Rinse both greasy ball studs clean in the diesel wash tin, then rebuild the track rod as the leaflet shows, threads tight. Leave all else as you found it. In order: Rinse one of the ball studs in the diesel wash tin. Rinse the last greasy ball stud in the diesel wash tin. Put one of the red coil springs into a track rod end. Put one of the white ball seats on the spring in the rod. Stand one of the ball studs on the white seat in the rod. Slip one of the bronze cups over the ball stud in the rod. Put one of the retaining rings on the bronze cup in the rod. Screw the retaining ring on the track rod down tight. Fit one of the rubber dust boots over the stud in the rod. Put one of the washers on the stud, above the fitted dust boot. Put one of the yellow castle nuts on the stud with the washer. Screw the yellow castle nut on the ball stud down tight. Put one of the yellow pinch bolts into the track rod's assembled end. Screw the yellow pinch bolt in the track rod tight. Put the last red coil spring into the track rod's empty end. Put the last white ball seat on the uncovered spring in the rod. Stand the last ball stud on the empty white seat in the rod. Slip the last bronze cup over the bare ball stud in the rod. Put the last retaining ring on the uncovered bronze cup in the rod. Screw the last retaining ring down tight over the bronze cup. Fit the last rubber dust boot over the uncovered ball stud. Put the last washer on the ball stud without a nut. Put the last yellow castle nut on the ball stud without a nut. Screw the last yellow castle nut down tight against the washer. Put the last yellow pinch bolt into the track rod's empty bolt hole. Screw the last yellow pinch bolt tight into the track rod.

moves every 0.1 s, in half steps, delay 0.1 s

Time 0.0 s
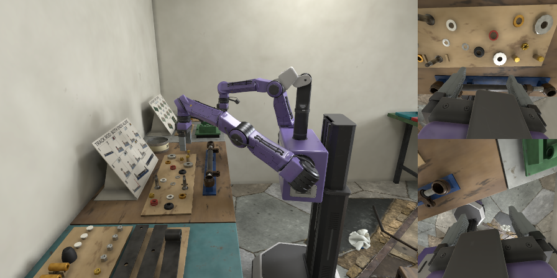C520 R521608637500600500518500598094e591548592 L467613543500600500518500598094e533584499

hold
L483500490502498506500
L458500477502498516500
L431498461505496526500
L418498456504496532500
L411496454505496534500
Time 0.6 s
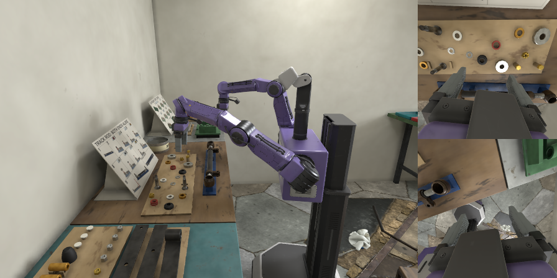C520 R521608637500600500518500598094e591548592 L460613539491600501517501599094e533581496

L409496455504496532500
L408496456504496532500
L408496456505496534500
L409498455505496534500
L412498456505496534500
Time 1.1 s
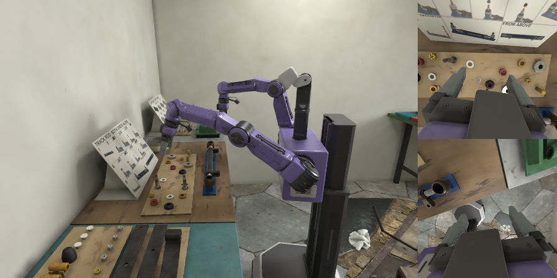C520 R521608637500600500518500598094e591548592 L441613529468595504513501599094e531580491

L413498457505496534500
L413498460505496534500
L412496458505496534500
L411494457505496534500
L429496465503496528500
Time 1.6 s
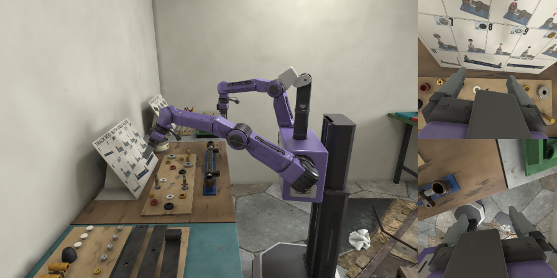C520 R521608637500600500518500598094e591548592 L423612520447584505510500599094e529582487

L457496479
hold
hold
hold
L497494502500500503500
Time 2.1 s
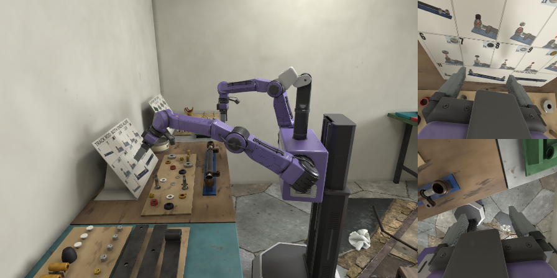C520 R521608637500600500518500598094e591548592 L416612517439579505509500600094e527585486

L486472515502500513500
L474444529502500526500
L467422539503500535500
L472430533503500530500
L483456520
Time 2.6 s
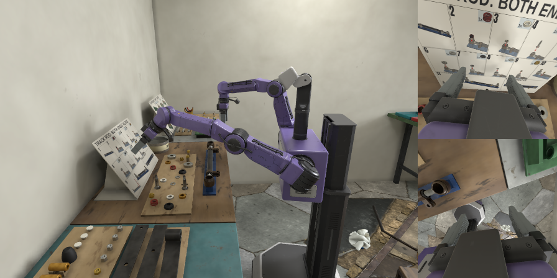C520 R521608637500600500518500598094e591548592 L412602521428569506509500600094e526587488

L493482508502500509500
hold
hold
hold
L513500490498502497500
L527502480497504492500
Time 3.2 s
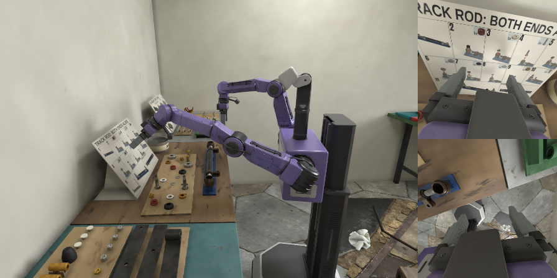C520 R521608637500600500518500598094e591548592 L410599523424565507509500600094e525591490

L542500469497504490500
L555502464498506487500
L567504456495508484500
L577508450493510480500
L586508448493512478500
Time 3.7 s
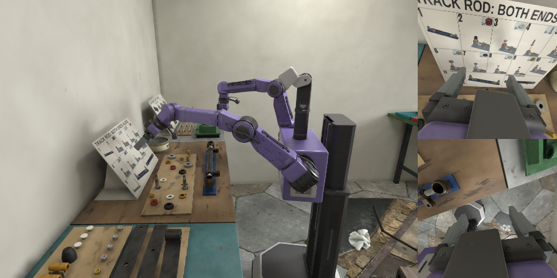C520 R521608637500600500518500598094e591548592 L418599517429570508512501599094e535571484

L589508449492512476500
L586506448492510476500
L585508450492510476500
L583508448492510476500
L584508445492512476500
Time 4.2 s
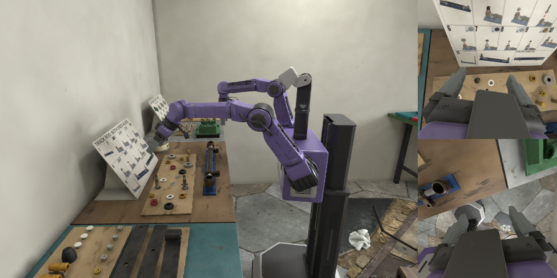C520 R521608637500600500518500598094e591548592 L436601506441581509521504598094e548558474

L586506444492512476500
L587504443492510476500
L586504444492510476500
L583504444492510476500
L582506442492510476500
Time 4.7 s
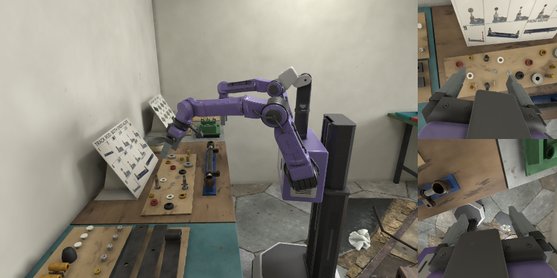C520 R521608637500600500518500598094e591548592 L455602495456589509529505595094e558552463

L582506442492510476500e534494438
L584508442492510476500e516514394
L586506444492512476500e498538360
L582506442493512478500e489556354
L580506440493510478500e488564370
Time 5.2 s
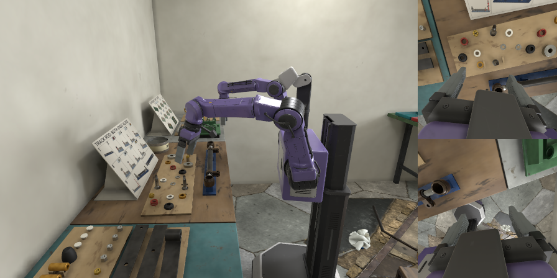C520 R521608637500600500518500598094e591548592 L473603483472596507538505593094e565552446

L580506440493510478500e489566388
L582506442491510477500e493566403
L580504440491510477500e495566416
L580504440491510477500e496566428
L580502440492510476500e500564436
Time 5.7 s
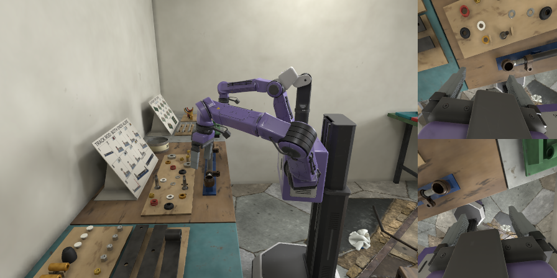C520 R521608637500600500518500598094e591548592 L490604472487599504546503589094e564566421

L568502447493508480500e499554451
L542500466495506486500e499534471
hold
hold
hold
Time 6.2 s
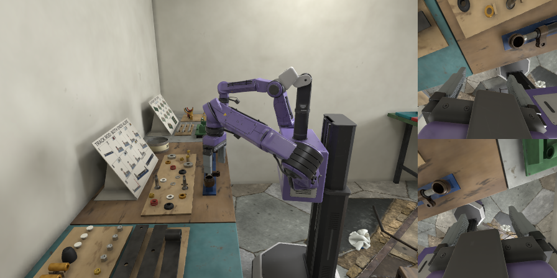C520 R521608637500600500518500598094e591548592 L503605463498600500551501586094e564576411

hold
B503500502
B514500510
B530501521
L492504499 B545501531
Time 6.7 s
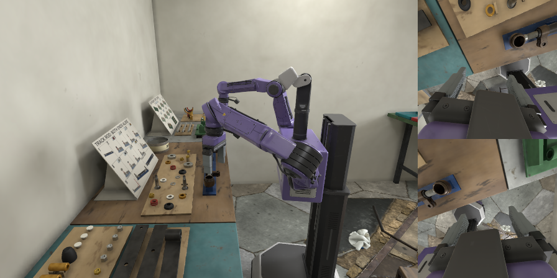C520 R519608637500600500517500599094e589548592 L502604462498600500550501586094e563576411

R486504498 B554502537
B556502538
L502500499 B552502536
B541501527
B526501517
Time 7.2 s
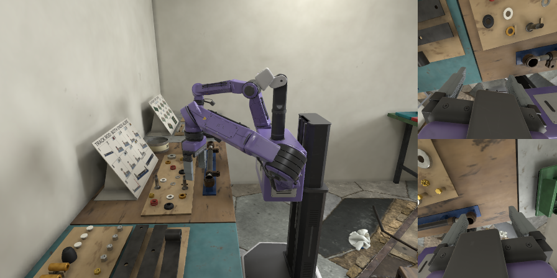C520 R478608627501600500505500600094e555548591 L484605451499600500539500592094e552576409

R510498503
hold
hold
L501498502
R494502499
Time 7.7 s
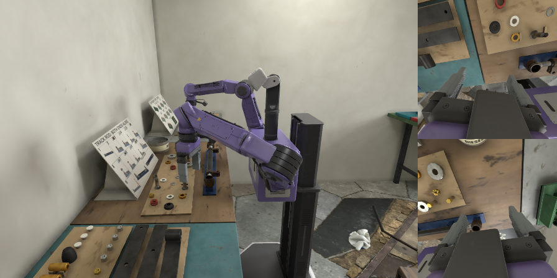C520 R471608624500600500502500600094e547548590 L481604448499600500536501593094e549576408

hold
hold
hold
hold
hold
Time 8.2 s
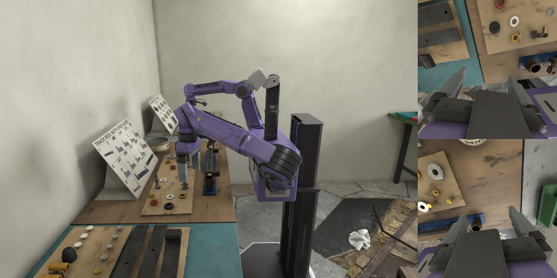C520 R470608624500600500502500600094e547548590 L480605448499600500536501593094e549576408

hold
hold
hold
B493500500
B479500500
B463500501
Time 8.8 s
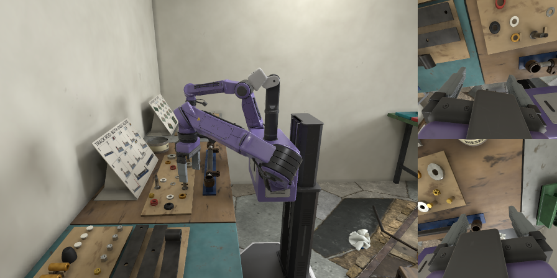C520 R470608624501600500502500600094e547548590 L480605448499600500537501593094e549576408

B451500503
B446499504
B449499503
B459500501
B474500499
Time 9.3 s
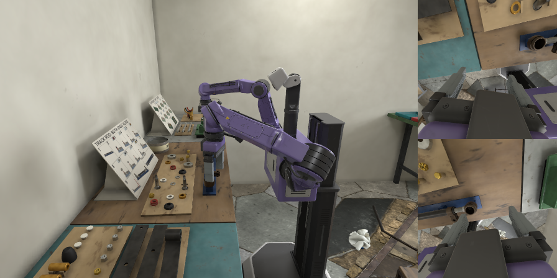C520 R495607623500600500502500600094e570548589 L505604447499600500536501593094e573576407

B490500502
B499500508
B501500516
B500500527
R503496498 L506498498 B500500539
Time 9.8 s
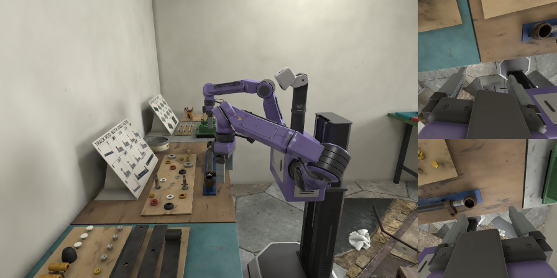C520 R498608620501600500499500600094e576548588 L512605445499600500534501594094e582576406

B500500549
R498500497 B500500558
B500500566
L502500499 B500500573
R502500499 L504498499 B500500578
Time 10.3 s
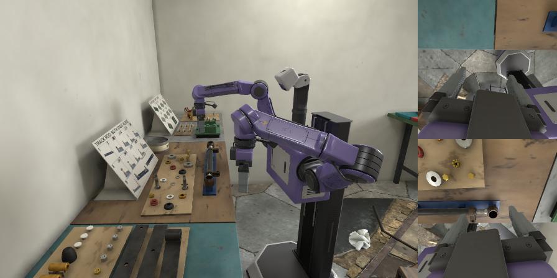C520 R482608598501600500481500598094e565548581 L529605428499600500516501599094e605576403

B500500581
B500500583
R499500498 B500500584
B500500583
B499500580
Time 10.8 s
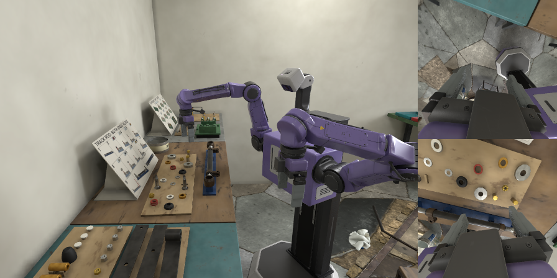C520 R467608557501600500454500589094e551548564 L561605408499600499487501599094e640576405

B499500576
B500500570
B500500563
R500500503 B500500555
L498500501 B500500546
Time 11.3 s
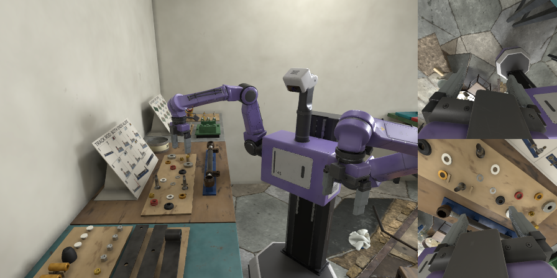C520 R464608517500600500432500574094e543548546 L594605398499600499462500592094e671576417

B500500535
R500500503 B499500524
L497500500 B500500513
R498500504 L496500501
hold
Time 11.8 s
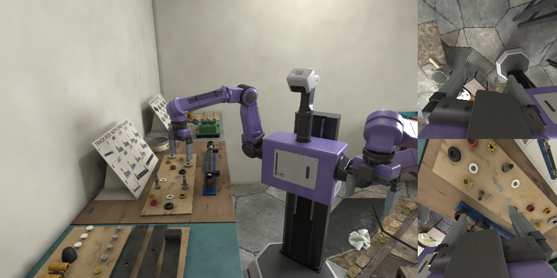C520 R466608501500600500424500565094e541548538 L609605397499600499451501587094e683576424

hold
hold
hold
hold
hold
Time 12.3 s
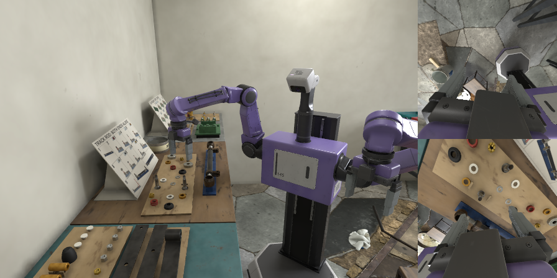C520 R466608501500600500424500565094e541548538 L608605397500600499451501587094e683576424

R502520493500508500460
R506542485500518500460
R509558478500524500460
R509564476500526500484
R509564476500526500500
R509562478500526500500
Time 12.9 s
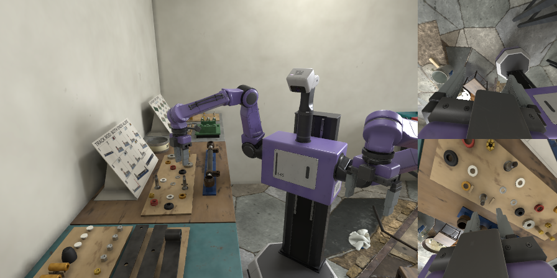C520 R467616498501600500432500574040e541549535 L608605397500600499451501587094e683576424

R506542485
R504522492
hold
hold
hold
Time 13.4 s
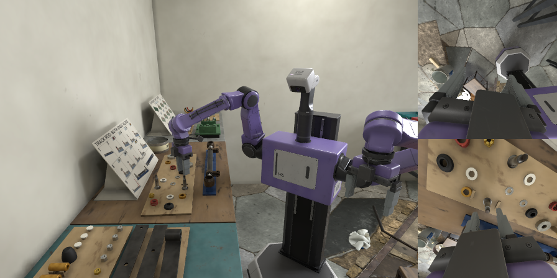C520 R468624495501600500441500581040e542550531 L608605397500600499451501587094e683576424

R500512500
R500524500500502500500
R498534501
R498536501
R498536501
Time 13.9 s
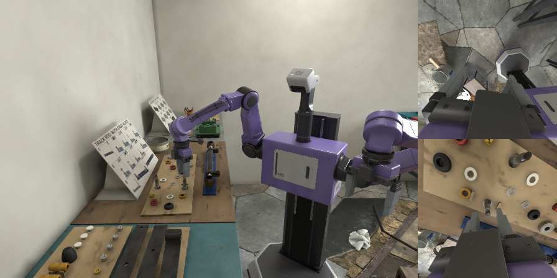C520 R468628495501600500442500581040e541550530 L608605397500600499451501587094e683576424

R500534500
R501522502498500501500
R500510500
hold
hold
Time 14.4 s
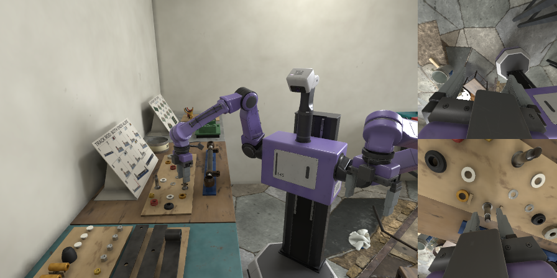C520 R468633495500600500442500581040e540551529 L608605397500600499451501587094e683576424

R500500500500500500460
hold
hold
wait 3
R500500500500500500514
R500500500500500500508
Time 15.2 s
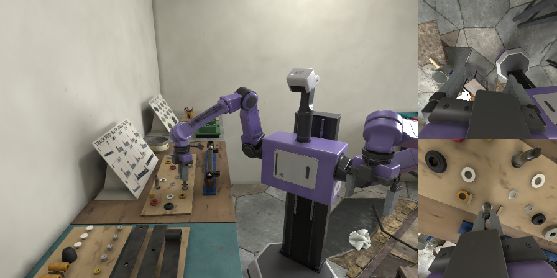C520 R468633495500600500442500581014e540551529 L608605397500600499451501587094e683576424

hold
hold
hold
R500496500
hold
hold
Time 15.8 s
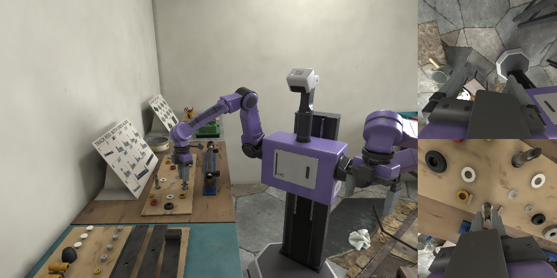C520 R468633495500600500442500581022e540551529 L608605397500600499451501587094e683576424

hold
hold
R500500500500500500478
hold
hold
hold
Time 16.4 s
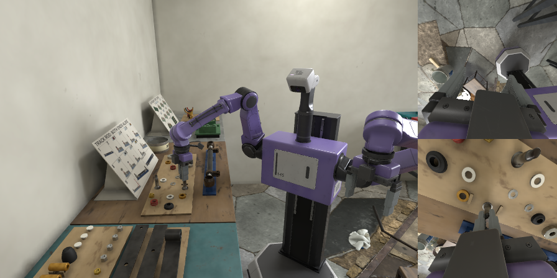C520 R468633495500600500442500581011e540551529 L608605397500600499451501587094e683576424

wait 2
R501486502
R501470502
R501458502
R501452502
R497446512
R489438526
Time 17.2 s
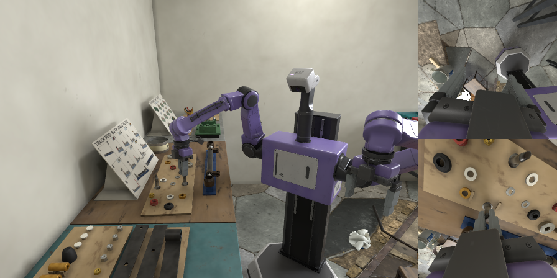C520 R469626495500600500442500581011e541550531 L608605397500600499451501587094e683576424

R485432536e504494522
R483434545500502500500e504494519
R481452559501508502500e512496506
R480474574500516503500e518498491
R479492585499520506500e521500485
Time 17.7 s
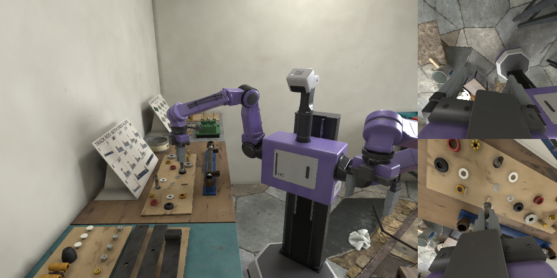C520 R465614504500600500444500583011e543549535 L608605397500600499451501587094e683576424

R479498590499522506500e518500491
R481498591499522506500e513502490
R481496591499524506500e508502491
R482496593499524506500e505504484
R482496593500524507500e499504486
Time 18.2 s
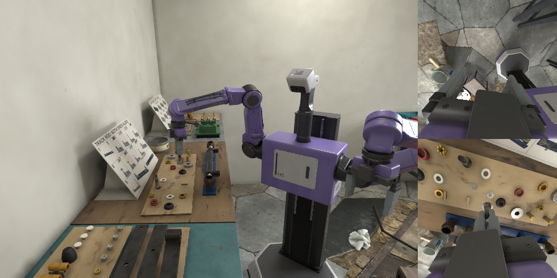C520 R461613523496600498458500591011e546549533 L608605397500600499451501587094e683576424

R483496592500524507500e494506482
R483498592499524506500e489506486
R482496590499524506500e480508483
R479496593499522506500e473512480
R477496594499522506500e467512482
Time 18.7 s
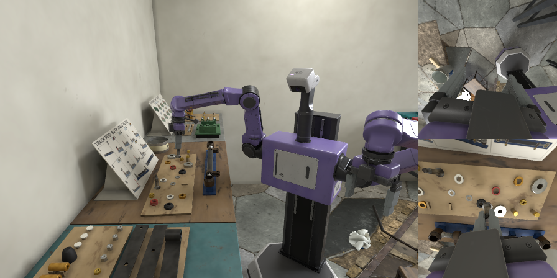C520 R457613543491600498475499597011e544550530 L608605397500600499451501587094e683576424

R477498594499524506500e465510496
R479498593499524506500e462510499
R481496591500524507500e462508506
R481496591500524507500e464506515
R479496590500524507500e464502529
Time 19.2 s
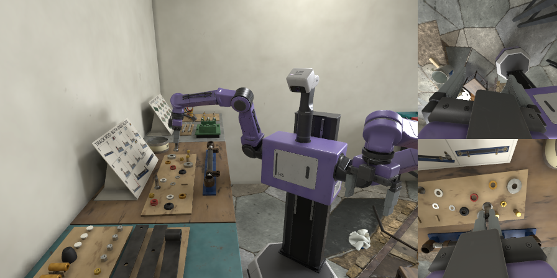C520 R452612563487599499492500600011e536552529 L608605397500600499451501587094e683576424

R479498593499524506500e463500537
R476498592499522506500e463502540
R468500591502522509500e459504538
R456500588504522512500e456510538
R446500585505522514500e453514537
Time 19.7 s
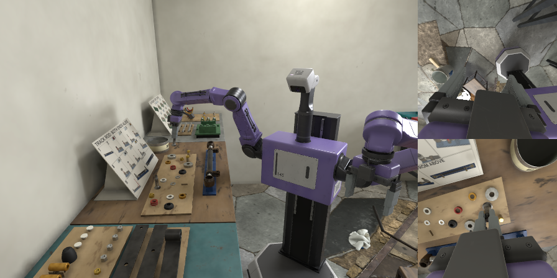C520 R446612582482598501509500600011e528552536 L608605397500600499451501587094e683576424

R442500583504522515500e451518539
R439500582505522516500
R439498582505524516500
R439498582505524516500
R441498581505522516500
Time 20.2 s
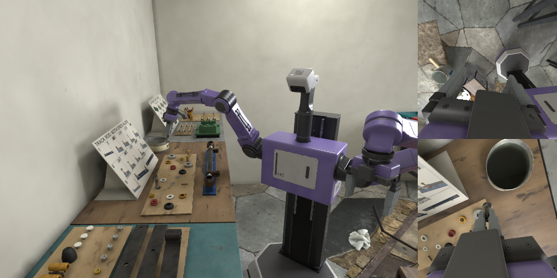C520 R434612600473596508525499597011e518556545 L608605397500600499451501587094e683576424

R439498582505522516500
R438498581506522515500
R438498581506522515500
R441500578505522514500
R459500555504516512500
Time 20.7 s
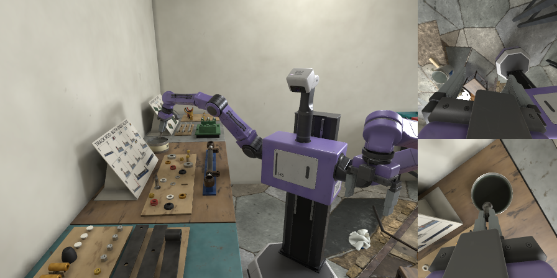C520 R421612617465592516541499591011e508563556 L608605397500600499451501587094e683576424

hold
R493496508501502504500
hold
hold
hold
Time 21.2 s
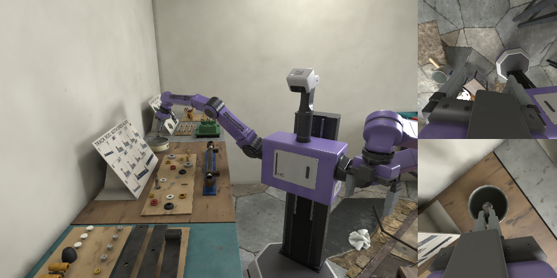C520 R417611623463591519546500589011e504567562 L608605397500600499451501587094e683576424

R498520501e493506490
R499538498
R499554498
R500558497
R502558499
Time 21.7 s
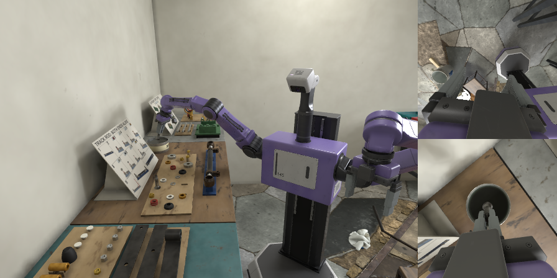C520 R416618623463591519545500589011e503568560 L608605397500600499451501587094e683576424

R503558500
R503558500
R502556499
R498540487
R492520476
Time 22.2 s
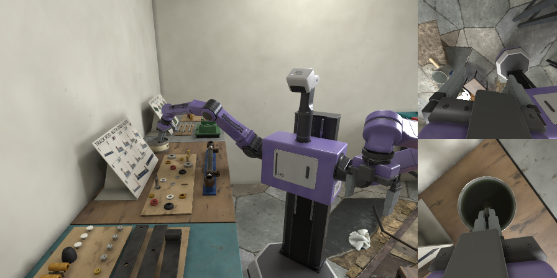C520 R417631623463591519545500589011e501569559 L608605397500600499451501587094e683576424

R481504477
R470498490
R466498511
R469500525
R483500535
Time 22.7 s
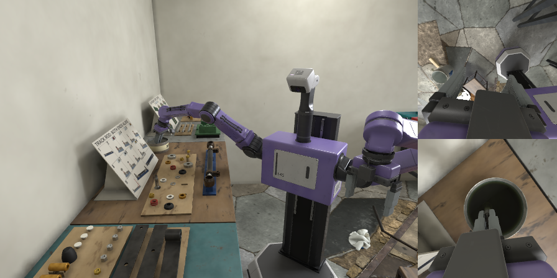C520 R411632621463591519546500589011e499572559 L608605397500600499451501587094e683576424

R497498537
R513498535
R523498531e503496508
R531500519e509486496
R536498505
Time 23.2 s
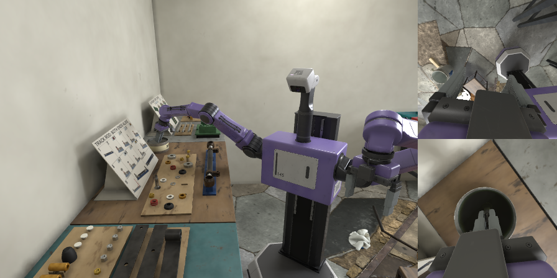C520 R412632628462591519545500589011e498575565 L608605397500600499451501587094e683576424

R536498491
R531498477
R521500467
R507500462
R491500464
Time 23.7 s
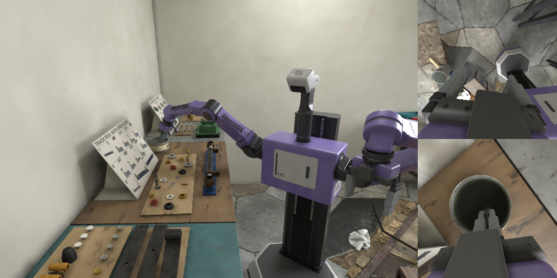C520 R418632625462591519545500589011e501570560 L608605397500600499451501587094e683576424

R477500469
R469500481
R462498493
R464500509
R469500523
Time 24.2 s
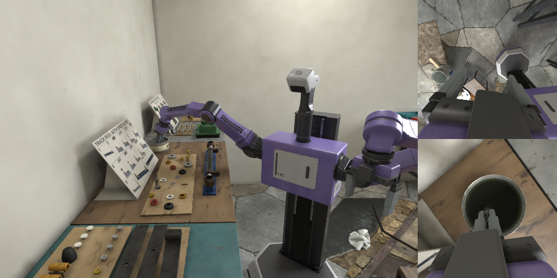C520 R413632620463591519546500589011e500571558 L608605397500600499451501587094e683576424

R482502533
R493500538
R509498536
R523496531
R536496518
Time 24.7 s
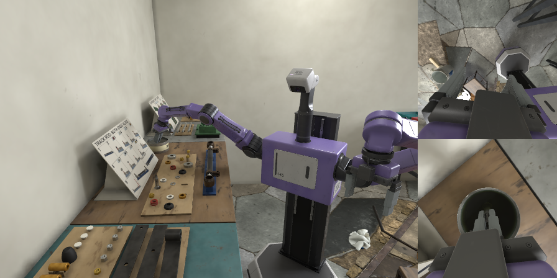C520 R411633627463591519545500589011e497575565 L608605397500600499451501587094e683576424

R541496505e516476481
R540498490
R532498476
R519500466
R506500461
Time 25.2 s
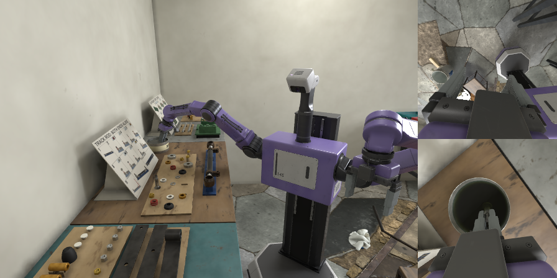C520 R418632626462591519545500589011e501571561 L608605397500600499451501587094e683576424

R491500462
R479500468
R469500481
R462498496
R463498510
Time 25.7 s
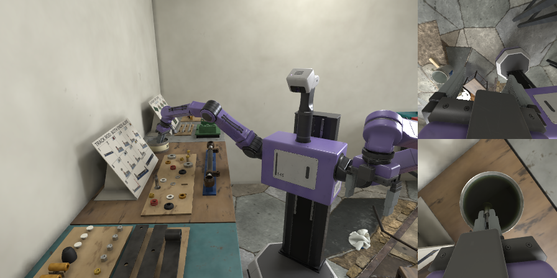C520 R415632620463591519546500589011e501570557 L608605397500600499451501587094e683576424

R469500523
R483500535
R495498541
R510498537
R523498531
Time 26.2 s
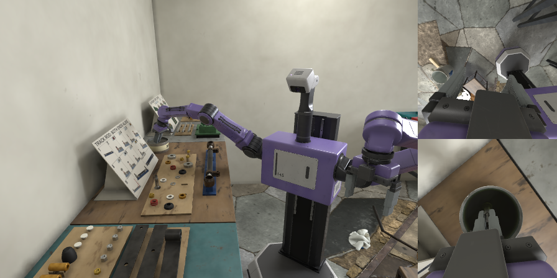C520 R410632625463591519545500589011e497575563 L608605397500600499451501587094e683576424

R532498516
R538498504
R536496488
R532496476e514474465
R519498466
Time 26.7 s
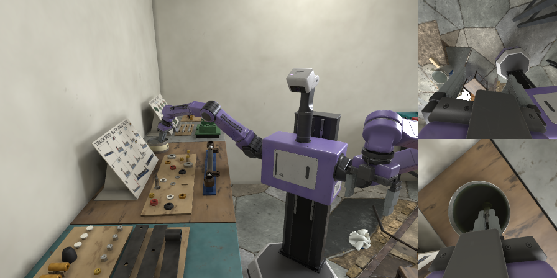C520 R417632627462591519545500589011e500571563 L608605397500600499451501587094e683576424

R508500464
R500502473
hold
R500500497
hold
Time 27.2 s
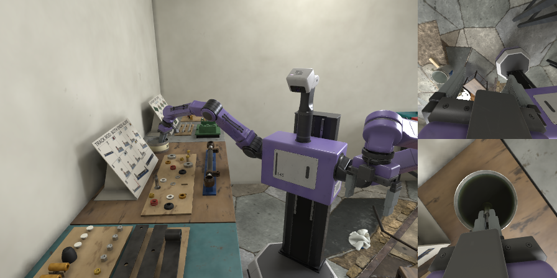C520 R418632622463591519545500589011e502569557 L608605397500600499451501587094e683576424

hold
hold
hold
R490498490
R480498483
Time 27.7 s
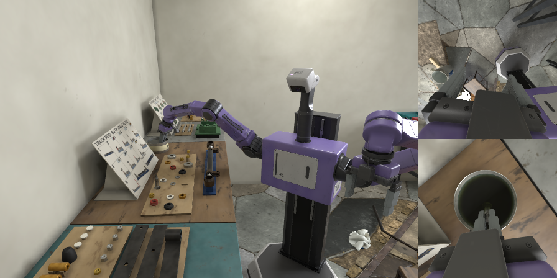C520 R419632622463591519545500589011e502569557 L608605397500600499451501587094e683576424

R468498484
R464500495
R463500510
R469500523
R481500531
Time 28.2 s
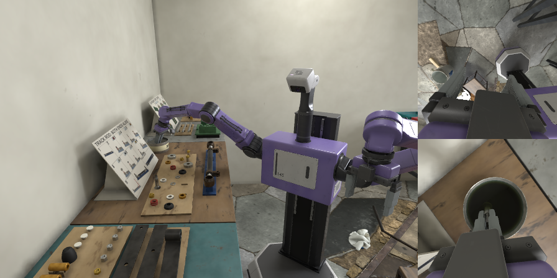C520 R412632621463591519546500589011e499572558 L608605397500600499451501587094e683576424

R495500536
R511498534
R523498531
R534498519
R540498507
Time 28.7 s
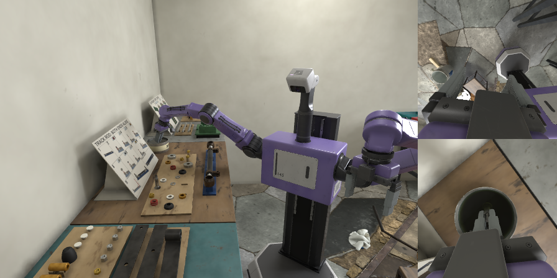C520 R412632628462591519545500589011e498575565 L608605397500600499451501587094e683576424

R538496491
R531498477
R518498467
R504500462e504492465
R490500463
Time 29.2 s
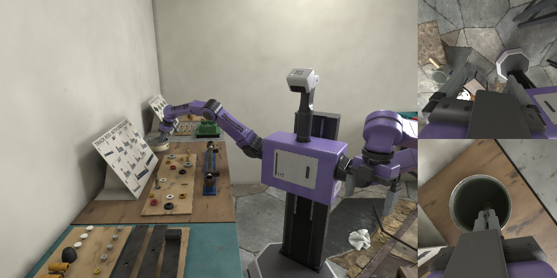C520 R419632625462591519545500589011e502569560 L608605397500600499451501587094e683576424

R478500467
R469500478
R464500492
R464500509
R468500524
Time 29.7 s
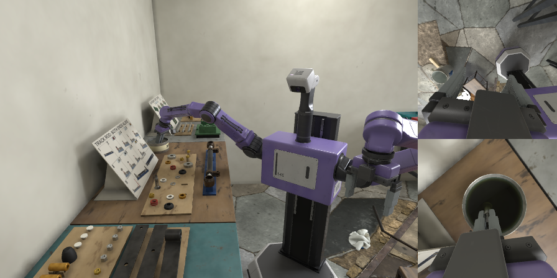C520 R413632620463591519546500589011e500571557 L608605397500600499451501587094e683576424

R481498534
R494496539
R510496537
R523496531
R534498519
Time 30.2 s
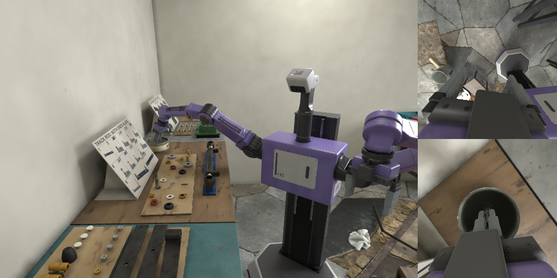C520 R411632627463591519545500589011e497575564 L608605397500600499451501587094e683576424

R539498506
R540498490
R532498476
R521498465
R507500460e504490462
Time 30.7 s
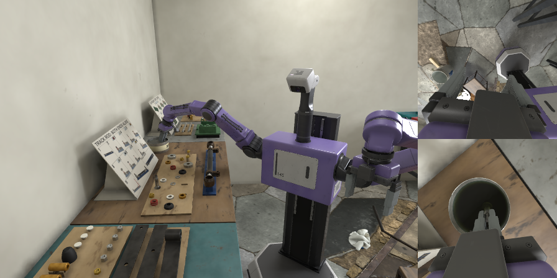C520 R418632626462591519545500589011e501570561 L608605397500600499451501587094e683576424

R500500470
hold
hold
hold
R491498492
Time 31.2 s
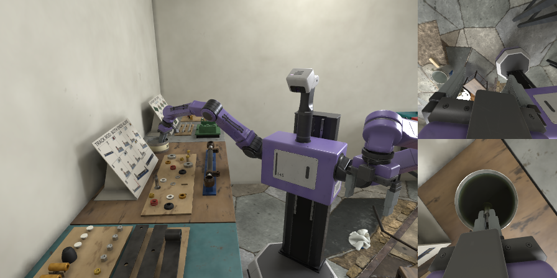C520 R419632622463591519545500589011e502569556 L608605397500600499451501587094e683576424

R480498483
R468500484
R461502494
R463502510
R468500524
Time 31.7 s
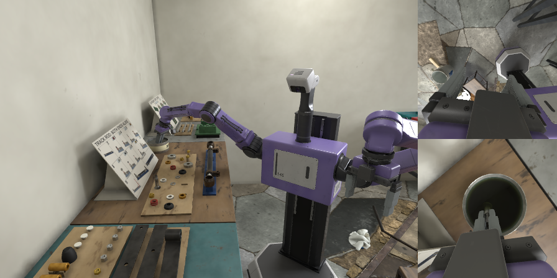C520 R413632619463591519546500589011e500571557 L608605397500600499451501587094e683576424

R483498535
R495498541
R513498538
R523498531
R533498518
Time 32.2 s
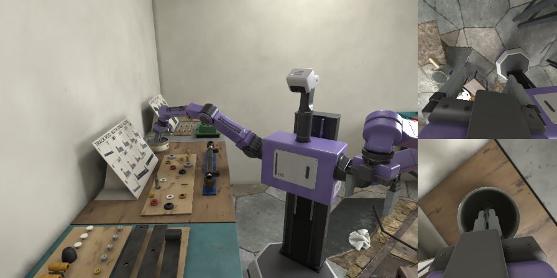C520 R411633627463591519545500589011e497575564 L608605397500600499451501587094e683576424

R539498506
R537498490
R532498479
R521496467
R507496462
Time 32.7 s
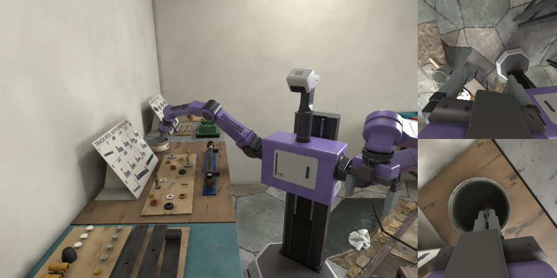C520 R418632626462591519545500589011e501570561 L608605397500600499451501587094e683576424

R491498462
R478500467e487510480
R467500479
R462500493
R463500510
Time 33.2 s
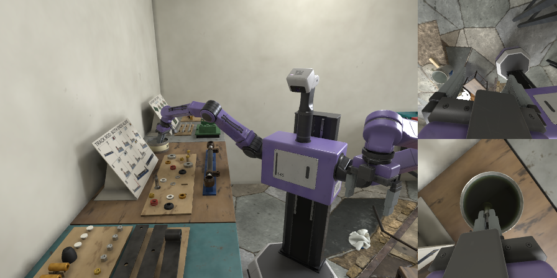C520 R415632620463591519546500589011e501570556 L608605397500600499451501587094e683576424

R468500524
R481500534
R493500538
R510498537
R521498532
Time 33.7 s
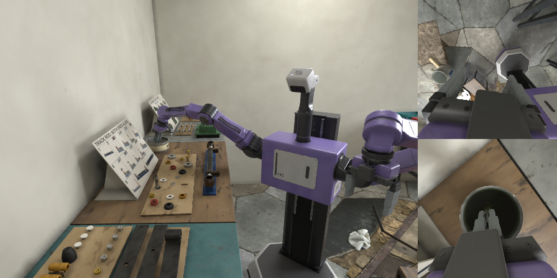C520 R410633625463591519545500589011e497575563 L608605397500600499451501587094e683576424

R531498519
R538500507
R537500490
R532498476
R522498466
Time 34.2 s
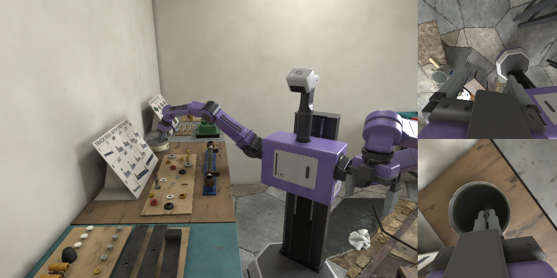C520 R417633628462591519545500589011e500572563 L608605397500600499451501587094e683576424

R510498463
R503500473
R499500486
hold
hold
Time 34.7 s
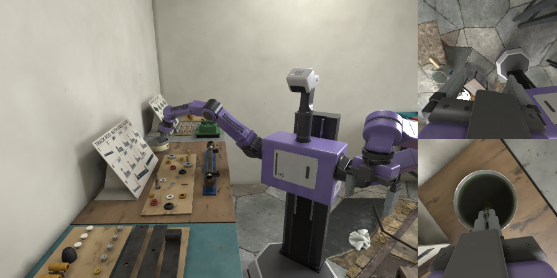C520 R419633622463591519545500589011e502569557 L608605397500600499451501587094e683576424

hold
hold
hold
R501482502
R501466502
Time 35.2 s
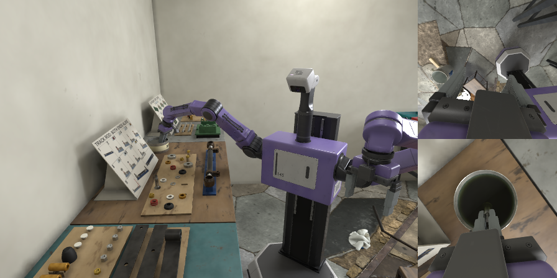C520 R419633622463591519545500589011e502569557 L608605397500600499451501587094e683576424

R498452501e503496498
R497450500
R494450499
R493452500
R494452502
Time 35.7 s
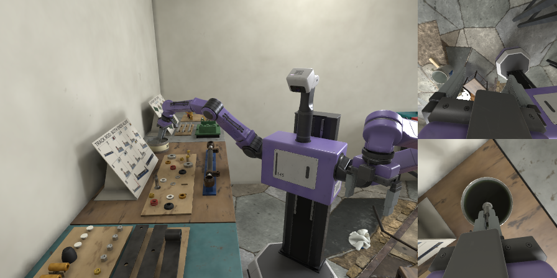C520 R418623622463591519545500589011e503568557 L608605397500600499451501587094e683576424

R496452501
R496452501
R497456500
R498468501
hold
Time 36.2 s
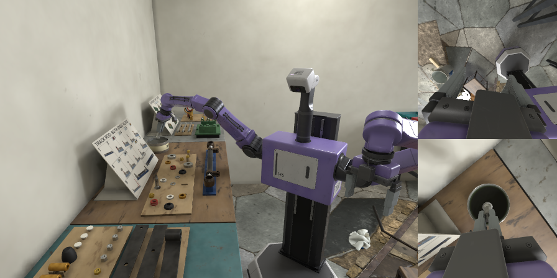C520 R417613622463591519546500589011e504567560 L608605397500600499451501587094e683576424

hold
hold
hold
hold
hold
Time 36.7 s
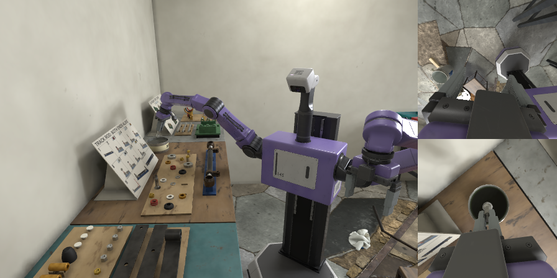C520 R417612622463591519545500589011e504567560 L608605397500600499451501587094e683576424

hold
hold
hold
hold
hold
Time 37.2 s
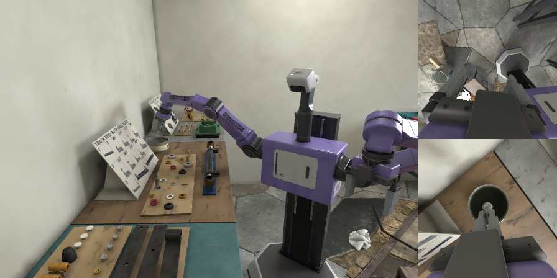C520 R417612622463591519545500589011e504567560 L608605397500600499451501587094e683576424

hold
hold
hold
hold
hold
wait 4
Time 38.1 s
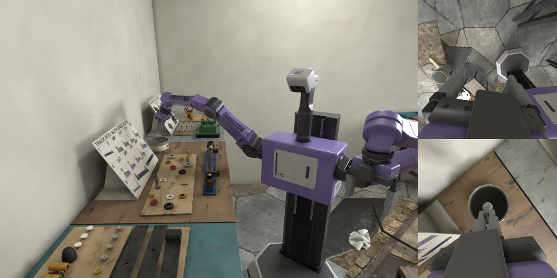C520 R417612622463591519545500589011e504567560 L608605397500600499451501587094e683576424

R520498473499492496500
R540498446497484490500
R554496422498478487500
R560496416496478485500e540466443
R561498415495478484500
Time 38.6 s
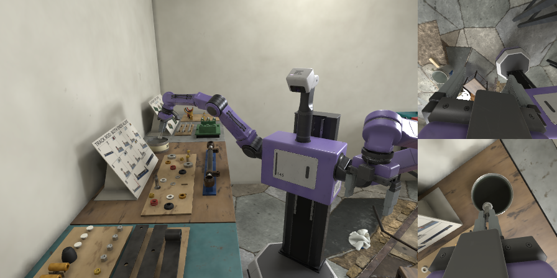C520 R423612614466593515538499593011e508563556 L608605397500600499451501587094e683576424

R561500418495478484500
R561500418495478484500
R561498418495478484500
R560498416495478484500
R561498418495476484500e545482457
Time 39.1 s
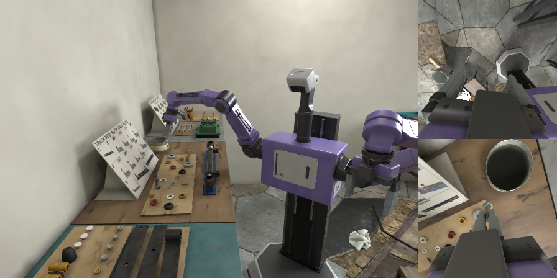C520 R436612596474596508522498597011e518556544 L608605397500600499451501587094e683576424

R561500418495476484500
R561500418495476484500
R549502411498476487500
R537506405498476491500
R527506398500474493500
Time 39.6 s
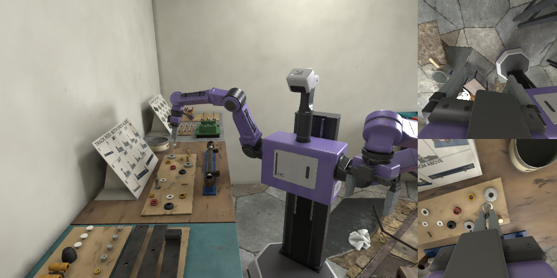C520 R448612579483599502505499600011e528553536 L608605397500600499451501587094e683576424

R521504395500474493500e535502454
R521502395501472492500
R523504393501474492500
R524504395501474492500
R527504395501474492500
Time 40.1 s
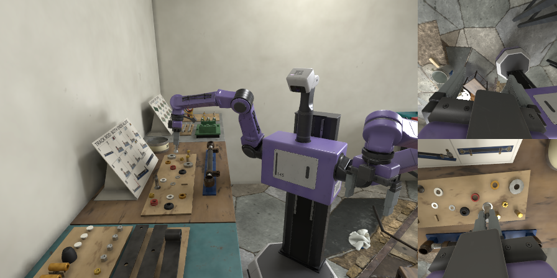C520 R453614557488599500486498599011e536553526 L608605397500600499451501587094e683576424

R525504397500472493500
R525506397500472493500e531510467
R525506397500474493500
R525508397502474493500
R525506397502474493500
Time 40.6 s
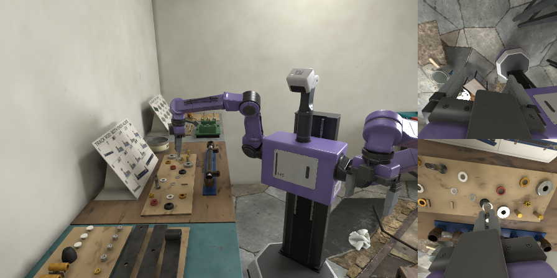C520 R458615535493600500467498594011e543555519 L608605397500600499451501587094e683576424

R524506398501474494500e522500496
R524506398500474493500e518494507
R525506397500474493500e511490514
R527506398500474493500e505496506
R525508402500474493500e502500499
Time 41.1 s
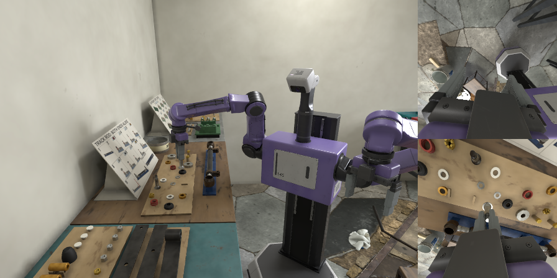C520 R464617513498600501449499586011e548555517 L608605397500600499451501587094e683576424

R518518424e498502497
R513532448500490497500e496500501
R509544466e496500501
R508546474e495498504
R508546474e492498506
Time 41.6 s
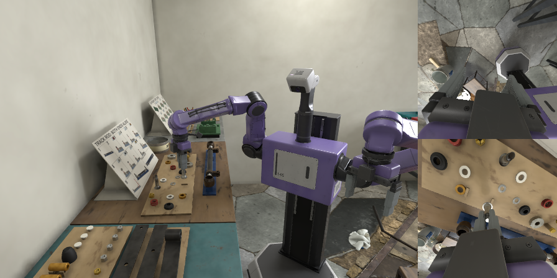C520 R467623499501600501441500581011e548555517 L608605397500600499451501587094e683576424

R508544477e490496510
R505532484e492496509
hold
hold
hold
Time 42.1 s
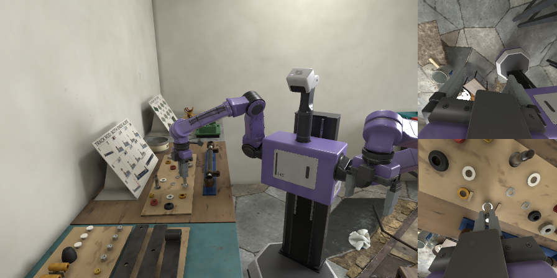C520 R468630495501600501441500581011e546555518 L608605397500600499451501587094e683576424

R500504497
R500510497
R499514496498500501500
R499512496
R499510496
R500510497
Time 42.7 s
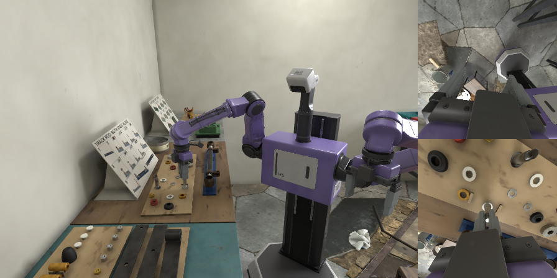C520 R468632495501600500441500581011e546555518 L608605397500600499451501587094e683576424

R500508497
hold
hold
R500502500499500498525
hold
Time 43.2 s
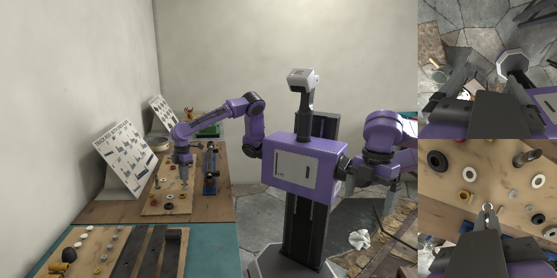C520 R468633494500600500441500581011e546555517 L608605397500600499451501587094e683576424

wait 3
R500500500
hold
hold
R500482500
R500464500
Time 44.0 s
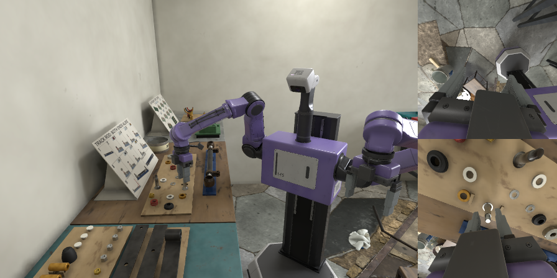C520 R468633494501600500441501581036e545555518 L608605397500600499451501587094e683576424

R500450500
R494454502
R468468504500504500500
R438484506500508500500
R416496510500512500500
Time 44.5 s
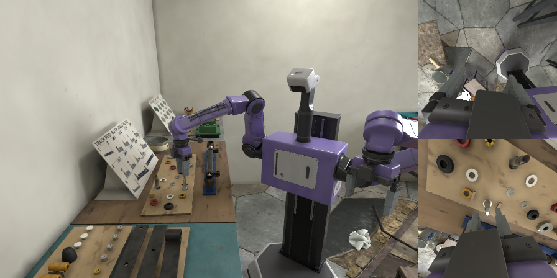C520 R467625494501600499441501581036e545554520 L608605397499600499451501587094e683576424

R407502512500514500500e421526494
R407502512501514502500
R408502511501514502500
R407502509501512502500
R410502509500512503500
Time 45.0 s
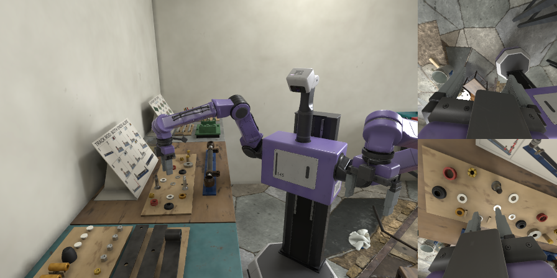C520 R449624496501600500449500586036e528559519 L608605397499600499451501587094e683576424

R434502509
hold
R490498500498502501500
hold
hold
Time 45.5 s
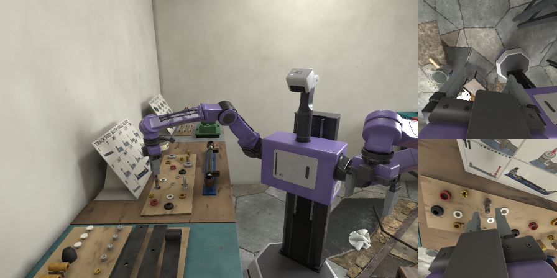C520 R436625498500600500454500589036e517565521 L608605397500600499451501587094e683576424

hold
hold
hold
R502498499
hold
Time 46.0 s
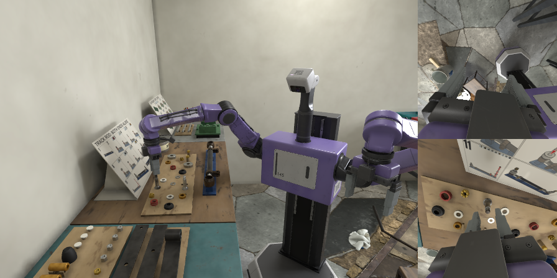C520 R436625498500600500454500589036e517565521 L608605397500600499451501587094e683576424

hold
hold
R500510500
R500520500
R500530500502498499500
R500532500
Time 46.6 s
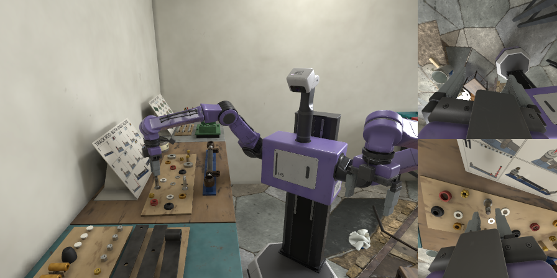C520 R436626498500600500454500589036e517565521 L608605397500600499451501587094e683576424

R501532502
R501530502
R501522502
hold
hold
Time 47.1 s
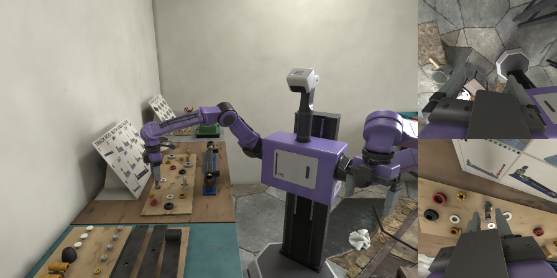C520 R436633498501600500454500589036e517566519 L608605397500600499451501587094e683576424

hold
hold
R500498500500500500464
hold
hold
R500500500
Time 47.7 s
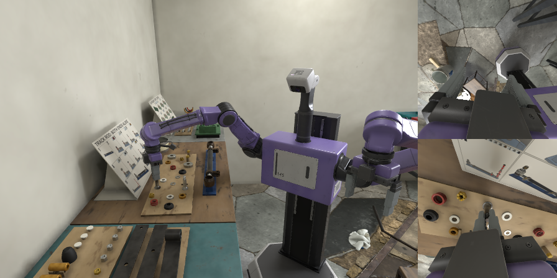C520 R436633498501600500454500589011e517566519 L608605397500600499451501587094e683576424

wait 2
R500484500
R500470500
R500456500
R501452502
R508444514e510486510
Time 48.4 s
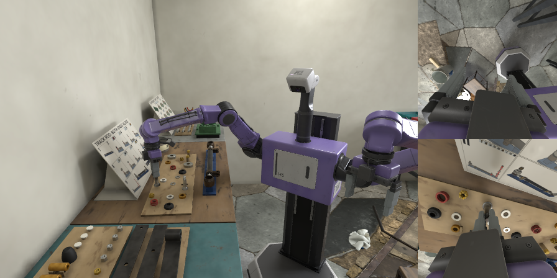C520 R436628498501600500454500589011e517565520 L608605397500600499451501587094e683576424

R513436528e519478516
R517430540e524474522
R517432547
R515454561500506503500
R510480577500514503500
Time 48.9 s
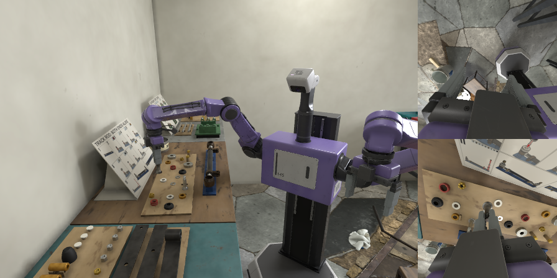C520 R439615504500600500454500589011e520561524 L608605397500600499451501587094e683576424

R506496592499520506500
R505498601499520506500
R506496602499520506500
R508496601499520506500
R508498598499522506500e523484521
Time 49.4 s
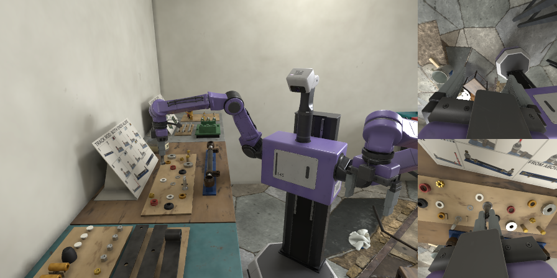C520 R440613524496600499466500594011e526555531 L608605397500600499451501587094e683576424

R507498600500522507500
R507498600500522507500e515490514
R505496601500520507500e510494507
R504496599499520506500e503500500
R501496599499520506500e495504494
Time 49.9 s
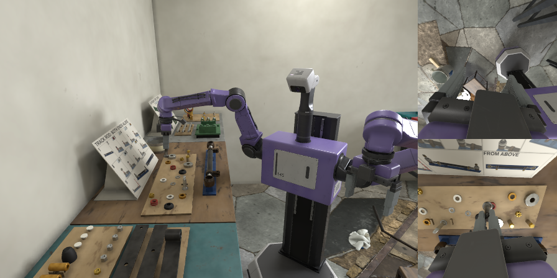C520 R442613545491600499481499598011e529552535 L608605397500600499451501587094e683576424

R504498599499522506500e494502502
R507498600500522507500e492502503
R511496602499522508500e492502506
R512496603500520507500e491502512
R511496602500520507500e485502516
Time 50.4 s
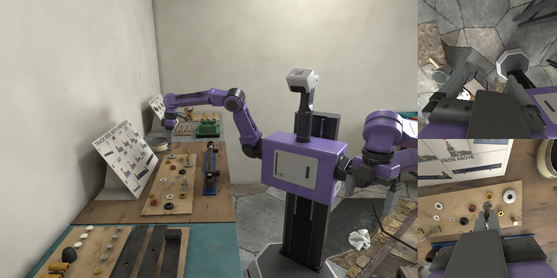C520 R443612567486599500497500600011e528553536 L608605397500600499451501587094e683576424

R505498598500520507500e478506514
R488500591502522509500e466510515
R469500585503522510500e459516523
R454500582505522514500e455518533
R446502582504522515500e456520538
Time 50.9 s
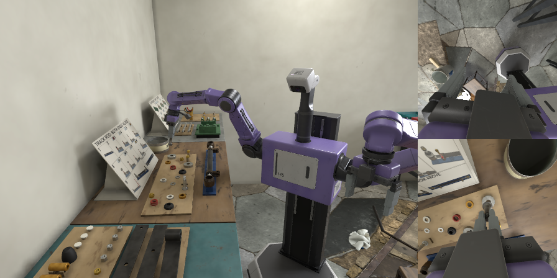C520 R440612587481598502512500599011e523554539 L608605397500600499451501587094e683576424

R446500582505522516500
R448500584505522516500
R448498581505522516500
R445498580506524515500
R445498580506524515500
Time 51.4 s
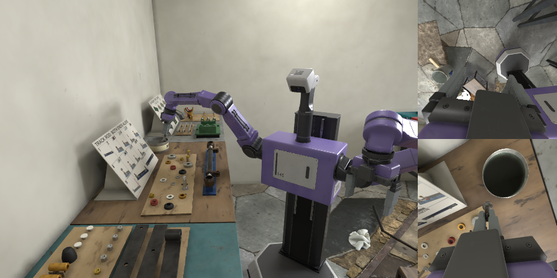C520 R429612604471595509528499596011e513559548 L608605397500600499451501587094e683576424

R446500582506522515500
R448500584505522516500
R451500579504520515500e461540549
R465498553503516510500
R480498527
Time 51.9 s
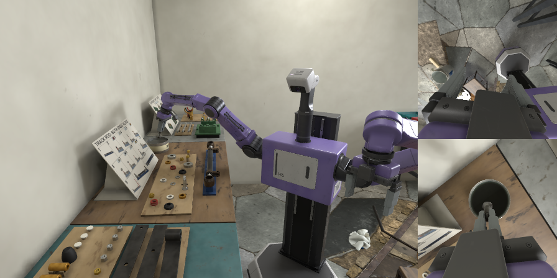C520 R418613622464592517543500590011e505566559 L608605397499600499451501587094e683576424

hold
hold
hold
R500518497
R500538497
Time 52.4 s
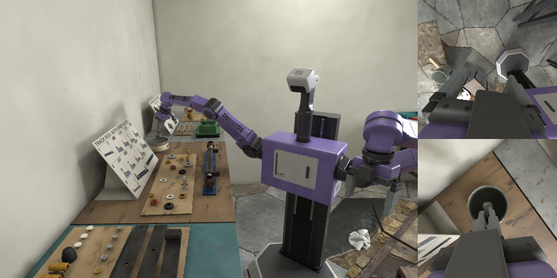C520 R416612623463591519546500589011e503568561 L608605397500600499451501587094e683576424

R500554497
R500556497501500502500
R503556498
R504554499
R503556498
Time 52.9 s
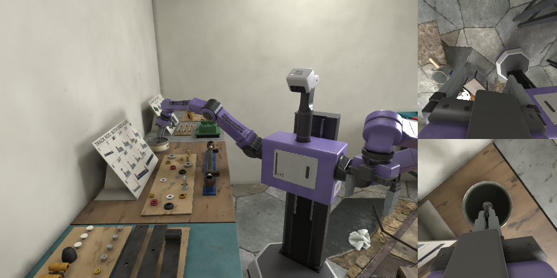C520 R416624623463591519546500589011e502569559 L608605397500600499451501587094e683576424

R502552496
R498538484
R493518473
R481502477
R472496489
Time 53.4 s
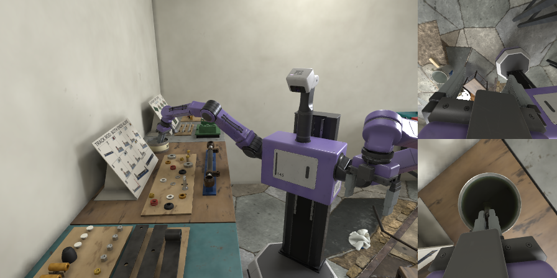C520 R416632620463591519546500589011e501570557 L608605397500600499451501587094e683576424

R467498509
R471500524
R482500533
R496498538
R512498536e499506518
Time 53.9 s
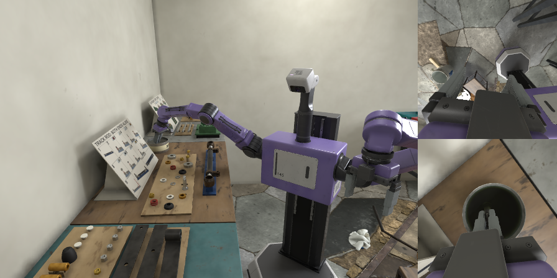C520 R410632623463591519546500589011e498574561 L608605397500600499451501587094e683576424

R524500529
R533500518
R538500504
R536498488
R532498476500500500500
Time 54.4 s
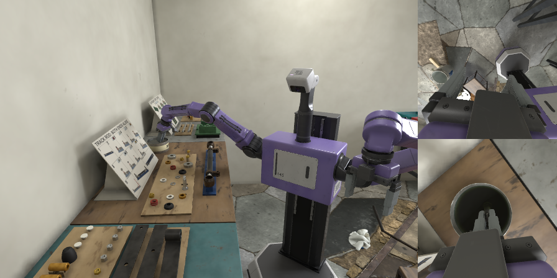C520 R416632628462591519546500589011e499573562 L608605397500600499451501587094e683576424

R518498467
R506498461
R490498463
R479498468
R467498479
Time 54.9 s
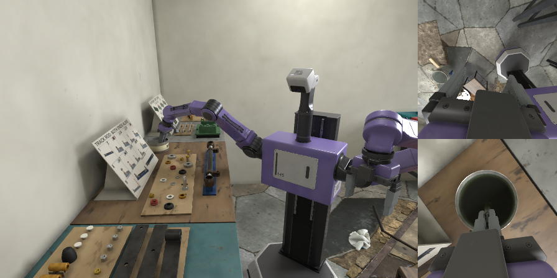C520 R418632621462591519546500589011e502569556 L608605397500600499451501587094e683576424

R462498493
R463500507
R469498523
R482498533
R496498538
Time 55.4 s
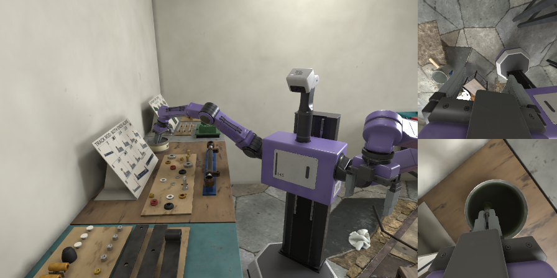C520 R411632621463591519546500589011e498573559 L608605397500600499451501587094e683576424

R510498537
R523498531e506496511
R533498521e511486494
R539498506
R538498491
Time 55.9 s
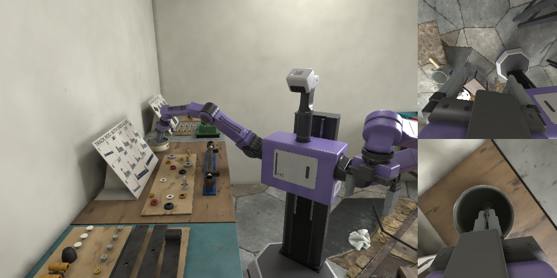C520 R414632628462591519546500589011e498574563 L608605397500600499451501587094e683576424

R532498479
R519498469
R504500462
R490500463
R477500469
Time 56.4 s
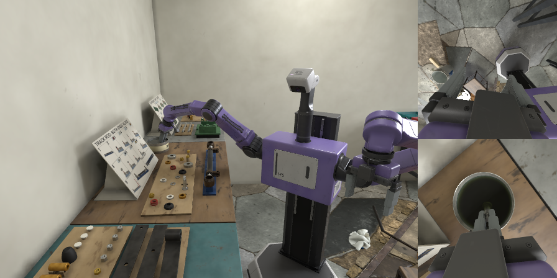C520 R419632622462591519546500589011e502569557 L608605397500600499451501587094e683576424

R469498481
R464498495
R466498511
R469498523
R481498531
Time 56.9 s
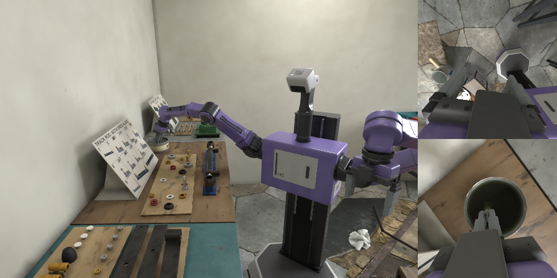C520 R412632620463591519546500589011e499572557 L608605397500600499451501587094e683576424

R493498538
R511498534
R524498529
R536500515
R542500503
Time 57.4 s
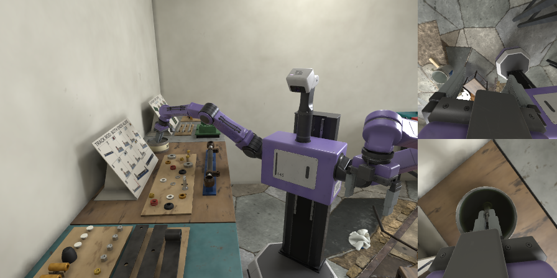C520 R412632627462591519546500589011e498574564 L608605397500600499451501587094e683576424

R539500489e517474470
R532498476e514478465
R518498467
R504500462
R488500464
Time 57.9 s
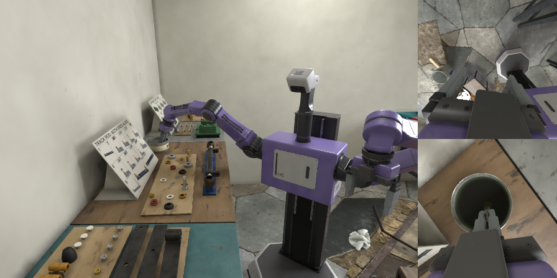C520 R419632624462590519546500589011e501569558 L608605397500600499451501587094e683576424

R476500471
R467500482
R462500496
R464500509
R469500523
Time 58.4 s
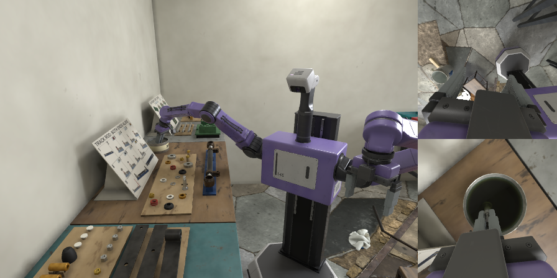C520 R413632619463591519546500589011e500571556 L608605397500600499451501587094e683576424

R482500533
R494498539
R510498537
R523498531
R536498518
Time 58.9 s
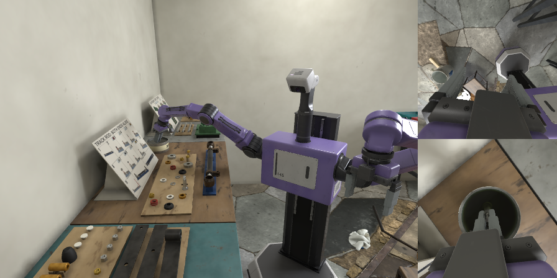C520 R411632626462591519545500589011e497575563 L608605397500600499451501587094e683576424

R541498505
R539496489
R531498475e515476464
R519498466e510482463
R508500464e505490466
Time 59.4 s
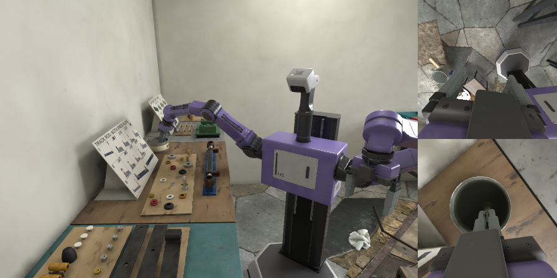C520 R418632625462590519546500589011e501570560 L608605397500600499451501587094e683576424

R501500474
R499500486
hold
hold
R500498500
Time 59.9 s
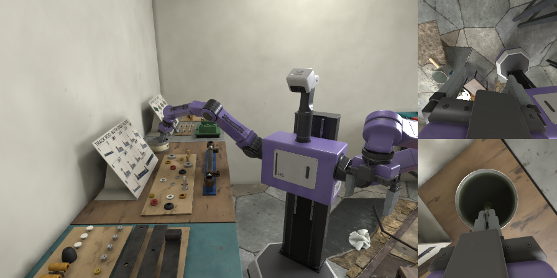C520 R419632621462591519546500589011e502569555 L608605397500600499451501587094e683576424

R499498498
R491498492
R479500485
R468500487
R462498496
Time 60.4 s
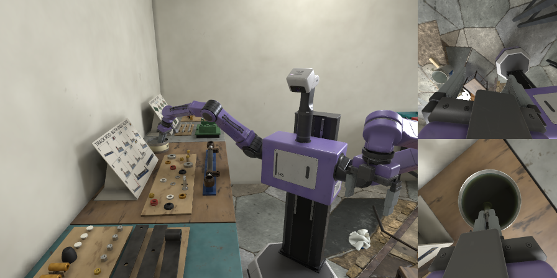C520 R417632620462591519546500589011e501569555 L608605397500600499451501587094e683576424

R464498512
R471498524
R482500533
R496500538
R512498536
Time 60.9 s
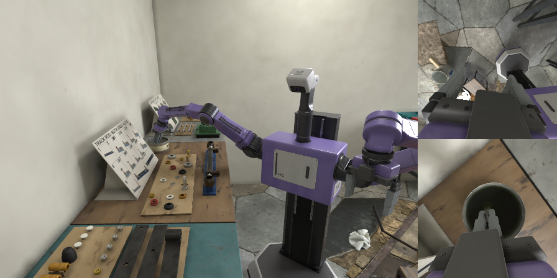C520 R410632623463591519546500589011e497574560 L608605397500600499451501587094e683576424

R523498531
R533496518
R538498504
R539498489
R532500476e514476465
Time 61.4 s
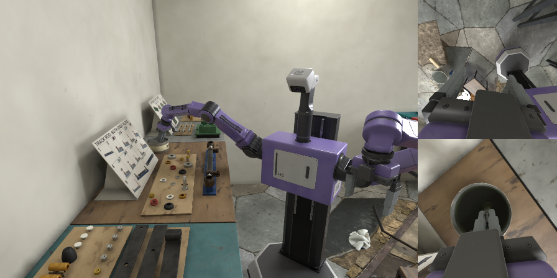C520 R416632628462591519546500589011e499572563 L608605397500600499451501587094e683576424

R519498466e510484463
R506498461e505490466
R490498463e499500476
R477500469e492508486
R466500481e483518500
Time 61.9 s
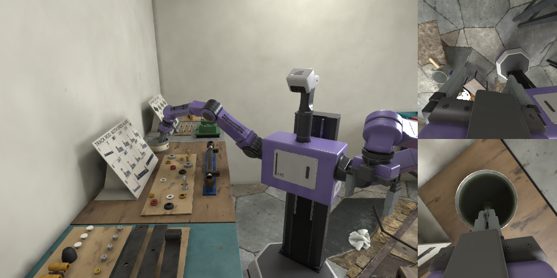C520 R418632621462591519546500589011e502569556 L608605397500600499451501587094e683576424

R461500494
R463500510
R469498523
R481498531
R493498538
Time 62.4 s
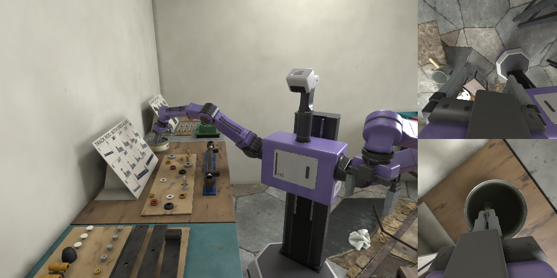C520 R411632621463591519546500589011e498574558 L608605397500600499451501587094e683576424

R510500537
R522500533
R534498519
R539498506
R539496489
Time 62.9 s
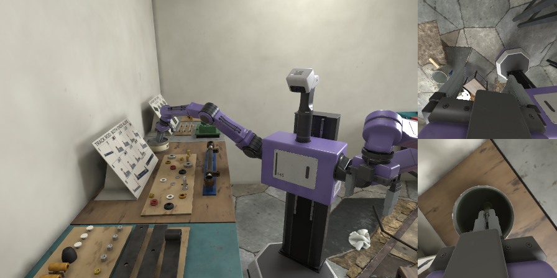C520 R414632628462591519546500589011e498574563 L608605397500600499451501587094e683576424

R533496478
R521496467
R508496464
R500484473
R495470486e502496489
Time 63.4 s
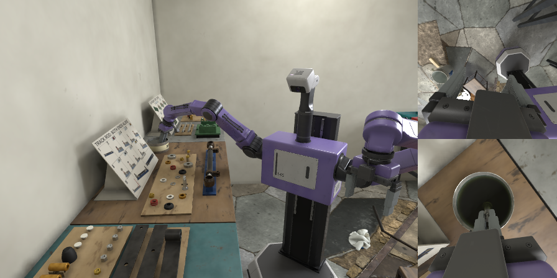C520 R419631622462591519546500589011e502569557 L608605397500600499451501587094e683576424

R495458496e502498499
R494454502e501498504
R495454504e503498508
R494452502
R494454502
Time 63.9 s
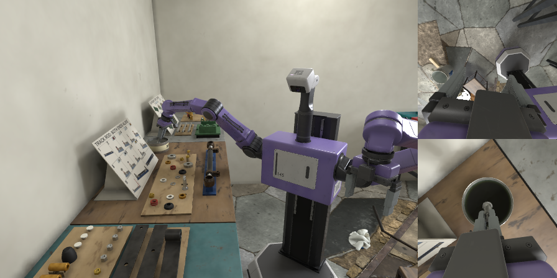C520 R418623622462591519546500589011e502568557 L608605397500600499451501587094e683576424

R494452502
R495452504
R495454504
R497468502
hold
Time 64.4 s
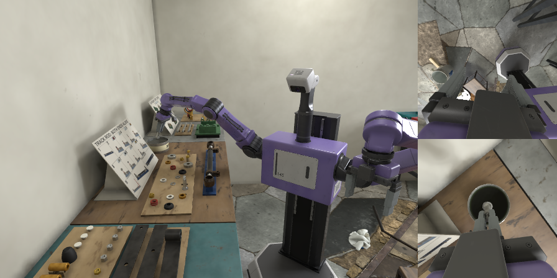C520 R417613622462591519546500589011e503568559 L608605397500600499451501587094e683576424

hold
hold
hold
hold
hold
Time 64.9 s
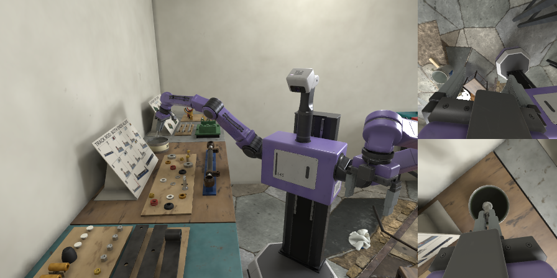C520 R416612622462591519546500589011e503567560 L608605397500600499451501587094e683576424

hold
hold
hold
hold
hold
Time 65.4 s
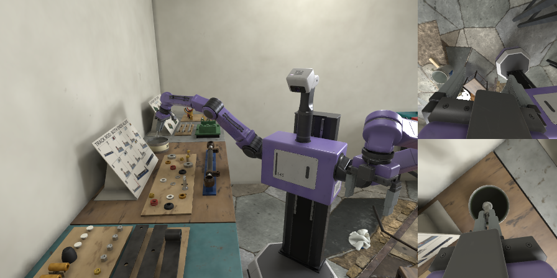C520 R416612622462591519546500589011e503567560 L608605397500600499451501587094e683576424

hold
hold
hold
hold
hold
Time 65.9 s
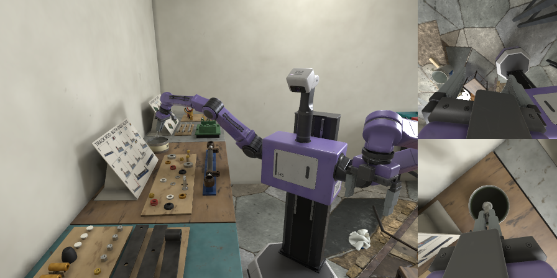C520 R416612622462591519546500589011e503567560 L608605397500600499451501587094e683576424

hold
hold
hold
hold
hold
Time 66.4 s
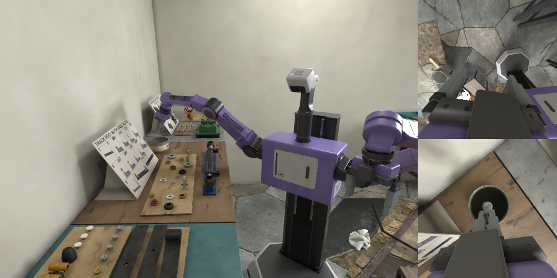C520 R416612622462591519546500589011e503567560 L608605397500600499451501587094e683576424

hold
R517500465498492494500
R533500433497484490500
R547498405494478485500e535464439
R553496396494476482500
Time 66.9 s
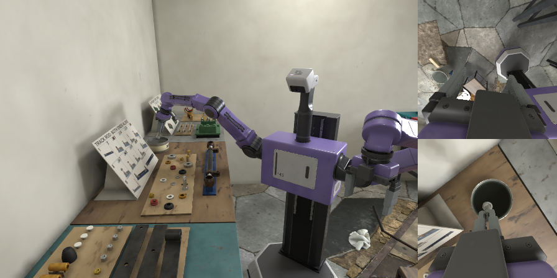C520 R419613616464592516541499591011e505565557 L608605397500600499451501587094e683576424

R554498395494476482500
R554502398494476482500
R555500400494476482500
R555498400494476482500
R554498398494476482500e541482455
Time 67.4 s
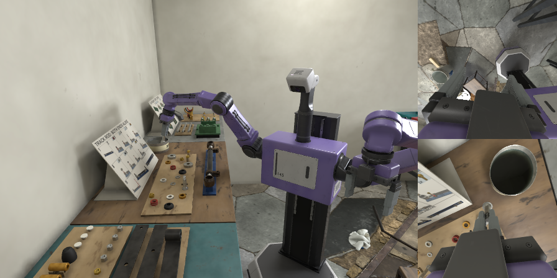C520 R431613594474596507524499597011e514558545 L608605397500600499451501587094e683575424

R550498396494476482500e538488454
R537502398497476482500
R521506400498476484500
R510510403499476486500
R505512402498476487500
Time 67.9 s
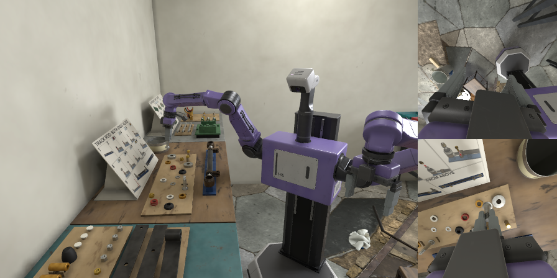C520 R439613573485599502507499600011e522556535 L608605397500600499451501587094e683576424

R505514402499476488500
R506514401499476488500
R506514401500476487500e505510466
R506512401500476487500e502512466
R506512401500476487500
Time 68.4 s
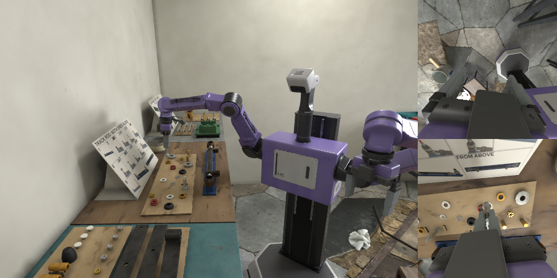C520 R440616552494600500489499599011e524557529 L608605397500600499451501587094e683576424

R507514405500478490500
R504522425500484493500
R502532449
R499542468
R497544475
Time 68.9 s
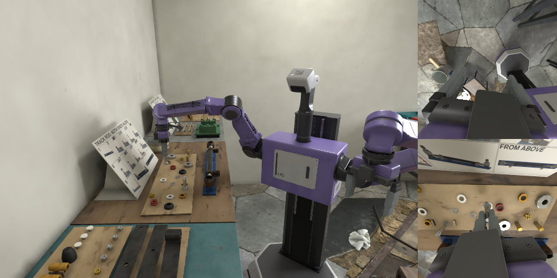C520 R441621536500600500477500597011e524559523 L608605397500600499451501587094e683576424

R498544477
R498540477
R501526484
hold
hold
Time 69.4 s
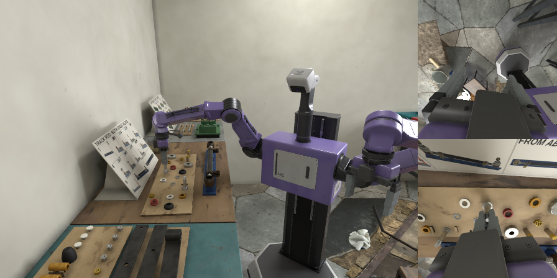C520 R441629531500600500477500597011e523562520 L608605397500600499451501587094e683576424

R500500500
hold
hold
hold
hold
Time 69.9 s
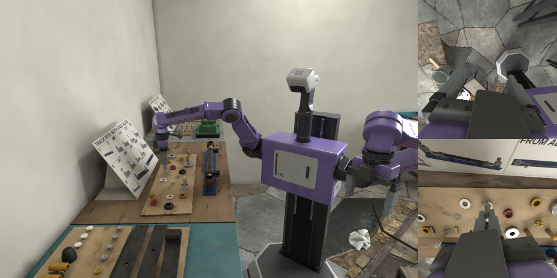C520 R440629531500600500477500597011e523562520 L608605397500600499451501587094e683576424

R500500503
hold
hold
R500498500
hold
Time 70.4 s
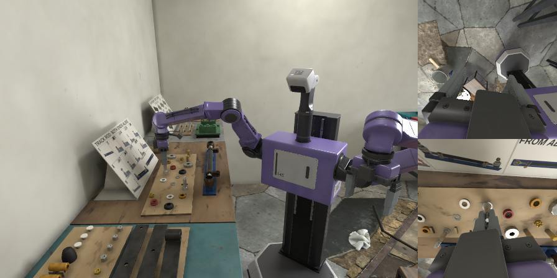C520 R440630531500600500477500597011e523562520 L608605397500600499451501587094e683576424

hold
R500504500
R501510502e497506492
R501516502
R501516502
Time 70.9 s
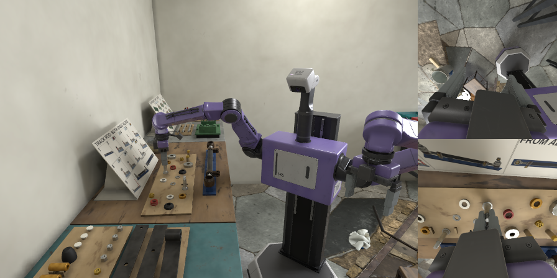C520 R440631531500600500477500597011e523562519 L608605397500600499451501587094e683576424

hold
hold
hold
R500500500
hold
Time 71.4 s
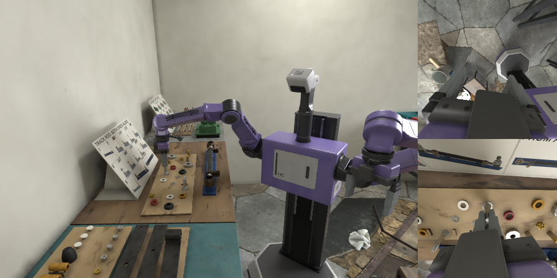C520 R440632531500600500477500597011e522563518 L608605397500600499451501587094e683576424

hold
R500500500500500497535
hold
hold
R500500500500500500500
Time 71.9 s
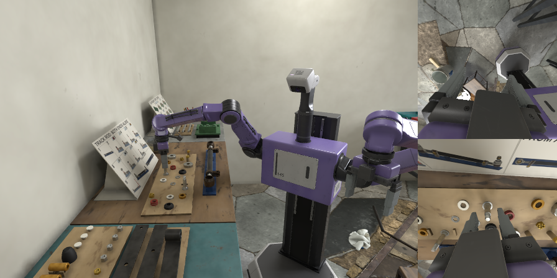C520 R440632531501600500477500597046e522563519 L608605397500600499451501587094e683576424

hold
hold
R503484500
R503468500
R503456500
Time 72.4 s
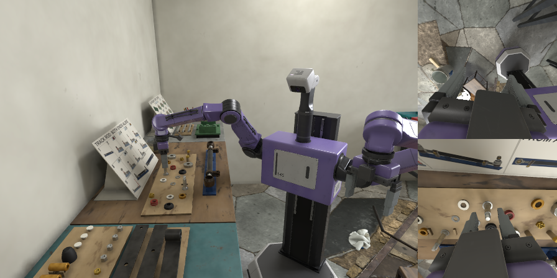C520 R440631531501600500477500597046e522563519 L608605397500600499451501587094e683576424

R502456496500498500500
R501470467500492500500
R497488435500486500500
R496500411500480500500e504514472
R497506402500478500500
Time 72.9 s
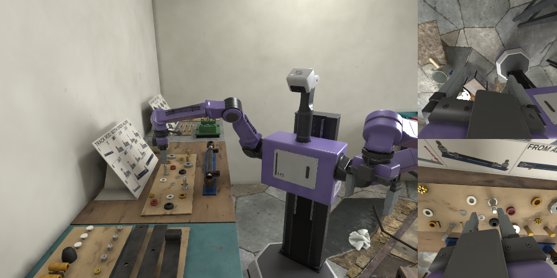C520 R441625525501600500473500596046e524561520 L608605397500600499451501587094e683576424

R499506401500478500500
R499506398498478501500
R499504398498478501500
R498502397498476501500
R497504398500476500500
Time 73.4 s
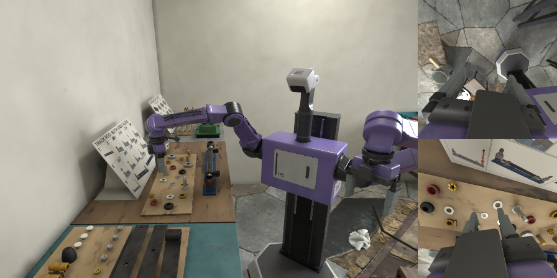C520 R440626504500600500457500590046e524565514 L608605397500600499451501587094e683576424

R496506401500478500500e485530476
R497508402500478500500e482534476
R499508404498480501500e481534477
R498518417498484501500
R499528431
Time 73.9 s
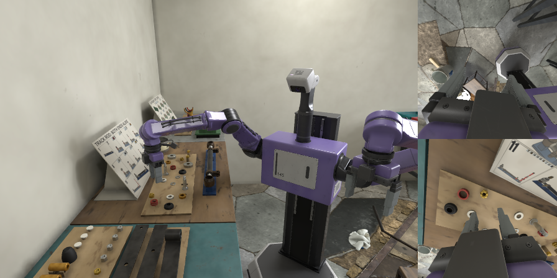C520 R440627483500600501443499582046e520571509 L608605397500600499451501587094e683576424

R500538443
R500542446
R500544443
R501542447
R500528463
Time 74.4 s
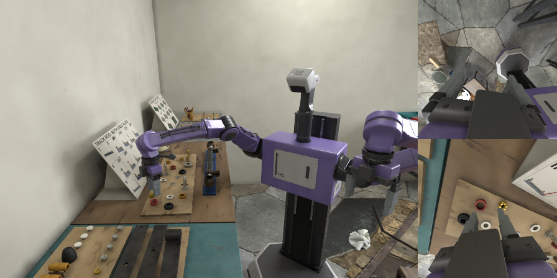C520 R440635470500600500441500581046e517578505 L608605397500600499451501587094e683576424

R499514481
hold
R500500500
hold
hold
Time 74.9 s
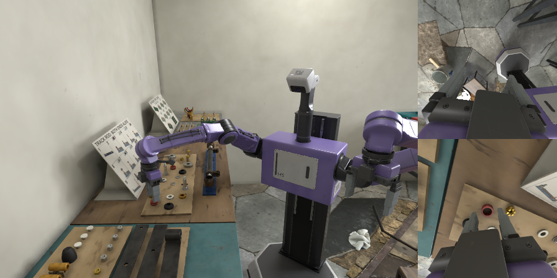C520 R440638466500600500441500581046e515581504 L608605397500600499451501587094e683576424

R500508500
R500514500
R500522500
R497524500
R497524500499500498500
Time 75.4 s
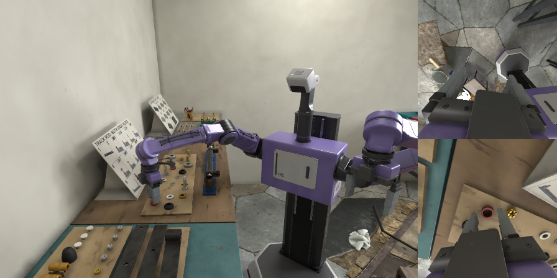C520 R440641466500600500441500581046e515582504 L608605397500600499451501587094e683576424

R497522500
R497514500
hold
hold
hold
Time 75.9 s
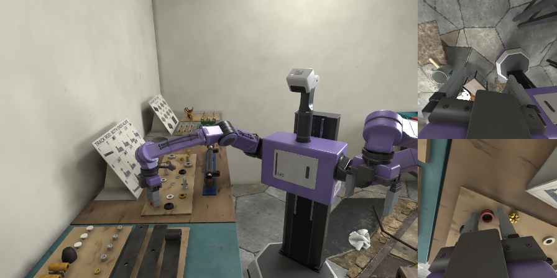C520 R439644466500600500441501581046e514583503 L608605397500600499451501587094e683576424

R500500500500500500460
R500500500500500500460
R500500500500500500460
R500500500500500500490
R500500500500500500490
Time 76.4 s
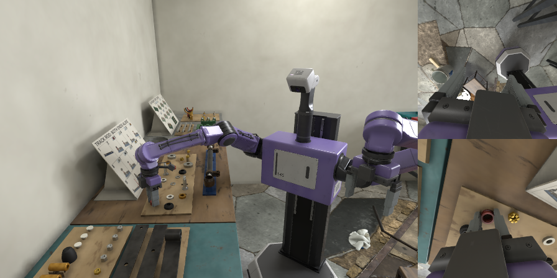C520 R439644466500600500441501581030e514583503 L608605397500600499451501587094e683576424

R500500500500500500490
hold
hold
hold
hold
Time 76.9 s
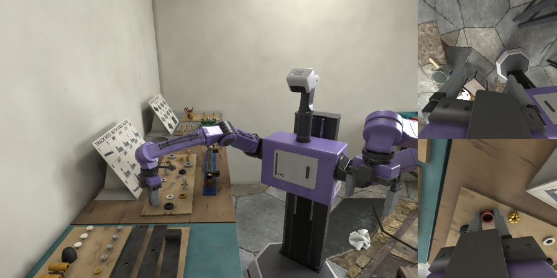C520 R439644466500600500441501581030e514583503 L608605397500600499451501587094e683576424

hold
Re491490514
Re483482528
Re477478539
Re474480542
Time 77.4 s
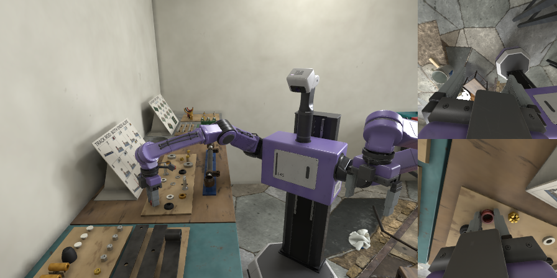C520 R439644466500600500441500581030e513582505 L608605397500600499451501587094e683576424

R500500500e472484543
Re471488544
Re469492545
Re466496545
Re466502545
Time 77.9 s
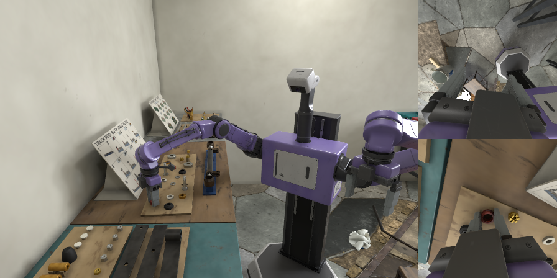C520 R439644466500600500441500581030e507579514 L608605397500600499451501587094e683576424

Re465506543
Re465512541
Re465516541
Re466520538
Re466524535
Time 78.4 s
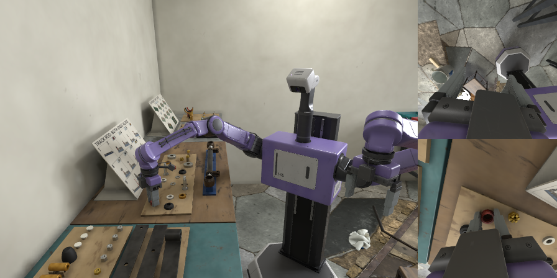C520 R439644466500600500441500581030e500580523 L608605397500600499451501587094e683576424

R500500500e468528534
Re468534531
Re469536528
Re471538524
Re473540520
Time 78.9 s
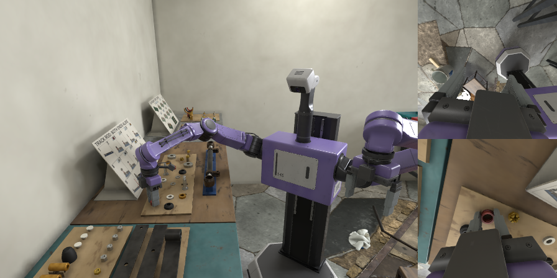C520 R439644466500600500441501581030e494586531 L608605397500600499451501587094e683576424

Re475544516
Re478544514
R500498500e482540509
R500488500
R500476500
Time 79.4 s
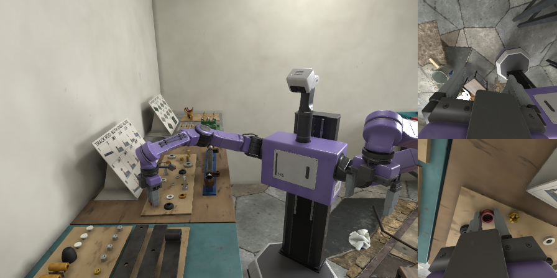C520 R439644466501600500441501581030e488595534 L608605397500600499451501587094e683576424

R500468500
R506462501
R515452506
R528440511
R535432514
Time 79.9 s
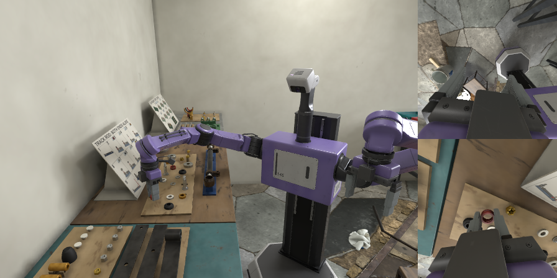C520 R441636466500600500441501581030e489594534 L608605397500600499451501587094e683576424

R542432516502500499500
R554446520
R566460526e502476556
R574472532
R575474534
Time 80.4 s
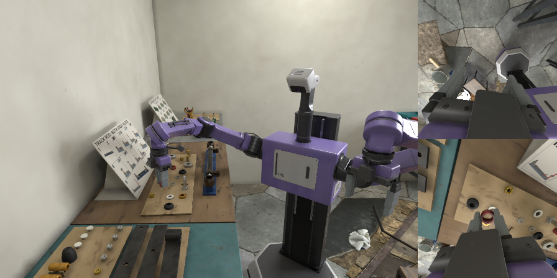C520 R451624470500600500441500581030e490586542 L608605397500600499451501587094e683576424

R577476533
R577476530
R576476528e507486547
R574478530e508490544
R573486531e507494542
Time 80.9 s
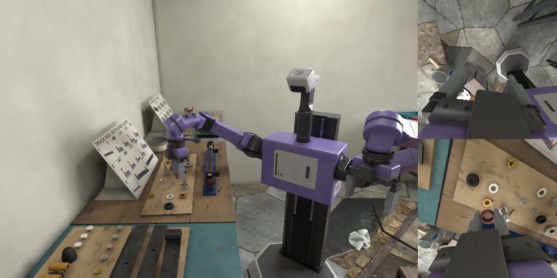C520 R467619477500600500441500581030e492583555 L608605397500600499451501587094e683576424

R574494532e508496544
R572500534e508500544
R572502534e507502542
R571504535e504508539
R569504536e503510538
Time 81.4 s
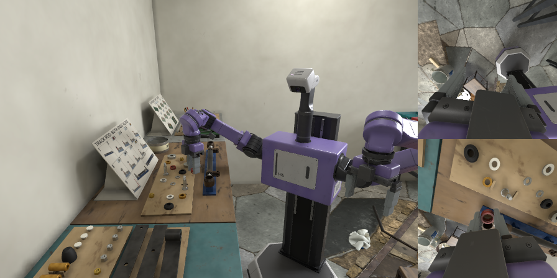C520 R482618484500600500441500581030e493582565 L608605397500600499451501587094e683576424

R570504538e504512539
R567504537e506508535
R549502526
R525502514
hold
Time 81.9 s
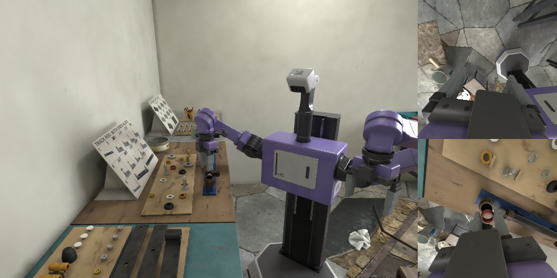C520 R495619491500600500441500581030e494584573 L608605397500600499451501587094e683576424

hold
hold
R502510499
R503520498500502500500
R502530496
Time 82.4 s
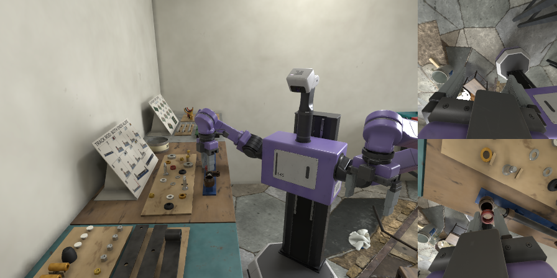C520 R496620491501600500441500581030e494584573 L608605397500600499451501587094e683576424

R502532496
R502532496
R502530496
R500522497
hold
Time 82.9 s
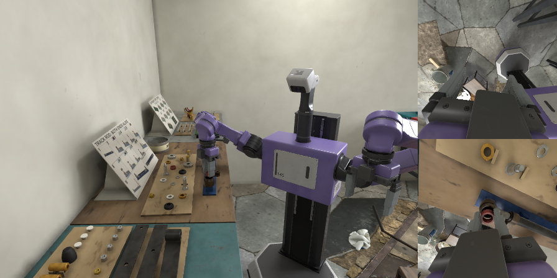C520 R496626490501600500442500581030e493586573 L608605397500600499451501587094e683576424

hold
hold
hold
hold
hold
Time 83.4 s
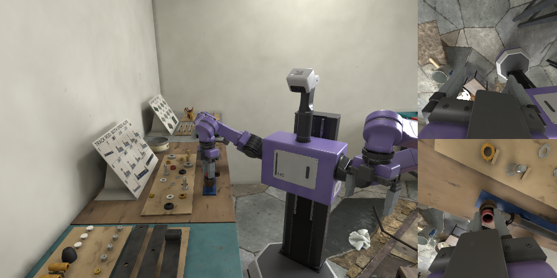C520 R496627490501600500442500581030e493587573 L608605397500600499451501587094e683576424

hold
hold
hold
hold
hold
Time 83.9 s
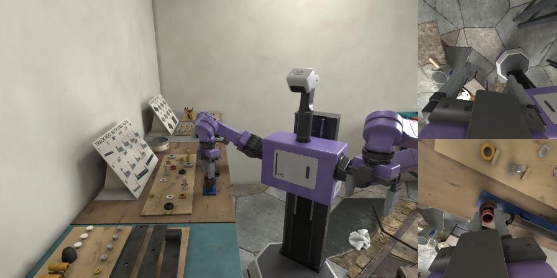C520 R496627490501600500442500581030e493587573 L608605397500600499451501587094e683576424

hold
hold
R501502502
R502504503
R501506504
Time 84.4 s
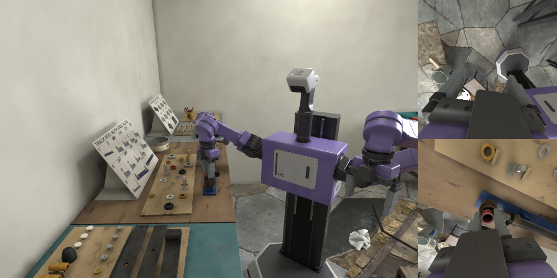C520 R496627490501600500442500581030e493587573 L608605397500600499451501587094e683576424

R501506504
hold
hold
hold
hold
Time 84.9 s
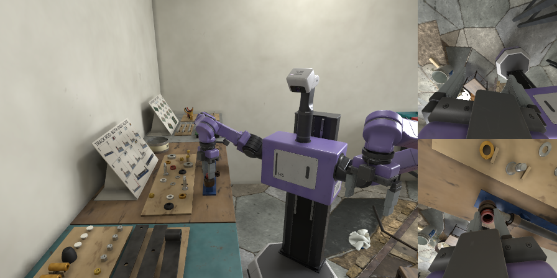C520 R496628491501600500442500581030e492588574 L608605397500600499451501587094e683576424

hold
hold
hold
hold
R498500501
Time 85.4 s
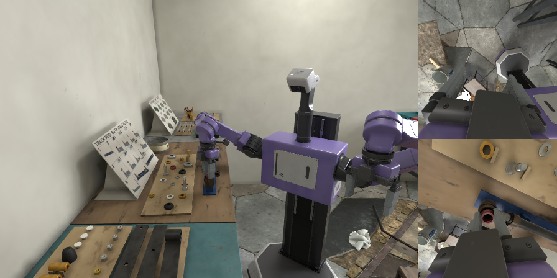C520 R496628491501600500442500581030e492588574 L608605397500600499451501587094e683576424

R498502501
R498504501
R500506500
hold
R500506500
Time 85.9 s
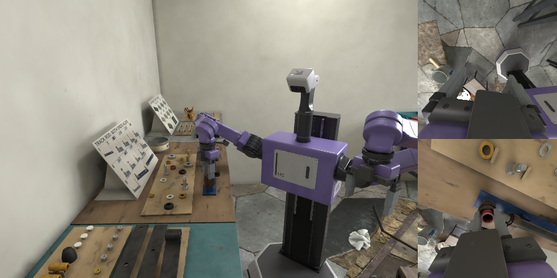C520 R496629491501600500442500581030e492588574 L608605397500600499451501587094e683576424

R500506500
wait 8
R500504500
hold
hold
hold
hold
hold
hold
hold
R500502500502500499514
R500502500502500499510
hold
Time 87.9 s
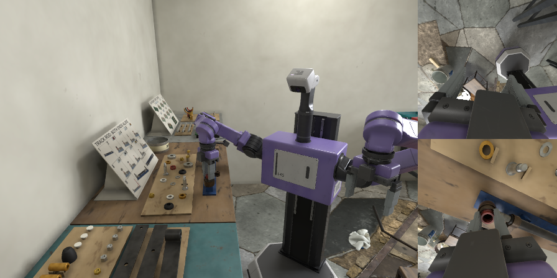C520 R496629491501600500442500581033e492588574 L608605397500600499451501587094e683576424

R500500500500500500500
R500500500
hold
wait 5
R500486500500500500506
R496476498e501494494
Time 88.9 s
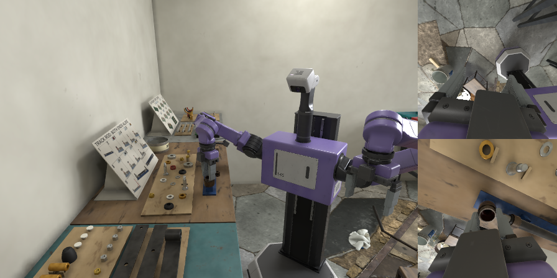C520 R496629491501600501442500581040e492588574 L608605397500600499451501587094e683576424

R472476489500500500496e498494487
R446486478e493498478
R425498469
R418502466
R415504466498500501500
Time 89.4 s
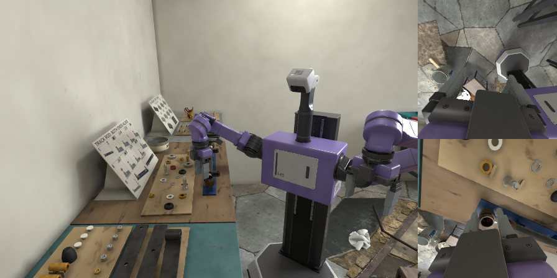C520 R487626487501600501442500581042e492587570 L608605397500600499451501587094e683576424

R413504467
R412504468
R411506471e489508456
R419514475
R427526482
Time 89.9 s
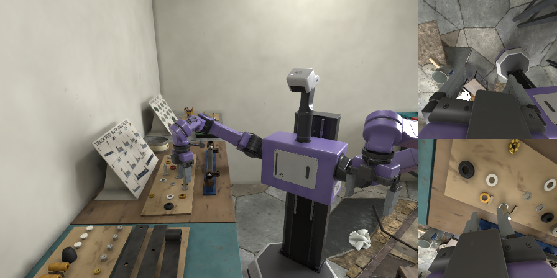C520 R469627480501600500442501581042e490586561 L608605397500600499451501587094e683576424

R432534486
R437540489
R454540492
R471542494
R486540495
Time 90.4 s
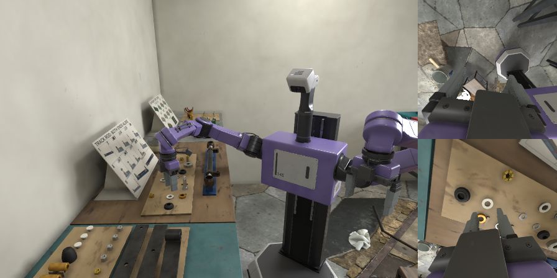C520 R456634477501600500442501581042e488590555 L608605397500600499451501587094e683576424

R492538496
R496526498
hold
hold
hold
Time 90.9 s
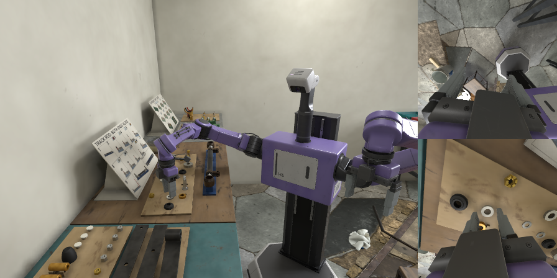C520 R455640477501600500442500581042e487592554 L608605397500600499451501587094e683576424

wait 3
R499508498500498500500
R499518498e496514501
R499524498
R499524498
R499516498
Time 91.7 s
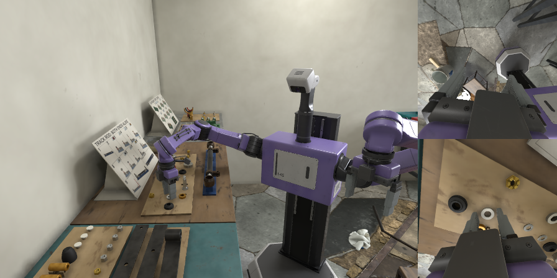C520 R454643477501600500441500581042e486594554 L608605397500600499451501587094e683576424

R500508500
hold
hold
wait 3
R500500500498500501460
R500500500498500501460
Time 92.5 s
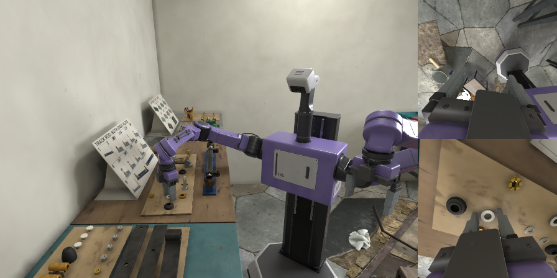C520 R454645477501600500441500581042e486595554 L608605397500600499451501587094e683576424

R500500500500500500465
hold
hold
hold
R501488502
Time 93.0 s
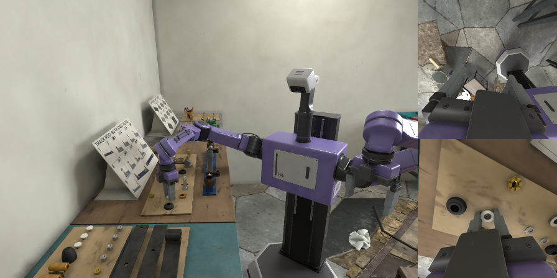C520 R454645477501600500441500581029e486595555 L608605397500600499451501587094e683576424

R501478502
R500468500
R500466500
R509454498
R517442500
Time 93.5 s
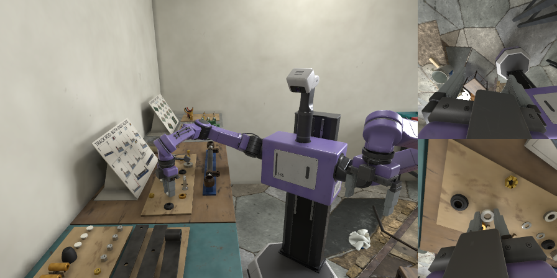C520 R455639477501600500441500581029e487593554 L608605397500600499451501587094e683576424

R521430502e509474498
R525428504e510474500
R542442509
R562460516
R577474523
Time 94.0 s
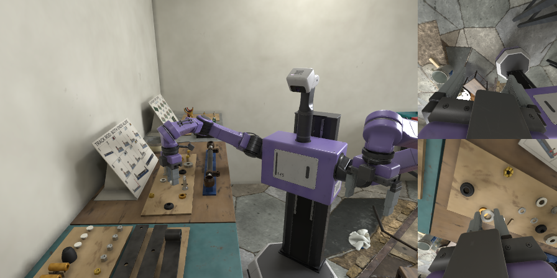C520 R460626477500600500441500581029e489588555 L608605397500600499451501587094e683576424

R582478526
R583480525502500499500
R583482525e511492534
R578490524e508498534
R570500528e506504535
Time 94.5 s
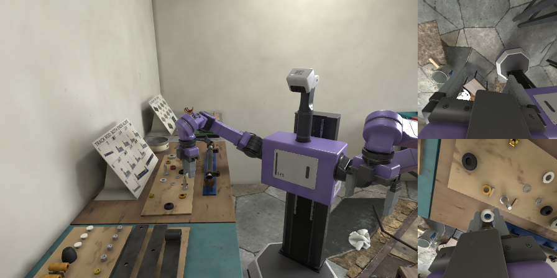C520 R478622483500600500441500581029e491584563 L608605397500600499451501587094e683576424

R564506530e506506535
R563508531e505506534
R564508530e504506532
R562508526
R544512519
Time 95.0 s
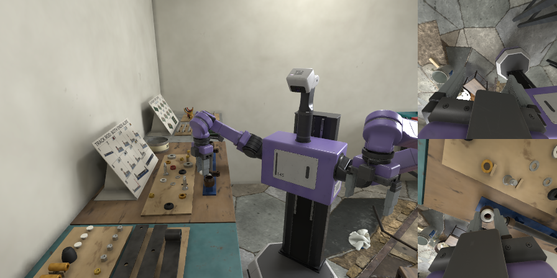C520 R491622489500600500441500581029e493585571 L608605397500600499451501587094e683576424

R524516512
R508520507
R501520502
R500514500
hold
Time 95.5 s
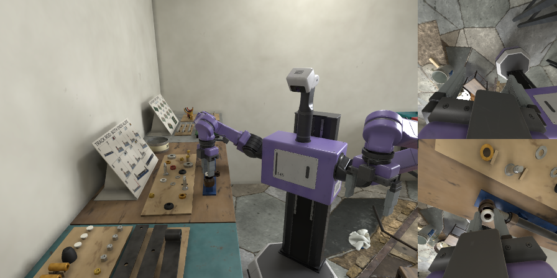C520 R496626491500600500441500581029e493587574 L608605397500600499451501587094e683575424

hold
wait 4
R501504502
R502510503
R502514503
R502514503
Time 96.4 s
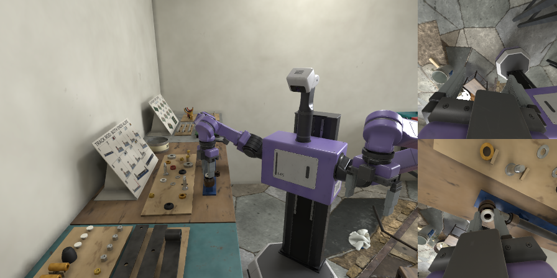C520 R496627491500600500441500581029e492587574 L608605397500600499451501587094e683575424

hold
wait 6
R502500499
R500500497
hold
hold
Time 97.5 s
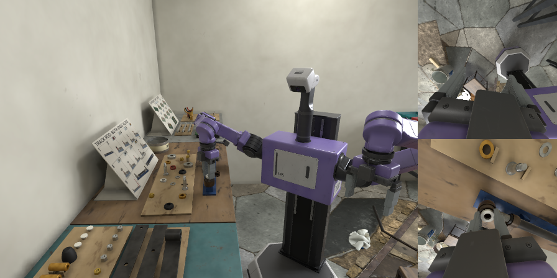C520 R496629491500600500441500581029e492588574 L608605397500600499451501587094e683575424

R500502500
R500504500
hold
R500504500
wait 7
R500504500500500500515
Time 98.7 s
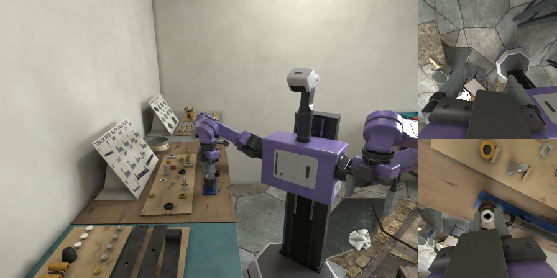C520 R496629491500600500441500581029e492588574 L608605397500600499451501587094e683575424

R500502500500500500507
hold
R500500500
hold
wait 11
R500500500500500500514
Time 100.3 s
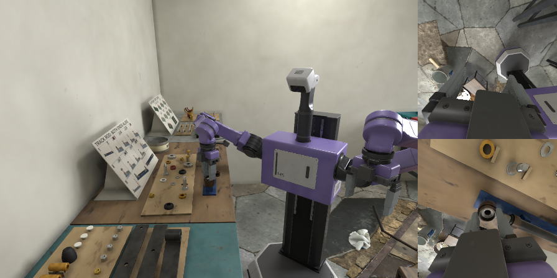C520 R496630491501600500441500581040e492588574 L608605397500600499451501587094e683575424

R500500500500500500505
hold
hold
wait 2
R500492500
R502478499
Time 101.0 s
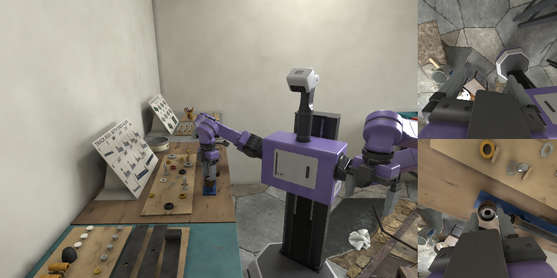C520 R496630491501600500441500581045e492588574 L608605397500600499451501587094e683575424

R486472501
R458476504
R432486506e494510499
R419492508e493514498
R414494509e493514498
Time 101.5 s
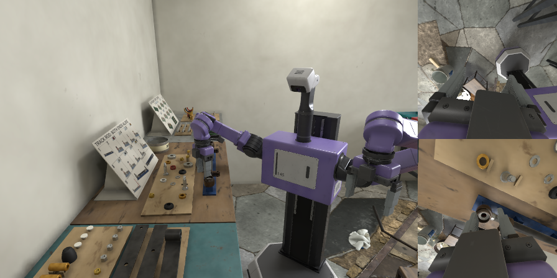C520 R489625491501600500441500581045e492588574 L608605397500600499451501587094e683575424

R416494510e495512496
R424496512500502503500
R438504511
R453510510
R462512509
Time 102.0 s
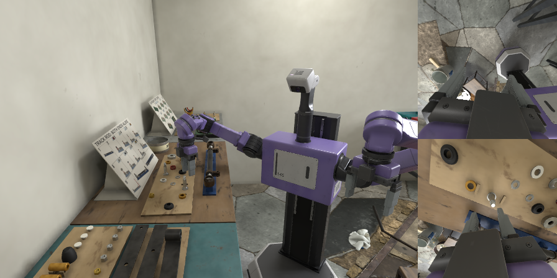C520 R473625494500600500442500581045e491590573 L608605397500600499451501587094e683576424

R470510507
hold
hold
R498502501
R500500500
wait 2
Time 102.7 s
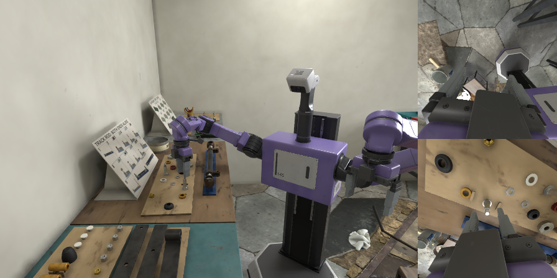C520 R468626495500600500442500581045e491592574 L608605397500600499451501587094e683576424

hold
R500512500
R501526502500498500500
R501536502
R504536502
R503524500
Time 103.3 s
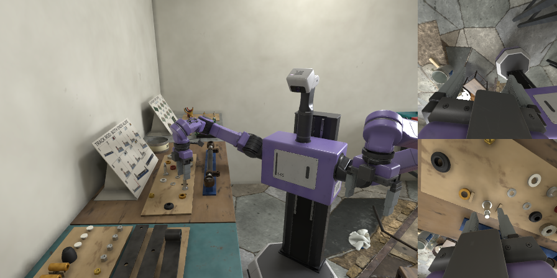C520 R468631495500600500441500581045e490593574 L608605397500600499451501587094e683576424

R503512500
hold
hold
hold
R500500500502500499460
R500500500502500499460
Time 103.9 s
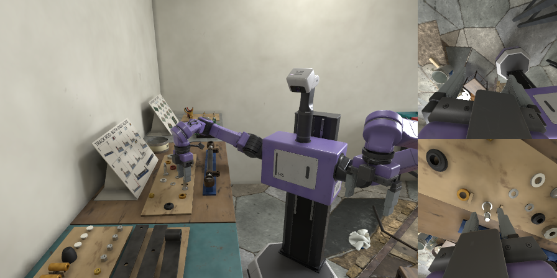C520 R469633495500600500441500581045e490594575 L608605397500600499451501587094e683576424

R500500500500500500469
hold
hold
hold
hold
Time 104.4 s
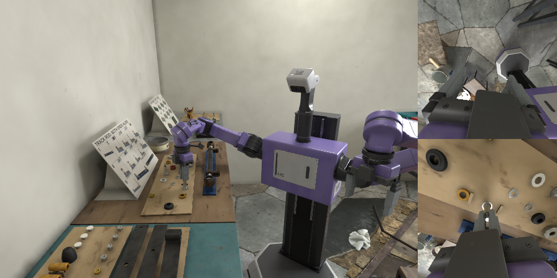C520 R469633495500600500441500581011e490594575 L608605397500600499451501587094e683576424

hold
R500492500
R500484500
R500476500
R501474502
R501474502
R503470500
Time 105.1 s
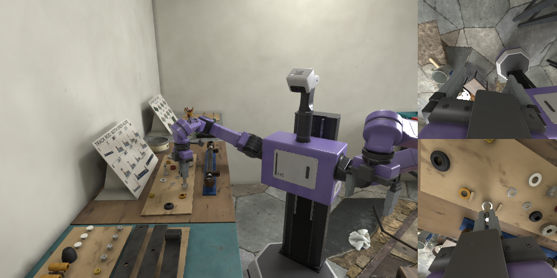C520 R469629495500600500441500581011e490593574 L608605397500600499451501587094e683576424

R513456500e504484492
R526438498e507474490
R535424494
R540424493
R548446491502500499500
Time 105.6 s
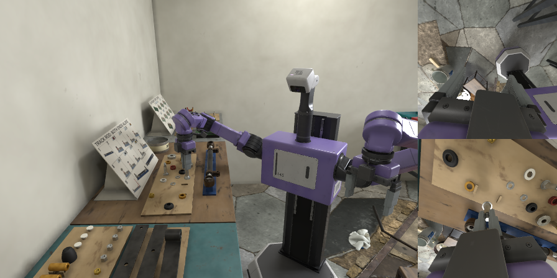C520 R473618495500600500441500581011e492589573 L608605397500600499451501587094e683576424

R556472491
R563490491
R568496492
R570498493e505492504
R568498492e506494501
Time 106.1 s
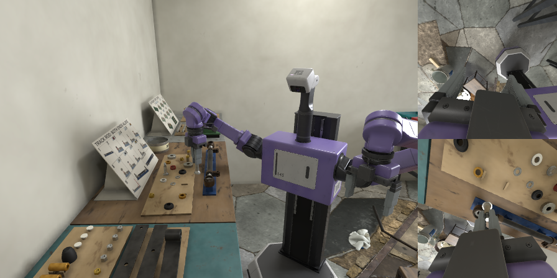C520 R485613493500600501441500581011e495582573 L608605397500600499451501587094e683576424

R554502492
R540506493
R526510495
R522512496
R513508498
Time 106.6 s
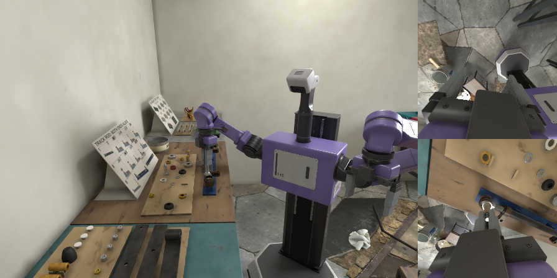C520 R495614491500600501441500581011e496581572 L608605397500600499451501587094e683576424

hold
hold
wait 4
R500504500
R498508501
R498510501
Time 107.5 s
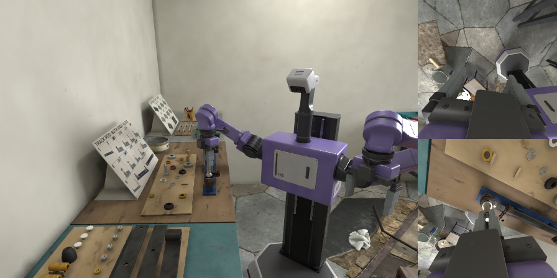C520 R496615491501600501441500581011e496581572 L608605397500600499451501587094e683576424

R498510501
hold
R500504500
hold
hold
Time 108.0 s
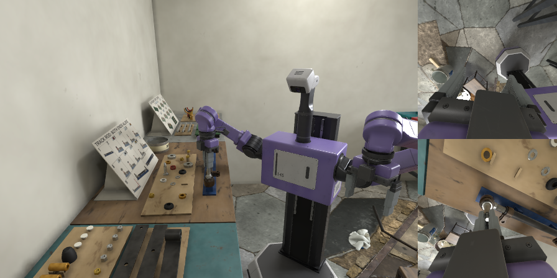C520 R496617491501600501441500581011e495582573 L608605397500600499451501587094e683576424

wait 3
R501500502
hold
R501502502
R501504502
R500508500
R500508500
R500508500
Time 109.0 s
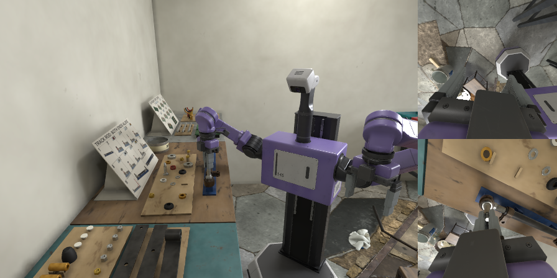C520 R496618491501600501441500581011e495583573 L608605397500600499451501587094e683576424

R501508502
hold
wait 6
R499500498
hold
hold
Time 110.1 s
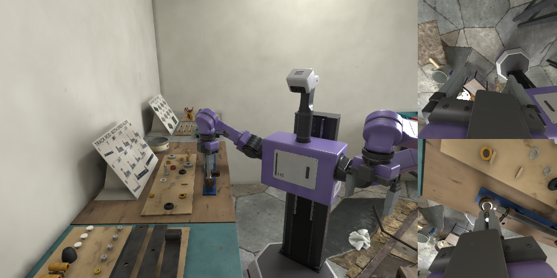C520 R496619491501600501441500581011e495584573 L608605397500600499451501587094e683576424

hold
R500500500
R502502499
R502504499
R502504499
R500504500
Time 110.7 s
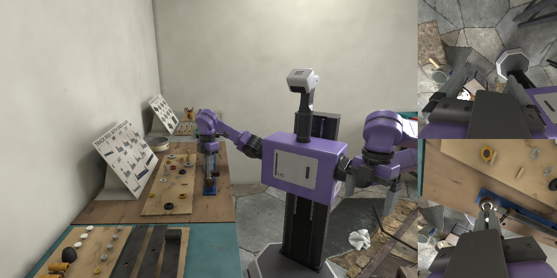C520 R496620491501600501441500581011e494584573 L608605397500600499451501587094e683576424

R500504500
hold
hold
hold
hold
hold
hold
hold
R500506500
R500508500
R500510500
R500512500
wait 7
R500510500
R499506498
R499504498
R500502500
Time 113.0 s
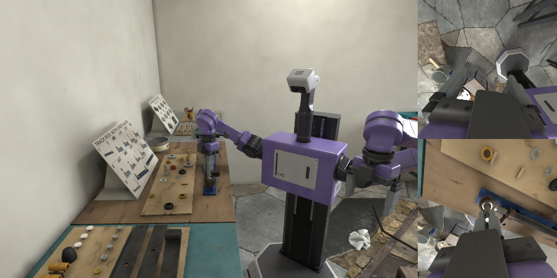C520 R496620491500600500441500581011e494584573 L608605397499600499451501587094e683576424

R500498500
R500496500
hold
hold
hold
hold
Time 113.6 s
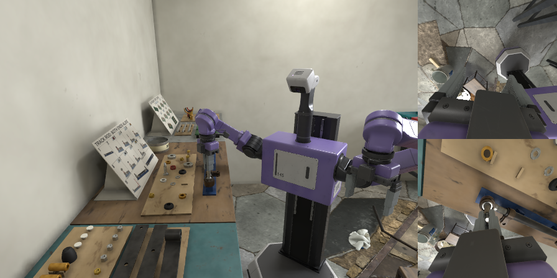C520 R496620491501600501441500581011e495583573 L608605397500600499451501587094e683576424

hold
hold
hold
R500500500
R501502502
R501504502
R501504502
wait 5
R500502500500500500533
hold
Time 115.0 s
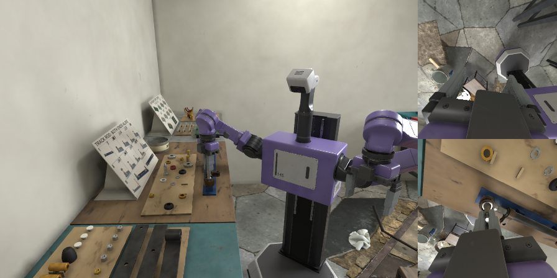C520 R496620491500600500441500581011e495584573 L608605397500600499451501587094e683576424

hold
hold
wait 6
R491498494
R480496487
R470496480e493498480
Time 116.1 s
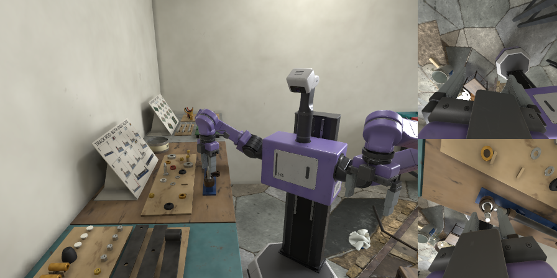C520 R496620491500600500441500581044e494584573 L608605397500600499451501587094e683576424

R468496477e492498476
R468496477
R466496478500498500500
R465502479500486500500
R459510478498470501500
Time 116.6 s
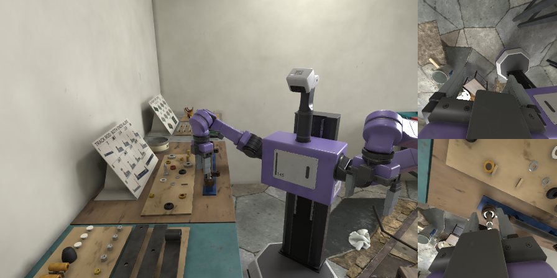C520 R490619486501600501441500581044e493583568 L608605397500600499451501587094e683576424

R456518481498458501500
R455522479498454501500
R456522481500454500500
R456522481500454500500e482526476
R456522481498454501500
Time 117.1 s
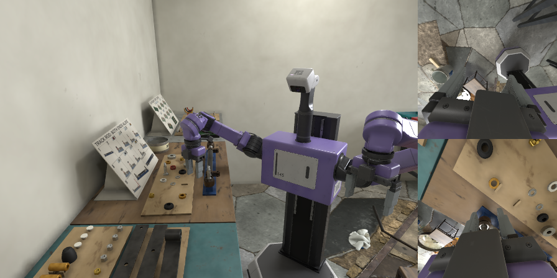C520 R481622482501600501421500562044e491585563 L608605397500600499451501587094e683576424

R457522482498456501500
R465522486498458501500
R474524492500462500500
R482526496500464500500
R485528496500464500500
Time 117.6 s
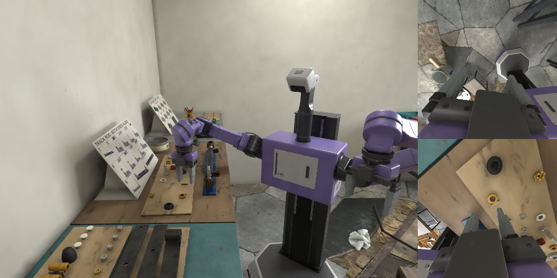C520 R473627479501600500406501533044e488590559 L608605397500600499451501587094e683575424

R483530498498464501500
R483530498498466501500
R483530498498466501500e492528499
R486528498500466500500
R489526498500476500500
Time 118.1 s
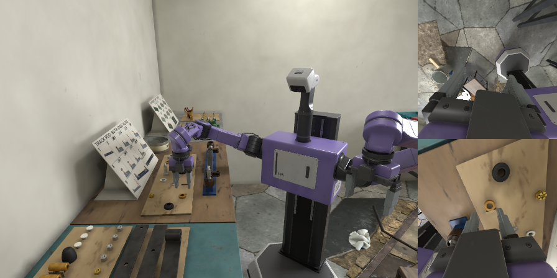C520 R469633478500600500400500508044e486595559 L608605397500600499451501587094e683575424

R494522499
R497520500
R500516500
R500512500
hold
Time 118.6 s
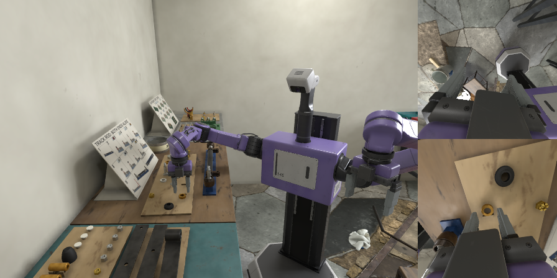C520 R468638478500600500400500497044e485598559 L608605397500600499451501587094e683576424

hold
hold
R500500500
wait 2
R500508500
R500516500
R502524499
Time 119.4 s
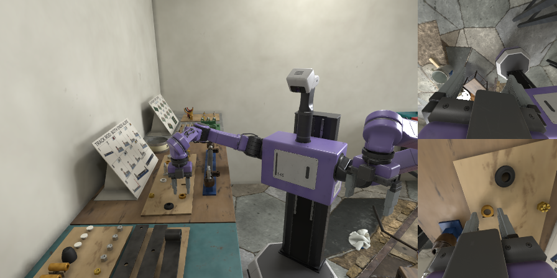C520 R468640478500600500400500498044e485598559 L608605397500600499451501587094e683576424

R502524499501500502500
R502516499
hold
hold
hold
hold
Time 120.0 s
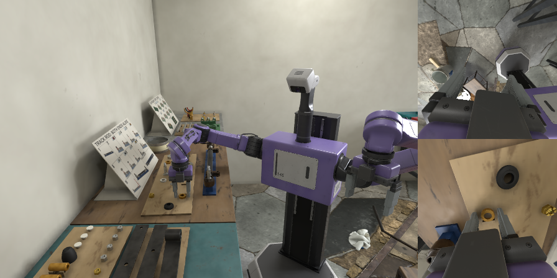C520 R468643478500600501400500498044e485599559 L608605397500600499451501587094e683576424

R500500500500500500460
R500500500500500500460
R500500500500500500460
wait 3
R500490500
R498478501
R498470501
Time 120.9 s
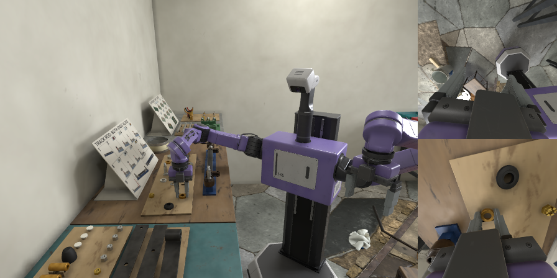C520 R468643478500600501400500498030e485599559 L608605397500600499451501587094e683576424

R500466500
R504456502500512500500e505484496
R510442503500524500500e506478498
R514430505500532500500
R516426508500534497500
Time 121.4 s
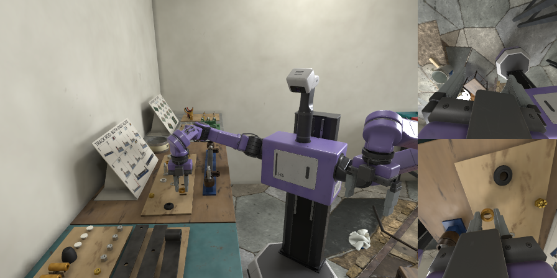C520 R468635478500600500400500503030e486596558 L608605397500600499451501587094e683576424

R517424510500534497500
R518426511499536498500
R529436516500538500500
R541448522500538500500
R549456526502538499500
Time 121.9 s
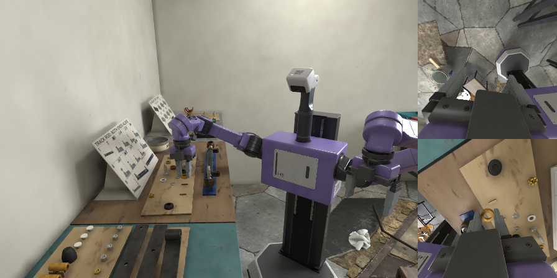C520 R472620480501600500404501529030e489587559 L608605397500600499451501587094e683576424

R551460529502538499500
R551462529502540499500e519476526
R552464526500540500500
R549474523500538500500
R548488521502534499500
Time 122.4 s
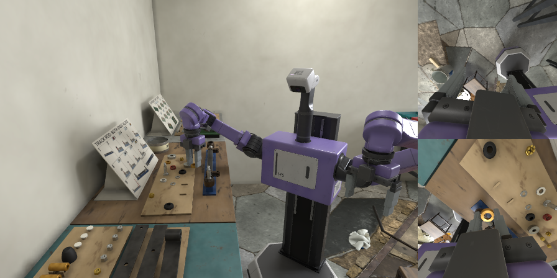C520 R483611485501600500417501555030e493581565 L608605397500600499451501587094e683576424

R545498521502534499500
R544502519502534499500
R544502519500534500500
R541504519500532500500
R529510516500522500500e502504516
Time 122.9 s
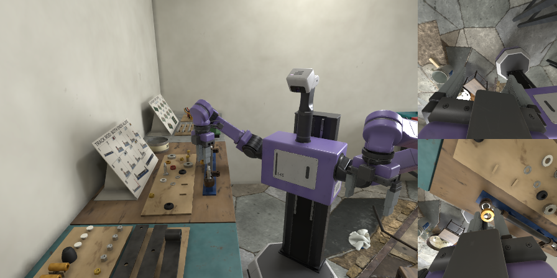C520 R492610490500600500434500575030e497578570 L608605397500600499451501587094e683576424

R514514509
R504512502
hold
hold
R500500500
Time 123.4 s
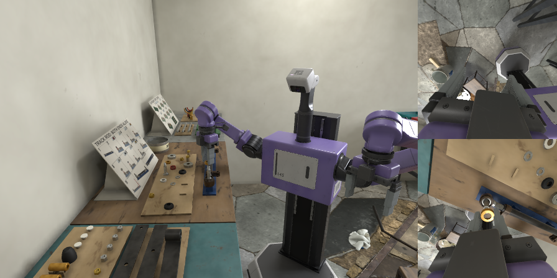C520 R496612492501600500441500581030e497579573 L608605397500600499451501587094e683576424

hold
hold
hold
hold
R502510499
R500520497
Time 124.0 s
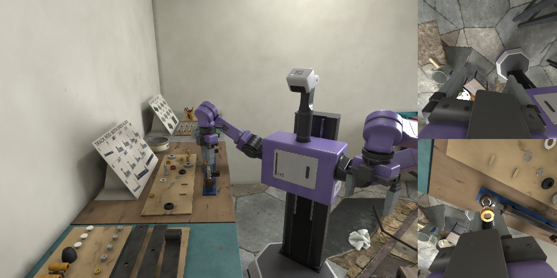C520 R496612492500600500441500581030e497579573 L608605397500600499451501587094e683576424

R502528496
R502528496
R502520496
hold
R500502500
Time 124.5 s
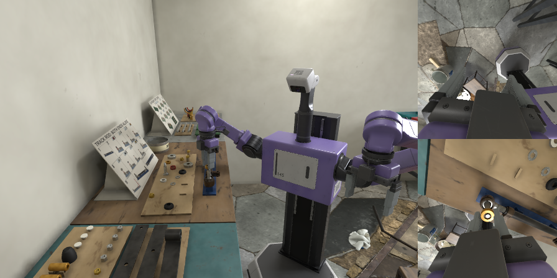C520 R496617491500600500441500581030e496581573 L608605397500600499451501587094e683576424

hold
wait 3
R501502502
R501506504
R501516504
R501522502
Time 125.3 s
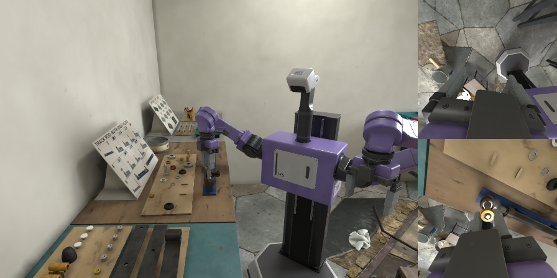C520 R496617491500600500441500581030e496581573 L608605397500600499451501587094e683576424

R500526500
R500526500
R500526500
R500526500
R500526500
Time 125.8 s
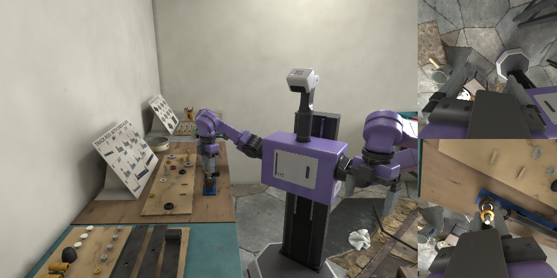C520 R496623491500600500441500581030e494584574 L608605397500600499451501587094e683576424

R500526500
R500518500e493516500
Re494512502
hold
hold
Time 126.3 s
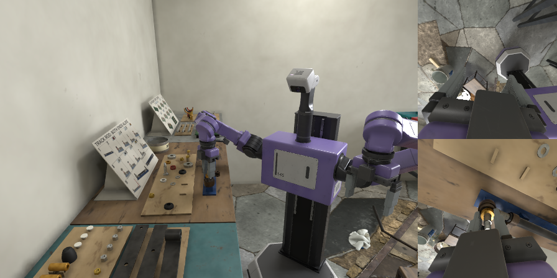C520 R496627491500600500441500581030e493586574 L608605397500600499451501587094e683576424

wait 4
R500500500
R500502500
R500506500
R500506500
R500506500
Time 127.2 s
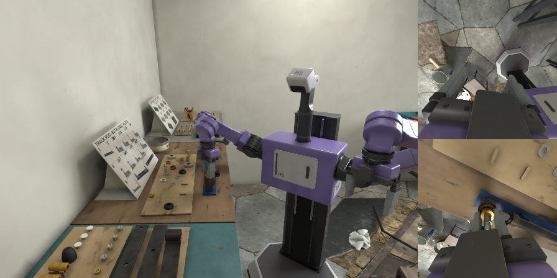C520 R496628491500600500441500581030e493587574 L608605397500600499451501587094e683576424

R500506500
R500506500
hold
R500502500
hold
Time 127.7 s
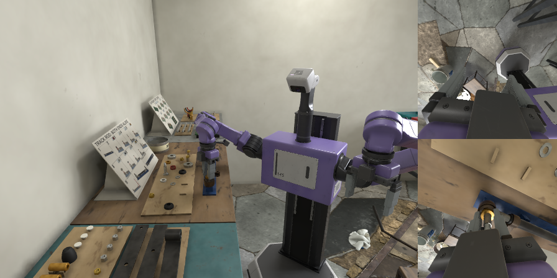C520 R496629491500600500441500581030e493587574 L608605397500600499451501587094e683576424

hold
hold
hold
hold
R500500500500500500533
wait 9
R502480499500500500505
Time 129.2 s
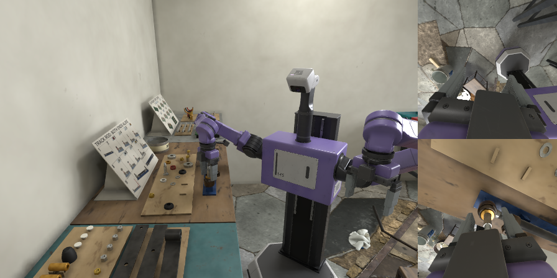C520 R496629491500600500441500581063e493587574 L608605397500600499451501587094e683576424

R502460499
R502442499
R502438499500500500497
R500436500
R495440504500498500500
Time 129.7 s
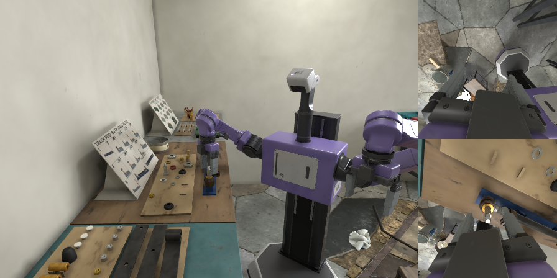C520 R496620491501600500441500581065e495583574 L608605397500600499451501587094e683576424

R485458524500484500500e504500512
R475480543500470500500e494526529
R466498558500460500500e489546543
R460504564500456500500
R462506563500454500500
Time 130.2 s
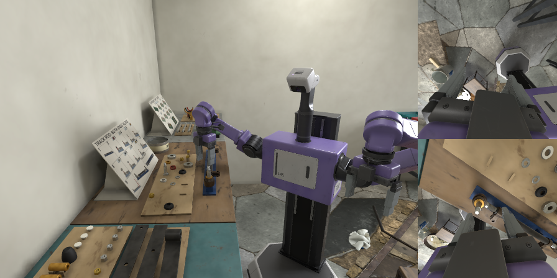C520 R492613498501600500428501570065e495584577 L608605397500600499451501587094e683575424

R462506563500454500500
R463504565500454500500
R462504566503454500500
R466508565503454500500
R470514564503456500500
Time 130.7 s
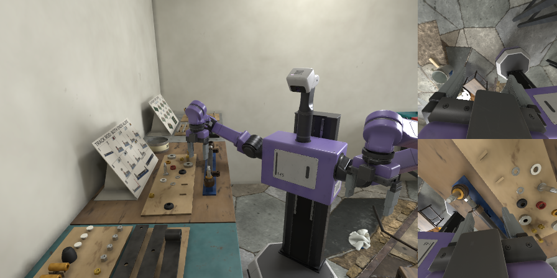C520 R484614512501600499409501542065e495595586 L608605397500600499451501587094e683576424

R476518562501460502500
R483516548501470502500
R490510527500482500500
hold
hold
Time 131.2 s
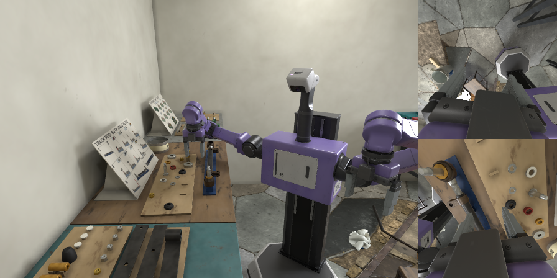C520 R480617522501600499402501520065e496604593 L608605397500600499451501587094e683576424

hold
hold
hold
L500496500
Re501496502 L500492500e500492500
Re500496503 L500486500e500486500
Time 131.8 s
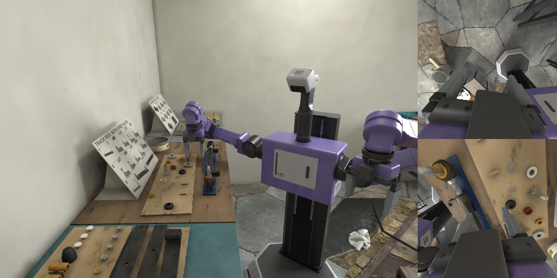C520 R480617522501600500402501520065e496604593 L608605397500600499451501587094e683575424

R500502500e498494504 L500480500e500478500
Re498496504 L500474500e500474500
Re499494506 L500466500e500466500
Re499492506 L500460500e500462500
Re500488507 L500456500e500456500
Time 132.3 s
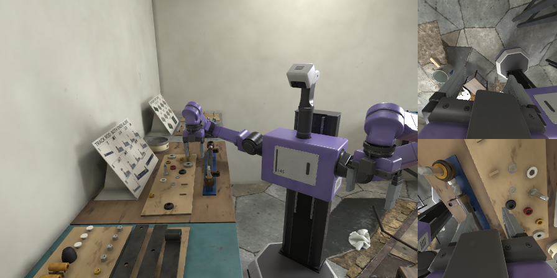C520 R480617522501600500402501520065e496603594 L608599397500600499451501587094e683571424

Re500488507 L500452500e500452500
Re503486508 L500450500e500450500
Re503486508 L500448500e500448500
Re504484509 L500446500e500446500
Re506482508 L501444502e500446500
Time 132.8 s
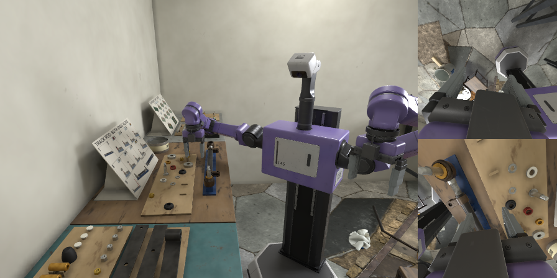C520 R480617522501600500402501520065e496600595 L608589397500600499451501587094e683561424

Re506482508 L501444502e500446500
Re508484507 L500446500e500446500
Re508484507 L500448500e500446500
Re508484507 L500450500e502448499
Re508484504 L500454500e502454499
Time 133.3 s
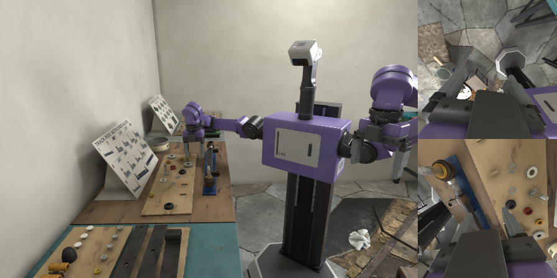C520 R480617522501600500402501520065e497597597 L608577397500600499451501587094e683549424

R501498502e508486504 L500460500e502458499
Re507490502 L500466500e500464500
Re506490501 L500470500e500470500
R500498500e503492500 L500476500e500476500
L500482500e500482500
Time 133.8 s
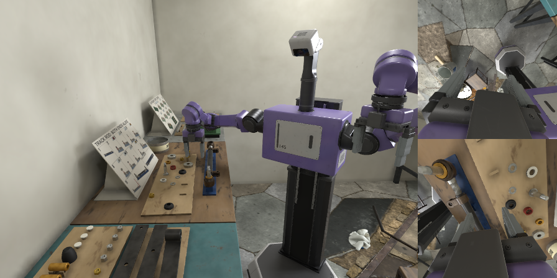C520 R480617522501600500402501520065e499594598 L608569397500600499451501587094e683540424

L500490500
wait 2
L500498500
hold
Re502482506
Re502472509
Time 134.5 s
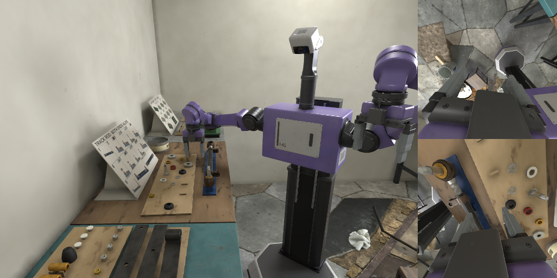C520 R480617522501600500402501520065e499593598 L608567397500600499451501587094e683538424

Re503466510
Re503472510
hold
Re502478506
hold
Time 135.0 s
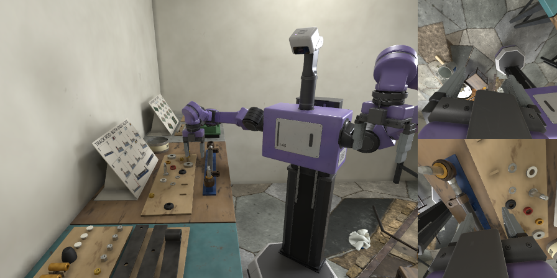C520 R480617522501600500402501520065e500588600 L608567397500600499451501587094e683538424

Re502476506
hold
Re501480504
hold
Re502482503 Le500502500
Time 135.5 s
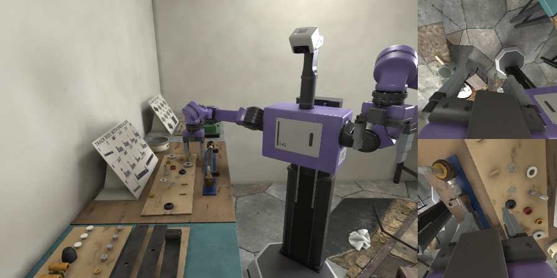C520 R480617522501600500402501520065e500584601 L608567397500600499451501587094e683538424

hold
hold
hold
hold
R492508523500486500500
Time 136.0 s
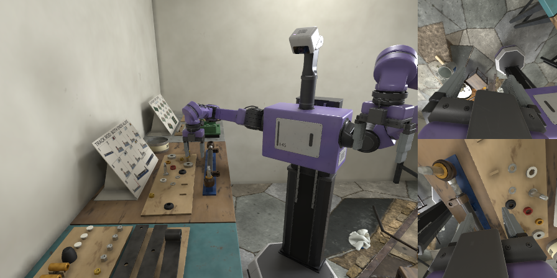C520 R480617522501600500402501520065e501582601 L608567397500600499451501587094e683538424

R483516548501470502500
R476520565501460502500
R474520572501456502500
R472518570500456500500
R473520567500456500500
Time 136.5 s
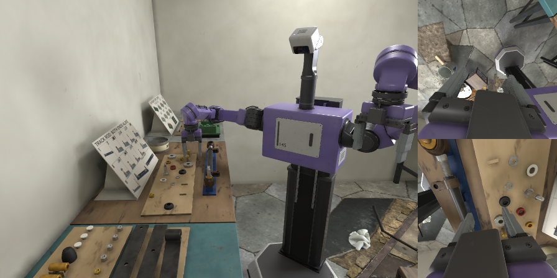C520 R476620533500600500400500497065e507585607 L608567397500600499451501587094e683538424

R474520566500456500500
R474520566501456502500
R476520568501456502500
R477522567501458502500
R483524550500470500500
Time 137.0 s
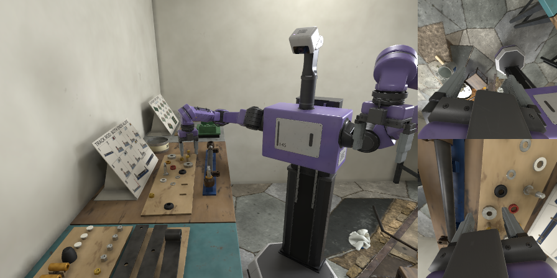C520 R470624547500600500406500465065e516592613 L608567397500600499451501587094e683538424

R488526534
R491528519
R494530515
R497530512
R497528512
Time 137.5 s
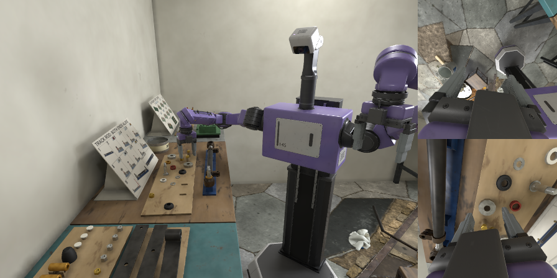C520 R468630554500600500411500455065e521597615 L608567397500600499451501587094e683538424

hold
R498508504
hold
hold
hold
hold
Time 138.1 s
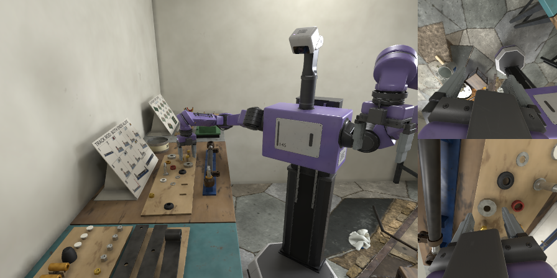C520 R468633555500600500410500456065e522598615 L608567397500600499451501587094e683538424

hold
R500510500503508500500
R501522502503518500500
R501530502502524499500
R500532503500524500500
R498532501500518500500
R500530500
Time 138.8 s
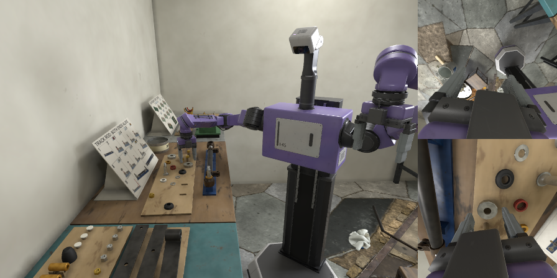C520 R468638555500600501406500466065e523599615 L608567397500600499451501587094e683538424

R500528500
R500524500
R501518502
hold
hold
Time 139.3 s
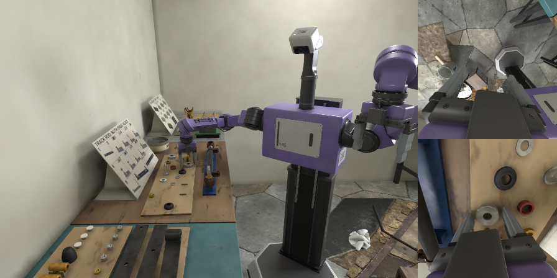C520 R468643555500600501405500470065e524600615 L608567397500600499451501587094e683538424

hold
hold
R500500500500500500460
R500500500500500500460
R500500500500500500460
R500500500500500500490
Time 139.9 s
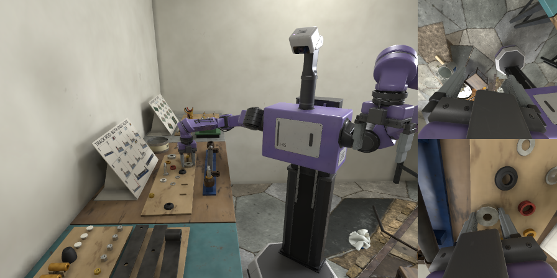C520 R468644555500600501405500470050e524600615 L608567397500600499451501587094e683538424

R500500500500500500490
R500500500500500500490
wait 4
R500486500
R500474500
R500464500
R499462498500496500500
R501464494500484500500
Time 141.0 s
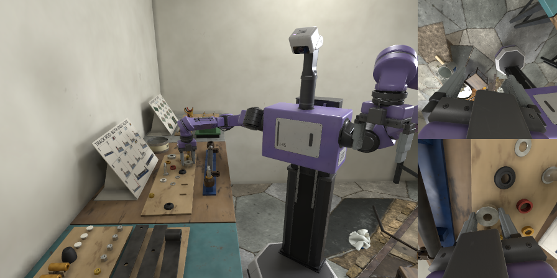C520 R468641555500600501405500470050e524599616 L608567397500600499451501587094e683538424

R501464492500472500500
R503466490500462500500
R504464489499458498500
R504466489499456498500
R506466491500456500500
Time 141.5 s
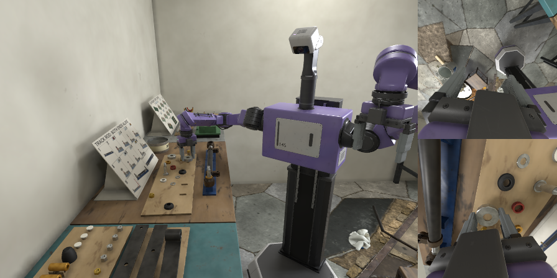C520 R468633554500600501412500452050e522597615 L608567397500600499451501587094e683538424

R504466492500456500500
R504466492500456500500
R503464490500456500500
R503466488499456498500e484498492
R507470480499456498500
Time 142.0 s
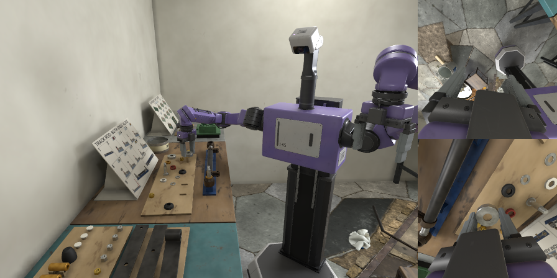C520 R469626552500600501432500426050e519596614 L608567397500600499451501587094e683538424

R512476469500456500500
R514482462500456500500
R517484460500456500500
R517486460500456500500
R516486458500456500500
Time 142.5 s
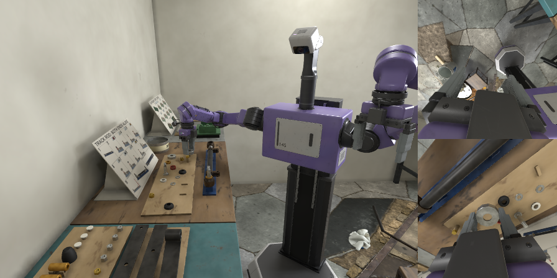C520 R471621546500600500460500408050e514594611 L608567397500600499451501587094e683538424

R516486458500456500500
R516484458500454500500
R518484457498454501500
R516482458498456501500
R517484460499456498500
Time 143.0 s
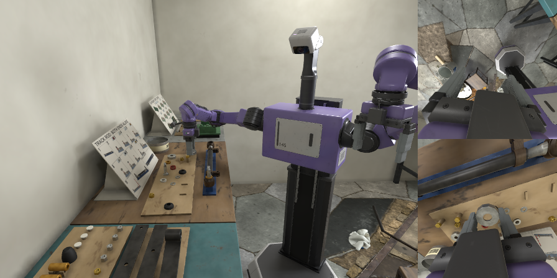C520 R474618537499600501492500400050e509591608 L608567397500600499451501587094e683538424

R517482460499456498500
R517484460500456500500
R516484458500456500500
R516484458500456500500
R515484459500454500500
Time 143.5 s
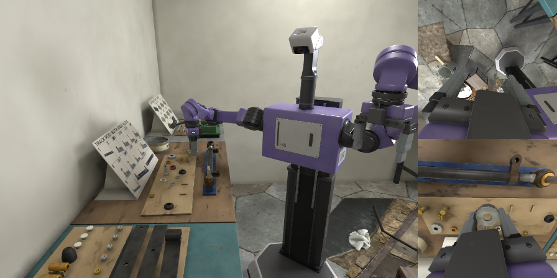C520 R478615529500600500525500403050e503587603 L608567397500600499451501587094e683538424

R515484459498454501500
R516486458498456501500
R519490461499456498500
R520494463499456498500
R519496466499454498500
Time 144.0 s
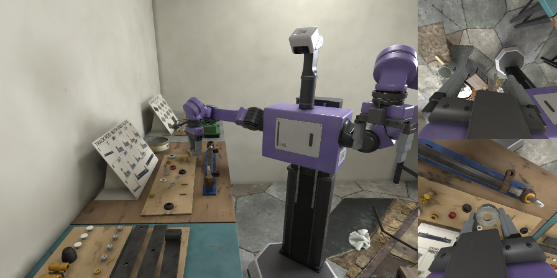C520 R481612520499600500555500417050e498582598 L608567397500600499451501587094e683538424

R518496467498454501500
R516496468500454500500
R517498470500456500500
R517498470500456500500
R517498470498456501500
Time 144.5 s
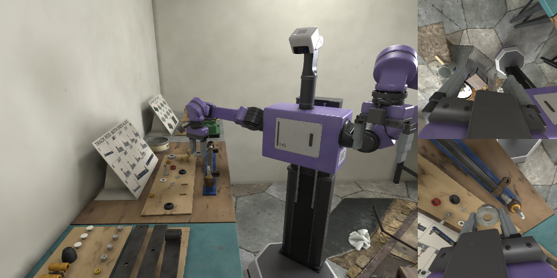C520 R485611513500600500580500440050e494577593 L608567397500600499451501587094e683538424

R517496470498454501500
R519496469500454500500
R518496467500454500500
R518496467499456498500
R515496466499456498500
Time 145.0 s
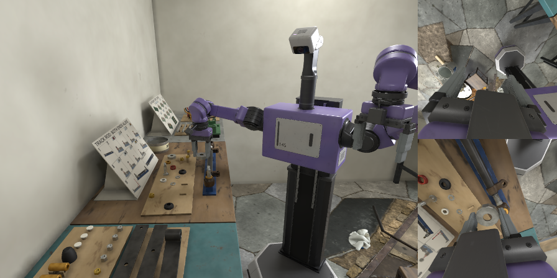C520 R488611506499600500595500470050e492572588 L608567397500600499451501587094e683538424

R516496468500456500500
R518498467500454500500
R521498467500454500500
R519498469500454500500
R519498469498456501500
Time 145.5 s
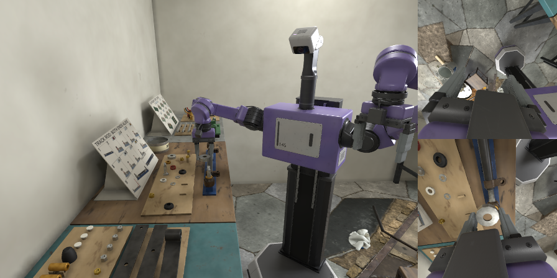C520 R492610498500600500600500503050e489568581 L608567397500600499451501587094e683538424

R517498470498456501500
R517500470499456498500
R512506479499458498500
R506514488499464498500
R503514498500476500500
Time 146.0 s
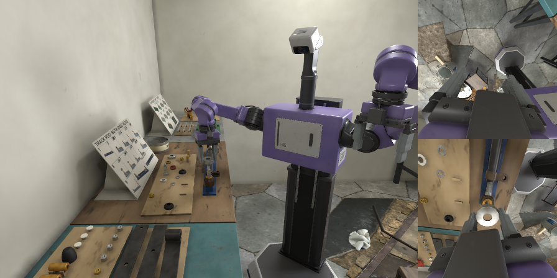C520 R496610492500600500594500535050e488565575 L608567397500600499451501587094e683538424

hold
hold
hold
hold
hold
hold
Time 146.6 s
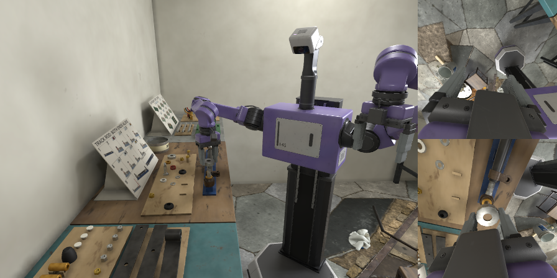C520 R496612491500600500589500545050e487566575 L608567397500600499451501587094e683538424

R500508500
R500518497
R500526497
R500526497
R499524498
R499522498
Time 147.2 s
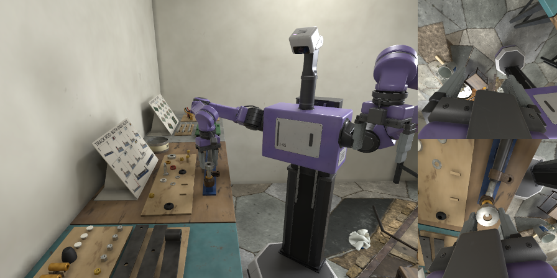C520 R496616491500600500589500545050e487567574 L608567397500600499451501587094e683538424

R499516498
hold
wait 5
R501500502
R502502503
R502508503
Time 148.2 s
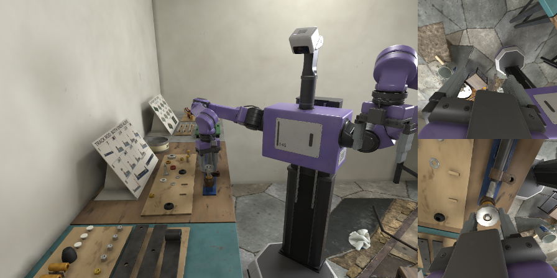C520 R496619491500600500589500545050e487568574 L608567397500600499451501587094e683538424

R501514502
R500520500
R500520500
R500520500
R500518500
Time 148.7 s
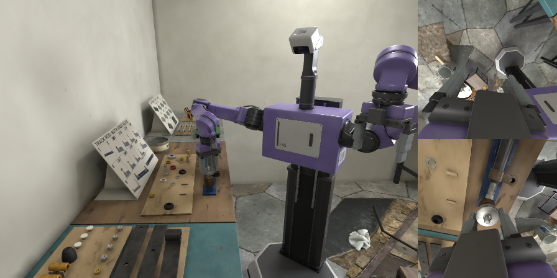C520 R496623491500600500589500545050e487569575 L608567397500600499451501587094e683538424

R500520500
R500520500
hold
R500506500
hold
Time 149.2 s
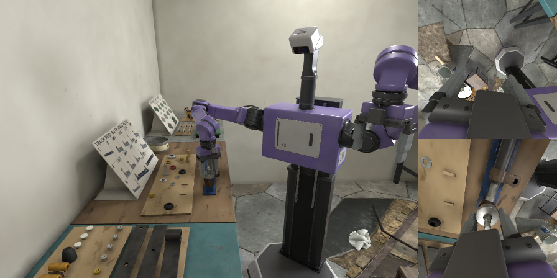C520 R496627491500600500589500545050e486570575 L608567397500600499451501587094e683538424

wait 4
R500500500
R500504500
R500506500
R500508500
R500506500
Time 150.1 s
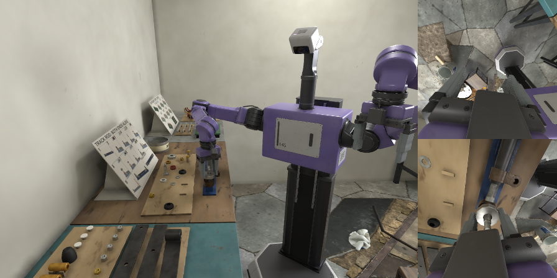C520 R496627491500600500589500545050e486570575 L608567397500600499451501587094e683538424

R501508502
R501506502
R500506500
R500504500
hold
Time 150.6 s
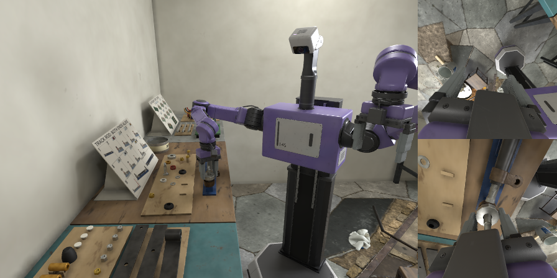C520 R496629491500600499589500545050e486570575 L608567397500600499451501587094e683538424

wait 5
R500506500
R500506500500506500500
R500506500500532500500
R500508500500566500500
R500508500500590500500
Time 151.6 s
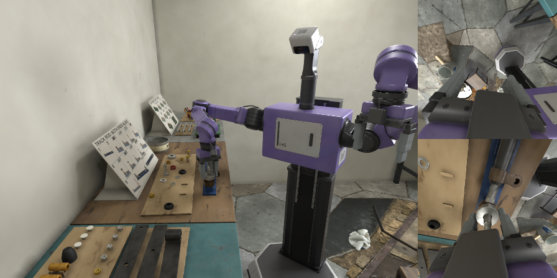C520 R496629491500600499591500541050e486570575 L608567397500600499451501587094e683538424

R500508500500600500500e500500500
R500506500500602500500
R500506500500602500500
R500506500500602500500
R500506500500602500500
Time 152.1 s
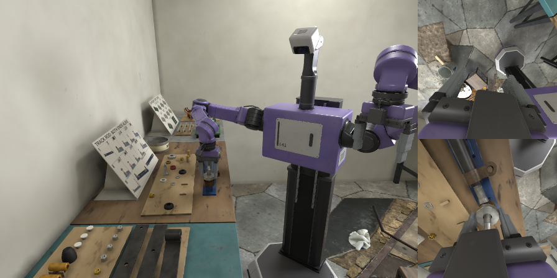C520 R496629491500600500596500473050e487569575 L608567397500600499451501587094e683538424

R500506500500604500500
R500506500500598500500
R500506500500570500500
hold
hold
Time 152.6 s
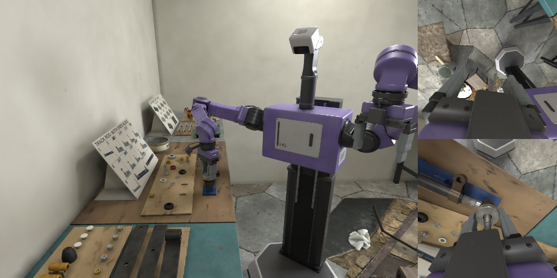C520 R496629492499600500556500417050e487567574 L608567397500600499451501587094e683538424

R500506500500504500500
hold
hold
hold
R500506500500534500500
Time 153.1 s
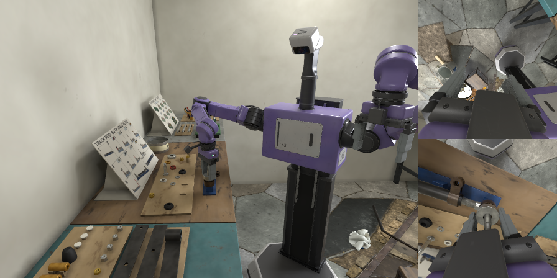C520 R496629492499600500551500414050e487567575 L608567397500600499451501587094e683538424

R501506502500566500500e500502500
R501506502500592500500
R501506502500600500500
R501506502500602500500
R503506500500604500500
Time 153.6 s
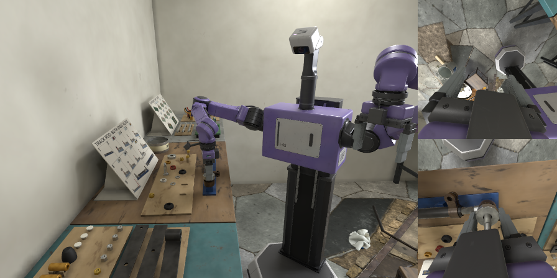C520 R496629492499600500502500400050e487566575 L608567397500600499451501587094e683538424

R501506502499604498500
R503506500499602498500e501494502
R503506500499602498500e501496502
R503506500499596498500e500496500
R503506500499570498500
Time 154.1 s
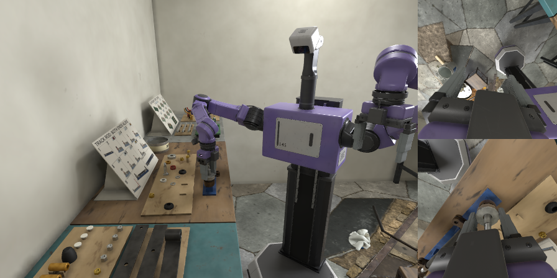C520 R496629492499600500433500425050e488563575 L608567397500600499451501587094e683538424

hold
hold
R503506500500504500500
hold
hold
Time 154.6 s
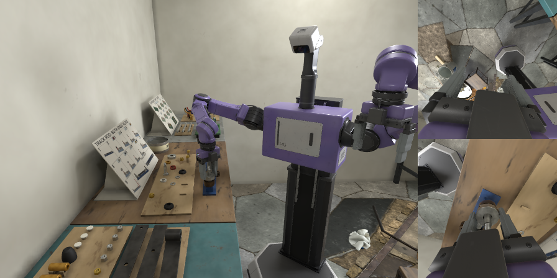C520 R496629492500600500418500443050e488563574 L608567397500600499451501587094e683538424

hold
R503506500500528500500
R502504499500558500500
R502504499500580500500
R502504499500586500500
R502504499500588500500e504492499
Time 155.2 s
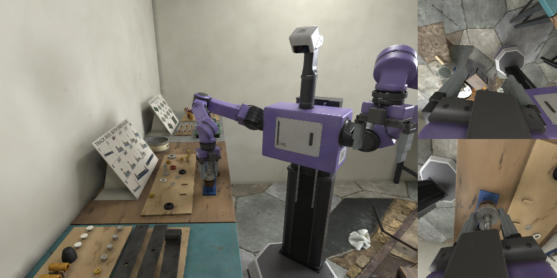C520 R496629492500600500406500465050e488561574 L608567397500600499451501587094e683538424

R502506499500588500500
R502506499500588500500
R502506499500588500500
R502506499500590500500
R502506499500590500500e503486498
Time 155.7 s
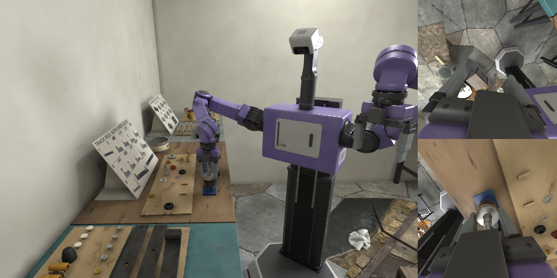C520 R497629492500600500404500528050e489558574 L608567397500600499451501587094e683538424

R502504499500588500500e502488499
R502504499500584500500
R502504499500560500500
hold
hold
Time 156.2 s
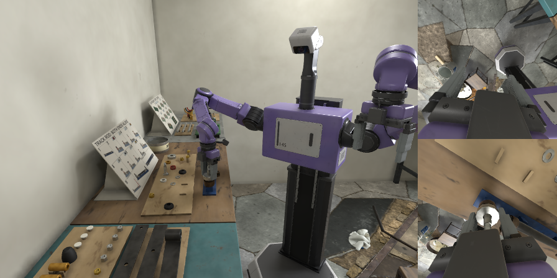C520 R497629491500600500437500578050e490555573 L608567397500600499451501587094e683538424

hold
hold
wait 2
R502504499500530500500
R502504499500560500500
R502504499500584500500e506482495
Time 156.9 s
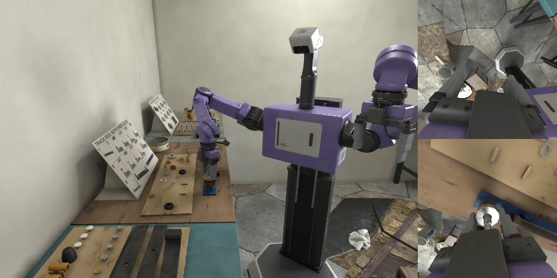C520 R497629491500600500444500583050e490554573 L608567397500600499451501587094e683538424

R500504500500592500500
R500504500500592500500
R500504500500592500500e510474493
R500504500500592500500e511474492
R500504500500594500500e511472492
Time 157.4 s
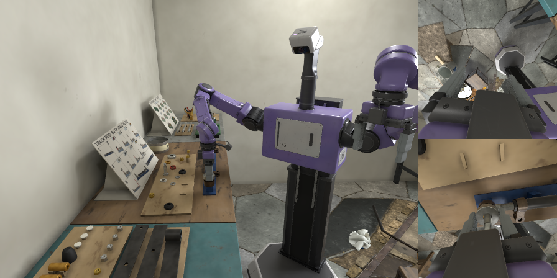C520 R496629491500600500504500600050e492549571 L608567397500600499451501587094e683538424

R500504500500592500500e514470489
R500504500500588500500e514470489
R500504500500562500500
R500504500500534500500
hold
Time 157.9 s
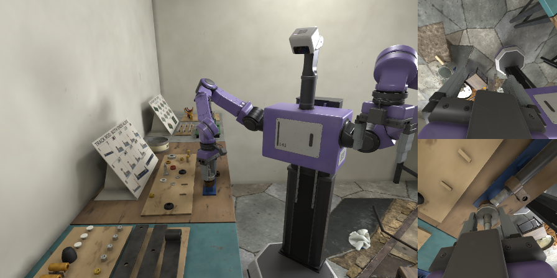C520 R496629491500600500562500578050e495543569 L608567397500600499451501587094e683538424

hold
hold
hold
hold
R501502502500500500514
R501500502500494500510
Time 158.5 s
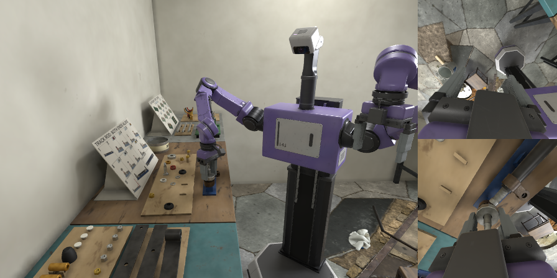C520 R496629491500600500566500575052e495543569 L608567397500600499451501587094e683538424

R500498500500458500500
R500498500500416500500e485530514
R500498500500386500500e479544515
R500500500500374500500e478546517
R500500500500372500500e482542513
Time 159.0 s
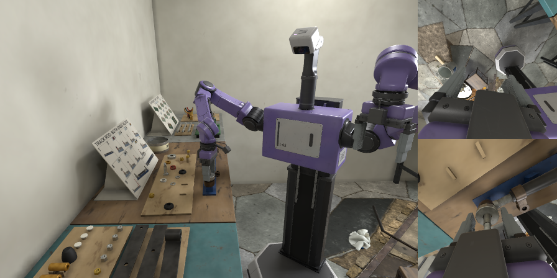C520 R496629491500600500524500597060e493547571 L608567397500600499451501587094e683538424

R500500500500370500500e486538511
R501500502500370500500e488536511
R501500502500370500500e489532508
R500500503500370500500e490530507
R498500501500370500500e492528506
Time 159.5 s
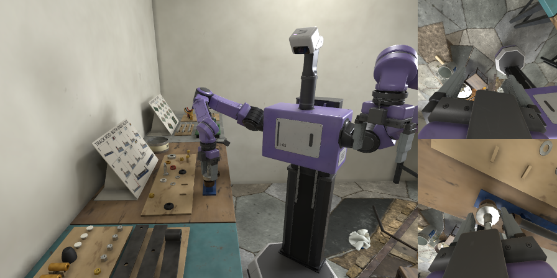C520 R497629491500600500434500575060e490555573 L608567397500600499451501587094e683538424

R498500501500370500500e492526506
R500500500500370500500e494524505
R498500501500370500500e494522505
R500500500500370500500e495520504
R499500498500370500500e494518502
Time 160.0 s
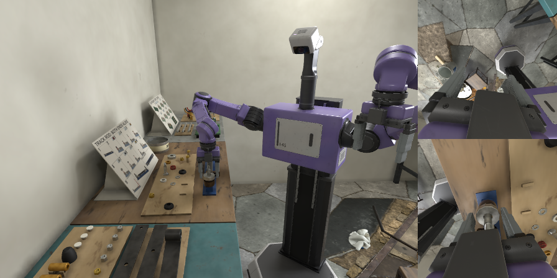C520 R497629492500600500401500489060e489560574 L608567397500600499451501587094e683538424

R499502498500370500500e496518501
R499502498500370500500
R499502498498370501500
R500500500498370501500
R500500500500370500500
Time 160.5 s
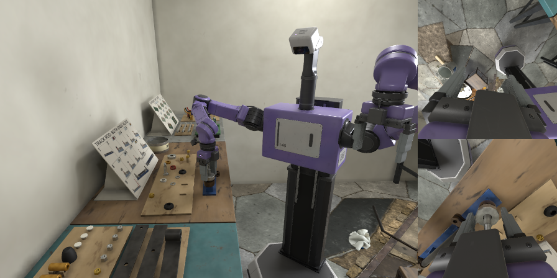C520 R496629492500600500452500412060e488564575 L608567397500600499451501587094e683538424

R500498500500370500500
R502498499500372500500e496516501
R502500499498372501500e497518502
R502500499500370500500e496518501
R500500500500370500500
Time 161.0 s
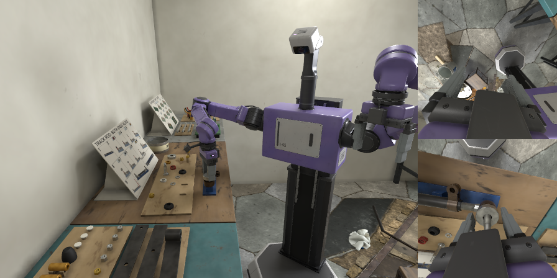C520 R496629492500600500544500410060e487567575 L608567397500600499451501587094e683538424

R500500500500370500500
R500500500500370500500
R500502500498370501500
R500500500500370500500
R502502499500378500500
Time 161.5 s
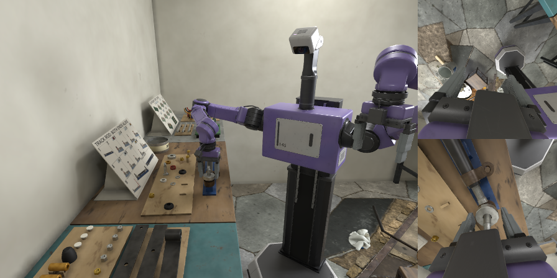C520 R496629491500600500599500484060e487569575 L608567397500600499451501587094e683538424

R502500499500412500500
hold
hold
hold
hold
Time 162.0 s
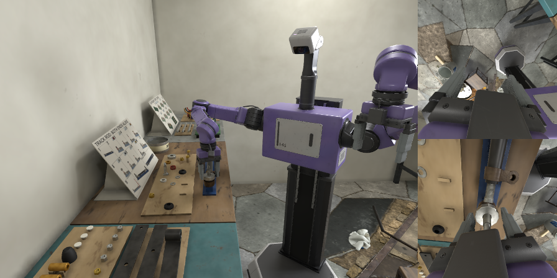C520 R496629491500600499595500532060e486570574 L608567397500600499451501587094e683538424

hold
hold
R500500500500500500460
R500500500500500500460
R501500502500500500460
R501500502500500500490
R501500502500500500490
R501500502500500500490
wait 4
R501502502
R501502502500506500500
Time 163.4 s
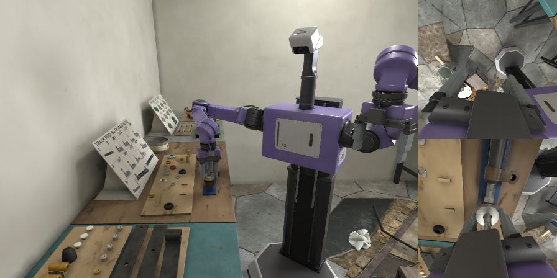C520 R496629491500600499595500532050e486570575 L608567397500600499451501587094e683538424

R501502502500534500500
R501502502500570500500e500502500
R500502500500596500500
R500502500500606500500
R501502502500608500500
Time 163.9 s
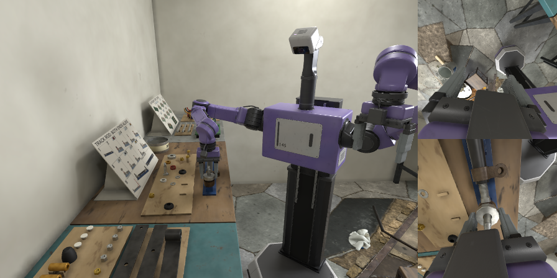C520 R496629491500600500600500493050e486570574 L608567397500600499451501587094e683538424

R501502502499610498500
R501502502499610498500
R501502502500610500500
R501502502500608500500e501496502
R501502502499608498500
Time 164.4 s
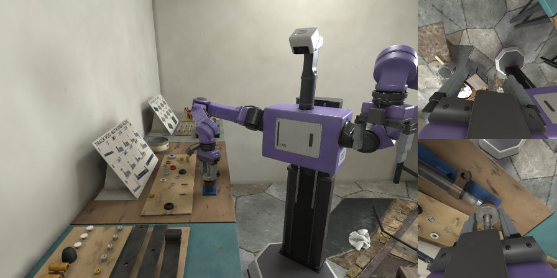C520 R495629492499600500564500424050e487568575 L608567397500600499451501587094e683538424

R503502500499608498500
R503502500499604498500
R503502500499574498500
hold
L502500499
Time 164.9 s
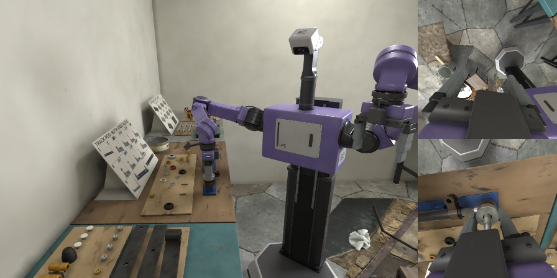C520 R496629492499600500501500400050e487566574 L608567397500600499451501587094e682538424

hold
hold
R503502500500536500500
R503500500500572500500
R503502500499600498500e501494502
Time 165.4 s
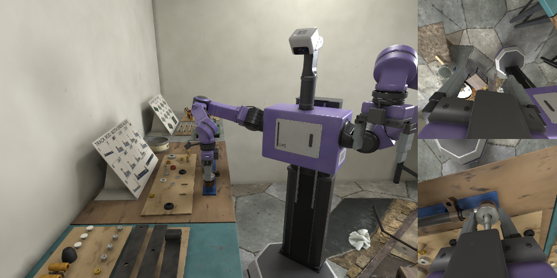C520 R496629492499600500489500401050e487565574 L608567397500600499451501587094e683538424

R503502500499608498500e501494502
R503502500500608500500e501494502
R503500500500608500500e503490500
R503500500500608500500e503490500
R503500500500610500500
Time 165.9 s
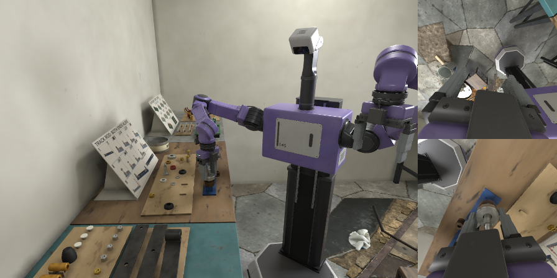C520 R496629492500600501422500437050e488564575 L608567397500600499451501587094e683538424

R503500500500610500500
R503500500500608500500
R503500500500608500500
R503500500500602500500e503486500
R503500500500574500500
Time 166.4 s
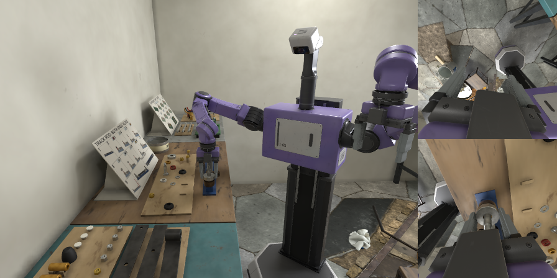C520 R497629492500600501401500513050e489560574 L608567397500600499451501587094e683538424

hold
hold
hold
hold
R500500500500534500500
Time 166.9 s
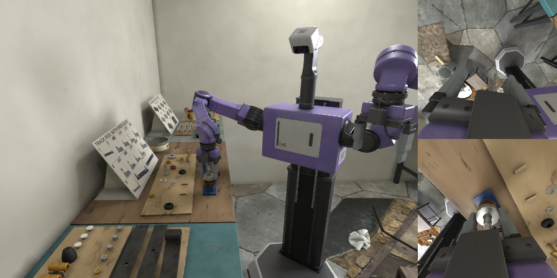C520 R497629492501600500407500536050e489559574 L608567397500600499451501587094e683538424

R500500500500570500500
R502500499500598500500e506482498
R502500499500606500500e506480495
R502500499500608500500e506478495
R500500500500608500500e508474494
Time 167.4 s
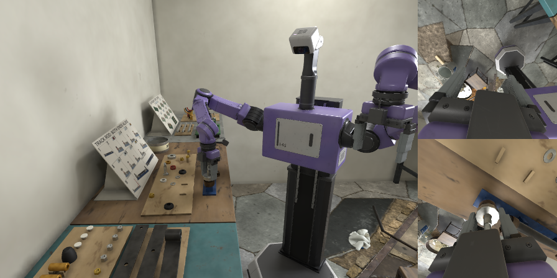C520 R497629491501600500440500580050e490556573 L608567397500600499451501587094e683538424

R500500500500608500500e510472493
R500500500500608500500e511470492
R500500500500608500500e513468490
R500500500500608500500e514466489
R500500500500608500500e516464488
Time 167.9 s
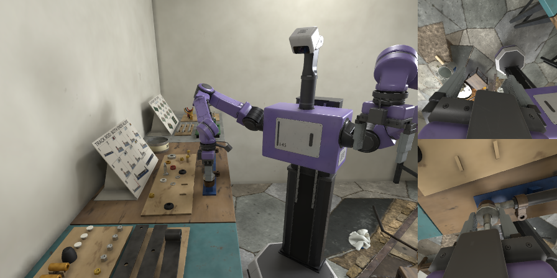C520 R496629491501600500515500599050e492550572 L608567397500600499451501587094e683538424

R500500500500604500500e516464488
R500500500500574500500
hold
hold
hold
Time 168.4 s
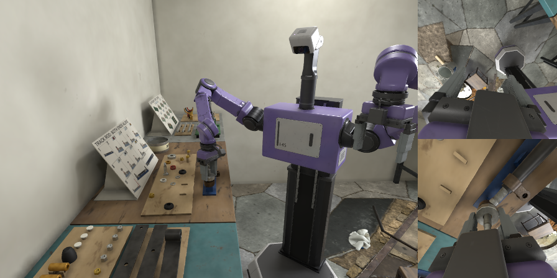C520 R496629491500600499566500575050e495544570 L608567397500600499451501587094e683538424

hold
R501500502500500500515
R501498502500500500510
R500498500
hold
R500500500500478500500
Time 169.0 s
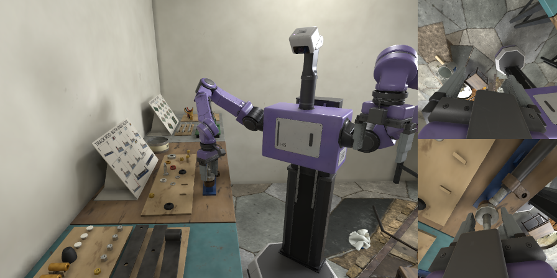C520 R496629491500600499566500575060e495543570 L608567397500600499451501587094e683538424

R500500500500436500500e487526510
R501500502500398500500e484540515
R501500502500378500500e482546516
R500500503500372500500e484542515
R500500503500370500500e484538512
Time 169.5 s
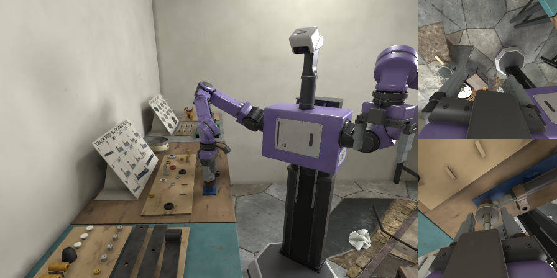C520 R496629491500600500524500597060e493549571 L608567397500600499451501587094e683538424

R498498501500370500500e487534510
R500500500500370500500e489532508
R498500501500370500500e490532507
R498500501500370500500e492528506
R498500501500370500500e492526506
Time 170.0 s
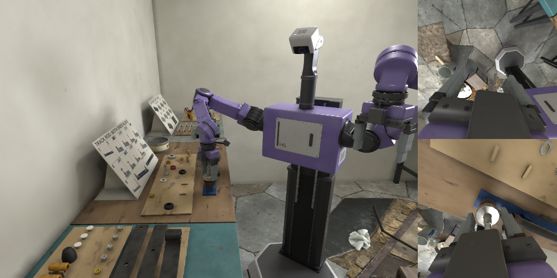C520 R497629491501600500434500575060e490556574 L608567397500600499451501587094e683538424

R499500498500370500500e492522503
R499500498500370500500e494522502
R499500498500370500500
R500500500498370501500
R500500500498370501500
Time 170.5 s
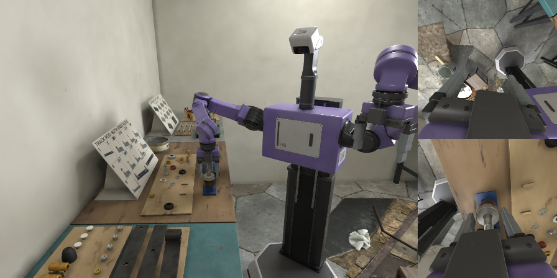C520 R497629492501600501401501489060e488561574 L608567397500600499451501587094e683538424

R498500501498370501500
R500502500500370500500
R499500498500372500500e494518499
R499502498500372500500e494518499
R499500498500370500500e496518501
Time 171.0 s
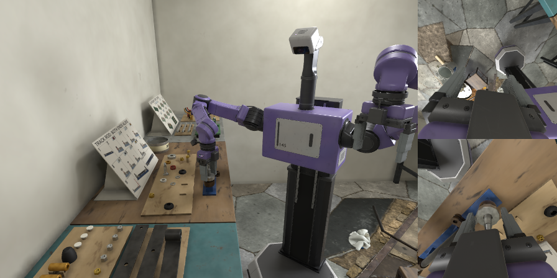C520 R496629492500600500452500412060e488564575 L608567397500600499451501587094e683538424

R500500500498370501500e497516500
R500500500498370501500e498514501
R500500500498370501500e498514501
R500502500500370500500
R500500500500370500500
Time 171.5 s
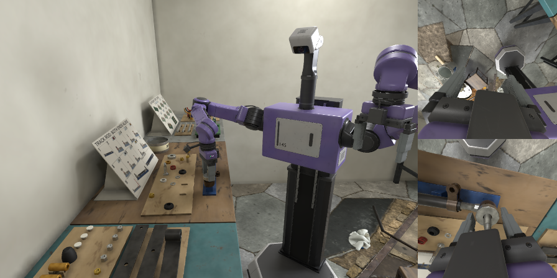C520 R496629492500600500544500410060e487568575 L608567397500600499451501587094e683538424

R500500500500370500500
R502500499498370501500
R503500500498370501500
R503500500500370500500
R501500502500394500500
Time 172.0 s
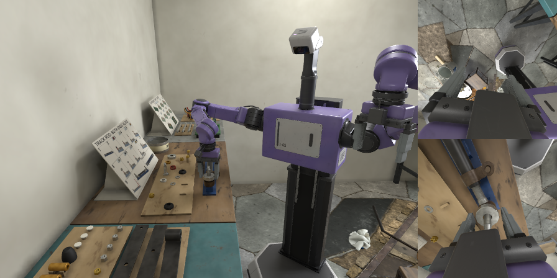C520 R496629491500600499599500485060e487570575 L608567397500600499451501587094e683538424

R500500500500434500500
hold
hold
hold
hold
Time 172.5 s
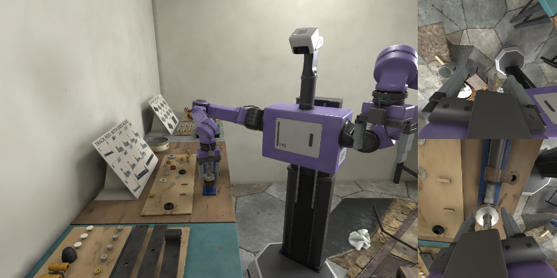C520 R496629491500600499595500532060e486570575 L608567397500600499451501587094e683538424

R500500500500500500460
R500500500500500500460
R501500502500500500460
R501500502500500500490
R501500502500500500490
R501500502500500500490
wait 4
R503502500e499508498
R503504500500506500500
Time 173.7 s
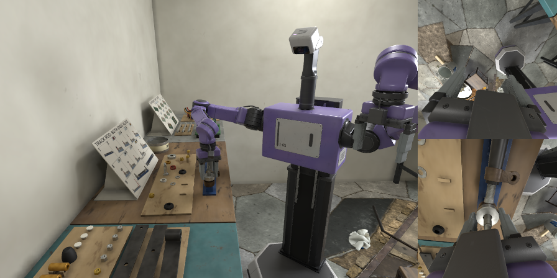C520 R496629491500600499595500532050e487570575 L608567397500600499451501587094e683538424

R503504500500536500500
R502504499500570500500
R502502499500596500500
R500502500500606500500
R502502499500608500500
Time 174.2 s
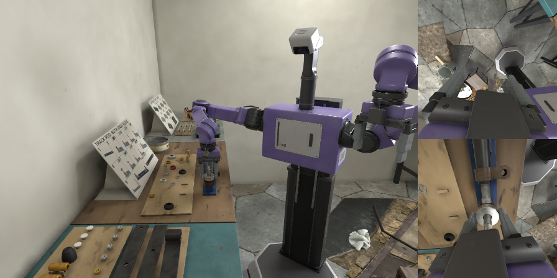C520 R496629491500600499600500501050e486570575 L608567397500600499451501587094e683538424

R502502499500610500500
R501504502500610500500e500496500
R501504502500610500500e500498500
R501504502500610500500
R501502502500610500500
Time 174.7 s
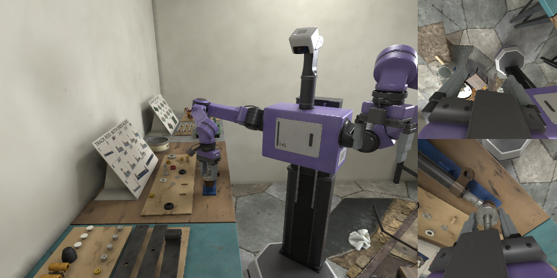C520 R496630492499600500571500429050e487568575 L608567397500600499451501587094e683538424

R501502502499610498500
R501502502499604498500
R500502500500574500500
hold
hold
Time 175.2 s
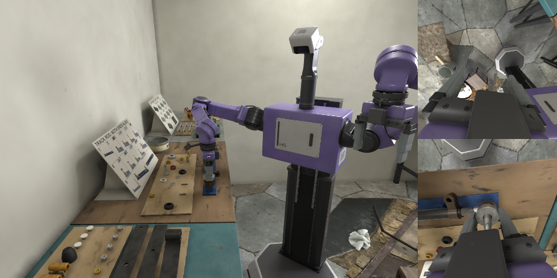C520 R496630492499600500503500400050e487566575 L608567397500600499451501587094e683538424

hold
hold
R501502502499536498500
R501502502499572498500e502500503
R501502502499600498500e501496502
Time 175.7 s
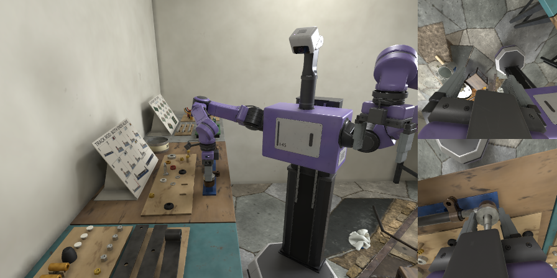C520 R496630492499600500494500400050e487566575 L608567397500600499451501587094e683538424

R501502502499606498500e501496502
R501502502499608498500e503492500
R501502502500608500500e503490500
R501502502500608500500
R501502502500608500500
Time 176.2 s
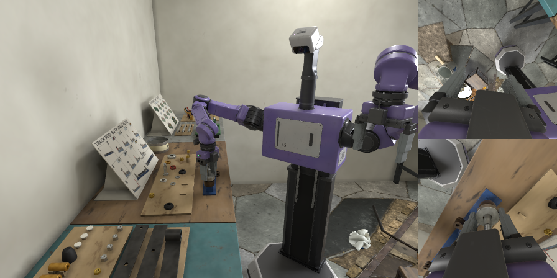C520 R496630492500600500427500432050e488564575 L608567397500600499451501587094e683538424

R503502500500608500500
R503502500500608500500
R503502500500608500500e503488500
R503502500500602500500
R503502500500572500500
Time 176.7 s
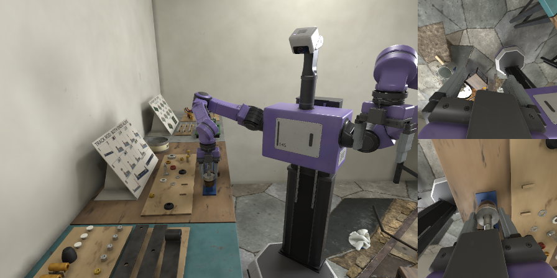C520 R497630492500600500400500505050e489560574 L608567397500600499451501587094e683538424

R503502500500538500500
hold
hold
hold
R503502500500534500500
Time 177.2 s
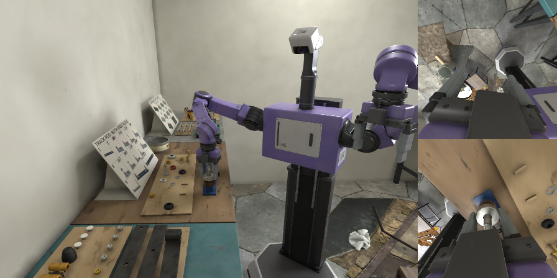C520 R497630491500600500407500536050e489559574 L608567397500600499451501587094e683538424

R503502500500570500500
R502502499500598500500e505484496
R502502499500606500500e505482496
R503500500500608500500e505480496
R503500500500608500500e506476495
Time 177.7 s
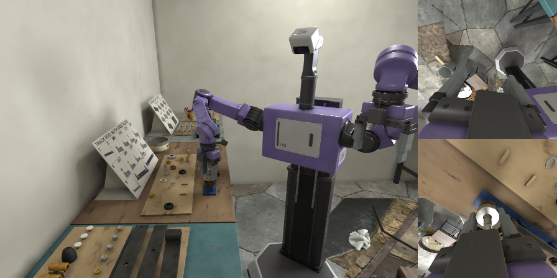C520 R497630491500600500434500575050e490557573 L608567397500600499451501587094e683538424

R503500500500608500500e508474494
R502500499500608500500e511472492
R502500499500608500500e513468490
R502500499500608500500e513466490
R502500499500608500500e514464489
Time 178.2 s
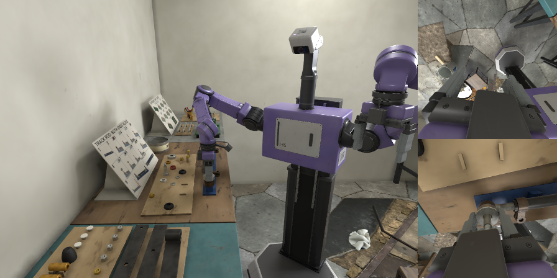C520 R496630491500600500507500600050e491551572 L608567397500600499451501587094e683538424

R502500499500604500500e514464489
R502500499500574500500
hold
R503500500500512500500
hold
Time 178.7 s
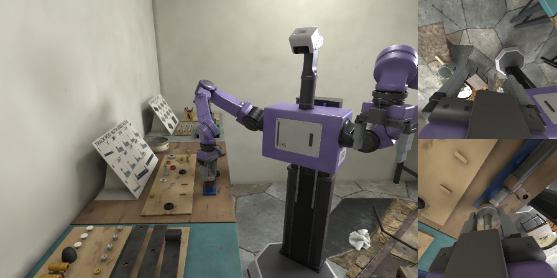C520 R496630491500600500565500576050e494545570 L608567397500600499451501587094e683538424

hold
hold
R502498499500498500515
R502498499500498500510
hold
hold
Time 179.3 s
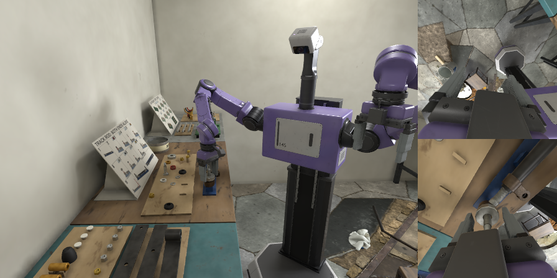C520 R496630491500600500566500575060e494545570 L608567397500600499451501587094e683538424

R500500500500478500500
R501500502500436500500e490524510
R501500502500398500500e484538515
R500500503500376500500e482544516
R497500502500372500500e484540512
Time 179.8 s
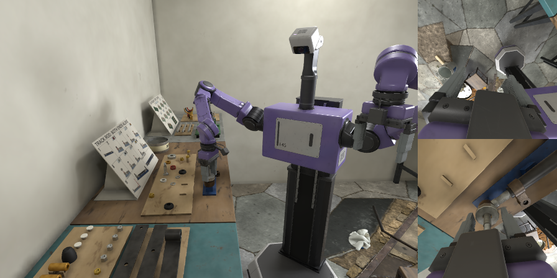C520 R496630491500600500541500591060e493548571 L608567397500600499451501587094e683538424

R498502501500370500500e486538511
R498502501500370500500e489534508
R500502500500370500500e490532507
R501500502500372500500e492530509
R500500503500370500500e493528508
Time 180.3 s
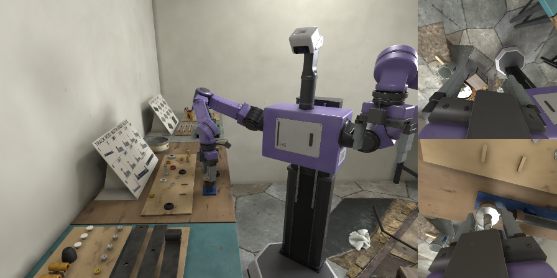C520 R497630491501600500450500586060e490556573 L608567397500600499451501587094e683538424

R500500503500370500500e493524508
R498500501500370500500e494522505
R498498501500370500500e495520504
R500500500500370500500e495520504
R500500500500370500500e497520502
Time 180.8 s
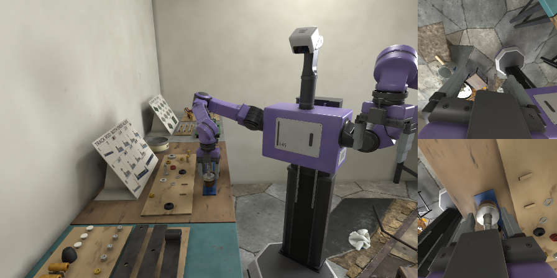C520 R497630492501600500400500508060e488561575 L608567397500600499451501587094e683538424

R499500498498370501500e496518501
R497500500498370501500e496516501
R499498498500370500500e496514501
R499500498500370500500
R499500498500372500500
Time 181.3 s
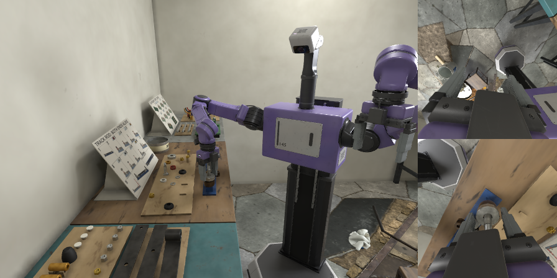C520 R496630492500600500436500423060e487565575 L608567397500600499451501587094e683538424

R499500498498372501500
R500500500498370501500
R500500500498370501500
R500500500500370500500
R502500499500370500500e496516498
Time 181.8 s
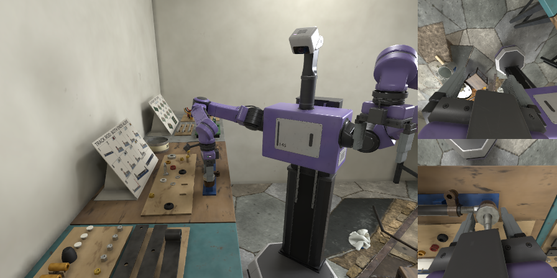C520 R496630492500600500526500403060e487567575 L608567397500600499451501587094e683538424

R502500499500370500500
R502500499500370500500
R500500500498370501500
R500500500498370501500
R500500500500370500500
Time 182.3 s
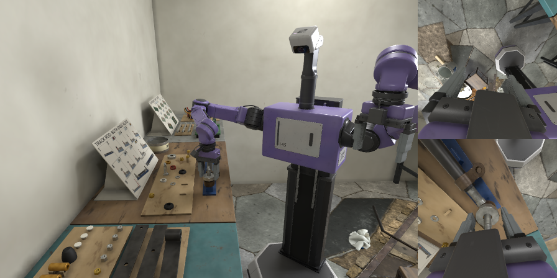C520 R496630492500600500594500466060e486570575 L608567397500600499451501587094e683538424

R503500500500394500500
R503500500500434500500
hold
R500500500
hold
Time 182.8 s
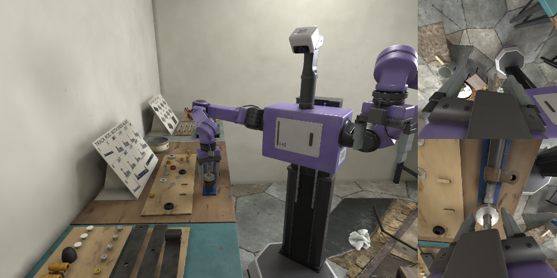C520 R496630491500600499595500532060e486571575 L608567397500600499451501587094e683538424

hold
R500500500500500500460
R500500500500500500460
R500500500500500500460
R500500500500500500490
R500500500500500500490
R500500500500500500490
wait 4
R500502500
R500504500500506500500
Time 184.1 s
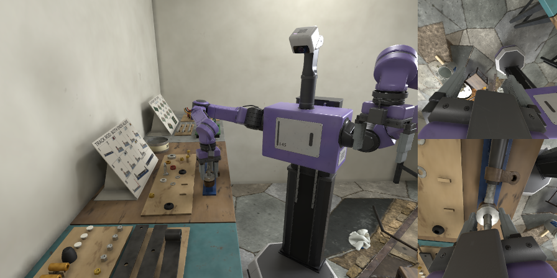C520 R496630491500600499595500532050e486571575 L608567397500600499451501587094e683538424

R500504500500536500500e500506500
R498504501500570500500
R498504501500596500500
R500502500500606500500
R500502500500608500500
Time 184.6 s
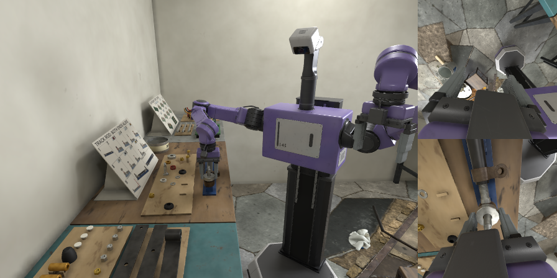C520 R496630491500600499600500494050e486571575 L608567397500600499451501587094e683538424

R500502500500610500500
R500502500500610500500
R500502500499610498500e500496500
R498502501499610498500e501498502
R498504501499608498500e501498502
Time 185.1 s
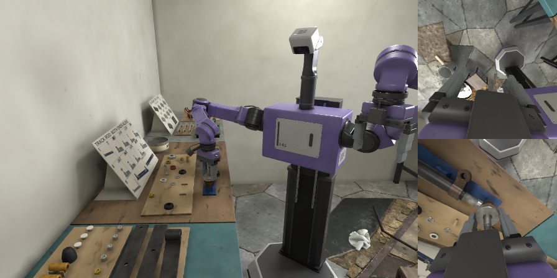C520 R496630492499600500565500424050e487568575 L608567397500600499451501587094e683538424

R500502503499608498500e502494503
R500502503499602498500e503494500
R498502501499574498500
hold
hold
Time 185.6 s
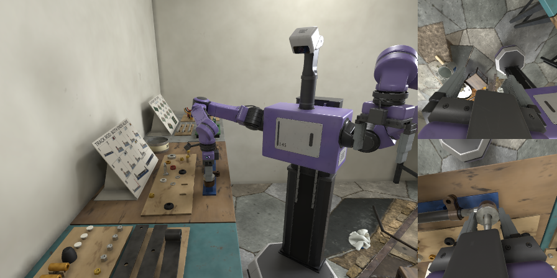C520 R496630492499600500500500400050e487567575 L608567397500600499451501587094e683538424

hold
hold
R500502500499534498500
R500502500499570498500
R501502502500598500500
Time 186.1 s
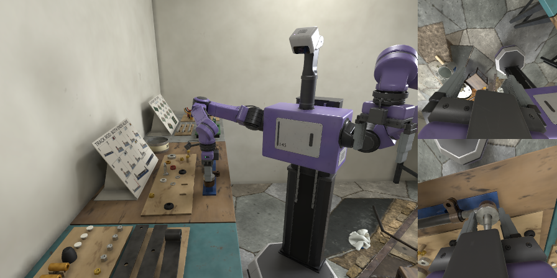C520 R496630492499600500488500401050e487567575 L608567397500600499451501587094e683538424

R501502502500606500500
R501502502500608500500e502494503
R501502502500608500500
R501502502500608500500
R501502502500608500500
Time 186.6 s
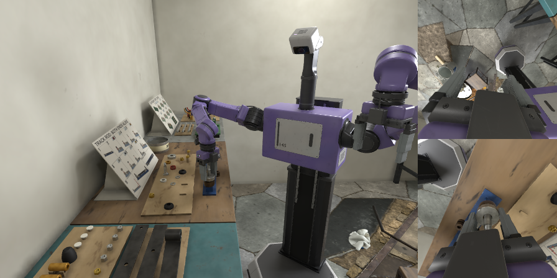C520 R496630492500600501422500438050e488564575 L608567397500600499451501587094e683538424

R501502502500608500500
R501502502500608500500e503488500
R501502502500608500500e503490500
R503502500500604500500e502490499
R503502500500574500500
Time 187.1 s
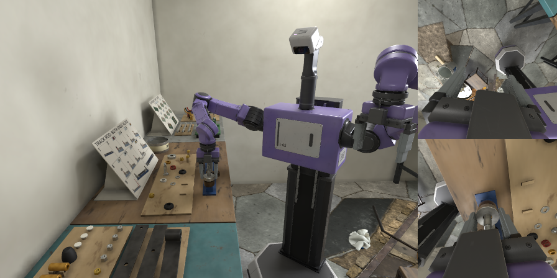C520 R497630492500600500401500512050e488561574 L608567397500600499451501587094e683538424

hold
hold
hold
hold
R501502502500534500500
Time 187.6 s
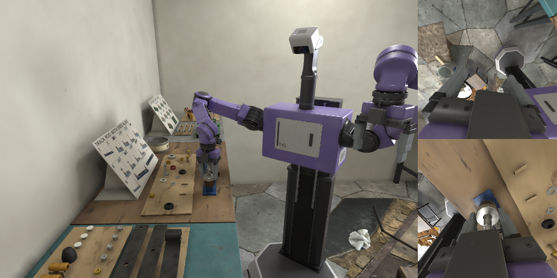C520 R497630492500600500407500536050e489560574 L608567397500600499451501587094e683538424

R501502502500570500500
R503502500500598500500
R503502500500606500500e505482496
R503502500500608500500e506482495
R503502500500608500500e506480495
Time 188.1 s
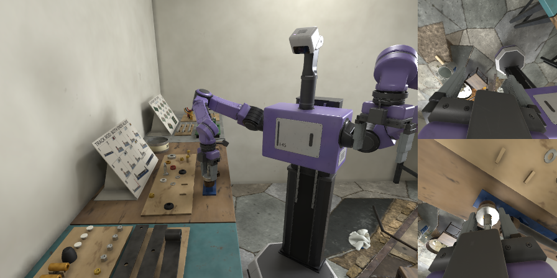C520 R497630491500600500440500580050e489557574 L608567397500600499451501587094e683538424

R503502500500608500500e508476494
R503502500500608500500e508472491
R503502500500608500500e510470490
R503502500500608500500e510468490
R502502499500608500500e512468489
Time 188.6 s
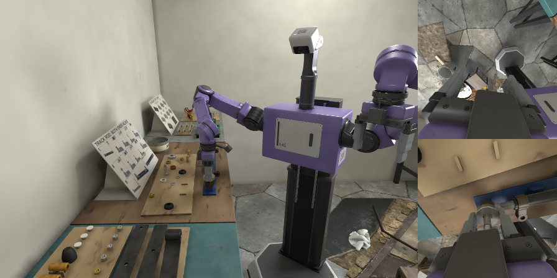C520 R496630491500600500516500599050e491552572 L608567397500600499451501587094e683538424

R502502499500602500500e513468488
R502502499500572500500
R503502500500538500500
hold
hold
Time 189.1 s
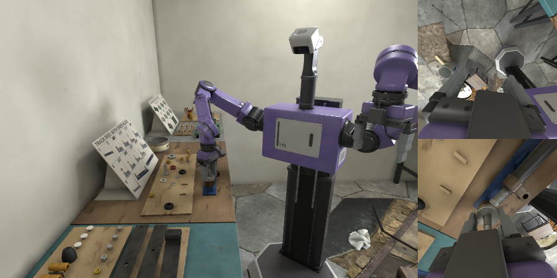C520 R496630491500600499566500576050e493546570 L608567397500600499451501587094e683538424

hold
R503500500500500500515
R503500500500500500510
R500498500
hold
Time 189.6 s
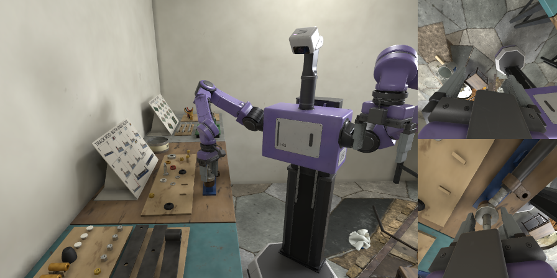C520 R496630491500600500566500575060e494546570 L608567397500600499451501587094e683538424

R497500500500492500500
R500500500500456500500
R500500500500416500500e487530510
R501500502500384500500e484540515
R501500502500374500500e484542515
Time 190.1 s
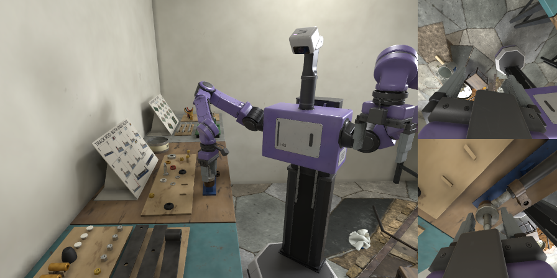C520 R496630491500600500542500591060e493547571 L608567397500600499451501587094e683538424

R500500503500370500500e487538512
R498500501500370500500e488534511
R498500501500370500500e489532508
R498500501500370500500e490530507
R500500503500370500500e492528506
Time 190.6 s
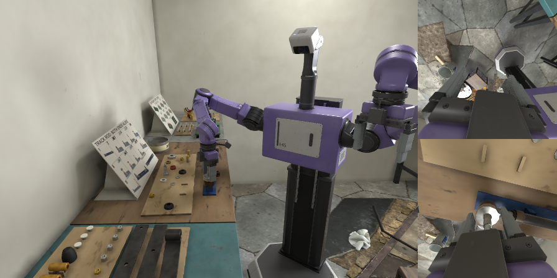C520 R497630491500600500450500586060e490556573 L608567397500600499451501587094e683538424

R501502502500370500500e494526505
R500500500500370500500e495522504
R500500500500370500500e494520502
R497498500500370500500e496518501
R497500500500370500500e496518501
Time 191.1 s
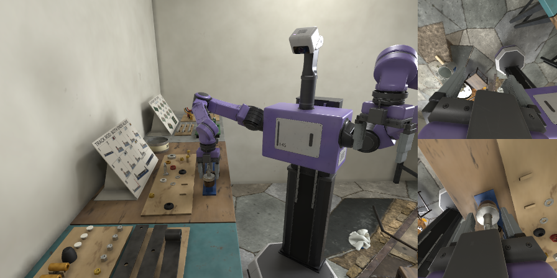C520 R497630492501600500400501508060e488561575 L608567397500600499451501587094e683538424

R499500498498372501500e496518501
R500500500498370501500e497516500
R500500500498370501500e497514502
R500500500500370500500e497516500
R500500500500370500500
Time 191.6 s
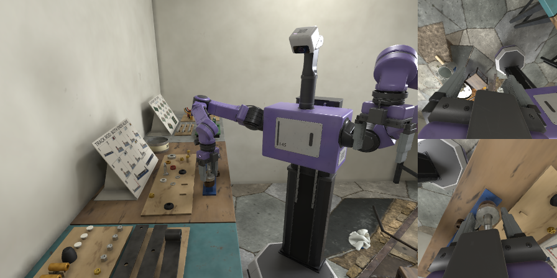C520 R496630492500600500436500423060e488565575 L608567397500600499451501587094e683538424

R500500500501370502500
R500500497498370501500
R500498497498370501500
R502500499500370500500
R500500500500370500500e497516500
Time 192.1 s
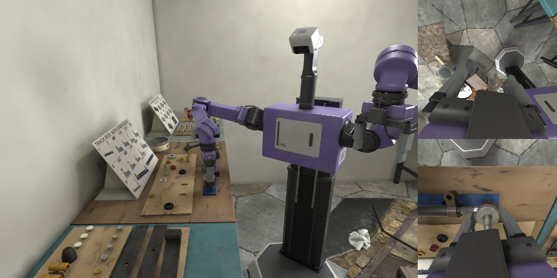C520 R496630492500600500526500404060e487567575 L608567397500600499451501587094e683538424

R500502500500370500500
R499500498500372500500
R502500499498372501500
R502500499498370501500
R501502502500370500500
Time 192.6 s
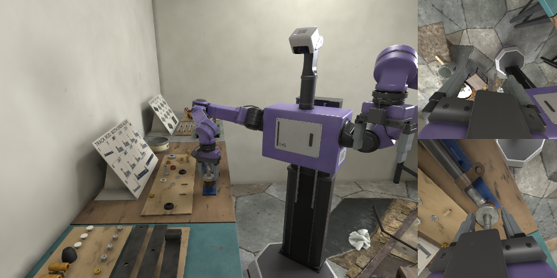C520 R496630491500600499594500466060e486570574 L608567397500600499451501587094e683538424

R500500500500376500500
R500500500500412500500
R500500500
hold
hold
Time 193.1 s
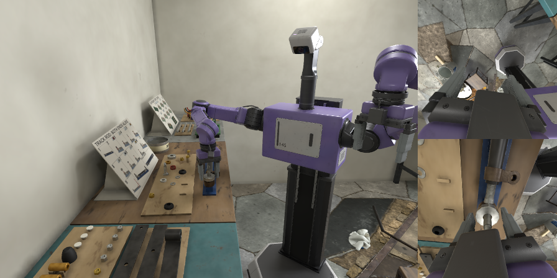C520 R496630491500600499595500532060e486571575 L608567397500600499451501587094e683538424

hold
R500500500500500500460
R500500500500500500460
R500500500500500500460
R500500500500500500490
R500500500500500500490
R500500500500500500490
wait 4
R502502499
R502502499500506500500
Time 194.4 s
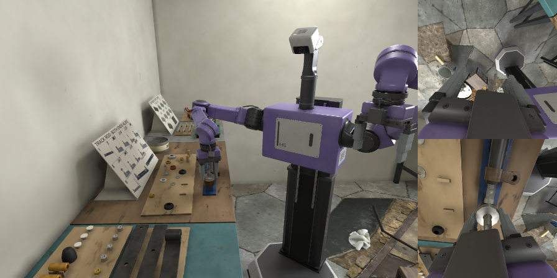C520 R496630491500600499595500532050e486571575 L608567397500600499451501587094e683538424

R502502499500536500500e499504498
R502502499500570500500e499502498
R502502499500596500500
R500502500500606500500
R500502500500608500500
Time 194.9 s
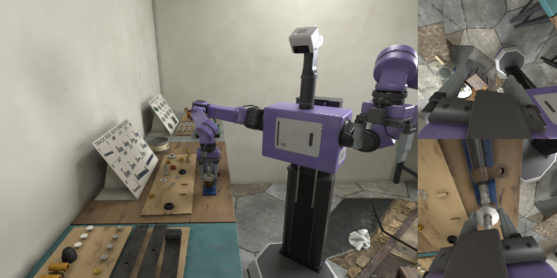C520 R496630491500600499600500494050e486571575 L608567397500600499451501587094e683538424

R500502500500610500500
R500502500499610498500
R500502500499610498500
R500502500499610498500e501496502
R500502500499608498500e501498502
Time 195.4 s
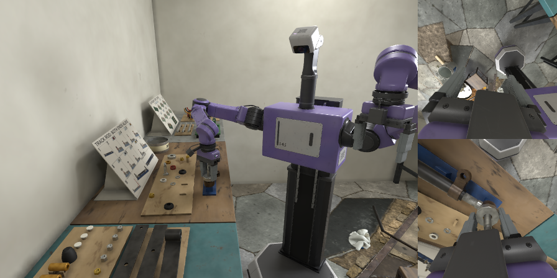C520 R496630492499600500565500424050e487568575 L608567397500600499451501587094e683538424

R500502500499608498500e501496502
R500502500499602498500e503494500
R500502500499574498500
hold
hold
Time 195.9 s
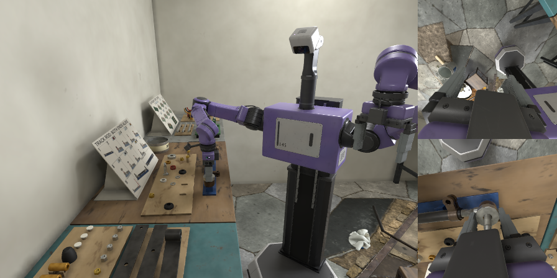C520 R496630492499600500501500400050e487567574 L608567397500600499451501587094e683538424

hold
hold
R500502500499536498500
R500502500499570498500
R501502502499598498500
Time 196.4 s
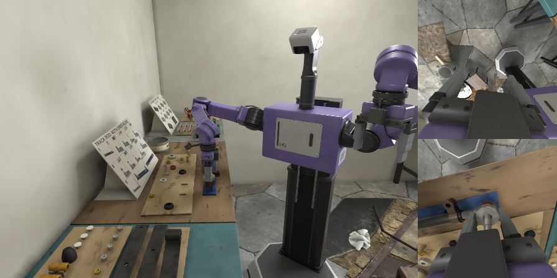C520 R496630492499600500488500401050e487567574 L608567397500600499451501587094e683538424

R501502502499606498500
R501502502500608500500e502494503
R501502502500610500500e501494502
R501502502500612500500e502492499
R501500502500612500490e502488499
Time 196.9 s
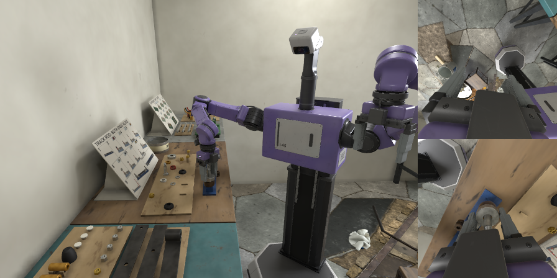C520 R496630492500600500423500436052e487565575 L608567397500600499451501587094e683538424

R501500502500612500490
R503500500500612500490
R503500500500612500490
R501500502500606500490
R502498503500576500490
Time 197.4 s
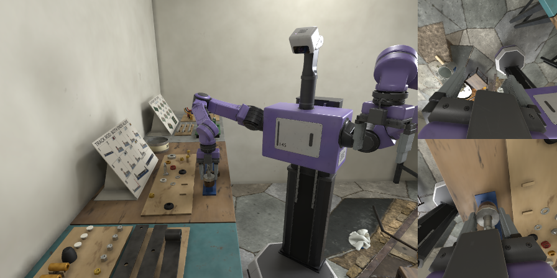C520 R497631491500600500401500511050e488562574 L608567397500600499451501587094e683538424

R502498503502542499490
R503498500500516500490
hold
hold
hold
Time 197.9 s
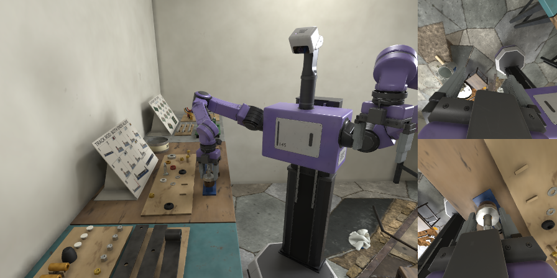C520 R497631492500600500407500535052e489559574 L608567397500600499451501587094e683538424

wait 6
R502498499500518500500e498504501
R502498499500532500500
R503498500500532500500
hold
hold
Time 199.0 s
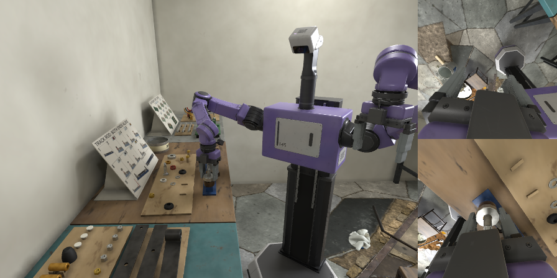C520 R497631491500600500412500548051e488560574 L608567397500600499451501587094e683538424

hold
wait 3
R500498500500516500500
R500498500500530500500
R500498500500530500500
R500500500500518500500
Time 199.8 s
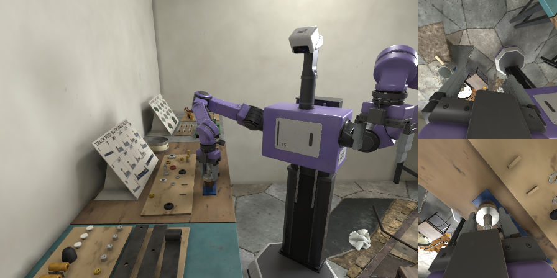C520 R497631491500600500417500555050e489559574 L608567397500600499451501587094e683538424

hold
hold
hold
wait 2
R500500500500522500500
R501500502500536500500
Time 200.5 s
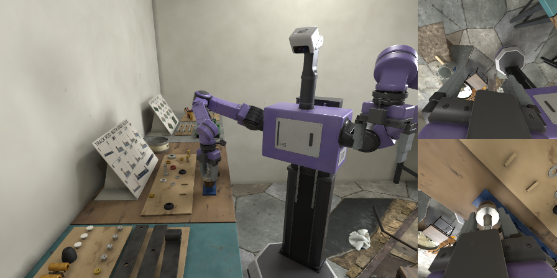C520 R497631491500600500420500561051e489559574 L608567397500600499451501587094e683538424

R501500502500534500500
hold
hold
R500500500
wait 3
R500500500500520500500
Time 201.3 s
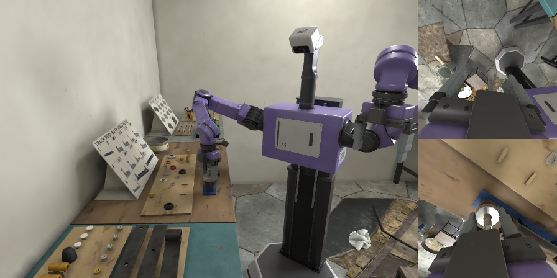C520 R497631491500600500431500572052e489558574 L608567397500600499451501587094e683538424

R500500500500534500500
R500500500500534500500
hold
hold
hold
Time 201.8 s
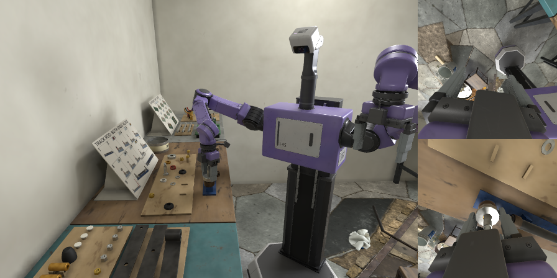C520 R497631491500600500442500582052e489556573 L608567397500600499451501587094e683538424

hold
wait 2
R500498500500502500514
R500498500500502500509
hold
R500500500
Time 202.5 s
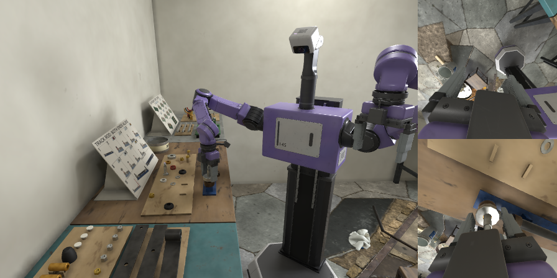C520 R497630491500600500443500582061e490556573 L608567397500600499451501587094e683538424

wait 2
R499486498500496500500e500504503
R496474495500494500500
R496474495
hold
R500496500
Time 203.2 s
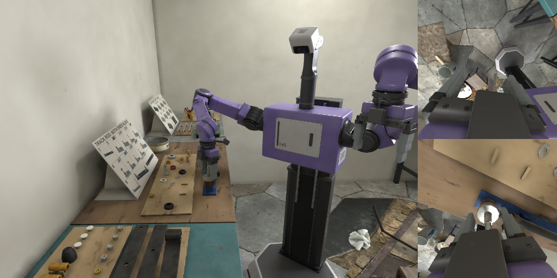C520 R496627491500600500441500581061e490556573 L608567397500600499451501587094e683538424

hold
hold
R482498486500500500496
R463496470
R447494459
R442496456
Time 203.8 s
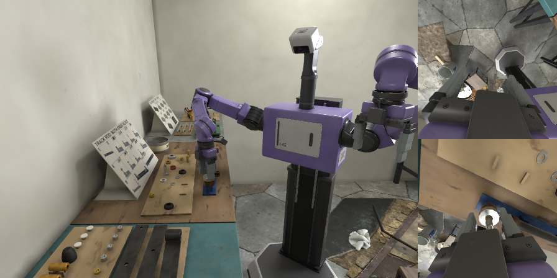C520 R493627488500600500441500581057e489555571 L608567397500600499451501587094e683538424

R441504454e491496452
R437514452e491502447
R435522449e489508441
R433524447
R432524446
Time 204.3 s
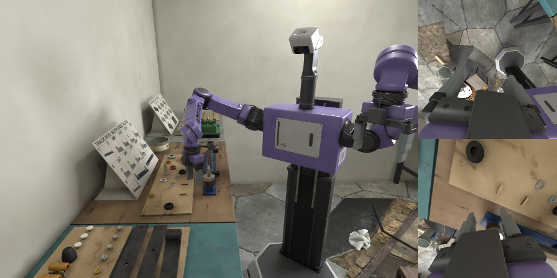C520 R480629478501600501441500581057e488554560 L608567397500600499451501587094e683538424

R433524447
R432524448
R432526448e495526436
R430526450
R434524452
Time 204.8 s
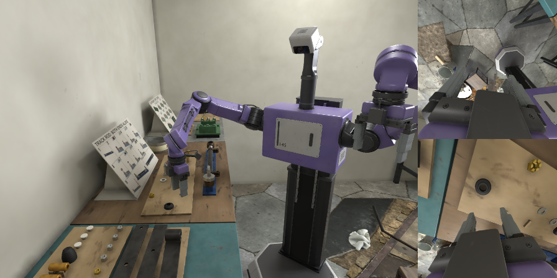C520 R465634467501600501441500581057e487556546 L608567397500600499451501587094e683538424

R449522465
R468520477
R480518487
R487516490
R491512494
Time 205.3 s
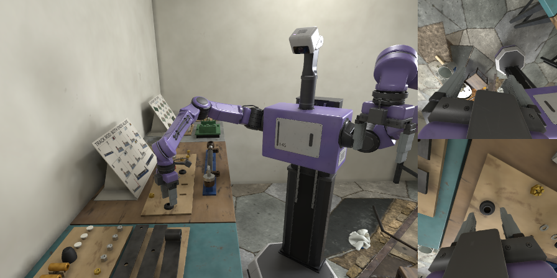C520 R457638460501600500441500581057e487561536 L608567397500600499451501587094e683538424

hold
R499502498500500500500
hold
hold
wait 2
R501510502500500500494
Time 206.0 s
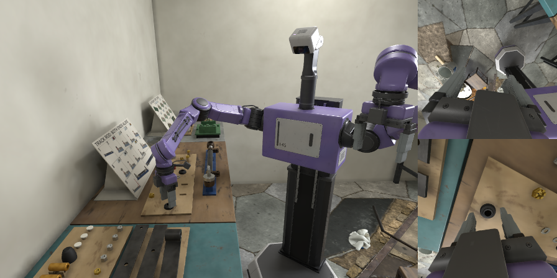C520 R456640459501600500441500581057e487562534 L608567397500600499451501587094e683538424

R501518502
R500526503
R498526501
R498520501
hold
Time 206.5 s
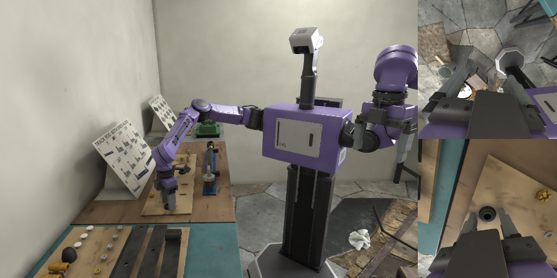C520 R456644460501600500441500581051e487564534 L608567397500600499451501587094e683538424

hold
hold
R500500500500500500460
R500500500500500500460
R500500500500500500460
R500500500500500500490
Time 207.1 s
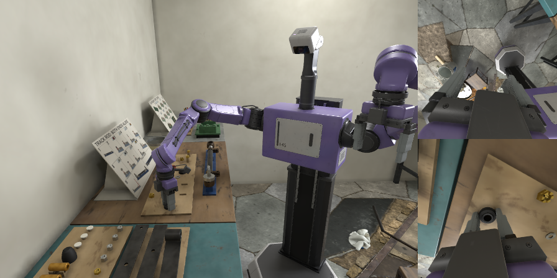C520 R456644460501600500441500581038e487564534 L608567397500600499451501587094e683538424

R500500500500500500490
R500500500500500500490
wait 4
R503482500
R506466501e500488513
R507452502e502482516
R510448507e501478519
R524444519501500502500e502470533
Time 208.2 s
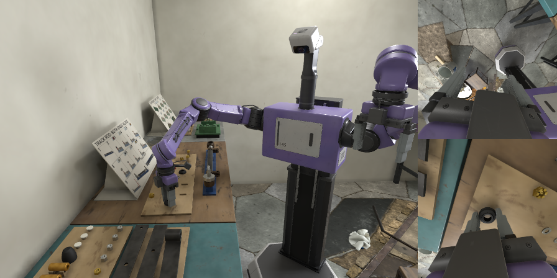C520 R457639460500600500441500581038e487562535 L608567397500600499451501587094e683538424

R538438531
R551436539
R557434543
R558434542
R557436543
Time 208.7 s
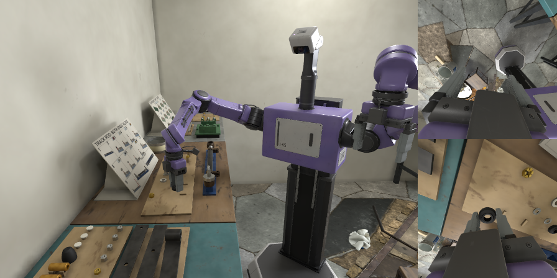C520 R465626467499600500441500581038e487555545 L608567397500600499451501587094e683538424

R557438543
R558442544e511480559
R561456549e508490558
R564472550
R565484551
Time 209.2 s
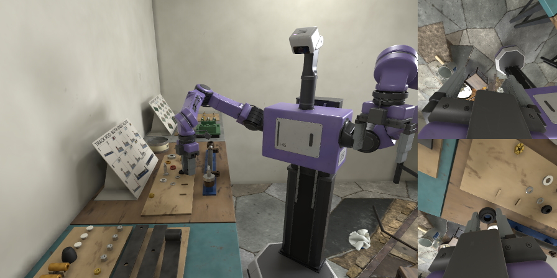C520 R478614476499600500441500581038e490549558 L608567397500600499451501587094e683538424

R563488551
R563488551
R561490549
R553494541e505512541
R540500530
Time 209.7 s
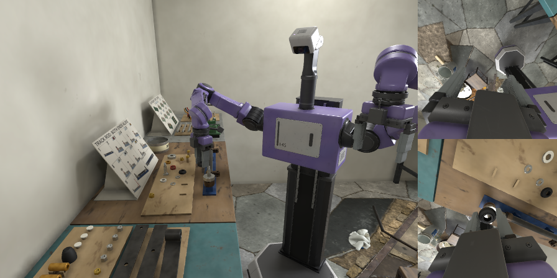C520 R491611487499600500441500581038e492549570 L608567397500600499451501587094e683538424

R528504521
R522508516
R516506511
hold
hold
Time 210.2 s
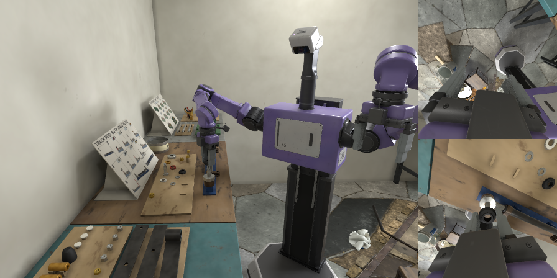C520 R496612491500600500441500581038e492551575 L608567397500600499451501587094e683538424

hold
R500500500
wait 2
R500514500
R498530501
R498542501
R498542501
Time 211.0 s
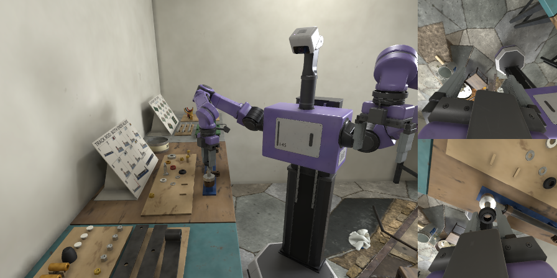C520 R497614491500600501441500581038e492552575 L608567397500600499451501587094e683538424

R500530500
hold
R500504500
hold
hold
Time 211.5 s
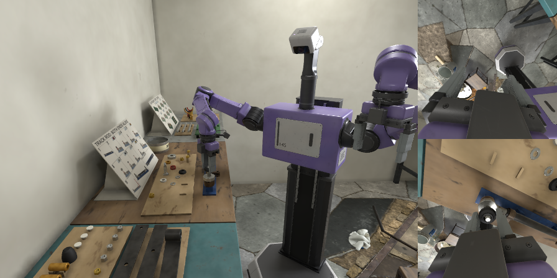C520 R496620491500600500441500581038e491553574 L608567397500600499451501587094e683538424

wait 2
R501508502
R501514502
R501520502
R500518500
R499518498
R499520498
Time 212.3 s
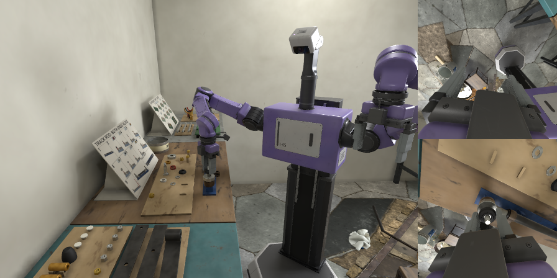C520 R496623491500600501441500581038e491554574 L608567397500600499451501587094e683538424

R500520500
R500518500
R500512500
hold
hold
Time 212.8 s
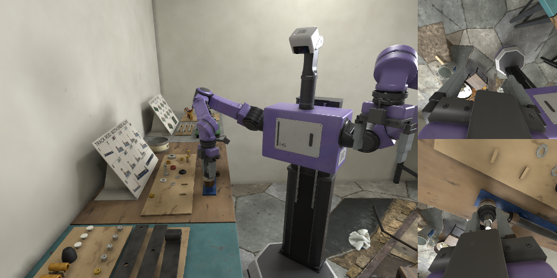C520 R496627491500600501441500581038e490555573 L608567397500600499451501587094e683538424

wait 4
R500504500
R500508500e497510502
R500510500
R500512500
R500512500500500500500
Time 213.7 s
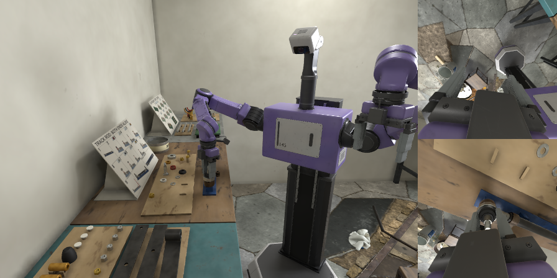C520 R496627491500600500441500581038e490556574 L608567397500600499451501587094e683538424

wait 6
R500516500
R500520497
hold
hold
hold
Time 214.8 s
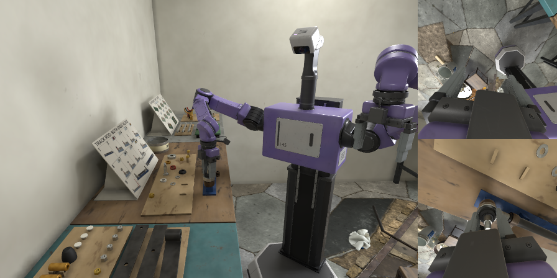C520 R496627491499600500441499581039e490556573 L608567397499600499451501587094e683538424

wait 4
R500514500
R500508500
R500502500
R500496500
hold
hold
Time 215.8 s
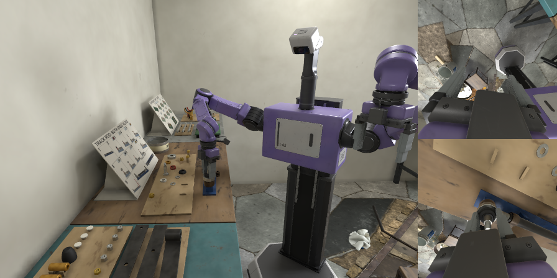C520 R496627491500600500442499581039e490556574 L608567397500600499451501587094e683538424

hold
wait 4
R502494499499500498514
R502494499499500498512
hold
hold
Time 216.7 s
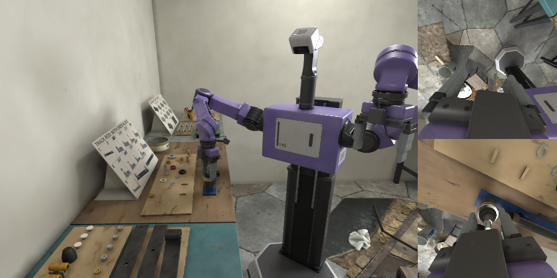C520 R496626491500600500442500581050e490556574 L608567397500600499451501587094e683538424

hold
R498502501
hold
hold
hold
R500486500
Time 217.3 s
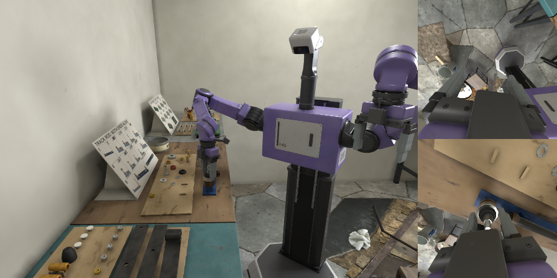C520 R496626491500600500441500581051e490556574 L608567397500600499451501587094e683538424

R496472498
R471470484
R450480473
R453492473501498502500
hold
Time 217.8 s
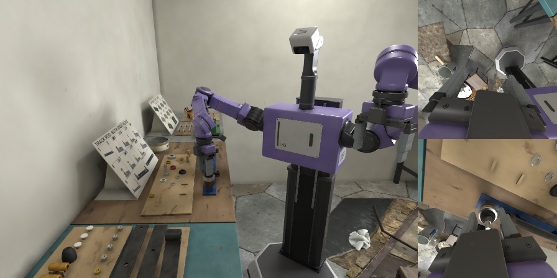C520 R491622488501600500442500581051e490554572 L608567397500600499451501587094e683538424

R491500494
hold
hold
R475506513500500500488e496520515
R451512524
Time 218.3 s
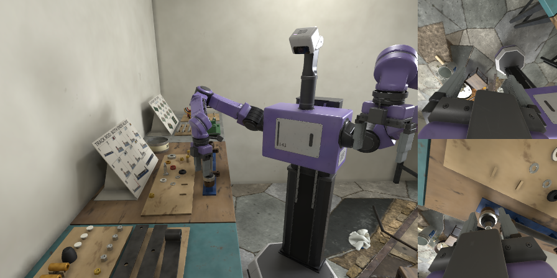C520 R489622487500600500441500581051e490553570 L608567397500600499451501587094e683538424

R429520535
R425522540
R425522540
R429520538
R433526537
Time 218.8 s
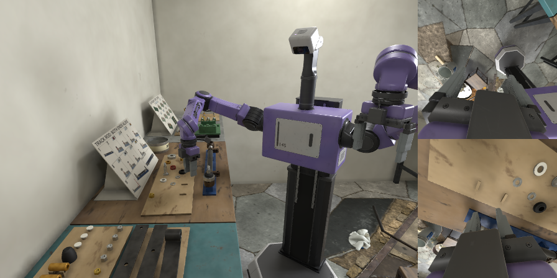C520 R475626494500600500441500581039e490559576 L608567397500600499451501587094e683538424

R437532536
R440538537
R440540537
R440540537
R443540534e498528511
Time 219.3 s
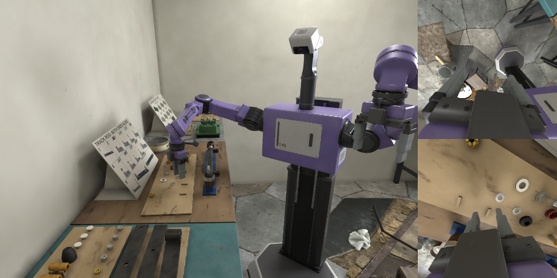C520 R461633502500600500441500581039e490565580 L608567397500600499451501587094e683538424

R456536525
R474530515
R485524506
R492520503
R494514502
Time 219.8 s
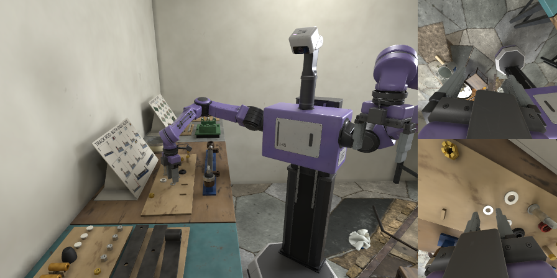C520 R454640506500600500441500581039e489569581 L608567397500600499451501587094e683538424

hold
hold
hold
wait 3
R500506500499502498495
R500512500
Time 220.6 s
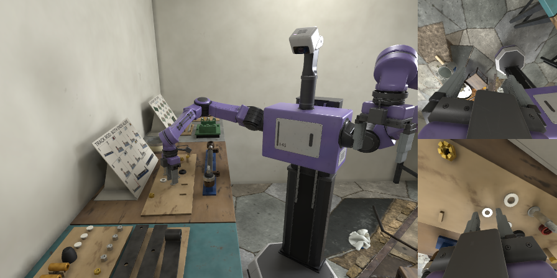C520 R453641507500600501441499581039e489569581 L608567397500600499451501587094e683538424

R501518502
R503518500
hold
hold
hold
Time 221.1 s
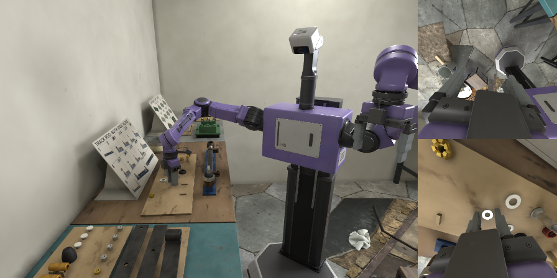C520 R453645507501600500442500581034e489569580 L608567397500600499451501587094e683538424

R500500500
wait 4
R499502498
hold
hold
hold
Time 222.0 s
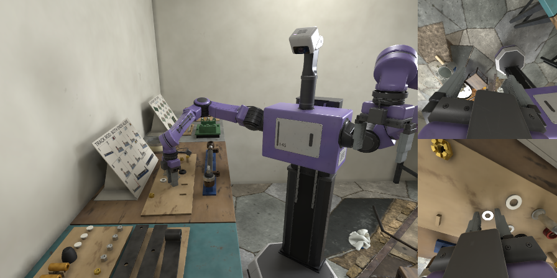C520 R453645506501600500441500581034e489569580 L608567397500600499451501587094e683538424

R500500500500502500467
hold
hold
hold
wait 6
R501488502500498500500
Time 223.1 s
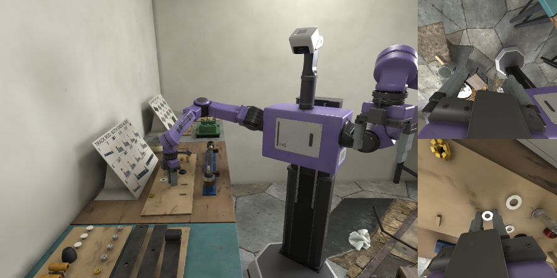C520 R453645506501600500442500582025e489569580 L608567397500600499451501587094e683538424

R503474500
R503464500
R504462499500498500500
R518454494
R532446486
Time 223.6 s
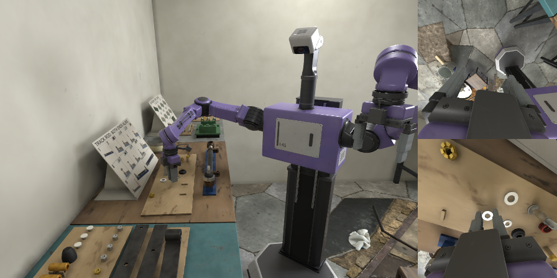C520 R454639506500600500441500581025e489569581 L608567397500600499451501587094e683538424

R544440482
R549438481
R550438483
R548438484
R548438484
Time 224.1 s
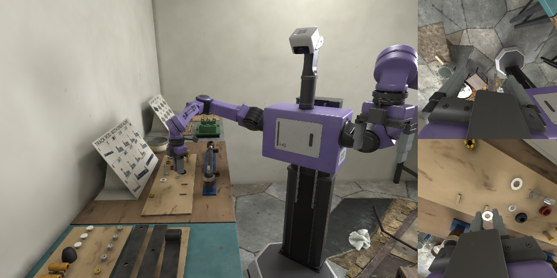C520 R463627503500600500441500581025e490566583 L608567397500600499451501587094e683538424

R551440482e502482496
R558450477
R567464476
R571474475
R574478475
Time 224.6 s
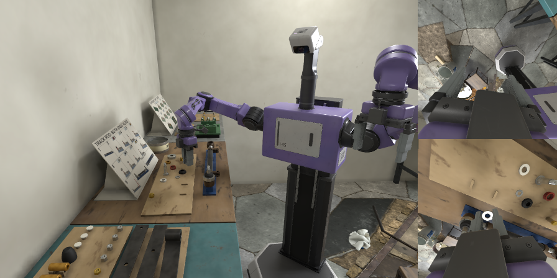C520 R475616498500600500441500581025e491561582 L608567397500600499451501587094e683538424

R574478475
R571478475
R557488480
R542496486
R532506489
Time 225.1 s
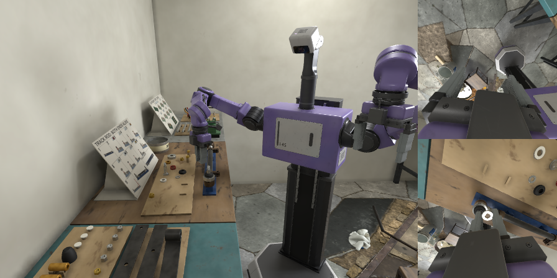C520 R489612494500600500441500581025e492555578 L608567397500600499451501587094e683538424

R528508491
R528510491
R527508493
R518504494
R510502497
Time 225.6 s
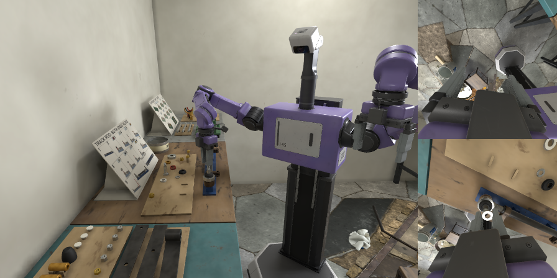C520 R496613492500600500441500581025e492552576 L608567397500600499451501587094e683538424

hold
hold
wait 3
R499502498e497508500
R499506498
R499508498
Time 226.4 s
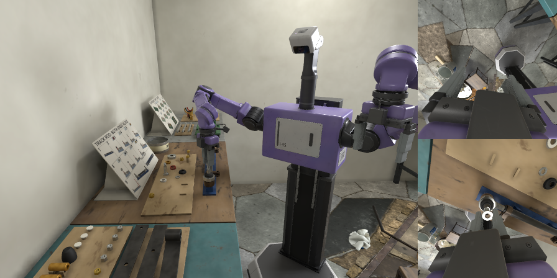C520 R496614491500600500441500581025e492552576 L608567397500600499451501587094e683538424

R500510500
R500506500
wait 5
R500500500
hold
hold
R500502500
R501504502
R501506502
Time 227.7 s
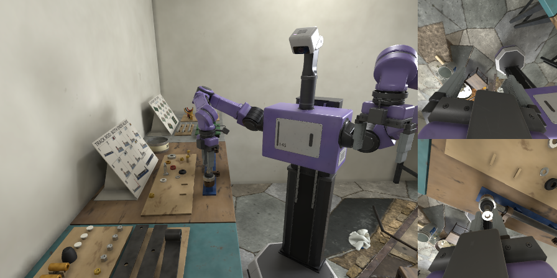C520 R496615491500600500441500581025e492553575 L608567397500600499451501587094e683538424

R500506500
R500506500
R500508500
hold
hold
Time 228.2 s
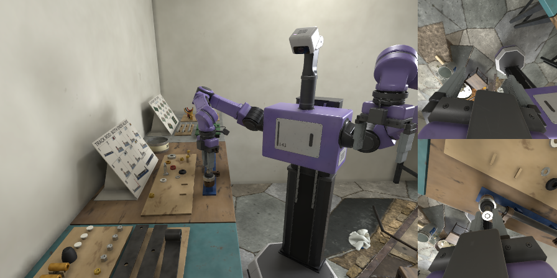C520 R496617491500600500441500581025e491554575 L608567397500600499451501587094e683538424

R500500500
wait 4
R500504500
R500506500
R500510500
R500510500
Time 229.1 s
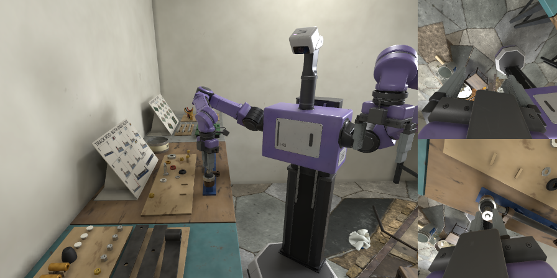C520 R496617491500600500441500581025e491554575 L608567397500600499451501587094e683538424

R500510500
R500510500
R500508500
hold
hold
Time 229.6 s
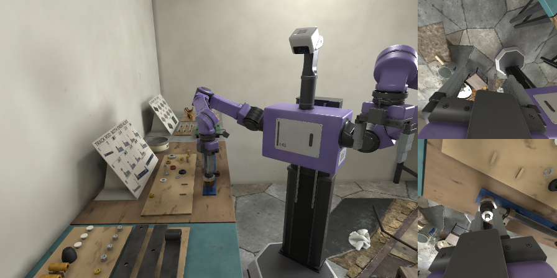C520 R496620491501600500441500581025e491554575 L608567397500600499451501587094e683538424

hold
hold
hold
hold
R500502500
R500506500
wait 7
R500502500500500500515
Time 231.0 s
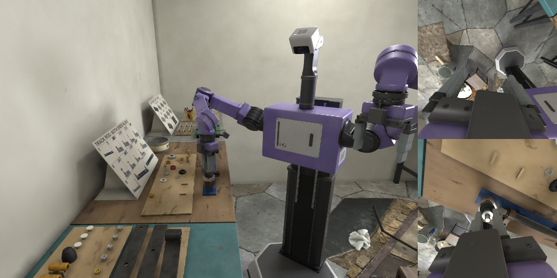C520 R496620491500600500441500581025e491554575 L608567397500600499451501587094e683538424

R500500500500500500512
hold
hold
hold
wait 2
R502490499
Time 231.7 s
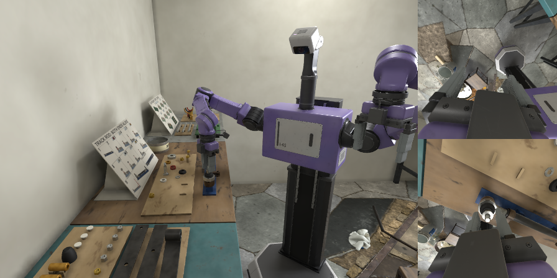C520 R496620491500600500441500581037e491554575 L608567397500600499451501587094e683538424

R498480494500502500500
R480476483
R460480473
R459488475
hold
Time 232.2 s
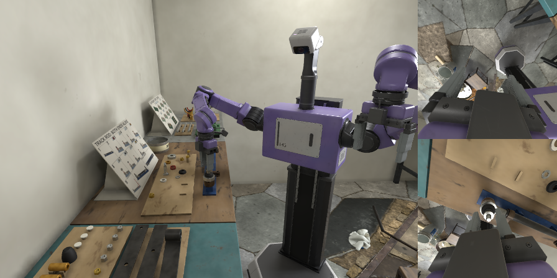C520 R494617489500600500442500581037e491552573 L608567397500600499451501587094e683538424

hold
R500500500500500500500
hold
R500500500
R494500499500500500503
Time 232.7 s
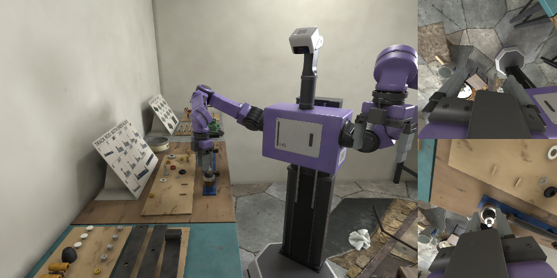C520 R490616487500600500441500581037e491551571 L608567397500600499451501587094e683538424

R468506497500502500500e493512498
R440514492500504500495
R416520490500508500500
R406522490500508500500
R402522488500508500505
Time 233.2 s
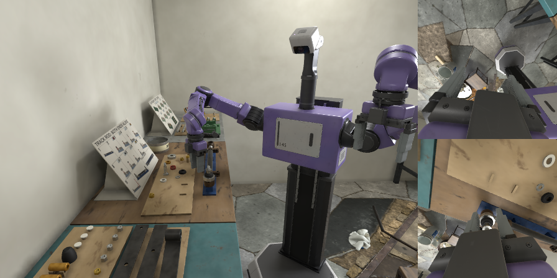C520 R482618486501600500443500582040e490553569 L608567397500600499451501587094e683538424

R402522488498508501500
R400522487500508503500
R403524487500508503500e489516461
R406532487e486520458
R413540490e486526458
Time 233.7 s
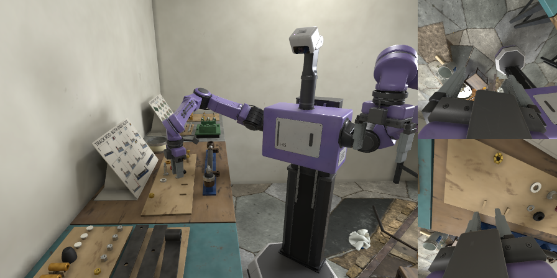C520 R462623483501600500448500586035e488555562 L608567397499600499451501587094e683538424

R416548490
R418552491
R419552488
R423550487
R443542490
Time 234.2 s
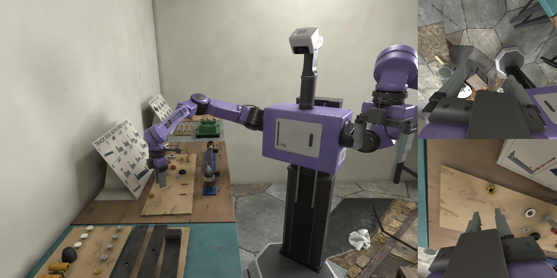C520 R444632481501600501449500586035e485560552 L608567397500600499451501587094e683538424

R464530495
R480520497
R487516500
hold
R496506498
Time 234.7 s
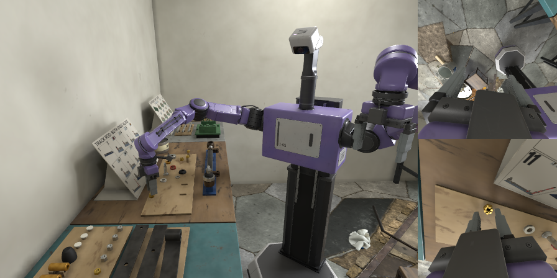C520 R435639480501600500449500586035e484565545 L608567397500600499451501587094e683538424

R499502498
hold
hold
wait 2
R498506501500500500497
R498512501500502500507
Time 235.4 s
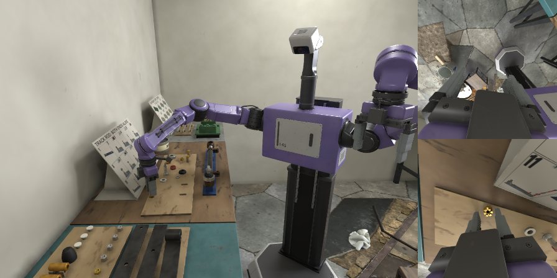C520 R435640480500600500449500586035e484565545 L608567397500600499451501587094e683538424

R498516501
R497518500
R497518500
R497516500
R498512501
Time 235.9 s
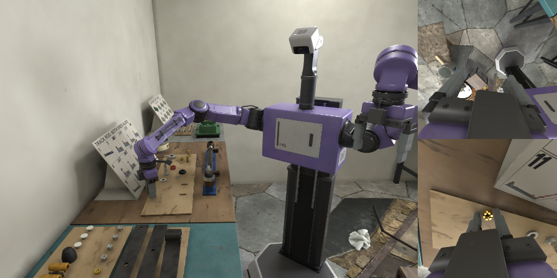C520 R434644480500600500450500587032e484567544 L608567397500600499451501587094e683538424

R498506501
hold
hold
hold
R500500500500500500469
hold
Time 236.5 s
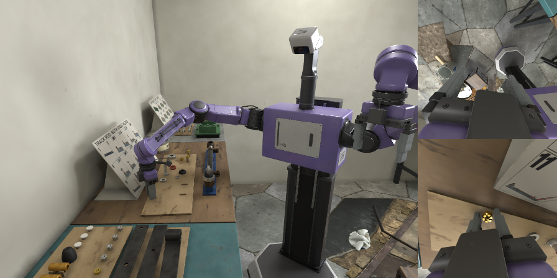C520 R434645480500600500450500587032e484567543 L608567397500600499451501587094e683538424

hold
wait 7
R503482500
R504466502500498500500e500492513
R504452502500496500500
R507448502499494498500
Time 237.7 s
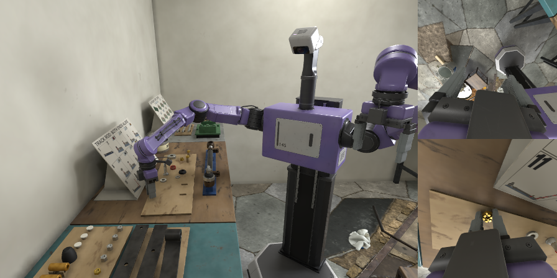C520 R434642480500600500450500586024e484566544 L608567397500600499451501587094e683538424

R517444502500482500500
R528440504500468500500
R534438505500456500500
R535438507500452500500
R536438508502450499500
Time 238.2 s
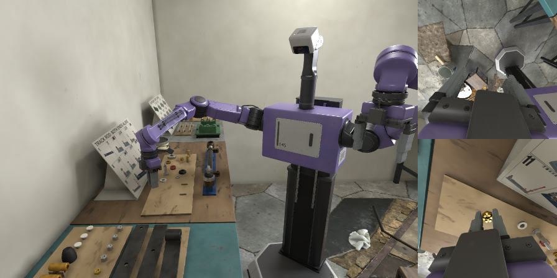C520 R438631480500600500437500577024e485562550 L608567397500600499451501587094e683538424

R536436508502450499500
R536436505502450499500e505488526
R535440504502452499500
R531458505502452499500
R526474505500452500500
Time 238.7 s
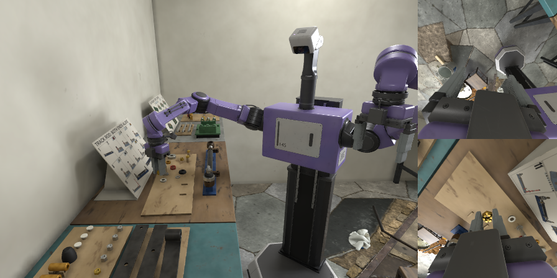C520 R446617482500600500413500549024e486558556 L608567397500600499451501587094e683538424

R525488504499452498500
R525492504499452498500
R524492505500454500500
R524490505500454500500
R524490505500454500500
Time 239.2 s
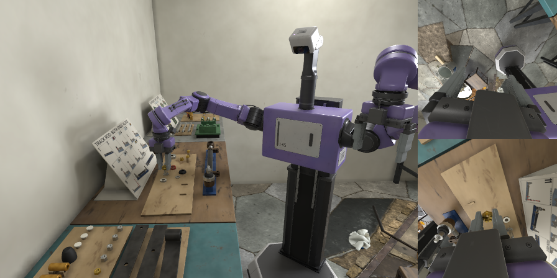C520 R451613483500600500401500516024e486558560 L608567397500600499451501587094e683538424

R524490505502454499500
R525492504500452500500e500510513
R525490504500452500500e500510513
R525492504500452500500e498510514
R524490505500454500500e498506511
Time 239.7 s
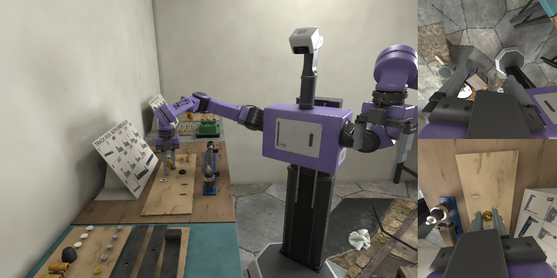C520 R457611484500600500402500481024e486559563 L608567397500600499451501587094e683538424

R524492505500454500500e500506510
R526492505500454500500
R525490504500454500500
R525490504502454499500
R525490504502454499500
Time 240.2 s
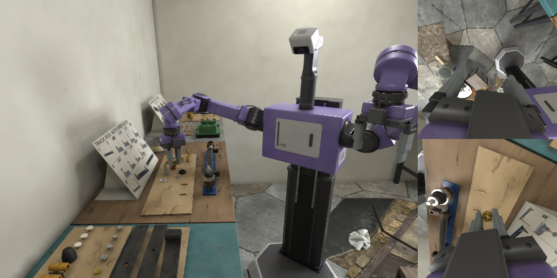C520 R462610485500600500414500449024e486560565 L608567397500600499451501587094e683538424

R525490504500452500500
R524490505500452500500
R522490506500452500500
R522494506500454500500
R524498505500454500500
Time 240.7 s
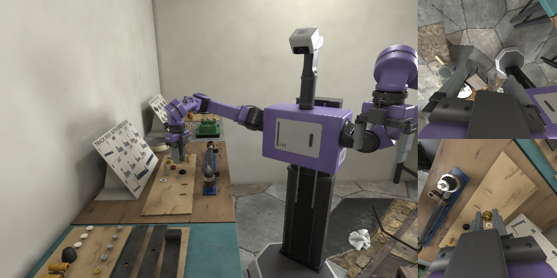C520 R467607486500600500437500422024e487561567 L608567397500600499451501587094e683538424

R524500505500454500500
R524500505500454500500e498514507
R522498503499454498500
R522500503499454498500
R521500502500452500500
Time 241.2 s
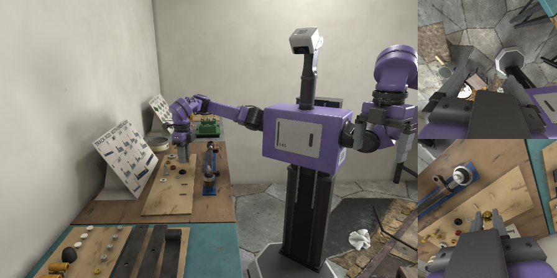C520 R471607488500600500467500406024e486563569 L608567397500600499451501587094e683538424

R521500505500452500500
R521498505500452500500
R522498506500454500500
R522498503500454500500
R522498503500454500500
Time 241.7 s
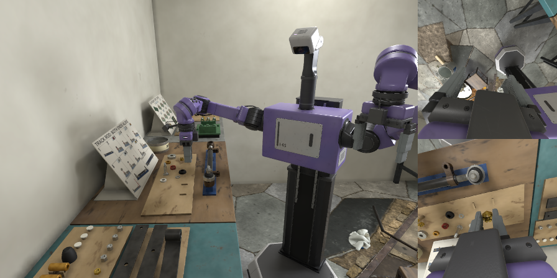C520 R476607488500600500502500400024e487564571 L608567397500600499451501587094e683538424

R522500503502454499500
R521500505500454500500
R522500506500452500500
R521500505500452500500
R524500505500452500500
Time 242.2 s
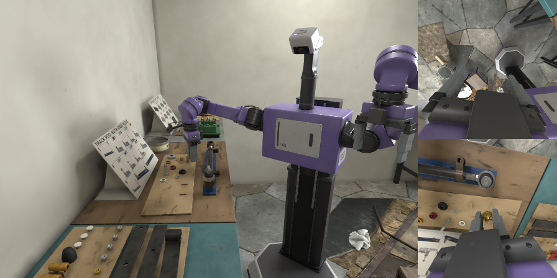C520 R480607489500600500535500406024e487565572 L608567397500600499451501587094e683538424

R522500503500454500500e497512502
R522500503500454500500
R521500505500454500500
R518500504500454500500
R517500502500454500500
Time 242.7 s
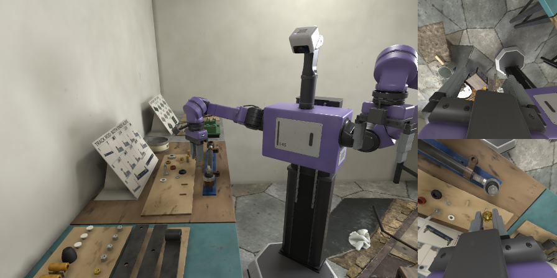C520 R485607490500600500565500424024e486567572 L608567397500600499451501587094e683538424

R513500500500454500500
R511502502500454500500
R511502502500452500500
R512502503499452498500
R512502503499454498500
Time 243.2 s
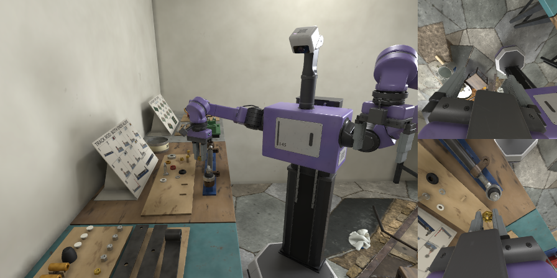C520 R488607490500600500587500451024e486568573 L608567397500600499451501587094e683538424

R512502503500454500500
R514502502500454500500
R514502502500454500500
R514502502500454500500
R512502503500454500500
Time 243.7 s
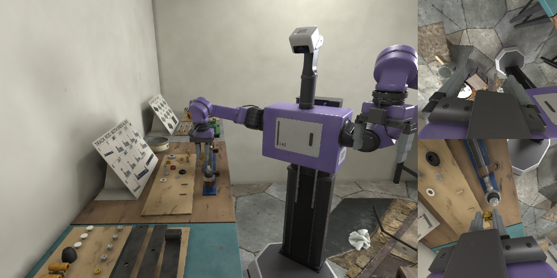C520 R490607491500600499599500484024e486568573 L608567397500600499451501587094e683538424

R512502503500452500500
R512502503500454500500e499512498
R512502503500454500500
R514502502500454500500
R511502502500454500500
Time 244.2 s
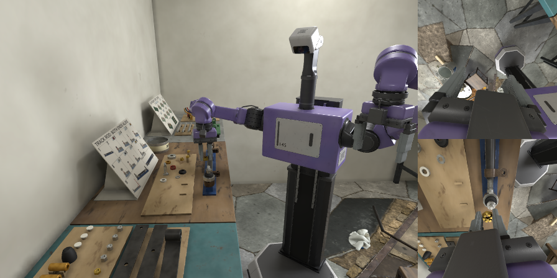C520 R493608491500600499598500518024e486570573 L608567397500600499451501587094e683538424

R511502502500456500500
R508502501500468500500
hold
hold
hold
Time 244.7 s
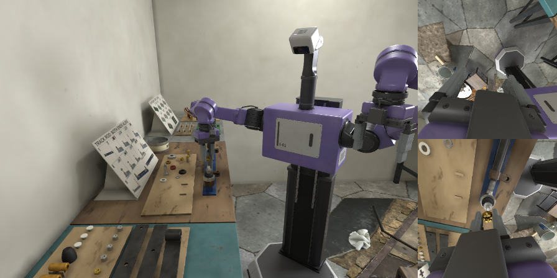C520 R495608491500600499590500544024e486571573 L608567397500600499451501587094e683538424

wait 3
R501512502
R501524502
R502534503
R501534502
R501522502
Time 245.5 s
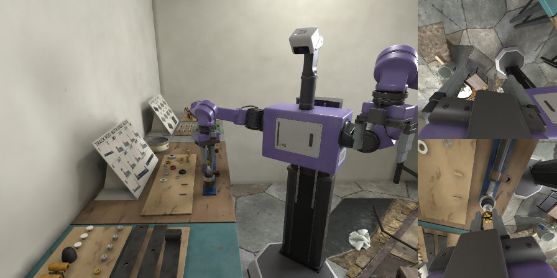C520 R495612492500600499590500545024e486572574 L608567397500600499451501587094e683538424

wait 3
R500500500
hold
hold
R500502500
R502504499
R502506499
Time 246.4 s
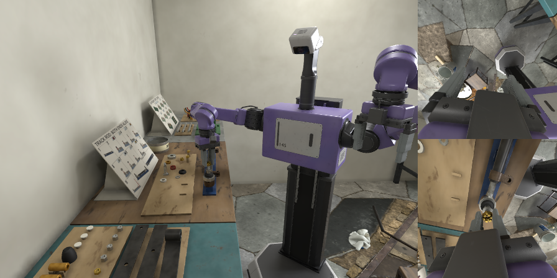C520 R495615492500600499590500545024e486573574 L608567397500600499451501587094e683538424

R502506499
R500506500
R500506500
hold
hold
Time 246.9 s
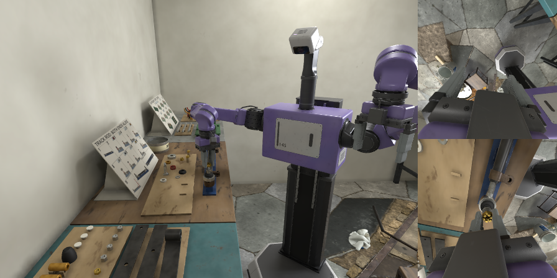C520 R495616492500600499590500545024e486573574 L608567397500600499451501587094e683538424

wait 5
R500502500
R500504500
R501506502
R501506502
hold
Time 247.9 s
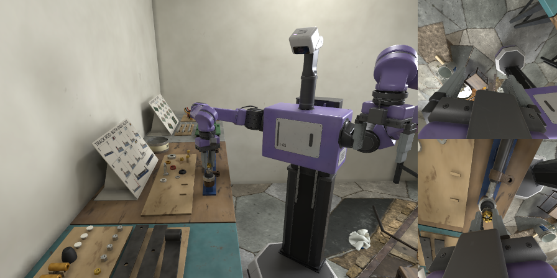C520 R496617492500600499590500545024e486574574 L608567397500600499451501587094e683538424

hold
hold
hold
hold
hold
hold
R501502502
R501504502
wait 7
R501506502
R501506502500506500500
R501506502500534500500
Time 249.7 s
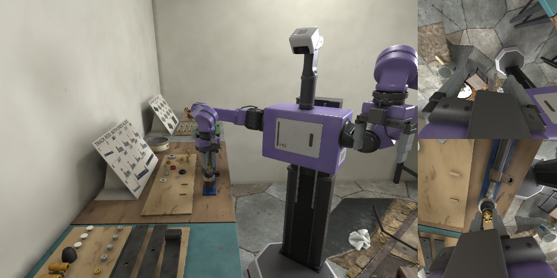C520 R495617491500600499590500545024e486574575 L608567397500600499451501587094e683538424

R501506502502566499500
R501506502502590499500
R501506502502600499500
R501506502500602500500e500498500
R501506502500604500500
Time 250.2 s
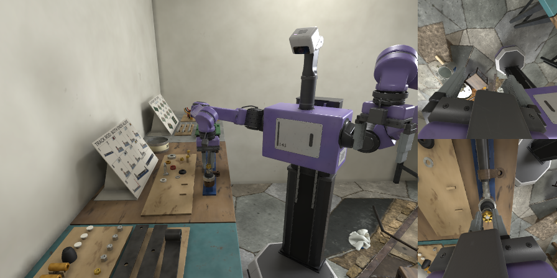C520 R496617492500600499600500501024e486572575 L608567397500600499451501587094e683538424

R501506502502604499500
R501506502502604499500
R501506502502604499500
R501506502500604500500
R501506502502602499500
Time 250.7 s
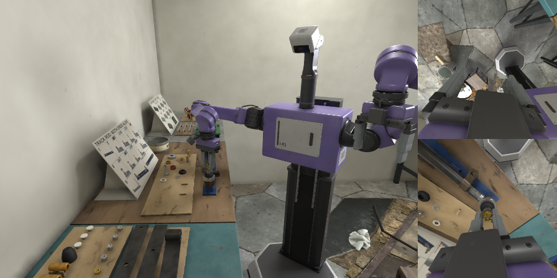C520 R496617492499600500574500432024e486571575 L608567397500600499451501587094e683538424

R501506502502598499500
R501506502500570497500
Re500506500
hold
hold
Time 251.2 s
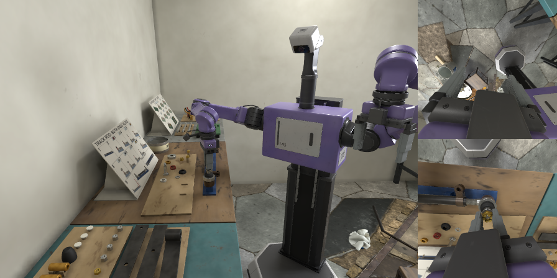C520 R496617492500600500523500403025e487569575 L608567397500600499451501587094e683538424

hold
R501506502500534500500
R501506502500568500500
R501506502500594500500
R501506502502602499500
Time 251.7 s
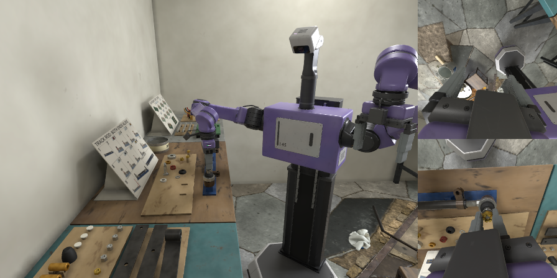C520 R496617492499600500506500400024e487569575 L608567397500600499451501587094e683538424

R503506500502604499500
R503504500502604499500
R503504500500604500500e501496502
R503504500499604498500
R501504502499604498500
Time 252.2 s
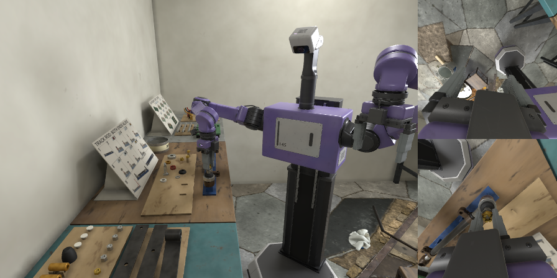C520 R497617492499600500437500423024e487566575 L608567397500600499451501587094e683538424

R500504500500602497500
R501504502502602499500
R501504502502598499500
R501504502500570500500
R501504502500538500500
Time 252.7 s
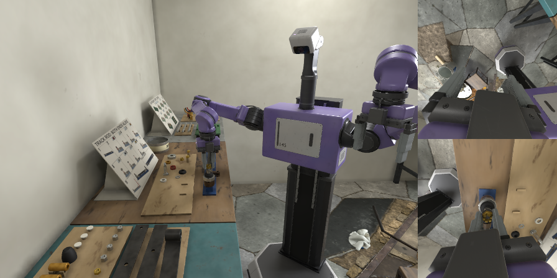C520 R497617491500600500401500486024e488564575 L608567397500600499451501587094e683538424

hold
hold
hold
R501504502500534497500e500504500
R501504502500568497500
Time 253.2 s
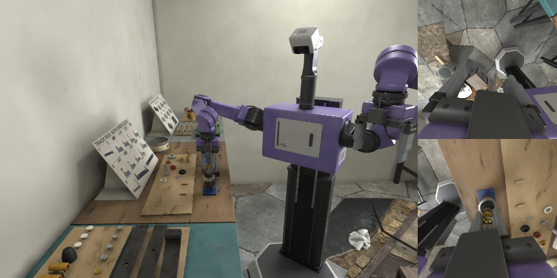C520 R497617491500600500400500503024e488564575 L608567397500600499451501587094e683538424

R501504502502594499500
R501504502500602500500
R501504502500602500500e501490502
R501504502499604498500e501492502
R501504502500604497500e503492500
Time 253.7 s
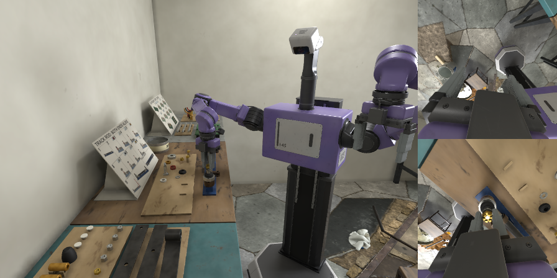C520 R496618491500600500419500559024e488562575 L608567397500600499451501587094e683538424

R501504502500604497500e504488499
R501504502502604499500e504488499
R501504502500604500500
R501504502500604500500
R501504502499598498500
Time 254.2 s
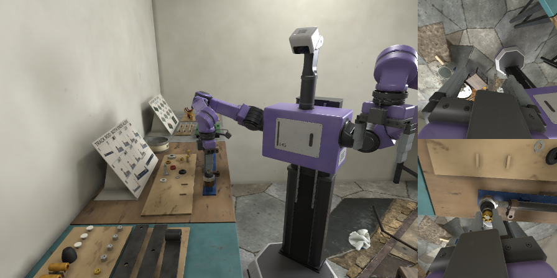C520 R496618491500600500482500598024e489559575 L608567397500600499451501587094e683538424

R501504502499570498500
hold
hold
hold
hold
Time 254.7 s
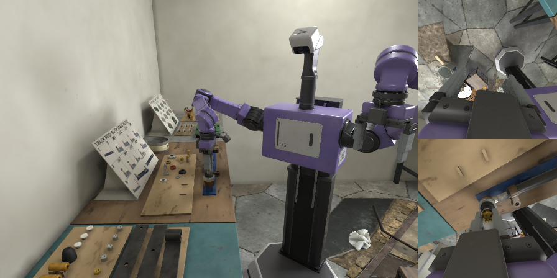C520 R496618491500600499527501596024e490557575 L608567397500600499451501587094e683538424

R501500502502500499514
R501498502502494499511
R500498500500456500500e494512499
R500496497497412500500e493520500
R500498497500380500500e491526502
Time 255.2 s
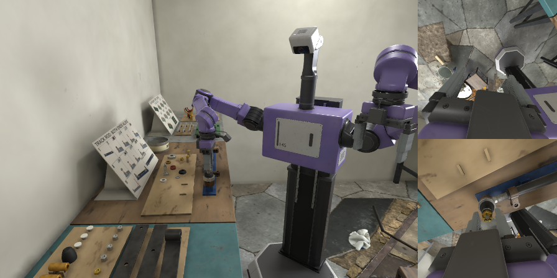C520 R496617491501600500515500599035e490557575 L608567397500600499451501587094e683538424

R500498500500368500500
R500500500500364500500
R500500500500364500500
R502500499500362500500
R502500499500364500500
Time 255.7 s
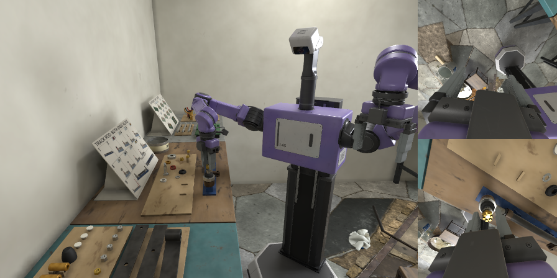C520 R496617491501600500427500568035e489561575 L608567397500600499451501587094e683538424

R502500499500364500500e493520500
R500500500500364500500e493522500
R501500502500364500500
R500500503500364500500
R501500502500364500500
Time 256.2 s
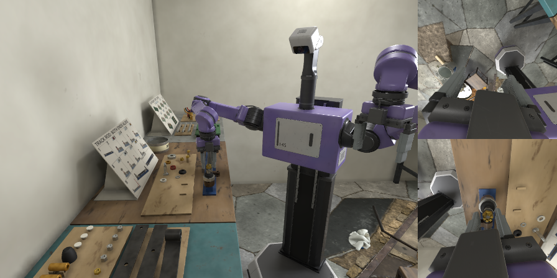C520 R497617492500600501403501474035e487565575 L608567397500600499451501587094e683538424

R501500502500362500500
R500500500500362500500
R500500500499364498500e496520501
R500500500497364500500
R500502503498364501500
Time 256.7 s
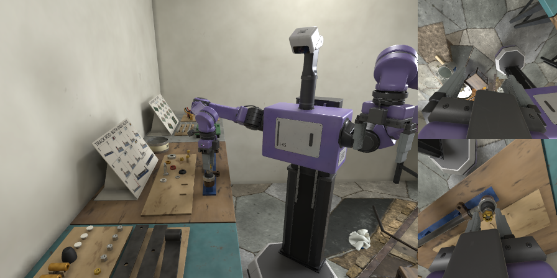C520 R497617492500600501471501404035e487567575 L608567397500600499451501587094e683538424

R500500503498364501500
R501500502500364500500
R500500500500364500500
R500502500500364500500e498516497
R500500500498364501500e497518500
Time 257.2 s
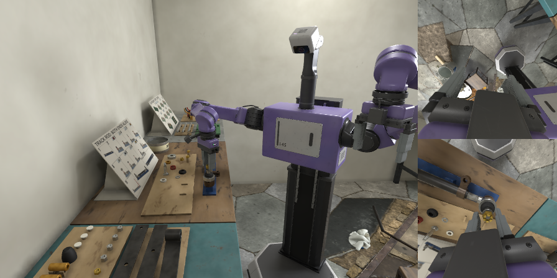C520 R496617492500600500565500424035e486570575 L608567397500600499451501587094e683538424

R498500501500362500500e497518500
R500498500500362500500
R500500500500370500500
R502500499500408500500
R500500500
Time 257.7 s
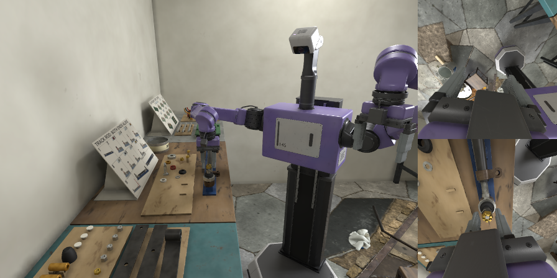C520 R496617492500600500599500512035e486573574 L608567397500600499451501587094e683538424

hold
hold
hold
R500500500500500500465
hold
hold
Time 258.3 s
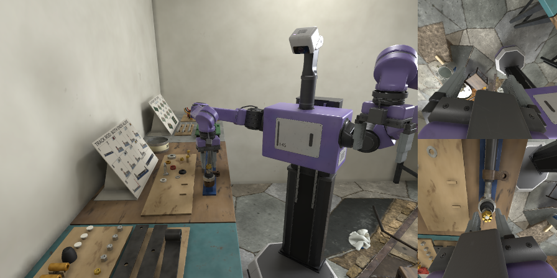C520 R496617492500600500597500525035e486573574 L608567397500600499451501587094e683538424

hold
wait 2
R502502499
R502502499499506498500
R502502499499536498500
R502502499500572500500
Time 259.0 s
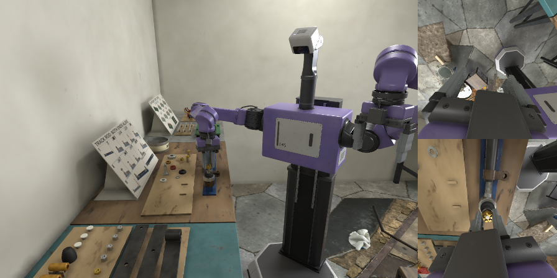C520 R495617492500600500597500524024e486573574 L608567397500600499451501587094e683538424

R502502499500598500500
R502502499500608500500
R502502499500612500500e501496502
R502502499500612500500e500498500
R502502499500612500500
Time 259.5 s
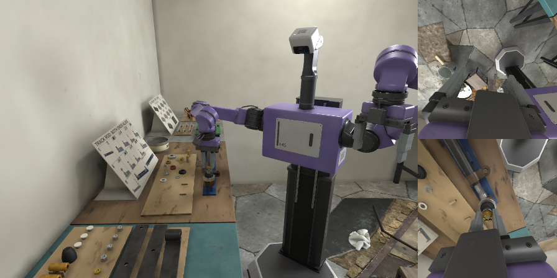C520 R496617492500600500592500461024e486572575 L608567397500600499451501587094e683538424

R502502499500612500500
R502502499500610500500
R500502500500610500500
R500502500500610500500
R500502500500612500500
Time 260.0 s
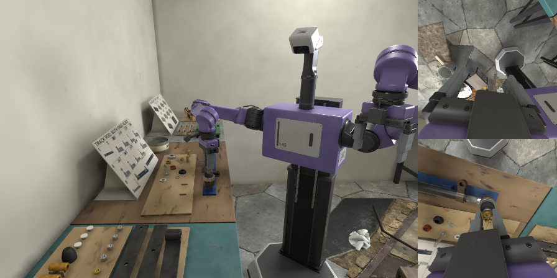C520 R496617492499600500535500406024e487570575 L608567397500600499451501587094e683538424

R500502500500610500500e501494502
R501502502500610500500e501496502
R501502502500610500500e501496502
R501502502500606500500
R501502502500576500500
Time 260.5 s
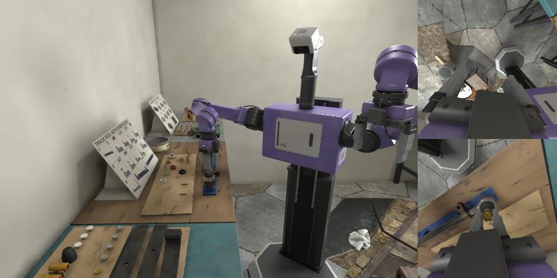C520 R497617492500600500455500411024e487568575 L608567397500600499451501587094e683538424

hold
hold
hold
hold
R501502502500536500500
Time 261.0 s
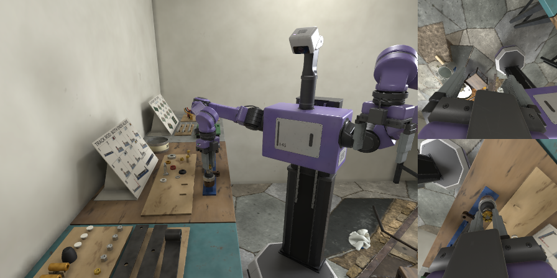C520 R497617492500600500428500431024e487567575 L608567397500600499451501587094e683538424

R501502502502572499500
R501502502500600497500
R501502502500608500500
R501502502500610500500e501494502
R502502503502610499500
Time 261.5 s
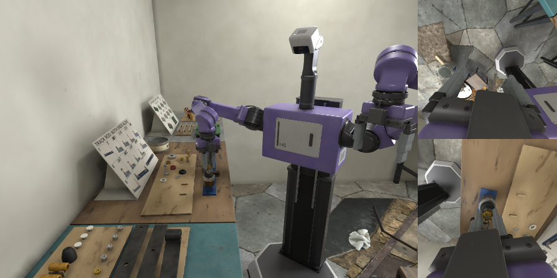C520 R497617491500600500404500472024e488565575 L608567397500600499451501587094e683538424

R502502503500610497500
R502502503502610499500
R502502503502610499500
R502502503500610500500e504490502
R502502503499610498500e504492502
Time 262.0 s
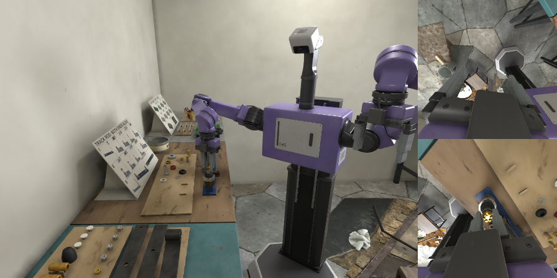C520 R496617491500600500414500551024e488562575 L608567397500600499451501587094e683538424

R502502503499610498500e504490502
R502502503500612497500e504486502
R502502503502612499500e506486501
R502502503502610499500e506486501
R502502503500604500500e506486501
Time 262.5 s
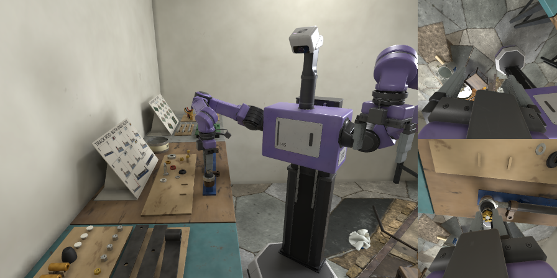C520 R496618491500600500479500598024e489560575 L608567397500600499451501587094e683538424

R502502503499574498500
hold
hold
R501502502500502500500
hold
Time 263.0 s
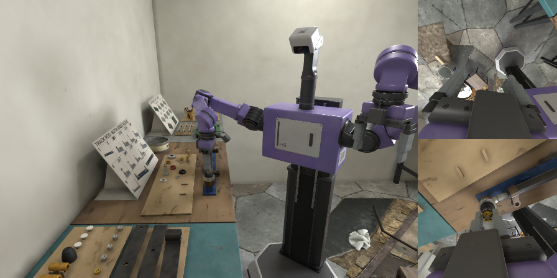C520 R496618491500600499527501596024e490558576 L608567397500600499451501587094e683538424

hold
hold
R501502502500498500514
R501500502500498500511
hold
hold
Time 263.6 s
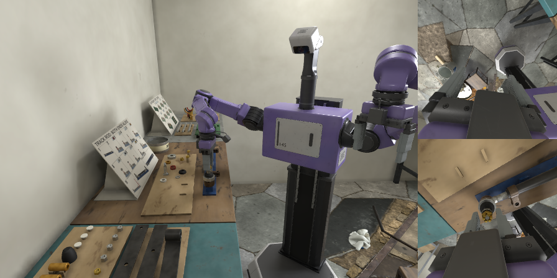C520 R496618491500600499527500596038e490558576 L608567397500600499451501587094e683538424

R502500499500476500500
R502500499500434500500
R502500499500394500500
R499500498500372500500e493522498
R499500498500364500500e492524499
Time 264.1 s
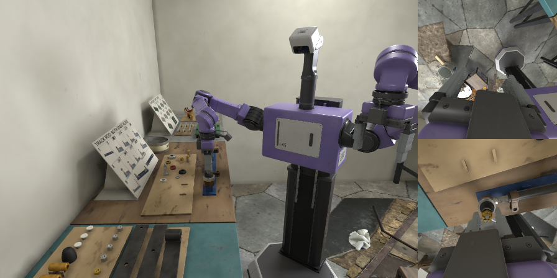C520 R496618491500600500497500600035e490558575 L608567397500600499451501587094e683538424

R499500498500364500500e492524499
R502500499500364500500e493518498
R502500499500364500500e496516498
R503500500500364500500e496516498
R500500500500364500500e496516498
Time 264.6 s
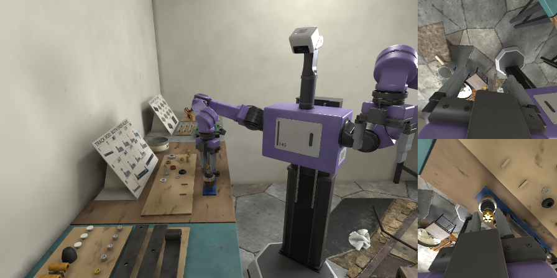C520 R497618491501600500414501552035e488563575 L608567397500600499451501587094e683538424

R500500500500364500500e494516499
R500502500500362500500
R501500502500362500500
R501500502498364501500
R501498502498364501500
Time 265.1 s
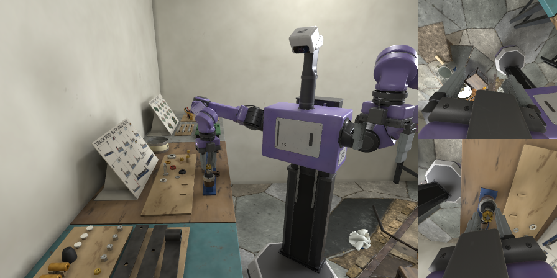C520 R497618492501600501411501455035e487566575 L608567397500600499451501587094e683538424

R501500502498364501500e497516500
R501500502500364500500e496518498
R500500500500364500500
R498500501500364500500
R498500501500364500500
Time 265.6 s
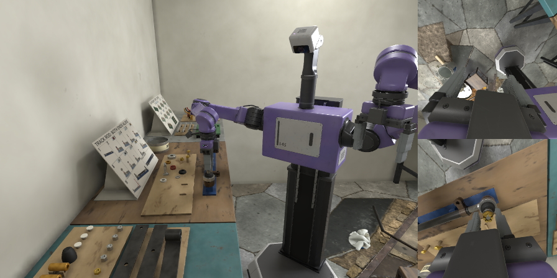C520 R497618492500600500490500400035e487569575 L608567397500600499451501587094e683538424

R500500503500364500500
R501500502500364500500
R500500500498362501500e498518501
R500502500498362501500
R498500501500364500500
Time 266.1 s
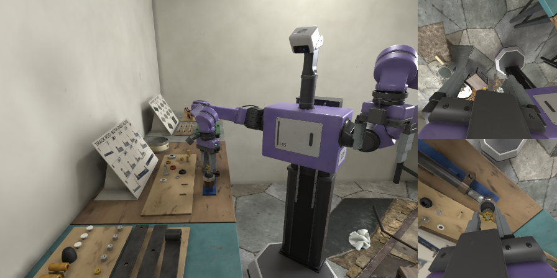C520 R496618492500600500579500438035e486571575 L608567397500600499451501587094e683538424

R500500500500364500500
R500500500500388500500
R500500500499430498500
hold
hold
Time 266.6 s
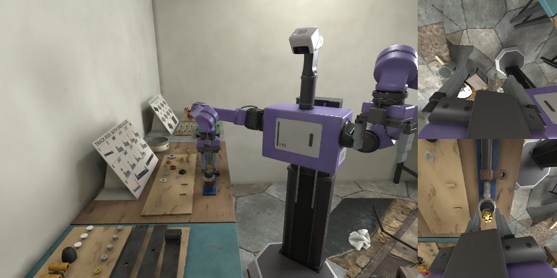C520 R496618492500600499598500522035e486574575 L608567397500600499451501587094e683538424

hold
hold
R500500500500500500465
hold
hold
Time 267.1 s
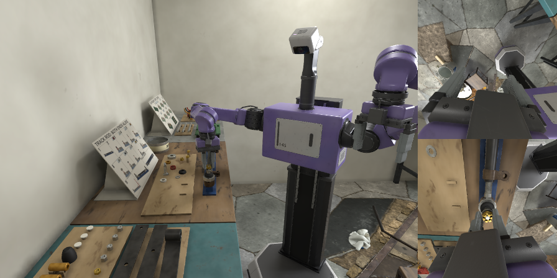C520 R495618492501600499597500525025e486574575 L608567397500600499451501587094e683538424

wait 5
R503500500
hold
hold
hold
R503502500500506500500
R503502500500536500500
R503502500500572500500
R504502499500598500500
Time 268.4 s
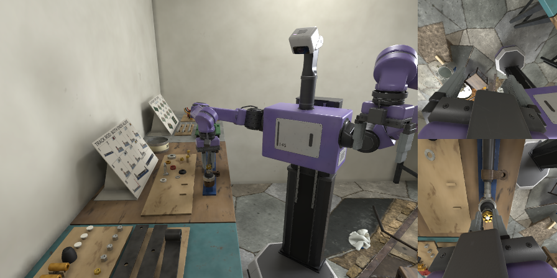C520 R495618492500600499599500514024e486573575 L608567397500600499451501587094e683538424

R503502500500608500500e500496497
R503502500502610499500e500496500
R503502500502612499500e500496500
R503502500502612499500e502492499
R503502500502612499500e502492499
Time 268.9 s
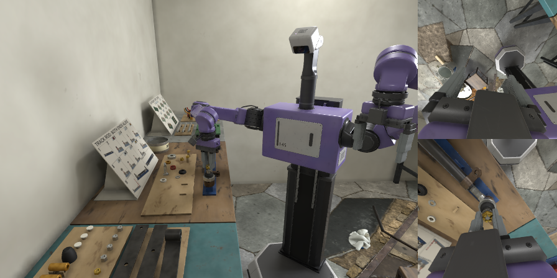C520 R496618492500600499580500440024e486572575 L608567397500600499451501587094e683538424

R502502499502612499500e500490497
R500502500502612499500e502490499
R500500500502612499500e502490499
R500500500500610500500
R501500502502610499500
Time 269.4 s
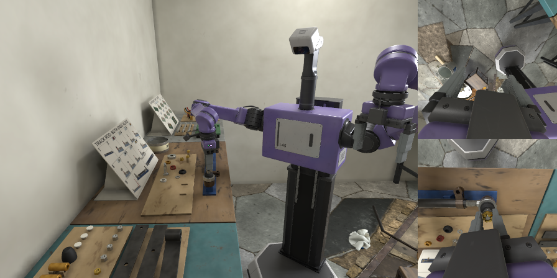C520 R496618492500600500510500401024e487570575 L608567397500600499451501587094e683538424

R501500502500610500500
R501500502502610499500
R501500502502604499500
R501500502502574499500
R502500503502540499500
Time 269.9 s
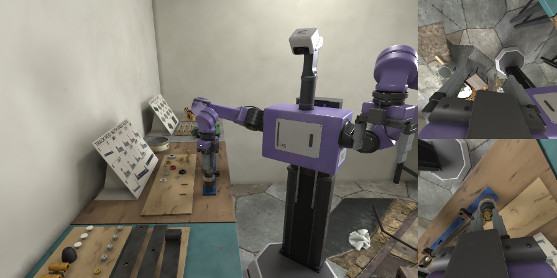C520 R497618492500600500436500423024e487567575 L608567397500600499451501587094e683538424

hold
hold
R502500503
R502500503500504500500
R502500503502534499500e497504500
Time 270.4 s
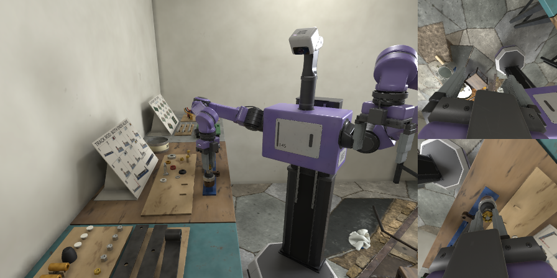C520 R497618492500600500428500431024e487567575 L608567397500600499451501587094e683538424

R501500502502570499500
R501500502502596499500
R501500502502608499500
R502500503502610499500
R502500503502610499500
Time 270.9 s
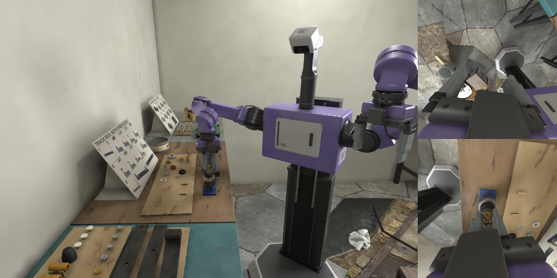C520 R497618491500600500402500480024e487566575 L608567397500600499451501587094e683538424

R502500503502610499500e502492503
R502500503500610497500
R502500503499612498500
R502500503499612498500
R502500503502610499500
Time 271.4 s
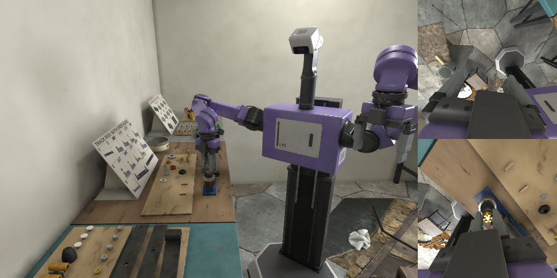C520 R496618491500600500418500558024e488563575 L608567397500600499451501587094e683538424

R502500503502610499500e503488500
R502500503500610497500e503490500
R504500502499610498500e504490502
R505498504500610500500e504486502
R505498504500604500500
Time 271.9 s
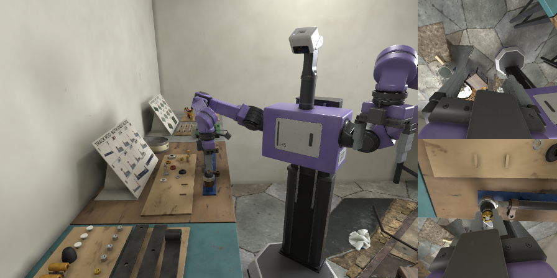C520 R496618491500600500486500599024e489560575 L608567397500600499451501587094e683538424

R505498504500574500500
R504498502499540498500
hold
hold
hold
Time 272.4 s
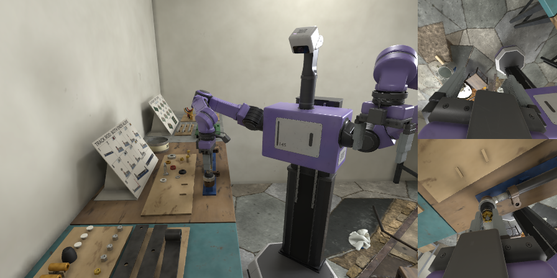C520 R495618491500600499528500596024e490558576 L608567397500600499451501587094e683538424

R504498502500498500514
R504498502500498500511
hold
hold
R499500498500492500500
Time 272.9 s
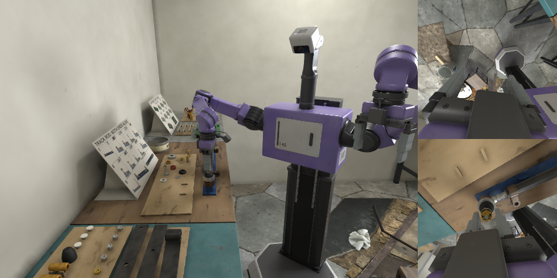C520 R496618491500600499527500596035e490558576 L608567397500600499451501587094e683538424

R500500497500456500500
R502500499500412500500
R502500499500380500500e493520498
R500500497500366500500e493522498
R500500497500364500500e493522498
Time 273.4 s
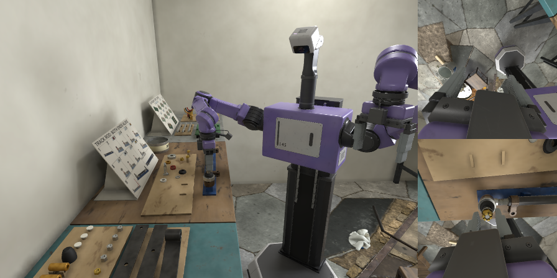C520 R497618491501600500478500597035e489559575 L608567397500600499451501587094e683538424

R500500497500364500500e493518498
R502500499500364500500e494518499
R502500499500364500500e494516499
R501500502500364500500e497516500
R501500502500364500500e497516500
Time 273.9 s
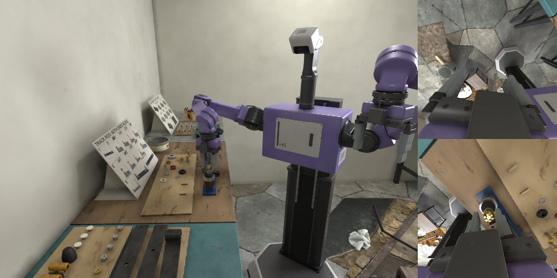C520 R497618491501600500406501533035e488564575 L608567397500600499451501587094e683538424

R501500502500364500500e497516500
R503500500500362500500e496514498
R503500500500364500500e496514498
R501502502500364500500
R501500502498364501500
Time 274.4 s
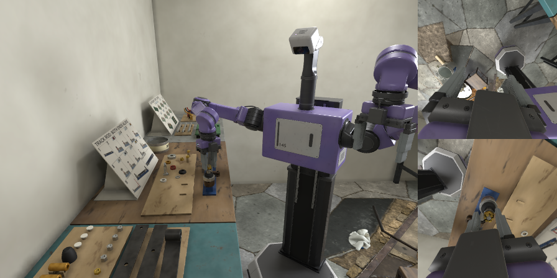C520 R497618492500600501421501438035e487567575 L608567397500600499451501587094e683538424

R501500502498364501500
R501500502498362501500
R500500503500364500500
R500500503500364500500e497516500
R500500503500364500500e497518500
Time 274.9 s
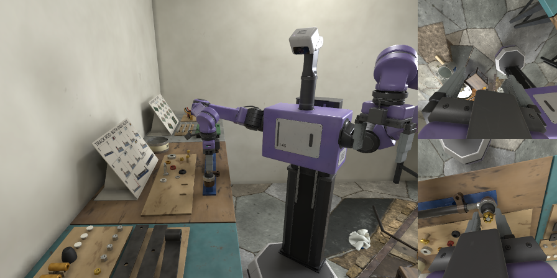C520 R497618492500600500510500401035e487569575 L608567397500600499451501587094e683538424

R498500501500364500500
R498500501500364500500
R498500501500364500500
R498500501500362500500
R500500500499362498500
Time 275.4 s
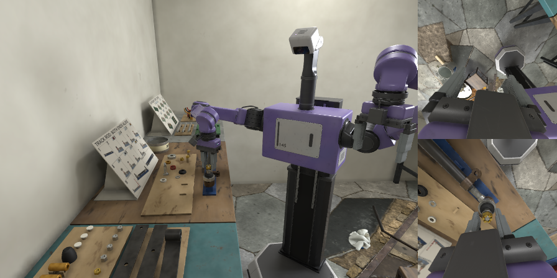C520 R496618492500600500590500455035e486572575 L608567397500600499451501587094e683538424

R499500498499370498500
R499500498500408500500e497514500
R498500501498452501500
R500500500
hold
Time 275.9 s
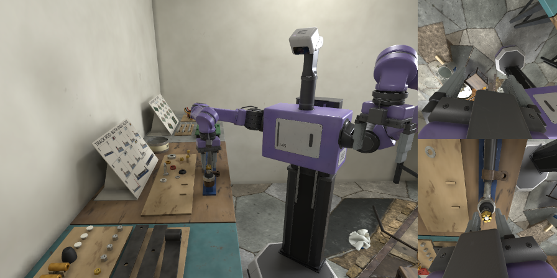C520 R496618492500600499597500525035e486574574 L608567397500600499451501587094e683538424

hold
R500498500500500500465
hold
hold
hold
hold
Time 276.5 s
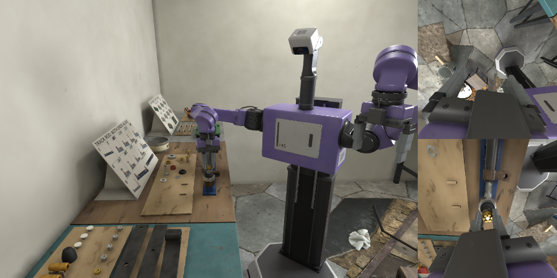C520 R495618492500600499597500525024e486574575 L607567397500600499451501587094e683538424

hold
R506500501
R506502501502506499500
R506502501502532499500
R504502502502564499500
R506502501500588497500
R506502501500596497500
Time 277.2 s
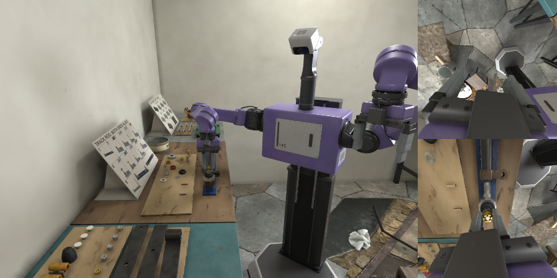C520 R495618492500600499599500510024e486574575 L608567397500600499451501587094e683538424

R506502501502598499500
R506502501502600499500
R506502501500600500500
R506502501499600498500e500498500
R506502501500600497500
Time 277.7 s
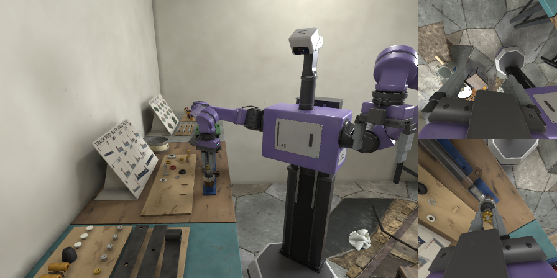C520 R496618492499600500582500442024e486571575 L608567397500600499451501587094e683538424

R506502501500600497500
R506502501500600497500
R506502501502594499500
R506502501502568499500
hold
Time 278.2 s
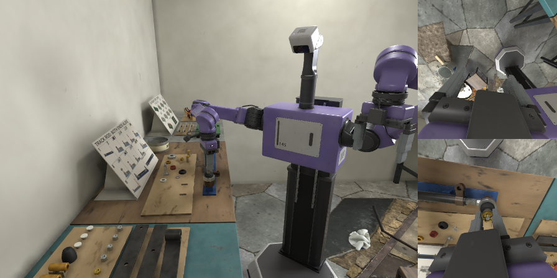C520 R496618492499600500523500403024e486570575 L608567397500600499451501587094e683538424

hold
hold
hold
R506502501499532498500
R506502501499566498500
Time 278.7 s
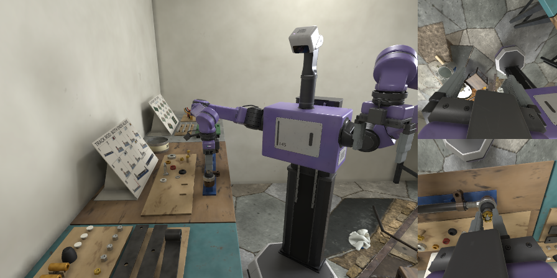C520 R496618492499600500508500400024e486569575 L608567397500600499451501587094e683538424

R506502501499592498500
R506502501500598497500e502496499
R504502499500598497500e502498499
R504502499500598497500e502496499
R504500499500600497500e502492499
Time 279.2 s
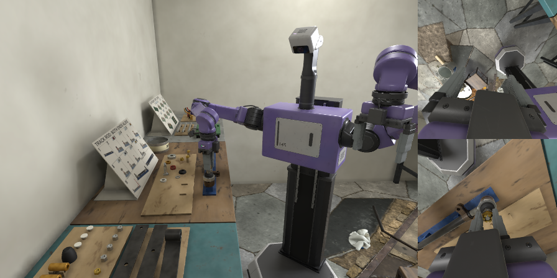C520 R497618492499600500452500412024e487568575 L608567397500600499451501587094e683538424

R504500499502600499500e500490500
R504500499502600499500
R503500500500600500500
R503500500499600498500
R504500502499594498500
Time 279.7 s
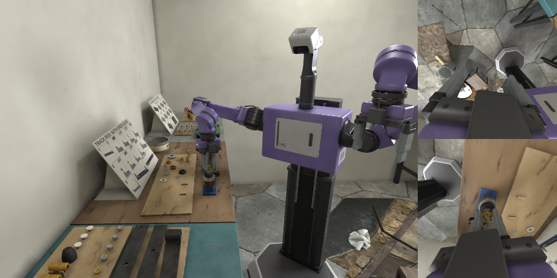C520 R497618491500600500406500466024e487566575 L607567397500600499451501587094e683538424

R504500502500568497500
hold
hold
hold
hold
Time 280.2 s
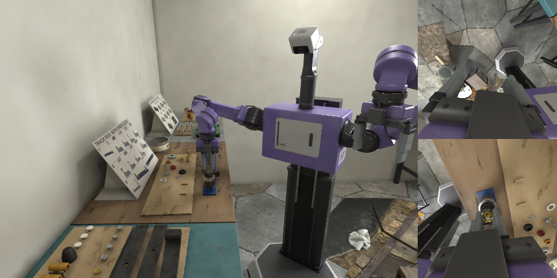C520 R497618491500600500400500509024e488564575 L608567397500600499451501587094e683538424

R504500502502534499500
R503500500502566499500
R503500500502590499500e501494502
R503500500499598498500
R504500502499600498500
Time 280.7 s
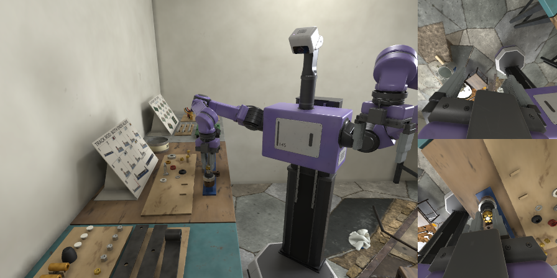C520 R496618491500600500407500537024e488563575 L608567397500600499451501587094e683538424

R504500502499600498500
R504500502500600497500
R504500502500600497500e503490500
R504500502499600498500e503492500
R504500502500600500500e504492502
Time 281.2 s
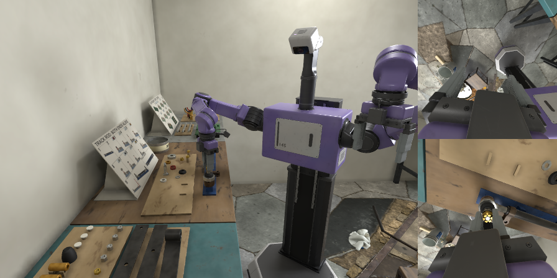C520 R496618491500600500456500590024e489561575 L608567397500600499451501587094e683538424

R504500502500600500500e504488502
R504500502499594498500
R504500502499568498500
hold
hold
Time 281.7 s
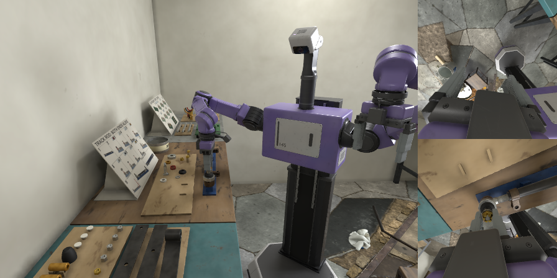C520 R496618491500600500522500598024e489559575 L608567397500600499451501587094e683538424

hold
hold
R503498500500500500514
R503498500500500500511
R503498500
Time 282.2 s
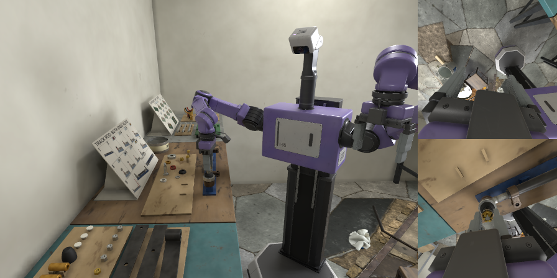C520 R496618491500600500527500596038e490558575 L608567397500600499451501587094e683538424

hold
R500500500500476500500
R499500498500434500500
R502500499500394500500e493518498
R502500499500372500500e493522498
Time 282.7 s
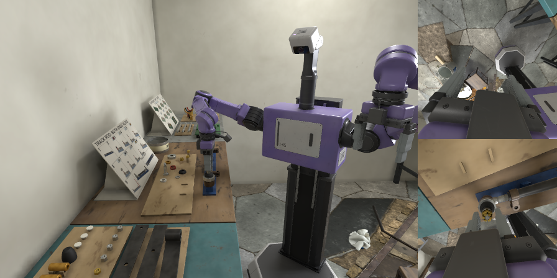C520 R496618491500600500506500600035e489558575 L608567397500600499451501587094e683538424

R502500499500366500500e493522498
R500500497500364500500e493518498
R502500499500364500500e493518498
R502500499500364500500
R501500502500364500500
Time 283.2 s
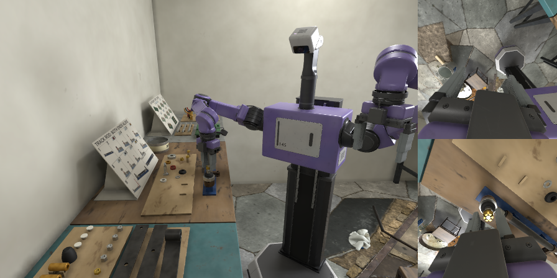C520 R497618491501600500420500560035e488563575 L608567397500600499451501587094e683538424

R501500502500362500500
R503500500500362500500
R503500500500364500500e496518498
R503500500500364500500
R501500502500364500500
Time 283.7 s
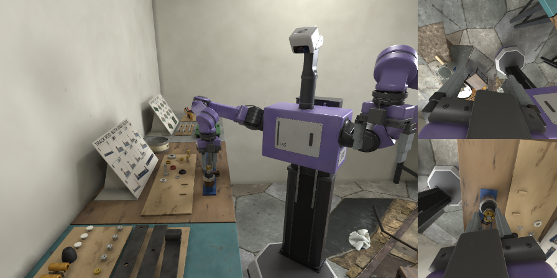C520 R497618491500600500407500464035e487565575 L608567397500600499451501587094e683538424

R501500502500364500500
R501500502498364501500
R501500502500364500500
R500500503500364500500e497518500
R498500501500364500500
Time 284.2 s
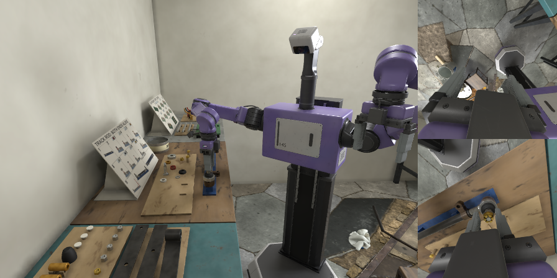C520 R497618492500600500480500402035e487568575 L608567397500600499451501587094e683538424

R498502501499364498500
R498500501497362500500
R498500501500362500500
R498500501498364501500
R498500501500364500500e497516500
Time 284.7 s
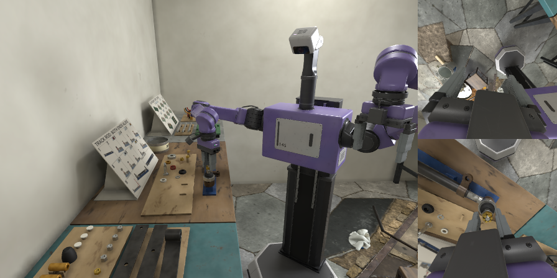C520 R496618492500600500573500431035e486571575 L608567397500600499451501587094e683538424

R498500501500364500500
R500500500500364500500
R499500498500388500500
R500500500500430500500
hold
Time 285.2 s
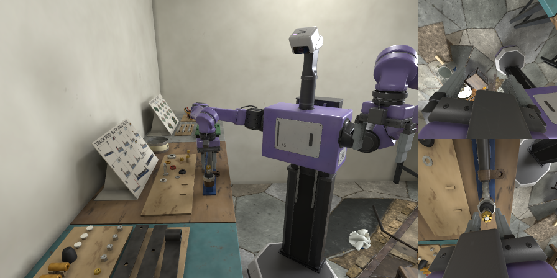C520 R496618492500600500598500518035e486574574 L608567397500600499451501587094e683538424

R500500500
hold
hold
hold
R500500500500500500465
hold
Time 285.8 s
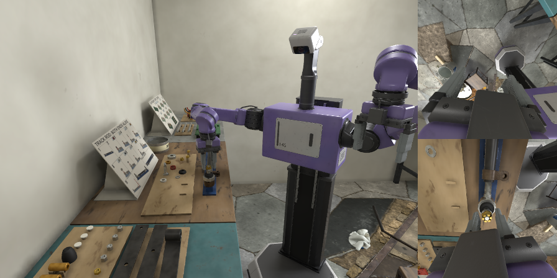C520 R496618492500600500597500525034e486574574 L608567397500600499451501587094e683538424

hold
hold
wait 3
R503500500499506498500
R504502502499536498500
R504502502500572500500
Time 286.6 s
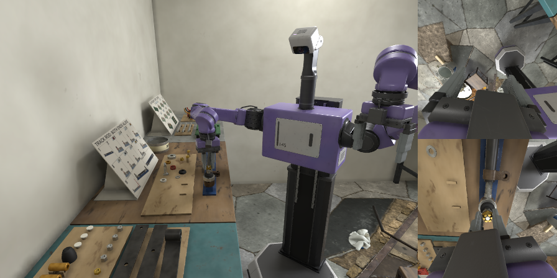C520 R495618492500600500597500524024e486574574 L608567397500600499451501587094e683538424

R506500501500598500500
R506500501500608500500e500496500
R506500501500612500500
R506500501500612500500
R506500501500612500500
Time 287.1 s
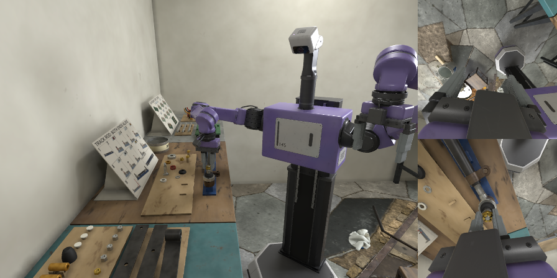C520 R496618492500600499592500461024e486573575 L608567397500600499451501587094e683538424

R506500501500606500500
R506500501500576497500
hold
hold
hold
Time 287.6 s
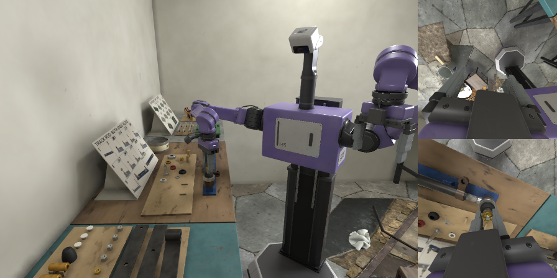C520 R496618492499600500550500414024e486571575 L608567397500600499451501587094e683538424

hold
R506500501500538500500
R506500501500574500500
R506500501500602500500e500496500
R506500501500610497500
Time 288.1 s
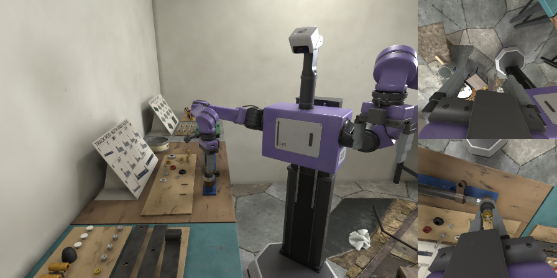C520 R496618492499600500534500406024e486570575 L608567397500600499451501587094e683538424

R504500499500612497500
R504500499500612497500
R504500499500612500500
R506500501500606500500
R506500501499576498500
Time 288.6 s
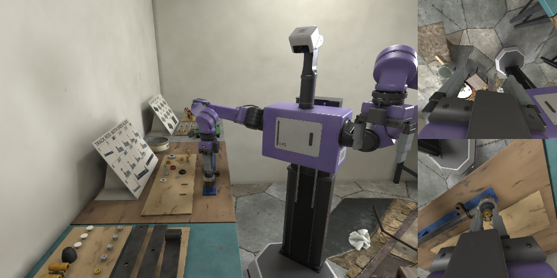C520 R497618492499600500455500411024e487568575 L608567397500600499451501587094e683538424

hold
hold
hold
hold
R506500501502538499500
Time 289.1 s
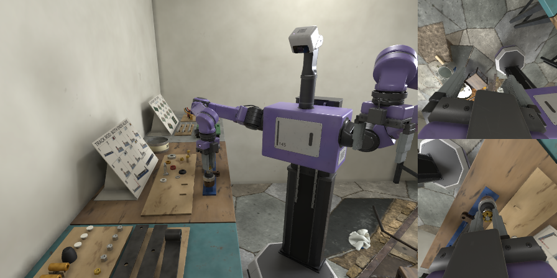C520 R497618492500600500429500430024e487567575 L607567397500600499451501587094e683538424

R506500501502574499500e502498499
R503500500502602499500e502496499
R503498500500608497500e503496500
R503500500499610498500e503490500
R503500500500612500500e503488500
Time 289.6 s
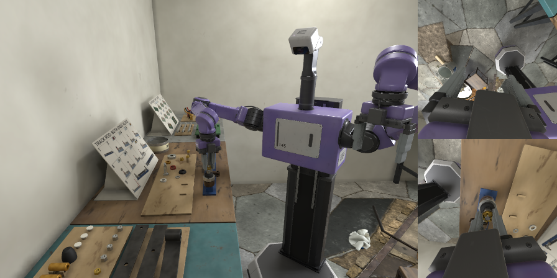C520 R497619491500600500404500471024e487566575 L608567397500600499451501587094e683538424

R503500500502612499500e503486500
R503500500500606497500e503488500
R503500500499576498500e501492502
R503498500499542498500
hold
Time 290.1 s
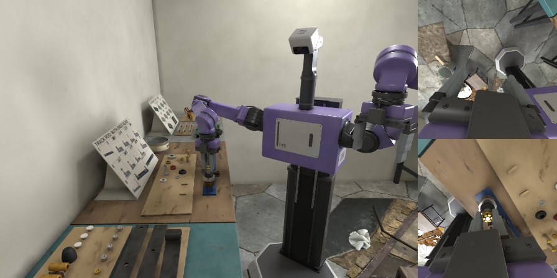C520 R496619491500600500411500545024e488564575 L608567397500600499451501587094e683538424

hold
hold
R504500502500536500500
R504500502502574499500
R504500502500602497500
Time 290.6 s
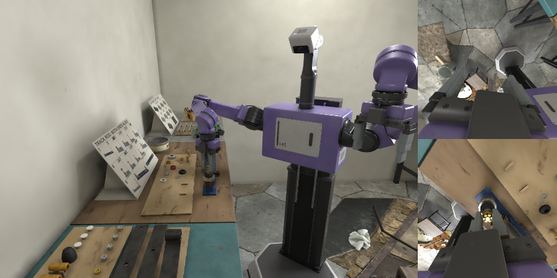C520 R496619491500600500416500554024e488563575 L608567397500600499451501587094e683538424

R504500502500612497500e504488502
R503498500500614500500e504490502
R502500499500612500500
R500500500500610500500
R500500500500604500500
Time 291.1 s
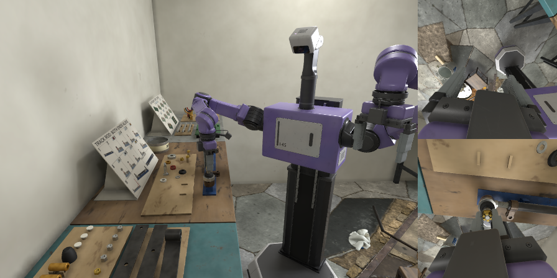C520 R496619491501600500478500598022e489561575 L608567397500600499451501587094e683538424

R498500501500576500500
hold
hold
hold
hold
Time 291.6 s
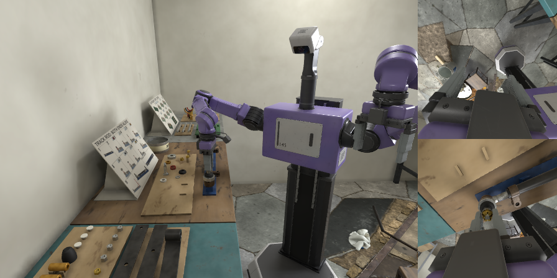C520 R496619491501600500526500597024e490558575 L608567397500600499451501587094e683538424

R498498501500502500514
R498498501500502500511
hold
hold
R500500500501480502500
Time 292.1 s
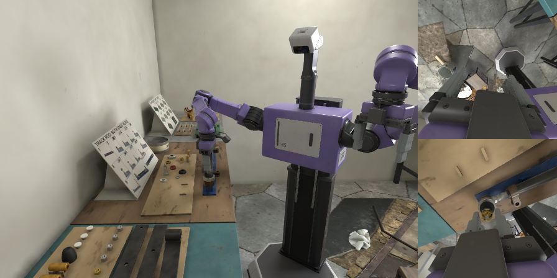C520 R496618491501600499527500596035e490558575 L608567397500600499451501587094e683538424

R500500500500442500500e494514499
R502500499500408500500e493520500
R500500500500388500500e493524500
R500500500498382501500
R500500500498382501500
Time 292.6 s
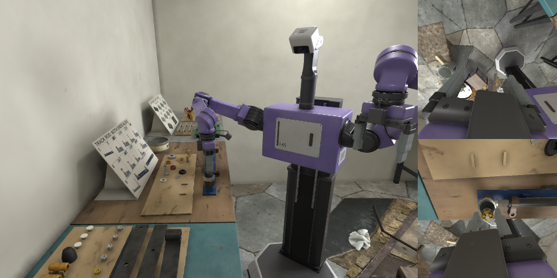C520 R496618491501600500476500597035e489560575 L608567397500600499451501587094e683538424

R502500499500382500500
R503500500500382500500
R502500499500382500500
R500500500500382500500e494518499
R500500500500382500500e494520499
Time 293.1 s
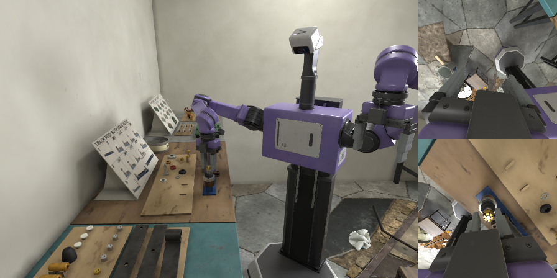C520 R497618491501600500410501544035e488563575 L608567397500600499451501587094e683538424

R501500502500382500500
R501500502500402500500
R500500500500440500500
hold
hold
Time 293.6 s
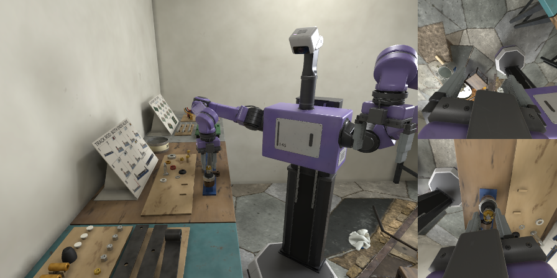C520 R497618492501600501403501476035e487566575 L608567397500600499451501587094e683538424

hold
hold
R500500500500500500465
hold
hold
hold
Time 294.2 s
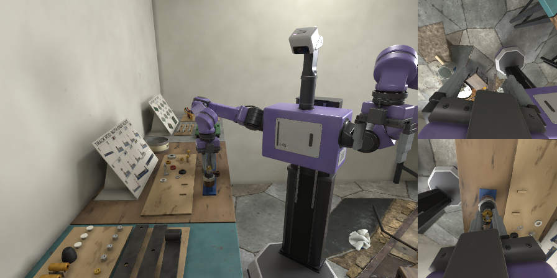C520 R497618491501600501403501475024e487566575 L608567397500600499451501587094e683538424

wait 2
R503500500500524500500
R503500500500548500500
R503500500500568500500
R503500500500574500500
R501500502500576500500
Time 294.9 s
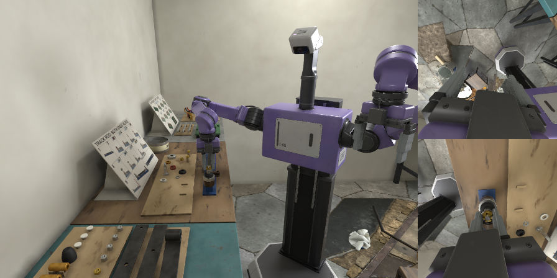C520 R497619491500600500400500495025e487565575 L608567397500600499451501587094e683538424

R502498503500572500500e501498502
R504498502500552500500
R503498500
hold
hold
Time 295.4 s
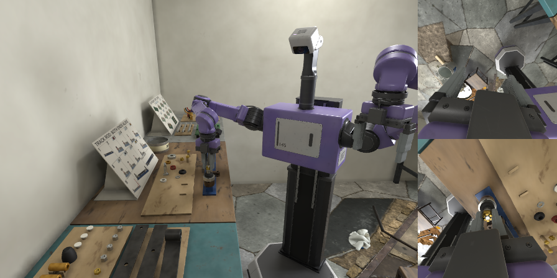C520 R497619491500600500408500538022e488564575 L608567397500600499451501587094e683538424

hold
R503500500499524498500
R502500499499548498500
R503500500499568498500
R501500502502576499500
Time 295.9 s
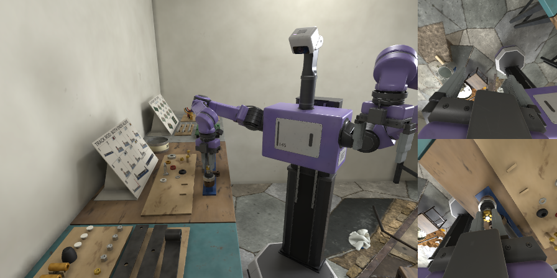C520 R496618491500600500412500548022e488564575 L608567397500600499451501587094e683538424

R501500502502576499500
R500500500502572499500
R500500500500552500500
hold
hold
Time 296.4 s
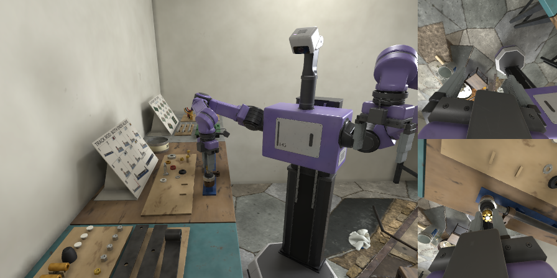C520 R496619491501600500446500584025e489561575 L608567397500600499451501587094e683538424

hold
R500500500500502500500
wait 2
R500500500500524500500e498504501
R500498500500548500500
R500498500500568500500
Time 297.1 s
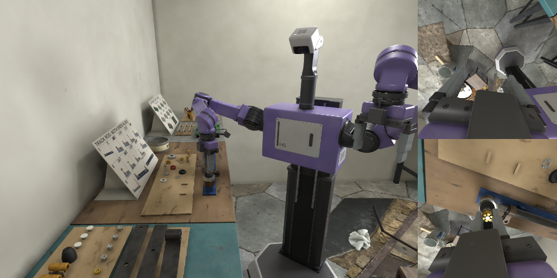C520 R496619491501600500452500588025e489561575 L608567397500600499451501587094e683538424

R500498500500574500500
R500498500500574500500
R498498501500570500500
R498500501500548500500e501498502
R498500501500526500500
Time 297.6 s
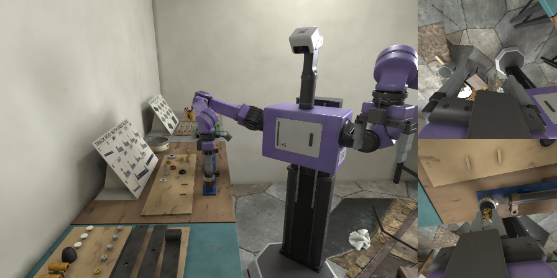C520 R496618491501600500501500600023e489559575 L608567397500600499451501587094e683538424

hold
hold
hold
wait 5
R500500500500502500515
hold
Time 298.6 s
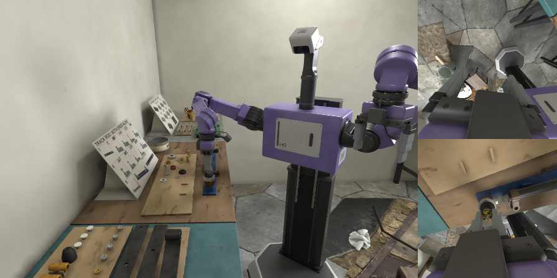C520 R496618491501600500512500599023e489559575 L608567397500600499451501587094e683538424

hold
hold
R501492502
R501480502
R501468502
R500462500
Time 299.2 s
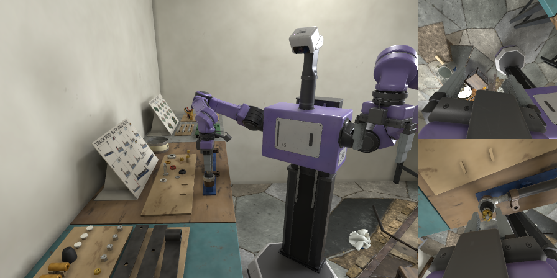C520 R496617491501600500513500599038e489559575 L608567397500600499451501587094e683538424

R502466499
hold
hold
hold
hold
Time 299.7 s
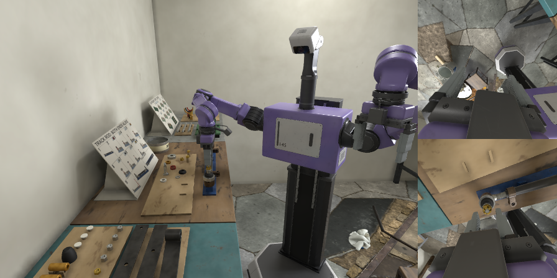C520 R496612491501600500513500599038e490557575 L608567397500600499451501587094e683538424

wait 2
B501500495
B503500485
B504500473
R497500502 L496500501 B506500462
B508500452
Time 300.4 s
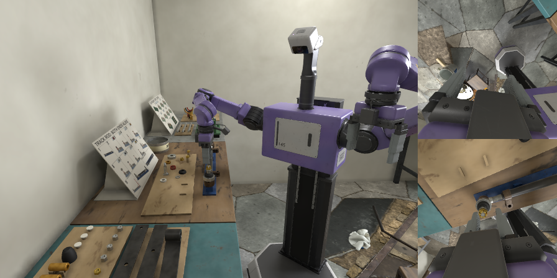C520 R494612496501600500518500598038e491557579 L601567396499600499456500590094e678538421

R498500504 B510500442
L497500500 B511499434
L497500500 B512499428
B513499423
B513499419
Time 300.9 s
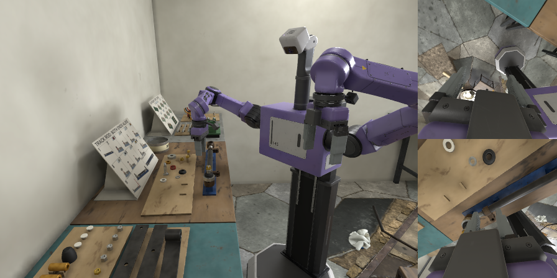C520 R486612520501600500539500592038e502557600 L568567399499600499477501597094e651538406

B514499416
L500500503 B514499416
B514499416
B513499418
R501500502 B513499422
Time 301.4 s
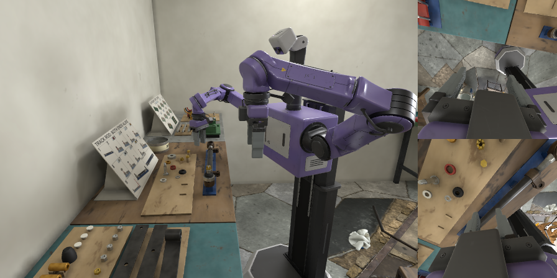C520 R485612553501600499565500576038e523557625 L527567413499600500507501600094e609538396

B512499428
B511499435
B510499443
B508499453
R499498498 B506500463
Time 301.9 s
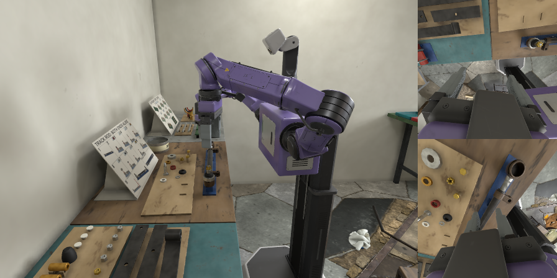C520 R491612579500600499581500559038e546557640 L499567433499600500530501595094e573538397

R500498497 L503498498 B504500473
R500498497 B503500484
R499500496 L504500495
hold
hold
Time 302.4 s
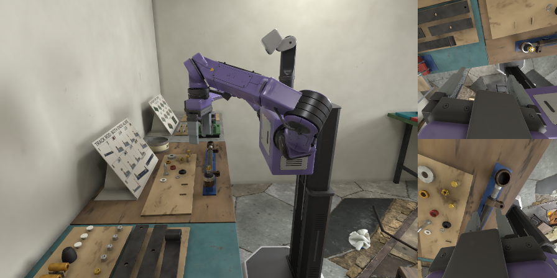C520 R493612586500600499585500553038e555557644 L492567440499600500537501593094e560538399

hold
R501500502
hold
hold
hold
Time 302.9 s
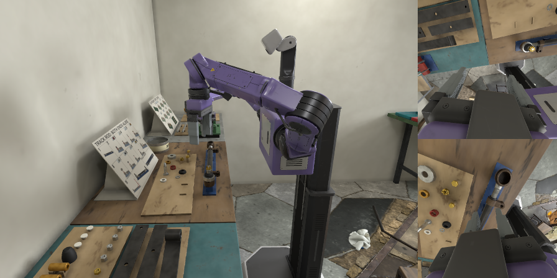C520 R493612585500600499585500553038e555557644 L492567439499600500536501593094e561538399

hold
Re504486495
Re507466490
Re512450483
Re515440476
Re516434471
Re517430465
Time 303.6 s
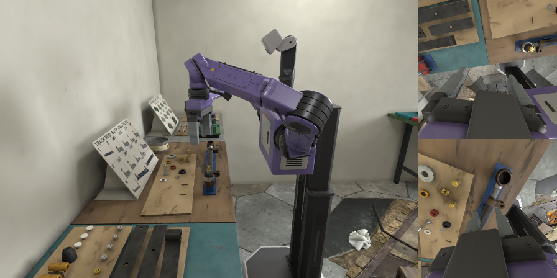C520 R493612585500600499585500553038e556550641 L492567439499600500536501593094e561538399

Re515440466
hold
hold
hold
hold
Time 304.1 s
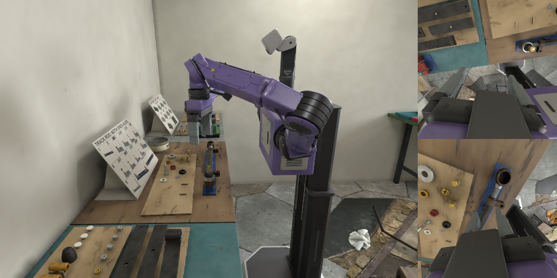C520 R493612585500600499585500553038e559539636 L492567439499600500536501593094e561538399

R487510492500486500494
R474518482500470500500
R464524475500460500500
R460524473500456500500
R458524474500456500500
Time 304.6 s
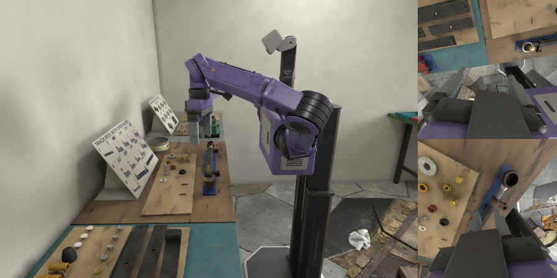C520 R490614583501600499577500564032e554539634 L492567439499600500536501593094e561538399

R457524475498456501500e448516484
R455524476498456501500e449518485
R455524476498456501500e451520484
R457524475500456503500e453518480
R460524473500456503500
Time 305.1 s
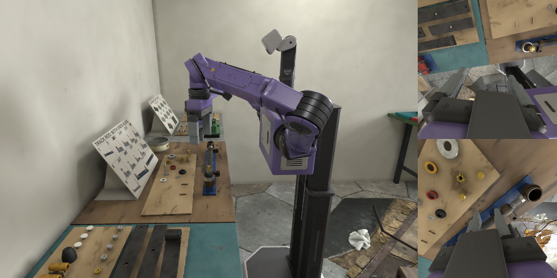C520 R481619578501600499552500585032e543542630 L492567439499600500536501593094e561538399

R461524474500456503500
R461524477500456500500
R463528480500462500500
R469532481500468500500
R472536483498472501500
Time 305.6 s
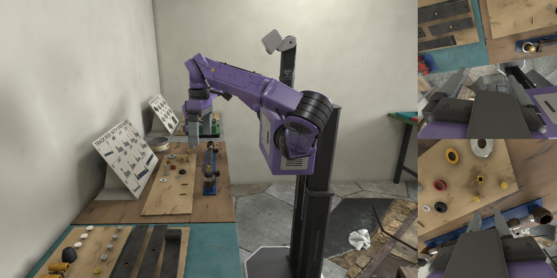C520 R473624572501600500523500597032e534545625 L492567439499600500536501593094e561538399

R474536485498472501500
R475534486498472501500e472530489
R475532486501476502500e474528489
R483524490501482502500e482520493
hold
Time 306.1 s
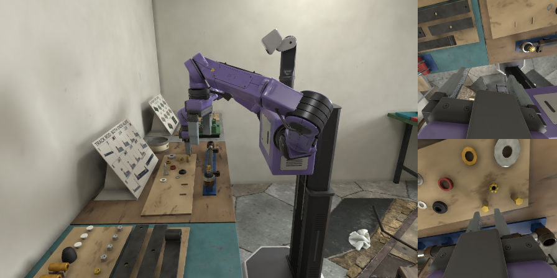C520 R467632569501600500502500600032e527551621 L492567439499600500536501593094e561538399

hold
hold
hold
hold
hold
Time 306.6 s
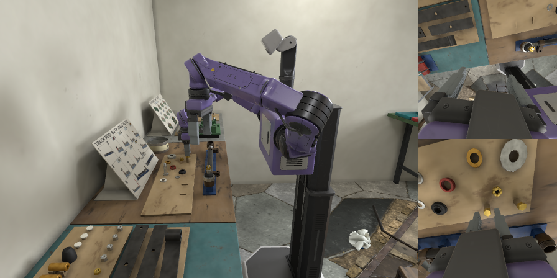C520 R466634568500600500498500600032e526552621 L492567439499600500536501593094e561538399

hold
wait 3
R498506501500500500495
R498512501
R498518501
R500520500
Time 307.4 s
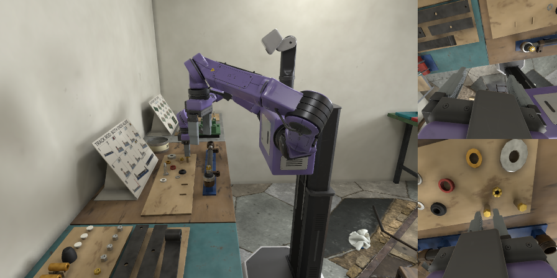C520 R466635568500600500498500600027e526552621 L492567439499600500536501593094e561538399

hold
hold
R501502502
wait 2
R500500500
hold
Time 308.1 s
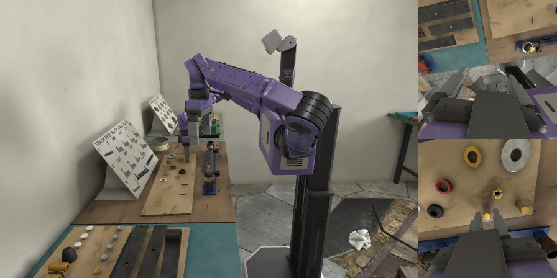C520 R466637569500600500498500600027e525553621 L492567439499600500536501593094e561538399

hold
R500500500500500500473
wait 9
R500490500
R500482500
R498474501
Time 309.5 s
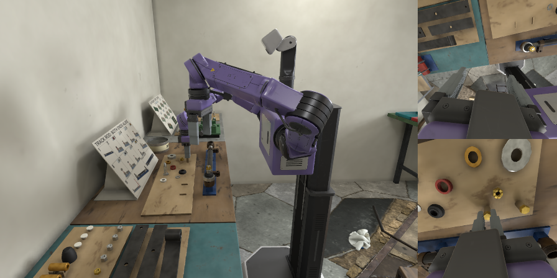C520 R466637568500600500498500600016e525553621 L492567439499600500536501593094e561538399

R498472501
R498472501
R498472501
R498474501
R500474500500498500500
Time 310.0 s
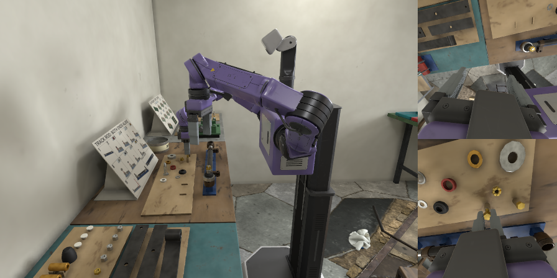C520 R466631568501600500498500600016e527550620 L492567439499600500536501593094e561538399

R504472495500488500500e506498505
R508466491500476500500
R510462487500468500500
R510462487500464500500
R511472484499462498500
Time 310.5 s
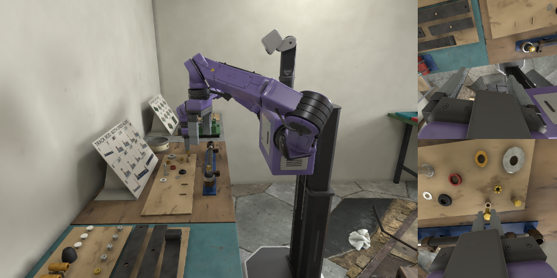C520 R466625567500600500487500599016e528549621 L492567439499600500536501593094e561538399

R512482483499458498500
R512490483500456500500
R512494483500454500500e496510505
R512494483500454500500e496512505
R511494482500454500500
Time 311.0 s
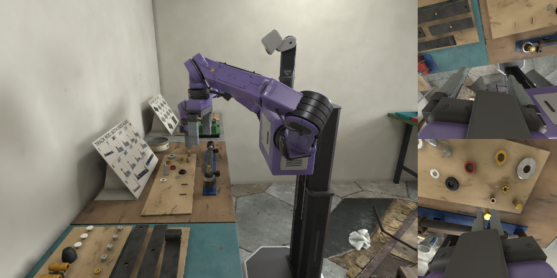C520 R469621564500600500458500591016e528549622 L492567439499600500536501593094e561538399

R511494482500454500500
R513494480500454500500
R514494482500454500500
R514494482500454500500
R512494483500454500500e495512504
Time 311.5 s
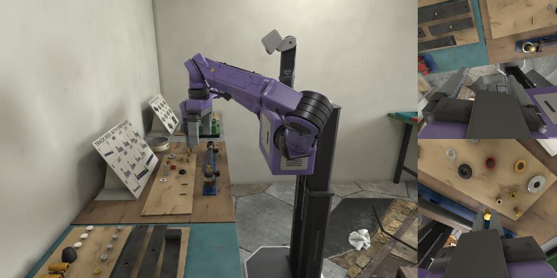C520 R472619560501600500430500571016e527550622 L492567439499600500536501593094e561538399

R511494482500454500500
R511494484500456500500
R512494483500456500500
R512492483498456501500
R512494483500454500500
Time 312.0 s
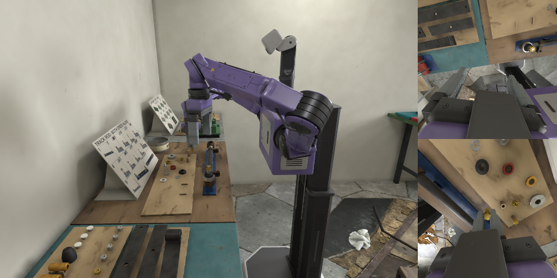C520 R474618557500600500410500544016e526552622 L492567439499600500536501593094e561538399

R511494482500454500500
R511494482500454500500e493512498
R511494482500454500500e492514499
R511492482500454500500
R513494480500454500500
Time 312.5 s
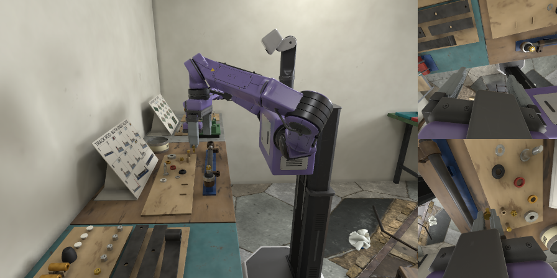C520 R477617553500600500401500511016e525554621 L492567439499600500536501593094e561538399

R513496480500454500500
R513496480500454500500
R513498480500456500500
R515498479500454500500
R515500479498454501500e492516496
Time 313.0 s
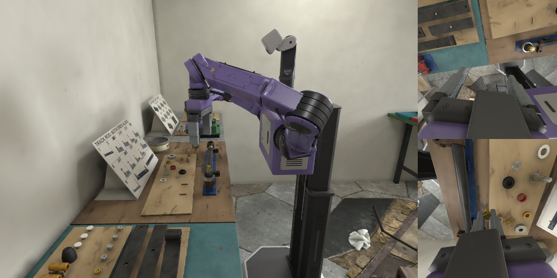C520 R480616549500600500403500477016e524555620 L492567439499600500536501593094e561538399

R516500481498454501500e490518497
R516500481500456500500
R516500481500456500500
R516500478500454500500
R515500479500454500500
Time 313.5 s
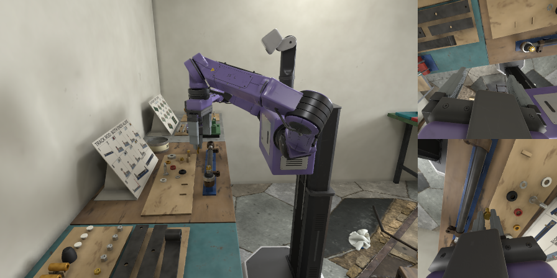C520 R483616545500600500416500446016e522558619 L492567439499600500536501593094e561538399

R513500478500454500500
R515500479500454500500e488516491
R515500479500454500500
R515500479500454500500
R515500479500454500500
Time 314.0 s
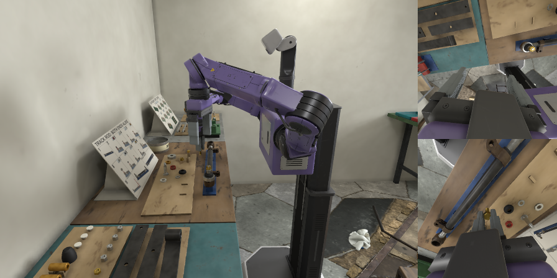C520 R486616541500600500439500421016e520560617 L492567439499600500536501593094e561538399

R517502480500454500500
R517500480500454500500
R517500480500456500500e490516490
R516500478500456500500
R516500478500454500500
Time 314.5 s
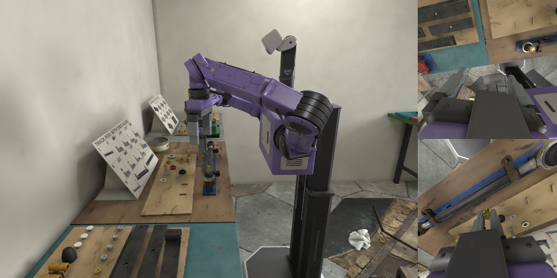C520 R489616536500600500469500405016e518562615 L492567439499600500536501593094e561538399

R516500478500454500500
R516498478498454501500
R516498478498456501500
R515500479500454500500e488518487
R515502479500456500500
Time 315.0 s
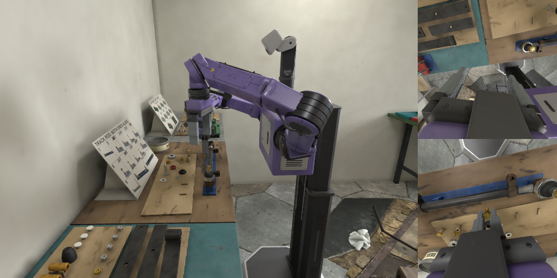C520 R492616532499600500502500400016e515564612 L492567439499600500536501593094e561538399

R513504480500456500500
R513504480500456500500
R514502482500454500500
R514502482500454500500
R514502482500456500500e489520486
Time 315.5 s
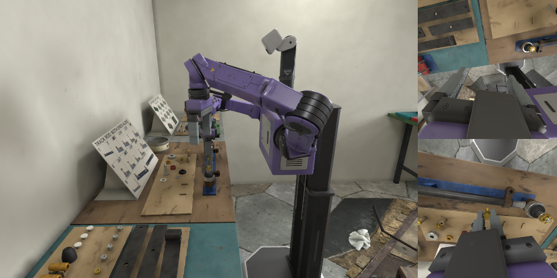C520 R495617527499600500535500406016e513568609 L492567439499600500536501593094e561538399

R513502480500456500500
R513504480500456500500
R513504480500456500500
R513504480500456500500
R514502482500456500500
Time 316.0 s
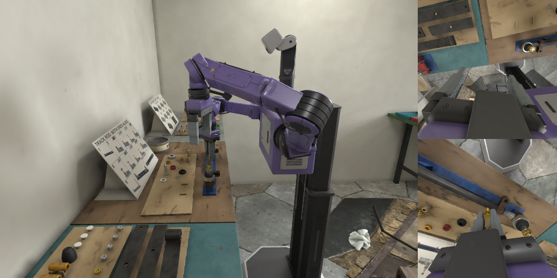C520 R498617523499600500564500423016e511572605 L492567439499600500536501593094e561538398

R516502481500454500500e491524482
R516504481500454500500
R515504479500456500500
R515502479500456500500
R515502479500456500500
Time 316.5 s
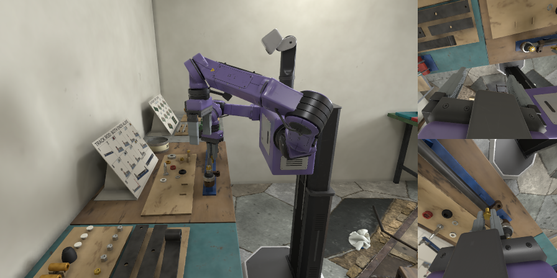C520 R501618519500600500586500448016e509576601 L492567439499600500536501593094e561538399

R516502481500456500500
R512504483500460500500
R512506486500462500500
R509508486500464500500e495526484
R509508486499466498500
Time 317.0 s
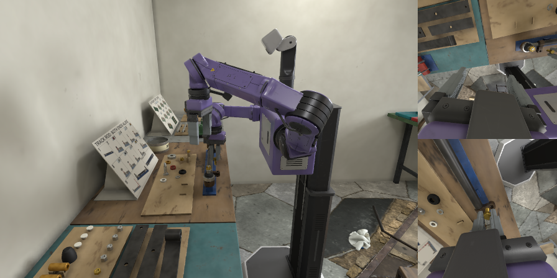C520 R503619515500600500597500477016e508579597 L492567439499600500536501593094e561538399

R509508486500468500500
R509506486498470501500
R507506490498478501500
hold
R502500499500496500500
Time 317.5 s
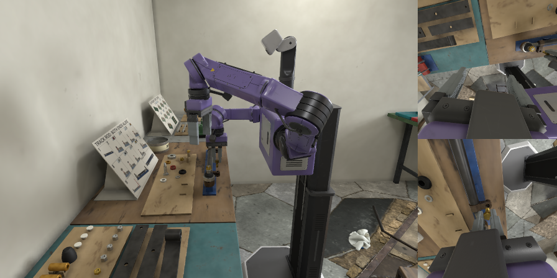C520 R505620512500600499600500500016e507583594 L492567439499600500536501593094e561538399

hold
hold
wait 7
R501508502
R501516502
R501524502
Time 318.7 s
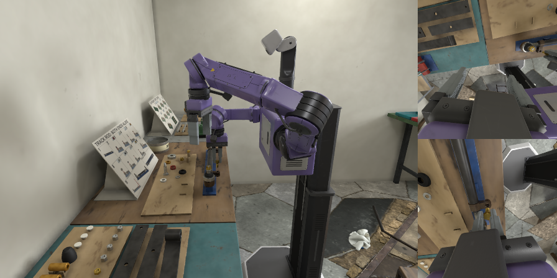C520 R505620512500600499600500502016e507583594 L492567439499600500536501593094e561538399

R498522501
R498516501
hold
hold
hold
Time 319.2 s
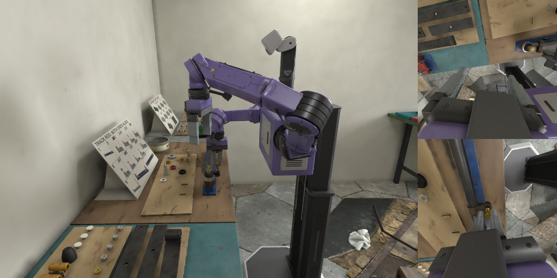C520 R505624512500600499600500502016e507586594 L492567439499600500536501593094e561538399

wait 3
R500502500
R500506500
hold
R501506502
R501506502
R500508500
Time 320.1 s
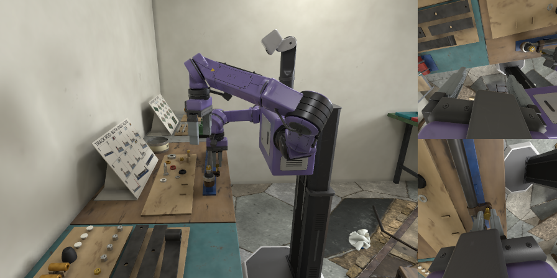C520 R505625512500600499600500502016e507587594 L492567439499600500536501593094e561538399

R502510499
R502508499
hold
R500502500
hold
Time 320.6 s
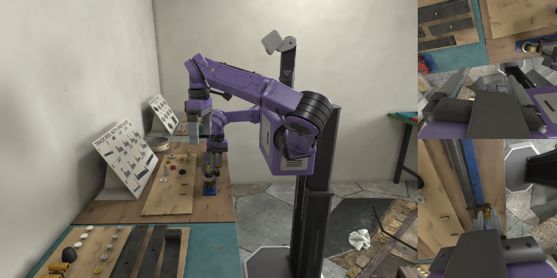C520 R506627512500600499600500502016e507588595 L492567439499600500536501593094e561538399

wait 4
R500502500
R500504500
R500506500
R500506500e502512499
R500506500
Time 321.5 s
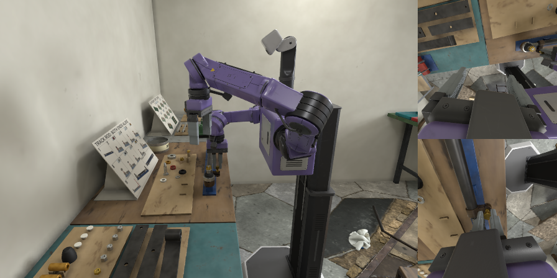C520 R505628512500600499600500502016e508589595 L492567439499600500536501593094e561538399

R500506500
hold
hold
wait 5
R500502500
hold
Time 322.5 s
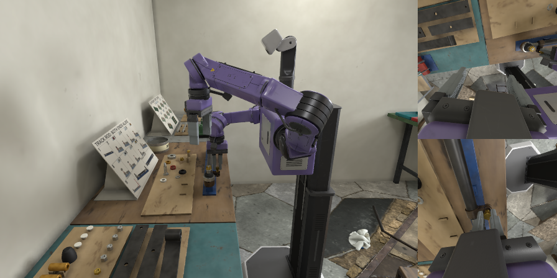C520 R505629512500600499600500502016e508590594 L492567439499600500536501593094e561538399

R500504500
R500506500
hold
hold
hold
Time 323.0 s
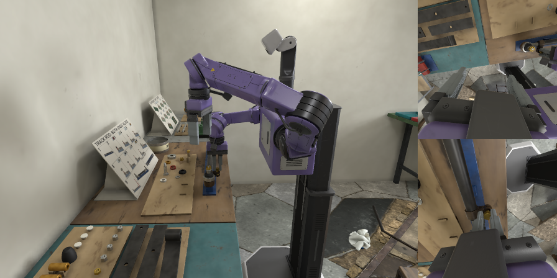C520 R505630512500600499600500502016e508591594 L492567439499600500536501593094e561538399

hold
hold
hold
hold
R500500500
R502502499
R502506499
hold
R502504499
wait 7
R502504499500506500500
R502504499500536500500
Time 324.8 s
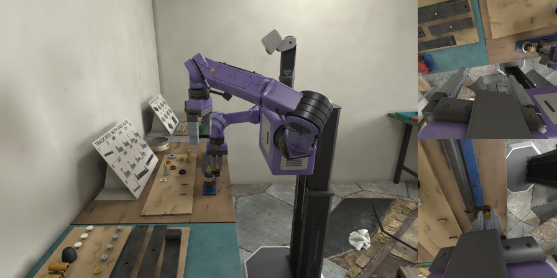C520 R505631512500600499600500502016e508591594 L492567439499600500536501593094e561538399

R500504497499570498500e498478504
R500506497499596498500e498468507
R500506497499608498500e498464504
R499506498500610500500e499462506
R500506500500612500500e499460506
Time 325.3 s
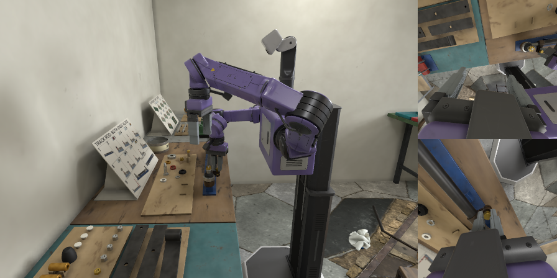C520 R505631512499600499590500456016e507586595 L492567439499600500536501593094e561538399

R500506500499612498500e501460504
R500504500499612498500e501456502
R500504500499612498500e502456503
R500504500500610497500e503456500
R500504500500610497500e504456499
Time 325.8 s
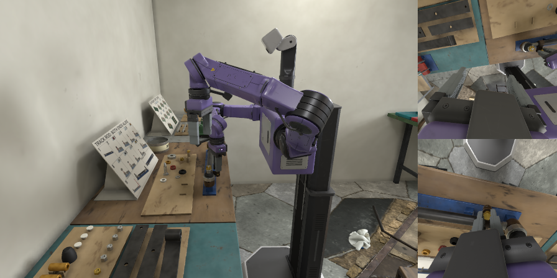C520 R506631512499600499529500404016e508577596 L492567439499600500536501593094e561538399

R500504500500610497500e505456496
R500504500500612500500e506456495
R501504502500612500500e506456495
R501504502502612499500e508456494
R501504502502610499500e510454493
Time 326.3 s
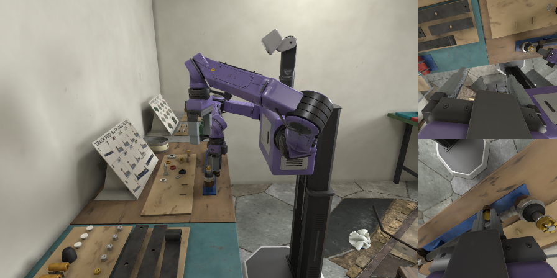C520 R506631512499600500451499413016e509567596 L492567439499600500536501593094e561538399

R501504502500610497500e511454492
R501504502499604498500e511456492
R501504502500576500500e507470492
hold
hold
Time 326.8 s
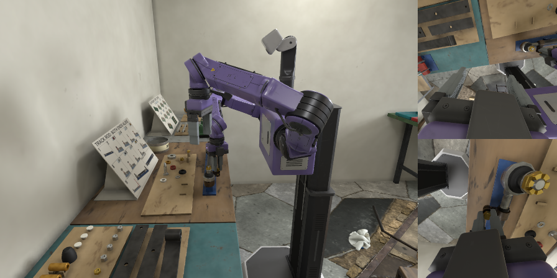C520 R506631512500600500404500471016e511558594 L492567439499600500536501593094e561538399

hold
hold
R501502502502536499500
R503502500502572499500e510470490
R503502500500600500500e515458486
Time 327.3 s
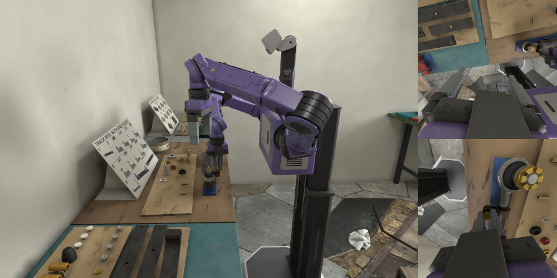C520 R506631512500600500402500480016e511556594 L492567439499600500536501593094e561538399

R503502500499608498500e516456485
R503502500499610498500e519452481
R503502500500610497500e520452480
R503502500500610497500e521454477
R502504499500610497500e524454475
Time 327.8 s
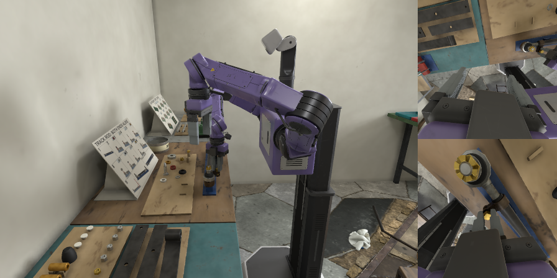C520 R506631512500600500416500554016e515547591 L492567439499600500536501593094e561538399

R502504499499610498500e525454474
R502502499500610500500e527456470
R502502499500610500500e529456469
R502502499500610497500e531456467
R502502499499608498500e534456465
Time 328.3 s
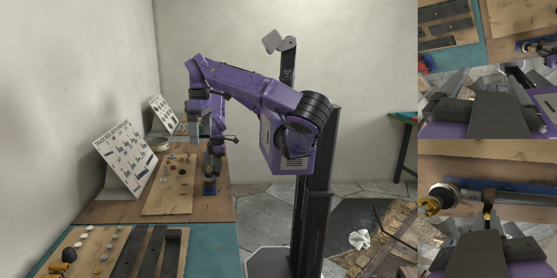C520 R506631511500600499482501598016e520537585 L492567439499600500536501593094e561538399

R502502499499608498500e534458462
R502502499500610500500e537462460
R502502499500610500500e539464459
R500502500500610500500e541466457
R500502500500604500500e538470457
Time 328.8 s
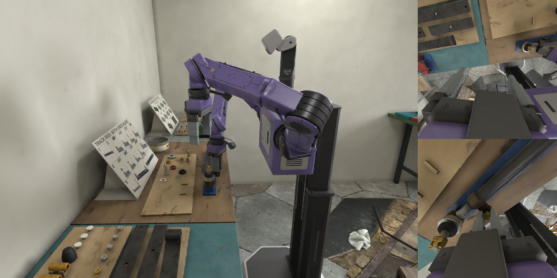C520 R506631511500600499559501581016e528528577 L492567439499600500536501593094e561538399

R499502498500574500500e526480468
Re514490482
hold
hold
hold
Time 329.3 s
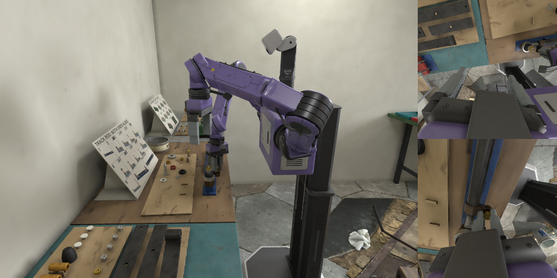C520 R505631512500600499590501544016e533524572 L492567439499600500536501593094e561538399

R500498500500498500515
R500496500500492500511
R502496499500456500500
R502498499500414500500e466526535
R502500499500382500500e453538547
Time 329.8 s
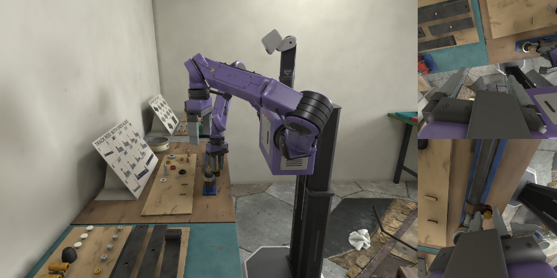C520 R506631511500600499584501554027e533524572 L492567439499600500536501593094e561538399

R500500500500370500500e448546551
R498500501500368500500e451550549
R500500503500366500500e455552546
R501500502500368500500e459554543
R501500502500368500500e461556539
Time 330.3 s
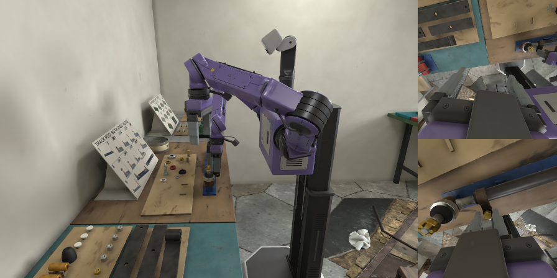C520 R506630511501600499504501600027e523533582 L492567439499600500536501593094e561538399

R501500502500368500500e465558536
R498500501500368500500e467558532
R498500501498368501500e471558529
R498500501498368501500e473558525
R500500500500366503500e477558522
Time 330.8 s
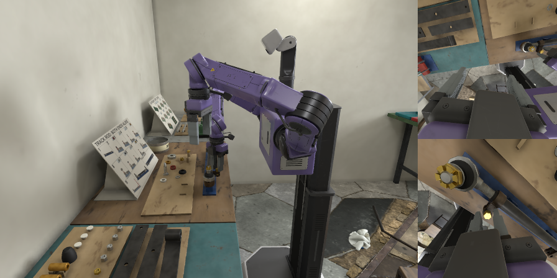C520 R506630512501600500419501559027e516545590 L492567439499600500536501593094e561538399

R500500500501366502500e479558518
R500500500501368502500e479558515
R498500501500368500500e482556513
R498500501500368500500e484556512
R500502500500368500500e486556511
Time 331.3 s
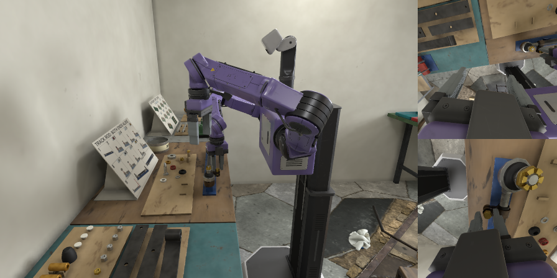C520 R506630512500600500406500466027e511558594 L492567439499600500536501593094e561538399

R500500500500368503500e489558508
R500500500500368503500e489556506
R499502498498366501500e492556506
R499500498500366500500e492554503
R500502500500368500500e494556499
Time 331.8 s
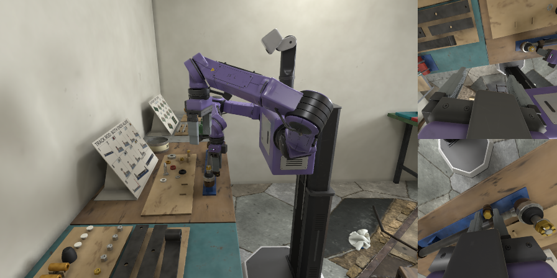C520 R506630512500600499477499403027e508570596 L492567439499600500536501593094e561538399

R500500500501368502500e496552498
R500500500501368502500e496554498
R502500499500366500500e498556494
R502498499500368500500e500556497
R502500499500368500500e501556492
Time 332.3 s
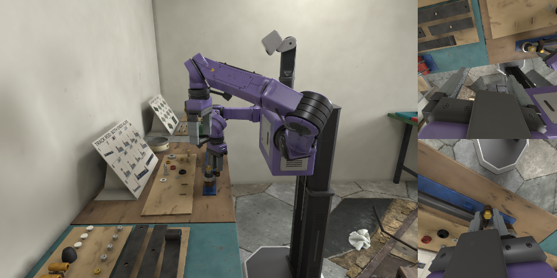C520 R505630512500600500568500427027e507581596 L492567439499600500536501593094e561538399

R502500499498368501500e504554492
R503502500498366501500e506556491
R503500500498366501500e507554490
R501502502501374502500e506552488
R500500500501412502500
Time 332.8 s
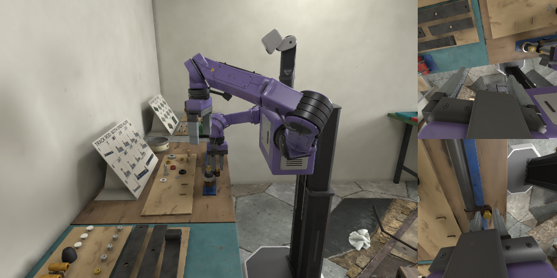C520 R506630512500600499599500516027e508593594 L492567439499600500536501593094e561538399

R500500500500454500500
hold
hold
hold
R500500500500500500473
hold
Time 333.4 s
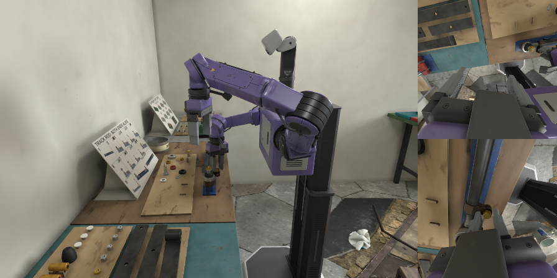C520 R506630512500600499590500544027e509598593 L492567439499600500536501593094e561538399

hold
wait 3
R503502500
R503504500500506500500
R500504500500534500500
R500504500502568499500
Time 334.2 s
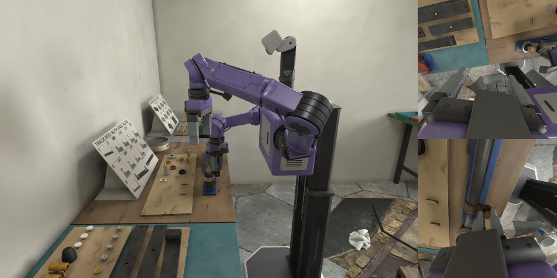C520 R505630512500600499591501542016e509598593 L492567439499600500536501593094e561538399

R500504500502594499500e496464508
R501504502502606499500e496462508
R501504502500608500500e497462510
R501504502500608500500e496458508
R501504502500606497500e496456505
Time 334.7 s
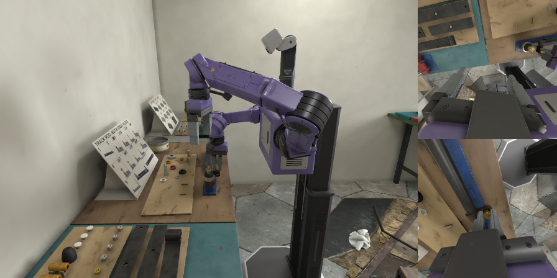C520 R505630512499600499597500475016e508591595 L492567439499600500536501593094e561538399

R501504502500606497500e498456507
R501504502500608497500e499456506
R501504502502608499500e500456503
R500504503502608499500e501454502
R500504503502606499500e501458502
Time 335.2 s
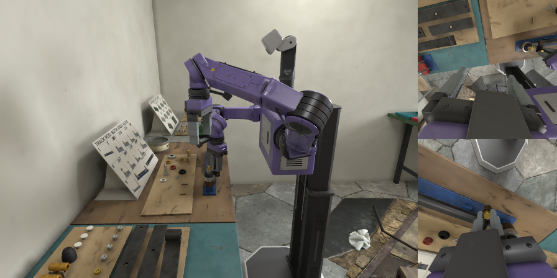C520 R506630512499600499551500414016e507581596 L492567439499600500536501593094e561538399

R501504502502608499500e503458500
R501504502502608499500e503458500
R501504502500608500500e504456499
R501504502500606500500e506456498
R501504502502606499500e506456498
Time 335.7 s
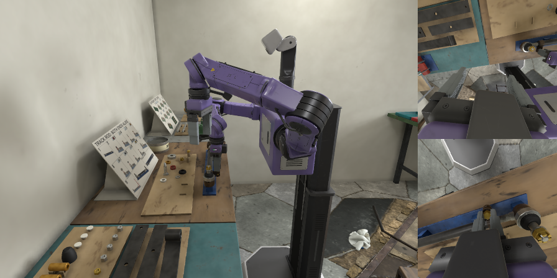C520 R506630512499600500475499403016e508572596 L492567439499600500536501593094e561538399

R501504502500606497500e506456495
R501504502500608497500e508456494
R501504502499602498500e508458494
R501504502502572499500e506472495
R501504502502538499500
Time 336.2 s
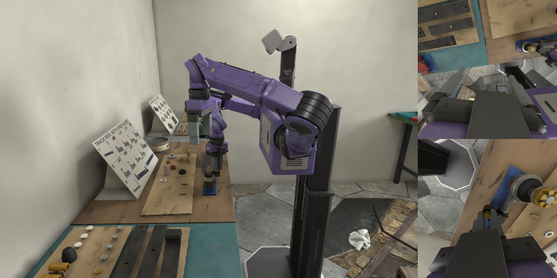C520 R506631512500600499415499447016e510562595 L492567439499600500536501593094e561538399

hold
hold
hold
R501502502500534500500
R501502502500570500500e508470494
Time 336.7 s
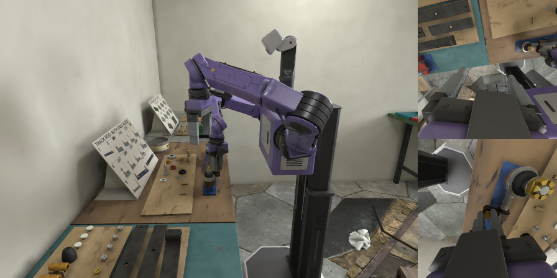C520 R506631512500600500410500457016e510560595 L492567439499600500536501593094e561538399

R501502502500596500500e512460489
R503502500502604499500e513458488
R503502500500606497500e516454485
R501502502499606498500e518454484
R501502502499606498500e518454484
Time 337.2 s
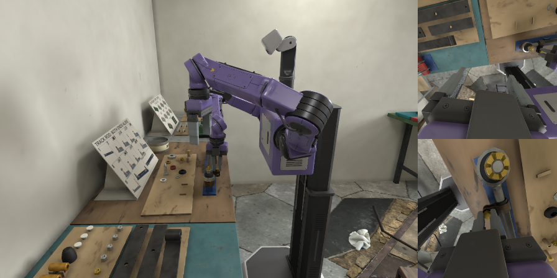C520 R506631512500600500403500525016e512553593 L492567439499600500536501593094e561538399

R501502502502606499500e519454481
R501502502502606499500e521454477
R501502502502606499500e523454478
R501502502500606500500e527454475
R503502500500606500500e527454473
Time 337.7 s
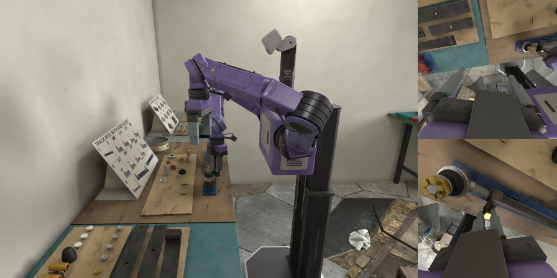C520 R506631511500600500449500586016e517543589 L492567439499600500536501593094e561538399

R503502500500606500500e530454470
R503502500500606497500e531456467
R503502500500606497500e532458466
R503502500499606498500e534460465
R503502500500606500500e536460461
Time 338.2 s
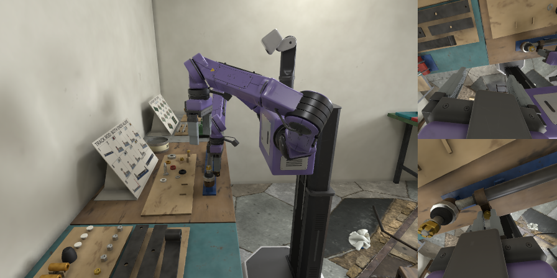C520 R506631511501600499525501597016e523533583 L492567439499600500536501593094e561538399

R500500500500606500500e537462460
R500500500502606499500e539466459
R500500500502600499500e537470460
R500500500500572500500
hold
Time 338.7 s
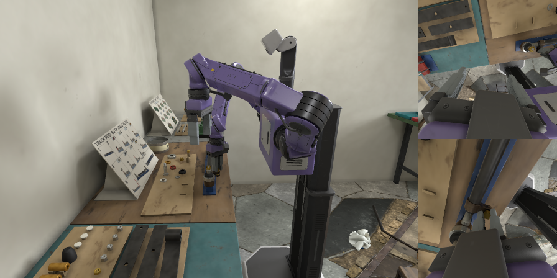C520 R506631512500600499585500552016e531526575 L492567439499600500536501593094e561538399

R500500500500512500500
hold
hold
R502502499500500500515
R502502499500492500511
R502502499500456500500
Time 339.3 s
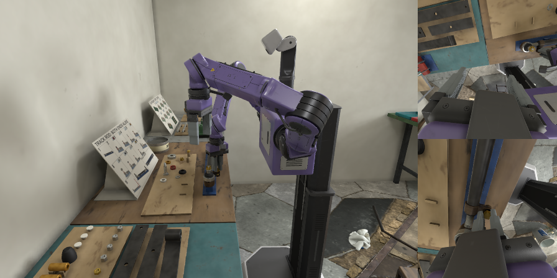C520 R505631512500600499590500544017e533524572 L492567439499600500536501593094e561538399

R501500502500414500500e466526535
R501500502500382500500e453538547
R500500503500370500500e451546551
R498502501500368500500e453550547
R500502500498368501500e458554544
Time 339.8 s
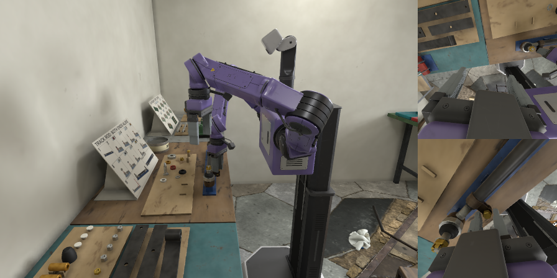C520 R506631511501600499550500586027e526529579 L492567439499600500536501593094e561538399

R500500500498368501500e460554540
R501500502500368503500e463556537
R500500503501368502500e465558533
R501500502501368502500e467560529
R500500500500368500500e470558527
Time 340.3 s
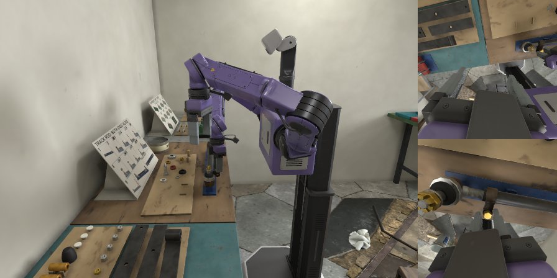C520 R507631511500600499456501590027e518541588 L492567439499600500536501593094e561538399

R498500501500368500500e473558525
R498500501500368500500e475558521
R498500501501368502500e479558518
R500500500500368503500e482556516
R500502500500366500500e484556515
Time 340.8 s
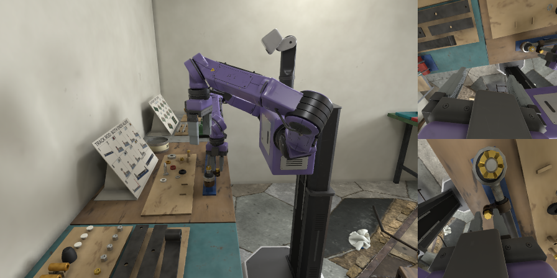C520 R507631512501600500401501514027e512554593 L492567439499600500536501593094e561538399

R500500500500366500500e487556512
R500500500500368500500e487556510
R498500501500368503500e489556508
R497500500498368501500e490556507
R500502500501366502500e491556502
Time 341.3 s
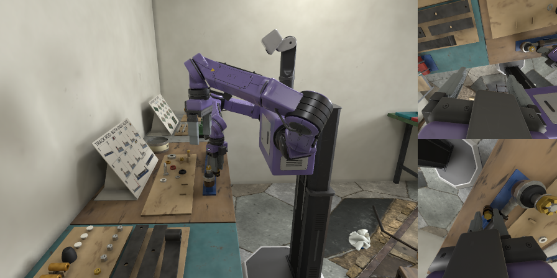C520 R506631512500600500433500425027e509566596 L492567439499600500536501593094e561538399

R500502500500368500500e494556502
R502500499501368502500e494554499
R499500498500368500500e496554498
R499500498498366501500e498552497
R499502498498366501500e499554496
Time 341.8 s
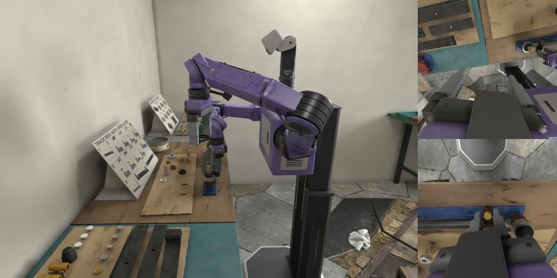C520 R506631512500600500525500403027e508577596 L492567439499600500536501593094e561538399

R500500500498368501500e501556494
R500500500501368502500e502556493
R502500499501368502500e503556490
R502500499500368500500e504554489
R503502500500368500500e507556490
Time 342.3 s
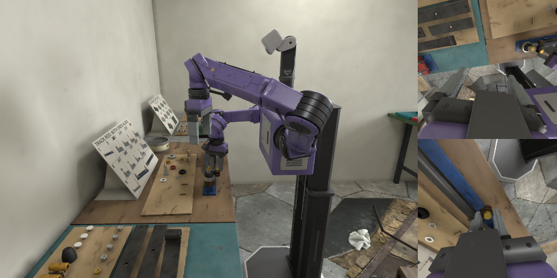C520 R505631512500600499594500467027e508589595 L492567439499600500536501593094e561538399

R501500502500374500500e509550488
R503502500500410500500
R500502500500452500500
R500500500
hold
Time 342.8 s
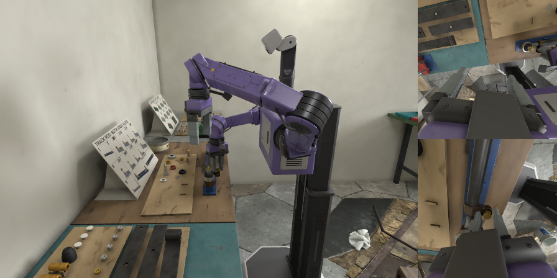C520 R506631511500600499590500543027e509598593 L492567439499600500536501593094e561538399

hold
R500500500500502500473
hold
hold
hold
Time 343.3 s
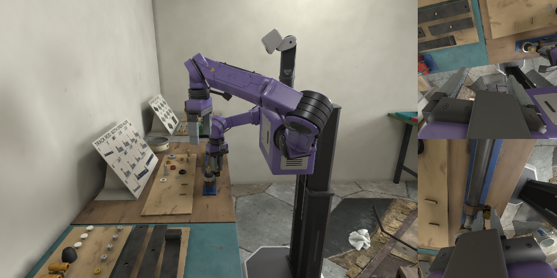C520 R505631512500600499590500544016e509598593 L492567439499600500536501593094e561538399

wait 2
R500502500
R500502500500504500500
R500502500500532500500
R500502500500564500500
R500502500500590500500e494466509
R500502500500600500500e494464509
R500502500500602500500e496464508
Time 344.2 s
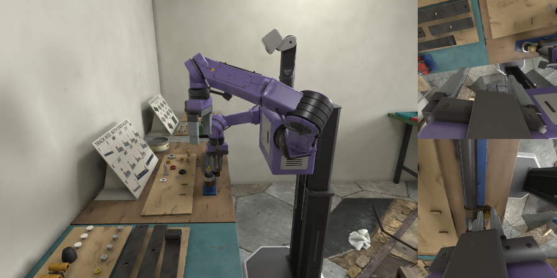C520 R505631512500600499599500516016e508594594 L492567439499600500536501593094e561538399

R501502502500602500500e496460508
R500502500500602500500e496460505
R500502500502602499500e496460505
R501502502502600499500e498458504
R501502502500600500500e499458506
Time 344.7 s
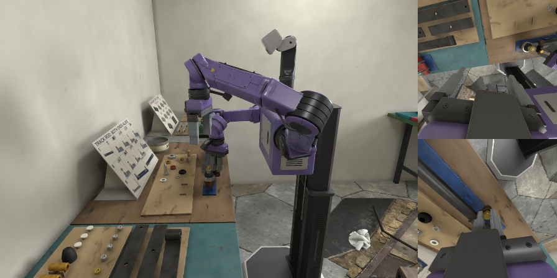C520 R505631512499600499583500444016e508586595 L492567439499600500536501593094e561538399

R501502502500600500500e501458504
R501502502502602499500e501458504
R501502502500602497500e501460502
R501502502499596498500e503462500
R501502502500568500500
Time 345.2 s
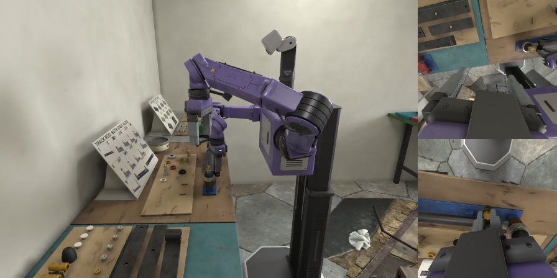C520 R506631512499600500523500403016e508577596 L492567439499600500536501593094e561538399

hold
hold
hold
hold
R501502502500532500500
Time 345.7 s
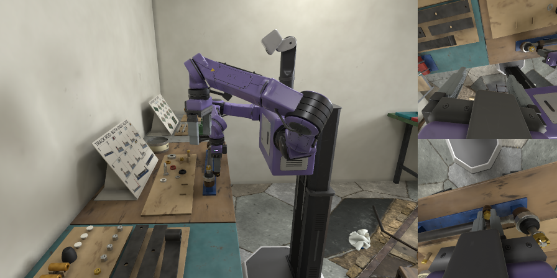C520 R506631512499600500492499400016e508574596 L492567439499600500536501593094e561538399

R501502502500566500500e502476499
R501502502502592499500e503466498
R501502502500598497500e505462496
R501502502500600497500e506458495
R501502502500600500500e508458494
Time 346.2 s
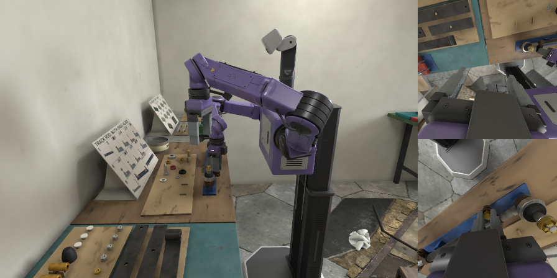C520 R506631512499600500450500413016e508569596 L492567439499600500536501593094e561538399

R501502502500600500500e510458493
R501500502502600499500e510458493
R503500500502600499500e510456490
R503500500502602499500e512456489
R503500500499602498500e513456488
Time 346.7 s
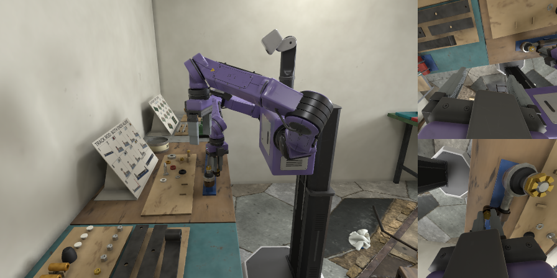C520 R506631512500600500405500470016e510559594 L492567439499600500536501593094e561538399

R503500500499602498500e513456488
R503500500499600498500e515456486
R503500500502594499500e515460484
R503500500502568499500
hold
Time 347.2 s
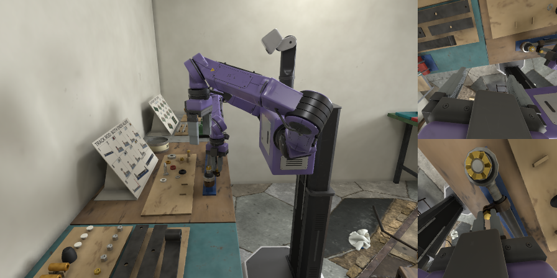C520 R506631512500600500409500542016e513550592 L492567439499600500536501593094e561538399

hold
hold
hold
R503500500499532498500
R501500502499566498500e512472489
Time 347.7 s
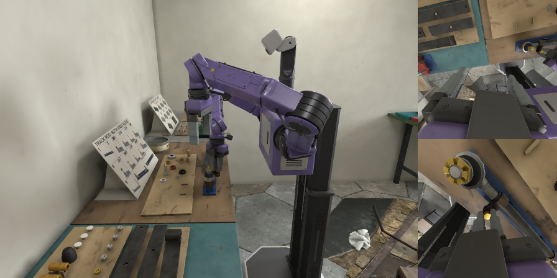C520 R506631512500600500417500556016e514548591 L492567439499600500536501593094e561538399

R502500499500592500500e519462481
R502500499500598500500e521460477
R502500499500600500500e524458475
R502500499499600498500e525456474
R502500499499602498500e527456473
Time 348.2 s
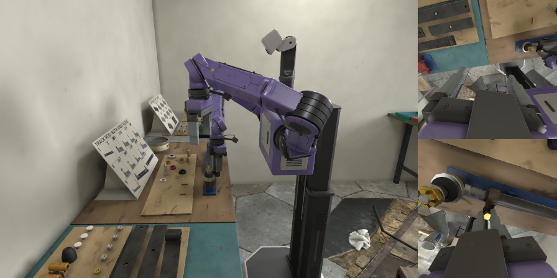C520 R506631511500600500463500593016e518541587 L492567439499600500536501593094e561538399

R502500499499602498500e529458471
R502500499500602500500e532460469
R502500499500600500500e533462468
R502500499500600500500e534464465
R502500499499600498500e535464464
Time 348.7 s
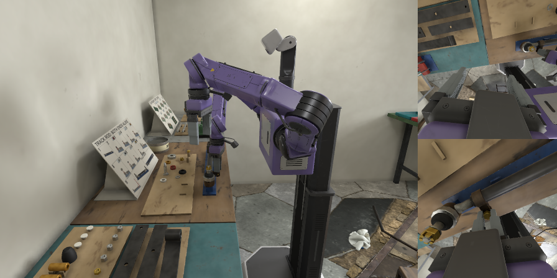C520 R506631511500600499536501593016e524532581 L492567439499600500536501593094e561538399

R502500499499600498500e537466463
R502498499500596500500e535470464
R500498500500568500500e525480474
hold
hold
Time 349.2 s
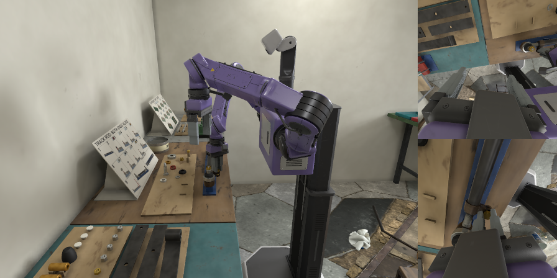C520 R506632511500600499588501548016e531525574 L492567439499600500536501593094e561538399

hold
hold
R502498499500500500515
R502498499500500500511
hold
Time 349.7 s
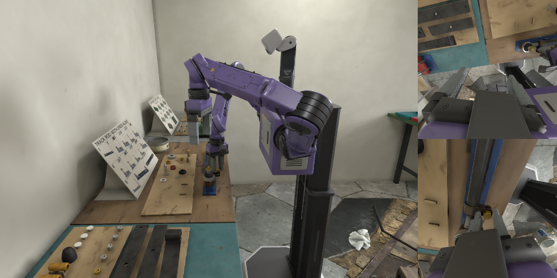C520 R506631511500600499590501544031e532525573 L492567439499600500536501593094e561538399

hold
R498500501500476500500
R501500502500434500500
R501500502500396500500e461534541
R501500502500376500500e451544549
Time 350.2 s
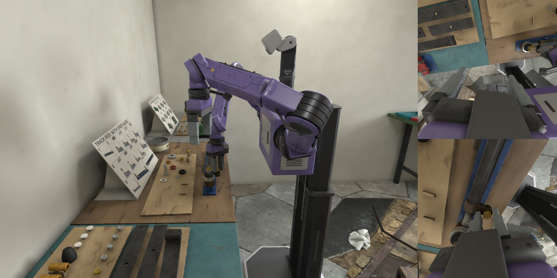C520 R506631511500600499579501562027e531526574 L492567439499600500536501593094e561538399

R498500501500370500500e450552550
R498500501500368500500e455554546
R498500501501368502500e458556541
R500500500500368500500e463556537
R501500502500368500500e465556533
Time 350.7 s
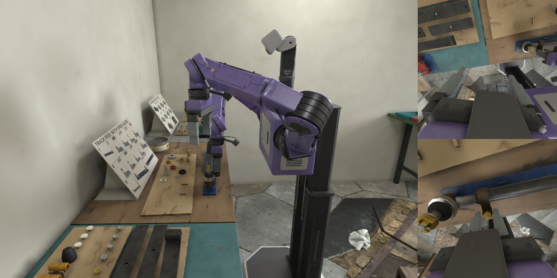C520 R506631511501600500494501600027e521536584 L492567439499600500536501593094e561538399

R501502502500366500500e468556531
R501500502498366501500e470558530
R501500502498368501500e473558527
R500500500498368501500e477558522
R498502501501368502500e479558518
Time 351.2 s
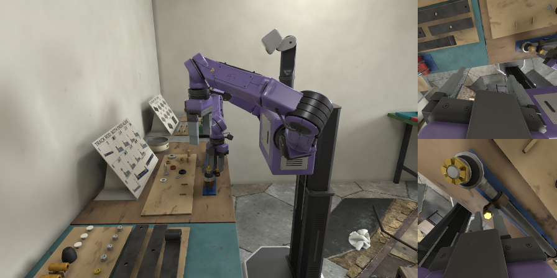C520 R507631512501600499414501550027e514548591 L492567439499600500536501593094e561538399

R500502500501368502500e481558514
R500500500501368502500e482556513
R499498498500368500500e484556512
R499498498500366500500e487556510
R499500498500368500500e489556508
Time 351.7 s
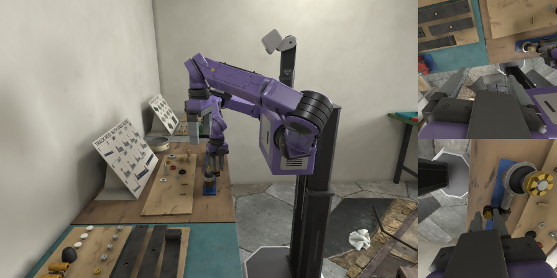C520 R507631512500600500410500456027e510560595 L492567439499600500536501593094e561538399

R498502501498368501500e490556507
R500500500498368501500e492554506
R500500500498366501500e494554505
R502500499500366503500e494558499
R499500498501368502500e495556496
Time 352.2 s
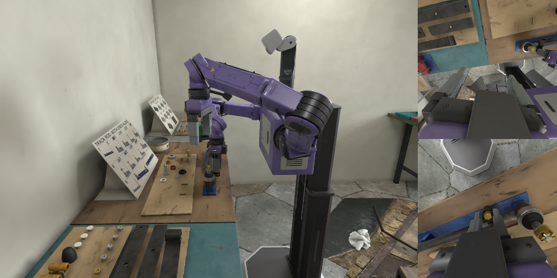C520 R506631512500600499486499401027e508572596 L492567439499600500536501593094e561538399

R499502498501368502500e496554495
R500502500500368500500e499552496
R502500499500366500500e500554497
R502498499500368500500e502554496
R502500499498368501500e504556492
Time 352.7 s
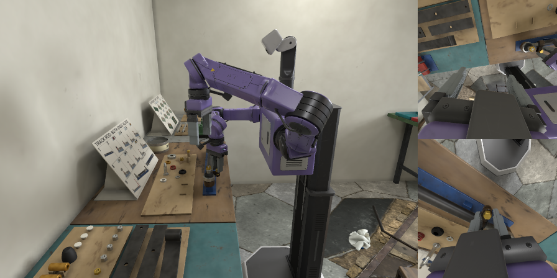C520 R506631512500600500575500434027e507584596 L492567439499600500536501593094e561538399

R500502500498368501500e507556492
R500502500500366500500e506554491
R501502502501366502500e508554487
R500500500501390502500
R500498500500432500500
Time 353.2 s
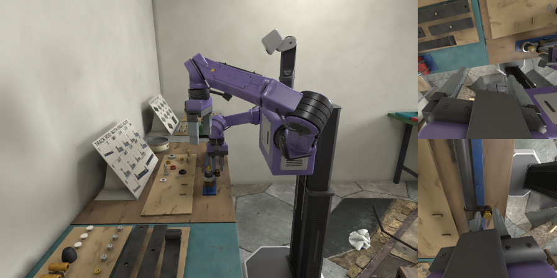C520 R505631512500600499597500525027e509596594 L492567439499600500536501593094e561538399

R500500500500472500500
hold
hold
hold
R500500500500500500473
hold
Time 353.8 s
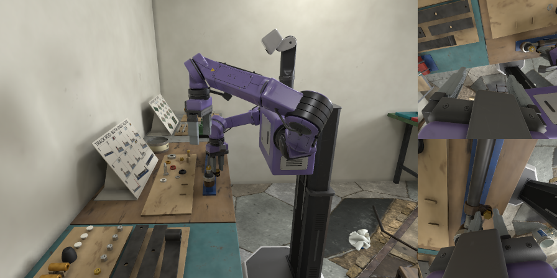C520 R505631511500600499590500544027e509599593 L492567439499600500536501593094e561538399

hold
hold
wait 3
R500502500500506500500
R500502500500536500500
R500502500500570500500e496474508
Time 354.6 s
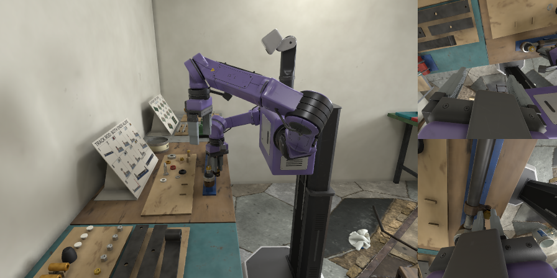C520 R506631511500600499590500544016e509599593 L492567439499600500536501593094e561538399

R500502500500594500500e494466509
R500502500500604500500e494462509
R500502500500606500500e494460509
R500502500500606500500e495458506
R500502500500606500500e496458508
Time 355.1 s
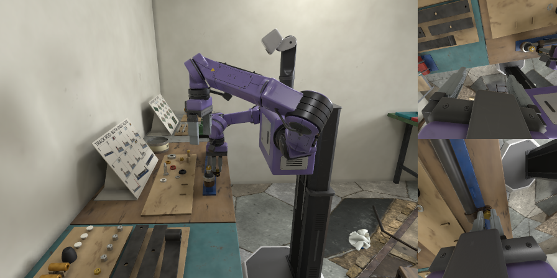C520 R505631512500600499599500483016e508592594 L492567439499600500536501593094e561538399

R500502500500606500500e498456507
R500502500499606498500e499456506
R500502500499600498500e499460506
R500502500499572498500e500472503
Re500486500
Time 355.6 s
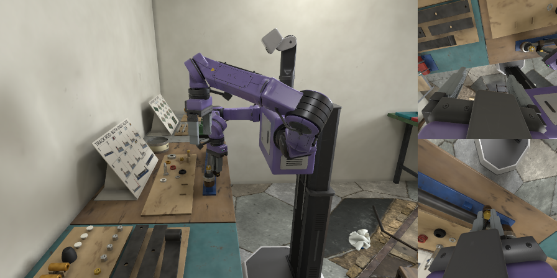C520 R505632512499600499558500419016e507582596 L492567439499600500536501593094e561538399

hold
R500502500500502500500
hold
hold
R500502500500534500500
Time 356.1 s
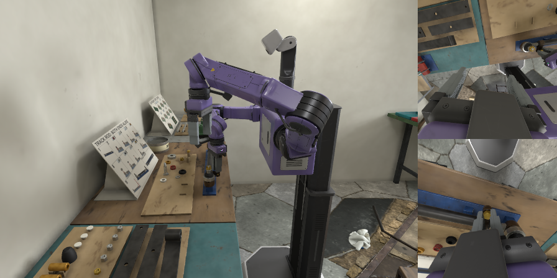C520 R506632512499600499543500410016e507580596 L492567439499600500536501593094e561538399

R500502500502568499500e500476500
R500502500502596499500e501466502
R501502502500602497500e503464500
R501502502499606498500e504458499
R501502502500606500500e504456499
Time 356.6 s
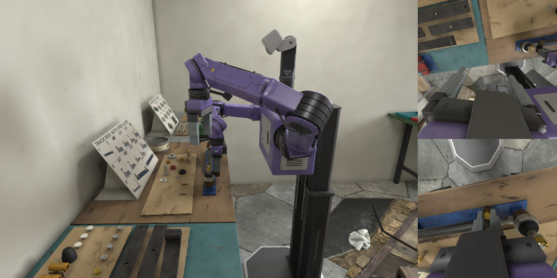C520 R506632512500600500491500400016e508575596 L492567439499600500536501593094e561538399

R501500502500606500500e505456496
R503500500500606500500e506456495
R503500500502606499500e508456494
R503500500502600499500e508458494
R503500500499570498500
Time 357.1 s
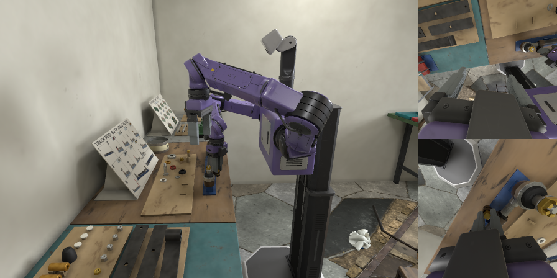C520 R506632512499600500423500436016e509566595 L492568439499600500536501593094e561538399

R503500500500538500500
hold
hold
hold
R503500500499532498500
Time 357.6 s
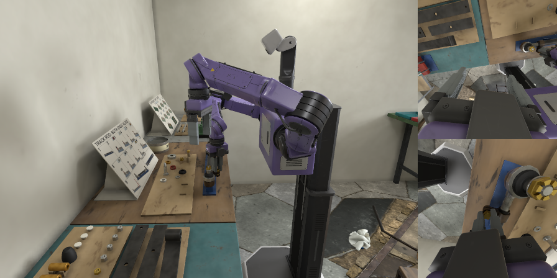C520 R506632512499600500410500457016e510562595 L492567439499600500536501593094e561538399

R503500500499568498500e508472494
R503500500499596498500e510460490
R503498500502604499500e513456488
R503500500502604499500e514454485
R503500500500606497500e516454485
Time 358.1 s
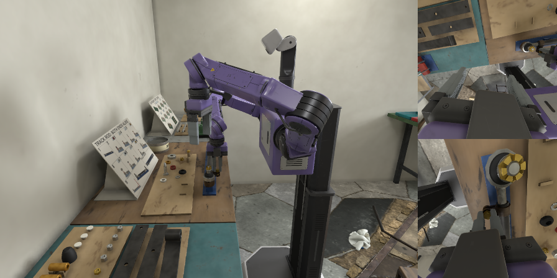C520 R506632512500600500400500510016e511556594 L492567439499600500536501593094e561538399

R503500500499606498500e516454485
R503500500499606498500e520454483
R503500500500606500500e520456480
R503500500502600499500e520458480
R501500502500572500500
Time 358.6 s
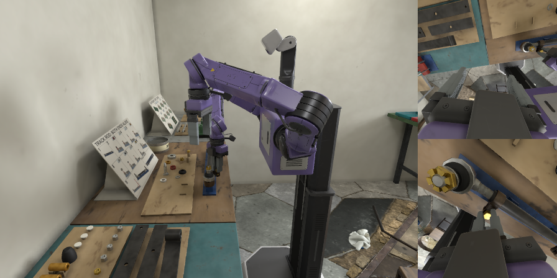C520 R506632512500600500436500577016e515546590 L492567439499600500536501593094e561538399

hold
hold
hold
hold
R500500500500534500500
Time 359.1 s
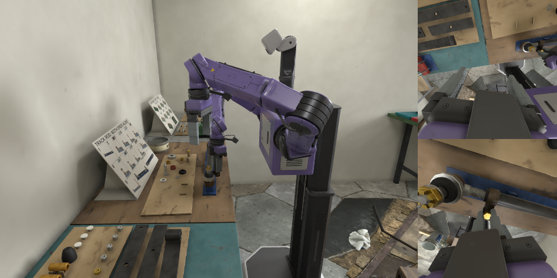C520 R506632511500600499457500590016e517542588 L492567439499600500536501593094e561538399

R502500499500568497500e516472481
R502500499499596498500e525460474
R502500499499604498500e527460473
R500498500500606500500e530458470
R500498500500606500500e532458466
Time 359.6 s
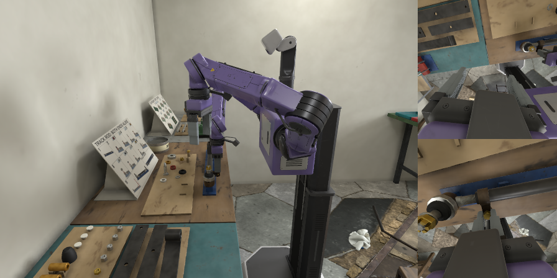C520 R506632511500600499510501600016e521537584 L492567439499600500536501593094e561538399

R500498500500606500500e534460465
R501498502500606500500e537460463
R501498502500606500500e539464461
R501498502500600500500
R500498503500570500500
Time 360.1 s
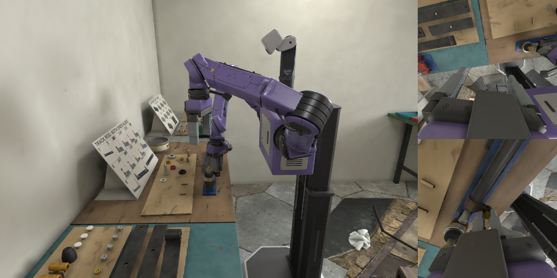C520 R506632511500600499577501564016e528528577 L492568439499600500536501593094e561538399

R501498502500536500500
hold
hold
hold
hold
R501498502500500500514
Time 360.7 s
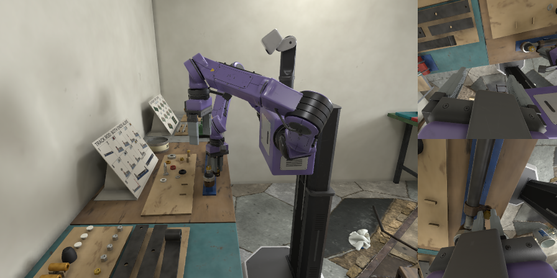C520 R506632511500600499590501544016e532525573 L492567439499600500536501593094e561538399

R501496502500500500511
hold
hold
R499500498500474500500
R502500499500432500500e472524526
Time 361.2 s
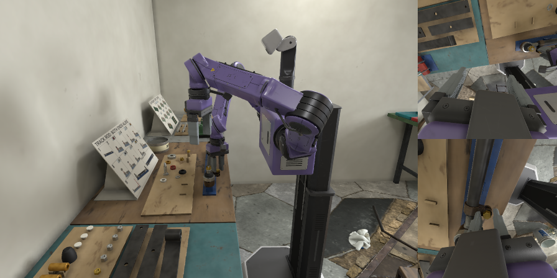C520 R506631512500600499590501543027e532525573 L492567439499600500536501593094e561538399

R502500499500392500500e457538542
R501500502500372500500e451548549
R500500503500366500500e453552547
R501500502500364500500e455554543
R500500500500364500500e458556541
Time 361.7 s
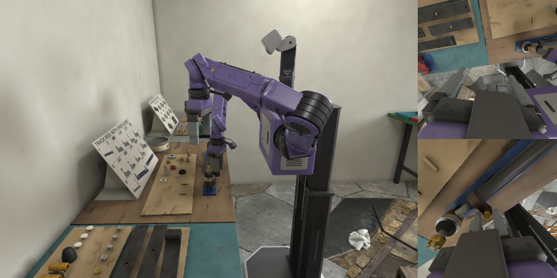C520 R506631511500600499540501591027e524532581 L492567439499600500536501593094e561538399

R500500500501364502500e460558537
R498502501501364502500e465560533
R500500503500364500500e468560531
R500500503500364500500e471560529
R498500501500364500500e475558526
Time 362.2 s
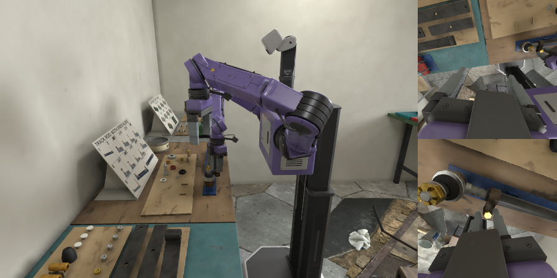C520 R507631511501600500444500583027e516544589 L492567439499600500536501593094e561538399

R498500501498364501500e477560522
R500500500500364500500e479558518
R500500500501364502500e482558516
R500502500501364502500e484558512
R500502500500364503500e487558512
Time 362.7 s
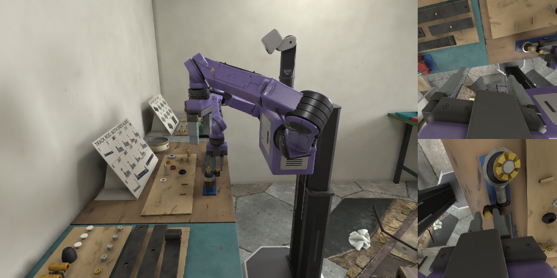C520 R507631512501600500400501497027e511557594 L492567439499600500536501593094e561538399

R500500500500364500500e488558511
R500500500500364500500e489558508
R500500500500364500500e491556504
R499500498498364501500e492556503
R499502498498364501500e495556504
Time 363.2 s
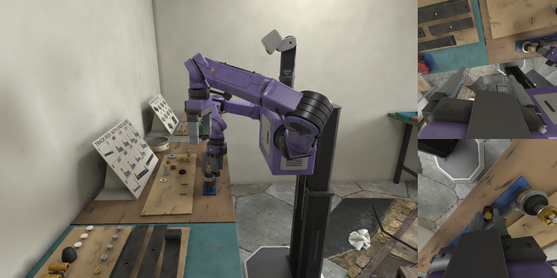C520 R506631512500600500449500414027e508569596 L492567439499600500536501593094e561538399

R500502500500364503500e496558501
R500502500501364502500e496556498
R500500500501364502500e498556494
R500502500500364500500e501556494
R500500500500388500500e502546496
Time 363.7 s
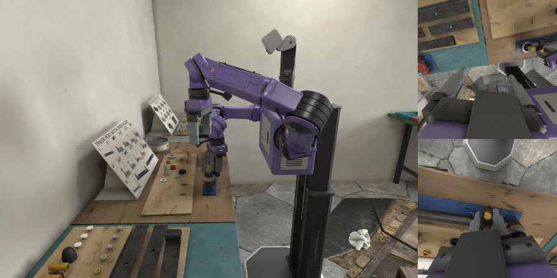C520 R506631512499600500545500411027e507581596 L492568439499600500536501593094e561538399

R500500500500430500500
hold
hold
hold
hold
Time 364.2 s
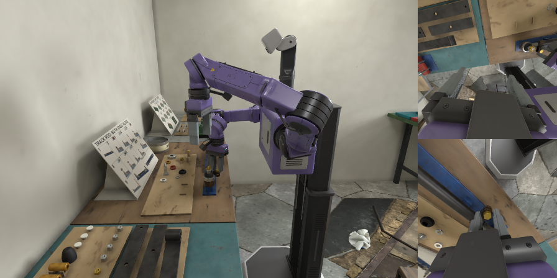C520 R506632512500600499583500445027e508587595 L492567439499600500536501593094e561538399

R500500500500502500473
hold
R500500500500500500500
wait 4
R502500499500504500500
R500500500500530500500
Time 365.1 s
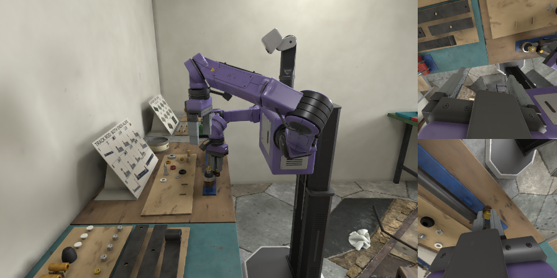C520 R505632512500600500583500444016e508587595 L492567439499600500536501593094e561538399

R500500500500558500500
R500500500500578500500e499470506
R500500500500586500500e499470506
R500500500500588500500e500468503
R500500500500590500500e501464504
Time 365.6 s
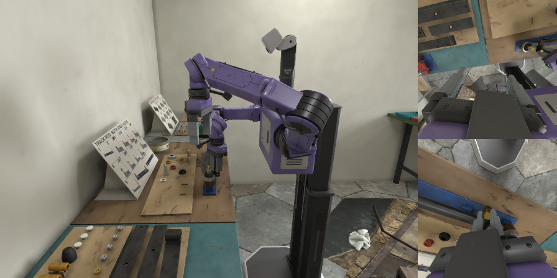C520 R506632512500600499550500414016e507583596 L492567439499600500536501593094e561538398

R500500500500590500500e501462502
R500500500500586500500e501466502
R500500500500560500500
R500500500500532500500
hold
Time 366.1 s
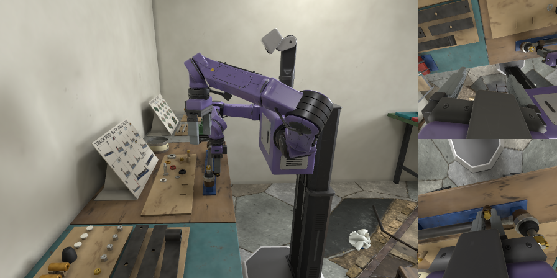C520 R506632512499600500496500400019e508576596 L492567439499600500536501593094e561538399

hold
hold
R501500502500530500500
R501500502500558500500
R501500502500582500500e504466499
R501498502502588499500e504466499
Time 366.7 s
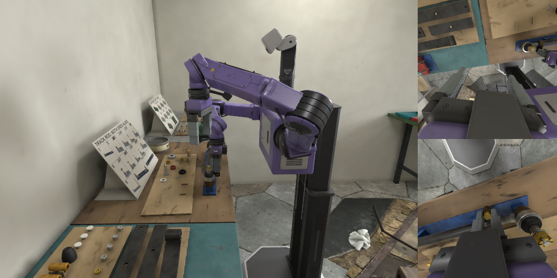C520 R506632512499600499480499402018e508573596 L492567439499600500536501593094e561538398

R501498502502588499500e505466496
R500498503500588500500e506462498
R500498503500588500500e508462497
R501498502500584500500e506464495
R501498502502560499500
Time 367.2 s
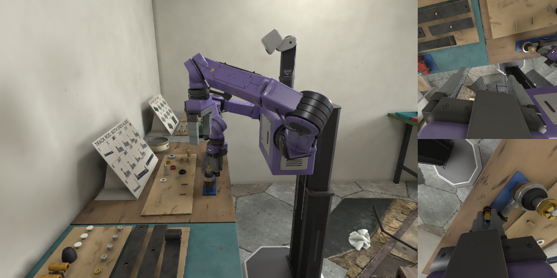C520 R506632512499600500425499434018e509566596 L492567439499600500536501593094e561538399

hold
R501498502499512498500
hold
hold
R502498503500528500500
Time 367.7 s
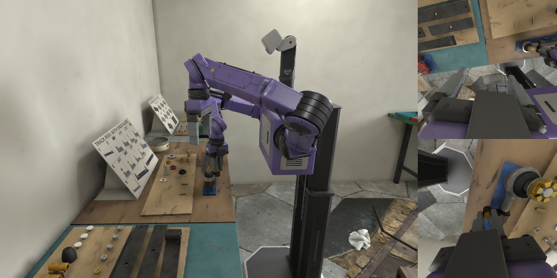C520 R506632512500600500410500456018e509563595 L492567439499600500536501593094e561538399

R502498503500558500500
R502498503502580499500e508462491
R504500502502588499500e510464490
R503500500502588499500e510466487
R503500500500588500500e513464488
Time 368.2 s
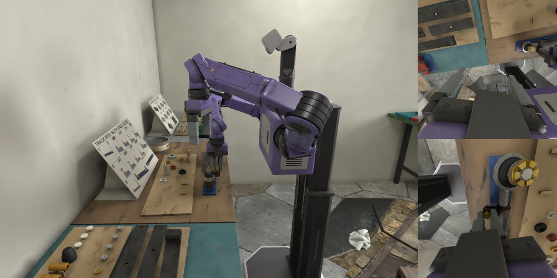C520 R506632512500600500400500494017e511557594 L492567439499600500536501593094e561538399

R503500500500588500500e513462488
R503500500500584500500e513462488
R503500500499560498500
R503500500499534498500
hold
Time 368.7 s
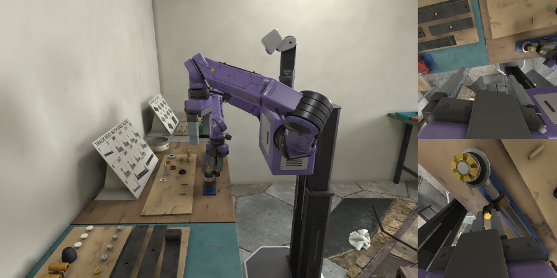C520 R506632512500600500414500552019e513550592 L492567439499600500536501593094e561538399

hold
hold
R503498500500528500500
R503498500500556500500e510476487
R502498499502580499500e515466484
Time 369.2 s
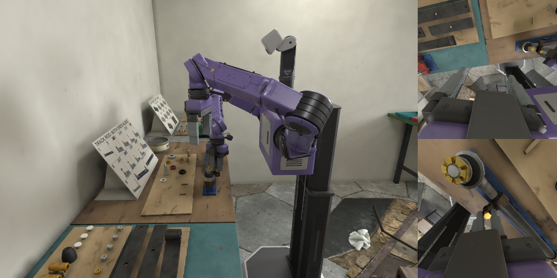C520 R507632512500600499419501559018e514549591 L492567439499600500536501593094e561538399

R500498497500586500500e517466482
R499498498500588500500e520462480
R500498500500588500500e520462480
R500498500499590498500e522460479
R500498500500586500500e522464479
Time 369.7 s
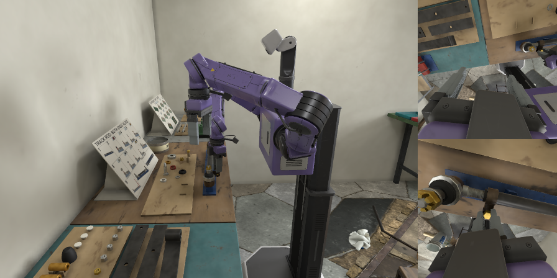C520 R506632511500600500467500595018e518541587 L492567439499600500536501593094e561538399

R500498500500560500500e518474484
R500498500500532500500
hold
hold
hold
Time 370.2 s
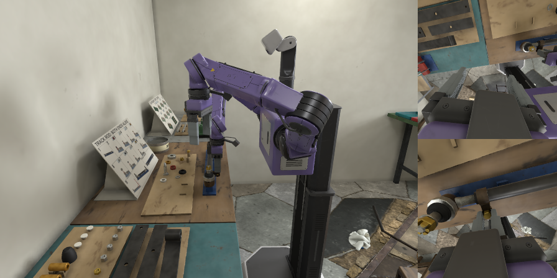C520 R506632511501600499507501600018e521537585 L492567439499600500536501593094e561538399

R500498500500530500500
R500498500500558500500e519476481
R500498500500582500500e525466474
R500498500500588500500e527466473
R498498501500588500500e529466469
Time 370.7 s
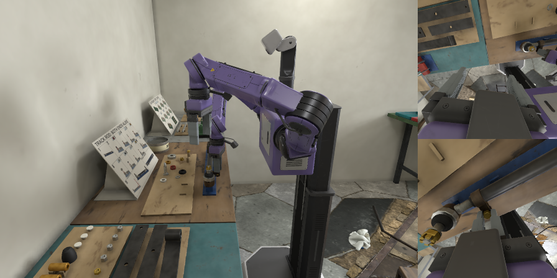C520 R506632511501600499539501592017e523534582 L492567439499600500536501593094e561538399

R498498501500588500500e532468469
R498498501500588500500e532470466
R498498501500584500500e532472466
R498498501500560500500e524480475
Re512490486
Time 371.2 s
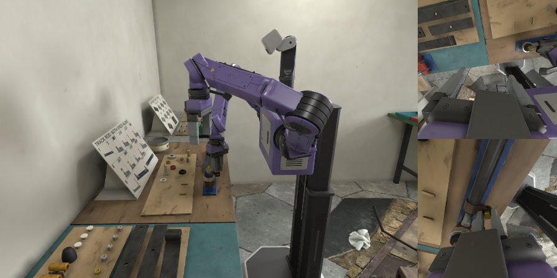C520 R505632512500600499586501551019e529527576 L492567439499600500536501593094e561538399

hold
hold
hold
R500498500500520500500
R500498500500538500500e529482471
R500498500500552500500e537478463
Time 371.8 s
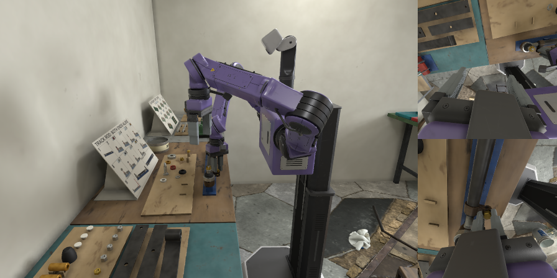C520 R505632512500600499591500542018e531525574 L492567439499600500536501593094e561538399

R502498499500552500500e534480465
R500498500500536500500
hold
R501500502500506500500
hold
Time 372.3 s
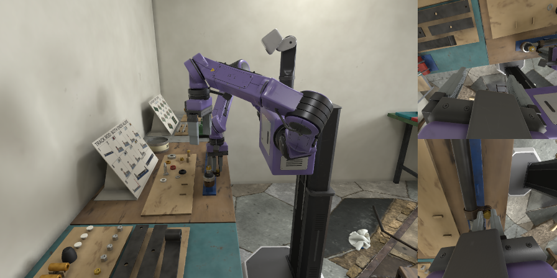C520 R505632512500600499599500513017e536522568 L492567439499600500536501593094e561538399

hold
hold
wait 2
R501500502500498500515
R501500502500498500512
hold
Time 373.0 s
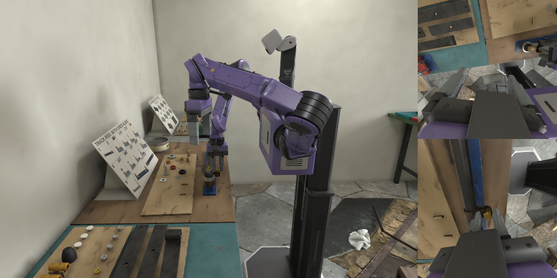C520 R506632512500600499599500512032e537522568 L492567439499600500536501593094e561538399

hold
R499496498
R500484500
R500470500
R500456500
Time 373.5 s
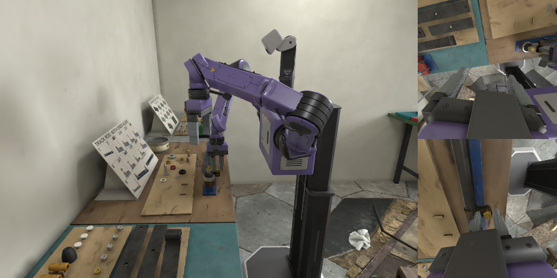C520 R505630512500600499599500513028e537522568 L492567439499600500536501593094e561538399

R502452499
R502464499
hold
hold
hold
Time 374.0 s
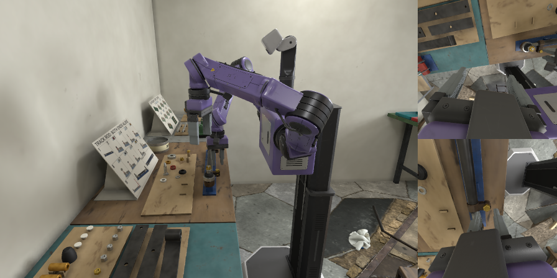C520 R506623512500600499599500513028e540519571 L492567439499600500536501593094e561538399

hold
Re494504505
Re482510516
Re469518528
Re462526536
Re469522528
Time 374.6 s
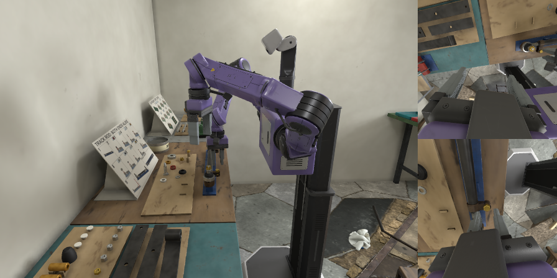C520 R506623512500600499599500513028e538520573 L492567439499600500536501593094e561538399

hold
hold
hold
R500500500
hold
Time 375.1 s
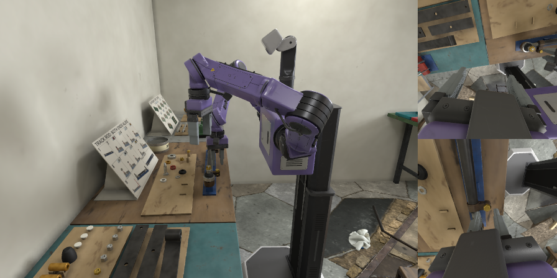C520 R506623511500600499599500513028e534523577 L492567439499600500536501593094e561538399

R498500501500500500518
R486500511500488500500
R471500521500474500500e493506510
R455500531500460500500
R451500534501454502500
R449502535501454502500
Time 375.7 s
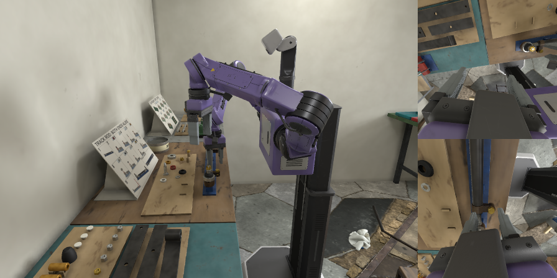C520 R502623514500600499597500525046e533524579 L492567439499600500536501593094e561538399

R449502535501454502500
R449502535502454499500
R449502535502454499500e470534540
R449502535500454500500e471536541
R449500535500454500500e475534541
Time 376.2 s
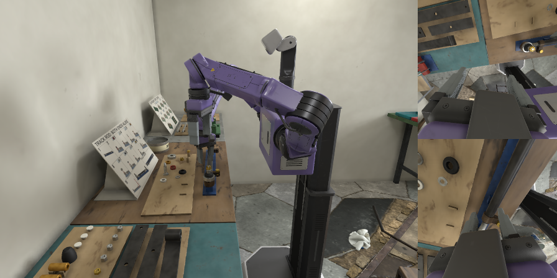C520 R491623521501600500583500556046e527529587 L492567439499600500536501593094e561538399

R449498535501454502500e479532535
R451498534501454502500
R451500534501454502500
R449502533500452500500
R449506533500454500500
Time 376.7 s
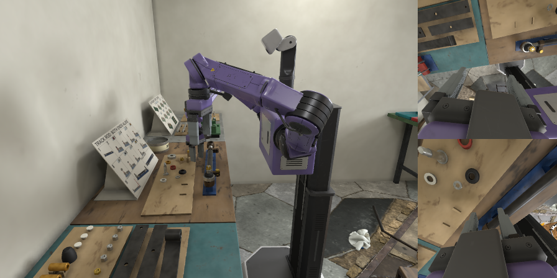C520 R480623529500600500559500581046e522537594 L492567439499600500536501593094e561538399

R450512530500458500500
R453518530501460502500e480540517
R453522527501460502500e480542517
R453522530500460500500e480544517
R453522530500460500500e482540513
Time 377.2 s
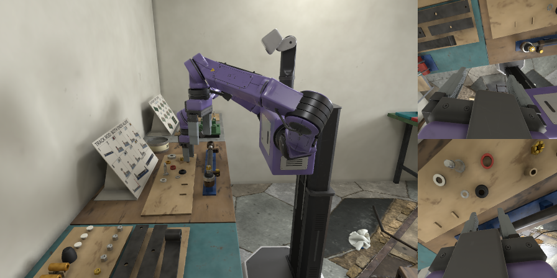C520 R470626535500600500530500595046e518545599 L492567439499600500536501593094e561538399

R452522533500460500500e484538512
R453522530501460502500e486538511
R453520530500460500500
R451518529500460500500
R451518529500460500500
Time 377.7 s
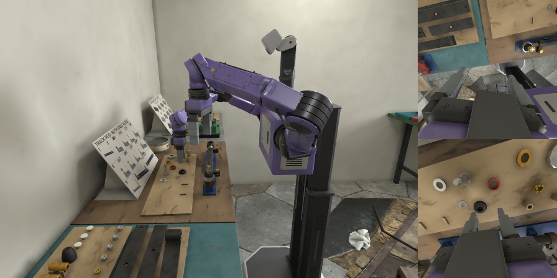C520 R460631541501600500501500600046e514553601 L492567439499600500536501593094e561538399

R451518529500460503500
R459522523501468502500
R469524518501476502500
R477528509500484500500
R480530510500486500500
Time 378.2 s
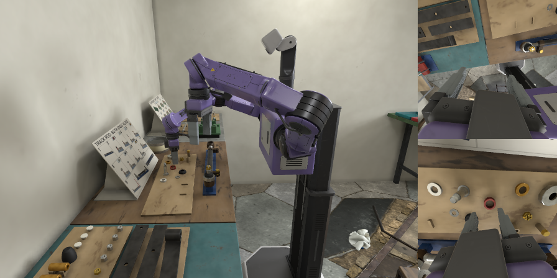C520 R450635547501600501474500597046e512560600 L492567439499600500536501593094e561538399

R485522506
hold
hold
hold
hold
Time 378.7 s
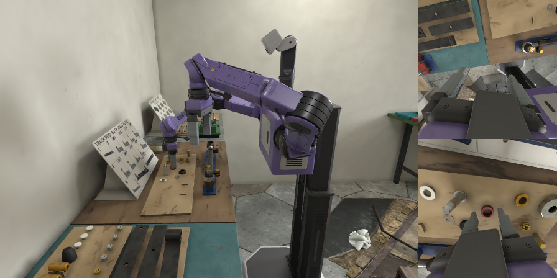C520 R447639548501600500469500595046e510563599 L492567439499600500536501593094e561538399

hold
hold
R500510500498498501496
R500518500e499516506
R501526502
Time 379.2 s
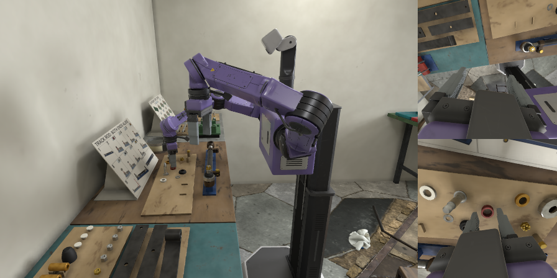C520 R448640548500600500468500595042e510563599 L492567439499600500536501593094e561538399

R500526500498498501500
hold
hold
hold
hold
hold
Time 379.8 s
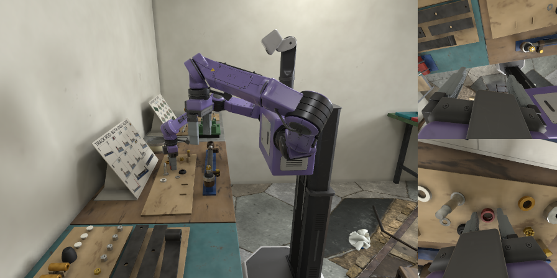C520 R448644548500600499467500594042e510566600 L492567439499600500536501593094e561538399

R500500500500500500460
R500500500500500500460
R500500500500500500471
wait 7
R502486503
R502474503502502499500
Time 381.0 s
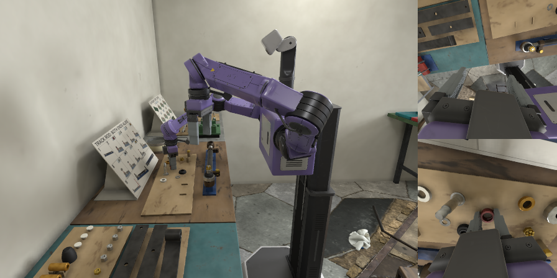C520 R448644548500600499467500594030e510566600 L492567439499600500536501593094e561538399

R504462505
R508458507
R518456521
R533452541e528472551
R545450554
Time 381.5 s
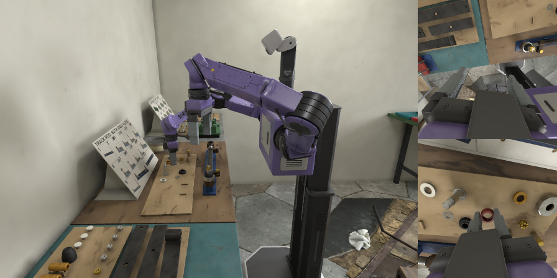C520 R449637549500600500468500595030e512562602 L492567439499600500536501593094e561538399

R550448560
R551448562
R551450562500500497500
R555460564e553484568
R560472570
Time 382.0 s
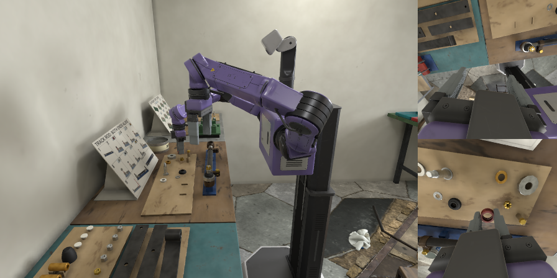C520 R458626561500600500468500595030e521555616 L492567439499600500536501593094e561538399

R564484572
R565486574
R566488573
R566488573
R566490573e575526564
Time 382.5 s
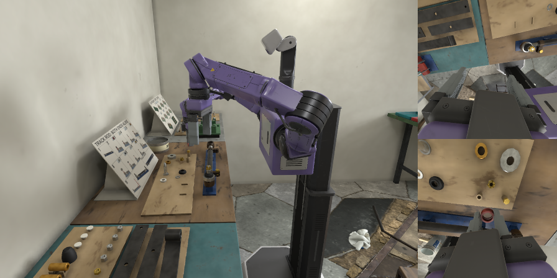C520 R471621576500600500468500595030e535554631 L492567439499600500536501593094e561538399

R566490573
R565492574
R564492572
R564492572
R563492568
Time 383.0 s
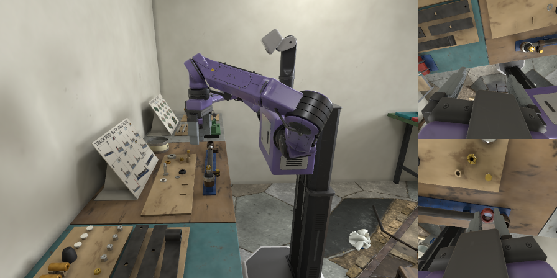C520 R485619592500600500468500595030e552561644 L492567439499600500536501593094e561538399

R553496558
R542502543
R532504533
R526504528
R517502520
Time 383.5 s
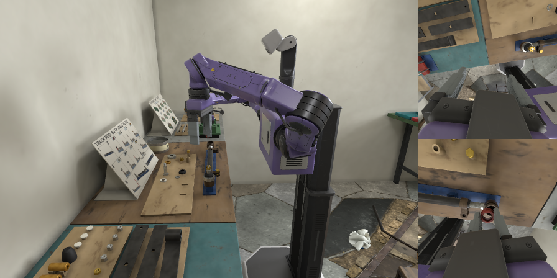C520 R496619603500600500468500595030e565571650 L492567439499600500536501593094e561538399

R510502510
hold
hold
hold
hold
hold
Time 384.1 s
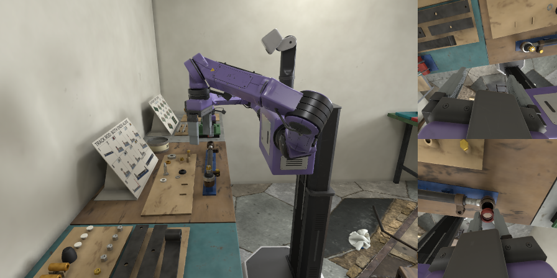C520 R498619606501600500468500595030e568574651 L492567439499600500536501593094e561538399

R500510500
R500522500
R501532502
R501536502
R501534502
R503532500
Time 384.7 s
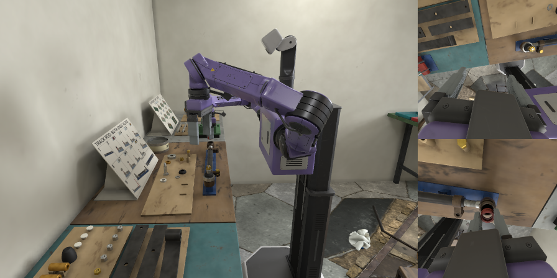C520 R498623606501600500468500595030e569575651 L492567439499600500536501593094e561538399

R502522499
hold
R500502500
hold
hold
hold
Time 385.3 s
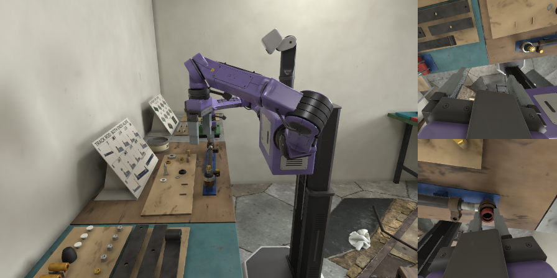C520 R498628606501600500468500595030e569576651 L492567439499600500536501593094e561538399

hold
R500504500
R500506500
R500508500
R502508499
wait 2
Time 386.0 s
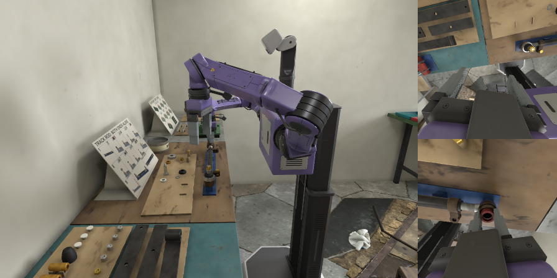C520 R498629606501600500468500595030e569576651 L492567439499600500536501593094e561538399

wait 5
R500500500500500500516
hold
hold
hold
hold
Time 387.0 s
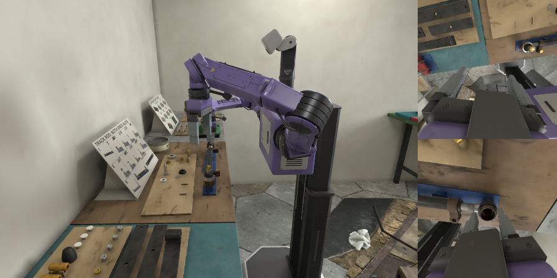C520 R498629606501600500468500595046e569576651 L492567439499600500536501593094e561538399

hold
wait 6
R499490498500500500503
R498480494
R498472494500500500495
R494474489
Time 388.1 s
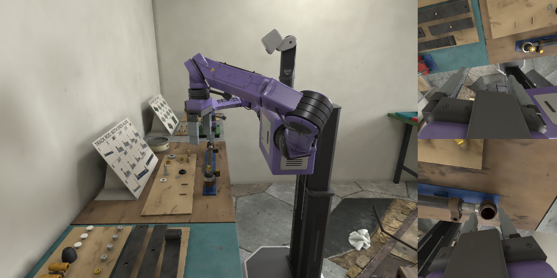C520 R498627605501600500468500595048e569576651 L492567439499600500536501593094e561538399

R478480467
R456486438
R442490416e409426465
R439492404
R439494401
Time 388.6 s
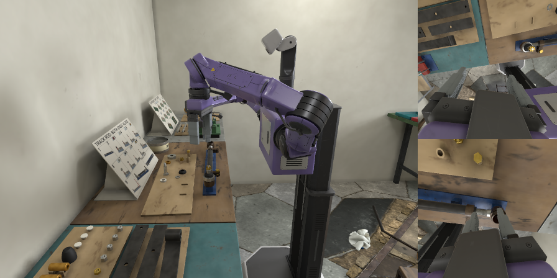C520 R491624595501600501468500595044e559566648 L492567439499600500536501593094e561538399

R438492399
R436492400
R436492400e411464427
R433490400e416474423
R435490399e420480420
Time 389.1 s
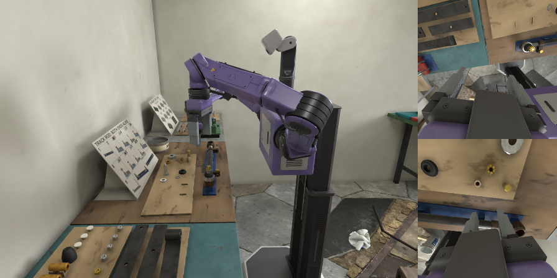C520 R478622574501600501468500595044e539554634 L492567439499600500536501593094e561538399

R435496396e424486412
R437502392e428492406
R439508391e431502404
R439508394e437506402
R438510396e443514400
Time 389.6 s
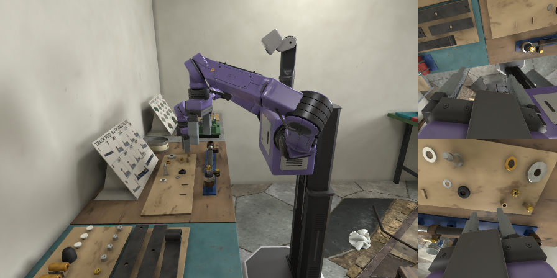C520 R465622552501600501468500595044e522551614 L492567439499600500536501593094e561538399

R438512396e450520395
R438514396e455528392
R438514396e460534385
R439514398e468542379
R440516402e477550378
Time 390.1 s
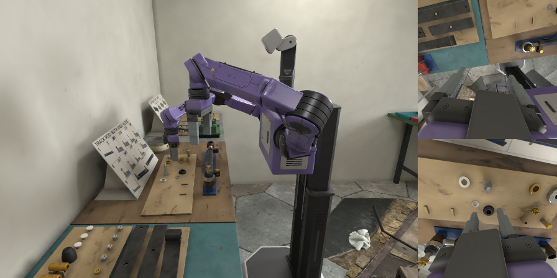C520 R452624530502600500468500595044e511555591 L492567439499600500536501593094e561538399

R452526421e485552396
R462540446
R472550466
R477552475
R482548483
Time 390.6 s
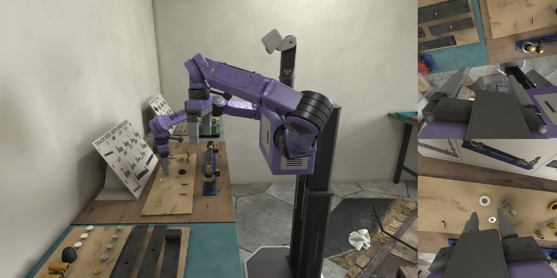C520 R443631516502600500468500595044e507566570 L492567439499600500536501593094e561538399

R490542490
R495538496
R496534498
R497524500
hold
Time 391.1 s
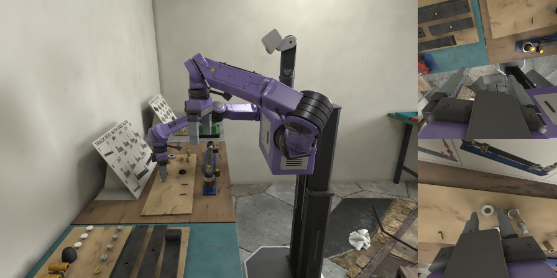C520 R441640514501600500468500595044e507572564 L492567439499600500536501593094e561538399

hold
hold
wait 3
R500506500500500500496
R498514501
R497520500
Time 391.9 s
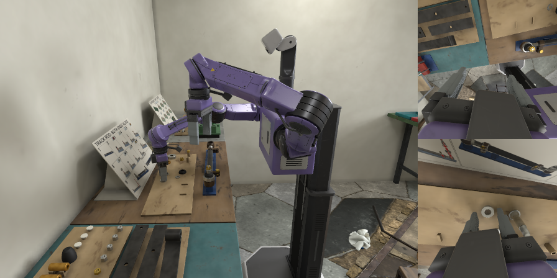C520 R441641514501600500468500595043e507573564 L492567439499600500536501593094e561538399

R497520500
hold
R500506500
hold
hold
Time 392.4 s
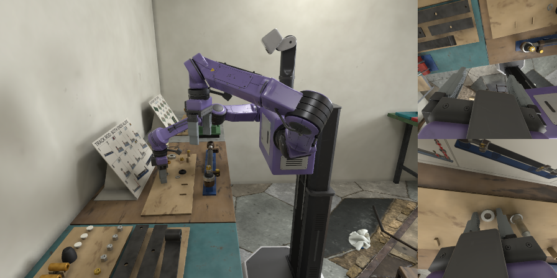C520 R440644514501600500468500595040e507576563 L492567439499600500536501593094e561538399

hold
R500500500498500501460
hold
hold
hold
hold
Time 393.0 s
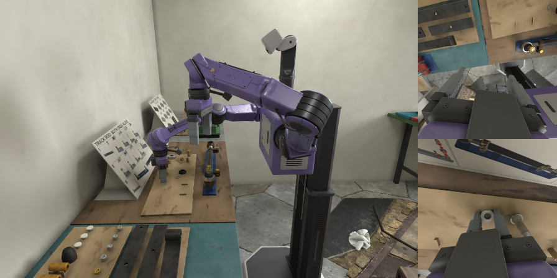C520 R440644514500600499468501595030e507575564 L492567439499600500536501593094e561538399

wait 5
R503482500
R504466499
R504450499503500500500
R507448500
R518444504502500499500e501466524
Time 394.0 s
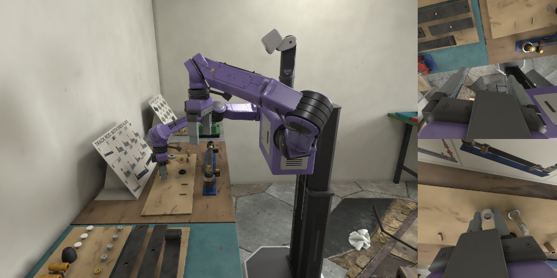C520 R441639514500600500468500595030e507572565 L492567439499600500536501593094e561538399

R528442514
R537440523
R539442533
R546456555
R552472581e518450609
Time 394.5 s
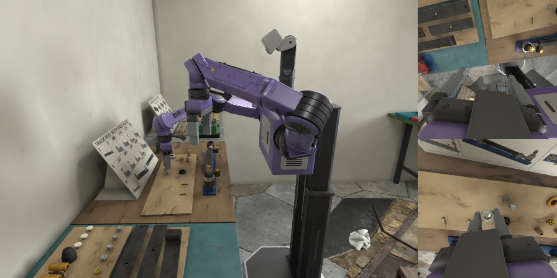C520 R447627518500600500468500595030e508562574 L492567439499600500536501593094e561538399

R556484603e527458624
R561488612e536464625
R563488615e542470621
R563490612e550476615
R564490610e557484610
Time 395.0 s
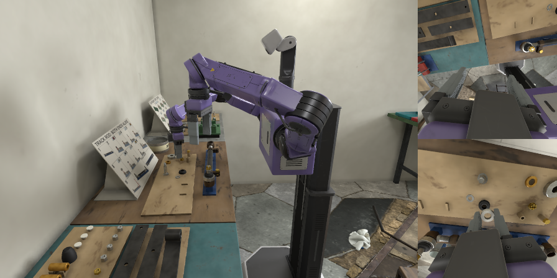C520 R459623540499600500468500595030e514553598 L492567439499600500536501593094e561538399

R563492608e562490604
R564490610e567496600
R564492610e573502598
R565496611e579512596
R567502610e583520592
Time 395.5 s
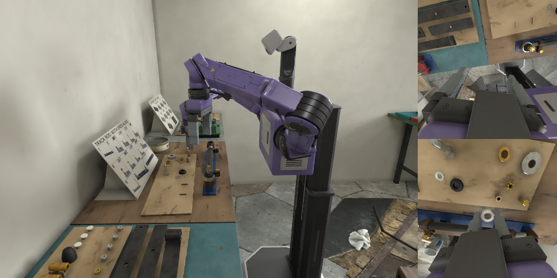C520 R472621563500600500468500595030e527550621 L492567439499600500536500593094e561538399

R565508608e587530587
R565510608e591540582
R567510610
R568508609
R569508610
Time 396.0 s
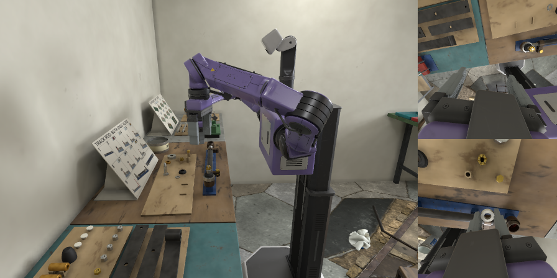C520 R486622586500600500468500595030e546557640 L492567439499600500536500593094e561538399

R565508604
R550512580
R532518553
R521520535
R513520525
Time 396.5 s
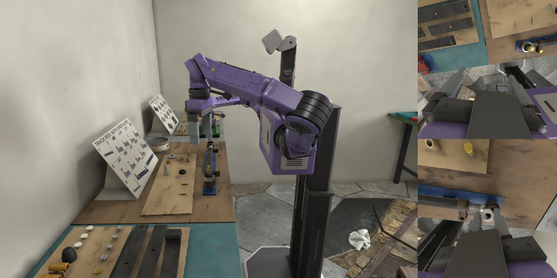C520 R497624603500600500468500595030e566572650 L492567439499600500536501593094e561538399

R509512518
hold
hold
R500500500
hold
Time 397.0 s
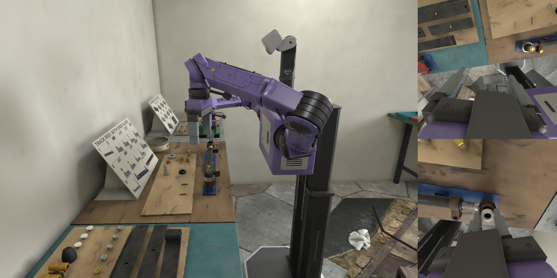C520 R498626606500600500468500595030e569576651 L492567439499600500536501593094e561538399

hold
hold
R500504500
R500510500
R500512500
R500512500
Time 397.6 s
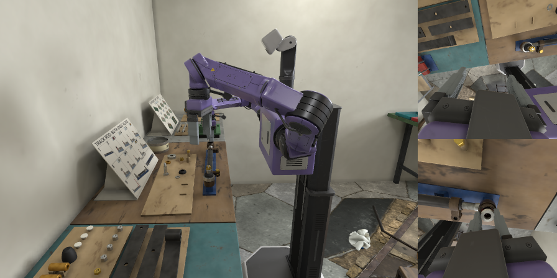C520 R498627606501600500468500595030e569576651 L492567439499600500536501593094e561538399

R502508499
hold
hold
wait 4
R500504500
R500508500
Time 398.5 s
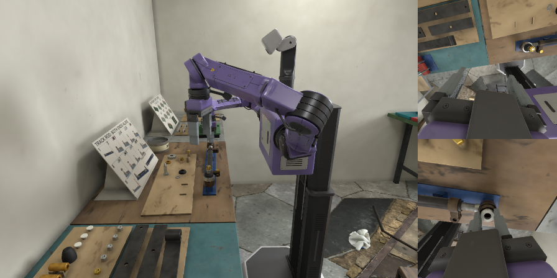C520 R498628606500600500468500595030e569576651 L492567439499600500536501593094e561538399

hold
hold
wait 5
R500502500500500500515
hold
hold
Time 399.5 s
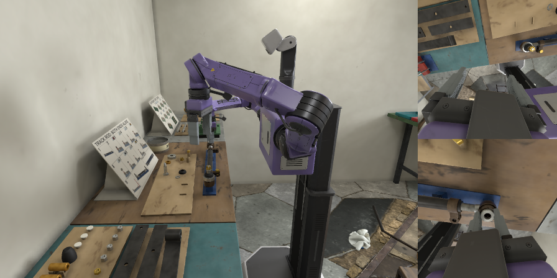C520 R498629606500600500468500595033e569576651 L492567439499600500536501593094e561538399

hold
hold
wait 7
R499488498500500500487
R499476496
R499466496
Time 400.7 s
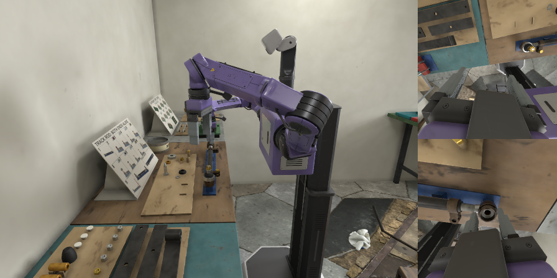C520 R498629606500600500468500595041e569576651 L492567439499600500536501593094e561538399

R497466490
R478472467
R458480439
R439486418e408420463
R432488408
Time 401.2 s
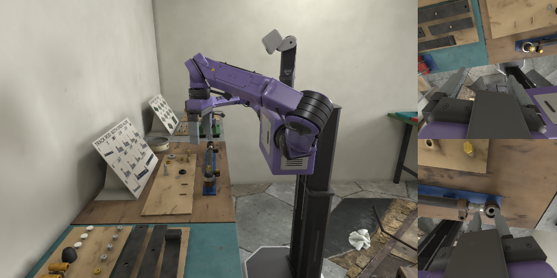C520 R495623601500600500468500595032e564569649 L492567439499600500536501593094e561538399

R430490405
R430490405
R431490407
R431490407e414466427
R431492407
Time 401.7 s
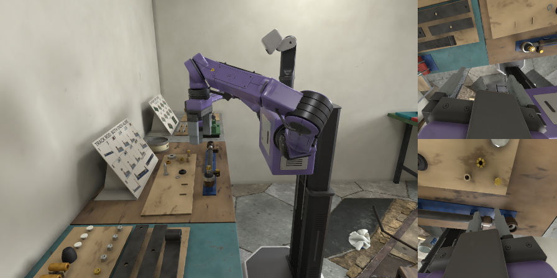C520 R481621582501600501468499595032e543554637 L492567439499600500536501593094e561538399

R431492407
R428498406
R425504406e425498409
R423510406e427510405
R423514406e432518401
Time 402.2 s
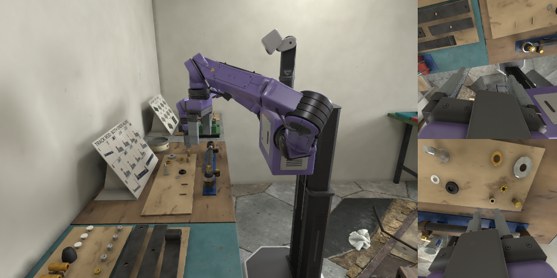C520 R466619562501600501468500595032e526550619 L492567439499600500536501593094e561538399

R421516407e438524396
R422516408e443530393
R421516407e450538385
R425514409e457542382
R442514428
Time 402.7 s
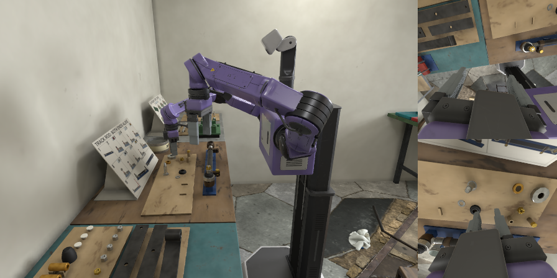C520 R449622543501600501468500595032e512555596 L492567439499600500536501593094e561538399

R464514455
R479514475
R486514485
R490510490
hold
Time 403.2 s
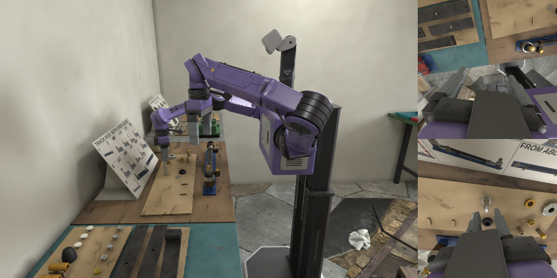C520 R441625532501600500468500595032e508561581 L492567439499600500536501593094e561538399

hold
R500500500
R501500502
hold
hold
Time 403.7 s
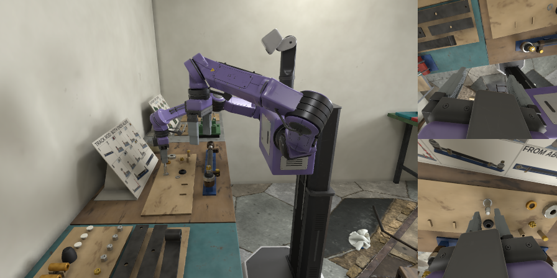C520 R440626531500600500468500595032e508562580 L492567439499600500536501593094e561538399

hold
R500508500500500500490
R500516500
R500522500
R502524499
R502524499
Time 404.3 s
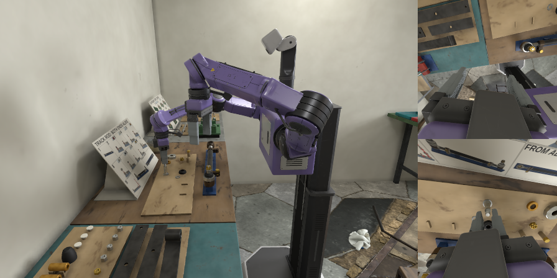C520 R440628531500600500468500595022e508563580 L492567439499600500536501593094e561538399

R503524500
R501516502
hold
hold
hold
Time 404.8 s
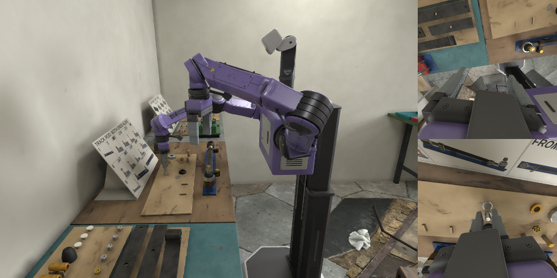C520 R441632531501600500468500595022e507564581 L492567439499600500536501593094e561538399

hold
R500500500498500501478
hold
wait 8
R501490502
R502480503
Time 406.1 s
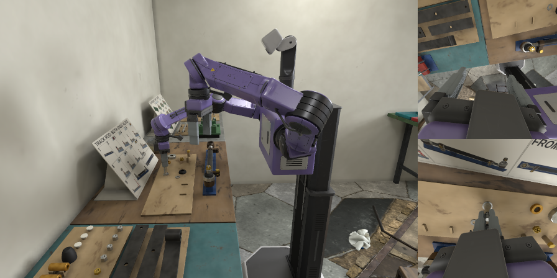C520 R441632531500600500468500595011e507564581 L492567439499600500536501593094e561538399

R502472503
R504470502502500499500
R504468502
R506466505e503488508
R521458519
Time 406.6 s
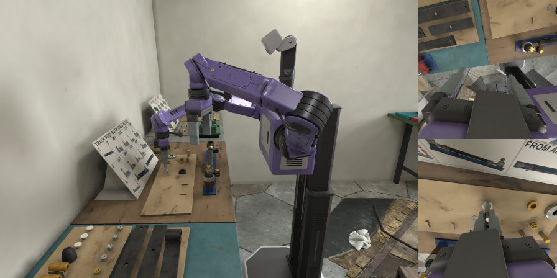C520 R441628532500600500468500595011e508561581 L492567439499600500536501593094e561538399

R537448537499502498500
R549440553
R554440562
R558454572
R560470578e543470592
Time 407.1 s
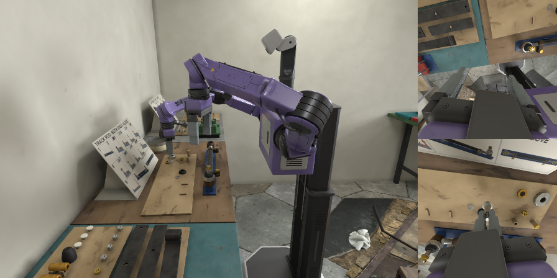C520 R448617539500600500469500595011e512553593 L492567439499600500536501593094e561538399

R564484582e549482596
R568488584e553488595
R569488586e558490592
R569488586e562494586
R568490584e565500584
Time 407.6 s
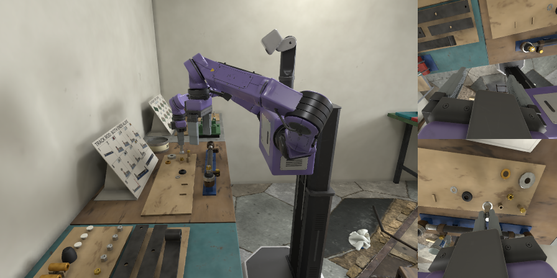C520 R461612556500600500469500595011e523548613 L492567439499600500536501593094e561538399

R568490584
R569490583
R569490583
R564494577
R559498573e567530560
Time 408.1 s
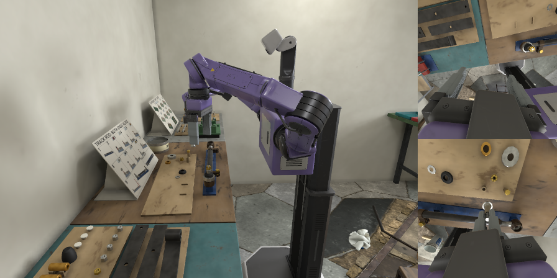C520 R475610574500600500469500595011e538549631 L492567439499600500536500593094e561538399

R552502571e563538555
R550504570
R549506573
R551506572
R552506571
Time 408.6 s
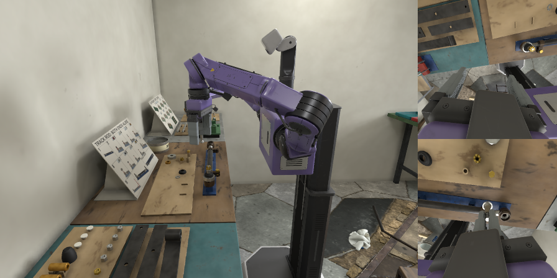C520 R487610589500600499469501595011e552557643 L492567439499600500536500593094e561538399

R550504567
R539506553
R526508535
R517510522
R510510517
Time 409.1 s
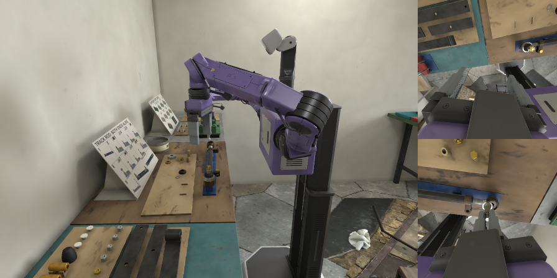C520 R496612602501600499469501595011e565568649 L492567439499600500536501593094e561538399

R512510516
R512510516
hold
hold
hold
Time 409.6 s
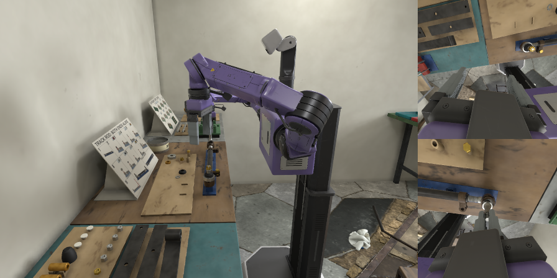C520 R498614606501600500469500595011e568572651 L492567439499600500536501593094e561538399

hold
hold
hold
hold
R501504502
R501510502
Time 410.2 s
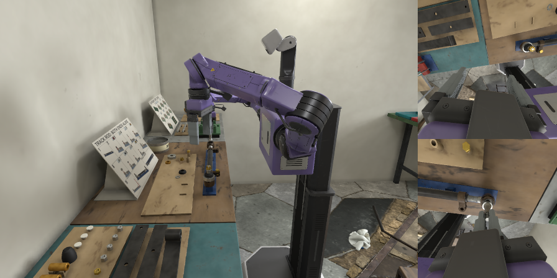C520 R498614606501600500469500595011e568572651 L492567439499600500536501593094e561538399

R501516502
R500516500
hold
R500504500
hold
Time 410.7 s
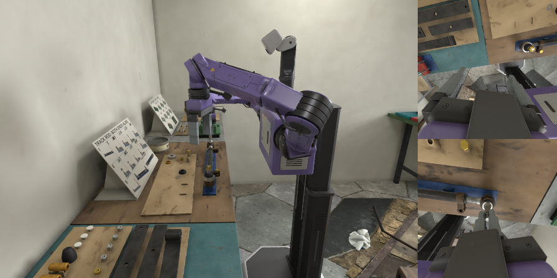C520 R498617606501600500469500595011e568573651 L492567439499600500536501593094e561538399

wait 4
R497498500
hold
R497500500
hold
R500504500
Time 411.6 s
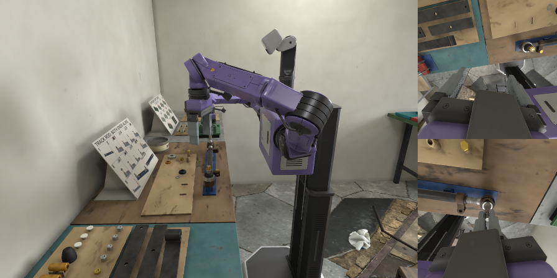C520 R498617606501600500469500595011e568573651 L492567439499600500536501593094e561538399

R500504500
hold
hold
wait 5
R500502500
R500506500
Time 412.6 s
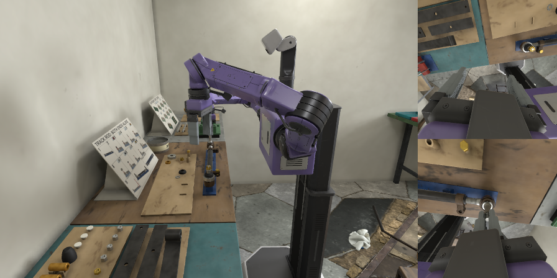C520 R498618606501600500469500595011e568573651 L492567439499600500536501593094e561538399

R500510500
R500510497
R500508497
R500508497
hold
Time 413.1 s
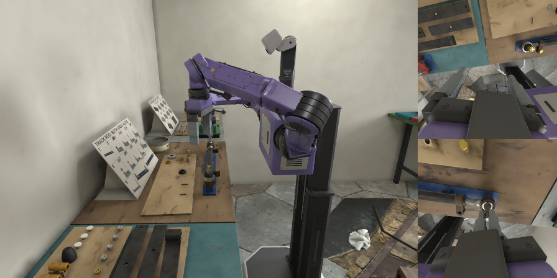C520 R498619606501600500469500595011e568573651 L492567439499600500536501593094e561538399

hold
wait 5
R500508500
R500510500
R500512500
hold
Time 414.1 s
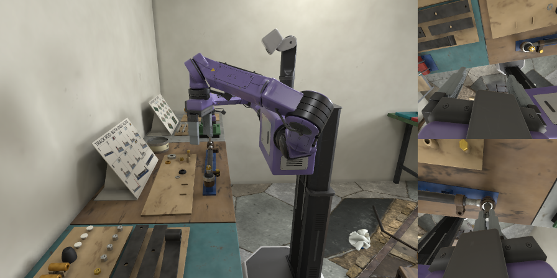C520 R498620606501600500469500595011e568573651 L492567439499600500536501593094e561538399

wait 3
R500506500
R500502500
R500500500
hold
hold
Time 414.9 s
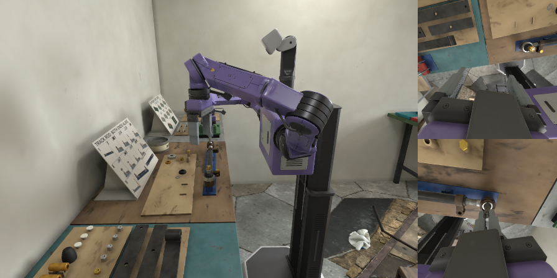C520 R498619606501600500469500595011e568573651 L492567439499600500536501593094e561538399

hold
R499502498500500500533
hold
R500500500
hold
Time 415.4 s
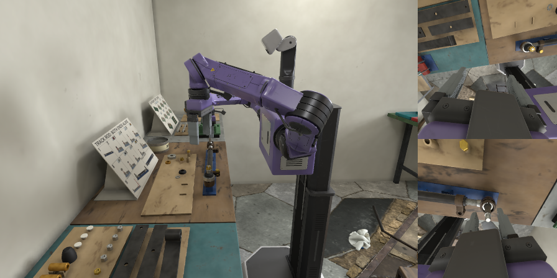C520 R498620606501600500469500595044e568573651 L492567439499600500536501593094e561538399

hold
R500500500
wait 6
R486496495
R474490489501498502500
R462488486
R457488482
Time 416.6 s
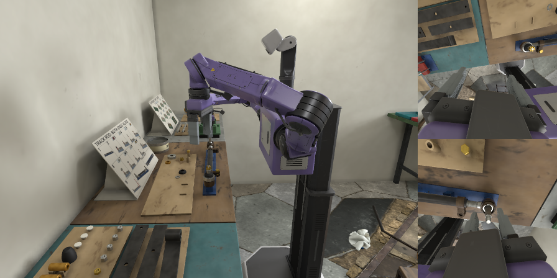C520 R495619605501600500468500595044e566571650 L492567439499600500536501593094e561538399

R444498472
R429506455e425450466
R418512444
R415516439
R415516439
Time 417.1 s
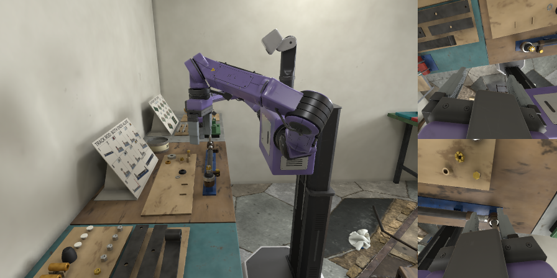C520 R482619597501600501468500595044e553560644 L492567439499600500536501593094e561538399

R415518439
R415516439
R415518439
R421522444e428504439
R429530451
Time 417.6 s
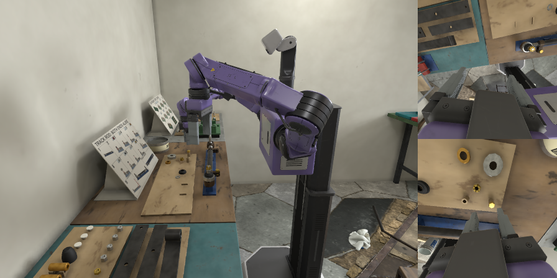C520 R464623584501600501468500595044e534554631 L492567439499600500536501593094e561538399

R435534456
R435536459
R436534458
R436534458
R436534458
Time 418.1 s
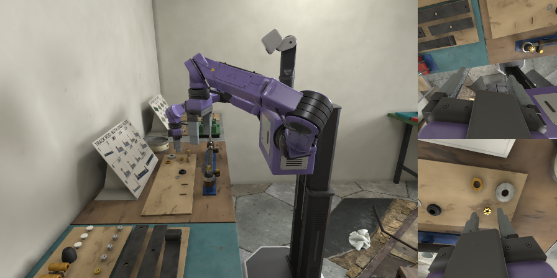C520 R450630574501600501468500595044e521557618 L492567439499600500536501593094e561538399

R439534461
R453532470e467536452
R470530480
R482528489
R487526492
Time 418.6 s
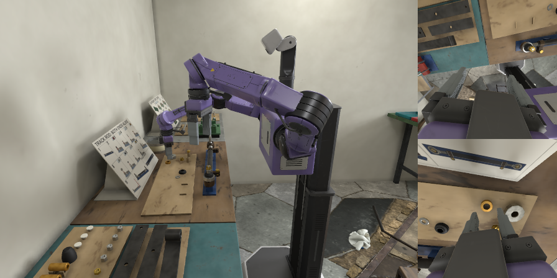C520 R439637567501600501468500595044e512564605 L492567439499600500536501593094e561538399

R491518494
hold
hold
hold
hold
hold
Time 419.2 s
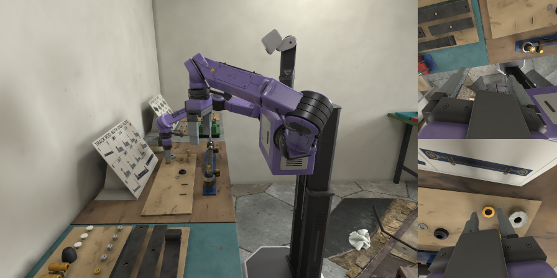C520 R438640566500600501468500595044e511566603 L492567439499600500536501593094e561538399

hold
R500504500498500501497
R498510501
R500514503497500500507
R500516503
R500516503
R500516503
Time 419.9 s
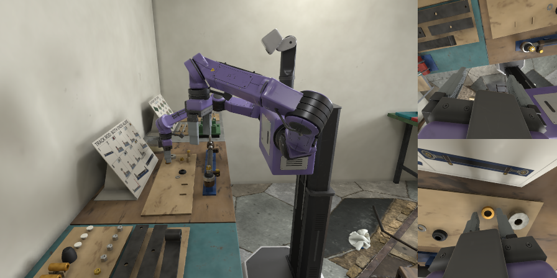C520 R438642566500600499468501595041e511567604 L492567439499600500536501593094e561538399

R501512502
R501506502
hold
hold
hold
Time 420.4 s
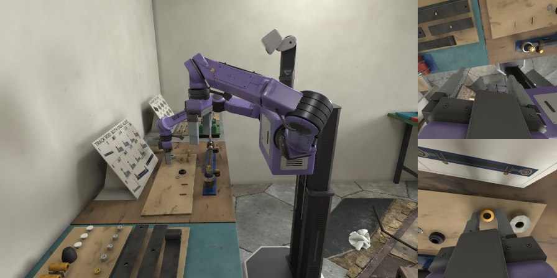C520 R438644567500600499468501595041e511568604 L492567439499600500536501593094e561538399

R500498500500500500460
hold
hold
R500500500
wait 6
R501490502
R502480503
R502470503
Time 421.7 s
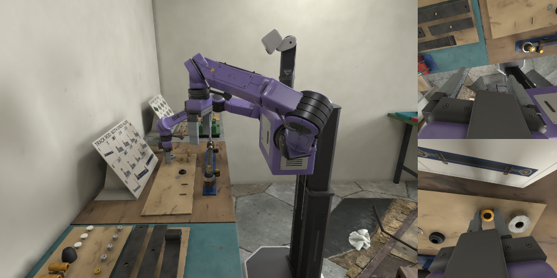C520 R438644567500600499468501595030e511568604 L492567439499600500536501593094e561538399

R505470504
R505470504502500499500
R508470504
R521462512e516478525
R535452521e528470544
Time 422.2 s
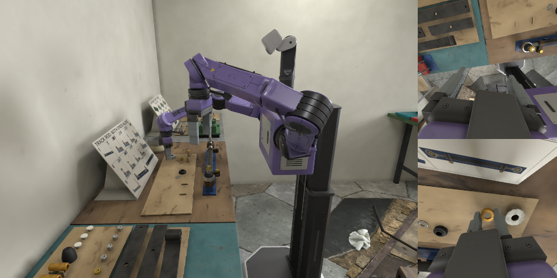C520 R439637568500600500468500595030e512564605 L492567439499600500536501593094e561538399

R547442530e538464554
R549440533e541462552
R550440530e543464548
R547440527e542466543
R547440527e543470541
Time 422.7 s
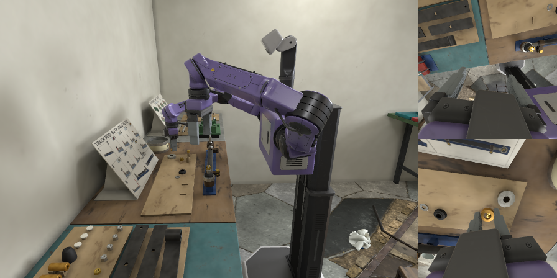C520 R447626573500600500468500595030e519557615 L492567439499600500536501593094e561538399

R550442530
R556454536
R563466541
R568478542
R568482542
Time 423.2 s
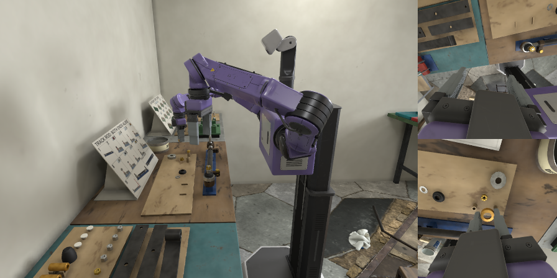C520 R458615580500600500468500595030e529552625 L492567439499600500536501593094e561538399

R568484542e560506555
R568482542e561512552
R569482543
R569484543
R567490543
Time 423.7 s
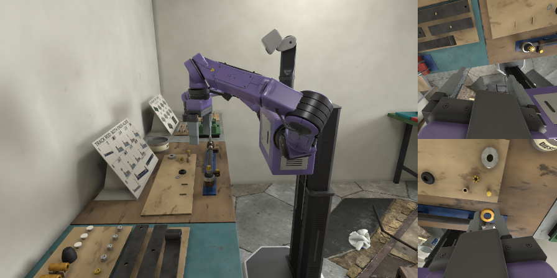C520 R473611589500600500468500595030e543553636 L492567439499600500536501593094e561538399

R564496542
R561502542
R558504542
R560504540
R559502539
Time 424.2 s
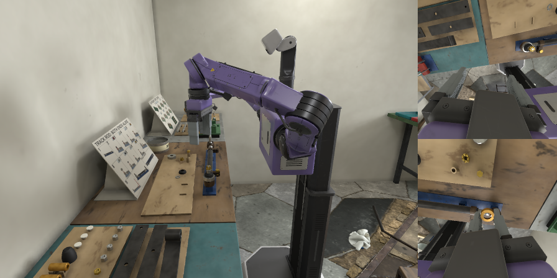C520 R486610598500600500468500595030e556559645 L492567439499600500536501593094e561538399

R551504532
R538504524
R529508519
R525508517
R518506511
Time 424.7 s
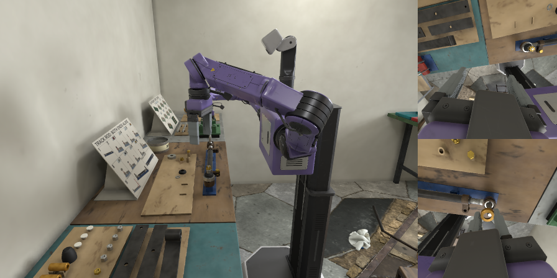C520 R496611604500600500468500595030e566568650 L492567439499600500536501593094e561538399

hold
R504500502
hold
hold
hold
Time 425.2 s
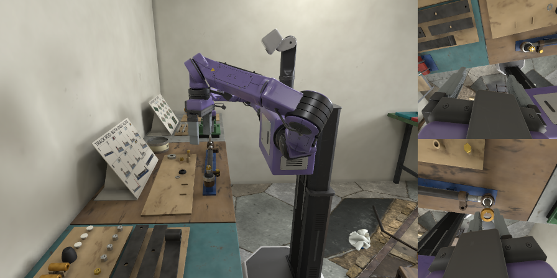C520 R498612606501600500468500595030e568571651 L492567439499600500536501593094e561538399

hold
R500508500
R501516502
R501522502
R501522502
R502522499
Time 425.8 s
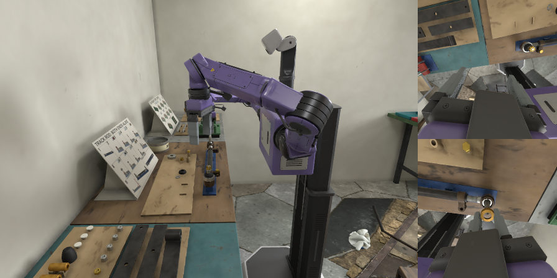C520 R498615606501600500468500595030e568572651 L492567439499600500536501593094e561538399

R502522499
R502516499
hold
hold
hold
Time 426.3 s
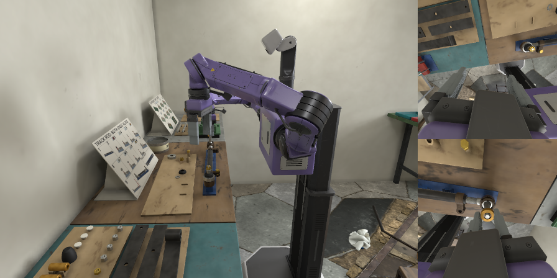C520 R499618606501600500468500595030e569573651 L492567439499600500536501593094e561538399

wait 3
R498508501
R498518501
R498526501
R500528500
R500528500
R500528500
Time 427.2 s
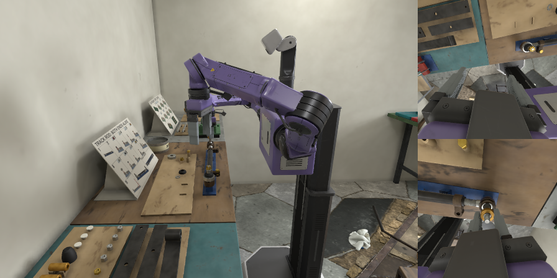C520 R498622606501600500468500595030e569574651 L492567439499600500536501593094e561538399

R500528500
R500526500
R500518500
hold
hold
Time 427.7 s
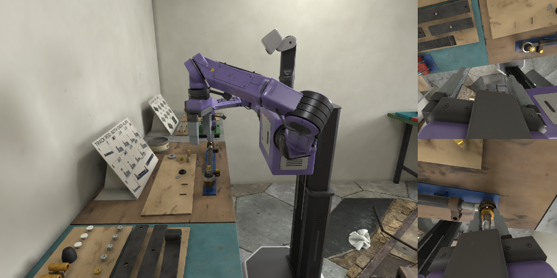C520 R498628606501600500468500595030e569575651 L492567439499600500536501593094e561538399

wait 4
R502502499
R502506499
R503508500
R503508500
hold
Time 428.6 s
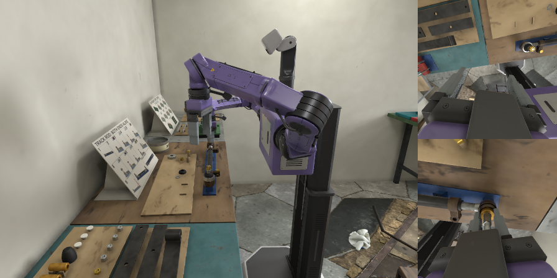C520 R498629606501600500468500595030e569576651 L492567439499600500536501593094e561538399

hold
R500500500
hold
hold
R500500500
hold
hold
R500500500501500502533
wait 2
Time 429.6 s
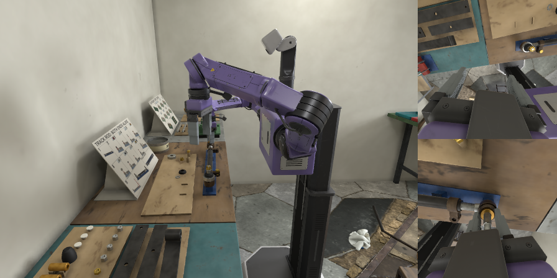C520 R499629606500600500468500595049e569576651 L492567439499600500536501593094e561538399

hold
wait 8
R499492498499500498505
R496486498
R496480498500500500497
R493480498500500500500
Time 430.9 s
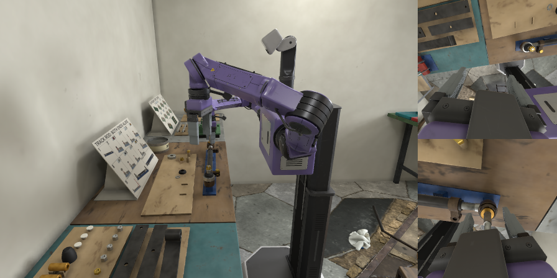C520 R498628606501600500468500595068e569576651 L492567439499600500536501593094e561538399

R481484491
R466488488
R455490483e454454485
R447492482e450456483
R438496476498502501500
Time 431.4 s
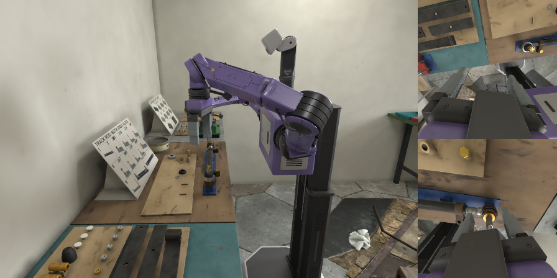C520 R493625604501600500468500595064e564569650 L492567439499600500536501593094e561538399

R427500472
R420504470498504501500
R416504468
R417506469500504500500
R417506469501504502500
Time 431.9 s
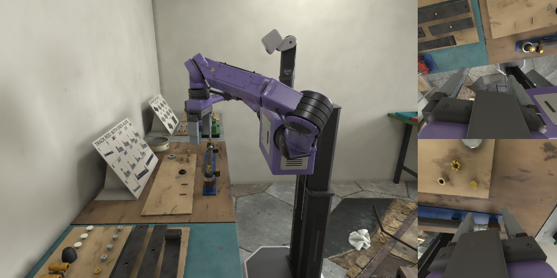C520 R477625598501600500470501595064e549559642 L492567439499600500536501593094e561538399

R417506469e427488449
R416506468500504503500
R419514471
R424522474
R427528479
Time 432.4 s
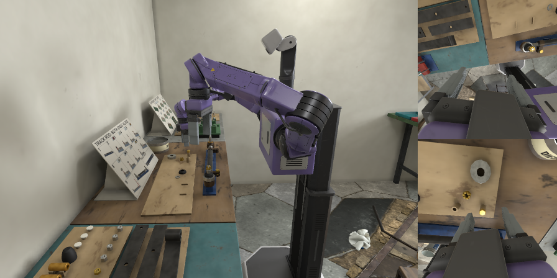C520 R459627591502600500472501596064e533555631 L492567439499600500536501593094e561538399

R430532480
R431534481e447530449
R432536483
R448532487
R466528491
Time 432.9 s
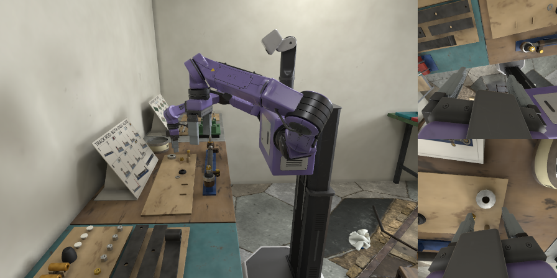C520 R445634587501600500472501596064e521560619 L492567439499600500536501593094e561538399

R481524494
R488522497
R492514499
R494508499
hold
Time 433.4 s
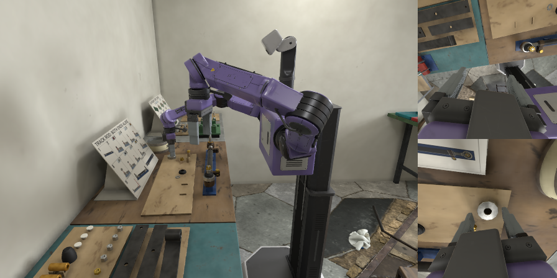C520 R441639585501600500472501596064e517564614 L492567439499600500536501593094e561538399

hold
hold
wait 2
R500506500500500500496
R500512500
R500518500
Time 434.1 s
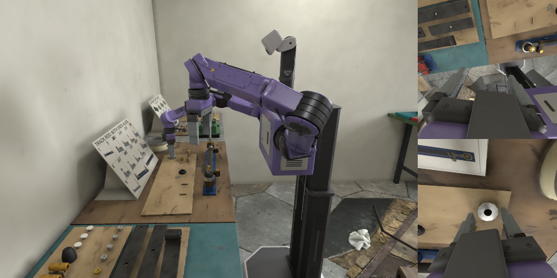C520 R440639585501600500472501596060e517564614 L492567439499600500536501593094e561538399

R498520501
R498520501500498500500
R500518500
R502512499
hold
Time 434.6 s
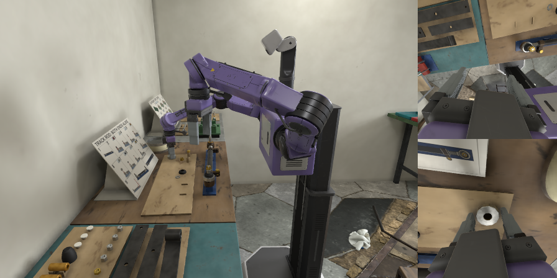C520 R440643585501600500471501596060e516566614 L492567439499600500536501593094e561538399

hold
hold
hold
R500500500500500500460
R500500500500500500460
R500500500500500500460
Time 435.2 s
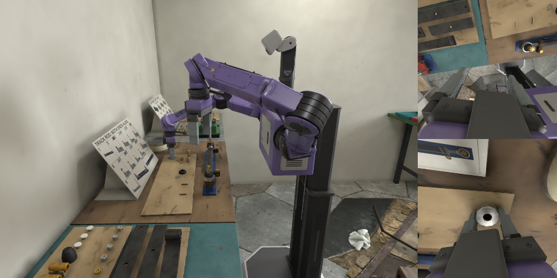C520 R440644585501600500471501596050e516566614 L492567439499600500536501593094e561538399

R500500500500500500490
R500500500500500500490
R500500500500500500490
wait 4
R502482503501498502500
R505466504501496502500
R506450505501494502500
R511448504502492499500e512482513
R516448505502480499500
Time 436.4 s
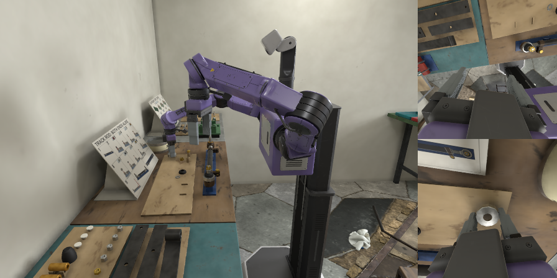C520 R441639586500600500470500595050e517563615 L492567439499600500536501593094e561538399

R524450509500468500500
R530452510500458500500
R534454512500454500500
R534452512500452500500
R532452513500452497500
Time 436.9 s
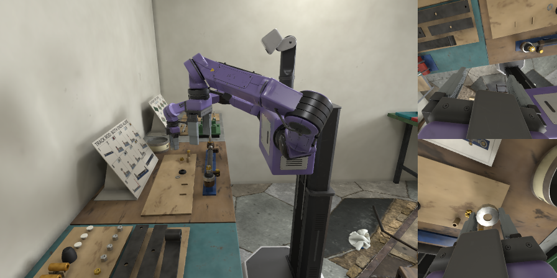C520 R446629588500600501449499586050e522559621 L492567439499600500536501593094e561538399

R532452513500452497500
R534452512500454497500e527494527
R534452512500454500500
R534454509500454500500
R533466511500452500500
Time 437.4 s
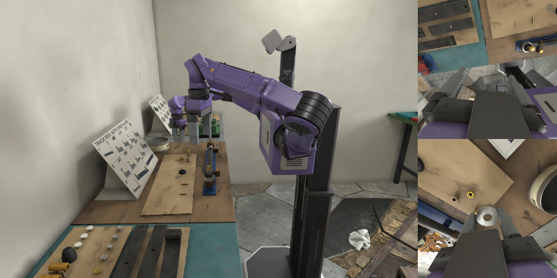C520 R453619590500600501423500563050e528557627 L492567439499600500536501593094e561538399

R530480510502452499500
R527488510502454499500
R526492508502454499500
R526492508499454498500e517514520
R526492508499452498500e517516520
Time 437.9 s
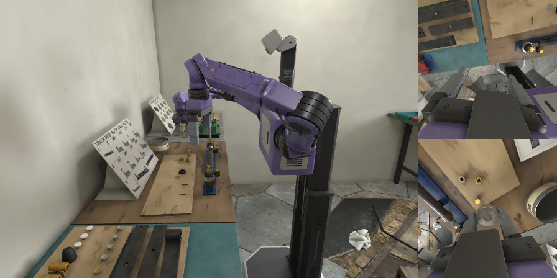C520 R460614593500600501406499533050e534557632 L492567439499600500536501593094e561538399

R524492509499452498500
R524492509500452500500
R524492509500454500500
R526490508500454500500
R526490508502454499500
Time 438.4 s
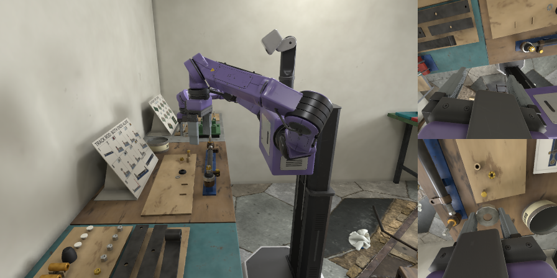C520 R465613595500600501400500498050e538560636 L492567439499600500536501593094e561538399

R525492507502454499500
R526492508500454500500
R526492508500454500500
R526490508500452500500
R526490508502452499500e516516515
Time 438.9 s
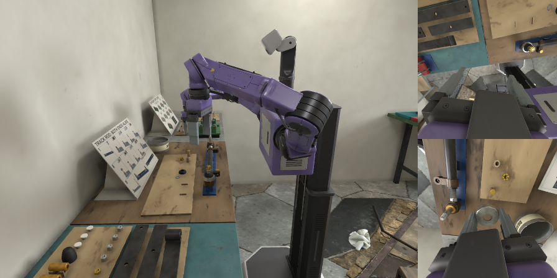C520 R470611597499600501407500464050e542562639 L492567439499600500536501593094e561538399

R526492508499452498500
R524492509499454498500
R526494511500454500500
R524492509500454500500
R524496509502454499500
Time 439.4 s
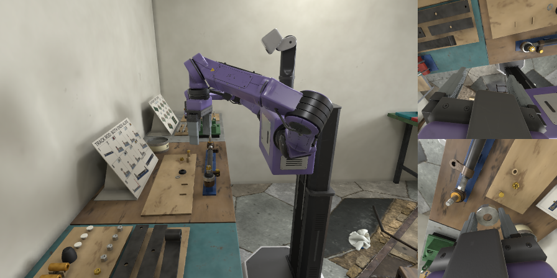C520 R475609599500600500425500434050e546565642 L492567439499600500536501593094e561538399

R522498509502456499500
R520500507500456500500
R519502506500456500500
R521500505500456500500
R521500505500456500500
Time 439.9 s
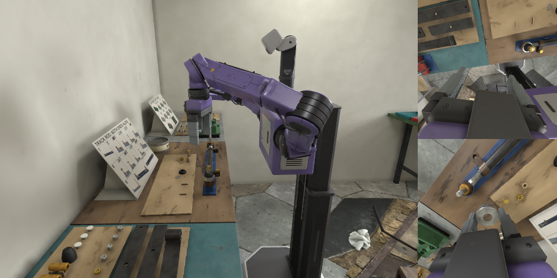C520 R480609601499600501451500413050e550567645 L492567439499600500536501593094e561538399

R522500506499456498500
R522500506499456498500
R520500507502456499500
R520498507500456500500
R520500507500456500500
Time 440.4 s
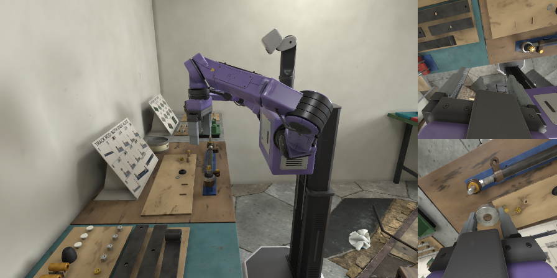C520 R484609602499600500481500402050e554569647 L492567439499600500536501593094e561538399

R520500507500456500500
R519502506502456499500
R521500505502456499500
R521500505500456500500
R522498506500456500500
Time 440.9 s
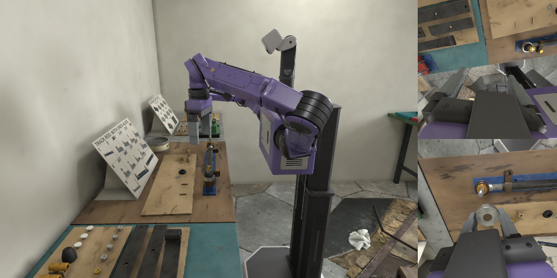C520 R488609604499600501514501401050e557570648 L492567439499600500536501593094e561538399

R522498506499456498500
R522498506499456498500
R522500506499456498500
R520500507500456500500
R519504506500456500500
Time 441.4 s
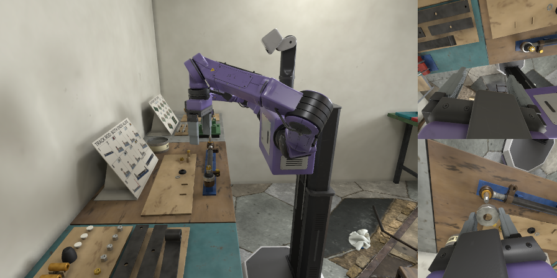C520 R493609605499600500546500411050e561572649 L492567439499600500536501593094e561538399

R519506506500454500500
R519508506502454499500
R518508507502456499500
R511504504500468500500
hold
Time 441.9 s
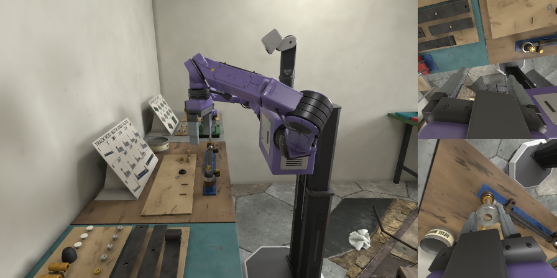C520 R497611606500600500573501431050e565574651 L492567439499600500536501593094e561538399

hold
hold
hold
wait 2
R501510502
R501522502
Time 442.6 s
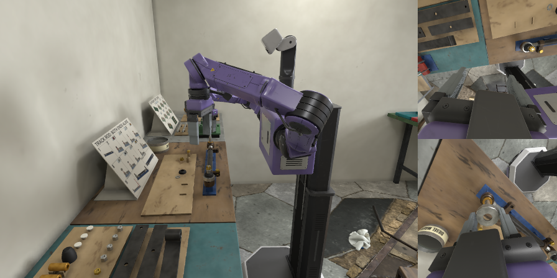C520 R497611606499600500577500437050e566575651 L492567439499600500536501593094e561538399

R501532502
R503534500
R503534500
R503532500
R503524500
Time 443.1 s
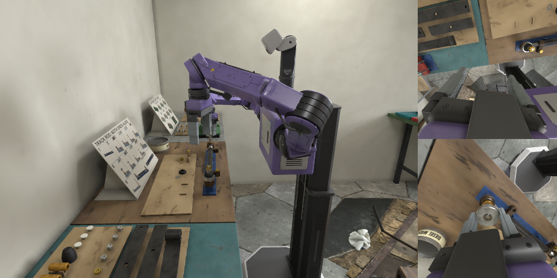C520 R498618607500600500577500437050e567576651 L492567439499600500536501593094e561538399

R502512499
hold
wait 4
R500508500
R498518501
R498526501
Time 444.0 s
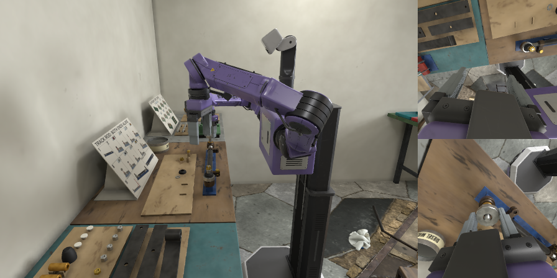C520 R498620607499600500577500437050e568577651 L492567439499600500536501593094e561538399

R500528503
R501526502
R503524500
R502516499
hold
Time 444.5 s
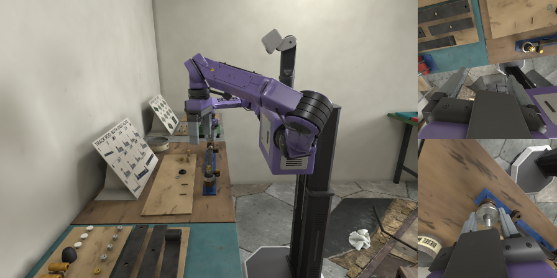C520 R498626607500600500577500437050e569578651 L492567439499600500536501593094e561538399

R500502500
hold
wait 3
R500502500
R500506500
R502510499
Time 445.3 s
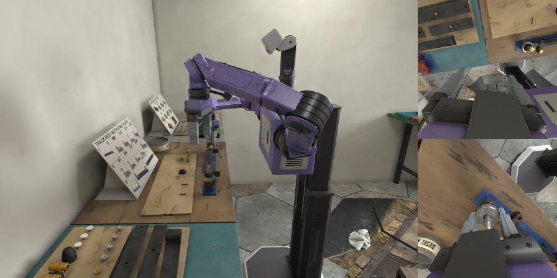C520 R498627607499600500577500437050e569578651 L492567439499600500536501593094e561538399

R500512497
hold
hold
hold
hold
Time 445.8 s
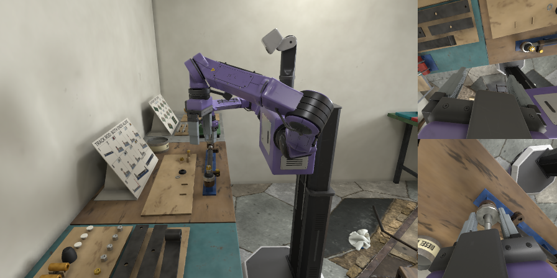C520 R498628607499600500577501437050e569578651 L492567439499600500536501593094e561538399

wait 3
R502506499
R502506499500506500500
R502506499500534500500
R502506499500568500500
R502506499500592500500
R502506499500602500500
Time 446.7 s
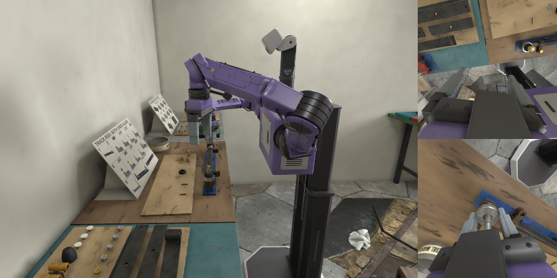C520 R498628607499600500561501421050e569578651 L492567439499600500536501593094e561538399

R502508499500604500500
R500508500500606500500
R500508500500606500500
R500508500500606500500
R499508498500606500500
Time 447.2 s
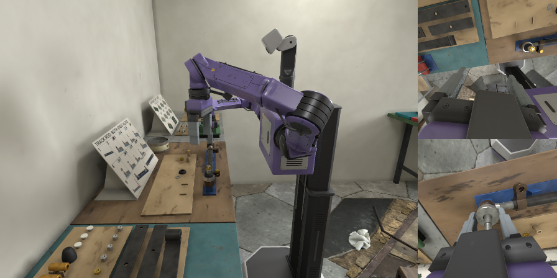C520 R498628607500600501489501401050e569578651 L492567439499600500536501593094e561538399

R499508498500606500500
R499508498500606500500
R499506498501606502500
R500506497501606502500
R502506499500606500500
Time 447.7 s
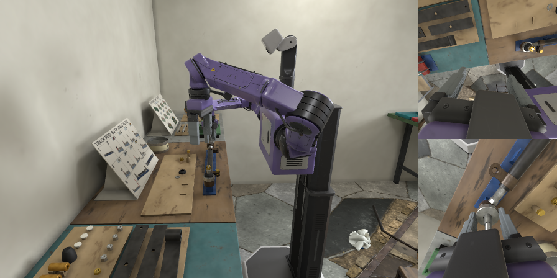C520 R498628607500600501423500436050e569578651 L492567439499600500536501593094e561538399

R502506499498606501500
R500506497498604501500
R500506497498604501500
R500506497498600501500
R500506497498572501500
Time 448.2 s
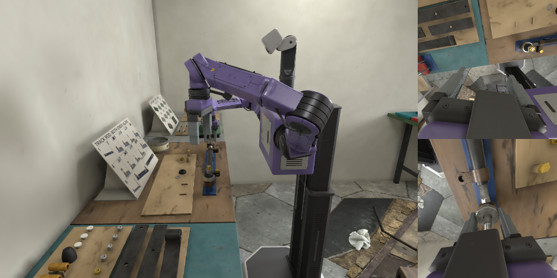C520 R499628606500600501400500508050e569578651 L492567439499600500536501593094e561538399

hold
hold
R500506497498504501500
hold
hold
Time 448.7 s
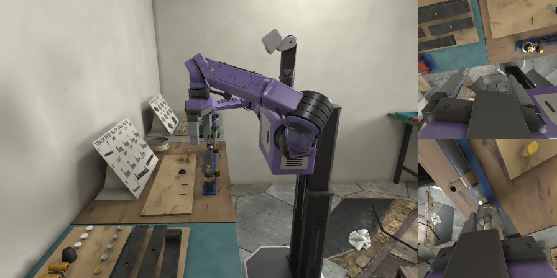C520 R499628606501600501405500531050e568578651 L492567439499600500536501593094e561538399

R502506499498534501500
R500506497498568501500
R500506497498596501500
R500506497500604503500
R500506497500606503500
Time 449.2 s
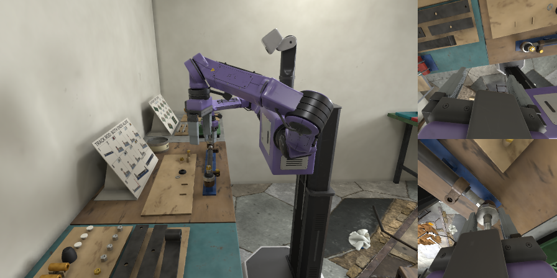C520 R498629606501600501423500564050e569578651 L492567439499600500536501593094e561538399

R500506497500606503500
R500506497500606500500
R500506497500604500500
R500506497500604500500
R500506497500604500500
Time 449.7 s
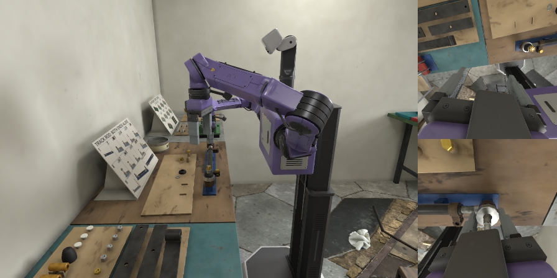C520 R498629606500600500490500599050e569577651 L492567439499600500536501593094e561538399

R500506497500606500500
R500506497500606500500
R500506497500606500500
R500506497501606502500
R499506498501606502500
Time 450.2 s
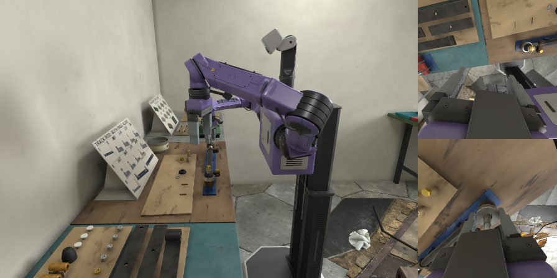C520 R498629606500600500562500579050e569577651 L492567439499600500536501593094e561538399

R499504498500606503500
R499504498498606501500
R499506498498600501500
R499504498498570501500
R499504498498538501500
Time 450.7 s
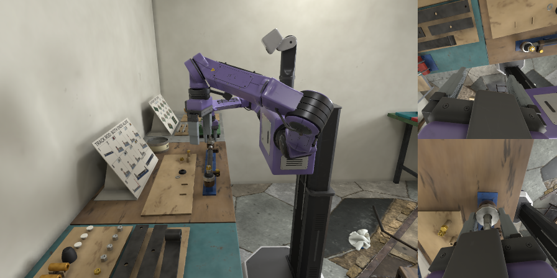C520 R498629606500600500599500515050e569577651 L492567439499600500536501593094e561538399

hold
hold
hold
R499504498498500501514
R499502498498492501512
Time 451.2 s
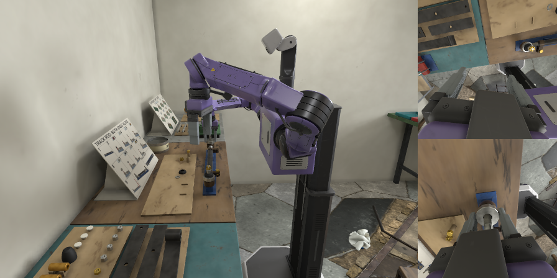C520 R498629607500600500600500505051e568577651 L492567439499600500536501593094e561538399

R499502498500456500500
R500500500500412500500
R500500500500380500500
R500500500500368500500
R502500499500364500500
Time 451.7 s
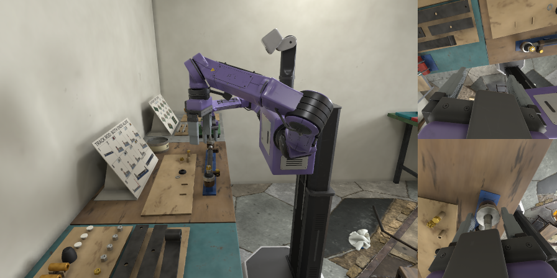C520 R497629606500600500585500552062e569577651 L492567439499600500536501593094e561538399

R502500499500364500500
R502498499500364500500
R500498500500364500500
R500498500502362499500
R500500500502362499500
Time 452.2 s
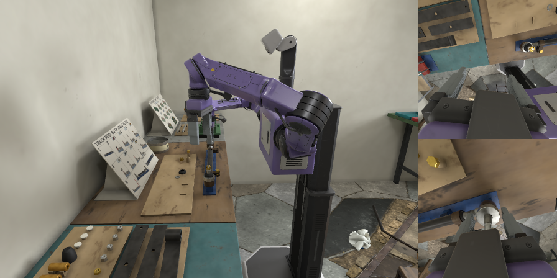C520 R498629606500600500502500600062e569577651 L492567439499600500536501593094e561538399

R502500499502364499500
R502502499500364500500
R502502499500364500500
R500500500500364500500
R501500502502364499500
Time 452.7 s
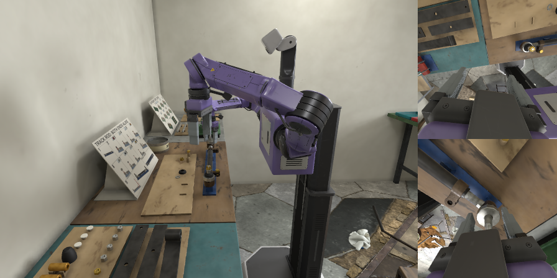C520 R499629606500600500416500555062e569577651 L492567439499600500536501593094e561538399

R501500502502364499500
R500500500502364499500
R500500500500364500500
R500498500500364500500
R498500501500364500500
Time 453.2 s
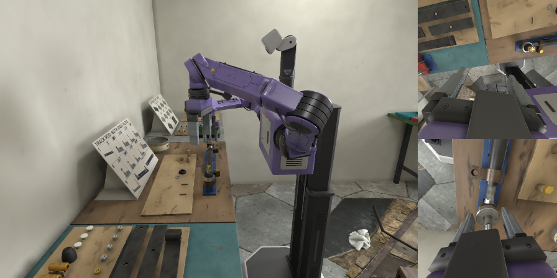C520 R499629606500600501409500459062e569577651 L492567439499600500536501593094e561538399

R498500501500362500500
R498500501500362500500
R500500500500364500500
R500500500500364500500
R500500500502364499500
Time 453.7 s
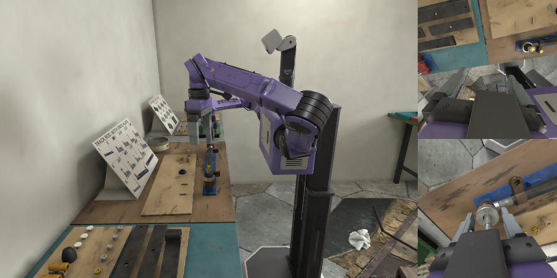C520 R498629607499600500486500401062e569577651 L492567439499600500536501593094e561538399

R500500500502370499500
R500500500500408500500
R500500500500452500500
hold
hold
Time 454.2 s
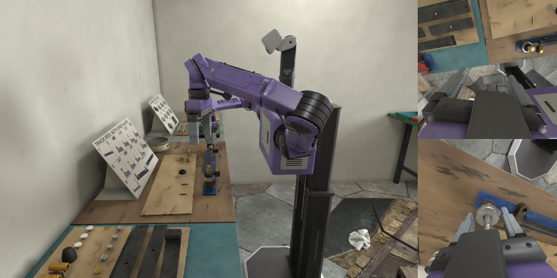C520 R498629607499600501554501416062e569577651 L492567439499600500536501593094e561538399

hold
R499500498500500500460
R500498500500500500460
R500498500500500500460
R500498500500500500490
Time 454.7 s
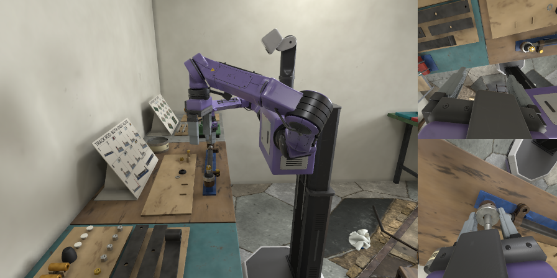C520 R498629607499600501554501416050e569577651 L492567439499600500536501593094e561538399

R500498500500500500490
R500498500500500500490
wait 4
R500500500
R500502500500506500500
R500502500500536500500
R500502500498572501500
R500502500498598501500
R500502500498608501500
R502502499498610501500
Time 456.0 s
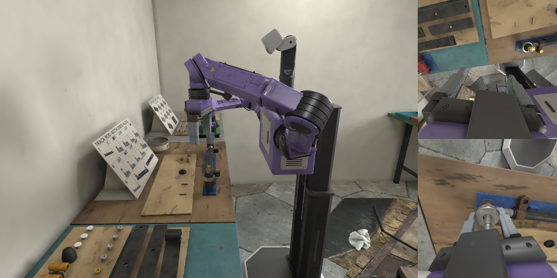C520 R498629607499600501524501403050e569577651 L492567439499600500536501593094e561538399

R502502499498610501500
R502500499498610501500
R502500499498610501500
R502500499498612501500
R502502499498612501500
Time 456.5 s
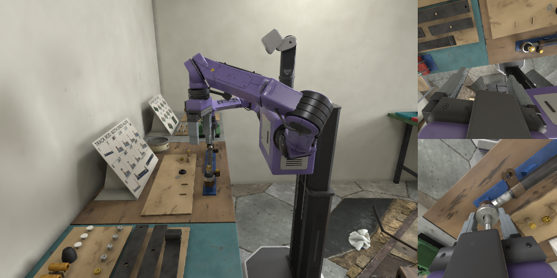C520 R498629607500600501446501416050e569577651 L492567439499600500536501593094e561538399

R502502499498612501500
R502502499498610501500
R502502499500610503500
R502502499500610503500
R502502499500610503500
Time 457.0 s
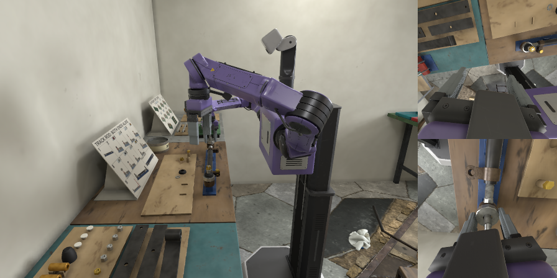C520 R499629607501600501402501482050e569577651 L492567439499600500536501593094e561538399

R500500497500606503500
R500500497500574503500
R500500497500540503500
hold
hold
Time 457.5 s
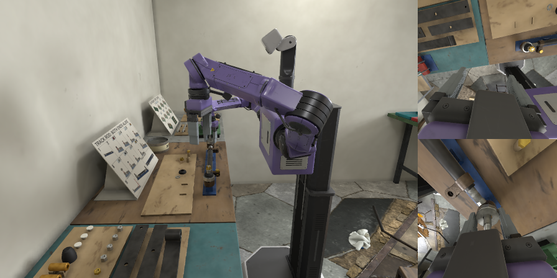C520 R499629606501600501411500545050e569576651 L492567439499600500536501593094e561538399

hold
R500500497501536502500
R500500497501572502500
R500500497500600503500
R500500497500608503500
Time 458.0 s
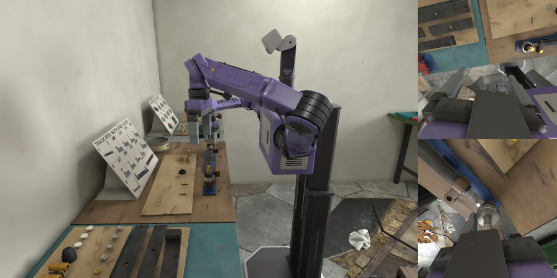C520 R498629606501600501420500561050e569576651 L492567439499600500536501593094e561538399

R500500497501610502500
R499500498501610502500
R499500498501610502500
R499500498501610502500
R499500498501612502500
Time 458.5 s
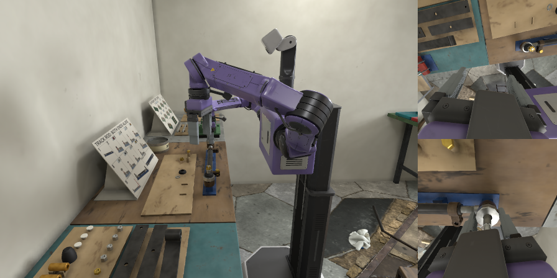C520 R498629606501600500488500599050e569576651 L492567439499600500536501593094e561538399

R499500498501612502500
R499500498501612502500
R499500498501610502500
R499500498501610502500
R499500498501610502500
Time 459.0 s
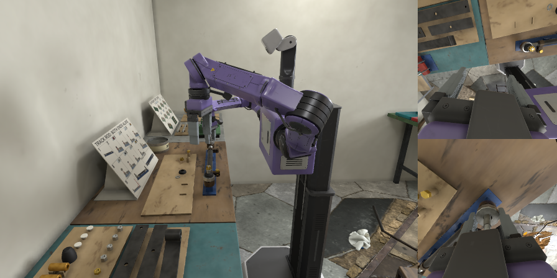C520 R498629606500600499565500576050e569576651 L492567439499600500536501593094e561538399

R500500500501610502500
R500500500500604500500
R500500500500574500500
R500500500500540500500
hold
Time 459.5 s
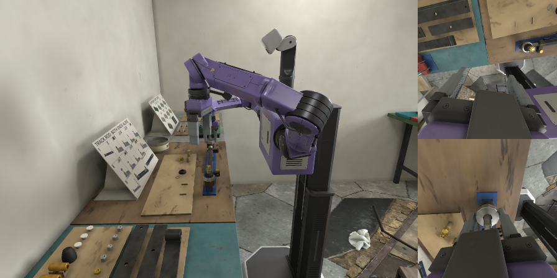C520 R498629606500600500599500511050e569576651 L492567439499600500536501593094e561538399

hold
hold
R500500500500500500514
R500500500500500500512
hold
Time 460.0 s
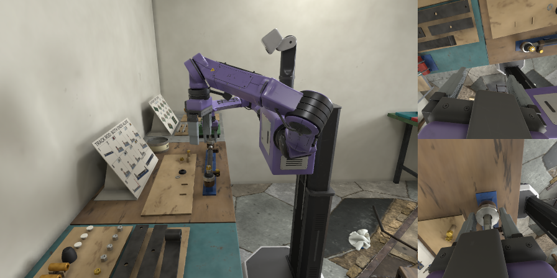C520 R498629606500600500600500505064e569576651 L492567439499600500536501593094e561538399

hold
R500500500500492500500
R500500500500456500500
R500500500500412500500
R500500500500380500500
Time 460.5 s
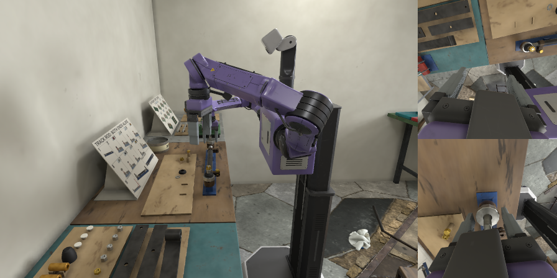C520 R497630606500600500598500518062e569576651 L492567439499600500536501593094e561538399

R502500499500366500500
R502500499502364499500
R500500497502364499500
R499500498502364499500
R499500498500364500500
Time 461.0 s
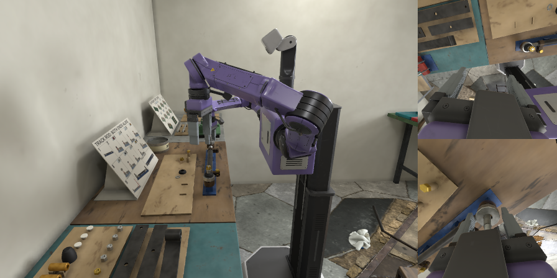C520 R498630606500600500541500591062e569576651 L492567439499600500536501593094e561538399

R500500500500364500500
R501500502500364500500
R501500502500364500500
R500498500502362499500
R500498500502362499500
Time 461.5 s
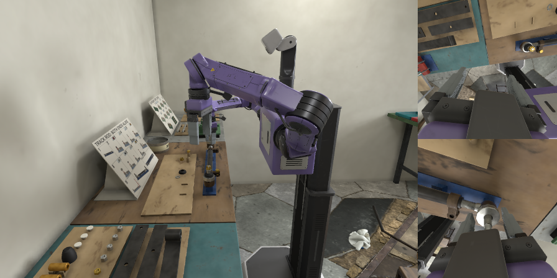C520 R498630606500600500445500583062e569576651 L492567439499600500536501593094e561538399

R500498500502364499500
R500500500500364500500
R500500500500364500500
R500500500500364500500
R500500500502364499500
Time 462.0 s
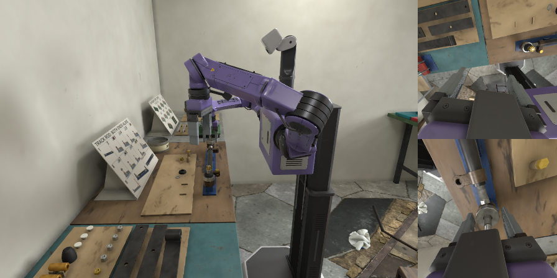C520 R499629606500600501400500498062e569576651 L492567439499600500536501593094e561538399

R500500500502364499500
R500500500500364500500
R500500500500364500500
R500500500500364500500
R500500500500362500500
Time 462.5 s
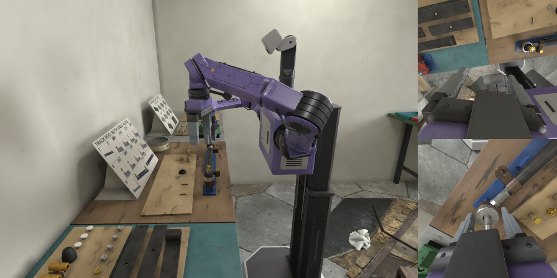C520 R498629607499600501448500414062e569576651 L492567439499600500536501593094e561538399

R500500500500362500500
R500500500500364500500
R500498500502372499500
R500498500502408499500
hold
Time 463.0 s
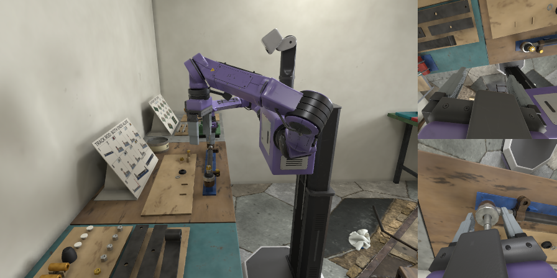C520 R498629607499600501543501410062e569576651 L492567439499600500536501593094e561538399

R500500500500484500500
hold
hold
R502500499500500500460
R502500499500500500460
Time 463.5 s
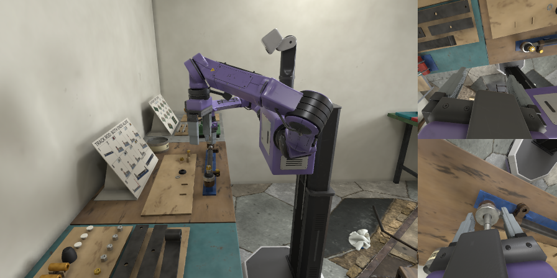C520 R498629607499600501554501416062e569576651 L492567439499600500536501593094e561538399

R500500500500500500460
R502500499499500498490
R502500499499500498490
R502500499499500498490
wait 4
R502502499
R502502499499506498500
R502504499500538500500
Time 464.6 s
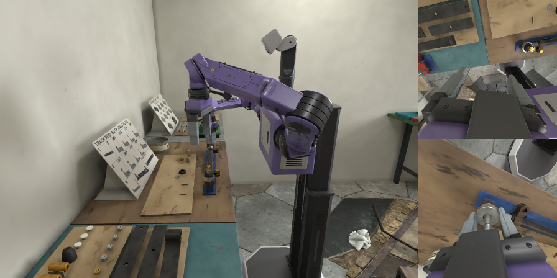C520 R498629607499600501554501416050e569576651 L492567439499600500536501593094e561538399

R502502499498572501500
R502504499498598501500
R502504499498608501500
R502504499498612501500
R502504499498612501500
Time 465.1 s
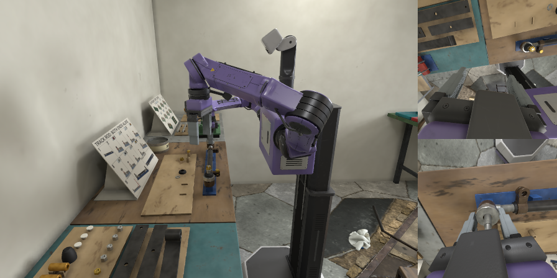C520 R498629607499600501501501400050e569576651 L492567439499600500536501593094e561538399

R502502499498612501500
R502502499498612501500
R500502497498612501500
R500502497498612501500
R500502497498612501500
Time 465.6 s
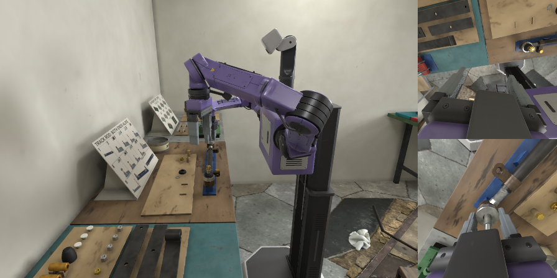C520 R498629607500600502428501431050e569576651 L492567439499600500536501593094e561538399

R500502497498612501500
R502502496498612501500
R502504496498612501500
R502504496500612503500
R502504496500606503500
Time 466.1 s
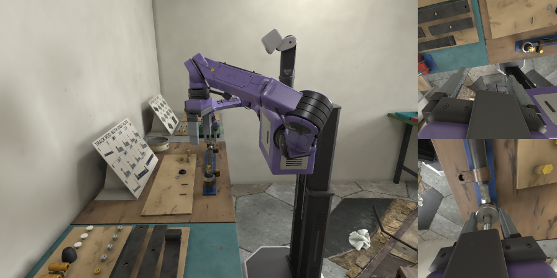C520 R499629607501600501400501506050e568575651 L492567439499600500536501593094e561538399

R500502497500576503500
R500502497498542501500
hold
hold
hold
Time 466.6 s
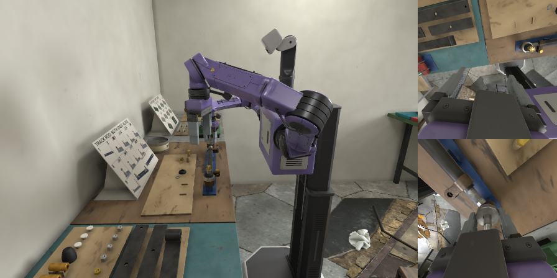C520 R499629606501600501411500546050e569575651 L492567439499600500536501593094e561538399

R500502497498536501500
R500502497498572501500
R500502497500602503500
R500502497500610503500
R500502497500612503500
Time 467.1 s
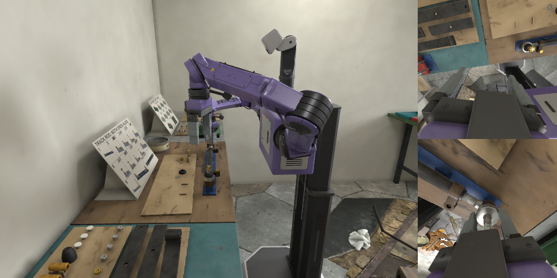C520 R498629606501600501436500577050e569575651 L492567439499600500536501593094e561538399

R500502497500612503500
R500502497500612503500
R500502497500612503500
R499502498501612502500
R499502498500612500500
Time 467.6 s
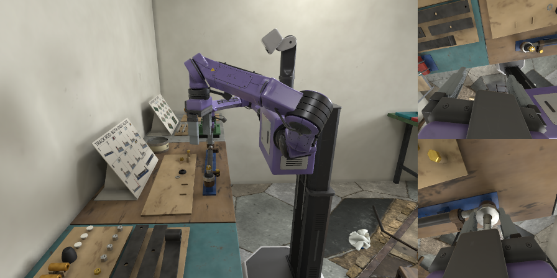C520 R498630606500600500512500599050e569575651 L492567439499600500536501593094e561538399

R499502498500612500500
R499502498500612500500
R499502498500612500500
R499502498501612502500e498504501
R499502498501612502500
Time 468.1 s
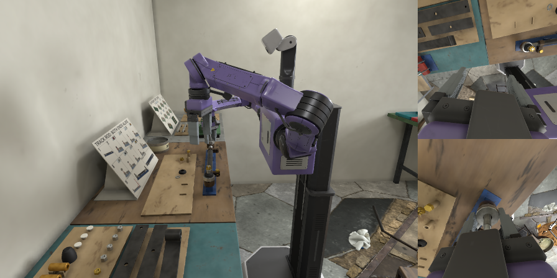C520 R498630606500600500581500559050e569574651 L492567439499600500536501593094e561538399

R499502498501606502500
R499502498498576501500
R499502498498542501500
hold
hold
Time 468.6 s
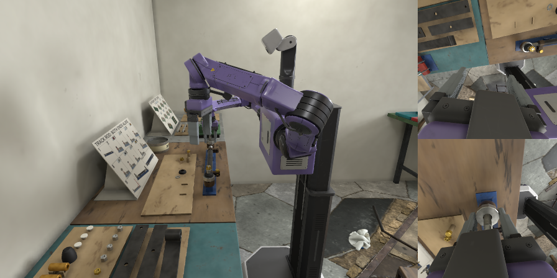C520 R498630606500600500600500506050e569574651 L492567439499600500536501593094e561538399

hold
R499500498501500502514
R499500498501500502512
hold
R500500500498500501500
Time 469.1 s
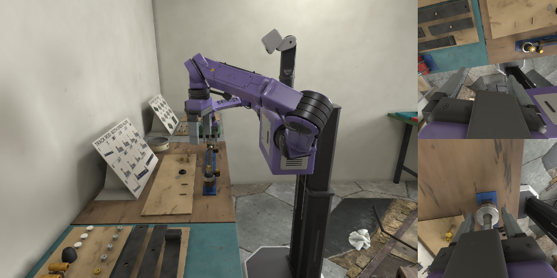C520 R497630606500600501600500505062e568574651 L492567439499600500536501593094e561538399

R500500500498492501500
R500500500500456500500
R500498500500412500500
R500498500500380500500
R500500500500368500500
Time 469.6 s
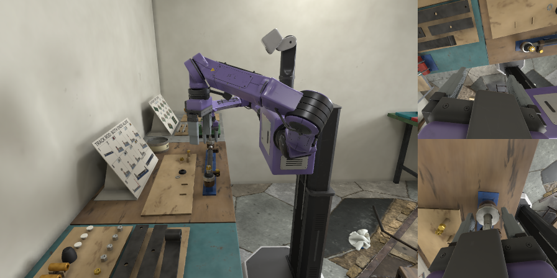C520 R497630606500600500594500535062e569575651 L492567439499600500536501593094e561538399

R501500502502364499500
R501500502502364499500
R500500500502364499500
R500500500500364497500
R500500500500364497500
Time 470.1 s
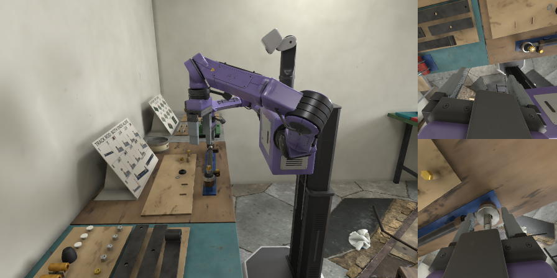C520 R498630606500600500522500598062e569575651 L492567439499600500536501593094e561538399

R500500500500362500500
R500500500500364500500
R500500500500364500500
R500500500502364499500
R500500500500364500500
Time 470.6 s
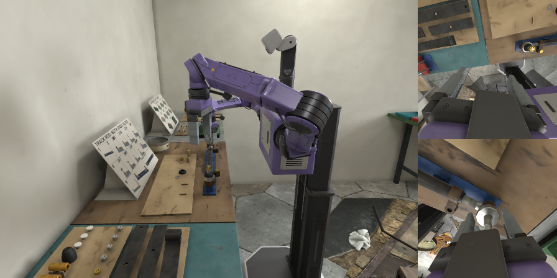C520 R498630606500600501429500571062e569575651 L492567439499600500536501593094e561538399

R500500500500364500500
R500500500500364500500
R500500500502362499500
R500500500502362499500
R500500500500364500500
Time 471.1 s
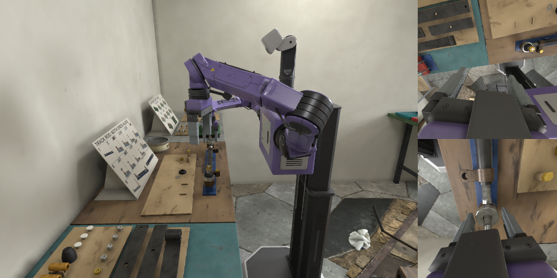C520 R498630606500600501403500478062e569576651 L492567439499600500536501593094e561538399

R500500500500364500500
R500500500500364500500
R500500500500364500500
R500500500500364500500
R500498500500364500500
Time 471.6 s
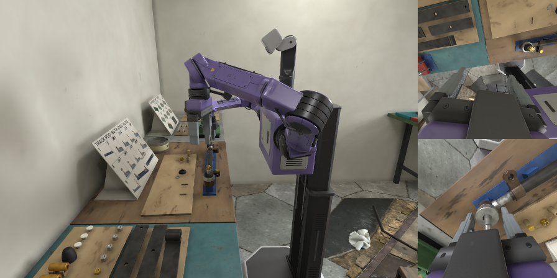C520 R498630607499600501467500406062e569576651 L492567439499600500536501593094e561538399

R500498500500364500500
R500500500502370499500
R500500500500408500500
R500500500500450500500
hold
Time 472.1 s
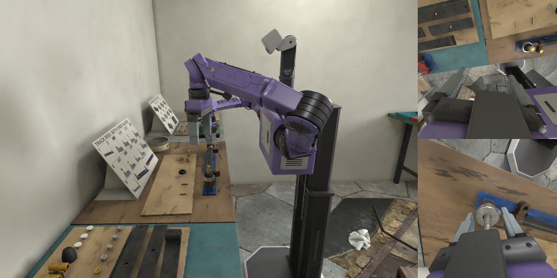C520 R498630607499600500551501414062e569576651 L492567439499600500536501593094e561538399

hold
hold
R500500500500502500460
R500500500500502500460
R502500499500500500460
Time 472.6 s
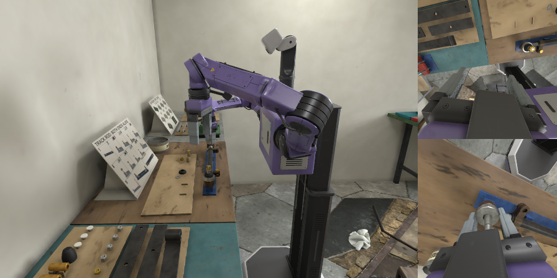C520 R498630607499600500554501416050e569576651 L492567439499600500536501593094e561538399

R502500499500500500490
R502500499500500500490
R502500499500500500490
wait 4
R500502500
R500502500500506500500
R500504500500532500500
R500504500500564500500
R500504500500588500500
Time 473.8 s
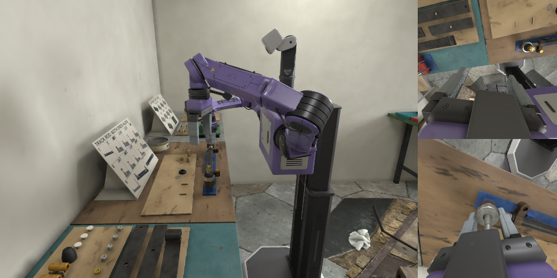C520 R498630607499600500546501411050e569576651 L492567439499600500536501593094e561538399

R502504499500598500500
R502504499500600500500
R502504499500600500500
R502504499500598500500
R502504499500598500500
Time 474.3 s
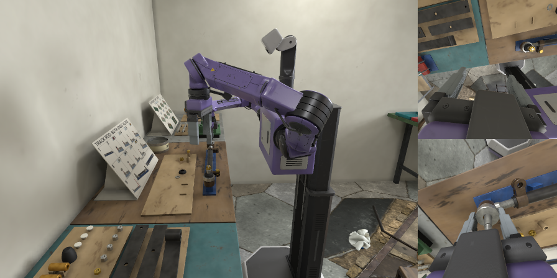C520 R498630607500600501478501402050e569575651 L492567439499600500536501593094e561538399

R502504499500600500500
R502504499498600501500
R502504496498600501500
R502504496498594501500
R502504496498568501500
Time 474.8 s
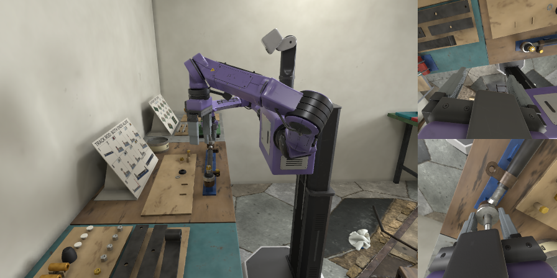C520 R498630607500600501419501441050e569575651 L492567439499600500536501593094e561538399

hold
hold
hold
hold
R502504496498534501500
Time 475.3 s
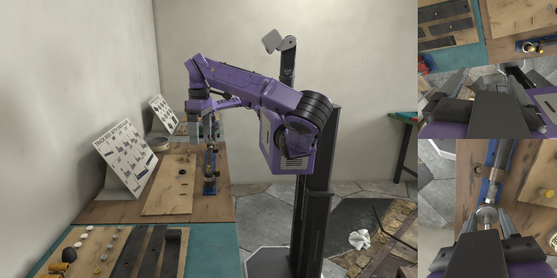C520 R498630607500600501408501461050e569575651 L492567439499600500536501593094e561538399

R502504496498566501500
R502504496498590501500
R502504496498598501500
R500504497498600501500e501508502
R500504497500600503500e501510502
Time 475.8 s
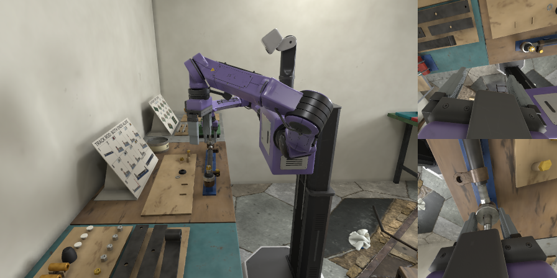C520 R499630607500600501401500510050e569575651 L492567439499600500536501593094e561538399

R500504497500600503500
R500504497500600503500
R500504497500600503500
R500504497500600503500
R500502497500600503500
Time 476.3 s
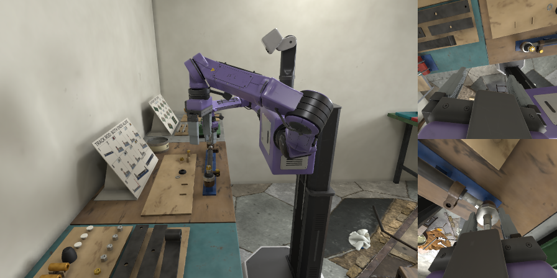C520 R498630606501600501433500574050e569576651 L492567439499600500536501593094e561538399

R499502498500594503500
R499502498500566500500
R499502498500536500500
hold
hold
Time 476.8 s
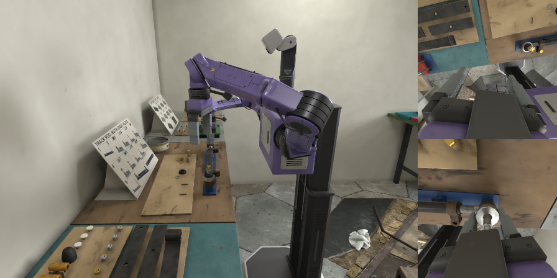C520 R498630606501600500477500597050e569575651 L492567439499600500536501593094e561538399

hold
R499502498500532500500
R499502498500564500500
R499502498500590500500
R499502498501598502500
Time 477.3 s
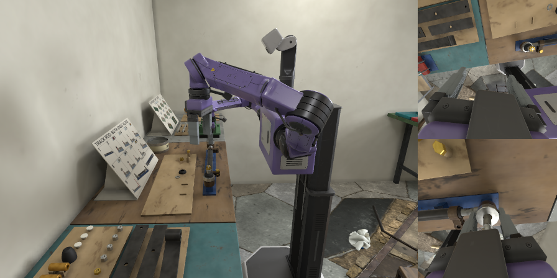C520 R498630606501600500499500600050e569575651 L492567439499600500536501593094e561538399

R499502498501600502500
R499502498501600502500
R499502498501600502500
R499502498501600502500
R499500498501600502500
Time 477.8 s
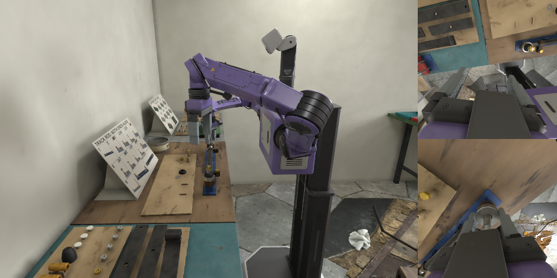C520 R498630606500600500566500575050e569575651 L492567439499600500536501593094e561538399

R499500498500600500500
R499500498498600501500
R499500498500594503500
R499500498501566502500
hold
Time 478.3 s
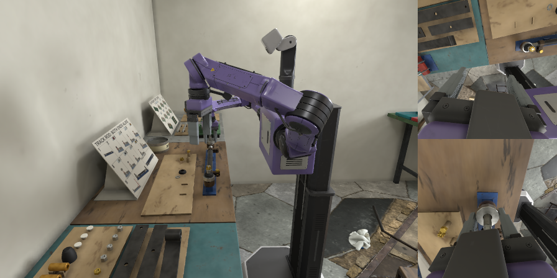C520 R498630606500600500599500514050e569574651 L492567439499600500536501593094e561538399

hold
hold
R500500500498502501500
hold
hold
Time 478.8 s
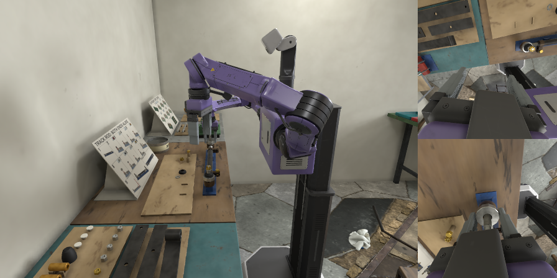C520 R498630606500600500600500505050e569574651 L492567439499600500536501593094e561538399

hold
R500500500500500500514
R500500500500500500512
hold
hold
R499500498498492501500
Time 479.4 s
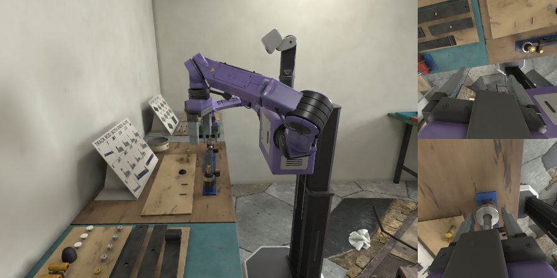C520 R498630606500600500600500504062e569574651 L492567439499600500536501593094e561538399

R499500498498454501500
R499500498500412500500
R500500500500380500500
R500500500500368500500
R500500500500364500500
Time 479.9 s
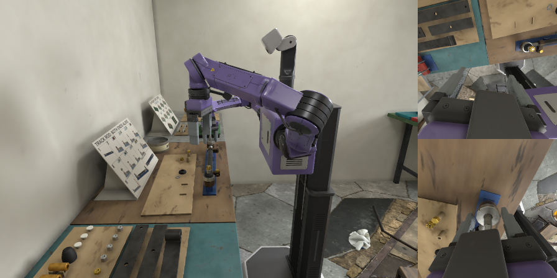C520 R497630606500600500585500552062e569574651 L492567439499600500536501593094e561538399

R502500499500364500500
R502500499502364499500
R501500502502364499500
R500500500500362500500
R500500500500362500500
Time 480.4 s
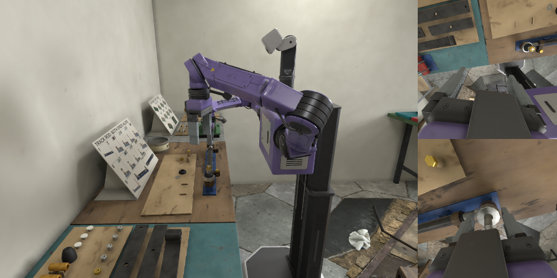C520 R498630606500600500502500600062e569575651 L492567439499600500536501593094e561538399

R500500500500364500500
R501500502502364499500
R501500502502364499500
R500498500500364500500
R500498500500364500500
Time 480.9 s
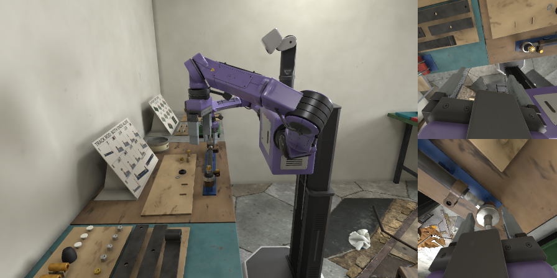C520 R499630606500600501416500555062e569575651 L492567439499600500536501593094e561538399

R500498500500364500500
R501500502500362500500
R500500500500364500500
R500500500500364500500
R500500500502364499500
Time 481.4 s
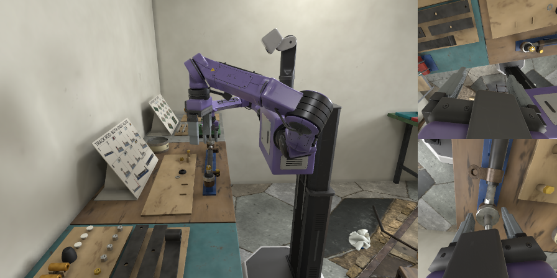C520 R499630606500600501409500459062e569576651 L492567439499600500536501593094e561538399

R501500502502364499500
R501500502500364500500
R500500500500364500500
R500500500500362500500
R499500498500362500500
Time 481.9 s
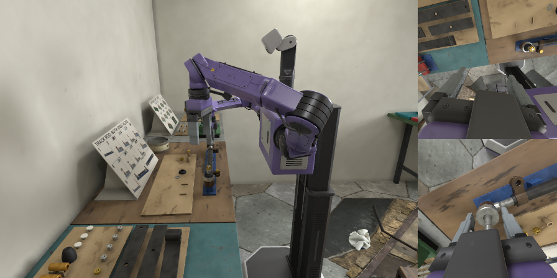C520 R498630607499600501486501401062e569576651 L492567439499600500536501593094e561538399

R500500500500370500500
R500500500500408500500
hold
hold
hold
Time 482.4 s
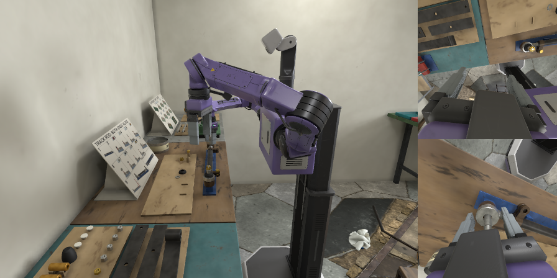C520 R498630607499600500554501416062e569576651 L492567439499600500536501593094e561538399

hold
R500500500500500500460
R500500500500500500460
R502500499500500500460
R502500499500500500490
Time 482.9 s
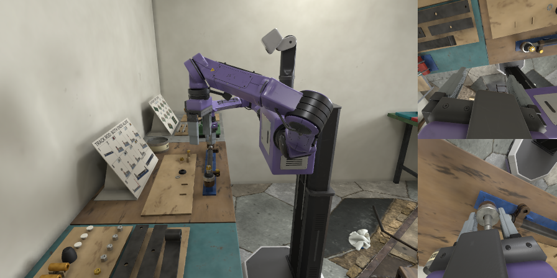C520 R498630607499600500554501416050e569576651 L492567439499600500536501593094e561538399

R502500499500500500490
R502500499500500500490
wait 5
R500502497500506500500
R500502497500536500500
R500502497500572500500
R499502498500598500500
R499502498500608500500
R499502498500612500500
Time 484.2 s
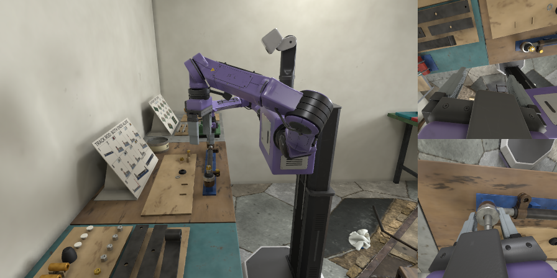C520 R498630607499600501517501401050e569576651 L492567439499600500536501593094e561538399

R499502498498612501500
R499502498498612501500e501508502
R499502498498606501500
R499502498498576501500
R499502498498542501500
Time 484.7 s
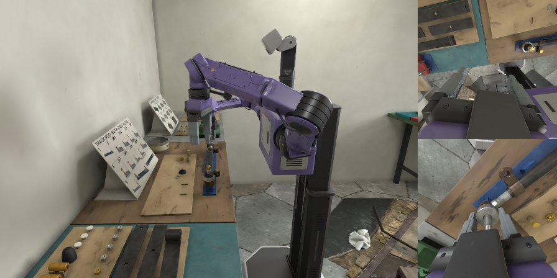C520 R498630607500600501442501419050e569576651 L492567439499600500536501593094e561538399

hold
hold
hold
R500502497498536501500
R500502497498572501500
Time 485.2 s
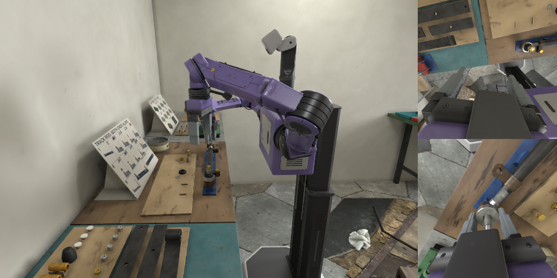C520 R498630607500600501432501426050e569576651 L492567439499600500536501593094e561538399

R500502497500602503500
R500502497500610503500
R500502497498612501500
R500502497498612501500
R500502497498612501500
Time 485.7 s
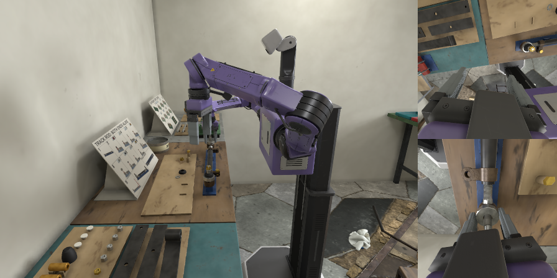C520 R499630606500600502401500489050e569575651 L492567439499600500536501593094e561538399

R500502497498606501500
R500502497498576501500
R500502497500542503500
hold
hold
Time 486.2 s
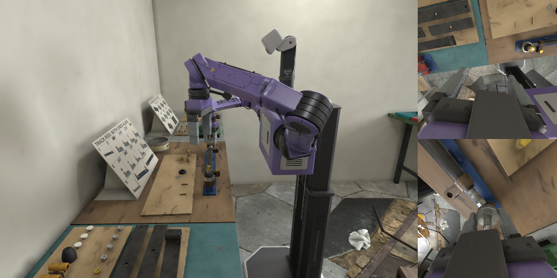C520 R498630606501600501411500545050e568575651 L492567439499600500536501593094e561538399

hold
R500500497500536503500
R502500496500572503500
R502500496500602503500
R502500496500610503500
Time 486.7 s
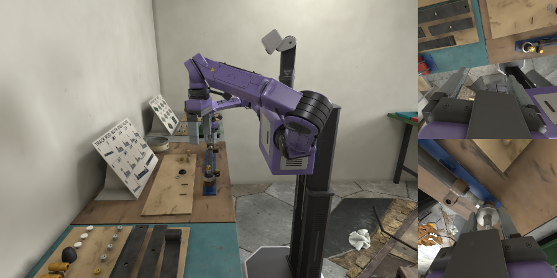C520 R498630606501600501425500566050e569575651 L492567439499600500536501593094e561538399

R500500497500612503500
R500500497500612503500
R500500497501612502500
R500500497501606502500
R500500497500576500500
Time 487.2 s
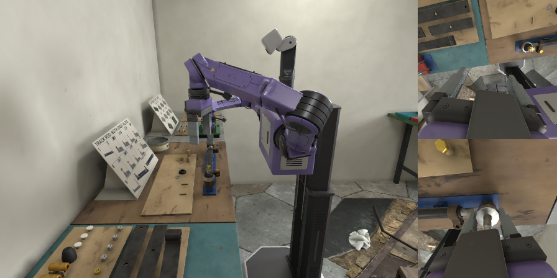C520 R498630606500600500496500600050e569575651 L492567439499600500536501593094e561538399

hold
hold
hold
hold
R500500497500538500500
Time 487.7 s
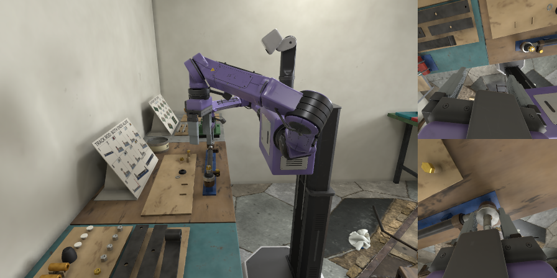C520 R498630606500600500521500598050e569574651 L492567439499600500536501593094e561538399

R500500497501574502500e498506501
R500500497501602502500
R500500497501610502500
R500500497500612500500
R500500497498616501500
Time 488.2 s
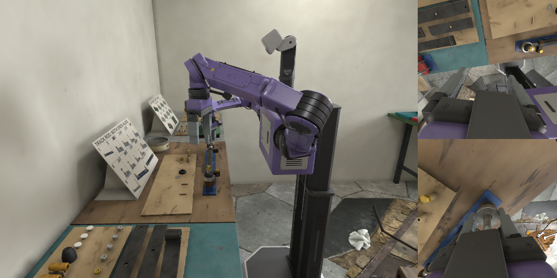C520 R498630606500600501569500573051e569575651 L492567439499600500536501593094e561538399

R499500498498618501490
R499498498498610501490
R499498498500578500490
R499498498500544500500
hold
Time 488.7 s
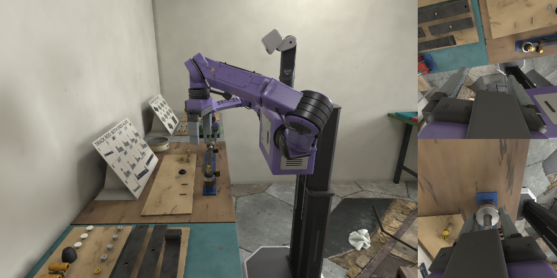C520 R498630606500600500600500510052e569575651 L492567439499600500536501593094e561538399

hold
hold
hold
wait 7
R500498500500502500514
R500498500500502500510
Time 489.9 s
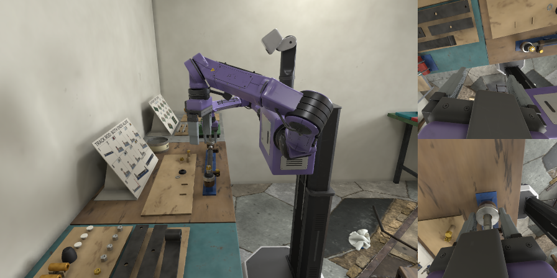C520 R498630606500600500600500506052e569575651 L492567439499600500536501593094e561538399

hold
hold
R500500500500476500500
R500500500500434500500
R500500500500394500500
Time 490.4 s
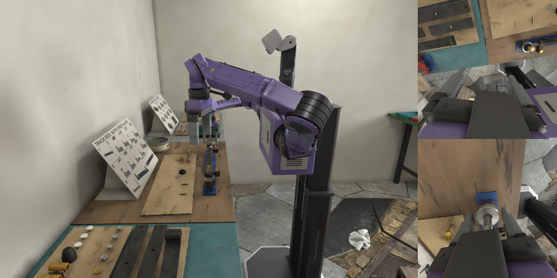C520 R497630606500600500599500512062e569575651 L492567439499600500536501593094e561538399

R502500499500374500500
R503500500500366500500
R503500500500366500500
R501502502502364499500
R500502500502364499500
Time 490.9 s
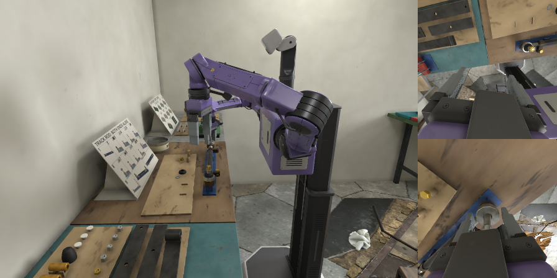C520 R498630606500600500551500586062e569575651 L492567439499600500536501593094e561538399

R500502500502364499500
R500500500500366500500
R500500500500366500500
R500498500500366500500
R500498500502388499500
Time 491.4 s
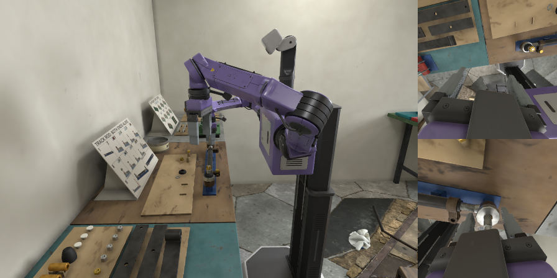C520 R498630606500600500455500589062e569576651 L492567439499600500536501593094e561538399

R498500501502430499500
hold
R500500500
hold
hold
R500500500500500500460
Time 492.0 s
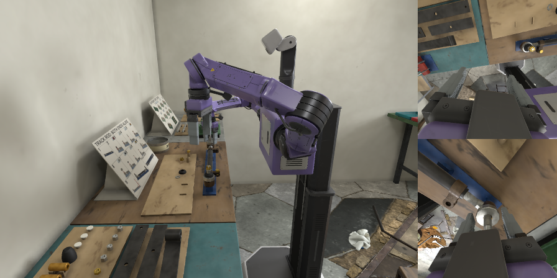C520 R498630606500600501423500564062e569575651 L492567439499600500536501593094e561538399

R500500500500500500460
R500500500500500500460
R500500500500500500490
R500500500500500500490
R500500500500500500490
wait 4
R500500500500516500500
R500500500500528500500
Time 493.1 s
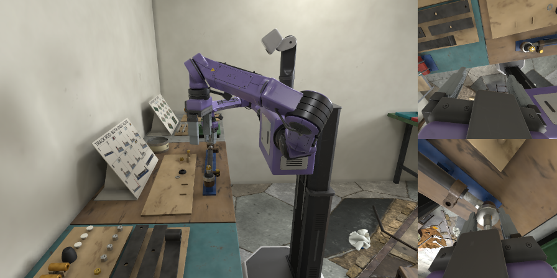C520 R498630606500600501423500564050e569575651 L492567439499600500536501593094e561538399

R500500500498528501500
hold
hold
R500500500500506500500
hold
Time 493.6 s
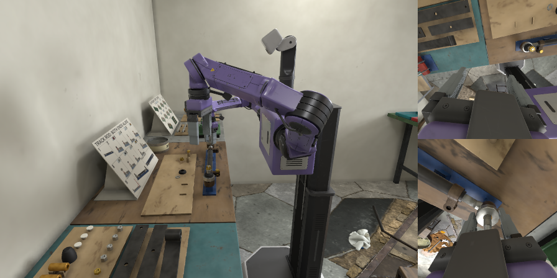C520 R498630606500600500432500573051e569576651 L492567439499600500536501593094e561538399

hold
hold
R500500500500522500500
R500500500500542500500
R502500499500556500500
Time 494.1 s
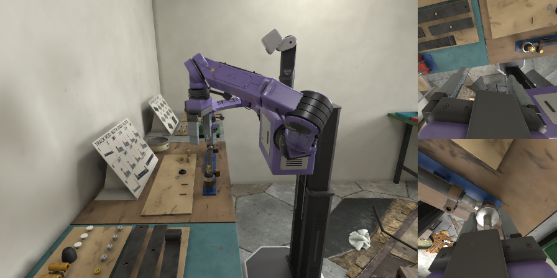C520 R498630606500600500436500576052e569575651 L492567439499600500536501593094e561538399

R502500499501560502500
R502500499500560500500
R502500499500556500500
R502500499500538500500
R502498499500520500490
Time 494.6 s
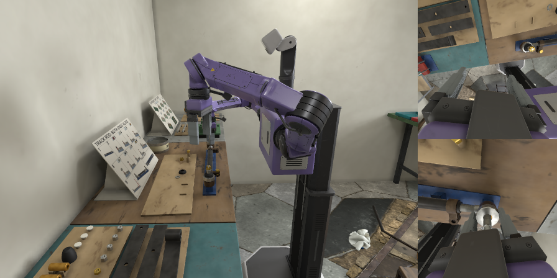C520 R498630606500600500471500596050e569575651 L492567439499600500536501593094e561538399

R502498499500510500490
R502498499500504500490
hold
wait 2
R502498499500504500514
R502498499500504500511
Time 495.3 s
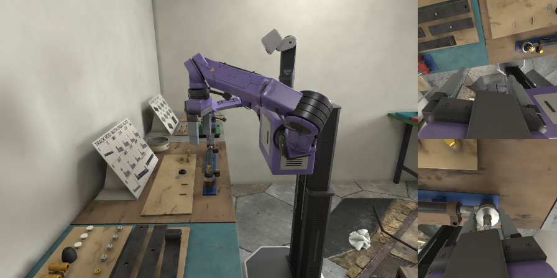C520 R498630606500600500476500597051e569575651 L492567439499600500536501593094e561538399

R500500500
R500502500500500500500
hold
R500500500
hold
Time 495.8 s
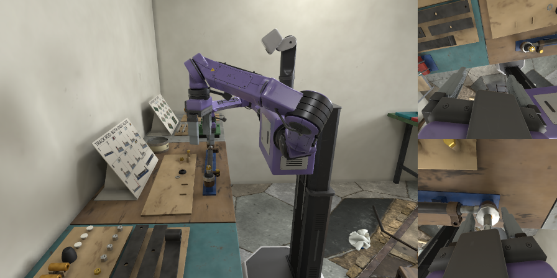C520 R498630606500600500477500597062e569575651 L492567439499600500536501593094e561538399

hold
R500492500
R500484500500498500500
R499476498
R496476498500496500500
R481480494500498500500e482480496
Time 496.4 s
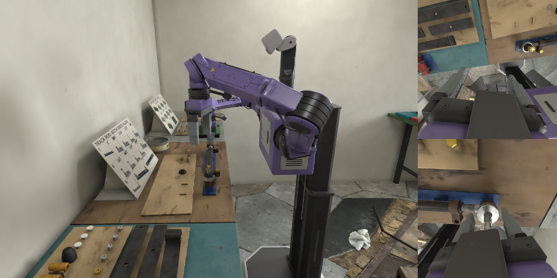C520 R498627606500600500476500597062e569575651 L492567439499600500536501593094e561538399

R466488491
R452492486
R450494483
R465494486
hold
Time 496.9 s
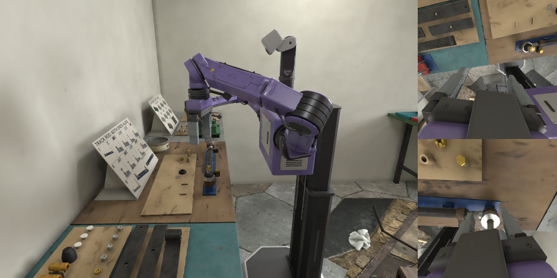C520 R490625603501600500476500597062e562567649 L492567439499600500536501593094e561538399

R496498498
hold
hold
R486500468500498500492
R474498437500496500500
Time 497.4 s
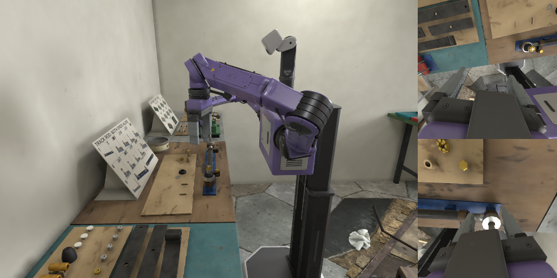C520 R489625603500600500476500597062e560565648 L492567439499600500536501593094e561538399

R463496410500494500500e425446459
R460496403500494500500
R459498401498492501500
R457500402498492501500
R457502402498492501500e422470436
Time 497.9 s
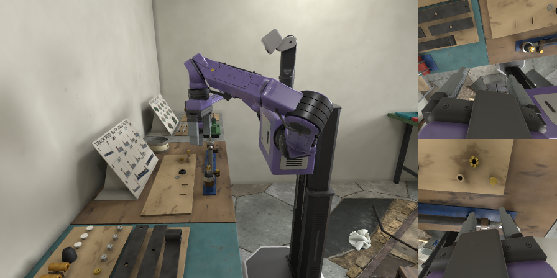C520 R481624584501600501471499596054e546555639 L492567439499600500536501593094e561538399

R457504402498494501500e426478433
R460510405498496501500e431488434
R462518409e436494433
R466526411e439500431
R468528409e441504427
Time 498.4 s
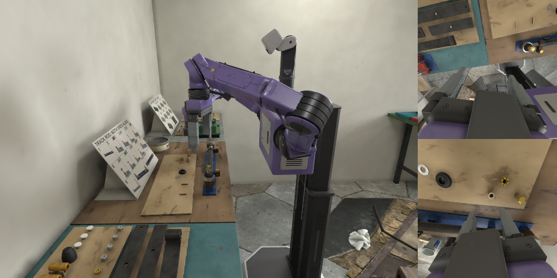C520 R473626565501600501468499595054e530550625 L492567439499600500536501593094e561538399

R467530408e442508426
R467528408e446512423
R467528408e449516421
R467530412
R473530430
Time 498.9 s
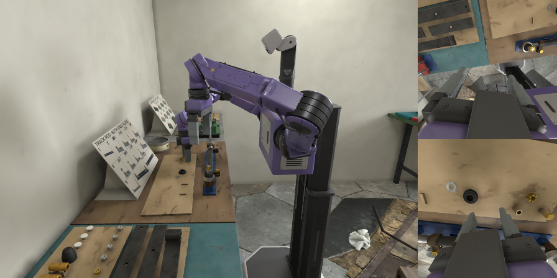C520 R466632545501600501468500595054e518552608 L492567439499600500536501593094e561538399

R481530451
R488530467
R489528476
R492520483
hold
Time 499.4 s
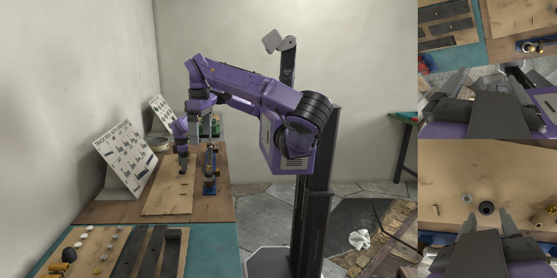C520 R462639536500600500468500595054e512555598 L492567439499600500536501593094e561538399

R500504497
hold
hold
hold
hold
R498506501500500500495
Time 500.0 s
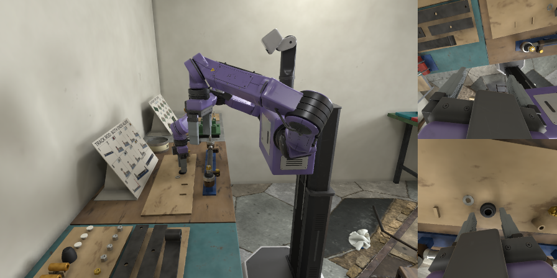C520 R462640535500600500468500595054e512556597 L492567439499600500536501593094e561538399

R498512501
R498516501
R497516502
R497516502
R498516501
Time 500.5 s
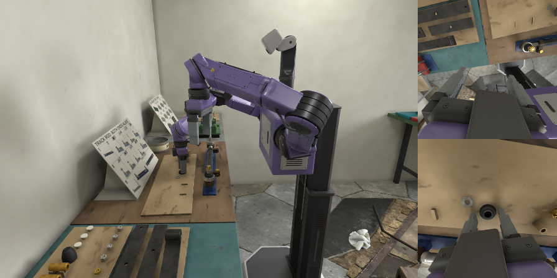C520 R462642535500600500468500595049e511557596 L492567439499600500536501593094e561538399

R501512502
R501506502
hold
hold
hold
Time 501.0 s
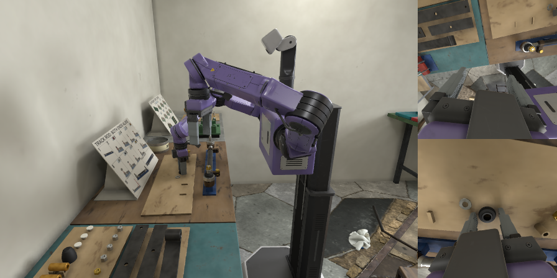C520 R462644535500600500468500595049e511558596 L492567439499600500536501593094e561538399

R500500500500500500460
R500500500500500500460
R500500500500500500460
R500500500500500500490
R500500500500500500490
R500500500500500500490
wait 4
R501490502e500502507
R502480503
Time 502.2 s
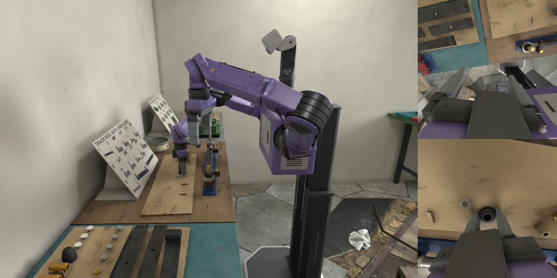C520 R462644535500600500468500595038e511558596 L492567439499600500536501593094e561538399

R504470505
R504468505499500498500
R504470505
R503468508
R508460521
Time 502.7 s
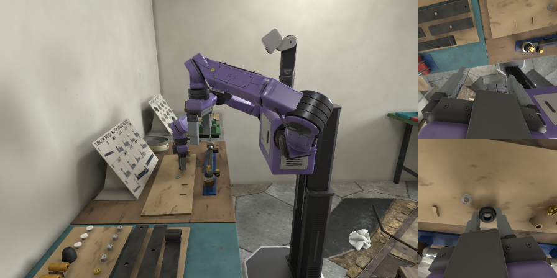C520 R462638536501600500468501595038e512556598 L492567439499600500536501593094e561538399

R519450539
R524442552e534470552
R527440557e536472555
R526440555e538476554
R526440555
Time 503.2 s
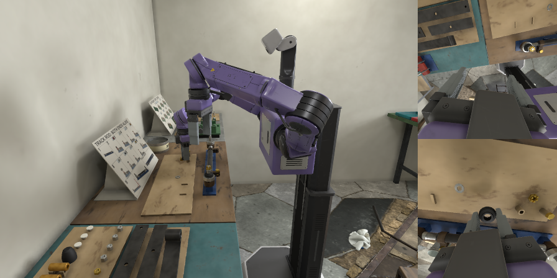C520 R466627545500600499468501595038e518550606 L492567439499600500536501593094e561538399

R525440554
R526440555
R531452562
R537468567
R539478573e551504562
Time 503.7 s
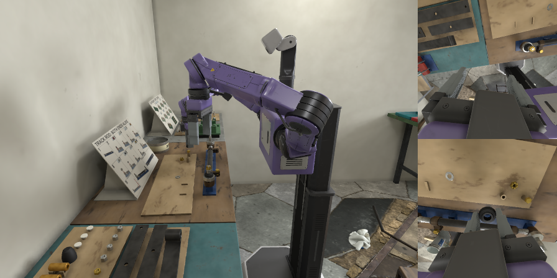C520 R472615557500600499468501595038e527545617 L492567439499600500536500593094e561538399

R539482576e554512562
R538484579e556516563
R538486579e558516559
R540484577e560518555
R540484577e562522554
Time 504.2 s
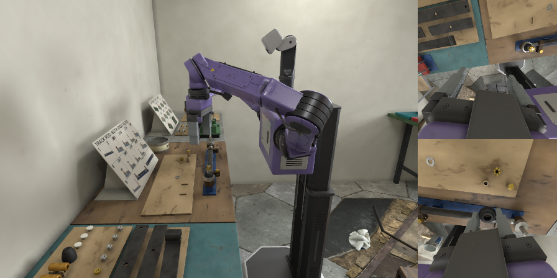C520 R480612573500600499468501595038e539547631 L492567439499600500536501593094e561538399

R542488576e564530552
R543496578
R546502578
R546502578
R546502578
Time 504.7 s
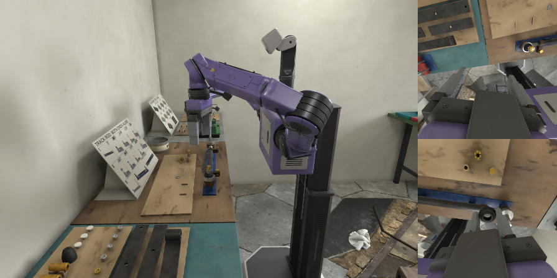C520 R489610589500600499468501595038e553554642 L492567439499600500536500593094e561538399

R542504576
R534506562
R526508545
R519508533
R515506526
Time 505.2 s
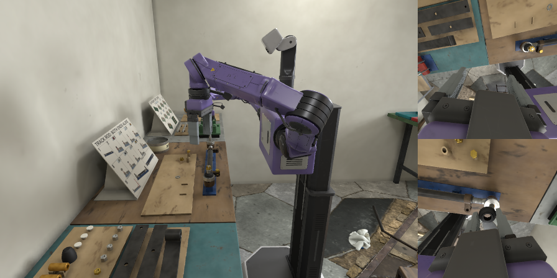C520 R496611603501600499468501595038e565566649 L492567439499600500536501593094e561538399

R510504517
hold
hold
hold
hold
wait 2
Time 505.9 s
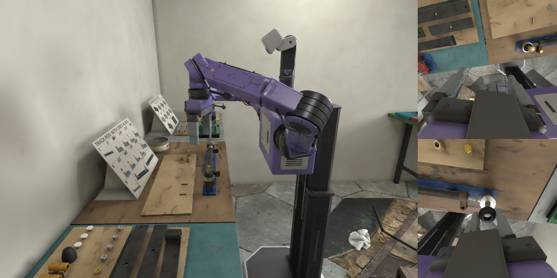C520 R498612606501600500468501595038e568570650 L492567439499600500536501593094e561538399

R500508500
R500518500
R500526500
R500528500
R501528502
R503528500
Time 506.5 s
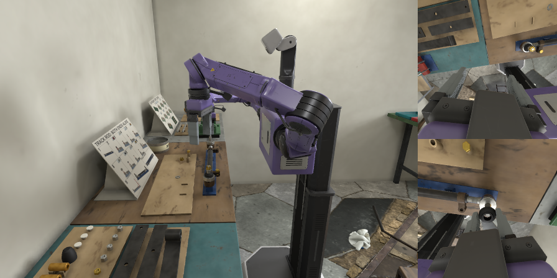C520 R498616606501600500468501595038e568571651 L492567439499600500536501593094e561538399

hold
R502510499
R500502500
hold
hold
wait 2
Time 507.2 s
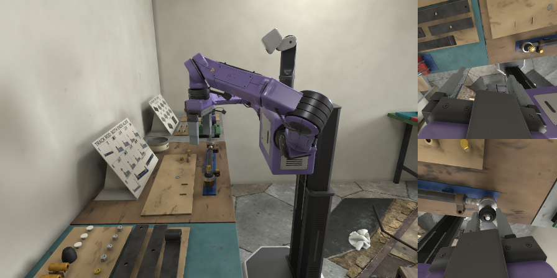C520 R498619606501600500468501595038e569573651 L492567439499600500536501593094e561538399

R500506500
R498514501
R498520501
R498520501
R498520501
R500520500
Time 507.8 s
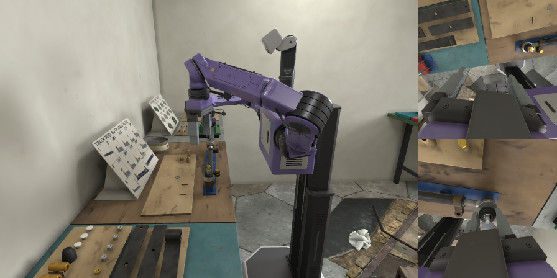C520 R498622606501600500468501595038e569573651 L492567439499600500536501593094e561538399

R500522500
R500520500
R498516501
R498508501
hold
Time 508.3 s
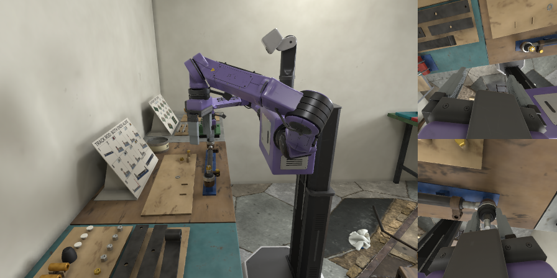C520 R498626606501600500468501595038e569574651 L492567439499600500536501593094e561538399

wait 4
R497504500
R497506500
R497510500
R497514500
R499516498
R499518498
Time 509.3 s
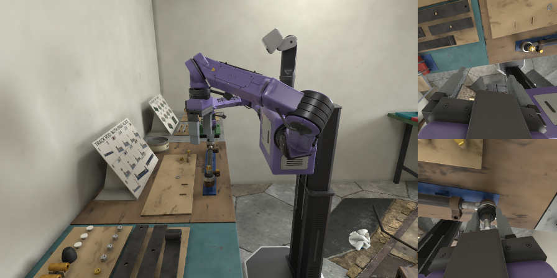C520 R498626606501600500468500595038e569574651 L492567439499600500536501593094e561538399

R499520498
hold
hold
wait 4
R499512498
R497506500
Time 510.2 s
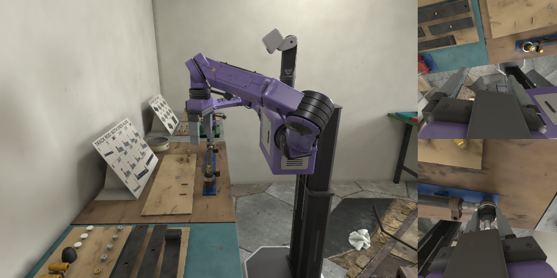C520 R498627606500600500468500595039e569574651 L493567439499600500536501593094e561538399

R497500500
R497494500
hold
R497492500
hold
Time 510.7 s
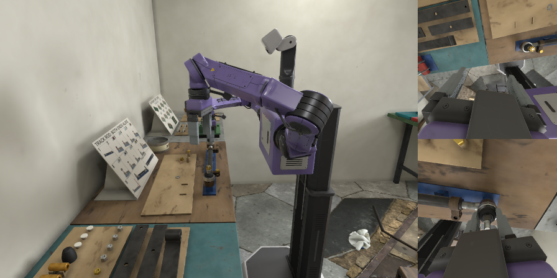C520 R498627606501600500468500595039e569574651 L492567439499600500536501593094e561538399

hold
hold
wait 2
R498494501
R498488501
R498482501
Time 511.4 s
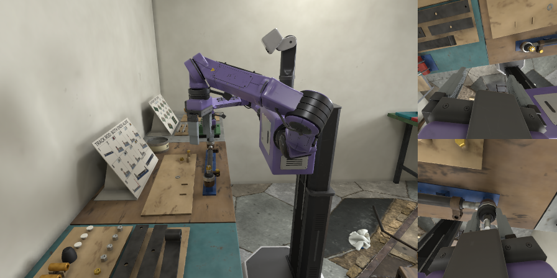C520 R498626606501600500468501595039e569574651 L492567439499600500536501593094e561538399

R498480501
R498484501
hold
hold
hold
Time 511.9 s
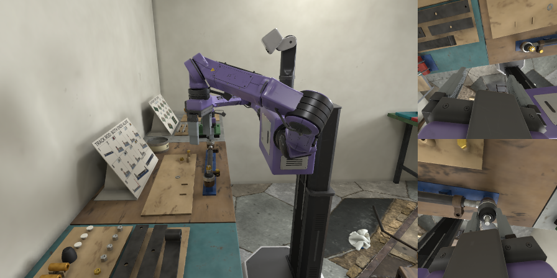C520 R498623606501600499468501595039e569573651 L492567439499600500536501593094e561538399

R498504501
R500508500
R501512502
R501516502
R500516500
R500514500
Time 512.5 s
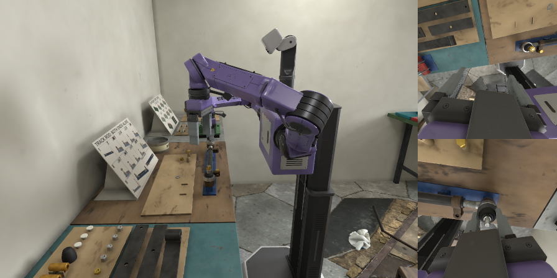C520 R498624606501600500468501595039e569574651 L492567439499600500536501593094e561538399

hold
hold
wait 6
R501502502
R503504500
R503508500
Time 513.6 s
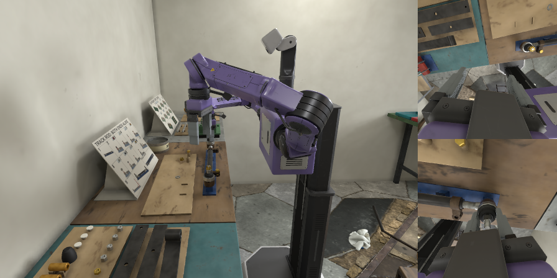C520 R498626606501600500468501595039e569574651 L492567439499600500536501593094e561538399

R503512500
R500514500
R501514502
R502518499
hold
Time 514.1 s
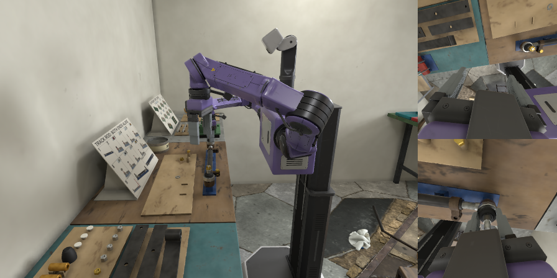C520 R498627606500600500468500595039e569574651 L492567439499600500536501593094e561538399

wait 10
R503520500
R501522502
hold
R501522502
hold
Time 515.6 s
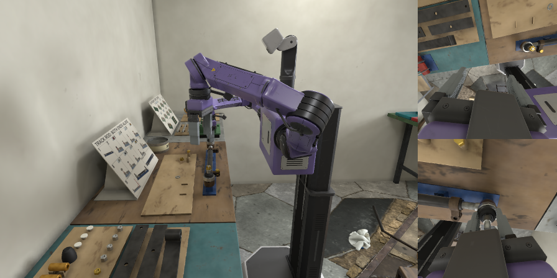C520 R498627606500600500468500595039e569575651 L493567439499600500536501593094e561538399

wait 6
R501516502
R501512502
R501506502
R500502500
R500496500
R500494500
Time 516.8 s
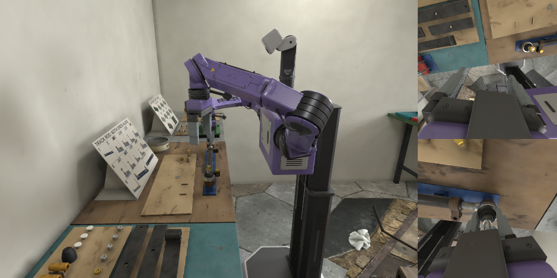C520 R498627606501600500468500595039e569575651 L492567439499600500536501593094e561538399

R500492500
hold
hold
hold
hold
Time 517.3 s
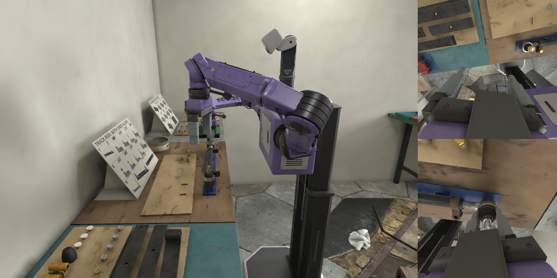C520 R498626606501600500468501595039e569574651 L492567439499600500536501593094e561538399

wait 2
R500486500
R500470500
R500456500
R501452502
R500454503
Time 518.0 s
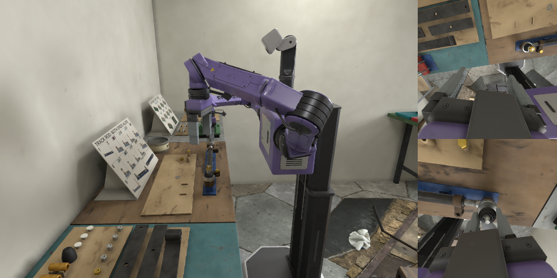C520 R498621606501600500468500595039e569573651 L492567439499600500536501593094e561538399

R500456503
R498470501
hold
hold
hold
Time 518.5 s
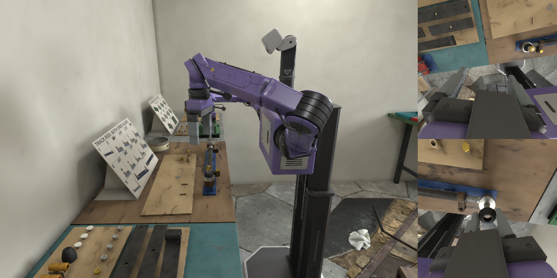C520 R498614606501600500468501595039e568571651 L492567439499600500536501593094e561538399

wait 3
R502508499
R502518499
R502524499
R500526497
R500526500
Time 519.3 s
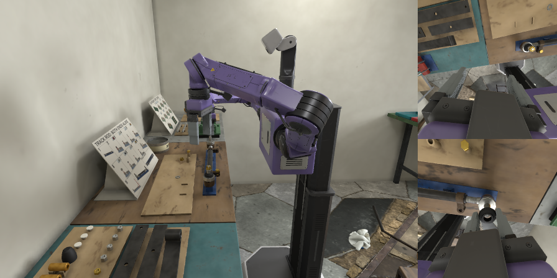C520 R498617606501600500468501595039e569572651 L492567439499600500536501593094e561538399

R502528499
R502528499
R502528499
R499526498
R499524498
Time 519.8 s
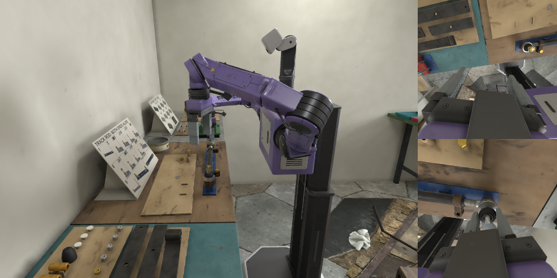C520 R498623606501600500468501595039e569573651 L492567439499600500536501593094e561538399

R499518498
hold
hold
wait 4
R500502500
R500506500
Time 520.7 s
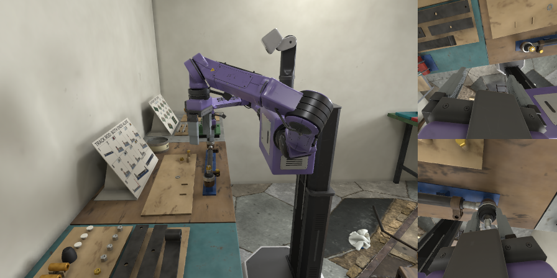C520 R498626606501600500468501595039e569574651 L492567439499600500536501593094e561538399

hold
hold
hold
R502500499
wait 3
R500504500
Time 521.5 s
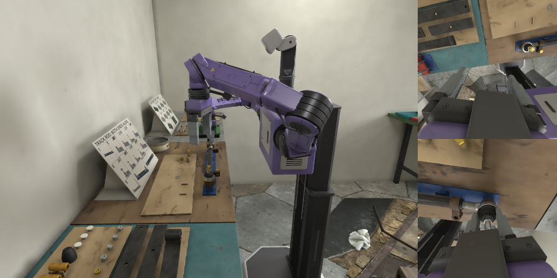C520 R498627606501600500468501595039e569574651 L492567439499600500536501593094e561538399

R500508500
R500512500
R500512500
R502514499
hold
hold
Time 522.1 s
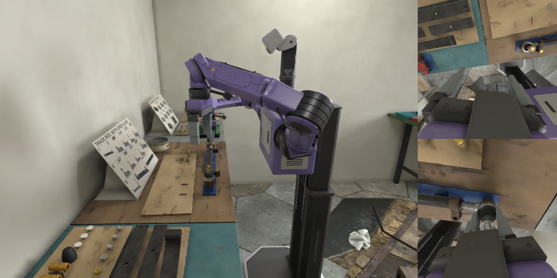C520 R498627606500600500468500595039e569574651 L492567439499600500536501593094e561538399

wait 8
R500510497
R500506497
R500502497
R500500497
hold
hold
hold
hold
hold
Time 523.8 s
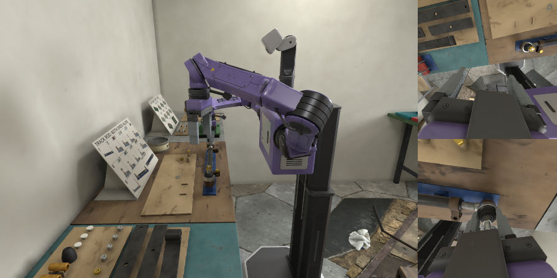C520 R498627606501600500468500595039e569574651 L492567439499600500536501593094e561538399

hold
hold
R500498497
hold
R500496497
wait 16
R500498497
hold
hold
hold
R500498497500500500514
hold
hold
hold
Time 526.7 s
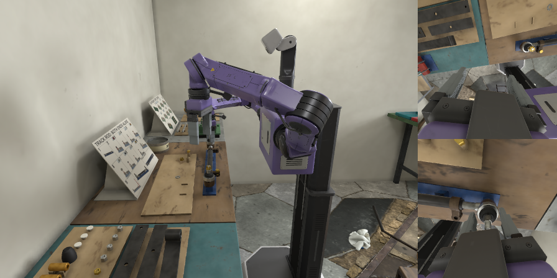C520 R498627606501600500468500595053e569574651 L492567439499600500536501593094e561538399

hold
hold
R500496500
R500486500
R500476500
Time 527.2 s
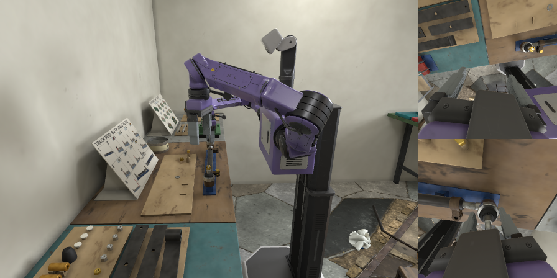C520 R498627606501600500468500595053e569574651 L492567439499600500536501593094e561538399

R500472500
R500476500
hold
hold
R500498500
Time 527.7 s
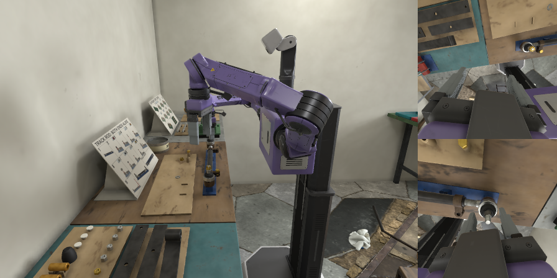C520 R498622606501600500468500595053e569573651 L492567439499600500536501593094e561538399

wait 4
R471494491498500501485e475474493
R445488479e447446482
R433492453
R439502428
R452508411
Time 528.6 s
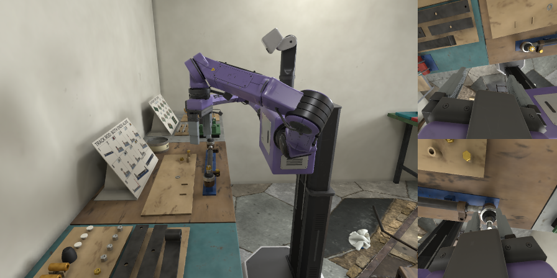C520 R492621603501600500468501595038e562565649 L492567439499600500536501593094e561538399

R460510405
R463510406
R461510407
R462512409e427472442
R463512406e430480440
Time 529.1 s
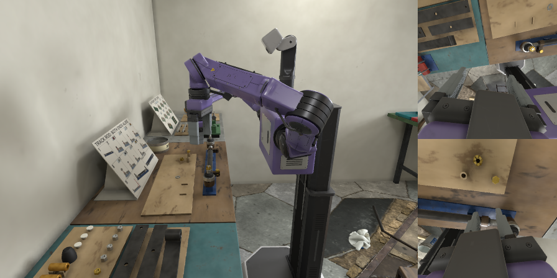C520 R482622584501600500468500595038e545553638 L492567439499600500536501593094e561538399

R464512405e431484437
R463510406e434484432
R463508406e436488428
R460508405e440492425
R460508405e443498423
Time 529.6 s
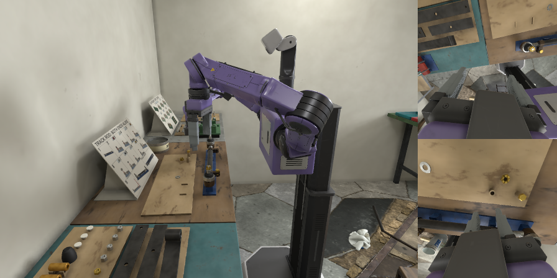C520 R474625564501600500468500595038e530549623 L492567439499600500536501593094e561538399

R461510407e446502420
R463510406e450506420
R463512406e454510417
R463512406e457514415
R461512407e461518414
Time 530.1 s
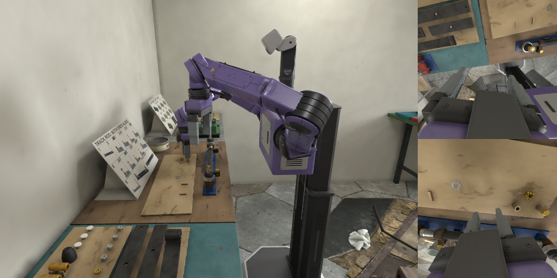C520 R466627544501600500468500595038e518549606 L492567439499600500536501593094e561538399

R466522418e466524423
R470536430
R475546439
R476550448
R484550465
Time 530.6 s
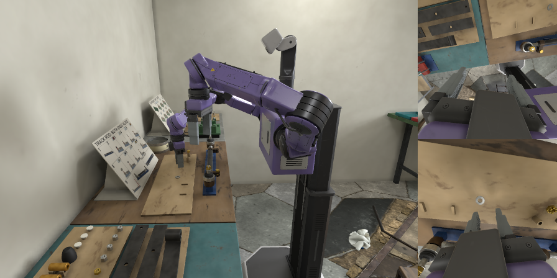C520 R459633527501600500468501595038e511554590 L492567439499600500536501593094e561538399

R491548482
R496534495
hold
hold
hold
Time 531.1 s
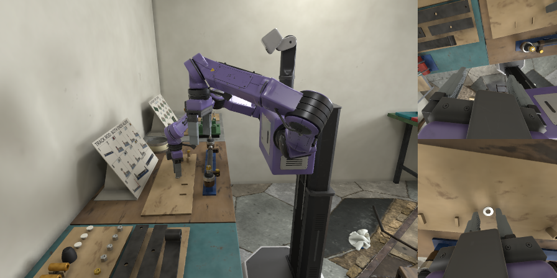C520 R457641523501600500468501595038e509559584 L492567439499600500536501593094e561538399

hold
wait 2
R501504502
R500510503
R500514503
R498516501
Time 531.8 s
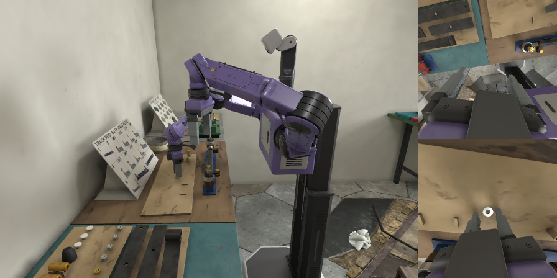C520 R457642523500600499468501595038e509559584 L492567439499600500536501593094e561538399

R498514501
R500512500e497512502
R500508500
hold
hold
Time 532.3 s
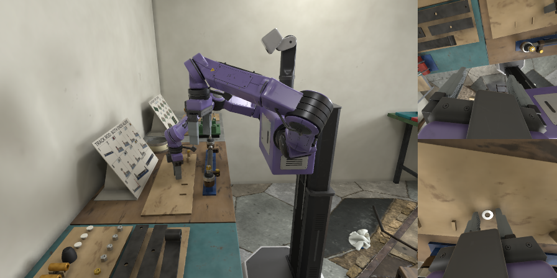C520 R457645523500600499468501595038e508561584 L492567439499600500536501593094e561538399

hold
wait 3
R501500502500500500462
hold
hold
hold
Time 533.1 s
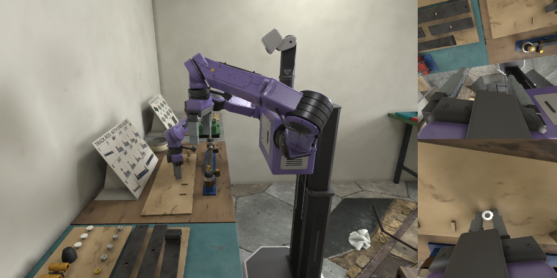C520 R457645523500600499468501595025e508562584 L492567439499600500536501593094e561538399

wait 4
R500478500
R500458503
R506440515
R514436529
R521436539e521460545
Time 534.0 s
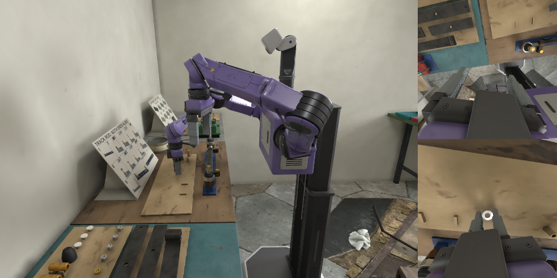C520 R457638524500600499468501595025e509558585 L492567439499600500536501593094e561538399

R523438545502500499500e523464548
R525440544
R525442547
R530452557
R536464575
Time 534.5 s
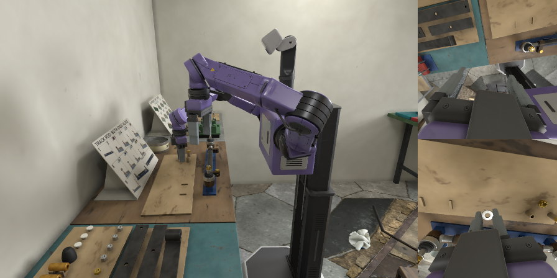C520 R462625534500600500468500595025e514550595 L492567439499600500536501593094e561538399

R542474586e542482583
R544480589e546488585
R546480588e550494585
R547480590
R546478588
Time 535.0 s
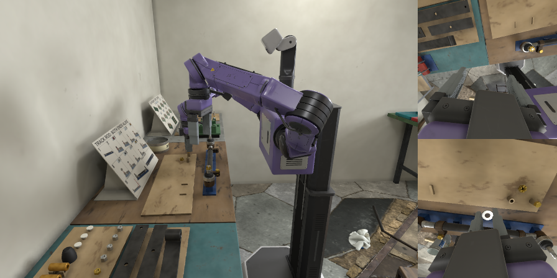C520 R471620551500600500468500595025e523546612 L492567439499600500536501593094e561538399

R546478588
R544478589
R544478589e568516572
R544480589
R544482589
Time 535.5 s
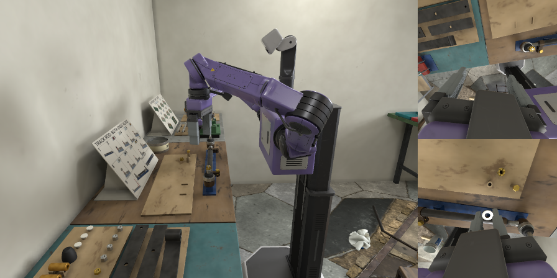C520 R480615570500600499468500595025e537546628 L492567439499600500536500593094e561538399

R544484589
R544484589
R542488586
R540494580e565554547
R537500577
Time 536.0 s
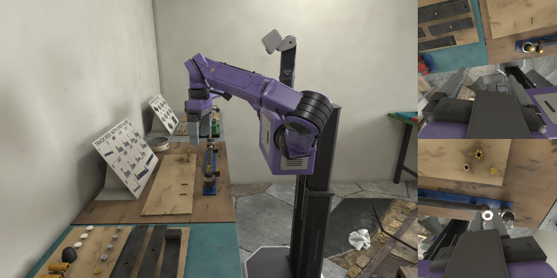C520 R489611589500600499468501595025e553553641 L492567439499600500536500593094e561538399

R537502577
R536502578
R536504573
R525510551
R515516526
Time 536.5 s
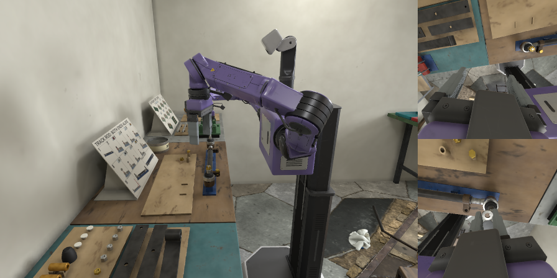C520 R497611604500600499468501595025e566567649 L492567439499600500536501593094e561538399

R503514508
hold
hold
hold
R501500502
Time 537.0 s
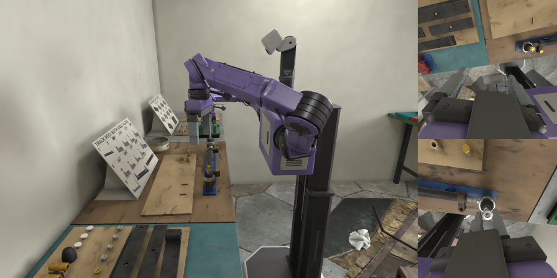C520 R498614606501600500468500595025e568571650 L492567439499600500536501593094e561538399

hold
hold
hold
R500502497
R500506497
R502508496
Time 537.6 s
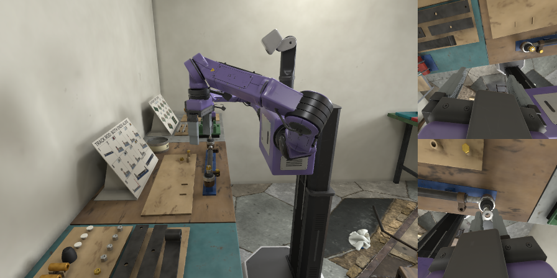C520 R498614606501600500468500595025e568571651 L492567439499600500536501593094e561538399

R502508499
R502506499
hold
hold
hold
hold
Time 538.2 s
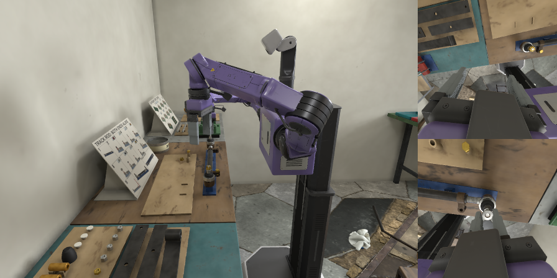C520 R498615606501600500468500595025e568571651 L492567439499600500536501593094e561538399

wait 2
R500502500
R500504500
R502508499
R502508499
hold
R501504502
hold
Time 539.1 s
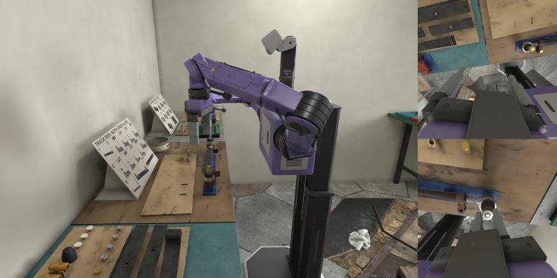C520 R498616606501600500468500595025e568572651 L492567439499600500536501593094e561538399

hold
R500500500
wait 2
R500504500
R500508500
R500510500
R500510500
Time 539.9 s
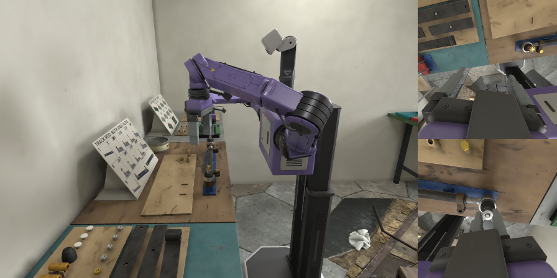C520 R498617606501600500468500595025e569572651 L492567439499600500536501593094e561538399

R502512499
R502512499
R502512499
R499510498
hold
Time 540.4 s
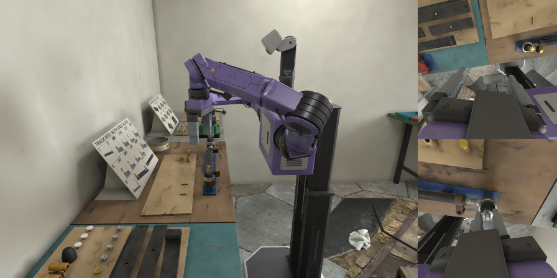C520 R498620606501600500468500595025e569573651 L492567439499600500536501593094e561538399

hold
hold
hold
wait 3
R500502500500500500515
R500500500500500500512
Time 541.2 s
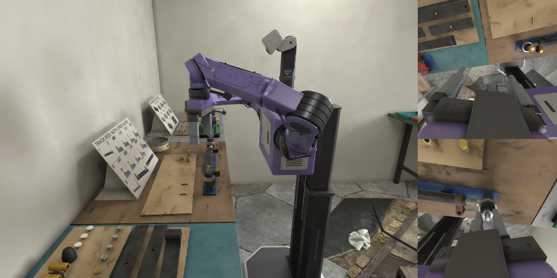C520 R498620606500600500468500595027e569573651 L492567439499600500536501593094e561538399

hold
R500496500
R500492500
R499488498
R499484498
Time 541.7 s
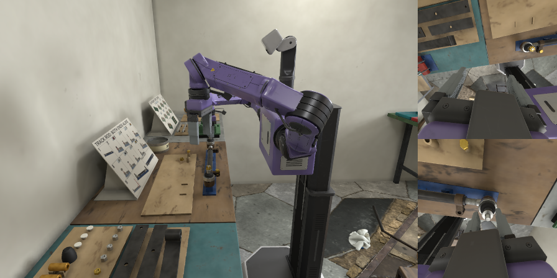C520 R498619606500600500468500595037e569573651 L492567439499600500536501593094e561538399

R497484500
R497488500
hold
hold
hold
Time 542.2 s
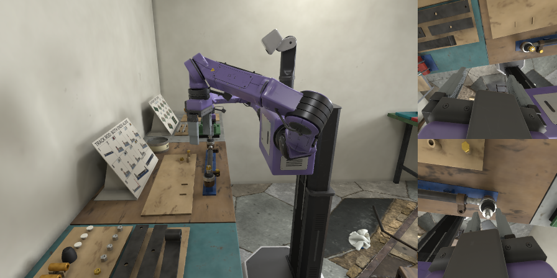C520 R498617606500600500468500595037e568571651 L492567439499600500536501593094e561538399

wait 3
R474494492500500500497
R449490481498500501507
R429498465
R425510453
R427522445e419446458
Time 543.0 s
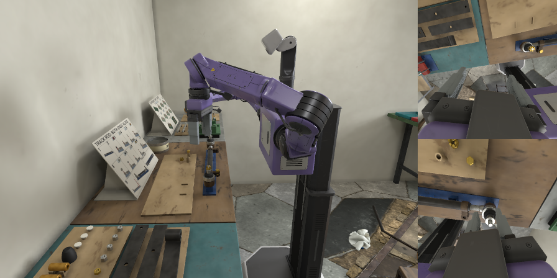C520 R490616602501600500468500595037e562563648 L492567439499600500536501593094e561538399

R427528442498502501500e417460455
R426528440e416470450
R426528440e418478446
R426528440500502503500e421484444
R425528439e422490441
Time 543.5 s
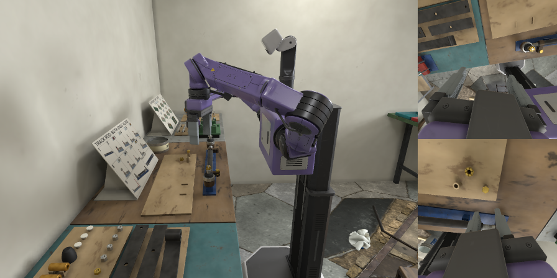C520 R474622590501600500469501595034e544553638 L492567439499600500536501593094e561538399

R426528440500502503500e425496439
R428528444e429504438
R444532454e444510452
R459536468e459516465
R473540480
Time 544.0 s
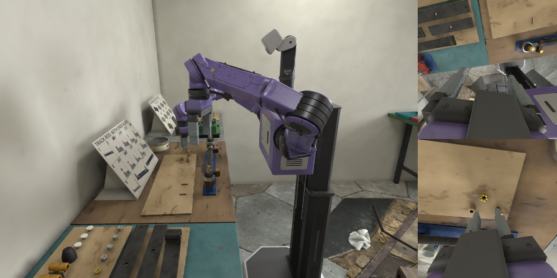C520 R460628578501600500470500595034e529553624 L492567439499600500536501593094e561538399

R479544485
R487550492
R494556495
R499544498
hold
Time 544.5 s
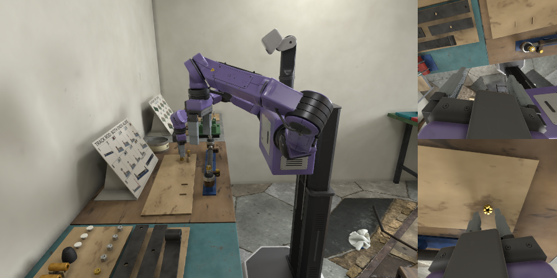C520 R457639576501600500470500595034e523557620 L492567439499600500536501593094e561538399

R501506502
hold
R501498502500502500500
R500500500
R500500500
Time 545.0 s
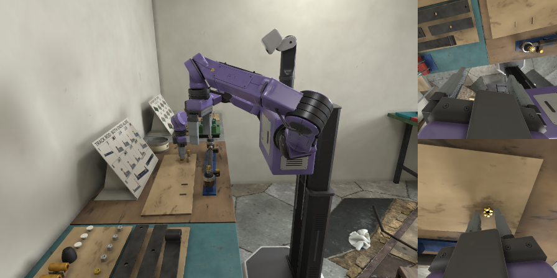C520 R457640576500600500470500595034e523558620 L492567439499600500536501593094e561538399

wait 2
R500504500
R498510501
R498516501
R498518501
R498518501
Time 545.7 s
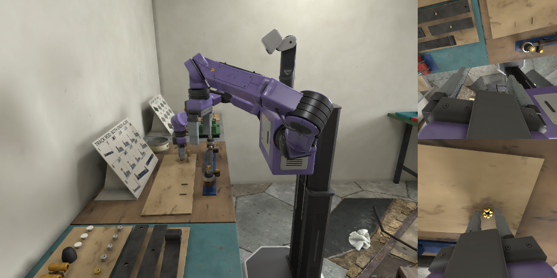C520 R456642576500600500471500596034e522558620 L492567439499600500536501593094e561538399

R500516500e498514504
R500510500e498512504
hold
hold
hold
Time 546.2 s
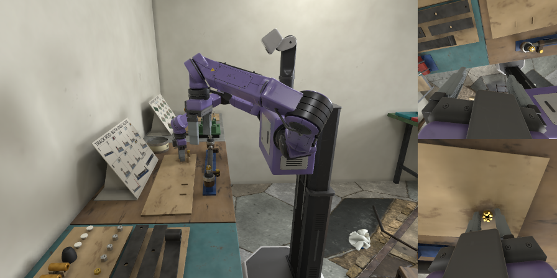C520 R456645576500600500471500596034e522560620 L492567439499600500536501593094e561538399

hold
hold
hold
R500500500500500500466
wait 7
R500480500
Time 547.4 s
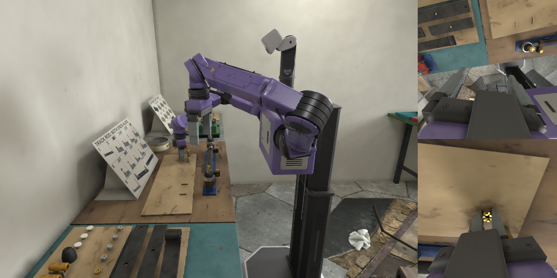C520 R456645576500600500471500596021e522560620 L492567439499600500536501593094e561538399

R500460500
R500442500
R501440502500498500500
R506448505500484500500
R510460507500470500500
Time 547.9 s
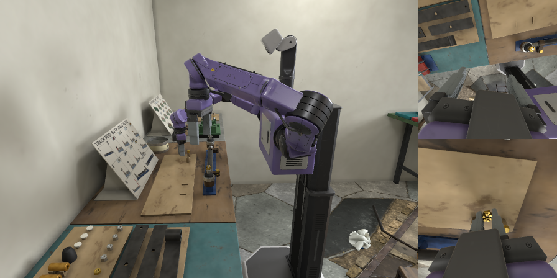C520 R456636576500600500470500595021e523556621 L492567439499600500536501593094e561538399

R513468510500458500500e517500520
R514472509500454500500e514504519
R516472511502454499500e514504519
R514470509502454499500
R516472511502454499500
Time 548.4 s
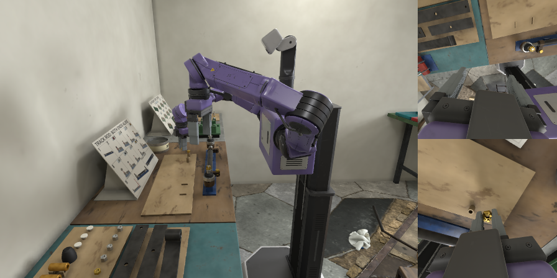C520 R459629578500600500443500582021e527556624 L492567439499600500536501593094e561538399

R513472510500454500500
R513472510500454500500
R514472509500454500500
R516472508500454500500
R516474508500454500500e515508516
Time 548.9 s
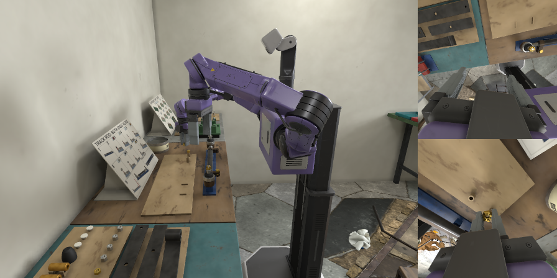C520 R462623580500600500418500558021e530555628 L492567439499600500536501593094e561538399

R516478511500454500500
R517482512500454500500
R518486514502456499500
R520486513500456500500
R520488513502456499500
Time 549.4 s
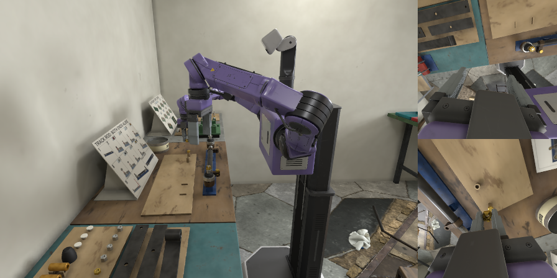C520 R466618583500600500404500527021e534557632 L492567439499600500536501593094e561538399

R520488513500458500500
R520488513500458500500
R518488514500456500500e515514516
R517488512500456500500e514514515
R517488512502456499500e512512513
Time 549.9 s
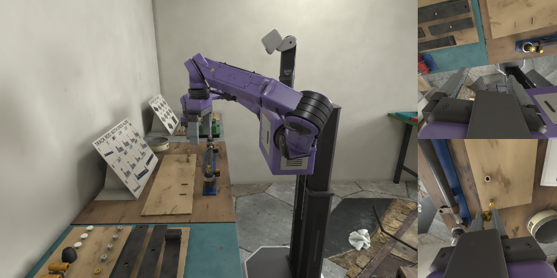C520 R470616586499600500400499495021e538558635 L492567439499600500536501593094e561538399

R517486512500458500500e515508514
R520486513500456500500e515508514
R519486516500456500500e516508515
R518486514502456499500e515508514
R518486514502458499500e516508511
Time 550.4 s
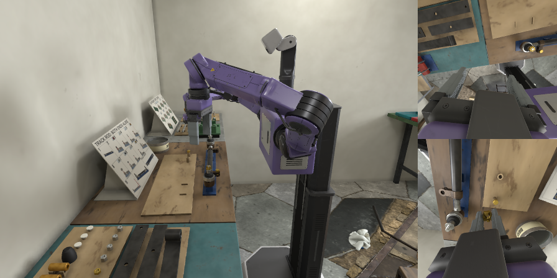C520 R474613589499600500407499463021e541560638 L492567439499600500536501593094e561538399

R518486511500458500500
R518486514500456500500
R518486514499456498500
R518488514500456497500
R518488514500458500500
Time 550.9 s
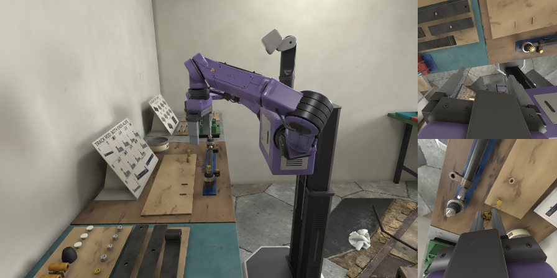C520 R478610592499600500423500436021e545562641 L492567439499600500536501593094e561538399

R518492511500456500500
R518494511500456500500
R518496511500456500500
R520496513500458500500
R520498513500458500500
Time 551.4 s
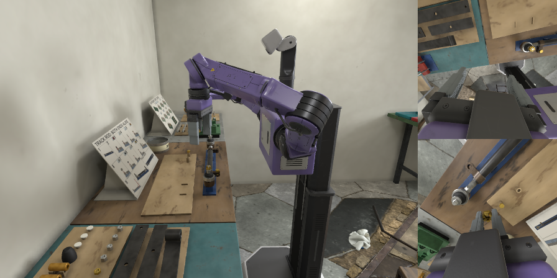C520 R481608595499600500448500415021e548564643 L492567439499600500536501593094e561538399

R518498514502456499500
R517498512502456499500
R517496512500456500500
R518496511500456500500
R518496511500456500500
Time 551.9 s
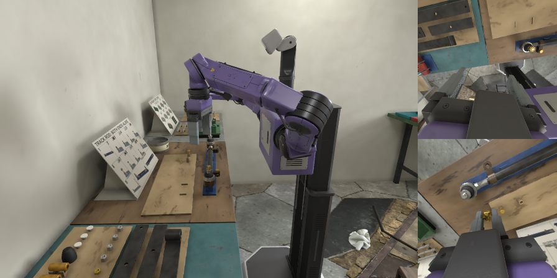C520 R485608598499600500478500402021e552566645 L492567439499600500536501593094e561538399

R520498513500456500500
R520498513500458500500
R520498513500458500500
R520498513502458499500
R520498513502456499500
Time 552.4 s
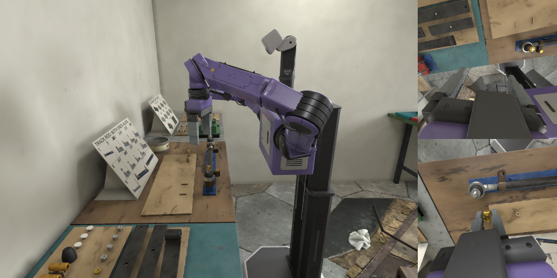C520 R489607600499600500510500400021e556568647 L492567439499600500536501593094e561538399

R517498512499456498500
R517498512499456498500
R517500510500456500500
R517498510500456500500
R517498510500458500500
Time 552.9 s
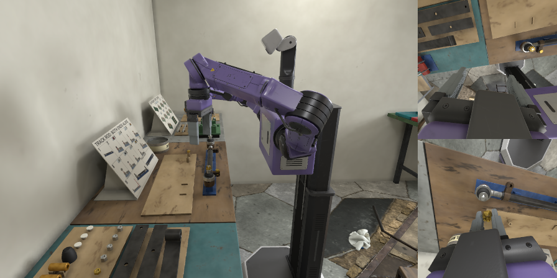C520 R492607603499600500541500409021e560571649 L492567439499600500536501593094e561538399

R517500512500460500500
R516504511500464500500
R514508512500466500500
R514508512500466500500
R514508512500466500500
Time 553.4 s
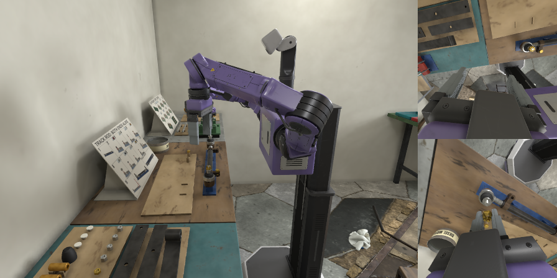C520 R495608605499600500565500424021e563573650 L492567439499600500536501593094e561538399

R514508509500468500500
R509506506502478499500
hold
hold
hold
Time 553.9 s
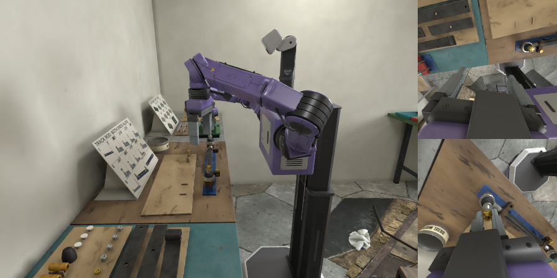C520 R498609607500600500577500437021e566574651 L492567439499600500536501593094e561538399

hold
hold
R500498500498500501500
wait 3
R501508502
R501516502
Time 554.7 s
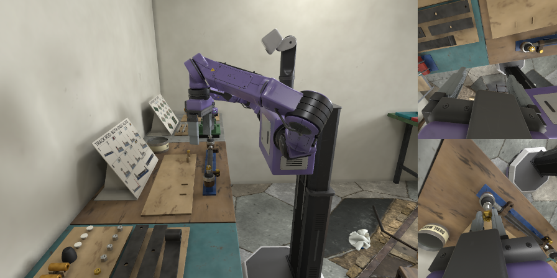C520 R497609607499600499578500437021e566575651 L492567439499600500536501593094e561538399

R500522500
R502522499
R502522499
R500520500
R500514500
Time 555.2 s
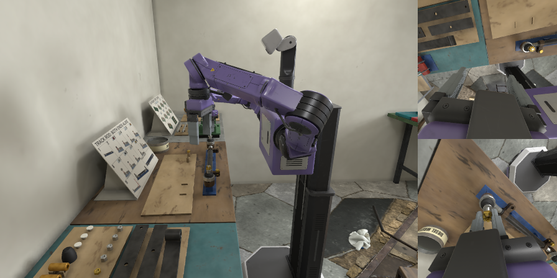C520 R498613607499600500578500437021e567576651 L492567439499600500536501593094e561538399

hold
hold
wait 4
R500502500
R499504498
R499508498
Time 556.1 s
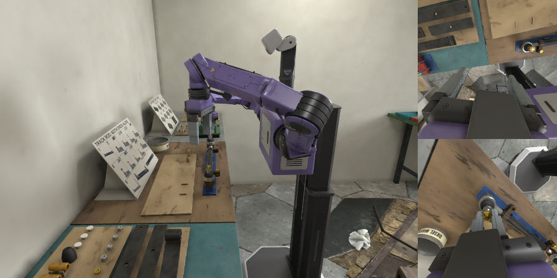C520 R498615607499600499577500437021e567576651 L492567439499600500536501593094e561538399

R499508498
hold
hold
hold
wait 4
R502504499
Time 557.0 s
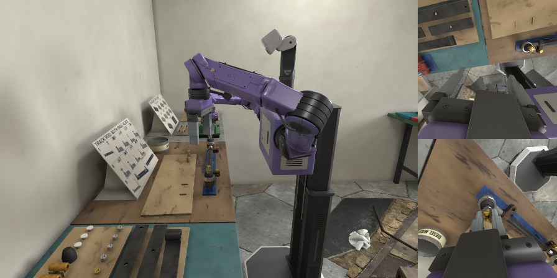C520 R497616607499600499577500437021e567576651 L492567439499600500536501593094e561538399

R502506499
R502510499
R503508500
R503506500
hold
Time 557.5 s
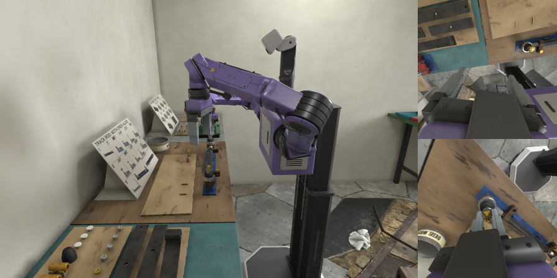C520 R497617607499600500577500437021e568576651 L492567439499600500536501593094e561538399

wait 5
R502504499
R502506499500504500500
R502508499500532500500
R502508499500564500500
R502508499500590500500
R502508499500600500500
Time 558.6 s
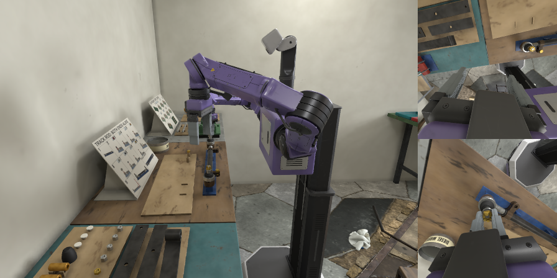C520 R498617607499600500562501422021e568576651 L492567439499600500536501593094e561538399

R502508499499602498500
R503508500499602498500
R503508500500600500500
R502508499500600500500
R503508500500602500500
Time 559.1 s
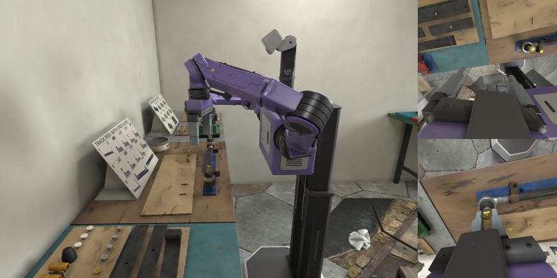C520 R498617607499600501493501400021e568576651 L492567439499600500536501593094e561538399

R503508500498602501500
R503508500500602500500
R503508500499596498500
R503508500499568498500
hold
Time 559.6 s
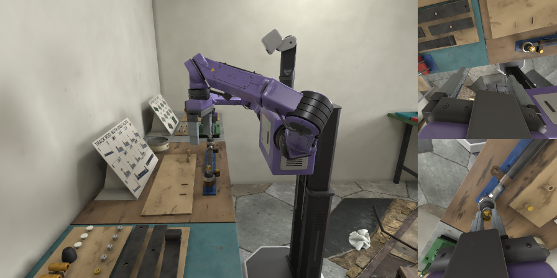C520 R498617607499600501429500430021e568576651 L492567439499600500536501593094e561538399

R502506499500512500500
hold
hold
R502506499499534498500
R502506499499566498500
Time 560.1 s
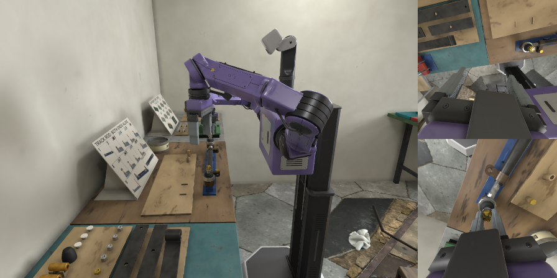C520 R498617607499600501422500438021e568576651 L492567439499600500536501593094e561538399

R502506499499592498500
R503508498500600500500
R503508498500602500500
R503508498497602500500
R503508498497600500500
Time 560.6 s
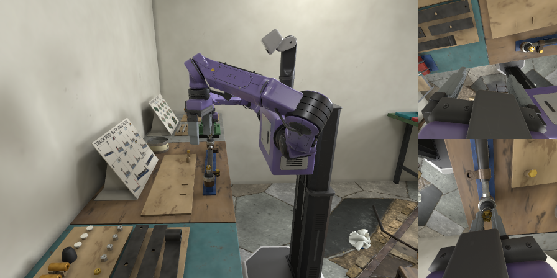C520 R498617606500600501400500499021e568576651 L492567439499600500536501593094e561538399

R502506499497602500500
R502506499499602498500
R500508497499602498500
R500506497500600500500
R500506497498596501500
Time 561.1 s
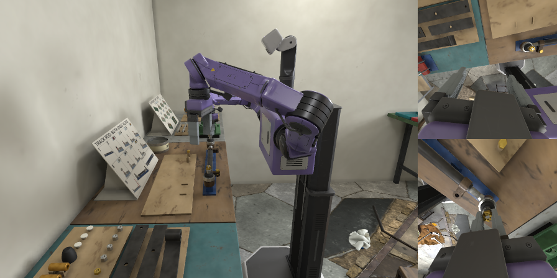C520 R498617606500600501426500567021e568575651 L492567439499600500536501593094e561538399

R500506497498568501500
R500506497498538501500
hold
hold
hold
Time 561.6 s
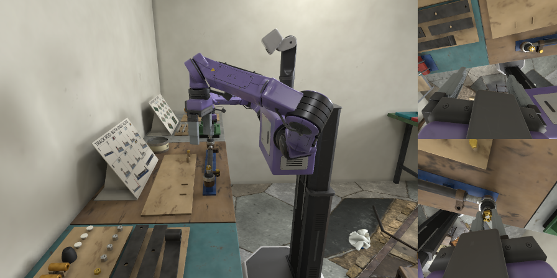C520 R498617606500600500455500590021e568575651 L492567439499600500536501593094e561538399

R500506497499532498500
R500506497499566498500
R500506497498592501500
R500506497498600501500
R500506497498600501500
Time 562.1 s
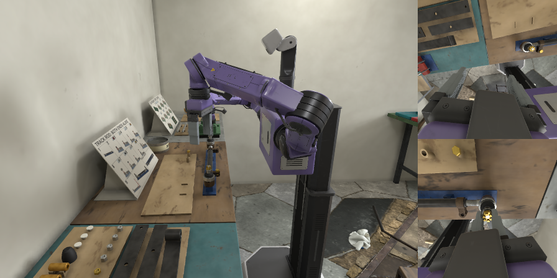C520 R498618606500600500490500600021e568575651 L492567439499600500536501593094e561538399

R500504497499602498500
R500504497497602500500
R500504497498602501500
R500504497498602501500
R500504497500600500500
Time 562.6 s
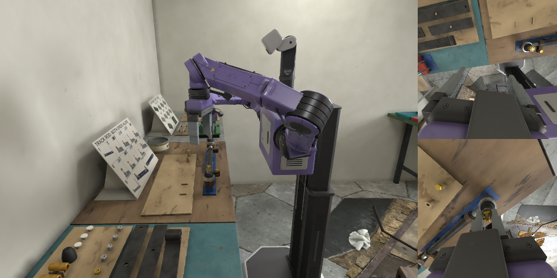C520 R498618606500600500560500580021e568575651 L492567439499600500536501593094e561538399

R502504499498602501500
R502504499498596501500
R502504499498568501500
R502504499500536500500
hold
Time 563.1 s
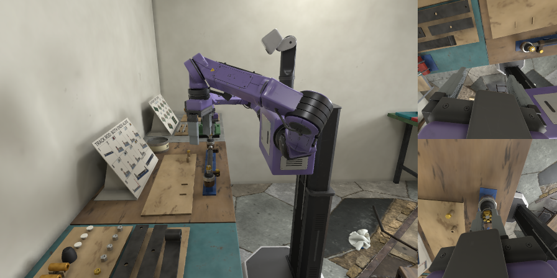C520 R497618606500600500596500528021e568574651 L492567439499600500536501593094e561538399

hold
hold
R502502499500500500515
R502500499500494500514
R500498500500456500500
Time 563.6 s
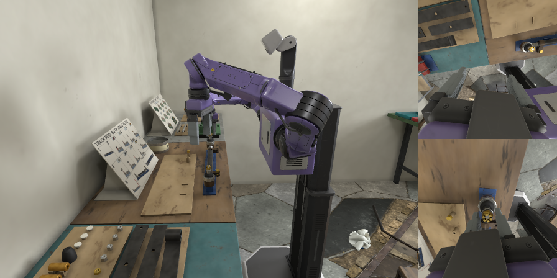C520 R498618606500600500597500525036e568574651 L492567439499600500536501593094e561538399

R500498500500412500500
R500500500500378500500
R500500500500366500500
R500500500500364500500
R500500500500364500500
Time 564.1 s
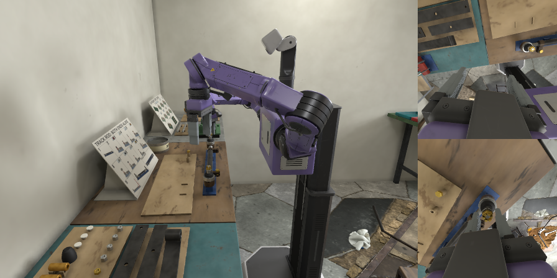C520 R498618606500600500558500582035e568575651 L492567439499600500536501593094e561538399

R500500500500364500500
R500500500500364500500
R501500502500364500500
R501500502500364500500
R501500502500364500500
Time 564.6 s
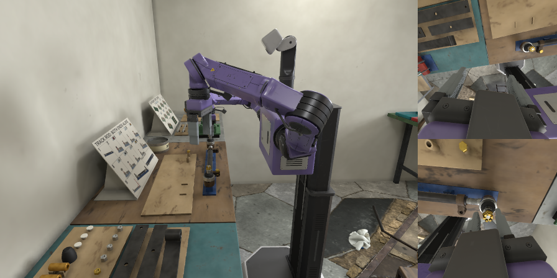C520 R498618606500600500462500593035e568575651 L492567439499600500536501593094e561538399

R500500500500364500500
R500500500501364502500
R500500500501362502500
R500500500501362502500e497506502
R500500500500362500500e496506501
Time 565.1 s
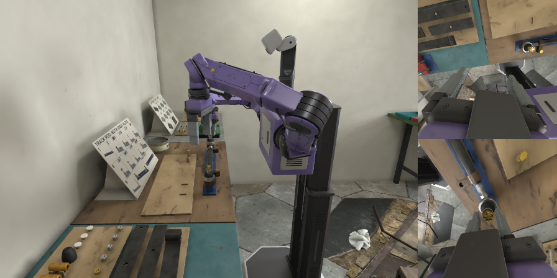C520 R499618606500600500402500518035e569575651 L492567439499600500536501593094e561538399

R500500500500364500500
R500498500500364500500
R500498500501364502500
R500498500501364502500
R500500500501364502500
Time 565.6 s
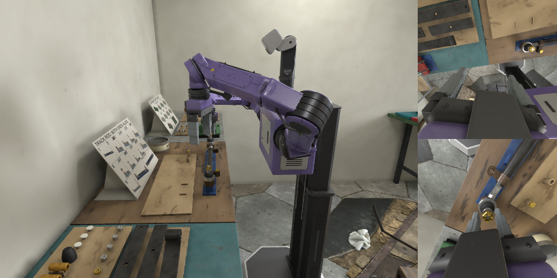C520 R499617607500600500433500426035e568576651 L492567439499600500536501593094e561538399

R500500500500364500500
R500500500500364500500
R499500498500364500500
R499500498500364500500
R500500500500370500500
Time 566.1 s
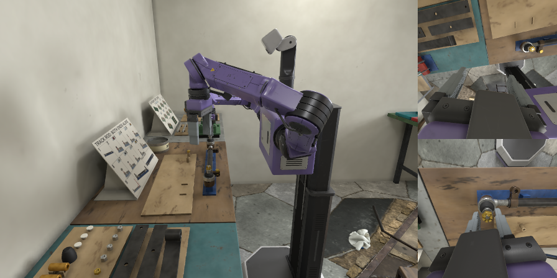C520 R498617607499600500526500403035e568576651 L492567439499600500536501593094e561538399

R500500500500408500500
R500500500500450500500
hold
hold
hold
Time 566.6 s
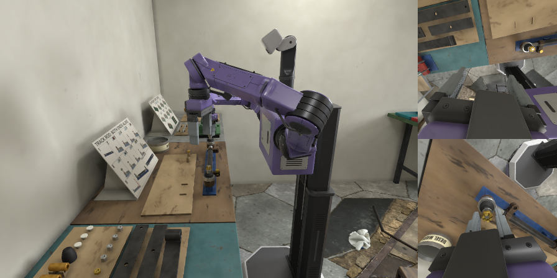C520 R498618606500600500570500429035e568576651 L492567439499600500536501593094e561538399

R500500500500502500465
hold
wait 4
R502502499
R502502499500506500500
R502502499500536500500
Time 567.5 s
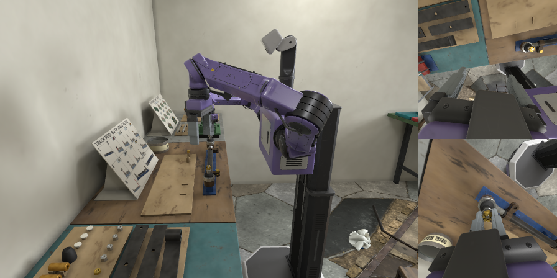C520 R498618607500600500570500428021e568576651 L492567439499600500536501593094e561538399

R502502499500570500500
R502502499500598500500
R502502499500608500500
R502502499500612500500
R502502499500612500500
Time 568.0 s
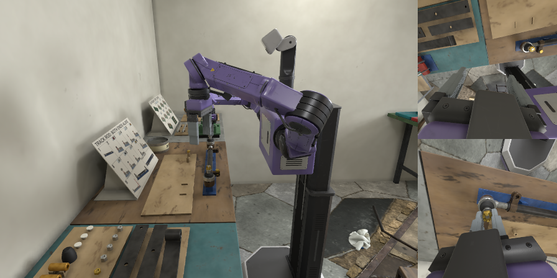C520 R498618607499600500529500404021e568576651 L492567439499600500536501593094e561538399

R502502499500612500500
R502502499500612500500
R503502498500612500500
R503502498500612500500
R503502498500612500500
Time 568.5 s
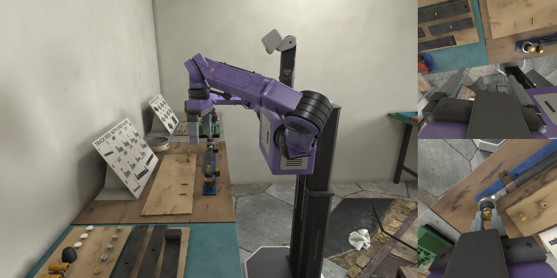C520 R498618607499600500450500414021e568575651 L492567439499600500536501593094e561538399

R503502498500612500500
R503502498500612500500
R504502499500612500500
R504502499500612500500
R503502500500606500500
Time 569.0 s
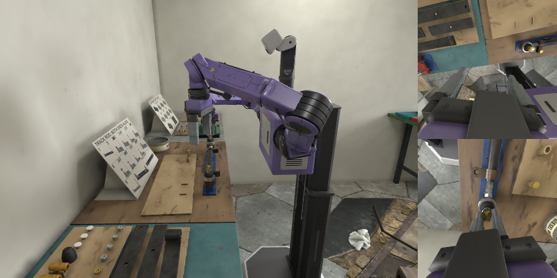C520 R498618606500600501403500478021e568575651 L492567439499600500536501593094e561538399

R503502500500576500500
hold
hold
hold
hold
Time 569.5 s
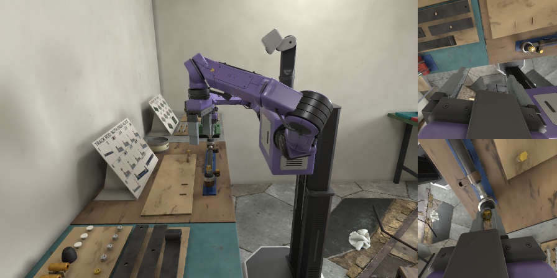C520 R498618606500600500404500526021e568575651 L492567439499600500536501593094e561538399

R502502499500536500500
R503502498500574500500
R503502498500602500500
R503502498500610500500
R502502499500612500500
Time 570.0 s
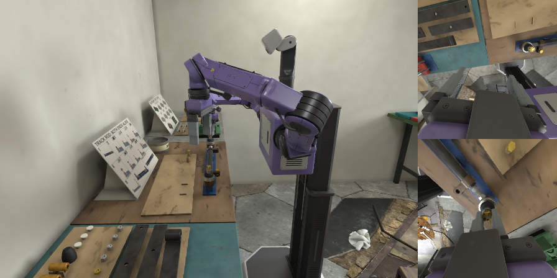C520 R498618606500600500417500556021e568575651 L492567439499600500536501593094e561538399

R502502499500612500500
R502502499500612500500
R502502499500612500500
R502502499500612500500
R502502499500612500500
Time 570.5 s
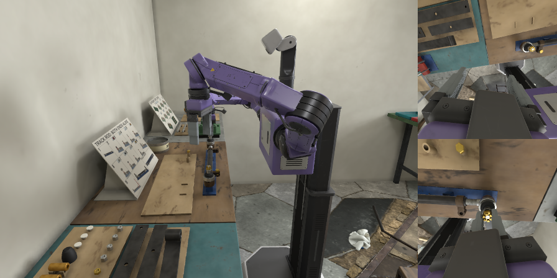C520 R498618606500600500484500599021e568574651 L492567439499600500536501593094e561538399

R502502499500612500500
R502502499500612500500
R500502497498610501500
R500502497500610500500
R500502497500610500500
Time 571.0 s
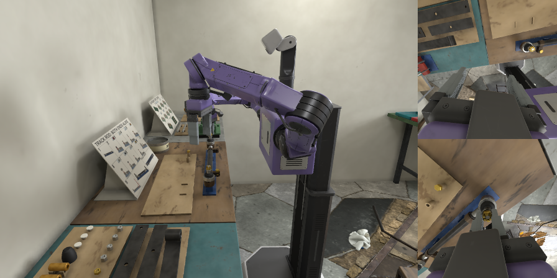C520 R498618606500600500561500579021e568574651 L492567439499600500536501593094e561538399

R500502497500606500500
R502502499498576501500
hold
R502502499500514500500
hold
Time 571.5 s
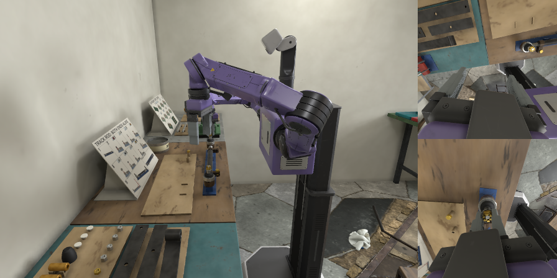C520 R497618606500600499597500526021e568573651 L492567439499600500536501593094e561538399

hold
hold
R502502499500498500514
hold
hold
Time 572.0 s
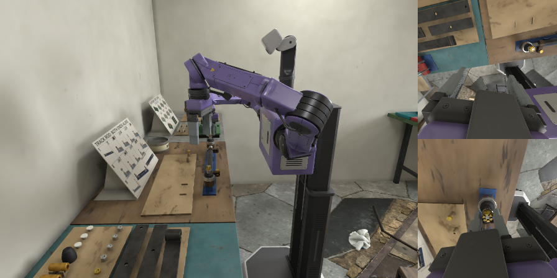C520 R498618606500600500597500525036e568573651 L492567439499600500536501593094e561538399

R500498500500500500500
R500498500500494500500
R500498500500456500500
R500500500500412500500
R500500500500380500500
R500500500500368500500
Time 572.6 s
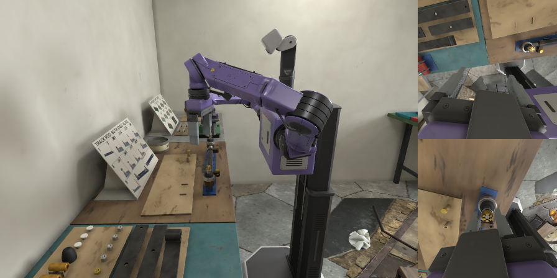C520 R498618606500600500585500553035e568574651 L492567439499600500536501593094e561538399

R500500500500364500500
R500500500500362500500
R500500500500362500500
R500500500500364500500
R500500500500364500500
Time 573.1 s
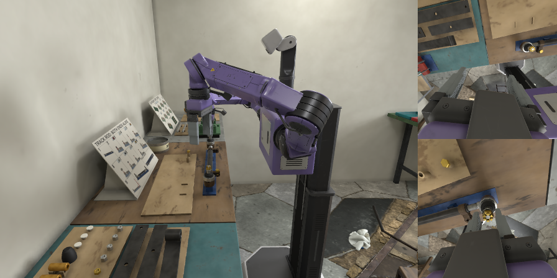C520 R498618606500600500501500600035e568574651 L492567439499600500536501593094e561538399

R500500500500364500500
R500500500500364500500
R501500502500364500500
R501500502500364500500
R500500500501364502500
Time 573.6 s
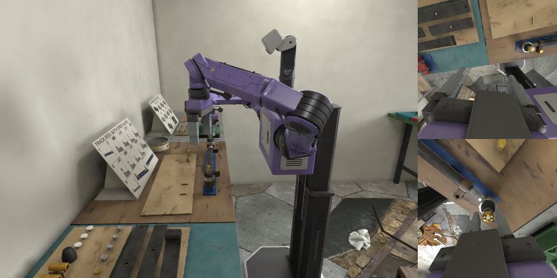C520 R499618606500600500416500555035e568574651 L492567439499600500536501593094e561538399

R500500500501362502500
R500500500500362500500
R500500500500364500500
R498498501500364500500
R500498500500364500500
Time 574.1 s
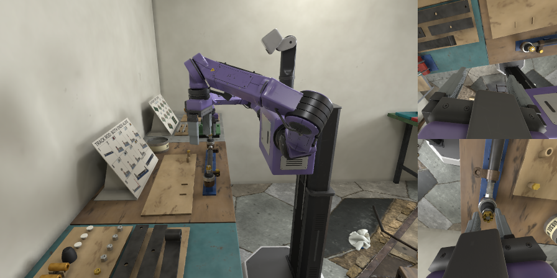C520 R499618606500600500409500459035e568574651 L492567439499600500536501593094e561538399

R500498500500364500500
R500500500500364500500
R498500501500364500500
R498500501500362500500
R500500500500362500500
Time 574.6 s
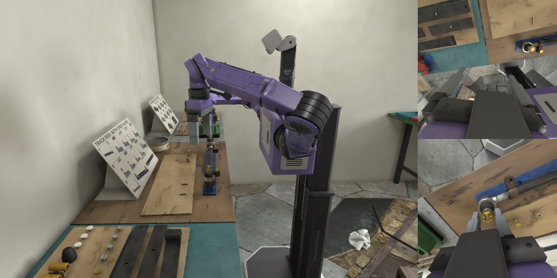C520 R498618607500600500486500401035e568574651 L492567439499600500536501593094e561538399

R500500500498362501500
R502500499498372501500
R500500500500408500500
hold
hold
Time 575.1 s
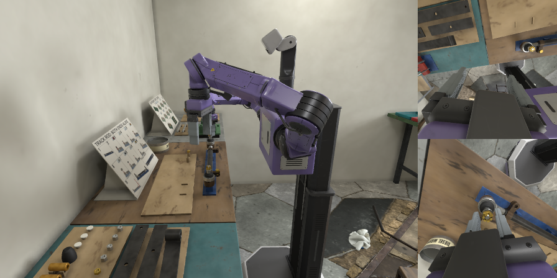C520 R498618607500600500568500426035e568575651 L492567439499600500536501593094e561538399

hold
hold
R500500500498500501465
hold
hold
hold
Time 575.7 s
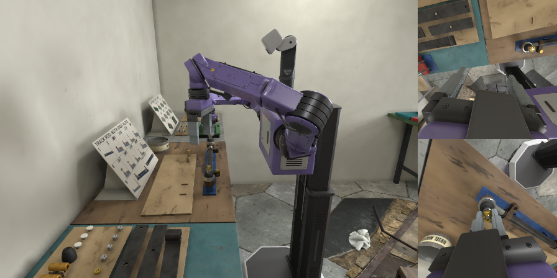C520 R498618607500600500570500429021e568575651 L492567439499600500536501593094e561538399

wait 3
R500502500500506500500
R502502499500536500500
R502502499500572500500
R500502500500598500500
R500502500500608500500
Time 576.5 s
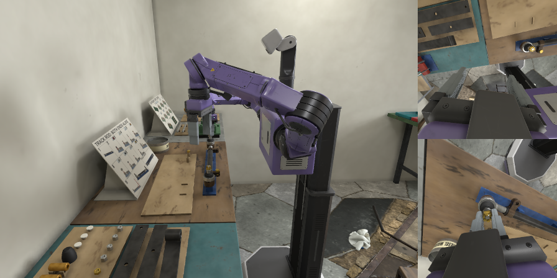C520 R498618607499600500550500414021e568574651 L492567439499600500536501593094e561538399

R500502500500610500500
R500502500500612500500
R500502500500612500500
R500502500500610500500
R500502500500610500500
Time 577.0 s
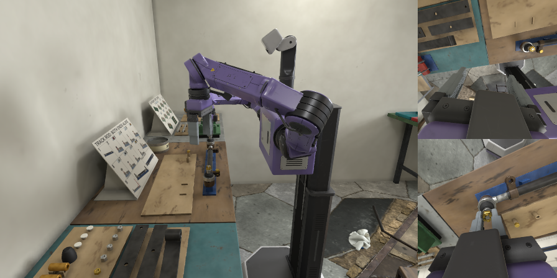C520 R498618607499600500472500404021e568574651 L492567439499600500536501593094e561538399

R502502499500610500500
R502502499500612500500
R502502499500610500500
R502502499500610500500
R502502499500610500500
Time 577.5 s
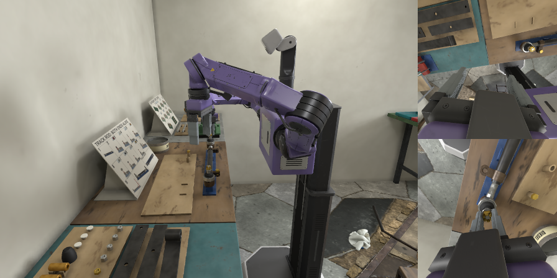C520 R498618607500600500411500455021e568574651 L492567439499600500536501593094e561538399

R502502499500612500500
R502500499500606500500
R502500499500574500500
R502500499500538500500
hold
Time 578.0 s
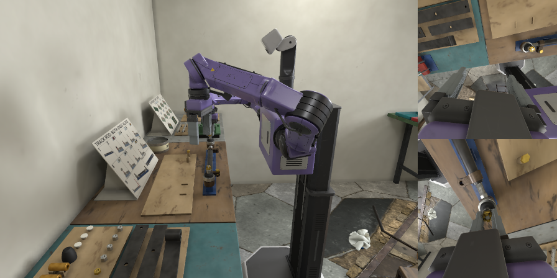C520 R498618606500600501403500524021e568573651 L492567439499600500536501593094e561538399

hold
hold
R503502498500536500500
R503502498500572500500
R503502498500600500500
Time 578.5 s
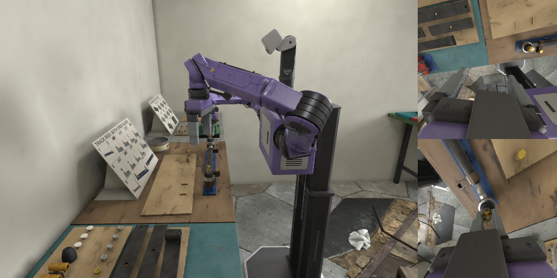C520 R498618606500600501407500536021e569573651 L492567439499600500536501593094e561538399

R503502498500608500500
R503502498500610500500
R503502498500612500500
R503502498500612500500
R503502498498612501500
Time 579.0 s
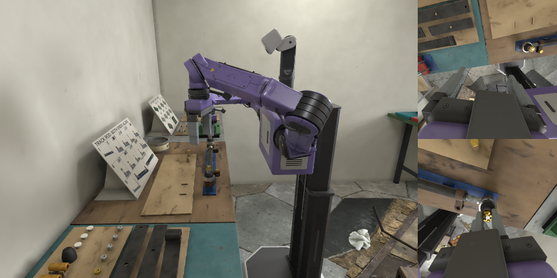C520 R498618606500600500461500592021e569573651 L492567439499600500536501593094e561538399

R503502498498610501500
R503502498500610500500
R503502498500610500500e498506501
R503502498500612500500
R503502498498612501500
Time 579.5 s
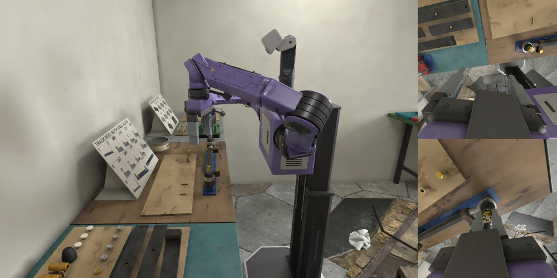C520 R498618606500600500540500592021e569572651 L492567439499600500536501593094e561538399

R502502499498610501500
R502502499500610500500
R502500499500604500500
R502500499500576500500
hold
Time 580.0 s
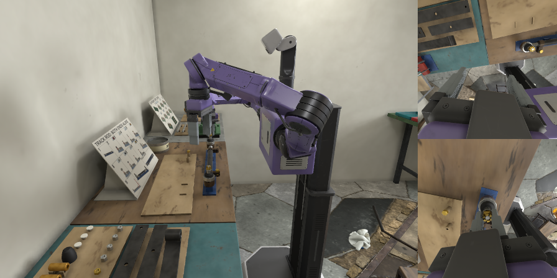C520 R497618606500600500594500535021e569572651 L492567439499600500536501593094e561538399

hold
hold
hold
R502500499500500500514
hold
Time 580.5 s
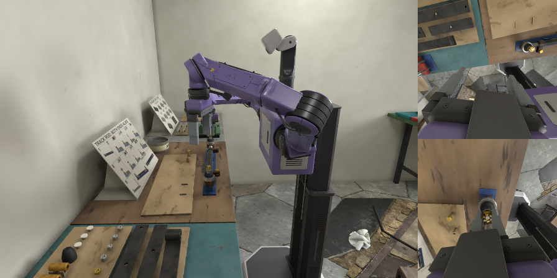C520 R497618606500600500597500525021e569572651 L492567439499600500536501593094e561538399

hold
hold
R500500500498492501500
R500500500500454500500
R500500500500412500500
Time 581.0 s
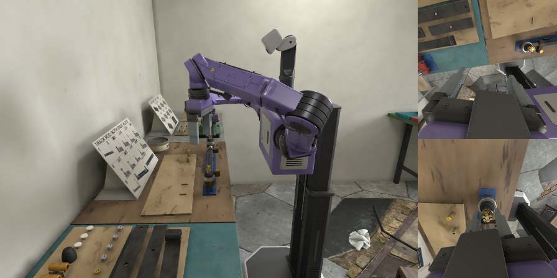C520 R498618606500600500596500527035e569572651 L492567439499600500536501593094e561538399

R500500500500380500500
R500500500500368500500
R500500500500364500500
R500500500500362500500
R500500500500362500500
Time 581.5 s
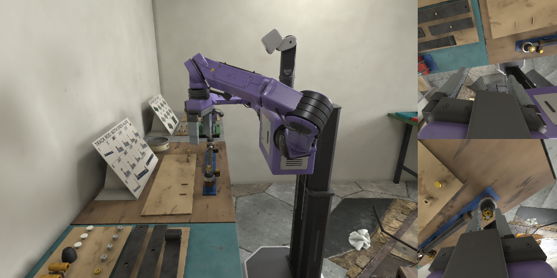C520 R498618606500600500541500591035e569573651 L492567439499600500536501593094e561538399

R500498500500364500500
R500498500500364500500
R501500502502364499500
R501500502501364502500
R500500500501364502500
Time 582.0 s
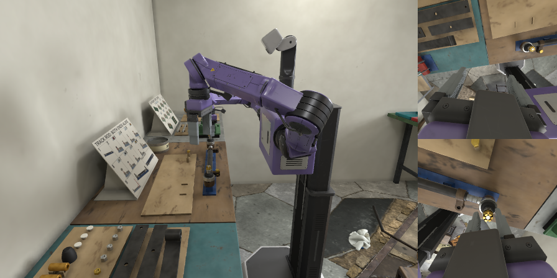C520 R498618606501600500445501583035e569573651 L492567439499600500536501593094e561538399

R500500500500364500500
R500500500500362500500
R500500500500362500500
R499500498500364500500
R500500500501364502500
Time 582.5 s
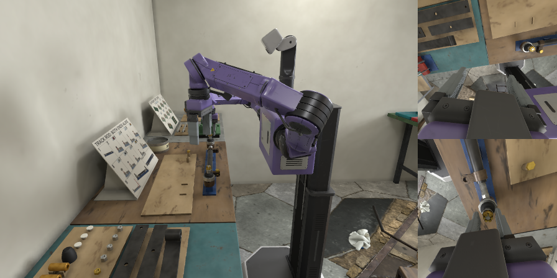C520 R499618606500600500400500497035e569574651 L492567439499600500536501593094e561538399

R500500500501364502500
R500500500501364502500
R500500500500364500500
R500500500500364500500
R500498500500362500500
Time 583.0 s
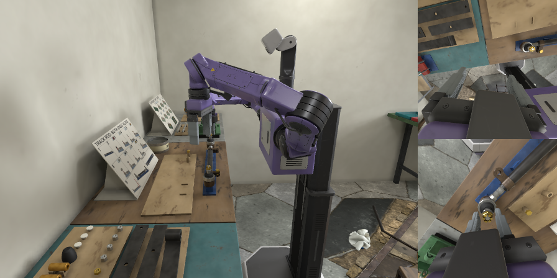C520 R498618607500600500448500414035e568574651 L492567439499600500536501593094e561538399

R500498500500362500500
R500500500500364500500
R500500500500364500500
R500500500500372500500
R500500500500408500500
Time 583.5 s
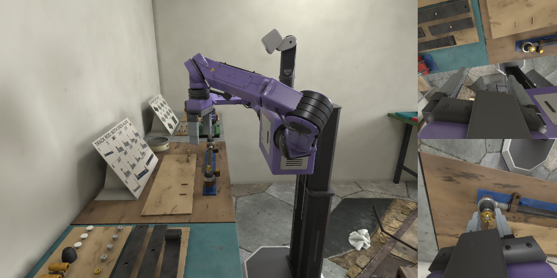C520 R498618607500600500545500411035e568574651 L492567439499600500536501593094e561538399

R502500499500450500500
hold
hold
hold
R500500500500502500465
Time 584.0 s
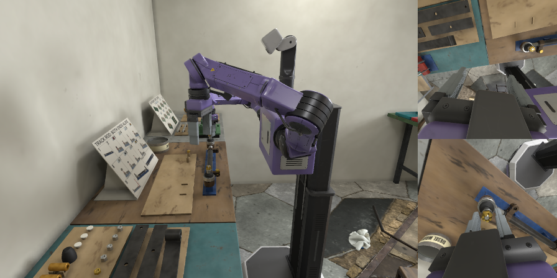C520 R498618606500600500571500429035e568574651 L492567439499600500536501593094e561538399

hold
hold
R502500499
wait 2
R502502499
R502502499500506500500
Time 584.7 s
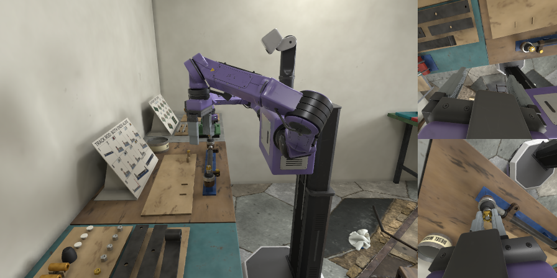C520 R498618607499600500570500429021e568574651 L492567439499600500536501593094e561538399

R502504499500536500500
R502504499500570500500
R502504499500598500500
R502502499498608501500
R502502499498612501500
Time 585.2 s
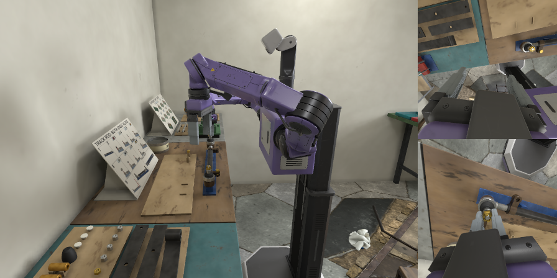C520 R498618607499600500537501407021e568574651 L492567439499600500536501593094e561538399

R502502499500612500500
R502502499500612500500
R502502499500612500500
R502502499500612500500
R502502499500612500500e498508501
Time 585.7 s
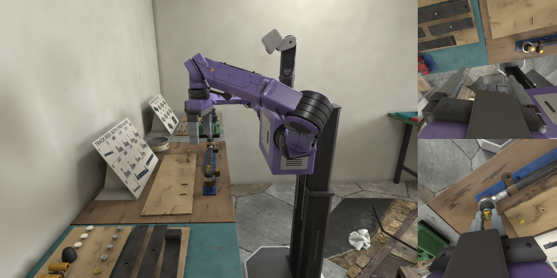C520 R498618607499600501457500410021e568573651 L492567439499600500536501593094e561538399

R502502499500612500500e500508500
R502502499500612500500
R502502499500612500500
R502502499500612500500
R502502499500612500500
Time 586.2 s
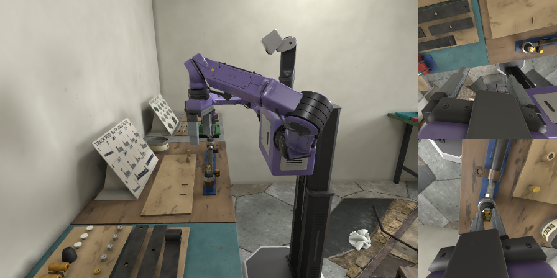C520 R498618606500600501405500469021e568574651 L492567439499600500536501593094e561538399

R502502499500606500500
R502502499500576500500
hold
hold
hold
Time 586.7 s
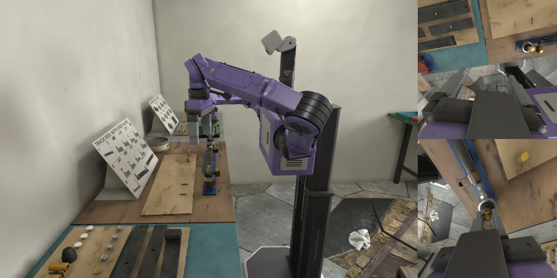C520 R498618606500600501403500526021e568574651 L492567439499600500536501593094e561538399

hold
R503502500500538500500
R503500500500574500500
R503500500500602500500
R503500500500610500500
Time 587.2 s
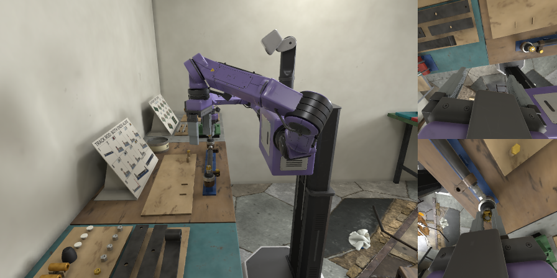C520 R498618606500600501413500549021e568574651 L492568439499600500536501593094e561538399

R503502500500610500500
R503502500500610500500
R503502500500610500500
R503500500500612500500
R503500500500612500500
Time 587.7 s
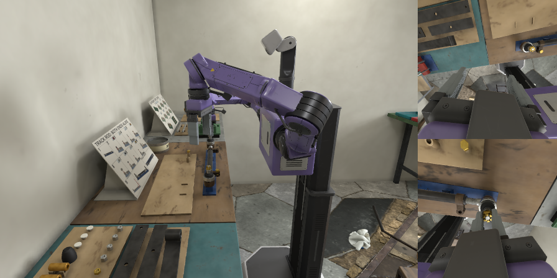C520 R498618606500600500476500597021e569573651 L492567439499600500536501593094e561538399

R502500499500612500500
R503500498500610500500
R503500498500612500500e500506503
R502500499500612500500e501506502
R502500499500612500500
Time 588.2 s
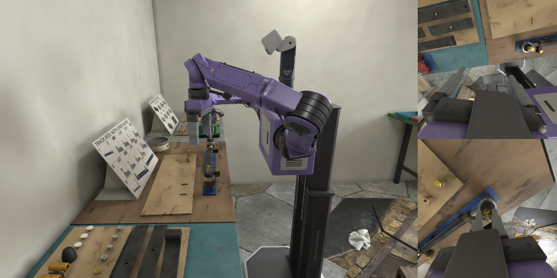C520 R498618606500600500555500584021e569572651 L492567439499600500536501593094e561538399

R502500499500610500500
R502500499500604500500
R502500499500574500500
R502500499500540500500
hold
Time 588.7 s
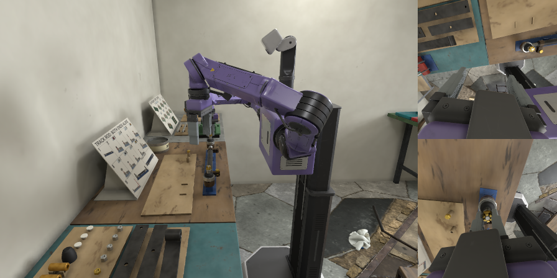C520 R497619606500600499596500528021e569573651 L492567439499600500536501593094e561538399

hold
hold
R502500499500500500514
hold
hold
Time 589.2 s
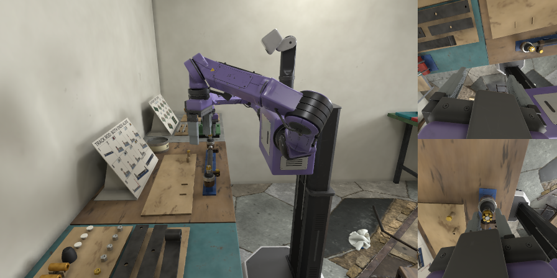C520 R498619606500600499597500525035e569573651 L492567439499600500536501593094e561538399

hold
R500500500500492500500
R500500500500454500500
R500500500500412500500
R500498500500380500500
R500500500500368500500
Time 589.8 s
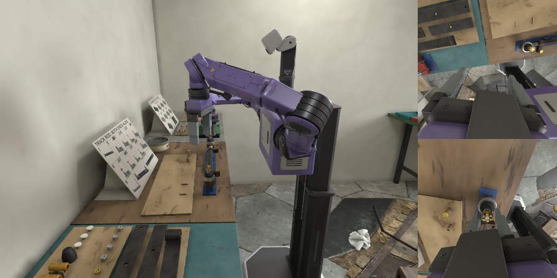C520 R498619606500600499589500545035e569573651 L492567439499600500536501593094e561538399

R500500500500364500500
R500500500500364500500
R500500500500364500500
R500500500500364500500
R500500500500362500500
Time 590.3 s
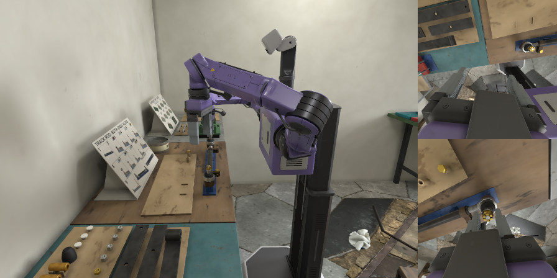C520 R498618606500600500512500599035e569573651 L492567439499600500536501593094e561538399

R500498500501362502500
R500500500501362502500
R500500500500364500500
R501500502500364500500
R500498500500364500500
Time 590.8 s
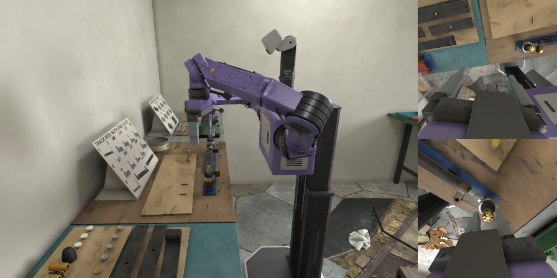C520 R499619606500600500422500563035e569574651 L492567439499600500536501593094e561538399

R500500500500364500500
R502500499500364500500
R500500500501364502500
R500500500501364502500
R500500500501364502500
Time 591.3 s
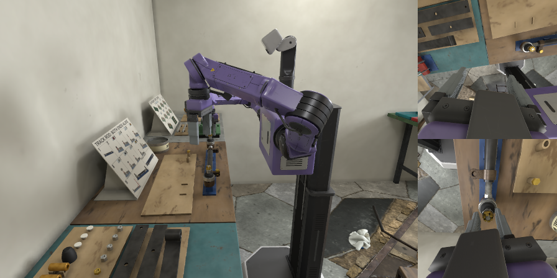C520 R499618606500600500405500468035e569574651 L492567439499600500536501593094e561538399

R500502500500364500500
R500500500500362500500
R500500500500362500500
R500498500500362500500
R500500500500364500500
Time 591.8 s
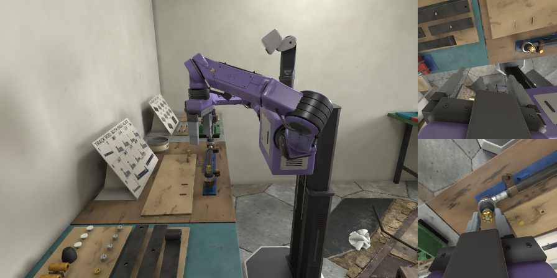C520 R498619607499600500477500403035e568574651 L492567439499600500536501593094e561538399

R500500500500364500500
R500500500500372500500
R500500500500408500500
hold
R500500500500484500500
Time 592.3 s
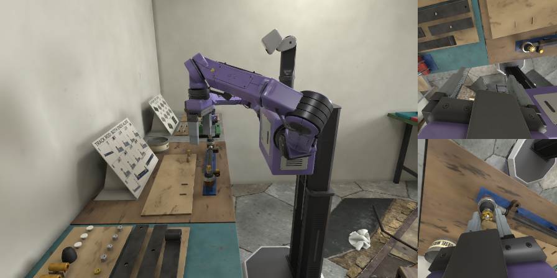C520 R498619607500600500565500424035e568574651 L492567439499600500536501593094e561538399

hold
hold
R500500500500500500465
hold
hold
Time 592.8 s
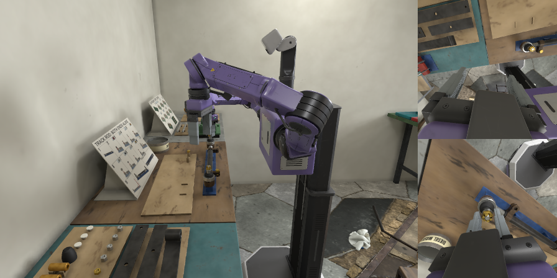C520 R498619607499600500570500429022e568574651 L492567439499600500536501593094e561538399

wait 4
R502502499500506500500
R502502499500538500500
R502502499500572500500
R502502499500598500500
R502502499500608500500
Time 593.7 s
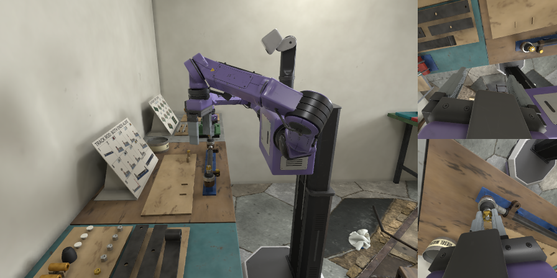C520 R498619607500600500557500418021e568574651 L492567439499600500536501593094e561538399

R502502499500612500500
R502502499500612500500
R502500499500612500500
R502500499500606500500
R502500499500576500500
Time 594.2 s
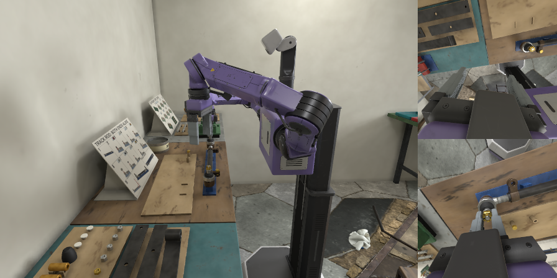C520 R498619607500600500480500402021e568574651 L492567439499600500536501593094e561538399

hold
hold
hold
hold
R502500499500536500500
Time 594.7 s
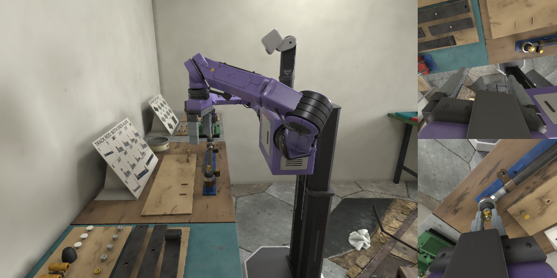C520 R498619607500600500449500414021e568573651 L492567439499600500536501593094e561538399

R502500499500572500500
R502500499500602500500
R502500499500610500500
R502500499500612500500
R502500499500610500500
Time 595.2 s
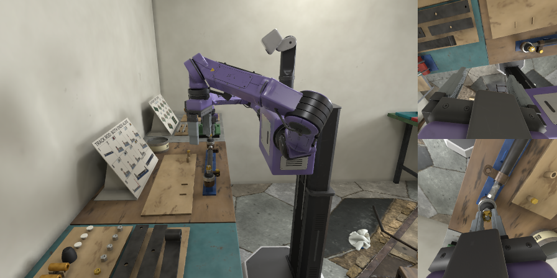C520 R498619607500600500415500448021e568573651 L492567439499600500536501593094e561538399

R502500499500610500500
R502500499500604500500
R502500499500576500500
hold
hold
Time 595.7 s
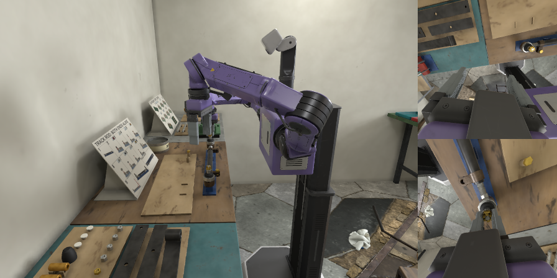C520 R498619606500600500402500521021e569573651 L492567439499600500536501593094e561538399

hold
hold
R502500499500536500500
R502500499500572500500
R502500499500600500500
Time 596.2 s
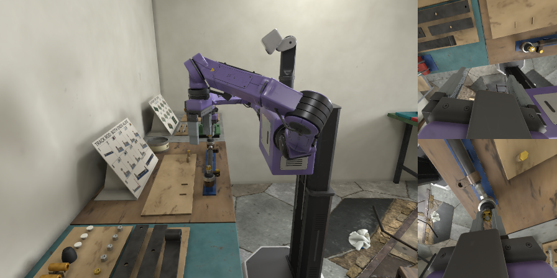C520 R498619606500600500405500531021e569573651 L492567439499600500536501593094e561538399

R502500499500608500500
R502500499500610500500
R502500499500612500500
R502500499500612500500
R502500499500606500500e500504500
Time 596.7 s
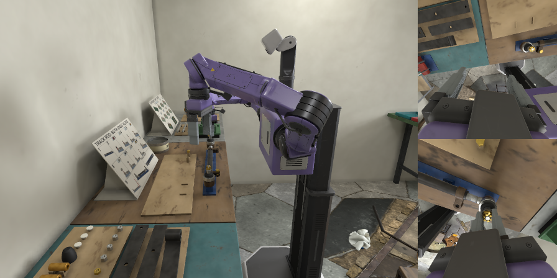C520 R498619606500600500453500588021e569572651 L492567439499600500536501593094e561538399

R502500499500574500500
R502500499500540500500
hold
hold
hold
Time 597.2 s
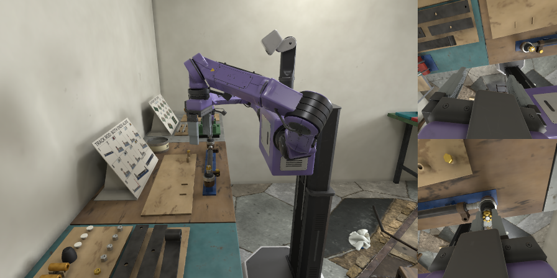C520 R498619606500600500501500600021e569572651 L492567439499600500536501593094e561538399

R502500499500536500500
R502500499500572500500
R502500499500600500500
R502500499500608500500e498504501
R503500498500612500500e498506501
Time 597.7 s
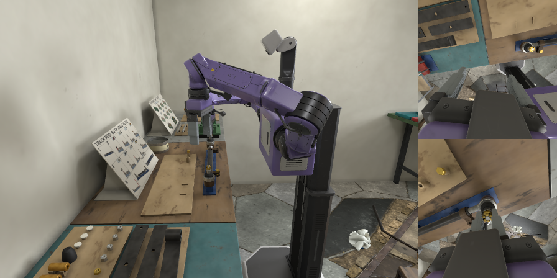C520 R498619606500600500533500595021e569572651 L492567439499600500536501593094e561538399

R500500497500614500500
R500500497500614500500
R497498500500608500500
R498498501498576501500
R498498501500542500500
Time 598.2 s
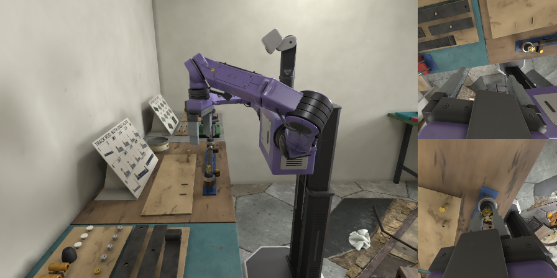C520 R498619606500600500591500542025e569572651 L492567439499600500536501593094e561538399

hold
hold
hold
R502500499500500500514
R502498499500500500508
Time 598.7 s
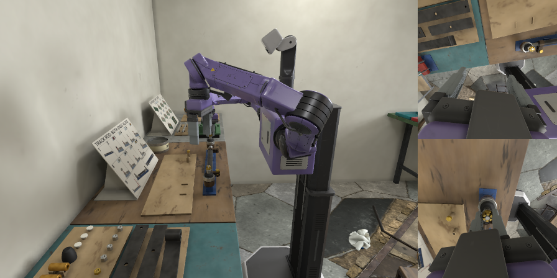C520 R497619606500600500597500525024e569571651 L492567439499600500536501593094e561538399

hold
hold
R500500500500492500500
R500500500500458500500
R500500500500418500500
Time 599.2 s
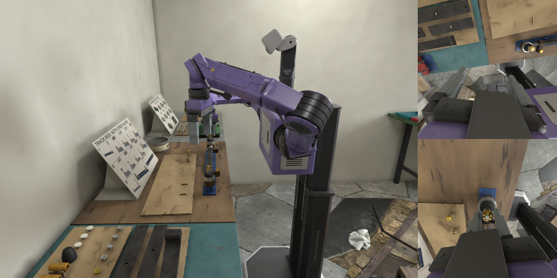C520 R498619606500600500597500526032e569572651 L492567439499600500536501593094e561538399

R500500500500388500500
R501500502500384500500
R501500502500414500500
hold
hold
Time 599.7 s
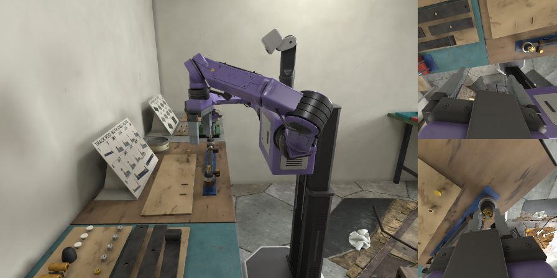C520 R498619606500600500559500581032e569572651 L492567439499600500536501593094e561538399

hold
hold
R500500500500500500468
hold
hold
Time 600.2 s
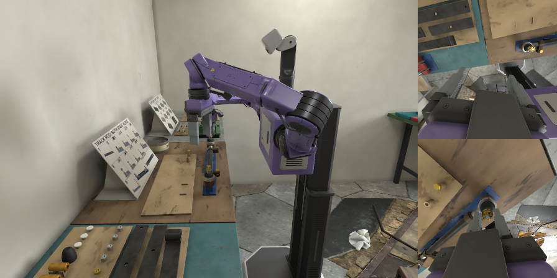C520 R498619606500600500554500584022e569572651 L492567439499600500536501593094e561538399

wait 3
R500500500500522500500
R500500500500542500500
R500500500500542500500
hold
hold
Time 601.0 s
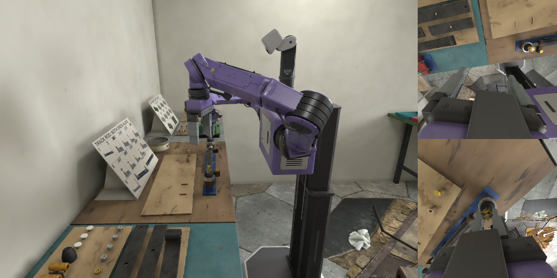C520 R498619606500600500566500575023e569572651 L492567439499600500536501593094e561538399

hold
hold
R500500500500528500500
R500500500500548500500
R500500500500546500500
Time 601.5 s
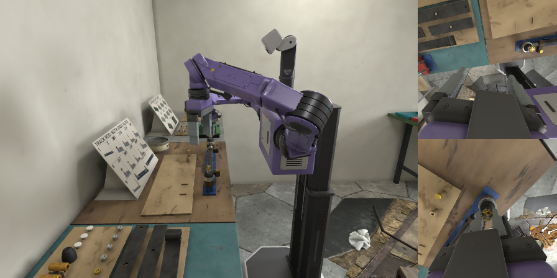C520 R498619606500600500570500571023e569572651 L492567439499600500536501593094e561538399

R500500500500528500500
hold
hold
hold
R500500500500502500515
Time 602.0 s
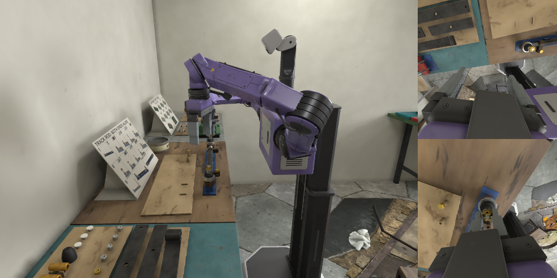C520 R498619606500600500583500555024e569572651 L492567439499600500536501593094e561538399

R500500500500502500509
R500498500
R500488500500500500500
R500478500
R500470500
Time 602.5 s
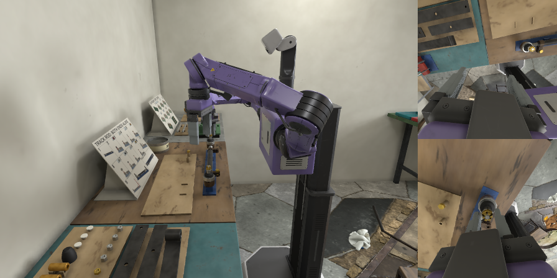C520 R498618606500600500584500555033e569572651 L492567439499600500536501593094e561538399

R500470500e497498500
R501476502
hold
hold
R500500500
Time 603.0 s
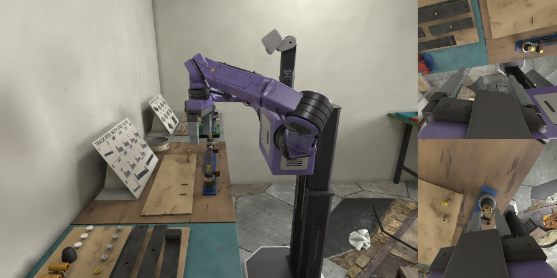C520 R498613606500600500584500555033e568571651 L492567439499600500536501593094e561538399

hold
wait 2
R491502494500484500500
R482502489500470500500
R474502485500458500500
R471502484500456500500
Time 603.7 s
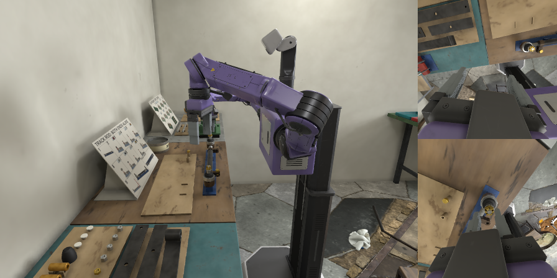C520 R496613605500600500578500563033e567569650 L492567439499600500536501593094e561538399

R472502486500454500500
R472502486500454500500
R472502486498454501500
R471502484498454501500
R470502487500454503500
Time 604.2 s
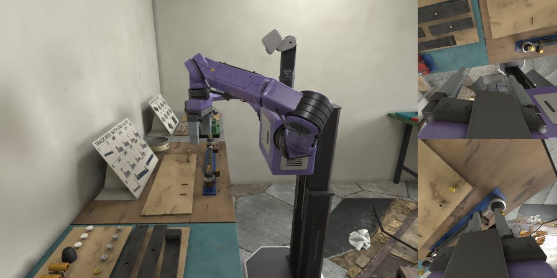C520 R490614601501600500552500585033e561563648 L492567439499600500536501593094e561538399

R472502486501454502500
R472502486500456500500
R471502484500456500500
R471502484500456500500
R472502486500454500500
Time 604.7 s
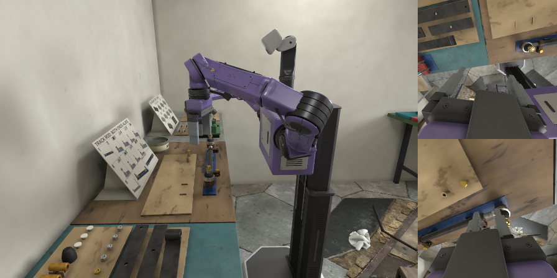C520 R484614598501600500521500598033e555559645 L492567439499600500536501593094e561538399

R472502486500454500500e473500490
R472502486498454501500
R472502486498456501500
R472504486500456503500
R472512486501454502500
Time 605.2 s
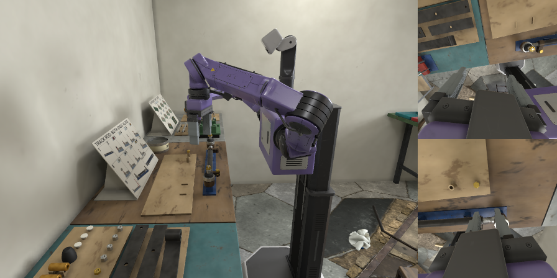C520 R478615595501600500487500599033e549558642 L492567439499600500536501593094e561538399

R475520486501454502500
R475528486500454500500
R474530485500454500500
R472532486500452500500
R474530485500452500500e472518489
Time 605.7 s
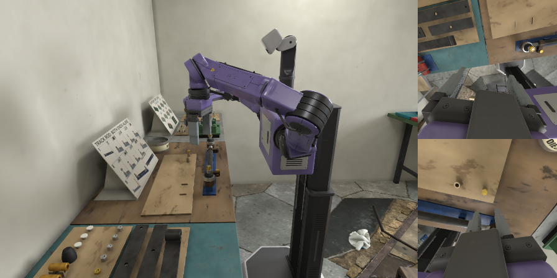C520 R473619592501600500455500589033e543559639 L492567439499600500536501593094e561538399

R473528487498452501500
R475530486498454501500
R473530487500454500500
R475530486501454502500
R481530491501460502500
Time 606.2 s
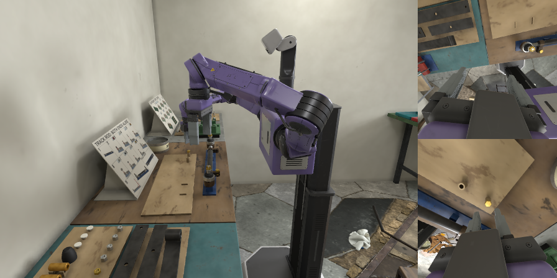C520 R467626589501600500427500568033e537562636 L492567439499600500536501593094e561538399

R492532496498468501500
R498532501498474501500
R501530502500476500500
R501520502
R500510500500492500500
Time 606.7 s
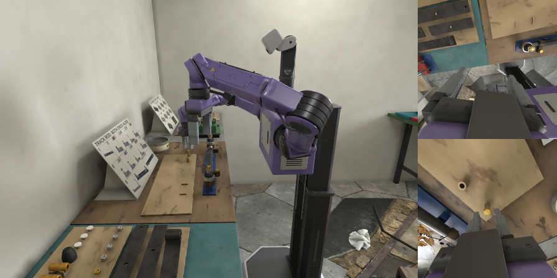C520 R466633589500600500413500549033e534565635 L492567439499600500536501593094e561538399

hold
hold
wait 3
R500504500
R500510500
R500514500
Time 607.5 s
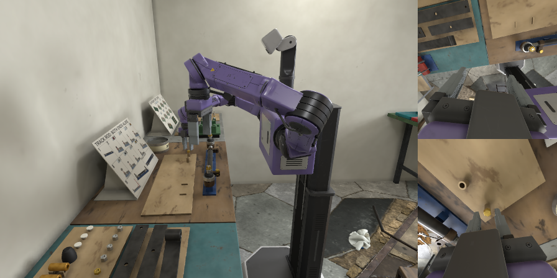C520 R466633589500600500412500547033e534566635 L492567439499600500536501593094e561538399

R499516498
R499516498e498512501
R500514497
hold
hold
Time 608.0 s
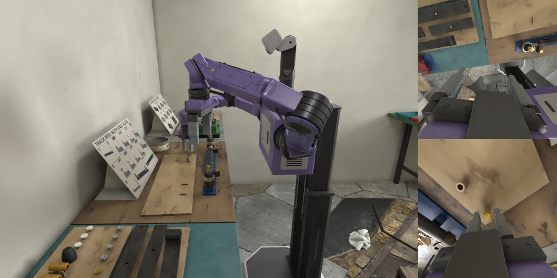C520 R465637588500600500412500548033e534567635 L492567439499600500536501593094e561538399

hold
hold
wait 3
R501500502500500500467
hold
hold
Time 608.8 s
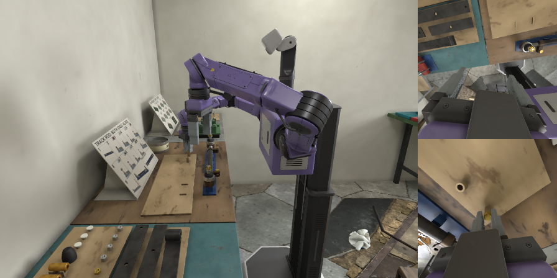C520 R466637588500600500412500548016e534568635 L492567439499600500536501593094e561538399

R500500500
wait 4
R500484500
R500466500
R500446500
R503438500500498500500
R507448500500484500500
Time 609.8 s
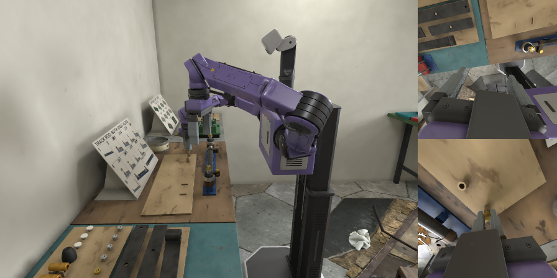C520 R466633589500600500412500547016e534566635 L492567439499600500536501593094e561538399

R513464500500470500500
R517480500500460500500e512506509
R519486499500456500500e510508510
R519488496500454500500e510510510
R519488496502454499500
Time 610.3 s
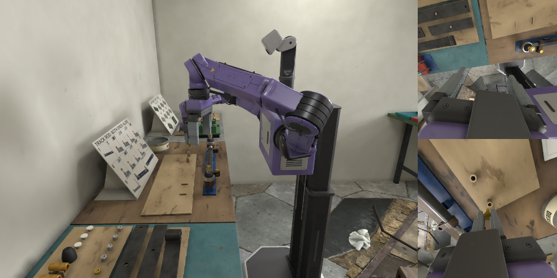C520 R468625589500600500404500529016e537565637 L492567439499600500536501593094e561538399

R520488497502454499500
R519488499500454500500
R519486499500454500500
R519486499500456500500
R520486497500456500500
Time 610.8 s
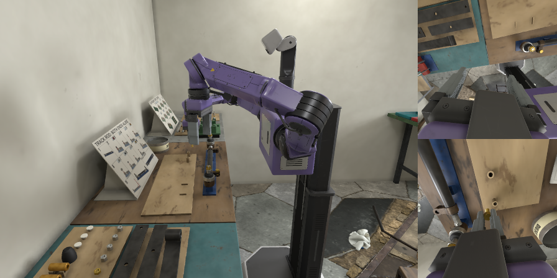C520 R472622588500600500400500495016e539565639 L492567439499600500536501593094e561538399

R520486497500456500500
R522486499500454500500
R520486500500454500500
R520486497500454500500e509510508
R520486497502456499500
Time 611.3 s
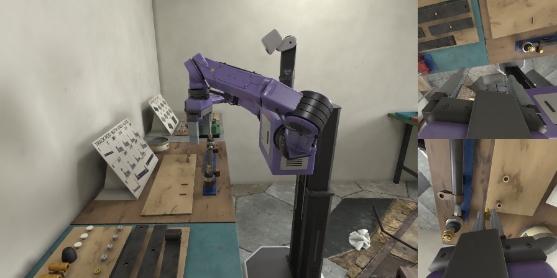C520 R477619588499600501407500462016e542566640 L492567439499600500536501593094e561538399

R519486499502456499500
R518488497500456500500
R518488497499454498500
R519488499499454498500
R520492500500454500500
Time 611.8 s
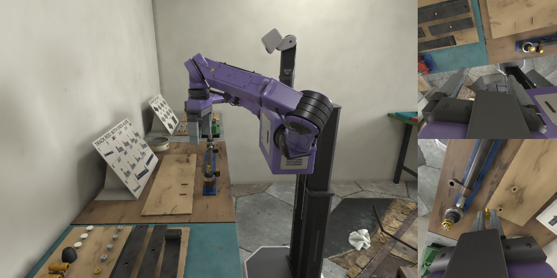C520 R480617588499600501425500434016e544567642 L492567439499600500536501593094e561538398

R523496501500456500500
R524500499500456500500
R526500498500456500500
R525500497500456500500
R523500498500456500500
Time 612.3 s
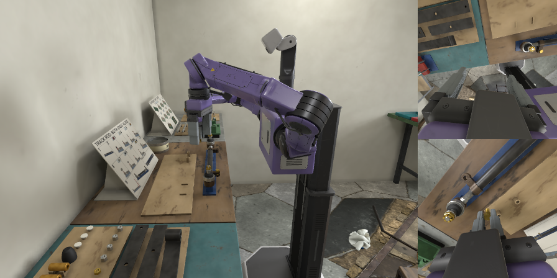C520 R485616588499600500451500413016e547568644 L492567439499600500536501593094e561538398

R523500498502456499500e510514507
R524500499502456499500
R526500498500456500500
R526502498499456498500
R526502498499456498500
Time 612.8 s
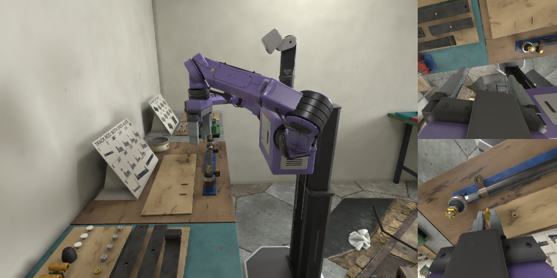C520 R490616587499600501482501402016e549570645 L492567439499600500536501593094e561538399

R524502499500456500500
R524500499500456500500
R524500499500456500500
R526500498500456500500
R526502498500456500500
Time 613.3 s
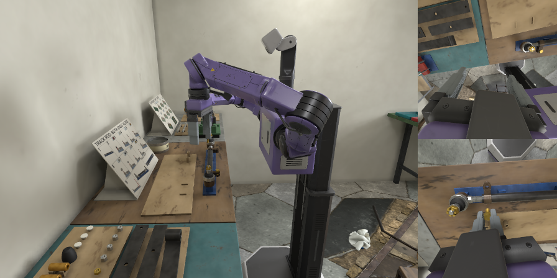C520 R495616587499600500515500401016e553572647 L492567439499600500536501593094e561538399

R525502497500456500500
R525502497502456499500
R526502498502456499500
R526502498499456498500
R526502498499456498500
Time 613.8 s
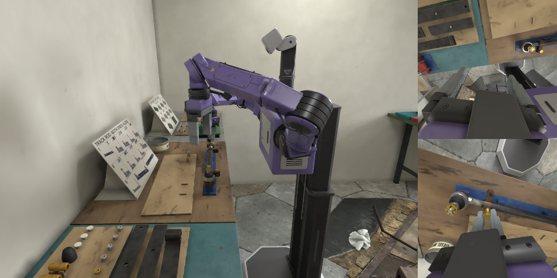C520 R500616587499600500546501411016e556573648 L492567439499600500536501593094e561538399

R523502498499458498500
R519506499500460500500
R513510500500464500500
R511514502500464500500
R510516500500466500500
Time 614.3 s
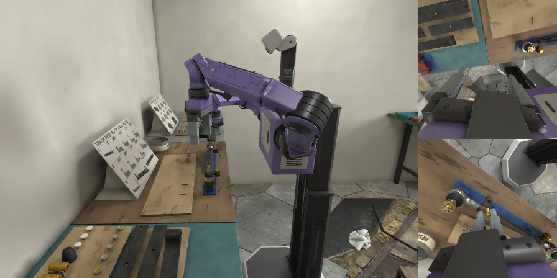C520 R505618586500600500571500429016e559574649 L492567439499600500536501593094e561538399

R510516500500466500500
R510516500500468500500
R508510501500478500500
hold
hold
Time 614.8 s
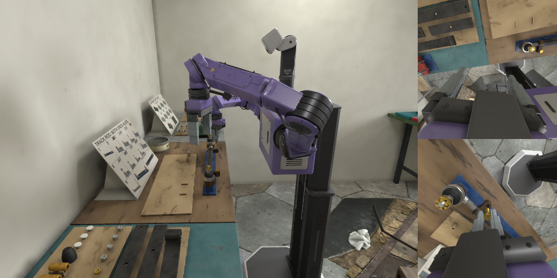C520 R507621586500600500585500448016e561575650 L492567439499600500536501593094e561538399

R500500500
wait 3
R500506500
R499512498
R499518498
R499518498
R500514500
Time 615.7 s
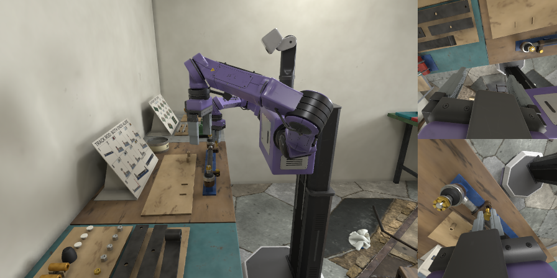C520 R507623586500600500586500449016e561576650 L492567439499600500536501593094e561538399

hold
hold
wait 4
R500502500
R500506500
R500508500
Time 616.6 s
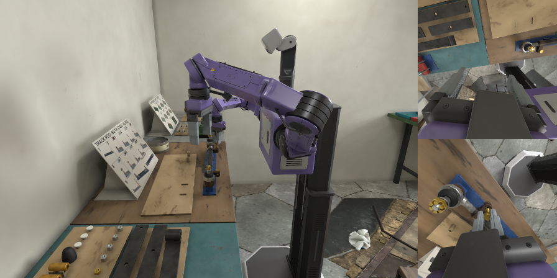C520 R507624586500600500586500449016e561576650 L492567439499600500536501593094e561538399

R502510499
R502510499
R500510500
hold
hold
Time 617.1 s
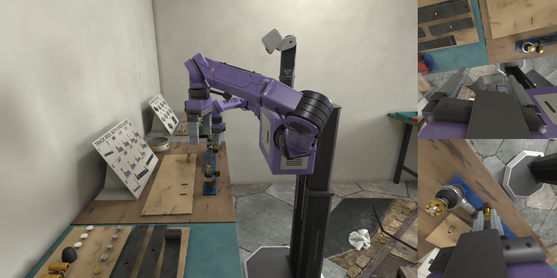C520 R507626586499600500586500449016e561577650 L492567439499600500536501593094e561538399

hold
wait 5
R502504499
R502508499
R500512497
R500512497
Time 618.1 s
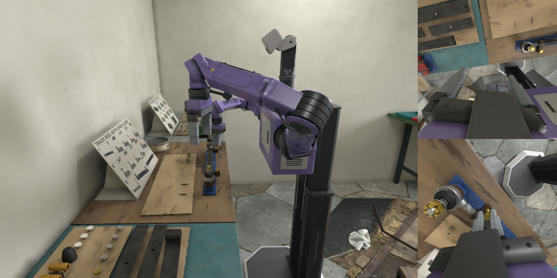C520 R507627586500600500586500449016e561577650 L492567439499600500536501593094e561538399

R500510497
R500510497
R499512498
R499512498
hold
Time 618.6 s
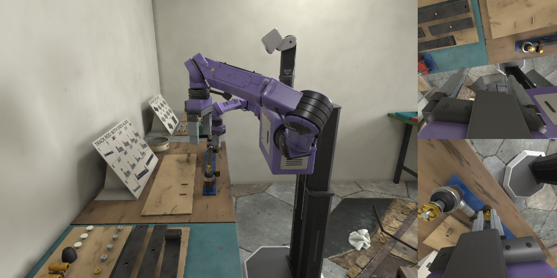C520 R507630586500600500586500449016e561577650 L492567439499600500536501593094e561538399

hold
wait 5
R498504497
R498504497500504500500
R498504497500532500500e497508500
R498504497500564500500
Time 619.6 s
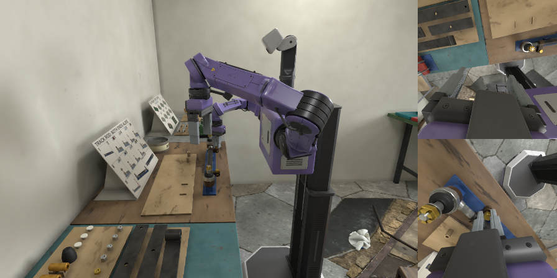C520 R507631586500600500585500448016e561577650 L492567439499600500536501593094e561538399

R498504497498590501500
R498504497498600501500
R498504497498604501500
R498504497500604500500
R498504497500602500500
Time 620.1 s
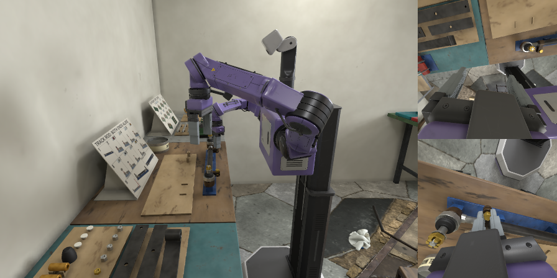C520 R507631586500600500536500407016e561578650 L492567439499600500536501593094e561538399

R498504497500602500500
R498504497500602500500
R498506497500604500500
R498506497500604500500
R498506497500598500500
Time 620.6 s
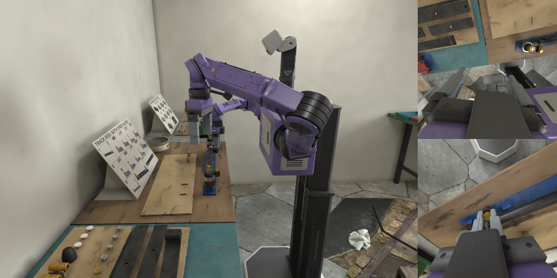C520 R508631586500600501463500407016e561577650 L492567439499600500536501593094e561538399

R498506497500570500500
hold
hold
hold
hold
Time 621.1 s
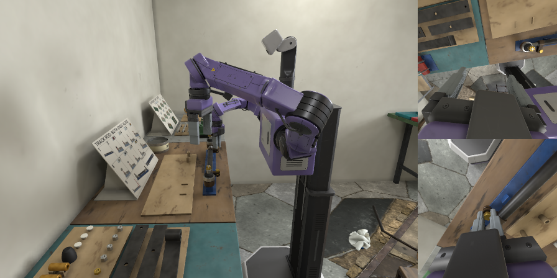C520 R508631586500600501431500427016e561576650 L492567439499600500536501593094e561538399

R499504498500534500500
R499504498500568500500
R499504498500594500500e498506501
R499504498500600500500
R499504498500602500500
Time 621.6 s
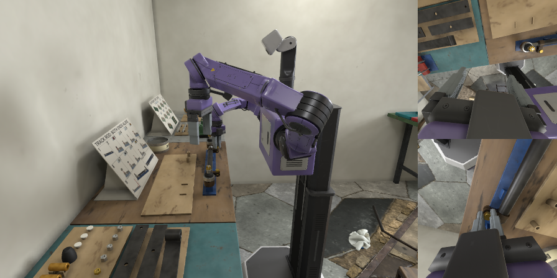C520 R508631586500600501410500457016e561576650 L492567439499600500536501593094e561538399

R499504498500602500500
R499504498500604500500
R499504498500604500500
R500504497500604500500
R502504499500602500500
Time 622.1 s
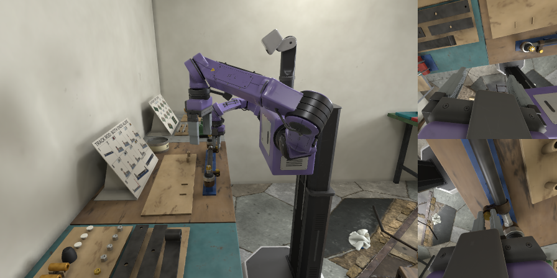C520 R508631585500600500405500531016e561576650 L492567439499600500536501593094e561538399

R502504499500602500500
R502504499500596500500
R502504499500570500500
hold
hold
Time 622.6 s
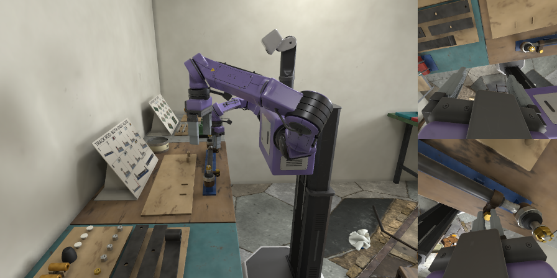C520 R507631585500600500443500582016e561576650 L492567439499600500536501593094e561538399

hold
hold
R502504499500534500500
R502504499500568500500
R502504499500594500500
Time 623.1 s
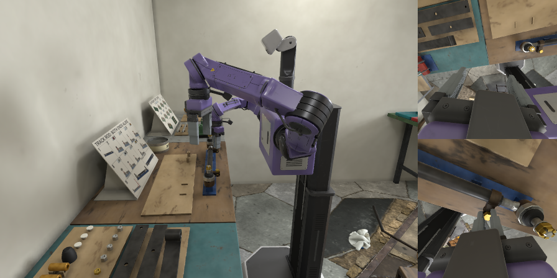C520 R507631585500600500453500588016e561575650 L492567439499600500536501593094e561538399

R502504499500600500500e498504501
R502504499498602501500
R500504497498602501500
R500504497498604501500
R500504497499604498500
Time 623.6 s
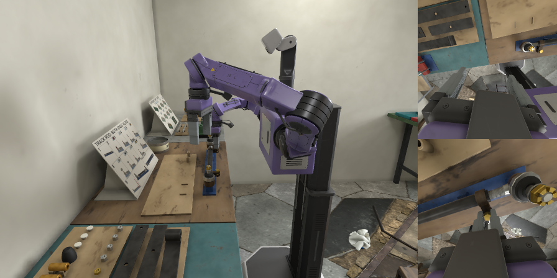C520 R507631585500600500523500597016e561575650 L492567439499600500536501593094e561538399

R502504496497604500500
R502504496498602501500
R502502496498602501500
R502502496498598501500
R502502496497570500500
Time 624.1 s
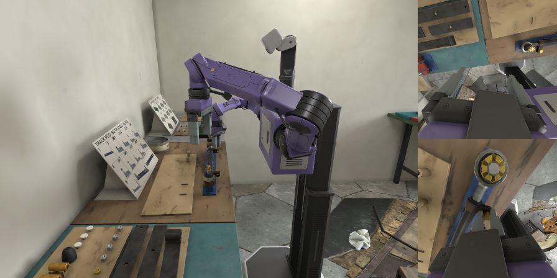C520 R507631586500600500583500555016e561575650 L492567440499600500536501593094e561538399

hold
hold
R501502494500504500500
hold
hold
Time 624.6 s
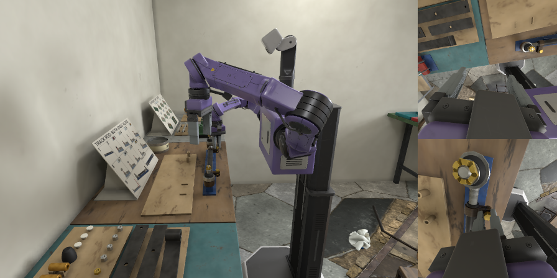C520 R507631586500600500594500535016e561574650 L492567440499600500536501593094e561538399

hold
R501500494499500498515
R501498494497492500511
R500498497500456500500
R500498500500412500500
R501500502500380500500e500508500
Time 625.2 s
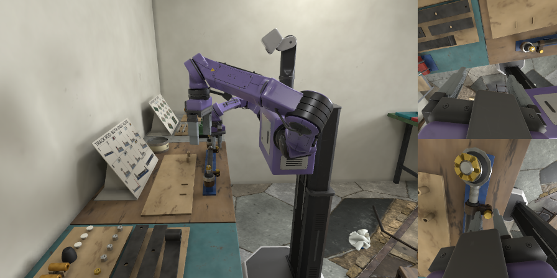C520 R507631585500600500591500540027e561574650 L492567439499600500536501593094e561538399

R500500500500368500500e500510500
R500500500500364500500
R500500500500364500500
R500500500500364500500
R500500500500364500500
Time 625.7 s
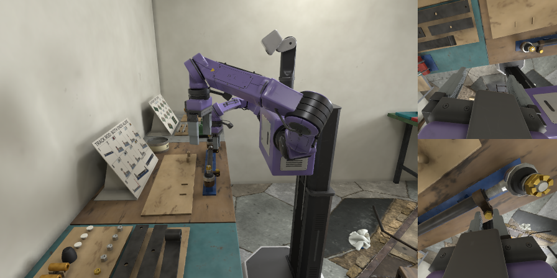C520 R507631585500600500522500598027e561575650 L492567439499600500536501593094e561538399

R500500500500362500500
R501500502502362499500
R501500502502364499500
R500500500500364500500
R500500500500364500500
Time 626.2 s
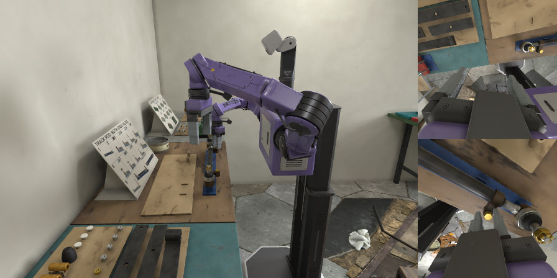C520 R508631585500600500429500570027e561576650 L492567439499600500536501593094e561538399

R500500500500364500500
R500500500500364500500e498508501
R500500500500362500500e498510501
R500500500500362500500
R500500500500364500500
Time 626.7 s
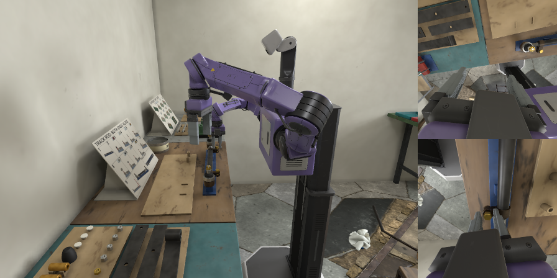C520 R508631586500600500402500478027e561577650 L492567439499600500536501593094e561538399

R500502500500364500500
R500500500500364500500
R500500500500364500500
R500500500500364500500
R500500500500364500500
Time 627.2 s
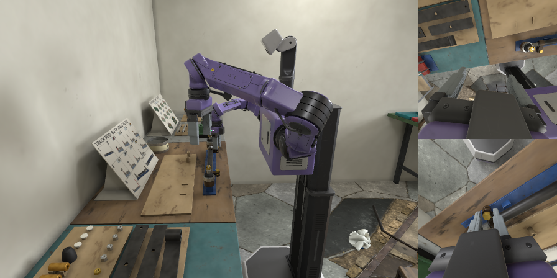C520 R507631586500600501467501406027e561577650 L492567439499600500536501593094e561538399

R500500500500362500500
R500500500500362500500
R500500500500370500500
R500500500500408500500
hold
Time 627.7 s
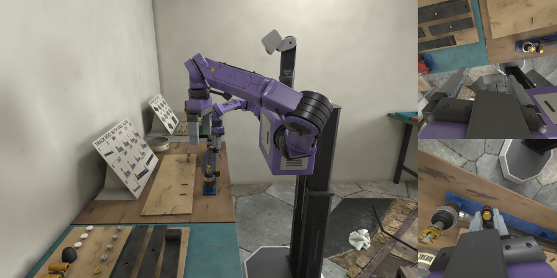C520 R507631586500600500562501421027e561577650 L492567439499600500536501593094e561538399

hold
hold
hold
R500498500500500500473
hold
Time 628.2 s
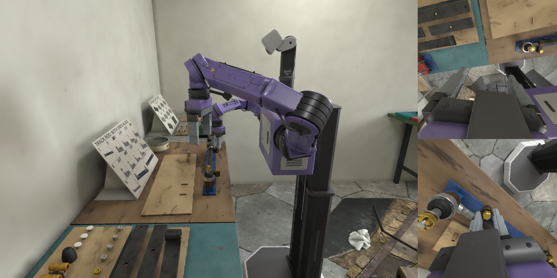C520 R507631586499600500577501436027e561577650 L492567439499600500536501593094e561538399

hold
R502500499
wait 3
R502502499500506500500
R502502499498536501500
R502502499498572501500e501508502
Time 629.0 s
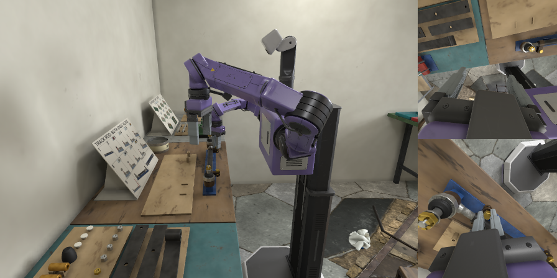C520 R507631586499600501576501435016e561577650 L492567439499600500536501593094e561538399

R502502499498598501500
R502502499499608498500
R502502499499612498500
R503502498500612500500
R503502498500612500500
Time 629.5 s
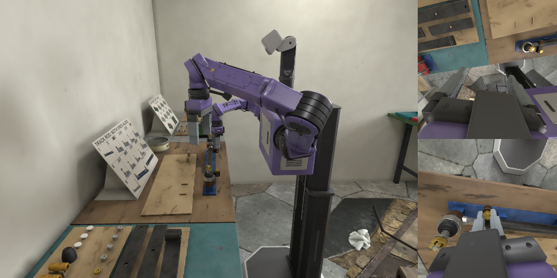C520 R507631586499600501523501403016e561578650 L492567439499600500536501593094e561538399

R503502498498612501500
R503502498498612501500
R503502498498612501500
R502502496499612498500
R502502496499612498500
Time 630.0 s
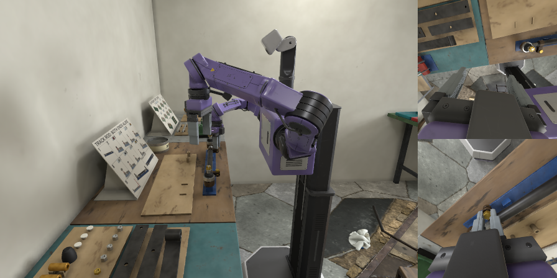C520 R507631586499600501444500417016e561577650 L492567439499600500536501593094e561538399

R502502496497612500500
R502502496497612500500
R501502494497612500500
R501502494498606501500e498504501
R501502494498576501500
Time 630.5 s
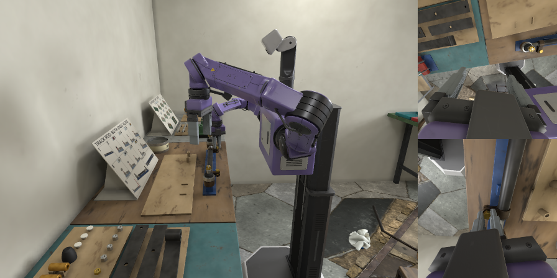C520 R508631586500600501401500484016e561576650 L492567439499600500536501593094e561538399

R501502494498542501500
hold
hold
hold
R501502494497536500500
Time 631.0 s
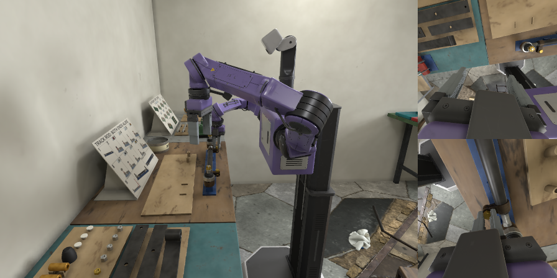C520 R508631586500600501402500517016e561577650 L492567440499600500536501593094e561538399

R501502494497572500500
R501502494497602500500
R501500494498610501500
R499500496498612501500
R499500496498612501500
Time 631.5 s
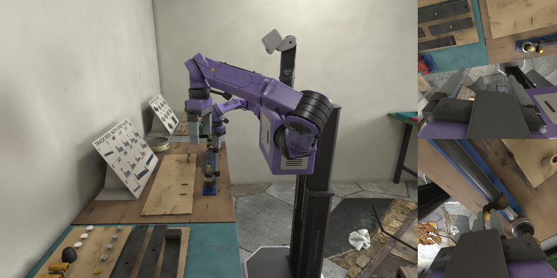C520 R508631586500600501421500561016e561576650 L492567439499600500536501593094e561538399

R499500496498612501500
R498500497498612501500
R498500497498612501500
R498500497498612501500
R498500497498612501500e500504500
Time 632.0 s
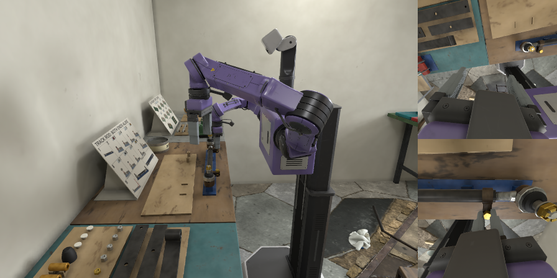C520 R507631585501600501490499600016e561575650 L492567439499600500536501593094e561538399

R498500497498612501500
R499500498498612501500
R499500498498612501500
R497500500500612503500
R497500500500606503500
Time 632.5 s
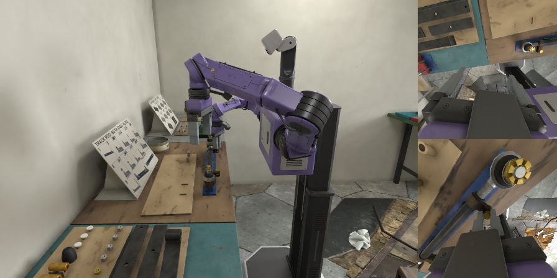C520 R507631585501600500566500575016e561575650 L492567439499600500536501593094e561538399

R497500500501576502500
R498500501500540500500
hold
hold
hold
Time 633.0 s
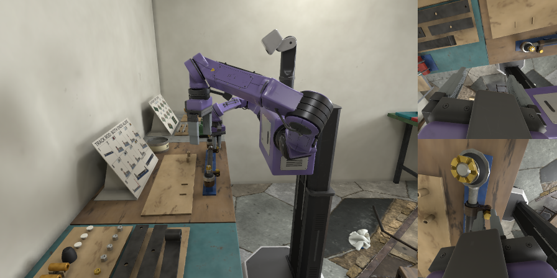C520 R507631585500600500594500534016e561574650 L492567439499600500536501593094e561538399

R498500501500500500515
R498500501500500500511
hold
hold
R502498499500492500500
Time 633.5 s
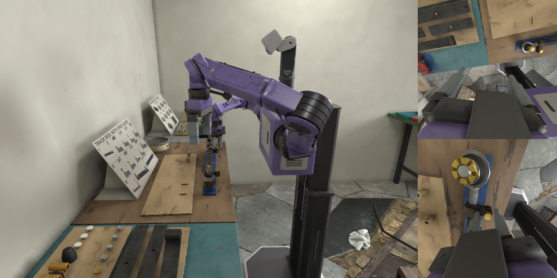C520 R506631586500600500594500534031e561574650 L492567439499600500536501593094e561538399

R500498497500454500500
R500500497500412500500
R499500498500380500500
R500500500500368500500
R500500500500364500500
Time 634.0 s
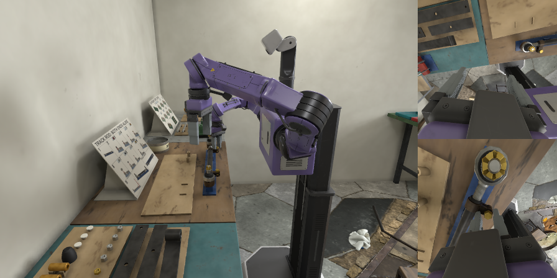C520 R507631585500600500573500568027e561574650 L492567439499600500536501593094e561538399

R501500502500364500500e501512502
R501500502500362500500
R501500502500364500500
R502500499500364500500
R502500499500364500500
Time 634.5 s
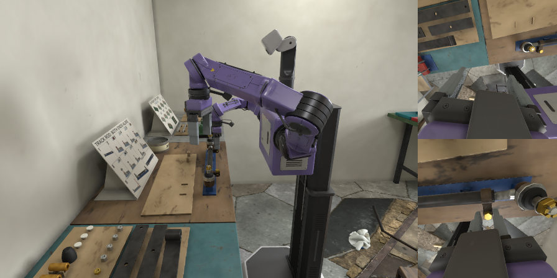C520 R507631585500600500482500598027e561576650 L492567439499600500536501593094e561538399

R502500499500362500500
R502500499500362500500
R500500500500364500500
R500500500500364500500
R500500500501364502500
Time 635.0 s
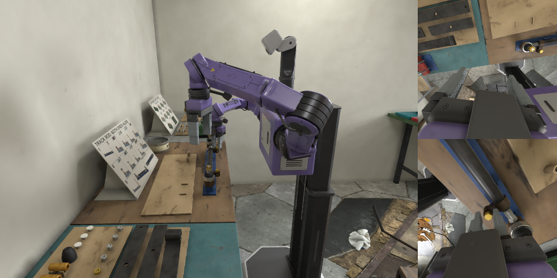C520 R508631585500600500407500537027e561576650 L492567439499600500536501593094e561538399

R500500500501364502500
R500500500501364502500
R500500500500364500500e498508501
R500500500502362499500e497510502
R500500500502362499500
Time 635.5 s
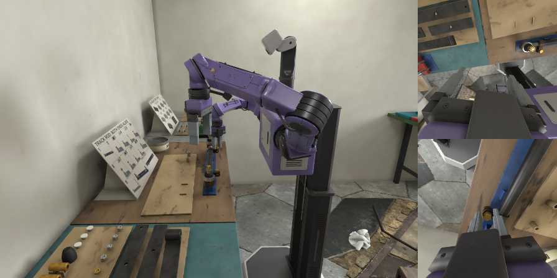C520 R508631586499600500419500441027e561577650 L492567439499600500536501593094e561538399

R500500500500364500500
R500500500500364500500
R501500502500364500500
R501500502500364500500
R500500500500364500500
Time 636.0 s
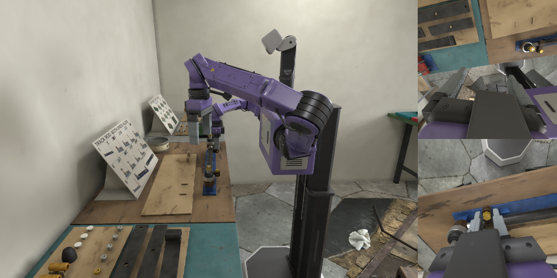C520 R507631586499600501506501400027e561578650 L492567439499600500536501593094e561538399

R500500500500370500500
R500500500500408500500
R500500500500450500500
hold
hold
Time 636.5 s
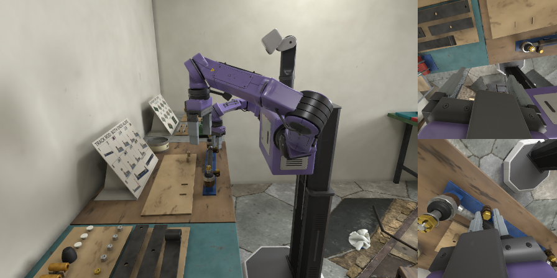C520 R507631586499600500576501435027e561578650 L492567439499600500536501593094e561538399

hold
R500500500500502500473
hold
hold
hold
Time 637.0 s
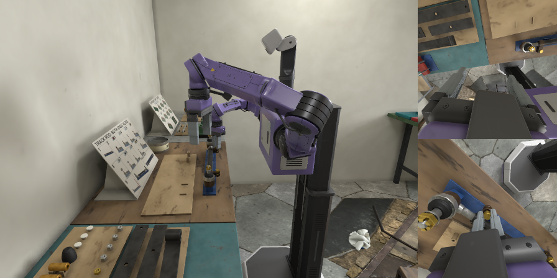C520 R507631586499600500577501436016e561578650 L492567439499600500536501593094e561538399

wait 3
R502502499499506498500
R502502499499536498500
R500502497500570500500
R500502497500598500500
R502502496500608500500
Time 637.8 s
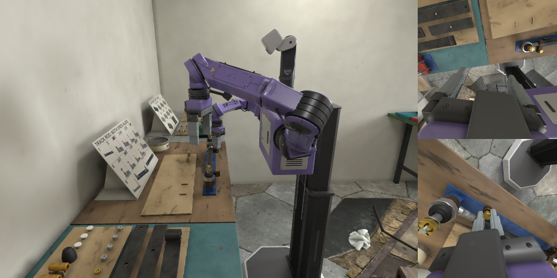C520 R507631586499600500565501424016e561578650 L492567439499600500536501593094e561538399

R502502496498612501500
R502502496498612501500e501506502
R503502498498612501500
R502502496497612500500
R502502496499612498500
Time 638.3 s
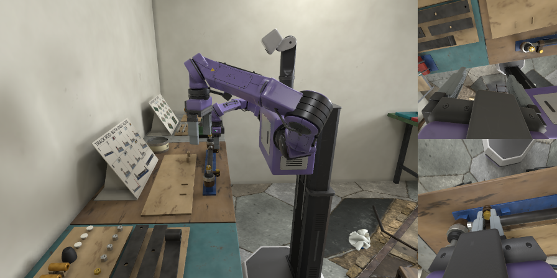C520 R507631586499600501490501400016e561578650 L492567439499600500536501593094e561538399

R502502496499612498500
R502502496498612501500
R502502496498612501500
R502502496498612501500
R502502496497612500500
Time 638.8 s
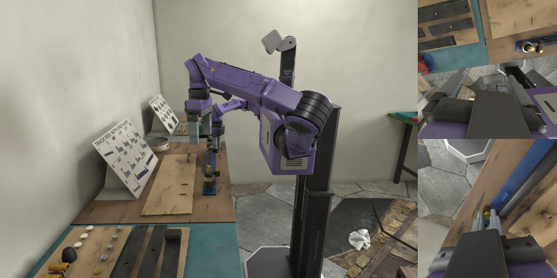C520 R507631586499600501421500439016e561577650 L492567439499600500536501593094e561538399

R502502496497612500500
R502502496497606500500
R502502496497576500500
R501502494500542500500
hold
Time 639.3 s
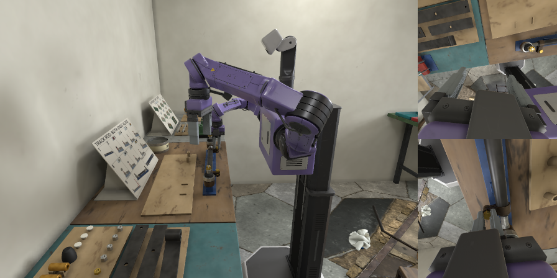C520 R508631586500600501401500511016e561576650 L492567439499600500536501593094e561538399

hold
hold
R499502496497536500500
R499502496497572500500
R499502496498602501500e501506502
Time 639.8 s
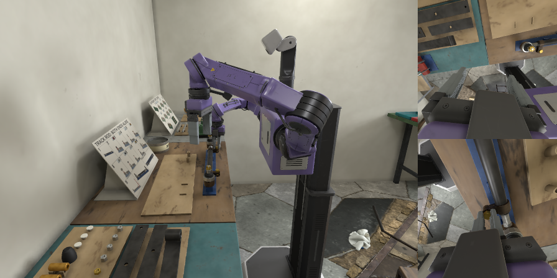C520 R508631586500600501402500521016e561576650 L492567440499600500536501593094e561538399

R499500496498610501500
R499500496498612501500
R499500496498612501500
R499500496498612501500
R500500497498612501500
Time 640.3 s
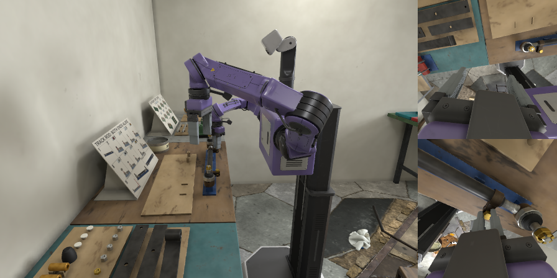C520 R508631585501600501445500583016e561576650 L492567439499600500536501593094e561538399

R499500498498612501500
R499500498498612501500
R499500498498612501500
R499500498500612503500
R499500498500612503500
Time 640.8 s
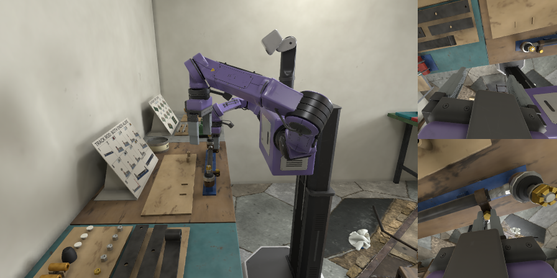C520 R507631585501600500523500597016e561575650 L492567439499600500536501593094e561538399

R499500498500610503500
R499500498500610500500e498504501
R499500498500604500500
R499498498500576500500
hold
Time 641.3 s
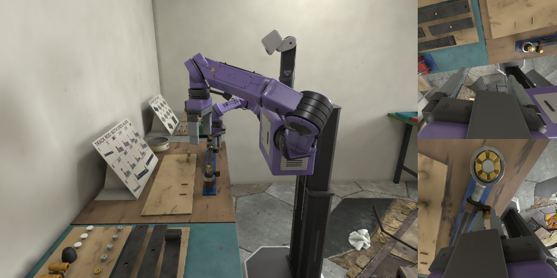C520 R507631585500600500586500550016e561575650 L492567439499600500536501593094e561538399

hold
hold
hold
R499498498498500501515
R500498500498500501511
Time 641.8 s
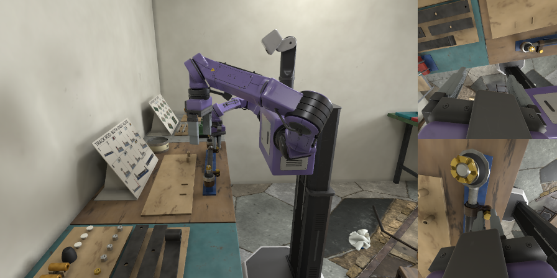C520 R507631586500600500594500534016e561575650 L492567439499600500536501593094e561538399

hold
hold
R500500500500492500500
R500500500502456499500
R500500500502412499500
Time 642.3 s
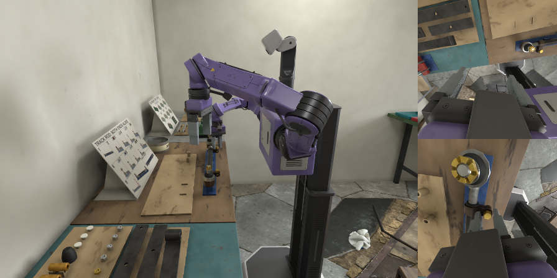C520 R507631585500600499593501537027e562575650 L492567439499600500536501593094e561538399

R500500500500380500500
R500500500500366500500
R500500500500364500500
R500502500500364500500
R500502497500364500500
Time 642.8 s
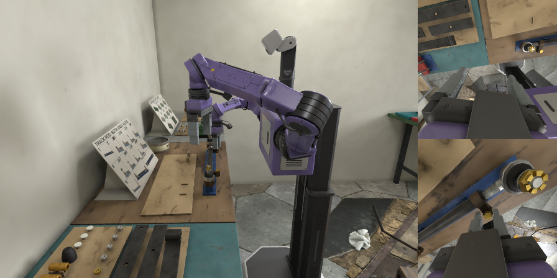C520 R507631585500600500531500595027e561575650 L492567439499600500536501593094e561538399

R500500497500364500500
R502500499500364500500
R501500502500364500500
R501500502500362500500e498510501
R500498500501362502500
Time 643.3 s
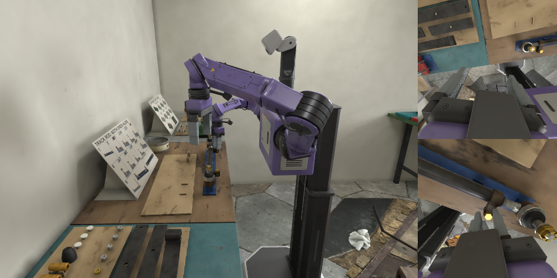C520 R508631585500600500437500577027e561576650 L492567439499600500536501593094e561538399

R500500500500364500500
R500500500501364502500
R501500502500364500500
R501500502501362502500
R501500502500364500500
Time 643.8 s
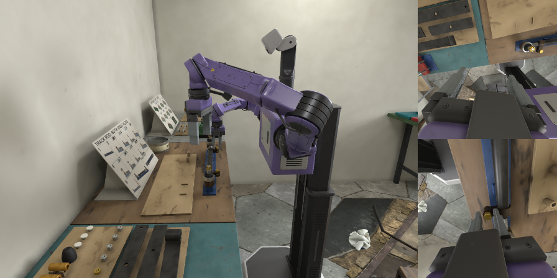C520 R508631585500600500401500488027e561577650 L492567439499600500536501593094e561538399

R500500500500364500500
R500500500502364499500
R500498500501364502500
R500500500500364500500e498508501
R500500500500364500500
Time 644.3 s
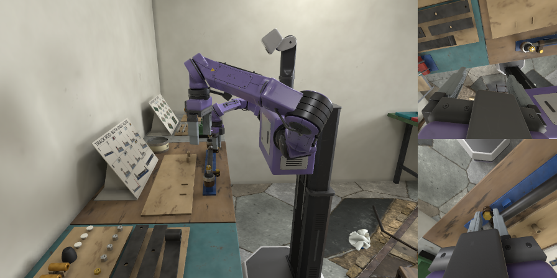C520 R508631586500600501457500410027e561577650 L492567439499600500536501593094e561538399

R500500500500362500500
R500500500500362500500
R500500500500364500500
R500500500500372500500
R500500500500408500500
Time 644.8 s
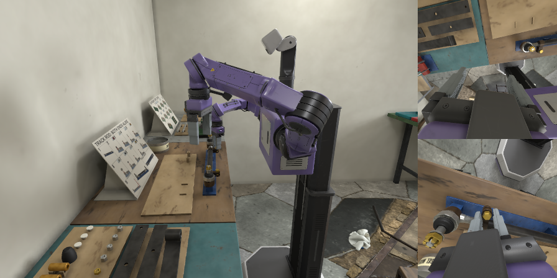C520 R507631586499600500554500416027e561578650 L492567439499600500536501593094e561538399

hold
R500500500500484500500
hold
hold
R500500500500500500473
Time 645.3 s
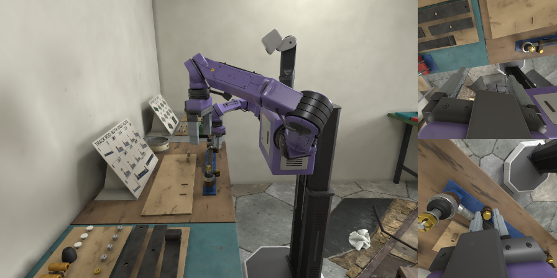C520 R507631586499600500577500436027e561578650 L492567439499600500536501593094e561538399

hold
hold
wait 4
R502502499500506500500
R502502499500536500500
R502502499500572500500
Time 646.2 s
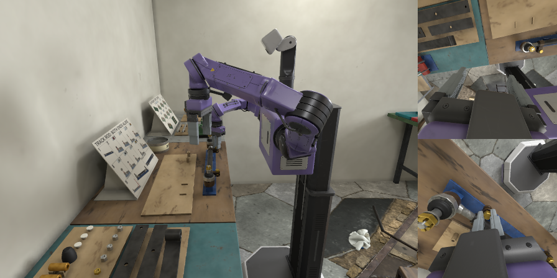C520 R507631586499600500577501436016e561578650 L492567439499600500536501593094e561538399

R502502499500598500500
R502502499500610500500
R502502499500612500500
R502502499498612501500e500504500
R502502499498612501500e500506500
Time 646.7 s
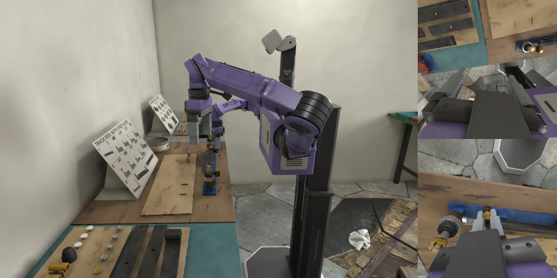C520 R507631586499600501523501403016e561577650 L492567439499600500536501593094e561538399

R500502497498612501500
R500502497500612500500
R500502497500612500500
R502502496500612500500
R502502496498612501500
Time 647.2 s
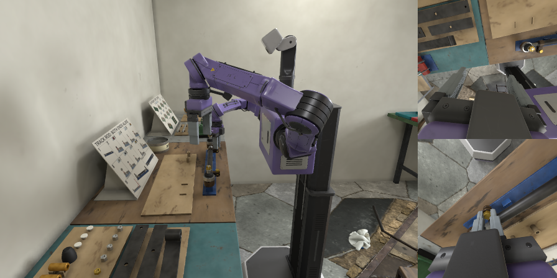C520 R507631586499600501444501417016e561577650 L492567439499600500536501593094e561538399

R502502496498612501500
R502502496498612501500
R502502496497612500500
R501500494497606500500
R501500494497576500500
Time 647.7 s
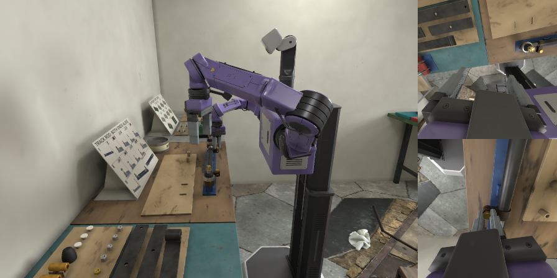C520 R508631586500600501401500484016e561577650 L492567439499600500536501593094e561538399

hold
hold
hold
hold
R499500496500538500500
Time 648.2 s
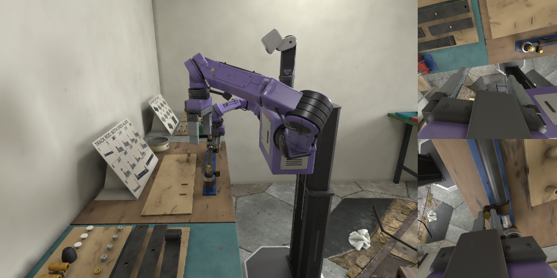C520 R508631586500600501401500517016e561576650 L492567440499600500536501593094e561538399

R499500496498574501500
R499500496498602501500
R499500496498610501500e500504500
R499500496498612501500
R499500496498612501500
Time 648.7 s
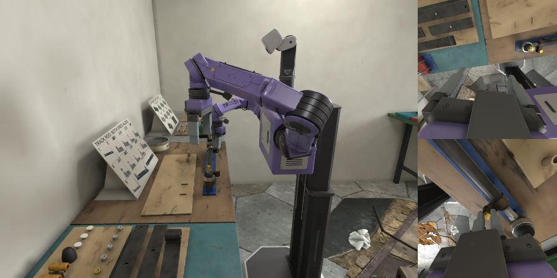C520 R508631586500600501421500561016e561576650 L492567439499600500536501593094e561538399

R499500496498612501500
R499500496498612501500
R499500496498612501500
R500500497498612501500
R500500497498612501500
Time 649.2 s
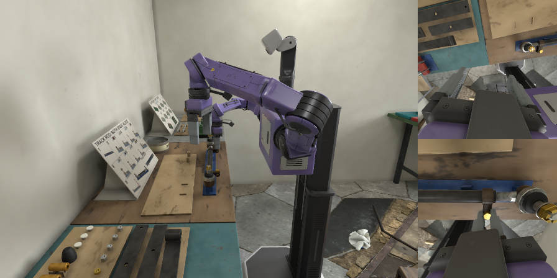C520 R507632585501600501490499600016e561576650 L492567439499600500536501593094e561538399

R500500497498612501500
R499500498498612501500
R499500498498612501500
R499500498498612501500e500504500
R499500498500606500500
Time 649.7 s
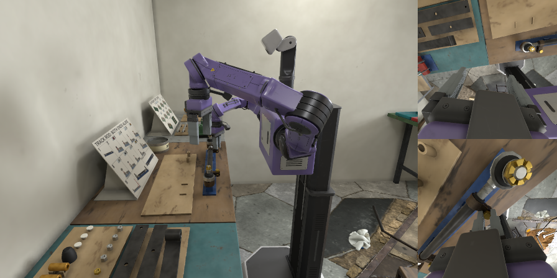C520 R507632585501600500566500575016e561575650 L492567439499600500536501593094e561538399

R499500498500576500500
hold
hold
hold
hold
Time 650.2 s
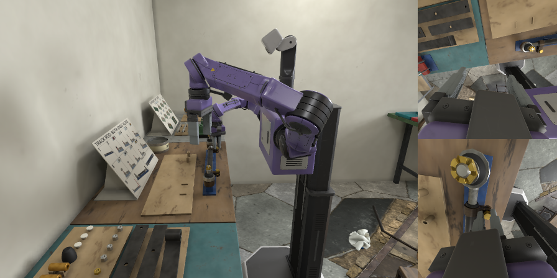C520 R507632586500600500594500534016e561575650 L492567439499600500536501593094e561538399

R499500498501500502515
R499500498501500502511
hold
R500500500
R501500502498492501500
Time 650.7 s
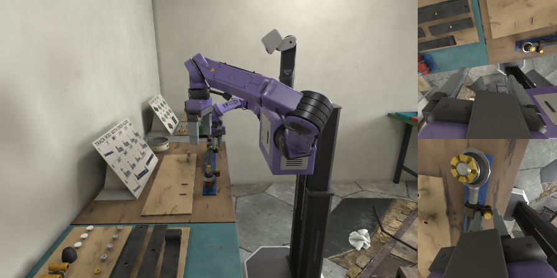C520 R507632585500600500594500534027e561575650 L492567439499600500536501593094e561538399

R501500502500454500500
R500500500500412500500
R500500500500380500500
R500498500499368498500
R500498500500364500500
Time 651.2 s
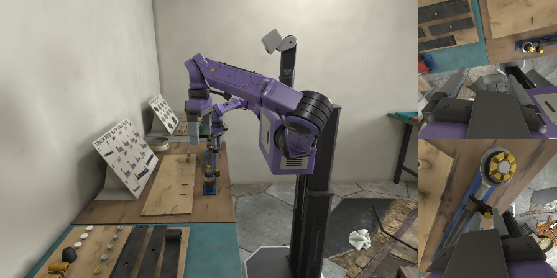C520 R507632585500600500566500575027e561575650 L492567439499600500536501593094e561538399

R500500500502362499500
R500500500500362500500
R502502499502364499500e496508501
R502500499500364500500
R502500499500364500500
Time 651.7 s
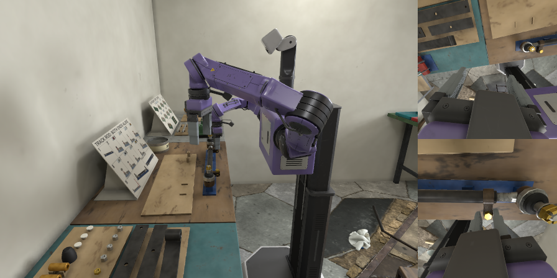C520 R507632585500600500472500596027e561575650 L492567439499600500536501593094e561538399

R500500500500364500500
R500498500500364500500
R500500500500364500500
R500500500500362500500
R500500500500362500500
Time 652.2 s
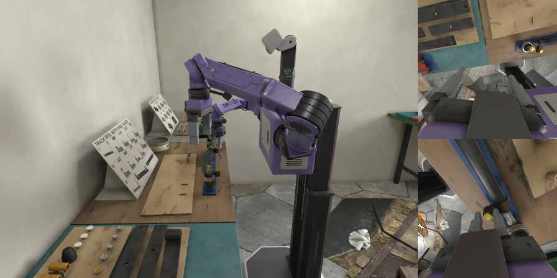C520 R508631585500600500404500528027e561576650 L492567439499600500536501593094e561538399

R500500500501364502500
R500500500501364502500
R500500500500364500500e498510501
R500500500500364500500
R501500502500364500500
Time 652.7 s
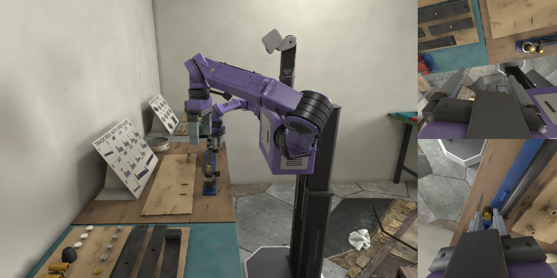C520 R508632586500600500425500433027e561577650 L492567439499600500536501593094e561538399

R500500500500364500500
R500500500500362500500
R500500500500362500500
R500500500500364500500
R500500500500364500500
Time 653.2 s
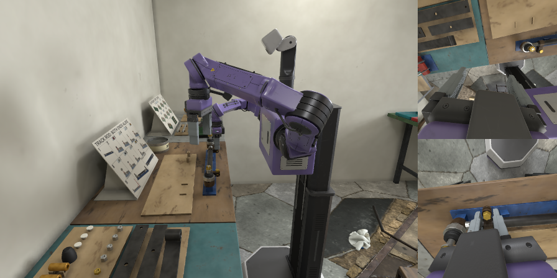C520 R507632586500600500517500401027e561578650 L492567439499600500536501593094e561538399

R500500500500372500500
R500500500500408500500
R500500500500450500500
hold
hold
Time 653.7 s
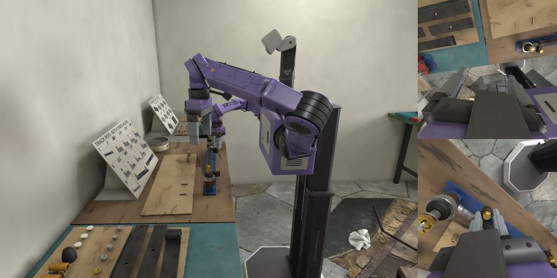C520 R507632586500600500577500436027e561578650 L492567439499600500536501593094e561538399

hold
R500500500500502500473
hold
hold
hold
hold
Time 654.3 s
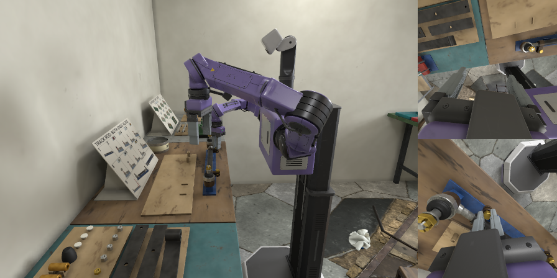C520 R507632586499600500577500436016e561578650 L492567439499600500536501593094e561538399

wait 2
R502500499500506500500
R502500499500536500500
R502500499500570500500
R502500499500598500500
R502500499500608500500e500504503
R502500499500612500500
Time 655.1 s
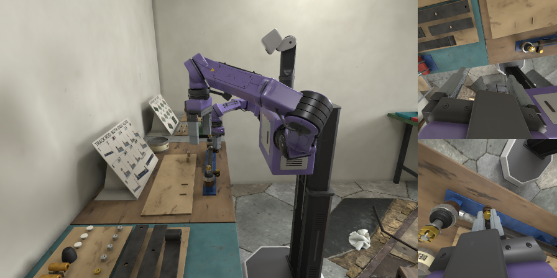C520 R507632586499600500553501415016e561577650 L492567439499600500536501593094e561538399

R503500498498612501500
R503500498500612500500
R503500498500612500500
R503500498500612500500
R502500496500612500500
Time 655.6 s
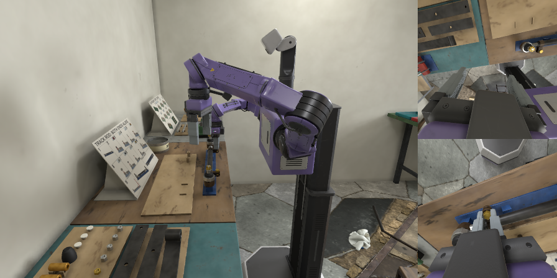C520 R507632586499600501474500403016e561578650 L492567439499600500536501593094e561538399

R502500496500612500500
R502500496500612500500
R502500496498612501500
R502500496498612501500
R502500496498612501500
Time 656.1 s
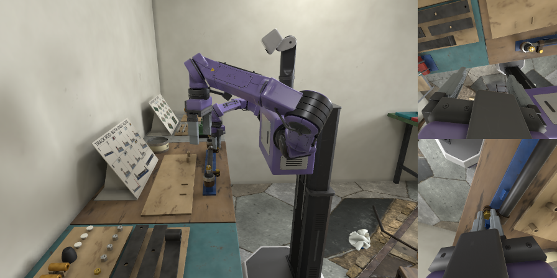C520 R508632586500600501412500453016e561577650 L492567440499600500536501593094e561538399

R501500494498612501500e498504501
R501500494498612501500
R501500494497612500500
R499500496497612500500
R499500496497612500500
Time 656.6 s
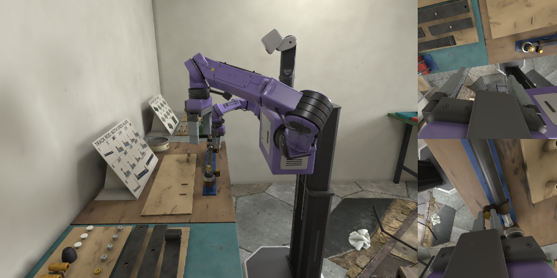C520 R508632586500600501405499532016e561577650 L492567440499600500536501593094e561538399

R498500497498612501500
R498500497498608501500
R498500497498576501500
R498500497498542501500
hold
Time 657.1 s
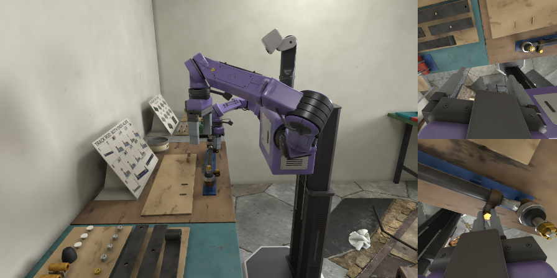C520 R508632585500600501454500589016e561576650 L492567439499600500536501593094e561538399

hold
hold
R498500497498522501500
R498500497498542501500
R498500497498560501500
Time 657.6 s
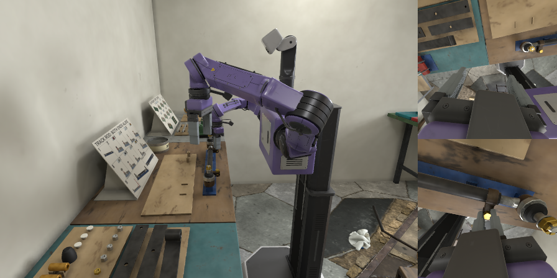C520 R508632585501600501461500592016e561576650 L492567439499600500536501593094e561538399

R498500497498560501500
R498500497498544501500
R498500497500524500500
hold
hold
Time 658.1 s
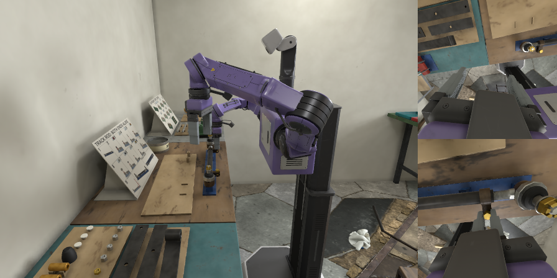C520 R507632585501600500495500600016e561575650 L492567439499600500536501593094e561538399

hold
R498500497498536501500
R498500497498562501500
R498500497498562501500
hold
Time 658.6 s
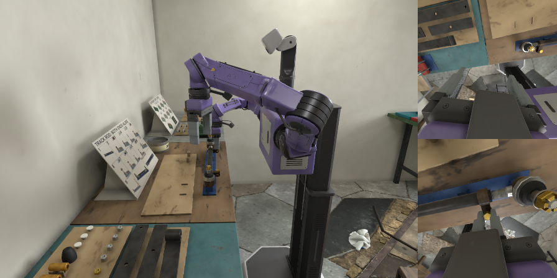C520 R507632585500600500510500599017e561575650 L492567439499600500536501593094e561538399

hold
hold
hold
R502500496500530500500
R502500496500554500500
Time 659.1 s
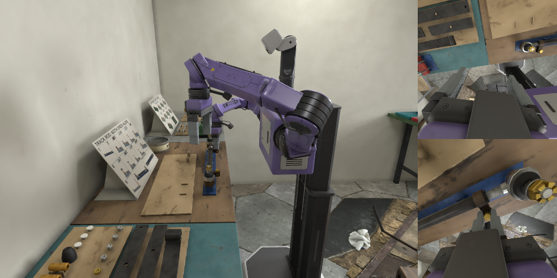C520 R507632585500600500525500597018e561575650 L492567439499600500536501593094e561538399

R502500496500552500500e498506501
hold
hold
hold
hold
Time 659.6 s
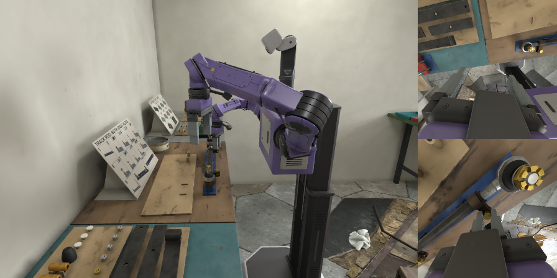C520 R507632585500600501548500588018e561576650 L492567439499600500536501593094e561538399

R500500497497502500515
R500500497497502500507
hold
hold
R500500500500494500500
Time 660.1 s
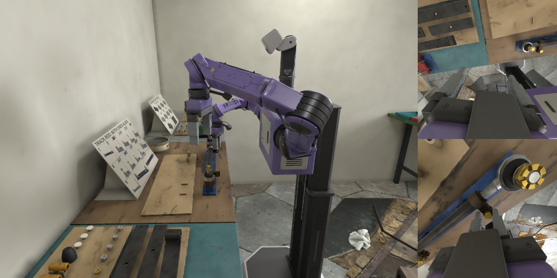C520 R507632585500600500549500587025e561576650 L492567439499600500536501593094e561538399

R500498500500456500500
R500498500500420500500
R500498500500424500500
hold
hold
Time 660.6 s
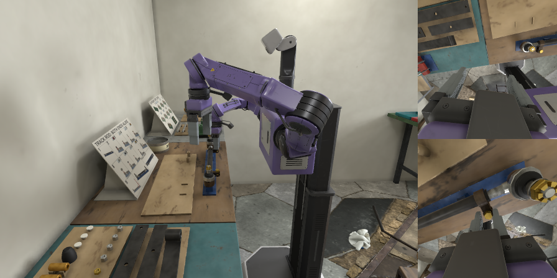C520 R507632585500600499518500598025e561576650 L492567439499600500536501593094e561538399

hold
hold
R500500500500500500475
hold
hold
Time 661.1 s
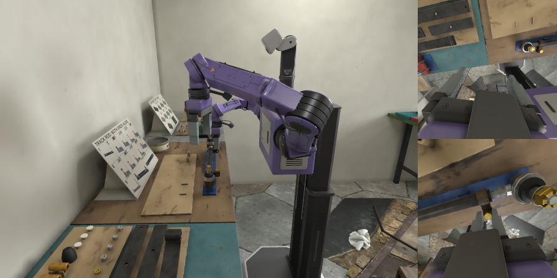C520 R507632585500600500511500599017e561576650 L492567439499600500536501593094e561538399

hold
R500500497500500500500
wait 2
R500500497500520500500
R500500497500536500500
R500500497500536500500
hold
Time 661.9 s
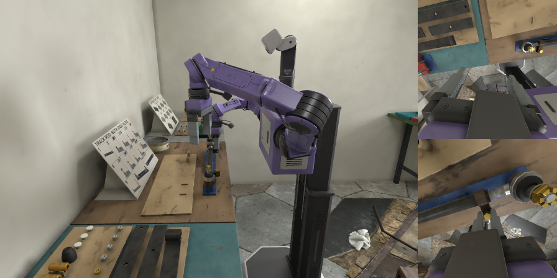C520 R507632585500600500519500598017e561576650 L492567439499600500536501593094e561538399

hold
hold
hold
R500500497500528500500
R500500497500550500500
R500500497498548501500
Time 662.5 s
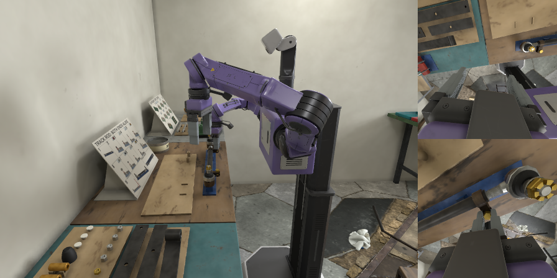C520 R507632585500600500529500596018e561576650 L492567439499600500536501593094e561538399

hold
hold
R500500497499504498500
hold
hold
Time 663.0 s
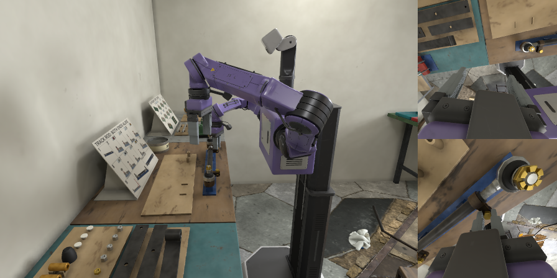C520 R507632585500600500548500588018e561575650 L492567439499600500536501593094e561538399

hold
R500500497500502500515
R500500497500502500512
hold
hold
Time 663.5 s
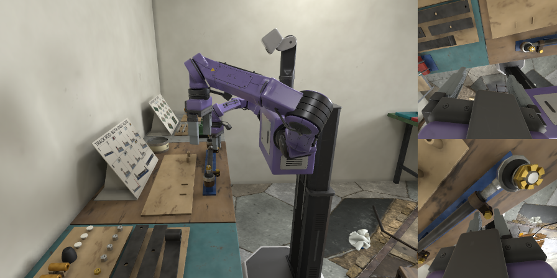C520 R507632585500600500549500587030e561575650 L492567439499600500536501593094e561538399

R501492502
R501478502
R500458500
R499436498
R499436498
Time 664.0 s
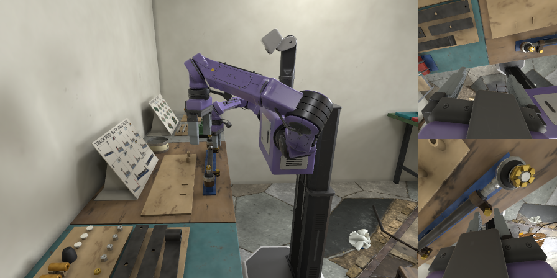C520 R507627585500600500549500587030e561575650 L492567439499600500536501593094e561538399

R500456500
hold
hold
hold
hold
R502476499500488500540
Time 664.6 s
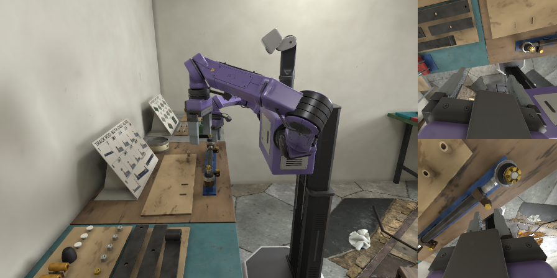C520 R507620585500600500549500587030e561572649 L492567439499600500536501593094e561538399

R503452498500478500540
R504430495500470500540
R505424494500468500523
R504420489500468500500
R505416486500468500500e483472490
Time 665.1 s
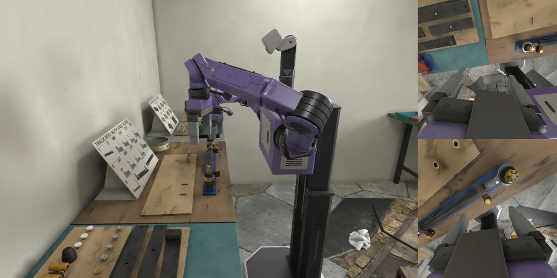C520 R508611584500600500536500593094e560569649 L492567439499600500536501593094e561538399

R505414484500466500500e478468487
R505412484500466500500
R504414482500466500500
R502418483499468498500
R503442488499478498500
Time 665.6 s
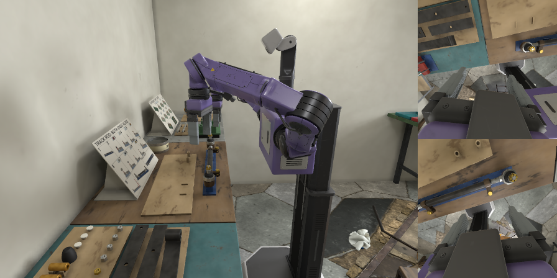C520 R509592581500600500512500599094e557562646 L492567439499600500536501593094e561538399

hold
hold
hold
hold
hold
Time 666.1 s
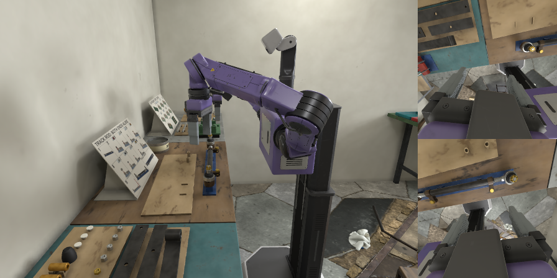C520 R509585580500600499502501600094e555558645 L492567439499600500536501593094e561538399

hold
hold
hold
hold
hold
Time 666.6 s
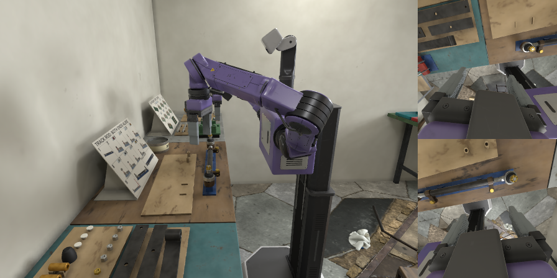C520 R509585580500600499502501600094e555559645 L492567439499600500536501593094e561538399

hold
hold
hold
hold
hold
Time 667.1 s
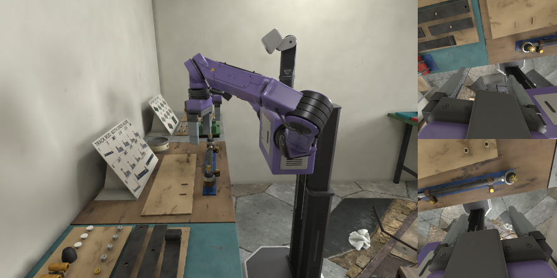C520 R509585580500600499502501600094e555559645 L492567439499600500536501593094e561538399

done
